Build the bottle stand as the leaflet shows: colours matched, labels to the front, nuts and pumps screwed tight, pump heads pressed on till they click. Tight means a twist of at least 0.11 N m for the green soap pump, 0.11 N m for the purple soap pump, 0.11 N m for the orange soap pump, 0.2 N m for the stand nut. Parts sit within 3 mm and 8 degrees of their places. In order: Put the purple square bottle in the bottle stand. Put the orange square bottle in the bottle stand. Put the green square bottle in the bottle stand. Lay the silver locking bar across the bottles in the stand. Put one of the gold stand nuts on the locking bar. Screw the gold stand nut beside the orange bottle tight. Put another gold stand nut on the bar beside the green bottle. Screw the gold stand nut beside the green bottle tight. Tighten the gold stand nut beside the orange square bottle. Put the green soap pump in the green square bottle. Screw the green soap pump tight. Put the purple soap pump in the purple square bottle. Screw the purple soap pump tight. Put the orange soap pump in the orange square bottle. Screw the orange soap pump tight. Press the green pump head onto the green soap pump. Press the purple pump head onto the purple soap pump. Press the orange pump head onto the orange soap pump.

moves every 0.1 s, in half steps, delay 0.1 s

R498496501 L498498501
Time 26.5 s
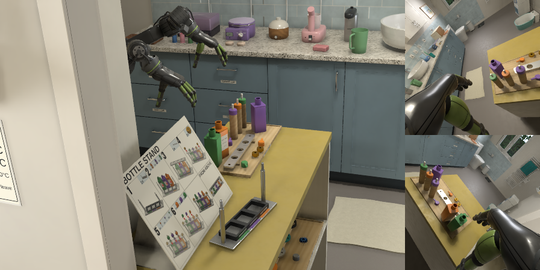C525 R469676698500600500600500502096t515488623i521606624m504606625r487607622l472604602e390676679 L498674793500600500400500498096t515512623i521394624m504394625r487393622l472396602e458650865

B501501499
B502505496
B505510492
R500496508 B508514487
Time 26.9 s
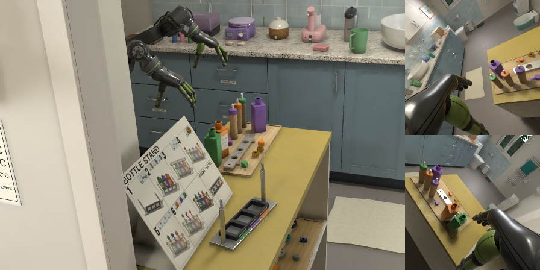C525 R468676698500600500600500501096t515488623i521606624m504606625r487607622l472604602e390676679 L498674793500600501400500499096t515512623i521394624m504394625r487393622l472396602e458650865

B510519483
B513523480
L499498504 B515527476
B518532472
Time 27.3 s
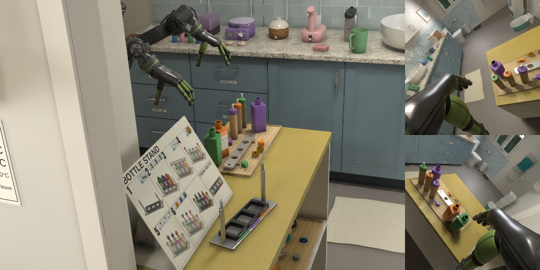C525 R466675703500600500600500495096t515488623i521606624m504606625r487607622l472604602e387675687 L502674796500600500400500504096t515512623i521394624m504394625r487393622l472396602e465650870

B520536468
B522539465
B524543462
B527546458
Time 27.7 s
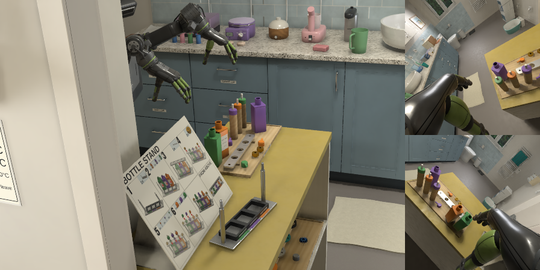C525 R464675710500600500599500485096t515488623i521606624m504606625r487607622l472604602e384676702 L509674800500600500401500515096t515512623i521394624m504394625r487393622l472396602e479650876

B528549456
B530551454
B532554451
B533556449
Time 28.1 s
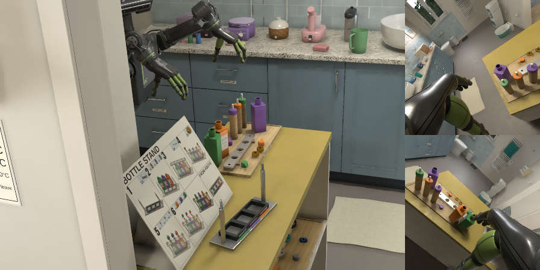C525 R462675721500600500596500471096t515488623i521606624m504606625r487607622l472604602e382676723 L519674803500600500404500528096t515512623i521394624m504394625r487393622l472396602e499650883

B534558447
B535560446
B536561445
B536562445
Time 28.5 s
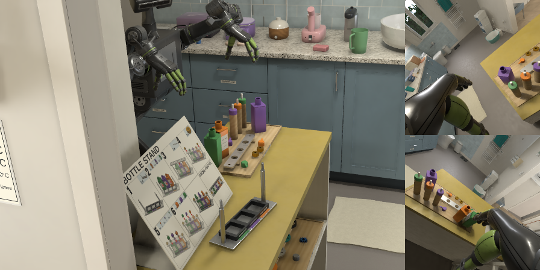C525 R462675734500600500590500456096t515488623i521606624m504606625r487607622l472604602e383676749 L531674806500600500410500544096t515512623i521394624m504394625r487393622l472396602e525650888

B537563444
B537562443
B537562443
B537562444
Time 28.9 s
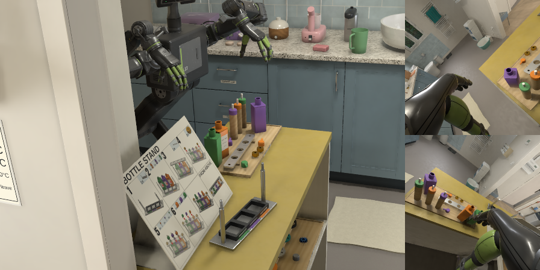C525 R464675748500600500581500441096t515488623i521606624m504606625r487607622l472604602e389676776 L545674807500600500419500559096t515512623i521394624m504394625r487393622l472396602e552650888

B536561445
B535560445
B534559447
B534557449
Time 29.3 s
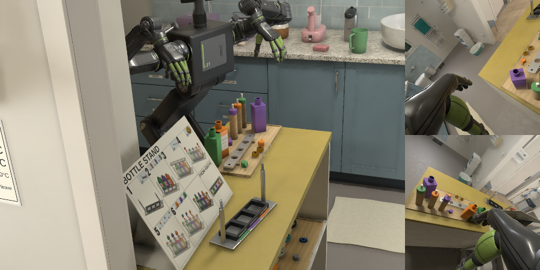C525 R468675761500600500569500428096t515488623i521606624m504606625r487607622l472604602e399676802 L558674805500600500430500572096t515512623i521394624m504394625r487393622l472396602e579650883

B533555450
B531553452
B529551455
B527547458
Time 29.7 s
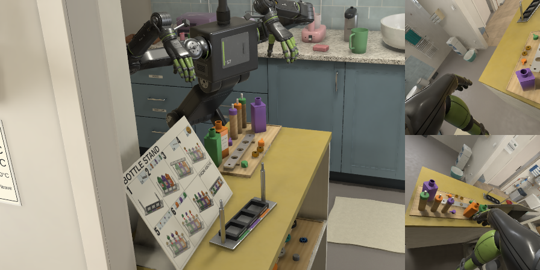C525 R474675771500600500558500418096t515488623i521606624m504606625r487607622l472604602e412676823 L569674801500600500442500581096t515512623i521394624m504394625r487393622l472396602e603650875

B525544460
B523541463
B521537467
B518533471
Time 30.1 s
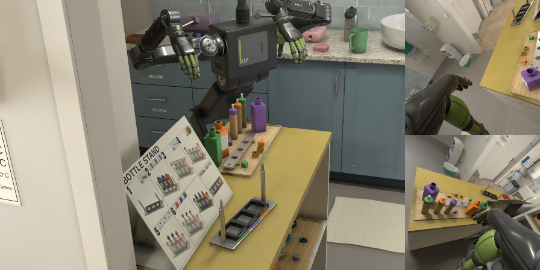C525 R479675779500600500547500412096t515488623i521606624m504606625r487607622l472604602e425676838 L577674797500600500452500588096t515512623i521394624m504394625r487393622l472396602e620650867

B516529474
B514525477
B511521481
B509516486
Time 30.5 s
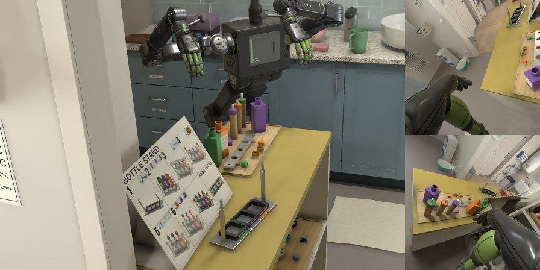C525 R483675784500600500541500409096t515488623i521606624m504606625r487607622l472604602e434676847 L582674794500600500459500591096t515512623i521394624m504394625r487393622l472396602e631650860

B506512490
B504507494
hold
B501503497
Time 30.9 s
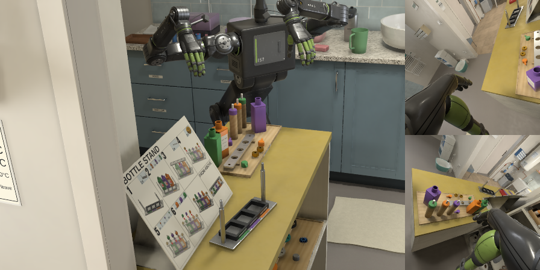C525 R485675785500600500538500408096t515488623i521606624m504606625r487607622l472604602e438676851 L584674793500600500462500592096t515512623i521394624m504394625r487393622l472396602e636650856

B503507494
B506512490
B509516486
B511521481
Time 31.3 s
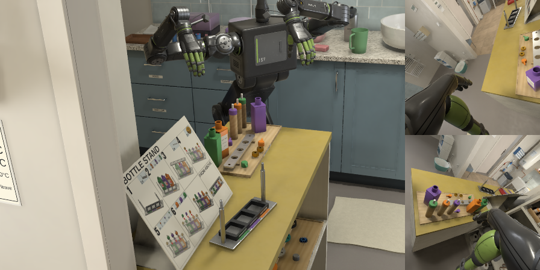C525 R485676787500600500536500407096t515488623i521606624m504606625r487607622l472604602e440675853 L585674792500600500464500593096t515512623i521394624m504394625r487393622l472396602e638650855

B514526477
B516530474
B518533470
B520537466
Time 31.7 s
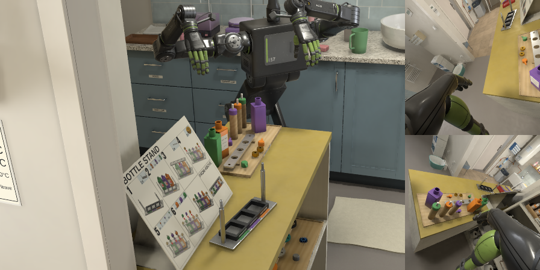C525 R490676791500600500529500404096t515488623i521606624m504606625r487607622l472604602e449675860 L590674789500600500471500596096t515512623i521394624m504394625r487393622l472396602e647650848

B522541463
B525544460
B527547457
B528550455
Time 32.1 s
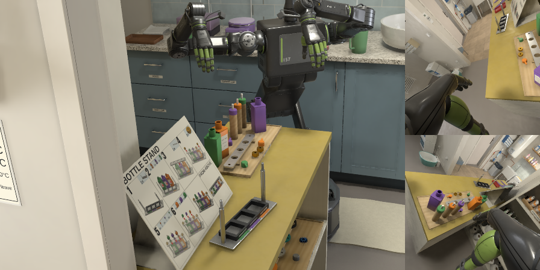C525 R497675797500600500517500402096t515488623i521606624m504606625r487607622l472604602e463676870 L596674783500600500482500598096t515512623i521394624m504394625r487393622l472396602e659650836

B529553453
B531556450
B533558448
B534559446
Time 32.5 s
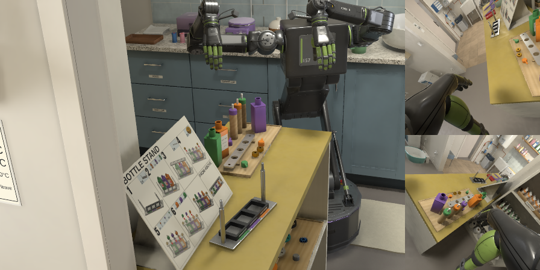C525 R508675803500600500502500400096t515488623i521606624m504606625r487607622l472604602e485676880 L603674775500600500497500600096t515512623i521394624m504394625r487393622l472396602e673650818

B535560445
B535561444
B536563443
B536563443
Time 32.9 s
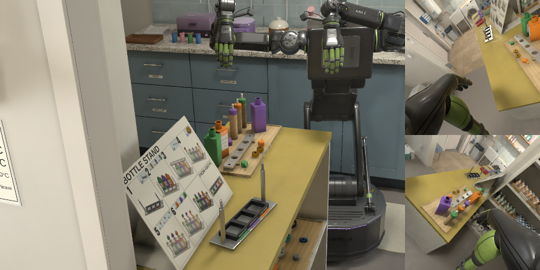C525 R520675808500600500485500401096t515488623i521606624m504606625r487607622l472604602e510676887 L610674764500600500514500599096t515512623i521394624m504394625r487393622l472396602e685650794

B536563443
B536563443
B536563443
B536562443
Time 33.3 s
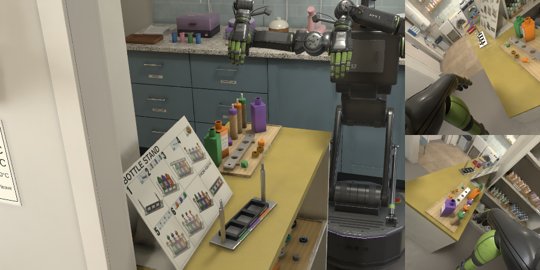C525 R534675811500600500468500405096t515488623i521606624m504606625r487607622l472604602e539676891 L615674751500600500532500595096t515512623i521394624m504394625r487393622l472396602e694650768

B535561444
B534559446
B533557448
B531555450
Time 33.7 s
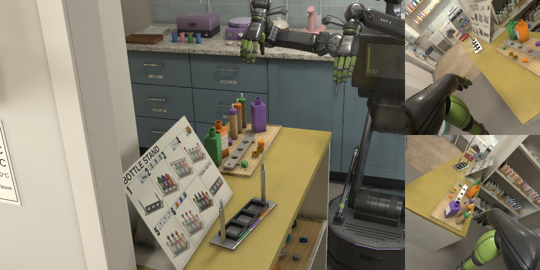C525 R548675811500600500452500412096t515488623i521606624m504606625r487607622l472604602e566676889 L617674739500600500547500588096t515512623i521394624m504394625r487393622l472396602e698650742

B530553452
B529551454
B527548457
B524545460
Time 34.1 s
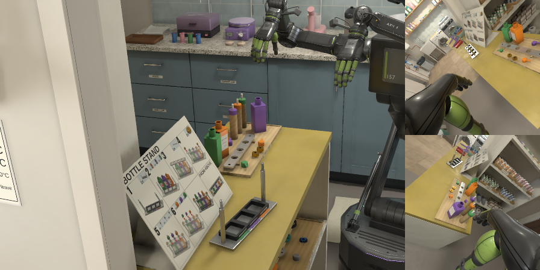C525 R559675810500600500440500420096t515488623i521606624m504606625r487607622l472604602e589676884 L617674728500600500560500580096t515512623i521394624m504394625r487393622l472396602e698650718

B522541463
B521538466
B519534469
B516530473
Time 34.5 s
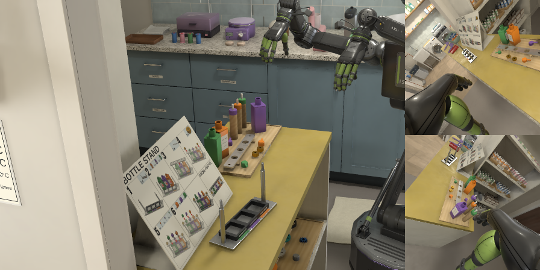C525 R568675807500600500431500427096t515488623i521606624m504606625r487607622l472604602e607676877 L616674720500600500568500573096t515512623i521394624m504394625r487393622l472396602e695650700

B514526477
B511521481
B509517485
B506513489
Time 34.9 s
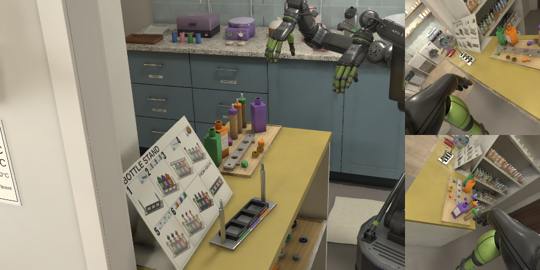C525 R573675805500600500427500432096t515488623i521606624m504606625r487607622l472604602e617676872 L615674715500600500573500568096t515512623i521394624m504394625r487393622l472396602e692650689

B504508493
hold
hold
hold
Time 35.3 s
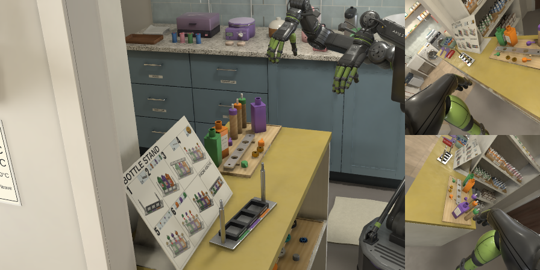C525 R574675805500600500425500433096t515488623i521606624m504606625r487607622l472604602e621676870 L615674713500600500574500567096t515512623i521394624m504394625r487393622l472396602e691650686

hold
hold
hold
hold
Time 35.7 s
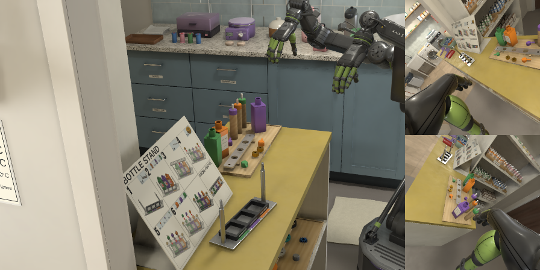C525 R574676805500600500425500433096t515488623i521606624m504606625r487607622l472604602e621676871 L615674714500600500574500567096t515512623i521394624m504394625r487393622l472396602e692650686

hold
hold
R504490499e498496499 L504492499e498494501
R504478499e498484499 L504478499e498482501
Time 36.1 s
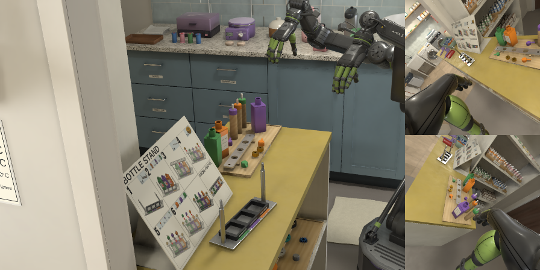C525 R574675805500600500425500433096t515488623i521606624m504606625r487607622l472604602e621676871 L615674714500600500574500567096t515512623i521394624m504394625r487393622l472396602e692650686

R502464499e499472498 L504466499e499466504
R502454499e504452501 L502456499e498458506
R502448499e509440505 L502448499e498456508
R502450499e505450503 L504452501e497458505
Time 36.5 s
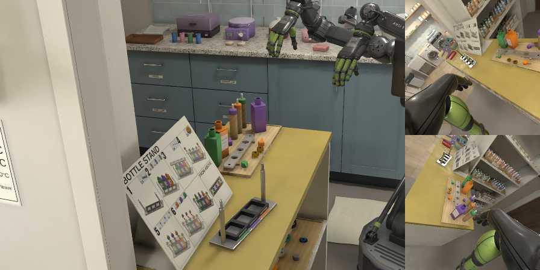C525 R574667805500600500425500433096t515488623i521606624m504606625r487607622l472604602e622668871 L614666713500600500574500567096t515512623i521394624m504394625r487393622l472396602e692643686

R502456499e500460500 L504456501e497460503
R502458499e496468499 L502460501e498460501
R504458499e496466499 L504458501e498458501
R504452499e496462499 L504454499e498456501
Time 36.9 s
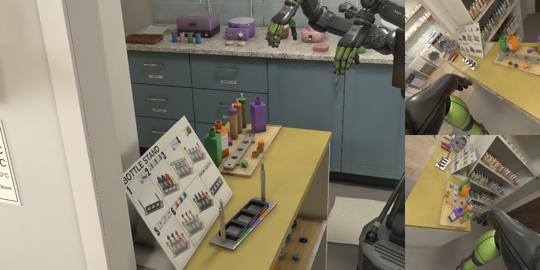C525 R574658805500600500425500433096t515488623i521606624m504606625r487607622l472604602e623657872 L614657714500600500574500567096t515512623i521394624m504394625r487393622l472396602e692634686

R504450501e498456499 L504452499e499454504
R502454501e500460500 L504456499e497458503
R502458499e496464499 L504458501e497460503
R502460499e495468497 L504460501e497460503
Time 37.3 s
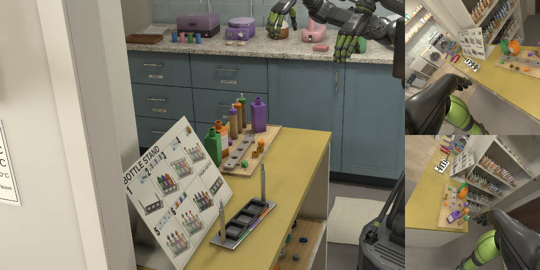C525 R574648805500600500425500433096t515488623i521606624m504606625r487607622l472604602e623647872 L615647713500600500574500567096t515512623i521394624m504394625r487393622l472396602e692624686

R504466499e491478495 L502466501e498464501
R504476499e487496493 L504478499e498474499
Re489504493 L504490499
hold
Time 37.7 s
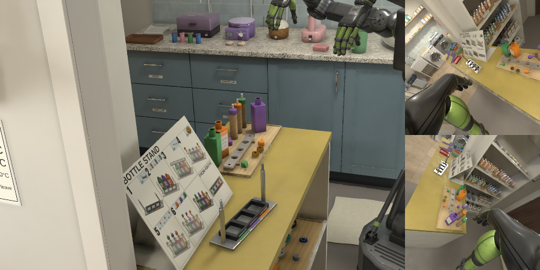C525 R574642805500600500425500433096t515488623i521606624m504606625r487607622l472604602e621642871 L615641714500600500574500567096t515512623i521394624m504394625r487393622l472396602e692617686

hold
hold
R504496501
L510498494
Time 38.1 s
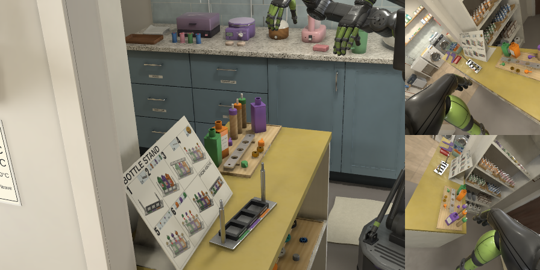C525 R574642805500600500425500433096t515488623i521606624m504606625r487607622l472604602e620643870 L615641714500600500574500567096t515512623i521394624m504394625r487393622l472396602e692616686

L527498478e526486480
L548498461e546486460
L568494448e565480451
L578492440e576482448
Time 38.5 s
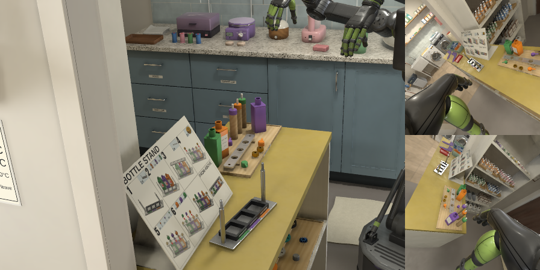C525 R574642805500600500425500433096t515488623i521606624m504606625r487607622l472604602e620643870 L621641708500600500574500567096t515512623i521394624m504394625r487393622l472396602e698615680

L582492439e576496448
L582496439e575508450
L580498439
L581498437
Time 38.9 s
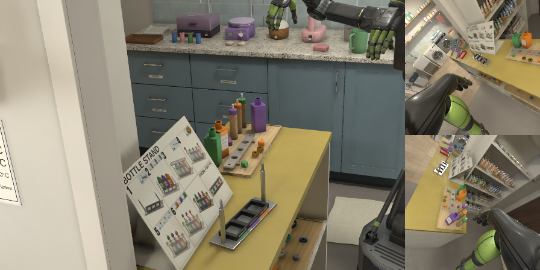C525 R574642805500600500425500433096t515488623i521606624m504606625r487607622l472604602e620643870 L639640694500600500574500567096t515512623i521394624m504394625r487393622l472396602e715613668

L588500434
L592500435
L588498434
L584496433e590524482
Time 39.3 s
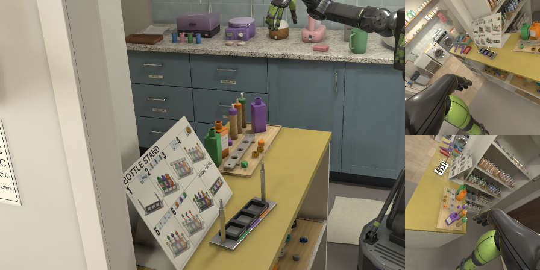C525 R574642805500600500425500433096t515488623i521606624m504606625r487607622l472604602e620643870 L658641679500600500574500567096t515512623i521394624m504394625r487393622l472396602e735619659

L582498433e592524489
L582498433
L584498433
L584500433
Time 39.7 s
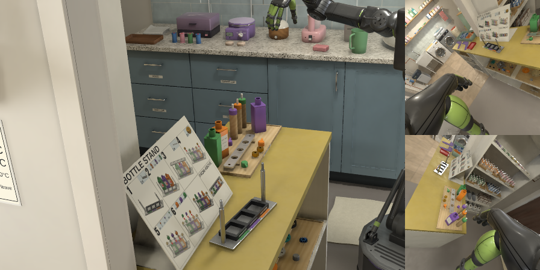C525 R574642805500600500425500433096t515488623i521606624m504606625r487607622l472604602e620643870 L675641664500600500574500567096t515512623i521394624m504394625r487393622l472396602e756626656

L584500431
L584498433
L583500437
L582502439500500500500
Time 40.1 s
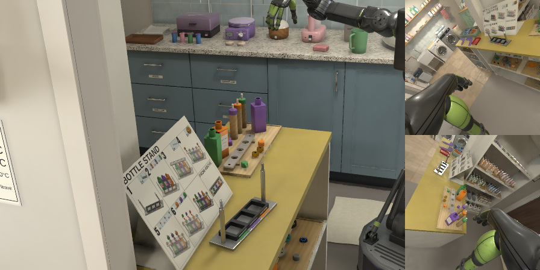C525 R574642805500600500425500433096t515488623i521606624m504606625r487607622l472604602e620643870 L694641649500600500574500567096t515512623i521394624m504394625r487393622l472396602e773634658

L579500436
L572498438
L558498451
L539498469
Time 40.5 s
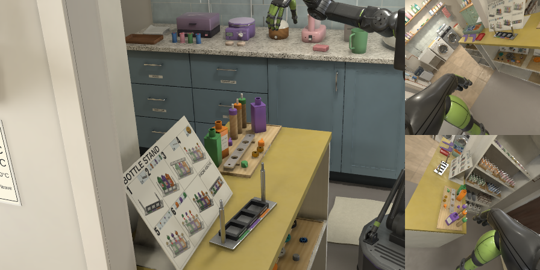C525 R574642805500600500425500433096t515488623i521606624m504606625r487607622l472604602e620643870 L710641636500600500574500567096t515512623i521394624m504394625r487393622l472396602e786640662

L518498486
hold
hold
L501500502
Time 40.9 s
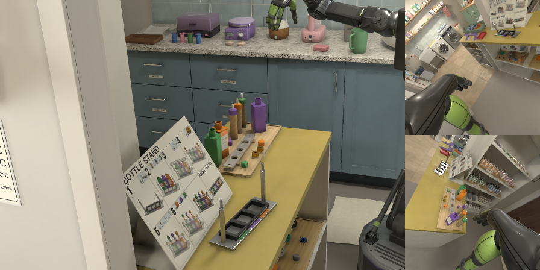C525 R574642805500600500425500433096t515488623i521606624m504606625r487607622l472604602e620643870 L714641633500600500574500567096t515512623i521394624m504394625r487393622l472396602e788641663

hold
L502498501 B503502498
B507506496
B512510493
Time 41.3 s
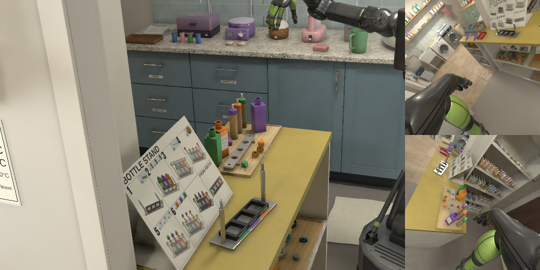C525 R574642805500600500425500434096t515488623i521606624m504606625r487607622l472604602e620643870 L713641633500600500575500566096t515512623i521394624m504394625r487393622l472396602e788641663

B516514491
B520518488
B524521486
B528524484
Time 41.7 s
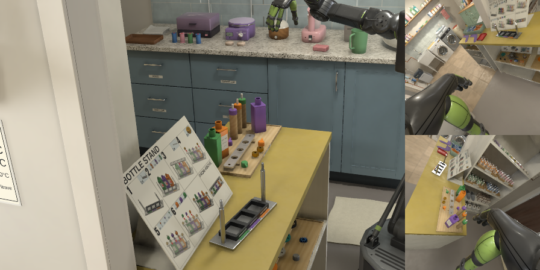C525 R574642799500600500423500436096t515488623i521606624m504606625r487607622l472604602e622643864 L707641622500600500577500564096t515512623i521394624m504394625r487393622l472396602e784641652

B532527482
B536529479
B539532477
B542535475
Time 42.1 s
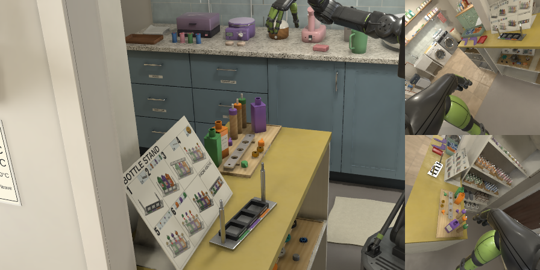C525 R573642789500600500419500441096t515488623i521606624m504606625r487607622l472604602e624643851 L695641604500600500580500559096t515512623i521394624m504394625r487393622l472396602e773641630

B545538474
B547539473
B549541472
B551543470
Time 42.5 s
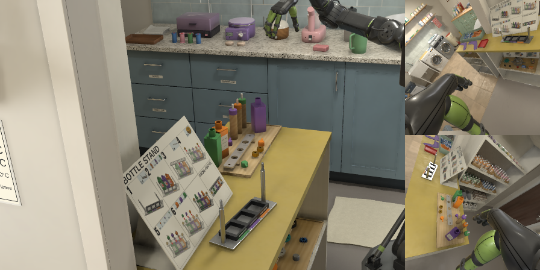C525 R570642774500600500415500448096t515488623i521606624m504606625r487607622l472604602e626643833 L676641581500600500585500553096t515512623i521394624m504394625r487393622l472396602e757641601

B553544469
B555544468
B556545468
B556546468
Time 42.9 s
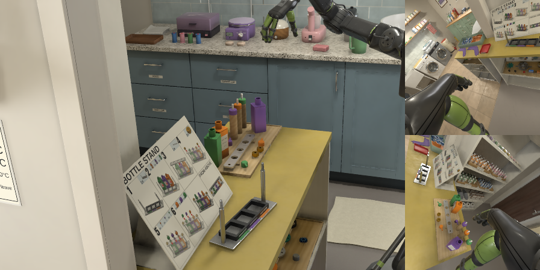C525 R565642758500600500410500456096t515488623i521606624m504606625r487607622l472604602e626643812 L652641555500600500590500544096t515512623i521394624m504394625r487393622l472396602e735641568

B555546468
B555546468
B555545468
B554545469
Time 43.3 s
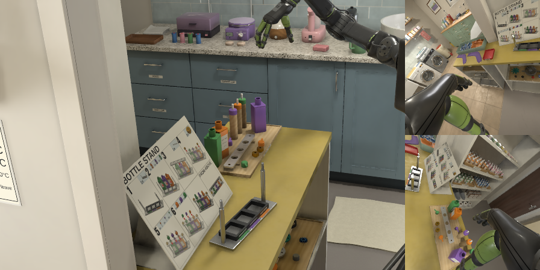C525 R558642742500600500406500465096t515488623i521606624m504606625r487607622l472604602e625643789 L625641531500600500594500535096t515512623i521394624m504394625r487393622l472396602e709641536

B553544470
B551542470
B549540471
B547539473
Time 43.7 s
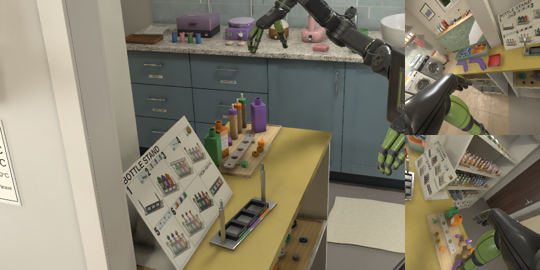C525 R550642727500600500403500474096t515488623i521606624m504606625r487607622l472604602e621643768 L596641511500600500597500526096t515512623i521394624m504394625r487393622l472396602e680641508

B544537475
B541534476
B538532478
B535529480
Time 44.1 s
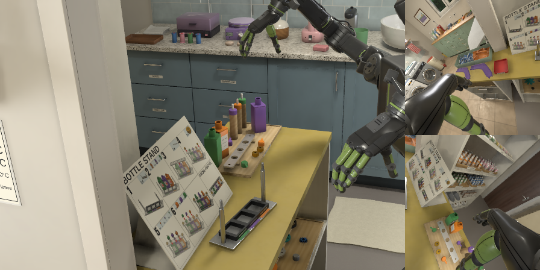C525 R542642716500600500402500482096t515488623i521606624m504606625r487607622l472604602e616643750 L572641497500600500598500518096t515512623i521394624m504394625r487393622l472396602e655641487

B531526482
B527523484
B523520486
B519516489
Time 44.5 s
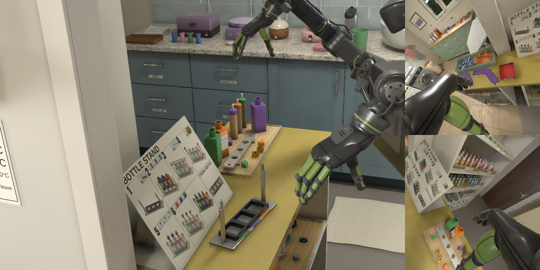C525 R536642708500600500401500487096t515488623i521606624m504606625r487607622l472604602e612643738 L554641488500600500599500513096t515512623i521394624m504394625r487393622l472396602e635641472

B515513492
B510509494
B506505496
hold
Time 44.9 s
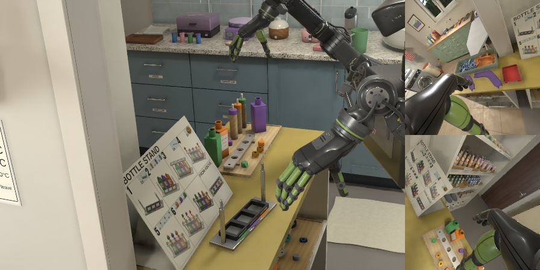C525 R533642705500600500401500489096t515488623i521606624m504606625r487607622l472604602e609643732 L546642484500600500599500511096t515512623i521394624m504394625r487393622l472396602e626641466

hold
hold
hold
hold
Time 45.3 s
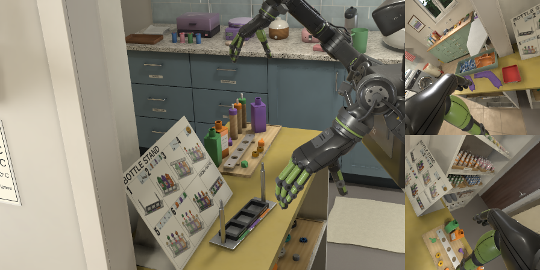C525 R534642705500600500401500490096t515488623i521606624m504606625r487607622l472604602e609643732 L546641485500600500599500511096t515512623i521394624m504394625r487393622l472396602e625641465

hold
hold
hold
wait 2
R498498506
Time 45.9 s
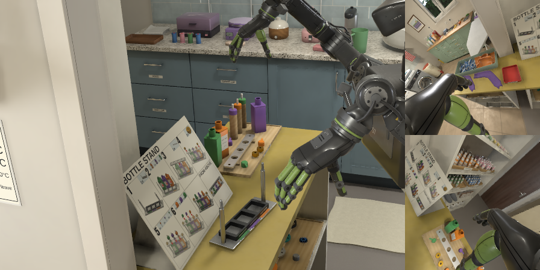C525 R534642705500600500401500490096t515488623i521606624m504606625r487607622l472604602e609643732 L546641484500600500599500511096t515512623i521394624m504394625r487393622l472396602e624641465

R493500517500496500500
R487502534499492502500
R482508551499492502500
R480516569499490502500
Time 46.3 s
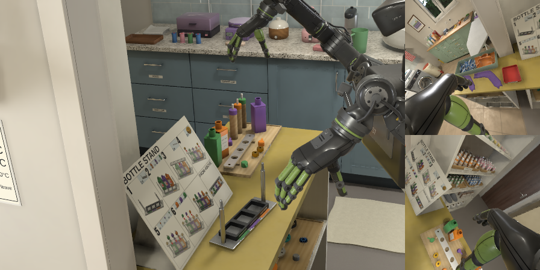C525 R532642709500600500401499487096t515488623i521606624m504606625r487607622l472604602e609644732 L546641484500600500599500511096t515512623i521394624m504394625r487393622l472396602e624641465

R482526584499490502500
R487538596499490502500e498526499 Le501500498
R496548607501490502500e510518501 Le500498500
R507562622502490501500e510522501
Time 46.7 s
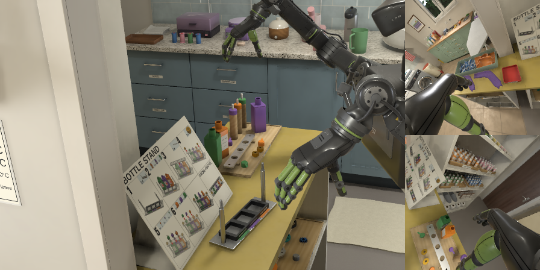C525 R528648726498600498402498480096t515488623i521606624m504606625r487607622l472604602e606651731 L546641485500600500599500511096t515512623i521394624m504394625r487393622l472396602e625641466

R520574625502494501500e508532500
R531578610502496501500e512530501
R541572596502498499500e516524500
R545564580503498497500e515518500
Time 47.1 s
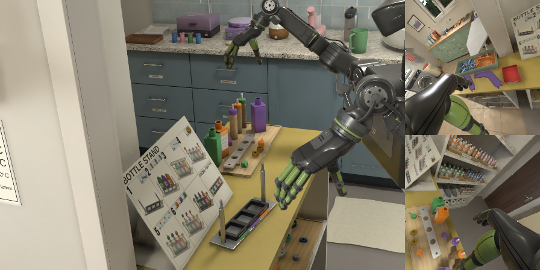C525 R531664752498600498403498474096t515488623i521606624m504606625r487607622l472604602e609656732 L546641485500600500599500511096t515512623i521394624m504394625r487393622l472396602e625641465

R540554560e513516499
R530538541e511512499
R519518522
R509504506
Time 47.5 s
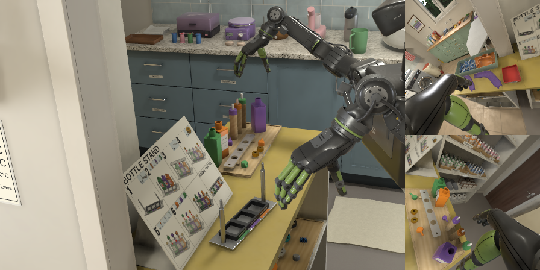C525 R540676766499600499404499473096t515488623i521606624m504606625r487607622l472604602e612660731 L546641485500600500599500511096t515512623i521394624m504394625r487393622l472396602e625641465

hold
hold
hold
hold
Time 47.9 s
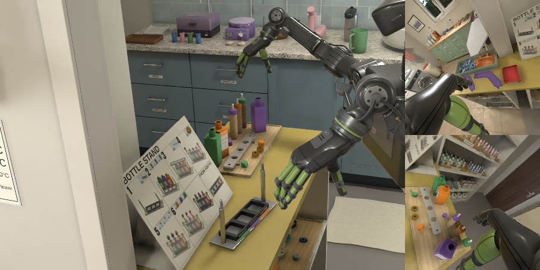C525 R540677767500600500404500473096t515488623i521606624m504606625r487607622l472604602e612660731 L546641485500600500599500511096t515512623i521394624m504394625r487393622l472396602e625641465

R503496497
hold
hold
R501496498
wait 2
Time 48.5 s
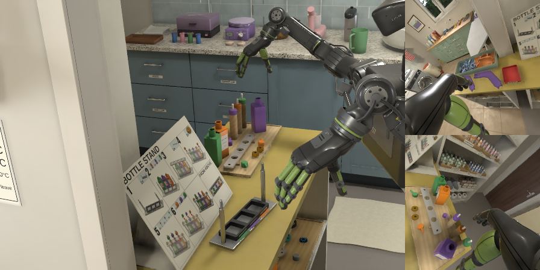C525 R541677767500600500404500473096t515488623i521606624m504606625r487607622l472604602e612660731 L546641485500600500599500511096t515512623i521394624m504394625r487393622l472396602e625641465

hold
Ri501500500r500492501l500499501
Ri502500500m501500500r500462496l502480507
Ri502500500m502500500r502437471l505448498
Rr502447450l507438471
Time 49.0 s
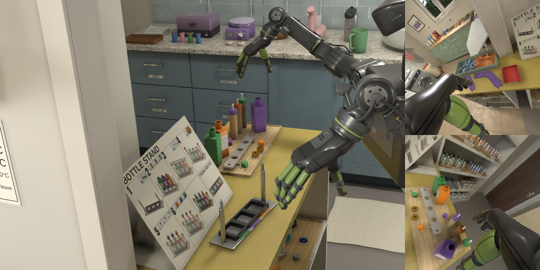C525 R541677767500600500404500473096t515488623i522605624m505606625r487580621l473591608e612660731 L546641485500600500599500511096t515512623i521394624m504394625r487393622l472396602e625641465

Rr502475452l505459452
Rr501496473l502487464
Rl500500483
hold
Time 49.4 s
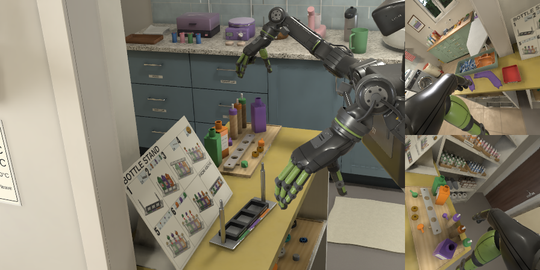C525 R541677767500600500404500473096t515488623i523606624m506606625r490540568l478538564e612660731 L546641485500600500599500511096t515512623i521394624m504394625r487393622l472396602e625641465

R503510497t500505501i500492501m500495500r500500499l500501497
R503532495
R503552497t500513501i501486501m500488500
R503560497502498501500t500514500i501488500m500488500
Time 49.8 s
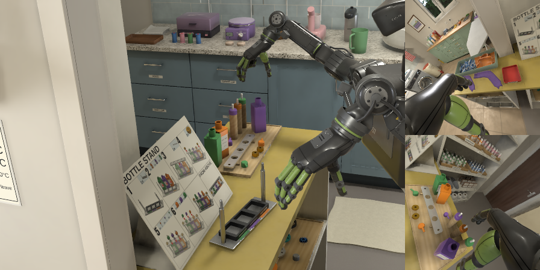C525 R541682767500600500404500473092t515493624i523598625m506602625r490540566l478539560e613663731 L546641485500600500599500511096t515512623i521394624m504394625r487393622l472396602e625641465

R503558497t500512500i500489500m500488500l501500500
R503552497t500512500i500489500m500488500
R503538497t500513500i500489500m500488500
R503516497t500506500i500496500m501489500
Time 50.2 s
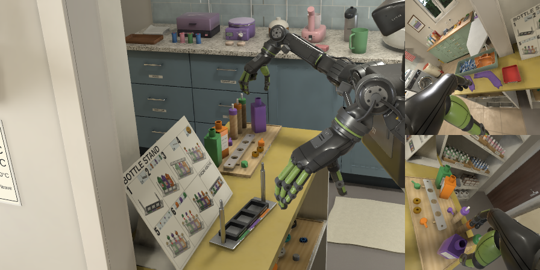C525 R541695766500600500404500473059t515509624i524582626m506585625r490540566l479539560e615671729 L546641485500600500599500511096t515512623i521394624m504394625r487393622l472396602e625641465

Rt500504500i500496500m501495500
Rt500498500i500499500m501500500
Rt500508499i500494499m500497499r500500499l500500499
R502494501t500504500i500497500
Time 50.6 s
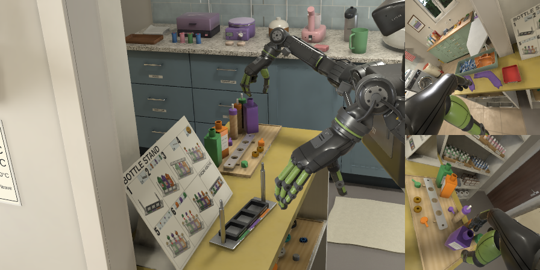C525 R541696766500600500404500473049t515514624i524577626m507579625r490540566l479539560e616672729 L546641485500600500599500511096t515512623i521394624m504394625r487393622l472396602e625641465

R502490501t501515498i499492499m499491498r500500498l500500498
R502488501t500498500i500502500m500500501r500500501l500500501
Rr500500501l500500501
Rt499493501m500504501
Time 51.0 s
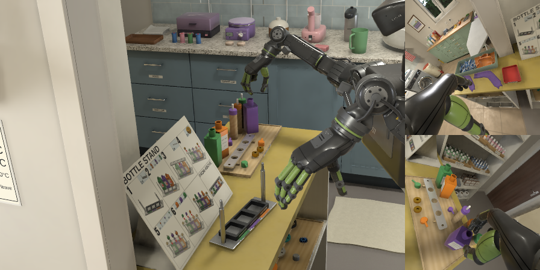C525 R541694766500600500404500473036t516522624i523573625m506573625r490540566l479539559e615671729 L546641485500600500599500511096t515512623i521394624m504394625r487393622l472396602e625641465

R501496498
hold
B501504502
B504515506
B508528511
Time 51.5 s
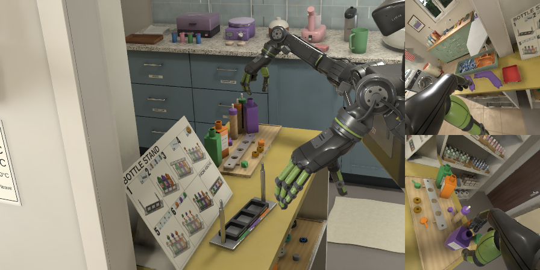C525 R541694766500600500404500472044t515517624i524576625m506576625r490540566l478539560e615671729 L546641484500600500599500511096t515512623i521394624m504394625r487393622l472396602e625641465

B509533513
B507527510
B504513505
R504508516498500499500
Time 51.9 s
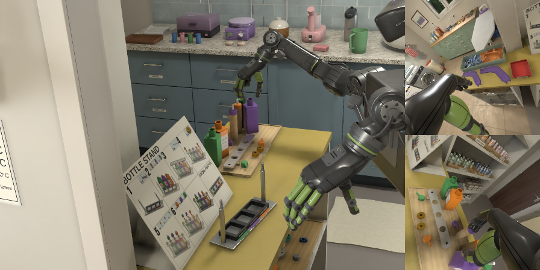C525 R533693748500600501405500469044t515517624i524576625m506576625r490540566l478539560e609672715 L548642466500600501599500514096t515512623i521394624m504394625r487393622l472396602e628641452

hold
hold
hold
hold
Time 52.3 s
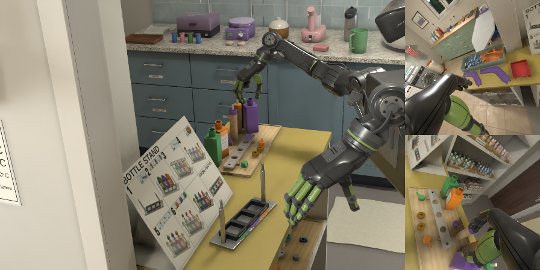C525 R533695751500600500405500469044t515517624i524576625m506576625r490540566l478539560e608671715 L548640470500600499599500514096t515512623i521394624m504394625r487393622l472396602e627641452

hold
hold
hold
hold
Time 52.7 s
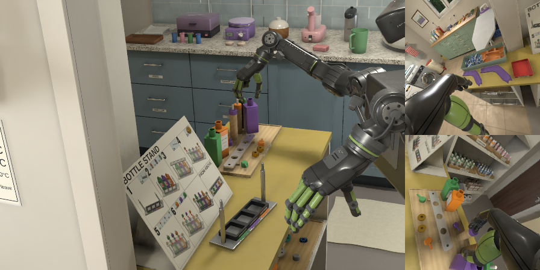C525 R533694748500600501405500469044t515517624i524576625m506576625r490540566l478539560e608671715 L548642467500600501599500515096t515512623i521394624m504394625r487393622l472396602e628641451

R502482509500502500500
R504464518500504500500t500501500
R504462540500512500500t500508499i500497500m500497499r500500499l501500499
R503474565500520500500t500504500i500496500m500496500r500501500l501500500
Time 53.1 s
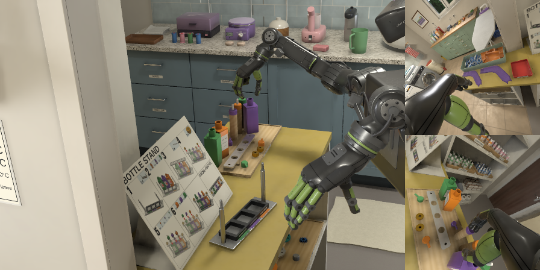C525 R533691751500600500404500470044t515517624i524576625m506576625r490540566l478539560e607668716 L548641468500600500599500514096t515512623i521394624m504394625r487393622l472396602e627641452

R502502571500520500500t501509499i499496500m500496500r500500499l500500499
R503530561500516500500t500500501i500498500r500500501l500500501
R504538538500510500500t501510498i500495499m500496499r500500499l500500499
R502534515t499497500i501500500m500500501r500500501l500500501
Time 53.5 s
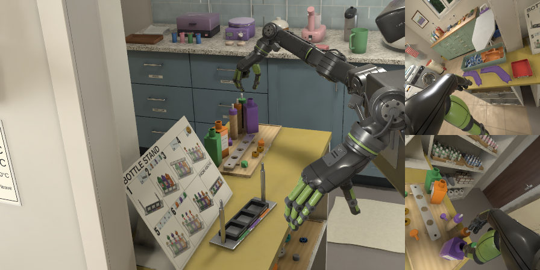C525 R534692766500600499401500485032t515524624i523571625m506572625r490540566l479539560e602657717 L548641468500600500599500514096t515512623i521394624m504394625r487393622l472396602e628641452

R502522501502502501500
R501510496t499494501m500502501
hold
Rl500500499
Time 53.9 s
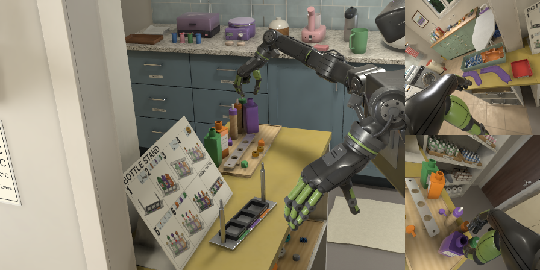C525 R534697767500600499401500486034t515523624i524571625m506572626r490540566l478539560e603659717 L548641468500600500599500514096t515512623i521394624m504394625r487393622l472396602e628641452

hold
hold
R503516495
R506532491
R506532493l501500500
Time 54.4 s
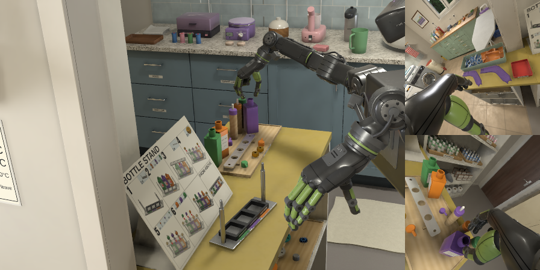C525 R534700767500600500401500486035t515522624i524571625m506572626r490540566l478539559e603661716 L548641468500600500599500514096t515512623i521394624m504394625r487393622l472396602e628641452

R503526497t500505500i500496500m500494499
R501514498
R501502498501500502500t500505500i499496500m500494500
Rt500504500i499496500m500496500
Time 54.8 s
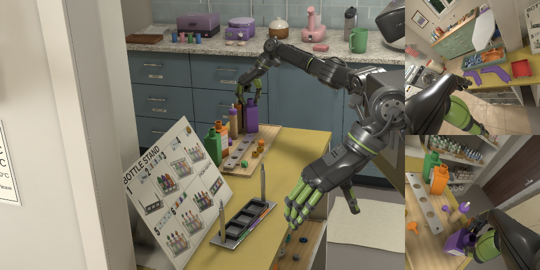C525 R534705766500600500401500486026t515526624i524568625m506567625r490540566l479539559e604665716 L548641468500600500599500514096t515512623i521394624m504394625r487393622l472396602e628641452

R502496499500500500500t500504500i500496500m500496500
Rt500504500i500496500m500495500
Rt500504500i500496500m500495500
Rt500499500i500496500m500501500
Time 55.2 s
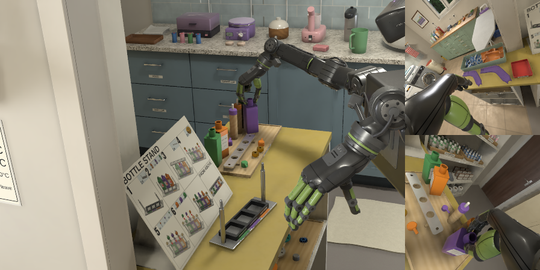C525 R535705766500600500401500486019t515529625i524564625m506563626r490540566l479539559e604665716 L548641468500600500599500514096t515512623i521394624m504394625r487393622l472396602e628641452

R501498498i500496500
Rt500506499i500500499m500497499r500500499
Rt501512497i499498499m500494498r500500497l500500498
Ri499499499
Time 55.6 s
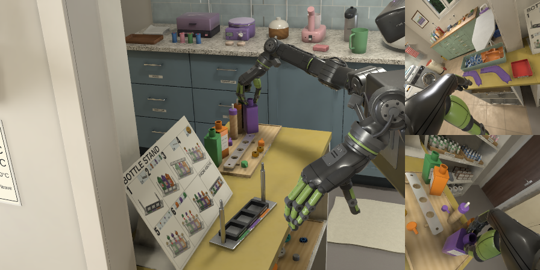C525 R534705766500600500401500486018t515529625i524562625m506562625r490540566l479539559e604665716 L548641468500600500599500514096t515512623i521394624m504394625r487393622l472396602e628641452

Ri499497499m500495498r500500497l501500497
Rt501510498i499495499m500494498r500500497
R501492498r500500497l501501498
R502490499t501510497r500500497l500500498
R507490496500508500500t501511497r500500497l500500498
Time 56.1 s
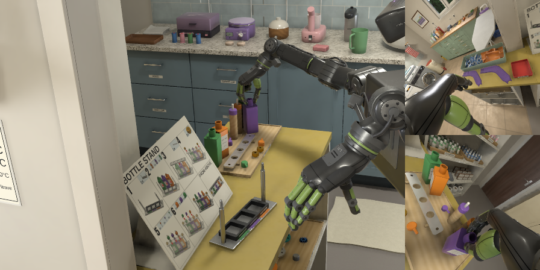C525 R535705766500600500401500486017t515530625i523562625m507562625r490540562l479539556e604665716 L548641468500600500599500514096t515512623i521394624m504394625r487393622l472396602e628641452

R517492492500518500500l500500498
R523496490500538500500m499493498r500501497l500501498e554548492
R528496489500556500500t501512496i500495498m499493497l500501498e561556487
R530496489500568500500t501513496i499494498m499492497 L503500497
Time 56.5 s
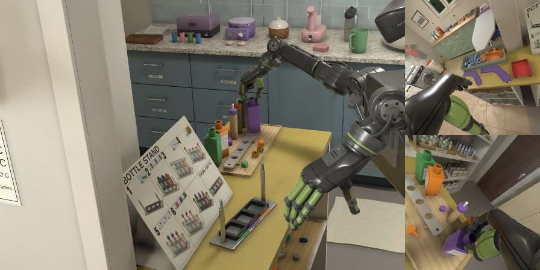C525 R537704765500600500400500502017t515530624i523562625m506562626r490540559l479540553e611672715 L548641468500600500599500514096t515512623i521394624m504394625r487393622l472396602e628641452

R525496490500576500500r499501499l500501499
R519496491500580500500m500493497
R515496491500582500500r500501499l500501499
R512496495498584499500
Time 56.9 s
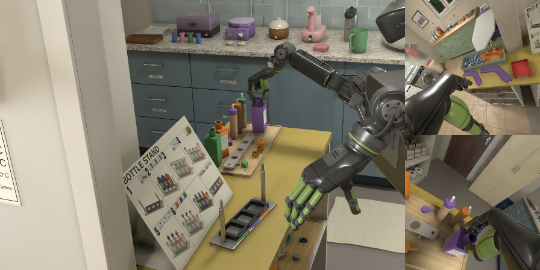C525 R543703764500600500416499555016t515531624i523562625m506561625r490541557l478541551e622682711 L548641468500600500599500514096t515512623i521394624m504394625r487393622l472396602e627641452

R509496496498584499500
R507496498500584500500r499502499
R504498499500582500500e468474512
R502498501500576500500
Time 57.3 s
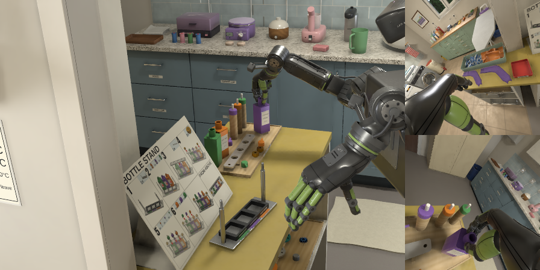C525 R545703763499600500466500594016t515531624i523562625m506561625r490542556l478542551e620682711 L548641468500600500599500514096t515512623i521394624m504394625r487393622l472396602e627641452

R502498501501564498500
R502500499500544500500
R502500499500524500500
R503502497
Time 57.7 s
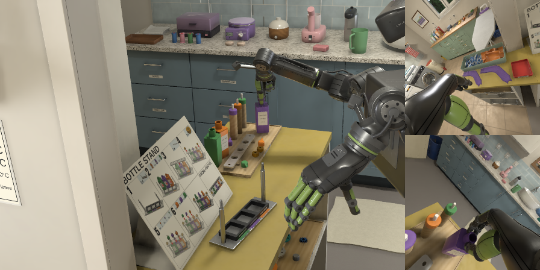C525 R546704763500600501513499599016t515531624i523562625m506561625r490543556l478542551e613677713 L548641468500600500599500514096t515512623i521394624m504394625r487393622l472396602e628641452

hold
R502500499
hold
R501498498
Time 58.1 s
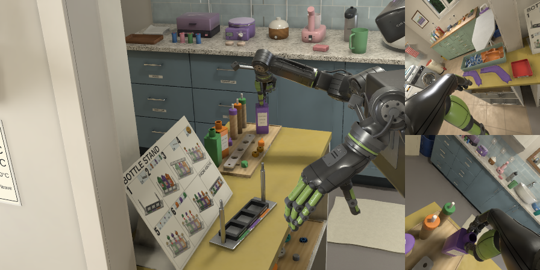C525 R546704763500600501517499599016t515531624i523562625m506561625r490543556l478542551e612677713 L548641468500600500599500514096t515512623i521394624m504394625r487393622l472396602e628641452

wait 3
Rt500507498i500497499m500496498
R502494499500496500500t500499500i500499500m500499500
R502490501500472500500t500498500i500502500m500502500
R500488500500444500500t500499500i500501500m500501500
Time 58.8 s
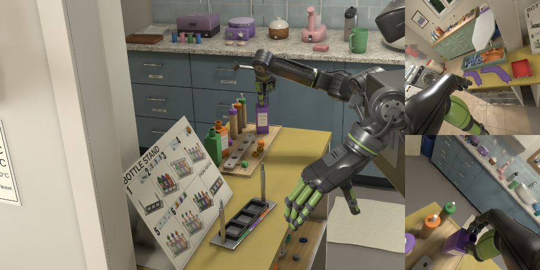C525 R546704763500600501515499599018t515529624i524562625m506562625r489543556l478542551e612677713 L548641468500600500599500514096t515512623i521394624m504394625r487393622l472396602e628641452

R501486498500428500500t500499500i500503500m500503500e541520492
R502484499500424500500t500501500i500501500m500501500e539516492
R502484499500422500500t500488500i500513500m500514500r500499502l500499501e531514492
R500486500500422500500t500495500i500506500m500506500r501497503l501497503e520508495
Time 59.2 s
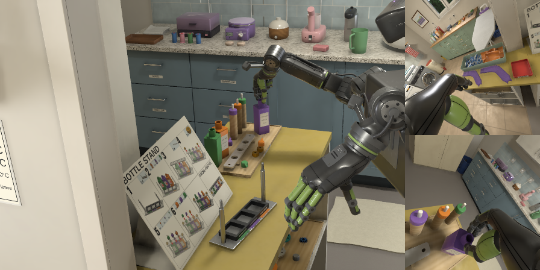C525 R546702763500600500466500594022t515528624i524565625m506564626r489543556l478542551e620681712 L548641468500600500599500514096t515512623i521394624m504394625r487393622l472396602e628641452

R498486501500422500500t500485500i500516500m500516500r500499505l500499504e511500499
R498486499500422500500t500497500i500503500m500503500r500499503l500499503e501492504
R498486499502420501500t500487500i500513500m500513500r500499506l501500505
R500486500501422502500t500497500i500502500m500503500r500499505
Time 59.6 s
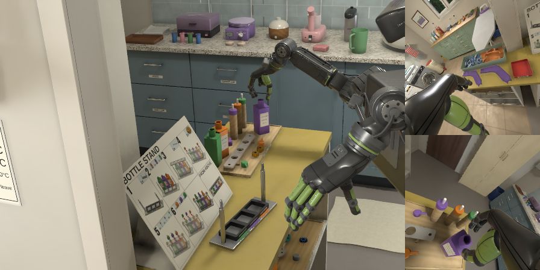C525 R545699763500600500419500558048t515516625i524579625m506578626r490541560l478540554e622681712 L548641468500600500599500514096t515512623i521394624m504394625r487393622l472396602e628641452

R500484500499428502500t500491500i500509500m500509500r500500504l501500504
R500486500500438500500r500500502
R501490498502462501500
hold
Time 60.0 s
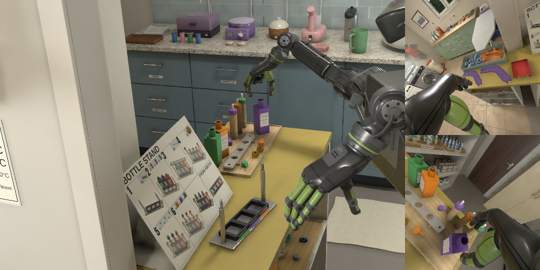C525 R545696763499600500400499508064t515508625i524587626m506587626r490540565l479539559e617675714 L548641468500600500599500514096t515512623i521394624m504394625r487393622l472396602e627641452

hold
R502498499
hold
hold
R501500498
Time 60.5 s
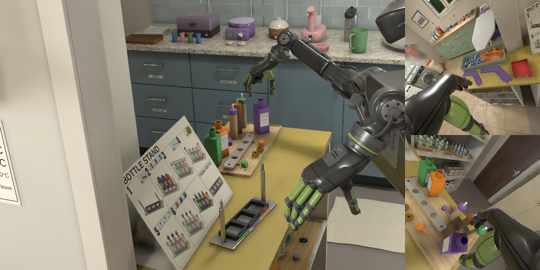C525 R545696763499600500400499502067t515506625i524588626m506588626r490540566l479539560e616674714 L548641468500600500599500514096t515512623i521394624m504394625r487393622l472396602e627641452

hold
hold
hold
R501498498500474500500
R499498496501448498500
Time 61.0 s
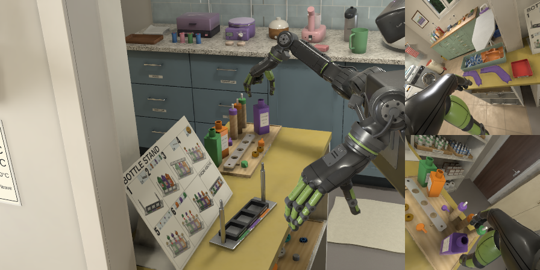C525 R545696763499600500400499502067t515506625i524588626m506588626r490540566l479539560e616674714 L548641468500600500599500514096t515512623i521394624m504394625r487393622l472396602e627641452

R497496495501442498500
R497496497500448500500
R499494498500470500500
hold
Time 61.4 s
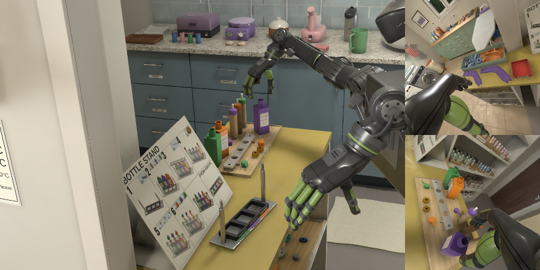C525 R544696763500600500407500463067t515506625i524588626m506588626r490540566l479539560e608664717 L548641468500600500599500514096t515512623i521394624m504394625r487393622l472396602e628641452

hold
hold
R501522496
R497546495
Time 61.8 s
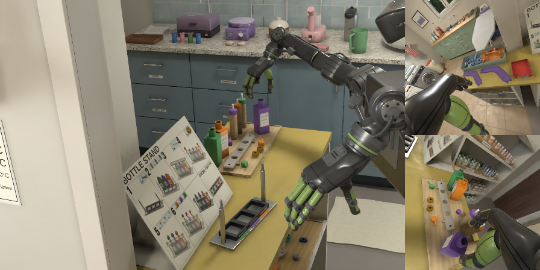C525 R544696762500600500408500460067t515506625i524588626m506588626r490540566l479539560e607662717 L548641468500600500599500514096t515512623i521394624m504394625r487393622l472396602e627641452

R499558498
R498556499e505514497
R500548500
R500532500t500503500i500496500m500495500
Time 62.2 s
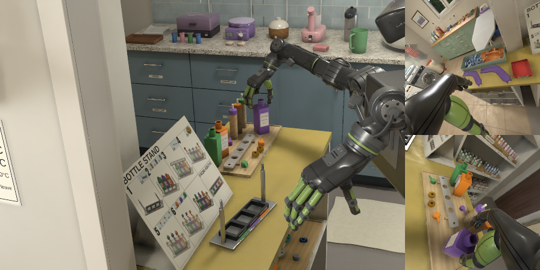C525 R544708762500600500408500460067t515506625i524588626m506588626r490540566l479539560e608666716 L548641468500600500599500514096t515512623i521394624m504394625r487393622l472396602e627641452

R501514498
Rt500503500i500496500m500495500
Rt500503500i500495500m500494500
Rt500503500m500494500
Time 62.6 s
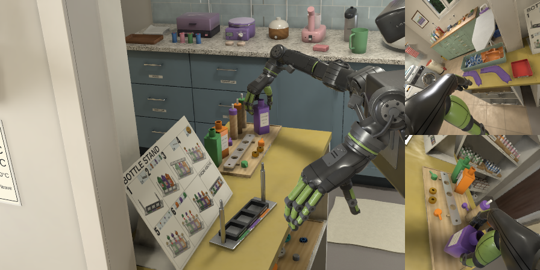C525 R544713762500600500408500460060t515508625i524584626m506583626r490540566l479539560e608668716 L548641468500600500599500514096t515512623i521394624m504394625r487393622l472396602e628641452

Rt500503500i500495500m500494499
Rt500503500i500495500m500494499
Rt500504500i500495500m500494500
Rt500504500i500495500m500495500
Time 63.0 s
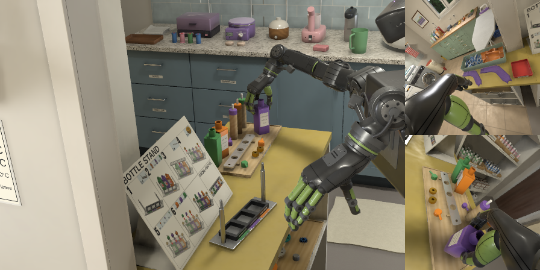C525 R544712762500600500408500460051t515511625i524578626m506576625r490540566l479539560e608668716 L548641468500600500599500514096t515512623i521394624m504394625r487393622l472396602e628641452

Rt500500499i500495500m501500500
Rt500499500i500495500
Ri500494500
Rt501507499i500498499m500497499
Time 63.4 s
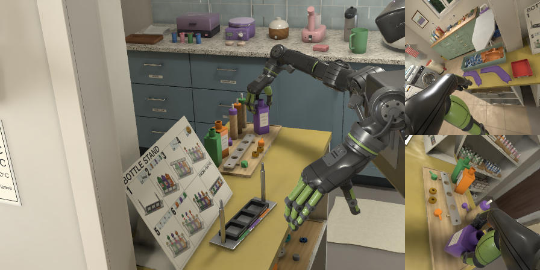C525 R544712762500600500408500460047t515512624i524573626m507574625r490540566l479539560e608668716 L548641468500600500599500514096t515512623i521394624m504394625r487393622l472396602e628641452

Rt501517498i499496499m499493498r500500498l500500498
Rt502525496i499492498m499489497r500500497
Ri499489498l501500497
Rt501523496i499487497m500488497r500500497
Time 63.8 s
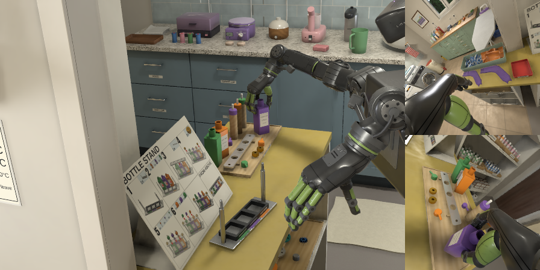C525 R544713762500600500408500460043t515515624i524573625m506573625r490540564l479540558e608668716 L548641468500600500599500514096t515512623i521394624m504394625r487393622l472396602e628641452

R501496498r500500497l501501498
Rl500500498
Ri499489498r500500497l500500498
hold
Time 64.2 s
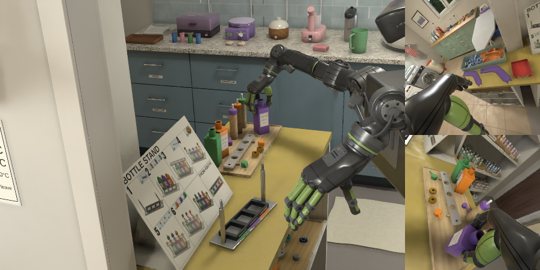C525 R544712762500600500408500460043t515514624i524572625m507572625r490540561l479540555e608668716 L548641468500600500599500514096t515512623i521394624m504394625r487393622l472396602e628641452

R501496498r500501497l500501498
hold
R501482498
R499458496t502523496r500501498l500501498
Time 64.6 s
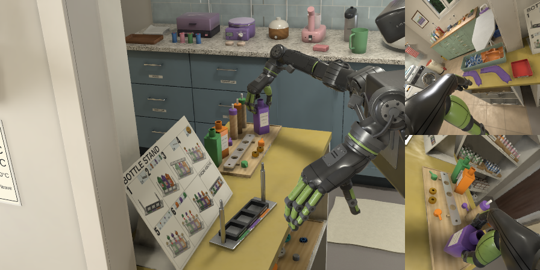C525 R544712762500600500408500460043t515514624i524572626m507572625r490541558l479541553e608668716 L548641468500600500599500514096t515512623i521394624m504394625r487393622l472396602e628641452

R497434487499498502500
R498418475499496502500
R495418455501494502500r499502499
R492430430501492502500
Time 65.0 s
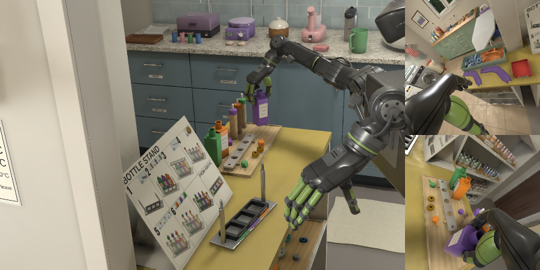C525 R543700760499600500409499459043t515514624i524572626m507572625r490542556l478542551e609666716 L548641468500600500599500514096t515512623i521394624m504394625r487393622l472396602e628641452

R490452404501490502500
R487476385501488502500e532544488
R486488374499486504500e530540487
R483488369499486504500
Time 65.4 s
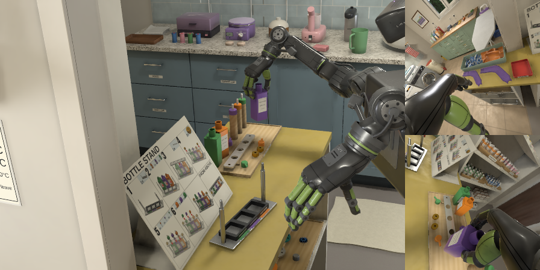C525 R540689740497600502412498452043t515514624i524572626m507572625r490543556l478542551e615673715 L548641468500600500599500514096t515512623i521394624m504394625r487393622l472396602e628641452

R483490369499486504500
R482494371498486506500
R482498371497486505500
R481498371497486505500e499506498
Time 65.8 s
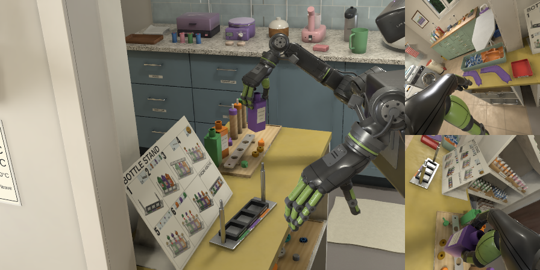C525 R536687709493600502418496442043t515514624i524572626m507572625r490543556l478542551e618681712 L548641468500600500599500514096t515512623i521394624m504394625r487393622l472396602e628641452

R480496373498486506500e491490504
R480492373498484506500
R478490374498486506500
R475492375497486503500
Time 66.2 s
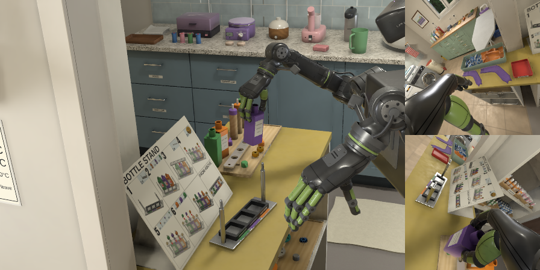C525 R532687684490599502425493435043t515514624i524572626m507572625r490543556l478542551e616679713 L548641468500600500599500514096t515512623i521394624m504394625r487393622l472396602e628641452

R475492375497486503500
R474490373498486506500
R476490372498486508500
R479494376497486505500e433336495
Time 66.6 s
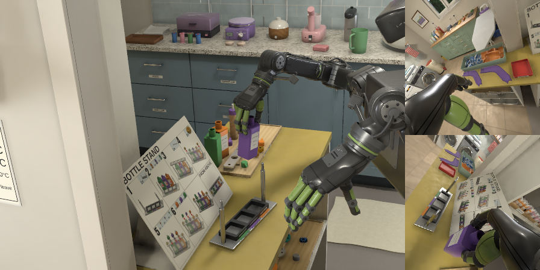C525 R526685656487599501432491427043t515514624i524572626m507572625r490543556l478542551e605663717 L548641468500600500599500514096t515512623i521394624m504394625r487393622l472396602e628641452

R482496379497488505500e422332467
R483496376497488505500e410354443
R487502379497488505500
R494514383497488505500
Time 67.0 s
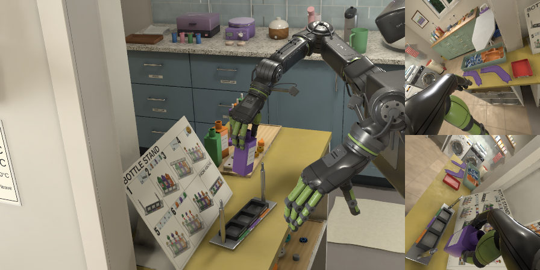C525 R522684629483599499440489421043t515514624i524572626m507572625r490543556l478542551e588627710 L548641468500600500599500514096t515512623i521394624m504394625r487393622l472396602e627641452

R500540405497490505500
R502570445497492503500e431526463
R502580478e450554487
R499570496e465546493
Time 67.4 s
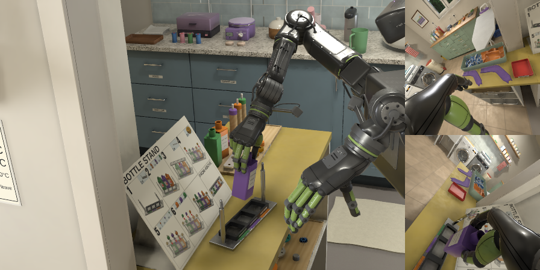C525 R521693608481598497447487416043t515514624i524572626m507572625r490543556l478542551e569619696 L548642467500600500599500514096t515512623i521394624m504394625r487393622l472396602e628641452

R500548500e477528492
R500526500e487510493
R499510502e495502497
R501500502499500502500e499498498
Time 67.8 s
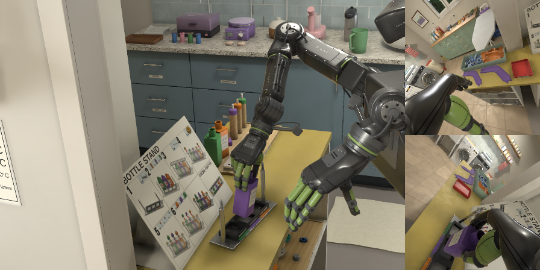C525 R521705607481598496447486416043t515514624i524572626m507572625r490543556l478542551e564625694 L548641467500600500599500514096t515512623i521394624m504394625r487393622l472396602e628641452

R501498502
hold
hold
hold
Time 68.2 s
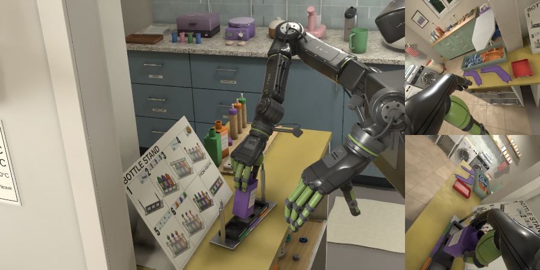C525 R521705607480598496447486416043t515514624i524572626m507572625r490543556l478542551e564625694 L548641467500600500599500514096t515512623i521394624m504394625r487393622l472396602e628641452

hold
R503498505
hold
Rt503523496i498488497
hold
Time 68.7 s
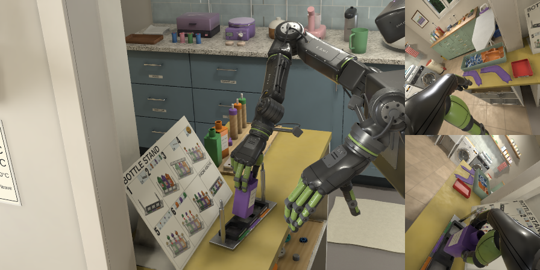C525 R521705607480598496447486416043t515514624i524572626m507572625r490543556l478542551e564625694 L548641467500600500599500514096t515512623i521394624m504394625r487393622l472396602e628641452

hold
R503508503499502502500
R507516504
R511512505499502502500e499512504
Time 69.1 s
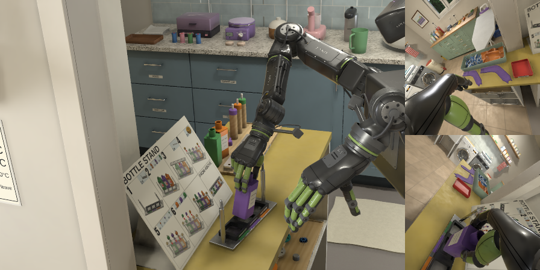C525 R521707608480598496446485417042t516514624i523572625m507571625r490543556l478542551e564626695 L548641467500600500599500514096t515512623i521394624m504394625r487393622l472396602e628641452

R515504506e502498501
R517500507e504494499
R515498506e504494499
R510500503501500498500e501494498
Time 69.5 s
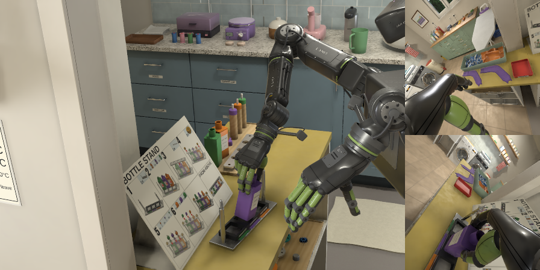C525 R524708609479598496446485417042t516514624i523572625m507571625r490543556l478542551e564627695 L548642467500600500599500514096t515512623i521394624m504394625r487393622l472396602e628641452

R503502503501500496500
R498504501503498490500t501524496i499489498
R492504500504498486500
R487504501504502485500
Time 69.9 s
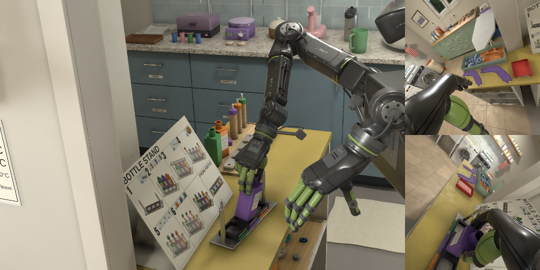C525 R524709608483598496447487416042t516514625i524572626m507571625r490543556l478542551e564625694 L548641467500600500599500514096t515512623i521394624m504394625r487393622l472396602e628641452

R487504501504504485500
R487504501504502485500
R485502500504500485500e481448439
R488502499505500489500e483460446
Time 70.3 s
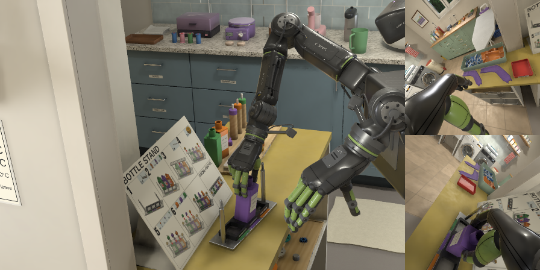C525 R521710608494600498445495417042t515514625i524572626m507572625r490543556l478542551e560616685 L548641467500600500599500514096t515512623i521394624m504394625r487393622l472396602e628641452

R490502499503500495500e488474460
Re494486476
R499496502501500498500
hold
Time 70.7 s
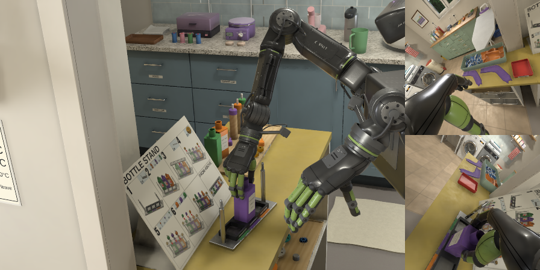C525 R519710607498600500445499417042t515514625i524572626m507572625r490543556l478542551e558611677 L548642467500600500599500514096t515512623i521394624m504394625r487393622l472396602e628641452

hold
R499506502e494520513
R498510501t501517497i499491498m499491497e493530519
R499506502t500506499i500497499m500497499e495520511
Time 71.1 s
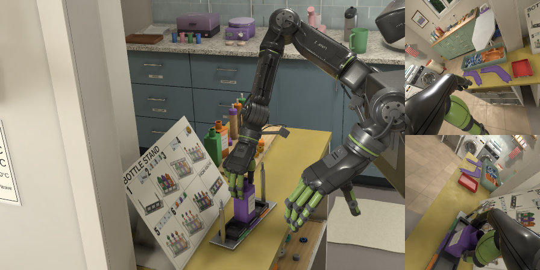C525 R519711607499600500445499417043t515514625i524572626m507572625r490543556l478542551e558611677 L548641467500600500599500514096t515512623i521394624m504394625r487393622l472396602e628641452

R501496502t500499500i500501500m500501500e499504504
R503474503t500497500i500504500m500503500e510476492
R504452501t500496500i500505500m500505500e522450481
R502440501t500490500i500514500m500514500r500498504l500498504e529454493
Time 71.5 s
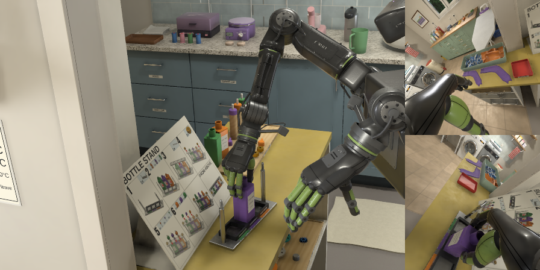C525 R518708607499600500445499417048t515511625i524575626m507574625r490543556l478542551e558611678 L548642467500600500599500514096t515512623i521394624m504394625r487393622l472396602e628641452

R501436502t500494500i500512500m500512500r500499504l500499503e530486527
R503424503t500498500i500507500m500507500r500498507l501498506e532520558
R503406505t500502500r500500504l501499504e535524563
R501392504r500500504l500500503e534508542
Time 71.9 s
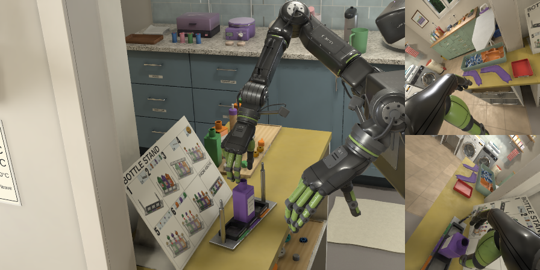C525 R519692607498600500445499417066t515505625i524587626m507586625r490541562l478540556e565607683 L548642467500600500599500514096t515512623i521394624m504394625r487393622l472396602e628641452

R500388500r500500502l500500502
R501402496500500500500t500501500r500500502
R501424496
R500452500r500499501l501500501
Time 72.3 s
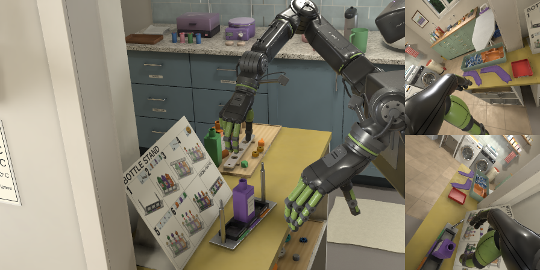C525 R518670607498600500445499417064t515507625i524586626m507586625r490541565l478539559e572607690 L548641467500600500599500514096t515512623i521394624m504394625r487393622l472396602e628641452

R499478502r500499501
hold
hold
hold
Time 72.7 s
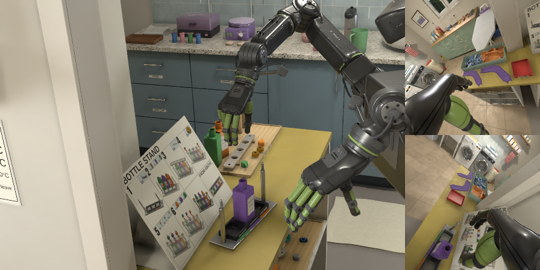C525 R518666607498600500445499417064t515507625i524586626m507586625r490540566l479539559e573605690 L548641467500600500599500514096t515512623i521394624m504394625r487393622l472396602e628641452

B501500495
B502500481
B504500464
B505500451
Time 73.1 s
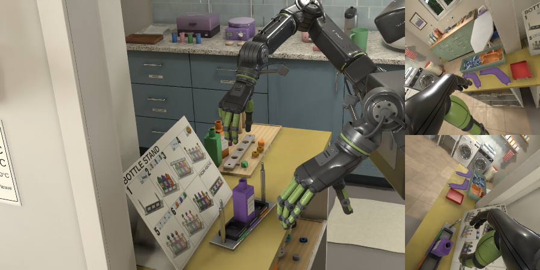C525 R519666611498600500441499419064t515507625i524586626m507586625r490540566l479539559e575605691 L543641470500600500599500511096t515512623i521394624m504394625r487393622l472396602e624641452

B505500448
B505500453
B504500467
B501500486
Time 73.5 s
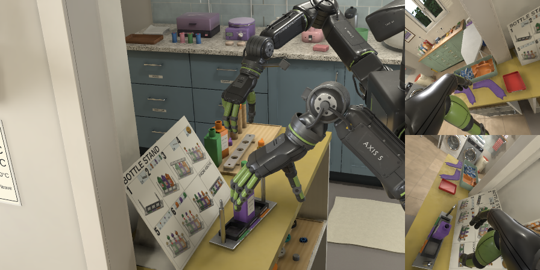C525 R521666628498600500430499429064t515507625i524586626m507586625r490540566l479539559e589605698 L524642485500600500600500496096t515512623i521394624m504394625r487393622l472396602e602641454

hold
hold
R504498501
hold
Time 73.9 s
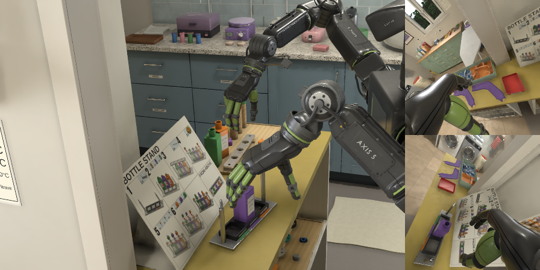C525 R522666629498600500429499429064t515507625i524586626m507586625r490540566l479539559e592605699 L524641486500600500600500495096t515512623i521394624m504394625r487393622l472396602e599641455

hold
hold
hold
hold
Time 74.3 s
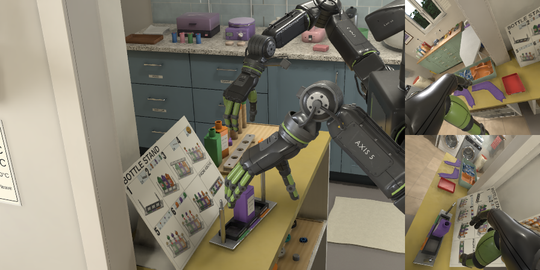C525 R521666629498600500429499429064t515507625i524586626m507586625r490540566l479539559e592605699 L523642486500600500600500495096t515512623i521394624m504394625r487393622l472396602e598641455

hold
hold
R501498504
R499496512500504500500
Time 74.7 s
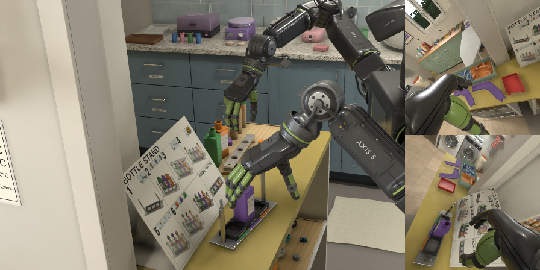C525 R522666629498600500429499429064t515507625i524586626m507586625r490540566l479539559e592605699 L524641486500600500600500495096t515512623i521394624m504394625r487393622l472396602e598641455

R496492522501506502500
R495490534503510503500
R493488544503514503500
R492484554501516504500e528496510
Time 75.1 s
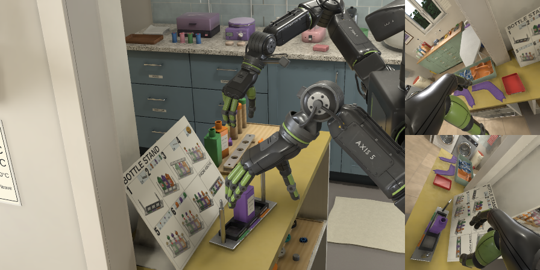C525 R520665634497600502425499434064t515507625i524586626m507586625r490540566l479539559e594605700 L524641486500600500600500495096t515512623i521394624m504394625r487393622l472396602e598641455

R491482564503520505500
R491478574503524505500
R492478583503526505500e539502517
R496478592503528505500e545502516
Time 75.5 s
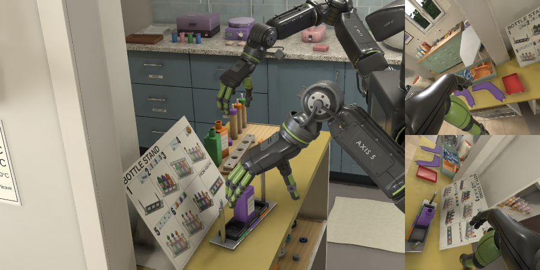C525 R517661649494600504415497447064t515507625i524586626m507586625r490540566l479539559e601605703 L524641486500600500600500495096t515512623i521394624m504394625r487393622l472396602e598641455

R501476598501530504500e549508517
R506478601498532506500e551514520
R512482604498534506500e551518520
R515486607497536505500e549522519
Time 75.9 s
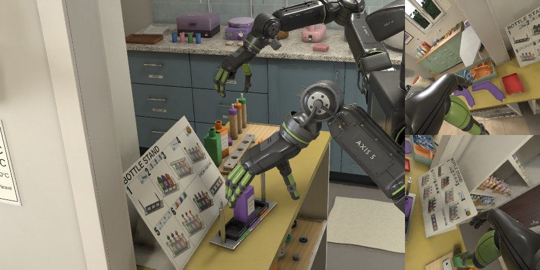C525 R518656671491599505405493468064t515507625i524586626m507586625r490540566l479539559e612608708 L524641486500600500600500495096t515512623i521394624m504394625r487393622l472396602e598641455

R519492608493536502500e549528519
R523498608493536502500e544534520
R527508602491536502500e542540520
R529516595489536501500
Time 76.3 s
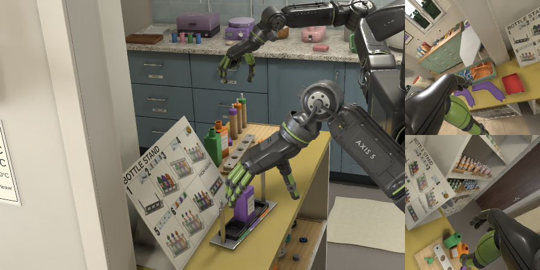C525 R522655695489599502401489496064t515507625i524586626m507586625r490540566l479539559e623615713 L524641486500600500600500495096t515512623i521394624m504394625r487393622l472396602e598641455

R528524588488534499500
R525530579486532498500e523552516
R520538565486530498500e514558516
R515546554485528496500e509558515
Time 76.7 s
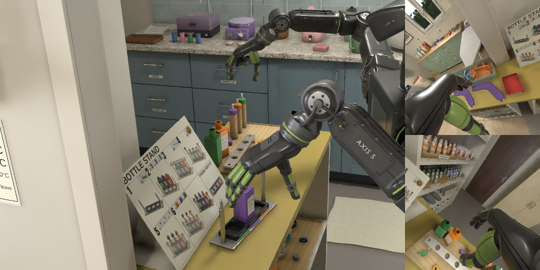C525 R527662713489599493403491522064t515507625i524586626m507586625r490540566l479539559e631626717 L524641486500600500600500495096t515512623i521394624m504394625r487393622l472396602e598641455

R509550544485524494500e499554512
R501550533487522493500e487556511
R494550521489520493500e481554509
R487548511489516493500e473546507
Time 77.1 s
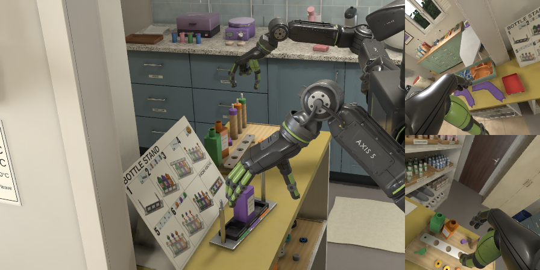C525 R528673722491598484408498540064t515507625i524586626m507586625r490540566l479539559e630638720 L524641486500600500600500495096t515512623i521394624m504394625r487393622l472396602e598641455

R481544501491514494500e467540506
R476538496494512492500e462538502
R472532490496510493500e456534501
R469524485500510494500
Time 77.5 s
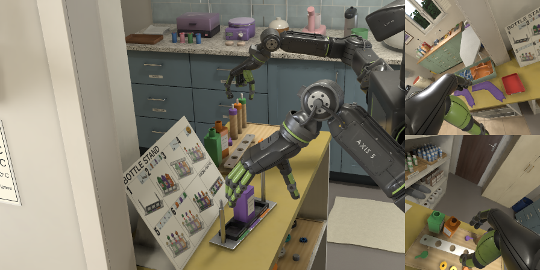C525 R523683722495597478413506549064t515507625i524586626m507586625r490540566l479539559e624648721 L524641486500600500600500495096t515512623i521394624m504394625r487393622l472396602e598641455

R467516485502508492500e451528497
R467508485504508493500e455498496 Le499502502
R467500485505508495500e458486495 Le498500501
R469494485509506496500e458490495
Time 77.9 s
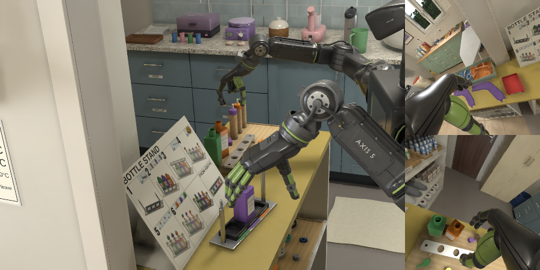C525 R515686719498598479417510555064t515507625i524586626m507586625r490540566l479539559e613652720 L523641486500600500600500495096t515512623i521394624m504394625r487393622l472396602e599641455

R471490486509506496500e460492494
R474486489511506497500e463488492 Le499498502
R475482491511506499500e465486493
R479480494511506499500e469484492 Le502498501
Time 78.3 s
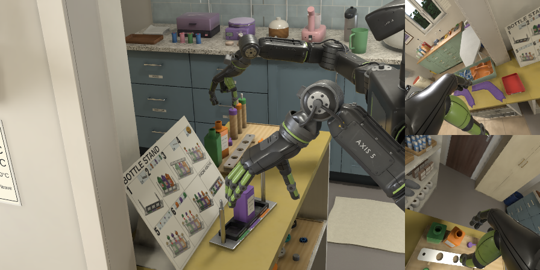C525 R509685716501599487420508559064t515507625i524586626m507586625r490540566l479539559e604650718 L524642486500600500600500495096t515512623i521394624m504394625r487393622l472396602e599641455

R480480497511506499500e472482490
R484478498510506501500e475484491
R488478499510504501500e481484493
R490480499510504501500e485484494 Le494508500
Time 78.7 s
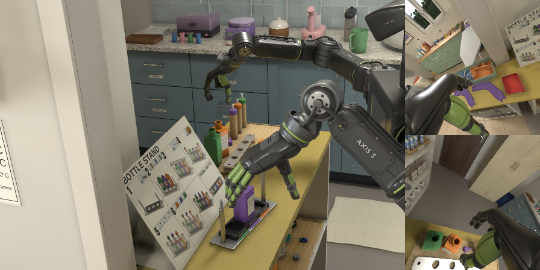C525 R504680716501600495423504563064t515507625i524586626m507586625r490540566l479539559e598646716 L524641486500600500600500495096t515512623i521394624m504394625r487393622l472396602e599640455

R494484500506504502500e489486495
R496486501504502501500
R498490499504502501500
R500494500
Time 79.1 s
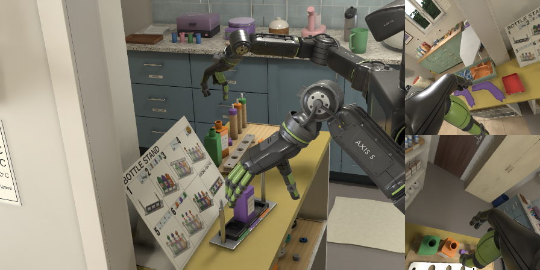C525 R502677717500600499424500565064t515507625i524586626m507586625r490540566l479539559e596643715 L524641486500600500600500495096t515512623i521394624m504394625r487393622l472396602e598641455

hold
hold
R502522501t500499500i500501500m500501500
R502546501m500502500
R501558502
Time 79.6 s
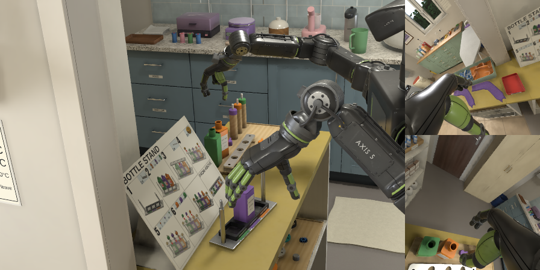C525 R502679717500600500425500566064t515507625i524586626m507586625r490540566l479539559e596644715 L524641486500600500600500495096t515512623i521394624m504394625r487393622l472396602e598641455

R501560502t500499500i500501500
R504556499t500499500
R505544497
R502524499
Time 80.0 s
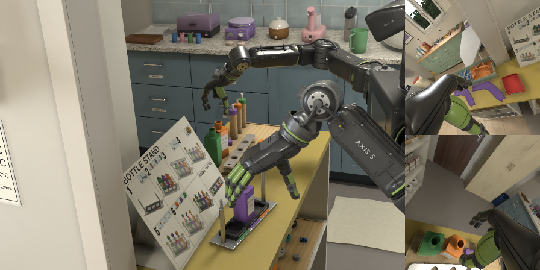C525 R502692717500600500425500566067t515506625i524588626m507588625r490540566l479539559e597648716 L524641486500600500600500495096t515512623i521394624m504394625r487393622l472396602e598641455

hold
hold
hold
hold
R502520499
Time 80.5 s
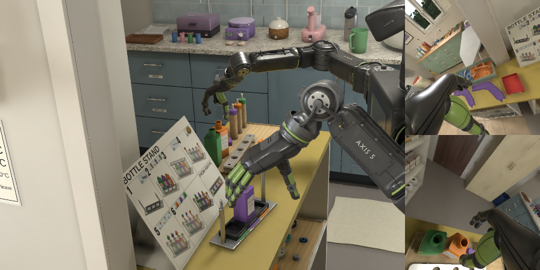C525 R502695717500600500425500566067t515506625i524588626m507588625r490540566l479539559e597649716 L524641486500600500600500495096t515512623i521394624m504394625r487393622l472396602e598641455

R502544499e496506501
R504556501502500499500e496506499
R504556501
R504548499500500500500
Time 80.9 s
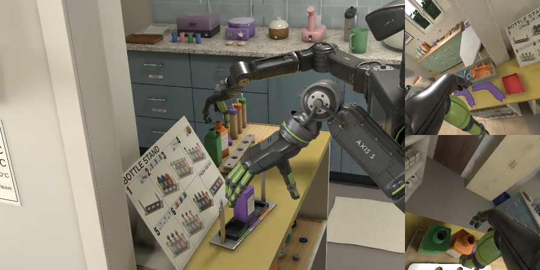C525 R502705717501600501425500566067t515506625i524588626m507588625r490540566l479539559e597650716 L524641486500600500600500495096t515512623i521394624m504394625r487393622l472396602e598641455

R504532499t500504500i500496500m499495500
R504514499
Rt500504500m500495500
Rt500504500i500496500m500495500
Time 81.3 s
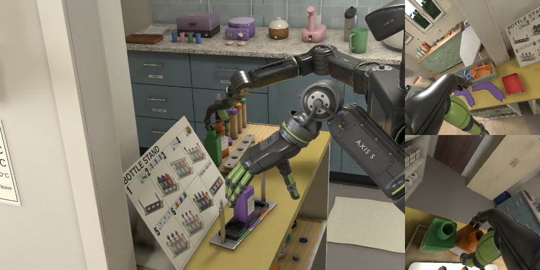C525 R503712717501600501425500566060t515509625i524584626m506584625r490540566l479539559e596652716 L524641486500600500600500495096t515512623i521394624m504394625r487393622l472396602e598641455

Rt500504500i500496500m500495500
Rt500504500i500495500m500495500
Rt500504500i500495500m500495500
Rt500504500i500495500m500495500
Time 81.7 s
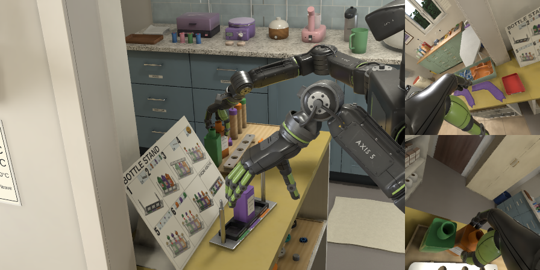C525 R503712717501600501425500566050t515513625i524579626m506578625r490540566l479539559e597652716 L524641486500600500600500495096t515512623i521394624m504394625r487393622l472396602e598641455

Rt500504500i500494500m500495500
Rt500499500i500494500m500499500
Rt500501500i500499500m500499500
Rt501510499i499497499m500496499r500500499l500500499
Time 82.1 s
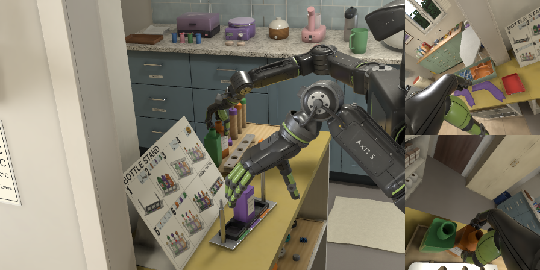C525 R503712717500600501425500566046t515513625i524574626m506575626r490540566l479539559e597652716 L524641486500600500600500495096t515512623i521394624m504394625r487393622l472396602e598641455

Rt501520497i499493498m500492497r500500497l500500497
Rt502524495i499490497m500489496
Ri499489498r500500497l501500497
R502494499t501523495i499488498m500488497r500500497l501501498
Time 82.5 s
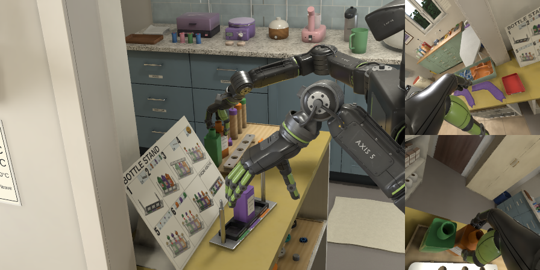C525 R503712717501600501425500566043t515516624i524574625m506574625r490540563l479539557e597652716 L524641486500600500600500495096t515512623i521394624m504394625r487393622l472396602e598641455

R501474498l501501498
R501450498r500500497l500500498
R501434498
R501426498r500501497l500500498
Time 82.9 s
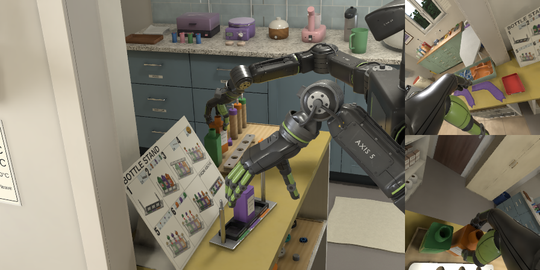C525 R503705716500600501425500566042t515516624i524574625m507574625r490540560l479540554e597651716 L524641486500600500600500495096t515512623i521394624m504394625r487393622l472396602e598641455

R501422498
R500420500
R504420501r500501499l500501499
R507420498e497474497
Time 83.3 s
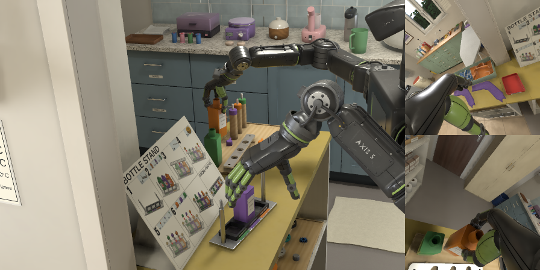C525 R502688716500600501425500566042t515516624i524574625m507574625r490541557l479540552e597647716 L524641486500600500600500495096t515512623i521394624m504394625r487393622l472396602e598641455

R507418487
R510418470499500502500r500501499l500501499
R517430443499498504500
R525446420499496504500
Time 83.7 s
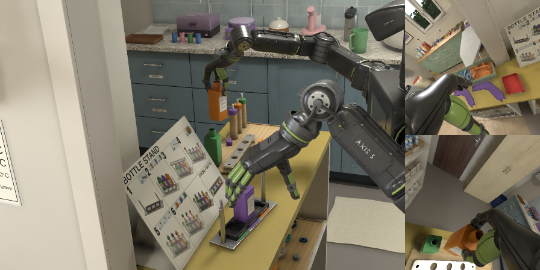C525 R504671712499600500425499566042t515516624i524574625m507574625r490542556l478541551e596642715 L524641486500600500600500495096t515512623i521394624m504394625r487393622l472396602e598641455

R531470399500496506500
R534488387500496506500e493490496
R535498383498494506500e486486492
R535500383498494506500
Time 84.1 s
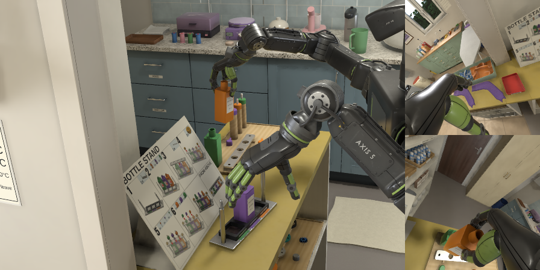C525 R510665689494600501423495563042t515516624i524574625m507574625r490542556l478542551e595640715 L524641486500600500600500495096t515512623i521394624m504394625r487393622l472396602e598641455

R535500385498494506500
R533500385497494505500
R535500383497494505500
R538500382498496506500e440476461
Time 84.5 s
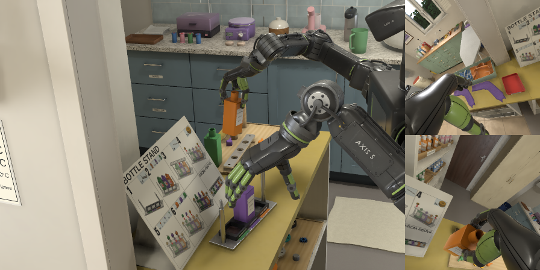C525 R517665663489599499420492560042t515516624i524574625m507574625r490542556l478542551e588637711 L524641486500600500600500495096t515512623i521394624m504394625r487393622l472396602e598641455

R539498378498494508500t503523496r499501500e435462448
R539500378496494507500e438444436
R538516390497494505500e450432431
R533532407499496504500e459432429
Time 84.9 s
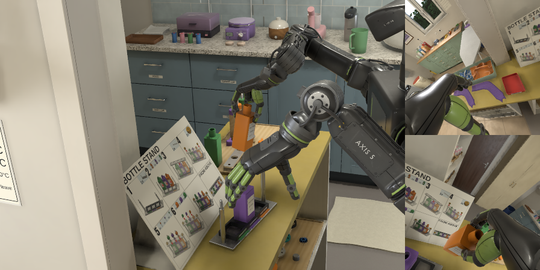C525 R525666636483599497418488557042t516516625i524574625m507574625r490543556l478542551e574629700 L524641486500600500600500495096t515512623i521394624m504394625r487393622l472396602e598641455

R527554437499498504500e464462441
R520574464498498501500e465504462
R512582487498498499500e468532479
R508582502e474542489
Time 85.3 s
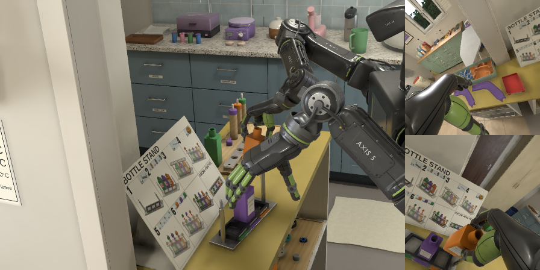C525 R530680623481598497418486555042t516516625i524574625m507573625r490543556l478542551e565621687 L524641486500600500600500495096t515512623i521394624m504394625r487393622l472396602e598641455

R507582504e475548491
R504580501e476550489
R504570499t501523495i499489498m499489497e480542489
R504554501e486532490
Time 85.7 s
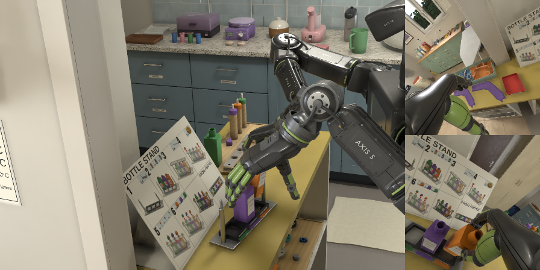C525 R530698623482598497417486555042t516516625i524574625m507573625r490543556l478542551e560631684 L524641486500600500600500495096t515512623i521394624m504394625r487393622l472396602e598641455

R503532503
R501512502
R501502502
hold
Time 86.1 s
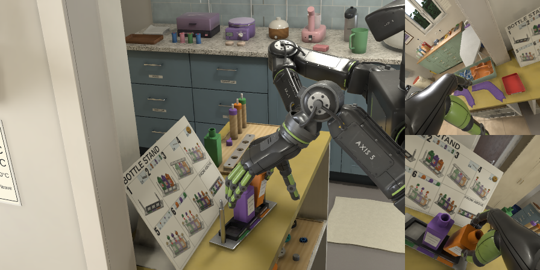C525 R530705623481598497417486555042t516516625i524574625m506574625r490543556l478542551e557636683 L524641486500600500600500495096t515512623i521394624m504394625r487393622l472396602e598641455

hold
R502506501500498500500
R504514499500496500500
R508512500499496502500
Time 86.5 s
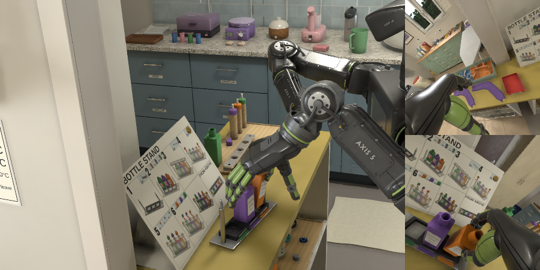C525 R530706623482598497417486554042t516516625i524574625m506574625r490543556l478542551e557637683 L524641486500600500600500495096t515512623i521394624m504394625r487393622l472396602e598641455

R512506501
R513500506
R514498508
R509500506501500498500
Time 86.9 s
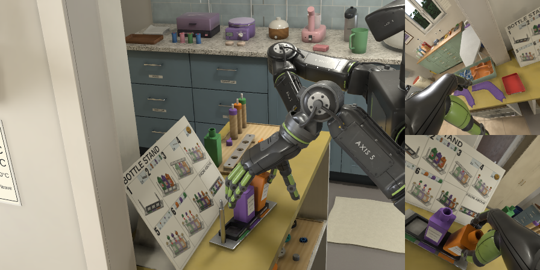C525 R532708623481598496416486553042t516516625i524574625m506574625r490543556l478542551e557638683 L524642486500600500600500495096t515512623i521394624m504394625r487393622l472396602e598641455

R501504502501500496500
R496502499502498492500
R492500498501498488500
R488500497502502486500t500523495
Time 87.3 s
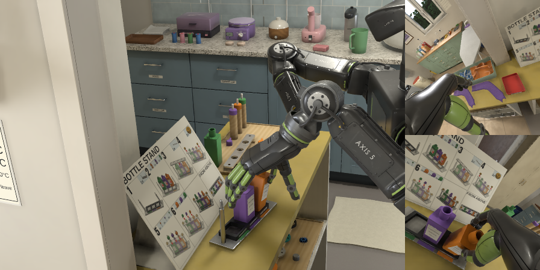C525 R532708624485599497415488552042t516516625i524574625m506574625r490543556l478542551e557638683 L524641486500600500600500495096t515512623i521394624m504394625r487393622l472396602e598641455

R488502497502504484500
R486502496502502484500
R486500496502498486500e498486491
R488500497501498490500e498490493
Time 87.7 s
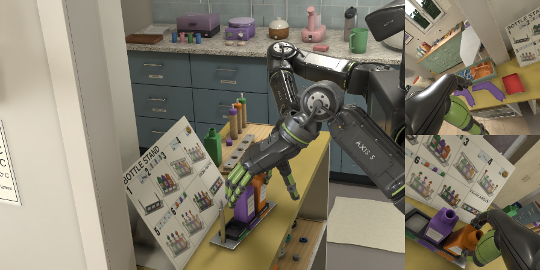C525 R529709623496600500415497553042t515516625i524574625m506574625r490543556l478542551e557637682 L524642486500600500600500495096t515512623i521394624m504394625r487393622l472396602e598641455

R490500497502498494500
R496500499501500496500
hold
hold
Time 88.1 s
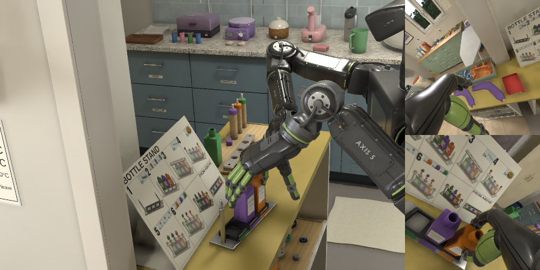C525 R527710622500600501415500553042t515516625i524574625m506574625r490543556l478542551e556636681 L524641486500600500600500495096t515512623i521394624m504394625r487393622l472396602e598641455

hold
R502504501
R500510500t500517497i499492499m499491498
Rt500506499i500497499m500497499
Rt500499500i500501500m500501500
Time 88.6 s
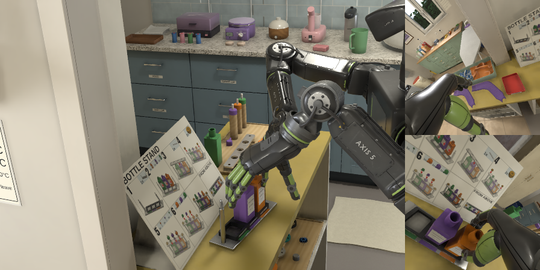C525 R527711622500600501415500553043t515516625i524574626m506574626r490543556l478542551e556637680 L524641486500600500600500495096t515512623i521394624m504394625r487393622l472396602e598641455

R504498501t500497500i500503500m500503500
Rt500495500i500505500m500505500
Rt500490500i500512500m500513500r500498503l501498502
R501498502t500493500i500510500m500510500r500499503l500499503
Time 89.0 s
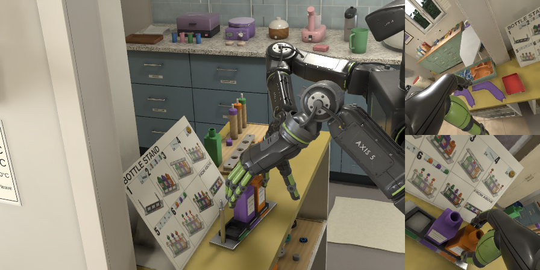C525 R527711622500600501415500553052t515512625i524579625m506578626r490543556l478542551e556637680 L524641486500600500600500495096t515512623i521394624m504394625r487393622l472396602e598641455

Rt500497500i500506500m500506500r500498507l501498506
R501494502i500501500r500500504
R499472502r500500504l500500502
R498444501500498500500r500500502l500500502
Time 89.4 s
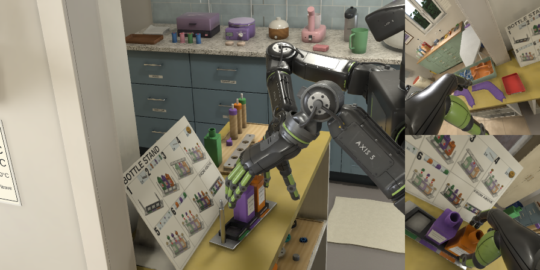C525 R527710622501600501415500553065t515507625i524587626m506587626r490541563l479539557e556637680 L524641486500600500600500495096t515512623i521394624m504394625r487393622l472396602e598641455

R497418510500494500500r500500502
R496404522500488500500r500500502l501499502e538448535
R488408546500472500500e563458566
R480420569500456500500r500499501e587482593
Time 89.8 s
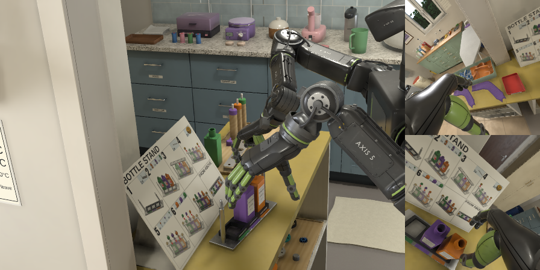C525 R525692625500600501411500546065t515507625i524587626m506587626r490541565l479539559e561628685 L524642486500600500600500495096t515512623i521394624m504394625r487393622l472396602e598641455

R473442588500444500500e601512601
R468460597500436500500e607532595
R466474598500436500500e596538573
R465486594500438500500
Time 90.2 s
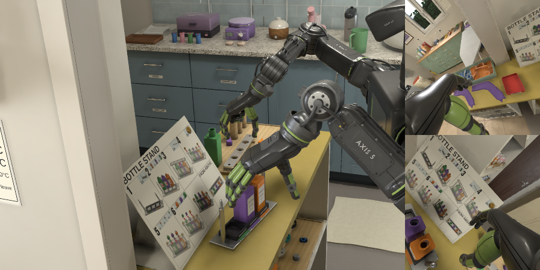C525 R519681644501600500400501504065t515507625i524587626m506587626r490540566l479539559e582629706 L524641486500600500600500495096t515512623i521394624m504394625r487393622l472396602e598641455

R465492592500438500500t500499500i500501500m500501500
R466492590499440502500
R468490591499442502500
R470490591502442501500
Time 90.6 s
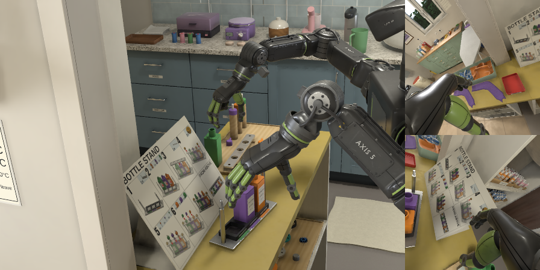C525 R510679664501600500408501460066t515506625i524587626m506587626r490540566l479539559e596637714 L524641486500600500600500495096t515512623i521394624m504394625r487393622l472396602e598641455

R469486593501440502500
R468488591501440502500e453522483
R472500582500444500500
R474514576500448500500
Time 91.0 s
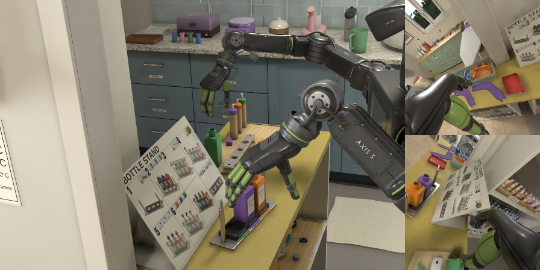C525 R503677684500600500435500424066t515506625i524587626m506588626r490540566l479539559e591641713 L524641486500600500600500495096t515512623i521394624m504394625r487393622l472396602e598641455

R476526568501454502500
R479556555502464501500
R485572541502476501500
R494566523502488501500
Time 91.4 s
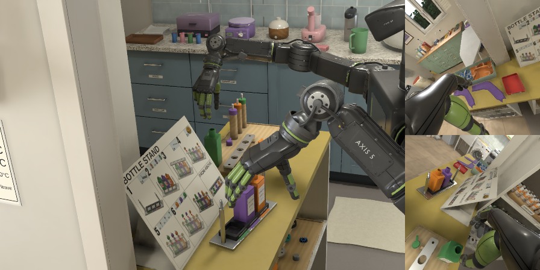C525 R498686698500600499461500408066t515506625i524587626m506588626r490540566l479539559e577644705 L524641486500600500600500495096t515512623i521394624m504394625r487393622l472396602e598641455

R499548510502496501500
R503526503
R504508501
R502500501
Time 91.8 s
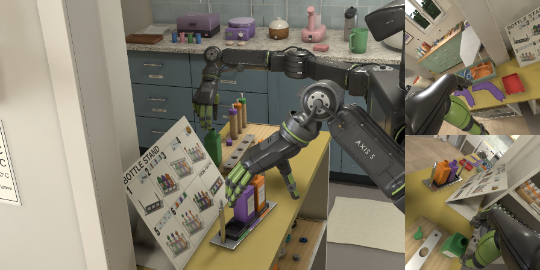C525 R497696700500600500465500406066t515506625i524587626m506588626r490540566l479539559e573649702 L524641486500600500600500495096t515512623i521394624m504394625r487393622l472396602e598641455

hold
hold
R502498499
hold
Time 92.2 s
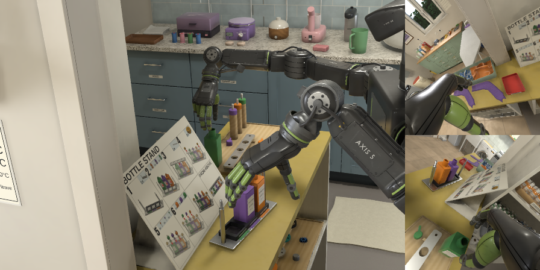C525 R497696700500600500465500406066t515506625i524587626m506588626r490540566l479539559e573649702 L524641486500600500600500495096t515512623i521394624m504394625r487393622l472396602e598641455

hold
hold
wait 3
R504518499
R506542500
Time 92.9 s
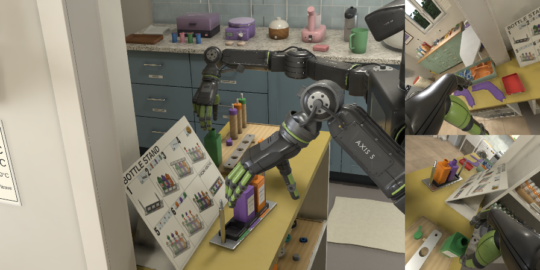C525 R497696700500600500465500407066t515506625i524587626m506588626r490540566l479539559e573649702 L524641486500600500600500495096t515512623i521394624m504394625r487393622l472396602e598641455

R504556501e499518498
R500556500
R501546498
R502534499t500504500i500496500m500495500
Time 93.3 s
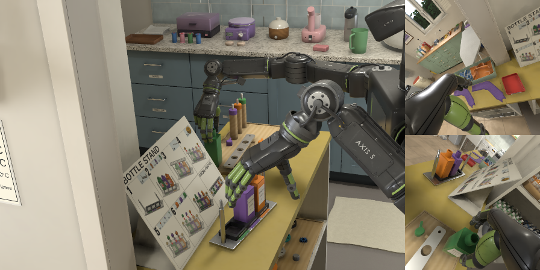C525 R497708700500600500465500406066t515506625i524587626m506588626r490540566l479539559e573653702 L524641486500600500600500495096t515512623i521394624m504394625r487393622l472396602e598641455

R502516499
R502502499t500504500i500496500m500495500
Rt500504500i500495500m500495500
Rt500504500i500495500m500495500
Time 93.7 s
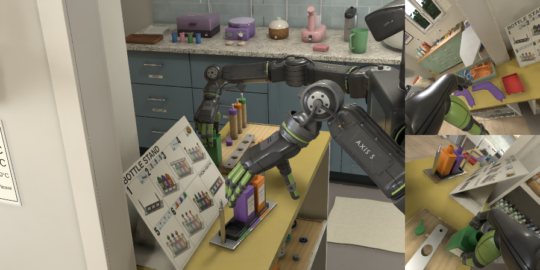C525 R497712699500600500465500406056t515511625i524582626m506582626r490540566l479539559e573656702 L524641486500600500600500495096t515512623i521394624m504394625r487393622l472396602e598641455

R502498501t500504500i500495500m500494500
Rt500504500i500495500m500494500
Rt500504500i500495500m500494500
Rt500499500i500494500m500494500
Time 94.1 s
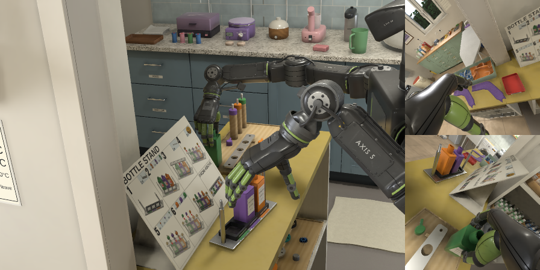C525 R497712700500600500465500407047t515514625i524577626m506575626r490540566l479539559e572656701 L524641486500600500600500495096t515512623i521394624m504394625r487393622l472396602e598641455

Ri500494500m500499500
Rt500502500i500499500m500498499
Rt501512499i499498499m500496498r500500499
Rt501521497i499494498m500492497r500500497l500501498
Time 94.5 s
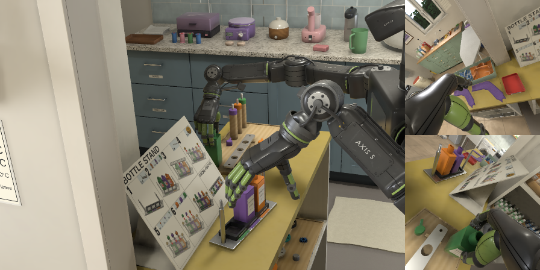C525 R497712700500600500465500406046t515512625i524573626m506573626r490540566l479539559e572656701 L524641486500600500600500495096t515512623i521394624m504394625r487393622l472396602e598641455

Rt501525496i499490498m500489497l501500497
Rt501523496r500500497l501501497
R502494499i499488498m500487497r500500497l501501498
R502472499m499487496l501500498
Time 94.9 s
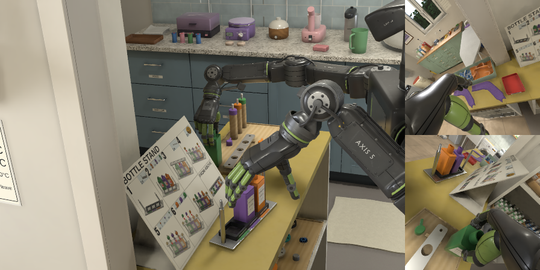C525 R497712700500600500465500407043t515515625i524573625m506573626r490540562l479539556e572656702 L524641486500600500600500495096t515512623i521394624m504394625r487393622l472396602e598641455

R502448499i499489498r500500497l500500498
R500430500
R501422498t502523495m500488496r500501497l500500498
R500416494
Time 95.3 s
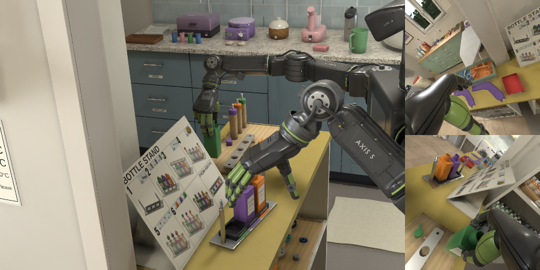C525 R497700700500600500464500407042t515515625i524573625m506573626r490540559l479540554e573652702 L524641486500600500600500495096t515512623i521394624m504394625r487393622l472396602e598641455

R502412486500504500500t501523495r500501498l500501498
R505412472499512502500e519460515
R510416461499520502500e537464524
R513434441499532504500r500501499l500501499e547478533
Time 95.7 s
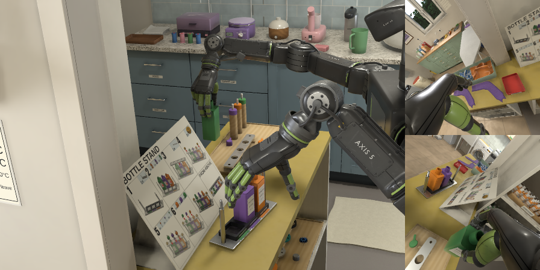C525 R497682695499600500459500409042t515515624i524573625m506573626r490541557l478541552e575644704 L523641486500600500600500495096t515512623i521394624m504394625r487393622l472396602e598641455

R515452421497540505500e555486533
R516468403498548506500
R514478384498554506500
R516482376498554508500
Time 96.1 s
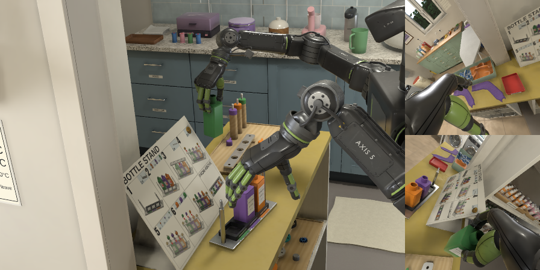C525 R499672677496600501432498427042t515515624i524573625m506573626r490542556l478541551e587640711 L524641486500600500600500495096t515512623i521394624m504394625r487393622l472396602e598642455

R519490383498554506500
R520494387499554504500
R520492387501552504500
R520490385502554507500
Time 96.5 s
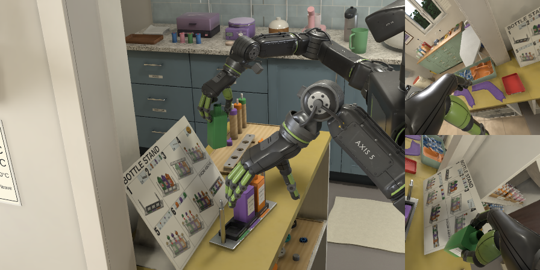C525 R503671651492600504408495460042t515515624i524573625m506573626r490542556l478541551e587636710 L524641486500600500600500495096t515512623i521394624m504394625r487393622l472396602e598642455

R516484378502558507500
R513482373502560507500
R514484371503562505500e401438360
R515488372503562505500e411444336
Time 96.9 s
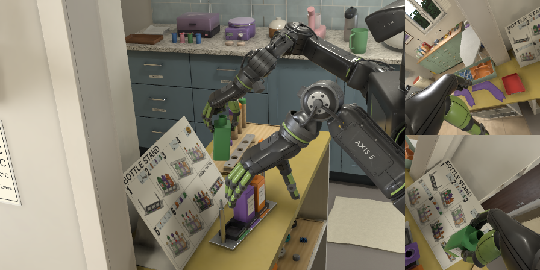C525 R506668624490599511401490502042t515515624i524573625m506573626r490542556l478541551e569625693 L524641486500600500600500495096t515512623i521394624m504394625r487393622l472396602e598642455

R519500375505560503500e428464328
R520520385506554502500e446490328
R517548413504542501500e464512362
R511572445503530503500e476526403
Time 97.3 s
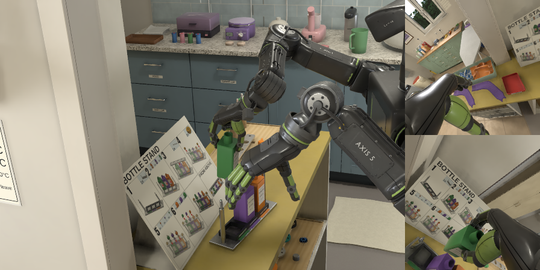C525 R509670597494598518411487543042t515515624i524573625m506573626r490542556l478541551e553617657 L524642486500600500600500495096t515512623i521394624m504394625r487393622l472396602e598641455

R506584477501516502500e480536441
R505588495500506500500e482544473
R506584500e484548483
R507578498e487546486
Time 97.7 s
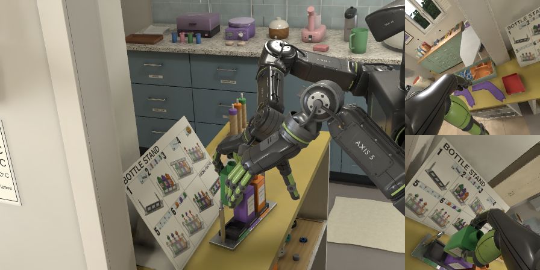C525 R510690592496598520416486553042t515515624i524573625m506573626r490542556l478541551e548624643 L524641486500600500600500495096t515512623i521394624m504394625r487393622l472396602e598641455

R505568497e490540485
R505556497e492534483
R502532499
R501514502
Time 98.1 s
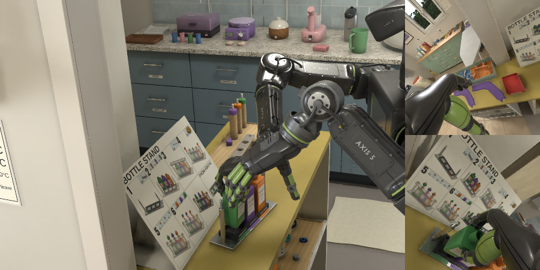C525 R510704591496598520416486553042t515515624i524573625m506573626r490542556l478541551e546633640 L524642486500600500600500495096t515512623i521394624m504394625r487393622l472396602e598641455

hold
hold
hold
R502498501
hold
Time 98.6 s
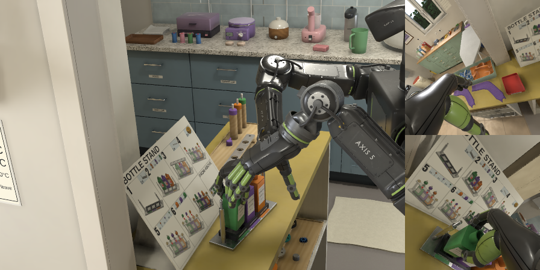C525 R510705591496598520416486553042t515515624i524573625m506573626r490542556l478541551e546634640 L524641486500600500600500495096t515512623i521394624m504394625r487393622l472396602e598641455

R499504502
R499510502
R501510496
R503506490e497522489
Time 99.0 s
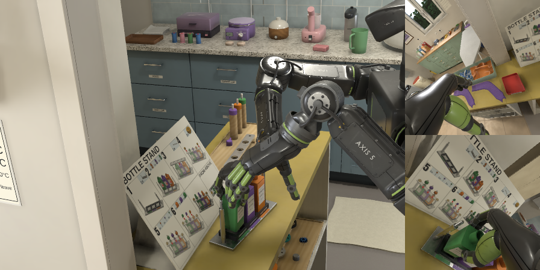C525 R510707591496598520416486553042t515515624i524573625m506573626r490542556l478541551e545635640 L524641486500600500600500495096t515512623i521394624m504394625r487393622l472396602e598641455

R503502488e497524489
R503498488e498518491
R503500495
R504502501496498499500
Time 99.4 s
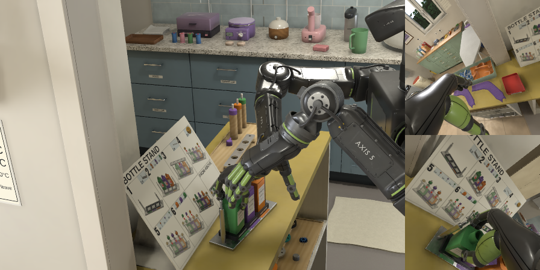C525 R510708589496598520416486553042t515515624i524573625m506572625r490542556l478541551e545639638 L524642486500600500600500495096t515512623i521394624m504394625r487393622l472396602e598641455

R502502507490498497500
R501502511486498496500
R502504515486500496500
R502502517484504498500
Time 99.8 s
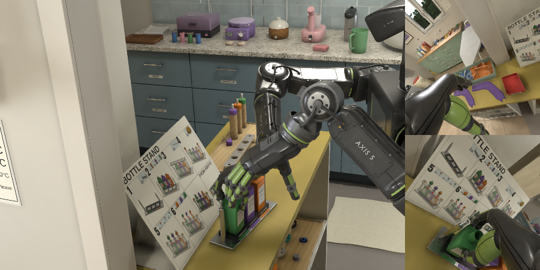C525 R509708589496599515416489552042t515515624i524573625m506572625r490542556l478541551e545640642 L524641486500600500600500495096t515512623i521394624m504394625r487393622l472396602e598641455

R499502518483502495500
R497502518485498496500
R500504516488498497500
R500502515492500498500
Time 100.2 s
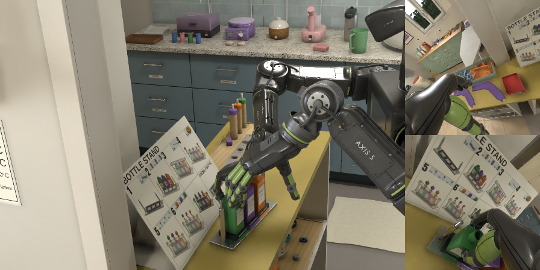C525 R509709593499600504416497554042t515515624i524573625m506572625r490542556l478541551e545641650 L524641486500600500600500495096t515512623i521394624m504394625r487393622l472396602e598641455

R500500508
hold
hold
hold
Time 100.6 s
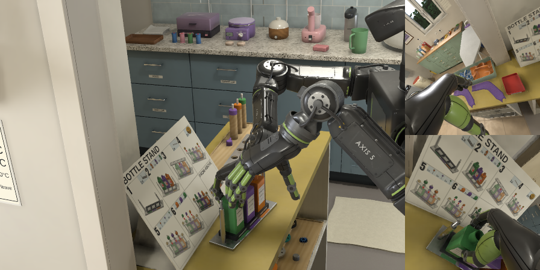C525 R509710594500600501416499554042t515515624i524573625m506572625r490542556l478541551e545642653 L524641486500600500600500495096t515512623i521394624m504394625r487393622l472396602e598641455

hold
hold
R501498504
R500498506
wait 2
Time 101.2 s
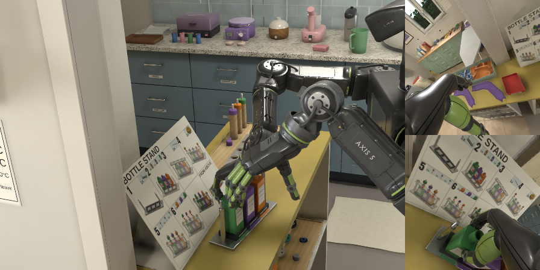C525 R508710595500600501416499554042t515515624i524573625m506572625r490542556l478541551e546642654 L524641486500600500600500495096t515512623i521394624m504394625r487393622l472396602e598641455

hold
R503502505
R504508507t501518497i499492498m499491498r500501499
Rt500506499i500497499m500497499r500501500
R503498503t500499500i500501500m500501500r500499500
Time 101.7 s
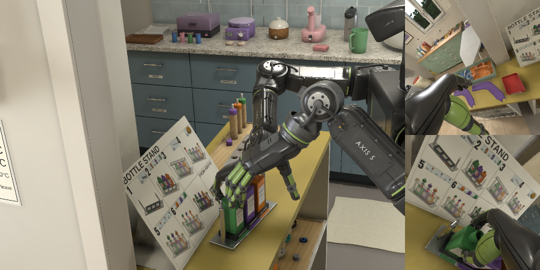C525 R509711595500600500416499554043t515515624i524572625m506573625r490543556l478541551e546643654 L524641486500600500600500495096t515512623i521394624m504394625r487393622l472396602e598641455

Rt500497500i500503500m500503500r500499500
Rt500496500i500505500m500505500
R502498501t500490500i500514500m500514500r500499504l500499504
Rt500494500i500511500m500511500l500499503
Rt500498500r500499507l501498506
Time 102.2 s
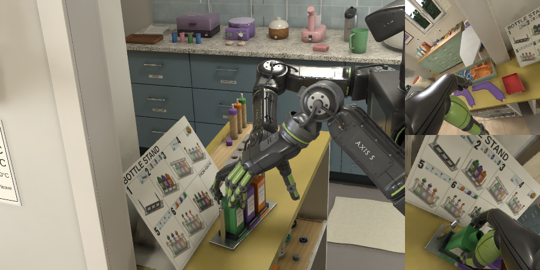C525 R509711595500600501416499554056t515509624i524580625m506580626r490541557l478541552e546643654 L524641486500600500600500495096t515512623i521394624m504394625r487393622l472396602e598641455

R504494501l500500503
R504470501r500500504l500500503
R506442502l500500502e505464505
R505418512r500500502l501499503e509450513
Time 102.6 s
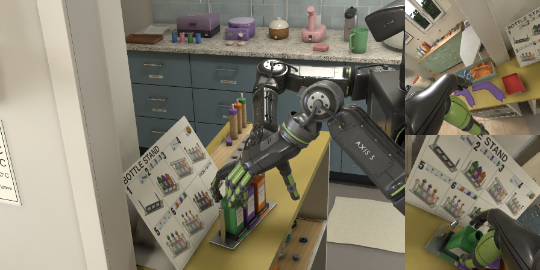C525 R509709595500600501416499554065t515507624i524587625m506587625r490540564l478540557e546641654 L524642486500600500600500495096t515512623i521394624m504394625r487393622l472396602e598641455

R507406527500498500500t500502500i500499500m500499500e515448529
R508418556t500501500e522458556
R509442583500496500500e531470579
R509474606500496500500t500505500i499497500m500497500r500500499l500500499e539488595
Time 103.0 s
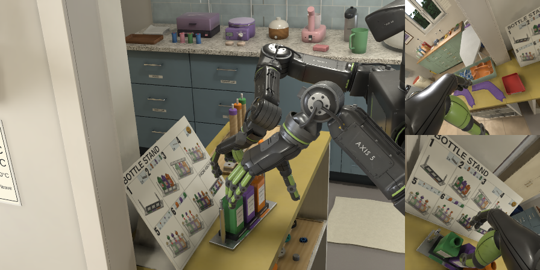C525 R510691601499600501415499553063t515508624i524586625m506586625r490540566l479539560e549631662 L524642486500600500600500495096t515512623i521394624m504394625r487393622l472396602e598641455

R510500619501494498500t500501500i500499500m500499500r499500500l500500499e548504606
R508512624501494498500t500505500i500497500m500497500e559512607
R508512624500494500500t500501500i500499500m500499500r500500501l500500501e568518603
R512514625t500499500e577526599
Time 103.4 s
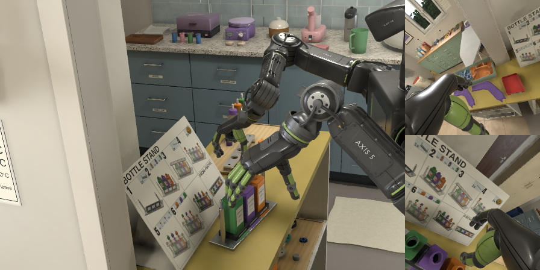C525 R511689626500600501413500549059t515510624i524584625m506584625r490540566l479539559e560630685 L524641486500600500600500495096t515512623i521394624m504394625r487393622l472396602e598641455

R516518626500496500500t500499500e587526592
R515518624500494500500e592526580
R509516620500494500500t500501500i500499500m500499500e592528568
R511516621500494500500e593530556
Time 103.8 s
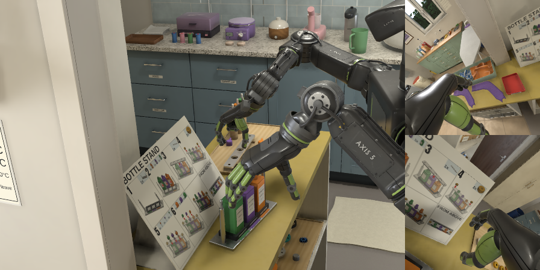C525 R514693654500600500411500546058t515511624i524583625m506583626r490540566l478539560e580636706 L524641486500600500600500495096t515512623i521394624m504394625r487393622l472396602e598641455

R516516620500496500500e595530548
R518514621500496500500t500505500i500497500m500497499r500500499l500500499e595532540
R519514623500494500500t500501500i500499500m500499500r500500499e588526527
R517514623502494501500t500505500i500497500m500497500
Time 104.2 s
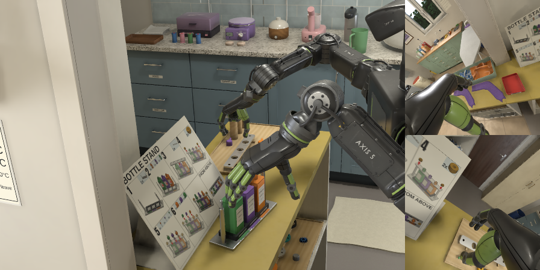C525 R517697680500600500409500542055t515512624i524582625m506582625r490540566l478539560e601643717 L524641486500600500600500495096t515512623i521394624m504394625r487393622l472396602e598641455

R512514619501496502500t500499500i500499500m500500501r500500501l501500500
R512534611500496500500r500500501
R511552598500496500500i500501500m500501500
R508570572
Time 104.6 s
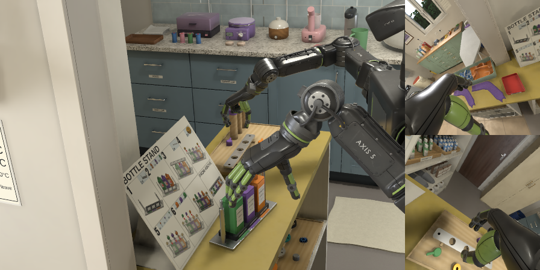C525 R520702707500600500408500539051t515514624i524580625m506581626r490540566l479539559e616648720 L524641486500600500600500495096t515512623i521394624m504394625r487393622l472396602e598641455

R506582547502498501500
R506574524
R506554510
R504530501
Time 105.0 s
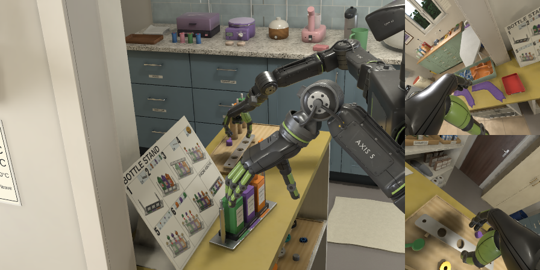C525 R521719719500600501407500537053t515513624i524581625m506581626r490540566l479539559e617650720 L524641487500600500600500495096t515512623i521394624m504394625r487393622l472396602e598641455

R502512501
hold
R502500499
hold
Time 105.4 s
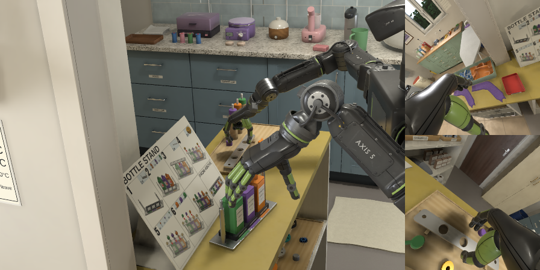C525 R521723719500600501407500537053t515513624i524581625m506581626r490540566l479539559e616650720 L524641486500600500600500495096t515512623i521394624m504394625r487393622l472396602e598641455

hold
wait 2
R502496499
R501496496
hold
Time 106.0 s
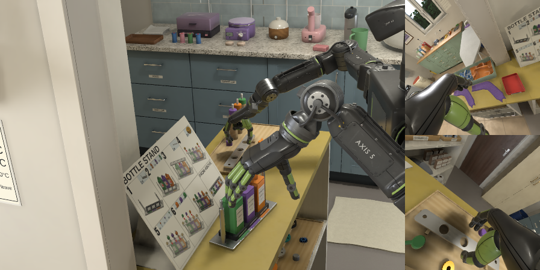C525 R521723719500600501407500537053t515513624i524581625m506581626r490540566l479539559e616650720 L524641486500600500600500495096t515512623i521394624m504394625r487393622l472396602e598641455

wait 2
Ri500501500
Rt500494501i500507502m500504501r500500503l500500501
Rt500485501i499515501m499512501r499501524l501497514
Rt500482500i498521499m498519501r496527550l499509538
Rt500482497i497514498m498519499r497555550l495541546
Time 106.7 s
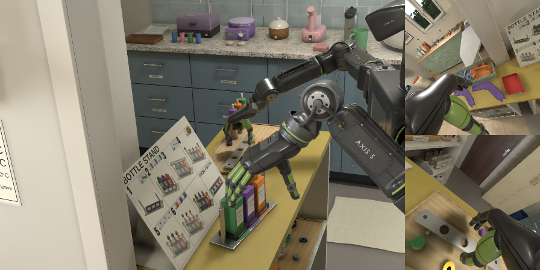C525 R521723718500600501407500537066t515506626i523589627m506586626r490539574l479538563e616650720 L524641486500600500600500495096t515512623i521394624m504394625r487393622l472396602e598641455

Ri498508498m499514498r498558528l491561529
Ri499503499r500541505l494554504
Rl499523496
Rt500499500r500508499l501509496
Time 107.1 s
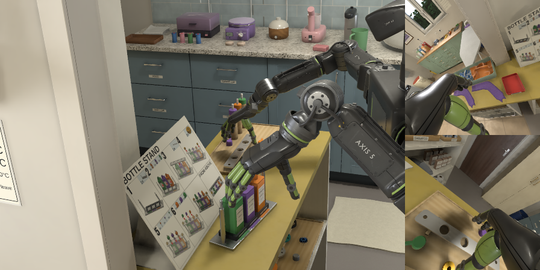C525 R521723718500600501407500537096t515489623i521602625m504606625r487598623l472594607e616650720 L524641486500600500600500495096t515512623i521394624m504394625r487393622l472396602e598641455

Rl500505497
hold
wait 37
Rt500511501i500495501m500493500r500495500l500495503
Rt500517501i500488501m500487500r500488500l500490505
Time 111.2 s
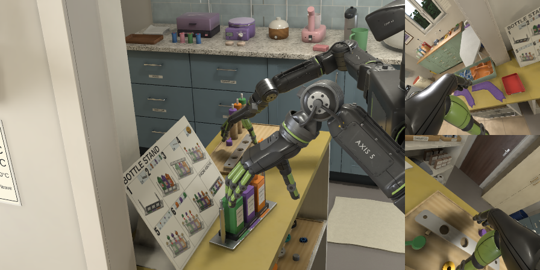C525 R521723718500600501407500537096t515488623i521606624m504606625r487606622l472603603e616650720 L524641486500600500600500495096t515512623i521394624m504394625r487393622l472396602e598641455

Rt500516501i500486500m500487500r500489500l500490505
Rt500514501i500489500m500487501r500489500l500489503
Rt500507500i500488500m500488500r500489500l500489502
Rt500505500i500494500m500489500r500489500l500494500
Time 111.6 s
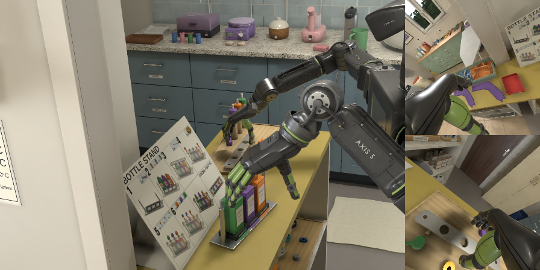C525 R521723718500600501407500537070t515506624i521590625m504592625r487593622l473590609e616650720 L524641486500600500600500495096t515512623i521394624m504394625r487393622l472396602e598641455

Rt500504500i500495500m500495500r500495500l500497500
Rt500502500i500499500m499500500r500495500
Rt500511499i500494500m500498500
Rt500504500i500497500
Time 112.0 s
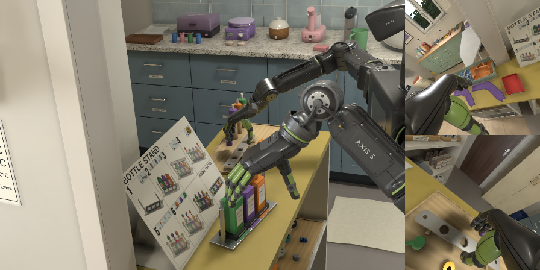C525 R521723718500600501407500537055t515512625i521583625m504582625r487583622l472583609e616650720 L524641486500600500600500495096t515512623i521394624m504394625r487393622l472396602e598641455

R502502501t501514498i500492499m500494499
R502522501t500495500i500501500m500499500
R502542499m500501500
R502544499
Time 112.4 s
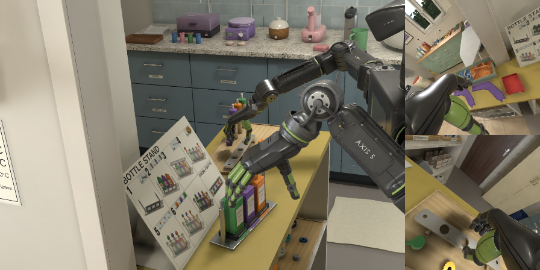C525 R521726719500600501407500537040t516522623i521577625m504578625r487581622l473583609e615651720 L524641486500600500600500495096t515512623i521394624m504394625r487393622l472396602e598641455

R502534501t500504500i500495500m500495500r500495500l500495500
R502516501t500505500i500495500m500495500
Ri500495500m500495500r500495500l500496500
Rt500504500i500495500m500495500r500494500l500495500
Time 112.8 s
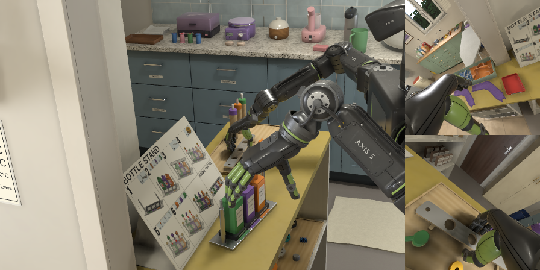C525 R521733719500600501407500537043t515518624i521576625m504576625r487577622l472579609e612652720 L523641486500600500600500495096t515512623i521394624m504394625r487393622l472396602e598641455

Ri500495500r500494500
Rt500503500i500495500m500495500r500494500l500495500
Rt500503500i500495500m500495500r500494500l500495500
Rt500499500i500495500m500495500r500494500l500495500
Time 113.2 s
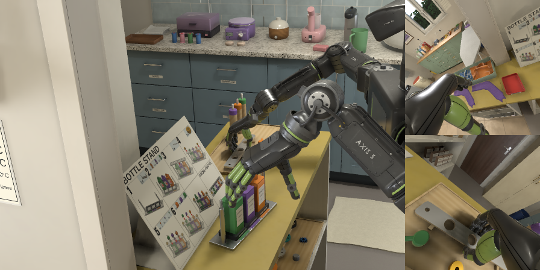C525 R521733719500600501407500537035t515521624i521571625m504571625r487571622l472574609e612652720 L524641486500600500600500495096t515512623i521394624m504394625r487393622l472396602e598641455

Rt500505499i500498499m500500499r500498499l500495500
Rt501517496i500494498m500498499r501497499
Rt502528492i500489496m500496498r501497499
Rt502529491i500487496m500494498
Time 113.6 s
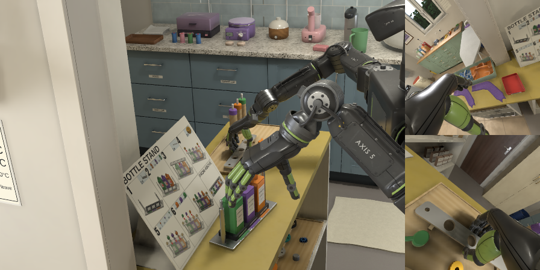C525 R521733719500600501407500537032t516521624i521569625m504569625r487568622l472568609e612652720 L524641486500600500600500495096t515512623i521394624m504394625r487393622l472396602e598641455

Rt501527492i500485496m500493498l500498500
Rm500492498
Ri499484496r500495499
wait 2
R502472501
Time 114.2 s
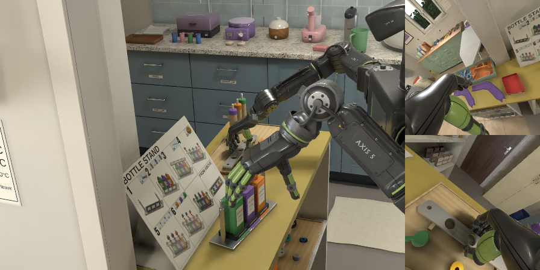C525 R521733719500600501407500537030t516523624i520569625m504569625r487568622l472566609e612652720 L524641486500600500600500495096t515512623i521394624m504394625r487393622l472396602e598641455

R501446498
R500424485499500502500
R502414468
R502414447499502502500
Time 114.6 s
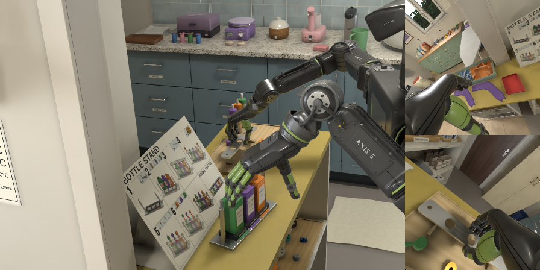C525 R521721717499600501407499537030t516523624i520569625m503568625r487567622l472566609e616651720 L524641487500600500600500495096t515512623i521394624m504394625r487393622l472396602e598641455

R501424426501504502500
R500440405501506502500e478486498
R499452388501506504500e460482496 Le504496501
R499458378503506505500e442478491
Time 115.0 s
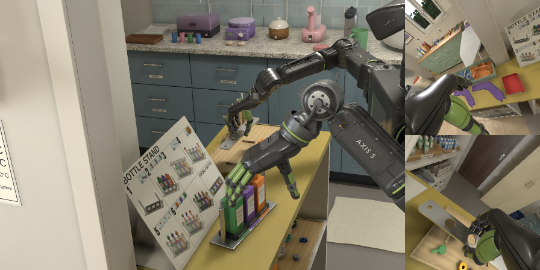C525 R520705695496600501409496541030t516523624i520569625m503568625r487567622l472566609e613647720 L524641486500600500600500495096t515512623i521394624m504394625r487393622l472396602e599641455

R502460376503506505500e424478482
R500458376503506505500t499527492e413474477
R500458376501506504500e403464466
R499460378501506504500
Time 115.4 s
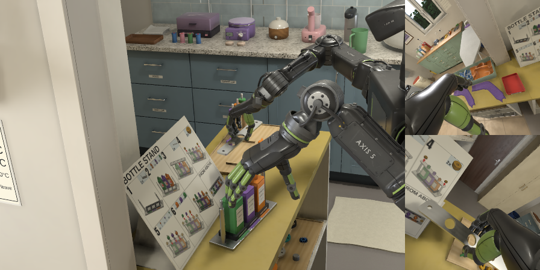C525 R520698671493600504411492545030t516523624i520569625m503568625r487567622l472566609e600644717 L524641486500600500600500495096t515512623i521394624m504394625r487393622l472396602e598641455

R499460380503506503500
R499462378503506503500
R502462376501506504500e396462410
R501460378501506504500e405458396
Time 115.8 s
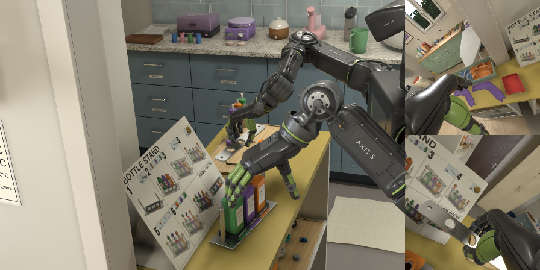C525 R519689644490599506413488549030t515523624i520569625m503568625r487568622l472566609e576635703 L524641486500600500600500495096t515512623i521394624m504394625r487393622l472396602e598641455

R501460380503506505500e418456389
R502474385503504505500e435450379
R501492395501504504500e454444378
R501528419501504502500e463476399
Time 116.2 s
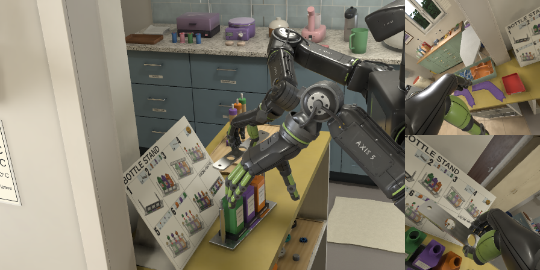C525 R519683618486599509416484552030t515523624i520569625m503568625r487568622l472566609e558625678 L524642486500600500600500495096t515512623i521394624m504394625r487393622l472396602e599641455

R500562444e465520422
R501568473499500502500
R502554494
R502532501
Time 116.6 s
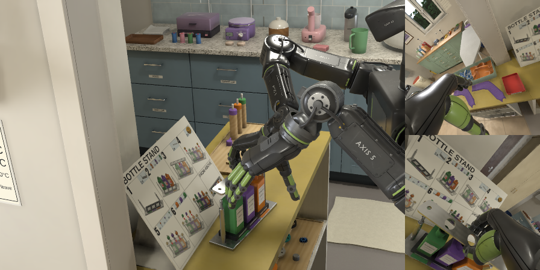C525 R518695607485598510417482553030t515523624i520569625m503568625r487568622l472566609e551626661 L523642486500600500600500495096t515512623i521394624m504394625r487393622l472396602e598641455

R504512501
R504502499
hold
hold
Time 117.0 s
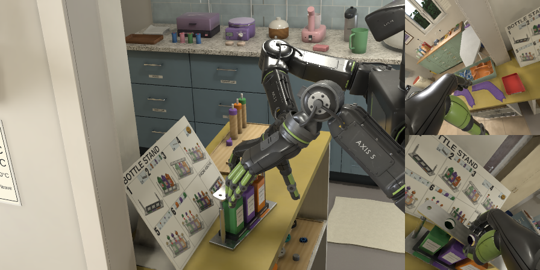C525 R519699607485598510417482553030t515523624i520569625m503568625r487568622l472566609e549629660 L524641486500600500600500495096t515512623i521394624m504394625r487393622l472396602e599641455

hold
hold
hold
R503496505
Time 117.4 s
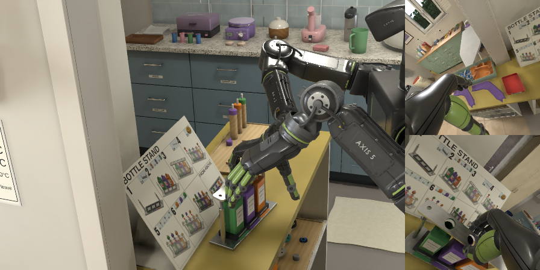C525 R518699607485598510417482553030t515523624i520569625m503568625r487568622l472566609e549629660 L524641486500600500600500495096t515512623i521394624m504394625r487393622l472396602e599641455

hold
hold
R503498503
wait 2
R502498501501496498500
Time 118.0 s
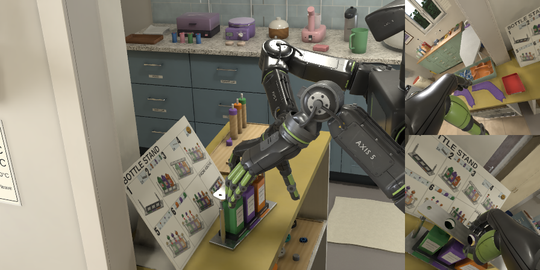C525 R519699607485598510417482553030t515523624i520569625m503568625r487568622l472566609e549629661 L524641486500600500600500495096t515512623i521394624m504394625r487393622l472396602e599641455

R500498500502492499500
R500502500
R501508502500498500500
R501508502
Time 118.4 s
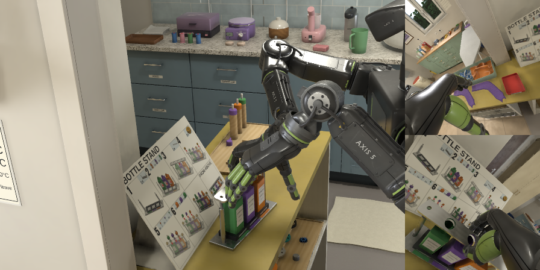C525 R518700607485598510415482550030t515523624i520569625m503568625r487568622l472566609e549629661 L524641486500600500600500495096t515512623i521394624m504394625r487393622l472396602e599641455

R501504504
R499500504
hold
R499496504
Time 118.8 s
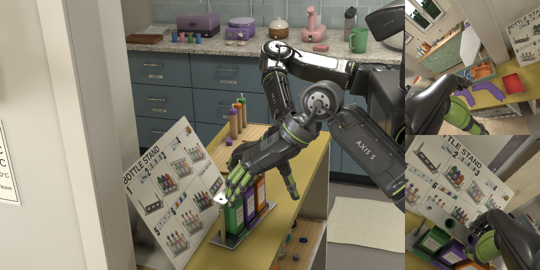C525 R518701607485598510415482550030t515523624i520569625m503568625r487568622l472566609e549630661 L524641486500600500600500495096t515512623i521394624m504394625r487393622l472396602e599641455

hold
R499498504
R498498506
R498500506496500493500
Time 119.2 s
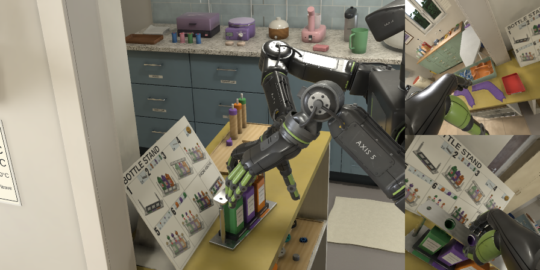C525 R518701607486598510415482550030t515523624i520568625m503568625r487567622l472566609e549630662 L524641486500600500600500495096t515512623i521394624m504394625r487393622l472396602e599641455

R497502505491500485500
R497504505490500485500
R499502504490500485500t499528491i500486496m501494498e506500518
R499502504493500488500
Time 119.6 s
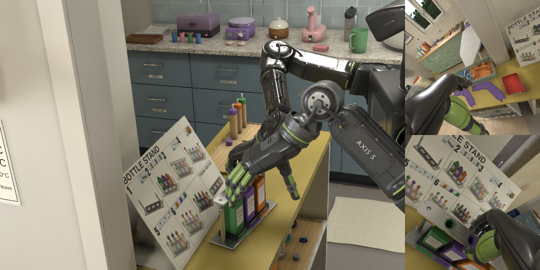C525 R517702608495600504414494550030t515523624i520568625m504568625r487567622l472566609e550631665 L524641486500600500600500495096t515512623i521394624m504394625r487393622l472396602e598641455

R501502502495500495500
R504500501497500497500
hold
hold
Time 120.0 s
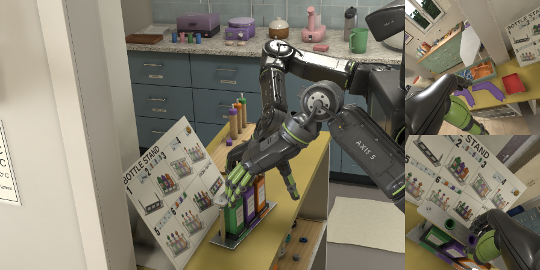C525 R517703608500600501414500551030t514523624i520568625m504568625r487567622l472566609e551631667 L524642486500600500600500495096t515512623i521394624m504394625r487393622l472396602e598641455

R502504501
R504510501
R504512501
R502510501499502502500t500521494i500489497m500495498r500496499
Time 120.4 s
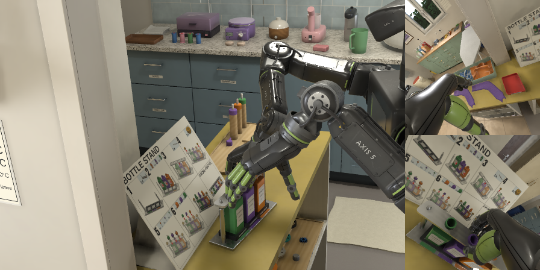C525 R518704607500600501414500551030t514523624i520568625m504568625r487568622l472566609e550632667 L524641486500600500600500495096t515512623i521394624m504394625r487393622l472396602e599641455

Rt500507498i500496499m500498499r500499500
R501494502500500500500t500499500i500501500m500501500r500501500l500501500
R503474503t500497500i500503500m500503500r500503500l500504500
R507448506t500496500i500505500m500505500r500505500l500506500
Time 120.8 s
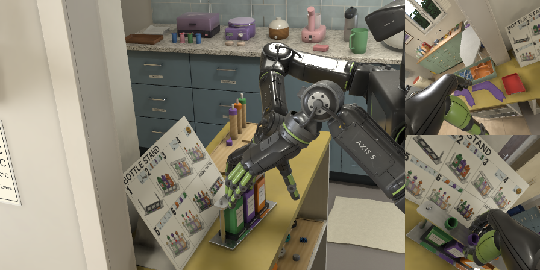C525 R517703607500600501414500551034t515520624i520570625m504570625r487569622l472567609e550632667 L524642486500600500600500495096t515512623i521394624m504394625r487393622l472396602e599641455

R510424517500496500500t500492500i500510500m500510500r500511500l500513500e521458524
R512416534500490500500t500495500i500506500m500506500r500508499l500511500e534452544
R513432568500480500500i501504500m500504500r501505499l500508500e552468584
R516460597500472500500t500501500i501500500e571492614
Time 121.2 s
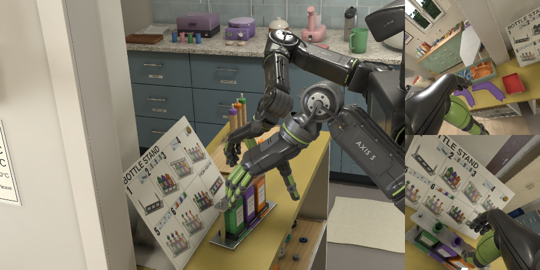C525 R519689613499600501411499546048t514515624i520578625m504578625r487578622l472579609e555625673 L524642486500600500600500495096t515512623i521394624m504394625r487393622l472396602e599641455

R515490616500466500500e587518625
R512514617500464500500i500499500m500499500r500499500l501499500e598538621
R513524613500464500500t500501500e609548610
R516526610501464498500m500500501r500498500e616554593
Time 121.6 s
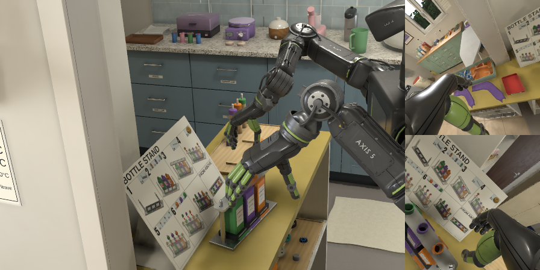C525 R522688637499600500402499522047t515516624i521578625m504578625r488578621l472580610e574628699 L524641487500600500600500495096t515512623i521394624m504394625r487393622l472396602e598641455

R518524610500464500500t501506500i500497500m500499500e625558577
R521524615500464500500t501500500i500499500m500499500l500499500e631558562
R523522618500462500500t501506499i500497499m500497499e626552542
R520518619500462500500t500499500i500499500m500499500r500499500l500498500
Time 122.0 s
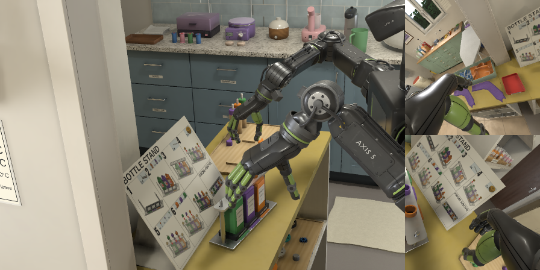C525 R526694662500600500400500494043t515518624i521576625m504577625r488577621l473579610e602640717 L524641486500600500600500495096t515512623i521394624m504394625r487393622l472396602e599641455

R519518617500464500500t500504500i500498500m500499500
R518520612502464501500t499498500i500501500r500498500
R520526611502462501500t500504500i500498500m500498500
R525534610502464501500t500499500i500500501m500499500l500499500
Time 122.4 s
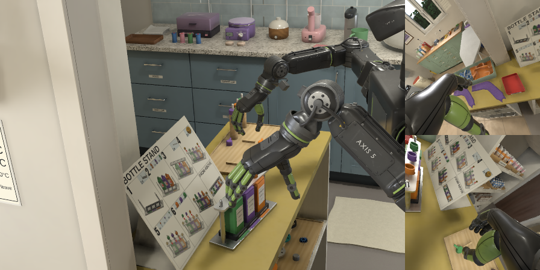C525 R530700690500600500407500463039t515520624i521574625m504575625r488575621l473578610e625650721 L524641486500600500600500495096t515512623i521394624m504394625r487393622l472396602e599641455

R524546597500468500500t500504500i500498500
R520560580500472500500t500498500i500501500
R514576556502480501500
R508582533502488501500i500501500
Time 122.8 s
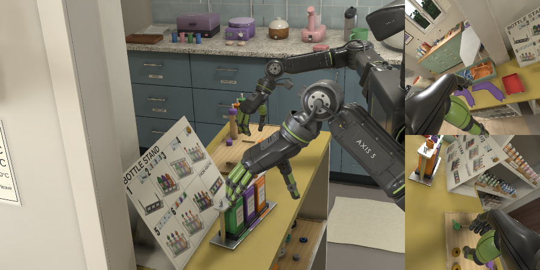C525 R534711707500600499415499447038t515521624i521573625m504574625r488575621l473577610e627651720 L524641486500600500600500495096t515512623i521394624m504394625r487393622l472396602e599641455

R504570516502494501500
R501550504
R500526500
R501510498
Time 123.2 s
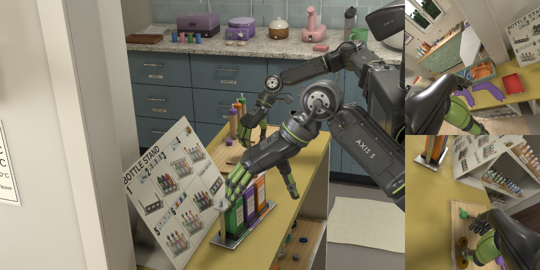C525 R535725711500600500418500443040t515520624i521574625m504574625r488575621l473577610e623651721 L524641486500600500600500495096t515512623i521394624m504394625r487393622l472396602e598641455

hold
hold
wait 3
R501498496
hold
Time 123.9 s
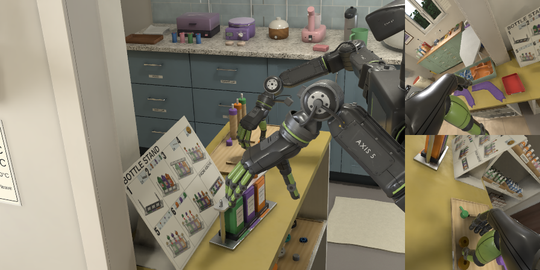C525 R535726711500600500418500443040t515520624i521574625m504574625r488575621l473577610e622651721 L524641486500600500600500495096t515512623i521394624m504394625r487393622l472396602e598641455

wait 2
Rt500499500i500502500
Rt500493502i501509502m500505501r500494498l500498500
Rt500481502i501517502m501515502r500478487l502484496
Rt500475500i502525499m502525501r502467467l506467481
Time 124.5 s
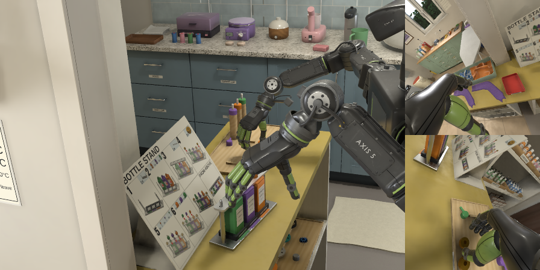C525 R534726710500600500418500443044t515518624i521577626m504575625r488573621l473576610e622651721 L524641486500600500600500495096t515512623i521394624m504394625r487393622l472396602e598641455

Rt500477497i502522497m502525499r502474452l506467463
Rt500486497m501517498r502490463l503480460
Rr500499480l501495474
Rr500500494
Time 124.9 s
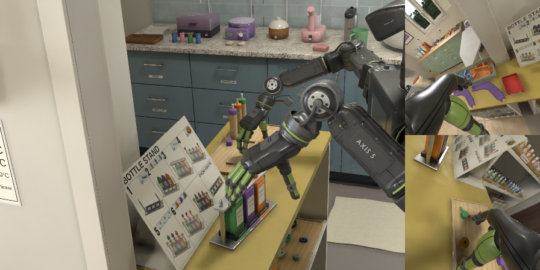C525 R534726710500600500418500443096t515490624i524605625m506604626r490540573l478538574e622651721 L524641486500600500600500495096t515512623i521394624m504394625r487393622l472396602e598641455

Rr500500498l501500497
Rt500511501i500489501m500488500r500500498l500501496
hold
Rt500514501i500487500m500488500
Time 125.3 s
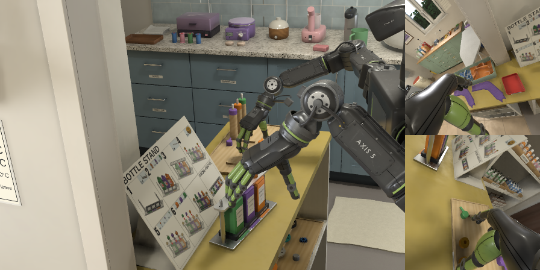C525 R534726710500600500418500443090t515494624i524599626m506599625r490540567l479539561e622651721 L524641486500600500600500495096t515512623i521394624m504394625r487393622l472396602e598641455

Rt500512500i500489500m500488500
Rt500512500i500488500m500488500
Rt500512500i500488500m500488500
Rt500511500i500488500m500488500
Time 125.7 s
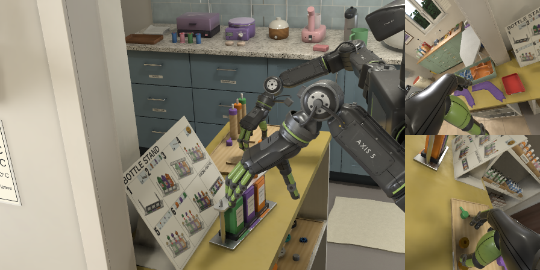C525 R534726710500600500418500443060t515509624i524584625m506584625r490540566l478539560e622651721 L524641486500600500600500495096t515512623i521394624m504394625r487393622l472396602e598641455

Rt500501500i500499500m500499500
Rt500506499i500498499m500497499r500500499l501500498
Rt500503500i500497500m501497500r501500500l501500499
Rr500500501
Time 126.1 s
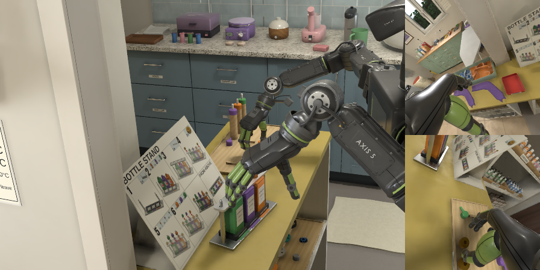C525 R534726710500600500418500443046t515517624i524577625m506578625r490540566l479539559e622651721 L524641486500600500600500495096t515512623i521394624m504394625r487393622l472396602e598641455

Rt500502500i500499500m500499500r500500501
Rt501509499i500496500m500496499r500500498l500500499
Rt500502500i500498500m500498500r500500499l500499500
R502508501t500506499i500496499m500496499r500500498l500500499
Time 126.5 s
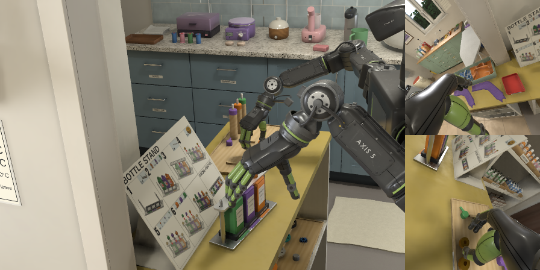C525 R534726710500600500418500443035t515523624i524573625m506573625r490540565l479539559e622651721 L524641486500600500600500495096t515512623i521394624m504394625r487393622l472396602e598641455

R503526503t500496500i500502500m500502500r500500501l500500501
R501534502
R499530502t500496501m500502501
R500518500t500503501i500496501m500496501
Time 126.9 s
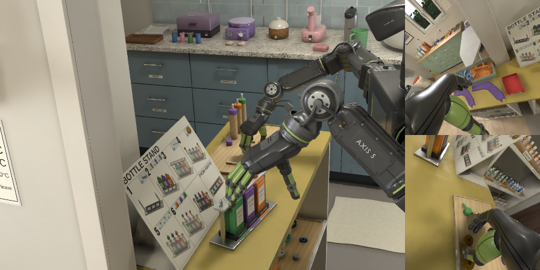C525 R534732711500600500418500443038t515521624i524573625m507574625r490540566l479539559e620651720 L524641486500600500600500495096t515512623i521394624m504394625r487393622l472396602e598641455

R502506501i500495500
Rt500506500i500494500m500495500
Rt500506500i500493500m500494500
Rm500494500
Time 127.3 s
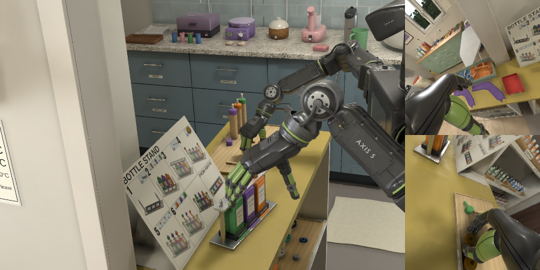C525 R534733711500600500418500443028t515525625i524568626m506569625r490540566l479539560e619651720 L524641486500600500600500495096t515512623i521394624m504394625r487393622l472396602e598641455

Rt500505500i500494500m500494500
Rt500505500i500493500m500494500
Rt500501499i500498499m500499499
Rt500507498i499496498m500497498r500500499l500500499
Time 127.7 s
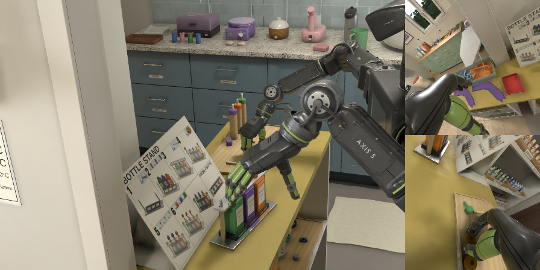C525 R534733711500600500418500443019t515528625i524562626m507563626r490540566l479539560e619651720 L524641486500600500600500495096t515512623i521394624m504394625r487393622l472396602e598641455

Rt501513496i499495498m500496498r500500497l500500497
Rt501516496i499493498m499494498l501500497
Rt501515496r500500497
Ri498492497m499492497r500500497l501501498
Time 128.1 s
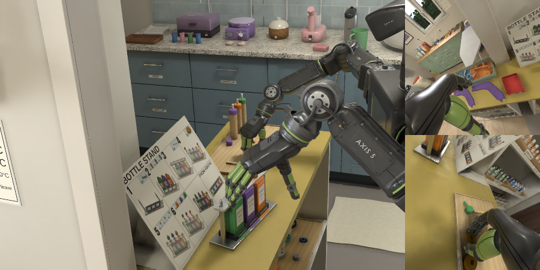C525 R534733711500600500418500443017t515530624i524562626m506563625r490540563l479539557e619651720 L524641486500600500600500495096t515512623i521394624m504394625r487393622l472396602e598641455

Ri498491497l501500498
Rr500500497l500500498
Ri499492498r500500497l500500498
hold
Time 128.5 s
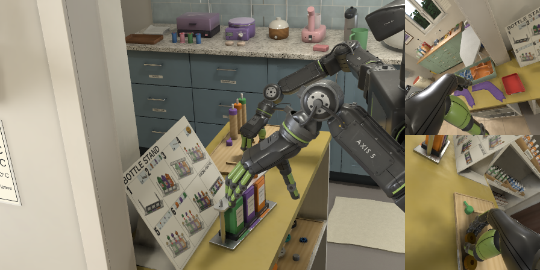C525 R534733711500600500418500443017t515530624i524562625m505562625r491540560l479540554e619651720 L524641486500600500600500495096t515512623i521394624m504394625r487393622l472396602e598641455

R501484498r500501498l500501498
R502456499500498500500
R504432493500494500500
R505418483500486500500r499501499l500501499
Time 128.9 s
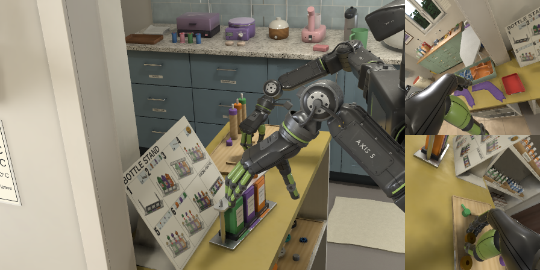C525 R534727711500600500418500442017t515530624i524562626m505562625r491541558l479541552e621651720 L523641486500600500600500495096t515512623i521394624m504394625r487393622l472396602e598641455

R502412468500470500500
R499416448500452500500
R498428431500438500500r500501499
R497446418501428498500
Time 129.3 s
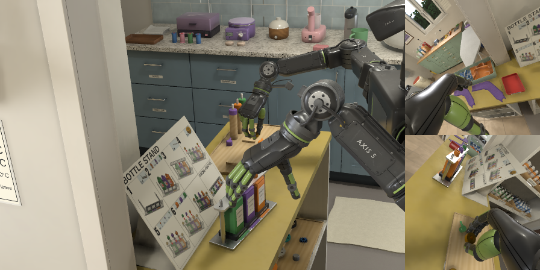C525 R534709702499600500437500422017t515530624i524562626m505562625r490541557l478541551e622650721 L524641486500600500600500495096t515512623i521394624m504394625r487393622l472396602e599641455

R498460413499422498500
R502468407498420499500e421476485
R504472408498420499500e420472481
R505474410500420500500e415476475
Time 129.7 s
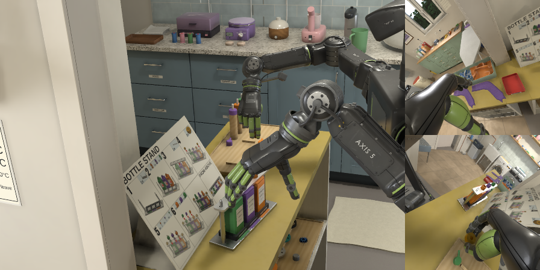C525 R534701683499600500491500400017t515530624i524562626m505562625r490542556l478541551e608646719 L523641486500600500600500495096t515512623i521394624m504394625r487393622l472396602e598641455

R505476412500422500500e417480470
R505476412499422498500e411476460
R504474414501422498500e408478451
R502470414500422500500e410478443
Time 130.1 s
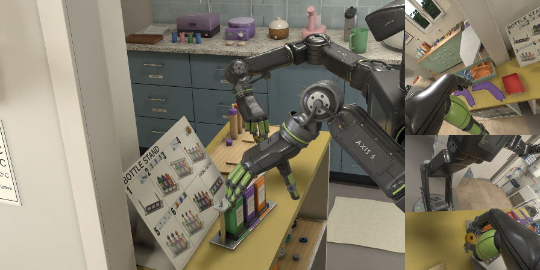C525 R535696663500600500550500413017t515530624i524562626m505562625r490542556l478541551e589641712 L524641486500600500600500495096t515512623i521394624m504394625r487393622l472396602e599641455

R502474414500422500500e412482435
R502476414500424500500e418480428
R504480416498424499500e422482421
R505488419498424499500e427488416
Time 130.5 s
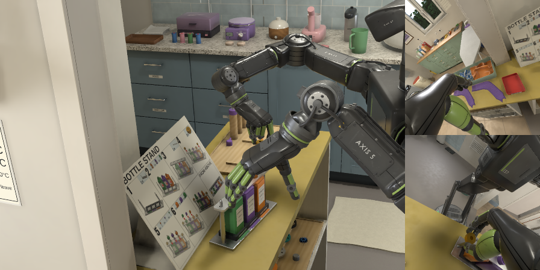C525 R535691644500600500590500457017t515530624i524562626m505562625r490542556l478541551e570636698 L524641486500600500600500495096t515512623i521394624m504394625r487393622l472396602e599641455

R506506438500440500500e446498432
R507532467500468500500e469510461
R505538491500490500500e487518486
R502522501
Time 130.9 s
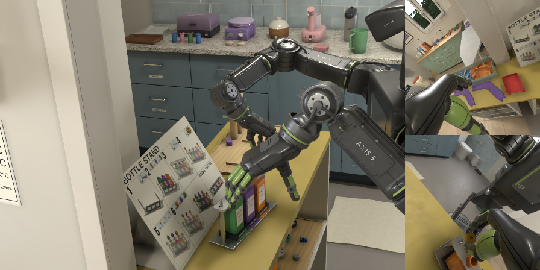C525 R535694632500600500600500493017t515530624i524562626m505562625r490542556l478541551e559635685 L524642486500600500600500495096t515512623i521394624m504394625r487393622l472396602e599641455

R501508502
R501500502500500500500
hold
hold
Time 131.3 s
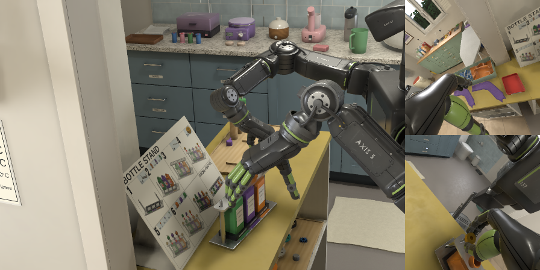C525 R535697633500600500600500493017t515530624i524562626m505562625r490542556l478541551e558637684 L524641486500600500600500495096t515512623i521394624m504394625r487393622l472396602e599641455

hold
hold
hold
R503500505
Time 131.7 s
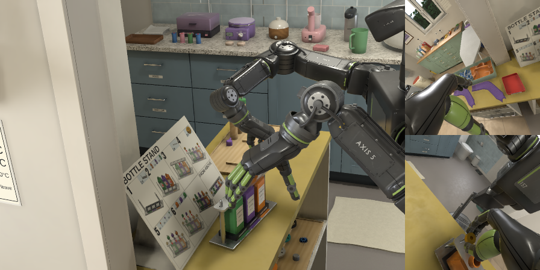C525 R535696632500600500600500493017t515530624i524562626m505562625r490542556l478541551e558637684 L524641486500600500600500495096t515512623i521394624m504394625r487393622l472396602e599641455

R505500505t500514496i498491497m501494498r500501499
hold
hold
R499504504
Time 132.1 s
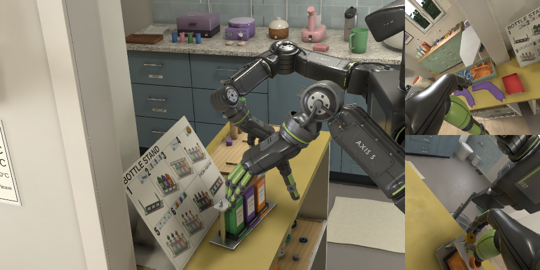C525 R536697633500600500600500493017t515530624i524561626m507563626r490543556l478541551e559637685 L524641486500600500600500495096t515512623i521394624m504394625r487393622l472396602e599641455

R496508507
R500508506
R503504505
hold
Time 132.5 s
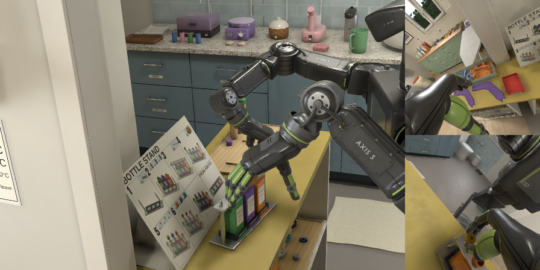C525 R535699634500600500600500493017t515530624i524561626m507563626r490543556l478541551e558638685 L524641486500600500600500495096t515512623i521394624m504394625r487393622l472396602e599641455

R501500504
R499500502
R498498499
R501498498
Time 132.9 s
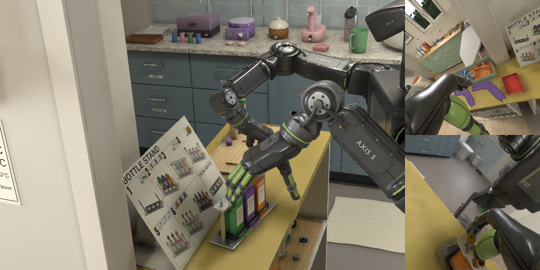C525 R535699634500600500600500493017t514530624i524561626m507563626r490543556l478541551e558638685 L524641486500600500600500495096t515512623i521394624m504394625r487393622l472396602e599641455

R502500499
R504500499
R506500502t502514496i498492497m499493497
R503502503
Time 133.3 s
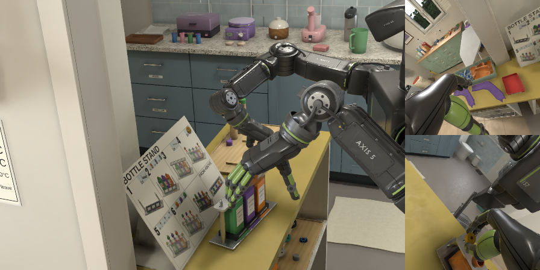C525 R535699633500600500600500493017t514530624i524561625m507563626r490543556l478541551e558638685 L524641486500600500600500495096t515512623i521394624m504394625r487393622l472396602e598641455

R501504504
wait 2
R501498502
hold
R501500502
R501506502
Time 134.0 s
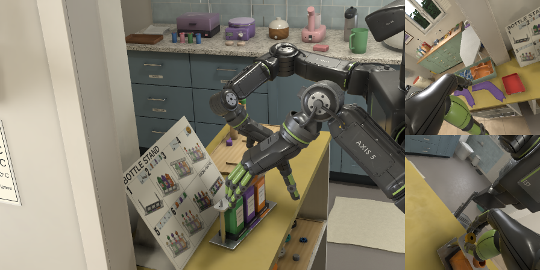C525 R535700634500600500600500493017t515530624i523562625m506562625r490543556l478541551e558639685 L524641486500600500600500495096t515512623i521394624m504394625r487393622l472396602e599641455

R501512502
R501514502
R502514501500508500500
R502508501499544502500e515504523
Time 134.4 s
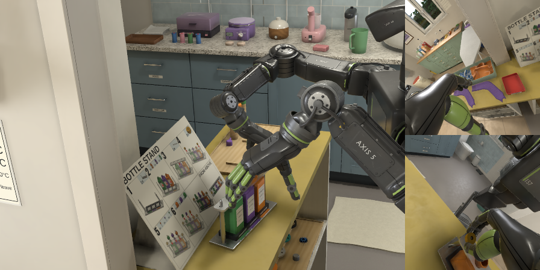C525 R535702634500600500600500493017t515530624i523562625m506562625r490543556l478541551e558640685 L524641486500600500600500495096t515512623i521394624m504394625r487393622l472396602e599641455

R501502502499584502500e537498549
R501502502499602502500
R501502502498606499500e559504565
R501502502498606499500
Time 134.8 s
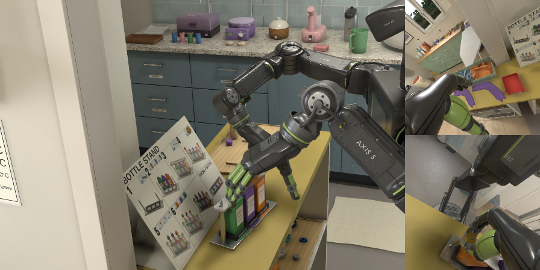C525 R535703634500600501583501444017t515530624i523562625m506562625r490543556l478541551e565641694 L524641486500600500600500495096t515512623i521394624m504394625r487393622l472396602e598641455

R501502502499606502500e576494564
R501502502499608502500
R501502502498604501500
R501502502498590501500e556480529
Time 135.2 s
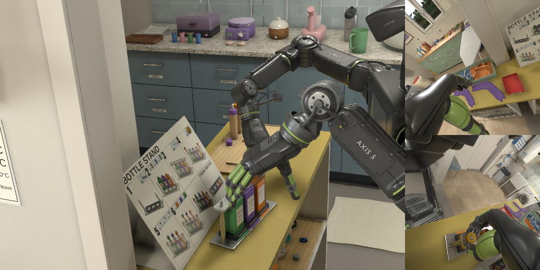C525 R535703633500600501517501401017t515530624i523562625m506562625r490543556l478541551e580640707 L524641486500600500600500495096t515512623i521394624m504394625r487393622l472396602e598641455

R501502504500576500500
R501504502500570500500
R501504502500566500500
R503502503498564499500e516502508
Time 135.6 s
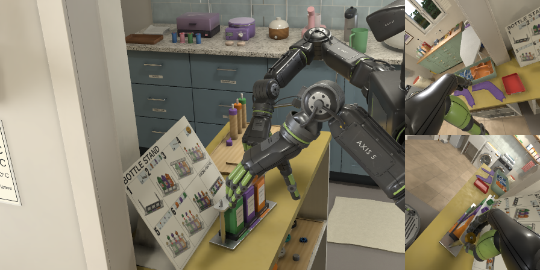C525 R535703633500600501457501410017t515530624i523562625m506562625r490543556l478541551e590635712 L524641486500600500600500495096t515512623i521394624m504394625r487393622l472396602e598641455

R503502503500562500500e508522508
R503504503500568500500e498532506
R501504502500576500500e484542500
R501502502499578502500e468544489
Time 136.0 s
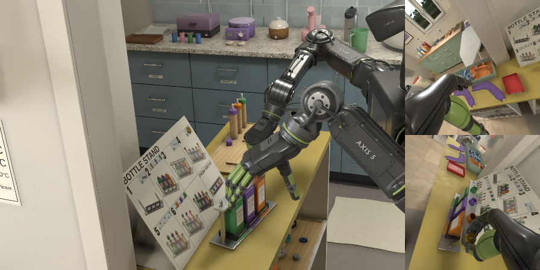C525 R535703633500600500420500441017t515530624i523562625m506562625r490543556l478541551e592638713 L524642486500600500600500495096t515512623i521394624m504394625r487393622l472396602e598641455

R501502502499566502500
R501502502500548500500t501511497i499493498m500495498
R501502502502528501500t500504499i500498499m500498499
R501502502502508501500t500499500i500501500m500501500
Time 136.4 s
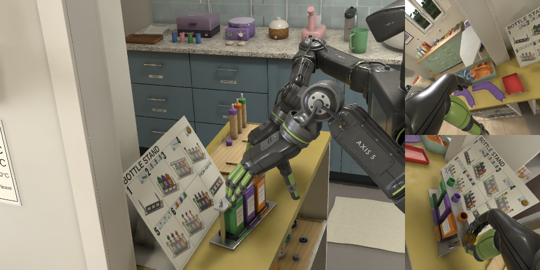C525 R535703633500600499401500485017t515530624i523562625m506562625r490543556l478541551e585644710 L524641486500600500600500495096t515512623i521394624m504394625r487393622l472396602e598641455

R501500504501470498500t500498500i500504500m500503500
R503498505501434498500t500496500i500506500m500505500e549494525
R503494505500422500500t500493499i500508500m500508500r500499502l500499503
R503494503499422502500t500495500r500498506
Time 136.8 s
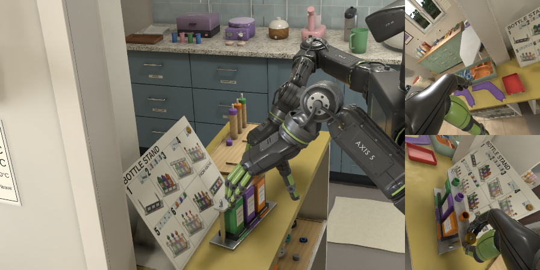C525 R535703633501600501406501465023t515527625i523565625m506565625r490543556l478541551e589643712 L523642486500600500600500495096t515512623i521394624m504394625r487393622l472396602e598641455

R502496501498426501500r500499505l501497504
R500498500498428499500r500499503l501499504
R499498502500428500500r500498503l500499504
R501498502499428502500t500501500r500498503e478498490
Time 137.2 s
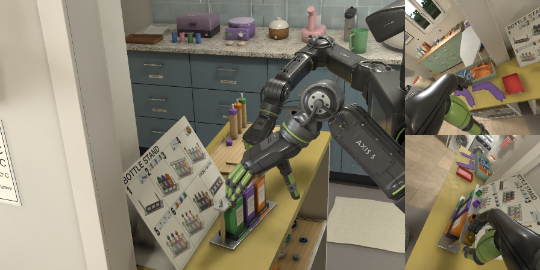C525 R535703634500600500440501420035t515522624i523571625m506571625r490541561l479539556e592643714 L524641486500600500600500495096t515512623i521394624m504394625r487393622l472396602e598641455

R504498501500426500500r500499503l500500502
R502498501500414500500
R504500501500404500500l501500501e439512465
R502498499498396499500r500501501
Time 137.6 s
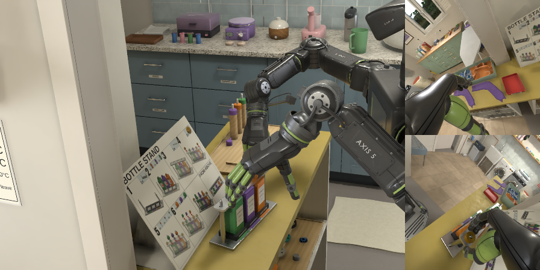C525 R535703634500600501495501400034t515522624i523571625m506571625r490539565l478539559e585644710 L524641486500600500600500495096t515512623i521394624m504394625r487393622l472396602e599641455

R502498499500390500500r500501501e420506442
R502498499500388500500
R502498501500388500500e428496429
R504500501502390501500
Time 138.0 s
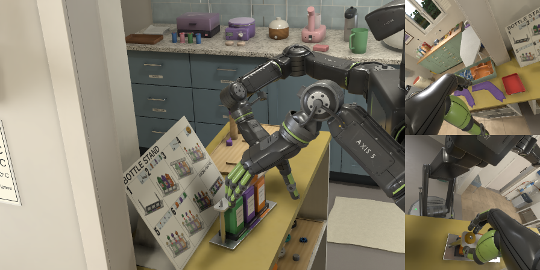C525 R535703633500600499569500428034t515522624i523571625m506571625r490540566l479539559e569646699 L523641486500600500600500495096t515512623i521394624m504394625r487393622l472396602e599641455

R506498502504394501500t500505500i500496500m501496500e449490435
R506498502502430501500
R503498503502474501500t500505500i500496500m500496500
Rt500505500i500496500m500496500
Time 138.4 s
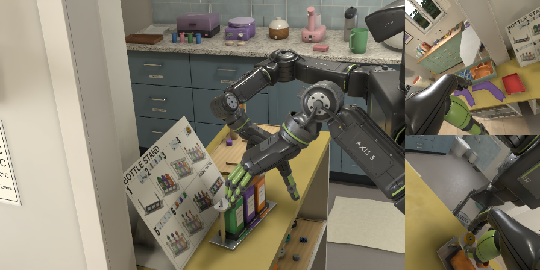C525 R535703633500600499600500491027t515526624i523568625m507568625r490540566l479539559e559644686 L524642486500600500600500495096t515512623i521394624m504394625r487393622l472396602e598641455

Rt500500499i500496500m500496500
Rt501499499i500496500m500496500
Ri500496500m500496500
Rt500499500i500496500m500496500
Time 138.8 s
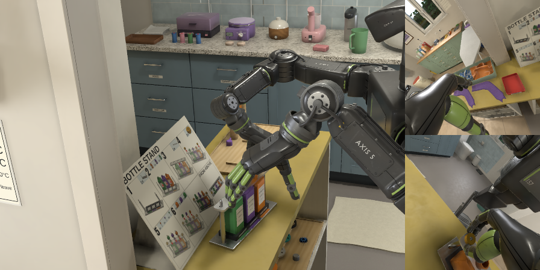C525 R535703634500600500600500493022t515526624i523564625m506564625r490540566l479539559e558644686 L524641486500600500600500495096t515512623i521394624m504394625r487393622l472396602e598641455

Ri500496500m500500501
Rt500503500i500499500m500499500
Rt501508498i499497498m500497498r500500498l500500498
Rt501510498m500496498r500500497
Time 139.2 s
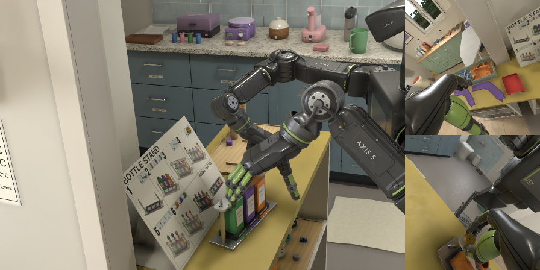C525 R536703633500600500600500493021t515526624i524561626m507562626r490540566l479539559e558644686 L524641486500600500600500495096t515512623i521394624m504394625r487393622l472396602e598641455

Rt500507499l501500497
R501498502500506500500t500507499i500496499m499496498r500500497
R501498502500540500500r500500497l501501497
R502500501499580502500i499495499
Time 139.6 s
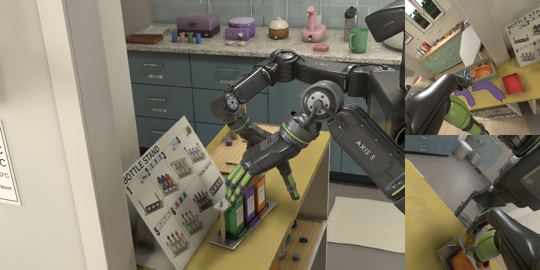C525 R535703633500600500599500487019t515528624i524562625m506562625r491540562l479539556e558644686 L524642486500600500600500495096t515512623i521394624m504394625r487393622l472396602e598641455

R504498501499600502500t501509498i499493499m500494499r500500497l500500498e550502561
R503498503498606499500t502510497i499493498m500494498l500500498
R501498502498606499500t503512497i499493498m500494498r499501497l500500498e566500563
R501498502500604500500l500501498
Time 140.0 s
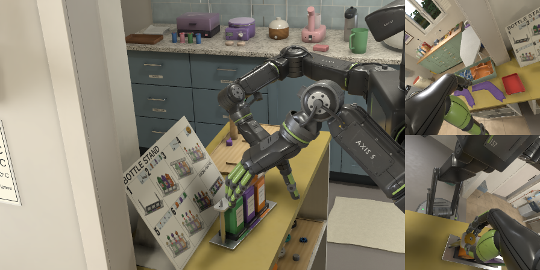C525 R535703633500600500563500422017t513528624i524560625m506561625r491540559l479540553e569645698 L524641486500600500600500495096t515512623i521394624m504394625r487393622l472396602e599641455

R501498502499604502500e573490552
R501498502499604502500t503512497r500501499l500501499
R501498502498594501500e560480532
R501498502499580502500
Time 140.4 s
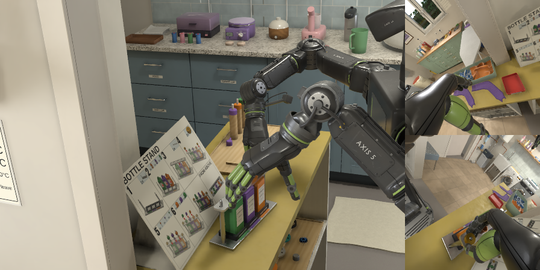C525 R535703633500600501489501401017t514529624i524560625m506561625r490541557l478541552e584644710 L524641486500600500600500495096t515512623i521394624m504394625r487393622l472396602e599641455

R501498502500574500500t503512497r500501499l500501499
R501500502500572500500
R502500501500568500500
R502500501500568500500e498516499
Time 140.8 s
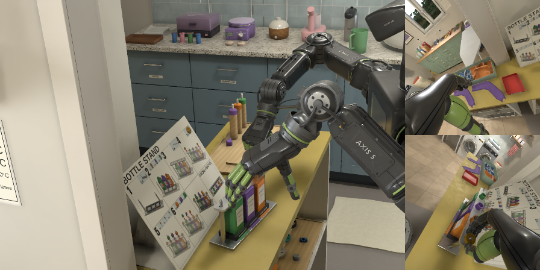C525 R535703633500600500438500422017t514529624i524561625m506561625r490542556l478542551e592640713 L524641486500600500600500495096t515512623i521394624m504394625r487393622l472396602e599641455

R501500502502574501500e488536499
R499500502501582502500e470548490
R499500502499574502500
R499500502499556502500
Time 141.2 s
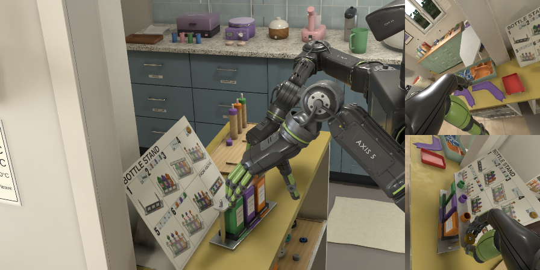C525 R534703633500600500405500467017t514528624i524560625m506560625r490542556l478542551e589647713 L524641486500600500600500495096t515512623i521394624m504394625r487393622l472396602e599641455

R499500502500536500500t501507498i499497499m500498499
R501500502501518498500t500501500i500501500m500501500
R504500501502484499500t500498500i500503500m500503500
R504500501502442499500t500497500i500505500m500504500e540482521
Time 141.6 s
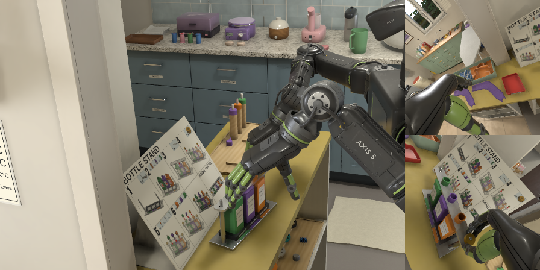C525 R534703633500600500401500488019t514527624i524561625m506561625r490542556l478542551e584648710 L524642486500600500600500495096t515512623i521394624m504394625r487393622l472396602e599641455

R505500503500418500500t501493500i500510500m500510500r500499502l500499501e552460524
R505498503498420499500m500510500r500498506l501497503e539458517
R503498503498426499500t501498500m500506500r500499505l500499504
R499496502498430501500t500501500l500499503
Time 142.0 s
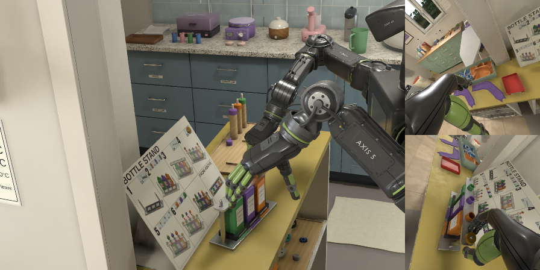C525 R535703633500600501423501436035t515521624i524571625m506571625r490540560l478540553e592642713 L524641486500600500600500495096t515512623i521394624m504394625r487393622l472396602e598641455

R500496500498432501500r500500502l500499505
R502498501500430500500r500500502e476494488
R502498501500430500500r500500502l501500504
R502496501500420500500r500500502
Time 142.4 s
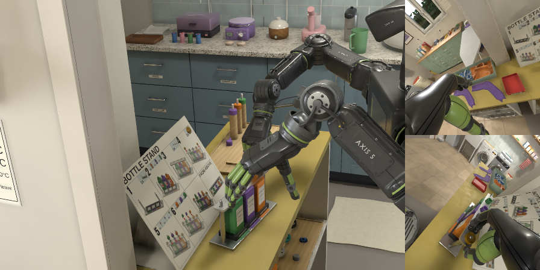C525 R535703634500600500466500406034t515522624i524572625m506571625r490541563l478539558e590641713 L523641486500600500600500495096t515512623i521394624m504394625r487393622l472396602e598641455

R504498501500408500500m501501501r500500502
R502498501500398500500r500500502e429508456
R502498501500392500500
R502498499500390500500m500499500e420504435
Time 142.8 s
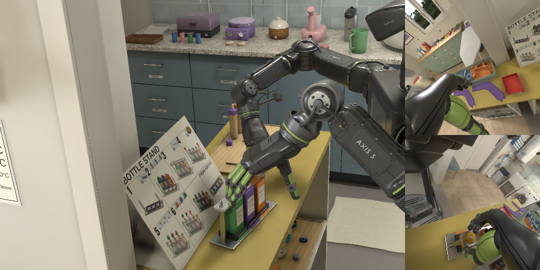C525 R535703634500600500536500407035t515522624i524572625m507572626r490541565l479539560e579643706 L524641486500600500600500495096t515512623i521394624m504394625r487393622l472396602e599641455

R502500499500388500500
R504500501502388501500e431496426
R508500502502390501500
R505498503502414501500t500504500i500496500m500494500
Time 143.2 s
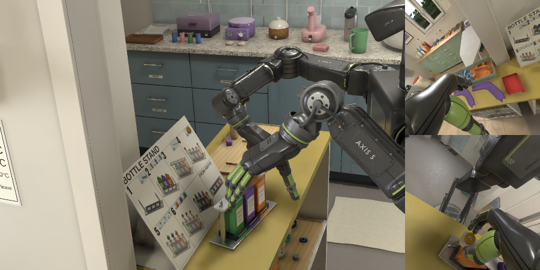C525 R535703633500600499594499465034t515522624i524572625m507571626r490541565l479539560e563644692 L524642486500600500600500495096t515512623i521394624m504394625r487393622l472396602e599641455

R503500503502458501500e481494472
Rt500504500i500496500m500494500
Rt500504500i500496500m500494500
Rt500499500i500496500m500494500
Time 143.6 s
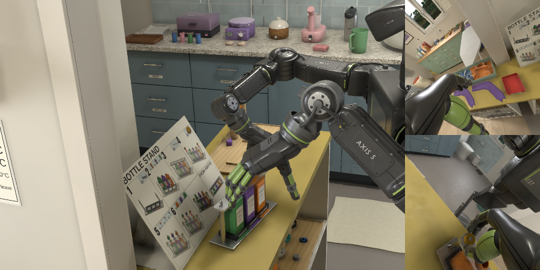C525 R536703633501600500600499493024t515526624i524567625m507564626r490541565l479539560e558643686 L524641486500600500600500495096t515512623i521394624m504394625r487393622l472396602e599641455

Ri500496500m500494500
Ri500496500m500499499
R501498502i500495500
Ri500495500
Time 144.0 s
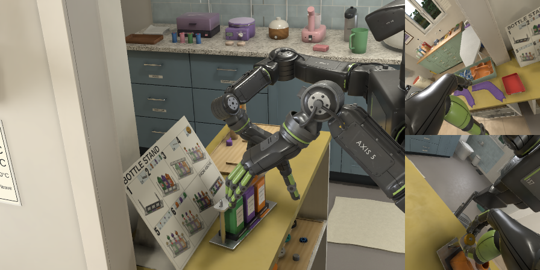C525 R536703633501600500600499493022t515524624i524562625m507561626r490541565l479539560e558643686 L524641486500600500600500495096t515512623i521394624m504394625r487393622l472396602e599641455

Ri499495500
Rt500504499i499499499m499498499
Rt501509499i499497499m499496499r500500498l500500498
Rt501510498i499496498m499495498r500500497
Rt501509498l501500497
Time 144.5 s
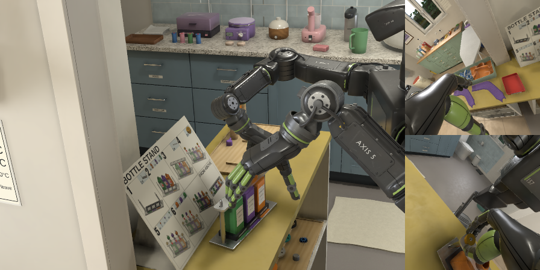C525 R536703634500600500600500493019t515526624i524560625m506561625r490541565l479539559e558643686 L524641486500600500600500495096t515512623i521394624m504394625r487393622l472396602e599641455

Rt501509498i499494498m500494498r500500497
R502498501r500500497l501501497
hold
R502498501r500500497l500500498
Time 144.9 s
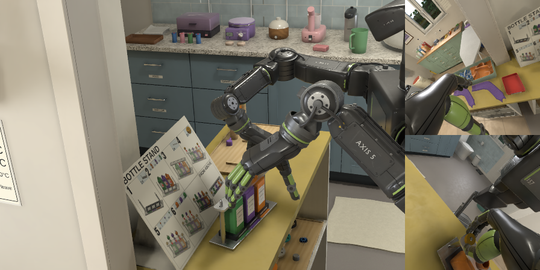C525 R536703633500600500600500493018t515527624i524560625m506560625r490540561l479540556e558643686 L524641486500600500600500495096t515512623i521394624m504394625r487393622l472396602e599641455

Rl500500498
Rr500501497l500500498
R502498501500508500500
R502498501499544502500t500510498m500494498r499501498l500501498
R500498500499584502500t500509498r499501499e537504549
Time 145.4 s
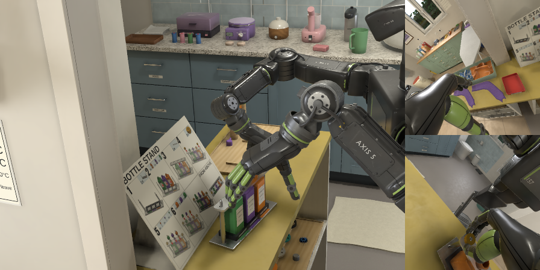C525 R536703633501600500600499491018t515527624i524560625m506560625r491541557l479540553e558643686 L524641486500600500600500495096t515512623i521394624m504394625r487393622l472396602e599641455

R500498500500602500500
R500498500500604500500t500510498r500502499l500501499e560498563
R500498500498604501500t500511497i498493498m500493497
R500498500499604502500t500510498i499494499m500494498
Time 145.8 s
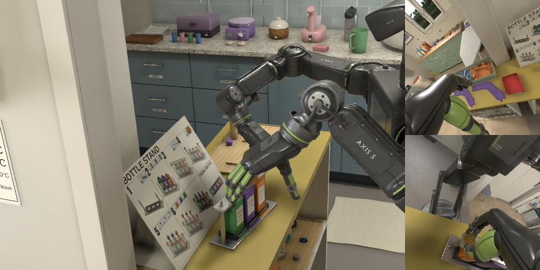C525 R535703633500600501569500428018t515527624i524560625m506560625r490542556l478541551e568643698 L524641486500600500600500495096t515512623i521394624m504394625r487393622l472396602e599641455

R498498501499606502500t500512497i499494498m499494497e571492552
R498498501498604501500t500510498m499494498
R499498502498590501500e554480529
R499498502500578500500t501512497
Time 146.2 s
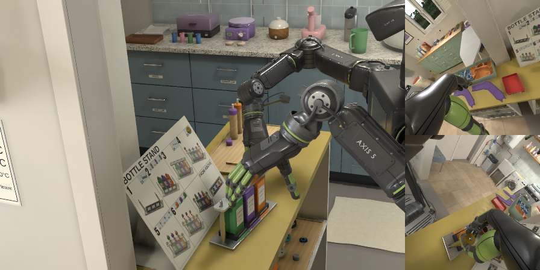C525 R535703633500600501497501400017t515527624i524560625m506560625r490543556l478542551e584642710 L524641486500600500600500495096t515512623i521394624m504394625r487393622l472396602e599641455

R499498502500574500500t501513497i498493498m500493497e530478512
R502498501498570499500t501514496
R502498501500566500500e513502507
R501500502500566500500e503524505
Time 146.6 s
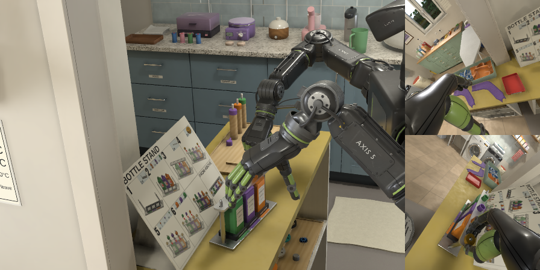C525 R535703633500600500443500418017t514527624i524559625m506560625r490543556l478542551e591638713 L524641486500600500600500495096t515512623i521394624m504394625r487393622l472396602e598641455

R503500503500574500500e493538502
R501500502500582500500e475544493
R499498502499576502500e461544483
R500498500499556502500
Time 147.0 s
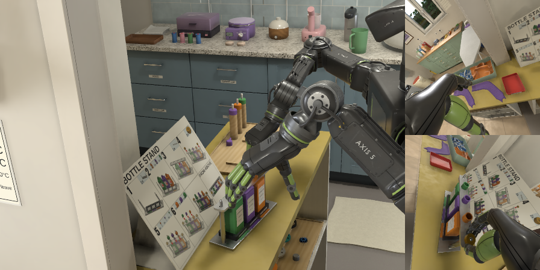C525 R534703633500600500408500460017t514527624i524559625m506560625r490543556l478542551e589645713 L524642486500600500600500495096t515512623i521394624m504394625r487393622l472396602e598641455

R502498501500536500500t501508498i499496499m500496498
R504498501502518499500t500501500i500499500m500499500
R504498501502490499500t500498500i500502500m500502500
R506500502501448498500t500496500i500504500m500504500e540486521
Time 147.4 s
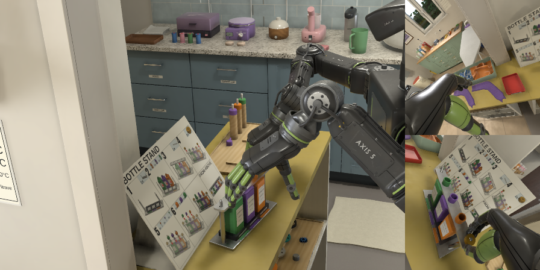C525 R534703633499600500401499489018t513527624i524560626m507560625r490543556l478542551e583648710 L523641486500600500600500495096t515512623i521394624m504394625r487393622l472396602e599641455

R507500504500420500500t501492500i500512500m500511500r500499502l500499501e550462522
R505498503500418500500t501495500m500511499r500498504l500498504e536456514
R501496502498426499500t501499500r500497505l501497504
R498498501498430501500t501502500i500502500m500502500r500499506l501499505
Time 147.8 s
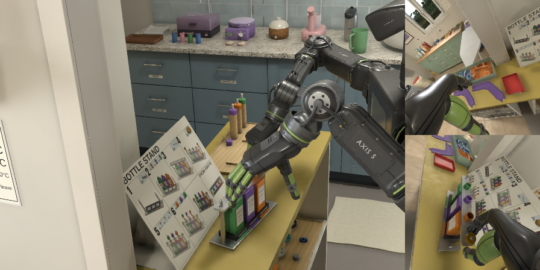C525 R535703633500600501418501443035t514520624i524570626m507570625r490542558l478541552e591642713 L524641486500600500600500495096t515512623i521394624m504394625r487393622l472396602e599641455

R498498501498430501500m500499500
R501498502500430500500r500500503l500500502e482494491
R501496502500430500500m500499500r500500502l500500502
R502496501500422500500r500500502
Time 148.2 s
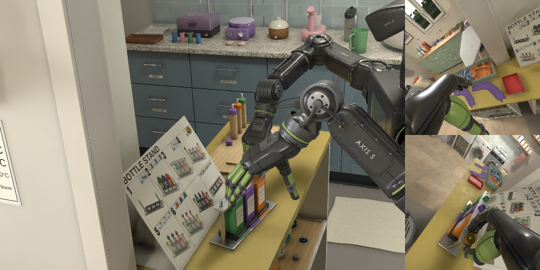C525 R535703633500600500458500409035t515522624i524572626m506571625r490541563l479539557e590641713 L523641486500600500600500495096t515512623i521394624m504394625r487393622l472396602e598641455

R504500499500410500500r500500502l500500502e446510471
R502500499500400500500
R502500501500392500500
R504500501500388500500e423504438
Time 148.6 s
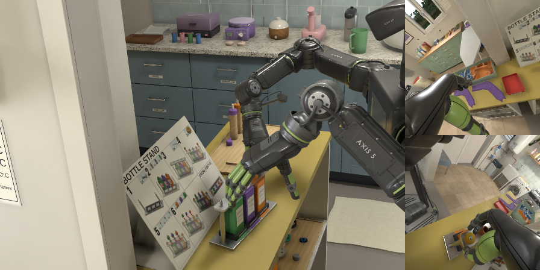C525 R535703633500600500523500403035t515522624i524572626m506571625r490541566l478539559e579643707 L524641486500600500600500495096t515512623i521394624m504394625r487393622l472396602e599641455

R504498501500388500500
R503496503502390501500e432496428
R505498503502390501500
R505498503502410501500t500505500i500494499m500496500e459496446
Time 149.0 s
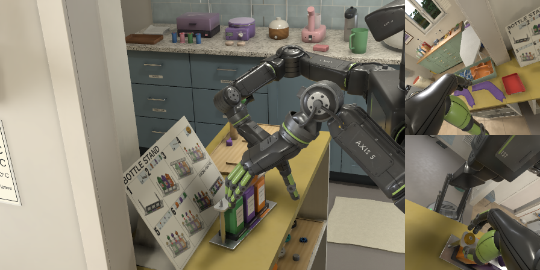C525 R535703633500600499588500453035t515522624i524572626m506571625r490541566l478539559e564644693 L524642486500600500600500495096t515512623i521394624m504394625r487393622l472396602e599641455

R503498503502454501500
Ri500494500m500495500
R503500505t500504500i500496500m500495500
Rt500499500i500496500m500496500
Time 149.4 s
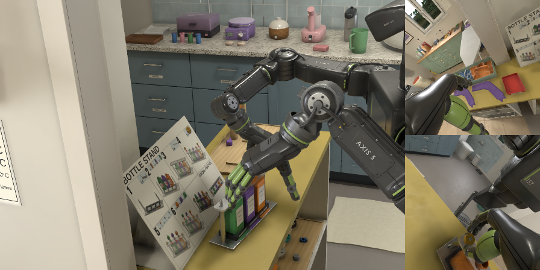C525 R536703633500600500600500493026t515526624i524566625m506567625r490541566l478539559e558643686 L524642486500600500600500495096t515512623i521394624m504394625r487393622l472396602e599641455

Ri500495500m500495500
Ri500496500m500495500
Ri500495500m500495500
Rt500501500i500499500m500499500
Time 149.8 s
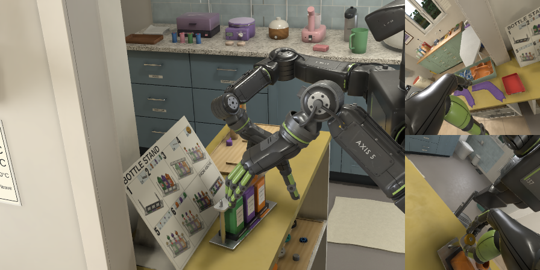C525 R536703634500600500600500492021t515525624i524561625m506562625r490541566l478539559e558643686 L524641486500600500600500495096t515512623i521394624m504394625r487393622l472396602e599641455

Rt501507499i499498499m500498499
Rt501512497i499496498m500496497r500500497l501500497
Rt501515496i499493497m499493496
Rt501508498i499495498m499495498r500500497
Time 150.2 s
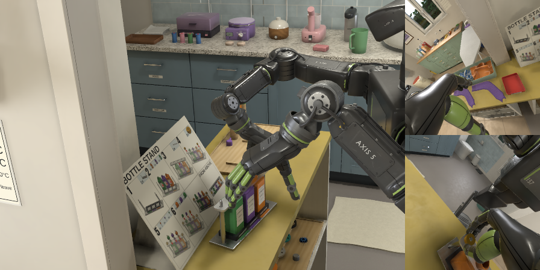C525 R536703634500600500600500492018t515527624i524560625m507561625r490541564l479539558e558643686 L524641486500600500600500495096t515512623i521394624m504394625r487393622l472396602e599641455

R504498501500520500500r500500497l501501498
R502498501500560500500l501501498e523500531
R502498501499592502500r500500497l500500498
R502498501499604502500i499495499r500500497l500500498
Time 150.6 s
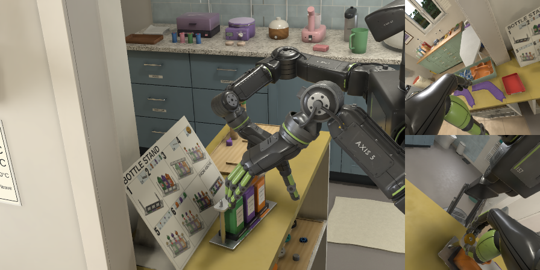C525 R536703633500600501593500463018t515527624i524560625m506560625r490541561l479540555e561643689 L524642486500600500600500495096t515512623i521394624m504394625r487393622l472396602e599641455

R499500502498606499500t501510498l500500498e564498564
R499500502498606499500t501511497i499494498m500495498r500501497l500501498
R499500502499604502500t501512497i499493498l500501498
R499498502499604502500m500494497e573490551
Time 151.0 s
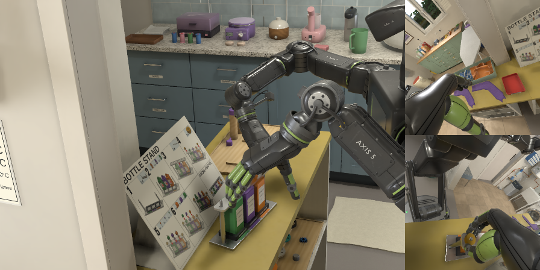C525 R535703633500600501537500407017t514528624i524560625m506560625r490541558l479540552e574643703 L524641486500600500600500495096t515512623i521394624m504394625r487393622l472396602e599641455

R499498502499600502500r499501499l500501499
R498500501499586502500e549478525
R499500502499576502500
R499500502499570502500
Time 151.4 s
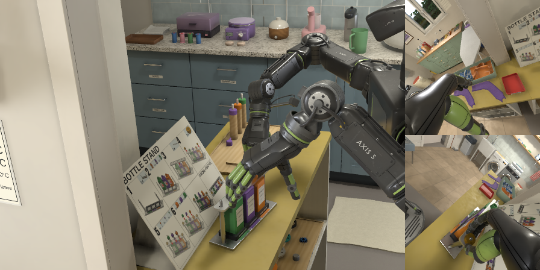C525 R535703633500600501468501405017t514528624i524560625m506560624r490542556l478542551e587640711 L524641486500600500600500495096t515512623i521394624m504394625r487393622l472396602e599641455

R499500502500568500500
R501500502500566500500e507510504
R501500502500568500500e499530504
R501500504500576500500e486542498
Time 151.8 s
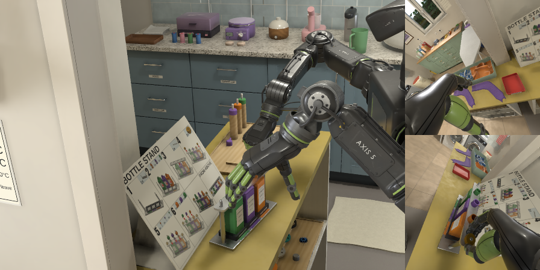C525 R535703633500600501426501433017t514528624i524559625m506560624r490542556l478542551e592639713 L524641486500600500600500495096t515512623i521394624m504394625r487393622l472396602e598641455

R499500504499582502500e470546490
R499498504499570502500e463538484
R499498504499550502500t502510498i498494498m500496499r500501499
R501498502500528500500t501505499i499498499m500498499
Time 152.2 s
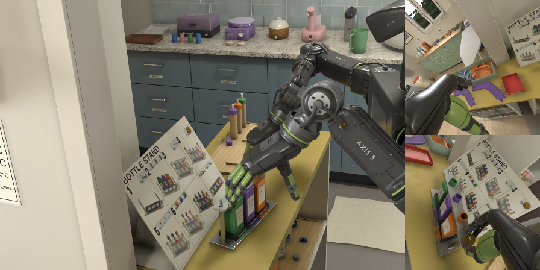C525 R534703633500600500402500481017t514528624i524559625m506560624r490542556l478542551e586648711 L524641486500600500600500495096t515512623i521394624m504394625r487393622l472396602e598641455

R503498503t500499500i500501500m500501500r500499500
R503500503502470499500t500498500i501503500m500503500r500499500
R506502502502428499500t500496500i500505500m500505500e547478525
R506500502500414500500t500493500i500512500m500510500r500499502l500499503e548458523
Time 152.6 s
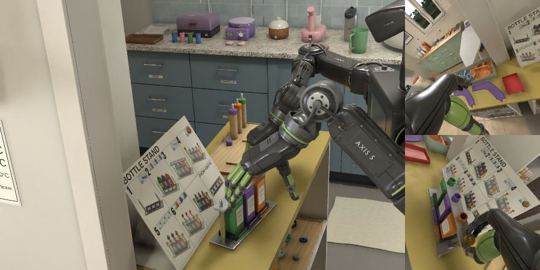C525 R534703633501600501404501472021t514525624i524562625m506562624r490542556l478542551e586648711 L523642486500600500600500495096t515512623i521394624m504394625r487393622l472396602e598641455

R506496502498420501500t501496500i500512500r500499506e532464513
R502496501498428501500t501499500i500507500m500505501r500499505l501498506
R500496500498430499500i499501500
R500498500498430499500i499498500r500500502l500500503
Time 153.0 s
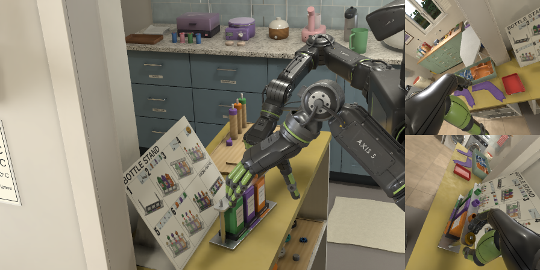C525 R535703633500600501436500423036t514521624i524573625m506571625r490540561l479540556e592642714 L524641486500600500600500495096t515512623i521394624m504394625r487393622l472396602e599641455

R500498500498428501500r500500502l500500502
R502498501500424500500m501501500r500500502l500500502
R504498501500414500500r500500502
R504498501500402500500r500500502e436510462
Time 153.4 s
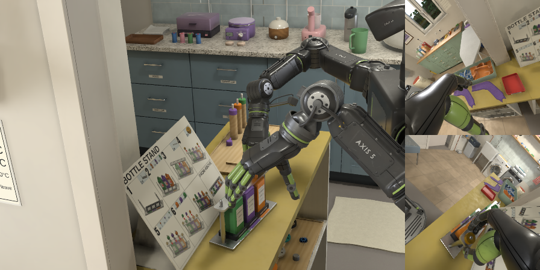C525 R535703633500600500496500400035t514522624i523571625m506571625r490540564l478539559e585644710 L524641486500600500600500495096t515512623i521394624m504394625r487393622l472396602e599641455

R502500501500394500500r500500502
R502498501500392500500e421500440
R502498501500390500500
R502498501502388501500
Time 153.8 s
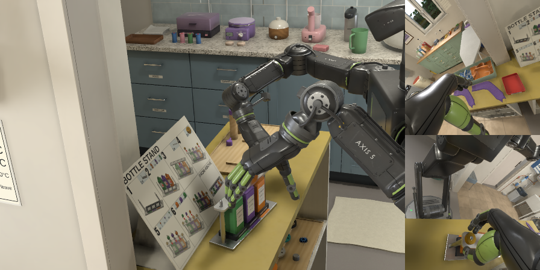C525 R535703633500600500563500422035t514522624i523571625m507572625r490540566l478540559e573645702 L523642486500600500600500495096t515512623i521394624m504394625r487393622l472396602e599641455

R506500502502388501500e438496430
R506498502502396501500t501504500i500495500m500495500
R503498503502436501500
R501498502502478501500t500504500i500495500m500495500
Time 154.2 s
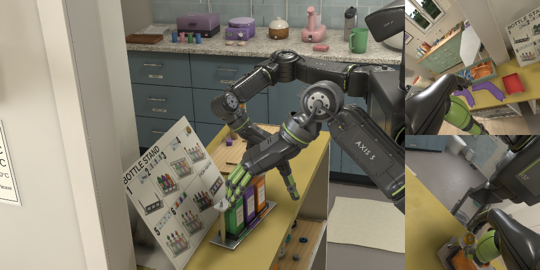C525 R536703633501600499599499489030t515524624i523569625m507569626r490540566l478540559e559645688 L524642486500600500600500495096t515512623i521394624m504394625r487393622l472396602e598641455

Rt500503500i500495500m500494500
Rt500503500i500495500m500495500
Rt500499500i500495500m500494500
Ri500495500m500494500
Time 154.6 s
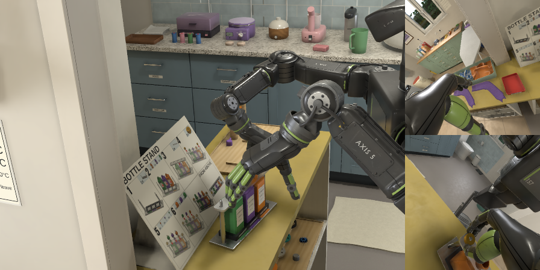C525 R536703633501600500600499493021t515526624i524563625m507563626r490540566l478540559e558645686 L524641486500600500600500495096t515512623i521394624m504394625r487393622l472396602e598641455

Rt500501500i500499500m500499500
Rt501507499i500497499m499497498r500500499
Rt501513498i499495498m499495497r500500497l500500497
Rt501514496i499493497m499493496l501500497
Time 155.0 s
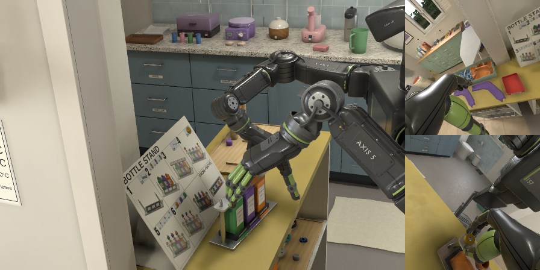C525 R536703633500600500600500493019t515527624i524561626m506561626r490540565l478540559e558645686 L524641486500600500600500495096t515512623i521394624m504394625r487393622l472396602e598641455

Rt501513497r500500497
R503498503t502514497i499491498m500492497r500500497l501501498
Rt501509498i499494498m500494498l501500498
Rr500500497l500500498
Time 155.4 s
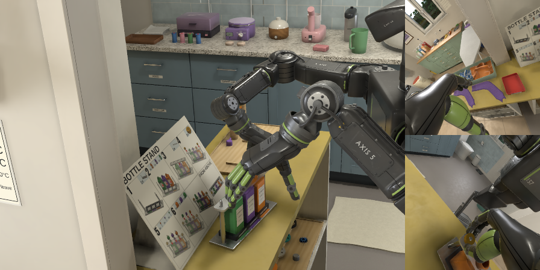C525 R536703633500600500600500493017t514528624i524560625m506560625r490540561l479540555e558645686 L524642486500600500600500495096t515512623i521394624m504394625r487393622l472396602e598641455

Rm500495498l500500498
Ri499494499r500501497l500500498
R501498502500524500500
R502500501500566500500t502510498r500501498l500501498e524500533
R502500501499596502500
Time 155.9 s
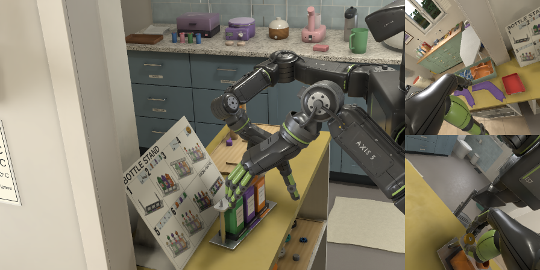C525 R536703633500600500599500486018t514528624i524561626m506560625r490541558l479540553e559645687 L524642486500600500600500495096t515512623i521394624m504394625r487393622l472396602e598641455

R501500502499604502500t503512497r500501499e554500562
R499500502498606499500t503513496i498493497m500494498l500501499
R500500500498606499500t503515496i498492497r499501499
R502500501500606500500r499501499e572496556
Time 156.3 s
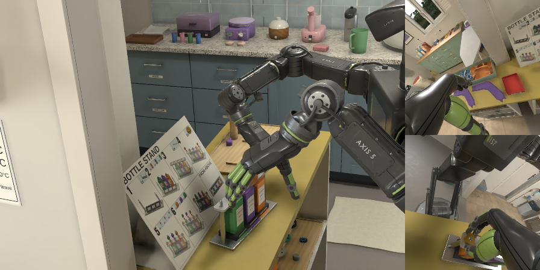C525 R535703633500600500562500421017t514528624i525561626m506560625r490542557l478541551e570645700 L524641486500600500600500495096t515512623i521394624m504394625r487393622l472396602e599641455

R502498501499606502500
R502500501499598502500e566482540
R502500501498586501500e551474526
R503500503498578501500
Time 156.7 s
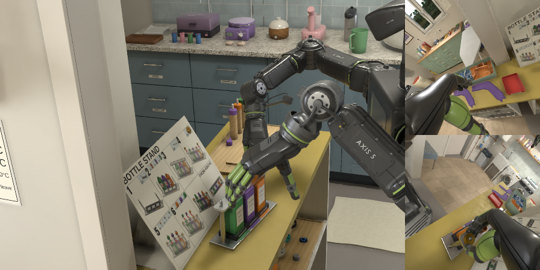C525 R535703633500600501488501401017t513528624i524560625m507559625r490542556l478542551e585643710 L524641486500600500600500495096t515512623i521394624m504394625r487393622l472396602e599641455

R504500501500574500500t505515496r500501500
R504500501500570500500
R504500499500568500500e503508503
R504500499500572500500e490532497
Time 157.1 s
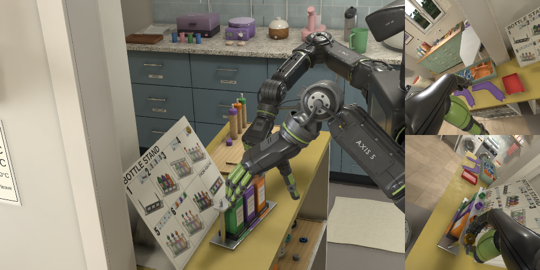C525 R534703633500600500432500427017t514528624i524560625m507560625r490543556l478542551e592640713 L524641486500600500600500495096t515512623i521394624m504394625r487393622l472396602e598641455

R502500499500578500500e477544494
R502498499499578502500e464544486
R501498498499562502500
R501500498500542500500t504510497i498494498m500496498
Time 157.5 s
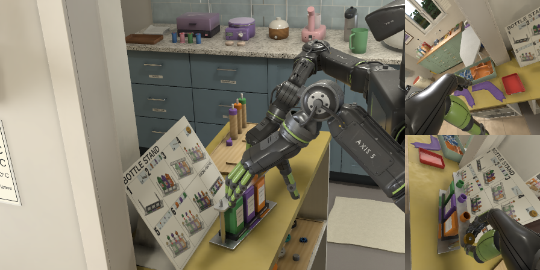C525 R534703633500600500405500469017t514528624i524560625m507559625r490543556l478542551e588647712 L524641486500600500600500495096t515512623i521394624m504394625r487393622l472396602e598641455

R501500498502524501500t501503500i500498500m500499500
R502500499502500501500t500499500i500502500m500502500
R504500499502458501500t500498500i500504500m500504500
R506500500501422498500t501496500i500507500m500507500e550470524
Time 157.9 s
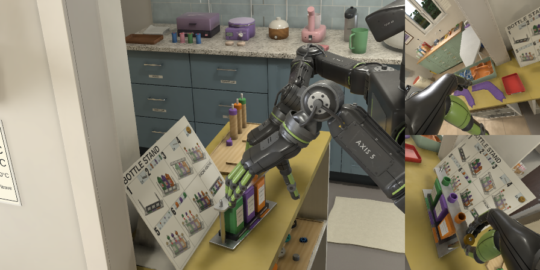C525 R534703633499600500401499487019t513526624i524561626m507560625r490543556l478542551e584648710 L524641486500600500600500495096t515512623i521394624m504394625r487393622l472396602e598641455

R506498502500416500500t501493500i500510500m500512500r500500503l500499501e542452520
R501496502499424502500t501497500i500507500r500498506l501498505
R499498502500428500500t501500500m500505500r500499504l500498504
R499496502498430499500m499500500r500498505l501499506
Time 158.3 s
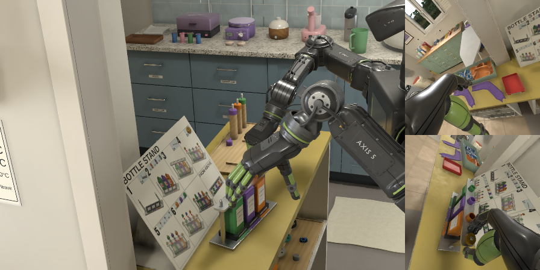C525 R535703633500600501424500434035t514521624i524570625m507572625r490542559l478541552e592642714 L524641486500600500600500495096t515512623i521394624m504394625r487393622l472396602e599641455

R502498501498430501500m500499500
R504500501500428500500m500499500r500498503l501500504e473502486
R504500501500420500500r500500502l500500502
R502498499500408500500r500500502
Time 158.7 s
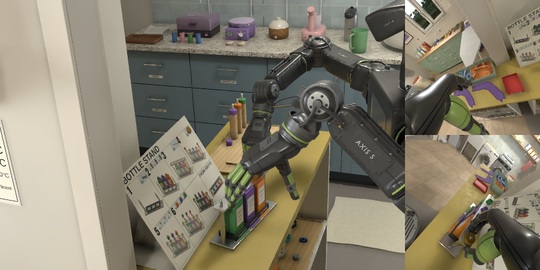C525 R535703633500600500469500405033t515522624i524571625m506570625r490540564l479539558e589643712 L524641486500600500600500495096t515512623i521394624m504394625r487393622l472396602e598641455

R502498499500400500500
R502498499500394500500e423502446
R502500501500390500500
R503498503502388501500
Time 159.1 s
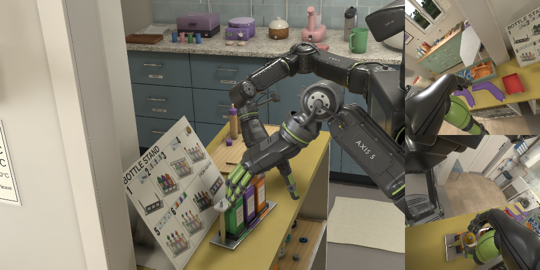C525 R535703633500600500541500409034t515522624i524571625m506571625r490540566l478539560e575645704 L524641486500600500600500495096t515512623i521394624m504394625r487393622l472396602e598641455

R506498502502388501500e430496428
R506498502502388501500
R506498502502406501500t500505500i500495500m500495500
R504498501502450501500
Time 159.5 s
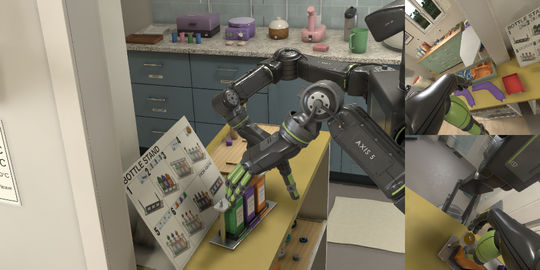C525 R535703633500600499596500471034t515522624i524571625m506571625r490540566l478539560e561645690 L524641486500600500600500495096t515512623i521394624m504394625r487393622l472396602e598641455

R501498504502486501500t500505500i500495500m500495500
Rt500504500i500495500m500495500
Rt500499500i500495500m500495500
Ri500495500m500495500
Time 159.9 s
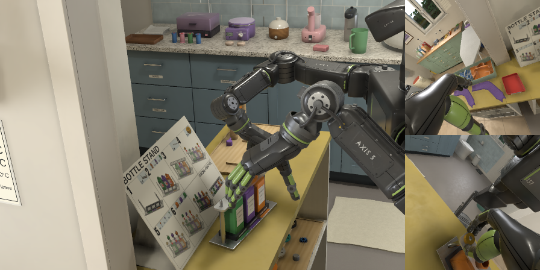C525 R535703633500600499600500493023t515527624i524565625m506565625r490540566l478539560e558645686 L524641486500600500600500495096t515512623i521394624m504394625r487393622l472396602e598641455

Ri500495500m500495500
Rt501502500i499499500m500499500
Rt501508498i499497498m500497498r500500499l501500499
Rt501514497i499495498m500495497r500500497l501500497
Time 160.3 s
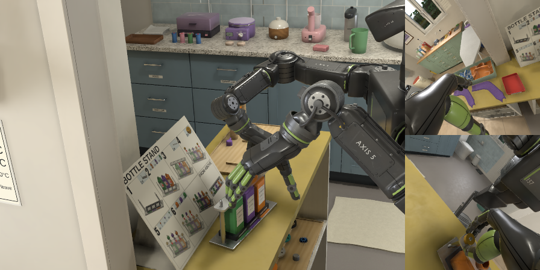C525 R536703633500600500600500493020t515526624i524561626m506561626r490540566l478539560e558645686 L524641486500600500600500495096t515512623i521394624m504394625r487393622l472396602e598641455

Rt501515497i499493498m500494497
Rt501513497i499493498r500500497
R504498501i498492497m499493497r500500497l500500498
Rt501513496l500500498
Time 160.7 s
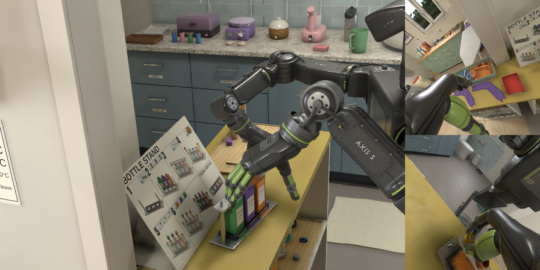C525 R535703633500600500600500493017t515529624i524561625m506561625r490540562l479540556e558645686 L524642486500600500600500495096t515512623i521394624m504394625r487393622l472396602e598641455

Rr500500497l500501498
R502498501500516500500
R502498501500558500500i499493498r500501497l500501498e523496531
R502498501500592500500
R502498501500602500500
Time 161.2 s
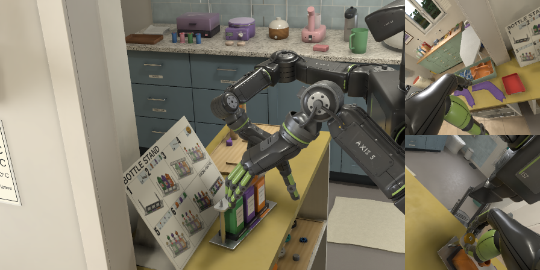C525 R535703633500600500596500473017t515528624i524561625m506560625r490540559l479541554e560645689 L523641486500600500600500495096t515512623i521394624m504394625r487393622l472396602e598641455

R502500501498604501500r500501498l500501498e562502564
R502500501499604502500
R500500500500604500500
R500500500498606499500m500495498r499502499e572492550
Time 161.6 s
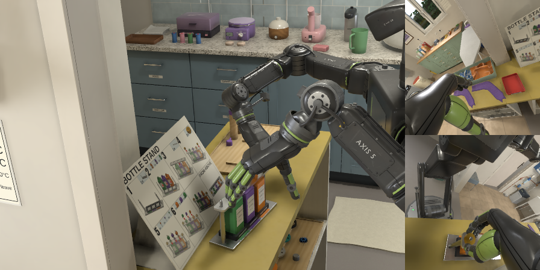C525 R535703633500600501548501412017t514528624i524560625m506560625r490541556l478542551e574645703 L524641486500600500600500495096t515512623i521394624m504394625r487393622l472396602e599641455

R500498500498600501500
R500498500499586502500e552476528
R500500500500576500500
R500500500500572500500
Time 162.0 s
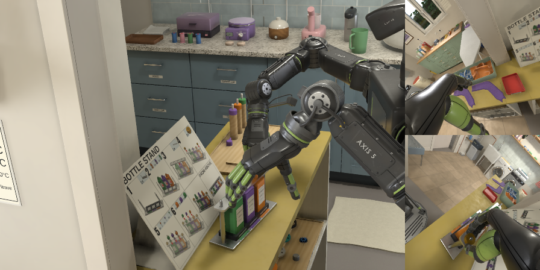C525 R535703633500600500476500403017t514528624i524560625m506560625r490543556l478542551e587642711 L524641486500600500600500495096t515512623i521394624m504394625r487393622l472396602e599641455

R500500500500570500500
R500500500500568500500
R502500501500570500500e496524499
R502502501500578500500e486546498
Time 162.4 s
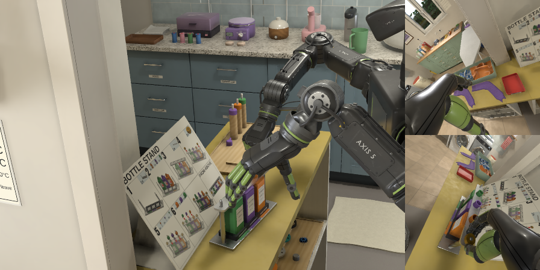C525 R535703633500600500430501428017t513528624i524560625m506560625r490543556l478542551e591640713 L524641486500600500600500495096t515512623i521394624m504394625r487393622l472396602e598641455

R499500502499582502500e468550487
R499498502499570502500
R500500500500550500500t503512497i499495499m500495499
R500500500502528501500t501505499i500498499m500498499
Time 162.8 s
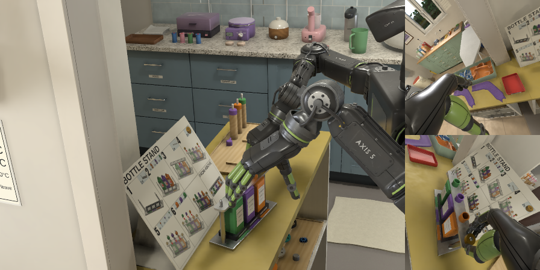C525 R534703633499600499403499476017t513528624i524560625m506560625r490543556l478542551e586648711 L524641486500600500600500495096t515512623i521394624m504394625r487393622l472396602e598641455

Rt500499500i500501500m500501500
R502500501501474498500t500498500i500503500m500503500
R506500502501432498500t501496500i500505500m500505500e545476524 Le502500501
R505498503500418500500t502494500i500510500m500510500r500498504l501498502e546452521
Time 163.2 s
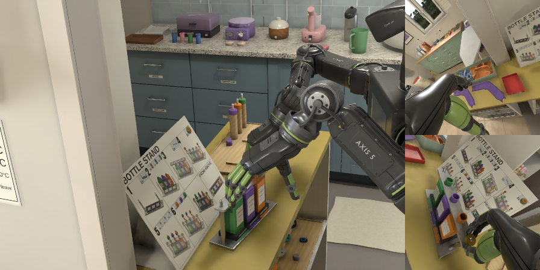C525 R534704633500600500402500480021t512526624i524561625m506562625r490543556l478542551e585649711 L523642486500600500600500495096t515512623i521394624m504394625r487393622l472396602e598641455

R503496505500424500500t502496500r500499504l500499503e530458512
R501498504500430500500t502499500r500498507l501498506
R501498502500432500500t501501500l500500504
R501498502500432500500r500500503l500500502
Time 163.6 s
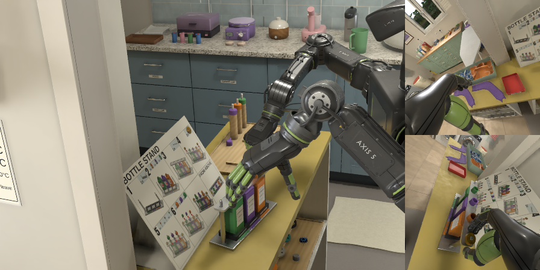C525 R535703633500600500430500429035t514521624i524570625m506571625r490541560l478540555e592641714 L524641486500600500600500495096t515512623i521394624m504394625r487393622l472396602e598641455

R501498502500430500500r500500502l500500502e480496490
R502498501500428500500r500500502
R502498501500420500500i500501500
R502500501500410500500m501502501r500500502l501500501
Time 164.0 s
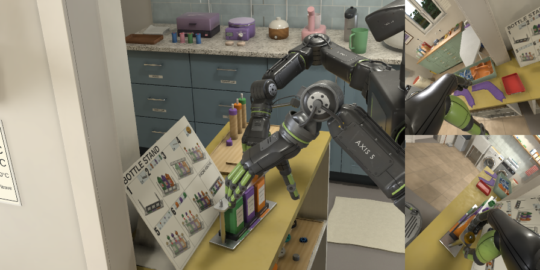C525 R535703634500600501475501403033t515522624i524571625m506570625r490541564l478540558e588641712 L524641486500600500600500495096t515512623i521394624m504394625r487393622l472396602e598641455

R502500499500400500500e431510457
R502498499500392500500
R502498499500390500500l500499501e422504436
R504500501501390498500
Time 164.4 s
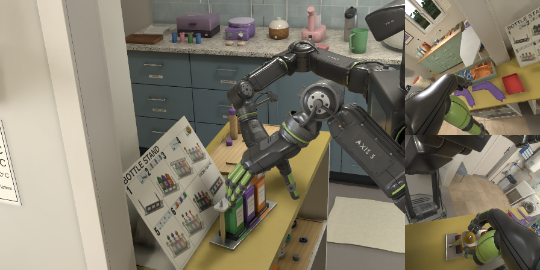C525 R535703633499600500547500412035t515522624i524572625m507572626r490541566l479540559e574644703 L524641486500600500600500495096t515512623i521394624m504394625r487393622l472396602e598641455

R506498502502388501500e434498429
R506500502502388501500t500501500m500498499
R503500503502418501500t500504500i500496500m500494499e462494449
R503500503502464501500t500504500m500495500
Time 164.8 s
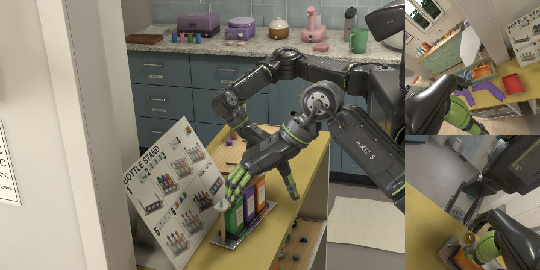C525 R535703633500600499597500477034t515522624i524572625m507571625r490541566l478539560e560644688 L524642486500600500600500495096t515512623i521394624m504394625r487393622l472396602e599641455

Rt500504500m500496500
Rt500504500i500496500m500496500
Rm500495500
Rt500499500i500496500
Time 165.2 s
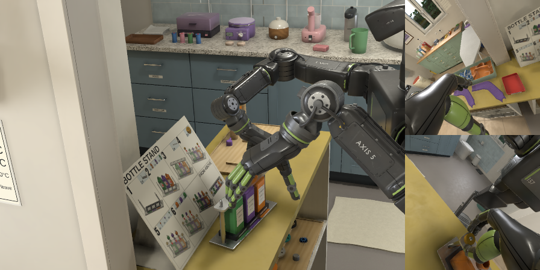C525 R536704633500600500600500493025t515526624i524567625m507565625r490541566l478539560e558643686 L524641486500600500600500495096t515512623i521394624m504394625r487393622l472396602e599641455

Ri500496500m500496500
Ri500496500m499500500
Ri500496500m500501500
Ri500498500
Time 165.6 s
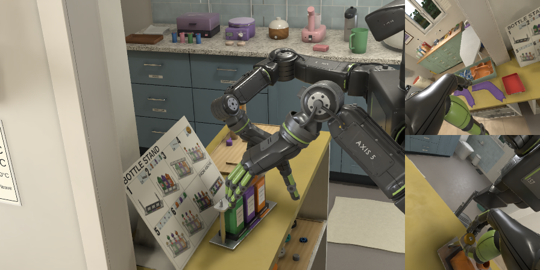C525 R536704633500600500600500493022t514525624i524562625m506562625r490541566l478539560e558643686 L524641486500600500600500495096t515512623i521394624m504394625r487393622l472396602e599641455

Rt501506499m500496499r500500499l501500499
Rt501511498i499497499m500494498r500500497l501500497
Rt501507499i499498499m500496499
R502498501500528500500i499497499r500500497l501500497
R502498501500570500500t501507499i499496499m499496499r500500497l501500497e529500539
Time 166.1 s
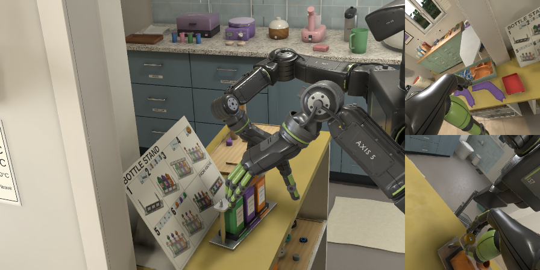C525 R536704633500600500600500493019t515528624i524562625m507561625r490541564l479539558e558643686 L524641486500600500600500495096t515512623i521394624m504394625r487393622l472396602e599641455

R501498502499596502500t501508498i499495498m499496498
R501498502499604502500t501509497r500500497l500500498
R501498502498606499500t502510497i499494498m500495498l500500498e564502564
R499498502498606499500t503512497r500501497l500501498
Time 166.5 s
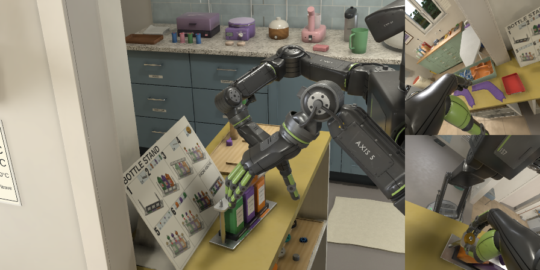C525 R535704633500600501575501434018t514528624i523561625m506560625r490540561l479539555e567644697 L524641486500600500600500495096t515512623i521394624m504394625r487393622l472396602e598641455

R499498502499606502500i499494498r500501497l500501498e574492557
R502498501499606502500
R502496501498596501500i499493498r500501498l500501499e561482535
R501496502498582501500
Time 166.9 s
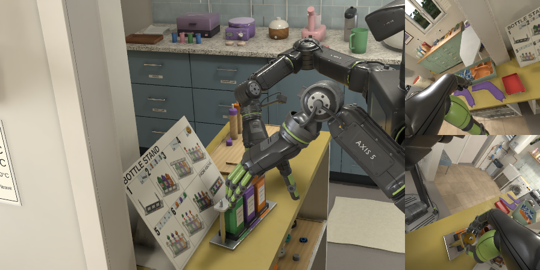C525 R535704633500600501504501400017t514528624i523561625m506560625r490541557l479540552e583643709 L524641486500600500600500495096t515512623i521394624m504394625r487393622l472396602e599641455

R501498502499574502500e534476513
R502498501499570502500t502512497m500494498r499501499l500501499
R502498501500568500500e515494506
R501498502500566500500e505518503
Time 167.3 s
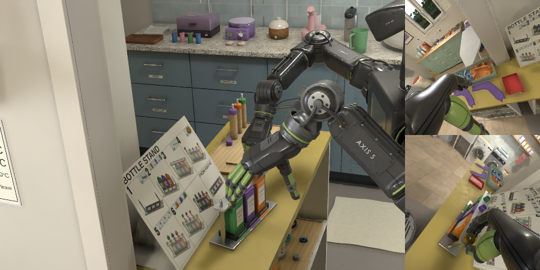C525 R534704633500600500448500415017t514528624i524561625m506560625r490542556l478541551e591638713 L524641486500600500600500495096t515512623i521394624m504394625r487393622l472396602e598641455

R501498502500570500500e497534503
R501498502500576500500e484542498
R501498502500578500500e465544484
R501496502499566502500e461538481
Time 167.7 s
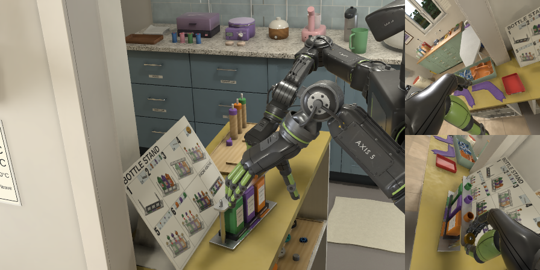C525 R534704633500600500412500453017t513529624i524561625m506560625r489542556l478542551e590644713 L524642486500600500600500495096t515512623i521394624m504394625r487393622l472396602e598641455

R499496502499546502500t504509498i499495499m500495498
R502498501500526500500t502504499i500498499m500498499
R504498499500508500500t501499500i500501500m500502500
R503500497500470500500t501497500i500503500m500505501
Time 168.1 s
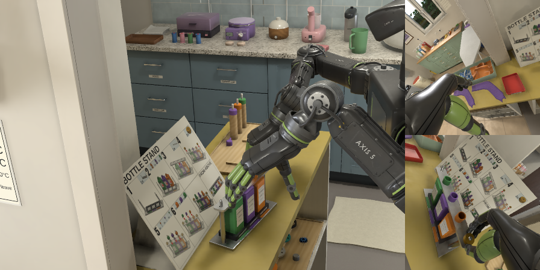C525 R534703634499600500401499488017t512528624i524561625m506559625r489542556l478542551e584649710 L524641486500600500600500495096t515512623i521394624m504394625r487393622l472396602e598641455

R503500497501434498500t501495500i500505500m500506500
R504498501501422498500t502493500i500508500m500511500r500498503l500499501
R503498503500428500500t502497500i500507500m500508500r500498506l501498505
R499496502498454501500r500499505l501499504
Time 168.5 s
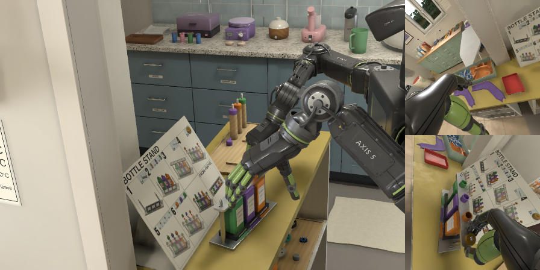C525 R535704633501600501413501452029t513523624i524567625m506567625r489542556l478541551e591649713 L524641486500600500600500495096t515512623i521394624m504394625r487393622l472396602e598641455

Rl501499506
R502498501t501501501r500500502
R504498501500500500500l500499504
Rr500500502l500500502
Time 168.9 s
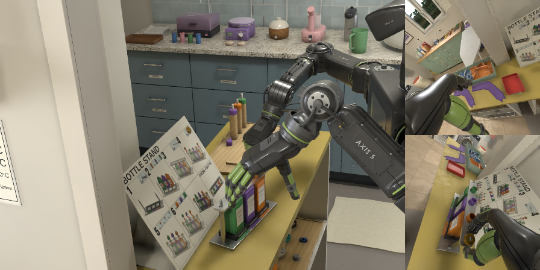C525 R534704633500600500424500435034t514522624i524571625m506571625r490541562l479539557e593649714 L524641486500600500600500495096t515512623i521394624m504394625r487393622l472396602e598641455

Rr500500502
hold
R500498500t500506500i500496501m500495500r500500502
hold
Rt500506500i500495500m500495500
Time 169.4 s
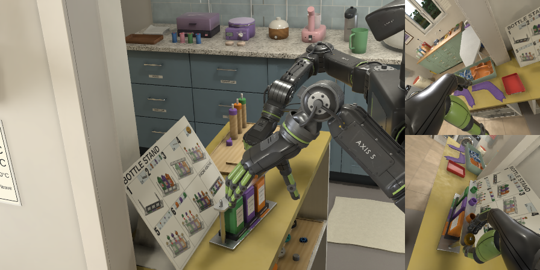C525 R534703633500600500424500435029t515525625i524569626m506569626r490540565l478539559e592649714 L524641486500600500600500495096t515512623i521394624m504394625r487393622l472396602e598641455

Rt500501500i500493500m500495500
Ri500493500m500495500
Ri500494500m500495500
Ri500493499m500494499
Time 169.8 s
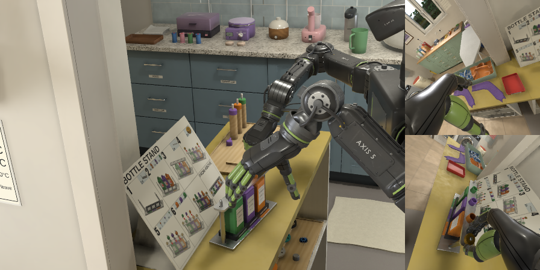C525 R534703633500600500424500435021t515526625i524562626m506563626r490541566l478539559e592649714 L524641486500600500600500495096t515512623i521394624m504394625r487393622l472396602e598641455

Rt500501499i500498499m500494500
R502500501t501508498i499496499m500498499
Rt502522494i498490497m499493497r500500498l501500498
Rt503533488i497485494m499488493r500500497
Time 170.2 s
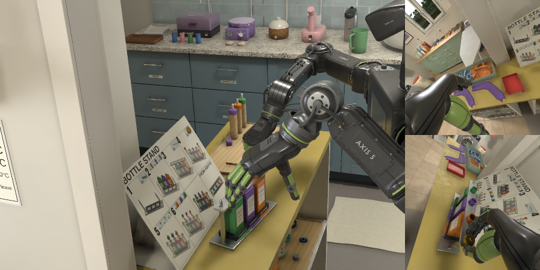C525 R534704633500600500424500435019t515526625i524560626m506560626r490541566l478539559e592649714 L524641486500600500600500495096t515512623i521394624m504394625r487393622l472396602e598641455

Ri497485494l501500497
R502498501500502500500t504532488i496484493m500487493r500500497
R502498501500520500500r500500497l501500498
R502498501500542500500l501500498
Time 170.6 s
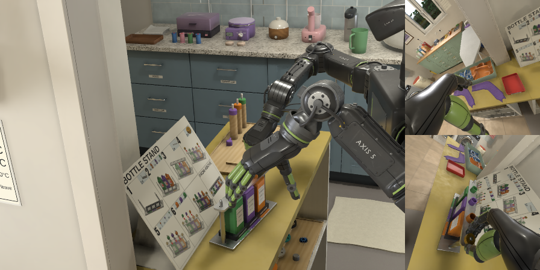C525 R534704633500600500422500437016t513528624i524559626m507559625r490540562l479539556e592649714 L524641486500600500600500495096t515512623i521394624m504394625r487393622l472396602e598641455

R502498501499556502500t506526491i497486495m499490495r500501497l500500498e476498488
R502498501499562502500l500500498
R501496502500562500500t509528490m498488494r500501497l500500498
R501496504500558500500m498486494r500501497l500501498
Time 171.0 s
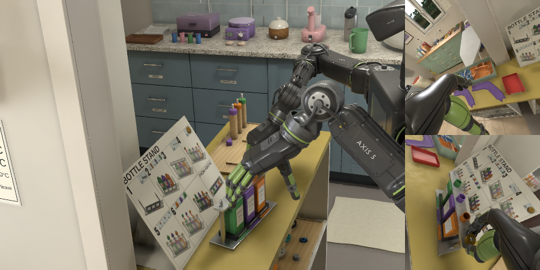C525 R534704633500600500403500474016t511529624i524558625m507561625r490541559l479539554e588649712 L524641486500600500600500495096t515512623i521394624m504394625r487393622l472396602e598641455

R499496504500538500500t510530489i497485494m499485493
Rt511534486i497484493m500484492l500501499
R501496504500504500500t511535485i497484493m500483491r500501499l500501499
Rt512535485
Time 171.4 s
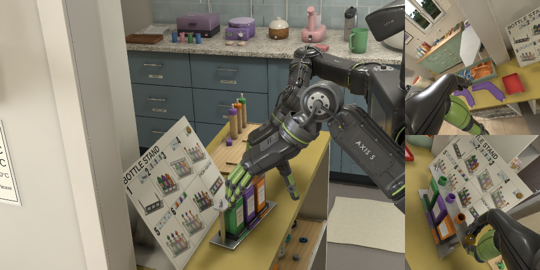C525 R534703633500600500400500497015t511529624i525557625m508560625r490542556l478541552e581650708 L524642486500600500600500495096t515512623i521394624m504394625r487393622l472396602e598641455

Rl500501499
hold
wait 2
R502496501t512536485i495484493m495482491
hold
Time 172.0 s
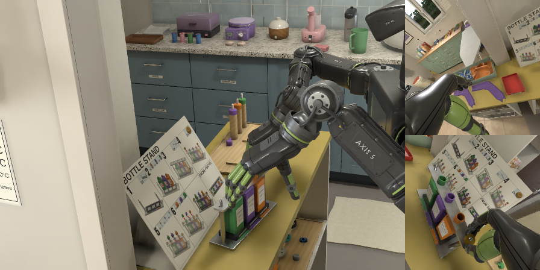C525 R534703633500600500400500497015t512528624i525557625m509560625r490543556l478542551e581650708 L524641486500600500600500495096t515512623i521394624m504394625r487393622l472396602e598641455

Rt513536485m498483491
Ri495482492m503490495
hold
Rt507521494i497489496m501494497
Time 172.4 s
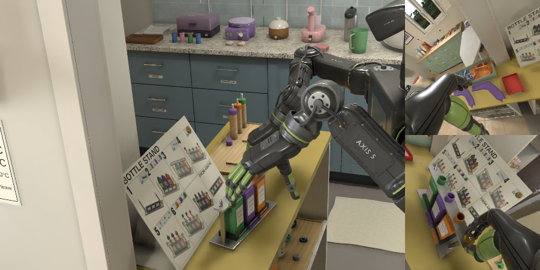C525 R534703634500600500400500497014t513529624i524559626m504557624r490543556l478542551e582650708 L524641486500600500600500495096t515512623i521394624m504394625r487393622l472396602e598641455

Rt500502499i501498499m499499499
Rt499498500i501501500m499501500
Rt500497500i500503500m499503500
Rt501493500i501511500m498510501r500499502l500499501
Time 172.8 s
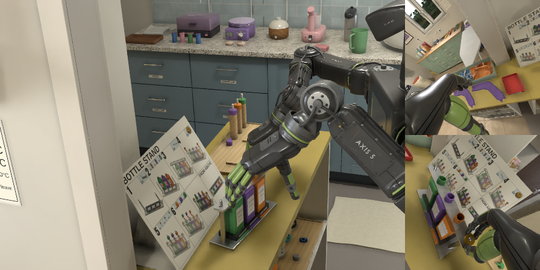C525 R534703633500600500400500497018t512526625i526560626m503558624r490543556l478542551e581649708 L524641486500600500600500495096t515512623i521394624m504394625r487393622l472396602e598641455

Rt503493500i499512500m500514501r500499504l501498504
Rt503496500i499509500m502510501l501497504
Rt502500500i498503500r500499506l501499505
Rt501502500m503501500
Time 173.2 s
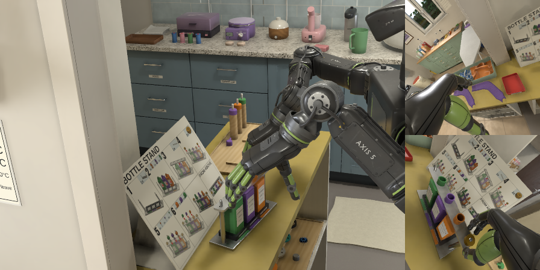C525 R534703633500600500400500497037t515520625i525572626m504571625r490541560l478539554e581649708 L524641486500600500600500495096t515512623i521394624m504394625r487393622l472396602e598641455

Rt500502500r500499505l501499503
R502498501500482500500r500500502l500500502
R504498499500446500500r500500502l500500502e541492523 Le500502500
R504498499500422500500
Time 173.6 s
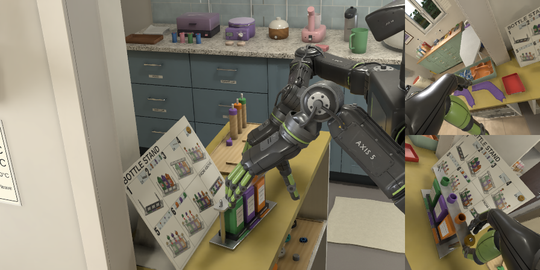C525 R534703633500600500401500486035t515522625i524572626m506571625r490540565l479539558e582649709 L524642486500600500600500495096t515512623i521394624m504394625r487393622l472396602e598641455

R504498501500416500500
R501498502498428501500
R499496502498462501500
hold
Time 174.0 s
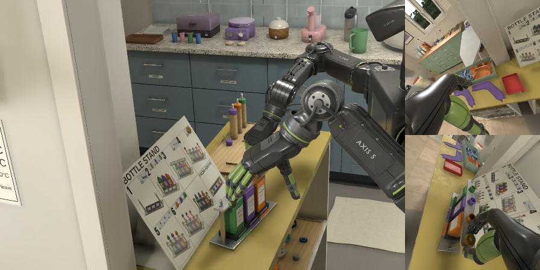C525 R534703633500600500423500436035t515522625i524572626m506571625r490540566l479539559e592648714 L524641486500600500600500495096t515512623i521394624m504394625r487393622l472396602e598641455

R500498500500498500500
R502498501
hold
hold
hold
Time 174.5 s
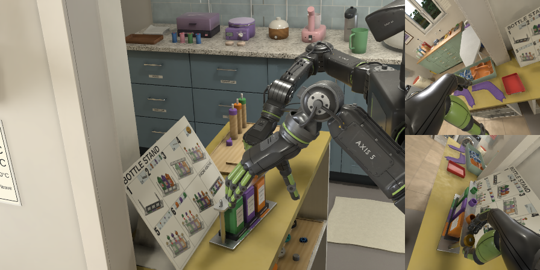C525 R534703633500600500424500435035t515522625i524572626m506571625r490540566l479539559e592648714 L524641486500600500600500495096t515512623i521394624m504394625r487393622l472396602e598641455

hold
R502500501
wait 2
R503500503
Rt500506500i500493500m500495500
hold
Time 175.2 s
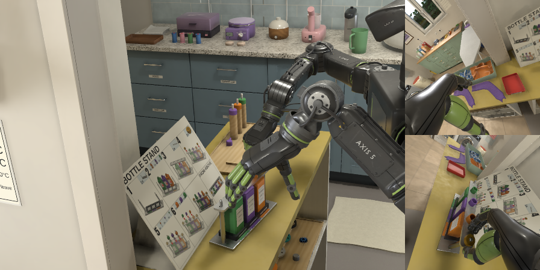C525 R534703633500600500424500435035t515522625i524572626m506571625r490540566l479539559e592648714 L524641486500600500600500495096t515512623i521394624m504394625r487393622l472396602e598641455

Rt500506500i500493500m500495500
Rt500501500i500493500m500495500
Ri500493499m500495500
Ri500493499m500495500
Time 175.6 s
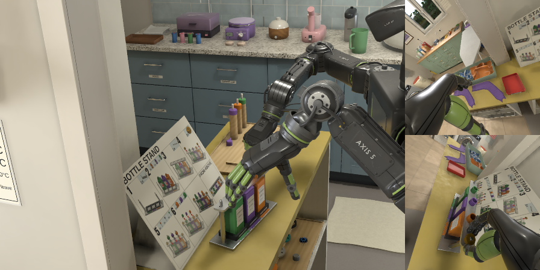C525 R535703633500600500424500435023t515526625i524563626m506565625r490540566l479539559e592648714 L524641486500600500600500495096t515512623i521394624m504394625r487393622l472396602e598641455

Ri500498499m500495500
R501500502m500495500
R501500502500504500500t500503500i499498500m500499500
R503500503500524500500t501516496i498492498m500495497r500500499l500500499
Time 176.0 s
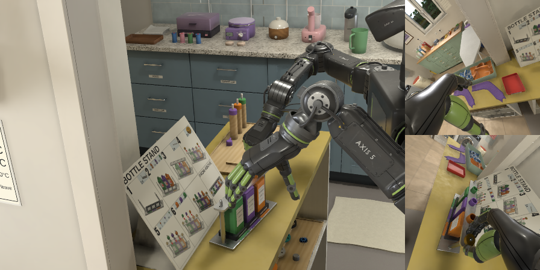C525 R534704633500600500424500435019t515525625i524560625m506560626r490540566l479539559e592648714 L524641486500600500600500495096t515512623i521394624m504394625r487393622l472396602e598641455

R504498501500544500500t503528490i497486495m500490494r500500497l501500497
R502498501500552500500t505535485i497482492m499484491e476500489
R501498502499554502500t507533486r500500497l501501497
R501498502499554502500r500500497l501500498
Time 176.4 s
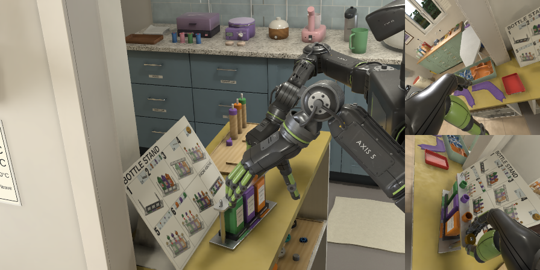C525 R535704633500600500407500462015t510529624i525558625m506560625r490540563l479539556e590649713 L524641486500600500600500495096t515512623i521394624m504394625r487393622l472396602e598641455

R500498500500548500500t511531487l500500498e460500479
R500498500500530500500t513531487i494484493r500500497l500500498
hold
Rt514532487r500501497l500501498
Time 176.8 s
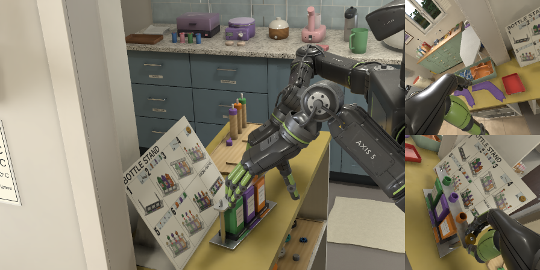C525 R534704633499600500401499490014t509530624i525557625m506560625r490540560l479540554e583649710 L524641486500600500600500495096t515512623i521394624m504394625r487393622l472396602e599641455

hold
Rt510525492i497488495m500488494
R501498502t502509498i499496499m500496499r500499501l500500501
Rt498499500i500501500m500501500l500499501
R503498505t499497500i500503500m500503500
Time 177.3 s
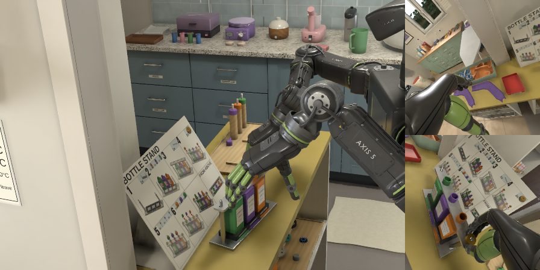C525 R534704633500600500401500489016t510528624i524558625m506561625r491540558l479540553e583649709 L524641486500600500600500495096t515512623i521394624m504394625r487393622l472396602e599641455

Rt499496500i500505500m500505500
R503498503t503492500i501513500m500511500r500500502l500500502
Rt504495500i500513500m500508500l501499503
Rt504498500i499507500r499501504l501500505
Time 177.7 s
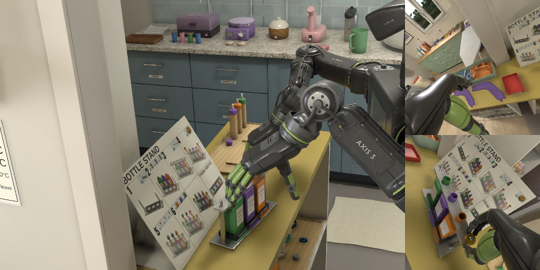C525 R534704633500600500401500490032t511522624i525568625m506569625r491540560l478539554e583649710 L524641486500600500600500495096t515512623i521394624m504394625r487393622l472396602e599641455

R502498501t503501500r500500504
Rr500500504
R502494501t501501500i500499500r500500502l500500502
R501470502r500500502
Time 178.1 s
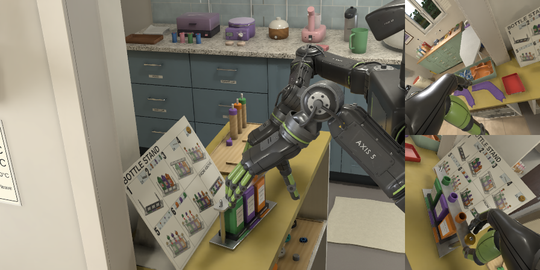C525 R534703633500600500401500490035t515522624i524572625m506571625r490540565l479539559e583649710 L524641486500600500600500495096t515512623i521394624m504394625r487393622l472396602e599641455

R502440507m501500500
R504420524500494500500
R505416543500488500500i500501500m500501500
R507442574500480500500
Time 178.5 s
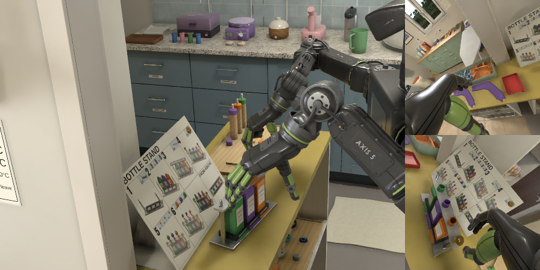C525 R534690637499600500401499487034t515522624i524571625m507571625r490540566l479539560e587645711 L523642486500600500600500495096t515512623i521394624m504394625r487393622l472396602e599641455

R508478603500470500500t500499500
R507510620500466500500
R506528626500466500500i500501500m500501500
R504534623500464500500
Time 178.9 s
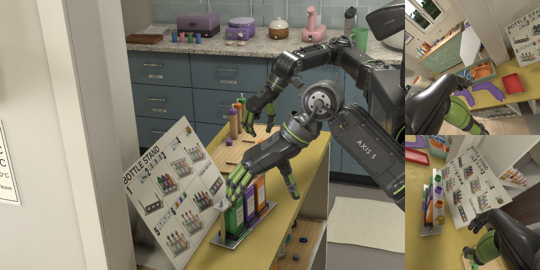C525 R536687659500600500406500465036t515521624i524572625m506572625r490540566l479539560e611646719 L524641486500600500600500495096t515512623i521394624m504394625r487393622l472396602e599641455

R505534621500464500500t500499500i500501500m500501500
R507530622502464501500i500501500
R510528625502464501500t501498500i500501500m500501500e527508499
R510530625502464501500e508508500
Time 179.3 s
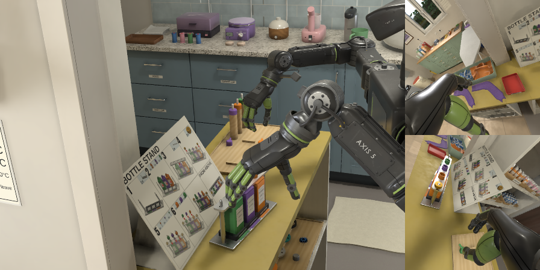C525 R537694687500600500419500442038t514521624i524573625m506573625r490540566l479539560e627649720 L524641486500600500600500495096t515512623i521394624m504394625r487393622l472396602e599641455

R509536620502464501500i500501500m500501500
R508550610500468500500t500499500
R508570595500472500500
R505580568502480501500
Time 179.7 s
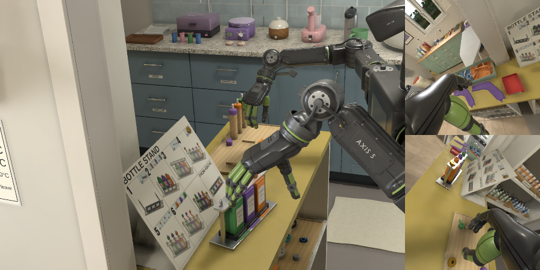C525 R539705712500600499435499424040t515519624i524574625m506574625r490540566l479539560e626650721 L524641486500600500600500495096t515512623i521394624m504394625r487393622l472396602e598641455

R504584540502488501500
R503572519502494501500e473504499
R502556507e482502499
R502532501e492502500
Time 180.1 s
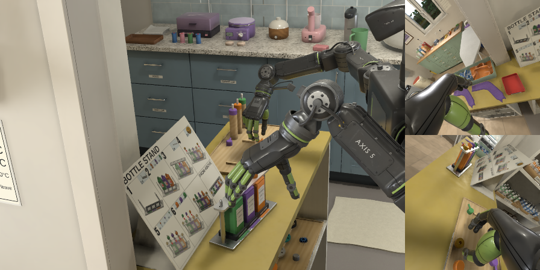C525 R539722720500600499442499419041t515519624i524575625m506574625r490540566l479539560e618652720 L524641487500600500600500495096t515512623i521394624m504394625r487393622l472396602e598641455

R503514497e498502499
R502502499502500501500e502500501
Re499500502
hold
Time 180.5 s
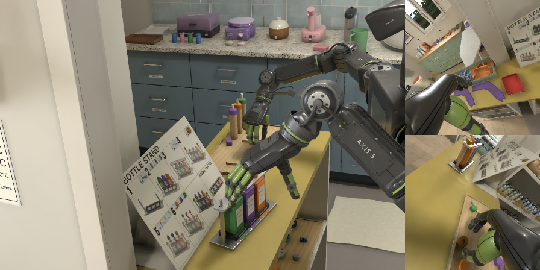C525 R540726720500600500442500418041t515519624i524575625m506575625r490540566l479539560e617652720 L524641486500600500600500495096t515512623i521394624m504394625r487393622l472396602e598641455

hold
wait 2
R503498497
R501496496
hold
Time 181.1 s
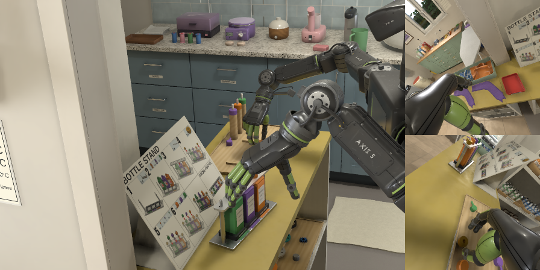C525 R539726720500600500442500418041t515519624i524575625m506575625r490540566l479539560e617652720 L524641486500600500600500495096t515512623i521394624m504394625r487393622l472396602e598641455

hold
R502498499
hold
R505508497
R505526495
R505534497
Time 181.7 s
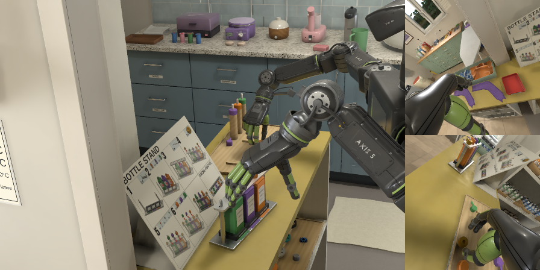C525 R540726720500600500442500418041t515519624i524575625m506575625r490540566l479539560e617652720 L524641486500600500600500495096t515512623i521394624m504394625r487393622l472396602e598641455

R504532499
R502522501t500505500i500495500m500495500
R502508501
Ri500495500
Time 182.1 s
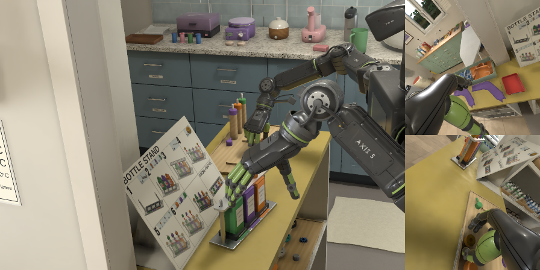C525 R540733720500600500442500418039t515520624i524574625m506574625r490540566l479539560e615653720 L524641486500600500600500495096t515512623i521394624m504394625r487393622l472396602e598641455

Rt500504500i500495500m500495500
Ri500495500
Rt500504500i500495500m500495500
Rt500504500i500495500m500495500
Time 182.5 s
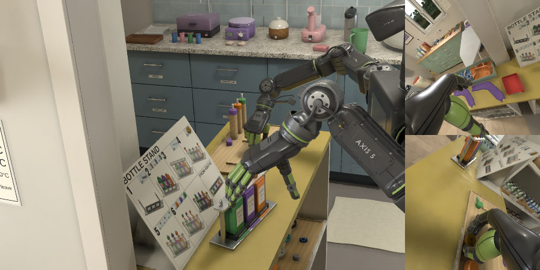C525 R540734720500600500442500418026t515525624i524566625m506567625r490540566l479539560e615653720 L524641486500600500600500495096t515512623i521394624m504394625r487393622l472396602e598641455

R502498499t500504500i500495500m500495500
Rt500501500i500495500m500495500
Rt500499500i500495500m500501500
Rt500503499i500499499m500499499
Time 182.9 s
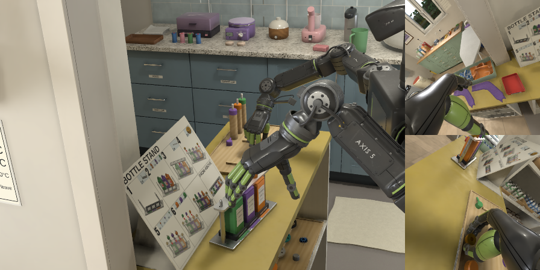C525 R540733719500600500442500418019t515527625i524561626m506563626r490540566l479539560e615653720 L524641486500600500600500495096t515512623i521394624m504394625r487393622l472396602e598641455

Rt500510498i499498499m500497499r500500499l500500499
Rt501513497i499497498m500494498r500500497l500500497
Rt501510498i499496499m500495498l501500497
Rt501510498i499495499m500495498r500500497
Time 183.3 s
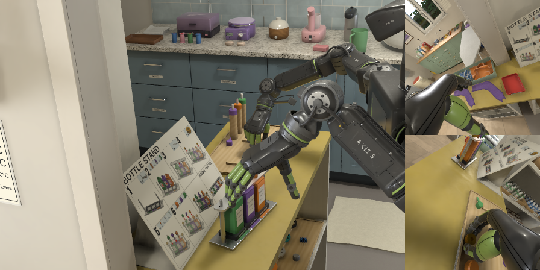C525 R540734720500600500442500418018t515529624i524560625m506563625r490540565l479539559e615653720 L524641486500600500600500495096t515512623i521394624m504394625r487393622l472396602e598641455

R501482498r500500497l501501497
R501454498
R500432492500498500500r500500497l500500498
R496420482500496500500r499500497l500500498
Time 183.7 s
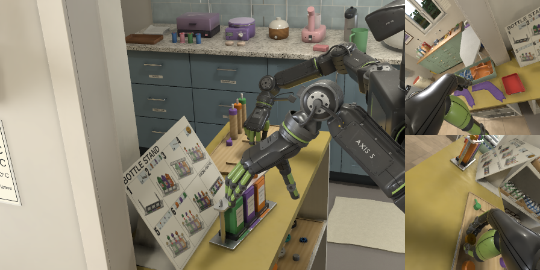C525 R540729719500600500442500418018t515529624i524560626m506562625r491540561l479540555e616652720 L523641487500600500600500495096t515512623i521394624m504394625r487393622l472396602e598641455

R493418465500492500500
R487424441500484500500
R480436418500478500500r500501498l500501498
R473452398500476500500
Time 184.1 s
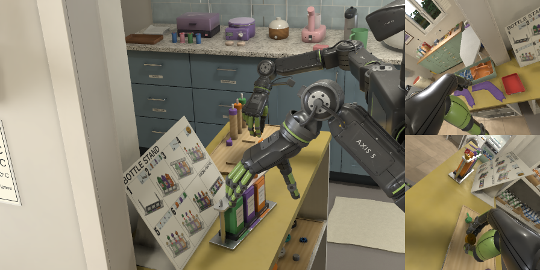C525 R538712712499600500448500414018t515529624i524560626m506562625r490540558l479540553e619650720 L524641486500600500600500495096t515512623i521394624m504394625r487393622l472396602e598641455

R470460387500472500500e452488495 Le499500502
R466462379498470499500
R464462377498470499500t501511497i499495498m500494498r500502499l500501499
R466468377500470500500
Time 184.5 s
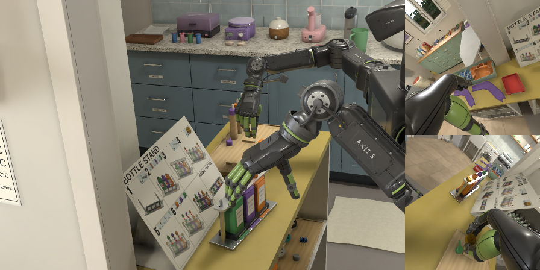C525 R531703687499600500467500406017t515529624i524560626m506562625r490541557l479541551e609648719 L524641486500600500600500495096t515512623i521394624m504394625r487393622l472396602e598641455

R468468380500472500500
R472468381498472499500e418484468
R472466381498470499500e414480458
R468466380499470502500e407478446
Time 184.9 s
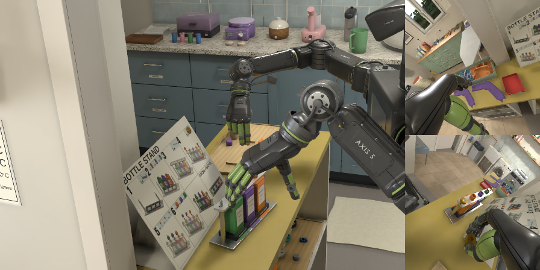C525 R523696660500600500489500401017t515529624i524560625m506562625r490543556l478542551e591646714 L524641486500600500600500495096t515512623i521394624m504394625r487393622l472396602e598641455

R468468380499472502500e405482436
R467466382499472502500t501511497e408484426
R469466382500470500500t501513496i499494498m500493497e411484414
R472464379498470499500t501514496e419482406
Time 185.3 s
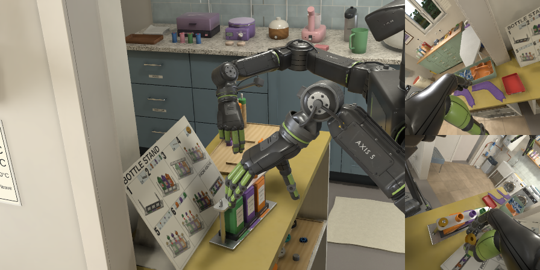C525 R516689634500600500512500401017t515529624i524560625m506562625r490543556l478542551e571641700 L524641486500600500600500495096t515512623i521394624m504394625r487393622l472396602e598641455

R472464379498472501500m499492497e424482395
R472466381499472502500e430486382
R471474385499470502500e439496372
R470490387500472500500e450502361
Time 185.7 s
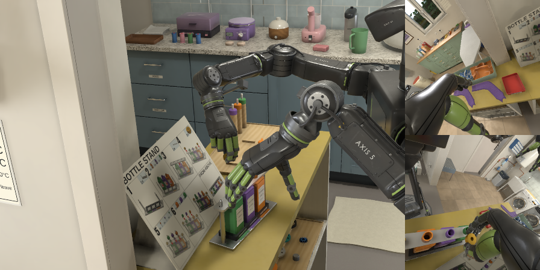C525 R509682606500600500534500406017t515529624i524560625m506562625r490543556l478542551e553637676 L524641486500600500600500495096t515512623i521394624m504394625r487393622l472396602e598641455

R476518405500476500500e467514375
R485552432499482502500e479530408
R493568463499490502500
R497564487499496502500t501511497i499495498m500494497
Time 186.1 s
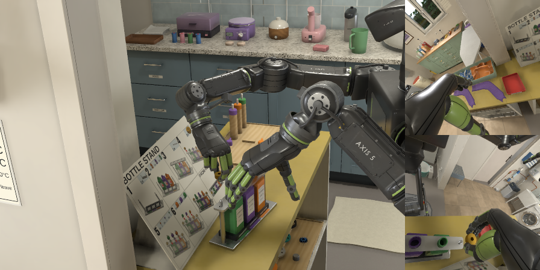C525 R503686585501600500551500414017t515529624i524560625m505562625r490543556l478542551e545641650 L524642486500600500600500495096t515512623i521394624m504394625r487393622l472396602e598641455

R501546498t501510498
R502524499t501509498i499496499
R504508499m501495498
Rt500510497
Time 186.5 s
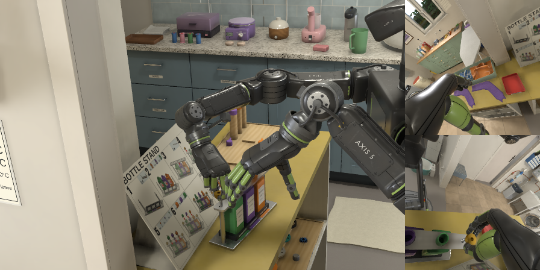C525 R502697583500600500552500415017t516528625i524560625m505562625r490543556l478542551e545647647 L524641486500600500600500495096t515512623i521394624m504394625r487393622l472396602e598641455

hold
hold
hold
hold
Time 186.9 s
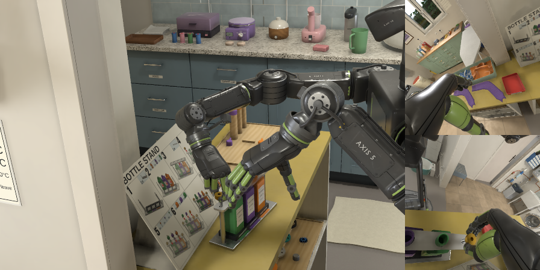C525 R502697582500600500552500415018t515529624i524560625m507562625r490543556l478542551e544647648 L524641486500600500600500495096t515512623i521394624m504394625r487393622l472396602e599641455

hold
R503496505
hold
Rt501511498m499494498
R503498503
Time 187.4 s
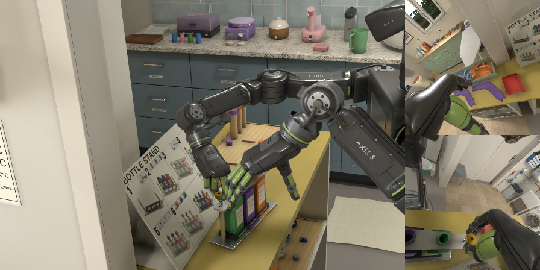C525 R502697583500600500552500415018t515529624i524560625m507562625r490543556l478542551e545647648 L524641486500600500600500495096t515512623i521394624m504394625r487393622l472396602e598641455

hold
hold
R508502502
R512506501
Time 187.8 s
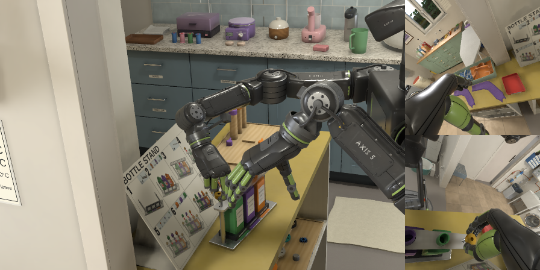C525 R502697583500600500552500415017t516529625i524560625m506562625r490543556l478542551e545647648 L524641486500600500600500495096t515512623i521394624m504394625r487393622l472396602e598641455

R510506501t500509497
R508502500
R506500502
hold
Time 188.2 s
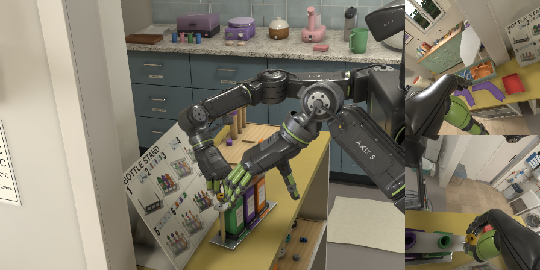C525 R504699583500600500552500415017t515528624i524560625m506562625r490543556l478542551e545648649 L524641486500600500600500495096t515512623i521394624m504394625r487393622l472396602e598641455

R503498503
hold
R502498501
R502498499
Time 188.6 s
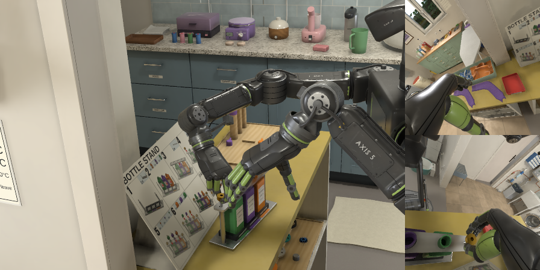C525 R504699583500600500552500415017t515528624i524560625m506562625r490543556l478542551e545648650 L524641486500600500600500495096t515512623i521394624m504394625r487393622l472396602e598641455

hold
R504498499
R504500501t501512497
R505502503t501513497
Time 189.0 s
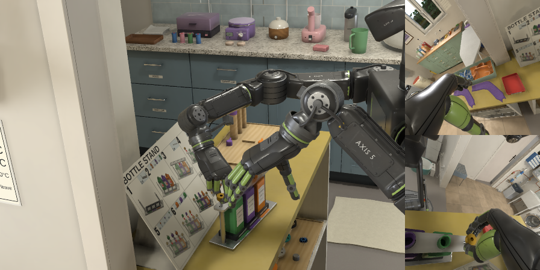C525 R504699582500600500552500415017t515528624i524559625m506561625r490543556l478542551e545648649 L524641486500600500600500495096t515512623i521394624m504394625r487393622l472396602e598641455

Rt501514496i499495498m500494497
R504502501t501515496
hold
hold
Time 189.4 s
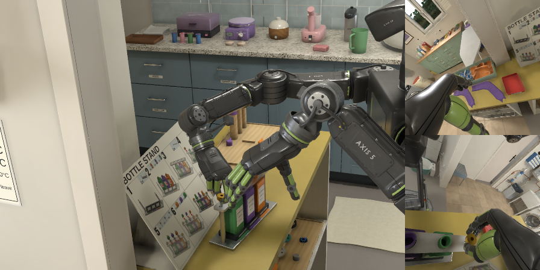C525 R504699583500600500552500415017t515528624i523559625m506561625r490543556l478542551e545648650 L524641486500600500600500495096t515512623i521394624m504394625r487393622l472396602e599641455

R504496501
R504492501
R504488501
R501488502
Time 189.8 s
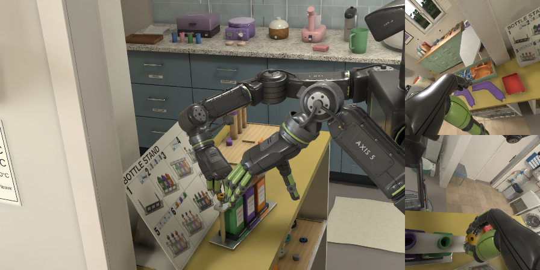C525 R504698582500600500552500415017t515529624i524560625m506562625r490543556l478542551e545648650 L524642486500600500600500495096t515512623i521394624m504394625r487393622l472396602e599641455

Rt500509498i500496499m500495498
R503496503
R503496503
hold
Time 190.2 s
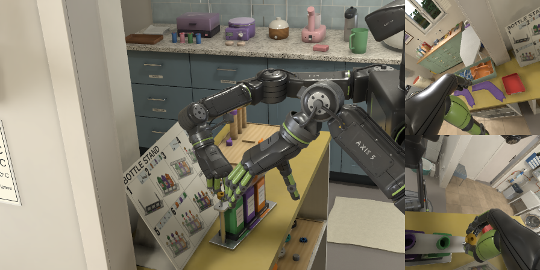C525 R504697582500600500552500415017t515529624i524560625m506562625r490543556l478542551e545647650 L524641486500600500600500495096t515512623i521394624m504394625r487393622l472396602e598641455

R501498502
R499502504
R497506503
R498506506
R500504506
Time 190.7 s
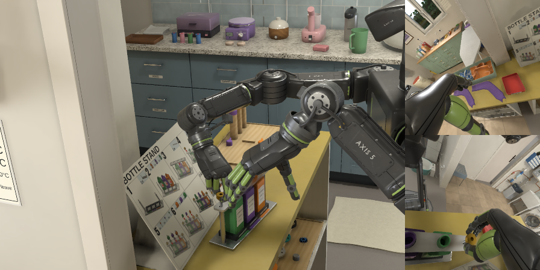C525 R503698583500600500552500415017t515529624i524560625m506562625r490543556l478542551e545648649 L524641486500600500600500495096t515512623i521394624m504394625r487393622l472396602e598641455

R501502504
hold
R502498501e500494492
R502498499
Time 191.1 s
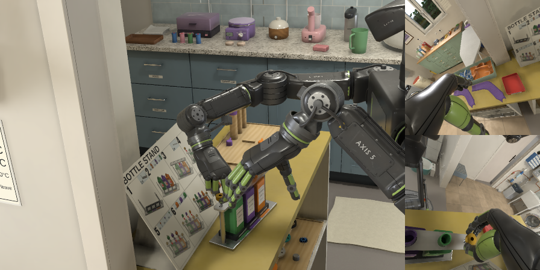C525 R503699583500600500552500415017t515529624i524560625m506562625r490543556l478542551e545648649 L524641486500600500600500495096t515512623i521394624m504394625r487393622l472396602e598641455

hold
R506498502
hold
R505500503
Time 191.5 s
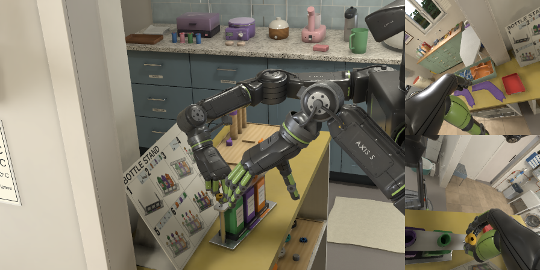C525 R503699583500600500552500415017t515529624i524560625m506562625r490543556l478542551e545647649 L524641486500600500600500495096t515512623i521394624m504394625r487393622l472396602e598641455

R503498505
R503498505
R501500502
R501502502
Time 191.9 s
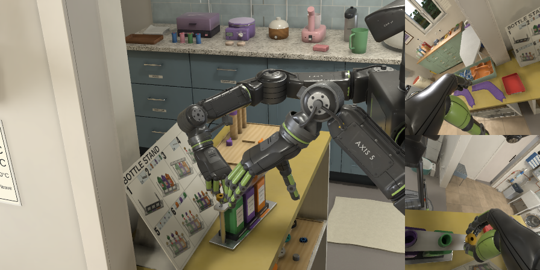C525 R503699583500600500552500415017t515529624i524560625m506562625r490543556l478542551e545647649 L524641486500600500600500495096t515512623i521394624m504394625r487393622l472396602e598641455

R504502501
hold
hold
hold
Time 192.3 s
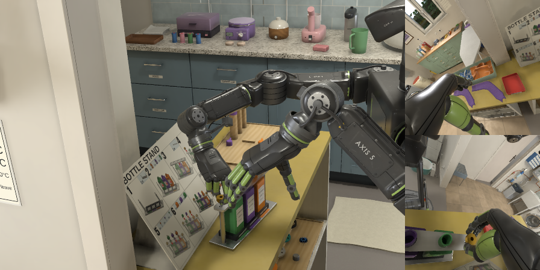C525 R503700583500600500552500415017t515529624i524560625m506562625r490543556l478542551e545648649 L524641486500600500600500495096t515512623i521394624m504394625r487393622l472396602e598641455

R501504502
R503510503
R503514503
R501512502500506500500
R500506500500544500500
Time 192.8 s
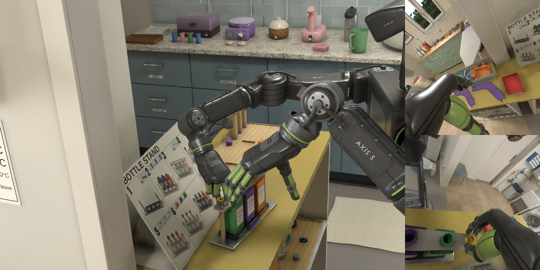C525 R503702583500600500552500415017t515529624i524560625m506562625r490543556l478542551e545649649 L524641486500600500600500495096t515512623i521394624m504394625r487393622l472396602e598641455

R502502501500584500500t501511497i498496498e515476583
R502500501498596501500t501512497i498495498m500495498
R502500501498592501500t501514496i498494498m500494498e519436553
R502500501498582499500i499493498m500493498
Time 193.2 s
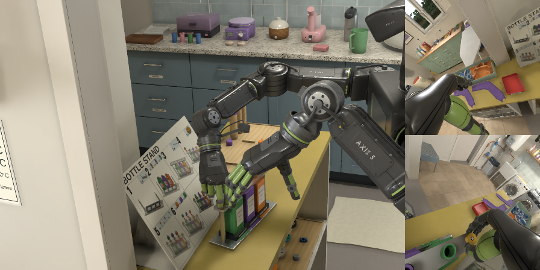C525 R503703583500600500505500400017t515529624i524560625m506562625r490543556l478542551e547645663 L524641486500600500600500495096t515512623i521394624m504394625r487393622l472396602e598641455

R502500501498568499500
R501500498500560500500e513416474
R501500498500558500500t502514496
R502500501500554500500
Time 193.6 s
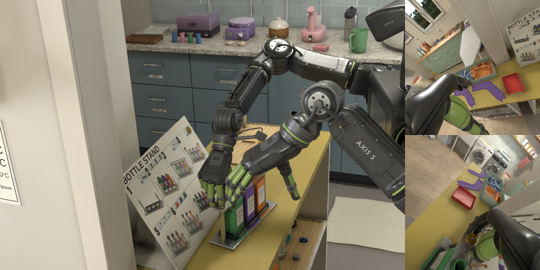C525 R503703582500600500452500412017t515529624i524559625m506562625r490543556l478542551e551627664 L524641486500600500600500495096t515512623i521394624m504394625r487393622l472396602e598641455

R502498501500550500500
R502498501500546500500e525432415
R502498501500546500500e515464444
R502500501500552500500e500498477
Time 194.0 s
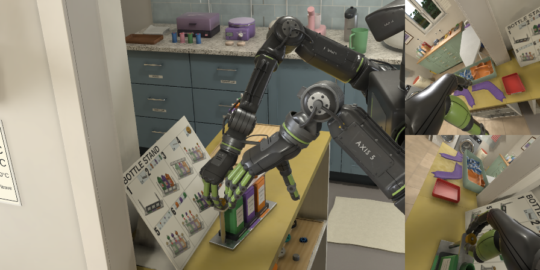C525 R502703582500600500423500437017t515529624i524559625m506561625r490543556l478542551e556608648 L524642486500600500600500495096t515512623i521394624m504394625r487393622l472396602e598641455

R502500501500576500500e483528495
R500500500498598499500e469554492
R498500499498608501500e462574480
R498498499500610500500e462590465
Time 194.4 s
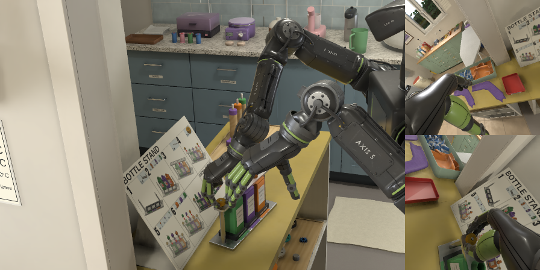C525 R502703582500600500401500487017t514529624i524559625m506562625r490543556l478542551e553612645 L524641486500600500600500495096t515512623i521394624m504394625r487393622l472396602e598641455

R498498499500610500500e465602453
R498500501500608500500t505515496e471612445
R499498502498608499500e483612440
R503500505499604498500i499497499e496594431
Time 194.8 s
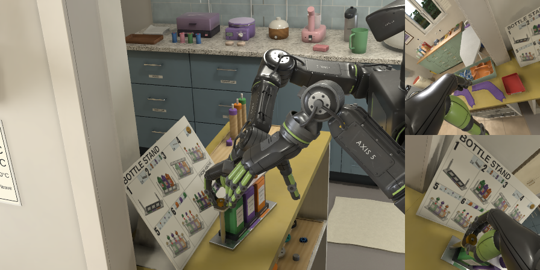C525 R501703582498600500423499563016t514529624i524557624m506562625r490543556l478542551e546633636 L524641486500600500600500495096t515512623i521394624m504394625r487393622l472396602e598641455

R507502506501578496500t501512497i499499500m500490496
R509502505501548496500t499507498m500492497
R511500505499524498500t499501500i500499500m500497499
R512500503499498498500t500498500i501501500m500501500
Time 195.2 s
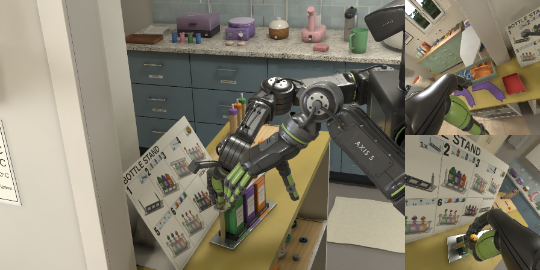C525 R500703583499600501471499596012t518533623i523556624m506564626r490543556l478542551e546646624 L523642486500600500600500495096t515512623i521394624m504394625r487393622l472396602e598641455

R510498503499452498500t499496500i501503500m500503500
R512494503501408496500t499494500i500506500m500505500e489494580
R509494506501390498500t497490500i501513500m500507499r500498503l500499501
R505498505499388498500i500514500m500505499r500498506l501498505
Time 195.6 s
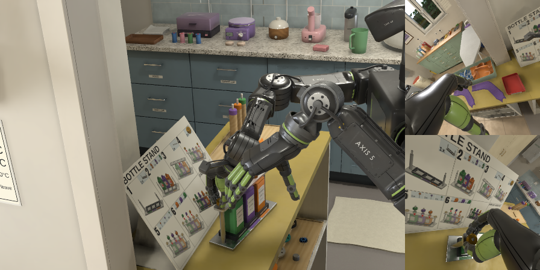C525 R501703583499600501440499580020t518529624i524560625m506567626r490543556l478542551e545645633 L524642486500600500600500495096t515512623i521394624m504394625r487393622l472396602e598641455

R503498503501388498500t498496501i500509501r500499505l500498504e505490597
R504498501500390500500t499500501i499502501r500500503l501499506
R504496501498390499500m500499500r500500502l500499504e517498591
R501496502498392499500t499501500r500500502l500499504
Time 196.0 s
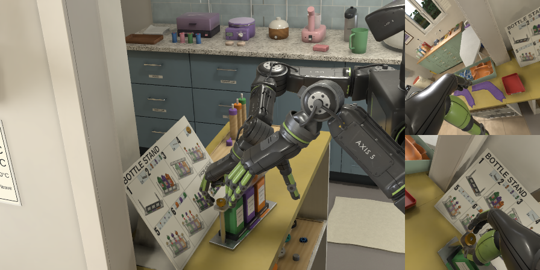C525 R502703583500600501400500508036t516522624i524573625m506572625r490541561l478540555e546643655 L524641486500600500600500495096t515512623i521394624m504394625r487393622l472396602e598641455

R501496504498404499500r500500502l500500502
R501498504498416499500r500500502
R499498504498424499500r500500502
R499498504498426499500
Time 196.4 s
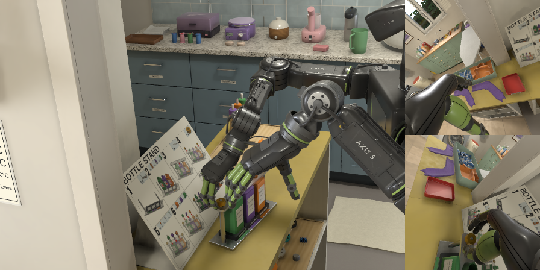C525 R503703582499600501422500438034t515523624i523571626m506571625r490541564l478539559e549645669 L524641486500600500600500495096t515512623i521394624m504394625r487393622l472396602e598641455

R501496502498428499500r500500501
R501496502498428499500
R501498502500422500500e490560466
R501500502500414500500
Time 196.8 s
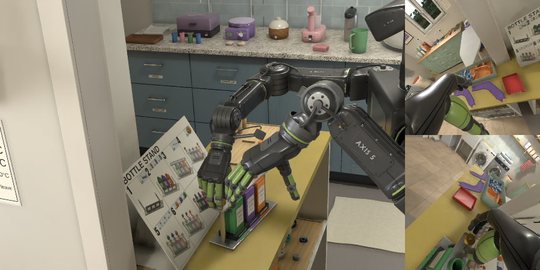C525 R502702582500600500467500406033t515523624i523571626m506571625r490541565l479539559e550651670 L524641486500600500600500495096t515512623i521394624m504394625r487393622l472396602e598641455

R501502502500408500500
R502498499500400500500
R505498497500414500500t500505500i500495500m500496500
R504496499499456502500
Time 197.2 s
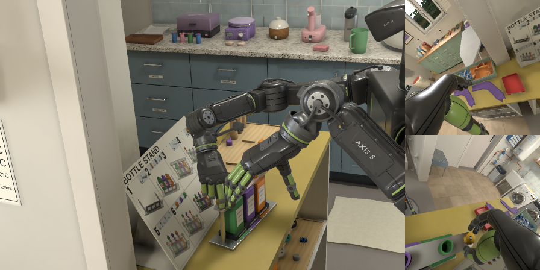C525 R502703582500600500535500406033t515523624i523571626m506571625r490541565l479539559e546658654 L524641486500600500600500495096t515512623i521394624m504394625r487393622l472396602e598641455

Rt500505500i500494500m500496500
Rt500499500i500494500m500496500
R503498503500500500500t500499500i500494500m500496501
Ri500494500m500496500
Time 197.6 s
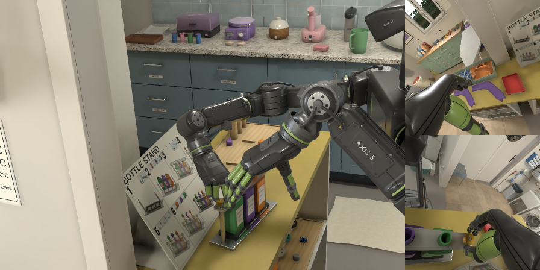C525 R503702582500600499552499415025t515525625i523565626m506566625r490541565l479539559e545658647 L524641486500600500600500495096t515512623i521394624m504394625r487393622l472396602e598641455

Ri500494500m500495500
Ri500499500m500494500
hold
Rm500495500
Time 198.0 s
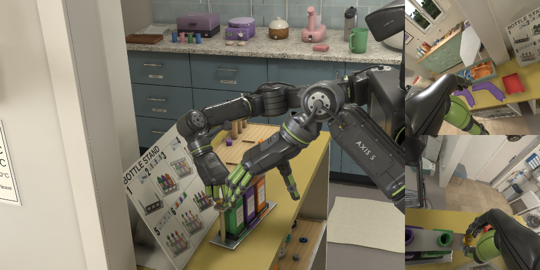C525 R503702582500600499553499415021t515523625i524560626m506560626r490541565l479539559e545658647 L524641486500600500600500495096t515512623i521394624m504394625r487393622l472396602e598641455

Rt500503499i500498499m500499499
Rt500508499i500495499m500497499
Rt501512497i499493498m500496497r500500497l501500497
Rt501512497i499493498m500494497
R503498503500504500500r500500497
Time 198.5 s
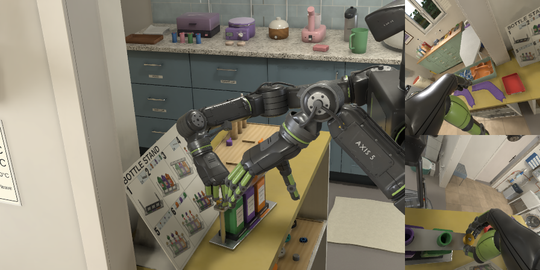C525 R503703582500600499553499415018t515526624i524560626m506558625r490541564l479539558e545658647 L524641486500600500600500495096t515512623i521394624m504394625r487393622l472396602e598641455

R501498502502540501500t501510498m500495498r500500497l500500498
R501498504502582501500l500500498e514502588
R503496505499596502500t502512497i498492497r500500497l500501498
R503496505498592501500t503513497m500495498r500500497l501501498e517472575
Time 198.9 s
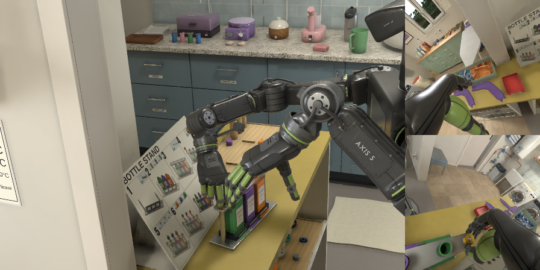C525 R502703582500600501515501401017t514527624i524560626m506558625r491540561l479539555e546658657 L524642486500600500600500495096t515512623i521394624m504394625r487393622l472396602e598641455

R503498503498584499500t504514497i498491497m500493497l500501498
R504498501498578499500r499501498l500501498
R504498501498574499500i498490497r499501498l500501498
R504498501500572500500m499493497e501452502
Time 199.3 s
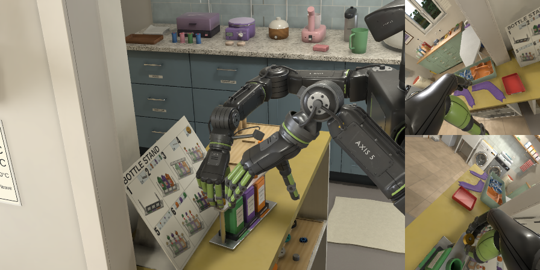C525 R502703582500600500454500411016t514527624i524559626m507558625r490541558l479541552e550652670 L523641486500600500600500495096t515512623i521394624m504394625r487393622l472396602e598641455

R504498499500572500500
R504498499499574502500t505514496r500502499l500501499
R504498499500582500500e489484464
R504498499500592500500
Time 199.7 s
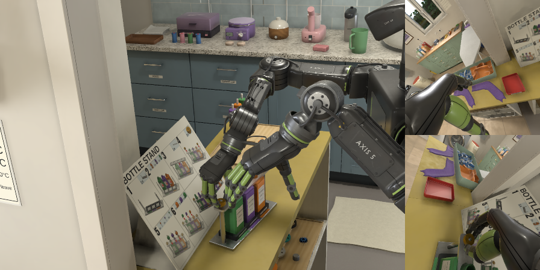C525 R501703583500600500414500450016t514527624i524559626m506557625r490542556l478542551e549644668 L524642486500600500600500495096t515512623i521394624m504394625r487393622l472396602e599641455

R504498499500600500500e481492425
R504498499500606500500
R505498497502608501500e485502401
R505498497502608501500
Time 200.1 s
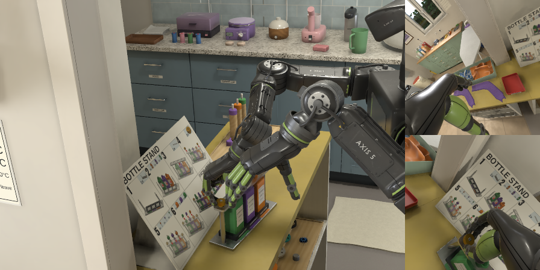C525 R501703584500600499403500524016t514526624i524559626m506557625r490543556l478542551e546642655 L524641486500600500600500495096t515512623i521394624m504394625r487393622l472396602e598641455

R505498497502608501500
R505498497500608500500e502522397
R505498497500594500500
R503498497502566501500t506515497m500495498
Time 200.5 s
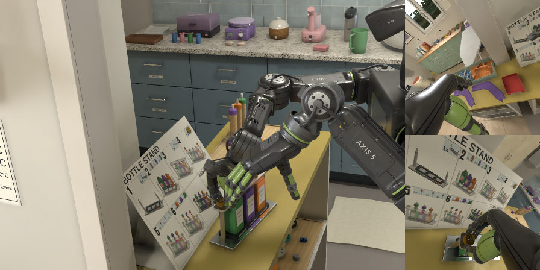C525 R502703584500600500450500587016t514527624i524559626m506557625r490543556l478542551e545646634 L524641486500600500600500495096t515512623i521394624m504394625r487393622l472396602e598641455

R503498497500538500500t504508498i499495498m500497499
R501498496500518500500t500501500i500499500m500499500
R501498496500486500500t500497500i500501500m500501500
R501498496499436502500t500495500i500503500m500503499e493478544
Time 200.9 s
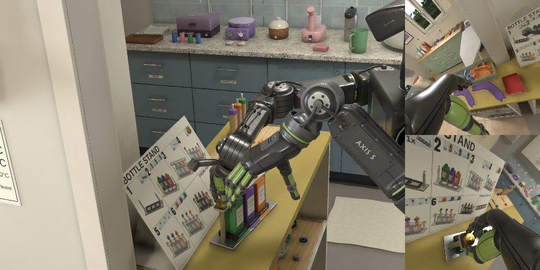C525 R502703584500600501472499596018t513526624i524561626m506559626r490543556l478542551e546648625 L524641486500600500600500495096t515512623i521394624m504394625r487393622l472396602e598641455

R501500496498400501500t501491500i499512499m500512499r500499502l500499501
R502498499498388499500t501495500i500513499m500513499r500498504l500498503
R504496501500386500500t501500500i500508499m501511499r500497505l501498506e500504601
R503496503500388500500i500501500m501503500r500499506l500499503
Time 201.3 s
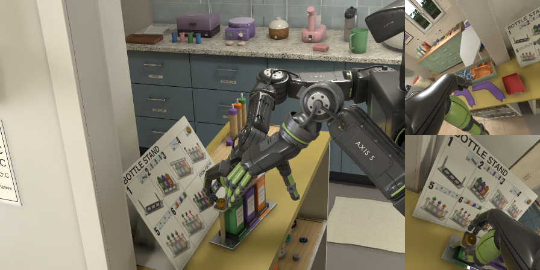C525 R502703583500600500415500552037t514519624i524572625m506571625r490541559l478541553e544644641 L524641486500600500600500495096t515512623i521394624m504394625r487393622l472396602e598641455

R503496503500388500500m500499500l500500502
R503498503500388500500r500500504l500500502e520500590
R501496502498394499500r500500502
R501496502498408499500r500500502
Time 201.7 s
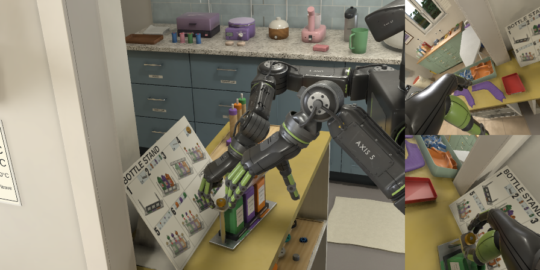C525 R502703583500600501404500470035t514522624i524572626m506572625r490540564l478540557e547645662 L524642486500600500600500495096t515512623i521394624m504394625r487393622l472396602e598641455

R499496502498418499500l500500501
R499498502498422499500l500500501
R499498502498426499500
R501498502498426499500
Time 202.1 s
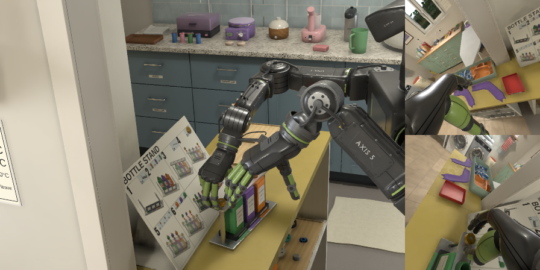C525 R502703583500600501440501420035t514522624i524572626m506572625r490540566l478540558e550648671 L524641486500600500600500495096t515512623i521394624m504394625r487393622l472396602e598641455

R502496501499424502500
R501498502499420502500l501499501e488554458
R501498502500416500500
R503500503500408500500
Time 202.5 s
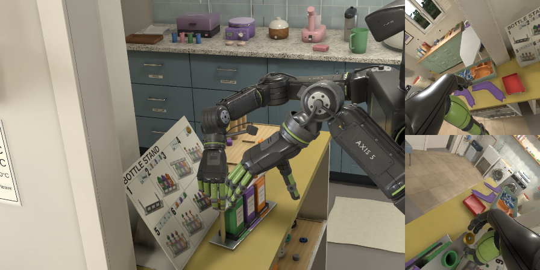C525 R502703583500600500495500400035t514522624i524572626m506572625r490540566l478539559e549657666 L524641486500600500600500495096t515512623i521394624m504394625r487393622l472396602e598641455

R504498499500400500500t501502501i500497500m500499501
R504496499500426500500t501504501i500495500m500496501
R504496499499468502500t500505500i500494500
Rt500506500i500494500m500494500
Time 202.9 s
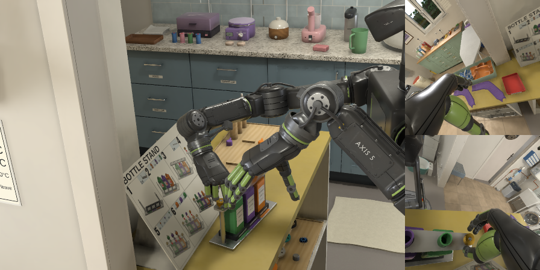C525 R502702582501600499552499414030t515524625i524568626m506570626r490540566l479539559e545659648 L523642486500600500600500495096t515512623i521394624m504394625r487393622l472396602e598641455

Rt500502500i500494500m500494500
Ri500494500m500494500
Ri500494500m500494500
Ri500499499m500494499
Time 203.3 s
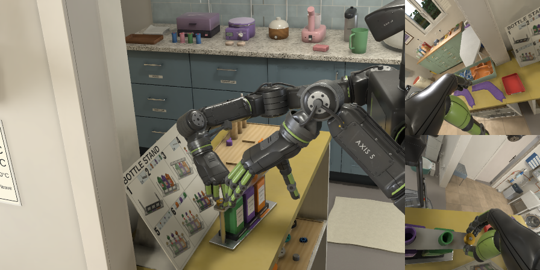C525 R503703583500600499553500415021t515526625i524562626m506563626r490540566l479539559e545658647 L524641486500600500600500495096t515512623i521394624m504394625r487393622l472396602e598641455

R501498502m500494499
R501498504500500500500t500505499i499496499m500499499
Rt500511498i499493499m500498499r500500499l500500499
Rt501514497i499491499m500496498r500500497l500500497
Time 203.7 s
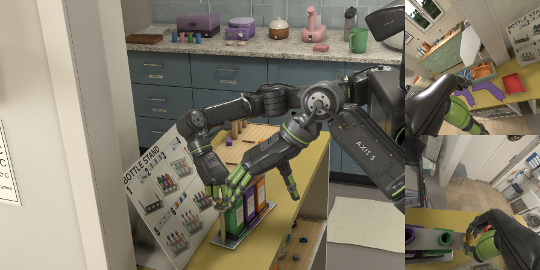C525 R503703582500600500553500415019t515526625i524561626m506560626r490540566l479539559e545658647 L524642486500600500600500495096t515512623i521394624m504394625r487393622l472396602e598641455

Ri498492498m500495498l501500497
Rr500500497
Ri498491497m500494498r500500497l501501498
R503498503500514500500l500500498
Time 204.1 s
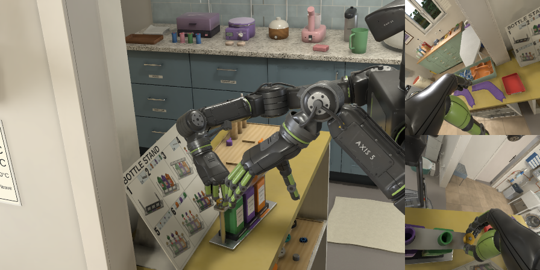C525 R502702582500600500553500415018t515528625i524561626m506560625r490540563l479539556e545658647 L524641486500600500600500495096t515512623i521394624m504394625r487393622l472396602e598641455

R501498502500554500500r500500497l500500498
R501498502500588500500t501514496r500500497l500500498e515502591
R501498502500596500500t502515496i498491497m500494497l500501498
R501498502499592502500t502516496i498490497r500501497l500501498
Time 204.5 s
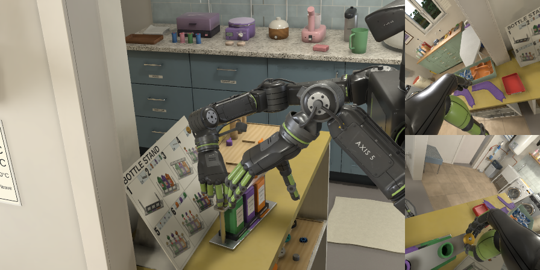C525 R502703582500600500509500400017t514528625i524560626m506560626r490540559l479540553e547659659 L524641486500600500600500495096t515512623i521394624m504394625r487393622l472396602e598641455

R502498501499586502500
R502498501498580499500t503515496m499493497l500501499
R502498501498578499500i498491497r499501499l500501499e503484511
R502498501500580500500
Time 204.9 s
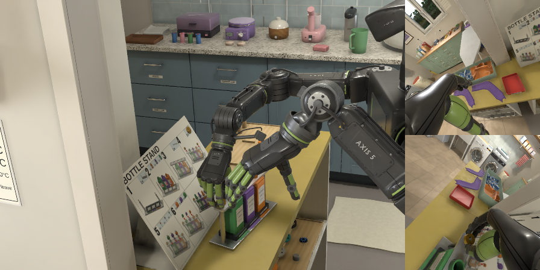C525 R502703582500600500448500415017t513528625i525559626m506560625r490541557l478541552e550655670 L524641486500600500600500495096t515512623i521394624m504394625r487393622l472396602e598641455

R501498502500582500500t505516495r500502499
R502500501500588500500
R502500501500598500500
R502498501500604500500e480494428
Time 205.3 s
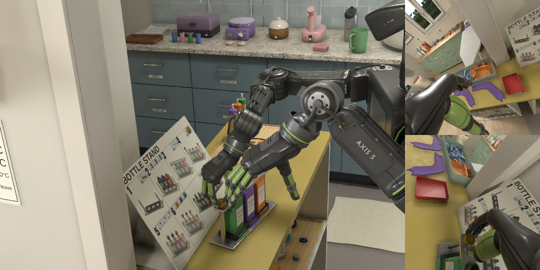C525 R502703583500600500407500464016t514528624i524559626m506559625r490543556l478541551e549652667 L524641486500600500600500495096t515512623i521394624m504394625r487393622l472396602e599641455

R502500501500608500500
R502500501502608501500e484504398
R504500501502608499500e490500396
R504500501501608498500e495482393
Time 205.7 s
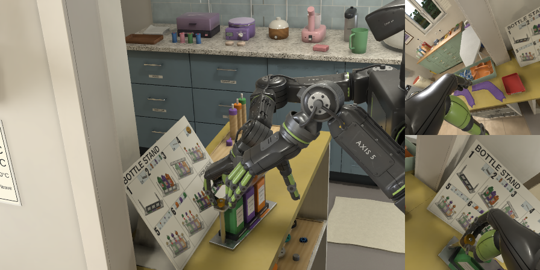C525 R501703583500600500410500543016t514527624i524558626m506559625r490543556l478541551e545653650 L524642486500600500600500495096t515512623i521394624m504394625r487393622l472396602e598641455

R504498501500608500500e502484393
R504498499502594501500
R504498499501566498500e509500434
R504498499499540498500t503509498i499496498m500496498
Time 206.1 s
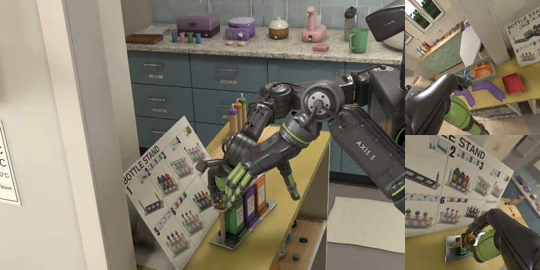C525 R502703583499600501462499593016t514528624i524559626m506560626r490543556l478541551e545651630 L524641486500600500600500495096t515512623i521394624m504394625r487393622l472396602e598641455

R504500499499518498500t500501500i500499500m500499500e504492476
R505500497499484498500t500497500i500502500m500501500
R503500497500436500500t500495500i500503500m500503500
R505500497500400500500t501490500i500511499m500510499r500499502l500499501e490478576
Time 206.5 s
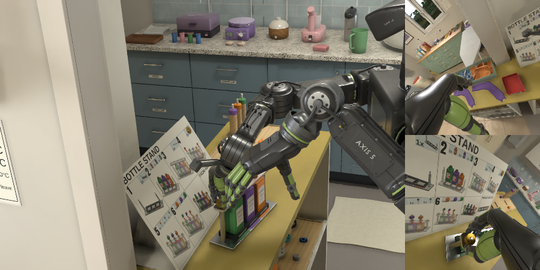C525 R502703583499600500462499592020t514527624i525561626m505563626r490543556l478541551e546649627 L524641486500600500600500495096t515512623i521394624m504394625r487393622l472396602e598641455

R506498500499388498500t501495500i499512499m500510499r500498504l500499503
R505498503501388498500t501499500i499508500m501508499r500499503e501480598
R503498503500388500500m501502500r500499506l501499505
R503498503499388498500m501499500e514490595
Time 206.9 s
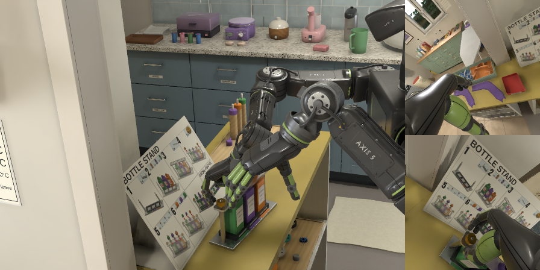C525 R502703582499600501406499533037t514521624i524572625m506573625r490541559l478540554e544645646 L524641486500600500600500495096t515512623i521394624m504394625r487393622l472396602e598641455

R503498503499388498500i500499500m500498500l500500503
R501496502498394499500r500500502l500500502e518502571
R501496502498408501500r500500502l500500502e516494550
R499496504498420501500
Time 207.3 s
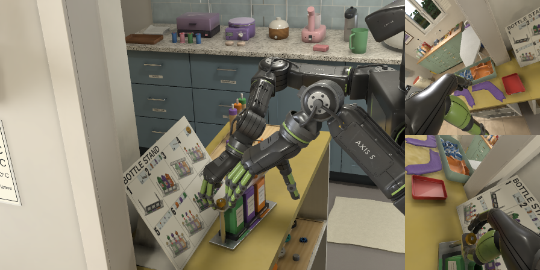C525 R502703582500600501412500453035t515522624i524571626m506571625r490541564l478540558e548644665 L524641486500600500600500495096t515512623i521394624m504394625r487393622l472396602e598641455

R499498502498424499500t500501500
R499498502498426499500r500499501
R499498502498428499500
R499496502500426500500e494556482
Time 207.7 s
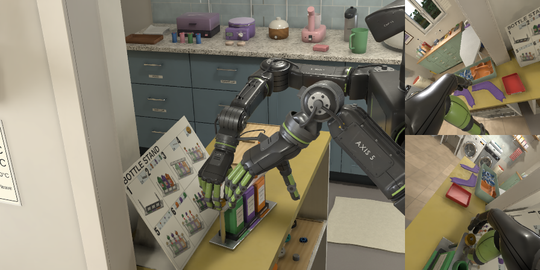C525 R502703582500600500452500412034t515522624i524571626m506571625r490540566l478540559e550646670 L524641486500600500600500495096t515512623i521394624m504394625r487393622l472396602e598641455

R501498502500420500500e488570460
R501500502500414500500
R504502501500406500500
R504496499500398500500t500502500i500497500m500498500
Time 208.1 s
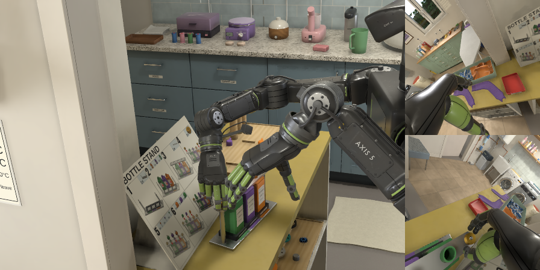C525 R502703583500600500512500401034t515522624i524571626m506571625r490540566l478540559e548658663 L524642486500600500600500495096t515512623i521394624m504394625r487393622l472396602e598641455

R506498500500426500500t500505500i500494500m500495500
R504496501499468502500
Rt500499500i500494500m500495500
Rt500499500i500494500m500495500
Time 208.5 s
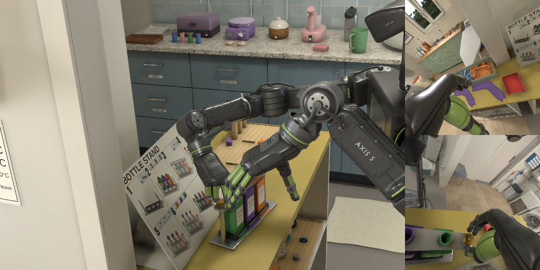C525 R503703582500600499553499415026t515525625i524566626m506567625r490540566l478540559e545658647 L523642486500600500600500495096t515512623i521394624m504394625r487393622l472396602e598641455

R503498503i500494500m500495500
Ri500494500m500495500
Ri500499500m500495500
Rm500495500
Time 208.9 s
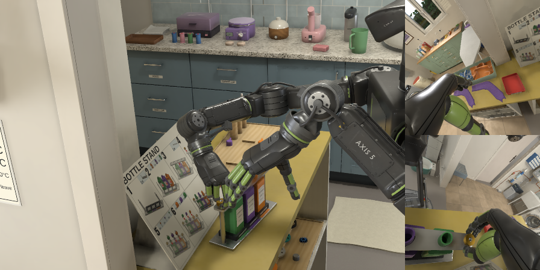C525 R503703582500600499553500415022t515524625i524560626m506561625r490540566l478540559e545658647 L524641486500600500600500495096t515512623i521394624m504394625r487393622l472396602e598641455

Rm500495500
Rt500506499i499495499m500499499
Rt501509498i499493498m500498498r500500498l501500498
Rt501509498m500497498r500500497
Rt501509498i499493498m500495498l501500497
Rt501510498r500500497
Rt501511498i498492498r500500497l500500498
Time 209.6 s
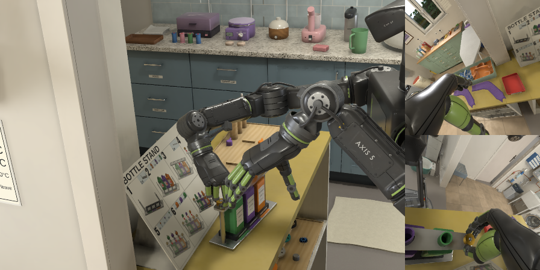C525 R503703582500600500553500415018t515526624i524559626m507559625r491540563l479540556e545658647 L524642486500600500600500495096t515512623i521394624m504394625r487393622l472396602e598641455

Rt501512497i498491497m499494497l500500498
R503498503500502500500t501514497r500500497l500500498
R501498502500532500500l500501498
R501498502500576500500t502513497r499500497l500501498
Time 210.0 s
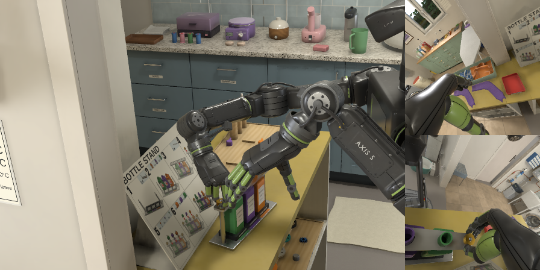C525 R503703582500600500552500415017t514526624i524559626m506558625r491540560l479540554e545658647 L524641486500600500600500495096t515512623i521394624m504394625r487393622l472396602e598641455

R501498504500594500500m500496498r499501498l500501498e519500592
R501498502500592500500t503514497i498491497m500495498
R501498502499588502500r500501499l500501499
R502498501498582501500r500501499l500501499
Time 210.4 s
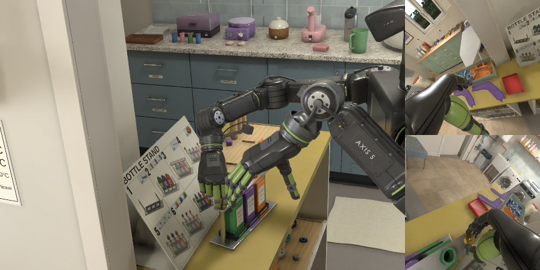C525 R502703582500600501492501400017t513527624i524559626m506559625r490540558l479541552e548658665 L524641486500600500600500495096t515512623i521394624m504394625r487393622l472396602e598641455

R502498501498578499500t504513497
R502498501500578500500
R501498502499578502500r500502499
R503498503499578502500
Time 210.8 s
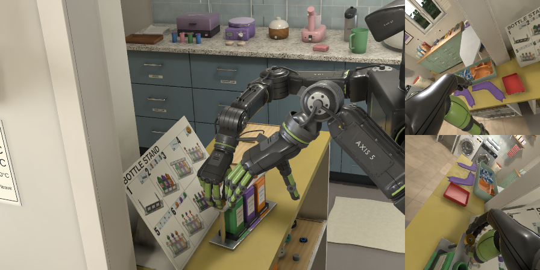C525 R502703582500600500436500423017t514527624i524559626m506559625r490541557l478542551e550652670 L524641486500600500600500495096t515512623i521394624m504394625r487393622l472396602e598641455

R504498501500588500500
R504498501500600500500
R504498501502606501500
R504498501502608501500
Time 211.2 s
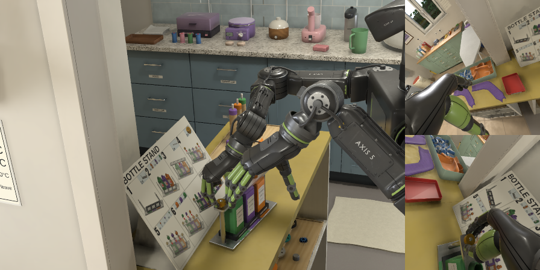C525 R501703583500600499402500479017t514527624i524559626m506559625r490543556l478542551e547651663 L524641486500600500600500495096t515512623i521394624m504394625r487393622l472396602e598641455

R504498501502608501500e485502399
R506498502501608498500
R506498500501608498500e500498399
R506500500502606499500e506486398
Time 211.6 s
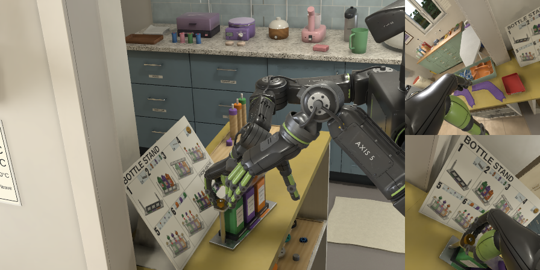C525 R502703584500600499418500558017t514527624i524559626m506559625r490543556l478542551e544652644 L524642486500600500600500495096t515512623i521394624m504394625r487393622l472396602e598642455

R507498498502586501500
R507498498502558501500t504512497m500495498e510498440
R507498498501530498500t502505499i499496499m500497499
R505498497499512498500t500499500i500501500m500500499
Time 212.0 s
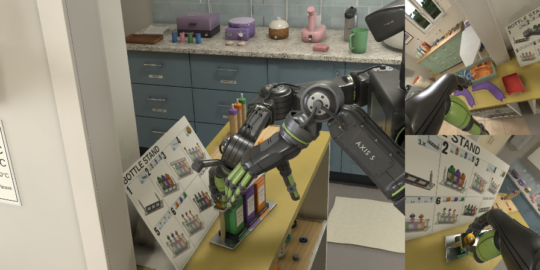C525 R502703584499600501469499595017t514527624i524559626m506559625r490543556l478542551e546651627 L524641486500600500600500495096t515512623i521394624m504394625r487393622l472396602e598641455

R505498495498470499500t500497500i500502500m500502500e498486516 Le500504500
R505498495500420500500t500495500i500504500m500504500
R505498497501394498500t500492500i500512499m500511500r500498502l500499501
R502496499501386498500t500497500i500512498m500511499r500498506l500499503e497474590
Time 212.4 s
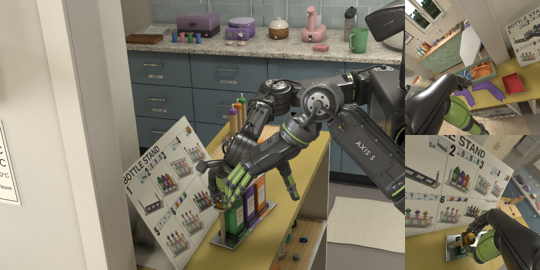C525 R502703583499600500448499586024t514524624i524563626m506563626r490543556l478542551e545648632 L524642486500600500600500495096t515512623i521394624m504394625r487393622l472396602e598641455

R502496501500386500500t501500500i500508499r500500505l500499504
R503496503498388499500i500501500m500501500r500499503l501497504
R503498505499388498500r500500502l501499505e516498597
R503498505500388500500i500498500r500500503l501499504
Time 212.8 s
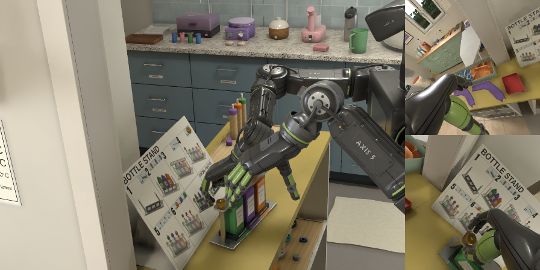C525 R502703582500600500401500516037t515522624i524574625m506573625r490541561l478540555e545644653 L524641486500600500600500495096t515512623i521394624m504394625r487393622l472396602e598641455

R503498503499398502500r500501503e519498567
R501498502498412499500r500500502e515492543
R499496502498422499500r500500502l500500501
R500496500498426499500r500499501
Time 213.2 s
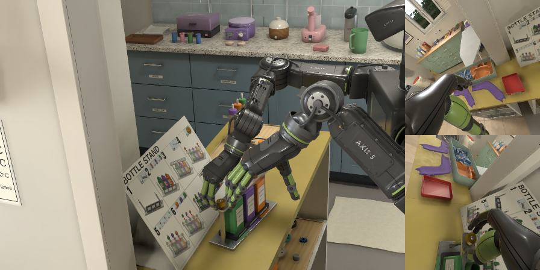C525 R503703583500600501418501443035t515522624i524572625m506572625r490541564l479539559e549643668 L524642486500600500600500495096t515512623i521394624m504394625r487393622l472396602e599641455

R499498502498428499500r500499501
R499498504498428499500
R501498502500422500500e494562478
R502498501500416500500e488570453
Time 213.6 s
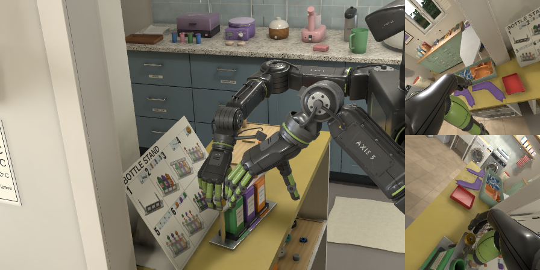C525 R502703583500600500461500408035t515522624i524572625m506572625r490540566l479539560e550649670 L524641486500600500600500495096t515512623i521394624m504394625r487393622l472396602e598641455

R501500502500412500500
R504500501500404500500
R504498499499404502500t500505500i500496500m501495500
R504498499499438502500
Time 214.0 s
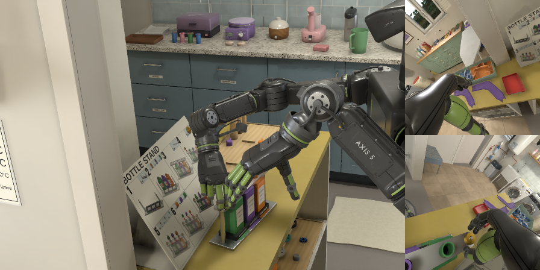C525 R503703583500600500527500404035t515522624i524572625m506572625r490540566l479539560e546659656 L524641486500600500600500495096t515512623i521394624m504394625r487393622l472396602e598641455

R504496501500478500500t500505500i500496500m500495500
Rt500499500i500495500m500495500
Rt500499500m500495500
Ri500495500m500495500
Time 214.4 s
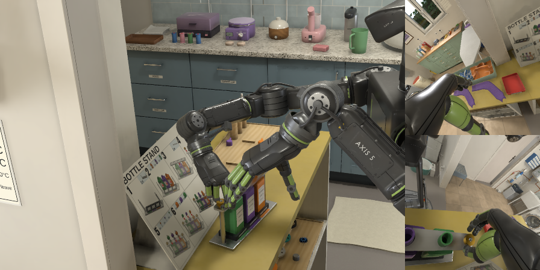C525 R503703582501600499553499415026t515525625i524567625m506566625r490540566l479539560e545658647 L524641486500600500600500495096t515512623i521394624m504394625r487393622l472396602e598641455

Ri500495500m500495500
Ri500495500m500495500
Ri500495500m500495500
Ri500495500m500500499
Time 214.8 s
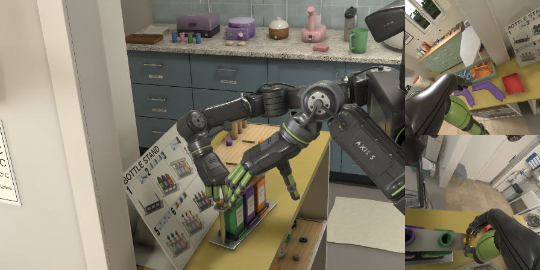C525 R503703582501600500553499415022t515523625i524560625m507560626r490540566l479539560e545658647 L524641486500600500600500495096t515512623i521394624m504394625r487393622l472396602e598641455

Rt500504499i499499499m500498499
Rt500510498i499498499m500496498r500500499l500500499
Rt501513497i499496498m499494498r500500497l500500497
Rl501500497
Rt500510498i499494498r500500497
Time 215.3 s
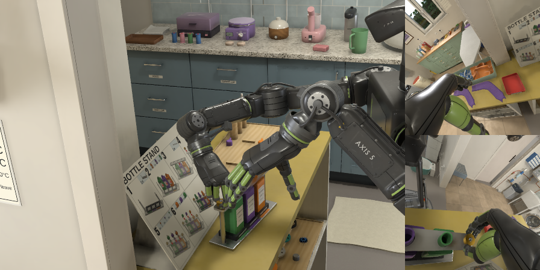C525 R503703582500600500552499415018t515526624i524559625m506559625r490540564l479539558e545658647 L524641486500600500600500495096t515512623i521394624m504394625r487393622l472396602e598641455

R503498503499506502500m500494498r500500497l501501497
R501498502501544502500
R499498502502584501500r500500497l500500498e515504585
R501498504498596499500t501511498r500500497l500500498
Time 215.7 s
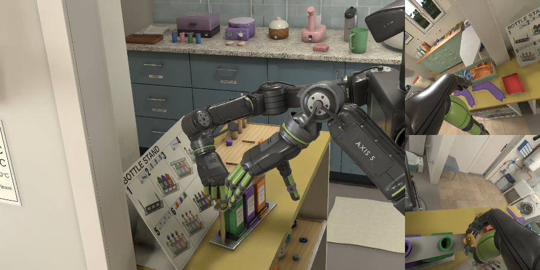C525 R503703582500600501531501405017t514526624i524559625m506558625r491540561l479540555e546659652 L524642486500600500600500495096t515512623i521394624m504394625r487393622l472396602e598641455

R501498504498590501500t502512497i498494498m500494497l500500498
R501498502498584499500t503513497i498493498m500492496r499501498l500501498e515476552
R501498502500580500500t503513497
R501498502500578500500r500501499l500501499
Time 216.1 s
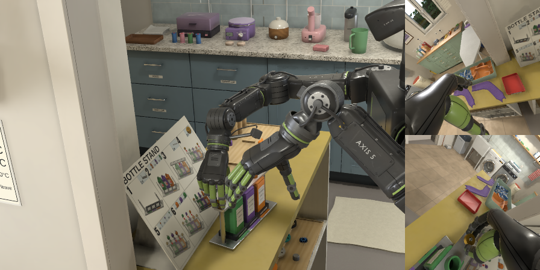C525 R502703582500600500465500406017t514527624i524559625m507559626r490540558l479540552e549656668 L524641486500600500600500495096t515512623i521394624m504394625r487393622l472396602e599641455

R503500503499578502500r500501499l500501499e499488502
R503498503499580502500
R503498503500582500500
R503500503500592500500t503513497m499491496r500501499
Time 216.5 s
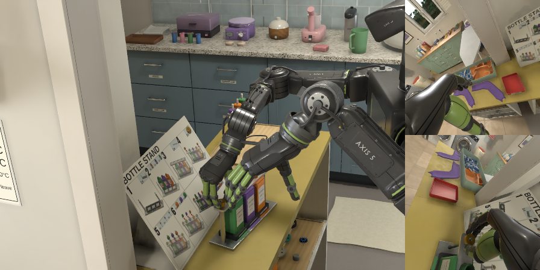C525 R502703583500600500418500442017t514527624i524559626m507559625r490541557l478541551e550652670 L524642486500600500600500495096t515512623i521394624m504394625r487393622l472396602e598641455

R504500501500604500500e478492428
R504498501502608501500
R504498501502608501500
R504498501502608501500e488506397
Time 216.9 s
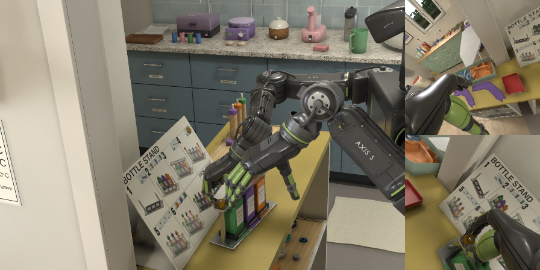C525 R501703583500600499401500516017t514527624i524559626m506559625r490542556l478541551e546651657 L524641486500600500600500495096t515512623i521394624m504394625r487393622l472396602e598642455

R504498499502608499500e495498395
R504500499501608498500e501492395
R506498500500602500500e506494400
R506498500502578501500
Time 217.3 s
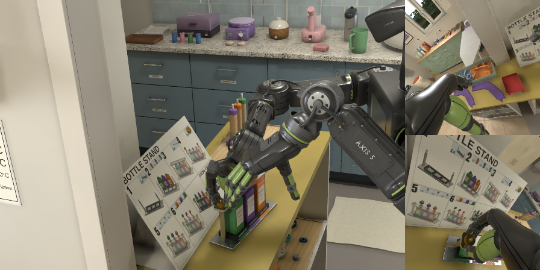C525 R502703584500600499444500583017t514527624i524559625m506559625r490542556l478541551e544651636 L524641486500600500600500495096t515512623i521394624m504394625r487393622l472396602e598641455

R504498499502550501500t503510498i499494498m500494498r500501500e508496446
R505498497500526500500t501503499i500498499m500498499
R505498497500502500500t500499500i500501500m500501500r500499500
R503498497501456498500t500496500i500503500m500503500r500499500e495484528
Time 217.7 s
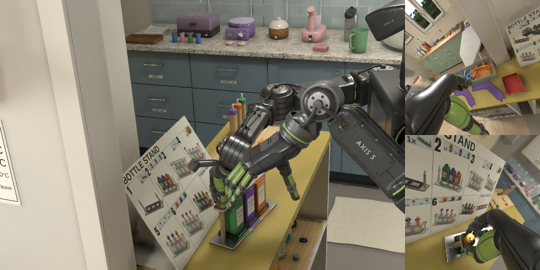C525 R502703584499600500474499596018t514527624i524560626m506560626r490543556l478541551e546651626 L524642486500600500600500495096t515512623i521394624m504394625r487393622l472396602e599641455

R503498497501410498500t500494500i500504500m500504500
R504498499498390499500t501493500i500512499m500511499r500500503l500500503
R504498501498388499500t501498500i499510499m500511498r500499504l500499503e499474597
R503496503500388500500i499506500m500508499r500499507l501498506
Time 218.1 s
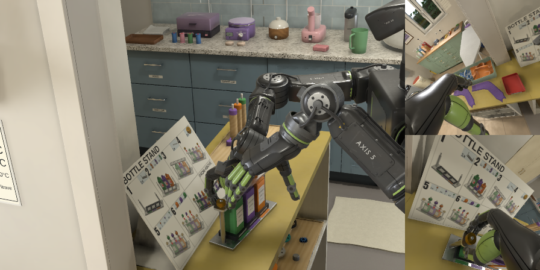C525 R502704583500600500420500559033t514520624i524568625m506569625r490542558l478541553e544647639 L524642486500600500600500495096t515512623i521394624m504394625r487393622l472396602e599640455

R504496501500388500500m500501500
R504496501500388500500r500499504l500500503e517500593
R501498502498390499500t500501500l500500502
R501496504498404499500m500499500r500500502e518496558
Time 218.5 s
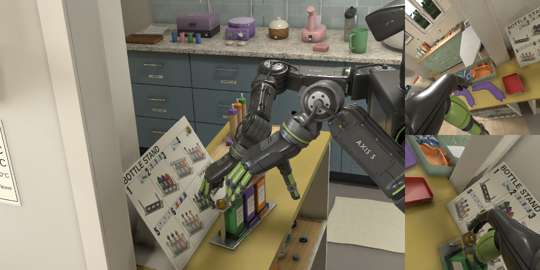C525 R503703583500600501403500478035t515521624i523572625m506572625r491540564l479540558e547644660 L524641486500600500600500495096t515512623i521394624m504394625r487393622l472396602e598641455

R499498502498418499500
R500496500498424501500l500500501e508502523
R499496502498428501500
R499496504498432499500
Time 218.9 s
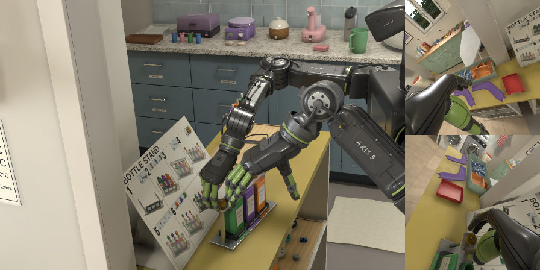C525 R503703582499600501435500424034t515522624i523571625m506572625r491540566l479539559e550644670 L524641486500600500600500495096t515512623i521394624m504394625r487393622l472396602e598641455

R499498504499432498500
R499498502500424500500e489566470
R502498501499416502500e488578451
R504502501500410500500
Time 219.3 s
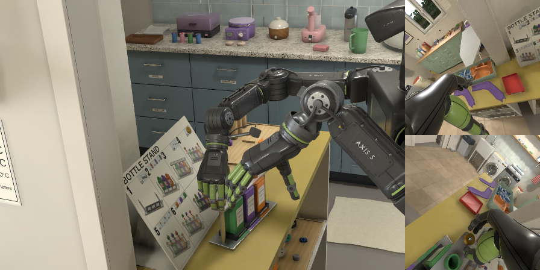C525 R502703582500600500485500401034t515522624i523571625m506572625r491540566l479540559e549653668 L524642486500600500600500495096t515512623i521394624m504394625r487393622l472396602e598641455

R504498501500402500500
R504498499500406500500t500504500i500495500m500496500
R504496499499442502500
R504496501t500504500i500495500m500496500
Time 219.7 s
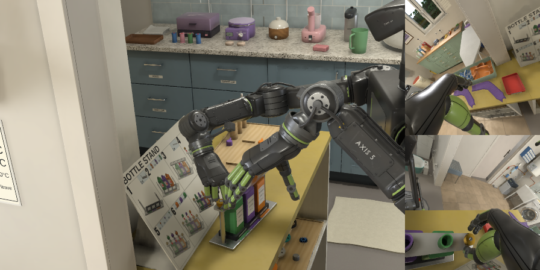C525 R503703582501600499550499413031t515524624i523569625m506570625r491540566l479540559e545659650 L523642486500600500600500495096t515512623i521394624m504394625r487393622l472396602e599641455

Rt500499500i500495500m500496500
Ri500495500m500496500
Ri500495500m500496500
Ri500495500m500496500
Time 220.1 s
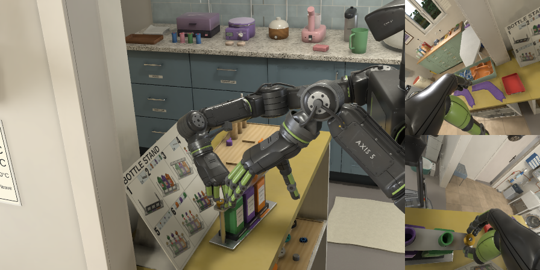C525 R503703582500600499553499415025t515523624i523563626m506565625r491540566l479540559e545659647 L524641486500600500600500495096t515512623i521394624m504394625r487393622l472396602e599641455

Ri500495500m500496500
Ri500494500m500496500
Ri500500499m500496500
Rm500496500
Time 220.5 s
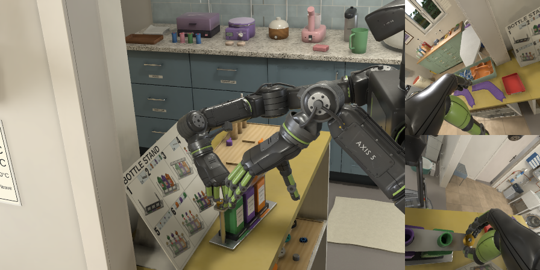C525 R503703582500600500553500415022t515523624i524559626m506560625r491540566l479540559e545659647 L524642486500600500600500495096t515512623i521394624m504394625r487393622l472396602e599641455

Rm500495500
Rt501506499i500495499m500499499
Rt501510498i499493499m500497498r499500498l500500498
Rt501515497i499491498m500495497r500500497
R503498503500510500500t501510498i499493498m500496498r500500497l501500497
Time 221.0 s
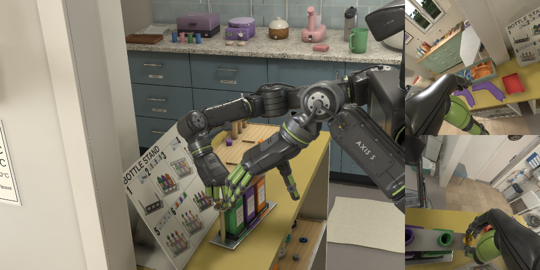C525 R503703582500600500553500415019t515525624i524559625m506558625r490540565l479540559e545659647 L524642486500600500600500495096t515512623i521394624m504394625r487393622l472396602e599641455

R501498502500550500500r500500497e508506556
R501498502500586500500i498493498r500500497l501501498
R503498505500594500500t502510498i498492498r500500497l500500498e519496586
R501498504498590499500t503512497i498492497m499495498r500500497l500500498
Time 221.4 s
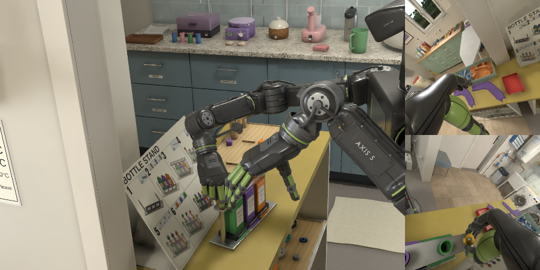C525 R502703582500600500520501402018t514526624i525558626m506558625r490540561l479540556e547659658 L524642486500600500600500495096t515512623i521394624m504394625r487393622l472396602e598641455

R501498502498584501500t504513497i498491497m499493497l500500498
R501500502499580502500r500501497l500501498
R501500502500578500500l500501498
R501500502500578500500t503512497l500501498
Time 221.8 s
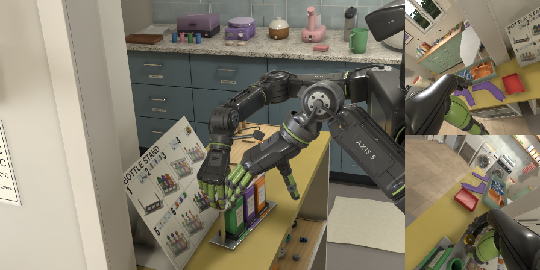C525 R502703582500600500457500410017t514527624i524558626m506559625r490540558l479540553e550655670 L524641486500600500600500495096t515512623i521394624m504394625r487393622l472396602e599641455

R503498503500580500500r499501499
R503498503500582500500
R503500503500592500500
R503500503500604500500i498490496r500502499
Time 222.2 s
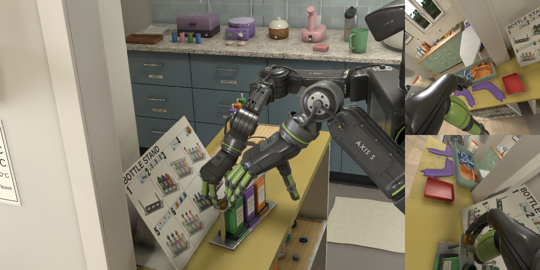C525 R502703582500600500413500450017t514527624i524558626m506559625r490542556l478541551e549651668 L523642486500600500600500495096t515512623i521394624m504394625r487393622l472396602e599641455

R505500503502608501500e478496411
R506498502502608501500
R506500502502608499500
R506500502502608499500e495502395
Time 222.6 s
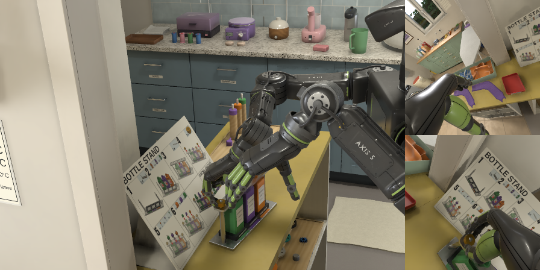C525 R501703583500600499404500528016t514527624i525557625m506559625r490543556l478541551e545651652 L524642486500600500600500495096t515512623i521394624m504394625r487393622l472396602e598641455

R508500500502608499500e502488397
R506498500502602501500t505513497i497491497m500495498e509492405
R506498500502574501500
R505498497500546500500t503509499i498494498m500496499e507496450
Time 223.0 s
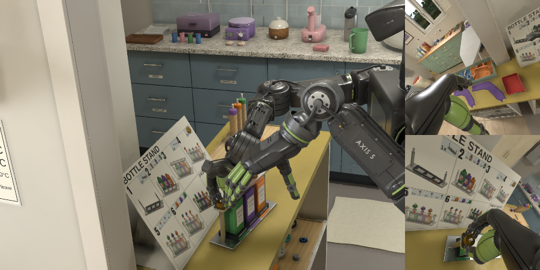C525 R502703584499600500453500589016t514526624i525557625m506558625r490543556l478541551e545651631 L524641486500600500600500495096t515512623i521394624m504394625r487393622l472396602e598641455

R505498497501524498500t500502499i500498499m500499499
R505498495501502498500t499498500i501501500m500501500
R503498497500462500500t500496500i501503500m500503500
R501498498498428499500t500494500i500505499m500505499e491480556
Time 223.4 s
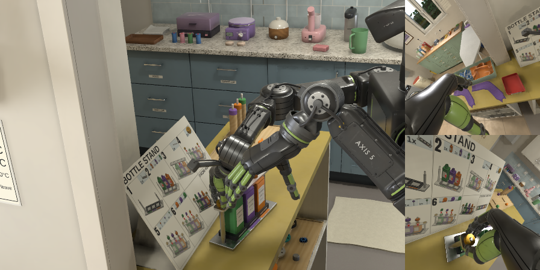C525 R502703584500600501473499596019t514526624i525559626m506561625r490543556l478541551e546650626 L524641486500600500600500495096t515512623i521394624m504394625r487393622l472396602e598641455

R502498501499420498500i500513499m500511499r500499502l500499504
R503496503500432500500t501499500i499511499m501511499r500498506l500499503
R505498503500462500500i499506500m501506500r500498504l501498506
R503498503500488500500m500500501r500498506l501499504
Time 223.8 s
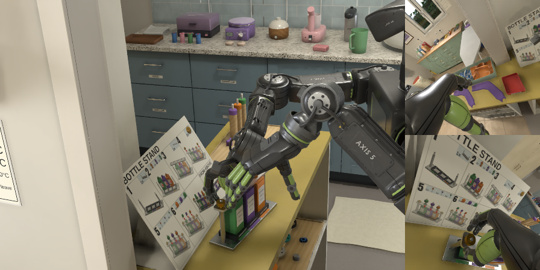C525 R502703583500600500427500569035t514521624i525571625m506571625r490542558l478540554e544647639 L524641486500600500600500495096t515512623i521394624m504394625r487393622l472396602e598641455

R502498501m500498501r500499505l501499504
hold
Rr500500502
Rr500500501l500500501
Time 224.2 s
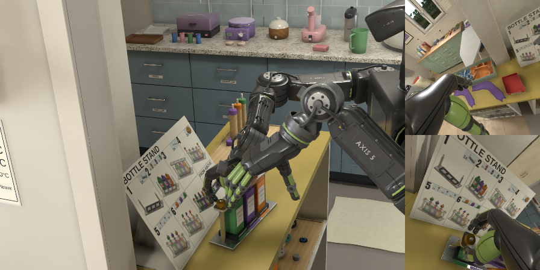C525 R502703583500600500424500565034t515522624i524571625m506571626r490540565l479539559e544646640 L524642486500600500600500495096t515512623i521394624m504394625r487393622l472396602e598641455

R503498505
R503498505m500498500
Rt500504501i500496501m500495500
R501498502m500494500
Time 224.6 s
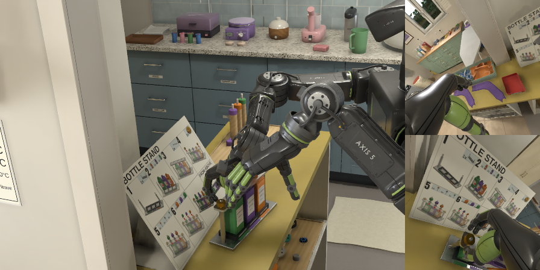C525 R502703583500600500424500565034t515522624i524571625m506571626r490540566l479539560e544646640 L524641486500600500600500495096t515512623i521394624m504394625r487393622l472396602e598641455

Rt500504500i500495500m500494500
Rt500506500i500493500m500494500
Rt500506500i500493500m500494500
Rt500501500i500494500m500494500
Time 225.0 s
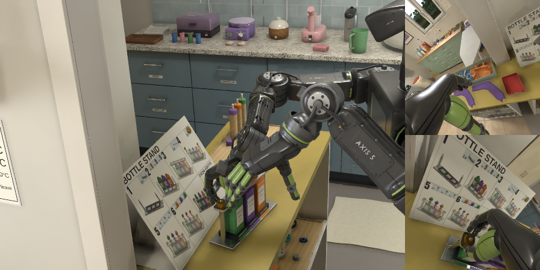C525 R502703583500600500424500565023t515526625i524565626m506563626r490540566l479539560e544646640 L524641486500600500600500495096t515512623i521394624m504394625r487393622l472396602e598641455

Rt500499499i500493499m500499499
Rt500505499i499497499m500498499
Rt502519495i498493497m500493496r500500499l500500499
Rt503531490i497489496m499488495r500500497l501500497
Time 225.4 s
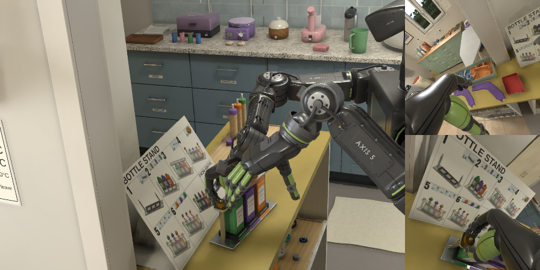C525 R502703584500600500424500565019t515526625i524559626m506560625r490540566l479539560e544646640 L523641486500600500600500495096t515512623i521394624m504394625r487393622l472396602e598641455

Rt503528491
Ri498488496r500500497l501501497
R501498504500514500500t502526491r500500497l501500497
R503498505500538500500l500500498
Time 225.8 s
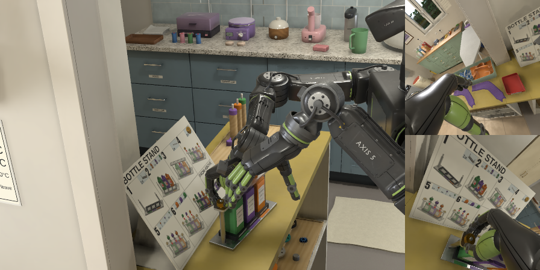C525 R502703583500600500424500565016t515529625i524560626m506560625r490540563l479539557e544646640 L524641486500600500600500495096t515512623i521394624m504394625r487393622l472396602e598641455

R503498505500554500500t503528490i498487495m500488494r500500497l500500498e504506453
R503498505500560500500t504531488i497486494m500486493l500500498
R503498505500562500500t503528490i497488495m500488494r500501497l500501498
R503500505500560500500t504531488i497487495m499486494l500501498e507510442
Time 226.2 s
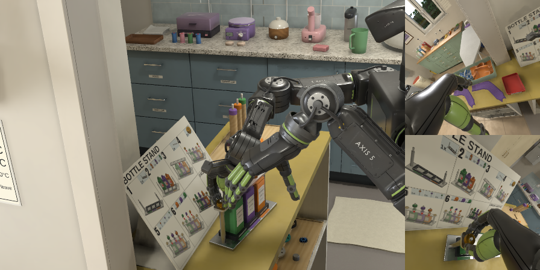C525 R502703584500600500452500588016t514529625i524559625m506560625r490540559l479539554e545648632 L524642486500600500600500495096t515512623i521394624m504394625r487393622l472396602e598641455

R503498503500544500500t504527491i498489496m499489495
Rt505528490i498488496m499488495r499501499l500501499
R503500503499504502500t506531488i498487495m499486493l500501499
Rt505526491i498489496m499488495r500501499
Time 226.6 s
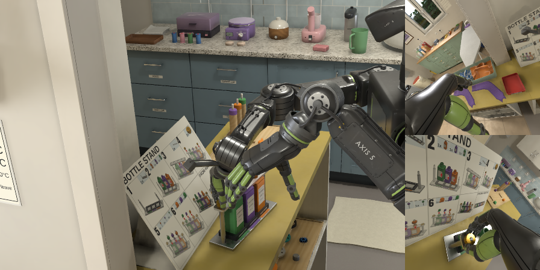C525 R502703584500600500481500598016t513529625i524559625m506560625r490541557l478541552e546650624 L524642486500600500600500495096t515512623i521394624m504394625r487393622l472396602e598641455

Rt505528489i497488495m499487494r500501499
Rt502514496i498494498m500494497
Rt500499500i500501500m501500500r500500501
Rt500498500i500502500m501502500r500499501
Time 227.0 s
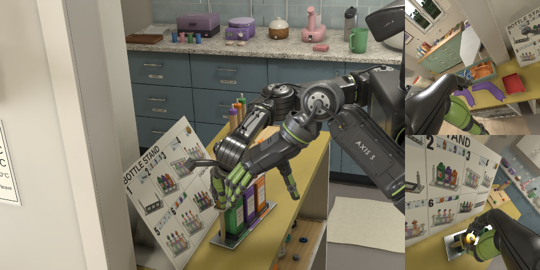C525 R502703584500600500482500598016t513528625i524559625m506560625r490542556l478541551e546650624 L524641486500600500600500495096t515512623i521394624m504394625r487393622l472396602e598641455

R503498503t500496500i500504500m500504500
Rt501492500i501512500m500512500r500499502l500499502
Ri500511500r500498503l500499503
Rt501498500i499507500m500506500r500499506
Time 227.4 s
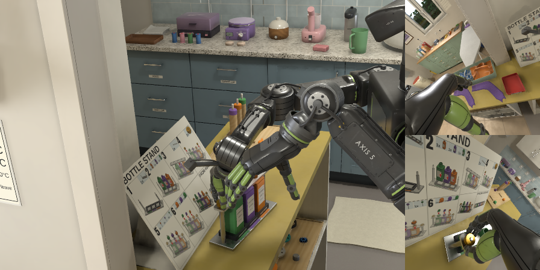C525 R502703584500600500482500598027t513523625i524564625m506565625r490541557l478541552e546650624 L524641486500600500600500495096t515512623i521394624m504394625r487393622l472396602e598641455

Rl501499505
Rt501503500
Rr500500502l500500503
R501498502500476500500r500500502l500500502
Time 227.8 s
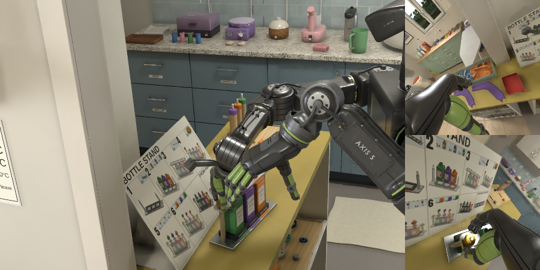C525 R502703584500600500482500598035t514521625i523572625m506572625r490540563l479539557e546650624 L524641486500600500600500495096t515512623i521394624m504394625r487393622l472396602e598641455

R501498502500438500500r500500502e492478545
R501498504500416500500
R501498504500414500500l500500501
R503498503500436500500
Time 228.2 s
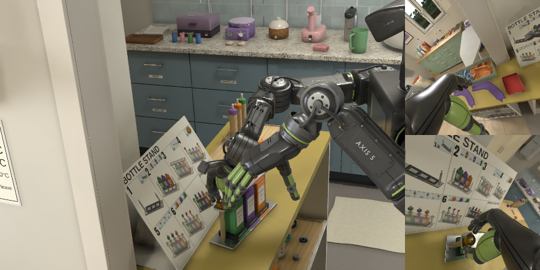C525 R502704584500600500445500584034t515522625i523572625m506572625r490540565l478539559e545646633 L524641486500600500600500495096t515512623i521394624m504394625r487393622l472396602e598641455

R504496501500472500500
R502498499
hold
hold
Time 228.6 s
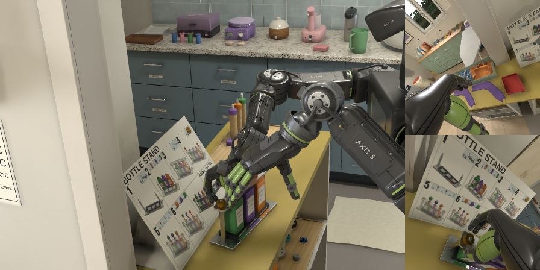C525 R502704584500600501423500564034t515522625i523572625m506572625r490540566l478539560e544645640 L524641486500600500600500495096t515512623i521394624m504394625r487393622l472396602e598641455

hold
hold
R501498504
hold
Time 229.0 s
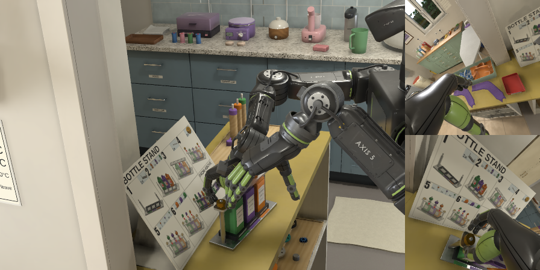C525 R502704584500600500424500565034t515522625i523572625m506572625r490540566l478539560e544645640 L524641486500600500600500495096t515512623i521394624m504394625r487393622l472396602e598641455

hold
hold
R504498501
Rt500506500i500495500m500495500
R504498501
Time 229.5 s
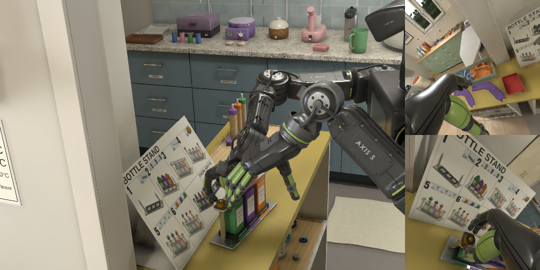C525 R502704584500600500424500565034t515523625i523571625m506571625r490540566l478539560e544645640 L524641486500600500600500495096t515512623i521394624m504394625r487393622l472396602e598641455

Rt500506500i500495500m500495500
Rt500501500i500495500m500495500
Rt500500499i500495500m500495500
Ri500495500m500494500
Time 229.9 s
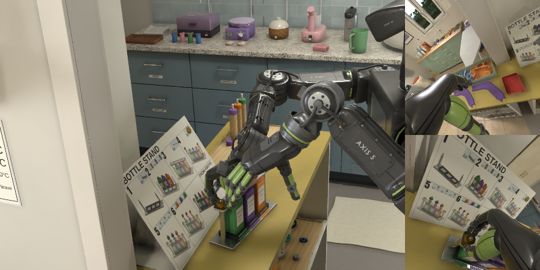C525 R502704583500600500424500565023t515526625i523564626m506564626r490540566l478539560e544645640 L524641486500600500600500495096t515512623i521394624m504394625r487393622l472396602e598641455

Ri500495500m500494500
Ri500494500m500494500
R504496501500504500500t501506499i500497499m500497499
R504496501500522500500t502519495i499492497m499493496r500501498l501500498
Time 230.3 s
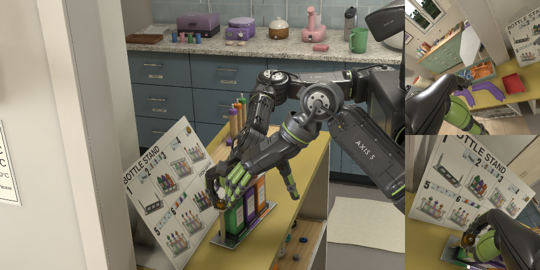C525 R502704584500600500424500565019t515525624i524560626m506559626r490540566l478539560e544645640 L524641486500600500600500495096t515512623i521394624m504394625r487393622l472396602e598641455

R504498501500544500500t503531489i497487494m499487492r500500497
R504496501500554500500t504534486i497484493m499485491r500500497l501500497e505506452
R504496501500554500500i497483493m499484492r500500497
R503496503499552502500m499483492r500500497l501500498
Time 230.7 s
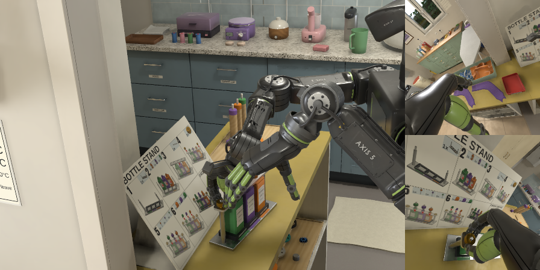C525 R502704584500600500449500586015t513529624i524559625m506559625r490540563l479540557e545646633 L524641486500600500600500495096t515512623i521394624m504394625r487393622l472396602e598641455

R503496503499548502500t507532487r500500497l500500498
R503496503500528500500m500482491r500500497l500500498
hold
R503496503500502500500t510532487r500501498l500501498
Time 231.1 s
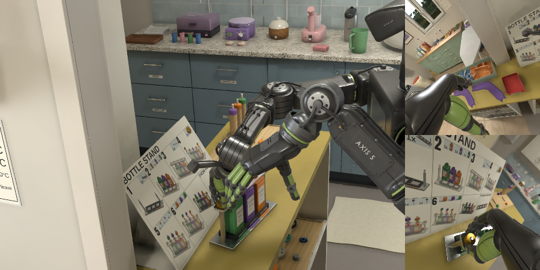C525 R502704584500600501474499597015t511529624i525558625m508560626r490540559l479540554e546649626 L524642486500600500600500495096t515512623i521394624m504394625r487393622l472396602e598641455

hold
hold
Rt510533487r499501498l500501498
hold
Rt505518495i497492497m498490496r500501500l500500499
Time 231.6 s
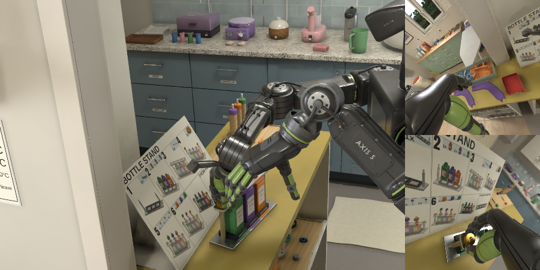C525 R502704584500600501475499597015t512529624i525558625m509560625r490541557l478541552e546649625 L524641486500600500600500495096t515512623i521394624m504394625r487393622l472396602e598641455

Rt499500500i500499500m500499500r501499501l500499501
Rt500498500i500502500m500502500
Rt500496500i500504500m501504500
Rt502492500i501512500m500512499r500499502l501500502
Rt502492500i499513500m499513499l500500502
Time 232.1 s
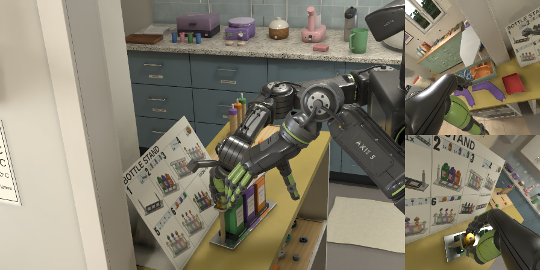C525 R502703584500600501475499597023t512525624i525561625m509563626r491540558l478540552e546649625 L524641486500600500600500495096t515512623i521394624m504394625r487393622l472396602e598641455

Rt502498500i499508500m498507499r499501505l501499505
Rt502502500i498502500m498501500r499500504l500499504
Rr500499503l500499504
Rm499499500r500500502l500500502
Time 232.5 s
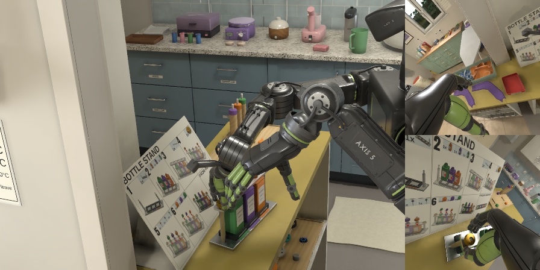C525 R502703584500600501475499597036t514521624i524572625m507572625r490540563l479539557e546649625 L524642486500600500600500495096t515512623i521394624m504394625r487393622l472396602e598641455

Rr500500502
Rl501500501
Rr500500502
hold
hold
R502498501
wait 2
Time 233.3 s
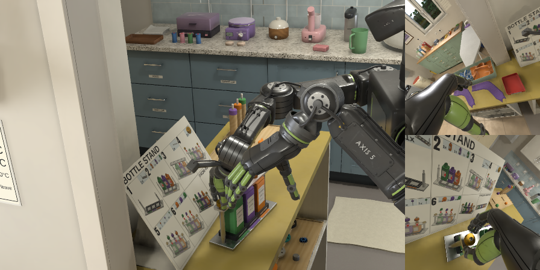C525 R502703584500600501475499597035t515522624i524571625m507572625r490540566l479539559e546649625 L524641486500600500600500495096t515512623i521394624m504394625r487393622l472396602e598641455

hold
R503498503498464499500
R501496502498430499500e491478556
R501496504500422500500
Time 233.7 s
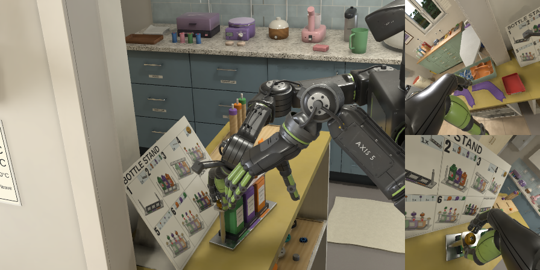C525 R502704583500600500457500590035t515522624i524571625m506572625r490540566l479539559e545648628 L524642486500600500600500495096t515512623i521394624m504394625r487393622l472396602e598641455

R501498502500428500500
R501498502500456500500
Rt500504500i500495500m500496500
hold
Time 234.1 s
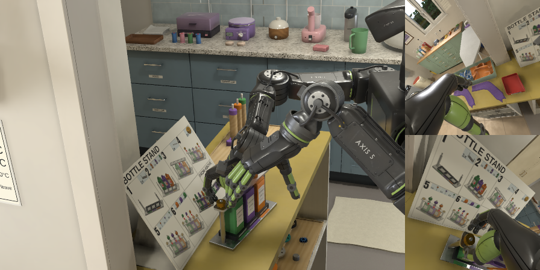C525 R502704584500600501424500565034t515522624i524571625m506572625r490540566l479539559e544645640 L524641486500600500600500495096t515512623i521394624m504394625r487393622l472396602e598641455

Rt500504500i500495500m500496500
Rt500504500i500495500m500496500
R503498503i500495500m500496500
Rt500498500i500495500m500496500
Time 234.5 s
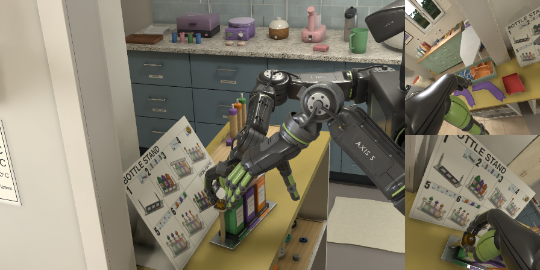C525 R502704583500600501424500565024t515526624i524564625m506566625r490540566l479539559e544645640 L524642486500600500600500495096t515512623i521394624m504394625r487393622l472396602e598641455

Rt500498500i500495500m500495500
Ri500494500m500495500
R501498502499502502500i500499500m500495500
R504498501499522502500m500495500
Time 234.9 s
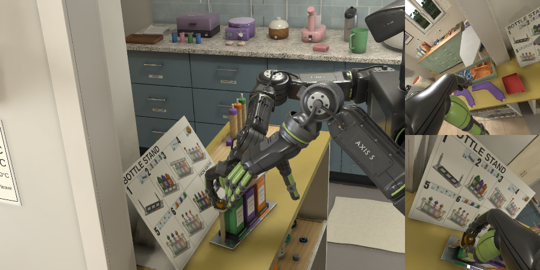C525 R501704584500600501424500565020t515524624i524559626m506561625r490540566l479539559e544645640 L524641486500600500600500495096t515512623i521394624m504394625r487393622l472396602e598641455

R506498502500544500500t501508499i499495499m500498499
R504498501500552500500t502521495i498488496m499492496r500501498l500500498
R504498501500554500500t503532489i496482493m499486492r500500497
R504498501500554500500t505533487i496482492m499484491l501500497
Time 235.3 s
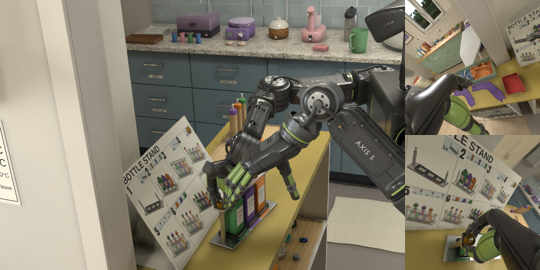C525 R502704584500600501449499586017t514527624i525558626m506560625r490540565l479539558e545647633 L524641486500600500600500495096t515512623i521394624m504394625r487393622l472396602e598641455

R503496503500548500500t506533487i496480492m499483492r500500497
R505496503500528500500t508532487i496481492m498482491r500500497l501500497
Rt510532487i494483493r500500497
Rt511533487r500500497l500500498
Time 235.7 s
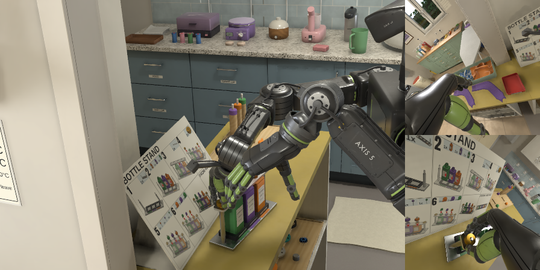C525 R502704584500600501475499597014t510529624i526556625m505559625r491540561l480539555e546650625 L524642486500600500600500495096t515512623i521394624m504394625r487393622l472396602e598641455

Ri495481492m502485492r500500497l500500498
Rt508525492i497484494m502488495
Rt502509498i499494498m500496498r500500501l501500500
Rt498499500i498501500m497501500l500500501
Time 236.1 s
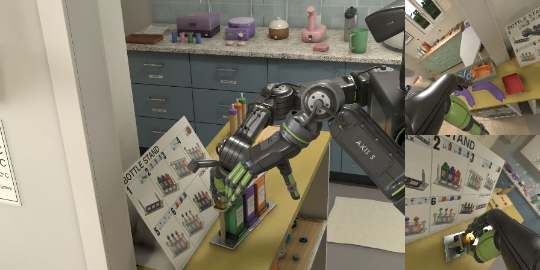C525 R502704584500600501475499597015t513528624i525558626m505557625r491540558l479539553e546650626 L524641486500600500600500495096t515512623i521394624m504394625r487393622l472396602e598641455

Rt498497500i499503500m498503500
Rt499496500i500505500m499505500l500500501
Rt502491500i500511499m500512500r500500502l500500503
Rt503495500i499512499m502512500l500500503
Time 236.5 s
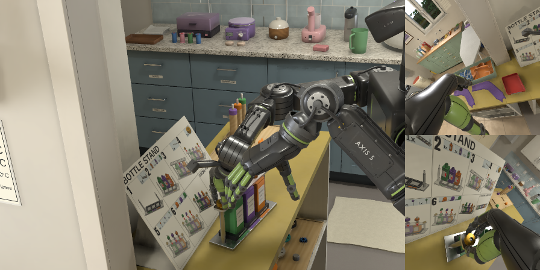C525 R502704584500600501475499597023t510524624i525563626m503562625r491540560l479539554e546650625 L524642486500600500600500495096t515512623i521394624m504394625r487393622l472396602e598641455

Rt504499500i499508499m503507500r500500502l500500503
Ri499502500r499500502
Rl500500502
Rt501501500i500499500r500500502
Rr500500502l500500502
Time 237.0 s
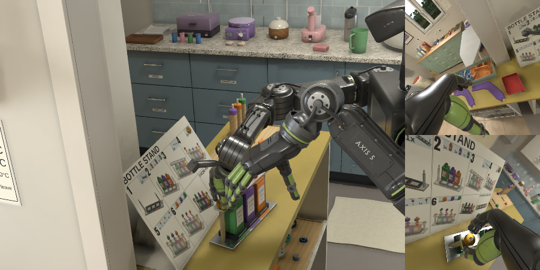C525 R502703584500600501475499597035t514522624i523572626m506571625r490540563l479539558e546650625 L524641486500600500600500495096t515512623i521394624m504394625r487393622l472396602e598641455

hold
Rr500501502
hold
R501498502498494499500
R501498502498460499500
R501496502499424502500
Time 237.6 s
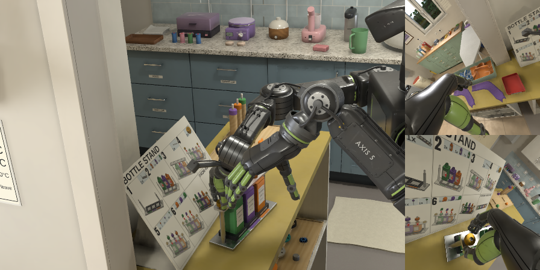C525 R502704584500600500473500596034t515522624i523571625m506571625r490540566l478539560e546650626 L524641486500600500600500495096t515512623i521394624m504394625r487393622l472396602e598641455

R501496504499408502500e493478575
R503496503500408500500
R504498501500426500500
R502498501500448500500
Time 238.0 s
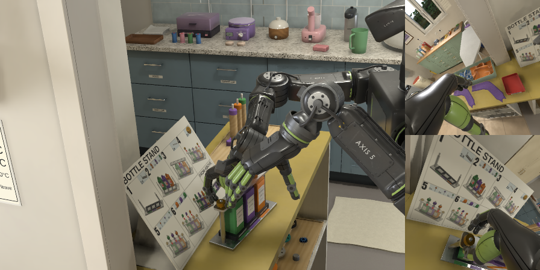C525 R502703584500600500421500561034t515522624i523571625m506571625r490540566l478539560e544646642 L524641486500600500600500495096t515512623i521394624m504394625r487393622l472396602e598641455

R502498501500472500500e502492523
hold
hold
hold
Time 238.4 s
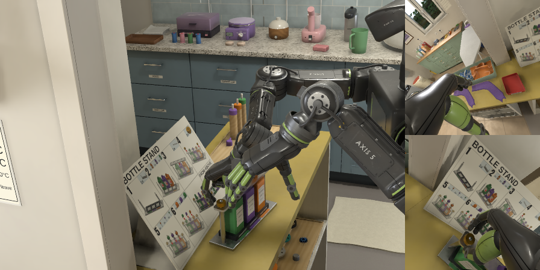C525 R502703583500600501408499539034t515522624i523571625m506571625r490540566l478539560e545644648 L524641486500600500600500495096t515512623i521394624m504394625r487393622l472396602e598641455

Rt500505500i500495500m501496500
hold
Ri500495500m500496500
Rt500504500i500495500m500495500
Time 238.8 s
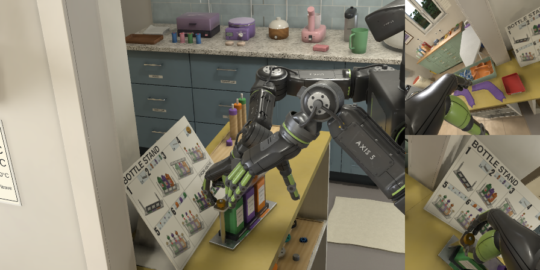C525 R502703584500600500408500539026t515526624i523567625m507568625r490540566l478539560e545645648 L524641486500600500600500495096t515512623i521394624m504394625r487393622l472396602e598641455

Rt500499500i500495500
Ri500495500m500495500
Ri500494500m500495500
Ri500499500m500495500
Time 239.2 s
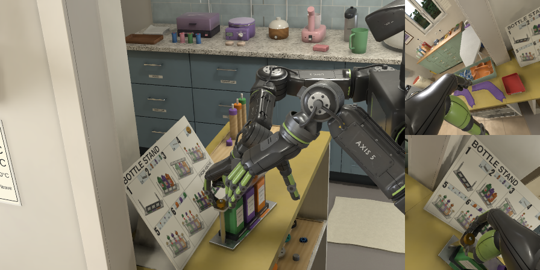C525 R502703583500600500408500540022t515525624i524562626m506562625r490540566l478539560e545645648 L524641486500600500600500495096t515512623i521394624m504394625r487393622l472396602e598641455

R504498501500504500500m500495500
R504498501500522500500t501513497i499493497m500496497r500500499l501500499
R504498501500540500500t502525493i498486495m499491495r500500497l501500497
R504498501500530500500t504532488i497482493m499486492
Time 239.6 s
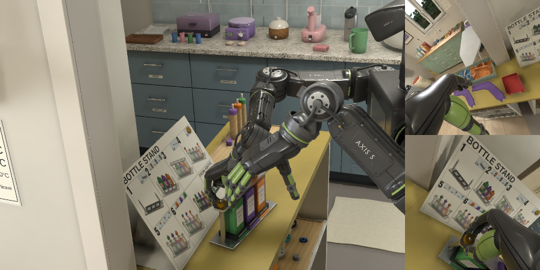C525 R502704584500600500413500550018t514527624i524560625m507559625r490540566l479539559e544645646 L524641486500600500600500495096t515512623i521394624m504394625r487393622l472396602e598641455

Rt505532488r500500497l501500497
R503496503t506532487i496482493m499484492r500500497l501500497
hold
R501496502500504500500i496481493r500500497l500500498
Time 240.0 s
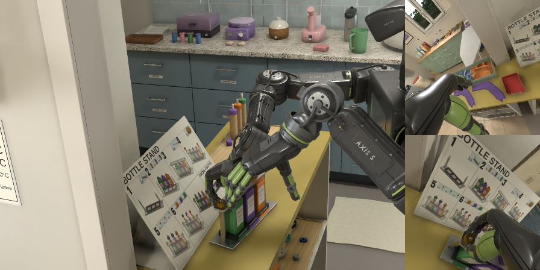C525 R502704583500600500418500557016t514529624i524560625m506559624r490540562l480539555e544646643 L524642486500600500600500495096t515512623i521394624m504394625r487393622l472396602e598641455

R501498502500520500500r500500497l500500498
R503498503500534500500
R503498503500526500500m499485493r499501498l500501498
hold
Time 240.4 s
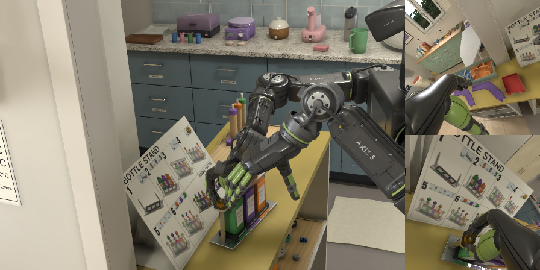C525 R502703583500600500428500570015t512529624i523559626m506559625r491540559l479539553e544647639 L524642486500600500600500495096t515512623i521394624m504394625r487393622l472396602e598641455

hold
R506498508t510532487r500501499l500501499
R508498508
hold
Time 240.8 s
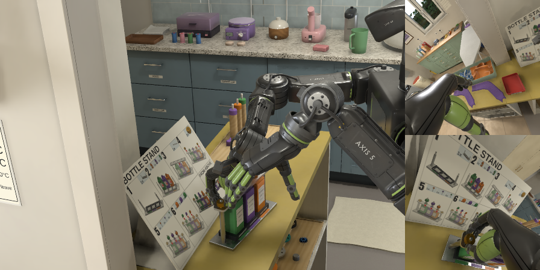C525 R502703584500600500429500571015t512529624i523559626m505559625r490541557l478541552e544647639 L524642486500600500600500495096t515512623i521394624m504394625r487393622l472396602e598641455

Ri497481492r500501499l500501499
hold
hold
Rt505524492i496485494m500490495
R503494505t501509498i498495498m500498499
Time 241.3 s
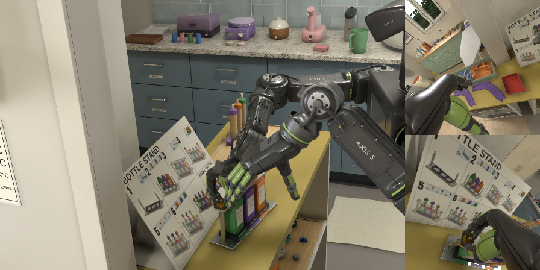C525 R502703584500600500430500571014t514529624i526559626m505557624r490542556l478542551e544647639 L524641486500600500600500495096t515512623i521394624m504394625r487393622l472396602e598641455

R503478505502496499500t499499500i499501500m500503501e501480496
R503462505505486495500t499497500i499502500m500505501
R502462501515466490500t499495499i499504499m500507500
R501478496525448484500t500495500i499508499m500508500r500499504l500500503
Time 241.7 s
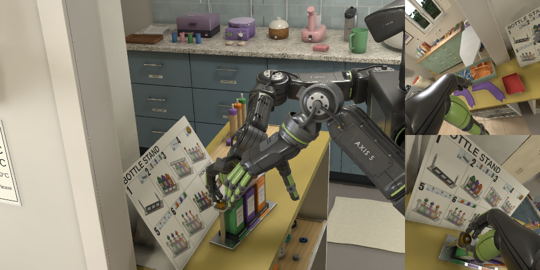C525 R502700584501600502426500568018t514528624i525561626m505559625r490542556l478542551e544644639 L523642486500600500600500495096t515512623i521394624m504394625r487393622l472396602e598641455

R500490492529438483500t501493500i499512499m501512500l501498505
R501496490533436486500t501496501i499509500r500499507l501497505e501502490
R504498493536438491500r500499505l501498504e499514489
R505498495535438493500r500499505l500500503e499512496
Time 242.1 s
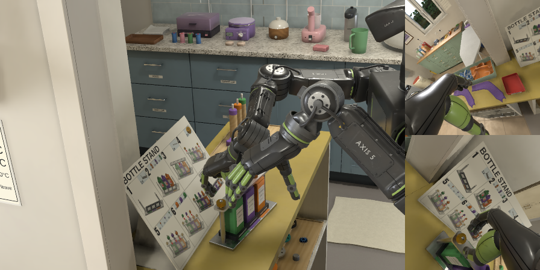C525 R502697583507596526404499529037t514520624i524573625m506572625r490541561l479540555e545641638 L524641486500600500600500495096t515512623i521394624m504394625r487393622l472396602e598641455

R507498496535436499500r500500502l500500502e498520506
R509498498534438503500r500500502l500500502e498518508
R509496498535438507500e499500510
R509496498534438513500e501482519
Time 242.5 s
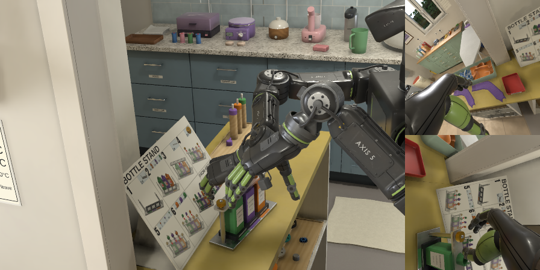C525 R503696583490585552402500481039t515520625i524574625m506573625r490540565l479539558e544644639 L524641486500600500600500495096t515512623i521394624m504394625r487393622l472396602e598641455

R510498501531438516500e502476523
R512500501528438518500
R510498503526444519500
R508500502520452518500
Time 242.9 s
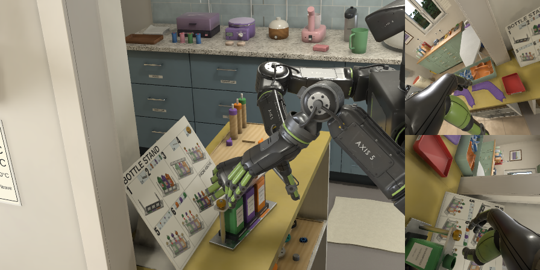C525 R503695582453567557422499438039t515520625i524574625m506573625r490540566l479539559e545640644 L524642486500600500600500495096t515512623i521394624m504394625r487393622l472396602e598641455

R505498503510472511500
R503498503
R502498501500498500500
R502498501500500500500
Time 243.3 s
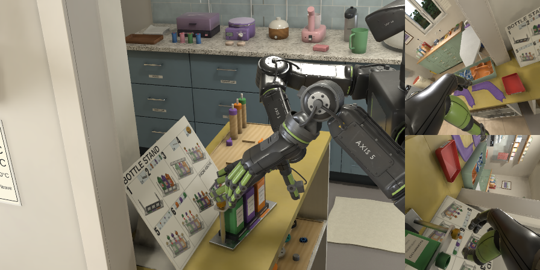C525 R503695582435557551438500421039t515520625i524574625m506573625r490540566l479539559e545638649 L524641486500600500600500495096t515512623i521394624m504394625r487393622l472396602e598641455

Rm500501500
Rt500496500i499505501m500497498
Rt500487501i497515502m499483488
Rt500476500i495524500m499471468
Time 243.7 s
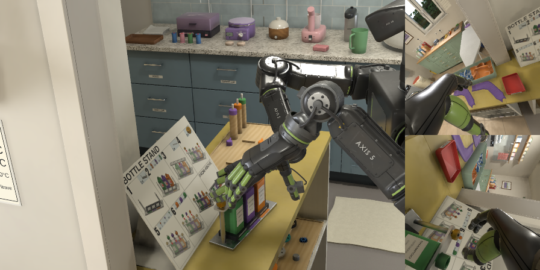C525 R503695582435557551438500421040t515519625i523575626m506573624r490540566l479539559e545638649 L524642486500600500600500495096t515512623i521394624m504394625r487393622l472396602e598641455

Rt501476499i495522498m500476459
Rt501481497i495517496m501488465
hold
Ri498504499m500500493
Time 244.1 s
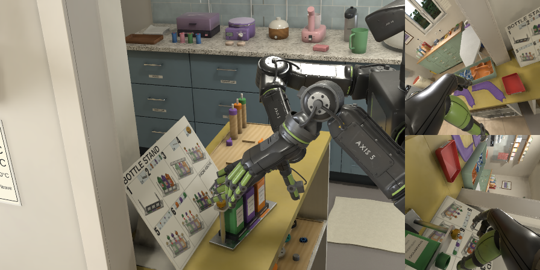C525 R503695582435557551438500421065t515493624i517602625m506544582r490540566l479539559e545638649 L524641486500600500600500495096t515512623i521394624m504394625r487393622l472396602e598641455

hold
Rm500500499
hold
hold
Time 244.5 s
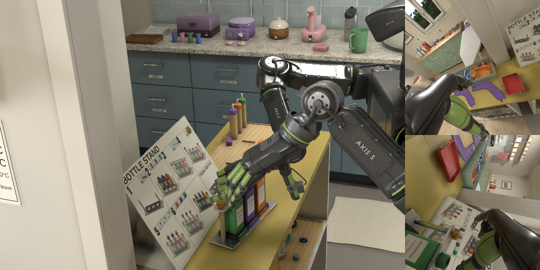C525 R503695582436557551438500421071t515488623i516606624m506543574r490540566l479539559e545638649 L524641486500600500600500495096t515512623i521394624m504394625r487393622l472396602e598641455

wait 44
Rt500510502i500495502
Rt500518502i500488502
hold
Rt499512500i499488500
Rt499511500i499490500
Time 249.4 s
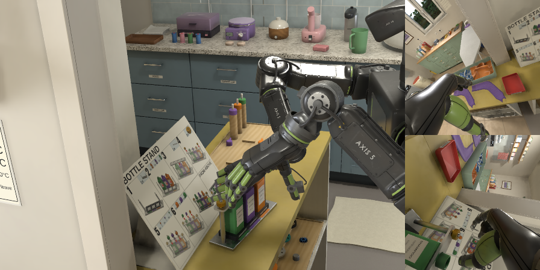C525 R503695582436557551438500421049t515505625i516594626m506543574r490540566l479539559e545638649 L524641486500600500600500495096t515512623i521394624m504394625r487393622l472396602e598641455

Rt500514500i500490500
Ri500490500
Rt500502500i500490500
Rt500502500i500495500
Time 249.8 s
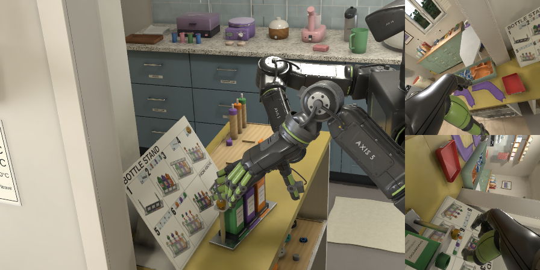C525 R503695582436557551438500421028t515518625i515580626m506543574r490540566l479539559e545638649 L524641486500600500600500495096t515512623i521394624m504394625r487393622l472396602e598641455

Ri500494500
Rt500499500i500498500
Rt501507498i501489498m500500499r500500499
R501502502t500502500i500498500m500501500r499500500
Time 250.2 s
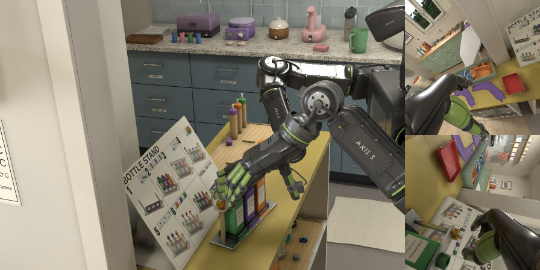C525 R503695582436557551438500421026t515518625i515575626m506543574r490540566l479539559e545638649 L524641486500600500600500495096t515512623i521394624m504394625r487393622l472396602e598641455

R501520502t500501500
R500538500m500500501e496518491
R500540500
R502530501r501500500
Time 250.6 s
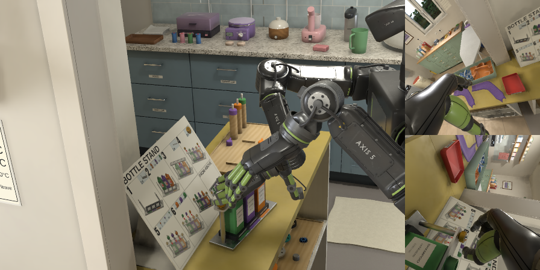C525 R503701582436557551438500421023t515521624i515573626m506544574r489540566l478539559e545640648 L524641486500600500600500495096t515512623i521394624m504394625r487393622l472396602e598641455

R501518502
hold
hold
hold
Rt500505500i500493500
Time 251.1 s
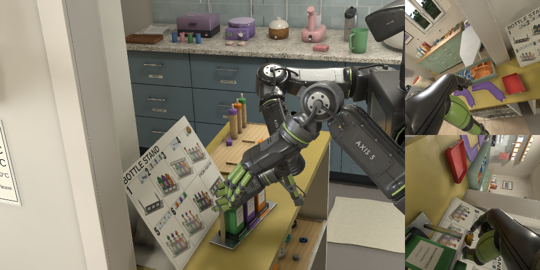C525 R503704582435557551438500421023t515520624i515573626m506543575r490540566l479539559e545643647 L524641486500600500600500495096t515512623i521394624m504394625r487393622l472396602e598641455

hold
Rt500505500i500493500
Rt500505500i500493500
Rt500504500i500493500
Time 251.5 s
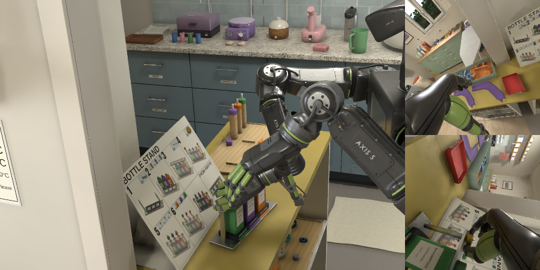C525 R503704582436557551438500421014t515525625i515566626m506543575r490540566l479539559e545643647 L524641486500600500600500495096t515512623i521394624m504394625r487393622l472396602e598641455

Rt500499500i501492500
Rt500506499i501492498m500500499
Rt501520494i503480492m500500497r500500498l500500498
Rt503532488i505470485r500500497
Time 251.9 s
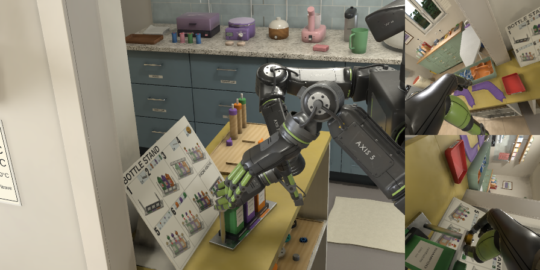C525 R503704582435557551438500421011t515526625i515561626m506543574r490540566l479539559e545643647 L524642486500600500600500495096t515512623i521394624m504394625r487393622l472396602e598641455

Rt504535485i507468483m500500497l501500497
R505496503t504535485i507467483m500500497r500500497
R507494504t503534486i506467483m500500497r500500497l501501498
R505492503500508500500m500500497l500500498
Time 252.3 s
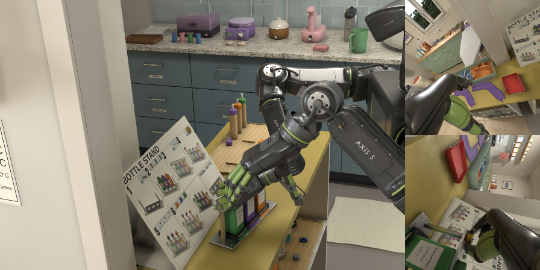C525 R503704582435557550438500421008t516529624i515561626m506544570r491540562l479539556e545643647 L524642486500600500600500495096t515512623i521394624m504394625r487393622l472396602e598641455

R503494503500520500500m500500497r500500497l500500498
R504494501499528502500
R504494501499532502500m500500497r499500497l500501498
R503494503500526500500
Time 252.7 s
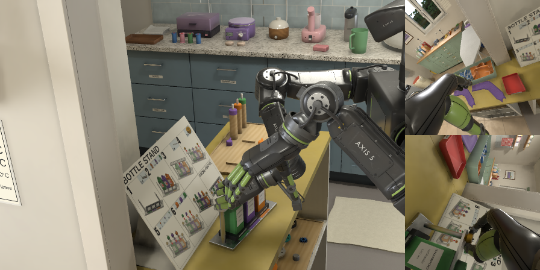C525 R503704582444557559427499431009t515529624i516561626m506544567r491540559l479540554e544645642 L523642486500600500600500495096t515512623i521394624m504394625r487393622l472396602e598641455

R505494503500514500500m500500497r500501498l500501498e500512484
hold
R507494506502502501500
Rm500501499r499501499l500501499
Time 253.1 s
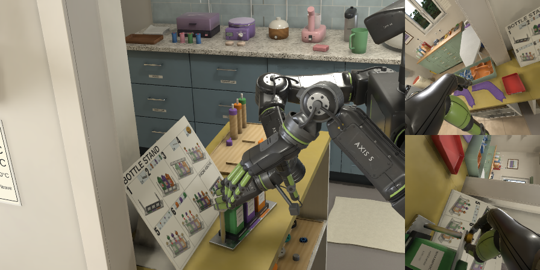C525 R503704582449558564422499438008t514530624i516562626m506544564r490541557l478541552e544647639 L523641486500600500600500495096t515512623i521394624m504394625r487393622l472396602e598642455

R505494503502508501500
R503494503500520500500e499528479
R501494502500526500500t505531487r500502499e502544469
R501494502502528501500e504544470
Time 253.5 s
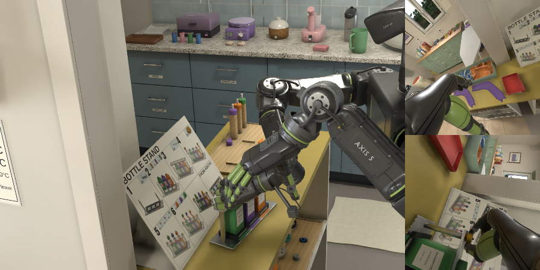C525 R503704582455558568417499445009t514530624i516562626m506545563r490542556l478542551e544650637 L523642486500600500600500495096t515512623i521394624m504394625r487393622l472396602e598642455

R503494503502524501500
hold
hold
hold
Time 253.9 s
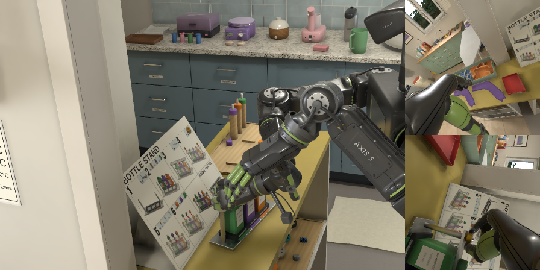C525 R503704582463557573411500455009t515530624i516562626m506545563r490543556l478542551e545655632 L523642486500600500600500495096t515512623i521394624m504394625r487393622l472396602e598641455

Rt504525491i504472488
Rt501509498i501490497
Rt500499500i499501500
Rt500496500i499502500
Rt500494500i499503500
Rt500489500i500509498m500498503r500498504l500498504
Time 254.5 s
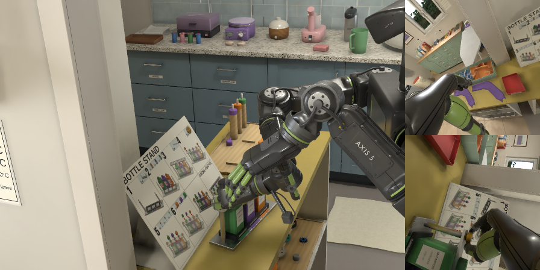C525 R503704582463557573410500456012t515529624i516567627m506545563r490543556l478542551e545655632 L524641486500600500600500495096t515512623i521394624m504394625r487393622l472396602e598641455

Rt500493500i499509498m500498507l500499503
Ri499506498m500499509r500498507l501498506
Ri499501500r500500504l501500503
Rt500501500i500498500m500501504r500500502l500500503
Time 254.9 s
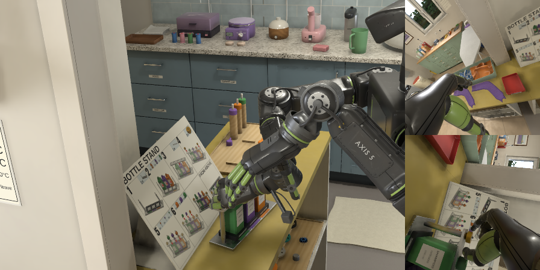C525 R503704582464557574410500456024t515520624i515575625m506543570r490541560l478540555e545655632 L524641486500600500600500495096t515512623i521394624m504394625r487393622l472396602e598641455

Ri500498501r500500502l500500502
Rr500500502
Rm500500501r500500502
R501498502500498500500r500500502l501500501e500506500
R501498502500486500500e499514520
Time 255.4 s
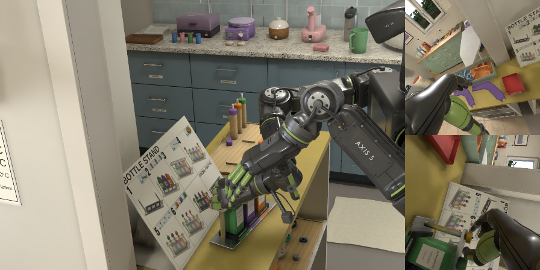C525 R503704582464557574410500456023t515521624i515574626m506543574r490541564l478540558e545655632 L524641486500600500600500495096t515512623i521394624m504394625r487393622l472396602e598642455

R501498504498470499500r500499501e498520545
R503498505498464499500l500499501
R505498505500466500500
R505498503500480500500
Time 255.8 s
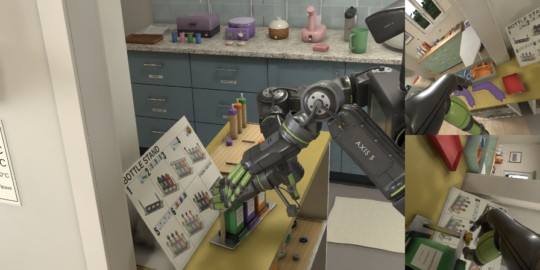C525 R502704582451558565420500440023t515521624i515574626m506543574r490540566l479539559e545658640 L524641486500600500600500495096t515512623i521394624m504394625r487393622l472396602e598641455

R503496503499494502500
hold
R502498501500500500500t500504501i500494500
hold
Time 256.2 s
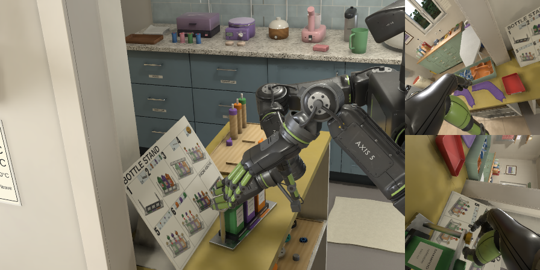C525 R503704582445557561426499433023t515521624i515574626m506543574r490540566l479539560e545657644 L524642486500600500600500495096t515512623i521394624m504394625r487393622l472396602e598641455

Rt500505500i500493500
Rt500506500i500493500
Rt500506500i500493500
Rt500505500i501493500
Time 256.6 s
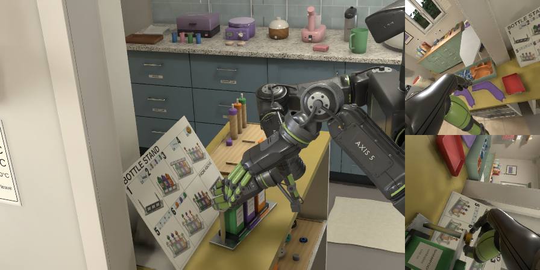C525 R503704582445557561426500433014t515526625i515566626m506543574r490540566l479539560e545657644 L524641486500600500600500495096t515512623i521394624m504394625r487393622l472396602e598641455

Rt500506498i501493498
Rt502519494i503481493m500500498r500501498l500501498
Rt503530488i505470486m500500497r500500497l501500497
Rt504534486i507468484m500500497r500500497l501500497
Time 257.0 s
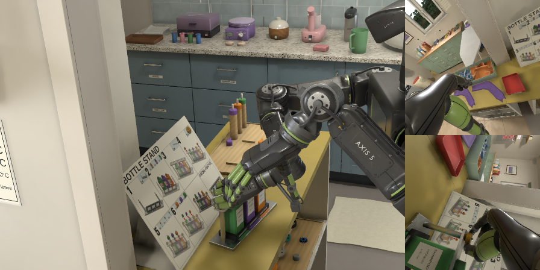C525 R502704582445557561425500433009t515528624i515562626m506544573r490540565l478539559e545657644 L524641486500600500600500495096t515512623i521394624m504394625r487393622l472396602e598641455

Rt504534486i506467484m500500497r500500497l501501497
Rm500500497r500500497l501500497
R504496499500502500500m500500497r500500497l500500498
R502496499500516500500t505534485m500500497r500500497l500500498
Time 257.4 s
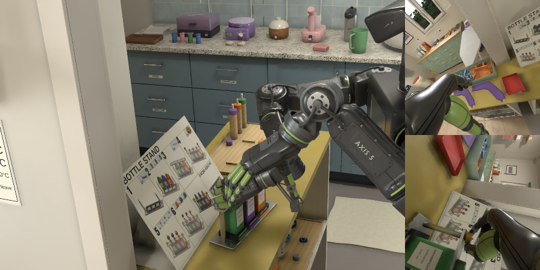C525 R502704582445557561425500433008t514529624i516561625m507544569r490540561l479539555e545657644 L523642486500600500600500495096t515512623i521394624m504394625r487393622l472396602e598641455

R501498496500530500500e502522453
R501498496500536500500m500500497r500501497l500501498e506538446
R501498498500536500500e509542449
R500498500500536500500t506535485m500500497l500501498e511536449
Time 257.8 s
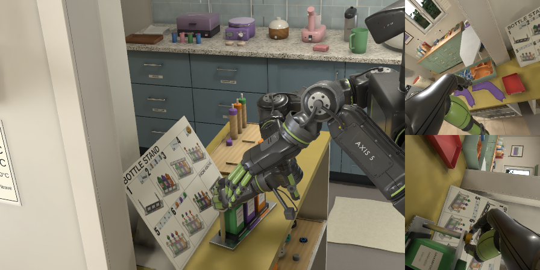C525 R502704582459557571413499451009t513529625i516561625m507544566r490541558l479540553e545662637 L524641486500600500600500495096t515512623i521394624m504394625r487393622l472396602e598642455

R500498500500532500500
R503498495500518500500i506469485m500501498r499501499l500501499
R505498495
hold
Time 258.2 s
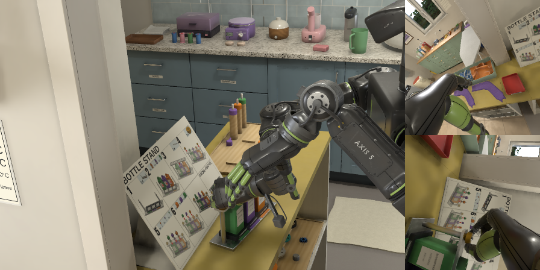C525 R502704583473557577405499468007t514530624i516560625m507544563r490541556l478541551e547666629 L524641486500600500600500495096t515512623i521394624m504394625r487393622l472396602e598642455

Rt507534485i506470485r500502499
Rt505526491i504477490r500501500
Rt501509498i501492498
Rt500499500i499501500r500499500
Rt499497500i497503500r500499500
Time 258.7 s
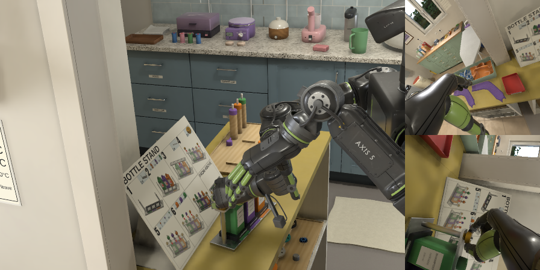C525 R502703583473557577405499468008t515529624i520560626m507545563r490543556l478542551e547666629 L524641486500600500600500495096t515512623i521394624m504394625r487393622l472396602e598642455

Rt500496499i499504499
Rt501490499i498512499m500499505r500499504l500498504
Rm500499506l500499503
Rt501495500i499507500m500500506r500499507l501498506
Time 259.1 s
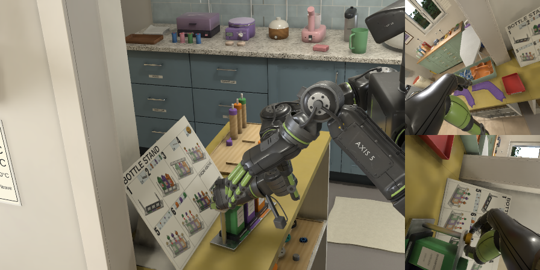C525 R502704582473557577405499467017t514524624i516566625m507544564r490541557l478541552e547666628 L524642486500600500600500495096t515512623i521394624m504394625r487393622l472396602e598642455

Rt501500501m499500506
Rm499500505r500500504l501499504
Rt500502500r500500502
Rm500500502r500500502
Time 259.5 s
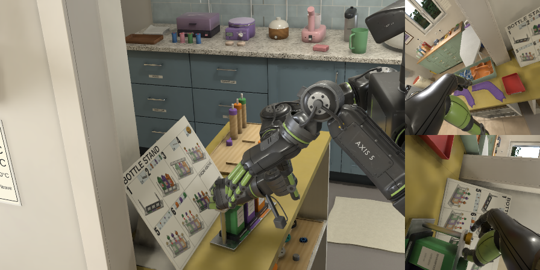C525 R502704582473557577405500467025t515519624i515574625m506544572r490540564l479539558e547666628 L524641486500600500600500495096t515512623i521394624m504394625r487393622l472396602e598641455

Rt500501500l500500501
R501494502t500499500
R503472505498500499500
R505450512493498496500i500501500
R519448536470492488500e488474576
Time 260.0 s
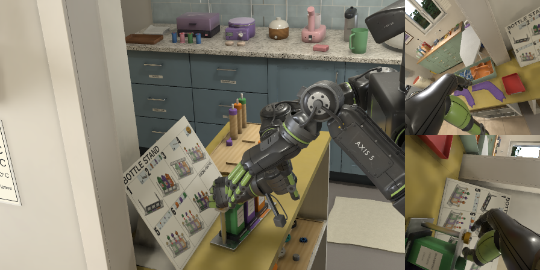C525 R502702582473558577405500467024t515520624i515574625m506543574r490540566l479539559e547665629 L524642486500600500600500495096t515512623i521394624m504394625r487393622l472396602e598641455

R534458565444486479500e492470639
R542472584429482471500e513488677
R547484589425480463500e544524685
R546490591426480460500e574546681
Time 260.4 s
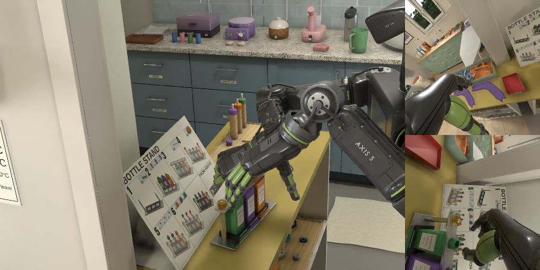C525 R508694593477584549409500458025t515519624i515575625m506544574r490540566l479539559e546661657 L524641486500600500600500495096t515512623i521394624m504394625r487393622l472396602e598641455

R546490591427480456500e598552662
R545494588429480454500e612554637
R541496586430480452500e614544609
R539498585431480449500e603534579
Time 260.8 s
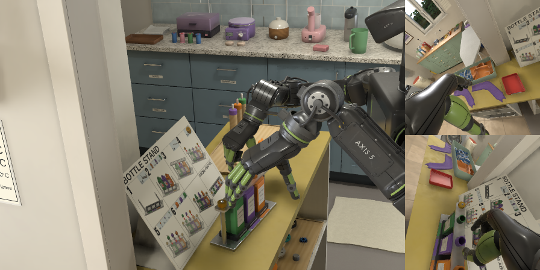C525 R519693610504600495417501444025t515519624i515575625m506544574r490540566l479539559e567671692 L524641486500600500600500495096t515512623i521394624m504394625r487393622l472396602e598642455

R539502585434480445500
R539512585436480444500
R537522580442482447500
R523536554460488464500
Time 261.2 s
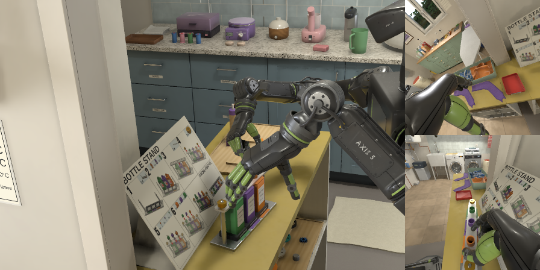C525 R530693627545576453427501431025t515519624i515575625m506544574r490540566l479539559e586678705 L524641486500600500600500495096t515512623i521394624m504394625r487393622l472396602e598642455

R512544524482494483500
R505530505494496492500
hold
hold
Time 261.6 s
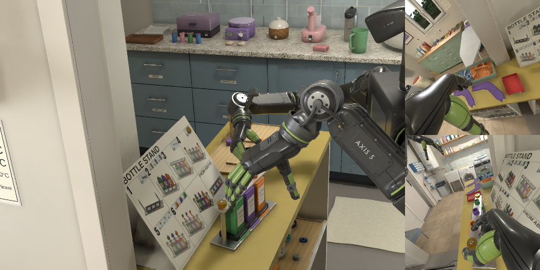C525 R533699634559557444431499427025t515519624i515575625m506544574r490540566l479539559e590684705 L524641486500600500600500495096t515512623i521394624m504394625r487393622l472396602e598642455

R504500501
hold
R503508503
R501518502
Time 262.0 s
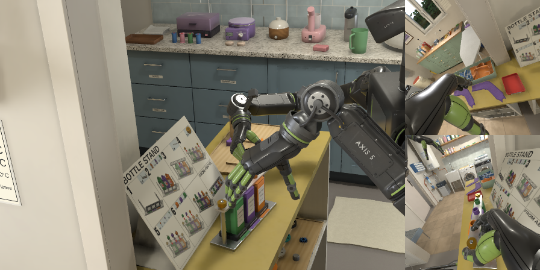C525 R533700633560557444432500427025t515519624i515575625m506544574r490540566l479539559e590684705 L524641486500600500600500495096t515512623i521394624m504394625r487393622l472396602e598642455

R501520502
R503516505
hold
R503502503
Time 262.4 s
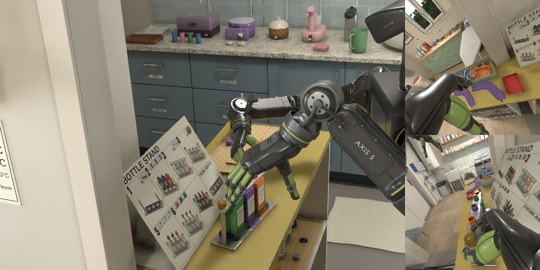C525 R533704634560557444432500427025t515519624i515575625m506544574r490540566l479539559e591686704 L524641486500600500600500495096t515512623i521394624m504394625r487393622l472396602e598642455

Rt500505500i500496500
R502498501
Ri500496500
Rt500504500i500496500
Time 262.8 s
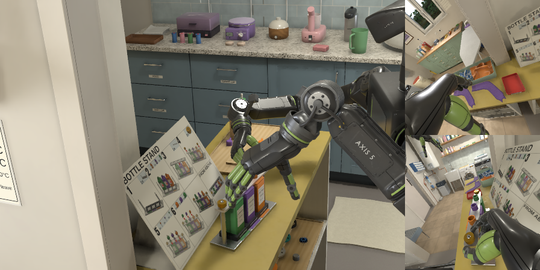C525 R533704634560557444432500427019t515523624i515572625m506544574r490540566l479539559e591686704 L524641486500600500600500495096t515512623i521394624m504394625r487393622l472396602e598642455

Ri500496500
Rt500504500i500496500
Rt500504500i500496500
Rt500504500i500496500
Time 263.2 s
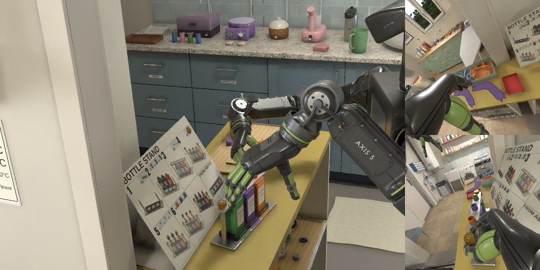C525 R533704634560557444432500427013t515527624i515568625m506544574r490540566l479539559e591686704 L524641486500600500600500495096t515512623i521394624m504394625r487393622l472396602e598642455

Rt500504500i500496500
Rt500499500i500496500
Rt501506498i501494498
Rt502519494i503482494m500500497r500500497l500501498
Rt504531488i505472488l501500497
Rt504533486i505470486m500500497r500500497l501501497
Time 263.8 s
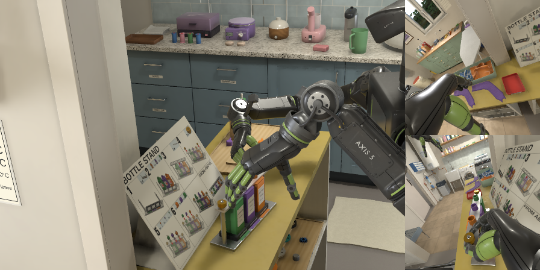C525 R533704634560557444432500427009t515530624i516564625m506544572r490540564l478539558e591686704 L524641486500600500600500495096t515512623i521394624m504394625r487393622l472396602e598642455

Rm500500497r500500497l501501497
Ri506470486m500500497r500500497
R501498502500504500500m500500497r500500497l500500498
R503498503500516500500m500500497r500500497l500500498
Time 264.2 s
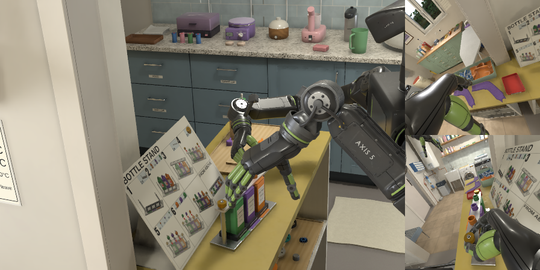C525 R533704634560557444431500427008t515531624i515563625m506544569r490540561l479540555e591686704 L524641486500600500600500495096t515512623i521394624m504394625r487393622l472396602e598642455

R507498506500530500500
R507498506500536500500t504532486m500500497r500501497l500501498
R507498506500536500500
R507500506500538500500t506531487m500500497l500501498
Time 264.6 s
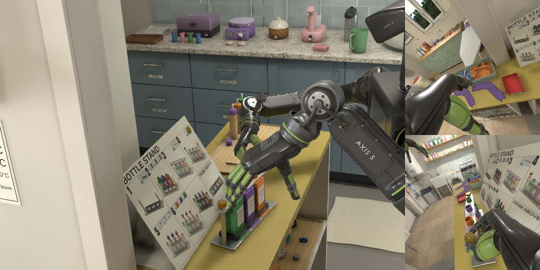C525 R534704634546557432417500444007t513532624i515564625m506544565r490541557l479541552e599684709 L524641486500600500600500495096t515512623i521394624m504394625r487393622l472396602e598642455

R507500506500538500500
R507500506500538500500m500501498r499501499l500501499
R507500506500534500500
R509498498498520501500
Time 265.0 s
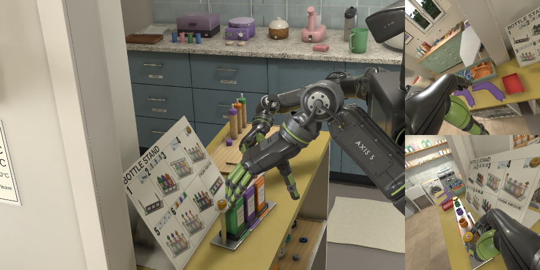C525 R534704636523558422404500472006t514533623i515563625m506545562r490542556l478542551e613675716 L524641486500600500600500495096t515512623i521394624m504394625r487393622l472396602e598642455

hold
R505498495500502500500i506469486r500501500
hold
hold
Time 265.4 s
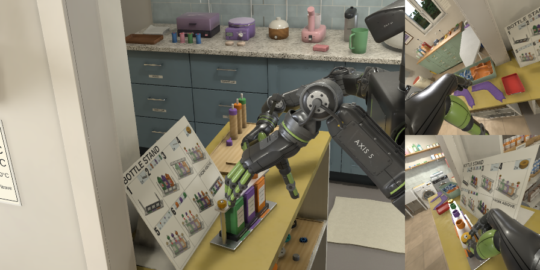C525 R534704636520558421403499475000t513538622i516558624m506545562r490542556l478542551e614673717 L523641487500600500600500495096t515512623i521394624m504394625r487393622l472396602e598642455

Rt505525488i505475487
Rt504516494i503483493m500500502r500499502l500499501
Rt502496500i500502499m500499506r500498506l501497505
Rt502483502i499515501m500500507r500498508l501498507
Rt502480503i499518502m500499506r500499507l500499504
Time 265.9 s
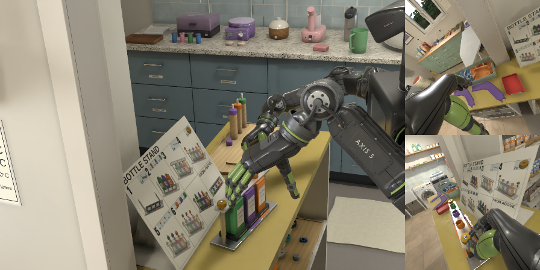C525 R534704636520558421403499476000t513538622i516558624m506544565r490541558l478541552e614673717 L524641487500600500600500495096t515512623i521394624m504394625r487393622l472396602e598642455

Rt503480502i499517502l500500502
Rt501492501i500506501m500500502r500500502l500500502
Rt500499500i500499500m500500504
R501500502500496500500i500498500l500500502
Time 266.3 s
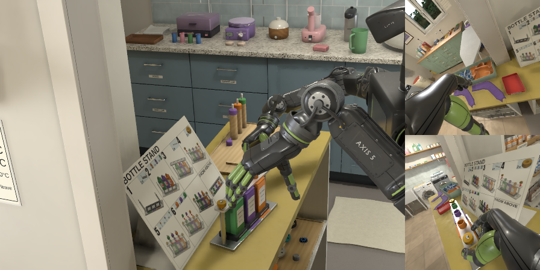C525 R534704635520557421403500475028t516517625i515577626m506544571r490540565l479539557e614673717 L524641486500600500600500495096t515512623i521394624m504394625r487393622l472396602e598642455

R501496496500482500500
R498494491500466500500t500501500
R498496491500460500500e445536475
R497498495500460500500
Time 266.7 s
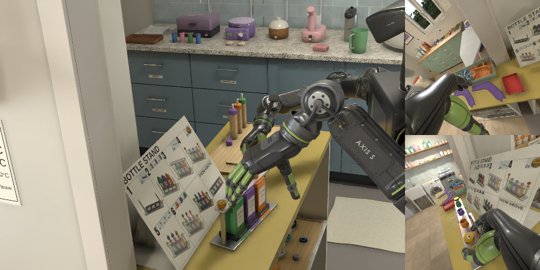C525 R535704634531557424407500462026t515518625i515575626m506543574r490540566l478539559e609678714 L524641486500600500600500495096t515512623i521394624m504394625r487393622l472396602e598642455

R497498497500462500500
R499498498500466500500
R501498498500478500500
hold
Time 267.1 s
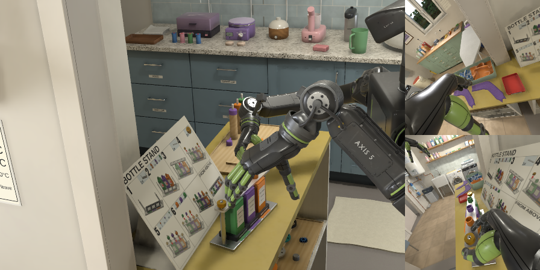C525 R534704634551557436422500437025t515519625i515575626m506543574r490540566l478539559e598684708 L523641486500600500600500495096t515512623i521394624m504394625r487393622l472396602e598642455

hold
hold
R501498502
hold
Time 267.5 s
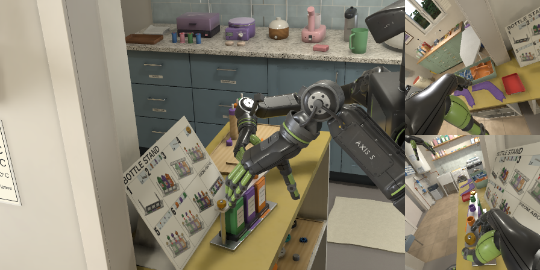C525 R534704633554557438424500435025t515519625i515575626m506543574r490540566l478539559e596685707 L524641486500600500600500495096t515512623i521394624m504394625r487393622l472396602e598642455

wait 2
Rt500505500i500494500
hold
Rt500505500i500494500
R502500501500502500500t500505500i500494500
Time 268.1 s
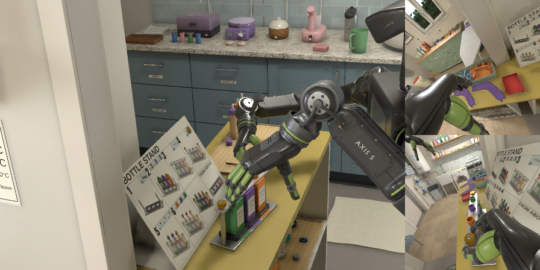C525 R534704634554557438424500435020t515522625i515571626m506543574r490540566l478539559e596684707 L524641486500600500600500495096t515512623i521394624m504394625r487393622l472396602e598642455

R504500501500516500500t500505500i500494500
R505498503500530500500t499505500i500494500
R507498504500536500500t499505500i500493500
R510500503500536500500t500501499i500497499
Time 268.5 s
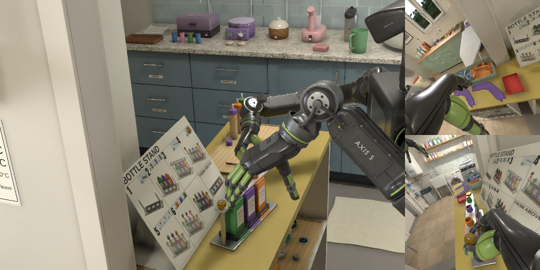C525 R534704634546557432417500444012t515527625i515565626m506543574r490540566l478539559e601683710 L523642486500600500600500495096t515512623i521394624m504394625r487393622l472396602e598642455

R508498502499534502500t502513496i503485495m500500499r500500499l501500499
R506498502500530500500t504525491i505473489m500500497r500500497l501500497
R503498503500518500500t504533486i506466483
R501498502t505532487m500500497r500500497
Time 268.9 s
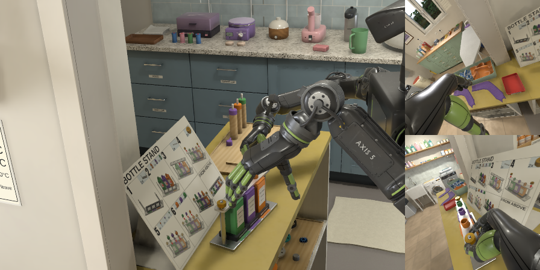C525 R535704633527557423406500467009t514529624i516563626m507544573r490540565l479540558e611676715 L524641486500600500600500495096t515512623i521394624m504394625r487393622l472396602e598642455

Rt505532487m500500497r500500497l500500498
Rm500500497l500500498
Rm500500497r500500497l500501498
hold
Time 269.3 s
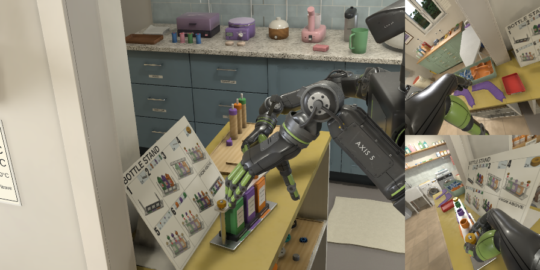C525 R535704633525557422405500469008t515530624i516562625m507544569r490540561l479540555e612676716 L524642486500600500600500495096t515512623i521394624m504394625r487393622l472396602e598642455

Rt504532486i505468484m500500497r500501497l500501498
hold
Rm500500497r500501498l500501498
hold
R500496506500502500500
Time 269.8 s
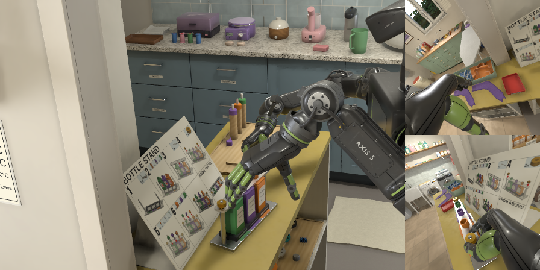C525 R535704633525557422405500469007t516530624i516562625m507544565r490541557l478541552e612676716 L524641486500600500600500495096t515512623i521394624m504394625r487393622l472396602e598642455

R500496506500510500500m500501498r500501499l500500499
R502496507500518500500
R502498507499522502500
R502498507499524502500
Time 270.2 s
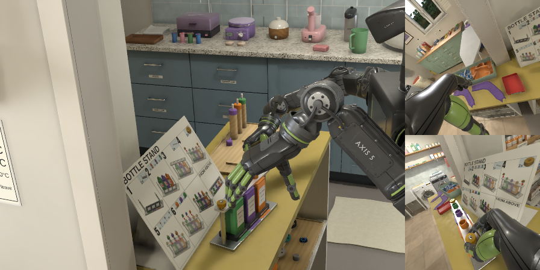C525 R535704633518557420402500478008t515531624i516562625m507545562r490542556l478542551e614673717 L524641486500600500600500495096t515512623i521394624m504394625r487393622l472396602e598642455

R502498509500526500500
R502498509500526500500
R502496509500518500500
Rt506531487r500501499
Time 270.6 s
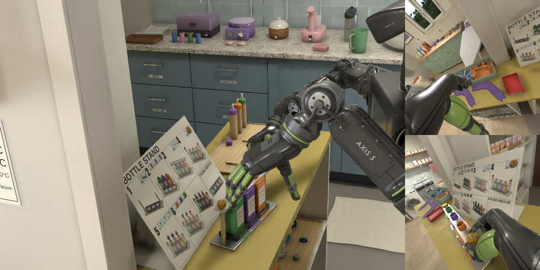C525 R535704632504557418400500495007t514531624i517562626m507545562r490542556l478542551e618666719 L524642486500600500600500495096t515512623i521394624m504394625r487393622l472396602e598642455

hold
hold
R501502513502500501500t499519491i503480490
Rt495490504i498510504m499499512r500497510l501498509
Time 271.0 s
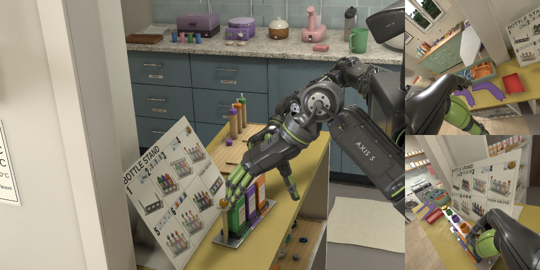C525 R535703632502557418400500497000t520543620i518550622m507545562r490543556l478542551e618665719 L524642486500600500600500495096t515512623i521394624m504394625r487393622l472396602e598642455

Rt496502501i500499500m500499510r500498509l501498507
Rt497508498i501493497m500500503r500499503l500499502
Rt497506498i500495498m500500501r500500501l500500501
Rt497496501i499504501m500500502r500500502
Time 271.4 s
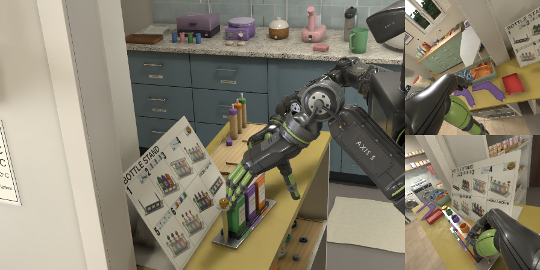C525 R535703633502557418400499497000t519542622i518552623m506544570r490541562l478540556e618665719 L524641486500600500600500495096t515512623i521394624m504394625r487393622l472396602e598642455

Rt496490502i498509502m500500504r500500502
Rt496490502i498510502r500500502l500500502
Rt496492501i498509501m500500502
Rt497493500i498507500
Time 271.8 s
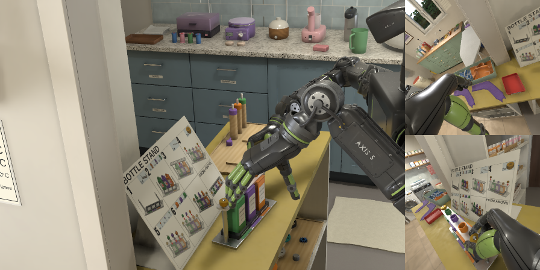C525 R535704634502557418400500497005t516532624i516561625m506544574r490540565l478539559e618665719 L524641486500600500600500495096t515512623i521394624m504394625r487393622l472396602e598642455

Ri499503500
Rt500496500i500503500
Rt501499500
Rt501497500i500504500
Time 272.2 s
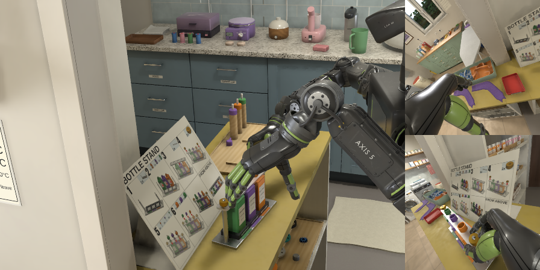C525 R535704634502557418400500497013t514526624i515566625m506544575r490540566l478539559e618665719 L524641486500600500600500495096t515512623i521394624m504394625r487393622l472396602e598642455

hold
hold
hold
Rt500495500i500505500
hold
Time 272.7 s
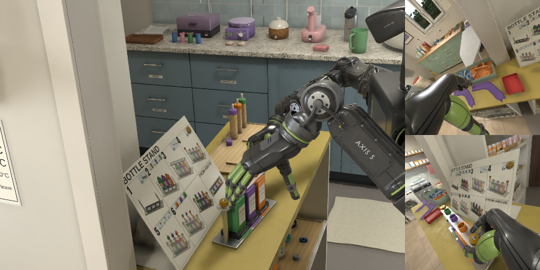C525 R535704634502557418400500497018t515524624i515569625m506544575r490540566l478539559e618665719 L524641486500600500600500495096t515512623i521394624m504394625r487393622l472396602e598642455

hold
hold
hold
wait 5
R500482506504492501500
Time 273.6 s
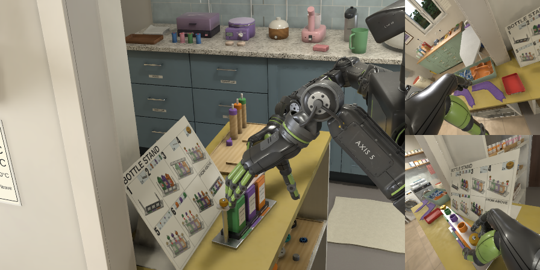C525 R535704634502557418400500497024t514519624i515574625m506544575r490540566l478539559e618665719 L524641486500600500600500495096t515512623i521394624m504394625r487393622l472396602e598642455

R497468512512482501500t501501500i500499500
R496468507524464504500
R494474498533446509500t500502500
R493476494536438512500t500506499i500496499m500500499l501500499e422544475
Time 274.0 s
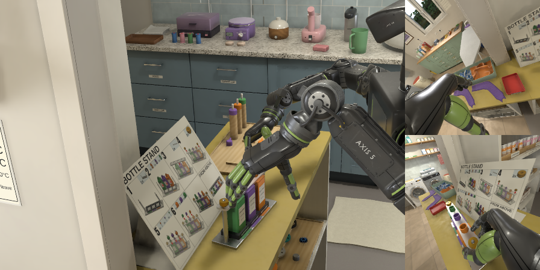C525 R535699635517568428403499477023t515520624i515573625m506544575r490540566l478539559e615667718 L524641486500600500600500495096t515512623i521394624m504394625r487393622l472396602e598642455

R495476495537438516500t500501500i500499500l501500500
R499480496532442519500t500504500i500496500
R503484497526450519500t500498501i500501501
R505490497515470512500t500498500m500500501
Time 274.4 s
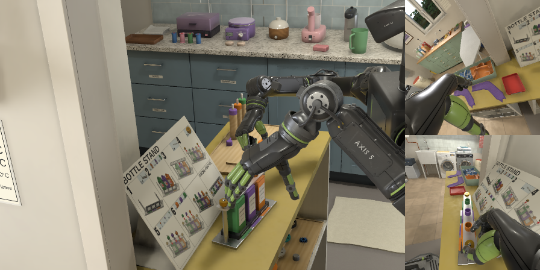C525 R534695635533586460423499436018t515524624i515571625m507544574r490540566l479539559e598674713 L523642486500600500600500495096t515512623i521394624m504394625r487393622l472396602e598642455

hold
R502498501
R501498502
hold
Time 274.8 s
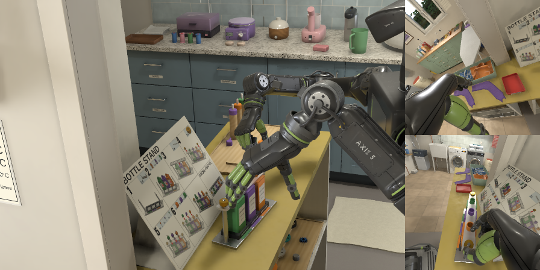C525 R534695635533589467429500430022t515521624i515572626m507543575r490540566l479539559e594674711 L524641486500600500600500495096t515512623i521394624m504394625r487393622l472396602e598642455

Rt500497501i500505501m499500504
Rt500487502i501516501m499505522
Rt500476501i504523500m498528543
Rt500472498i507524498m499552543
Rt500479496m500554526
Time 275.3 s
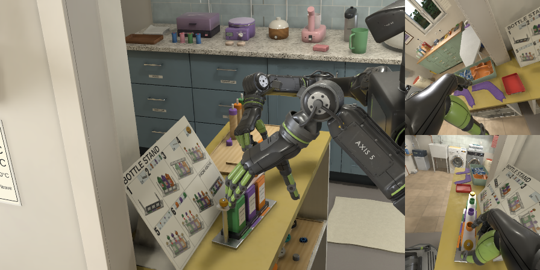C525 R534695635533588467429500430045t515508626i517588627m505549600r490540566l479539559e594674711 L524641486500600500600500495096t515512623i521394624m504394625r487393622l472396602e598642455

Rt500489497i505509498m503533506
Ri502505499m502516500
Rm501507500
hold
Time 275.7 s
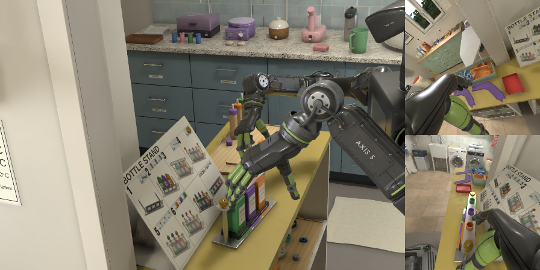C525 R534695635533588467429500430096t515488623i524605624m506602625r490540566l479539559e594674711 L524641486500600500600500495096t515512623i521394624m504394625r487393622l472396602e598642455

hold
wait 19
Rt500518502i500488501m500488500
hold
Rt500515501i500488500m500489500
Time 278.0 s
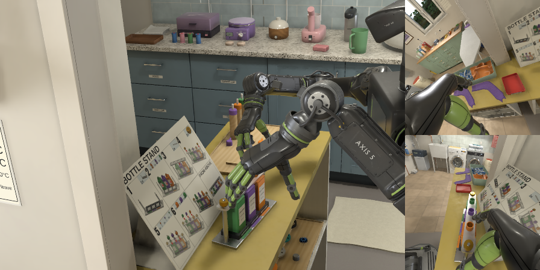C525 R534695635533588467429500430096t515491624i523602625m506604626r490540566l479539559e594674711 L524641486500600500600500495096t515512623i521394624m504394625r487393622l472396602e598642455

Rt500511500i500489500m500488500
Rt500512500i500488500m500488500
Rt500513500i500488500m500488500
Rt500510500i500488500m500488500
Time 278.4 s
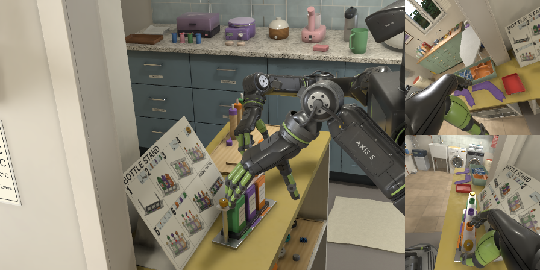C525 R534695635533588467429500430060t515511625i523585626m506587625r490540566l479539559e594674711 L524641486500600500600500495096t515512623i521394624m504394625r487393622l472396602e598642455

Rt500502500i500495500m500489500
Rt500502500i500495500m500495500
Rt500502499m500499499
Rt501514497i500492499m500495498r500500498l500500499
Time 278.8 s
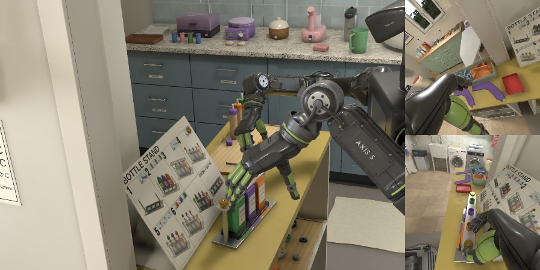C525 R534695635533588467429500430041t515519625i523575625m506574626r490540566l479539559e594674711 L524641486500600500600500495096t515512623i521394624m504394625r487393622l472396602e598642455

Rt501504499i500497499m500497499r499500500l500499500
R502508501t501512498i500494499m500492499r500500498l500500498
R502528501t500494501i500503500m500502501r500500501l500500501
R504538501i500503501
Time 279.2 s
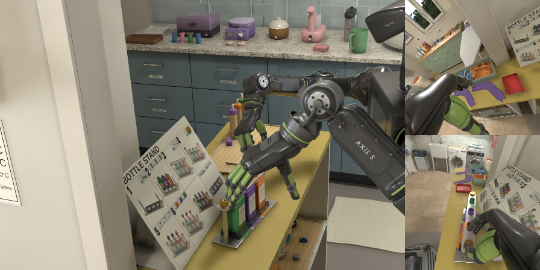C525 R534696635533588467429500430027t516528623i523569625m506570624r490540565l479539559e594675711 L524641486500600500600500495096t515512623i521394624m504394625r487393622l472396602e598642455

R505532503
R503520503
R503508503
R502500501
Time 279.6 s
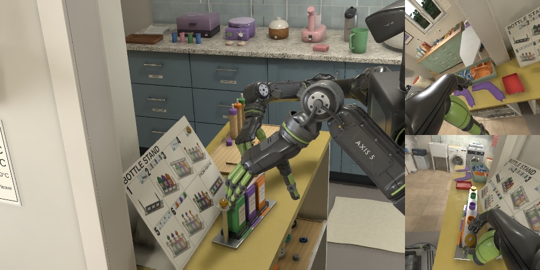C525 R534703635533588466429500430035t515522624i523572625m506572625r490540566l479539560e596677711 L524641486500600500600500495096t515512623i521394624m504394625r487393622l472396602e598642455

hold
hold
Rt500504501i500495500m500496501
hold
Rt500504500i500494500m500495500
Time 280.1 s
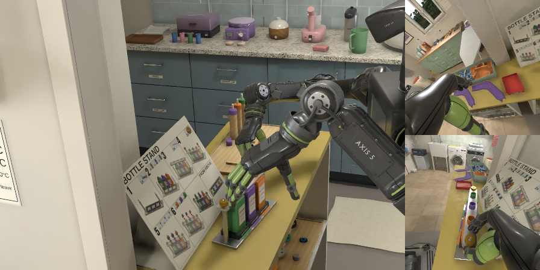C525 R534703635532588466429500430032t515523624i523570626m506571625r490540566l479539560e596677711 L524641486500600500600500495096t515512623i521394624m504394625r487393622l472396602e598642455

Rt500505500i500494500m500494500
Rt500505500i500494500m500494500
Ri500494500m500495500
Rt499505500i500494500m500494500
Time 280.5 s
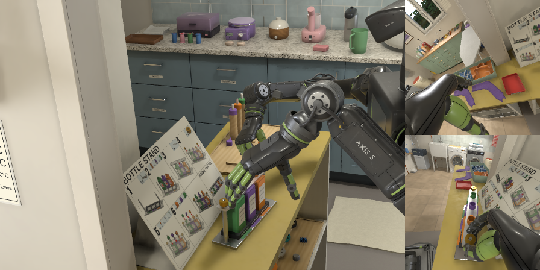C525 R534703635533588466429500430021t516528625i524563626m506565626r490540566l479539560e596677711 L524641486500600500600500495096t515512623i521394624m504394625r487393622l472396602e598642455

Rt499507500i500494500m500494500
Rt500507499i500493499m500494499
R502502499t501509497i499495498m500496498
Rt502522492i498489496m499490495r500500498l500500498
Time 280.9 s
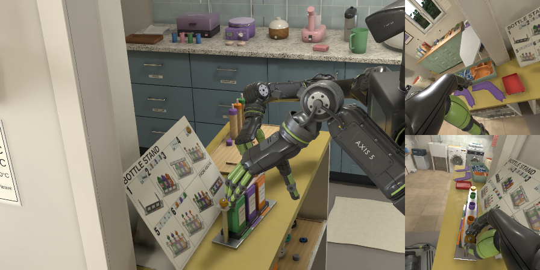C525 R534703636533588466429500430012t515531625i524557626m506560626r490540566l479539560e596677711 L524641486500600500600500495096t515512623i521394624m504394625r487393622l472396602e598642455

Rt504534486i496484494m499485493r500500497
Rt504536484i496484494m499483492r500500497l501500497
Ri497487494m499483491r500500497
Rm500482490r500500497l501501497
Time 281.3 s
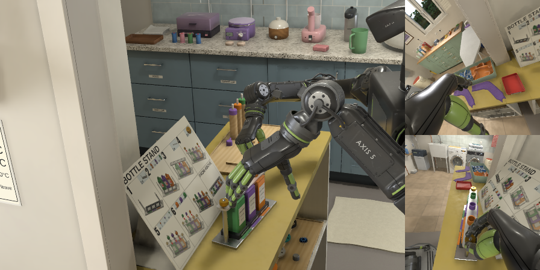C525 R534702635533588466429499430009t514532625i523553625m505559626r490540563l479539557e596677711 L524641486500600500600500495096t515512623i521394624m504394625r487393622l472396602e598642455

Rr500500497
R500504500500504500500r500500497l500500498
R502502501500512500500i495489495r500501497l500500498
R501502502502522501500t505537483i496490496m494479489l500500498
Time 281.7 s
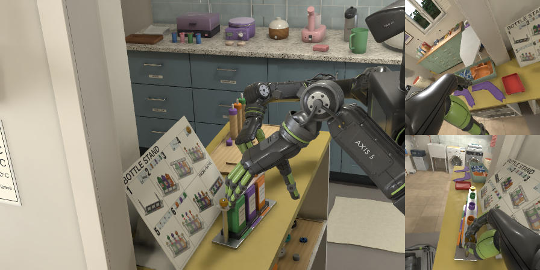C525 R534703635532588465427499432010t515531625i525551624m511561627r490540559l479540554e596677711 L524641486500600500600500495096t515512623i521394624m504394625r487393622l472396602e598642455

R501504502502526501500
R499504504502528501500t508537483m495477487r499501498l500501498
R497506505500528500500
R495504503500522500500
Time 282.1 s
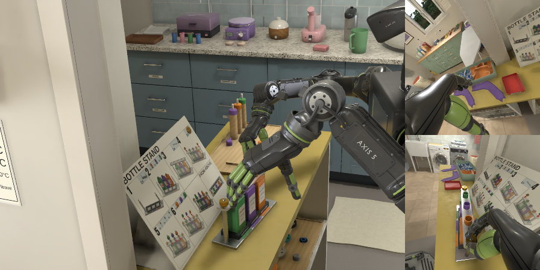C525 R535702635525588460415499447008t512533624i524551624m506562626r490541557l479541552e601674713 L524641486500600500600500495096t515512623i521394624m504394625r487393622l472396602e598642455

R495504503t510535484r500502499l500501499
hold
hold
Rt509527490i497493497m497482492
Rt503510498i499498499m499493498
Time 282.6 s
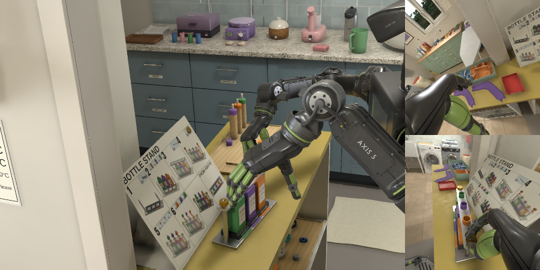C525 R535702636522588458412500452010t511532625i524551624m507564626r490543555l478542551e604673715 L524641486500600500600500495096t515512623i521394624m504394625r487393622l472396602e598642455

Rt500499500i500501500m501500500r500499500
Rt500498500i500503500m501503500
Rt500499499i500504500
hold
Rt502497499i502512501m500505499r500500502l500499501
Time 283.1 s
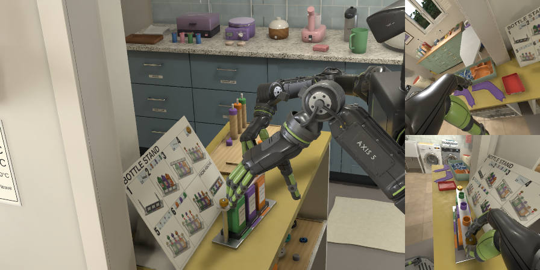C525 R535702635522588458412499452017t510527625i524552623m508567627r490542556l478542551e603673714 L524641486500600500600500495096t515512623i521394624m504394625r487393622l472396602e598642455

Rt504490499i501520502m499509499r500499504l500498503
R497500503t505496499i501520502m499501499r500498507l500499503
R498490499500502500500t503494500i498521501m498504500l501499506
R500476500t501498501i498508501m499502500r500499505l501499505
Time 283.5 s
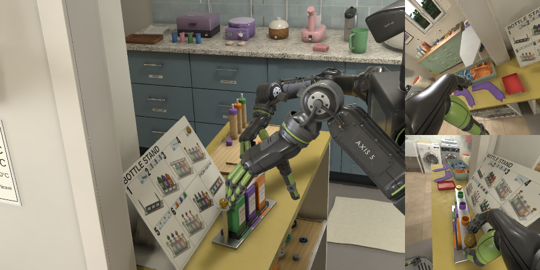C525 R534703636522588458412500453035t514521624i525571625m507571625r490541561l478540554e603673714 L523641486500600500600500495096t515512623i521394624m504394625r487393622l472396602e598642455

R502464499i499501501r500500502
R504462499i500496500r500500502l500500502
R504476499r500500502l500500502
Rt500501500
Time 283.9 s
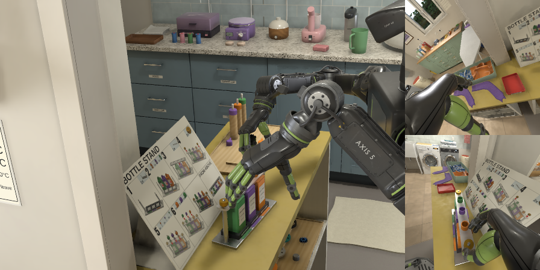C525 R534696635521588458412499453041t515519625i524575626m507574626r490540565l479539558e602672714 L524641486500600500600500495096t515512623i521394624m504394625r487393622l472396602e598642455

hold
hold
R500468506500502500500
R500438516502504501500
R501426542504510501500
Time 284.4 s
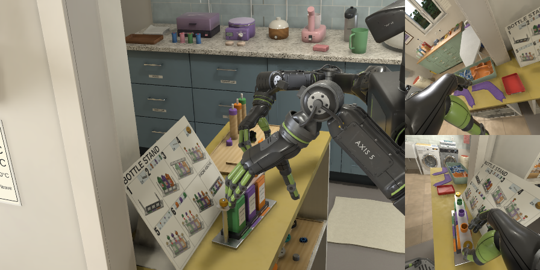C525 R533691636521588458411499454040t515519625i524574625m507574626r490540566l479539560e601671715 L524641486500600500600500495096t515512623i521394624m504394625r487393622l472396602e598642455

R504428569506516502500t500499500i500501500m500501500
R503444598509524505500
R500466618511530505500
R501484629512532503500
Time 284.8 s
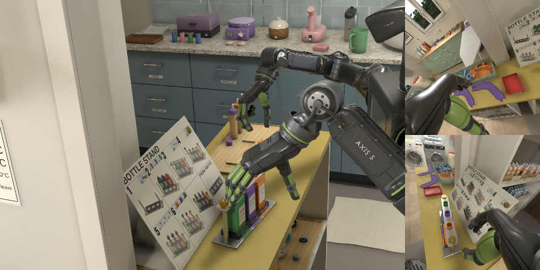C525 R533678654513591461405500468041t515519625i524575625m507575626r490540566l479539560e609661718 L524641486500600500600500495096t515512623i521394624m504394625r487393622l472396602e598642455

R501492629512532501500t500499500i500501500m500501500
R497496628512532501500
R495498627514534502500t500499500i500501500e552452497
R494496631514534502500e536468495
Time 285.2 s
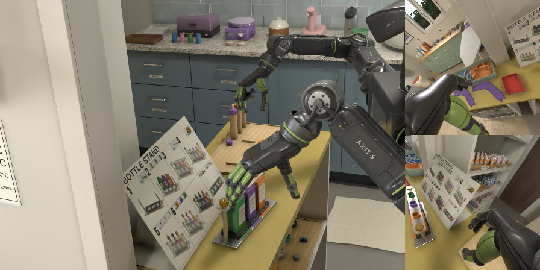C525 R532677683503594467400500493043t515518625i524576625m507576626r490540566l479539560e626646720 L524641486500600500600500495096t515512623i521394624m504394625r487393622l472396602e598642455

R494492633513534499500t500499500i500501500m500501500
R499492630513532497500
R499490628515532498500t500498500i500501500m500501500
R496492625515534498500
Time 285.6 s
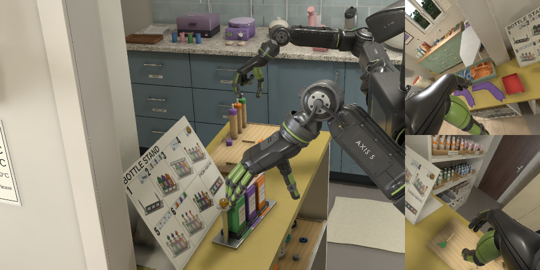C525 R531676712496597477402500518045t515517625i524577625m507577626r490540566l479539560e632641720 L524641486500600500600500495096t515512623i521394624m504394625r487393622l472396602e598642455

R490496624513534497500i500501500m500501500
R490496622514534495500
R493498620514534495500t500499500i500501500m500501500
R493496627514534495500i500501500
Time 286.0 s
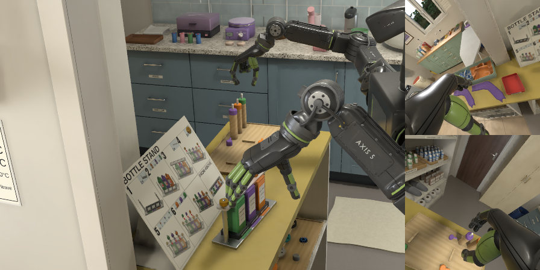C525 R529675741494599488410500543047t515516625i524578625m507578626r490540566l479539560e627645720 L524641486500600500600500495096t515512623i521394624m504394625r487393622l472396602e598642455

R495498629512532493500i500501500m500501500
R493510618510532492500e410540488
R491526603510530492500
R494550577510522494500
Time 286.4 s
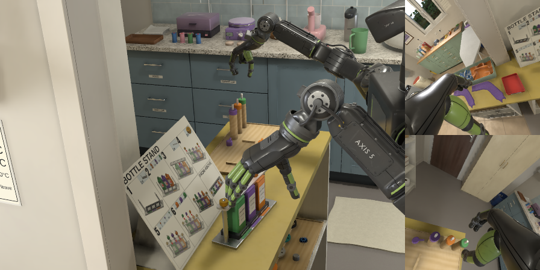C525 R528676769497600496423500564049t515515625i524579625m507579626r490540566l479539560e610657719 L524641487500600500600500495096t515512623i521394624m504394625r487393622l472396602e598642455

R497572551507514496500
R499570527505508497500
R497558505
R497534497
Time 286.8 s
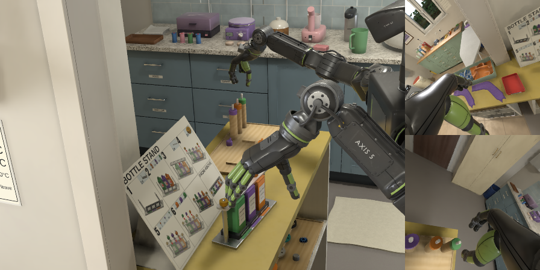C525 R527691779500600499430501571049t515515625i524579625m507579626r490540566l479539560e603660717 L524641487500600500600500495096t515512623i521394624m504394625r487393622l472396602e598642455

R500514494
R500502494
hold
hold
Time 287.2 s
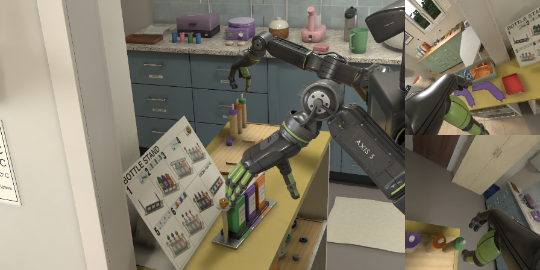C525 R527695779500600500429500571049t515515625i524579625m507579626r490540566l479539560e604662717 L524641487500600500600500495096t515512623i521394624m504394625r487393622l472396602e598642455

hold
hold
hold
R501496496
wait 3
R505516497
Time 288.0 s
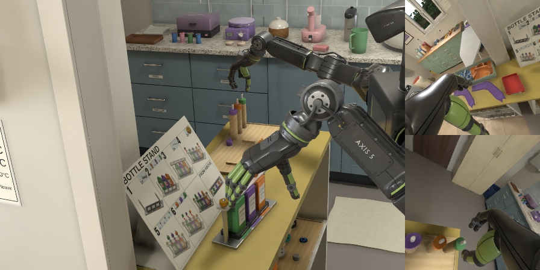C525 R527695778500600500429500571049t515515625i524579625m507579626r490540566l479539560e604662717 L524641487500600500600500495096t515512623i521394624m504394625r487393622l472396602e598642455

R505536497
R505544497
R505544497
R502536499
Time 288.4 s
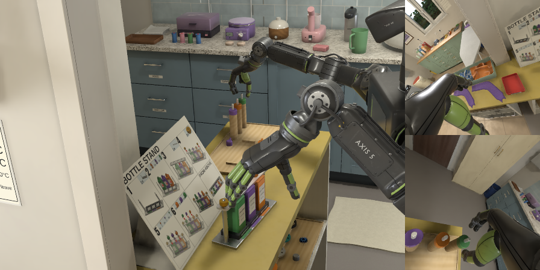C525 R527702778500600500429500571049t515515625i524579625m507579626r490540566l479539560e606664717 L524641487500600500600500495096t515512623i521394624m504394625r487393622l472396602e598642455

R501524498t500506500i500495500m500494500
R501512498
Ri500495500m500494500
Rt500505500i500495500m500494500
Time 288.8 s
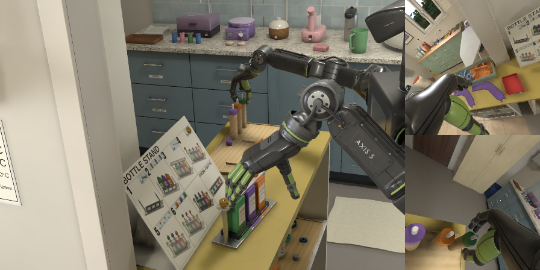C525 R527708778500600500429500571041t515519625i524575625m507574626r490540566l479539560e607666717 L524641487500600500600500495096t515512623i521394624m504394625r487393622l472396602e598642455

Rt500505500i500495500m500494500
Rt500505499i500495500m500494499
R502496499t500506499i500495500m500494499
Rt500501500i500495500m500495500
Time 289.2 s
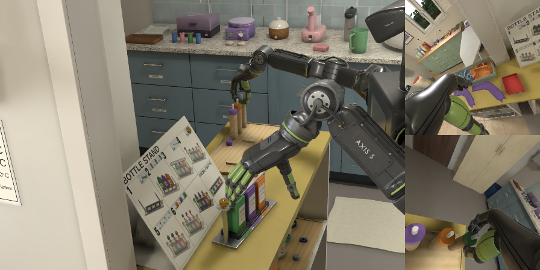C525 R527708778500600500429500571029t515524625i524569625m507567625r490540566l479539560e606666717 L524641487500600500600500495096t515512623i521394624m504394625r487393622l472396602e598642455

Rt500499500i500495500m499500500
Rt501503499i500499499m499499499
Rt501511497i499498499m500497498r500500498l500500498
Rt502516496i499496499m500494498r500500497l501500497
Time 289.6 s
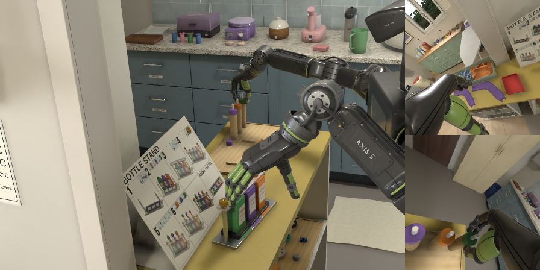C525 R527708778500600500429500571027t515524624i524565625m506565625r490540566l479539560e607666717 L524641487500600500600500495096t515512623i521394624m504394625r487393622l472396602e598642455

Rt501511498i499496499m500495499
Ri499495499r500500497l501501497
Rm500495498r500500497
Rl500500498
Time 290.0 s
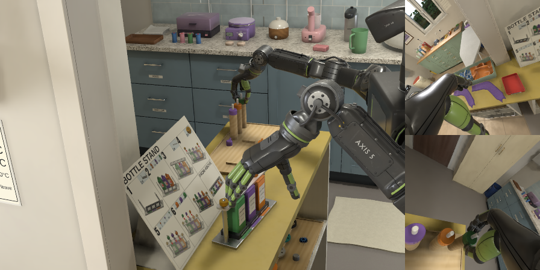C525 R527708778500600500429500571024t515527624i523566625m506565625r490540563l479539556e607666717 L524641487500600500600500495096t515512623i521394624m504394625r487393622l472396602e598642455

Ri500495499r500500497l500500498
R502492499
R502470499r500501497l500501498
R502444499
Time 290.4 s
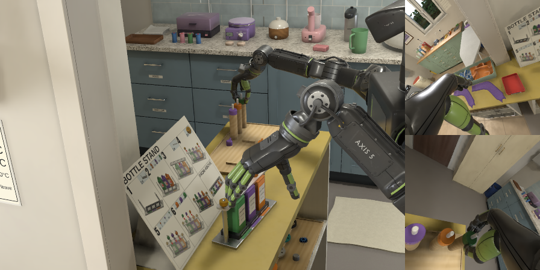C525 R527708778500600500429500571024t515526624i524566625m506565625r490540559l479540554e607666717 L524641487500600500600500495096t515512623i521394624m504394625r487393622l472396602e598642455

R501426498
R501420498t500511497r500501498l500501498
R501420496
R501420496
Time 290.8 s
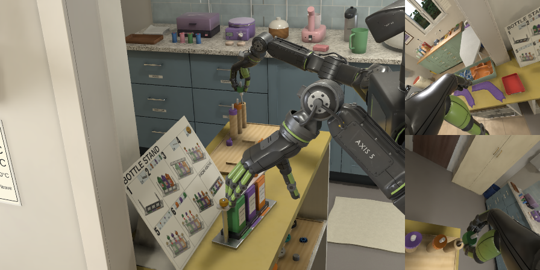C525 R527693778500600500429500571024t515526624i524566625m506565625r490541557l479541552e604662717 L524641487500600500600500495096t515512623i521394624m504394625r487393622l472396602e598642455

R500418494r499502499
R496414491500496500500
R496412476500486500500
R496418453500476500500
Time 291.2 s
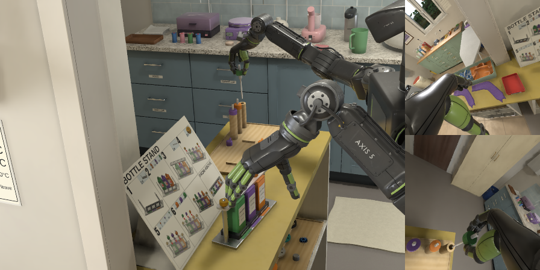C525 R526676777500600500429500570024t515527624i524566625m506565625r490543556l478542551e598656716 L524641487500600500600500495096t515512623i521394624m504394625r487393622l472396602e598642455

R497436425502462501500
R498454400500450500500i499494498m500494498e528502510
R497474385500440500500t501513497e532506511
R495488379500434500500t501514496i499493498m499493497e529510508
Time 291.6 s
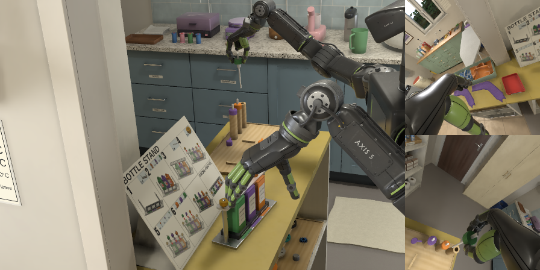C525 R525661762500600500412500548024t515527624i524566625m506565625r490543556l478542551e600653717 L524641486500600500600500495096t515512623i521394624m504394625r487393622l472396602e598642455

R496494375498432499500
R497494373496432499500
R492498374498432499500
R488500373498430499500
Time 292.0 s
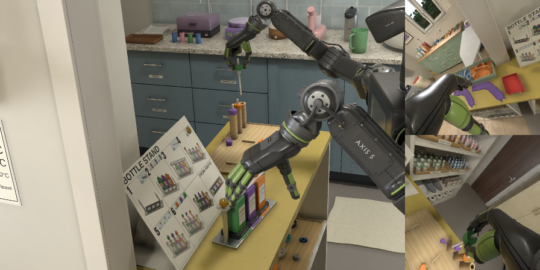C525 R524659735500600501400500499023t515527624i524566625m506565625r490543556l478542551e604656718 L524641486500600500600500495096t515512623i521394624m504394625r487393622l472396602e598642455

R487500370496430499500
R487498368496432499500
R490496365498432499500
R493492364498432499500e443502474
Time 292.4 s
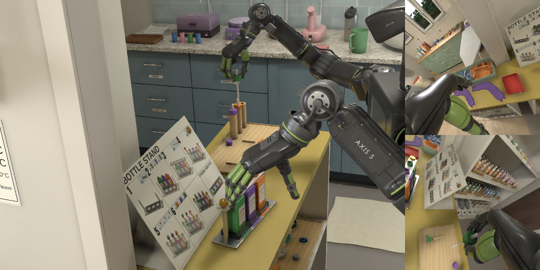C525 R521660707500600501414500449023t515527624i524566625m505565625r490543556l478542551e596659715 L524641486500600500600500495096t515512623i521394624m504394625r487393622l472396602e598642455

R490494365498432499500e443492472
R487496368498432499500e438486467
R487496368498432499500e432482459
R489492369498432499500e430476452
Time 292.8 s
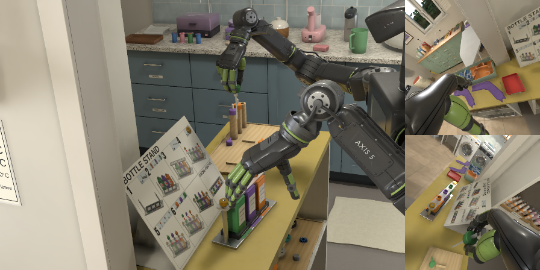C525 R518659677500600501451501413023t515527624i524566625m505565625r490543556l478542551e583658709 L524641486500600500600500495096t515512623i521394624m504394625r487393622l472396602e598642455

R491490371498432499500e429468446
R494490374498432499500e431464440
R497490373498434499500e432460428 Le500498500
R497494373498434499500e435460419
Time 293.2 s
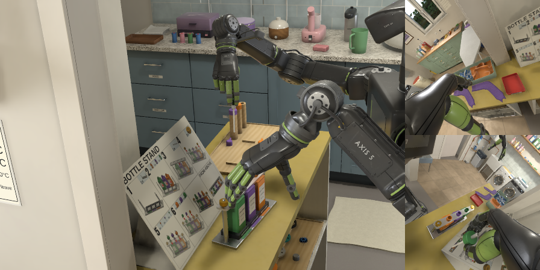C525 R516657649500600501501501400023t515527624i524566625m505565625r490543556l478542551e567651697 L523641486500600500600500495096t515512623i521394624m504394625r487393622l472396602e598642455

R494496374498434501500e436452406
R492496374498434501500e439450388
R492496374500434500500e449446373
R493502378500436500500e460444361
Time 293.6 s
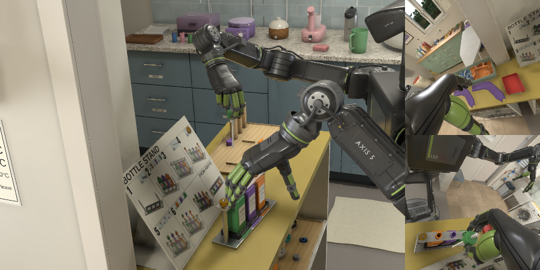C525 R514656620500600500550500414023t515527624i524566625m505565625r490543556l478542551e553641676 L524641486500600500600500495096t515512623i521394624m504394625r487393622l472396602e598642455

R495524401498444501500e474470379
R498552429498458501500e482506410
R501560465499476502500
R504552493t501509499i499495499m501495499
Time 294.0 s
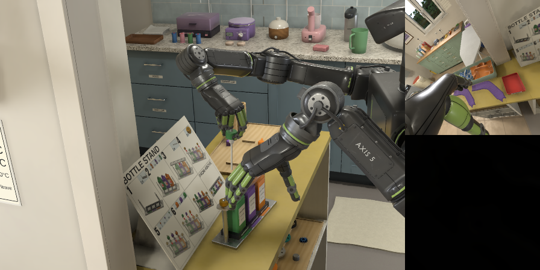C525 R512662597501600500581499442023t515527624i524566625m505565625r490543556l478542551e546635651 L524642485500600500600500495096t515512623i521394624m504394625r487393622l472396602e598642455

R503532503
R501514502t500509498
hold
R504500499
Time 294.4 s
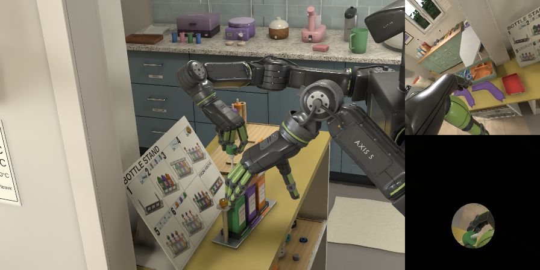C525 R512670596500600500583500445024t515526625i524566625m506565625r490543556l478542551e546639650 L524641487500600500600500495096t515512623i521394624m504394625r487393622l472396602e598641455

hold
hold
hold
hold
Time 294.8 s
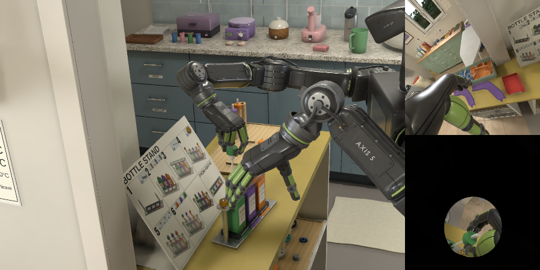C525 R512671596500600500583500445024t515526624i524566625m506565625r490543556l478542551e546639650 L524642486500600500600500495096t515512623i521394624m504394625r487393622l472396602e598642455

R503498503500498500500
R505498505
R505498505500500500500
hold
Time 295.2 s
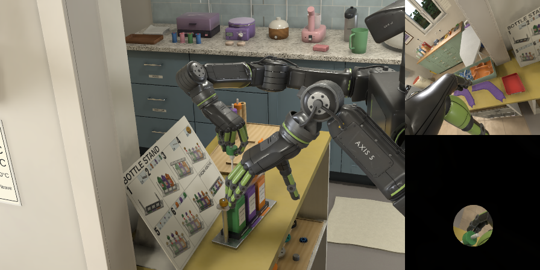C525 R512671596500600500584500445024t515526624i524566625m506565625r490543556l478542551e546639651 L524641486500600500600500495096t515512623i521394624m504394625r487393622l472396602e598641455

hold
R502514499
R502534494
R501550496
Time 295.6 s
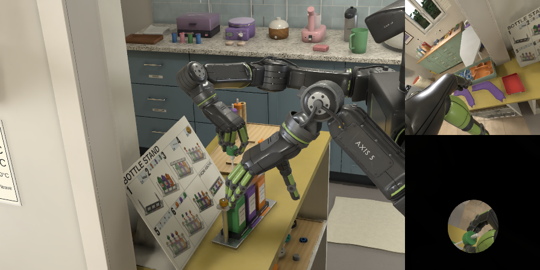C525 R512672596500600500584500445024t515526624i524566625m506565625r490543556l478542551e545640651 L524641486500600500600500495096t515512623i521394624m504394625r487393622l472396602e598641455

R501562502e500530508
R500572506e501534511
R500576508t501510498e498540506
R503566505e499536502
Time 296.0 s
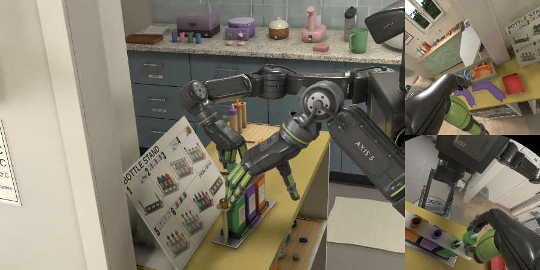C525 R512686596500600500584500445024t515526624i524566625m506565625r490543556l478542551e545647653 L524642486500600500600500495096t515512623i521394624m504394625r487393622l472396602e598642455

R503548503e500526500
R501526502t501511498e499516496
R502510501e498502493
Re498498493
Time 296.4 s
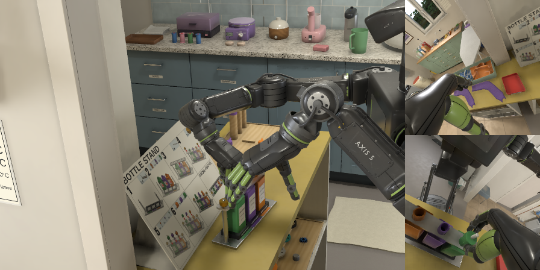C525 R511697596500600500584500445024t515526624i524566625m506565625r490543556l478542551e545653653 L524642486500600500600500495096t515512623i521394624m504394625r487393622l472396602e598642455

hold
hold
R501498502
R501498502
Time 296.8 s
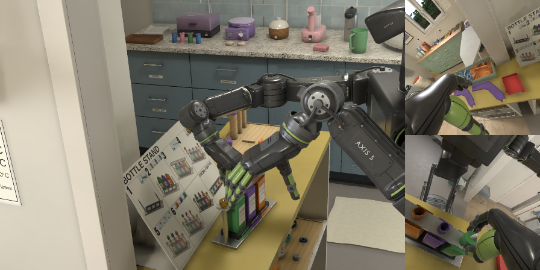C525 R511698596500600500584500445024t515526625i524566625m506565625r490543556l478542551e545653653 L524641486500600500600500495096t515512623i521394624m504394625r487393622l472396602e598642455

R502500501
R502504501
R504506501
R504504501
R503502503
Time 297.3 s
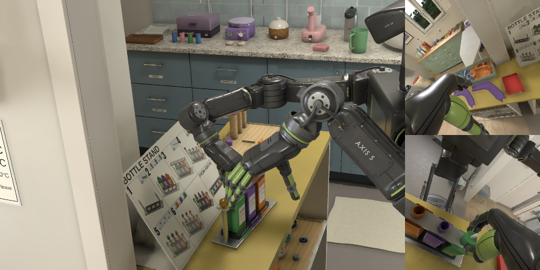C525 R511699596500600500584500445024t515526625i524566625m506565625r490543556l478542551e545653653 L524641486500600500600500495096t515512623i521394624m504394625r487393622l472396602e598642455

hold
R501500502
hold
R502498501
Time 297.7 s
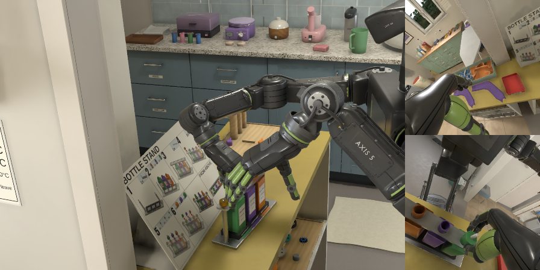C525 R511700596500600500584500445024t515527625i524566625m506565625r490543556l478542551e545654653 L524641486500600500600500495096t515512623i521394624m504394625r487393622l472396602e598642455

hold
R504498499
hold
R503500503
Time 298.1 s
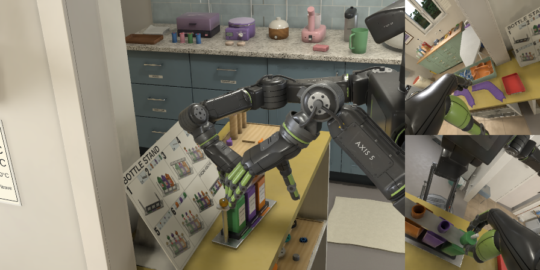C525 R511700595500600500584500445024t515527625i524566625m507565625r490543556l478542551e545654653 L524641486500600500600500495096t515512623i521394624m504394625r487393622l472396602e598642455

R501504502
hold
R501500502
hold
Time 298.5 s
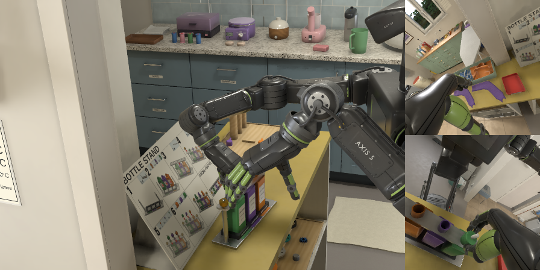C525 R511700595500600500584500445024t516527625i524566625m507565625r490543556l478542551e545654653 L524641486500600500600500495096t515512623i521394624m504394625r487393622l472396602e598642455

hold
hold
hold
R502498501
hold
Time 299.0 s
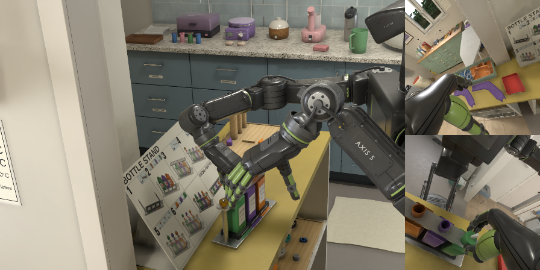C525 R511700595500600500584500445024t516527625i524566625m507565625r490543556l478542551e545654653 L524641486500600500600500495096t515512623i521394624m504394625r487393622l472396602e598642455

hold
R502504501t500511497m499494497
R502508501500508500500t500513496i499494498m499493497
R501506502500546500500t500516496i498492498m500492497
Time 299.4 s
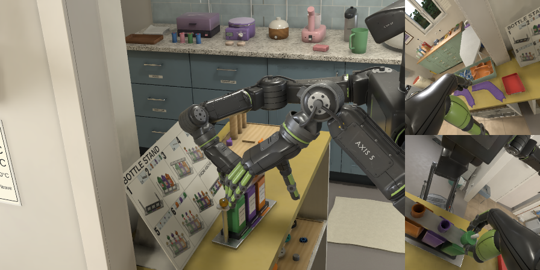C525 R511701595500600500584500445024t516527625i524566625m506565625r490543556l478542551e545655652 L524641486500600500600500495096t515512623i521394624m504394625r487393622l472396602e598642455

R501502502499586502500t500518495i498491498m500492497
R501502504499604502500t500520494m500491497e532504606
R500502506498606499500
R500502506498604499500i499491497e534482582
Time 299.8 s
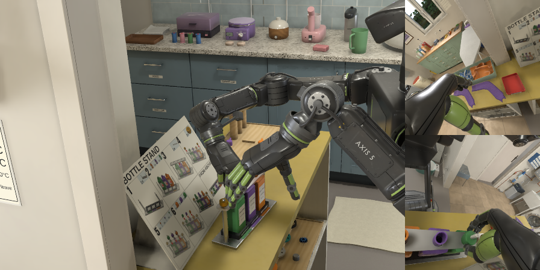C525 R511702595500600501544501410023t516527624i524566625m506564624r490543556l478542551e549656668 L524641486500600500600500495096t515512623i521394624m504394625r487393622l472396602e598641455

R503502505498600501500e532444566 Le496504501
R503502505499588502500e526410542
R503502505500574500500e516416517
R503502505498566499500
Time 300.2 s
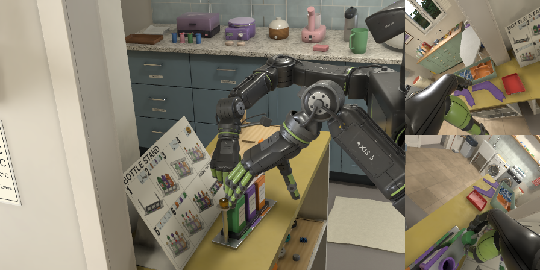C525 R511702596499600500472500404023t515527624i524565625m506564625r490543556l478542551e556645682 L524641486500600500600500495096t515512623i521394624m504394625r487393622l472396602e598642455

R503502505498566499500
R505502505500566500500
R505502505502566501500
R505502503500572500500
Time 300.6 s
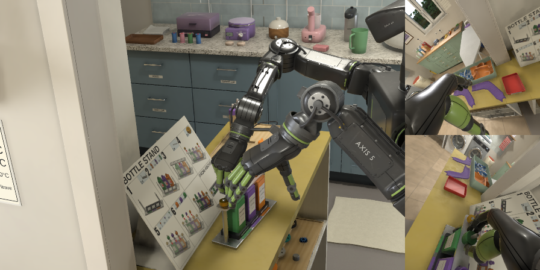C525 R511702596500600500429500429023t515527624i524566625m506564625r490543556l478542551e558634682 L524642486500600500600500495096t515512623i521394624m504394625r487393622l472396602e598642455

R505502503500582500500
R505504503501590498500
R505504503502598499500e467494421
R505502503502606499500
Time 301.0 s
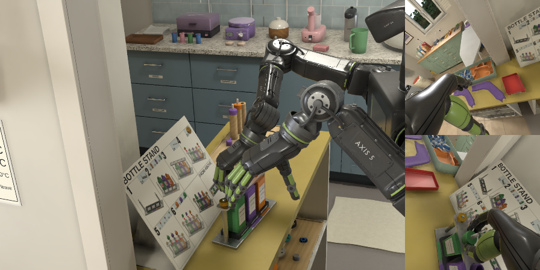C525 R511702596500600499402500482023t514527624i524566625m506564625r490543556l478542551e553633674 L524641486500600500600500495096t515512623i521394624m504394625r487393622l472396602e598642455

R505502503502608499500e470504403
R505502503502602499500
R505500503502578499500
R505502503502550499500t502515496i498493498m500493497
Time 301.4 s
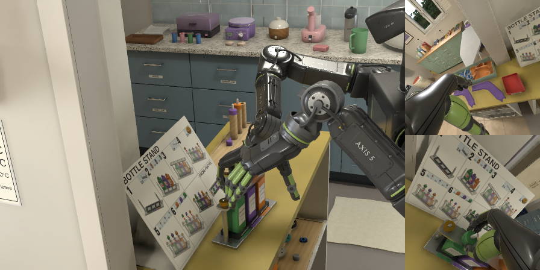C525 R511702596499600499418500557023t514527624i524566625m506564625r490543556l478542551e547633655 L524641486500600500600500495096t515512623i521394624m504394625r487393622l472396602e597642455

R503502503501526498500t501505499i499498500m500497499
R504502501501504498500t500499500i500501500m500501500
R502500501500456500500t500497500i501503500m500503500e506488524
R500496500500410500500t500495500i501505500m500505500
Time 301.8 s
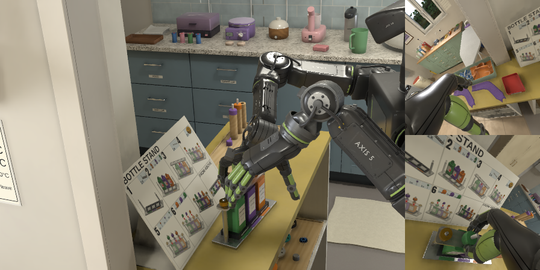C525 R511702596500600500433500574025t515526624i524567625m506565625r490543556l478542551e546635650 L524641486500600500600500495096t515512623i521394624m504394625r487393622l472396602e597642455

R501494502500392500500t500493500i500507500m500509500r500498504l500499504
R503494503500388500500t500495500i499505500l500499503e528496590
R504496501500390500500t500498500m500504500r500498507l501498505
R502496501500394500500r500500504l500500503e531508577
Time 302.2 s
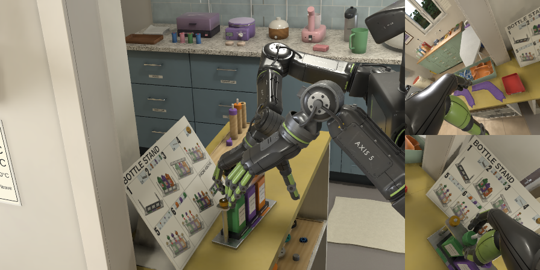C525 R511702596500600500400500508039t515519624i524573625m506574625r490541559l478541553e551632667 L524641486500600500600500495096t515512623i521394624m504394625r487393622l472396602e597642455

R501496502498406499500r500500504l500500503e528500557
R501496502498422501500l500500502e521492537
R499496502498430501500r500500502
R499496502498432499500r500500502l501500501
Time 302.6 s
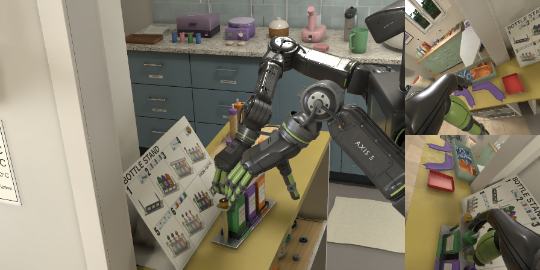C525 R511702596500600500419500441040t514519624i524574625m506574625r490541564l478540557e557632680 L524641486500600500600500495096t515512623i521394624m504394625r487393622l472396602e598642455

R501498502498434499500l501500501
R501498502499436502500r500499501e495562511
R501498504500434500500l500499501
R501500504500426500500
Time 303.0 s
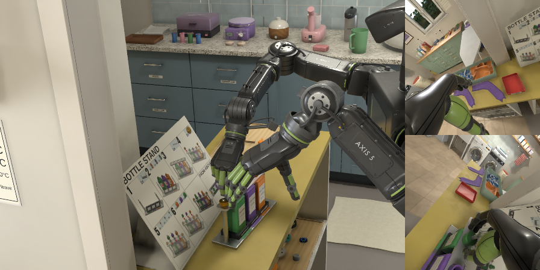C525 R511701596500600500458500409040t514519624i524574625m506574625r490541566l479540559e557640683 L524642486500600500600500495096t515512623i521394624m504394625r487393622l472396602e598642455

R502498501499418502500
R504498501500410500500
R504498501500398500500e465524422
R502498501500390500500
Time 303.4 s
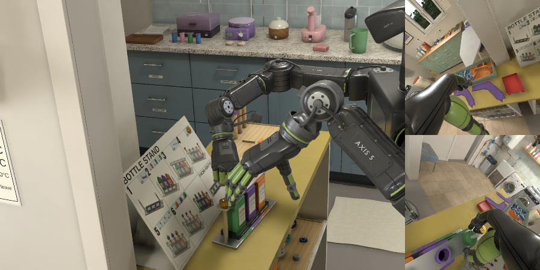C525 R511702596500600500518500402040t515519624i524574625m506574625r490540566l478539559e552651676 L524641486500600500600500495096t515512623i521394624m504394625r487393622l472396602e598642455

R502498501500388500500
R506498500500414500500t500505500i500496500m500495500
R506498502502460501500
Ri500496500
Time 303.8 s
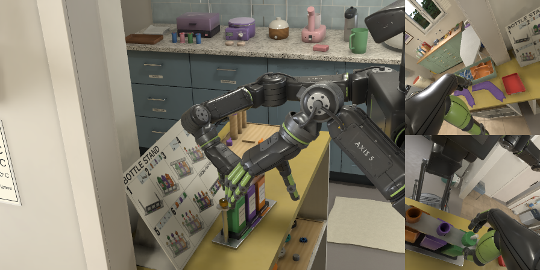C525 R512702595501600499581498441038t515520624i524573625m506573625r490540566l478539559e546653655 L523642486500600500600500495096t515512623i521394624m504394625r487393622l472396602e598642455

R503498505501498502500t500499500i500496500m500495500
Ri500496500
Ri500496500m500495500
Ri500496500m500495500
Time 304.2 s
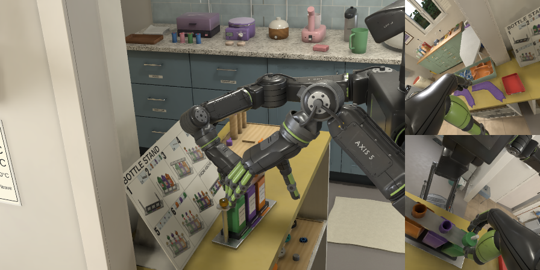C525 R512701596500600499584500446030t514522624i524567625m506567625r490540566l478539559e545653654 L524641486500600500600500495096t515512623i521394624m504394625r487393622l472396602e598642455

R501498502i500496500m500495500
Ri500496500m500501500
Rt501503500i499500500m500499499
Rt501510498i499497499m500495498r500500499l501500499
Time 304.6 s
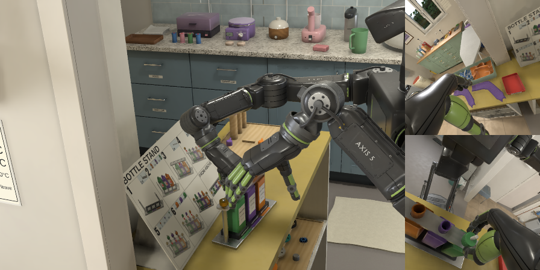C525 R512701595500600500584500445028t514521624i524564625m507565626r490540566l478539559e545653654 L524641486500600500600500495096t515512623i521394624m504394625r487393622l472396602e598642455

Rt502518496i499493498m499491497r500500497l501500497
Rt501514497
Rt501515496i499492497m499491496r500500497l501500497
Rt501512497i499493498m500492497r500500497l501501498
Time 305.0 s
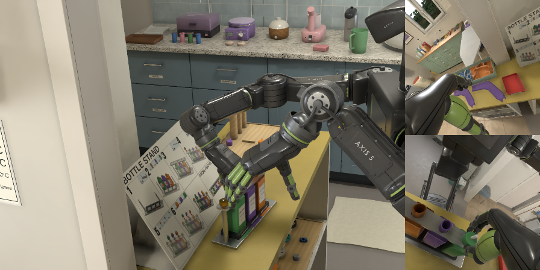C525 R512702596500600500584500445023t515525624i524564625m506564625r490540563l479539556e545653654 L524641486500600500600500495096t515512623i521394624m504394625r487393622l472396602e598642455

Rl501501498
Ri499494498r500500497l500500498
hold
Rr500501497l500500498
R501498502500524500500e505492522
R501500502500568500500
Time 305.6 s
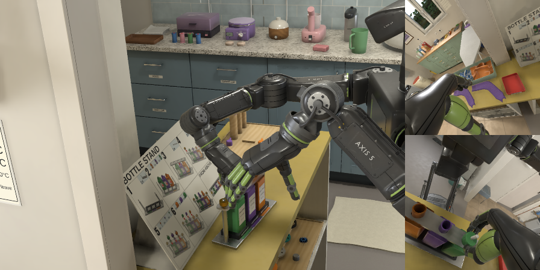C525 R512702596500600500582500443024t515525624i523564625m506563625r490540558l479540553e545653654 L524642486500600500600500495096t515512623i521394624m504394625r487393622l472396602e598642455

R501500502500598500500t500513497i499493498r500501498l500501499
R501498502500606500500t501516496i499492498m500491497e533492596
R501498502498604499500t501518495i499491497m500490496r500501499l500501499
R501498502498598501500t502518495m500489495r499501499l500501499e531460564
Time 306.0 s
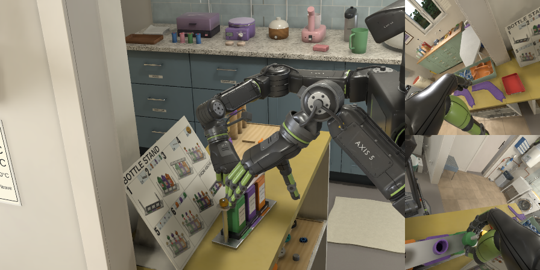C525 R511702595500600501525501403023t514526624i524564625m506564625r490541557l478541551e550651672 L524641486500600500600500495096t515512623i521394624m504394625r487393622l472396602e598642455

R501498502498590501500i498491497r499502499
R501498502498578501500t503518495e521438524
R501498502500568500500
R501498502500564500500
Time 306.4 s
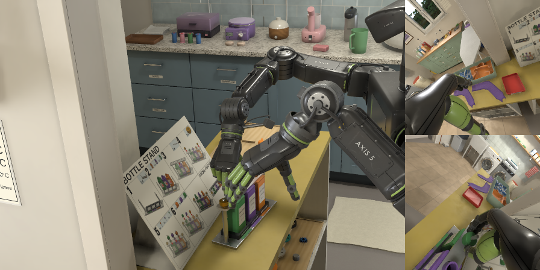C525 R511702595500600500462500407023t514526624i524563625m507564625r490543556l478542551e556641682 L524642486500600500600500495096t515512623i521394624m504394625r487393622l472396602e598642455

R501498502500562500500
R503500503500562500500e496490491
R503500503500562500500m499490496
R501498502498568499500t502517495
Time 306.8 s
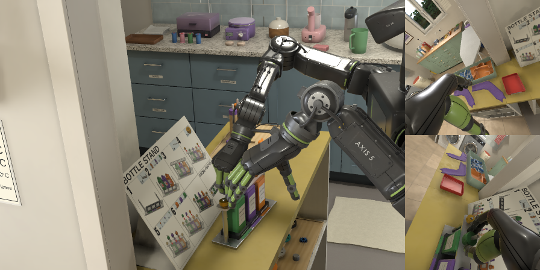C525 R511702596500600500424500435023t515526624i523563625m507564625r490543556l478542551e557632681 L524641486500600500600500495096t515512623i521394624m504394625r487393622l472396602e597642455

R501500502500580500500t502518495
R501500502500592500500
R501498502500600500500e469492421
R501498502500604500500
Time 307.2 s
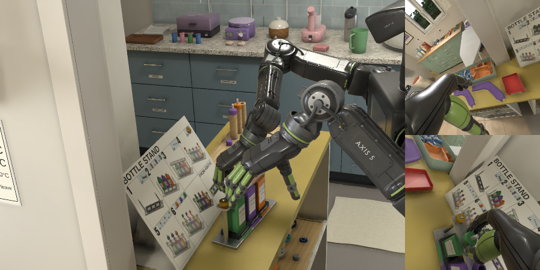C525 R511702596500600500400500492023t515526624i523563625m506563625r490543556l478542551e553632673 L524641486500600500600500495096t515512623i521394624m504394625r487393622l472396602e598642455

R503498503500606500500e473500406
R503498503500602500500
R503496503502578501500
R504496501501548498500t502514496i499493498m500492497
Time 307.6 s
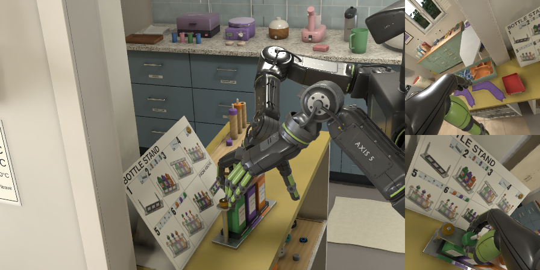C525 R511702596499600500423500563023t514525624i523563625m506563625r490543556l478542551e548632655 L524642486500600500600500495096t515512623i521394624m504394625r487393622l472396602e597642455

R504496501501526498500t501505499i500498499m500497499
R504498501500504500500t500499500i500501500m500501500
R504498501500456500500t500497500i500503500m500503500e507484529
R504496501500410500500t500495500i500505500m500505500
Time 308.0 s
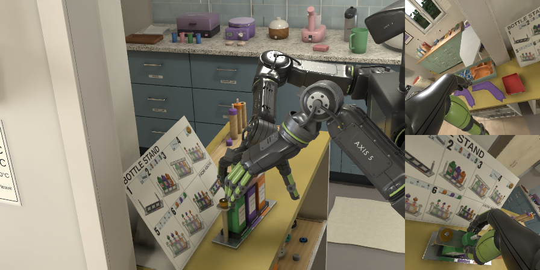C525 R511702596500600500430500571026t514524624i524565625m506565625r490543556l478542551e546634649 L523641486500600500600500495096t515512623i521394624m504394625r487393622l472396602e597642455

R504498501498390499500t500494500i500508500m500510500r500498504l500499504
R502500501498388499500t501497501m500508500r500499503l500499503e527500594
R501500502500390500500m500504500r500498507l501498506
R501498502500394500500r500499504l500500503e531508577
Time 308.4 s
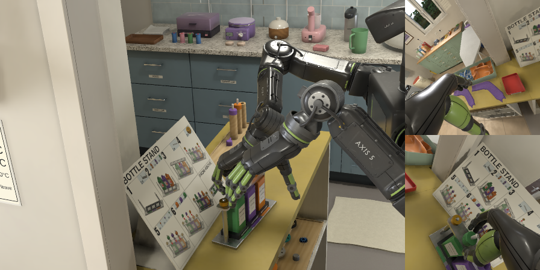C525 R511702596500600500400500497040t515519624i524573625m506574625r490542559l478540554e551631667 L524641486500600500600500495096t515512623i521394624m504394625r487393622l472396602e598642455

R502498501498410499500t500501500r500500504l500500503e527498555
R502496501498426501500r500500502l500500502
R502496501498432501500r500500502
R501500502498436499500r500500502
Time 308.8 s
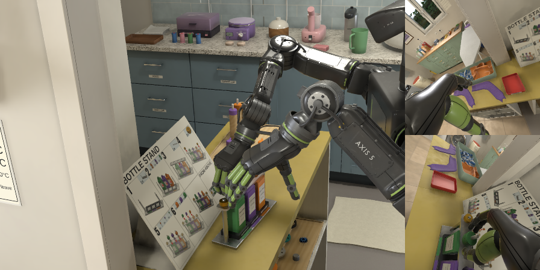C525 R511702596500600501423500437039t515519625i524573625m506574625r490541564l478540558e557632679 L524641486500600500600500495096t515512623i521394624m504394625r487393622l472396602e598642455

R501498502498438499500r500500502l501500501
R501498502498438499500e495550509
R501500502500436500500r500499501
R501500502500430500500l500499501
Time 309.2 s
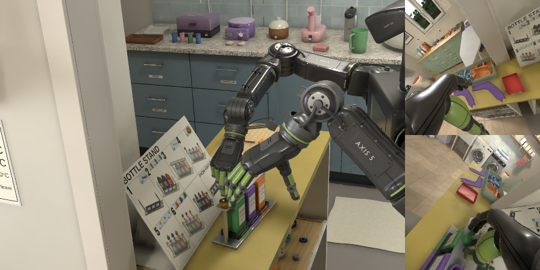C525 R511702596500600500460500408039t515520625i524573625m506574625r490541566l479540559e557638683 L524642486500600500600500495096t515512623i521394624m504394625r487393622l472396602e598642455

R501498502500422500500
R501498502500412500500
R504498501499400502500
R504500501499392502500e464518410
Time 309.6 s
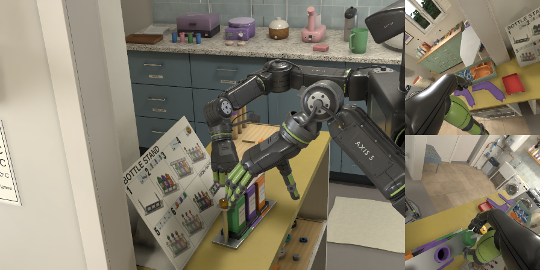C525 R511702596500600500522500402039t515520625i524573625m506574625r490540566l478539560e553650677 L524641486500600500600500495096t515512623i521394624m504394625r487393622l472396602e598642455

R504500501500388500500
R504496499500402500500t500506500i500496501m500495500
R504496499502444501500
R503498503i500496500m500495500
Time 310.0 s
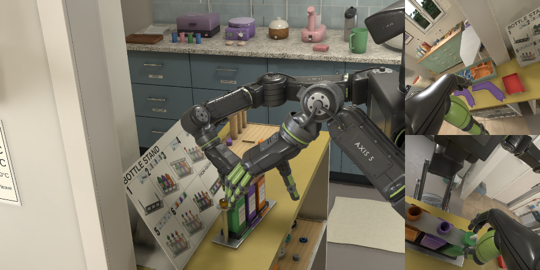C525 R512702595501600498582498443034t515522625i524572625m506571625r490540566l478539560e546653656 L523642486500600500600500495096t515512623i521394624m504394625r487393622l472396602e597642455

Rt500500499i500494500m500495500
Ri500494500m500495500
Ri500495500m500495500
R502498501500500500500i500494500m500498500
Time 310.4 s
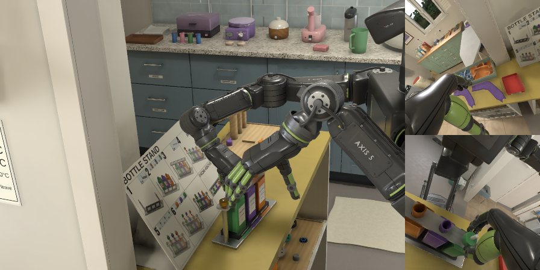C525 R512702596500600500584500445028t515523624i524565626m506565625r490540566l478539560e545653654 L524641486500600500600500495096t515512623i521394624m504394625r487393622l472396602e597642455

Rt500505500i500496499m500498499r500500499
Rt501514497i499493497m500494497r500500497l501501498
Rt502521495i498490496m500491496
Rt502521494r500500497l501501497
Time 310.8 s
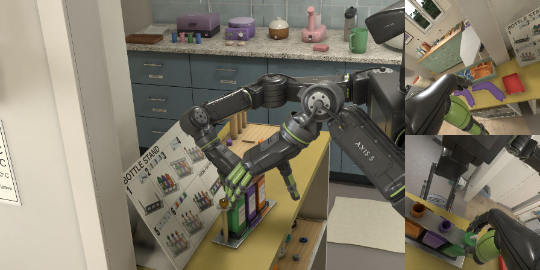C525 R512702595500600500584500445024t515524624i524564625m506564625r490540565l479539559e545653653 L524641486500600500600500495096t515512623i521394624m504394625r487393622l472396602e597642455

Ri498488497m499490497r500500497
Rr500500497l501500498
Ri498488496r500500497l500500498
Rm500491496r500500497l500500498
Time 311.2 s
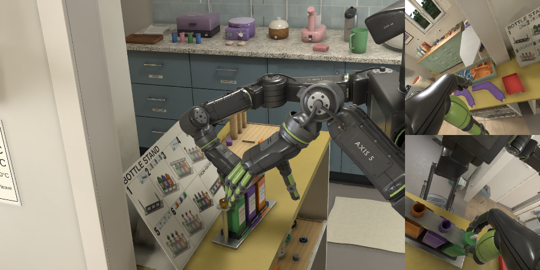C525 R512702595500600500584499445023t515525624i524563626m505563625r490540561l479540555e545653653 L524641486500600500600500495096t515512623i521394624m504394625r487393622l472396602e597642455

R503498503500514500500
R501498502500554500500r500501497l500501498e509496552
R501498502499590502500
R501498502499604502500e533490602
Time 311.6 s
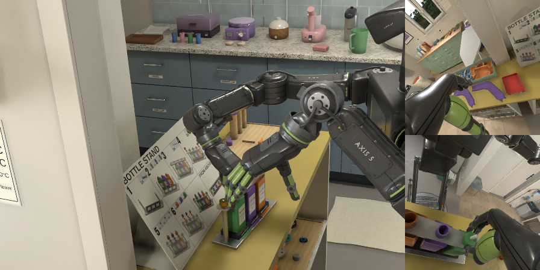C525 R511702595500600500565500424023t515525624i524563625m506563625r490540558l478540553e546652659 L524641486500600500600500495096t515512623i521394624m504394625r487393622l472396602e597642455

R501498502498606499500r500501499l500501498
R502498501498598499500e535466571
R502498501499592502500 Le502494501
R501498502500580500500r500501499
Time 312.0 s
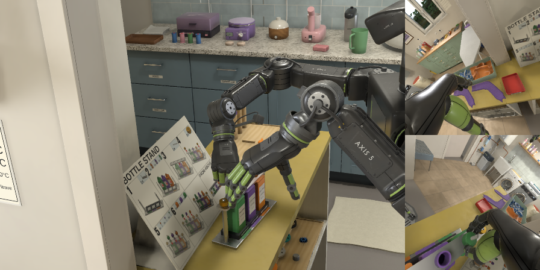C525 R511702595500600500494500400023t514525624i524563625m506563625r490541557l478542551e553648678 L524642486500600500600500495096t515512623i521394624m504394625r487393622l472396602e597642455

R501498502498568499500
R502498501499562502500
R502498501499560502500
R502498501500562500500e499476489
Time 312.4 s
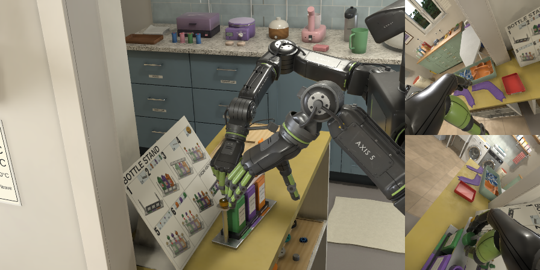C525 R511702595500600500446500416023t514525624i524563625m506563625r490542556l478542551e557636682 L524642486500600500600500495096t515512623i521394624m504394625r487393622l472396602e598641455

R501498502501566498500
R501498502500568500500
R501498502500578500500
R501498502500588500500
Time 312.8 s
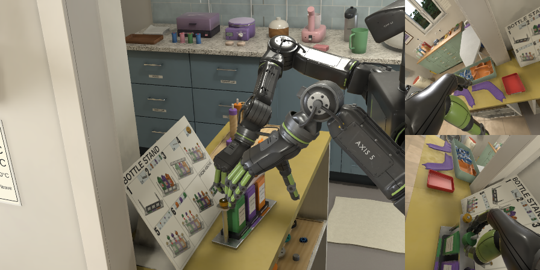C525 R511702596500600500412500453023t514525624i524563625m506563625r490542556l478542551e556632679 L524642486500600500600500495096t515512623i521394624m504394625r487393622l472396602e598641455

R501498502500596500500t504520495r500501500e471492428
R501500502500604500500
R501500502500608500500e471500405
R501500502500608500500
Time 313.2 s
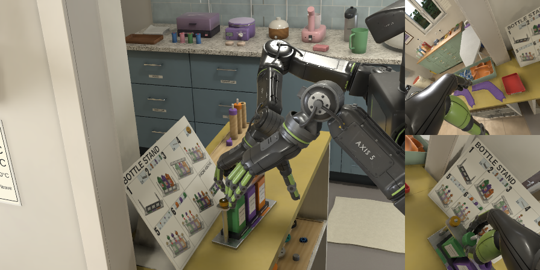C525 R510702596500600499403500526023t514525624i524562625m506563625r490543556l478542551e551631665 L524641486500600500600500495096t515512623i521394624m504394625r487393622l472396602e598641455

R503500503502586499500t505521494i498490497m500492497
R503500503502558499500t505519495i498491498
R503500503501532498500t502509498i499496499m500497499
R504498501t500499500i500500499m500501500
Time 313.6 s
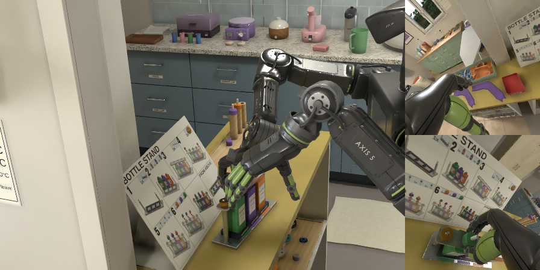C525 R511702596499600500432499573023t514525624i524562625m506563625r490543556l478542551e547633650 L524642486500600500600500495096t515512623i521394624m504394625r487393622l472396602e598641455

R504498501501472498500t500497500i500502500m500502500e504490516
R504498501500424500500t500495500i500504500m500504500
R504498499500396500500t500493500i500510500m500509500r500499502l500499501e520484582
R504498501500388500500t501496500i500510500m500509500r500500504l501498505
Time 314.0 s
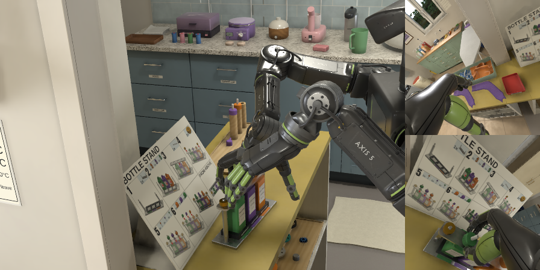C525 R511702596500600500411500545031t514521624i524566625m506567625r490543556l478542551e548632655 L523642486500600500600500495096t515512623i521394624m504394625r487393622l472396602e598641455

R503498503498390499500t501500500i500506500m500506500r500499503l500499504e530502591
R503500503498392499500r500498506l500499503
R502498501498402499500r500498505l500500502e529502563
R501498502498420499500r500499505e521492537
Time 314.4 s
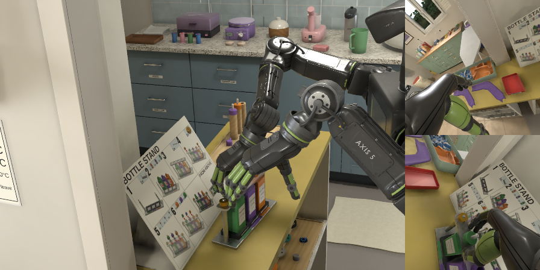C525 R511702596500600501407500465040t514519624i524574625m506574625r490541562l478540555e554631674 L524641486500600500600500495096t515512623i521394624m504394625r487393622l472396602e598641455

R501496502498430499500l501500502
R501496502498434501500
R501498502498436501500l500500502
R501498502500438500500l500500502e496558515
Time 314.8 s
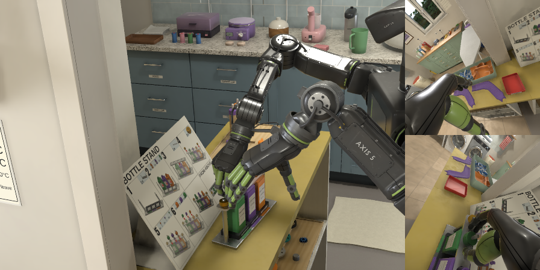C525 R511702596500600500438500422040t514519624i524574625m506574625r490540566l479540557e558631681 L524642486500600500600500495096t515512623i521394624m504394625r487393622l472396602e598641455

R501498502500438500500e491582510
R501500504500430500500
R501500502500422500500l500499501
R502500499500416500500
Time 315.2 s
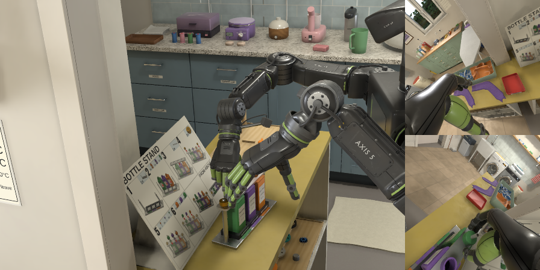C525 R511702596500600500484500401040t514519624i524574625m506574625r490540566l478540559e556645682 L524641486500600500600500495096t515512623i521394624m504394625r487393622l472396602e598641455

R502498501499404502500
R502498501499394502500
R504498501500388500500e461506388
R504498499500394500500t501504500i500495500m501495500
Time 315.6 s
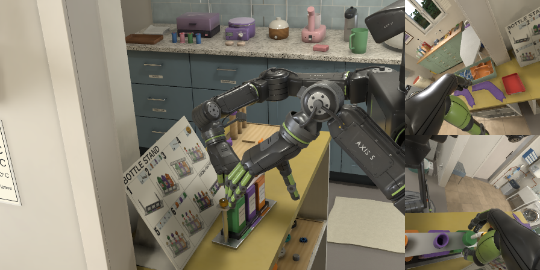C525 R511702596500600500556500417040t514519624i524574625m506574625r490540566l478539560e549654669 L524641486500600500600500495096t515512623i521394624m504394625r487393622l472396602e598641455

R504496499500436500500
R504498501502478501500t500504500i500495500
Rt500499500i500495500m500495500
Ri500495500
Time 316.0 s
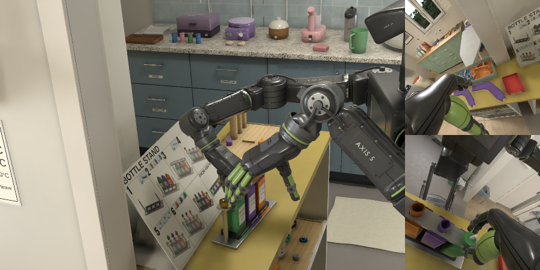C525 R512702595501600499584499445032t515522624i524569625m507569625r490540566l478539560e545654654 L524642486500600500600500495096t515512623i521394624m504394625r487393622l472396602e598641455

Ri500495500m500495500
Ri500495500m500495500
Ri499500500m500495500
R501498502i499500500m500495500
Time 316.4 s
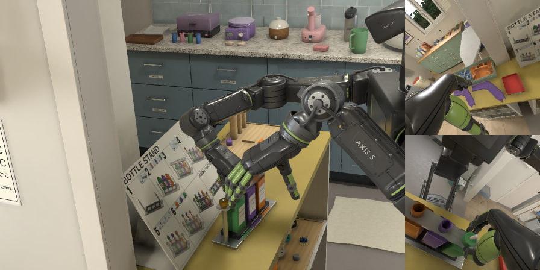C525 R512702595501600500584499445028t515521624i524564626m507564625r490540566l478539560e545653653 L524641486500600500600500495096t515512623i521394624m504394625r487393622l472396602e598641455

Rt500504500i499497499m500499499l501500499
Rt501511498i499493498m499496497r500500498l501501498
Rt501518496i499490497m499493496r500500497l501500497
Ri499489497m499492497l501500497
Rt502518496i499488497m500491497r500500497l501500497
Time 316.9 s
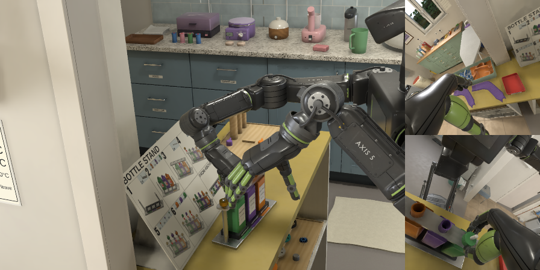C525 R512702595501600500584499445024t515524624i523564625m506563625r490540564l479539558e545653653 L524641486500600500600500495096t515512623i521394624m504394625r487393622l472396602e598641455

Rt502512498i499491498m500493498r500500497
Rt502514497i498490497m500493497l500500498
Rt502513497i498491497r499500497l500500498
R501498504500508500500t502517495i498489496m499492496l500500498
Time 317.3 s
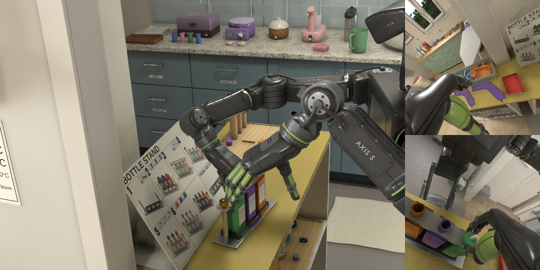C525 R512702595501600500584499445023t515524624i524563626m507562625r491540561l479539555e545653653 L524641486500600500600500495096t515512623i521394624m504394625r487393622l472396602e598641455

R501498504499546502500t502519495i498488496m499491496r500501497l500501498e508500548
R501498504499586502500r500501498l500501498
R501498504500604500500e530496599
R501498504500606500500r500501499l500501499
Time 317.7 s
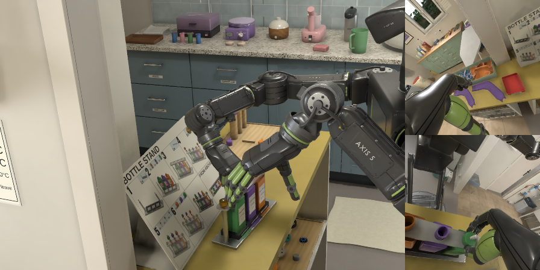C525 R511702595500600500561500421023t514525624i524563625m506562625r490541557l479540552e548654664 L524641486500600500600500495096t515512623i521394624m504394625r487393622l472396602e598641455

R501498504498598501500e531474577
R503498503498590501500e530454558
R503500503498582499500t503518495r499501499l500501499
R503500503498574499500e516448519
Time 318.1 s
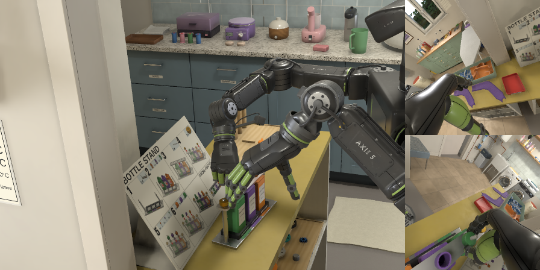C525 R511702595500600501491501400023t514525624i524563625m506562625r490542557l478541551e554647680 L524642486500600500600500495096t515512623i521394624m504394625r487393622l472396602e598641455

R503500503500568500500
R503500503500566500500
R505500503500566500500e500482494
R504500501500566500500
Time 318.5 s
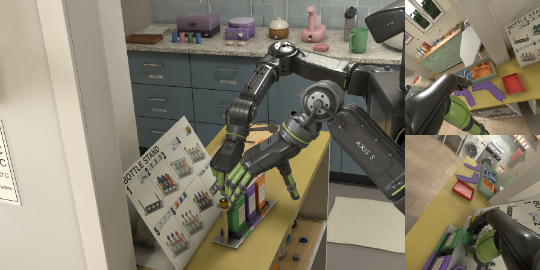C525 R511703596500600500442500419023t514525624i524563625m506562625r490542556l478542551e557636682 L524641486500600500600500495096t515512623i521394624m504394625r487393622l472396602e598641455

R504500501500570500500
R503498503500580500500
R503498503500592500500
R504498501500600500500e468494425
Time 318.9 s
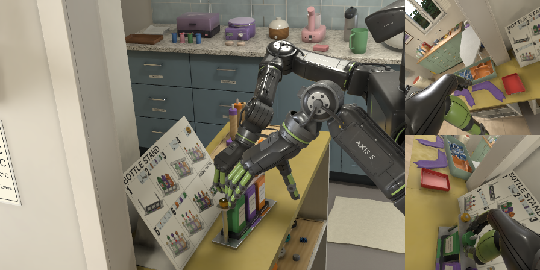C525 R510703596500600500408500461023t514525624i524563625m506562625r490542556l478542551e555635678 L524641486500600500600500495096t515512623i521394624m504394625r487393622l472396602e598641455

R502498501500604500500t504519495i498488496m500492497r500501500
R501498502502606501500e470498403
R503498503502606501500
R504498501502584501500t511520495
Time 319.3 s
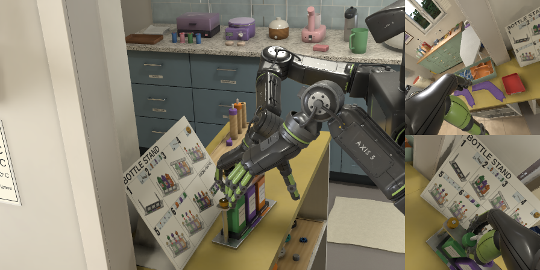C525 R510703596500600499407500537022t509525624i524561625m506562625r490543556l478542551e548635661 L524641486500600500600500495096t515512623i521394624m504394625r487393622l472396602e598641455

R506498502502556501500
R507498504501530498500t513519495
hold
Rt515519495m499489496
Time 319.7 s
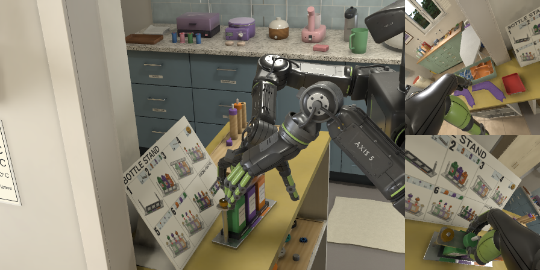C525 R510703596500600500432500574022t508525623i524560625m506564625r490543556l478542551e546637651 L523642486500600500600500495096t515512623i521394624m504394625r487393622l472396602e598641455

hold
Rt512517496i498492497m500491496
R507494504t505507499i499497499m500496499
R509492506500496500500t499499500i500501500m500501500
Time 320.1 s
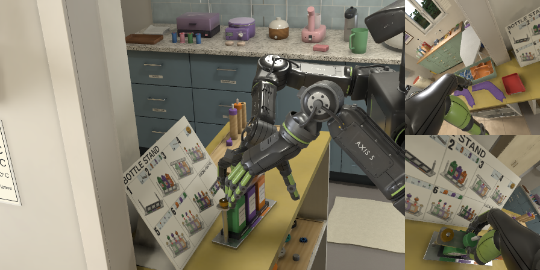C525 R510702596500600500433500574022t510525623i524561625m507564625r490543556l478542551e546637650 L524641486500600500600500495096t515512623i521394624m504394625r487393622l472396602e598641455

R507492506500462500500t499497500i500502500m500502500e507482527
R505494503500420500500t499496500i499503500m500505500e514480556
R504496501500396500500t502493500i500511500m500509500r500499504l500499503
R502496501500390500500t504495501i500512500e527496592
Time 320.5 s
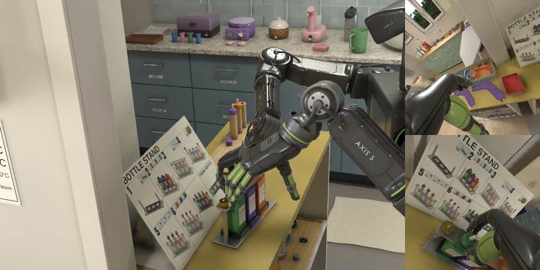C525 R511702597500600500409500542030t509521624i524566625m507568626r490543556l478542551e548634658 L524641486500600500600500495096t515512623i521394624m504394625r487393622l472396602e598641455

R502496501500390500500t505499501i499508500r500498507l501498506
R504498499500390500500i499502500r500500504l500499503e533508579
R506498500498402499500t502502500i499499500r500501503l500500503e530500560
R504496499498418501500r500500502l500500502e523494539
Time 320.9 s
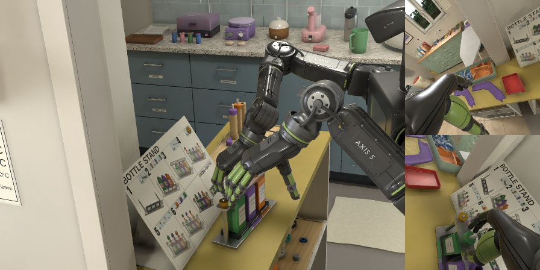C525 R511702596501600501407501462041t514519625i524575625m506574626r490541563l478540556e554635676 L524641486500600500600500495096t515512623i521394624m504394625r487393622l472396602e598641455

R502496501498426501500i500499500
R504498501498430501500
R502498501498434501500r500499501l501500501
R501496502498434499500e496548507
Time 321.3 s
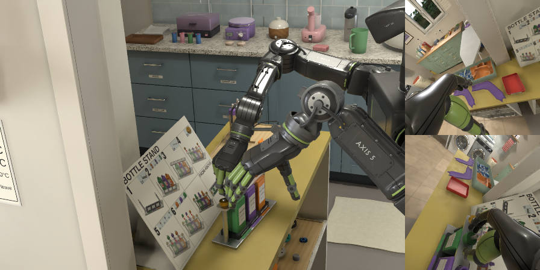C525 R512702596500600501441500419039t514520624i523574625m506574626r490541564l478540558e558635682 L524641486500600500600500495096t515512623i521394624m504394625r487393622l472396602e598641455

R501498502498432499500r500499501
R503500503500426500500r500500501l500499501
R504498501500420500500r500500501
R504498501500412500500
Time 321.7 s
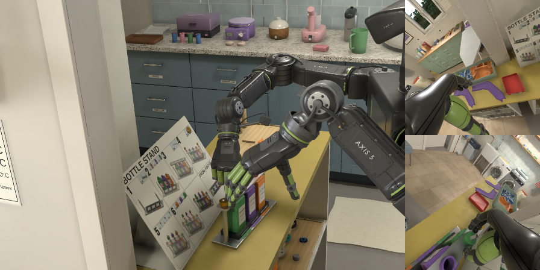C525 R512702596500600500491500400039t514520624i523574625m506574626r490540566l478539559e556646682 L524641486500600500600500495096t515512623i521394624m504394625r487393622l472396602e598642455

R504498501499400502500
R503498503499392502500e461514405
R503498503500388500500
R504498501500410500500t501505500i500495500m500494500
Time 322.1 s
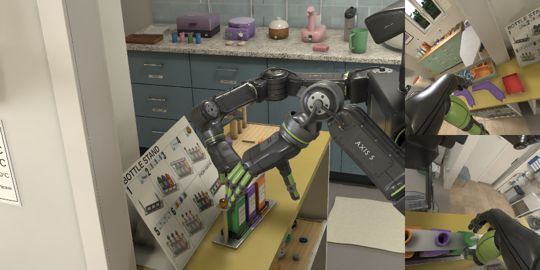C525 R512701596500600499563499422039t514520624i523574625m506574626r490540566l478539560e549653667 L524641486500600500600500495096t515512623i521394624m504394625r487393622l472396602e598642455

R504498501502454501500
Rt500505500i500495500m500494500
Rt500499500i500495500m500494500
Rt500499500i500495500m500494500
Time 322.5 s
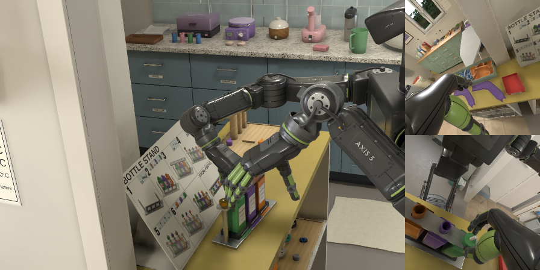C525 R512701596501600500584499445030t515523625i523568625m506567626r490540566l478539560e545653655 L524642486500600500600500495096t515512623i521394624m504394625r487393622l472396602e598642455

Ri500495500m500494500
Ri500495500m500499499
Ri500495500
R501500504500520500500t500502500i500499500m500498499
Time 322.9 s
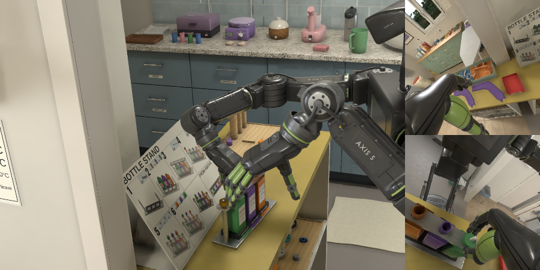C525 R512701596500600500584500445027t515521625i524563626m506565626r490540566l478539560e545653654 L524641486500600500600500495096t515512623i521394624m504394625r487393622l472396602e598642455

R501500504500562500500t500510498i499496498m500493498r500500499l501500499e513498561
R501500504499596502500t501517496i499493497m499490497r500500497l501500497
R499498504499608502500t502523494i498489496m499487495
R498498501498606501500t504521494m499485494r500500497l501500497e535482586
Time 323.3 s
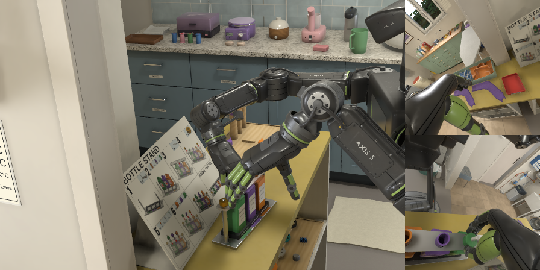C525 R513702596500600501546501411023t513525624i524561625m507565626r490540564l479539558e549653667 L524641486500600500600500495096t515512623i521394624m504394625r487393622l472396602e598641455

R496496501498598501500t506519495i498491497r500500497l501501497e531460564
R493496502498592501500t509519495i498493498m499483493e527446546
R493498502498582501500i499497499r500500497l500500498
R495500503499572502500t504519494m498482493r500501497l500500498
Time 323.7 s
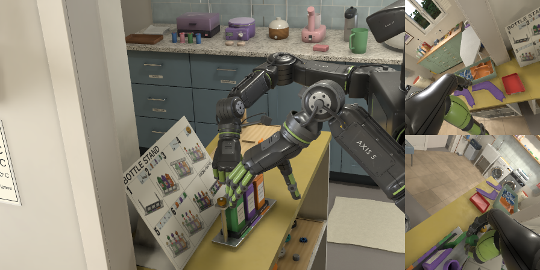C525 R512702596500600500477500403014t517530623i522553623m507564626r490540561l479540554e555645681 L524641486500600500600500495096t515512623i521394624m504394625r487393622l472396602e598641455

R497500505500568500500t498512496i500497499l500500498
R499500510500566500500t497508497i500496499m499488496r500501498l500501498e505466497
R503502513502568501500t498505499i499495499m499489496r500501498e499488496
R502502515502570501500l500501499e493494488
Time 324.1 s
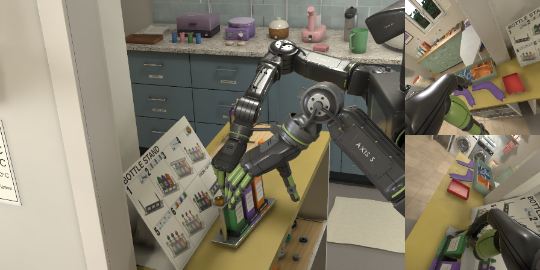C525 R511701594500600499433500426000t518543620i523553623m507560625r490541558l479540552e557636682 L523642485500600500600500495096t515512623i521394624m504394625r487393622l472396602e598641455

R500504516502576501500m499487495r499501499l500501499e485492471
R499506518502588499500t500505498r499501499e477490453
R501508519502598499500e471490437
R501508521502604499500t500507497i500493498m497482493r500501499l500501500e467498421
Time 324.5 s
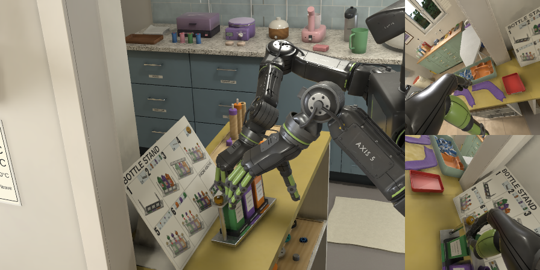C525 R511701594500600499403500476000t516543620i522555624m508560626r490542557l477541551e554634677 L524642485500600500600500495096t515512623i521394624m504394625r487393622l472396602e598641455

R502500515502608501500t501506498i499492497e468498411
R505500512502610499500i499493498e470504401
R509498513504602499500t501506498i498492498m498488495e478510413
R511500511504574499500t502507498e486512436
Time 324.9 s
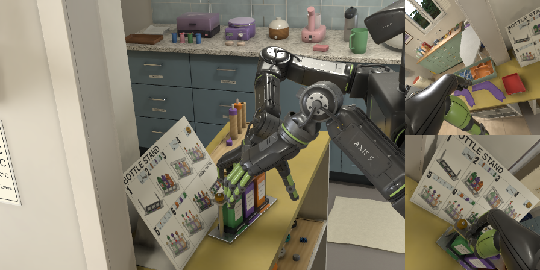C525 R510701595499600498415500552000t515545620i523552624m507551623r490543556l478542551e548634659 L523642486500600500600500495096t515512623i521394624m504394625r487393622l472396602e598641455

R509504513502546499500t501507498m499494498
R508506510501524498500t500498500i501502499m500504500r500499502l500499501
R510506509501512498500t500485503i501513501m500516502r500499504l501498505
R510506509t499477504i503525502m500519502r500498509
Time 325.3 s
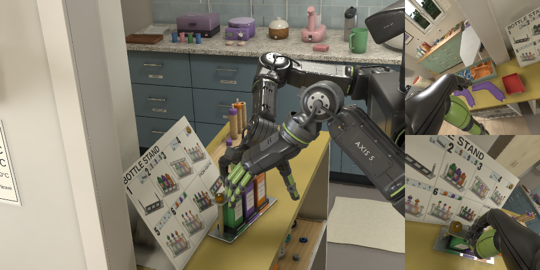C525 R511701595499600499433500575000t516542621i523552624m507550622r490542557l478541552e546635650 L523642486500600500600500495096t515512623i521394624m504394625r487393622l472396602e598641455

Ri501519501m500521503
Ri500510500m500524505l500500502
Rt500496500m500527505r500500502l500500502
Rm499529505
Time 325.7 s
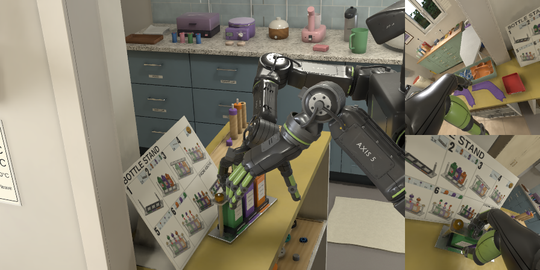C525 R512701594500600500434500575031t515521625i524573625m507559620r490541565l478540556e546636649 L524642485500600500600500495096t515512623i521394624m504394625r487393622l472396602e598641455

Rm498530505l500500502
Rm497529505
Rm496529505
Rm495528505l501499501
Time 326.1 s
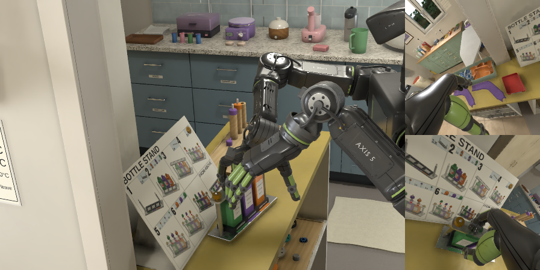C525 R511700594499600500433500575036t515520624i524574626m508569621r490541566l478540559e546635649 L524642485500600500600500495096t515512623i521394624m504394625r487393622l472396602e598641455

Rm494526505
Rm493526505
Rm493526505
R506516522m492526505
R509516519
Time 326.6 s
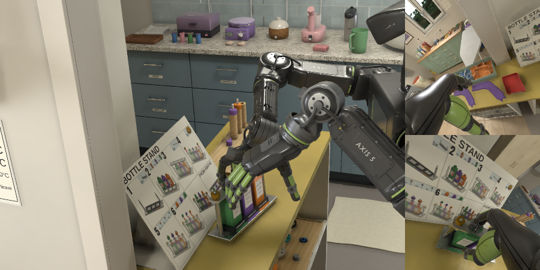C525 R511700594498600500433499574039t515520624i524574626m507573623r490541566l479539559e546635649 L524642485500600500600500495096t515512623i521394624m504394625r487393622l472396602e597641455

R512516516m492524505
R515516514m492523504
R515516514
R515514514
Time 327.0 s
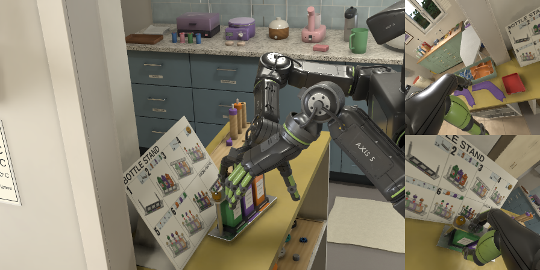C525 R512700592498600500433499574040t515520624i524574626m506575626r490541566l479539559e546635648 L524642485500600500600500495096t515512623i521394624m504394625r487393622l472396602e597641455

R517512515m493521502
R517512515
R515512514m493519501
R516512508m494515501
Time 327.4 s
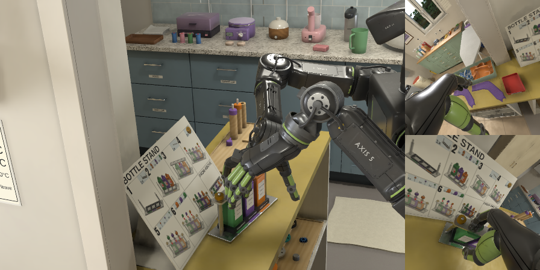C525 R515700591498600500433499574042t515520624i524574626m505580627r490541566l479539559e546635647 L523642486500600500600500495096t515512623i521394624m504394625r487393622l472396602e597641455

R517510507m495512501
R517510507m495509501
R514506504m496506500
R513502499m497504500
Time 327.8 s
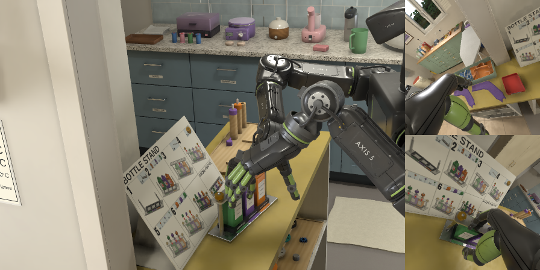C525 R517701591499600500434499575044t515520624i524574626m503583628r490541566l479539559e546636646 L524641486500600500600500495096t515512623i521394624m504394625r487393622l472396602e597641455

R509494496m499501499e501492488
R510484492m501496499e504480486
R510474492m505490498e506468485
R507468496m505489498e507466489
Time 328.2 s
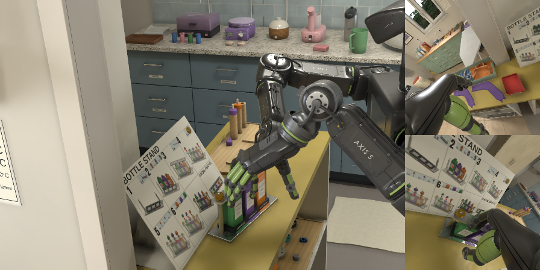C525 R519700590500600500435500576045t515520624i524574626m501585627r490541566l479539559e546634644 L523642486500600500600500494096t515512623i521394624m504394625r487393622l472396602e598641455

R504468501m504492499
R503472503
R501480504
R501490504
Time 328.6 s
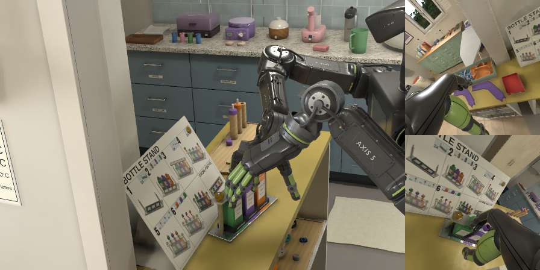C525 R520693589500600500435500576039t515520624i524574626m506574626r490541566l479539559e547628644 L524641486500600500600500495096t515512623i521394624m504394625r487393622l472396602e598641455

hold
hold
R503470505e512464495
R503442513500498500500e521442506
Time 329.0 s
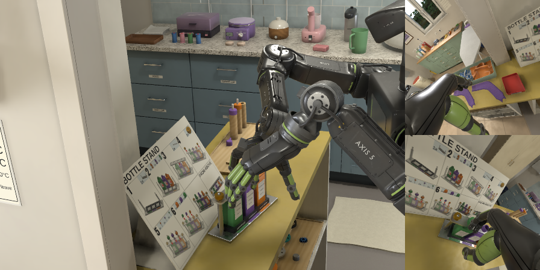C525 R520692589500600500435500576039t515520624i524574626m506574626r490541566l479539559e547628644 L524642486500600500600500495096t515512623i521394624m504394625r487393622l472396602e598641455

R502428538500494500500e523448537
R500426568500492500500t500499500i500501500
R497444598500488500500e537456593
R494470616500484500500i500501500m500501500e546466605
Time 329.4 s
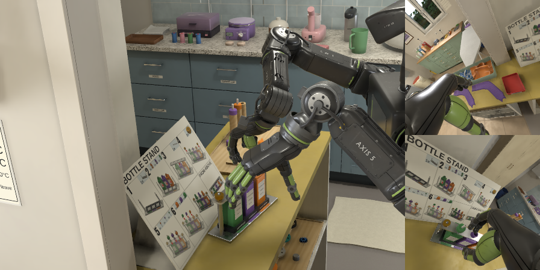C525 R519678597500600500432500573039t515519624i524574626m506574626r490541566l479539559e553616653 L524641486500600500600500495096t515512623i521394624m504394625r487393622l472396602e598641455

R499484622500484500500e550490615
R504492623501484498500t500499500i500501500e554508618
R504496625500484500500e562520616
R502498627502484501500i500501500m500501500e571530614
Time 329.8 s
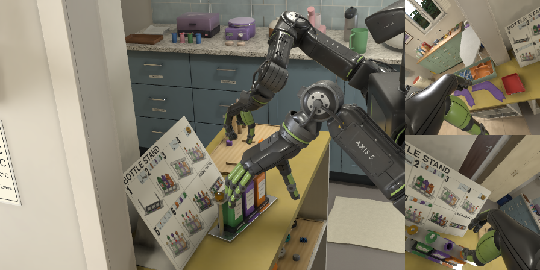C525 R519674623500600500423500564041t515519624i524575626m506575626r490541566l479539559e565613679 L524641486500600500600500495096t515512623i521394624m504394625r487393622l472396602e598641455

R500500626502484501500e578540604
R500498624500484500500t500499500i500501500e585544593
R502498625500482500500e590548582
R502494625500482500500i500501500m500501500
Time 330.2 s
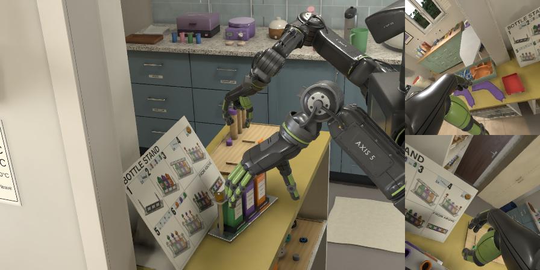C525 R518674651500600500416500554043t515518624i524576626m506576626r490541566l479539559e582621702 L524642486500600500600500495096t515512623i521394624m504394625r487393622l472396602e598642455

R500494624502484501500
R496494623502484501500t500499500i500501500
R499498622500484500500
R503500623500482500500t500499500i500501500m500501500
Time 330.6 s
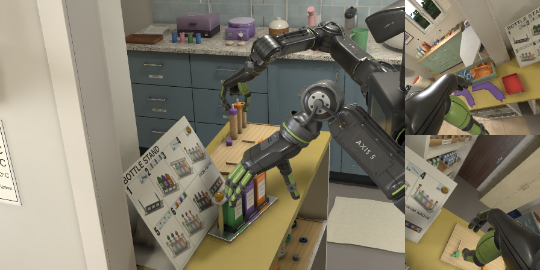C525 R518673678500600500410500543044t515517624i524577626m506577626r490541566l479539559e601633715 L524641486500600500600500495096t515512623i521394624m504394625r487393622l472396602e598641455

R506498624502482501500
R506494624501484502500t501499500i500501500
R504496623501484502500
R503498623502482501500t500498500i500501500m500501499
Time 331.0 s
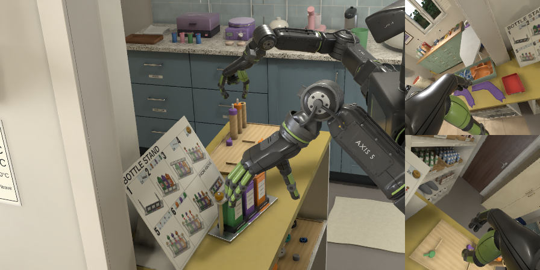C525 R519673706500600500405500531046t515516624i524578626m506578626r490541566l479539559e614642720 L524641486500600500600500495096t515512623i521394624m504394625r487393622l472396602e598641455

R498500626502482501500e502496499
R496502625500484500500i500501500m500501500
R496514617502484501500m500501500
R498536603502486501500
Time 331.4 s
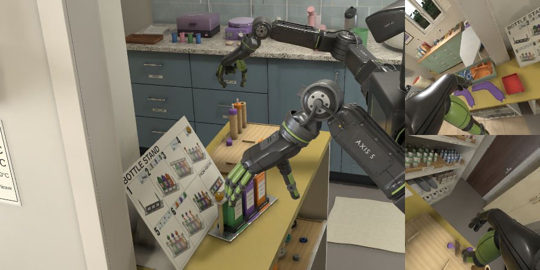C525 R518673734500600499402500518049t515515624i524578626m506578625r490541566l479539559e614643720 L524641486500600500600500495096t515512623i521394624m504394625r487393622l472396602e598641455

R498556576502490501500
R499572549502494501500
R500568525
R502556509
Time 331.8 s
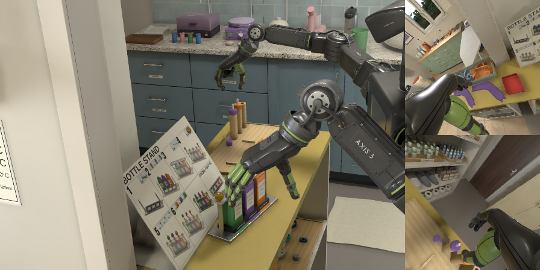C525 R517688752501600499400501510049t515515624i524579626m506579625r490541566l479539559e608644719 L524641487500600500600500495096t515512623i521394624m504394625r487393622l472396602e598641455

R502534501
R502514499
hold
hold
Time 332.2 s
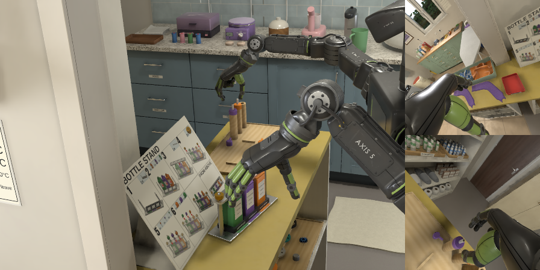C525 R517694753500600500400500510049t515515624i524579626m506579625r490541566l479539559e608645719 L524641487500600500600500495096t515512623i521394624m504394625r487393622l472396602e598641455

R501498498
hold
R503500497
R502516494
R500534492500498500500
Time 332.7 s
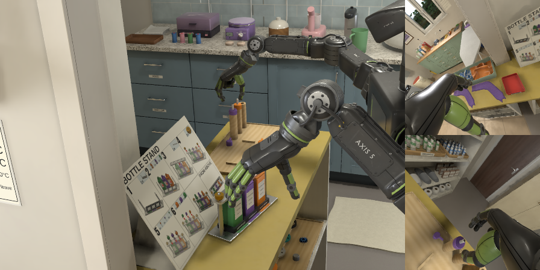C525 R517695752500600500400500510049t515515624i524579626m506579625r490541566l479539559e608645719 L524641486500600500600500495096t515512623i521394624m504394625r487393622l472396602e598641455

R500546494
R499548496
R501538498e497502497
R504526499t500505500i500495500m500495500e501500498
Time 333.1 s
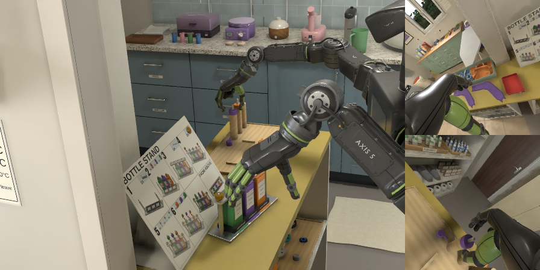C525 R516706751501600500400501509049t515515624i524579626m506579625r490541566l479539559e607647719 L524641487500600500600500495096t515512623i521394624m504394625r487393622l472396602e598641455

R505512497e500500500
Rt500505500i500495500m500495500
Rt500504500i500494500m500495500
Rt500504500i500494500m500495500
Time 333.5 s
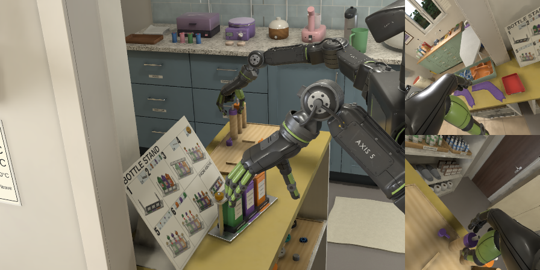C525 R517708751500600500400500509039t515520624i524573626m506574625r490541566l479539559e607647719 L524641486500600500600500495096t515512623i521394624m504394625r487393622l472396602e598641455

Rt500504500i500494500m500495500
Rt500504500i500494500m500495500
Rt500505500i500494500m500495500
Rt500505500i500494500m500495500
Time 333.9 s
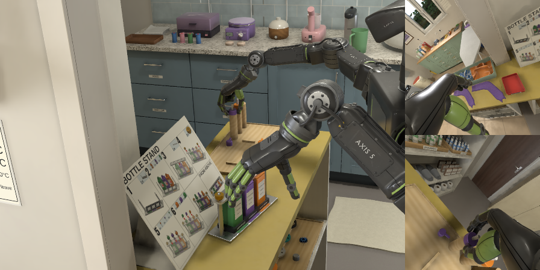C525 R517708751500600500400500509028t515524625i524566626m506567625r490541566l479539559e607647719 L524641487500600500600500495096t515512623i521394624m504394625r487393622l472396602e598641455

Rt500499500i500494500m500500501
Rt500504499i499498499m500498499
Rt501511497i499496498m500496498r500500498l500500499
Rt502518496i499495498m500494497r500500497l501500497
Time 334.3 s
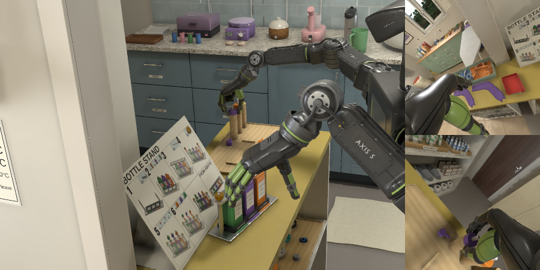C525 R517708751500600500400500509025t515524625i524562626m506566625r490541566l479539559e607647719 L524641486500600500600500495096t515512623i521394624m504394625r487393622l472396602e598641455

Rt501513497i499495498m500495498
Rr500500497l501501497
Ri499494498r500500497
Rl500500498
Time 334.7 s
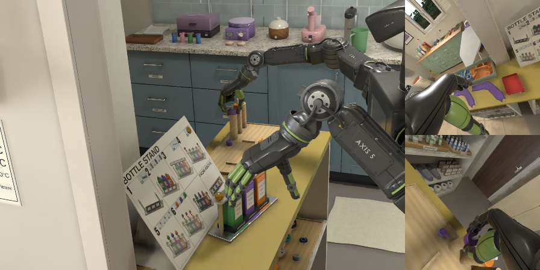C525 R517708751500600500400500509024t515526624i524563625m507566625r490540562l479540556e607647719 L524641487500600500600500495096t515512623i521394624m504394625r487393622l472396602e598641455

Rt501513497r500500497l500500498
Rm499494498l500500498
Rr500501497l500501498
Ri499493498l500501498
R501496498t501514497m500494498r500501498
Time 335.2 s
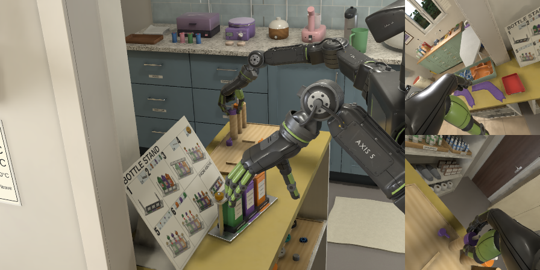C525 R517708751500600500400500509023t515526624i524563625m506565625r490541558l479540553e607647719 L524641487500600500600500495096t515512623i521394624m504394625r487393622l472396602e598641455

R499496496r500501498l500501499
Rt501515496l500501499
Rr499501499
Rt502517496i498493498m500493498r499501499
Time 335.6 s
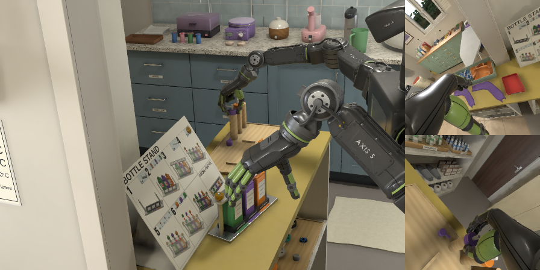C525 R517708751500600500400500509023t515525624i524562625m506565625r490542556l478542551e607647719 L524641487500600500600500495096t515512623i521394624m504394625r487393622l472396602e598641455

hold
R501482498r500501500
R502458499
R502436499
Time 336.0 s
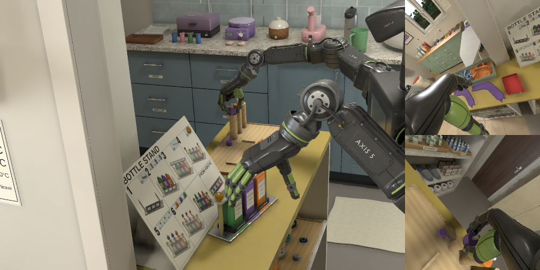C525 R516706751500600500400500509023t515526624i524562625m506565625r490543556l478542551e607647719 L524641487500600500600500495096t515512623i521394624m504394625r487393622l472396602e598641455

R498422499
R498418499
R501420498
R502422499
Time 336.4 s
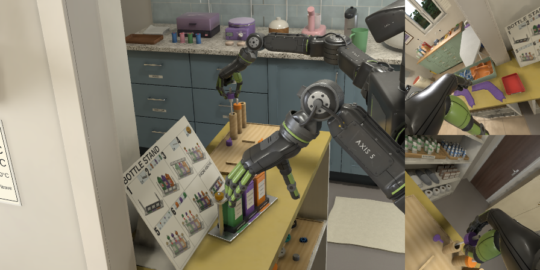C525 R516690751500600500400500509023t515526624i524563625m506565625r490543556l478542551e608644719 L524641486500600500600500495096t515512623i521394624m504394625r487393622l472396602e598641455

R503422497
R504420485500494500500e495474495
R504416468500484500500e493472494
R504422447500470500500e496476493
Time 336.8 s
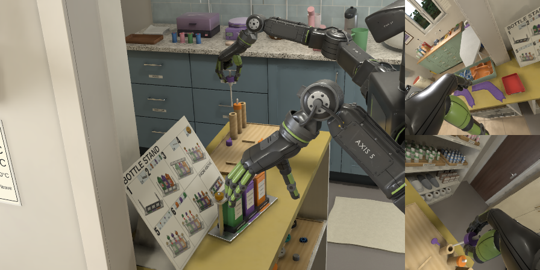C525 R516673749500600500400500505023t515526624i524563625m506565625r490543556l478542551e607640718 L524641487500600500600500495096t515512623i521394624m504394625r487393622l472396602e598641455

R502440424500456500500
R501462403500444500500
R502482385500434500500
R504492377500430500500
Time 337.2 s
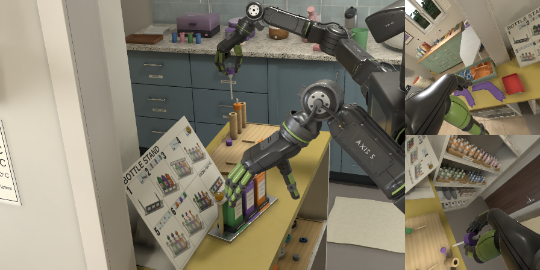C525 R516661731499600500405500469023t515526624i524563625m506565625r490543556l478542551e605636717 L524641486500600500600500495096t515512623i521394624m504394625r487393622l472396602e598641455

R506490377500428500500e475488493
R506490377498426499500e470484488
R504492375498428499500e459484485
R504496375499428498500e454484479
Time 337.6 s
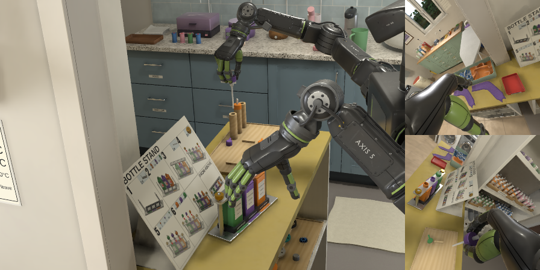C525 R517660704499600500435500424023t515526624i524563625m506565625r490543556l478542551e601634716 L524641486500600500600500495096t515512623i521394624m504394625r487393622l472396602e598641455

R505498373498428499500
R505498373498428499500
R504498375498428499500t500516496
R504496377498428499500e428480452
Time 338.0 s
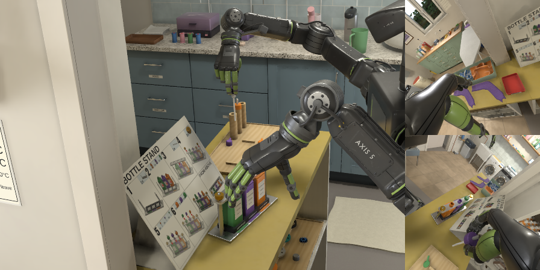C525 R517659676500600500485500401023t515526624i524563625m506565625r490543556l478542551e590631711 L524641486500600500600500495096t515512623i521394624m504394625r487393622l472396602e598641455

R505494379500430500500e426476443
R508488378500430500500e422480434
R509488374498430499500e421484423
R505490371498430499500e419484406
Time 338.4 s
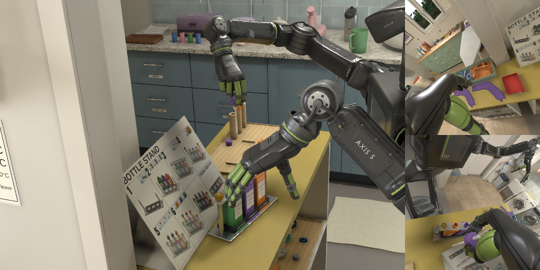C525 R518658649500600500539500408023t514526624i524562625m506566626r490543556l478542551e574627698 L524641486500600500600500495096t515512623i521394624m504394625r487393622l472396602e598641455

R503492372500430500500e421488392
R503510387500436500500e431498395
R505538410500448500500e451514419
R508556446500466500500e469524452
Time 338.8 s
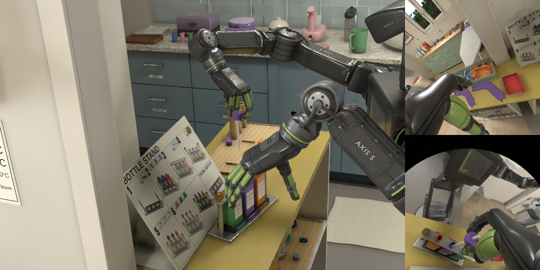C525 R518659622500600500579500439023t514526624i524562625m506566626r490543556l478542551e558624677 L523642486500600500600500495096t515512623i521394624m504394625r487393622l472396602e598641455

R509556482498486499500e485526488
R506542502498496499500t502516496m500492497
R502522507
R501508502
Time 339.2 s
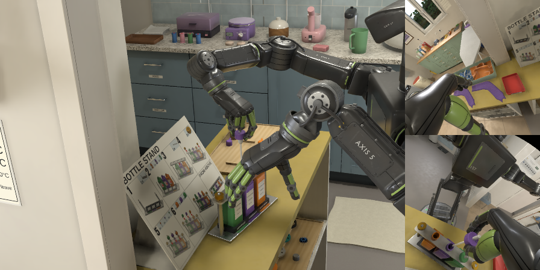C525 R519670617501600500586499448023t514526624i524562625m506566626r490543556l478542551e553629672 L524641486500600500600500495096t515512623i521394624m504394625r487393622l472396602e598641455

hold
hold
hold
hold
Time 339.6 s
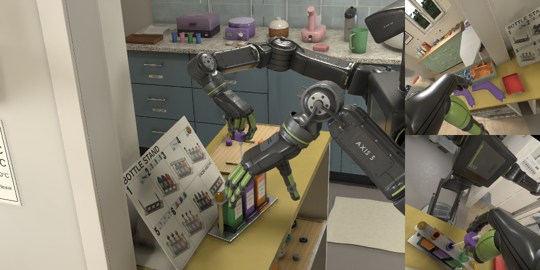C525 R519671617501600500586499448023t514526624i524562625m506566626r490543556l478542551e553630672 L524642486500600500600500495096t515512623i521394624m504394625r487393622l472396602e598641455

hold
hold
R505498505
hold
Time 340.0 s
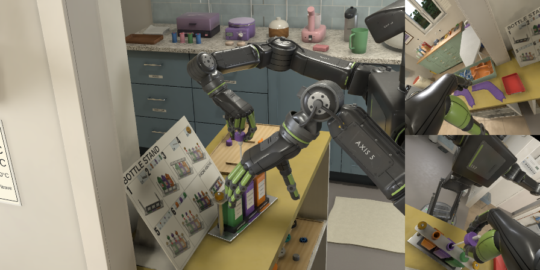C525 R519671617501600500585499448023t514526624i524562625m506566626r490543556l478542551e553630672 L524641486500600500600500495096t515512623i521394624m504394625r487393622l472396602e598641455

R505498505
hold
hold
R502502501
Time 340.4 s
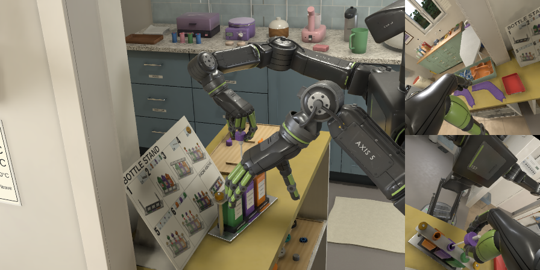C525 R520671618500600500585499448023t514526624i524562625m506566626r490543556l478542551e554630673 L524641486500600500600500495096t515512623i521394624m504394625r487393622l472396602e598641455

R502514499
R502532499
R504548501
R503562503e497526505
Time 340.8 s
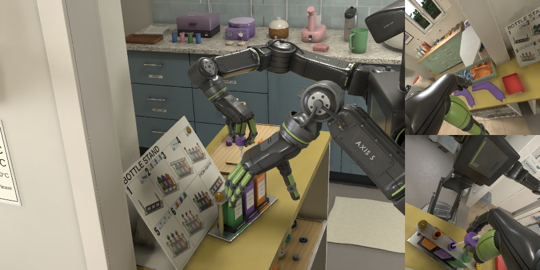C525 R520676617501600500586499448023t514526624i524562625m506566626r490543556l478542551e553632673 L524641486500600500600500495096t515512623i521394624m504394625r487393622l472396602e598641455

R501574502e495530503
R502580501e494536500
R504568501
R505550503
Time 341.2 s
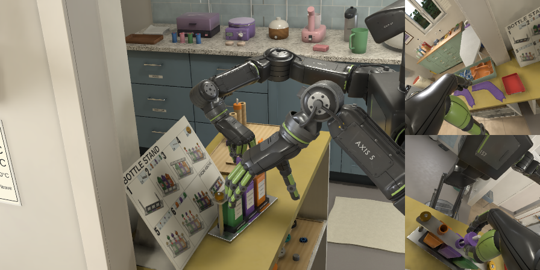C525 R520693617501600500585499448023t514526624i524562625m506566626r490543556l478542551e552639674 L524642486500600500600500495096t515512623i521394624m504394625r487393622l472396602e598641455

R503528503
R502512501
hold
hold
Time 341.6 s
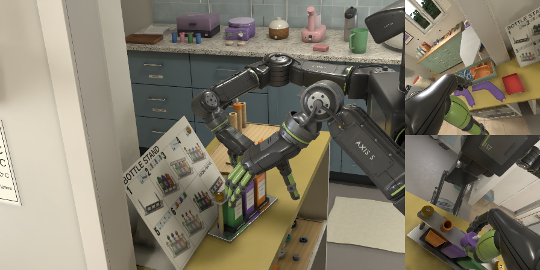C525 R520699617501600500585499448023t514526624i524562625m506566626r490543556l478542551e552643675 L524641486500600500600500495096t515512623i521394624m504394625r487393622l472396602e598641455

R503498503
hold
Rt503516496
R501498504
R500500506
R503502505
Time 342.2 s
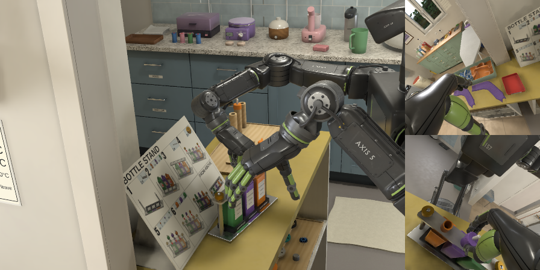C525 R520699617501600500585499448023t515526624i524563625m506565625r490543556l478542551e552643675 L524641486500600500600500495096t515512623i521394624m504394625r487393622l472396602e598642455

R503504503
R501502504
R499500504
hold
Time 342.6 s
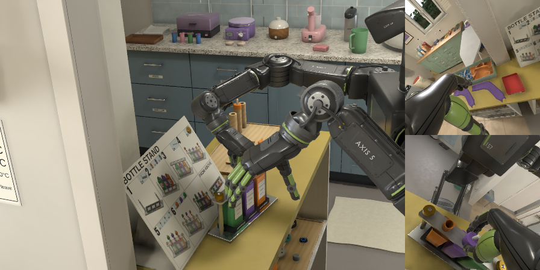C525 R520700618501600500585499448023t516526624i524563625m506565625r490543556l478542551e552644675 L524641486500600500600500495096t515512623i521394624m504394625r487393622l472396602e598642455

R499500502
hold
R502500501
R504498501t500516496
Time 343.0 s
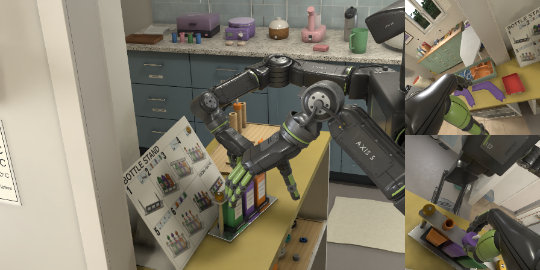C525 R519700618501600500585499448023t516526624i524563625m506566625r490543556l478542551e552644674 L524641486500600500600500495096t515512623i521394624m504394625r487393622l472396602e598641455

R506498502
R505502503
R503506503
hold
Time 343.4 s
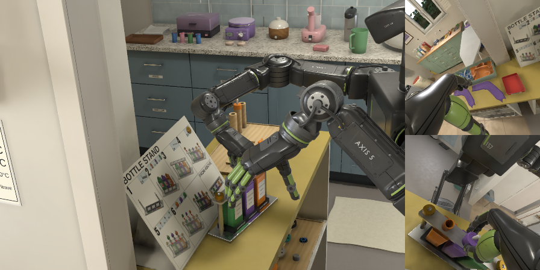C525 R520700618501600500585499448023t515526624i524563625m506566625r490543556l478542551e552644675 L523641486500600500600500495096t515512623i521394624m504394625r487393622l472396602e598641455

hold
hold
R503504505t502518495i499491498m500490496
R503508505499508502500t503519494i499491497
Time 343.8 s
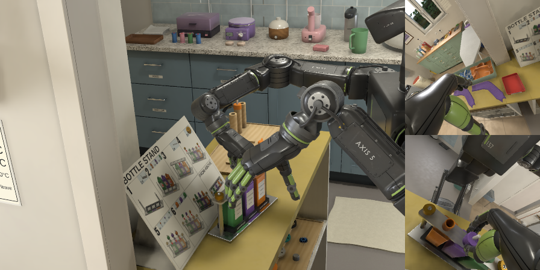C525 R520701618501600500585499448023t514526624i524563625m506566625r490543556l478542551e552645675 L524641486500600500600500495096t515512623i521394624m504394625r487393622l472396602e598641455

R501506502501546502500t503520494e519496536
R501502502502586501500i498491497m499489495
R503500503500604500500e550488577
R503500503498606499500
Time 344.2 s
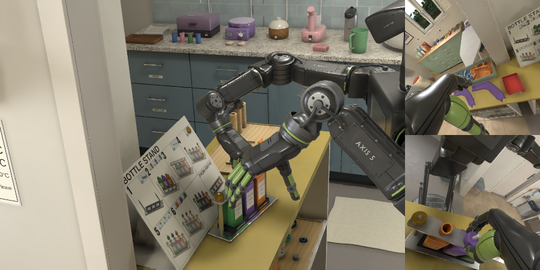C525 R520702617500600501564501423022t514527624i524563625m506566625r490543556l478542551e556644683 L524641486500600500600500495096t515512623i521394624m504394625r487393622l472396602e598641455

R501500502498604501500e554472562
R501500502499598502500
R501500502500584500500
R499500502498570499500e523442506
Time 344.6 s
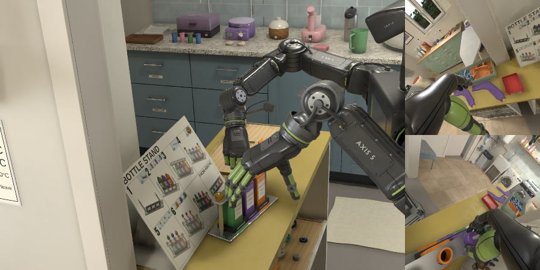C525 R520702617500600501492501400022t514527624i524563625m505566625r490543556l478542551e567638696 L524641486500600500600500495096t515512623i521394624m504394625r487393622l472396602e598641455

R499500502499564502500
R501500502499560502500
R501500502500554500500
R501500502500550500500e499466481
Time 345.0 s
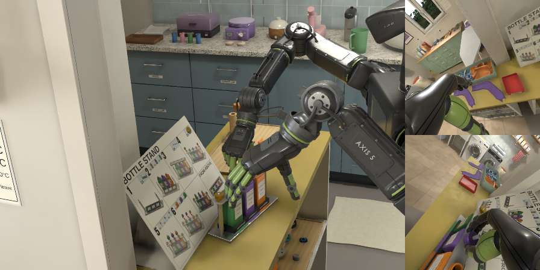C525 R519702616500600500445500416022t515527624i524563625m505566625r490543556l478542551e571624695 L524641486500600500600500495096t515512623i521394624m504394625r487393622l472396602e598641455

R501500502500550500500e496506501
R501500502500552500500e491534510
R501500502500568500500e480558507
R499500502500586500500e464554486
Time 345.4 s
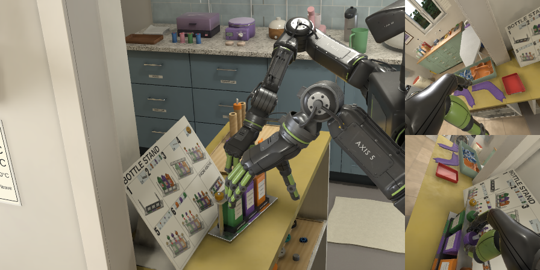C525 R519702616500600500418500443022t515527624i524563625m505566625r490543556l478542551e571623694 L524642486500600500600500495096t515512623i521394624m504394625r487393622l472396602e598641455

R499500504500598500500
R499502502500604500500i498489497m500490497
R499502502502608501500e441496412
R501500504502606501500e448490408
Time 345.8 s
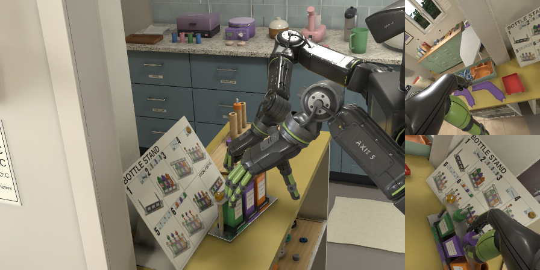C525 R518702616500600500401500510022t515527624i524563625m505565625r490543556l478542551e561630686 L524641486500600500600500495096t515512623i521394624m504394625r487393622l472396602e598641455

R501500504500586500500e463490420
R501500502501558498500t501518495i499491497m501492497
R503500503501532498500t501508498i499496499m500496499
R505502505t501500500i500501500m500501500
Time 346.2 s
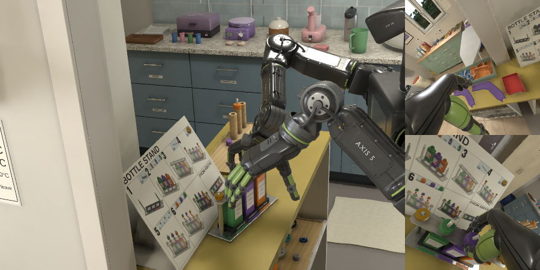C525 R518702617499600500426499568022t514526624i524562626m506565625r490543556l478542551e553628670 L524642486500600500600500495096t515512623i521394624m504394625r487393622l472396602e598641455

R507498506501470498500t501498500i500503500m499502500
R507494504501422498500t501496500i500505500m500505500e532488560
R507492504500396500500t500493500i500511500m500509500r500499502l500499501e548492585
R505492503500388500500t500493500i499511500m501506500r500500504l501498505e556504593
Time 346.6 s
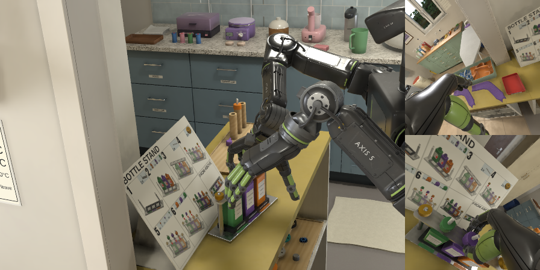C525 R518702617500600500413500550028t515523624i524566626m505568625r490543556l478542551e556628676 L523642486500600500600500495096t515512623i521394624m504394625r487393622l472396602e598641455

R504496501498392499500t500498500i500506500r500499504l500499504e558510586
R504496501498398499500i500501500r500498506l501498504
R502496501499406502500l501498503e543496547
R502496501498422501500i500499500r500500503l501499503
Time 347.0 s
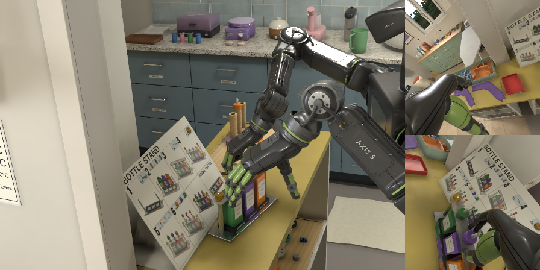C525 R519702617501600501404501472041t515519624i524575626m506574625r490541561l478540555e568629693 L524641486500600500600500495096t515512623i521394624m504394625r487393622l472396602e598642455

R502496501498434501500r500500502
R500496500498438501500r500500502l500500501
R499494502498440501500l500500501e501528511
R499496502498440501500l500500501e496560515
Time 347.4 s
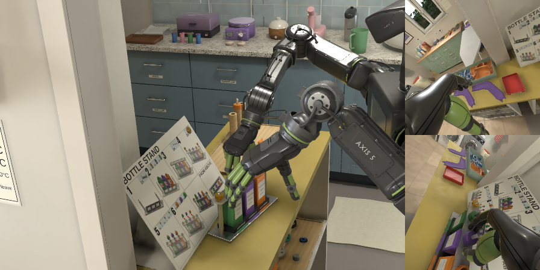C525 R519701617500600501432501427040t515519624i524574626m506574625r490541565l479539558e572628697 L524642486500600500600500495096t515512623i521394624m504394625r487393622l472396602e598641455

R501500502500440500500e491576512
R503500503500438500500e484580500
R503498503500424500500
R502498501500410500500
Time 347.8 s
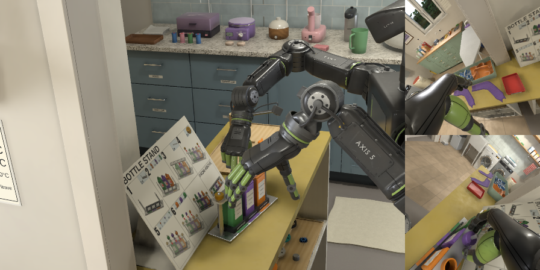C525 R519701617500600500472500404040t515519624i524574626m506574625r490541566l479539559e570643699 L524641486500600500600500495096t515512623i521394624m504394625r487393622l472396602e598641455

R500498500500400500500
R500500500500392500500
R502500501500388500500
R506498500500390500500t500502500i500496500m500498500e447500411
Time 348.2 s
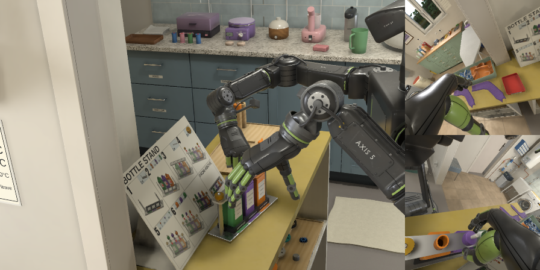C525 R519701617500600500544500410040t515519624i524574626m506574625r490541566l479539559e559651688 L524641486500600500600500495096t515512623i521394624m504394625r487393622l472396602e598641455

R506496500500424500500t500505500i500494500m500495500
R503496503502468501500i500493500
Rt500504500i500493500m500495500
Rt500499500i500493500m500495500
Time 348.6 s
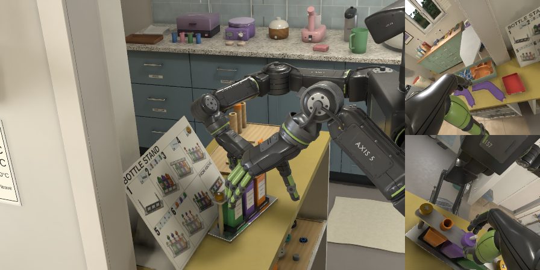C525 R520701616501600499585499448032t515522624i524568626m506570625r490541566l479539559e552651675 L524642486500600500600500495096t515512623i521394624m504394625r487393622l472396602e598641455

Rt500498500i500493500m500495500
Ri500498499m500495500
Rt500502500i499496499m500499500
Rt500511498i499493498m500497498r500500499l500501499
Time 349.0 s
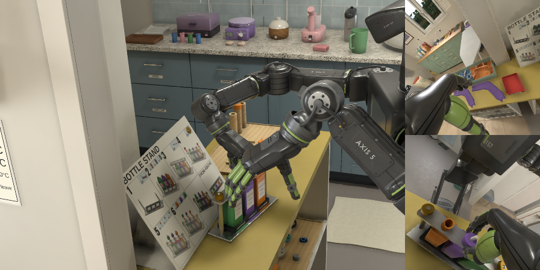C525 R520701617501600500585499448028t515521624i524563626m506565626r490541566l479539559e552651675 L524641486500600500600500495096t515512623i521394624m504394625r487393622l472396602e598641455

Rt501518496i498490497m500494497r500500497l501500497
Rt501520495i498488496m500491496l501501497
Ri498487496r500500497
R502500501499532502500i498486496m499490497r500500497l501501498
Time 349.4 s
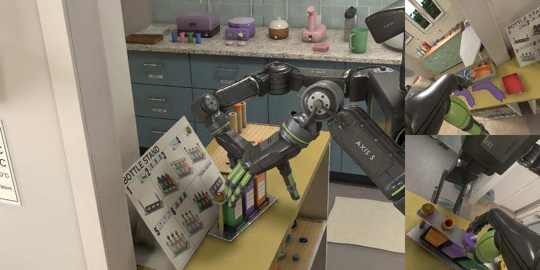C525 R520701617501600500585499448023t515525624i524563626m506564625r490541563l479539557e552651675 L524641486500600500600500495096t515512623i521394624m504394625r487393622l472396602e598641455

R500500500499576502500l500500498e530498560
R499500502499600502500t502519495r500500497l500500498
R499500502500606500500l500500498
R497500503500608500500m500491496r500501497l500501498e556484571
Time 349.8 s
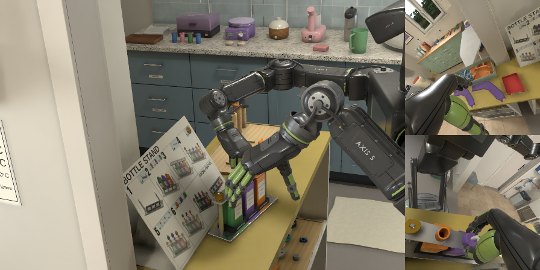C525 R520701616500600501552501415023t515525624i525562626m506564625r490541560l479540554e558651686 L524641486500600500600500495096t515512623i521394624m504394625r487393622l472396602e598642455

R495500503499606502500e552468559
R497500503498594501500e543444540
R497500503498578501500r500501498l500501499e527424515
R497500503499568502500e518422501
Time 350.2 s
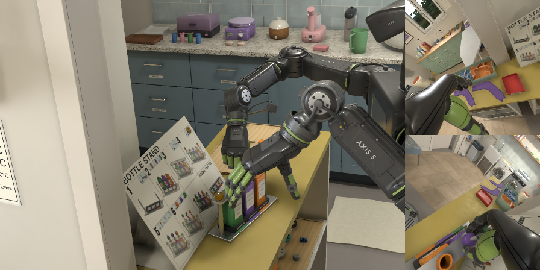C525 R519701616500600500478500402023t516525624i525562626m506563625r490541558l479541552e568643698 L524641486500600500600500495096t515512623i521394624m504394625r487393622l472396602e598641455

R499500504501564502500
R501500504500562500500e505468495
R501500504500562500500
R501500504500562500500
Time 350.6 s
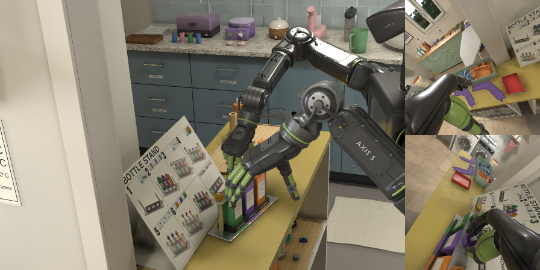C525 R518701616500600500435500424023t516525624i525561626m506563625r490542556l478542551e571631697 L524641486500600500600500495096t515512623i521394624m504394625r487393622l472396602e598641455

R503500505500570500500
R502500507500578500500
R500500506500584500500e462494455
R503502505502596501500
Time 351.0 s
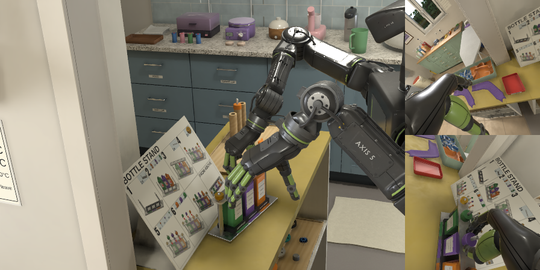C525 R518701616500600500405500468023t516525624i525561626m506563625r490542556l478542551e568630694 L524642486500600500600500495096t515512623i521394624m504394625r487393622l472396602e598641455

R503500505502604501500m500493497r499501500e443490417
R503500505500606500500
R503500505500596500500e456498418
R503500505502568499500
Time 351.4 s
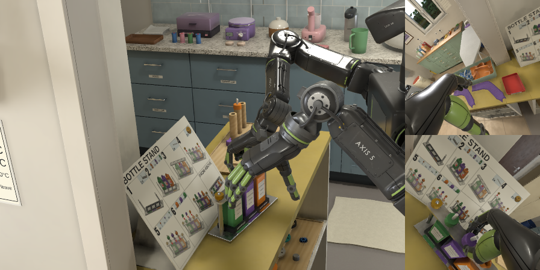C525 R518701617500600500409500542023t516525624i525561626m506563625r490543556l478542551e557628678 L524642486500600500600500495096t515512623i521394624m504394625r487393622l472396602e598641455

R505500505502540499500t501512497i498493497m500495498
R505500503500520500500t500502500i500499500m500499500
R505500503500490500500t500498500i500502500m500502500
R506500502500440500500t500497500i500504500m500504500
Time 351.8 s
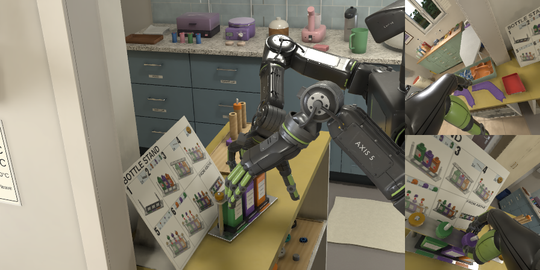C525 R518701617499600500429499571025t515523625i525562626m507564625r490543556l478542551e553628671 L523642486500600500600500495096t515512623i521394624m504394625r487393622l472396602e598641455

R504500501501402498500t500493500i500511500m500508500r500499501l500499501e540496577
R503498503498390499500i500513499m500508500r500500503l500498504
R504496501498390499500t500499500i499509499r500499504l500499503e559506590
R502496501499394502500i499502499l501498504
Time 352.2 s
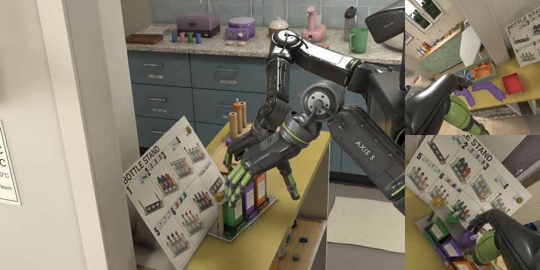C525 R518702617501600500402501519039t516518625i525572626m507571625r490542558l478541553e561629684 L524641486500600500600500495096t515512623i521394624m504394625r487393622l472396602e598641455

R501494498499400502500r500497504l501498503e548496554
R500494500498416501500r500498504l501499503e535486532
R500494500498430501500
R502496501498438501500r500500502l501500501
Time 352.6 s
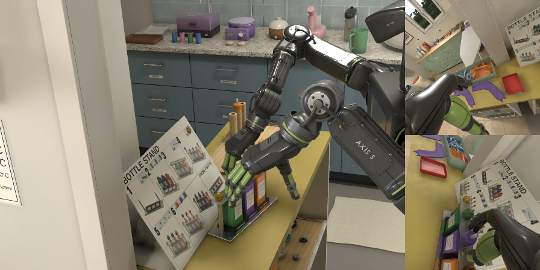C525 R519702617501600501414501449040t516519625i524574625m507573625r490540563l479538557e570628695 L524641486500600500600500495096t515512623i521394624m504394625r487393622l472396602e598641455

R501496502498440501500r500500502l500500501
R499496502498440501500l500500501e500552516
R500498500498440501500e493580517
R503500503500440500500e488582507
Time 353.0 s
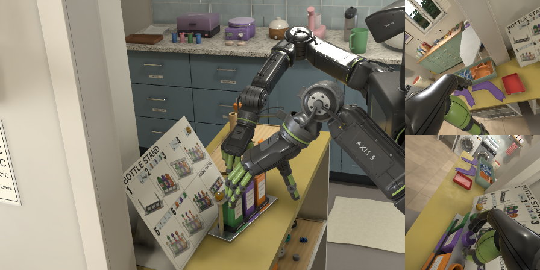C525 R518701617500600500446500416040t516519625i524574625m507573625r490540565l478538559e571633698 L524642486500600500600500495096t515512623i521394624m504394625r487393622l472396602e598641455

R503500503500430500500e478574490
R501500502500414500500
R502500501500402500500
R502498499499396502500
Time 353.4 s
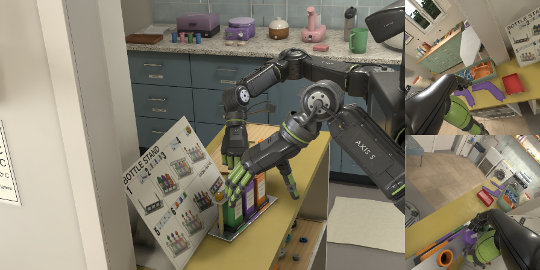C525 R519702617500600500498500400040t516519625i524574625m507573625r490540566l478538559e566648696 L524641486500600500600500495096t515512623i521394624m504394625r487393622l472396602e598641455

R504498499500390500500e439510418
R504500499500388500500
R504498499502406501500t499505500i500496501m500496501
R504498501502450501500e475490454
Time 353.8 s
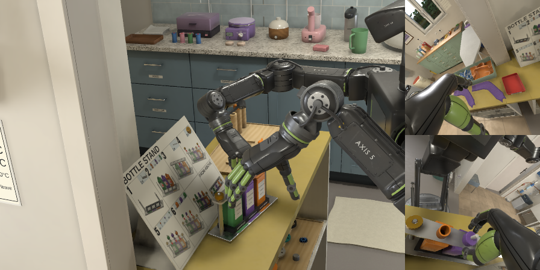C525 R519702617500600499572499430040t516519625i524574625m507573625r490540566l478538559e554652680 L524641486500600500600500495096t515512623i521394624m504394625r487393622l472396602e598641455

Rt500505500i500495500m500495500
Rt500505500i500493500m500494500
Rt501500500i500493500m500494500
Rt500499500i500494500m500495500
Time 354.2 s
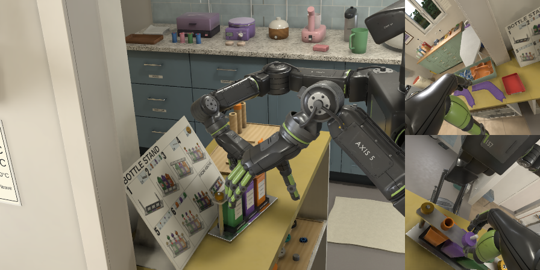C525 R519702617501600499585499448029t515524625i524568626m507568625r490540566l478538559e552651675 L524641486500600500600500495096t515512623i521394624m504394625r487393622l472396602e598642455

Ri500493500m500499500
Rt501508499i499496499m499497499r500501500
Rt501516496i499493497m499493497r500501498l501501498
Rt502519495i498492496m499492496r500500497
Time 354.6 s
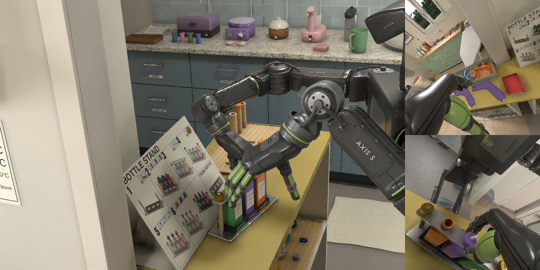C525 R520702617501600500585499448026t515523625i524563626m506565626r490540566l478538559e552651675 L524641486500600500600500495096t515512623i521394624m504394625r487393622l472396602e598642455

Rt501515496m500493497r500500497l501501497
Rr500500497
Rr500500497l500500498
Rr500500497l500500498
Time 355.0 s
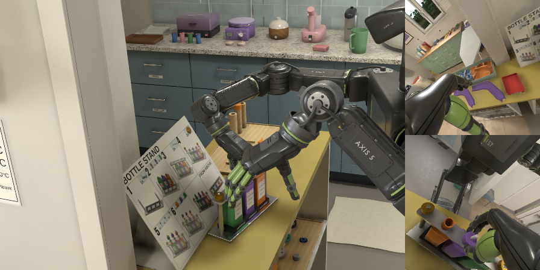C525 R519702617501600500585499448023t514526624i524564625m506564625r490540562l479540556e552651675 L524641486500600500600500495096t515512623i521394624m504394625r487393622l472396602e598642455

hold
Rt502516496r500501497l500501498
hold
R502498501i499491498m500492497r500501498l500501498
Rt501517496r500501498l500501498
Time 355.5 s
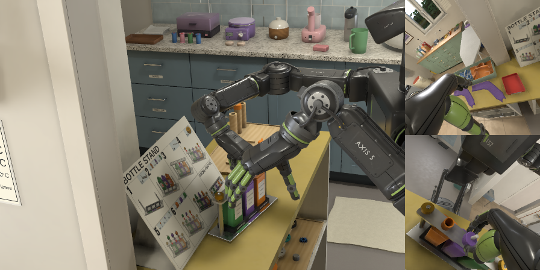C525 R519702617500600500585500448023t515526624i524564625m506564625r490541558l478541553e552651675 L524641486500600500600500495096t515512623i521394624m504394625r487393622l472396602e598642455

Ri498490497
Rt501518495r500501499l500501499
R502498501
R502498501500502500500m499491497r499501499
R502498501499536502500t502520494i498489496
R500498500499578502500
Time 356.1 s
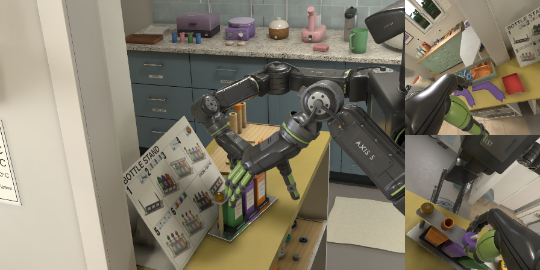C525 R519702616500600500583500444023t515526624i524563625m506563625r490542556l478542551e552651675 L524641486500600500600500495096t515512623i521394624m504394625r487393622l472396602e598642455

R499498502500600500500t501520494e546500576
R499498502500606500500
R500498500499606502500e556482571
R500498500498606501500e551466557
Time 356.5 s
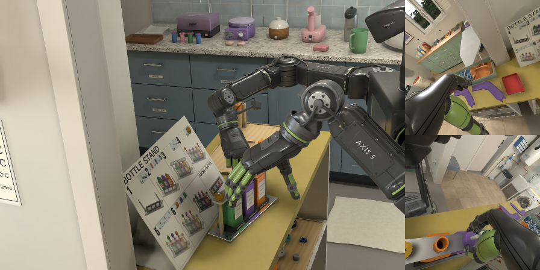C525 R519702616500600501522501402022t515526624i524564625m506563625r489543556l478542551e561651690 L524641486500600500600500495096t515512623i521394624m504394625r487393622l472396602e598641455

R500498500498592501500e538442535
R499498502498574501500e526422513
R498498501498566499500
R499498502500564500500
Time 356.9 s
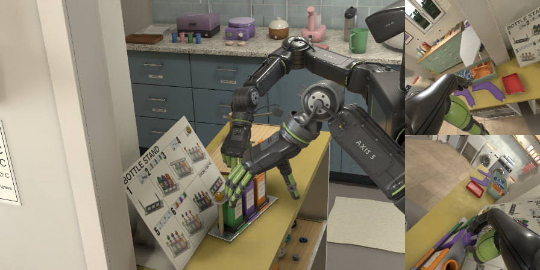C525 R519702616500600500458500409022t514526624i524563625m506563625r489543556l478542551e570638698 L524641486500600500600500495096t515512623i521394624m504394625r487393622l472396602e598641455

R499498502500562500500
R499498502500562500500
R501498502500564500500t501520494i499490497m500492496
R501498502500572500500
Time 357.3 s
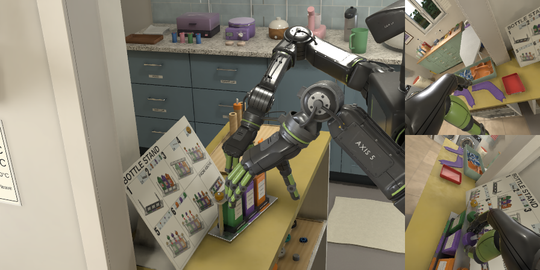C525 R518702616500600501421501438022t514526624i524563625m506563625r489543556l478542551e571630697 L524641486500600500600500495096t515512623i521394624m504394625r487393622l472396602e598641455

R499498502499580502500
R499498502499588502500
R499498504500598500500e450488433
R499498504500606500500
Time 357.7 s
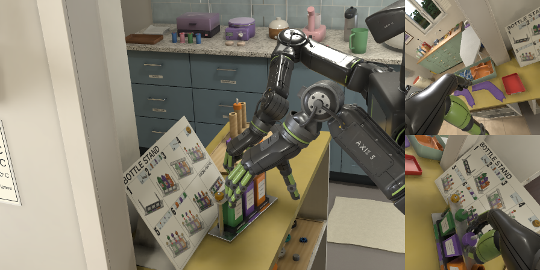C525 R518702617500600500400500496022t513526624i525563625m506563625r489543556l478542551e565630691 L524641486500600500600500495096t515512623i521394624m504394625r487393622l472396602e598641455

R501498504500608500500e447494409
R501498504500592500500
R503498503502562501500
R503498503502536499500t502511498i499496499m500496499
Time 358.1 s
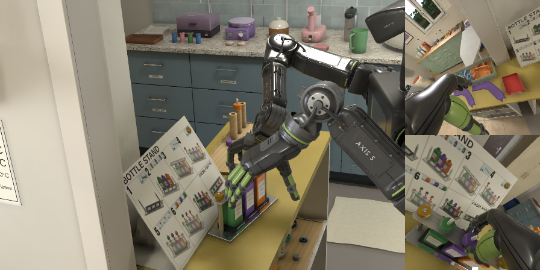C525 R518702617499600500422499563022t512525624i525562625m506563625r489543556l478542551e554629674 L524642486500600500600500495096t515512623i521394624m504394625r487393622l472396602e598641455

R503498503501518498500t501500500i500501500m500499500
R504498501498482499500t501498500i500502500m500502500
R504498501498432499500t500496500i500504500m500504500e526490550
R506498502500400500500t500493500i500510500m500509500r500499502l500499501
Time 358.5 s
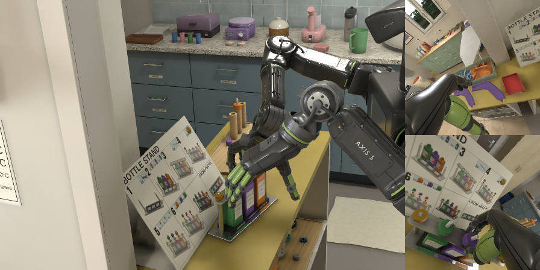C525 R518702617500600500421500561026t513523624i525564625m506565625r489543556l478542551e553629671 L523642486500600500600500495096t515512623i521394624m504394625r487393622l472396602e598641455

R506498502500390500500t501494500m500509500r500498506l501498505
R504498501500390500500t502499500i499506500m500506500r500499504l501499503e557510583
R501498502500396500500r500499503l501498505
R502498501498406499500r500499505l501499504e545496549
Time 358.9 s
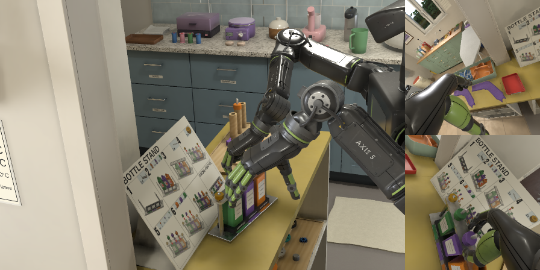C525 R519702617500600501401500484040t514518624i524574625m506574625r490541560l478540554e564629689 L524641486500600500600500495096t515512623i521394624m504394625r487393622l472396602e598641455

R502498501498422499500
R501498502498436499500r500500504e519490515
R501498502498440499500l500500502
R501496502498442501500l500500501e505520512
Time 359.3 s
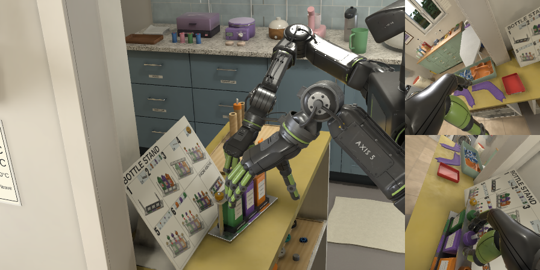C525 R519702617501600501426501433039t514520624i524574625m506574625r490540565l479539558e571628696 L524641486500600500600500495096t515512623i521394624m504394625r487393622l472396602e598641455

R502496501498442501500e499556518
R502498501498440501500e491576512
R501498504500438500500e485578502
R501500502500428500500m501500500e476572488
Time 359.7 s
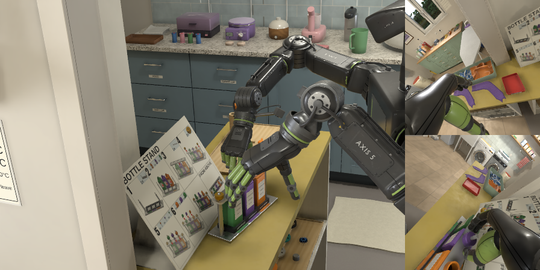C525 R519702617500600500462500407039t514520624i524574625m506574625r490540566l479539559e571638699 L524641486500600500600500495096t515512623i521394624m504394625r487393622l472396602e598641455

R502500501500414500500
R502500501500402500500
R502496501499394502500
R502498501499390502500e439508418
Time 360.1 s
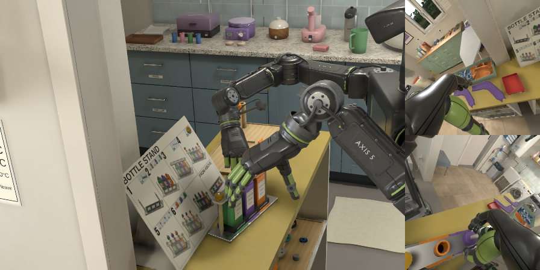C525 R519702617500600500529500404039t514520624i524574625m507574625r490540566l479539559e563650693 L524641486500600500600500495096t515512623i521394624m504394625r487393622l472396602e598642455

R502498499502390501500
R504498499502410501500t501505500i500496500m500495500
R504498501502454501500
Ri500496500m500495500
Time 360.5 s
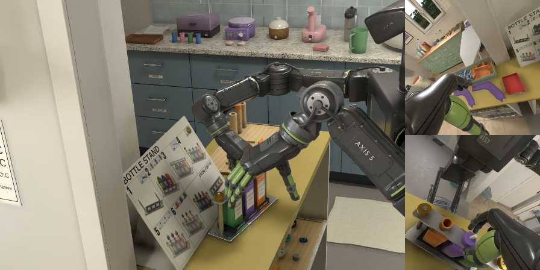C525 R519702616500600499584499446035t515522624i524572625m507572625r490540566l479539559e552652676 L523642486500600500600500495096t515512623i521394624m504394625r487393622l472396602e598642455

Rt500499500i500496500m500495500
Ri500496500m500495500
Ri500496500m500495500
Ri500496500m500498500
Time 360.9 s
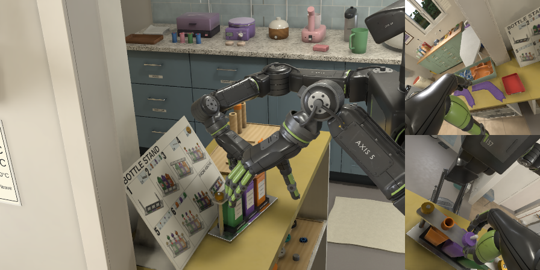C525 R519702617500600500585500448029t515522624i524567625m507566625r490540566l479539559e552652675 L524641486500600500600500495096t515512623i521394624m504394625r487393622l472396602e598642455

Ri500496500m500501500
Rt500501500i500501500m500499500
Rt500506499i499498499m499497499
Rt501513498i499495499m499493498r500500497l500500498
Rt501517496i499492498m499491497l501500497
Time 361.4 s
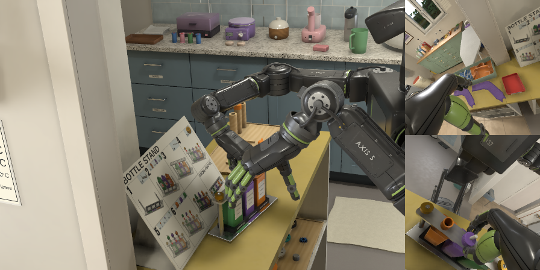C525 R519702616500600500585500448027t515523624i524565625m507565625r490540566l479539559e552652675 L524641486500600500600500495096t515512623i521394624m504394625r487393622l472396602e598642455

Ri499492498r500500497
Rt501517496i499490497m500490497r500500497l501501497
hold
Rm500490496r500500497l500500498
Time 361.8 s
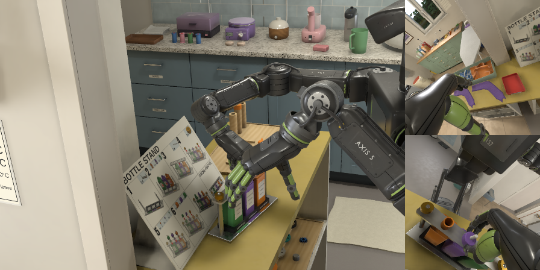C525 R519702616500600500585500447023t515526624i524564625m506563625r490540562l479540556e552652675 L524641486500600500600500495096t515512623i521394624m504394625r487393622l472396602e598642455

Rt501518495i498490497r500501497l500500498
R501498502500520500500l500500498
R502500501500562500500t501519495r500501497l500501498e525498548
R502500501500594500500r500501498l500501498
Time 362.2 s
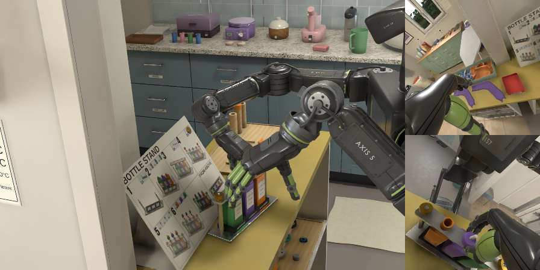C525 R519702616500600500582500442023t515525624i524564625m506563625r490541559l479540553e552652676 L524642486500600500600500495096t515512623i521394624m504394625r487393622l472396602e598642455

R501500502499604502500e549492579
R499500502499606502500
R499500502500606500500r500501499l500501499e552478561
R500498500498598501500e544454545
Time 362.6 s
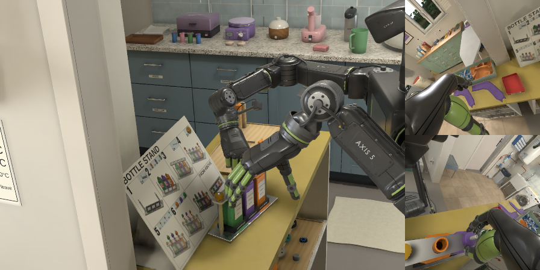C525 R519702616500600501520501402022t514525624i524563625m506563625r490541557l478541551e563650692 L524641486500600500600500495096t515512623i521394624m504394625r487393622l472396602e598642455

R500500500498580501500e531428523
R499500502498568499500e518422503
R501500502500564500500t503520494r500501500
R501500502500562500500
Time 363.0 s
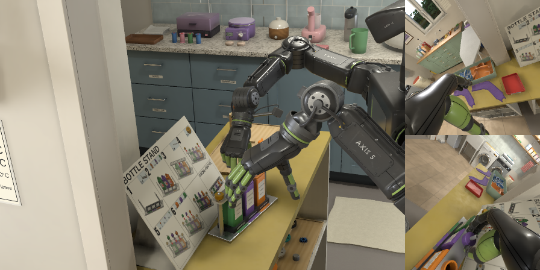C525 R518702616500600500452500413022t514525624i524563625m506562625r490542556l478542551e571633698 L524641486500600500600500495096t515512623i521394624m504394625r487393622l472396602e598641455

R501500502500562500500e500476492
R501500502500562500500
R501500502500568500500
R501500502500578500500
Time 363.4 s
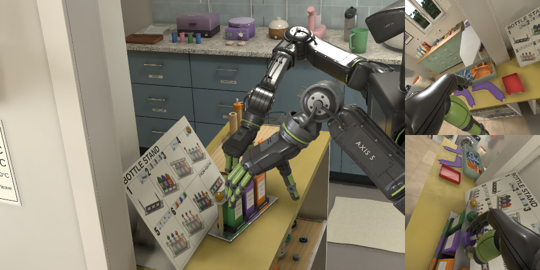C525 R518702616500600500421500439022t514525624i524563625m506562625r490543556l478542551e571630696 L524642486500600500600500495096t515512623i521394624m504394625r487393622l472396602e598642455

R502500501500586500500
R501500502500596500500e450492437
R501500502500604500500t506520495
R501500502502608501500e443494410
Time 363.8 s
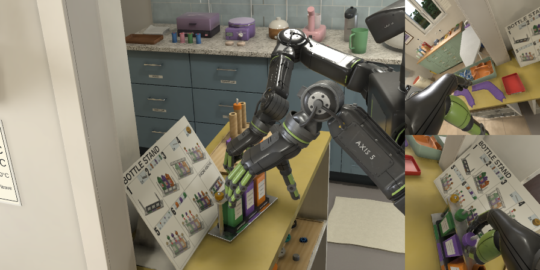C525 R518702617500600499400500508022t511526624i524562625m506563625r490543556l478542551e560629684 L524641486500600500600500495096t515512623i521394624m504394625r487393622l472396602e598641455

R503500503502602499500t510520495m499489496
R505498505502576499500
R503498503500546500500t515519495
R504498501500524500500t517519495i497491497
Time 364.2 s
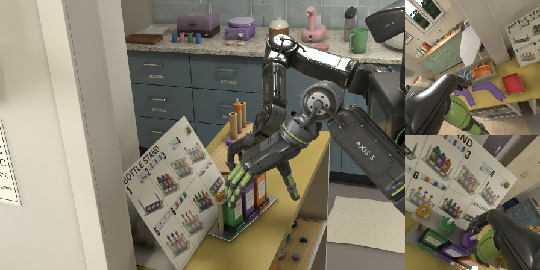C525 R518702617500600500422499563020t506527623i524562625m506562625r490543556l478542551e554629672 L523642486500600500600500495096t515512623i521394624m504394625r487393622l472396602e598641455

Rt518519495i497490497m500492497
hold
hold
Rt511513497i499491497m500497498
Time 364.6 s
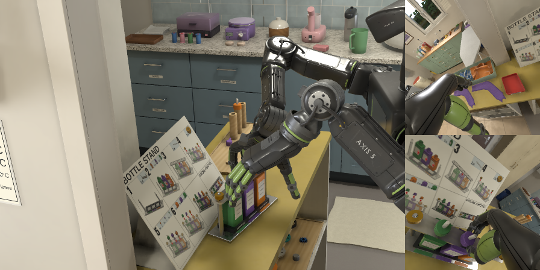C525 R519702618499600501429499571018t508528623i523563625m506559624r490543556l478542551e553630670 L524641486500600500600500495096t515512623i521394624m504394625r487393622l472396602e598641455

Rt504504499i500497499m500499499
Rt500499500i500501500m500501500
Rt501497500i499504500m500503500
Rt502495500i499506500m500506500
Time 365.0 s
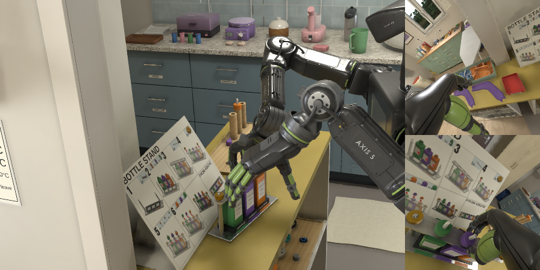C525 R519702618499600501429499571020t507527623i524564625m506560624r490543556l478542551e553630670 L524641486500600500600500495096t515512623i521394624m504394625r487393622l472396602e598641455

R501496496t506491501i500510500m500514500r500500503l500499501
Rt508491501i500507500m500515500r500499504l501498505
Rt505498501m500509501r500498507l501498504
R503492503m500501501l501498506
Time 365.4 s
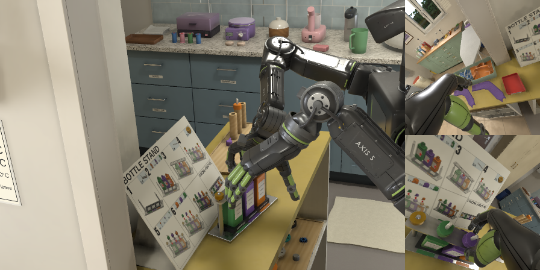C525 R518702617499600501429499571040t512518624i523573625m506573624r490543558l478541552e552630670 L523642486500600500600500495096t515512623i521394624m504394625r487393622l472396602e598641455

R503466503t501503500r500500503e508478502
R505436505r500500502l500500504e516460508
R504412516r500500502l500500502e526454519
R502404532501498498500e534456534
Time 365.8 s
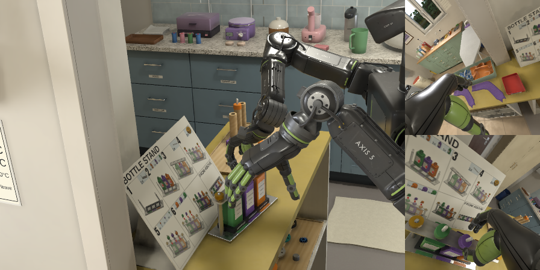C525 R518695617499600500429499571040t515519624i523574625m506574625r490541564l479539558e554625671 L524641486500600500600500495096t515512623i521394624m504394625r487393622l472396602e598641455

R504416563500494500500r500499501e548468560
R506436593500494500500t500499500i500501500m501501500r500499501e560484584
R506464619500492500500e571506598
R502486631500492500500m500501500e580524602
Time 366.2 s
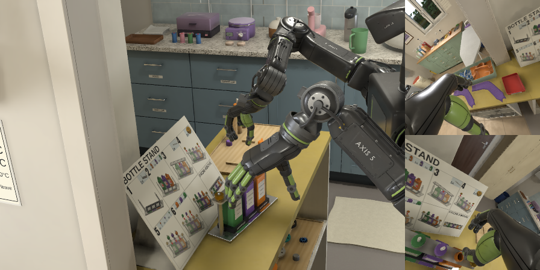C525 R519677630500600500427499569040t515519624i523574625m506574625r490540566l479539559e565618684 L524641486500600500600500495096t515512623i521394624m504394625r487393622l472396602e598641455

R502496631500492500500e586534595
R505496628500492500500t500499500i500501500m500501500e589540584
R508494626500492500500e593542572
R510494625502490501500t500498500i500501500m500501500
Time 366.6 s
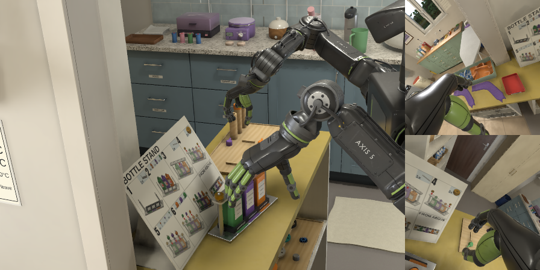C525 R519675659500600500423500564042t515519624i523575625m506575625r490540566l479539559e585625706 L524641486500600500600500495096t515512623i521394624m504394625r487393622l472396602e598641455

R506496626502490501500
R499496628500492500500i500501500m500501500
R501496631500492500500
R504496633502492501500t500499500i500501500m500501500
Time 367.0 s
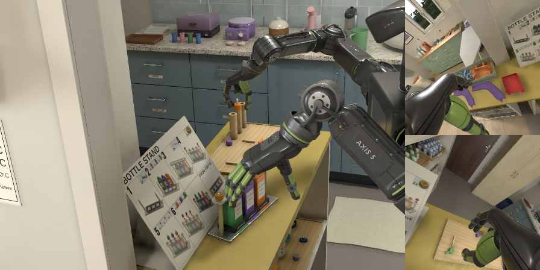C525 R520674687500600500419500558044t515517624i523576625m506577625r490540566l479539559e604636717 L524641486500600500600500495096t515512623i521394624m504394625r487393622l472396602e598641455

R504496632502492501500
R503496629502490501500i500501500m500501500
R505494628502490501500
R507494628501492502500t500499500i500502500m500501500
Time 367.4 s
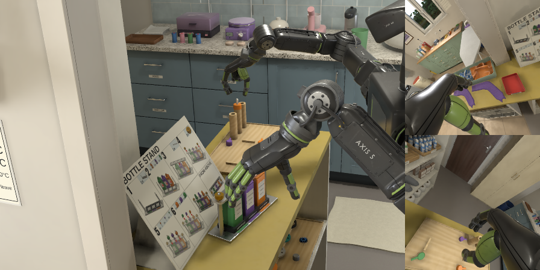C525 R520674716500600500415500552046t515516624i523577625m506578626r490540566l479539559e615644720 L524641486500600500600500495096t515512623i521394624m504394625r487393622l472396602e598641455

R509496629501492502500
R509500629502492501500t500498500m500501500e495490497
R506516624500492500500
R503532613502492501500
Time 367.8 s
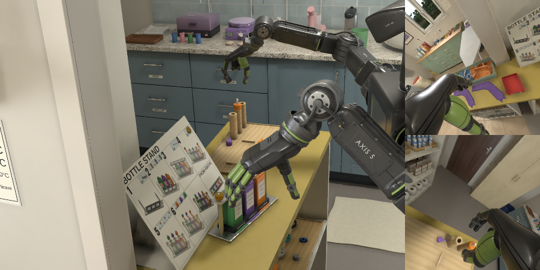C525 R522674745500600500412501547048t514515624i523579625m506579626r490540566l479539559e616644720 L524641486500600500600500495096t515512623i521394624m504394625r487393622l472396602e598641455

R501558581502494501500
R500572546
R499568520502498501500
R496552507
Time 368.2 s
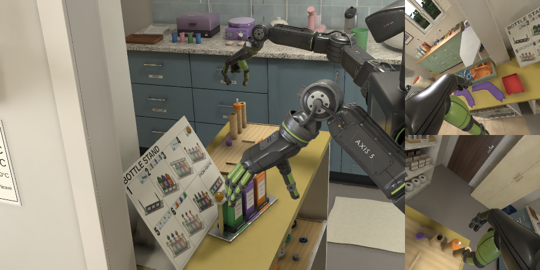C525 R522686764500600499410500543050t514514624i523579625m506579626r490540566l479539559e611644719 L523641487500600500600500495096t515512623i521394624m504394625r487393622l472396602e598641455

R498530499
R499512496
hold
hold
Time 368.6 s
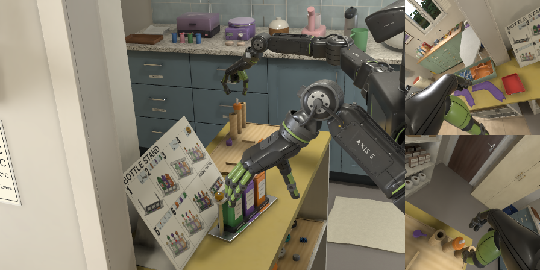C525 R522694766500600500410500543050t514514624i523579625m506579626r490540566l479539559e610646719 L524641487500600500600500495096t515512623i521394624m504394625r487393622l472396602e598641455

hold
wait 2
R501496496
hold
hold
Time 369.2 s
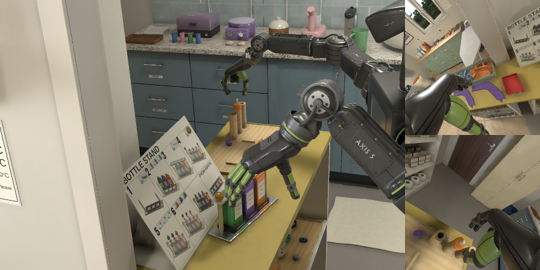C525 R521694765500600500409500543050t514514624i523579625m506579626r490540566l479539559e610646719 L524641487500600500600500495096t515512623i521394624m504394625r487393622l472396602e598641455

R503500497
R501516496
R501534498
R501546496
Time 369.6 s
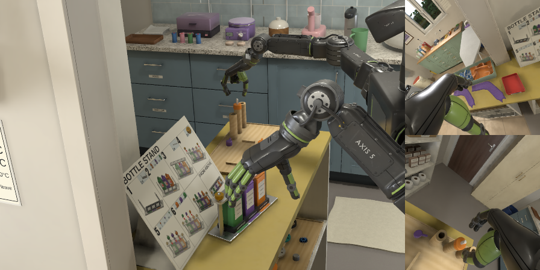C525 R521696765500600500409500542050t514514624i523579625m506579626r490540566l479539559e610646719 L524641486500600500600500495096t515512623i521394624m504394625r487393622l472396602e598641455

R503548495
R505538497
R504524499t501505500i500495500m500495500
R504510499
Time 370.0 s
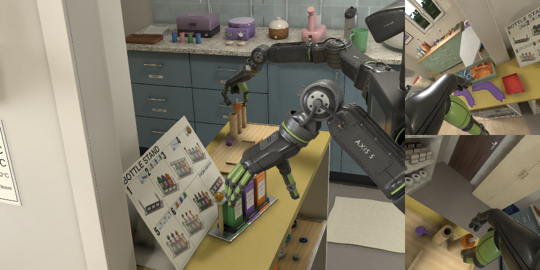C525 R521706764500600500409500542050t514514624i523579625m506579626r490540566l479539559e610648719 L524641487500600500600500495096t515512623i521394624m504394625r487393622l472396602e598641455

Rt500505500i500495500m500495500
Rt500504500i500495500m500495500
Rt500504500i500495500m500495500
Ri500495500m500494500
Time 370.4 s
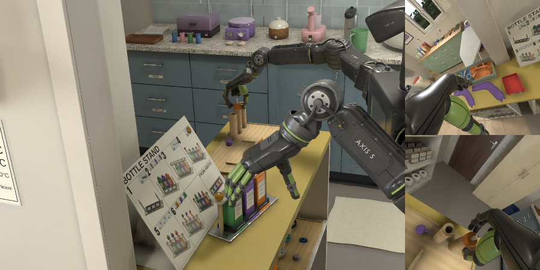C525 R522708764500600500409500543038t515520624i523573625m506573626r490540566l479539559e610648719 L524641487500600500600500495096t515512623i521394624m504394625r487393622l472396602e598641455

Rt500503500i500495500m500494500
Rt500503500i500495500m500494500
Rt500504500i500495500m500494500
Rt500499500i500495500m500499499
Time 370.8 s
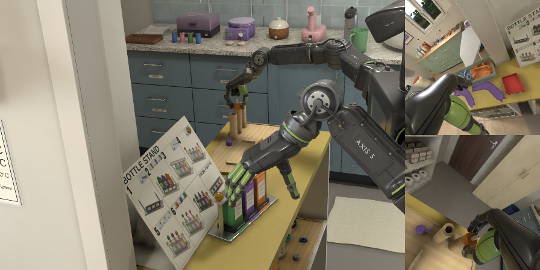C525 R522708764500600500409500543028t515523624i523566625m506566626r490540566l479539559e610648719 L524641487500600500600500495096t515512623i521394624m504394625r487393622l472396602e598641455

Ri500495500m500500499
Rt500502500i500499500m500497499
Rt500509499i500498499m500494499r500500499l500500499
Rt501514497i499495498m500492498r500500497l501500497
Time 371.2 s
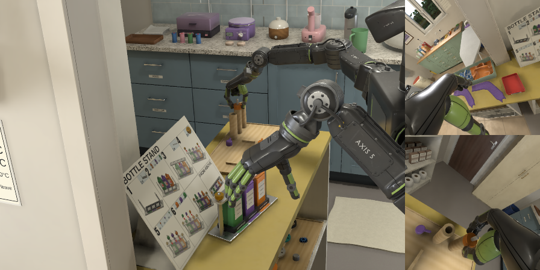C525 R521708764500600500409500543027t515522624i524563626m506565625r490540566l479539559e610648719 L524641487500600500600500495096t515512623i521394624m504394625r487393622l472396602e598641455

Rt501515497i499493498m499492497
R503492497t501515497i499492498m499491497r500500497l501501497
R503470497r500500497l501501497
R505444497t501515496m500490496
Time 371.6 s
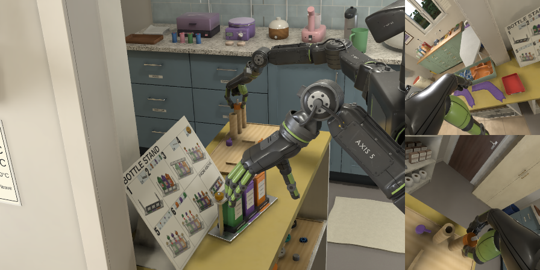C525 R522707764500600500409500543023t515525624i524562625m506564626r490540563l479539556e610648719 L524641487500600500600500495096t515512623i521394624m504394625r487393622l472396602e598641455

R506426500r500500497l500500498
R504418501t501516496r500500497l500500498e501480496
R502418501l500500498e492476498
R498420499t501517496r499501498l500501498
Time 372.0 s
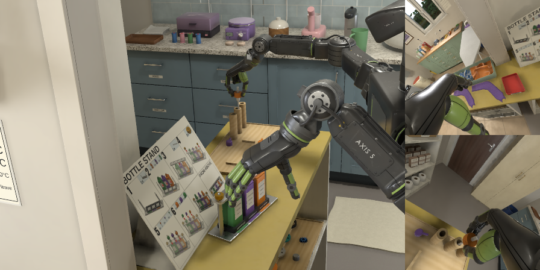C525 R522693765500600500410500543023t515524624i524562625m506563626r491540559l479540553e611646719 L524641487500600500600500495096t515512623i521394624m504394625r487393622l472396602e598641455

R499420498
R500418494500496500500
R502416476500486500500r500501499l500501499
R506418454500472500500
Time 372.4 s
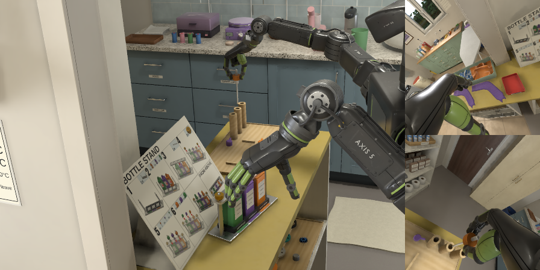C525 R522676764500600500409500541023t515524624i524562625m506563626r490541557l479541552e609641719 L523641487500600500600500495096t515512623i521394624m504394625r487393622l472396602e598641455

R507434425500454500500
R508454401500440500500r500501499
R508476386500428500500
R505492379500422500500e506500502
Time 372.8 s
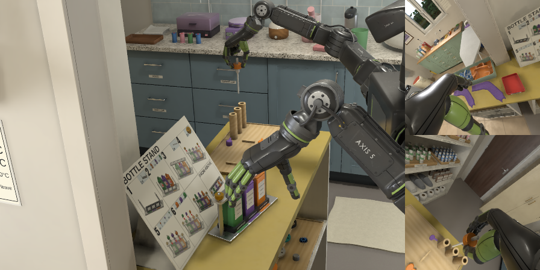C525 R523662749500600501401500510023t515524624i524562625m506563626r490542556l478542551e611640719 L524641486500600500600500495096t515512623i521394624m504394625r487393622l472396602e598641455

R508500376498420499500e500496500
R513498373498420499500
R513494373498420499500
R508492376498420499500
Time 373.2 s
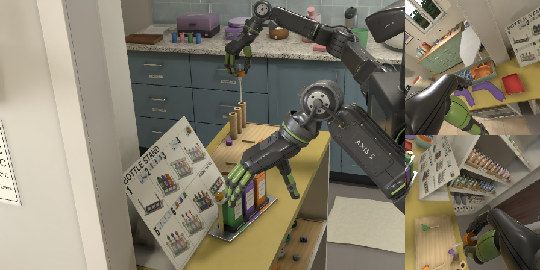C525 R524661722499600501412500452023t515524624i524562625m506563626r490542556l478542551e611640719 L524641486500600500600500495096t515512623i521394624m504394625r487393622l472396602e598641455

R507492380498420499500
R507492380499420498500e453474483
R505494379499420498500
R504494377498420499500
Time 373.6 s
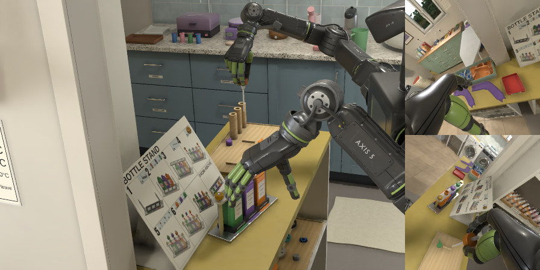C525 R526659696499600501456501410023t515524624i524562625m506563626r490542556l478542551e603636716 L524641486500600500600500495096t515512623i521394624m504394625r487393622l472396602e598641455

R505494373498420499500
R507492372499420498500e423474457
R509492374499422498500e419472447
R508494376498422499500e417474437
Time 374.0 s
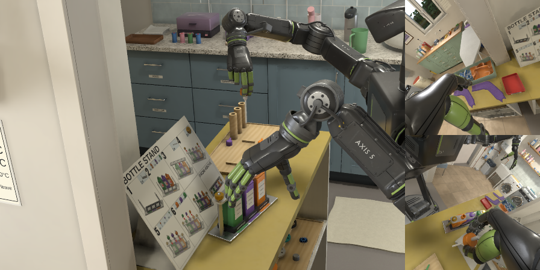C525 R527658668500600500516501401023t515524624i524562625m506563626r490542556l478542551e587630709 L524641486500600500600500495096t515512623i521394624m504394625r487393622l472396602e598641455

R510496378498422499500e416476426
R510500383500424500500
R508526399500436500500
R507552421498450499500
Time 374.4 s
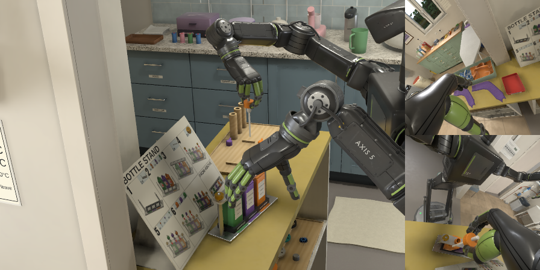C525 R528657641500600500569500428023t515524624i524562625m506563626r490542556l478542551e569625693 L524641486500600500600500495096t515512623i521394624m504394625r487393622l472396602e598642455

R506558456498472499500
R504552486500490500500e486518490
R504532501e496508499
R505514503
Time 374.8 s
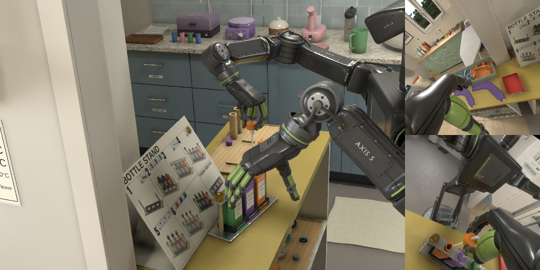C525 R529669629500600500585500447023t515524624i524562625m506563626r490542556l478542551e561630686 L523642486500600500600500495096t515512623i521394624m504394625r487393622l472396602e598641455

R503504503
hold
hold
hold
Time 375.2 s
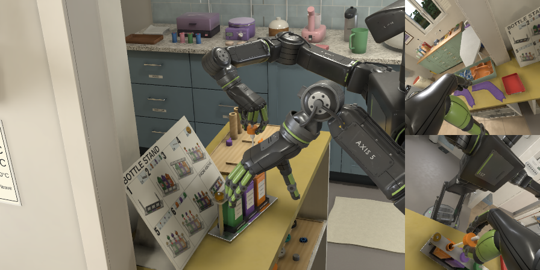C525 R529671629500600500585500447023t515524624i524562625m506563626r490542556l478542551e561630686 L524641486500600500600500495096t515512623i521394624m504394625r487393622l472396602e598641455

hold
hold
R503498503
R505500505
hold
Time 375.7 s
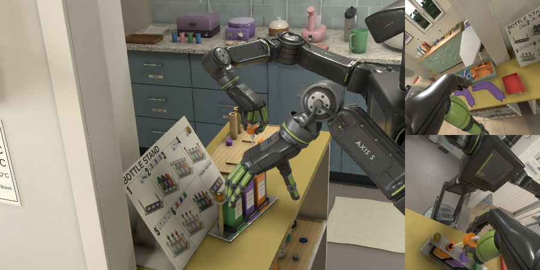C525 R529671629500600500585500447023t515524624i524562625m506563626r490542556l478542551e561630686 L524641486500600500600500495096t515512623i521394624m504394625r487393622l472396602e598641455

hold
R501498502
Rt500517496i499494498m500490496r500501500
R503502503
R503518505
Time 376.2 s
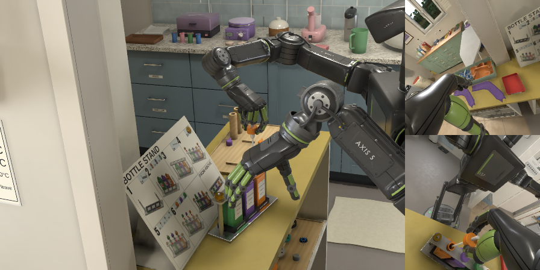C525 R529672630500600500585500447023t515524624i524562625m507563626r490543556l478542551e562631687 L524641486500600500600500495096t515512623i521394624m504394625r487393622l472396602e598641455

R501538504
R499552504
R499562502e497524503
R502570501e497526503
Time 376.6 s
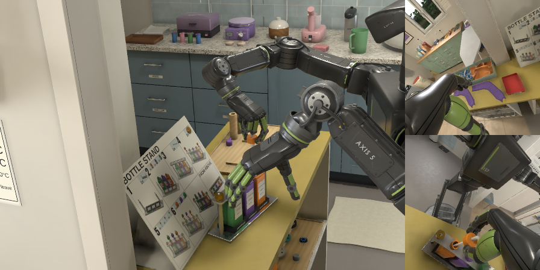C525 R529681630500600500585500447023t515524624i524561625m507563626r490543556l478542551e561635688 L524641486500600500600500495096t515512623i521394624m504394625r487393622l472396602e598641455

R504570499e494530500
R504558501e496526501
R501538502
R501520502
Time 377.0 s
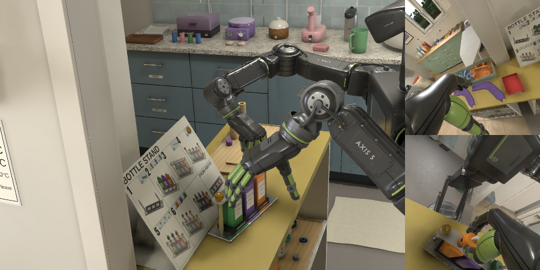C525 R529695630500600500585500447023t515524624i524561625m507563626r490543556l478542551e560640688 L524641486500600500600500495096t515512623i521394624m504394625r487393622l472396602e598641455

R502508501
R502502501
hold
R501498502
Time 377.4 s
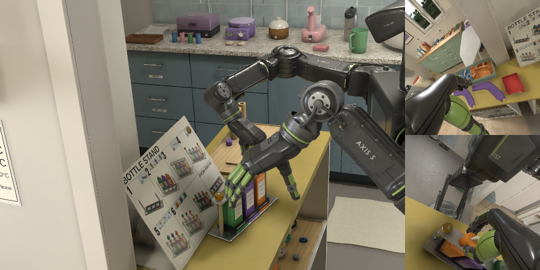C525 R529697629500600500585500447023t515524624i524562625m507563626r490543556l478542551e560642688 L524641486500600500600500495096t515512623i521394624m504394625r487393622l472396602e598641455

hold
R503500503
R505502503
R506506502
R506506502t502517495i499495498m499489495
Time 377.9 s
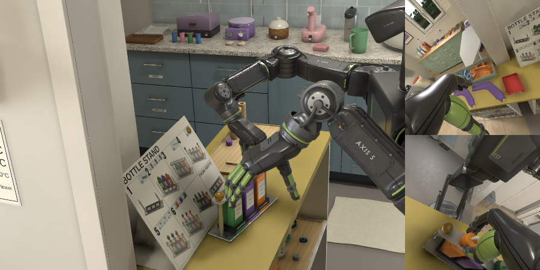C525 R529698630500600500585500447023t515524624i524562625m507563626r490543556l478542551e560642688 L524641486500600500600500495096t515512623i521394624m504394625r487393622l472396602e598641455

R505504503
R503502505
hold
R499498502
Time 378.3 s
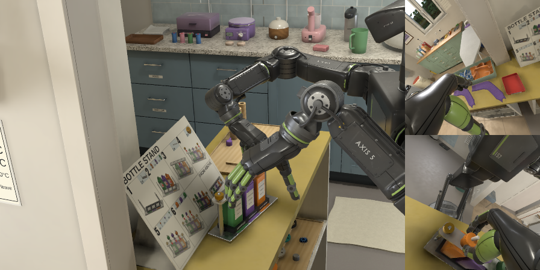C525 R529699630500600500585500447023t516524624i524562625m507563625r490543556l478542551e561643689 L524641486500600500600500495096t515512623i521394624m504394625r487393622l472396602e598641455

R500498500
R502498499
R502498499
R504498499
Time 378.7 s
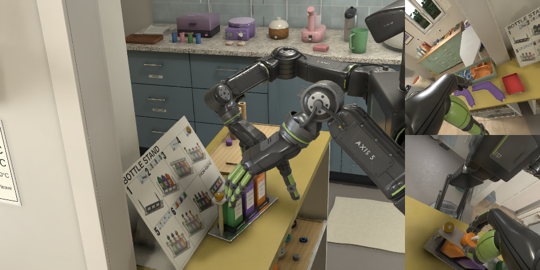C525 R529699630500600500585500447023t516524624i524562625m507563625r490543556l478542551e560643688 L524641486500600500600500495096t515512623i521394624m504394625r487393622l472396602e598641455

hold
R503502503
R503504505
Rt500517496i499495499
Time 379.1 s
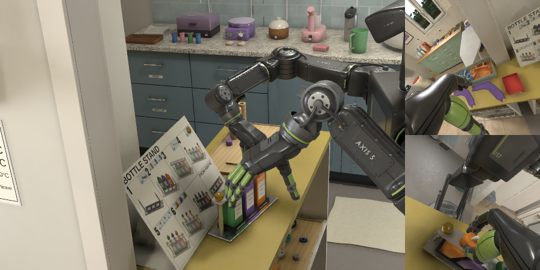C525 R529699629500600500585500447023t516524624i524562625m507563625r490543556l478542551e560643688 L524641486500600500600500495096t515512623i521394624m504394625r487393622l472396602e598641455

R501500502
hold
hold
hold
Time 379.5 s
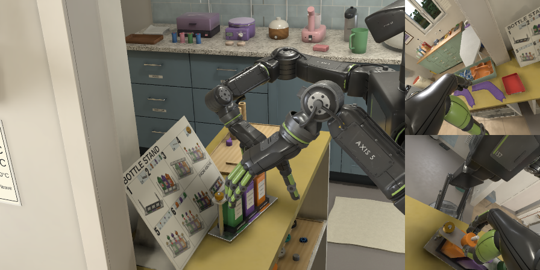C525 R529700629500600500585500447023t516524624i524562625m507563625r490543556l478542551e560643688 L524641486500600500600500495096t515512623i521394624m504394625r487393622l472396602e598641455

R503502503
R503506503500506500500t500520495i499493498m499488495
R502506501500544500500t500521494m499487494e523502529
R502502501499584502500
R502500501499602502500e563494566
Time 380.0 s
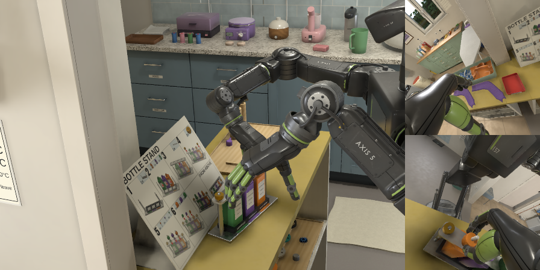C525 R529701629500600501576500435023t516524624i524562625m507563625r490543556l478542551e562644691 L523642486500600500600500495096t515512623i521394624m504394625r487393622l472396602e598641455

R502500501498606501500
R499500502498604499500e565486552
R499500502500600500500
R499500502499586502500e545466524
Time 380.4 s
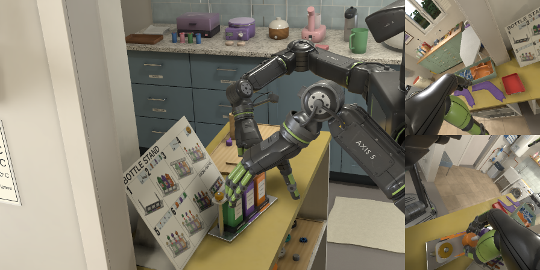C525 R529701629500600500508500400023t515525624i524562625m507563625r490543556l478542551e576642704 L524641486500600500600500495096t515512623i521394624m504394625r487393622l472396602e598641455

R499500502499574502500
R501500502500568500500
R501500502500564500500
R501500502500562500500e506490502
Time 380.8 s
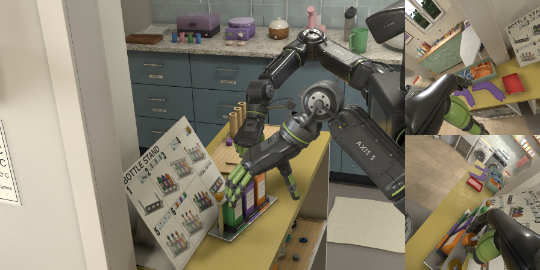C525 R528701629500600500450500413023t515525624i524562625m507563625r490543556l478542551e584635708 L524641486500600500600500495096t515512623i521394624m504394625r487393622l472396602e598642455

R501500502500562500500
R501502504500566500500
R501500504500574500500
R501500504500580500500
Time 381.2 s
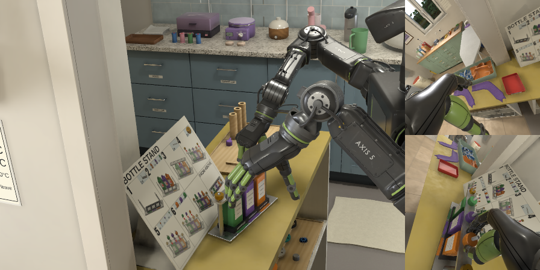C525 R528701629500600500416500446023t515525624i524562625m507564625r490543556l478542551e584633708 L524641486500600500600500495096t515512623i521394624m504394625r487393622l472396602e598641455

R501500504500588500500
R501500504501600498500e425484432
R501502504501606498500
R503502505502604501500e424488413
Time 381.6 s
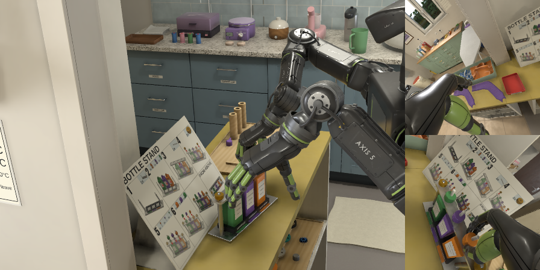C525 R527701629500600499401500510023t515525624i524562625m507564625r490543556l478542551e572632699 L524641486500600500600500495096t515512623i521394624m504394625r487393622l472396602e598641455

R503502503502584501500t502521495i498493498m499486494
R505502503501556498500t502518495i498494498m499487494
R505502503501532498500t501508498i499497499m500494498
R508502502t500499500i501500500m500501500
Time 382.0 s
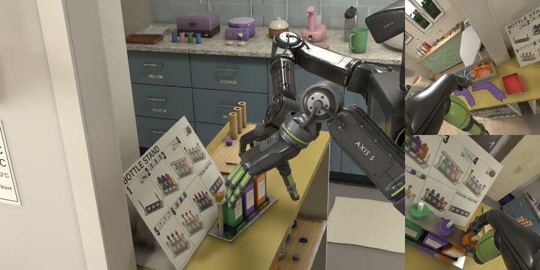C525 R527702630499600500425499567023t515525624i524562625m507563625r490543556l478542551e560631685 L523642486500600500600500495096t515512623i521394624m504394625r487393622l472396602e598641455

R508500502498472499500t499498500i501502500m500503500
R508496502499424498500t499496500i500504500m500504500e546496560
R508496502501396498500t499492500i500511500m500509500r500499502l500498502e569500583
R506496502500388500500t500495500i500511499r500499504l500498505e582510588
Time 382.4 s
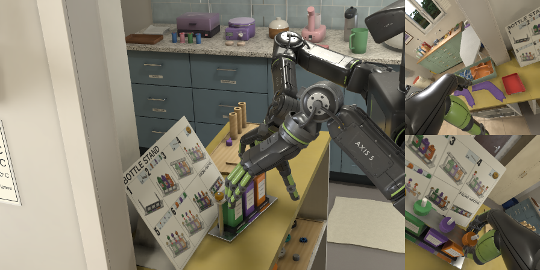C525 R528702630500600500413500550029t515522624i525566626m507567625r490543556l478542551e564631690 L523642486500600500600500495096t515512623i521394624m504394625r487393622l472396602e598641455

R504498501498394499500t500499500i499507499
R499496502498404501500t500502500i499501500m500501500r500498507l500500502e571506554
R499498502498414501500l501500504 L500500500
R500496500498424501500
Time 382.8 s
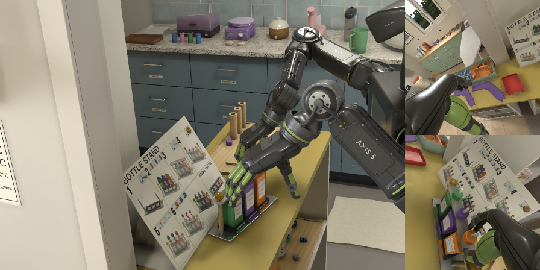C525 R529702630501600501403501474041t515519624i524575625m507574625r490541561l478540555e580632705 L524641486500600500600500495096t515512623i521394624m504394625r487393622l472396602e598641455

R500496500498432501500r500500502l501500504
R499494502498436501500
R499494502498436501500
R499496502498436501500e496538507
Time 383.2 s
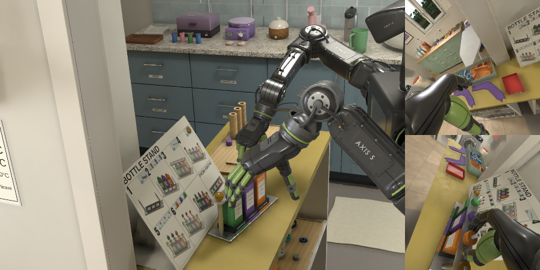C525 R529701630500600501431501428039t515520624i524574625m507574625r490540566l479539560e585633709 L524642486500600500600500495096t515512623i521394624m504394625r487393622l472396602e598641455

R501498502498438499500e485560502
R501500502500434500500e476566496
R502500501500416500500
R504500501500400500500
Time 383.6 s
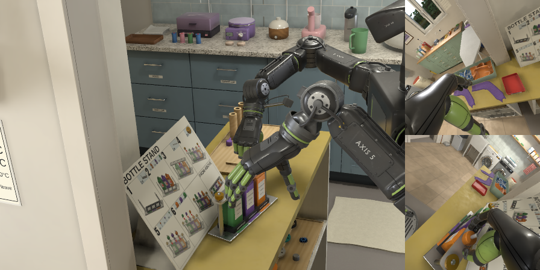C525 R528701630500600500480500402039t515520624i524574625m507574625r490540566l479540560e580646707 L524641486500600500600500495096t515512623i521394624m504394625r487393622l472396602e598641455

R502498501499392502500
R502498499499390502500
R503500497500390500500
R504500499502398501500t500505500i500495500m500495500e437492427
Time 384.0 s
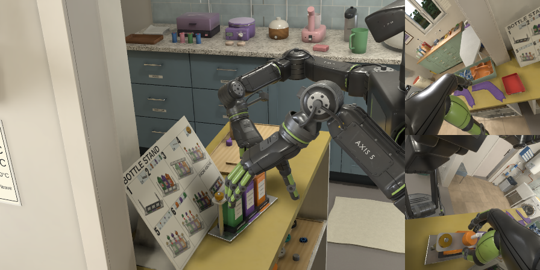C525 R529701630500600499549499413039t515520624i524574625m507574625r490540566l479540560e569649699 L523642486500600500600500495096t515512623i521394624m504394625r487393622l472396602e598641455

R504498501502436501500
R503496503502478501500i500495500m500495500
R503498503502496501500t500499500i500495500m500494500
Ri500495500m500495500
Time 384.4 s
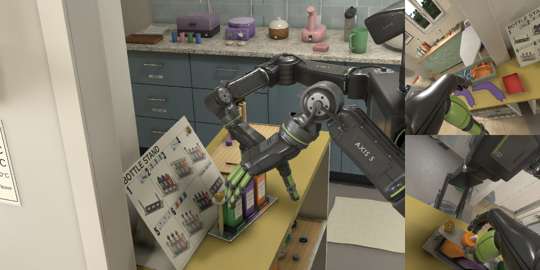C525 R529701629500600499585499447031t515523624i524569625m507569625r490540566l479540560e560648689 L523642486500600500600500495096t515512623i521394624m504394625r487393622l472396602e598642455

Ri500495500m500494500
Ri500494500m500494500
Ri500494500m500499500
Rt500504499i500498499m499497498
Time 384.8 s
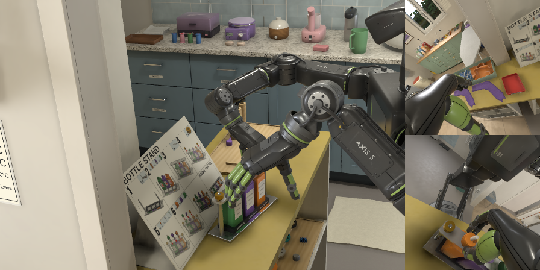C525 R529701629500600500585500447027t515521624i524564626m507563626r490540566l479540560e560648689 L524641486500600500600500495096t515512623i521394624m504394625r487393622l472396602e598642455

Rt501512498i499496498m499494497r500500498l500500498
Rt501519496i498493497m499491496r500500497
Rt501514497m500493497l500500497
Ri499492498m500492497r500500497
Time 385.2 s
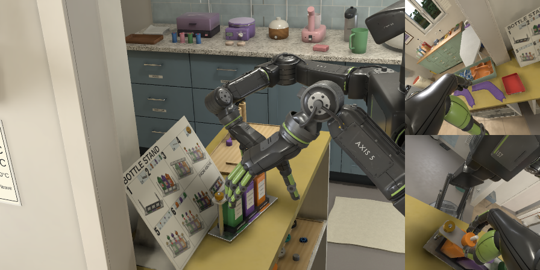C525 R529701629500600500585500447024t515524624i524563625m506563625r490540564l479540558e560648689 L524642486500600500600500495096t515512623i521394624m504394625r487393622l472396602e598642455

Rt501513497r500500497l501500498
Rt501514497l501501498
R501498502500524500500t501515497i498491497m499491497r500500497l501501498
R501498502500568500500l500500498e536500545
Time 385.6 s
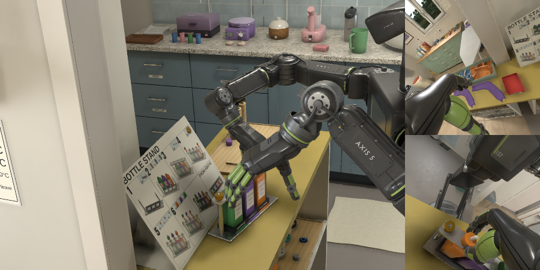C525 R529701629500600500585500447023t515524624i524562626m506562625r491540561l479540556e560648689 L524642486500600500600500495096t515512623i521394624m504394625r487393622l472396602e598642455

R501500502499596502500t501516496r499500497l500500498
R501500502499604502500t501519495i498490497m500490496r499501498l500500498e566492565
R501498502500604500500l500501498
R501498502500604500500r500501499
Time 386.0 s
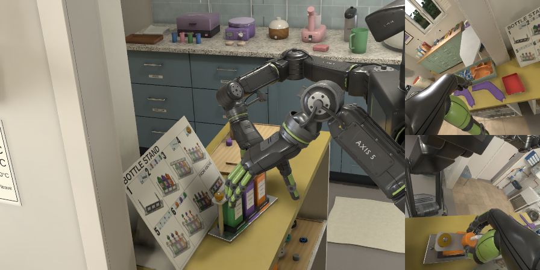C525 R529701629500600501537501407023t514524624i523562625m506562626r490540558l479540553e571648700 L524641486500600500600500495096t515512623i521394624m504394625r487393622l472396602e599641455

R501498504498596501500r500501499l500501499e558474538
R503498505498584501500
R503498505500576500500
R503498505500572500500i499489496m500489495r500501499l500500499
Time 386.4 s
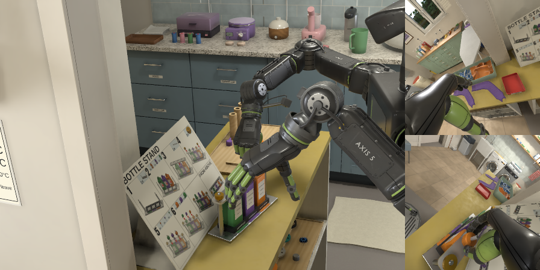C525 R528701629500600500467500406023t514525624i523563626m506563626r490541557l478542552e583643709 L524642486500600500600500495096t515512623i521394624m504394625r487393622l472396602e598642455

R503498505500570500500e510476503
R503498503500570500500
R503500503502572501500e486482490
R503498505502576501500
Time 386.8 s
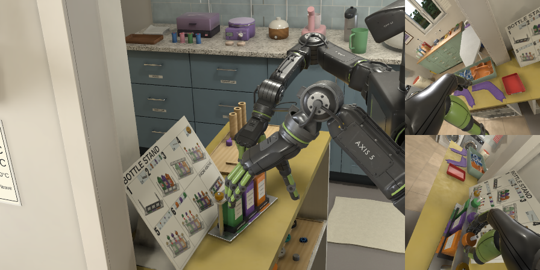C525 R528701629500600500423500436023t514525624i524562625m507563626r490542556l478542551e585639710 L523641486500600500600500495096t515512623i521394624m504394625r487393622l472396602e598641455

R503498505500582500500
R503498505500590500500
R505498505502600501500e422484434
R505500503502606501500
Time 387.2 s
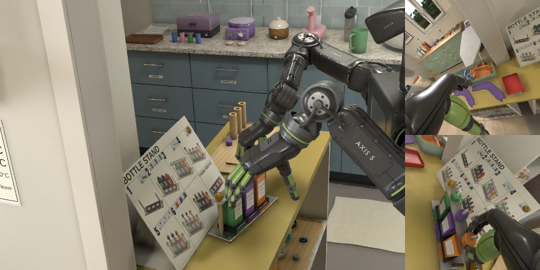C525 R528701630500600499400500492023t514525624i525562625m507563626r490542556l478542551e577637704 L524641486500600500600500495096t515512623i521394624m504394625r487393622l472396602e598642455

R503500503502604501500e421492417
R505500503502582499500t503518495m499489496r500501500
R505498503502554499500t503516496i498491497m499491497
R506498502502530501500t501507499i499496499m500496499
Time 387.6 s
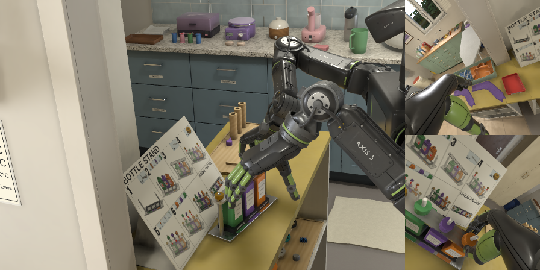C525 R528702630500600499420500561023t514525624i524562625m507563625r490542556l478542551e562636689 L523642486500600500600500495096t515512623i521394624m504394625r487393622l472396602e598641455

Rt499499500i500501500m500501500r500499500
R506498500501466498500t499497500i500502500m500503500
R506500500501418498500t499495500i500504500m500504500e548496560
R506500500500396500500t500493500i500510499m500510499r500500503l500499503
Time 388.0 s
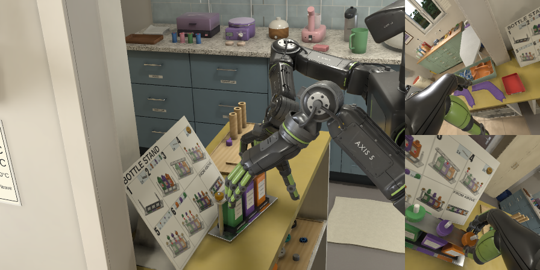C525 R528701630500600500422500563027t515523624i525565626m506565626r490542556l478542551e561636688 L523642486500600500600500495096t515512623i521394624m504394625r487393622l472396602e598641455

R504498501500390500500t500498500i499510499m500511499r500499504e583508584
R501498502498396501500m500507499r500498507l501498506
R501496502498404501500i499501500m500501500l500499504e572502554
R501496502499412502500r500500504l500500503
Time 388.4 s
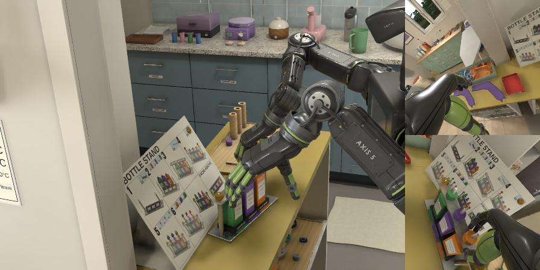C525 R529702630501600500401501488042t514519624i524575625m506576625r490541560l478540554e577637704 L524641486500600500600500495096t515512623i521394624m504394625r487393622l472396602e598642455

R499496502498422501500m500498500r500500502l500500502
R500500500498430499500m500499500r500500502
R499498502498434499500l501499502
R499498502498436501500l501500501
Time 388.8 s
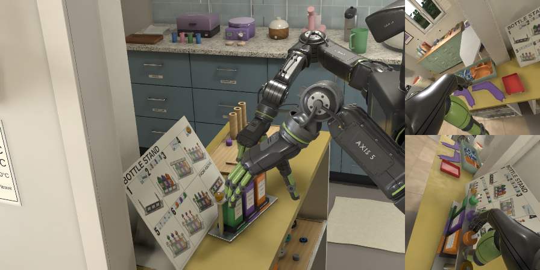C525 R529702629501600501430501429039t515520624i524574625m506574625r490540565l478539558e586637710 L524642486500600500600500495096t515512623i521394624m504394625r487393622l472396602e598641455

R499496502499436502500e488526497
R501496502499434502500l500500501e479546492
R504500501500422500500r500500501e467556485
R504500501500408500500
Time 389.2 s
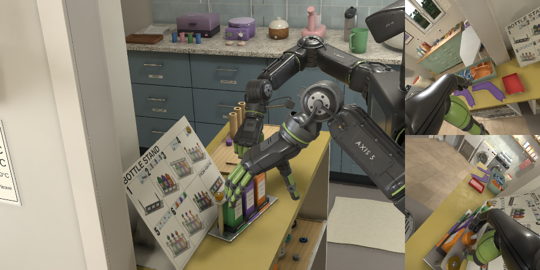C525 R528701629500600500466500406039t515520624i524574625m506574625r490540565l479539559e583643709 L524642486500600500600500495096t515512623i521394624m504394625r487393622l472396602e598642455

R502498501500396500500
R502498501500390500500
R502498499500390500500
R504498499500390500500e430500428
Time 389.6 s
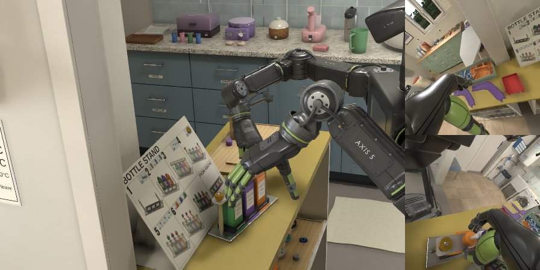C525 R529701630500600499549500413039t515520624i524574625m506574625r490540566l479539560e567651697 L523641486500600500600500495096t515512623i521394624m504394625r487393622l472396602e598641455

R506498500502414501500t500505500i500496500m500495500e448488439
R504498501502458501500
Rm500495500
Rt500499500i500497500m500495500
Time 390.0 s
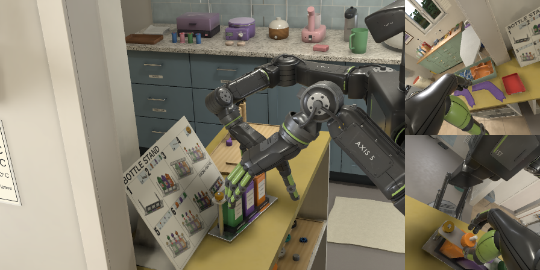C525 R529701629500600499585499447034t515522624i524571625m506570625r490540566l479539560e560650689 L523642486500600500600500495096t515512623i521394624m504394625r487393622l472396602e598641455

Ri500497501m500495500
Ri500497501m500495500
Ri500496500m500495500
R501498502i500494500m500495500
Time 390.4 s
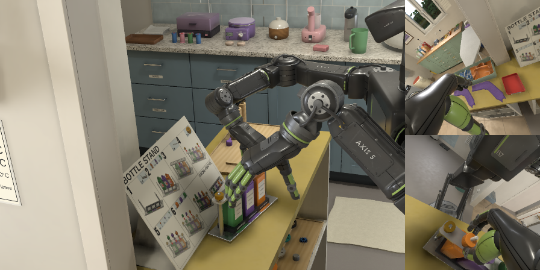C525 R529701629501600500585499447030t514521624i524568626m506564625r490540566l479539560e560650689 L524641486500600500600500495096t515512623i521394624m504394625r487393622l472396602e598641455

Ri500494500m500499500
Ri500495500m500501500
Ri500494500
Rt501506499i500497499m500496499
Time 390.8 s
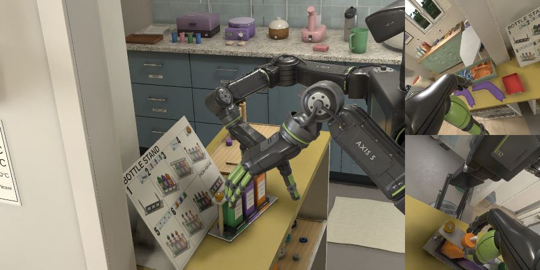C525 R530701629501600500585499447027t515521625i524562626m506563626r490540566l479539560e560650689 L524642486500600500600500495096t515512623i521394624m504394625r487393622l472396602e598641455

Rt501513498i499494498m500493498r500500497l500500498
R501498502500524500500t502519496i498491496m499490496l501500497
R501500502500566500500t501518496r500500497e536498543
R501500502499596502500t501515497m499492497r500500497l501501497
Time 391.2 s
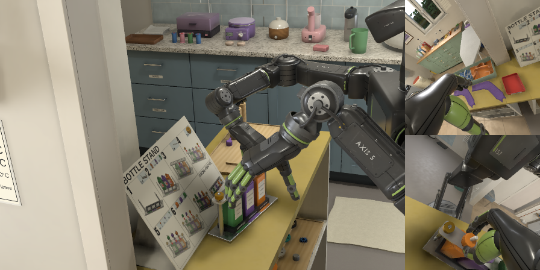C525 R529701629501600500581499441023t515523624i524561626m506562626r491540564l479539558e561650690 L524642486500600500600500495096t515512623i521394624m504394625r487393622l472396602e598641455

R501498502499606502500e567490566
R499500502500604500500t502516496m500491496r500500497l500500498
R499500504500602500500t503518496i498490497m500490496r500500497l500500498
R501498504499596502500t504519495l500500498e556476538
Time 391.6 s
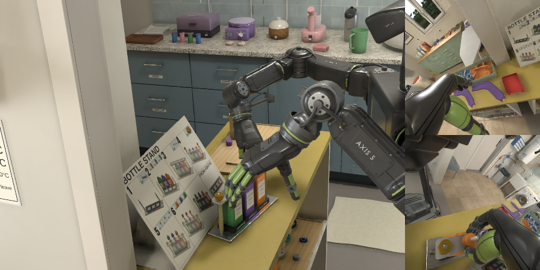C525 R529702629500600500518500402023t513524624i524561625m506562626r491540561l479540555e574648703 L524642486500600500600500495096t515512623i521394624m504394625r487393622l472396602e598642455

R501498504498586501500i498489496r499501497l500501498
R503500503498576499500m500489495l500501498
R503500503500572500500
R503500503502570501500e508474502
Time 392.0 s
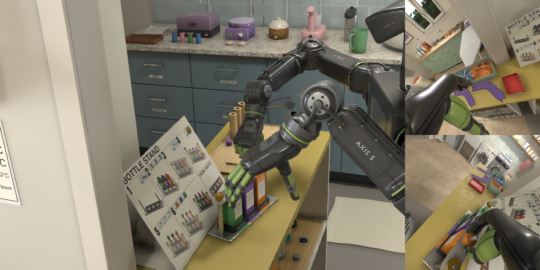C525 R528702629500600500454500411022t514524624i524561625m506562626r490541558l479541553e584644710 L524642486500600500600500495096t515512623i521394624m504394625r487393622l472396602e598641455

R505500503500568500500t502518495r500501499l500501499
R505500503500570500500
R505500503500576500500e472490480
R505500503502582501500t503518495r500502499
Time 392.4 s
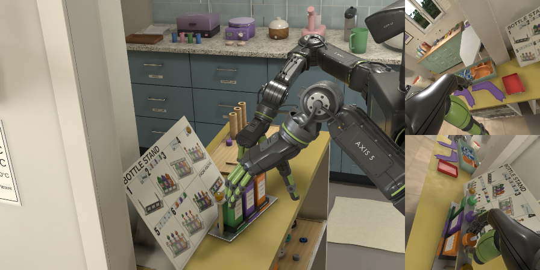C525 R528702629500600500415500447022t514525624i524561625m506563625r490541557l478542551e585640710 L523642486500600500600500495096t515512623i521394624m504394625r487393622l472396602e598642455

R505502503502590499500
R505502503501600498500
R505500503500606500500e416490420
R505500503502604499500
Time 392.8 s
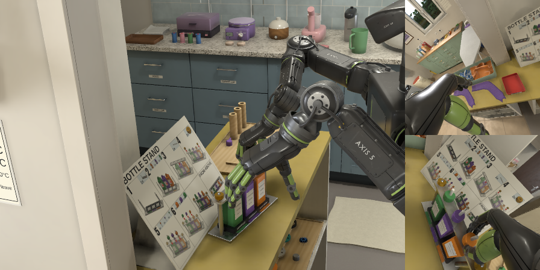C525 R528702630500600499401500512022t514525624i524562625m506563625r490543556l478542551e572639701 L524641486500600500600500495096t515512623i521394624m504394625r487393622l472396602e598642455

R508500502502582499500
R508498502502554499500t502515496i499490497m500490496e465490451
R508498500502530499500t501506499i499496499m500496499e480484468
Rt500499500i500501500m500501500
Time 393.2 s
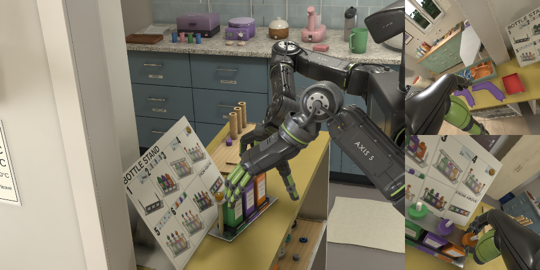C525 R528702630500600499426500567022t514525624i524562625m506563625r490543556l478542551e560637687 L523642486500600500600500495096t515512623i521394624m504394625r487393622l472396602e598642455

R507498498501466498500t500497500i499503500m500502500
R506500500501418498500t500495500i499504499m500504499
R504500501500394500500t500493500i500510499m500509499r500498504l501498502e572502585
R504500501500388500500t500497500i500511499m500510499r500499504l501498503
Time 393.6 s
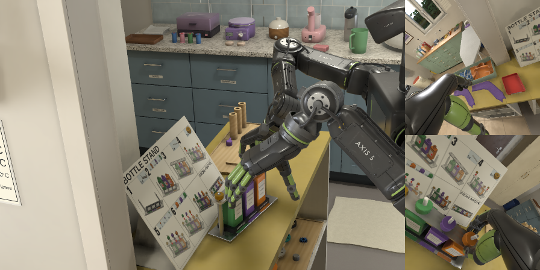C525 R528702630500600500412500548029t514522624i524566626m506567626r490543556l478542551e564637692 L524642486500600500600500495096t515512623i521394624m504394625r487393622l472396602e598642455

R501500502500394500500i500507500m500506500r500498507l500498505e580512571
R501498502499404502500t501501500i500501500m500501500l500499504e571502554
R501498502499412502500r500500503
R501498502499422502500r500500502l501500502e538496522
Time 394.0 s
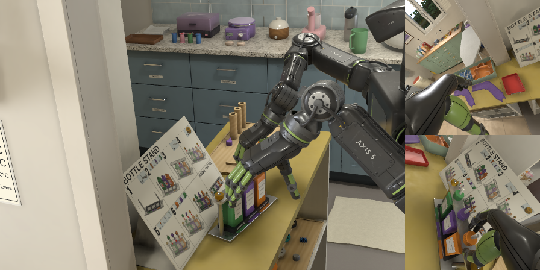C525 R528702629501600500404501472041t514519624i524575625m506575625r490541563l478539556e580637706 L524641486500600500600500495096t515512623i521394624m504394625r487393622l472396602e598641455

R501498502498430501500m500499500r500500502
R501496502498432499500l500500502
R499496502500434500500r500500502
R500498500499434502500e488534499
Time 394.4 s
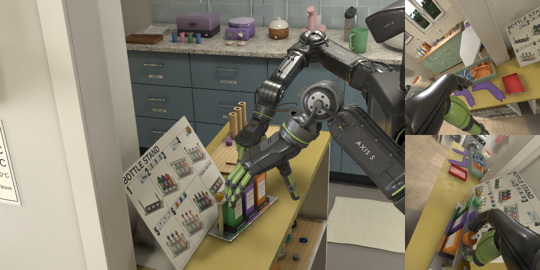C525 R529702629501600500434501425040t515519624i524574625m506574625r490541565l479539558e586637710 L524641486500600500600500495096t515512623i521394624m504394625r487393622l472396602e598641455

R502500501499434502500e481552495
R503500503500424500500e470562488
R505498503500408500500
R503498503498396499500
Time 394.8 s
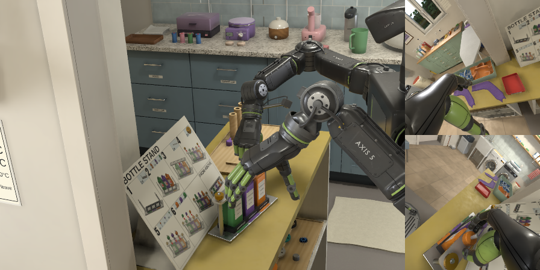C525 R528702629500600501481501402040t515519624i524574625m506574625r490541566l478539559e581647708 L524641486500600500600500495096t515512623i521394624m504394625r487393622l472396602e598641455

R502498501500390500500
R502498499500390500500e425502432
R504498499502390501500
R504498499502414501500t500504500i500496500m500496500e446488438 Le498498501
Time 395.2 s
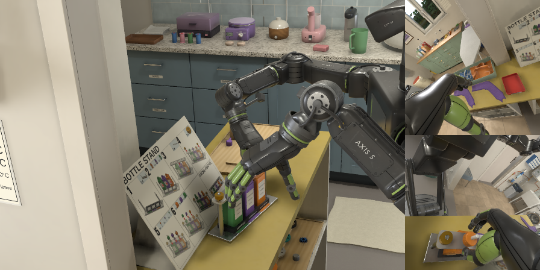C525 R529702630500600499558499419040t515519624i524574625m506574625r490541566l478539559e567651697 L523642486500600500600500495096t515512623i521394624m504394625r487393622l472396602e598641455

R502498501502458501500
Rt500504500i500496500m500495500
R503498505t500504500i500496500m500496500
Rt500498500i500496500m500496500
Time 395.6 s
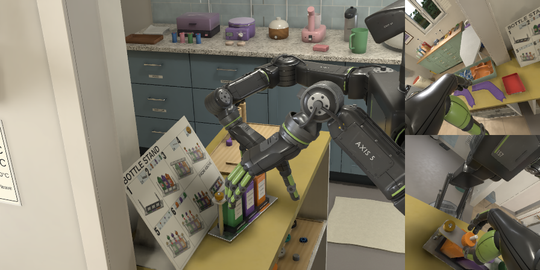C525 R529702629500600499585499447033t515522624i524570625m506570625r490541566l478539559e560650689 L524642486500600500600500495096t515512623i521394624m504394625r487393622l472396602e598641455

Rt500498500i500496500m500495500
Ri500496500m500496500
Ri500496500m500495500
Ri500496500m500501500
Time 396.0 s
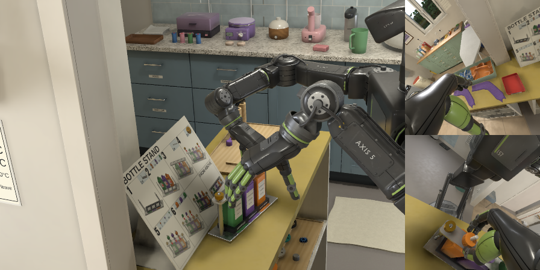C525 R529702629500600500585500447029t515521624i524566625m506565625r490541566l478539559e560649689 L524641486500600500600500495096t515512623i521394624m504394625r487393622l472396602e598641455

Ri500496500m500501500
Rt500501500i499500500m500499500
Rt501507499i499498499m500495499r500500499
Rt501514497i499495498m500492497r500500497l501501498
Rt501517496i499492497m499491496
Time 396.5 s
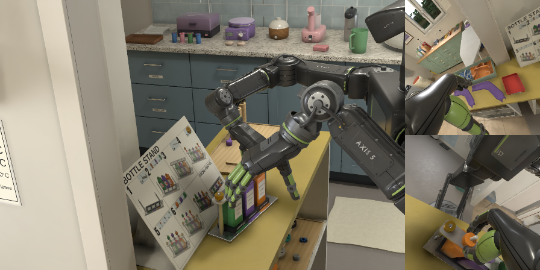C525 R529702629500600500585500447025t515523624i524563625m506563626r490541566l478539559e560649689 L524642486500600500600500495096t515512623i521394624m504394625r487393622l472396602e598641455

Rt501512497i499494498m499493497r500500497l501501497
Rt501513497i499493498m500492497r500500497
Rl500500498
Rt501514497r500500497l500500498
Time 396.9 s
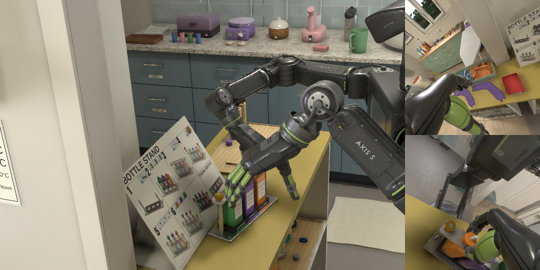C525 R529702629500600500585500447023t515524624i524563625m506563625r490541562l479540556e560649689 L524642486500600500600500495096t515512623i521394624m504394625r487393622l472396602e598641455

Rm499491497l500500498
R501498502500524500500t501515497r500500497l500501498
R501498502500566500500i498492498l500501498
R501500502499596502500t501516496r500501497l500501498e558496563
R501500502499604502500t501517495i498491497m500490496l500501498
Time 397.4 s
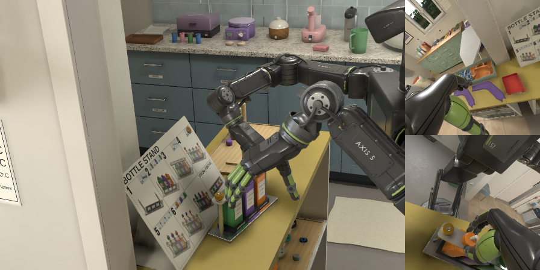C525 R529702629500600500570500429023t515525624i524563625m506563625r490541558l479541553e564650693 L523642486500600500600500495096t515512623i521394624m504394625r487393622l472396602e598641455

R501500502500604500500t502518495i499490497
R499500502500604500500m500489496r499501499e562486547
R499500502498596501500e556470538
R501500502498584501500r499502499
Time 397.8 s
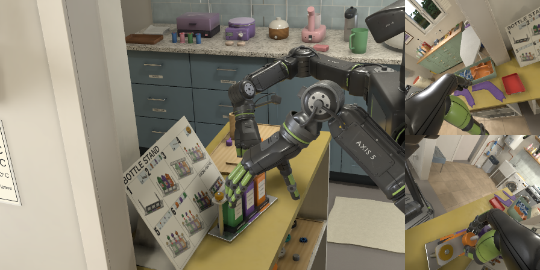C525 R528702629500600501499501400022t515525624i524562625m506563625r490542556l478542551e578648706 L524642486500600500600500495096t515512623i521394624m504394625r487393622l472396602e598641455

R501500502500576500500
R501502502500572500500
R503500503500570500500e511480505
R503500503500568500500
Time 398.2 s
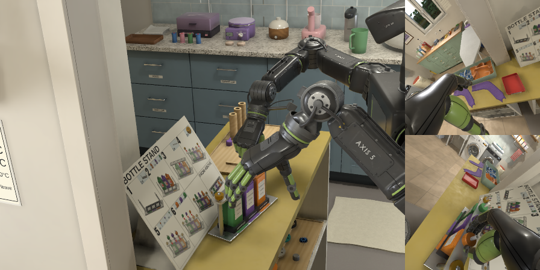C525 R528702629500600500442500418022t515525624i524562625m506562625r490543556l478542551e585643710 L524641486500600500600500495096t515512623i521394624m504394625r487393622l472396602e598641455

R503500503502570501500
R503500503500578500500e470494480
R503500503500584500500
R503500503501594498500
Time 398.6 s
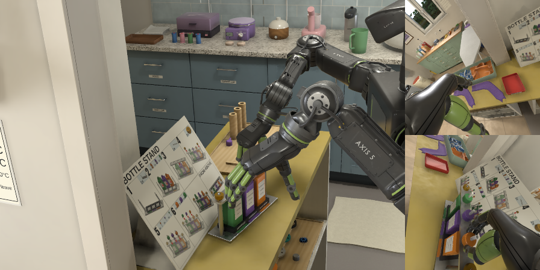C525 R528702629500600500408500461022t515525624i524562625m506562626r490543556l478542551e583640708 L524642486500600500600500495096t515512623i521394624m504394625r487393622l472396602e598641455

R503500503501602498500e420486433
R503500503502606499500
R503498503502604499500
R505498503502580499500e445500436
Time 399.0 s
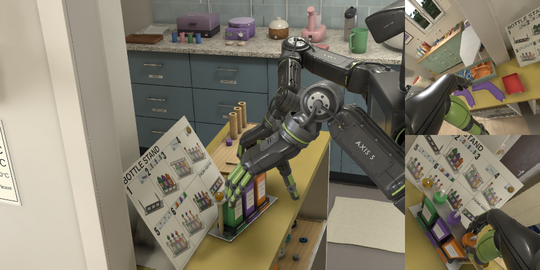C525 R527702630500600499410500543022t511525624i524561625m506563626r490543556l478542551e563639692 L524642486500600500600500495096t515512623i521394624m504394625r487393622l472396602e598641455

R505498503502550501500t508518495m499488494e467488452
R507498504502526501500t512518495m499487494
R507498504501510498500t514518496
hold
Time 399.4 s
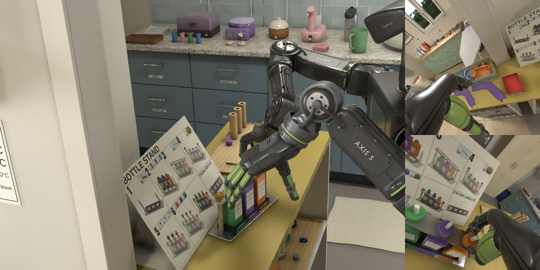C525 R528702630499600501428499570022t508526623i525561625m506563625r490543556l478542551e559637686 L523642486500600500600500495096t515512623i521394624m504394625r487393622l472396602e598641455

hold
Rt510514497i497492497m500491496
Rt504505499i499497499m500497499
R504498501t500499500i500501500m500501500
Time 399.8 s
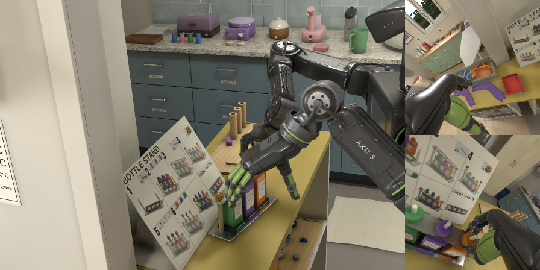C525 R528702630500600501429499570022t510526623i525562625m506563625r490543556l478542551e559637686 L524641486500600500600500495096t515512623i521394624m504394625r487393622l472396602e598641455

Rt500497500i501503500m500503500
Rt500495500i500504500m500504500
Rt503492501i500510500m500510500r500499502l500499501
R501498502t504496501i499509500m500510500r500498506l501498505
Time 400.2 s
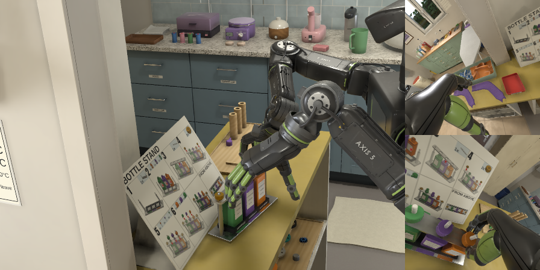C525 R528702630500600500429500570028t509523623i525566625m506566625r490543556l478542551e559637686 L524642486500600500600500495096t515512623i521394624m504394625r487393622l472396602e598641455

Rt504499501i499506500m500506500r500498504l500498504
R501494502t503502500i499501500m500501500r500499507l501498506
R501472502r500499505e506474502
R502446509500502500500l501500504e515446500
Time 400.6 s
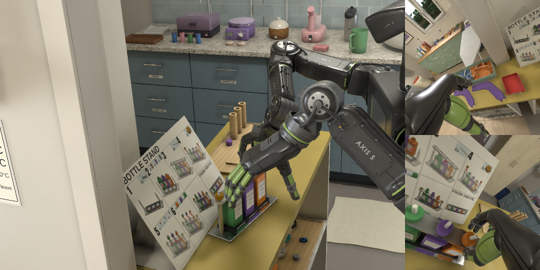C525 R528702630500600500429500570040t514519624i524574625m507575626r490541561l478539556e559637686 L524642486500600500600500495096t515512623i521394624m504394625r487393622l472396602e598641455

R506434533500518500500r500500502e528436512
R506440562500538500500t501499500i500501500r500500501l500500501e539434519
R499476597500558500500e539466531
R490512622500570500500e534508542
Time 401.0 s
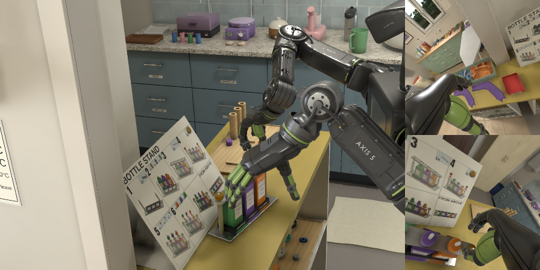C525 R529689637500600500440500580039t515520624i524574625m506574626r490541566l479539560e565624688 L524642486500600500600500495096t515512623i521394624m504394625r487393622l472396602e598641455

R489532627500576500500e528530543
R490536622500576500500m500501500e522532535
R493534620500576500500e522530533
R496536623502574501500
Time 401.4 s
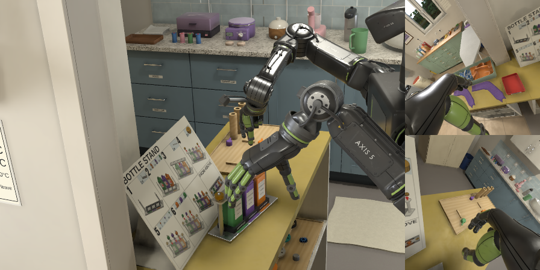C525 R526695664500600499492501600041t515519624i524575625m506574626r490540566l478539560e572628698 L523641486500600500600500495096t515512623i521394624m504394625r487393622l472396602e598641455

R499548612502566501500
R500560595502558501500
R497576572502544501500
R495586548500528500500e486538496
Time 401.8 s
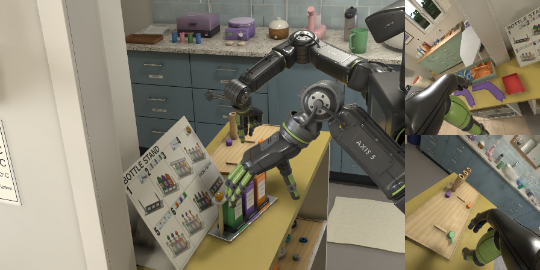C525 R525706688500600500542500591041t515519624i524575625m507575626r490540566l478539560e576636703 L524641486500600500600500495096t515512623i521394624m504394625r487393622l472396602e598641455

R498576524500514500500e484530492
R502556509e486526492
R504534501e493516496
R502516499
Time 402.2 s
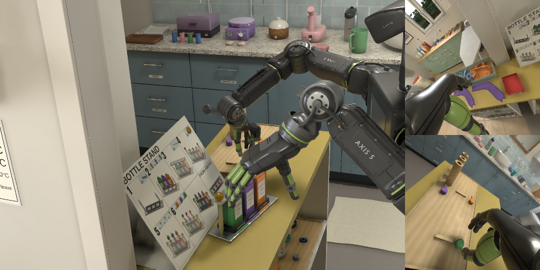C525 R525722695501600500555500584041t515519624i524575625m507575626r490540566l479539560e573644702 L523642486500600500600500495096t515512623i521394624m504394625r487393622l472396602e598641455

R502506499
hold
hold
hold
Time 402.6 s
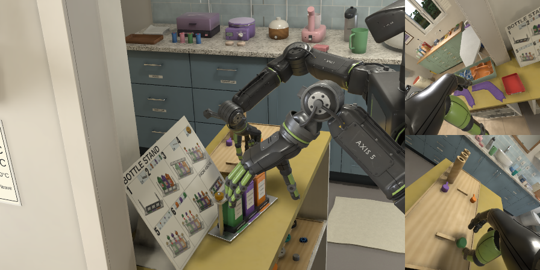C525 R525725695500600500554500584041t515519624i524575625m507575626r490540566l479539560e573645702 L524641486500600500600500495096t515512623i521394624m504394625r487393622l472396602e598641455

hold
hold
R500498500
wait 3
R504520501500502500500
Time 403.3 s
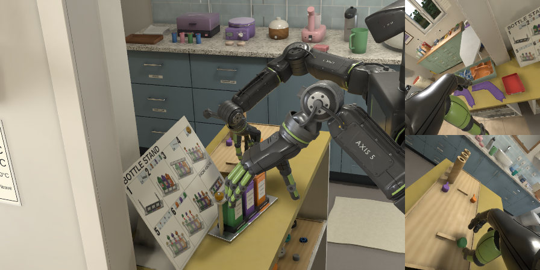C525 R525725695500600500554500584041t515519624i524575625m507575626r490540566l479539560e573645702 L524641486500600500600500495096t515512623i521394624m504394625r487393622l472396602e598641455

R504540501
R502540501
R502530501t500505500i500495500m500494500
R502516501
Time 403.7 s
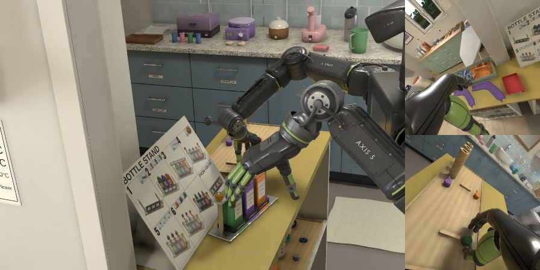C525 R525732695501600500555500583041t515519624i524575625m507575626r490540566l479539560e571648701 L524641486500600500600500495096t515512623i521394624m504394625r487393622l472396602e598641455

Ri500495500m500494500
Rt500504500i500495500m500494500
Ri500495500m500494500
Rt500503500i500495500m500494500
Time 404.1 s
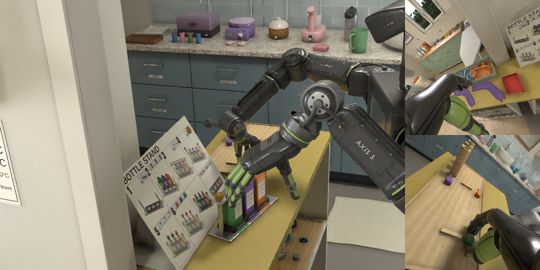C525 R525734695500600500555500584027t515525624i524568625m506567626r490540566l479539560e571649700 L524641486500600500600500495096t515512623i521394624m504394625r487393622l472396602e598641455

Rt500504500i500495500m500494500
Ri500495500m500494500
Rt499504500i499495500m500494500
Rt499499500m500499499
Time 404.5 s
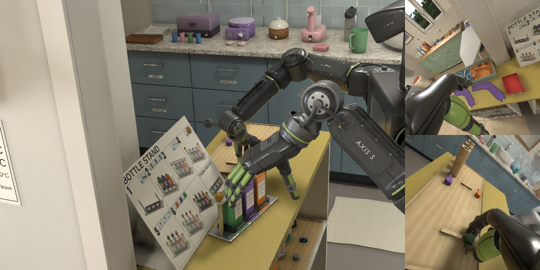C525 R525734695501600500555500583019t516527625i524562626m507560626r490540566l479539560e571649700 L524641486500600500600500495096t515512623i521394624m504394625r487393622l472396602e598641455

Rt500506498i499498499m500497498
Rt501513497i499496498m499495497r500500497l501500498
Rt502517495i499495498m499493497
Ri499494498r500500497l501500497
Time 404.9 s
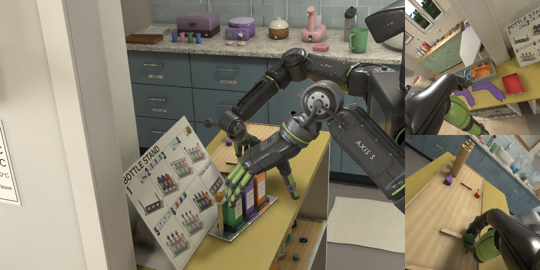C525 R525734695501600500555500584017t515528624i523561625m506559625r490540564l479539559e571649700 L524641486500600500600500495096t515512623i521394624m504394625r487393622l472396602e598641455

Rt501514496i499493498r500500497l501500497
Ri499492498m500492497
Rr500500497l500500498
R502494501r500501497l500500498
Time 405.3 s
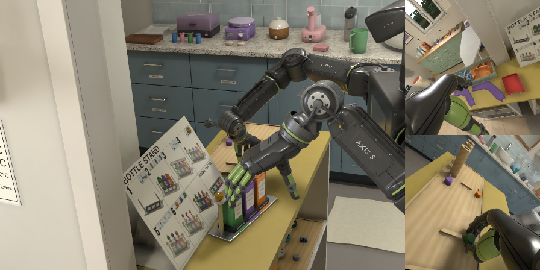C525 R525734695501600500555500584016t516529624i524561626m506559625r490540561l479539555e571649700 L524641486500600500600500495096t515512623i521394624m504394625r487393622l472396602e598641455

R500470500
R501442498r500501497l500501498
R498422491499498502500e509458505
R497414481500496500500
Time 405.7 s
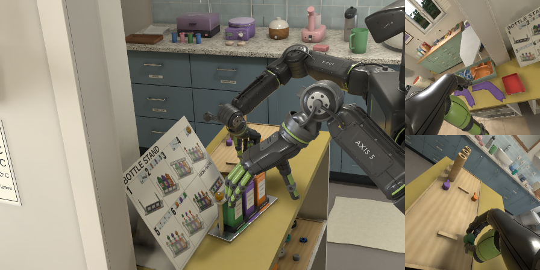C525 R524725694500600500555500584016t515529624i524561626m506559626r490541558l479540553e572647701 L524641486500600500600500495096t515512623i521394624m504394625r487393622l472396602e598641455

R495412457500492500500r500501499l500501499
R493416434500486500500
R491430411500480500500
R487444395500476500500r499501499l500501499e458458447
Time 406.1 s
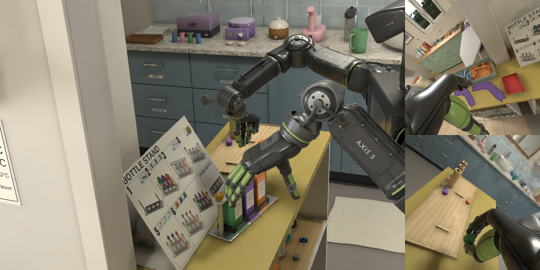C525 R523707683500600500548500588016t515529624i524561626m506559626r490542557l478541552e572637700 L524641486500600500600500495096t515512623i521394624m504394625r487393622l472396602e598641455

R483456386501474498500e452450431
R480460381500472500500e451448419
R480460381500472500500e457452414
R477458382498472499500e463452405
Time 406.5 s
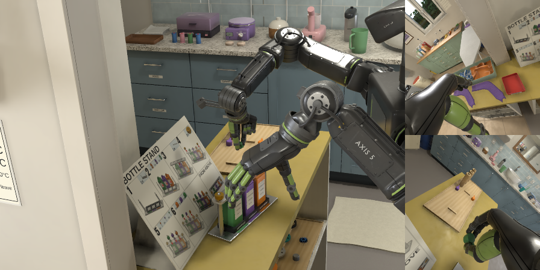C525 R518697657500600501528499596016t515529624i524561626m506559626r489543556l478542551e562627686 L523642486500600500600500495096t515512623i521394624m504394625r487393622l472396602e598641455

R480458381498472499500e468456401
R482458379500472500500e478458397
R486460382500472500500e484462396
R487466385498472499500e488478404
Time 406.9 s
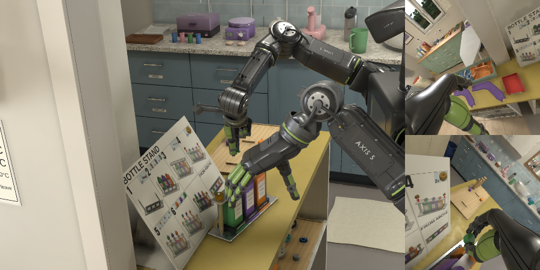C525 R513688630500600501507499600016t515529624i524561626m506559625r489543556l478542551e555617664 L524642486500600500600500495096t515512623i521394624m504394625r487393622l472396602e598641455

R485474386498472501500e487496408
R487488395498476501500e488510414
R491516433499484502500e489520441
R494538476e489526472
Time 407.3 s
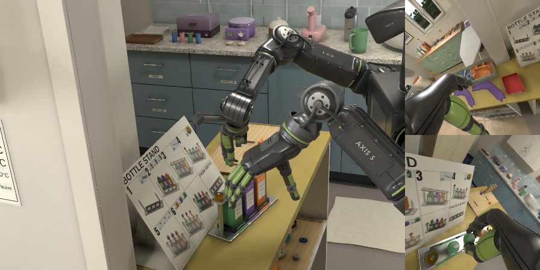C525 R510684605500600501488499599016t515529624i524561626m506559625r489543556l478542551e553615643 L524642486500600500600500495096t515512623i521394624m504394625r487393622l472396602e598641455

R496532499498498499500e490520491
R501514504
R503504505
hold
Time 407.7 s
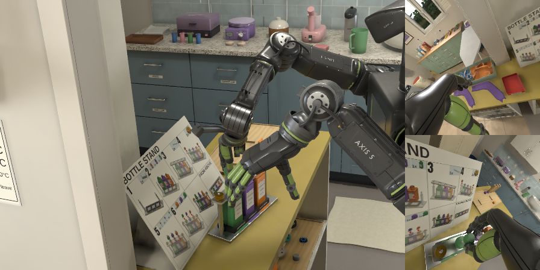C525 R509691604501600500486500599016t515529624i524561626m506559625r489543556l478542551e551619640 L523641486500600500600500495096t515512623i521394624m504394625r487393622l472396602e598641455

hold
R502498501
hold
R505502503499496502500
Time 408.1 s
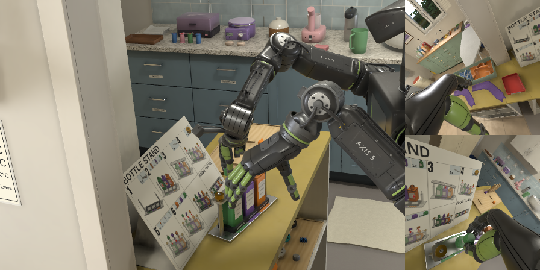C525 R509691604500600500486500599016t515529624i524561626m506559625r489543556l478542551e551619640 L524642486500600500600500495096t515512623i521394624m504394625r487393622l472396602e598641455

R507504504499494502500
R507506504
R505506503
R503506503
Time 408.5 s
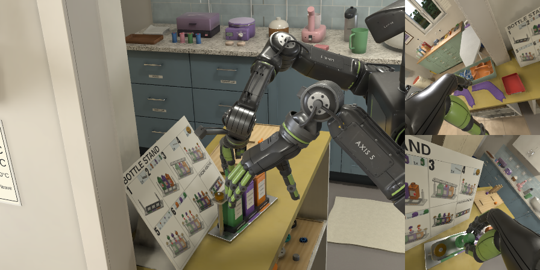C525 R510692604500600500484500599016t515529624i524561626m506559625r489543556l478542551e551619641 L524641486500600500600500495096t515512623i521394624m504394625r487393622l472396602e598641455

R502504501
hold
hold
R502504501t500516496i498490497
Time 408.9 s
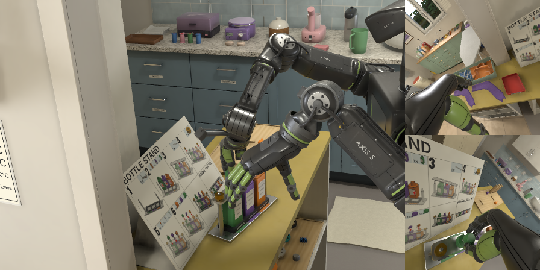C525 R510693604500600500484500599016t515529624i524561626m506559625r489543556l478542551e550619641 L524641486500600500600500495096t515512623i521394624m504394625r487393622l472396602e598641455

R501510502500498500500t501523492i498487495m499489495
R502512501t501523492m499488494
R502512501t502523492i498487495
R501512502m500488494
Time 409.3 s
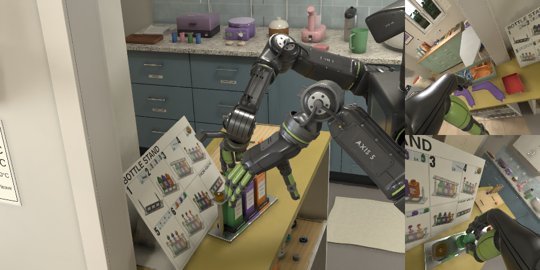C525 R509694604500600500483499599014t514530624i524560625m505559625r489543556l478542551e550620641 L524641486500600500600500495096t515512623i521394624m504394625r487393622l472396602e598641455

R501512502
R502512501
R502512501
R502512501
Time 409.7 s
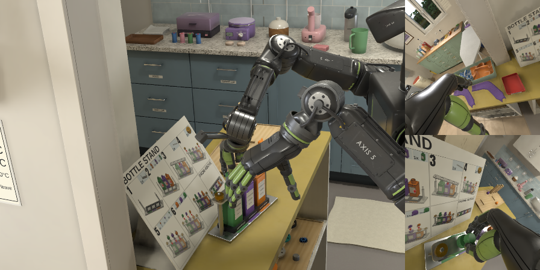C525 R509695604499600500483499599014t514530624i525560625m506559625r489543556l478542551e550621641 L524641486500600500600500495096t515512623i521394624m504394625r487393622l472396602e598641455

hold
Rt504524491m500488495
hold
hold
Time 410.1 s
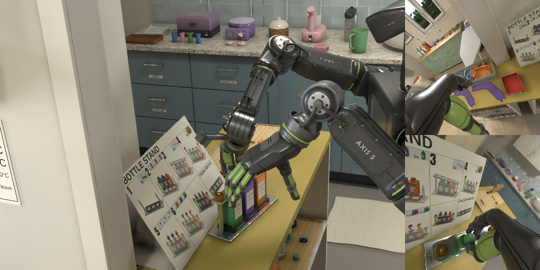C525 R509696604500600500483500599014t514530624i525560625m506559625r489543556l478542551e550621641 L524641486500600500600500495096t515512623i521394624m504394625r487393622l472396602e598641455

R502500501t503518494i497490496m499491496
R504496501t503514496i497492497m499493497
R502492501t503511497i498493497m500494498
R502488501t502509498i499493498m500495498
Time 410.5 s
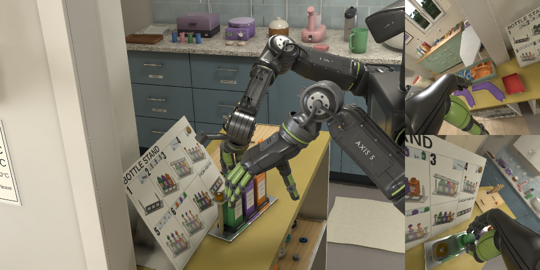C525 R509695604500600500483500599015t515530624i524561625m506560625r489543556l478542551e550621641 L523642486500600500600500495096t515512623i521394624m504394625r487393622l472396602e598641455

R502484501t502508498i499494498m500495498
R501482502t502507498m500495498
Ri499494498m500496498
Rt501507499
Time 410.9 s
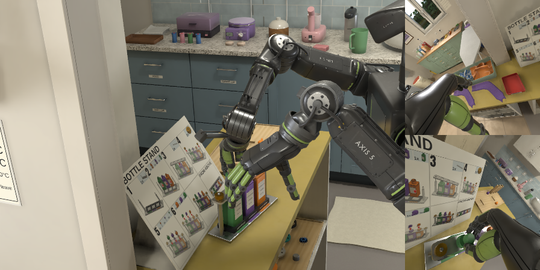C525 R509694604500600500483500598017t515528624i524561625m506560626r489543556l478542551e550620641 L523642486500600500600500495096t515512623i521394624m504394625r487393622l472396602e598641455

Rt501506499i499495499m500496499r500500501l501500501
hold
Rt500505499i499496499m500497499
R502492501t500502499i500499499m500499499l500500499
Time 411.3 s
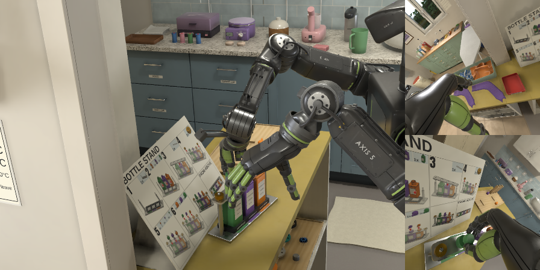C525 R509694604500600500483500599018t516528625i524561626m506560626r490543557l478542552e550620641 L524641486500600500600500495096t515512623i521394624m504394625r487393622l472396602e598641455

Rt500499500i500501500m500501500r500500499
Rt500497500i500503500m500503499
Rt500495500i500505500m500505499
Rt500490500i500512500m500515499r500498503l501499504
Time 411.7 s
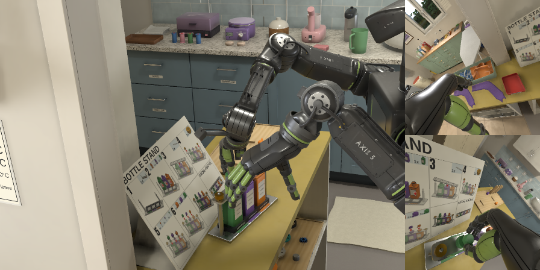C525 R509693604500600500483500599022t515526625i524563626m506563626r490542556l478542551e550620641 L524641486500600500600500495096t515512623i521394624m504394625r487393622l472396602e598641455

Rt500494500m500513500r500498506l500499503
Rm500507500r500500505l501498506
Ri500502500r500500503l500500503
Rr500500502l500500503
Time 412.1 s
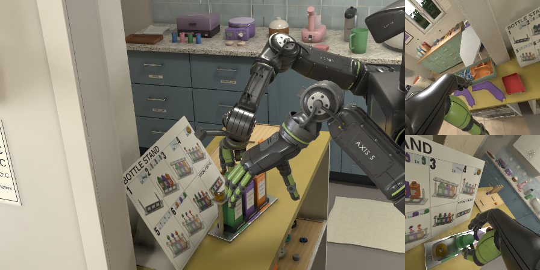C525 R509693604500600500483500599041t515519625i524575626m506575626r490541561l478540556e550620641 L524642486500600500600500495096t515512623i521394624m504394625r487393622l472396602e598641455

R503496503t500499500r500500502l500500502
R503486503r500500502
R503474503m500501500r500500502
R503464503r500500502l501500501
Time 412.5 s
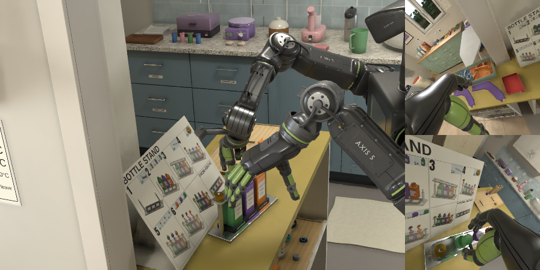C525 R509691604500600500483500599041t515518625i524575626m506575626r490541564l478540558e551619641 L524642486500600500600500495096t515512623i521394624m504394625r487393622l472396602e598641455

R501462502
R501476502r500499501
Rl500499501
hold
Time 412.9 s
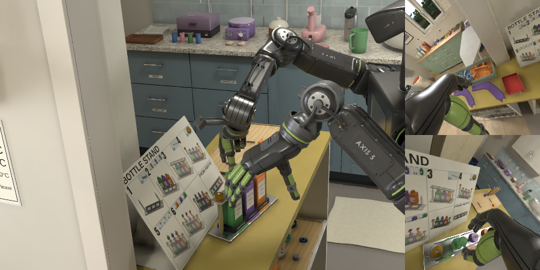C525 R509685604500600500483500599042t515518625i524575626m506576626r490540566l478539560e552616642 L524642486500600500600500495096t515512623i521394624m504394625r487393622l472396602e598641455

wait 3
R503498503
hold
hold
R499518502t500501500i499498500m500499500e498506491
R498536501t500506499i499496499m500496499l501500499
R499538502t500503500i500498500m500497500l501500500
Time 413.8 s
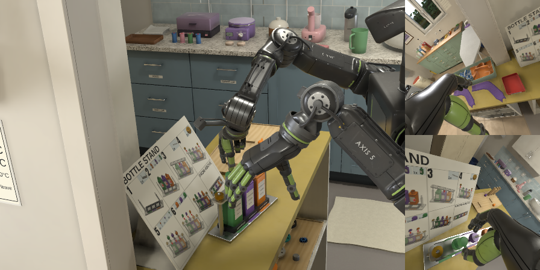C525 R509687604500600500483500599042t515518625i524574626m506576626r490540566l478539560e552617641 L524642486500600500600500495096t515512623i521394624m504394625r487393622l472396602e598641455

R501528504t500508499i500495499m500496499r500501499l500500499
R503516503t500499500i501500500m500499500r500501500l500500501
R504504501i500501500
R504500501r500500501
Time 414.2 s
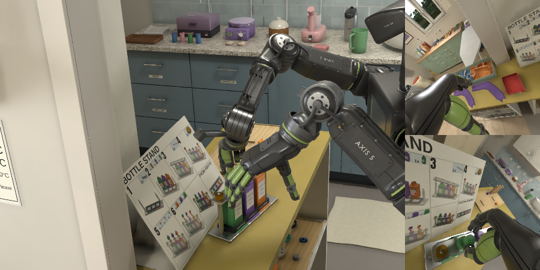C525 R509694605500600500483500599031t515524624i524570625m506571625r490540565l479539559e550620641 L523642486500600500600500495096t515512623i521394624m504394625r487393622l472396602e598641455

Rt500504500i500496500m500495500
Rt500504500
Rt500504500i500495500m500495500l500500499
Rt500503500i500496500m500495500
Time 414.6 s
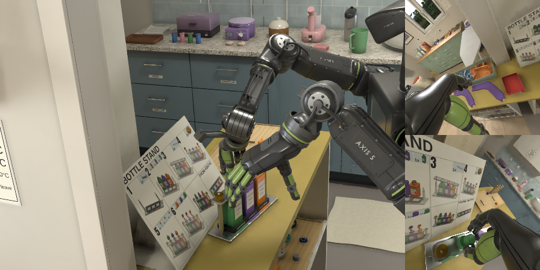C525 R509694604500600500483500599029t515525624i524568625m506568625r490540566l479539560e550620641 L524641486500600500600500495096t515512623i521394624m504394625r487393622l472396602e598641455

Rt500503500i500496500m500495500
Rt500503500i500495500m500495500
Rt500499500i500495500m500495500
Ri500495500m500498500
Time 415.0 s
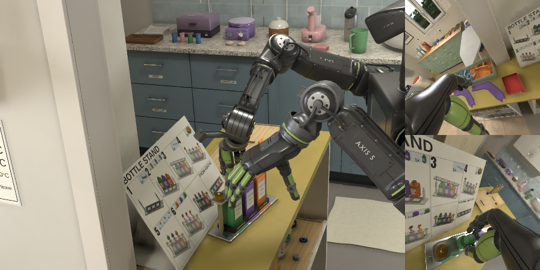C525 R509694604500600500483500599021t515527624i524563625m506562625r490540566l478539559e550620641 L524642486500600500600500495096t515512623i521394624m504394625r487393622l472396602e598641455

Ri500495500m500501500
Ri500495500m500501500
Rt500506499i499497499m500496499
R504502501t501517496i498493497m499491497r500500497l501501498
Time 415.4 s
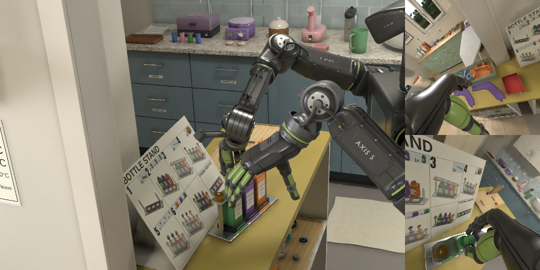C525 R509694605500600500483500599020t515525624i524558626m506562626r490540566l478539559e550620641 L524641486500600500600500495096t515512623i521394624m504394625r487393622l472396602e598641455

R504506501
R504508501t502518495i498491496m499491496r500500497l501501497
R503510503t502520494i498490496m500490495r500500497
R503512503t502523492i498488495m500488494l500500498
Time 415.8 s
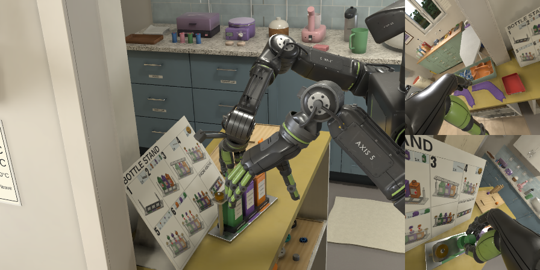C525 R509695605499600500483500599016t515528624i524558625m506560625r490540563l479540557e550620641 L524641486500600500600500495096t515512623i521394624m504394625r487393622l472396602e598641455

R503514503t503526491i497487495r500500497l500500498
R503514503t503529489i497486494m499486494r500500497l500500498
R503514503t503531488i497485494l500501498
Rr500501497l500501498
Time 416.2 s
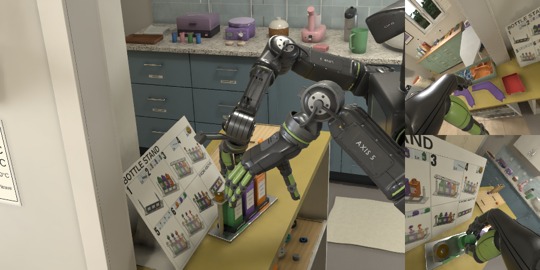C525 R509696605499600500483500599015t515529624i523558625m506559624r490540560l479540554e550621641 L524641486500600500600500495096t515512623i521394624m504394625r487393622l472396602e598641455

Rt503530488l500501498
hold
Rm500486493r500501498l500501498
hold
hold
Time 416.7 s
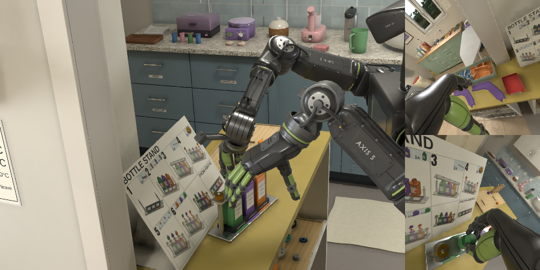C525 R509696605499600500483500598014t515529624i524557625m505559624r490542556l478542551e550621641 L524642486500600500600500495096t515512623i521394624m504394625r487393622l472396602e598641455

R505512503
R505514503
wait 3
R505508503t501523492i498490496m501490496r499501500
R506502502t500518494i498492497m501492497
R506500502t500514496i498494498m501494498
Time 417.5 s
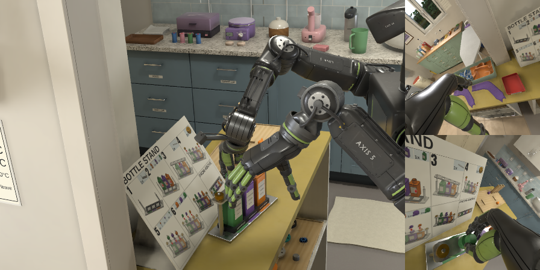C525 R509696605499600500483500598014t515529624i524557625m505559624r490542556l478542550e550621641 L524642486500600500600500495096t515512623i521394624m504394625r487393622l472396602e598641455

R503498503t499511497i498495498m501495498r500501500
R505496503t499509498i499495499
R505492503t499508498i499496499m500496499
R503490503t498505499i500497499m500498500
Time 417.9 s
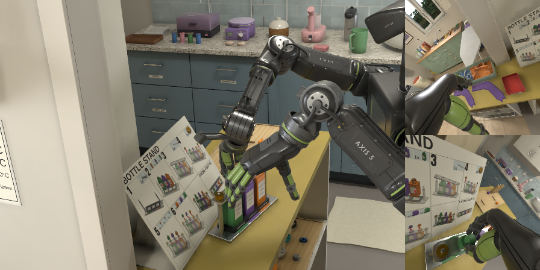C525 R509696605500600500483500599016t515528624i523559625m506560625r490543556l478542550e550621641 L523642486500600500600500495096t515512623i521394624m504394625r487393622l472396602e598641455

R503490503l500500501
Ri499496499m500497499r500500501
Rt499504499i499497499r500499501l501499501
Rr500499502l501499502
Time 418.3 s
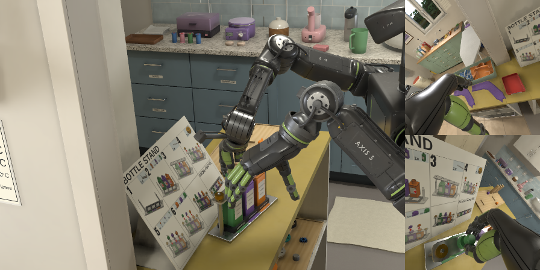C525 R509695605500600500483500599018t514527624i524559625m506561626r490543556l478542551e550621641 L523642486500600500600500495096t515512623i521394624m504394625r487393622l472396602e598641455

Rt499505499
Rt500504499i500498499m500498499l500500501
Rt500502500i500499500m500499500r500500499l500500499
R503492503t500499500i500501500m500501500
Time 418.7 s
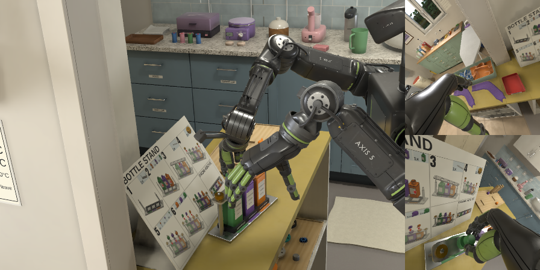C525 R509695605500600500483500599018t514527624i524559625m506561626r490542558l478541553e550621641 L524641486500600500600500495096t515512623i521394624m504394625r487393622l472396602e598641455

Rt500497500i500503500m500503500
Rt500495500i500505500m500505500
Rt500490500i500515500m500513500r500500503l501498502
Rt501495500i500513500m500511499r500499504l501498505
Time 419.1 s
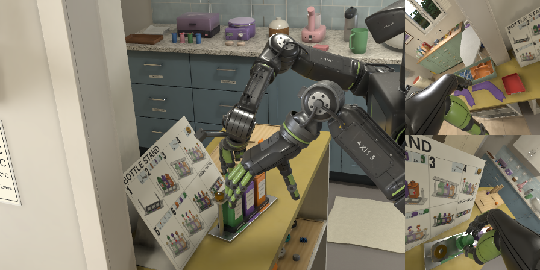C525 R509694605500600500483500599027t514523624i524563625m506565626r490542557l478541552e550620642 L524641486500600500600500495096t515512623i521394624m504394625r487393622l472396602e598641455

Ri500508500
Rt501501500r500498504
Rr500498503l500500502
R502494501r500499503
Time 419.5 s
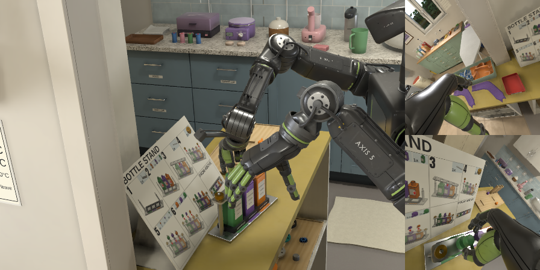C525 R509694605500600500483500599041t515519624i524574626m506575625r490540563l479539557e550620641 L524642486500600500600500495096t515512623i521394624m504394625r487393622l472396602e598641455

R501470502r500500502l500500502
R500440508500498500500e514468504
R503420528500490500500r500501502l500500502e522452525
R505418551501480498500e529452553
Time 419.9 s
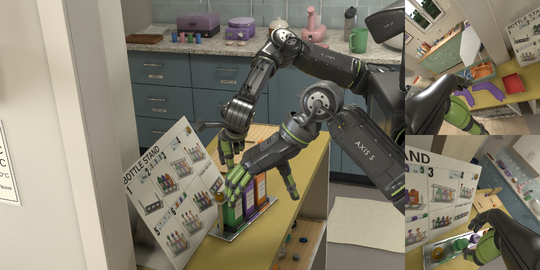C525 R509685606500600500481500598040t515519624i524574626m506575625r490540565l478539559e552617642 L523642486500600500600500495096t515512623i521394624m504394625r487393622l472396602e598641455

R503446583501468498500r500500501e531464585
R500482608501458496500e533482608
R506510619501452496500e540498622
R510524625501452496500e550510629
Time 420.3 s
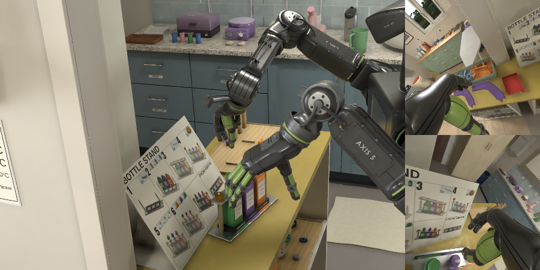C525 R509677625502600501456500590040t515519624i524574626m506575625r490540566l478539560e559609661 L524641486500600500600500495096t515512623i521394624m504394625r487393622l472396602e598641455

R513526623502452499500e562520626
R511524623502452499500e571532622
R508526624503450497500e579560624
R505528630502450499500i500501500e588580619
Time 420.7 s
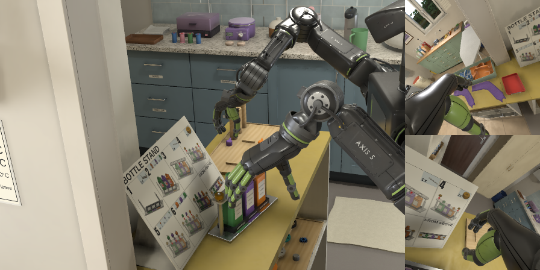C525 R511683653503600503426500567040t515519624i524574626m506575625r490540566l478539560e573613689 L524641486500600500600500495096t515512623i521394624m504394625r487393622l472396602e598641455

R503532635502452499500e598592605
R503532637504452499500
R502532633504452499500
R503530627504450501500
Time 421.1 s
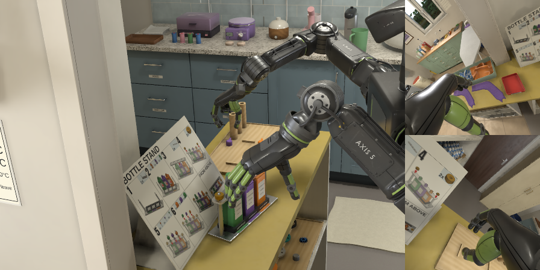C525 R511690682503600507406500535041t515519624i524575626m506575625r490540566l478539560e594631712 L524641486500600500600500495096t515512623i521394624m504394625r487393622l472396602e598641455

R502528625504450501500
R502526625504452501500m500501500
R500524618504454501500
R499526612504456501500
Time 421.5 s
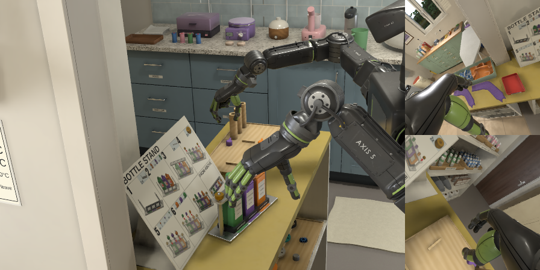C525 R511697710500600509400500499041t515519624i524575626m506575625r490540566l478539560e609643719 L524641486500600500600500495096t515512623i521394624m504394625r487393622l472396602e598641455

R503536606504460501500
R506552601504462501500
R507568583503468503500
R506584555503476503500
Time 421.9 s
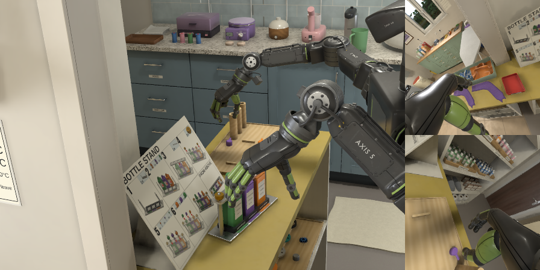C525 R511707733497599510405500470041t515519624i524575626m506576625r490540566l478539560e607646719 L524641486500600500600500495096t515512623i521394624m504394625r487393622l472396602e598641455

R504582530504486501500
R504564509502494501500
R502540499
R503518497
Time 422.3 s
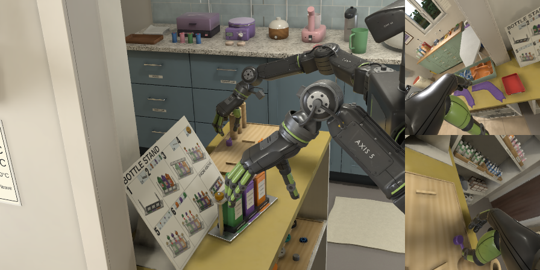C525 R512724739496599511408500461041t515519624i524575626m506576625r490540566l478539560e601651717 L523641487500600500600500495096t515512623i521394624m504394625r487393622l472396602e598641455

R503504497
hold
hold
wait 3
R501496496
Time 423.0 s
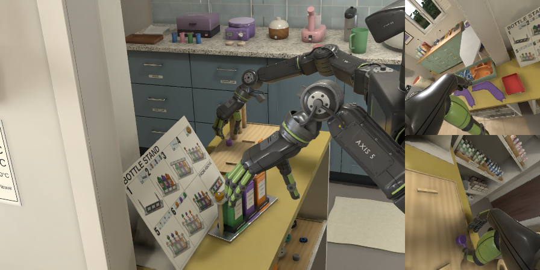C525 R512725738495599511408500461041t515519624i524575626m506576625r490540566l478539560e600652717 L524641486500600500600500495096t515512623i521394624m504394625r487393622l472396602e598641455

hold
hold
R502500499
R503518497500496500500
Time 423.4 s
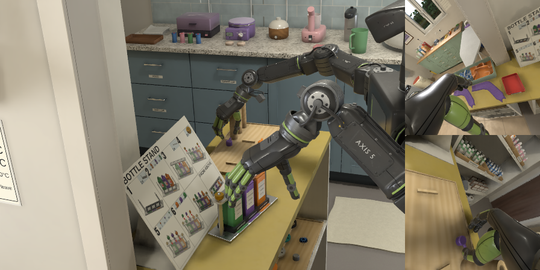C525 R512725738495599511408500461041t515519624i524575626m506576625r490540566l478539560e600652717 L524641486500600500600500495096t515512623i521394624m504394625r487393622l472396602e598641455

R502538494500492500500
R499538496
R498528499t500505500i500494500m500495500
R500512500
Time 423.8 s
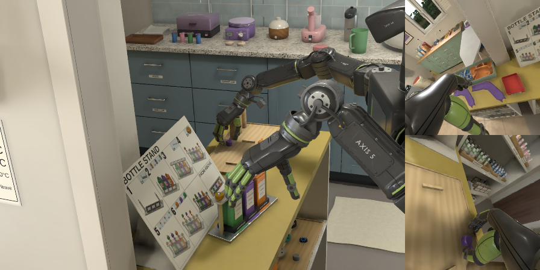C525 R512732737495599511409500458041t515519624i524575626m506576625r490540566l478539560e598655716 L524641486500600500600500495096t515512623i521394624m504394625r487393622l472396602e598641455

Rt500505500i500494500m500495500
Rt500504500i500494500m500495500
Rt500504500i500494500m500495500
R502498501t500504500i500494500m500495500
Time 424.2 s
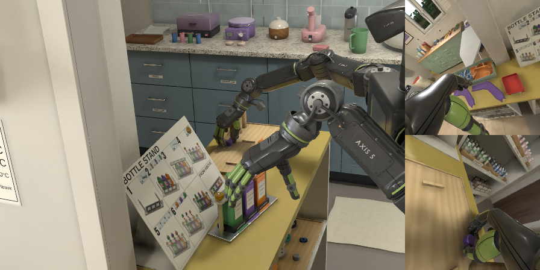C525 R511733737495599511409500458029t515525625i524568626m506569625r490540566l478539560e597656716 L524641486500600500600500495096t515512623i521394624m504394625r487393622l472396602e598641455

Rt500505500i500494500m500495500
Rt500505500i500494500m500495500
Rt500502500i499493500m500495500
Rt500502499i499497499m500499500
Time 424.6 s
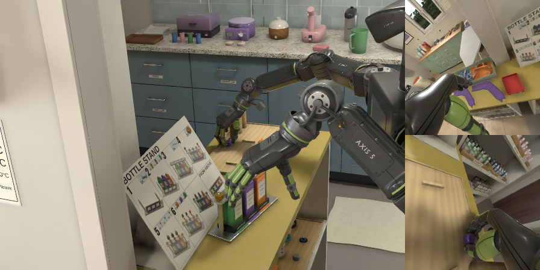C525 R511733738495599511409500458019t515528625i524562626m506563625r490540566l478539560e597656716 L524641486500600500600500495096t515512623i521394624m504394625r487393622l472396602e598641455

Rt500508498i499496498m500498499r500500499l501500499
Rt501515496i499495498m500496498r500500497l501500497
Rt502517495i499493497m500494497
Ri498492497r500500497l501500497
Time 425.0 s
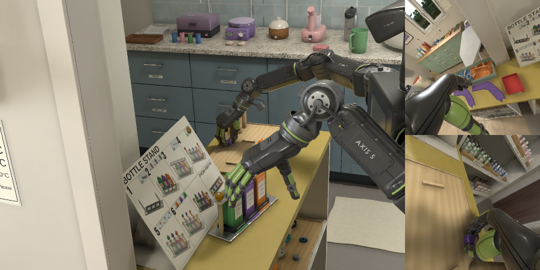C525 R511733738495599511409500458017t515529625i524561626m506562625r490540565l479539559e597656716 L524641486500600500600500495096t515512623i521394624m504394625r487393622l472396602e598641455

Ri498491497m499493497r500500497l501501497
Rr500500497
Rr500500497l500500498
R501494498r500500497l500500498
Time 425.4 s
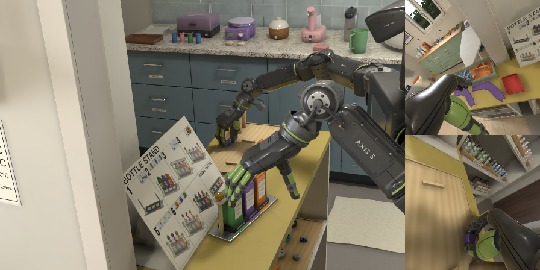C525 R511733738495599511409500458016t515530624i524561626m506562625r490540561l479540555e597656716 L524641486500600500600500495096t515512623i521394624m504394625r487393622l472396602e598641455

R501470498
R499442496
R500422484500508500500r500501498l500501498e528462510 Le500502500
R500414467500516500500e539460510
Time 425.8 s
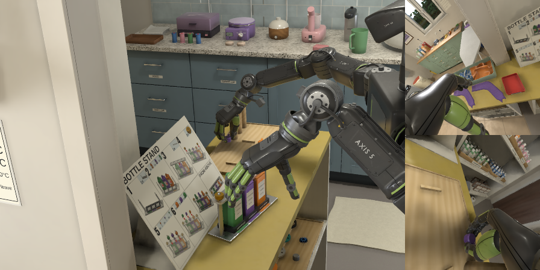C525 R511727737495599511409500458016t515530624i524561626m506562625r490540559l479540553e599654716 L523641487500600500600500495096t515512623i521394624m504394625r487393622l472396602e598641455

R503418449500524500500e545466510
R505432433500532500500r499501499l500501499
R506446423500538500500
R507462419500542500500
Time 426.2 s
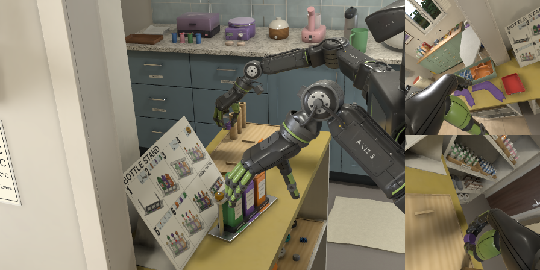C525 R511711727497599512403500474016t515530624i524561626m506562625r490541557l479541551e608647719 L524641486500600500600500495096t515512623i521394624m504394625r487393622l472396602e598641455

R507470419498542499500t501515496r500502499
R505470410498546499500e488498499
R504466400500552500500e465492493
R506462390500556500500
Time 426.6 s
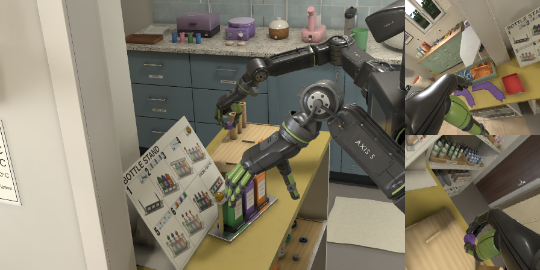C525 R513703708501599512400500507016t515530624i524560626m506562625r490543556l478542551e610646719 L524641486500600500600500495096t515512623i521394624m504394625r487393622l472396602e598641455

R507456380500560500500
R510460376500562500500
R512464377500564500500e383452440
R512466377499564498500e377442418
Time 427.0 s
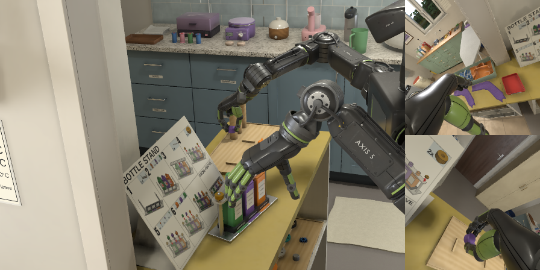C525 R514695683505599511413499549016t515530624i524560626m506562625r490543556l478542551e594639714 L524641486500600500600500495096t515512623i521394624m504394625r487393622l472396602e598641455

R508464376499562498500e380444400
R506462375499562498500e392442384
R507460372499564498500e408428364
R512458371499564496500e431416347
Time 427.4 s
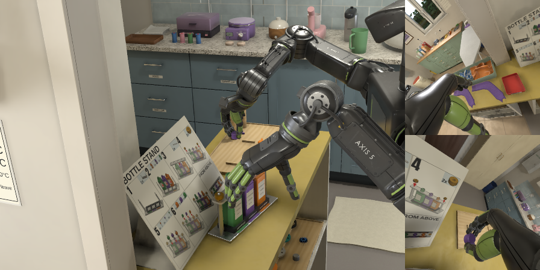C525 R516687655509599507445499584016t515530624i524560626m506562625r490543556l478542551e569627693 L523642486500600500600500495096t515512623i521394624m504394625r487393622l472396602e598641455

R513454373499564498500e456414339
R513470381500560500500e475436346
R511506397498554499500e474482373
R507536427498540499500
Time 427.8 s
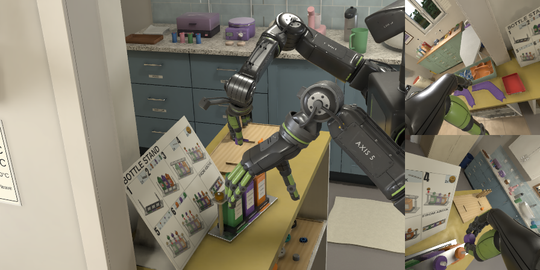C525 R518679627511599502489499599016t515530624i524560626m506562625r490543556l478542551e558610660 L524642486500600500600500495096t515512623i521394624m504394625r487393622l472396602e598641455

R505550466498520499500
R504546493
R504526501
R502510501
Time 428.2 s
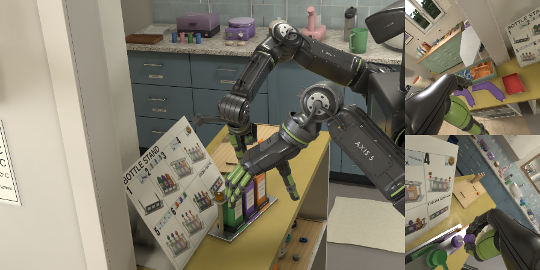C525 R519689617512599500508499600016t515530624i524560626m506562625r490543556l478542551e553615649 L523642486500600500600500495096t515512623i521394624m504394625r487393622l472396602e598641455

hold
hold
hold
hold
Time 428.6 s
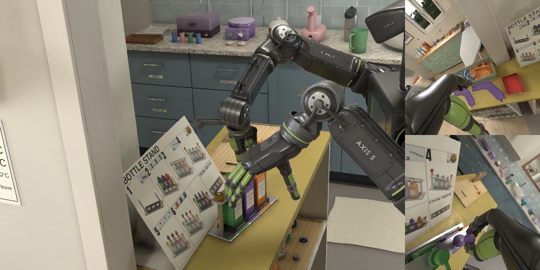C525 R519690617512599499508500600016t515530624i524560626m506562625r490543556l478542551e552616649 L524641486500600500600500495096t515512623i521394624m504394625r487393622l472396602e598641455

hold
hold
R505498505
hold
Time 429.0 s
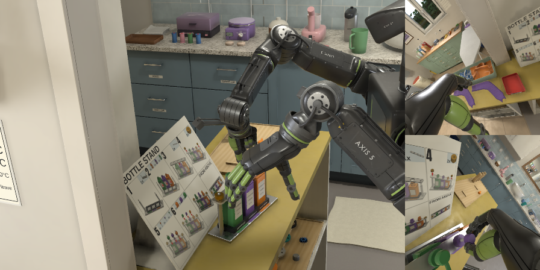C525 R518690617512599499508500600016t515530624i524560626m506562625r490543556l478542551e552616649 L524642486500600500600500495096t515512623i521394624m504394625r487393622l472396602e598641455

hold
R501500502
hold
hold
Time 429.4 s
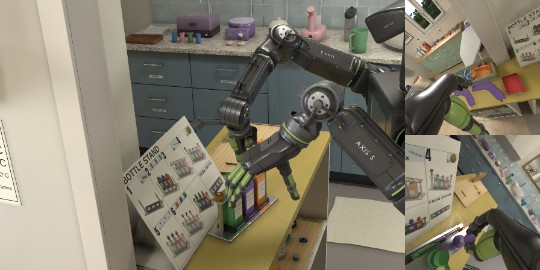C525 R519691617512599499508500600016t515530624i524560626m506562625r490543556l478542551e553616649 L524642486500600500600500495096t515512623i521394624m504394625r487393622l472396602e598641455

R501502502500496500500
R501506502500488500500
R502508501500490500500
R502506501
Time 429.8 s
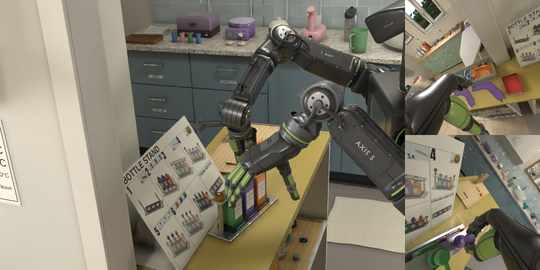C525 R518692617512599500503500600016t515530624i524560626m506562625r490543556l478542551e552616649 L524642486500600500600500495096t515512623i521394624m504394625r487393622l472396602e598641455

R499506502
R501506502
hold
hold
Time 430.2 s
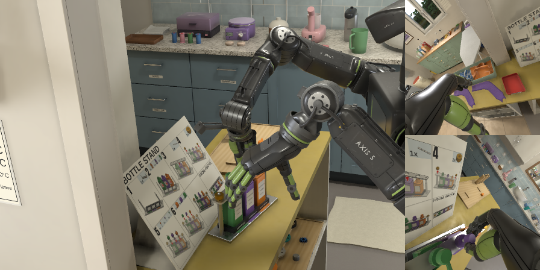C525 R518693617512599500502500600016t514530624i524560626m506562625r490543556l478542551e552617649 L524641486500600500600500495096t515512623i521394624m504394625r487393622l472396602e598641455

R501506502500498500500
R501508502500496500500t504524492i498487496m500489496r500500501l500500501
R502510501t505533486i497483493m500485493
R502510501i497483493
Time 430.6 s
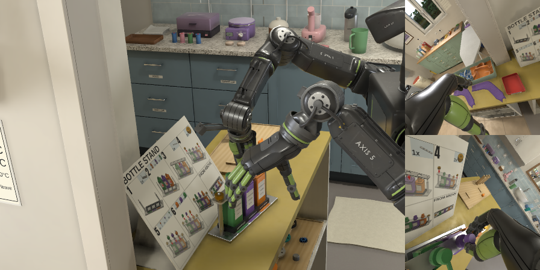C525 R518694617512599501501499600015t514530624i524560626m506561625r490543556l478542551e552617649 L524641486500600500600500495096t515512623i521394624m504394625r487393622l472396602e598641455

R503512503t505533485i496482493m499484493r500500499
R503514503i496483493
R503514503
R503514503
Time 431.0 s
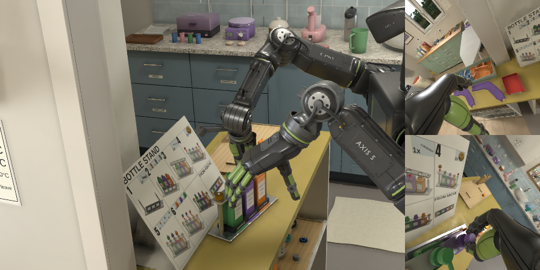C525 R518695617512599501501499600014t514532624i524560626m505561625r490543556l478542551e552618649 L524642486500600500600500495096t515512623i521394624m504394625r487393622l472396602e598641455

R503514503
R503516503
R503516503
R503516503
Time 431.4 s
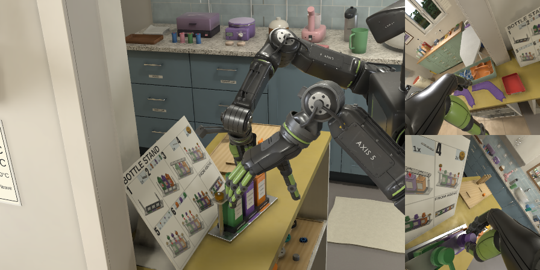C525 R518696617512599501501499600014t514532624i524560625m505561625r490543556l478542551e551619649 L524641486500600500600500495096t515512623i521394624m504394625r487393622l472396602e598641455

hold
R503516503
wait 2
R503508503t504526490i497486495m501488495l500500499
R503502505t503521493i498488496m501491496
R503500505t503517495i498490497m501492497
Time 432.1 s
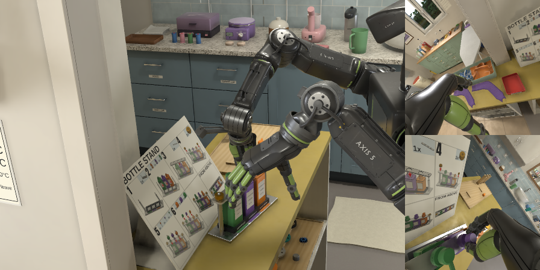C525 R518696617512599501501499600014t514531624i524560626m505561625r490543556l478542551e551619649 L524642486500600500600500495096t515512623i521394624m504394625r487393622l472396602e598641455

R503496503t502515496i498492497m500494498
R503492503t502513497i498493498
R502490501t501512497i499494498m500495498
R502490501t501511497m500496498
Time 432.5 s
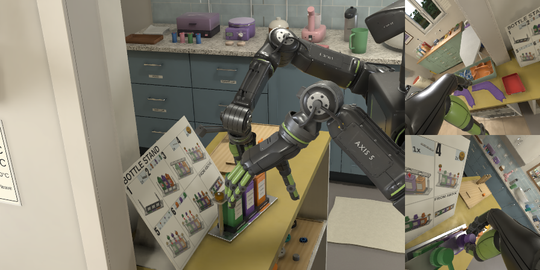C525 R518695617512599500501500600016t515530625i524560626m505562625r490543556l478542550e551618650 L523642486500600500600500495096t515512623i521394624m504394625r487393622l472396602e598641455

Ri499494498
Rt501510497
hold
Rt501507499i499496499m500496499
Rt500502500i500499500m500499500
R502490501t500499500i500501500m500501500
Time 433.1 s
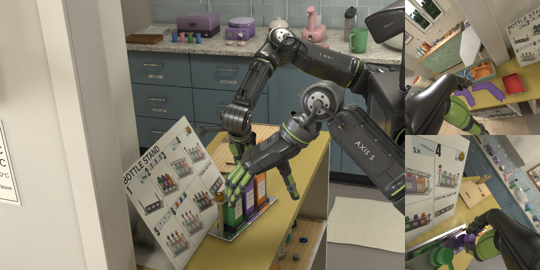C525 R518695617512599500501499600017t515530624i525560626m505563625r490543556l478542550e552618649 L524641486500600500600500495096t515512623i521394624m504394625r487393622l472396602e598641455

R502478501t500497500i500503500m500503500e505486495
R502468501t500495499i500506499m500505499e509480496
R502462501t500489499i500515499m500512499r500499502l500499501
R503464503i499513500m501510500r500498506l501498505
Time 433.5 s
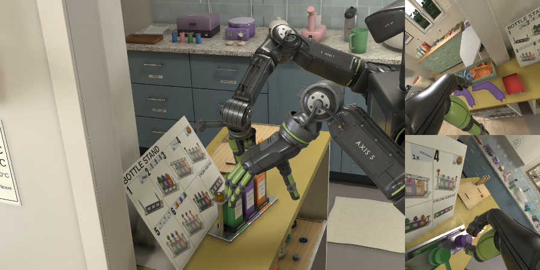C525 R518691617512599500501500600023t514527625i525564626m505566626r490543556l478542550e553615649 L524641486500600500600500495096t515512623i521394624m504394625r487393622l472396602e598641455

R503476503t501494500i499508500r500499504l501499504
Ri499501500r500499507l501499506
hold
Rr500499505l500499504
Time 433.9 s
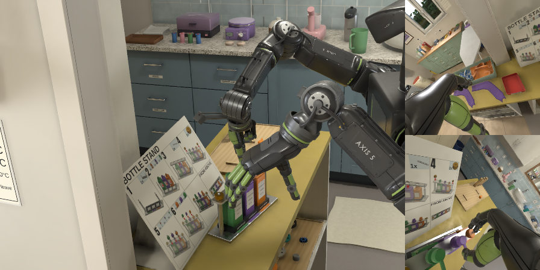C525 R518686617512599500501500600043t515518624i524576626m506576626r490541561l478540555e554613649 L524641486500600500600500495096t515512623i521394624m504394625r487393622l472396602e598641455

Rl500500502
hold
R503484505
R502460509500498500500
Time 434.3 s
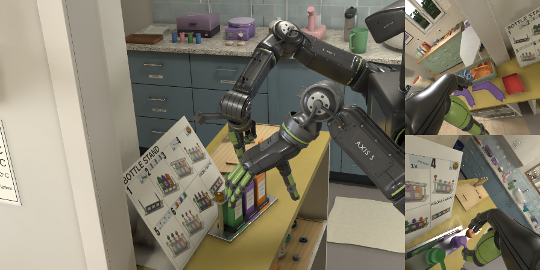C525 R518686617512599500501499600043t515518624i524575626m506576626r490540566l478539559e554613649 L524642486500600500600500495096t515512623i521394624m504394625r487393622l472396602e598641455

R505444528499488502500
R516442558499472502500
R524460589499458502500e550464594
R525492614499450504500e560480617
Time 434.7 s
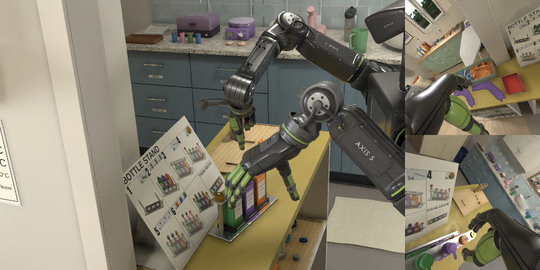C525 R519675623511599502490499599043t515518624i524575626m506576626r490540566l478539559e559607657 L523642486500600500600500495096t515512623i521394624m504394625r487393622l472396602e598641455

R527518623499444504500
R530528622499444502500
R528532619499444502500
R528536619497444503500e610562633
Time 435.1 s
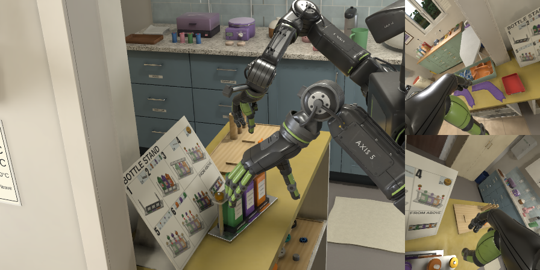C525 R525678649508600505451500587043t515518624i524575626m506576626r490540566l478539559e574607686 L524641486500600500600500495096t515512623i521394624m504394625r487393622l472396602e598641455

R527538617497444503500e625582622
R525536614497446503500e635606606
R524534612498448501500
R522534611498448501500
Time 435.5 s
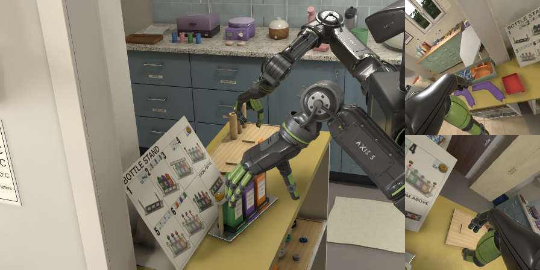C525 R530686675503600504419500559043t515518624i524575626m506576626r490540566l478539559e601625713 L524641486500600500600500495096t515512623i521394624m504394625r487393622l472396602e598641455

R522534611498448501500
R525532614499446502500e609620504
R527530615499446502500e591576491
R529532615498448501500e563534490
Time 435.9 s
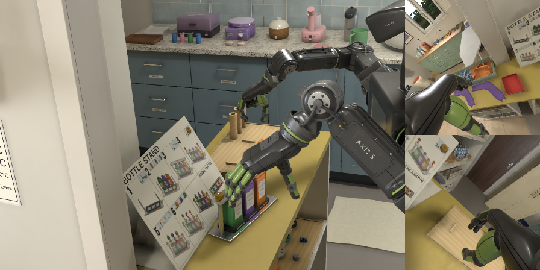C525 R535694702501600503401500517043t515518624i524575626m506576626r490540566l478539559e633659720 L524641486500600500600500495096t515512623i521394624m504394625r487393622l472396602e598641455

R523534608498448501500e533510494
R517550598500452500500
R512562586499458502500
R508576562500468500500
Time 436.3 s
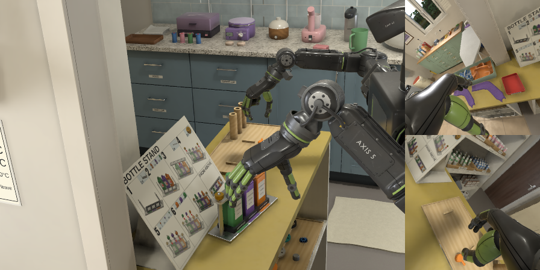C525 R539702723500600500401500484043t515518624i524575626m506576626r490540566l478539559e637659719 L524641486500600500600500495096t515512623i521394624m504394625r487393622l472396602e598641455

R504582538500480500500
R502574517500490500500e478478505
R503560505502496501500e480480505
R504536499e489490501
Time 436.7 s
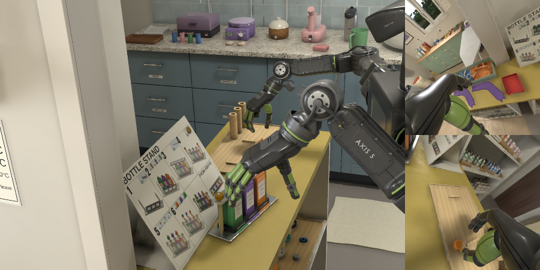C525 R540720733500600499405500468043t515518624i524575626m506576626r490540566l478539559e631656720 L524641487500600500600500495096t515512623i521394624m504394625r487393622l472396602e598641455

R505514497e499496502
hold
hold
hold
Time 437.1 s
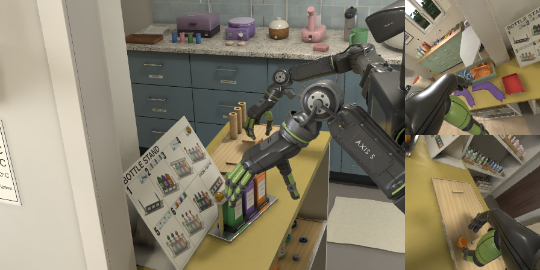C525 R541725733500600500406500467043t515518624i524575626m506576626r490540566l478539559e630654720 L524641486500600500600500495096t515512623i521394624m504394625r487393622l472396602e598641455

hold
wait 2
R501498496
hold
R501498496
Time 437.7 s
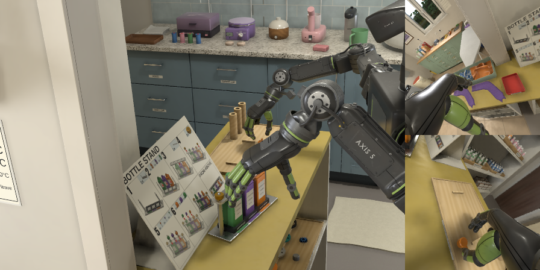C525 R541725732500600500406500467043t515518624i524575626m506576626r490540566l478539559e630654720 L524641486500600500600500495096t515512623i521394624m504394625r487393622l472396602e598641455

hold
hold
R504518501500494500500
R506538500500488500500
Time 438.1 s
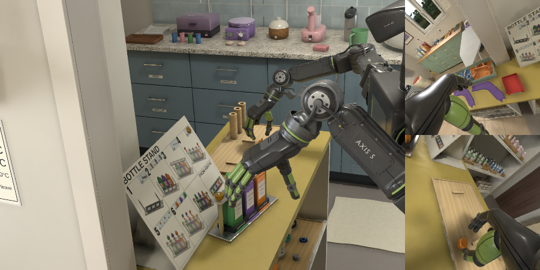C525 R541726732500600500406500466043t515518624i524575626m506576626r490540566l478539559e630654720 L524641486500600500600500495096t515512623i521394624m504394625r487393622l472396602e598641455

R506538500500490500500
R502528501t500505500i500495500m500494500
R502514501
Ri500495500m500494500
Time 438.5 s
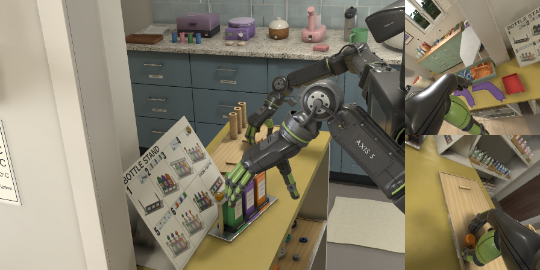C525 R541734732500600500408500461038t515520624i524573626m506573626r490540566l478539559e626653720 L524641487500600500600500495096t515512623i521394624m504394625r487393622l472396602e598641455

R502498499t500504500i500494500m500494500
Ri500494500m500494500
Rt500503500i500494500m500494500
Rt500504500i500494500m500494500
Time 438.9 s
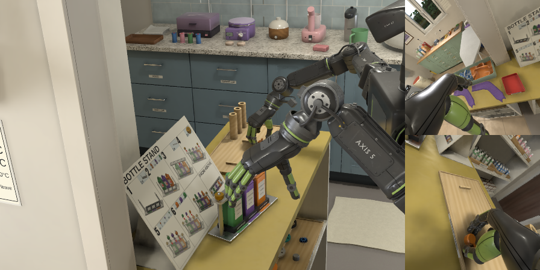C525 R542734732500600500408500461026t516525624i524566626m506565626r490540566l478539559e625653720 L524641486500600500600500495096t515512623i521394624m504394625r487393622l472396602e598641455

Ri500494500m500494500
Rt499504500i500494500m500494500
Rt499499500i500494500m500499499
Rt500502500i500498500m500498499
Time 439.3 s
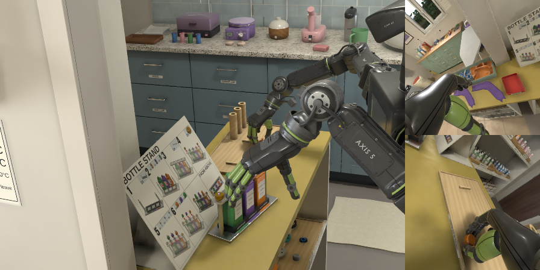C525 R541734732500600500408500461019t515526625i524559626m506560626r490540566l478539559e626653721 L524641486500600500600500495096t515512623i521394624m504394625r487393622l472396602e598641455

Rt501509498i499497499m500496498r500500499l501500499
Rt502515497i499496498m499493498r500500497l501500497
Rt502517495i499494497m499492497
Rr500500497l501500497
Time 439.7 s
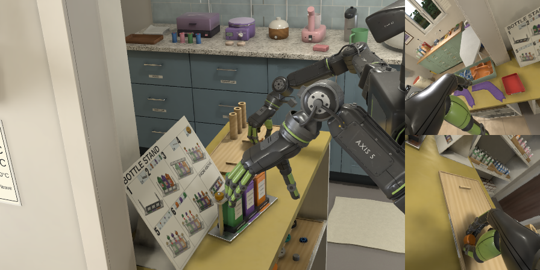C525 R542734732500600500408500461017t516527625i524558626m506559626r490540564l479539557e626653720 L524641486500600500600500495096t515512623i521394624m504394625r487393622l472396602e598641455

R501494498i498492497m500491496r500500497l500500498
R501470498t500515496r500500497l500500498
R501444496500502500500r500500497l500500498
R499426487500508500500
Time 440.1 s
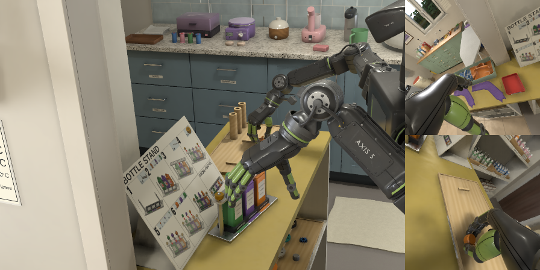C525 R541730732500600500408500461016t516528624i524558625m506559626r490540561l479539555e627653720 L524641487500600500600500495096t515512623i521394624m504394625r487393622l472396602e598641455

R495418474500516500500r500501497l500501498
R488418453500528500500
R483426433500538500500
R479444422500544500500t500516496r499501499l500501499
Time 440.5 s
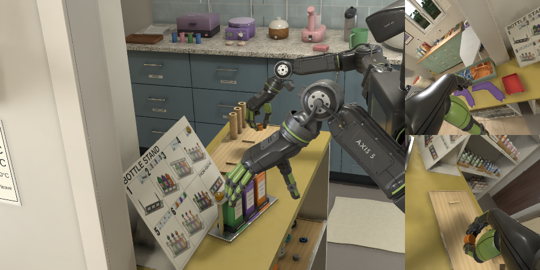C525 R539713725500600500403500477016t516528624i524558625m506559626r491541558l479540552e635655720 L524641487500600500600500495096t515512623i521394624m504394625r487393622l472396602e598641455

R478458418500548500500
R477464415498550499500
R478468411498554499500r500501499l500501499
R480470406500556500500
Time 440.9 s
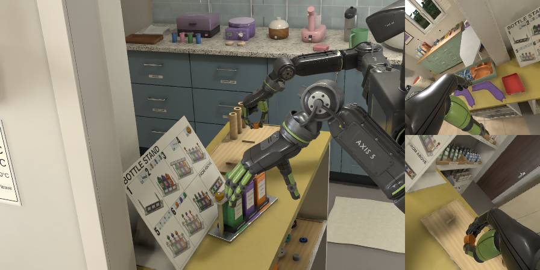C525 R534703706500600500401500513016t516528624i524558625m506559626r490541557l478541552e634653720 L524641486500600500600500495096t515512623i521394624m504394625r487393622l472396602e598641455

R478464395500560500500
R479460385500564500500
R479456383500566500500e342452472
R483456386498566499500e334438448
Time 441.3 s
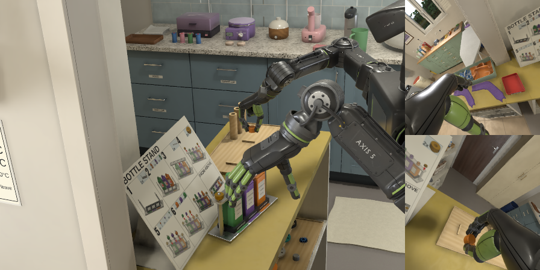C525 R530696683500600500417500556016t515528624i524558625m506559626r490542556l478542551e613648720 L524641486500600500600500495096t515512623i521394624m504394625r487393622l472396602e598641455

R488460381498566499500e334436423
R492464376501566498500e340426393
R498466375501564498500e367406371
R503466379499564498500e401396360
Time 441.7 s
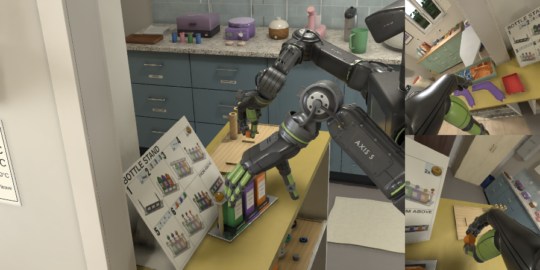C525 R526687656499600500454499589016t515528624i524558625m506559626r490542556l478542551e578634704 L523642486500600500600500495096t515512623i521394624m504394625r487393622l472396602e598641455

R508474386499562498500e427408354
R511486397499558498500e449428364
R509512434498540499500e472458404
R505536474498518499500e487484449
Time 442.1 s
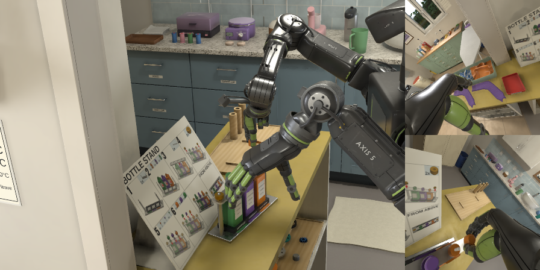C525 R528684632500600501496499600016t515528624i524558625m506559626r490542556l478542551e561614674 L524642486500600500600500495096t515512623i521394624m504394625r487393622l472396602e598641455

R502534499e491500479
R499518504
hold
hold
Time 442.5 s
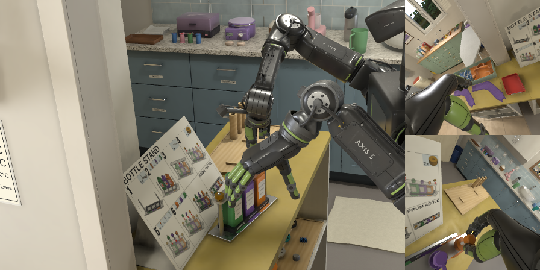C525 R528690631500600500500500600016t515528624i524558625m506559626r490542556l478542551e559613667 L524641486500600500600500495096t515512623i521394624m504394625r487393622l472396602e598641455

hold
hold
hold
hold
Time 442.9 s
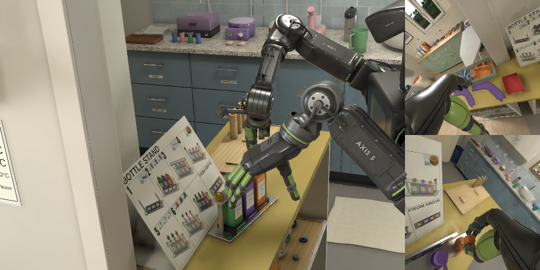C525 R528690630500600500500500600016t515528624i524558625m506559626r490542556l478542551e558613667 L524642486500600500600500495096t515512623i521394624m504394625r487393622l472396602e598641455

R503500505
R502500507
hold
R503498503
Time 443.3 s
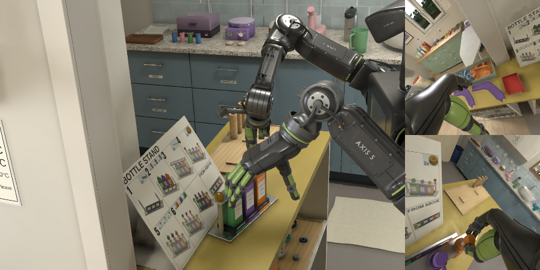C525 R528690631500600500500500600016t515528624i524558625m506559626r490542556l478542551e559613667 L524642486500600500600500495096t515512623i521394624m504394625r487393622l472396602e598641455

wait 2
R504504499500498500500
R505508495500494500500
R505508497
R504508501
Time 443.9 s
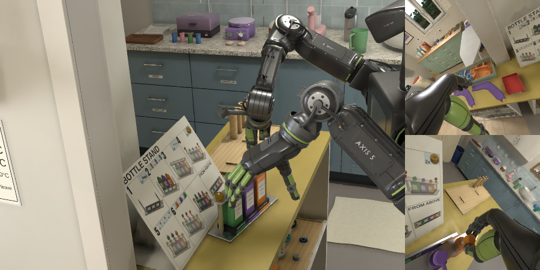C525 R528691630500600500498500600016t515528624i524558625m506559626r490542556l478542551e558613667 L524642486500600500600500495096t515512623i521394624m504394625r487393622l472396602e598641455

R503506503
R504504501
R502502501
hold
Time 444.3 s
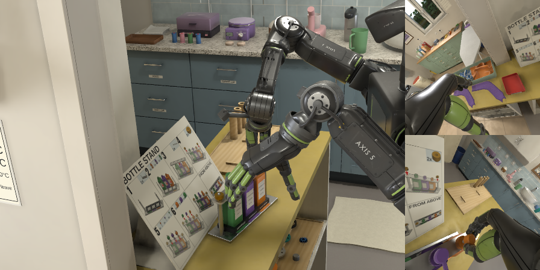C525 R528693630500600501497499600016t515528624i524558625m506559626r490542556l478542551e558614667 L524642486500600500600500495096t515512623i521394624m504394625r487393622l472396602e598641455

hold
hold
R502504501500498500500t501524492i498488496m499488495r500501500
R502508499500496500500t503534486i497483493m499483492
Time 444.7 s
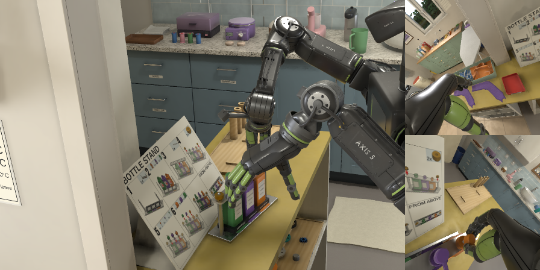C525 R528693630500600501497499600016t515528624i524559625m506559626r490542556l478542551e558614667 L524641486500600500600500495096t515512623i521394624m504394625r487393622l472396602e598641455

R502510499498496501500
R502510501m499482491
R502512501i496482493
R500514500
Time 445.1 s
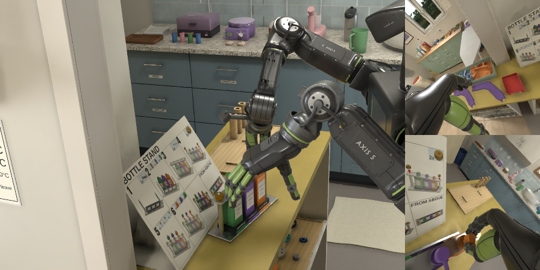C525 R528694630500600500495500600014t515530624i524558625m507559626r490543556l478542551e557615667 L524641486500600500600500495096t515512623i521394624m504394625r487393622l472396602e598641455

R500516500501500498500
R502516501
R502514501
R502516501
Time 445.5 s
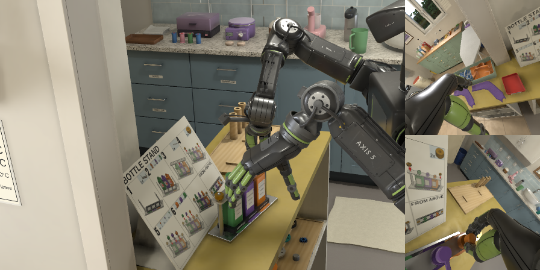C525 R528696630500600501495499600014t515530624i524558626m506559626r490543556l478542551e557616666 L524641486500600500600500495096t515512623i521394624m504394625r487393622l472396602e598641455

R502516501
R502518501
hold
hold
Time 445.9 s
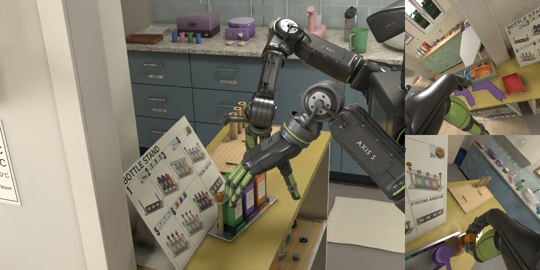C525 R528696630500600501495499600014t515530624i524558626m506559625r490543556l478542551e557616666 L524641486500600500600500495096t515512623i521394624m504394625r487393622l472396602e598641455

hold
R502510501t503526490i497486494m499485493r500501499
R502504501t502521494i498488496m500488495
R502500501t502517495i498490497m500490496
R502498501t501514496i498492497m500491496
R502494501t501513497m500492497
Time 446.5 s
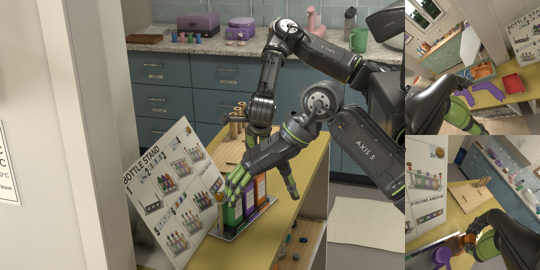C525 R528696630500600501495499600015t515529624i525558626m506559626r490544556l478542551e557616666 L524642486500600500600500495096t515512623i521394624m504394625r487393622l472396602e598641455

R504492501t501511497i498493498
R504492499t501510497i499494498m500493497
hold
R502494501t500509498
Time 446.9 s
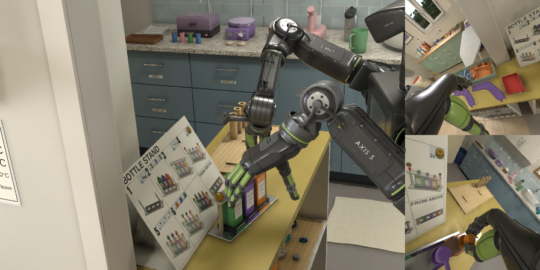C525 R528695630501600501495499600016t515529624i524559626m507560626r490544556l478542551e557615667 L523642486500600500600500495096t515512623i521394624m504394625r487393622l472396602e598641455

hold
Rt500506499i499496499m500495498
Rt500502499i500499499m500498499
Rt500499500i500501500m500501500
R502494501t500497500i500503500m500503500
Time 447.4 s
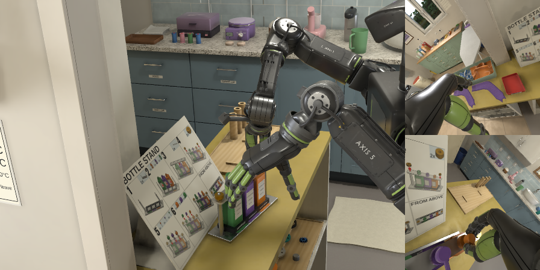C525 R528695630501600501495499600017t515528624i525560626m506561627r490544556l478542551e557615667 L524641486500600500600500495096t515512623i521394624m504394625r487393622l472396602e598641455

R502494501t500495500i500505500m500505500
Rt500488500i500513499m500515498r500498504l500498504
Rt500493500i499514499m500515498l500499503
Rt500497500i499509500m500508499r500498507l501498506
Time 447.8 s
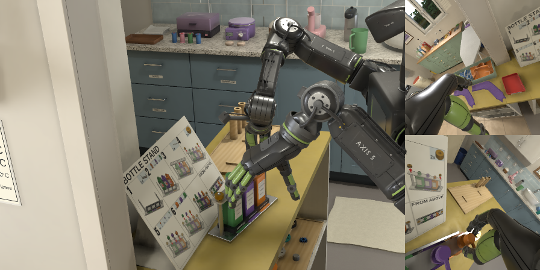C525 R528694630500600501495499600036t515520625i525569626m506571626r490542558l478541553e557615667 L524642486500600500600500495096t515512623i521394624m504394625r487393622l472396602e598641455

Ri499502500m500501500r500499504l500500503
Rm500498500r500500504l500500503
R501496502t500499500i499500500m500499500r500500502l500500502
R502482501t500499500i500501500r500500502
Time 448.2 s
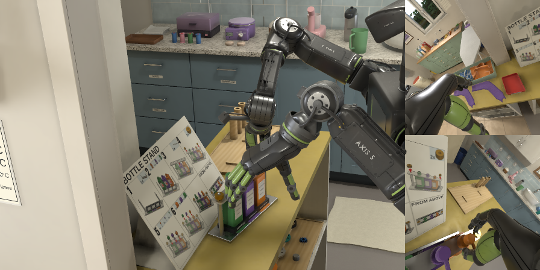C525 R528694630500600501495499600041t515519625i524575625m506575625r490541563l478540557e557615667 L524642486500600500600500495096t515512623i521394624m504394625r487393622l472396602e598641455

R502466501r500500502
R501458502l501500501
R501460502r500499501
R503476503l500499501
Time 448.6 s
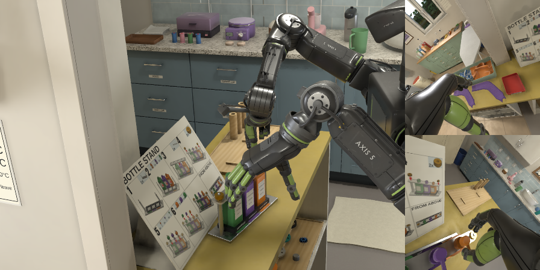C525 R528687630500600500495500600042t515518624i524576625m506575625r490541566l479540559e559612667 L524642486500600500600500495096t515512623i521394624m504394625r487393622l472396602e598641455

Rl500499501
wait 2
R502498501
R502498501
R502498499
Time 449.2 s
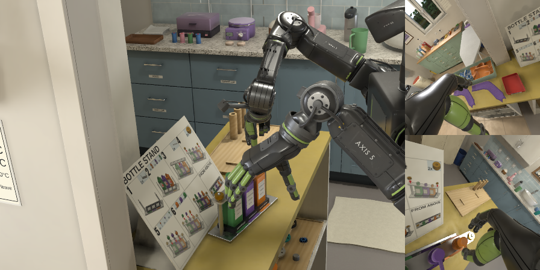C525 R528686630500600501495499600042t515518624i524576625m506575625r490540566l479539560e560611668 L524642486500600500600500495096t515512623i521394624m504394625r487393622l472396602e598641455

hold
hold
R501498502
hold
R503494503t500499500i500501500m500501500e505490495
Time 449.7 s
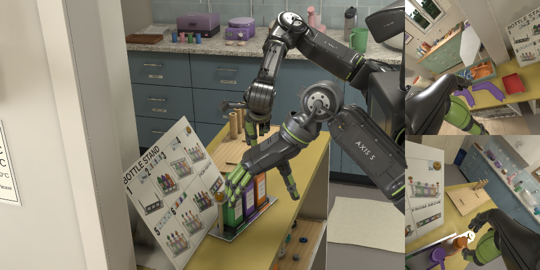C525 R528686629500600501495499600042t515518624i524576625m506575625r490540566l479539560e560611667 L524642486500600500600500495096t515512623i521394624m504394625r487393622l472396602e598641455

R509470505e521464491
R521446508t500494500i500505500m500506500e533450499
R549442519t500491500i500508500m500509500e550444513
R577452531t500495500i500505500m500505500e563444527
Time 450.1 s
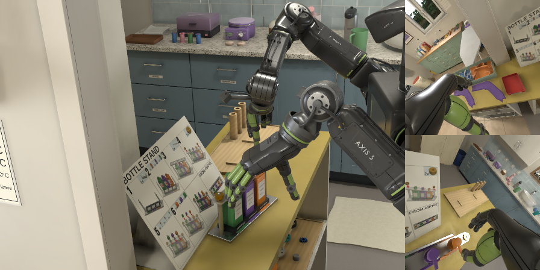C525 R531678630500600500495500600049t515515625i524579626m506579625r490540566l479539560e564604667 L523642486500600500600500495096t515512623i521394624m504394625r487393622l472396602e598641455

R575464530t500491500i500509500m500509500e554460529
R556476521500500500500
R530488510m500505500
hold
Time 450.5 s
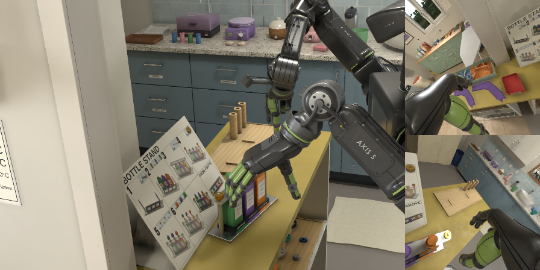C525 R545671636499600500495500600068t515505625i524589626m506589625r490540566l479539560e576596673 L524641486500600500600500495096t515512623i521394624m504394625r487393622l472396602e598641455

hold
R501500502
hold
hold
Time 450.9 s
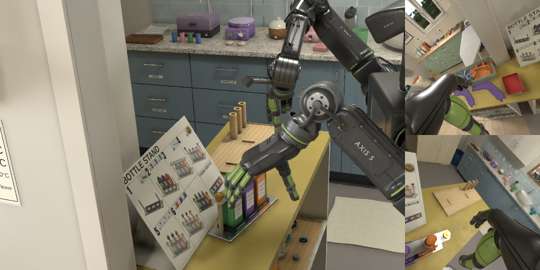C525 R545671635500600501495499600070t515504625i524589626m506589625r490540566l479539560e576595673 L523642486500600500600500495096t515512623i521394624m504394625r487393622l472396602e598641455

R505498503
R505498505
hold
R501500502
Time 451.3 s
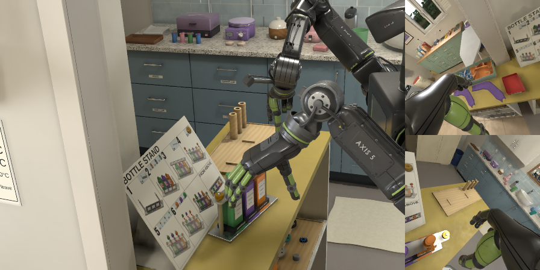C525 R545671636500600500495500600070t515504625i524589626m506589625r490540566l479539560e576595673 L524641486500600500600500495096t515512623i521394624m504394625r487393622l472396602e598641455

hold
hold
hold
hold
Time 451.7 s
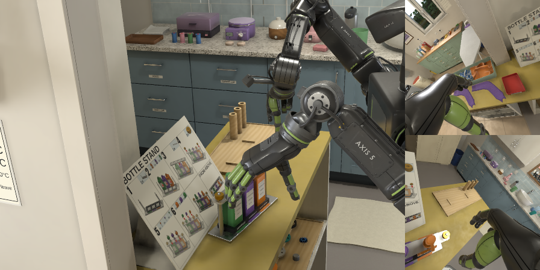C525 R545671636500600500495500600070t515504625i524589626m506589625r490540566l479539560e576595674 L524642486500600500600500495096t515512623i521394624m504394625r487393622l472396602e598641455

hold
hold
hold
hold
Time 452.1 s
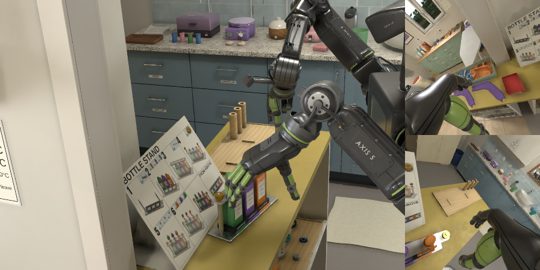C525 R545671636500600500495500600070t515504625i524589626m506589625r490540566l479539560e576595674 L524642486500600500600500495096t515512623i521394624m504394625r487393622l472396602e598641455

done
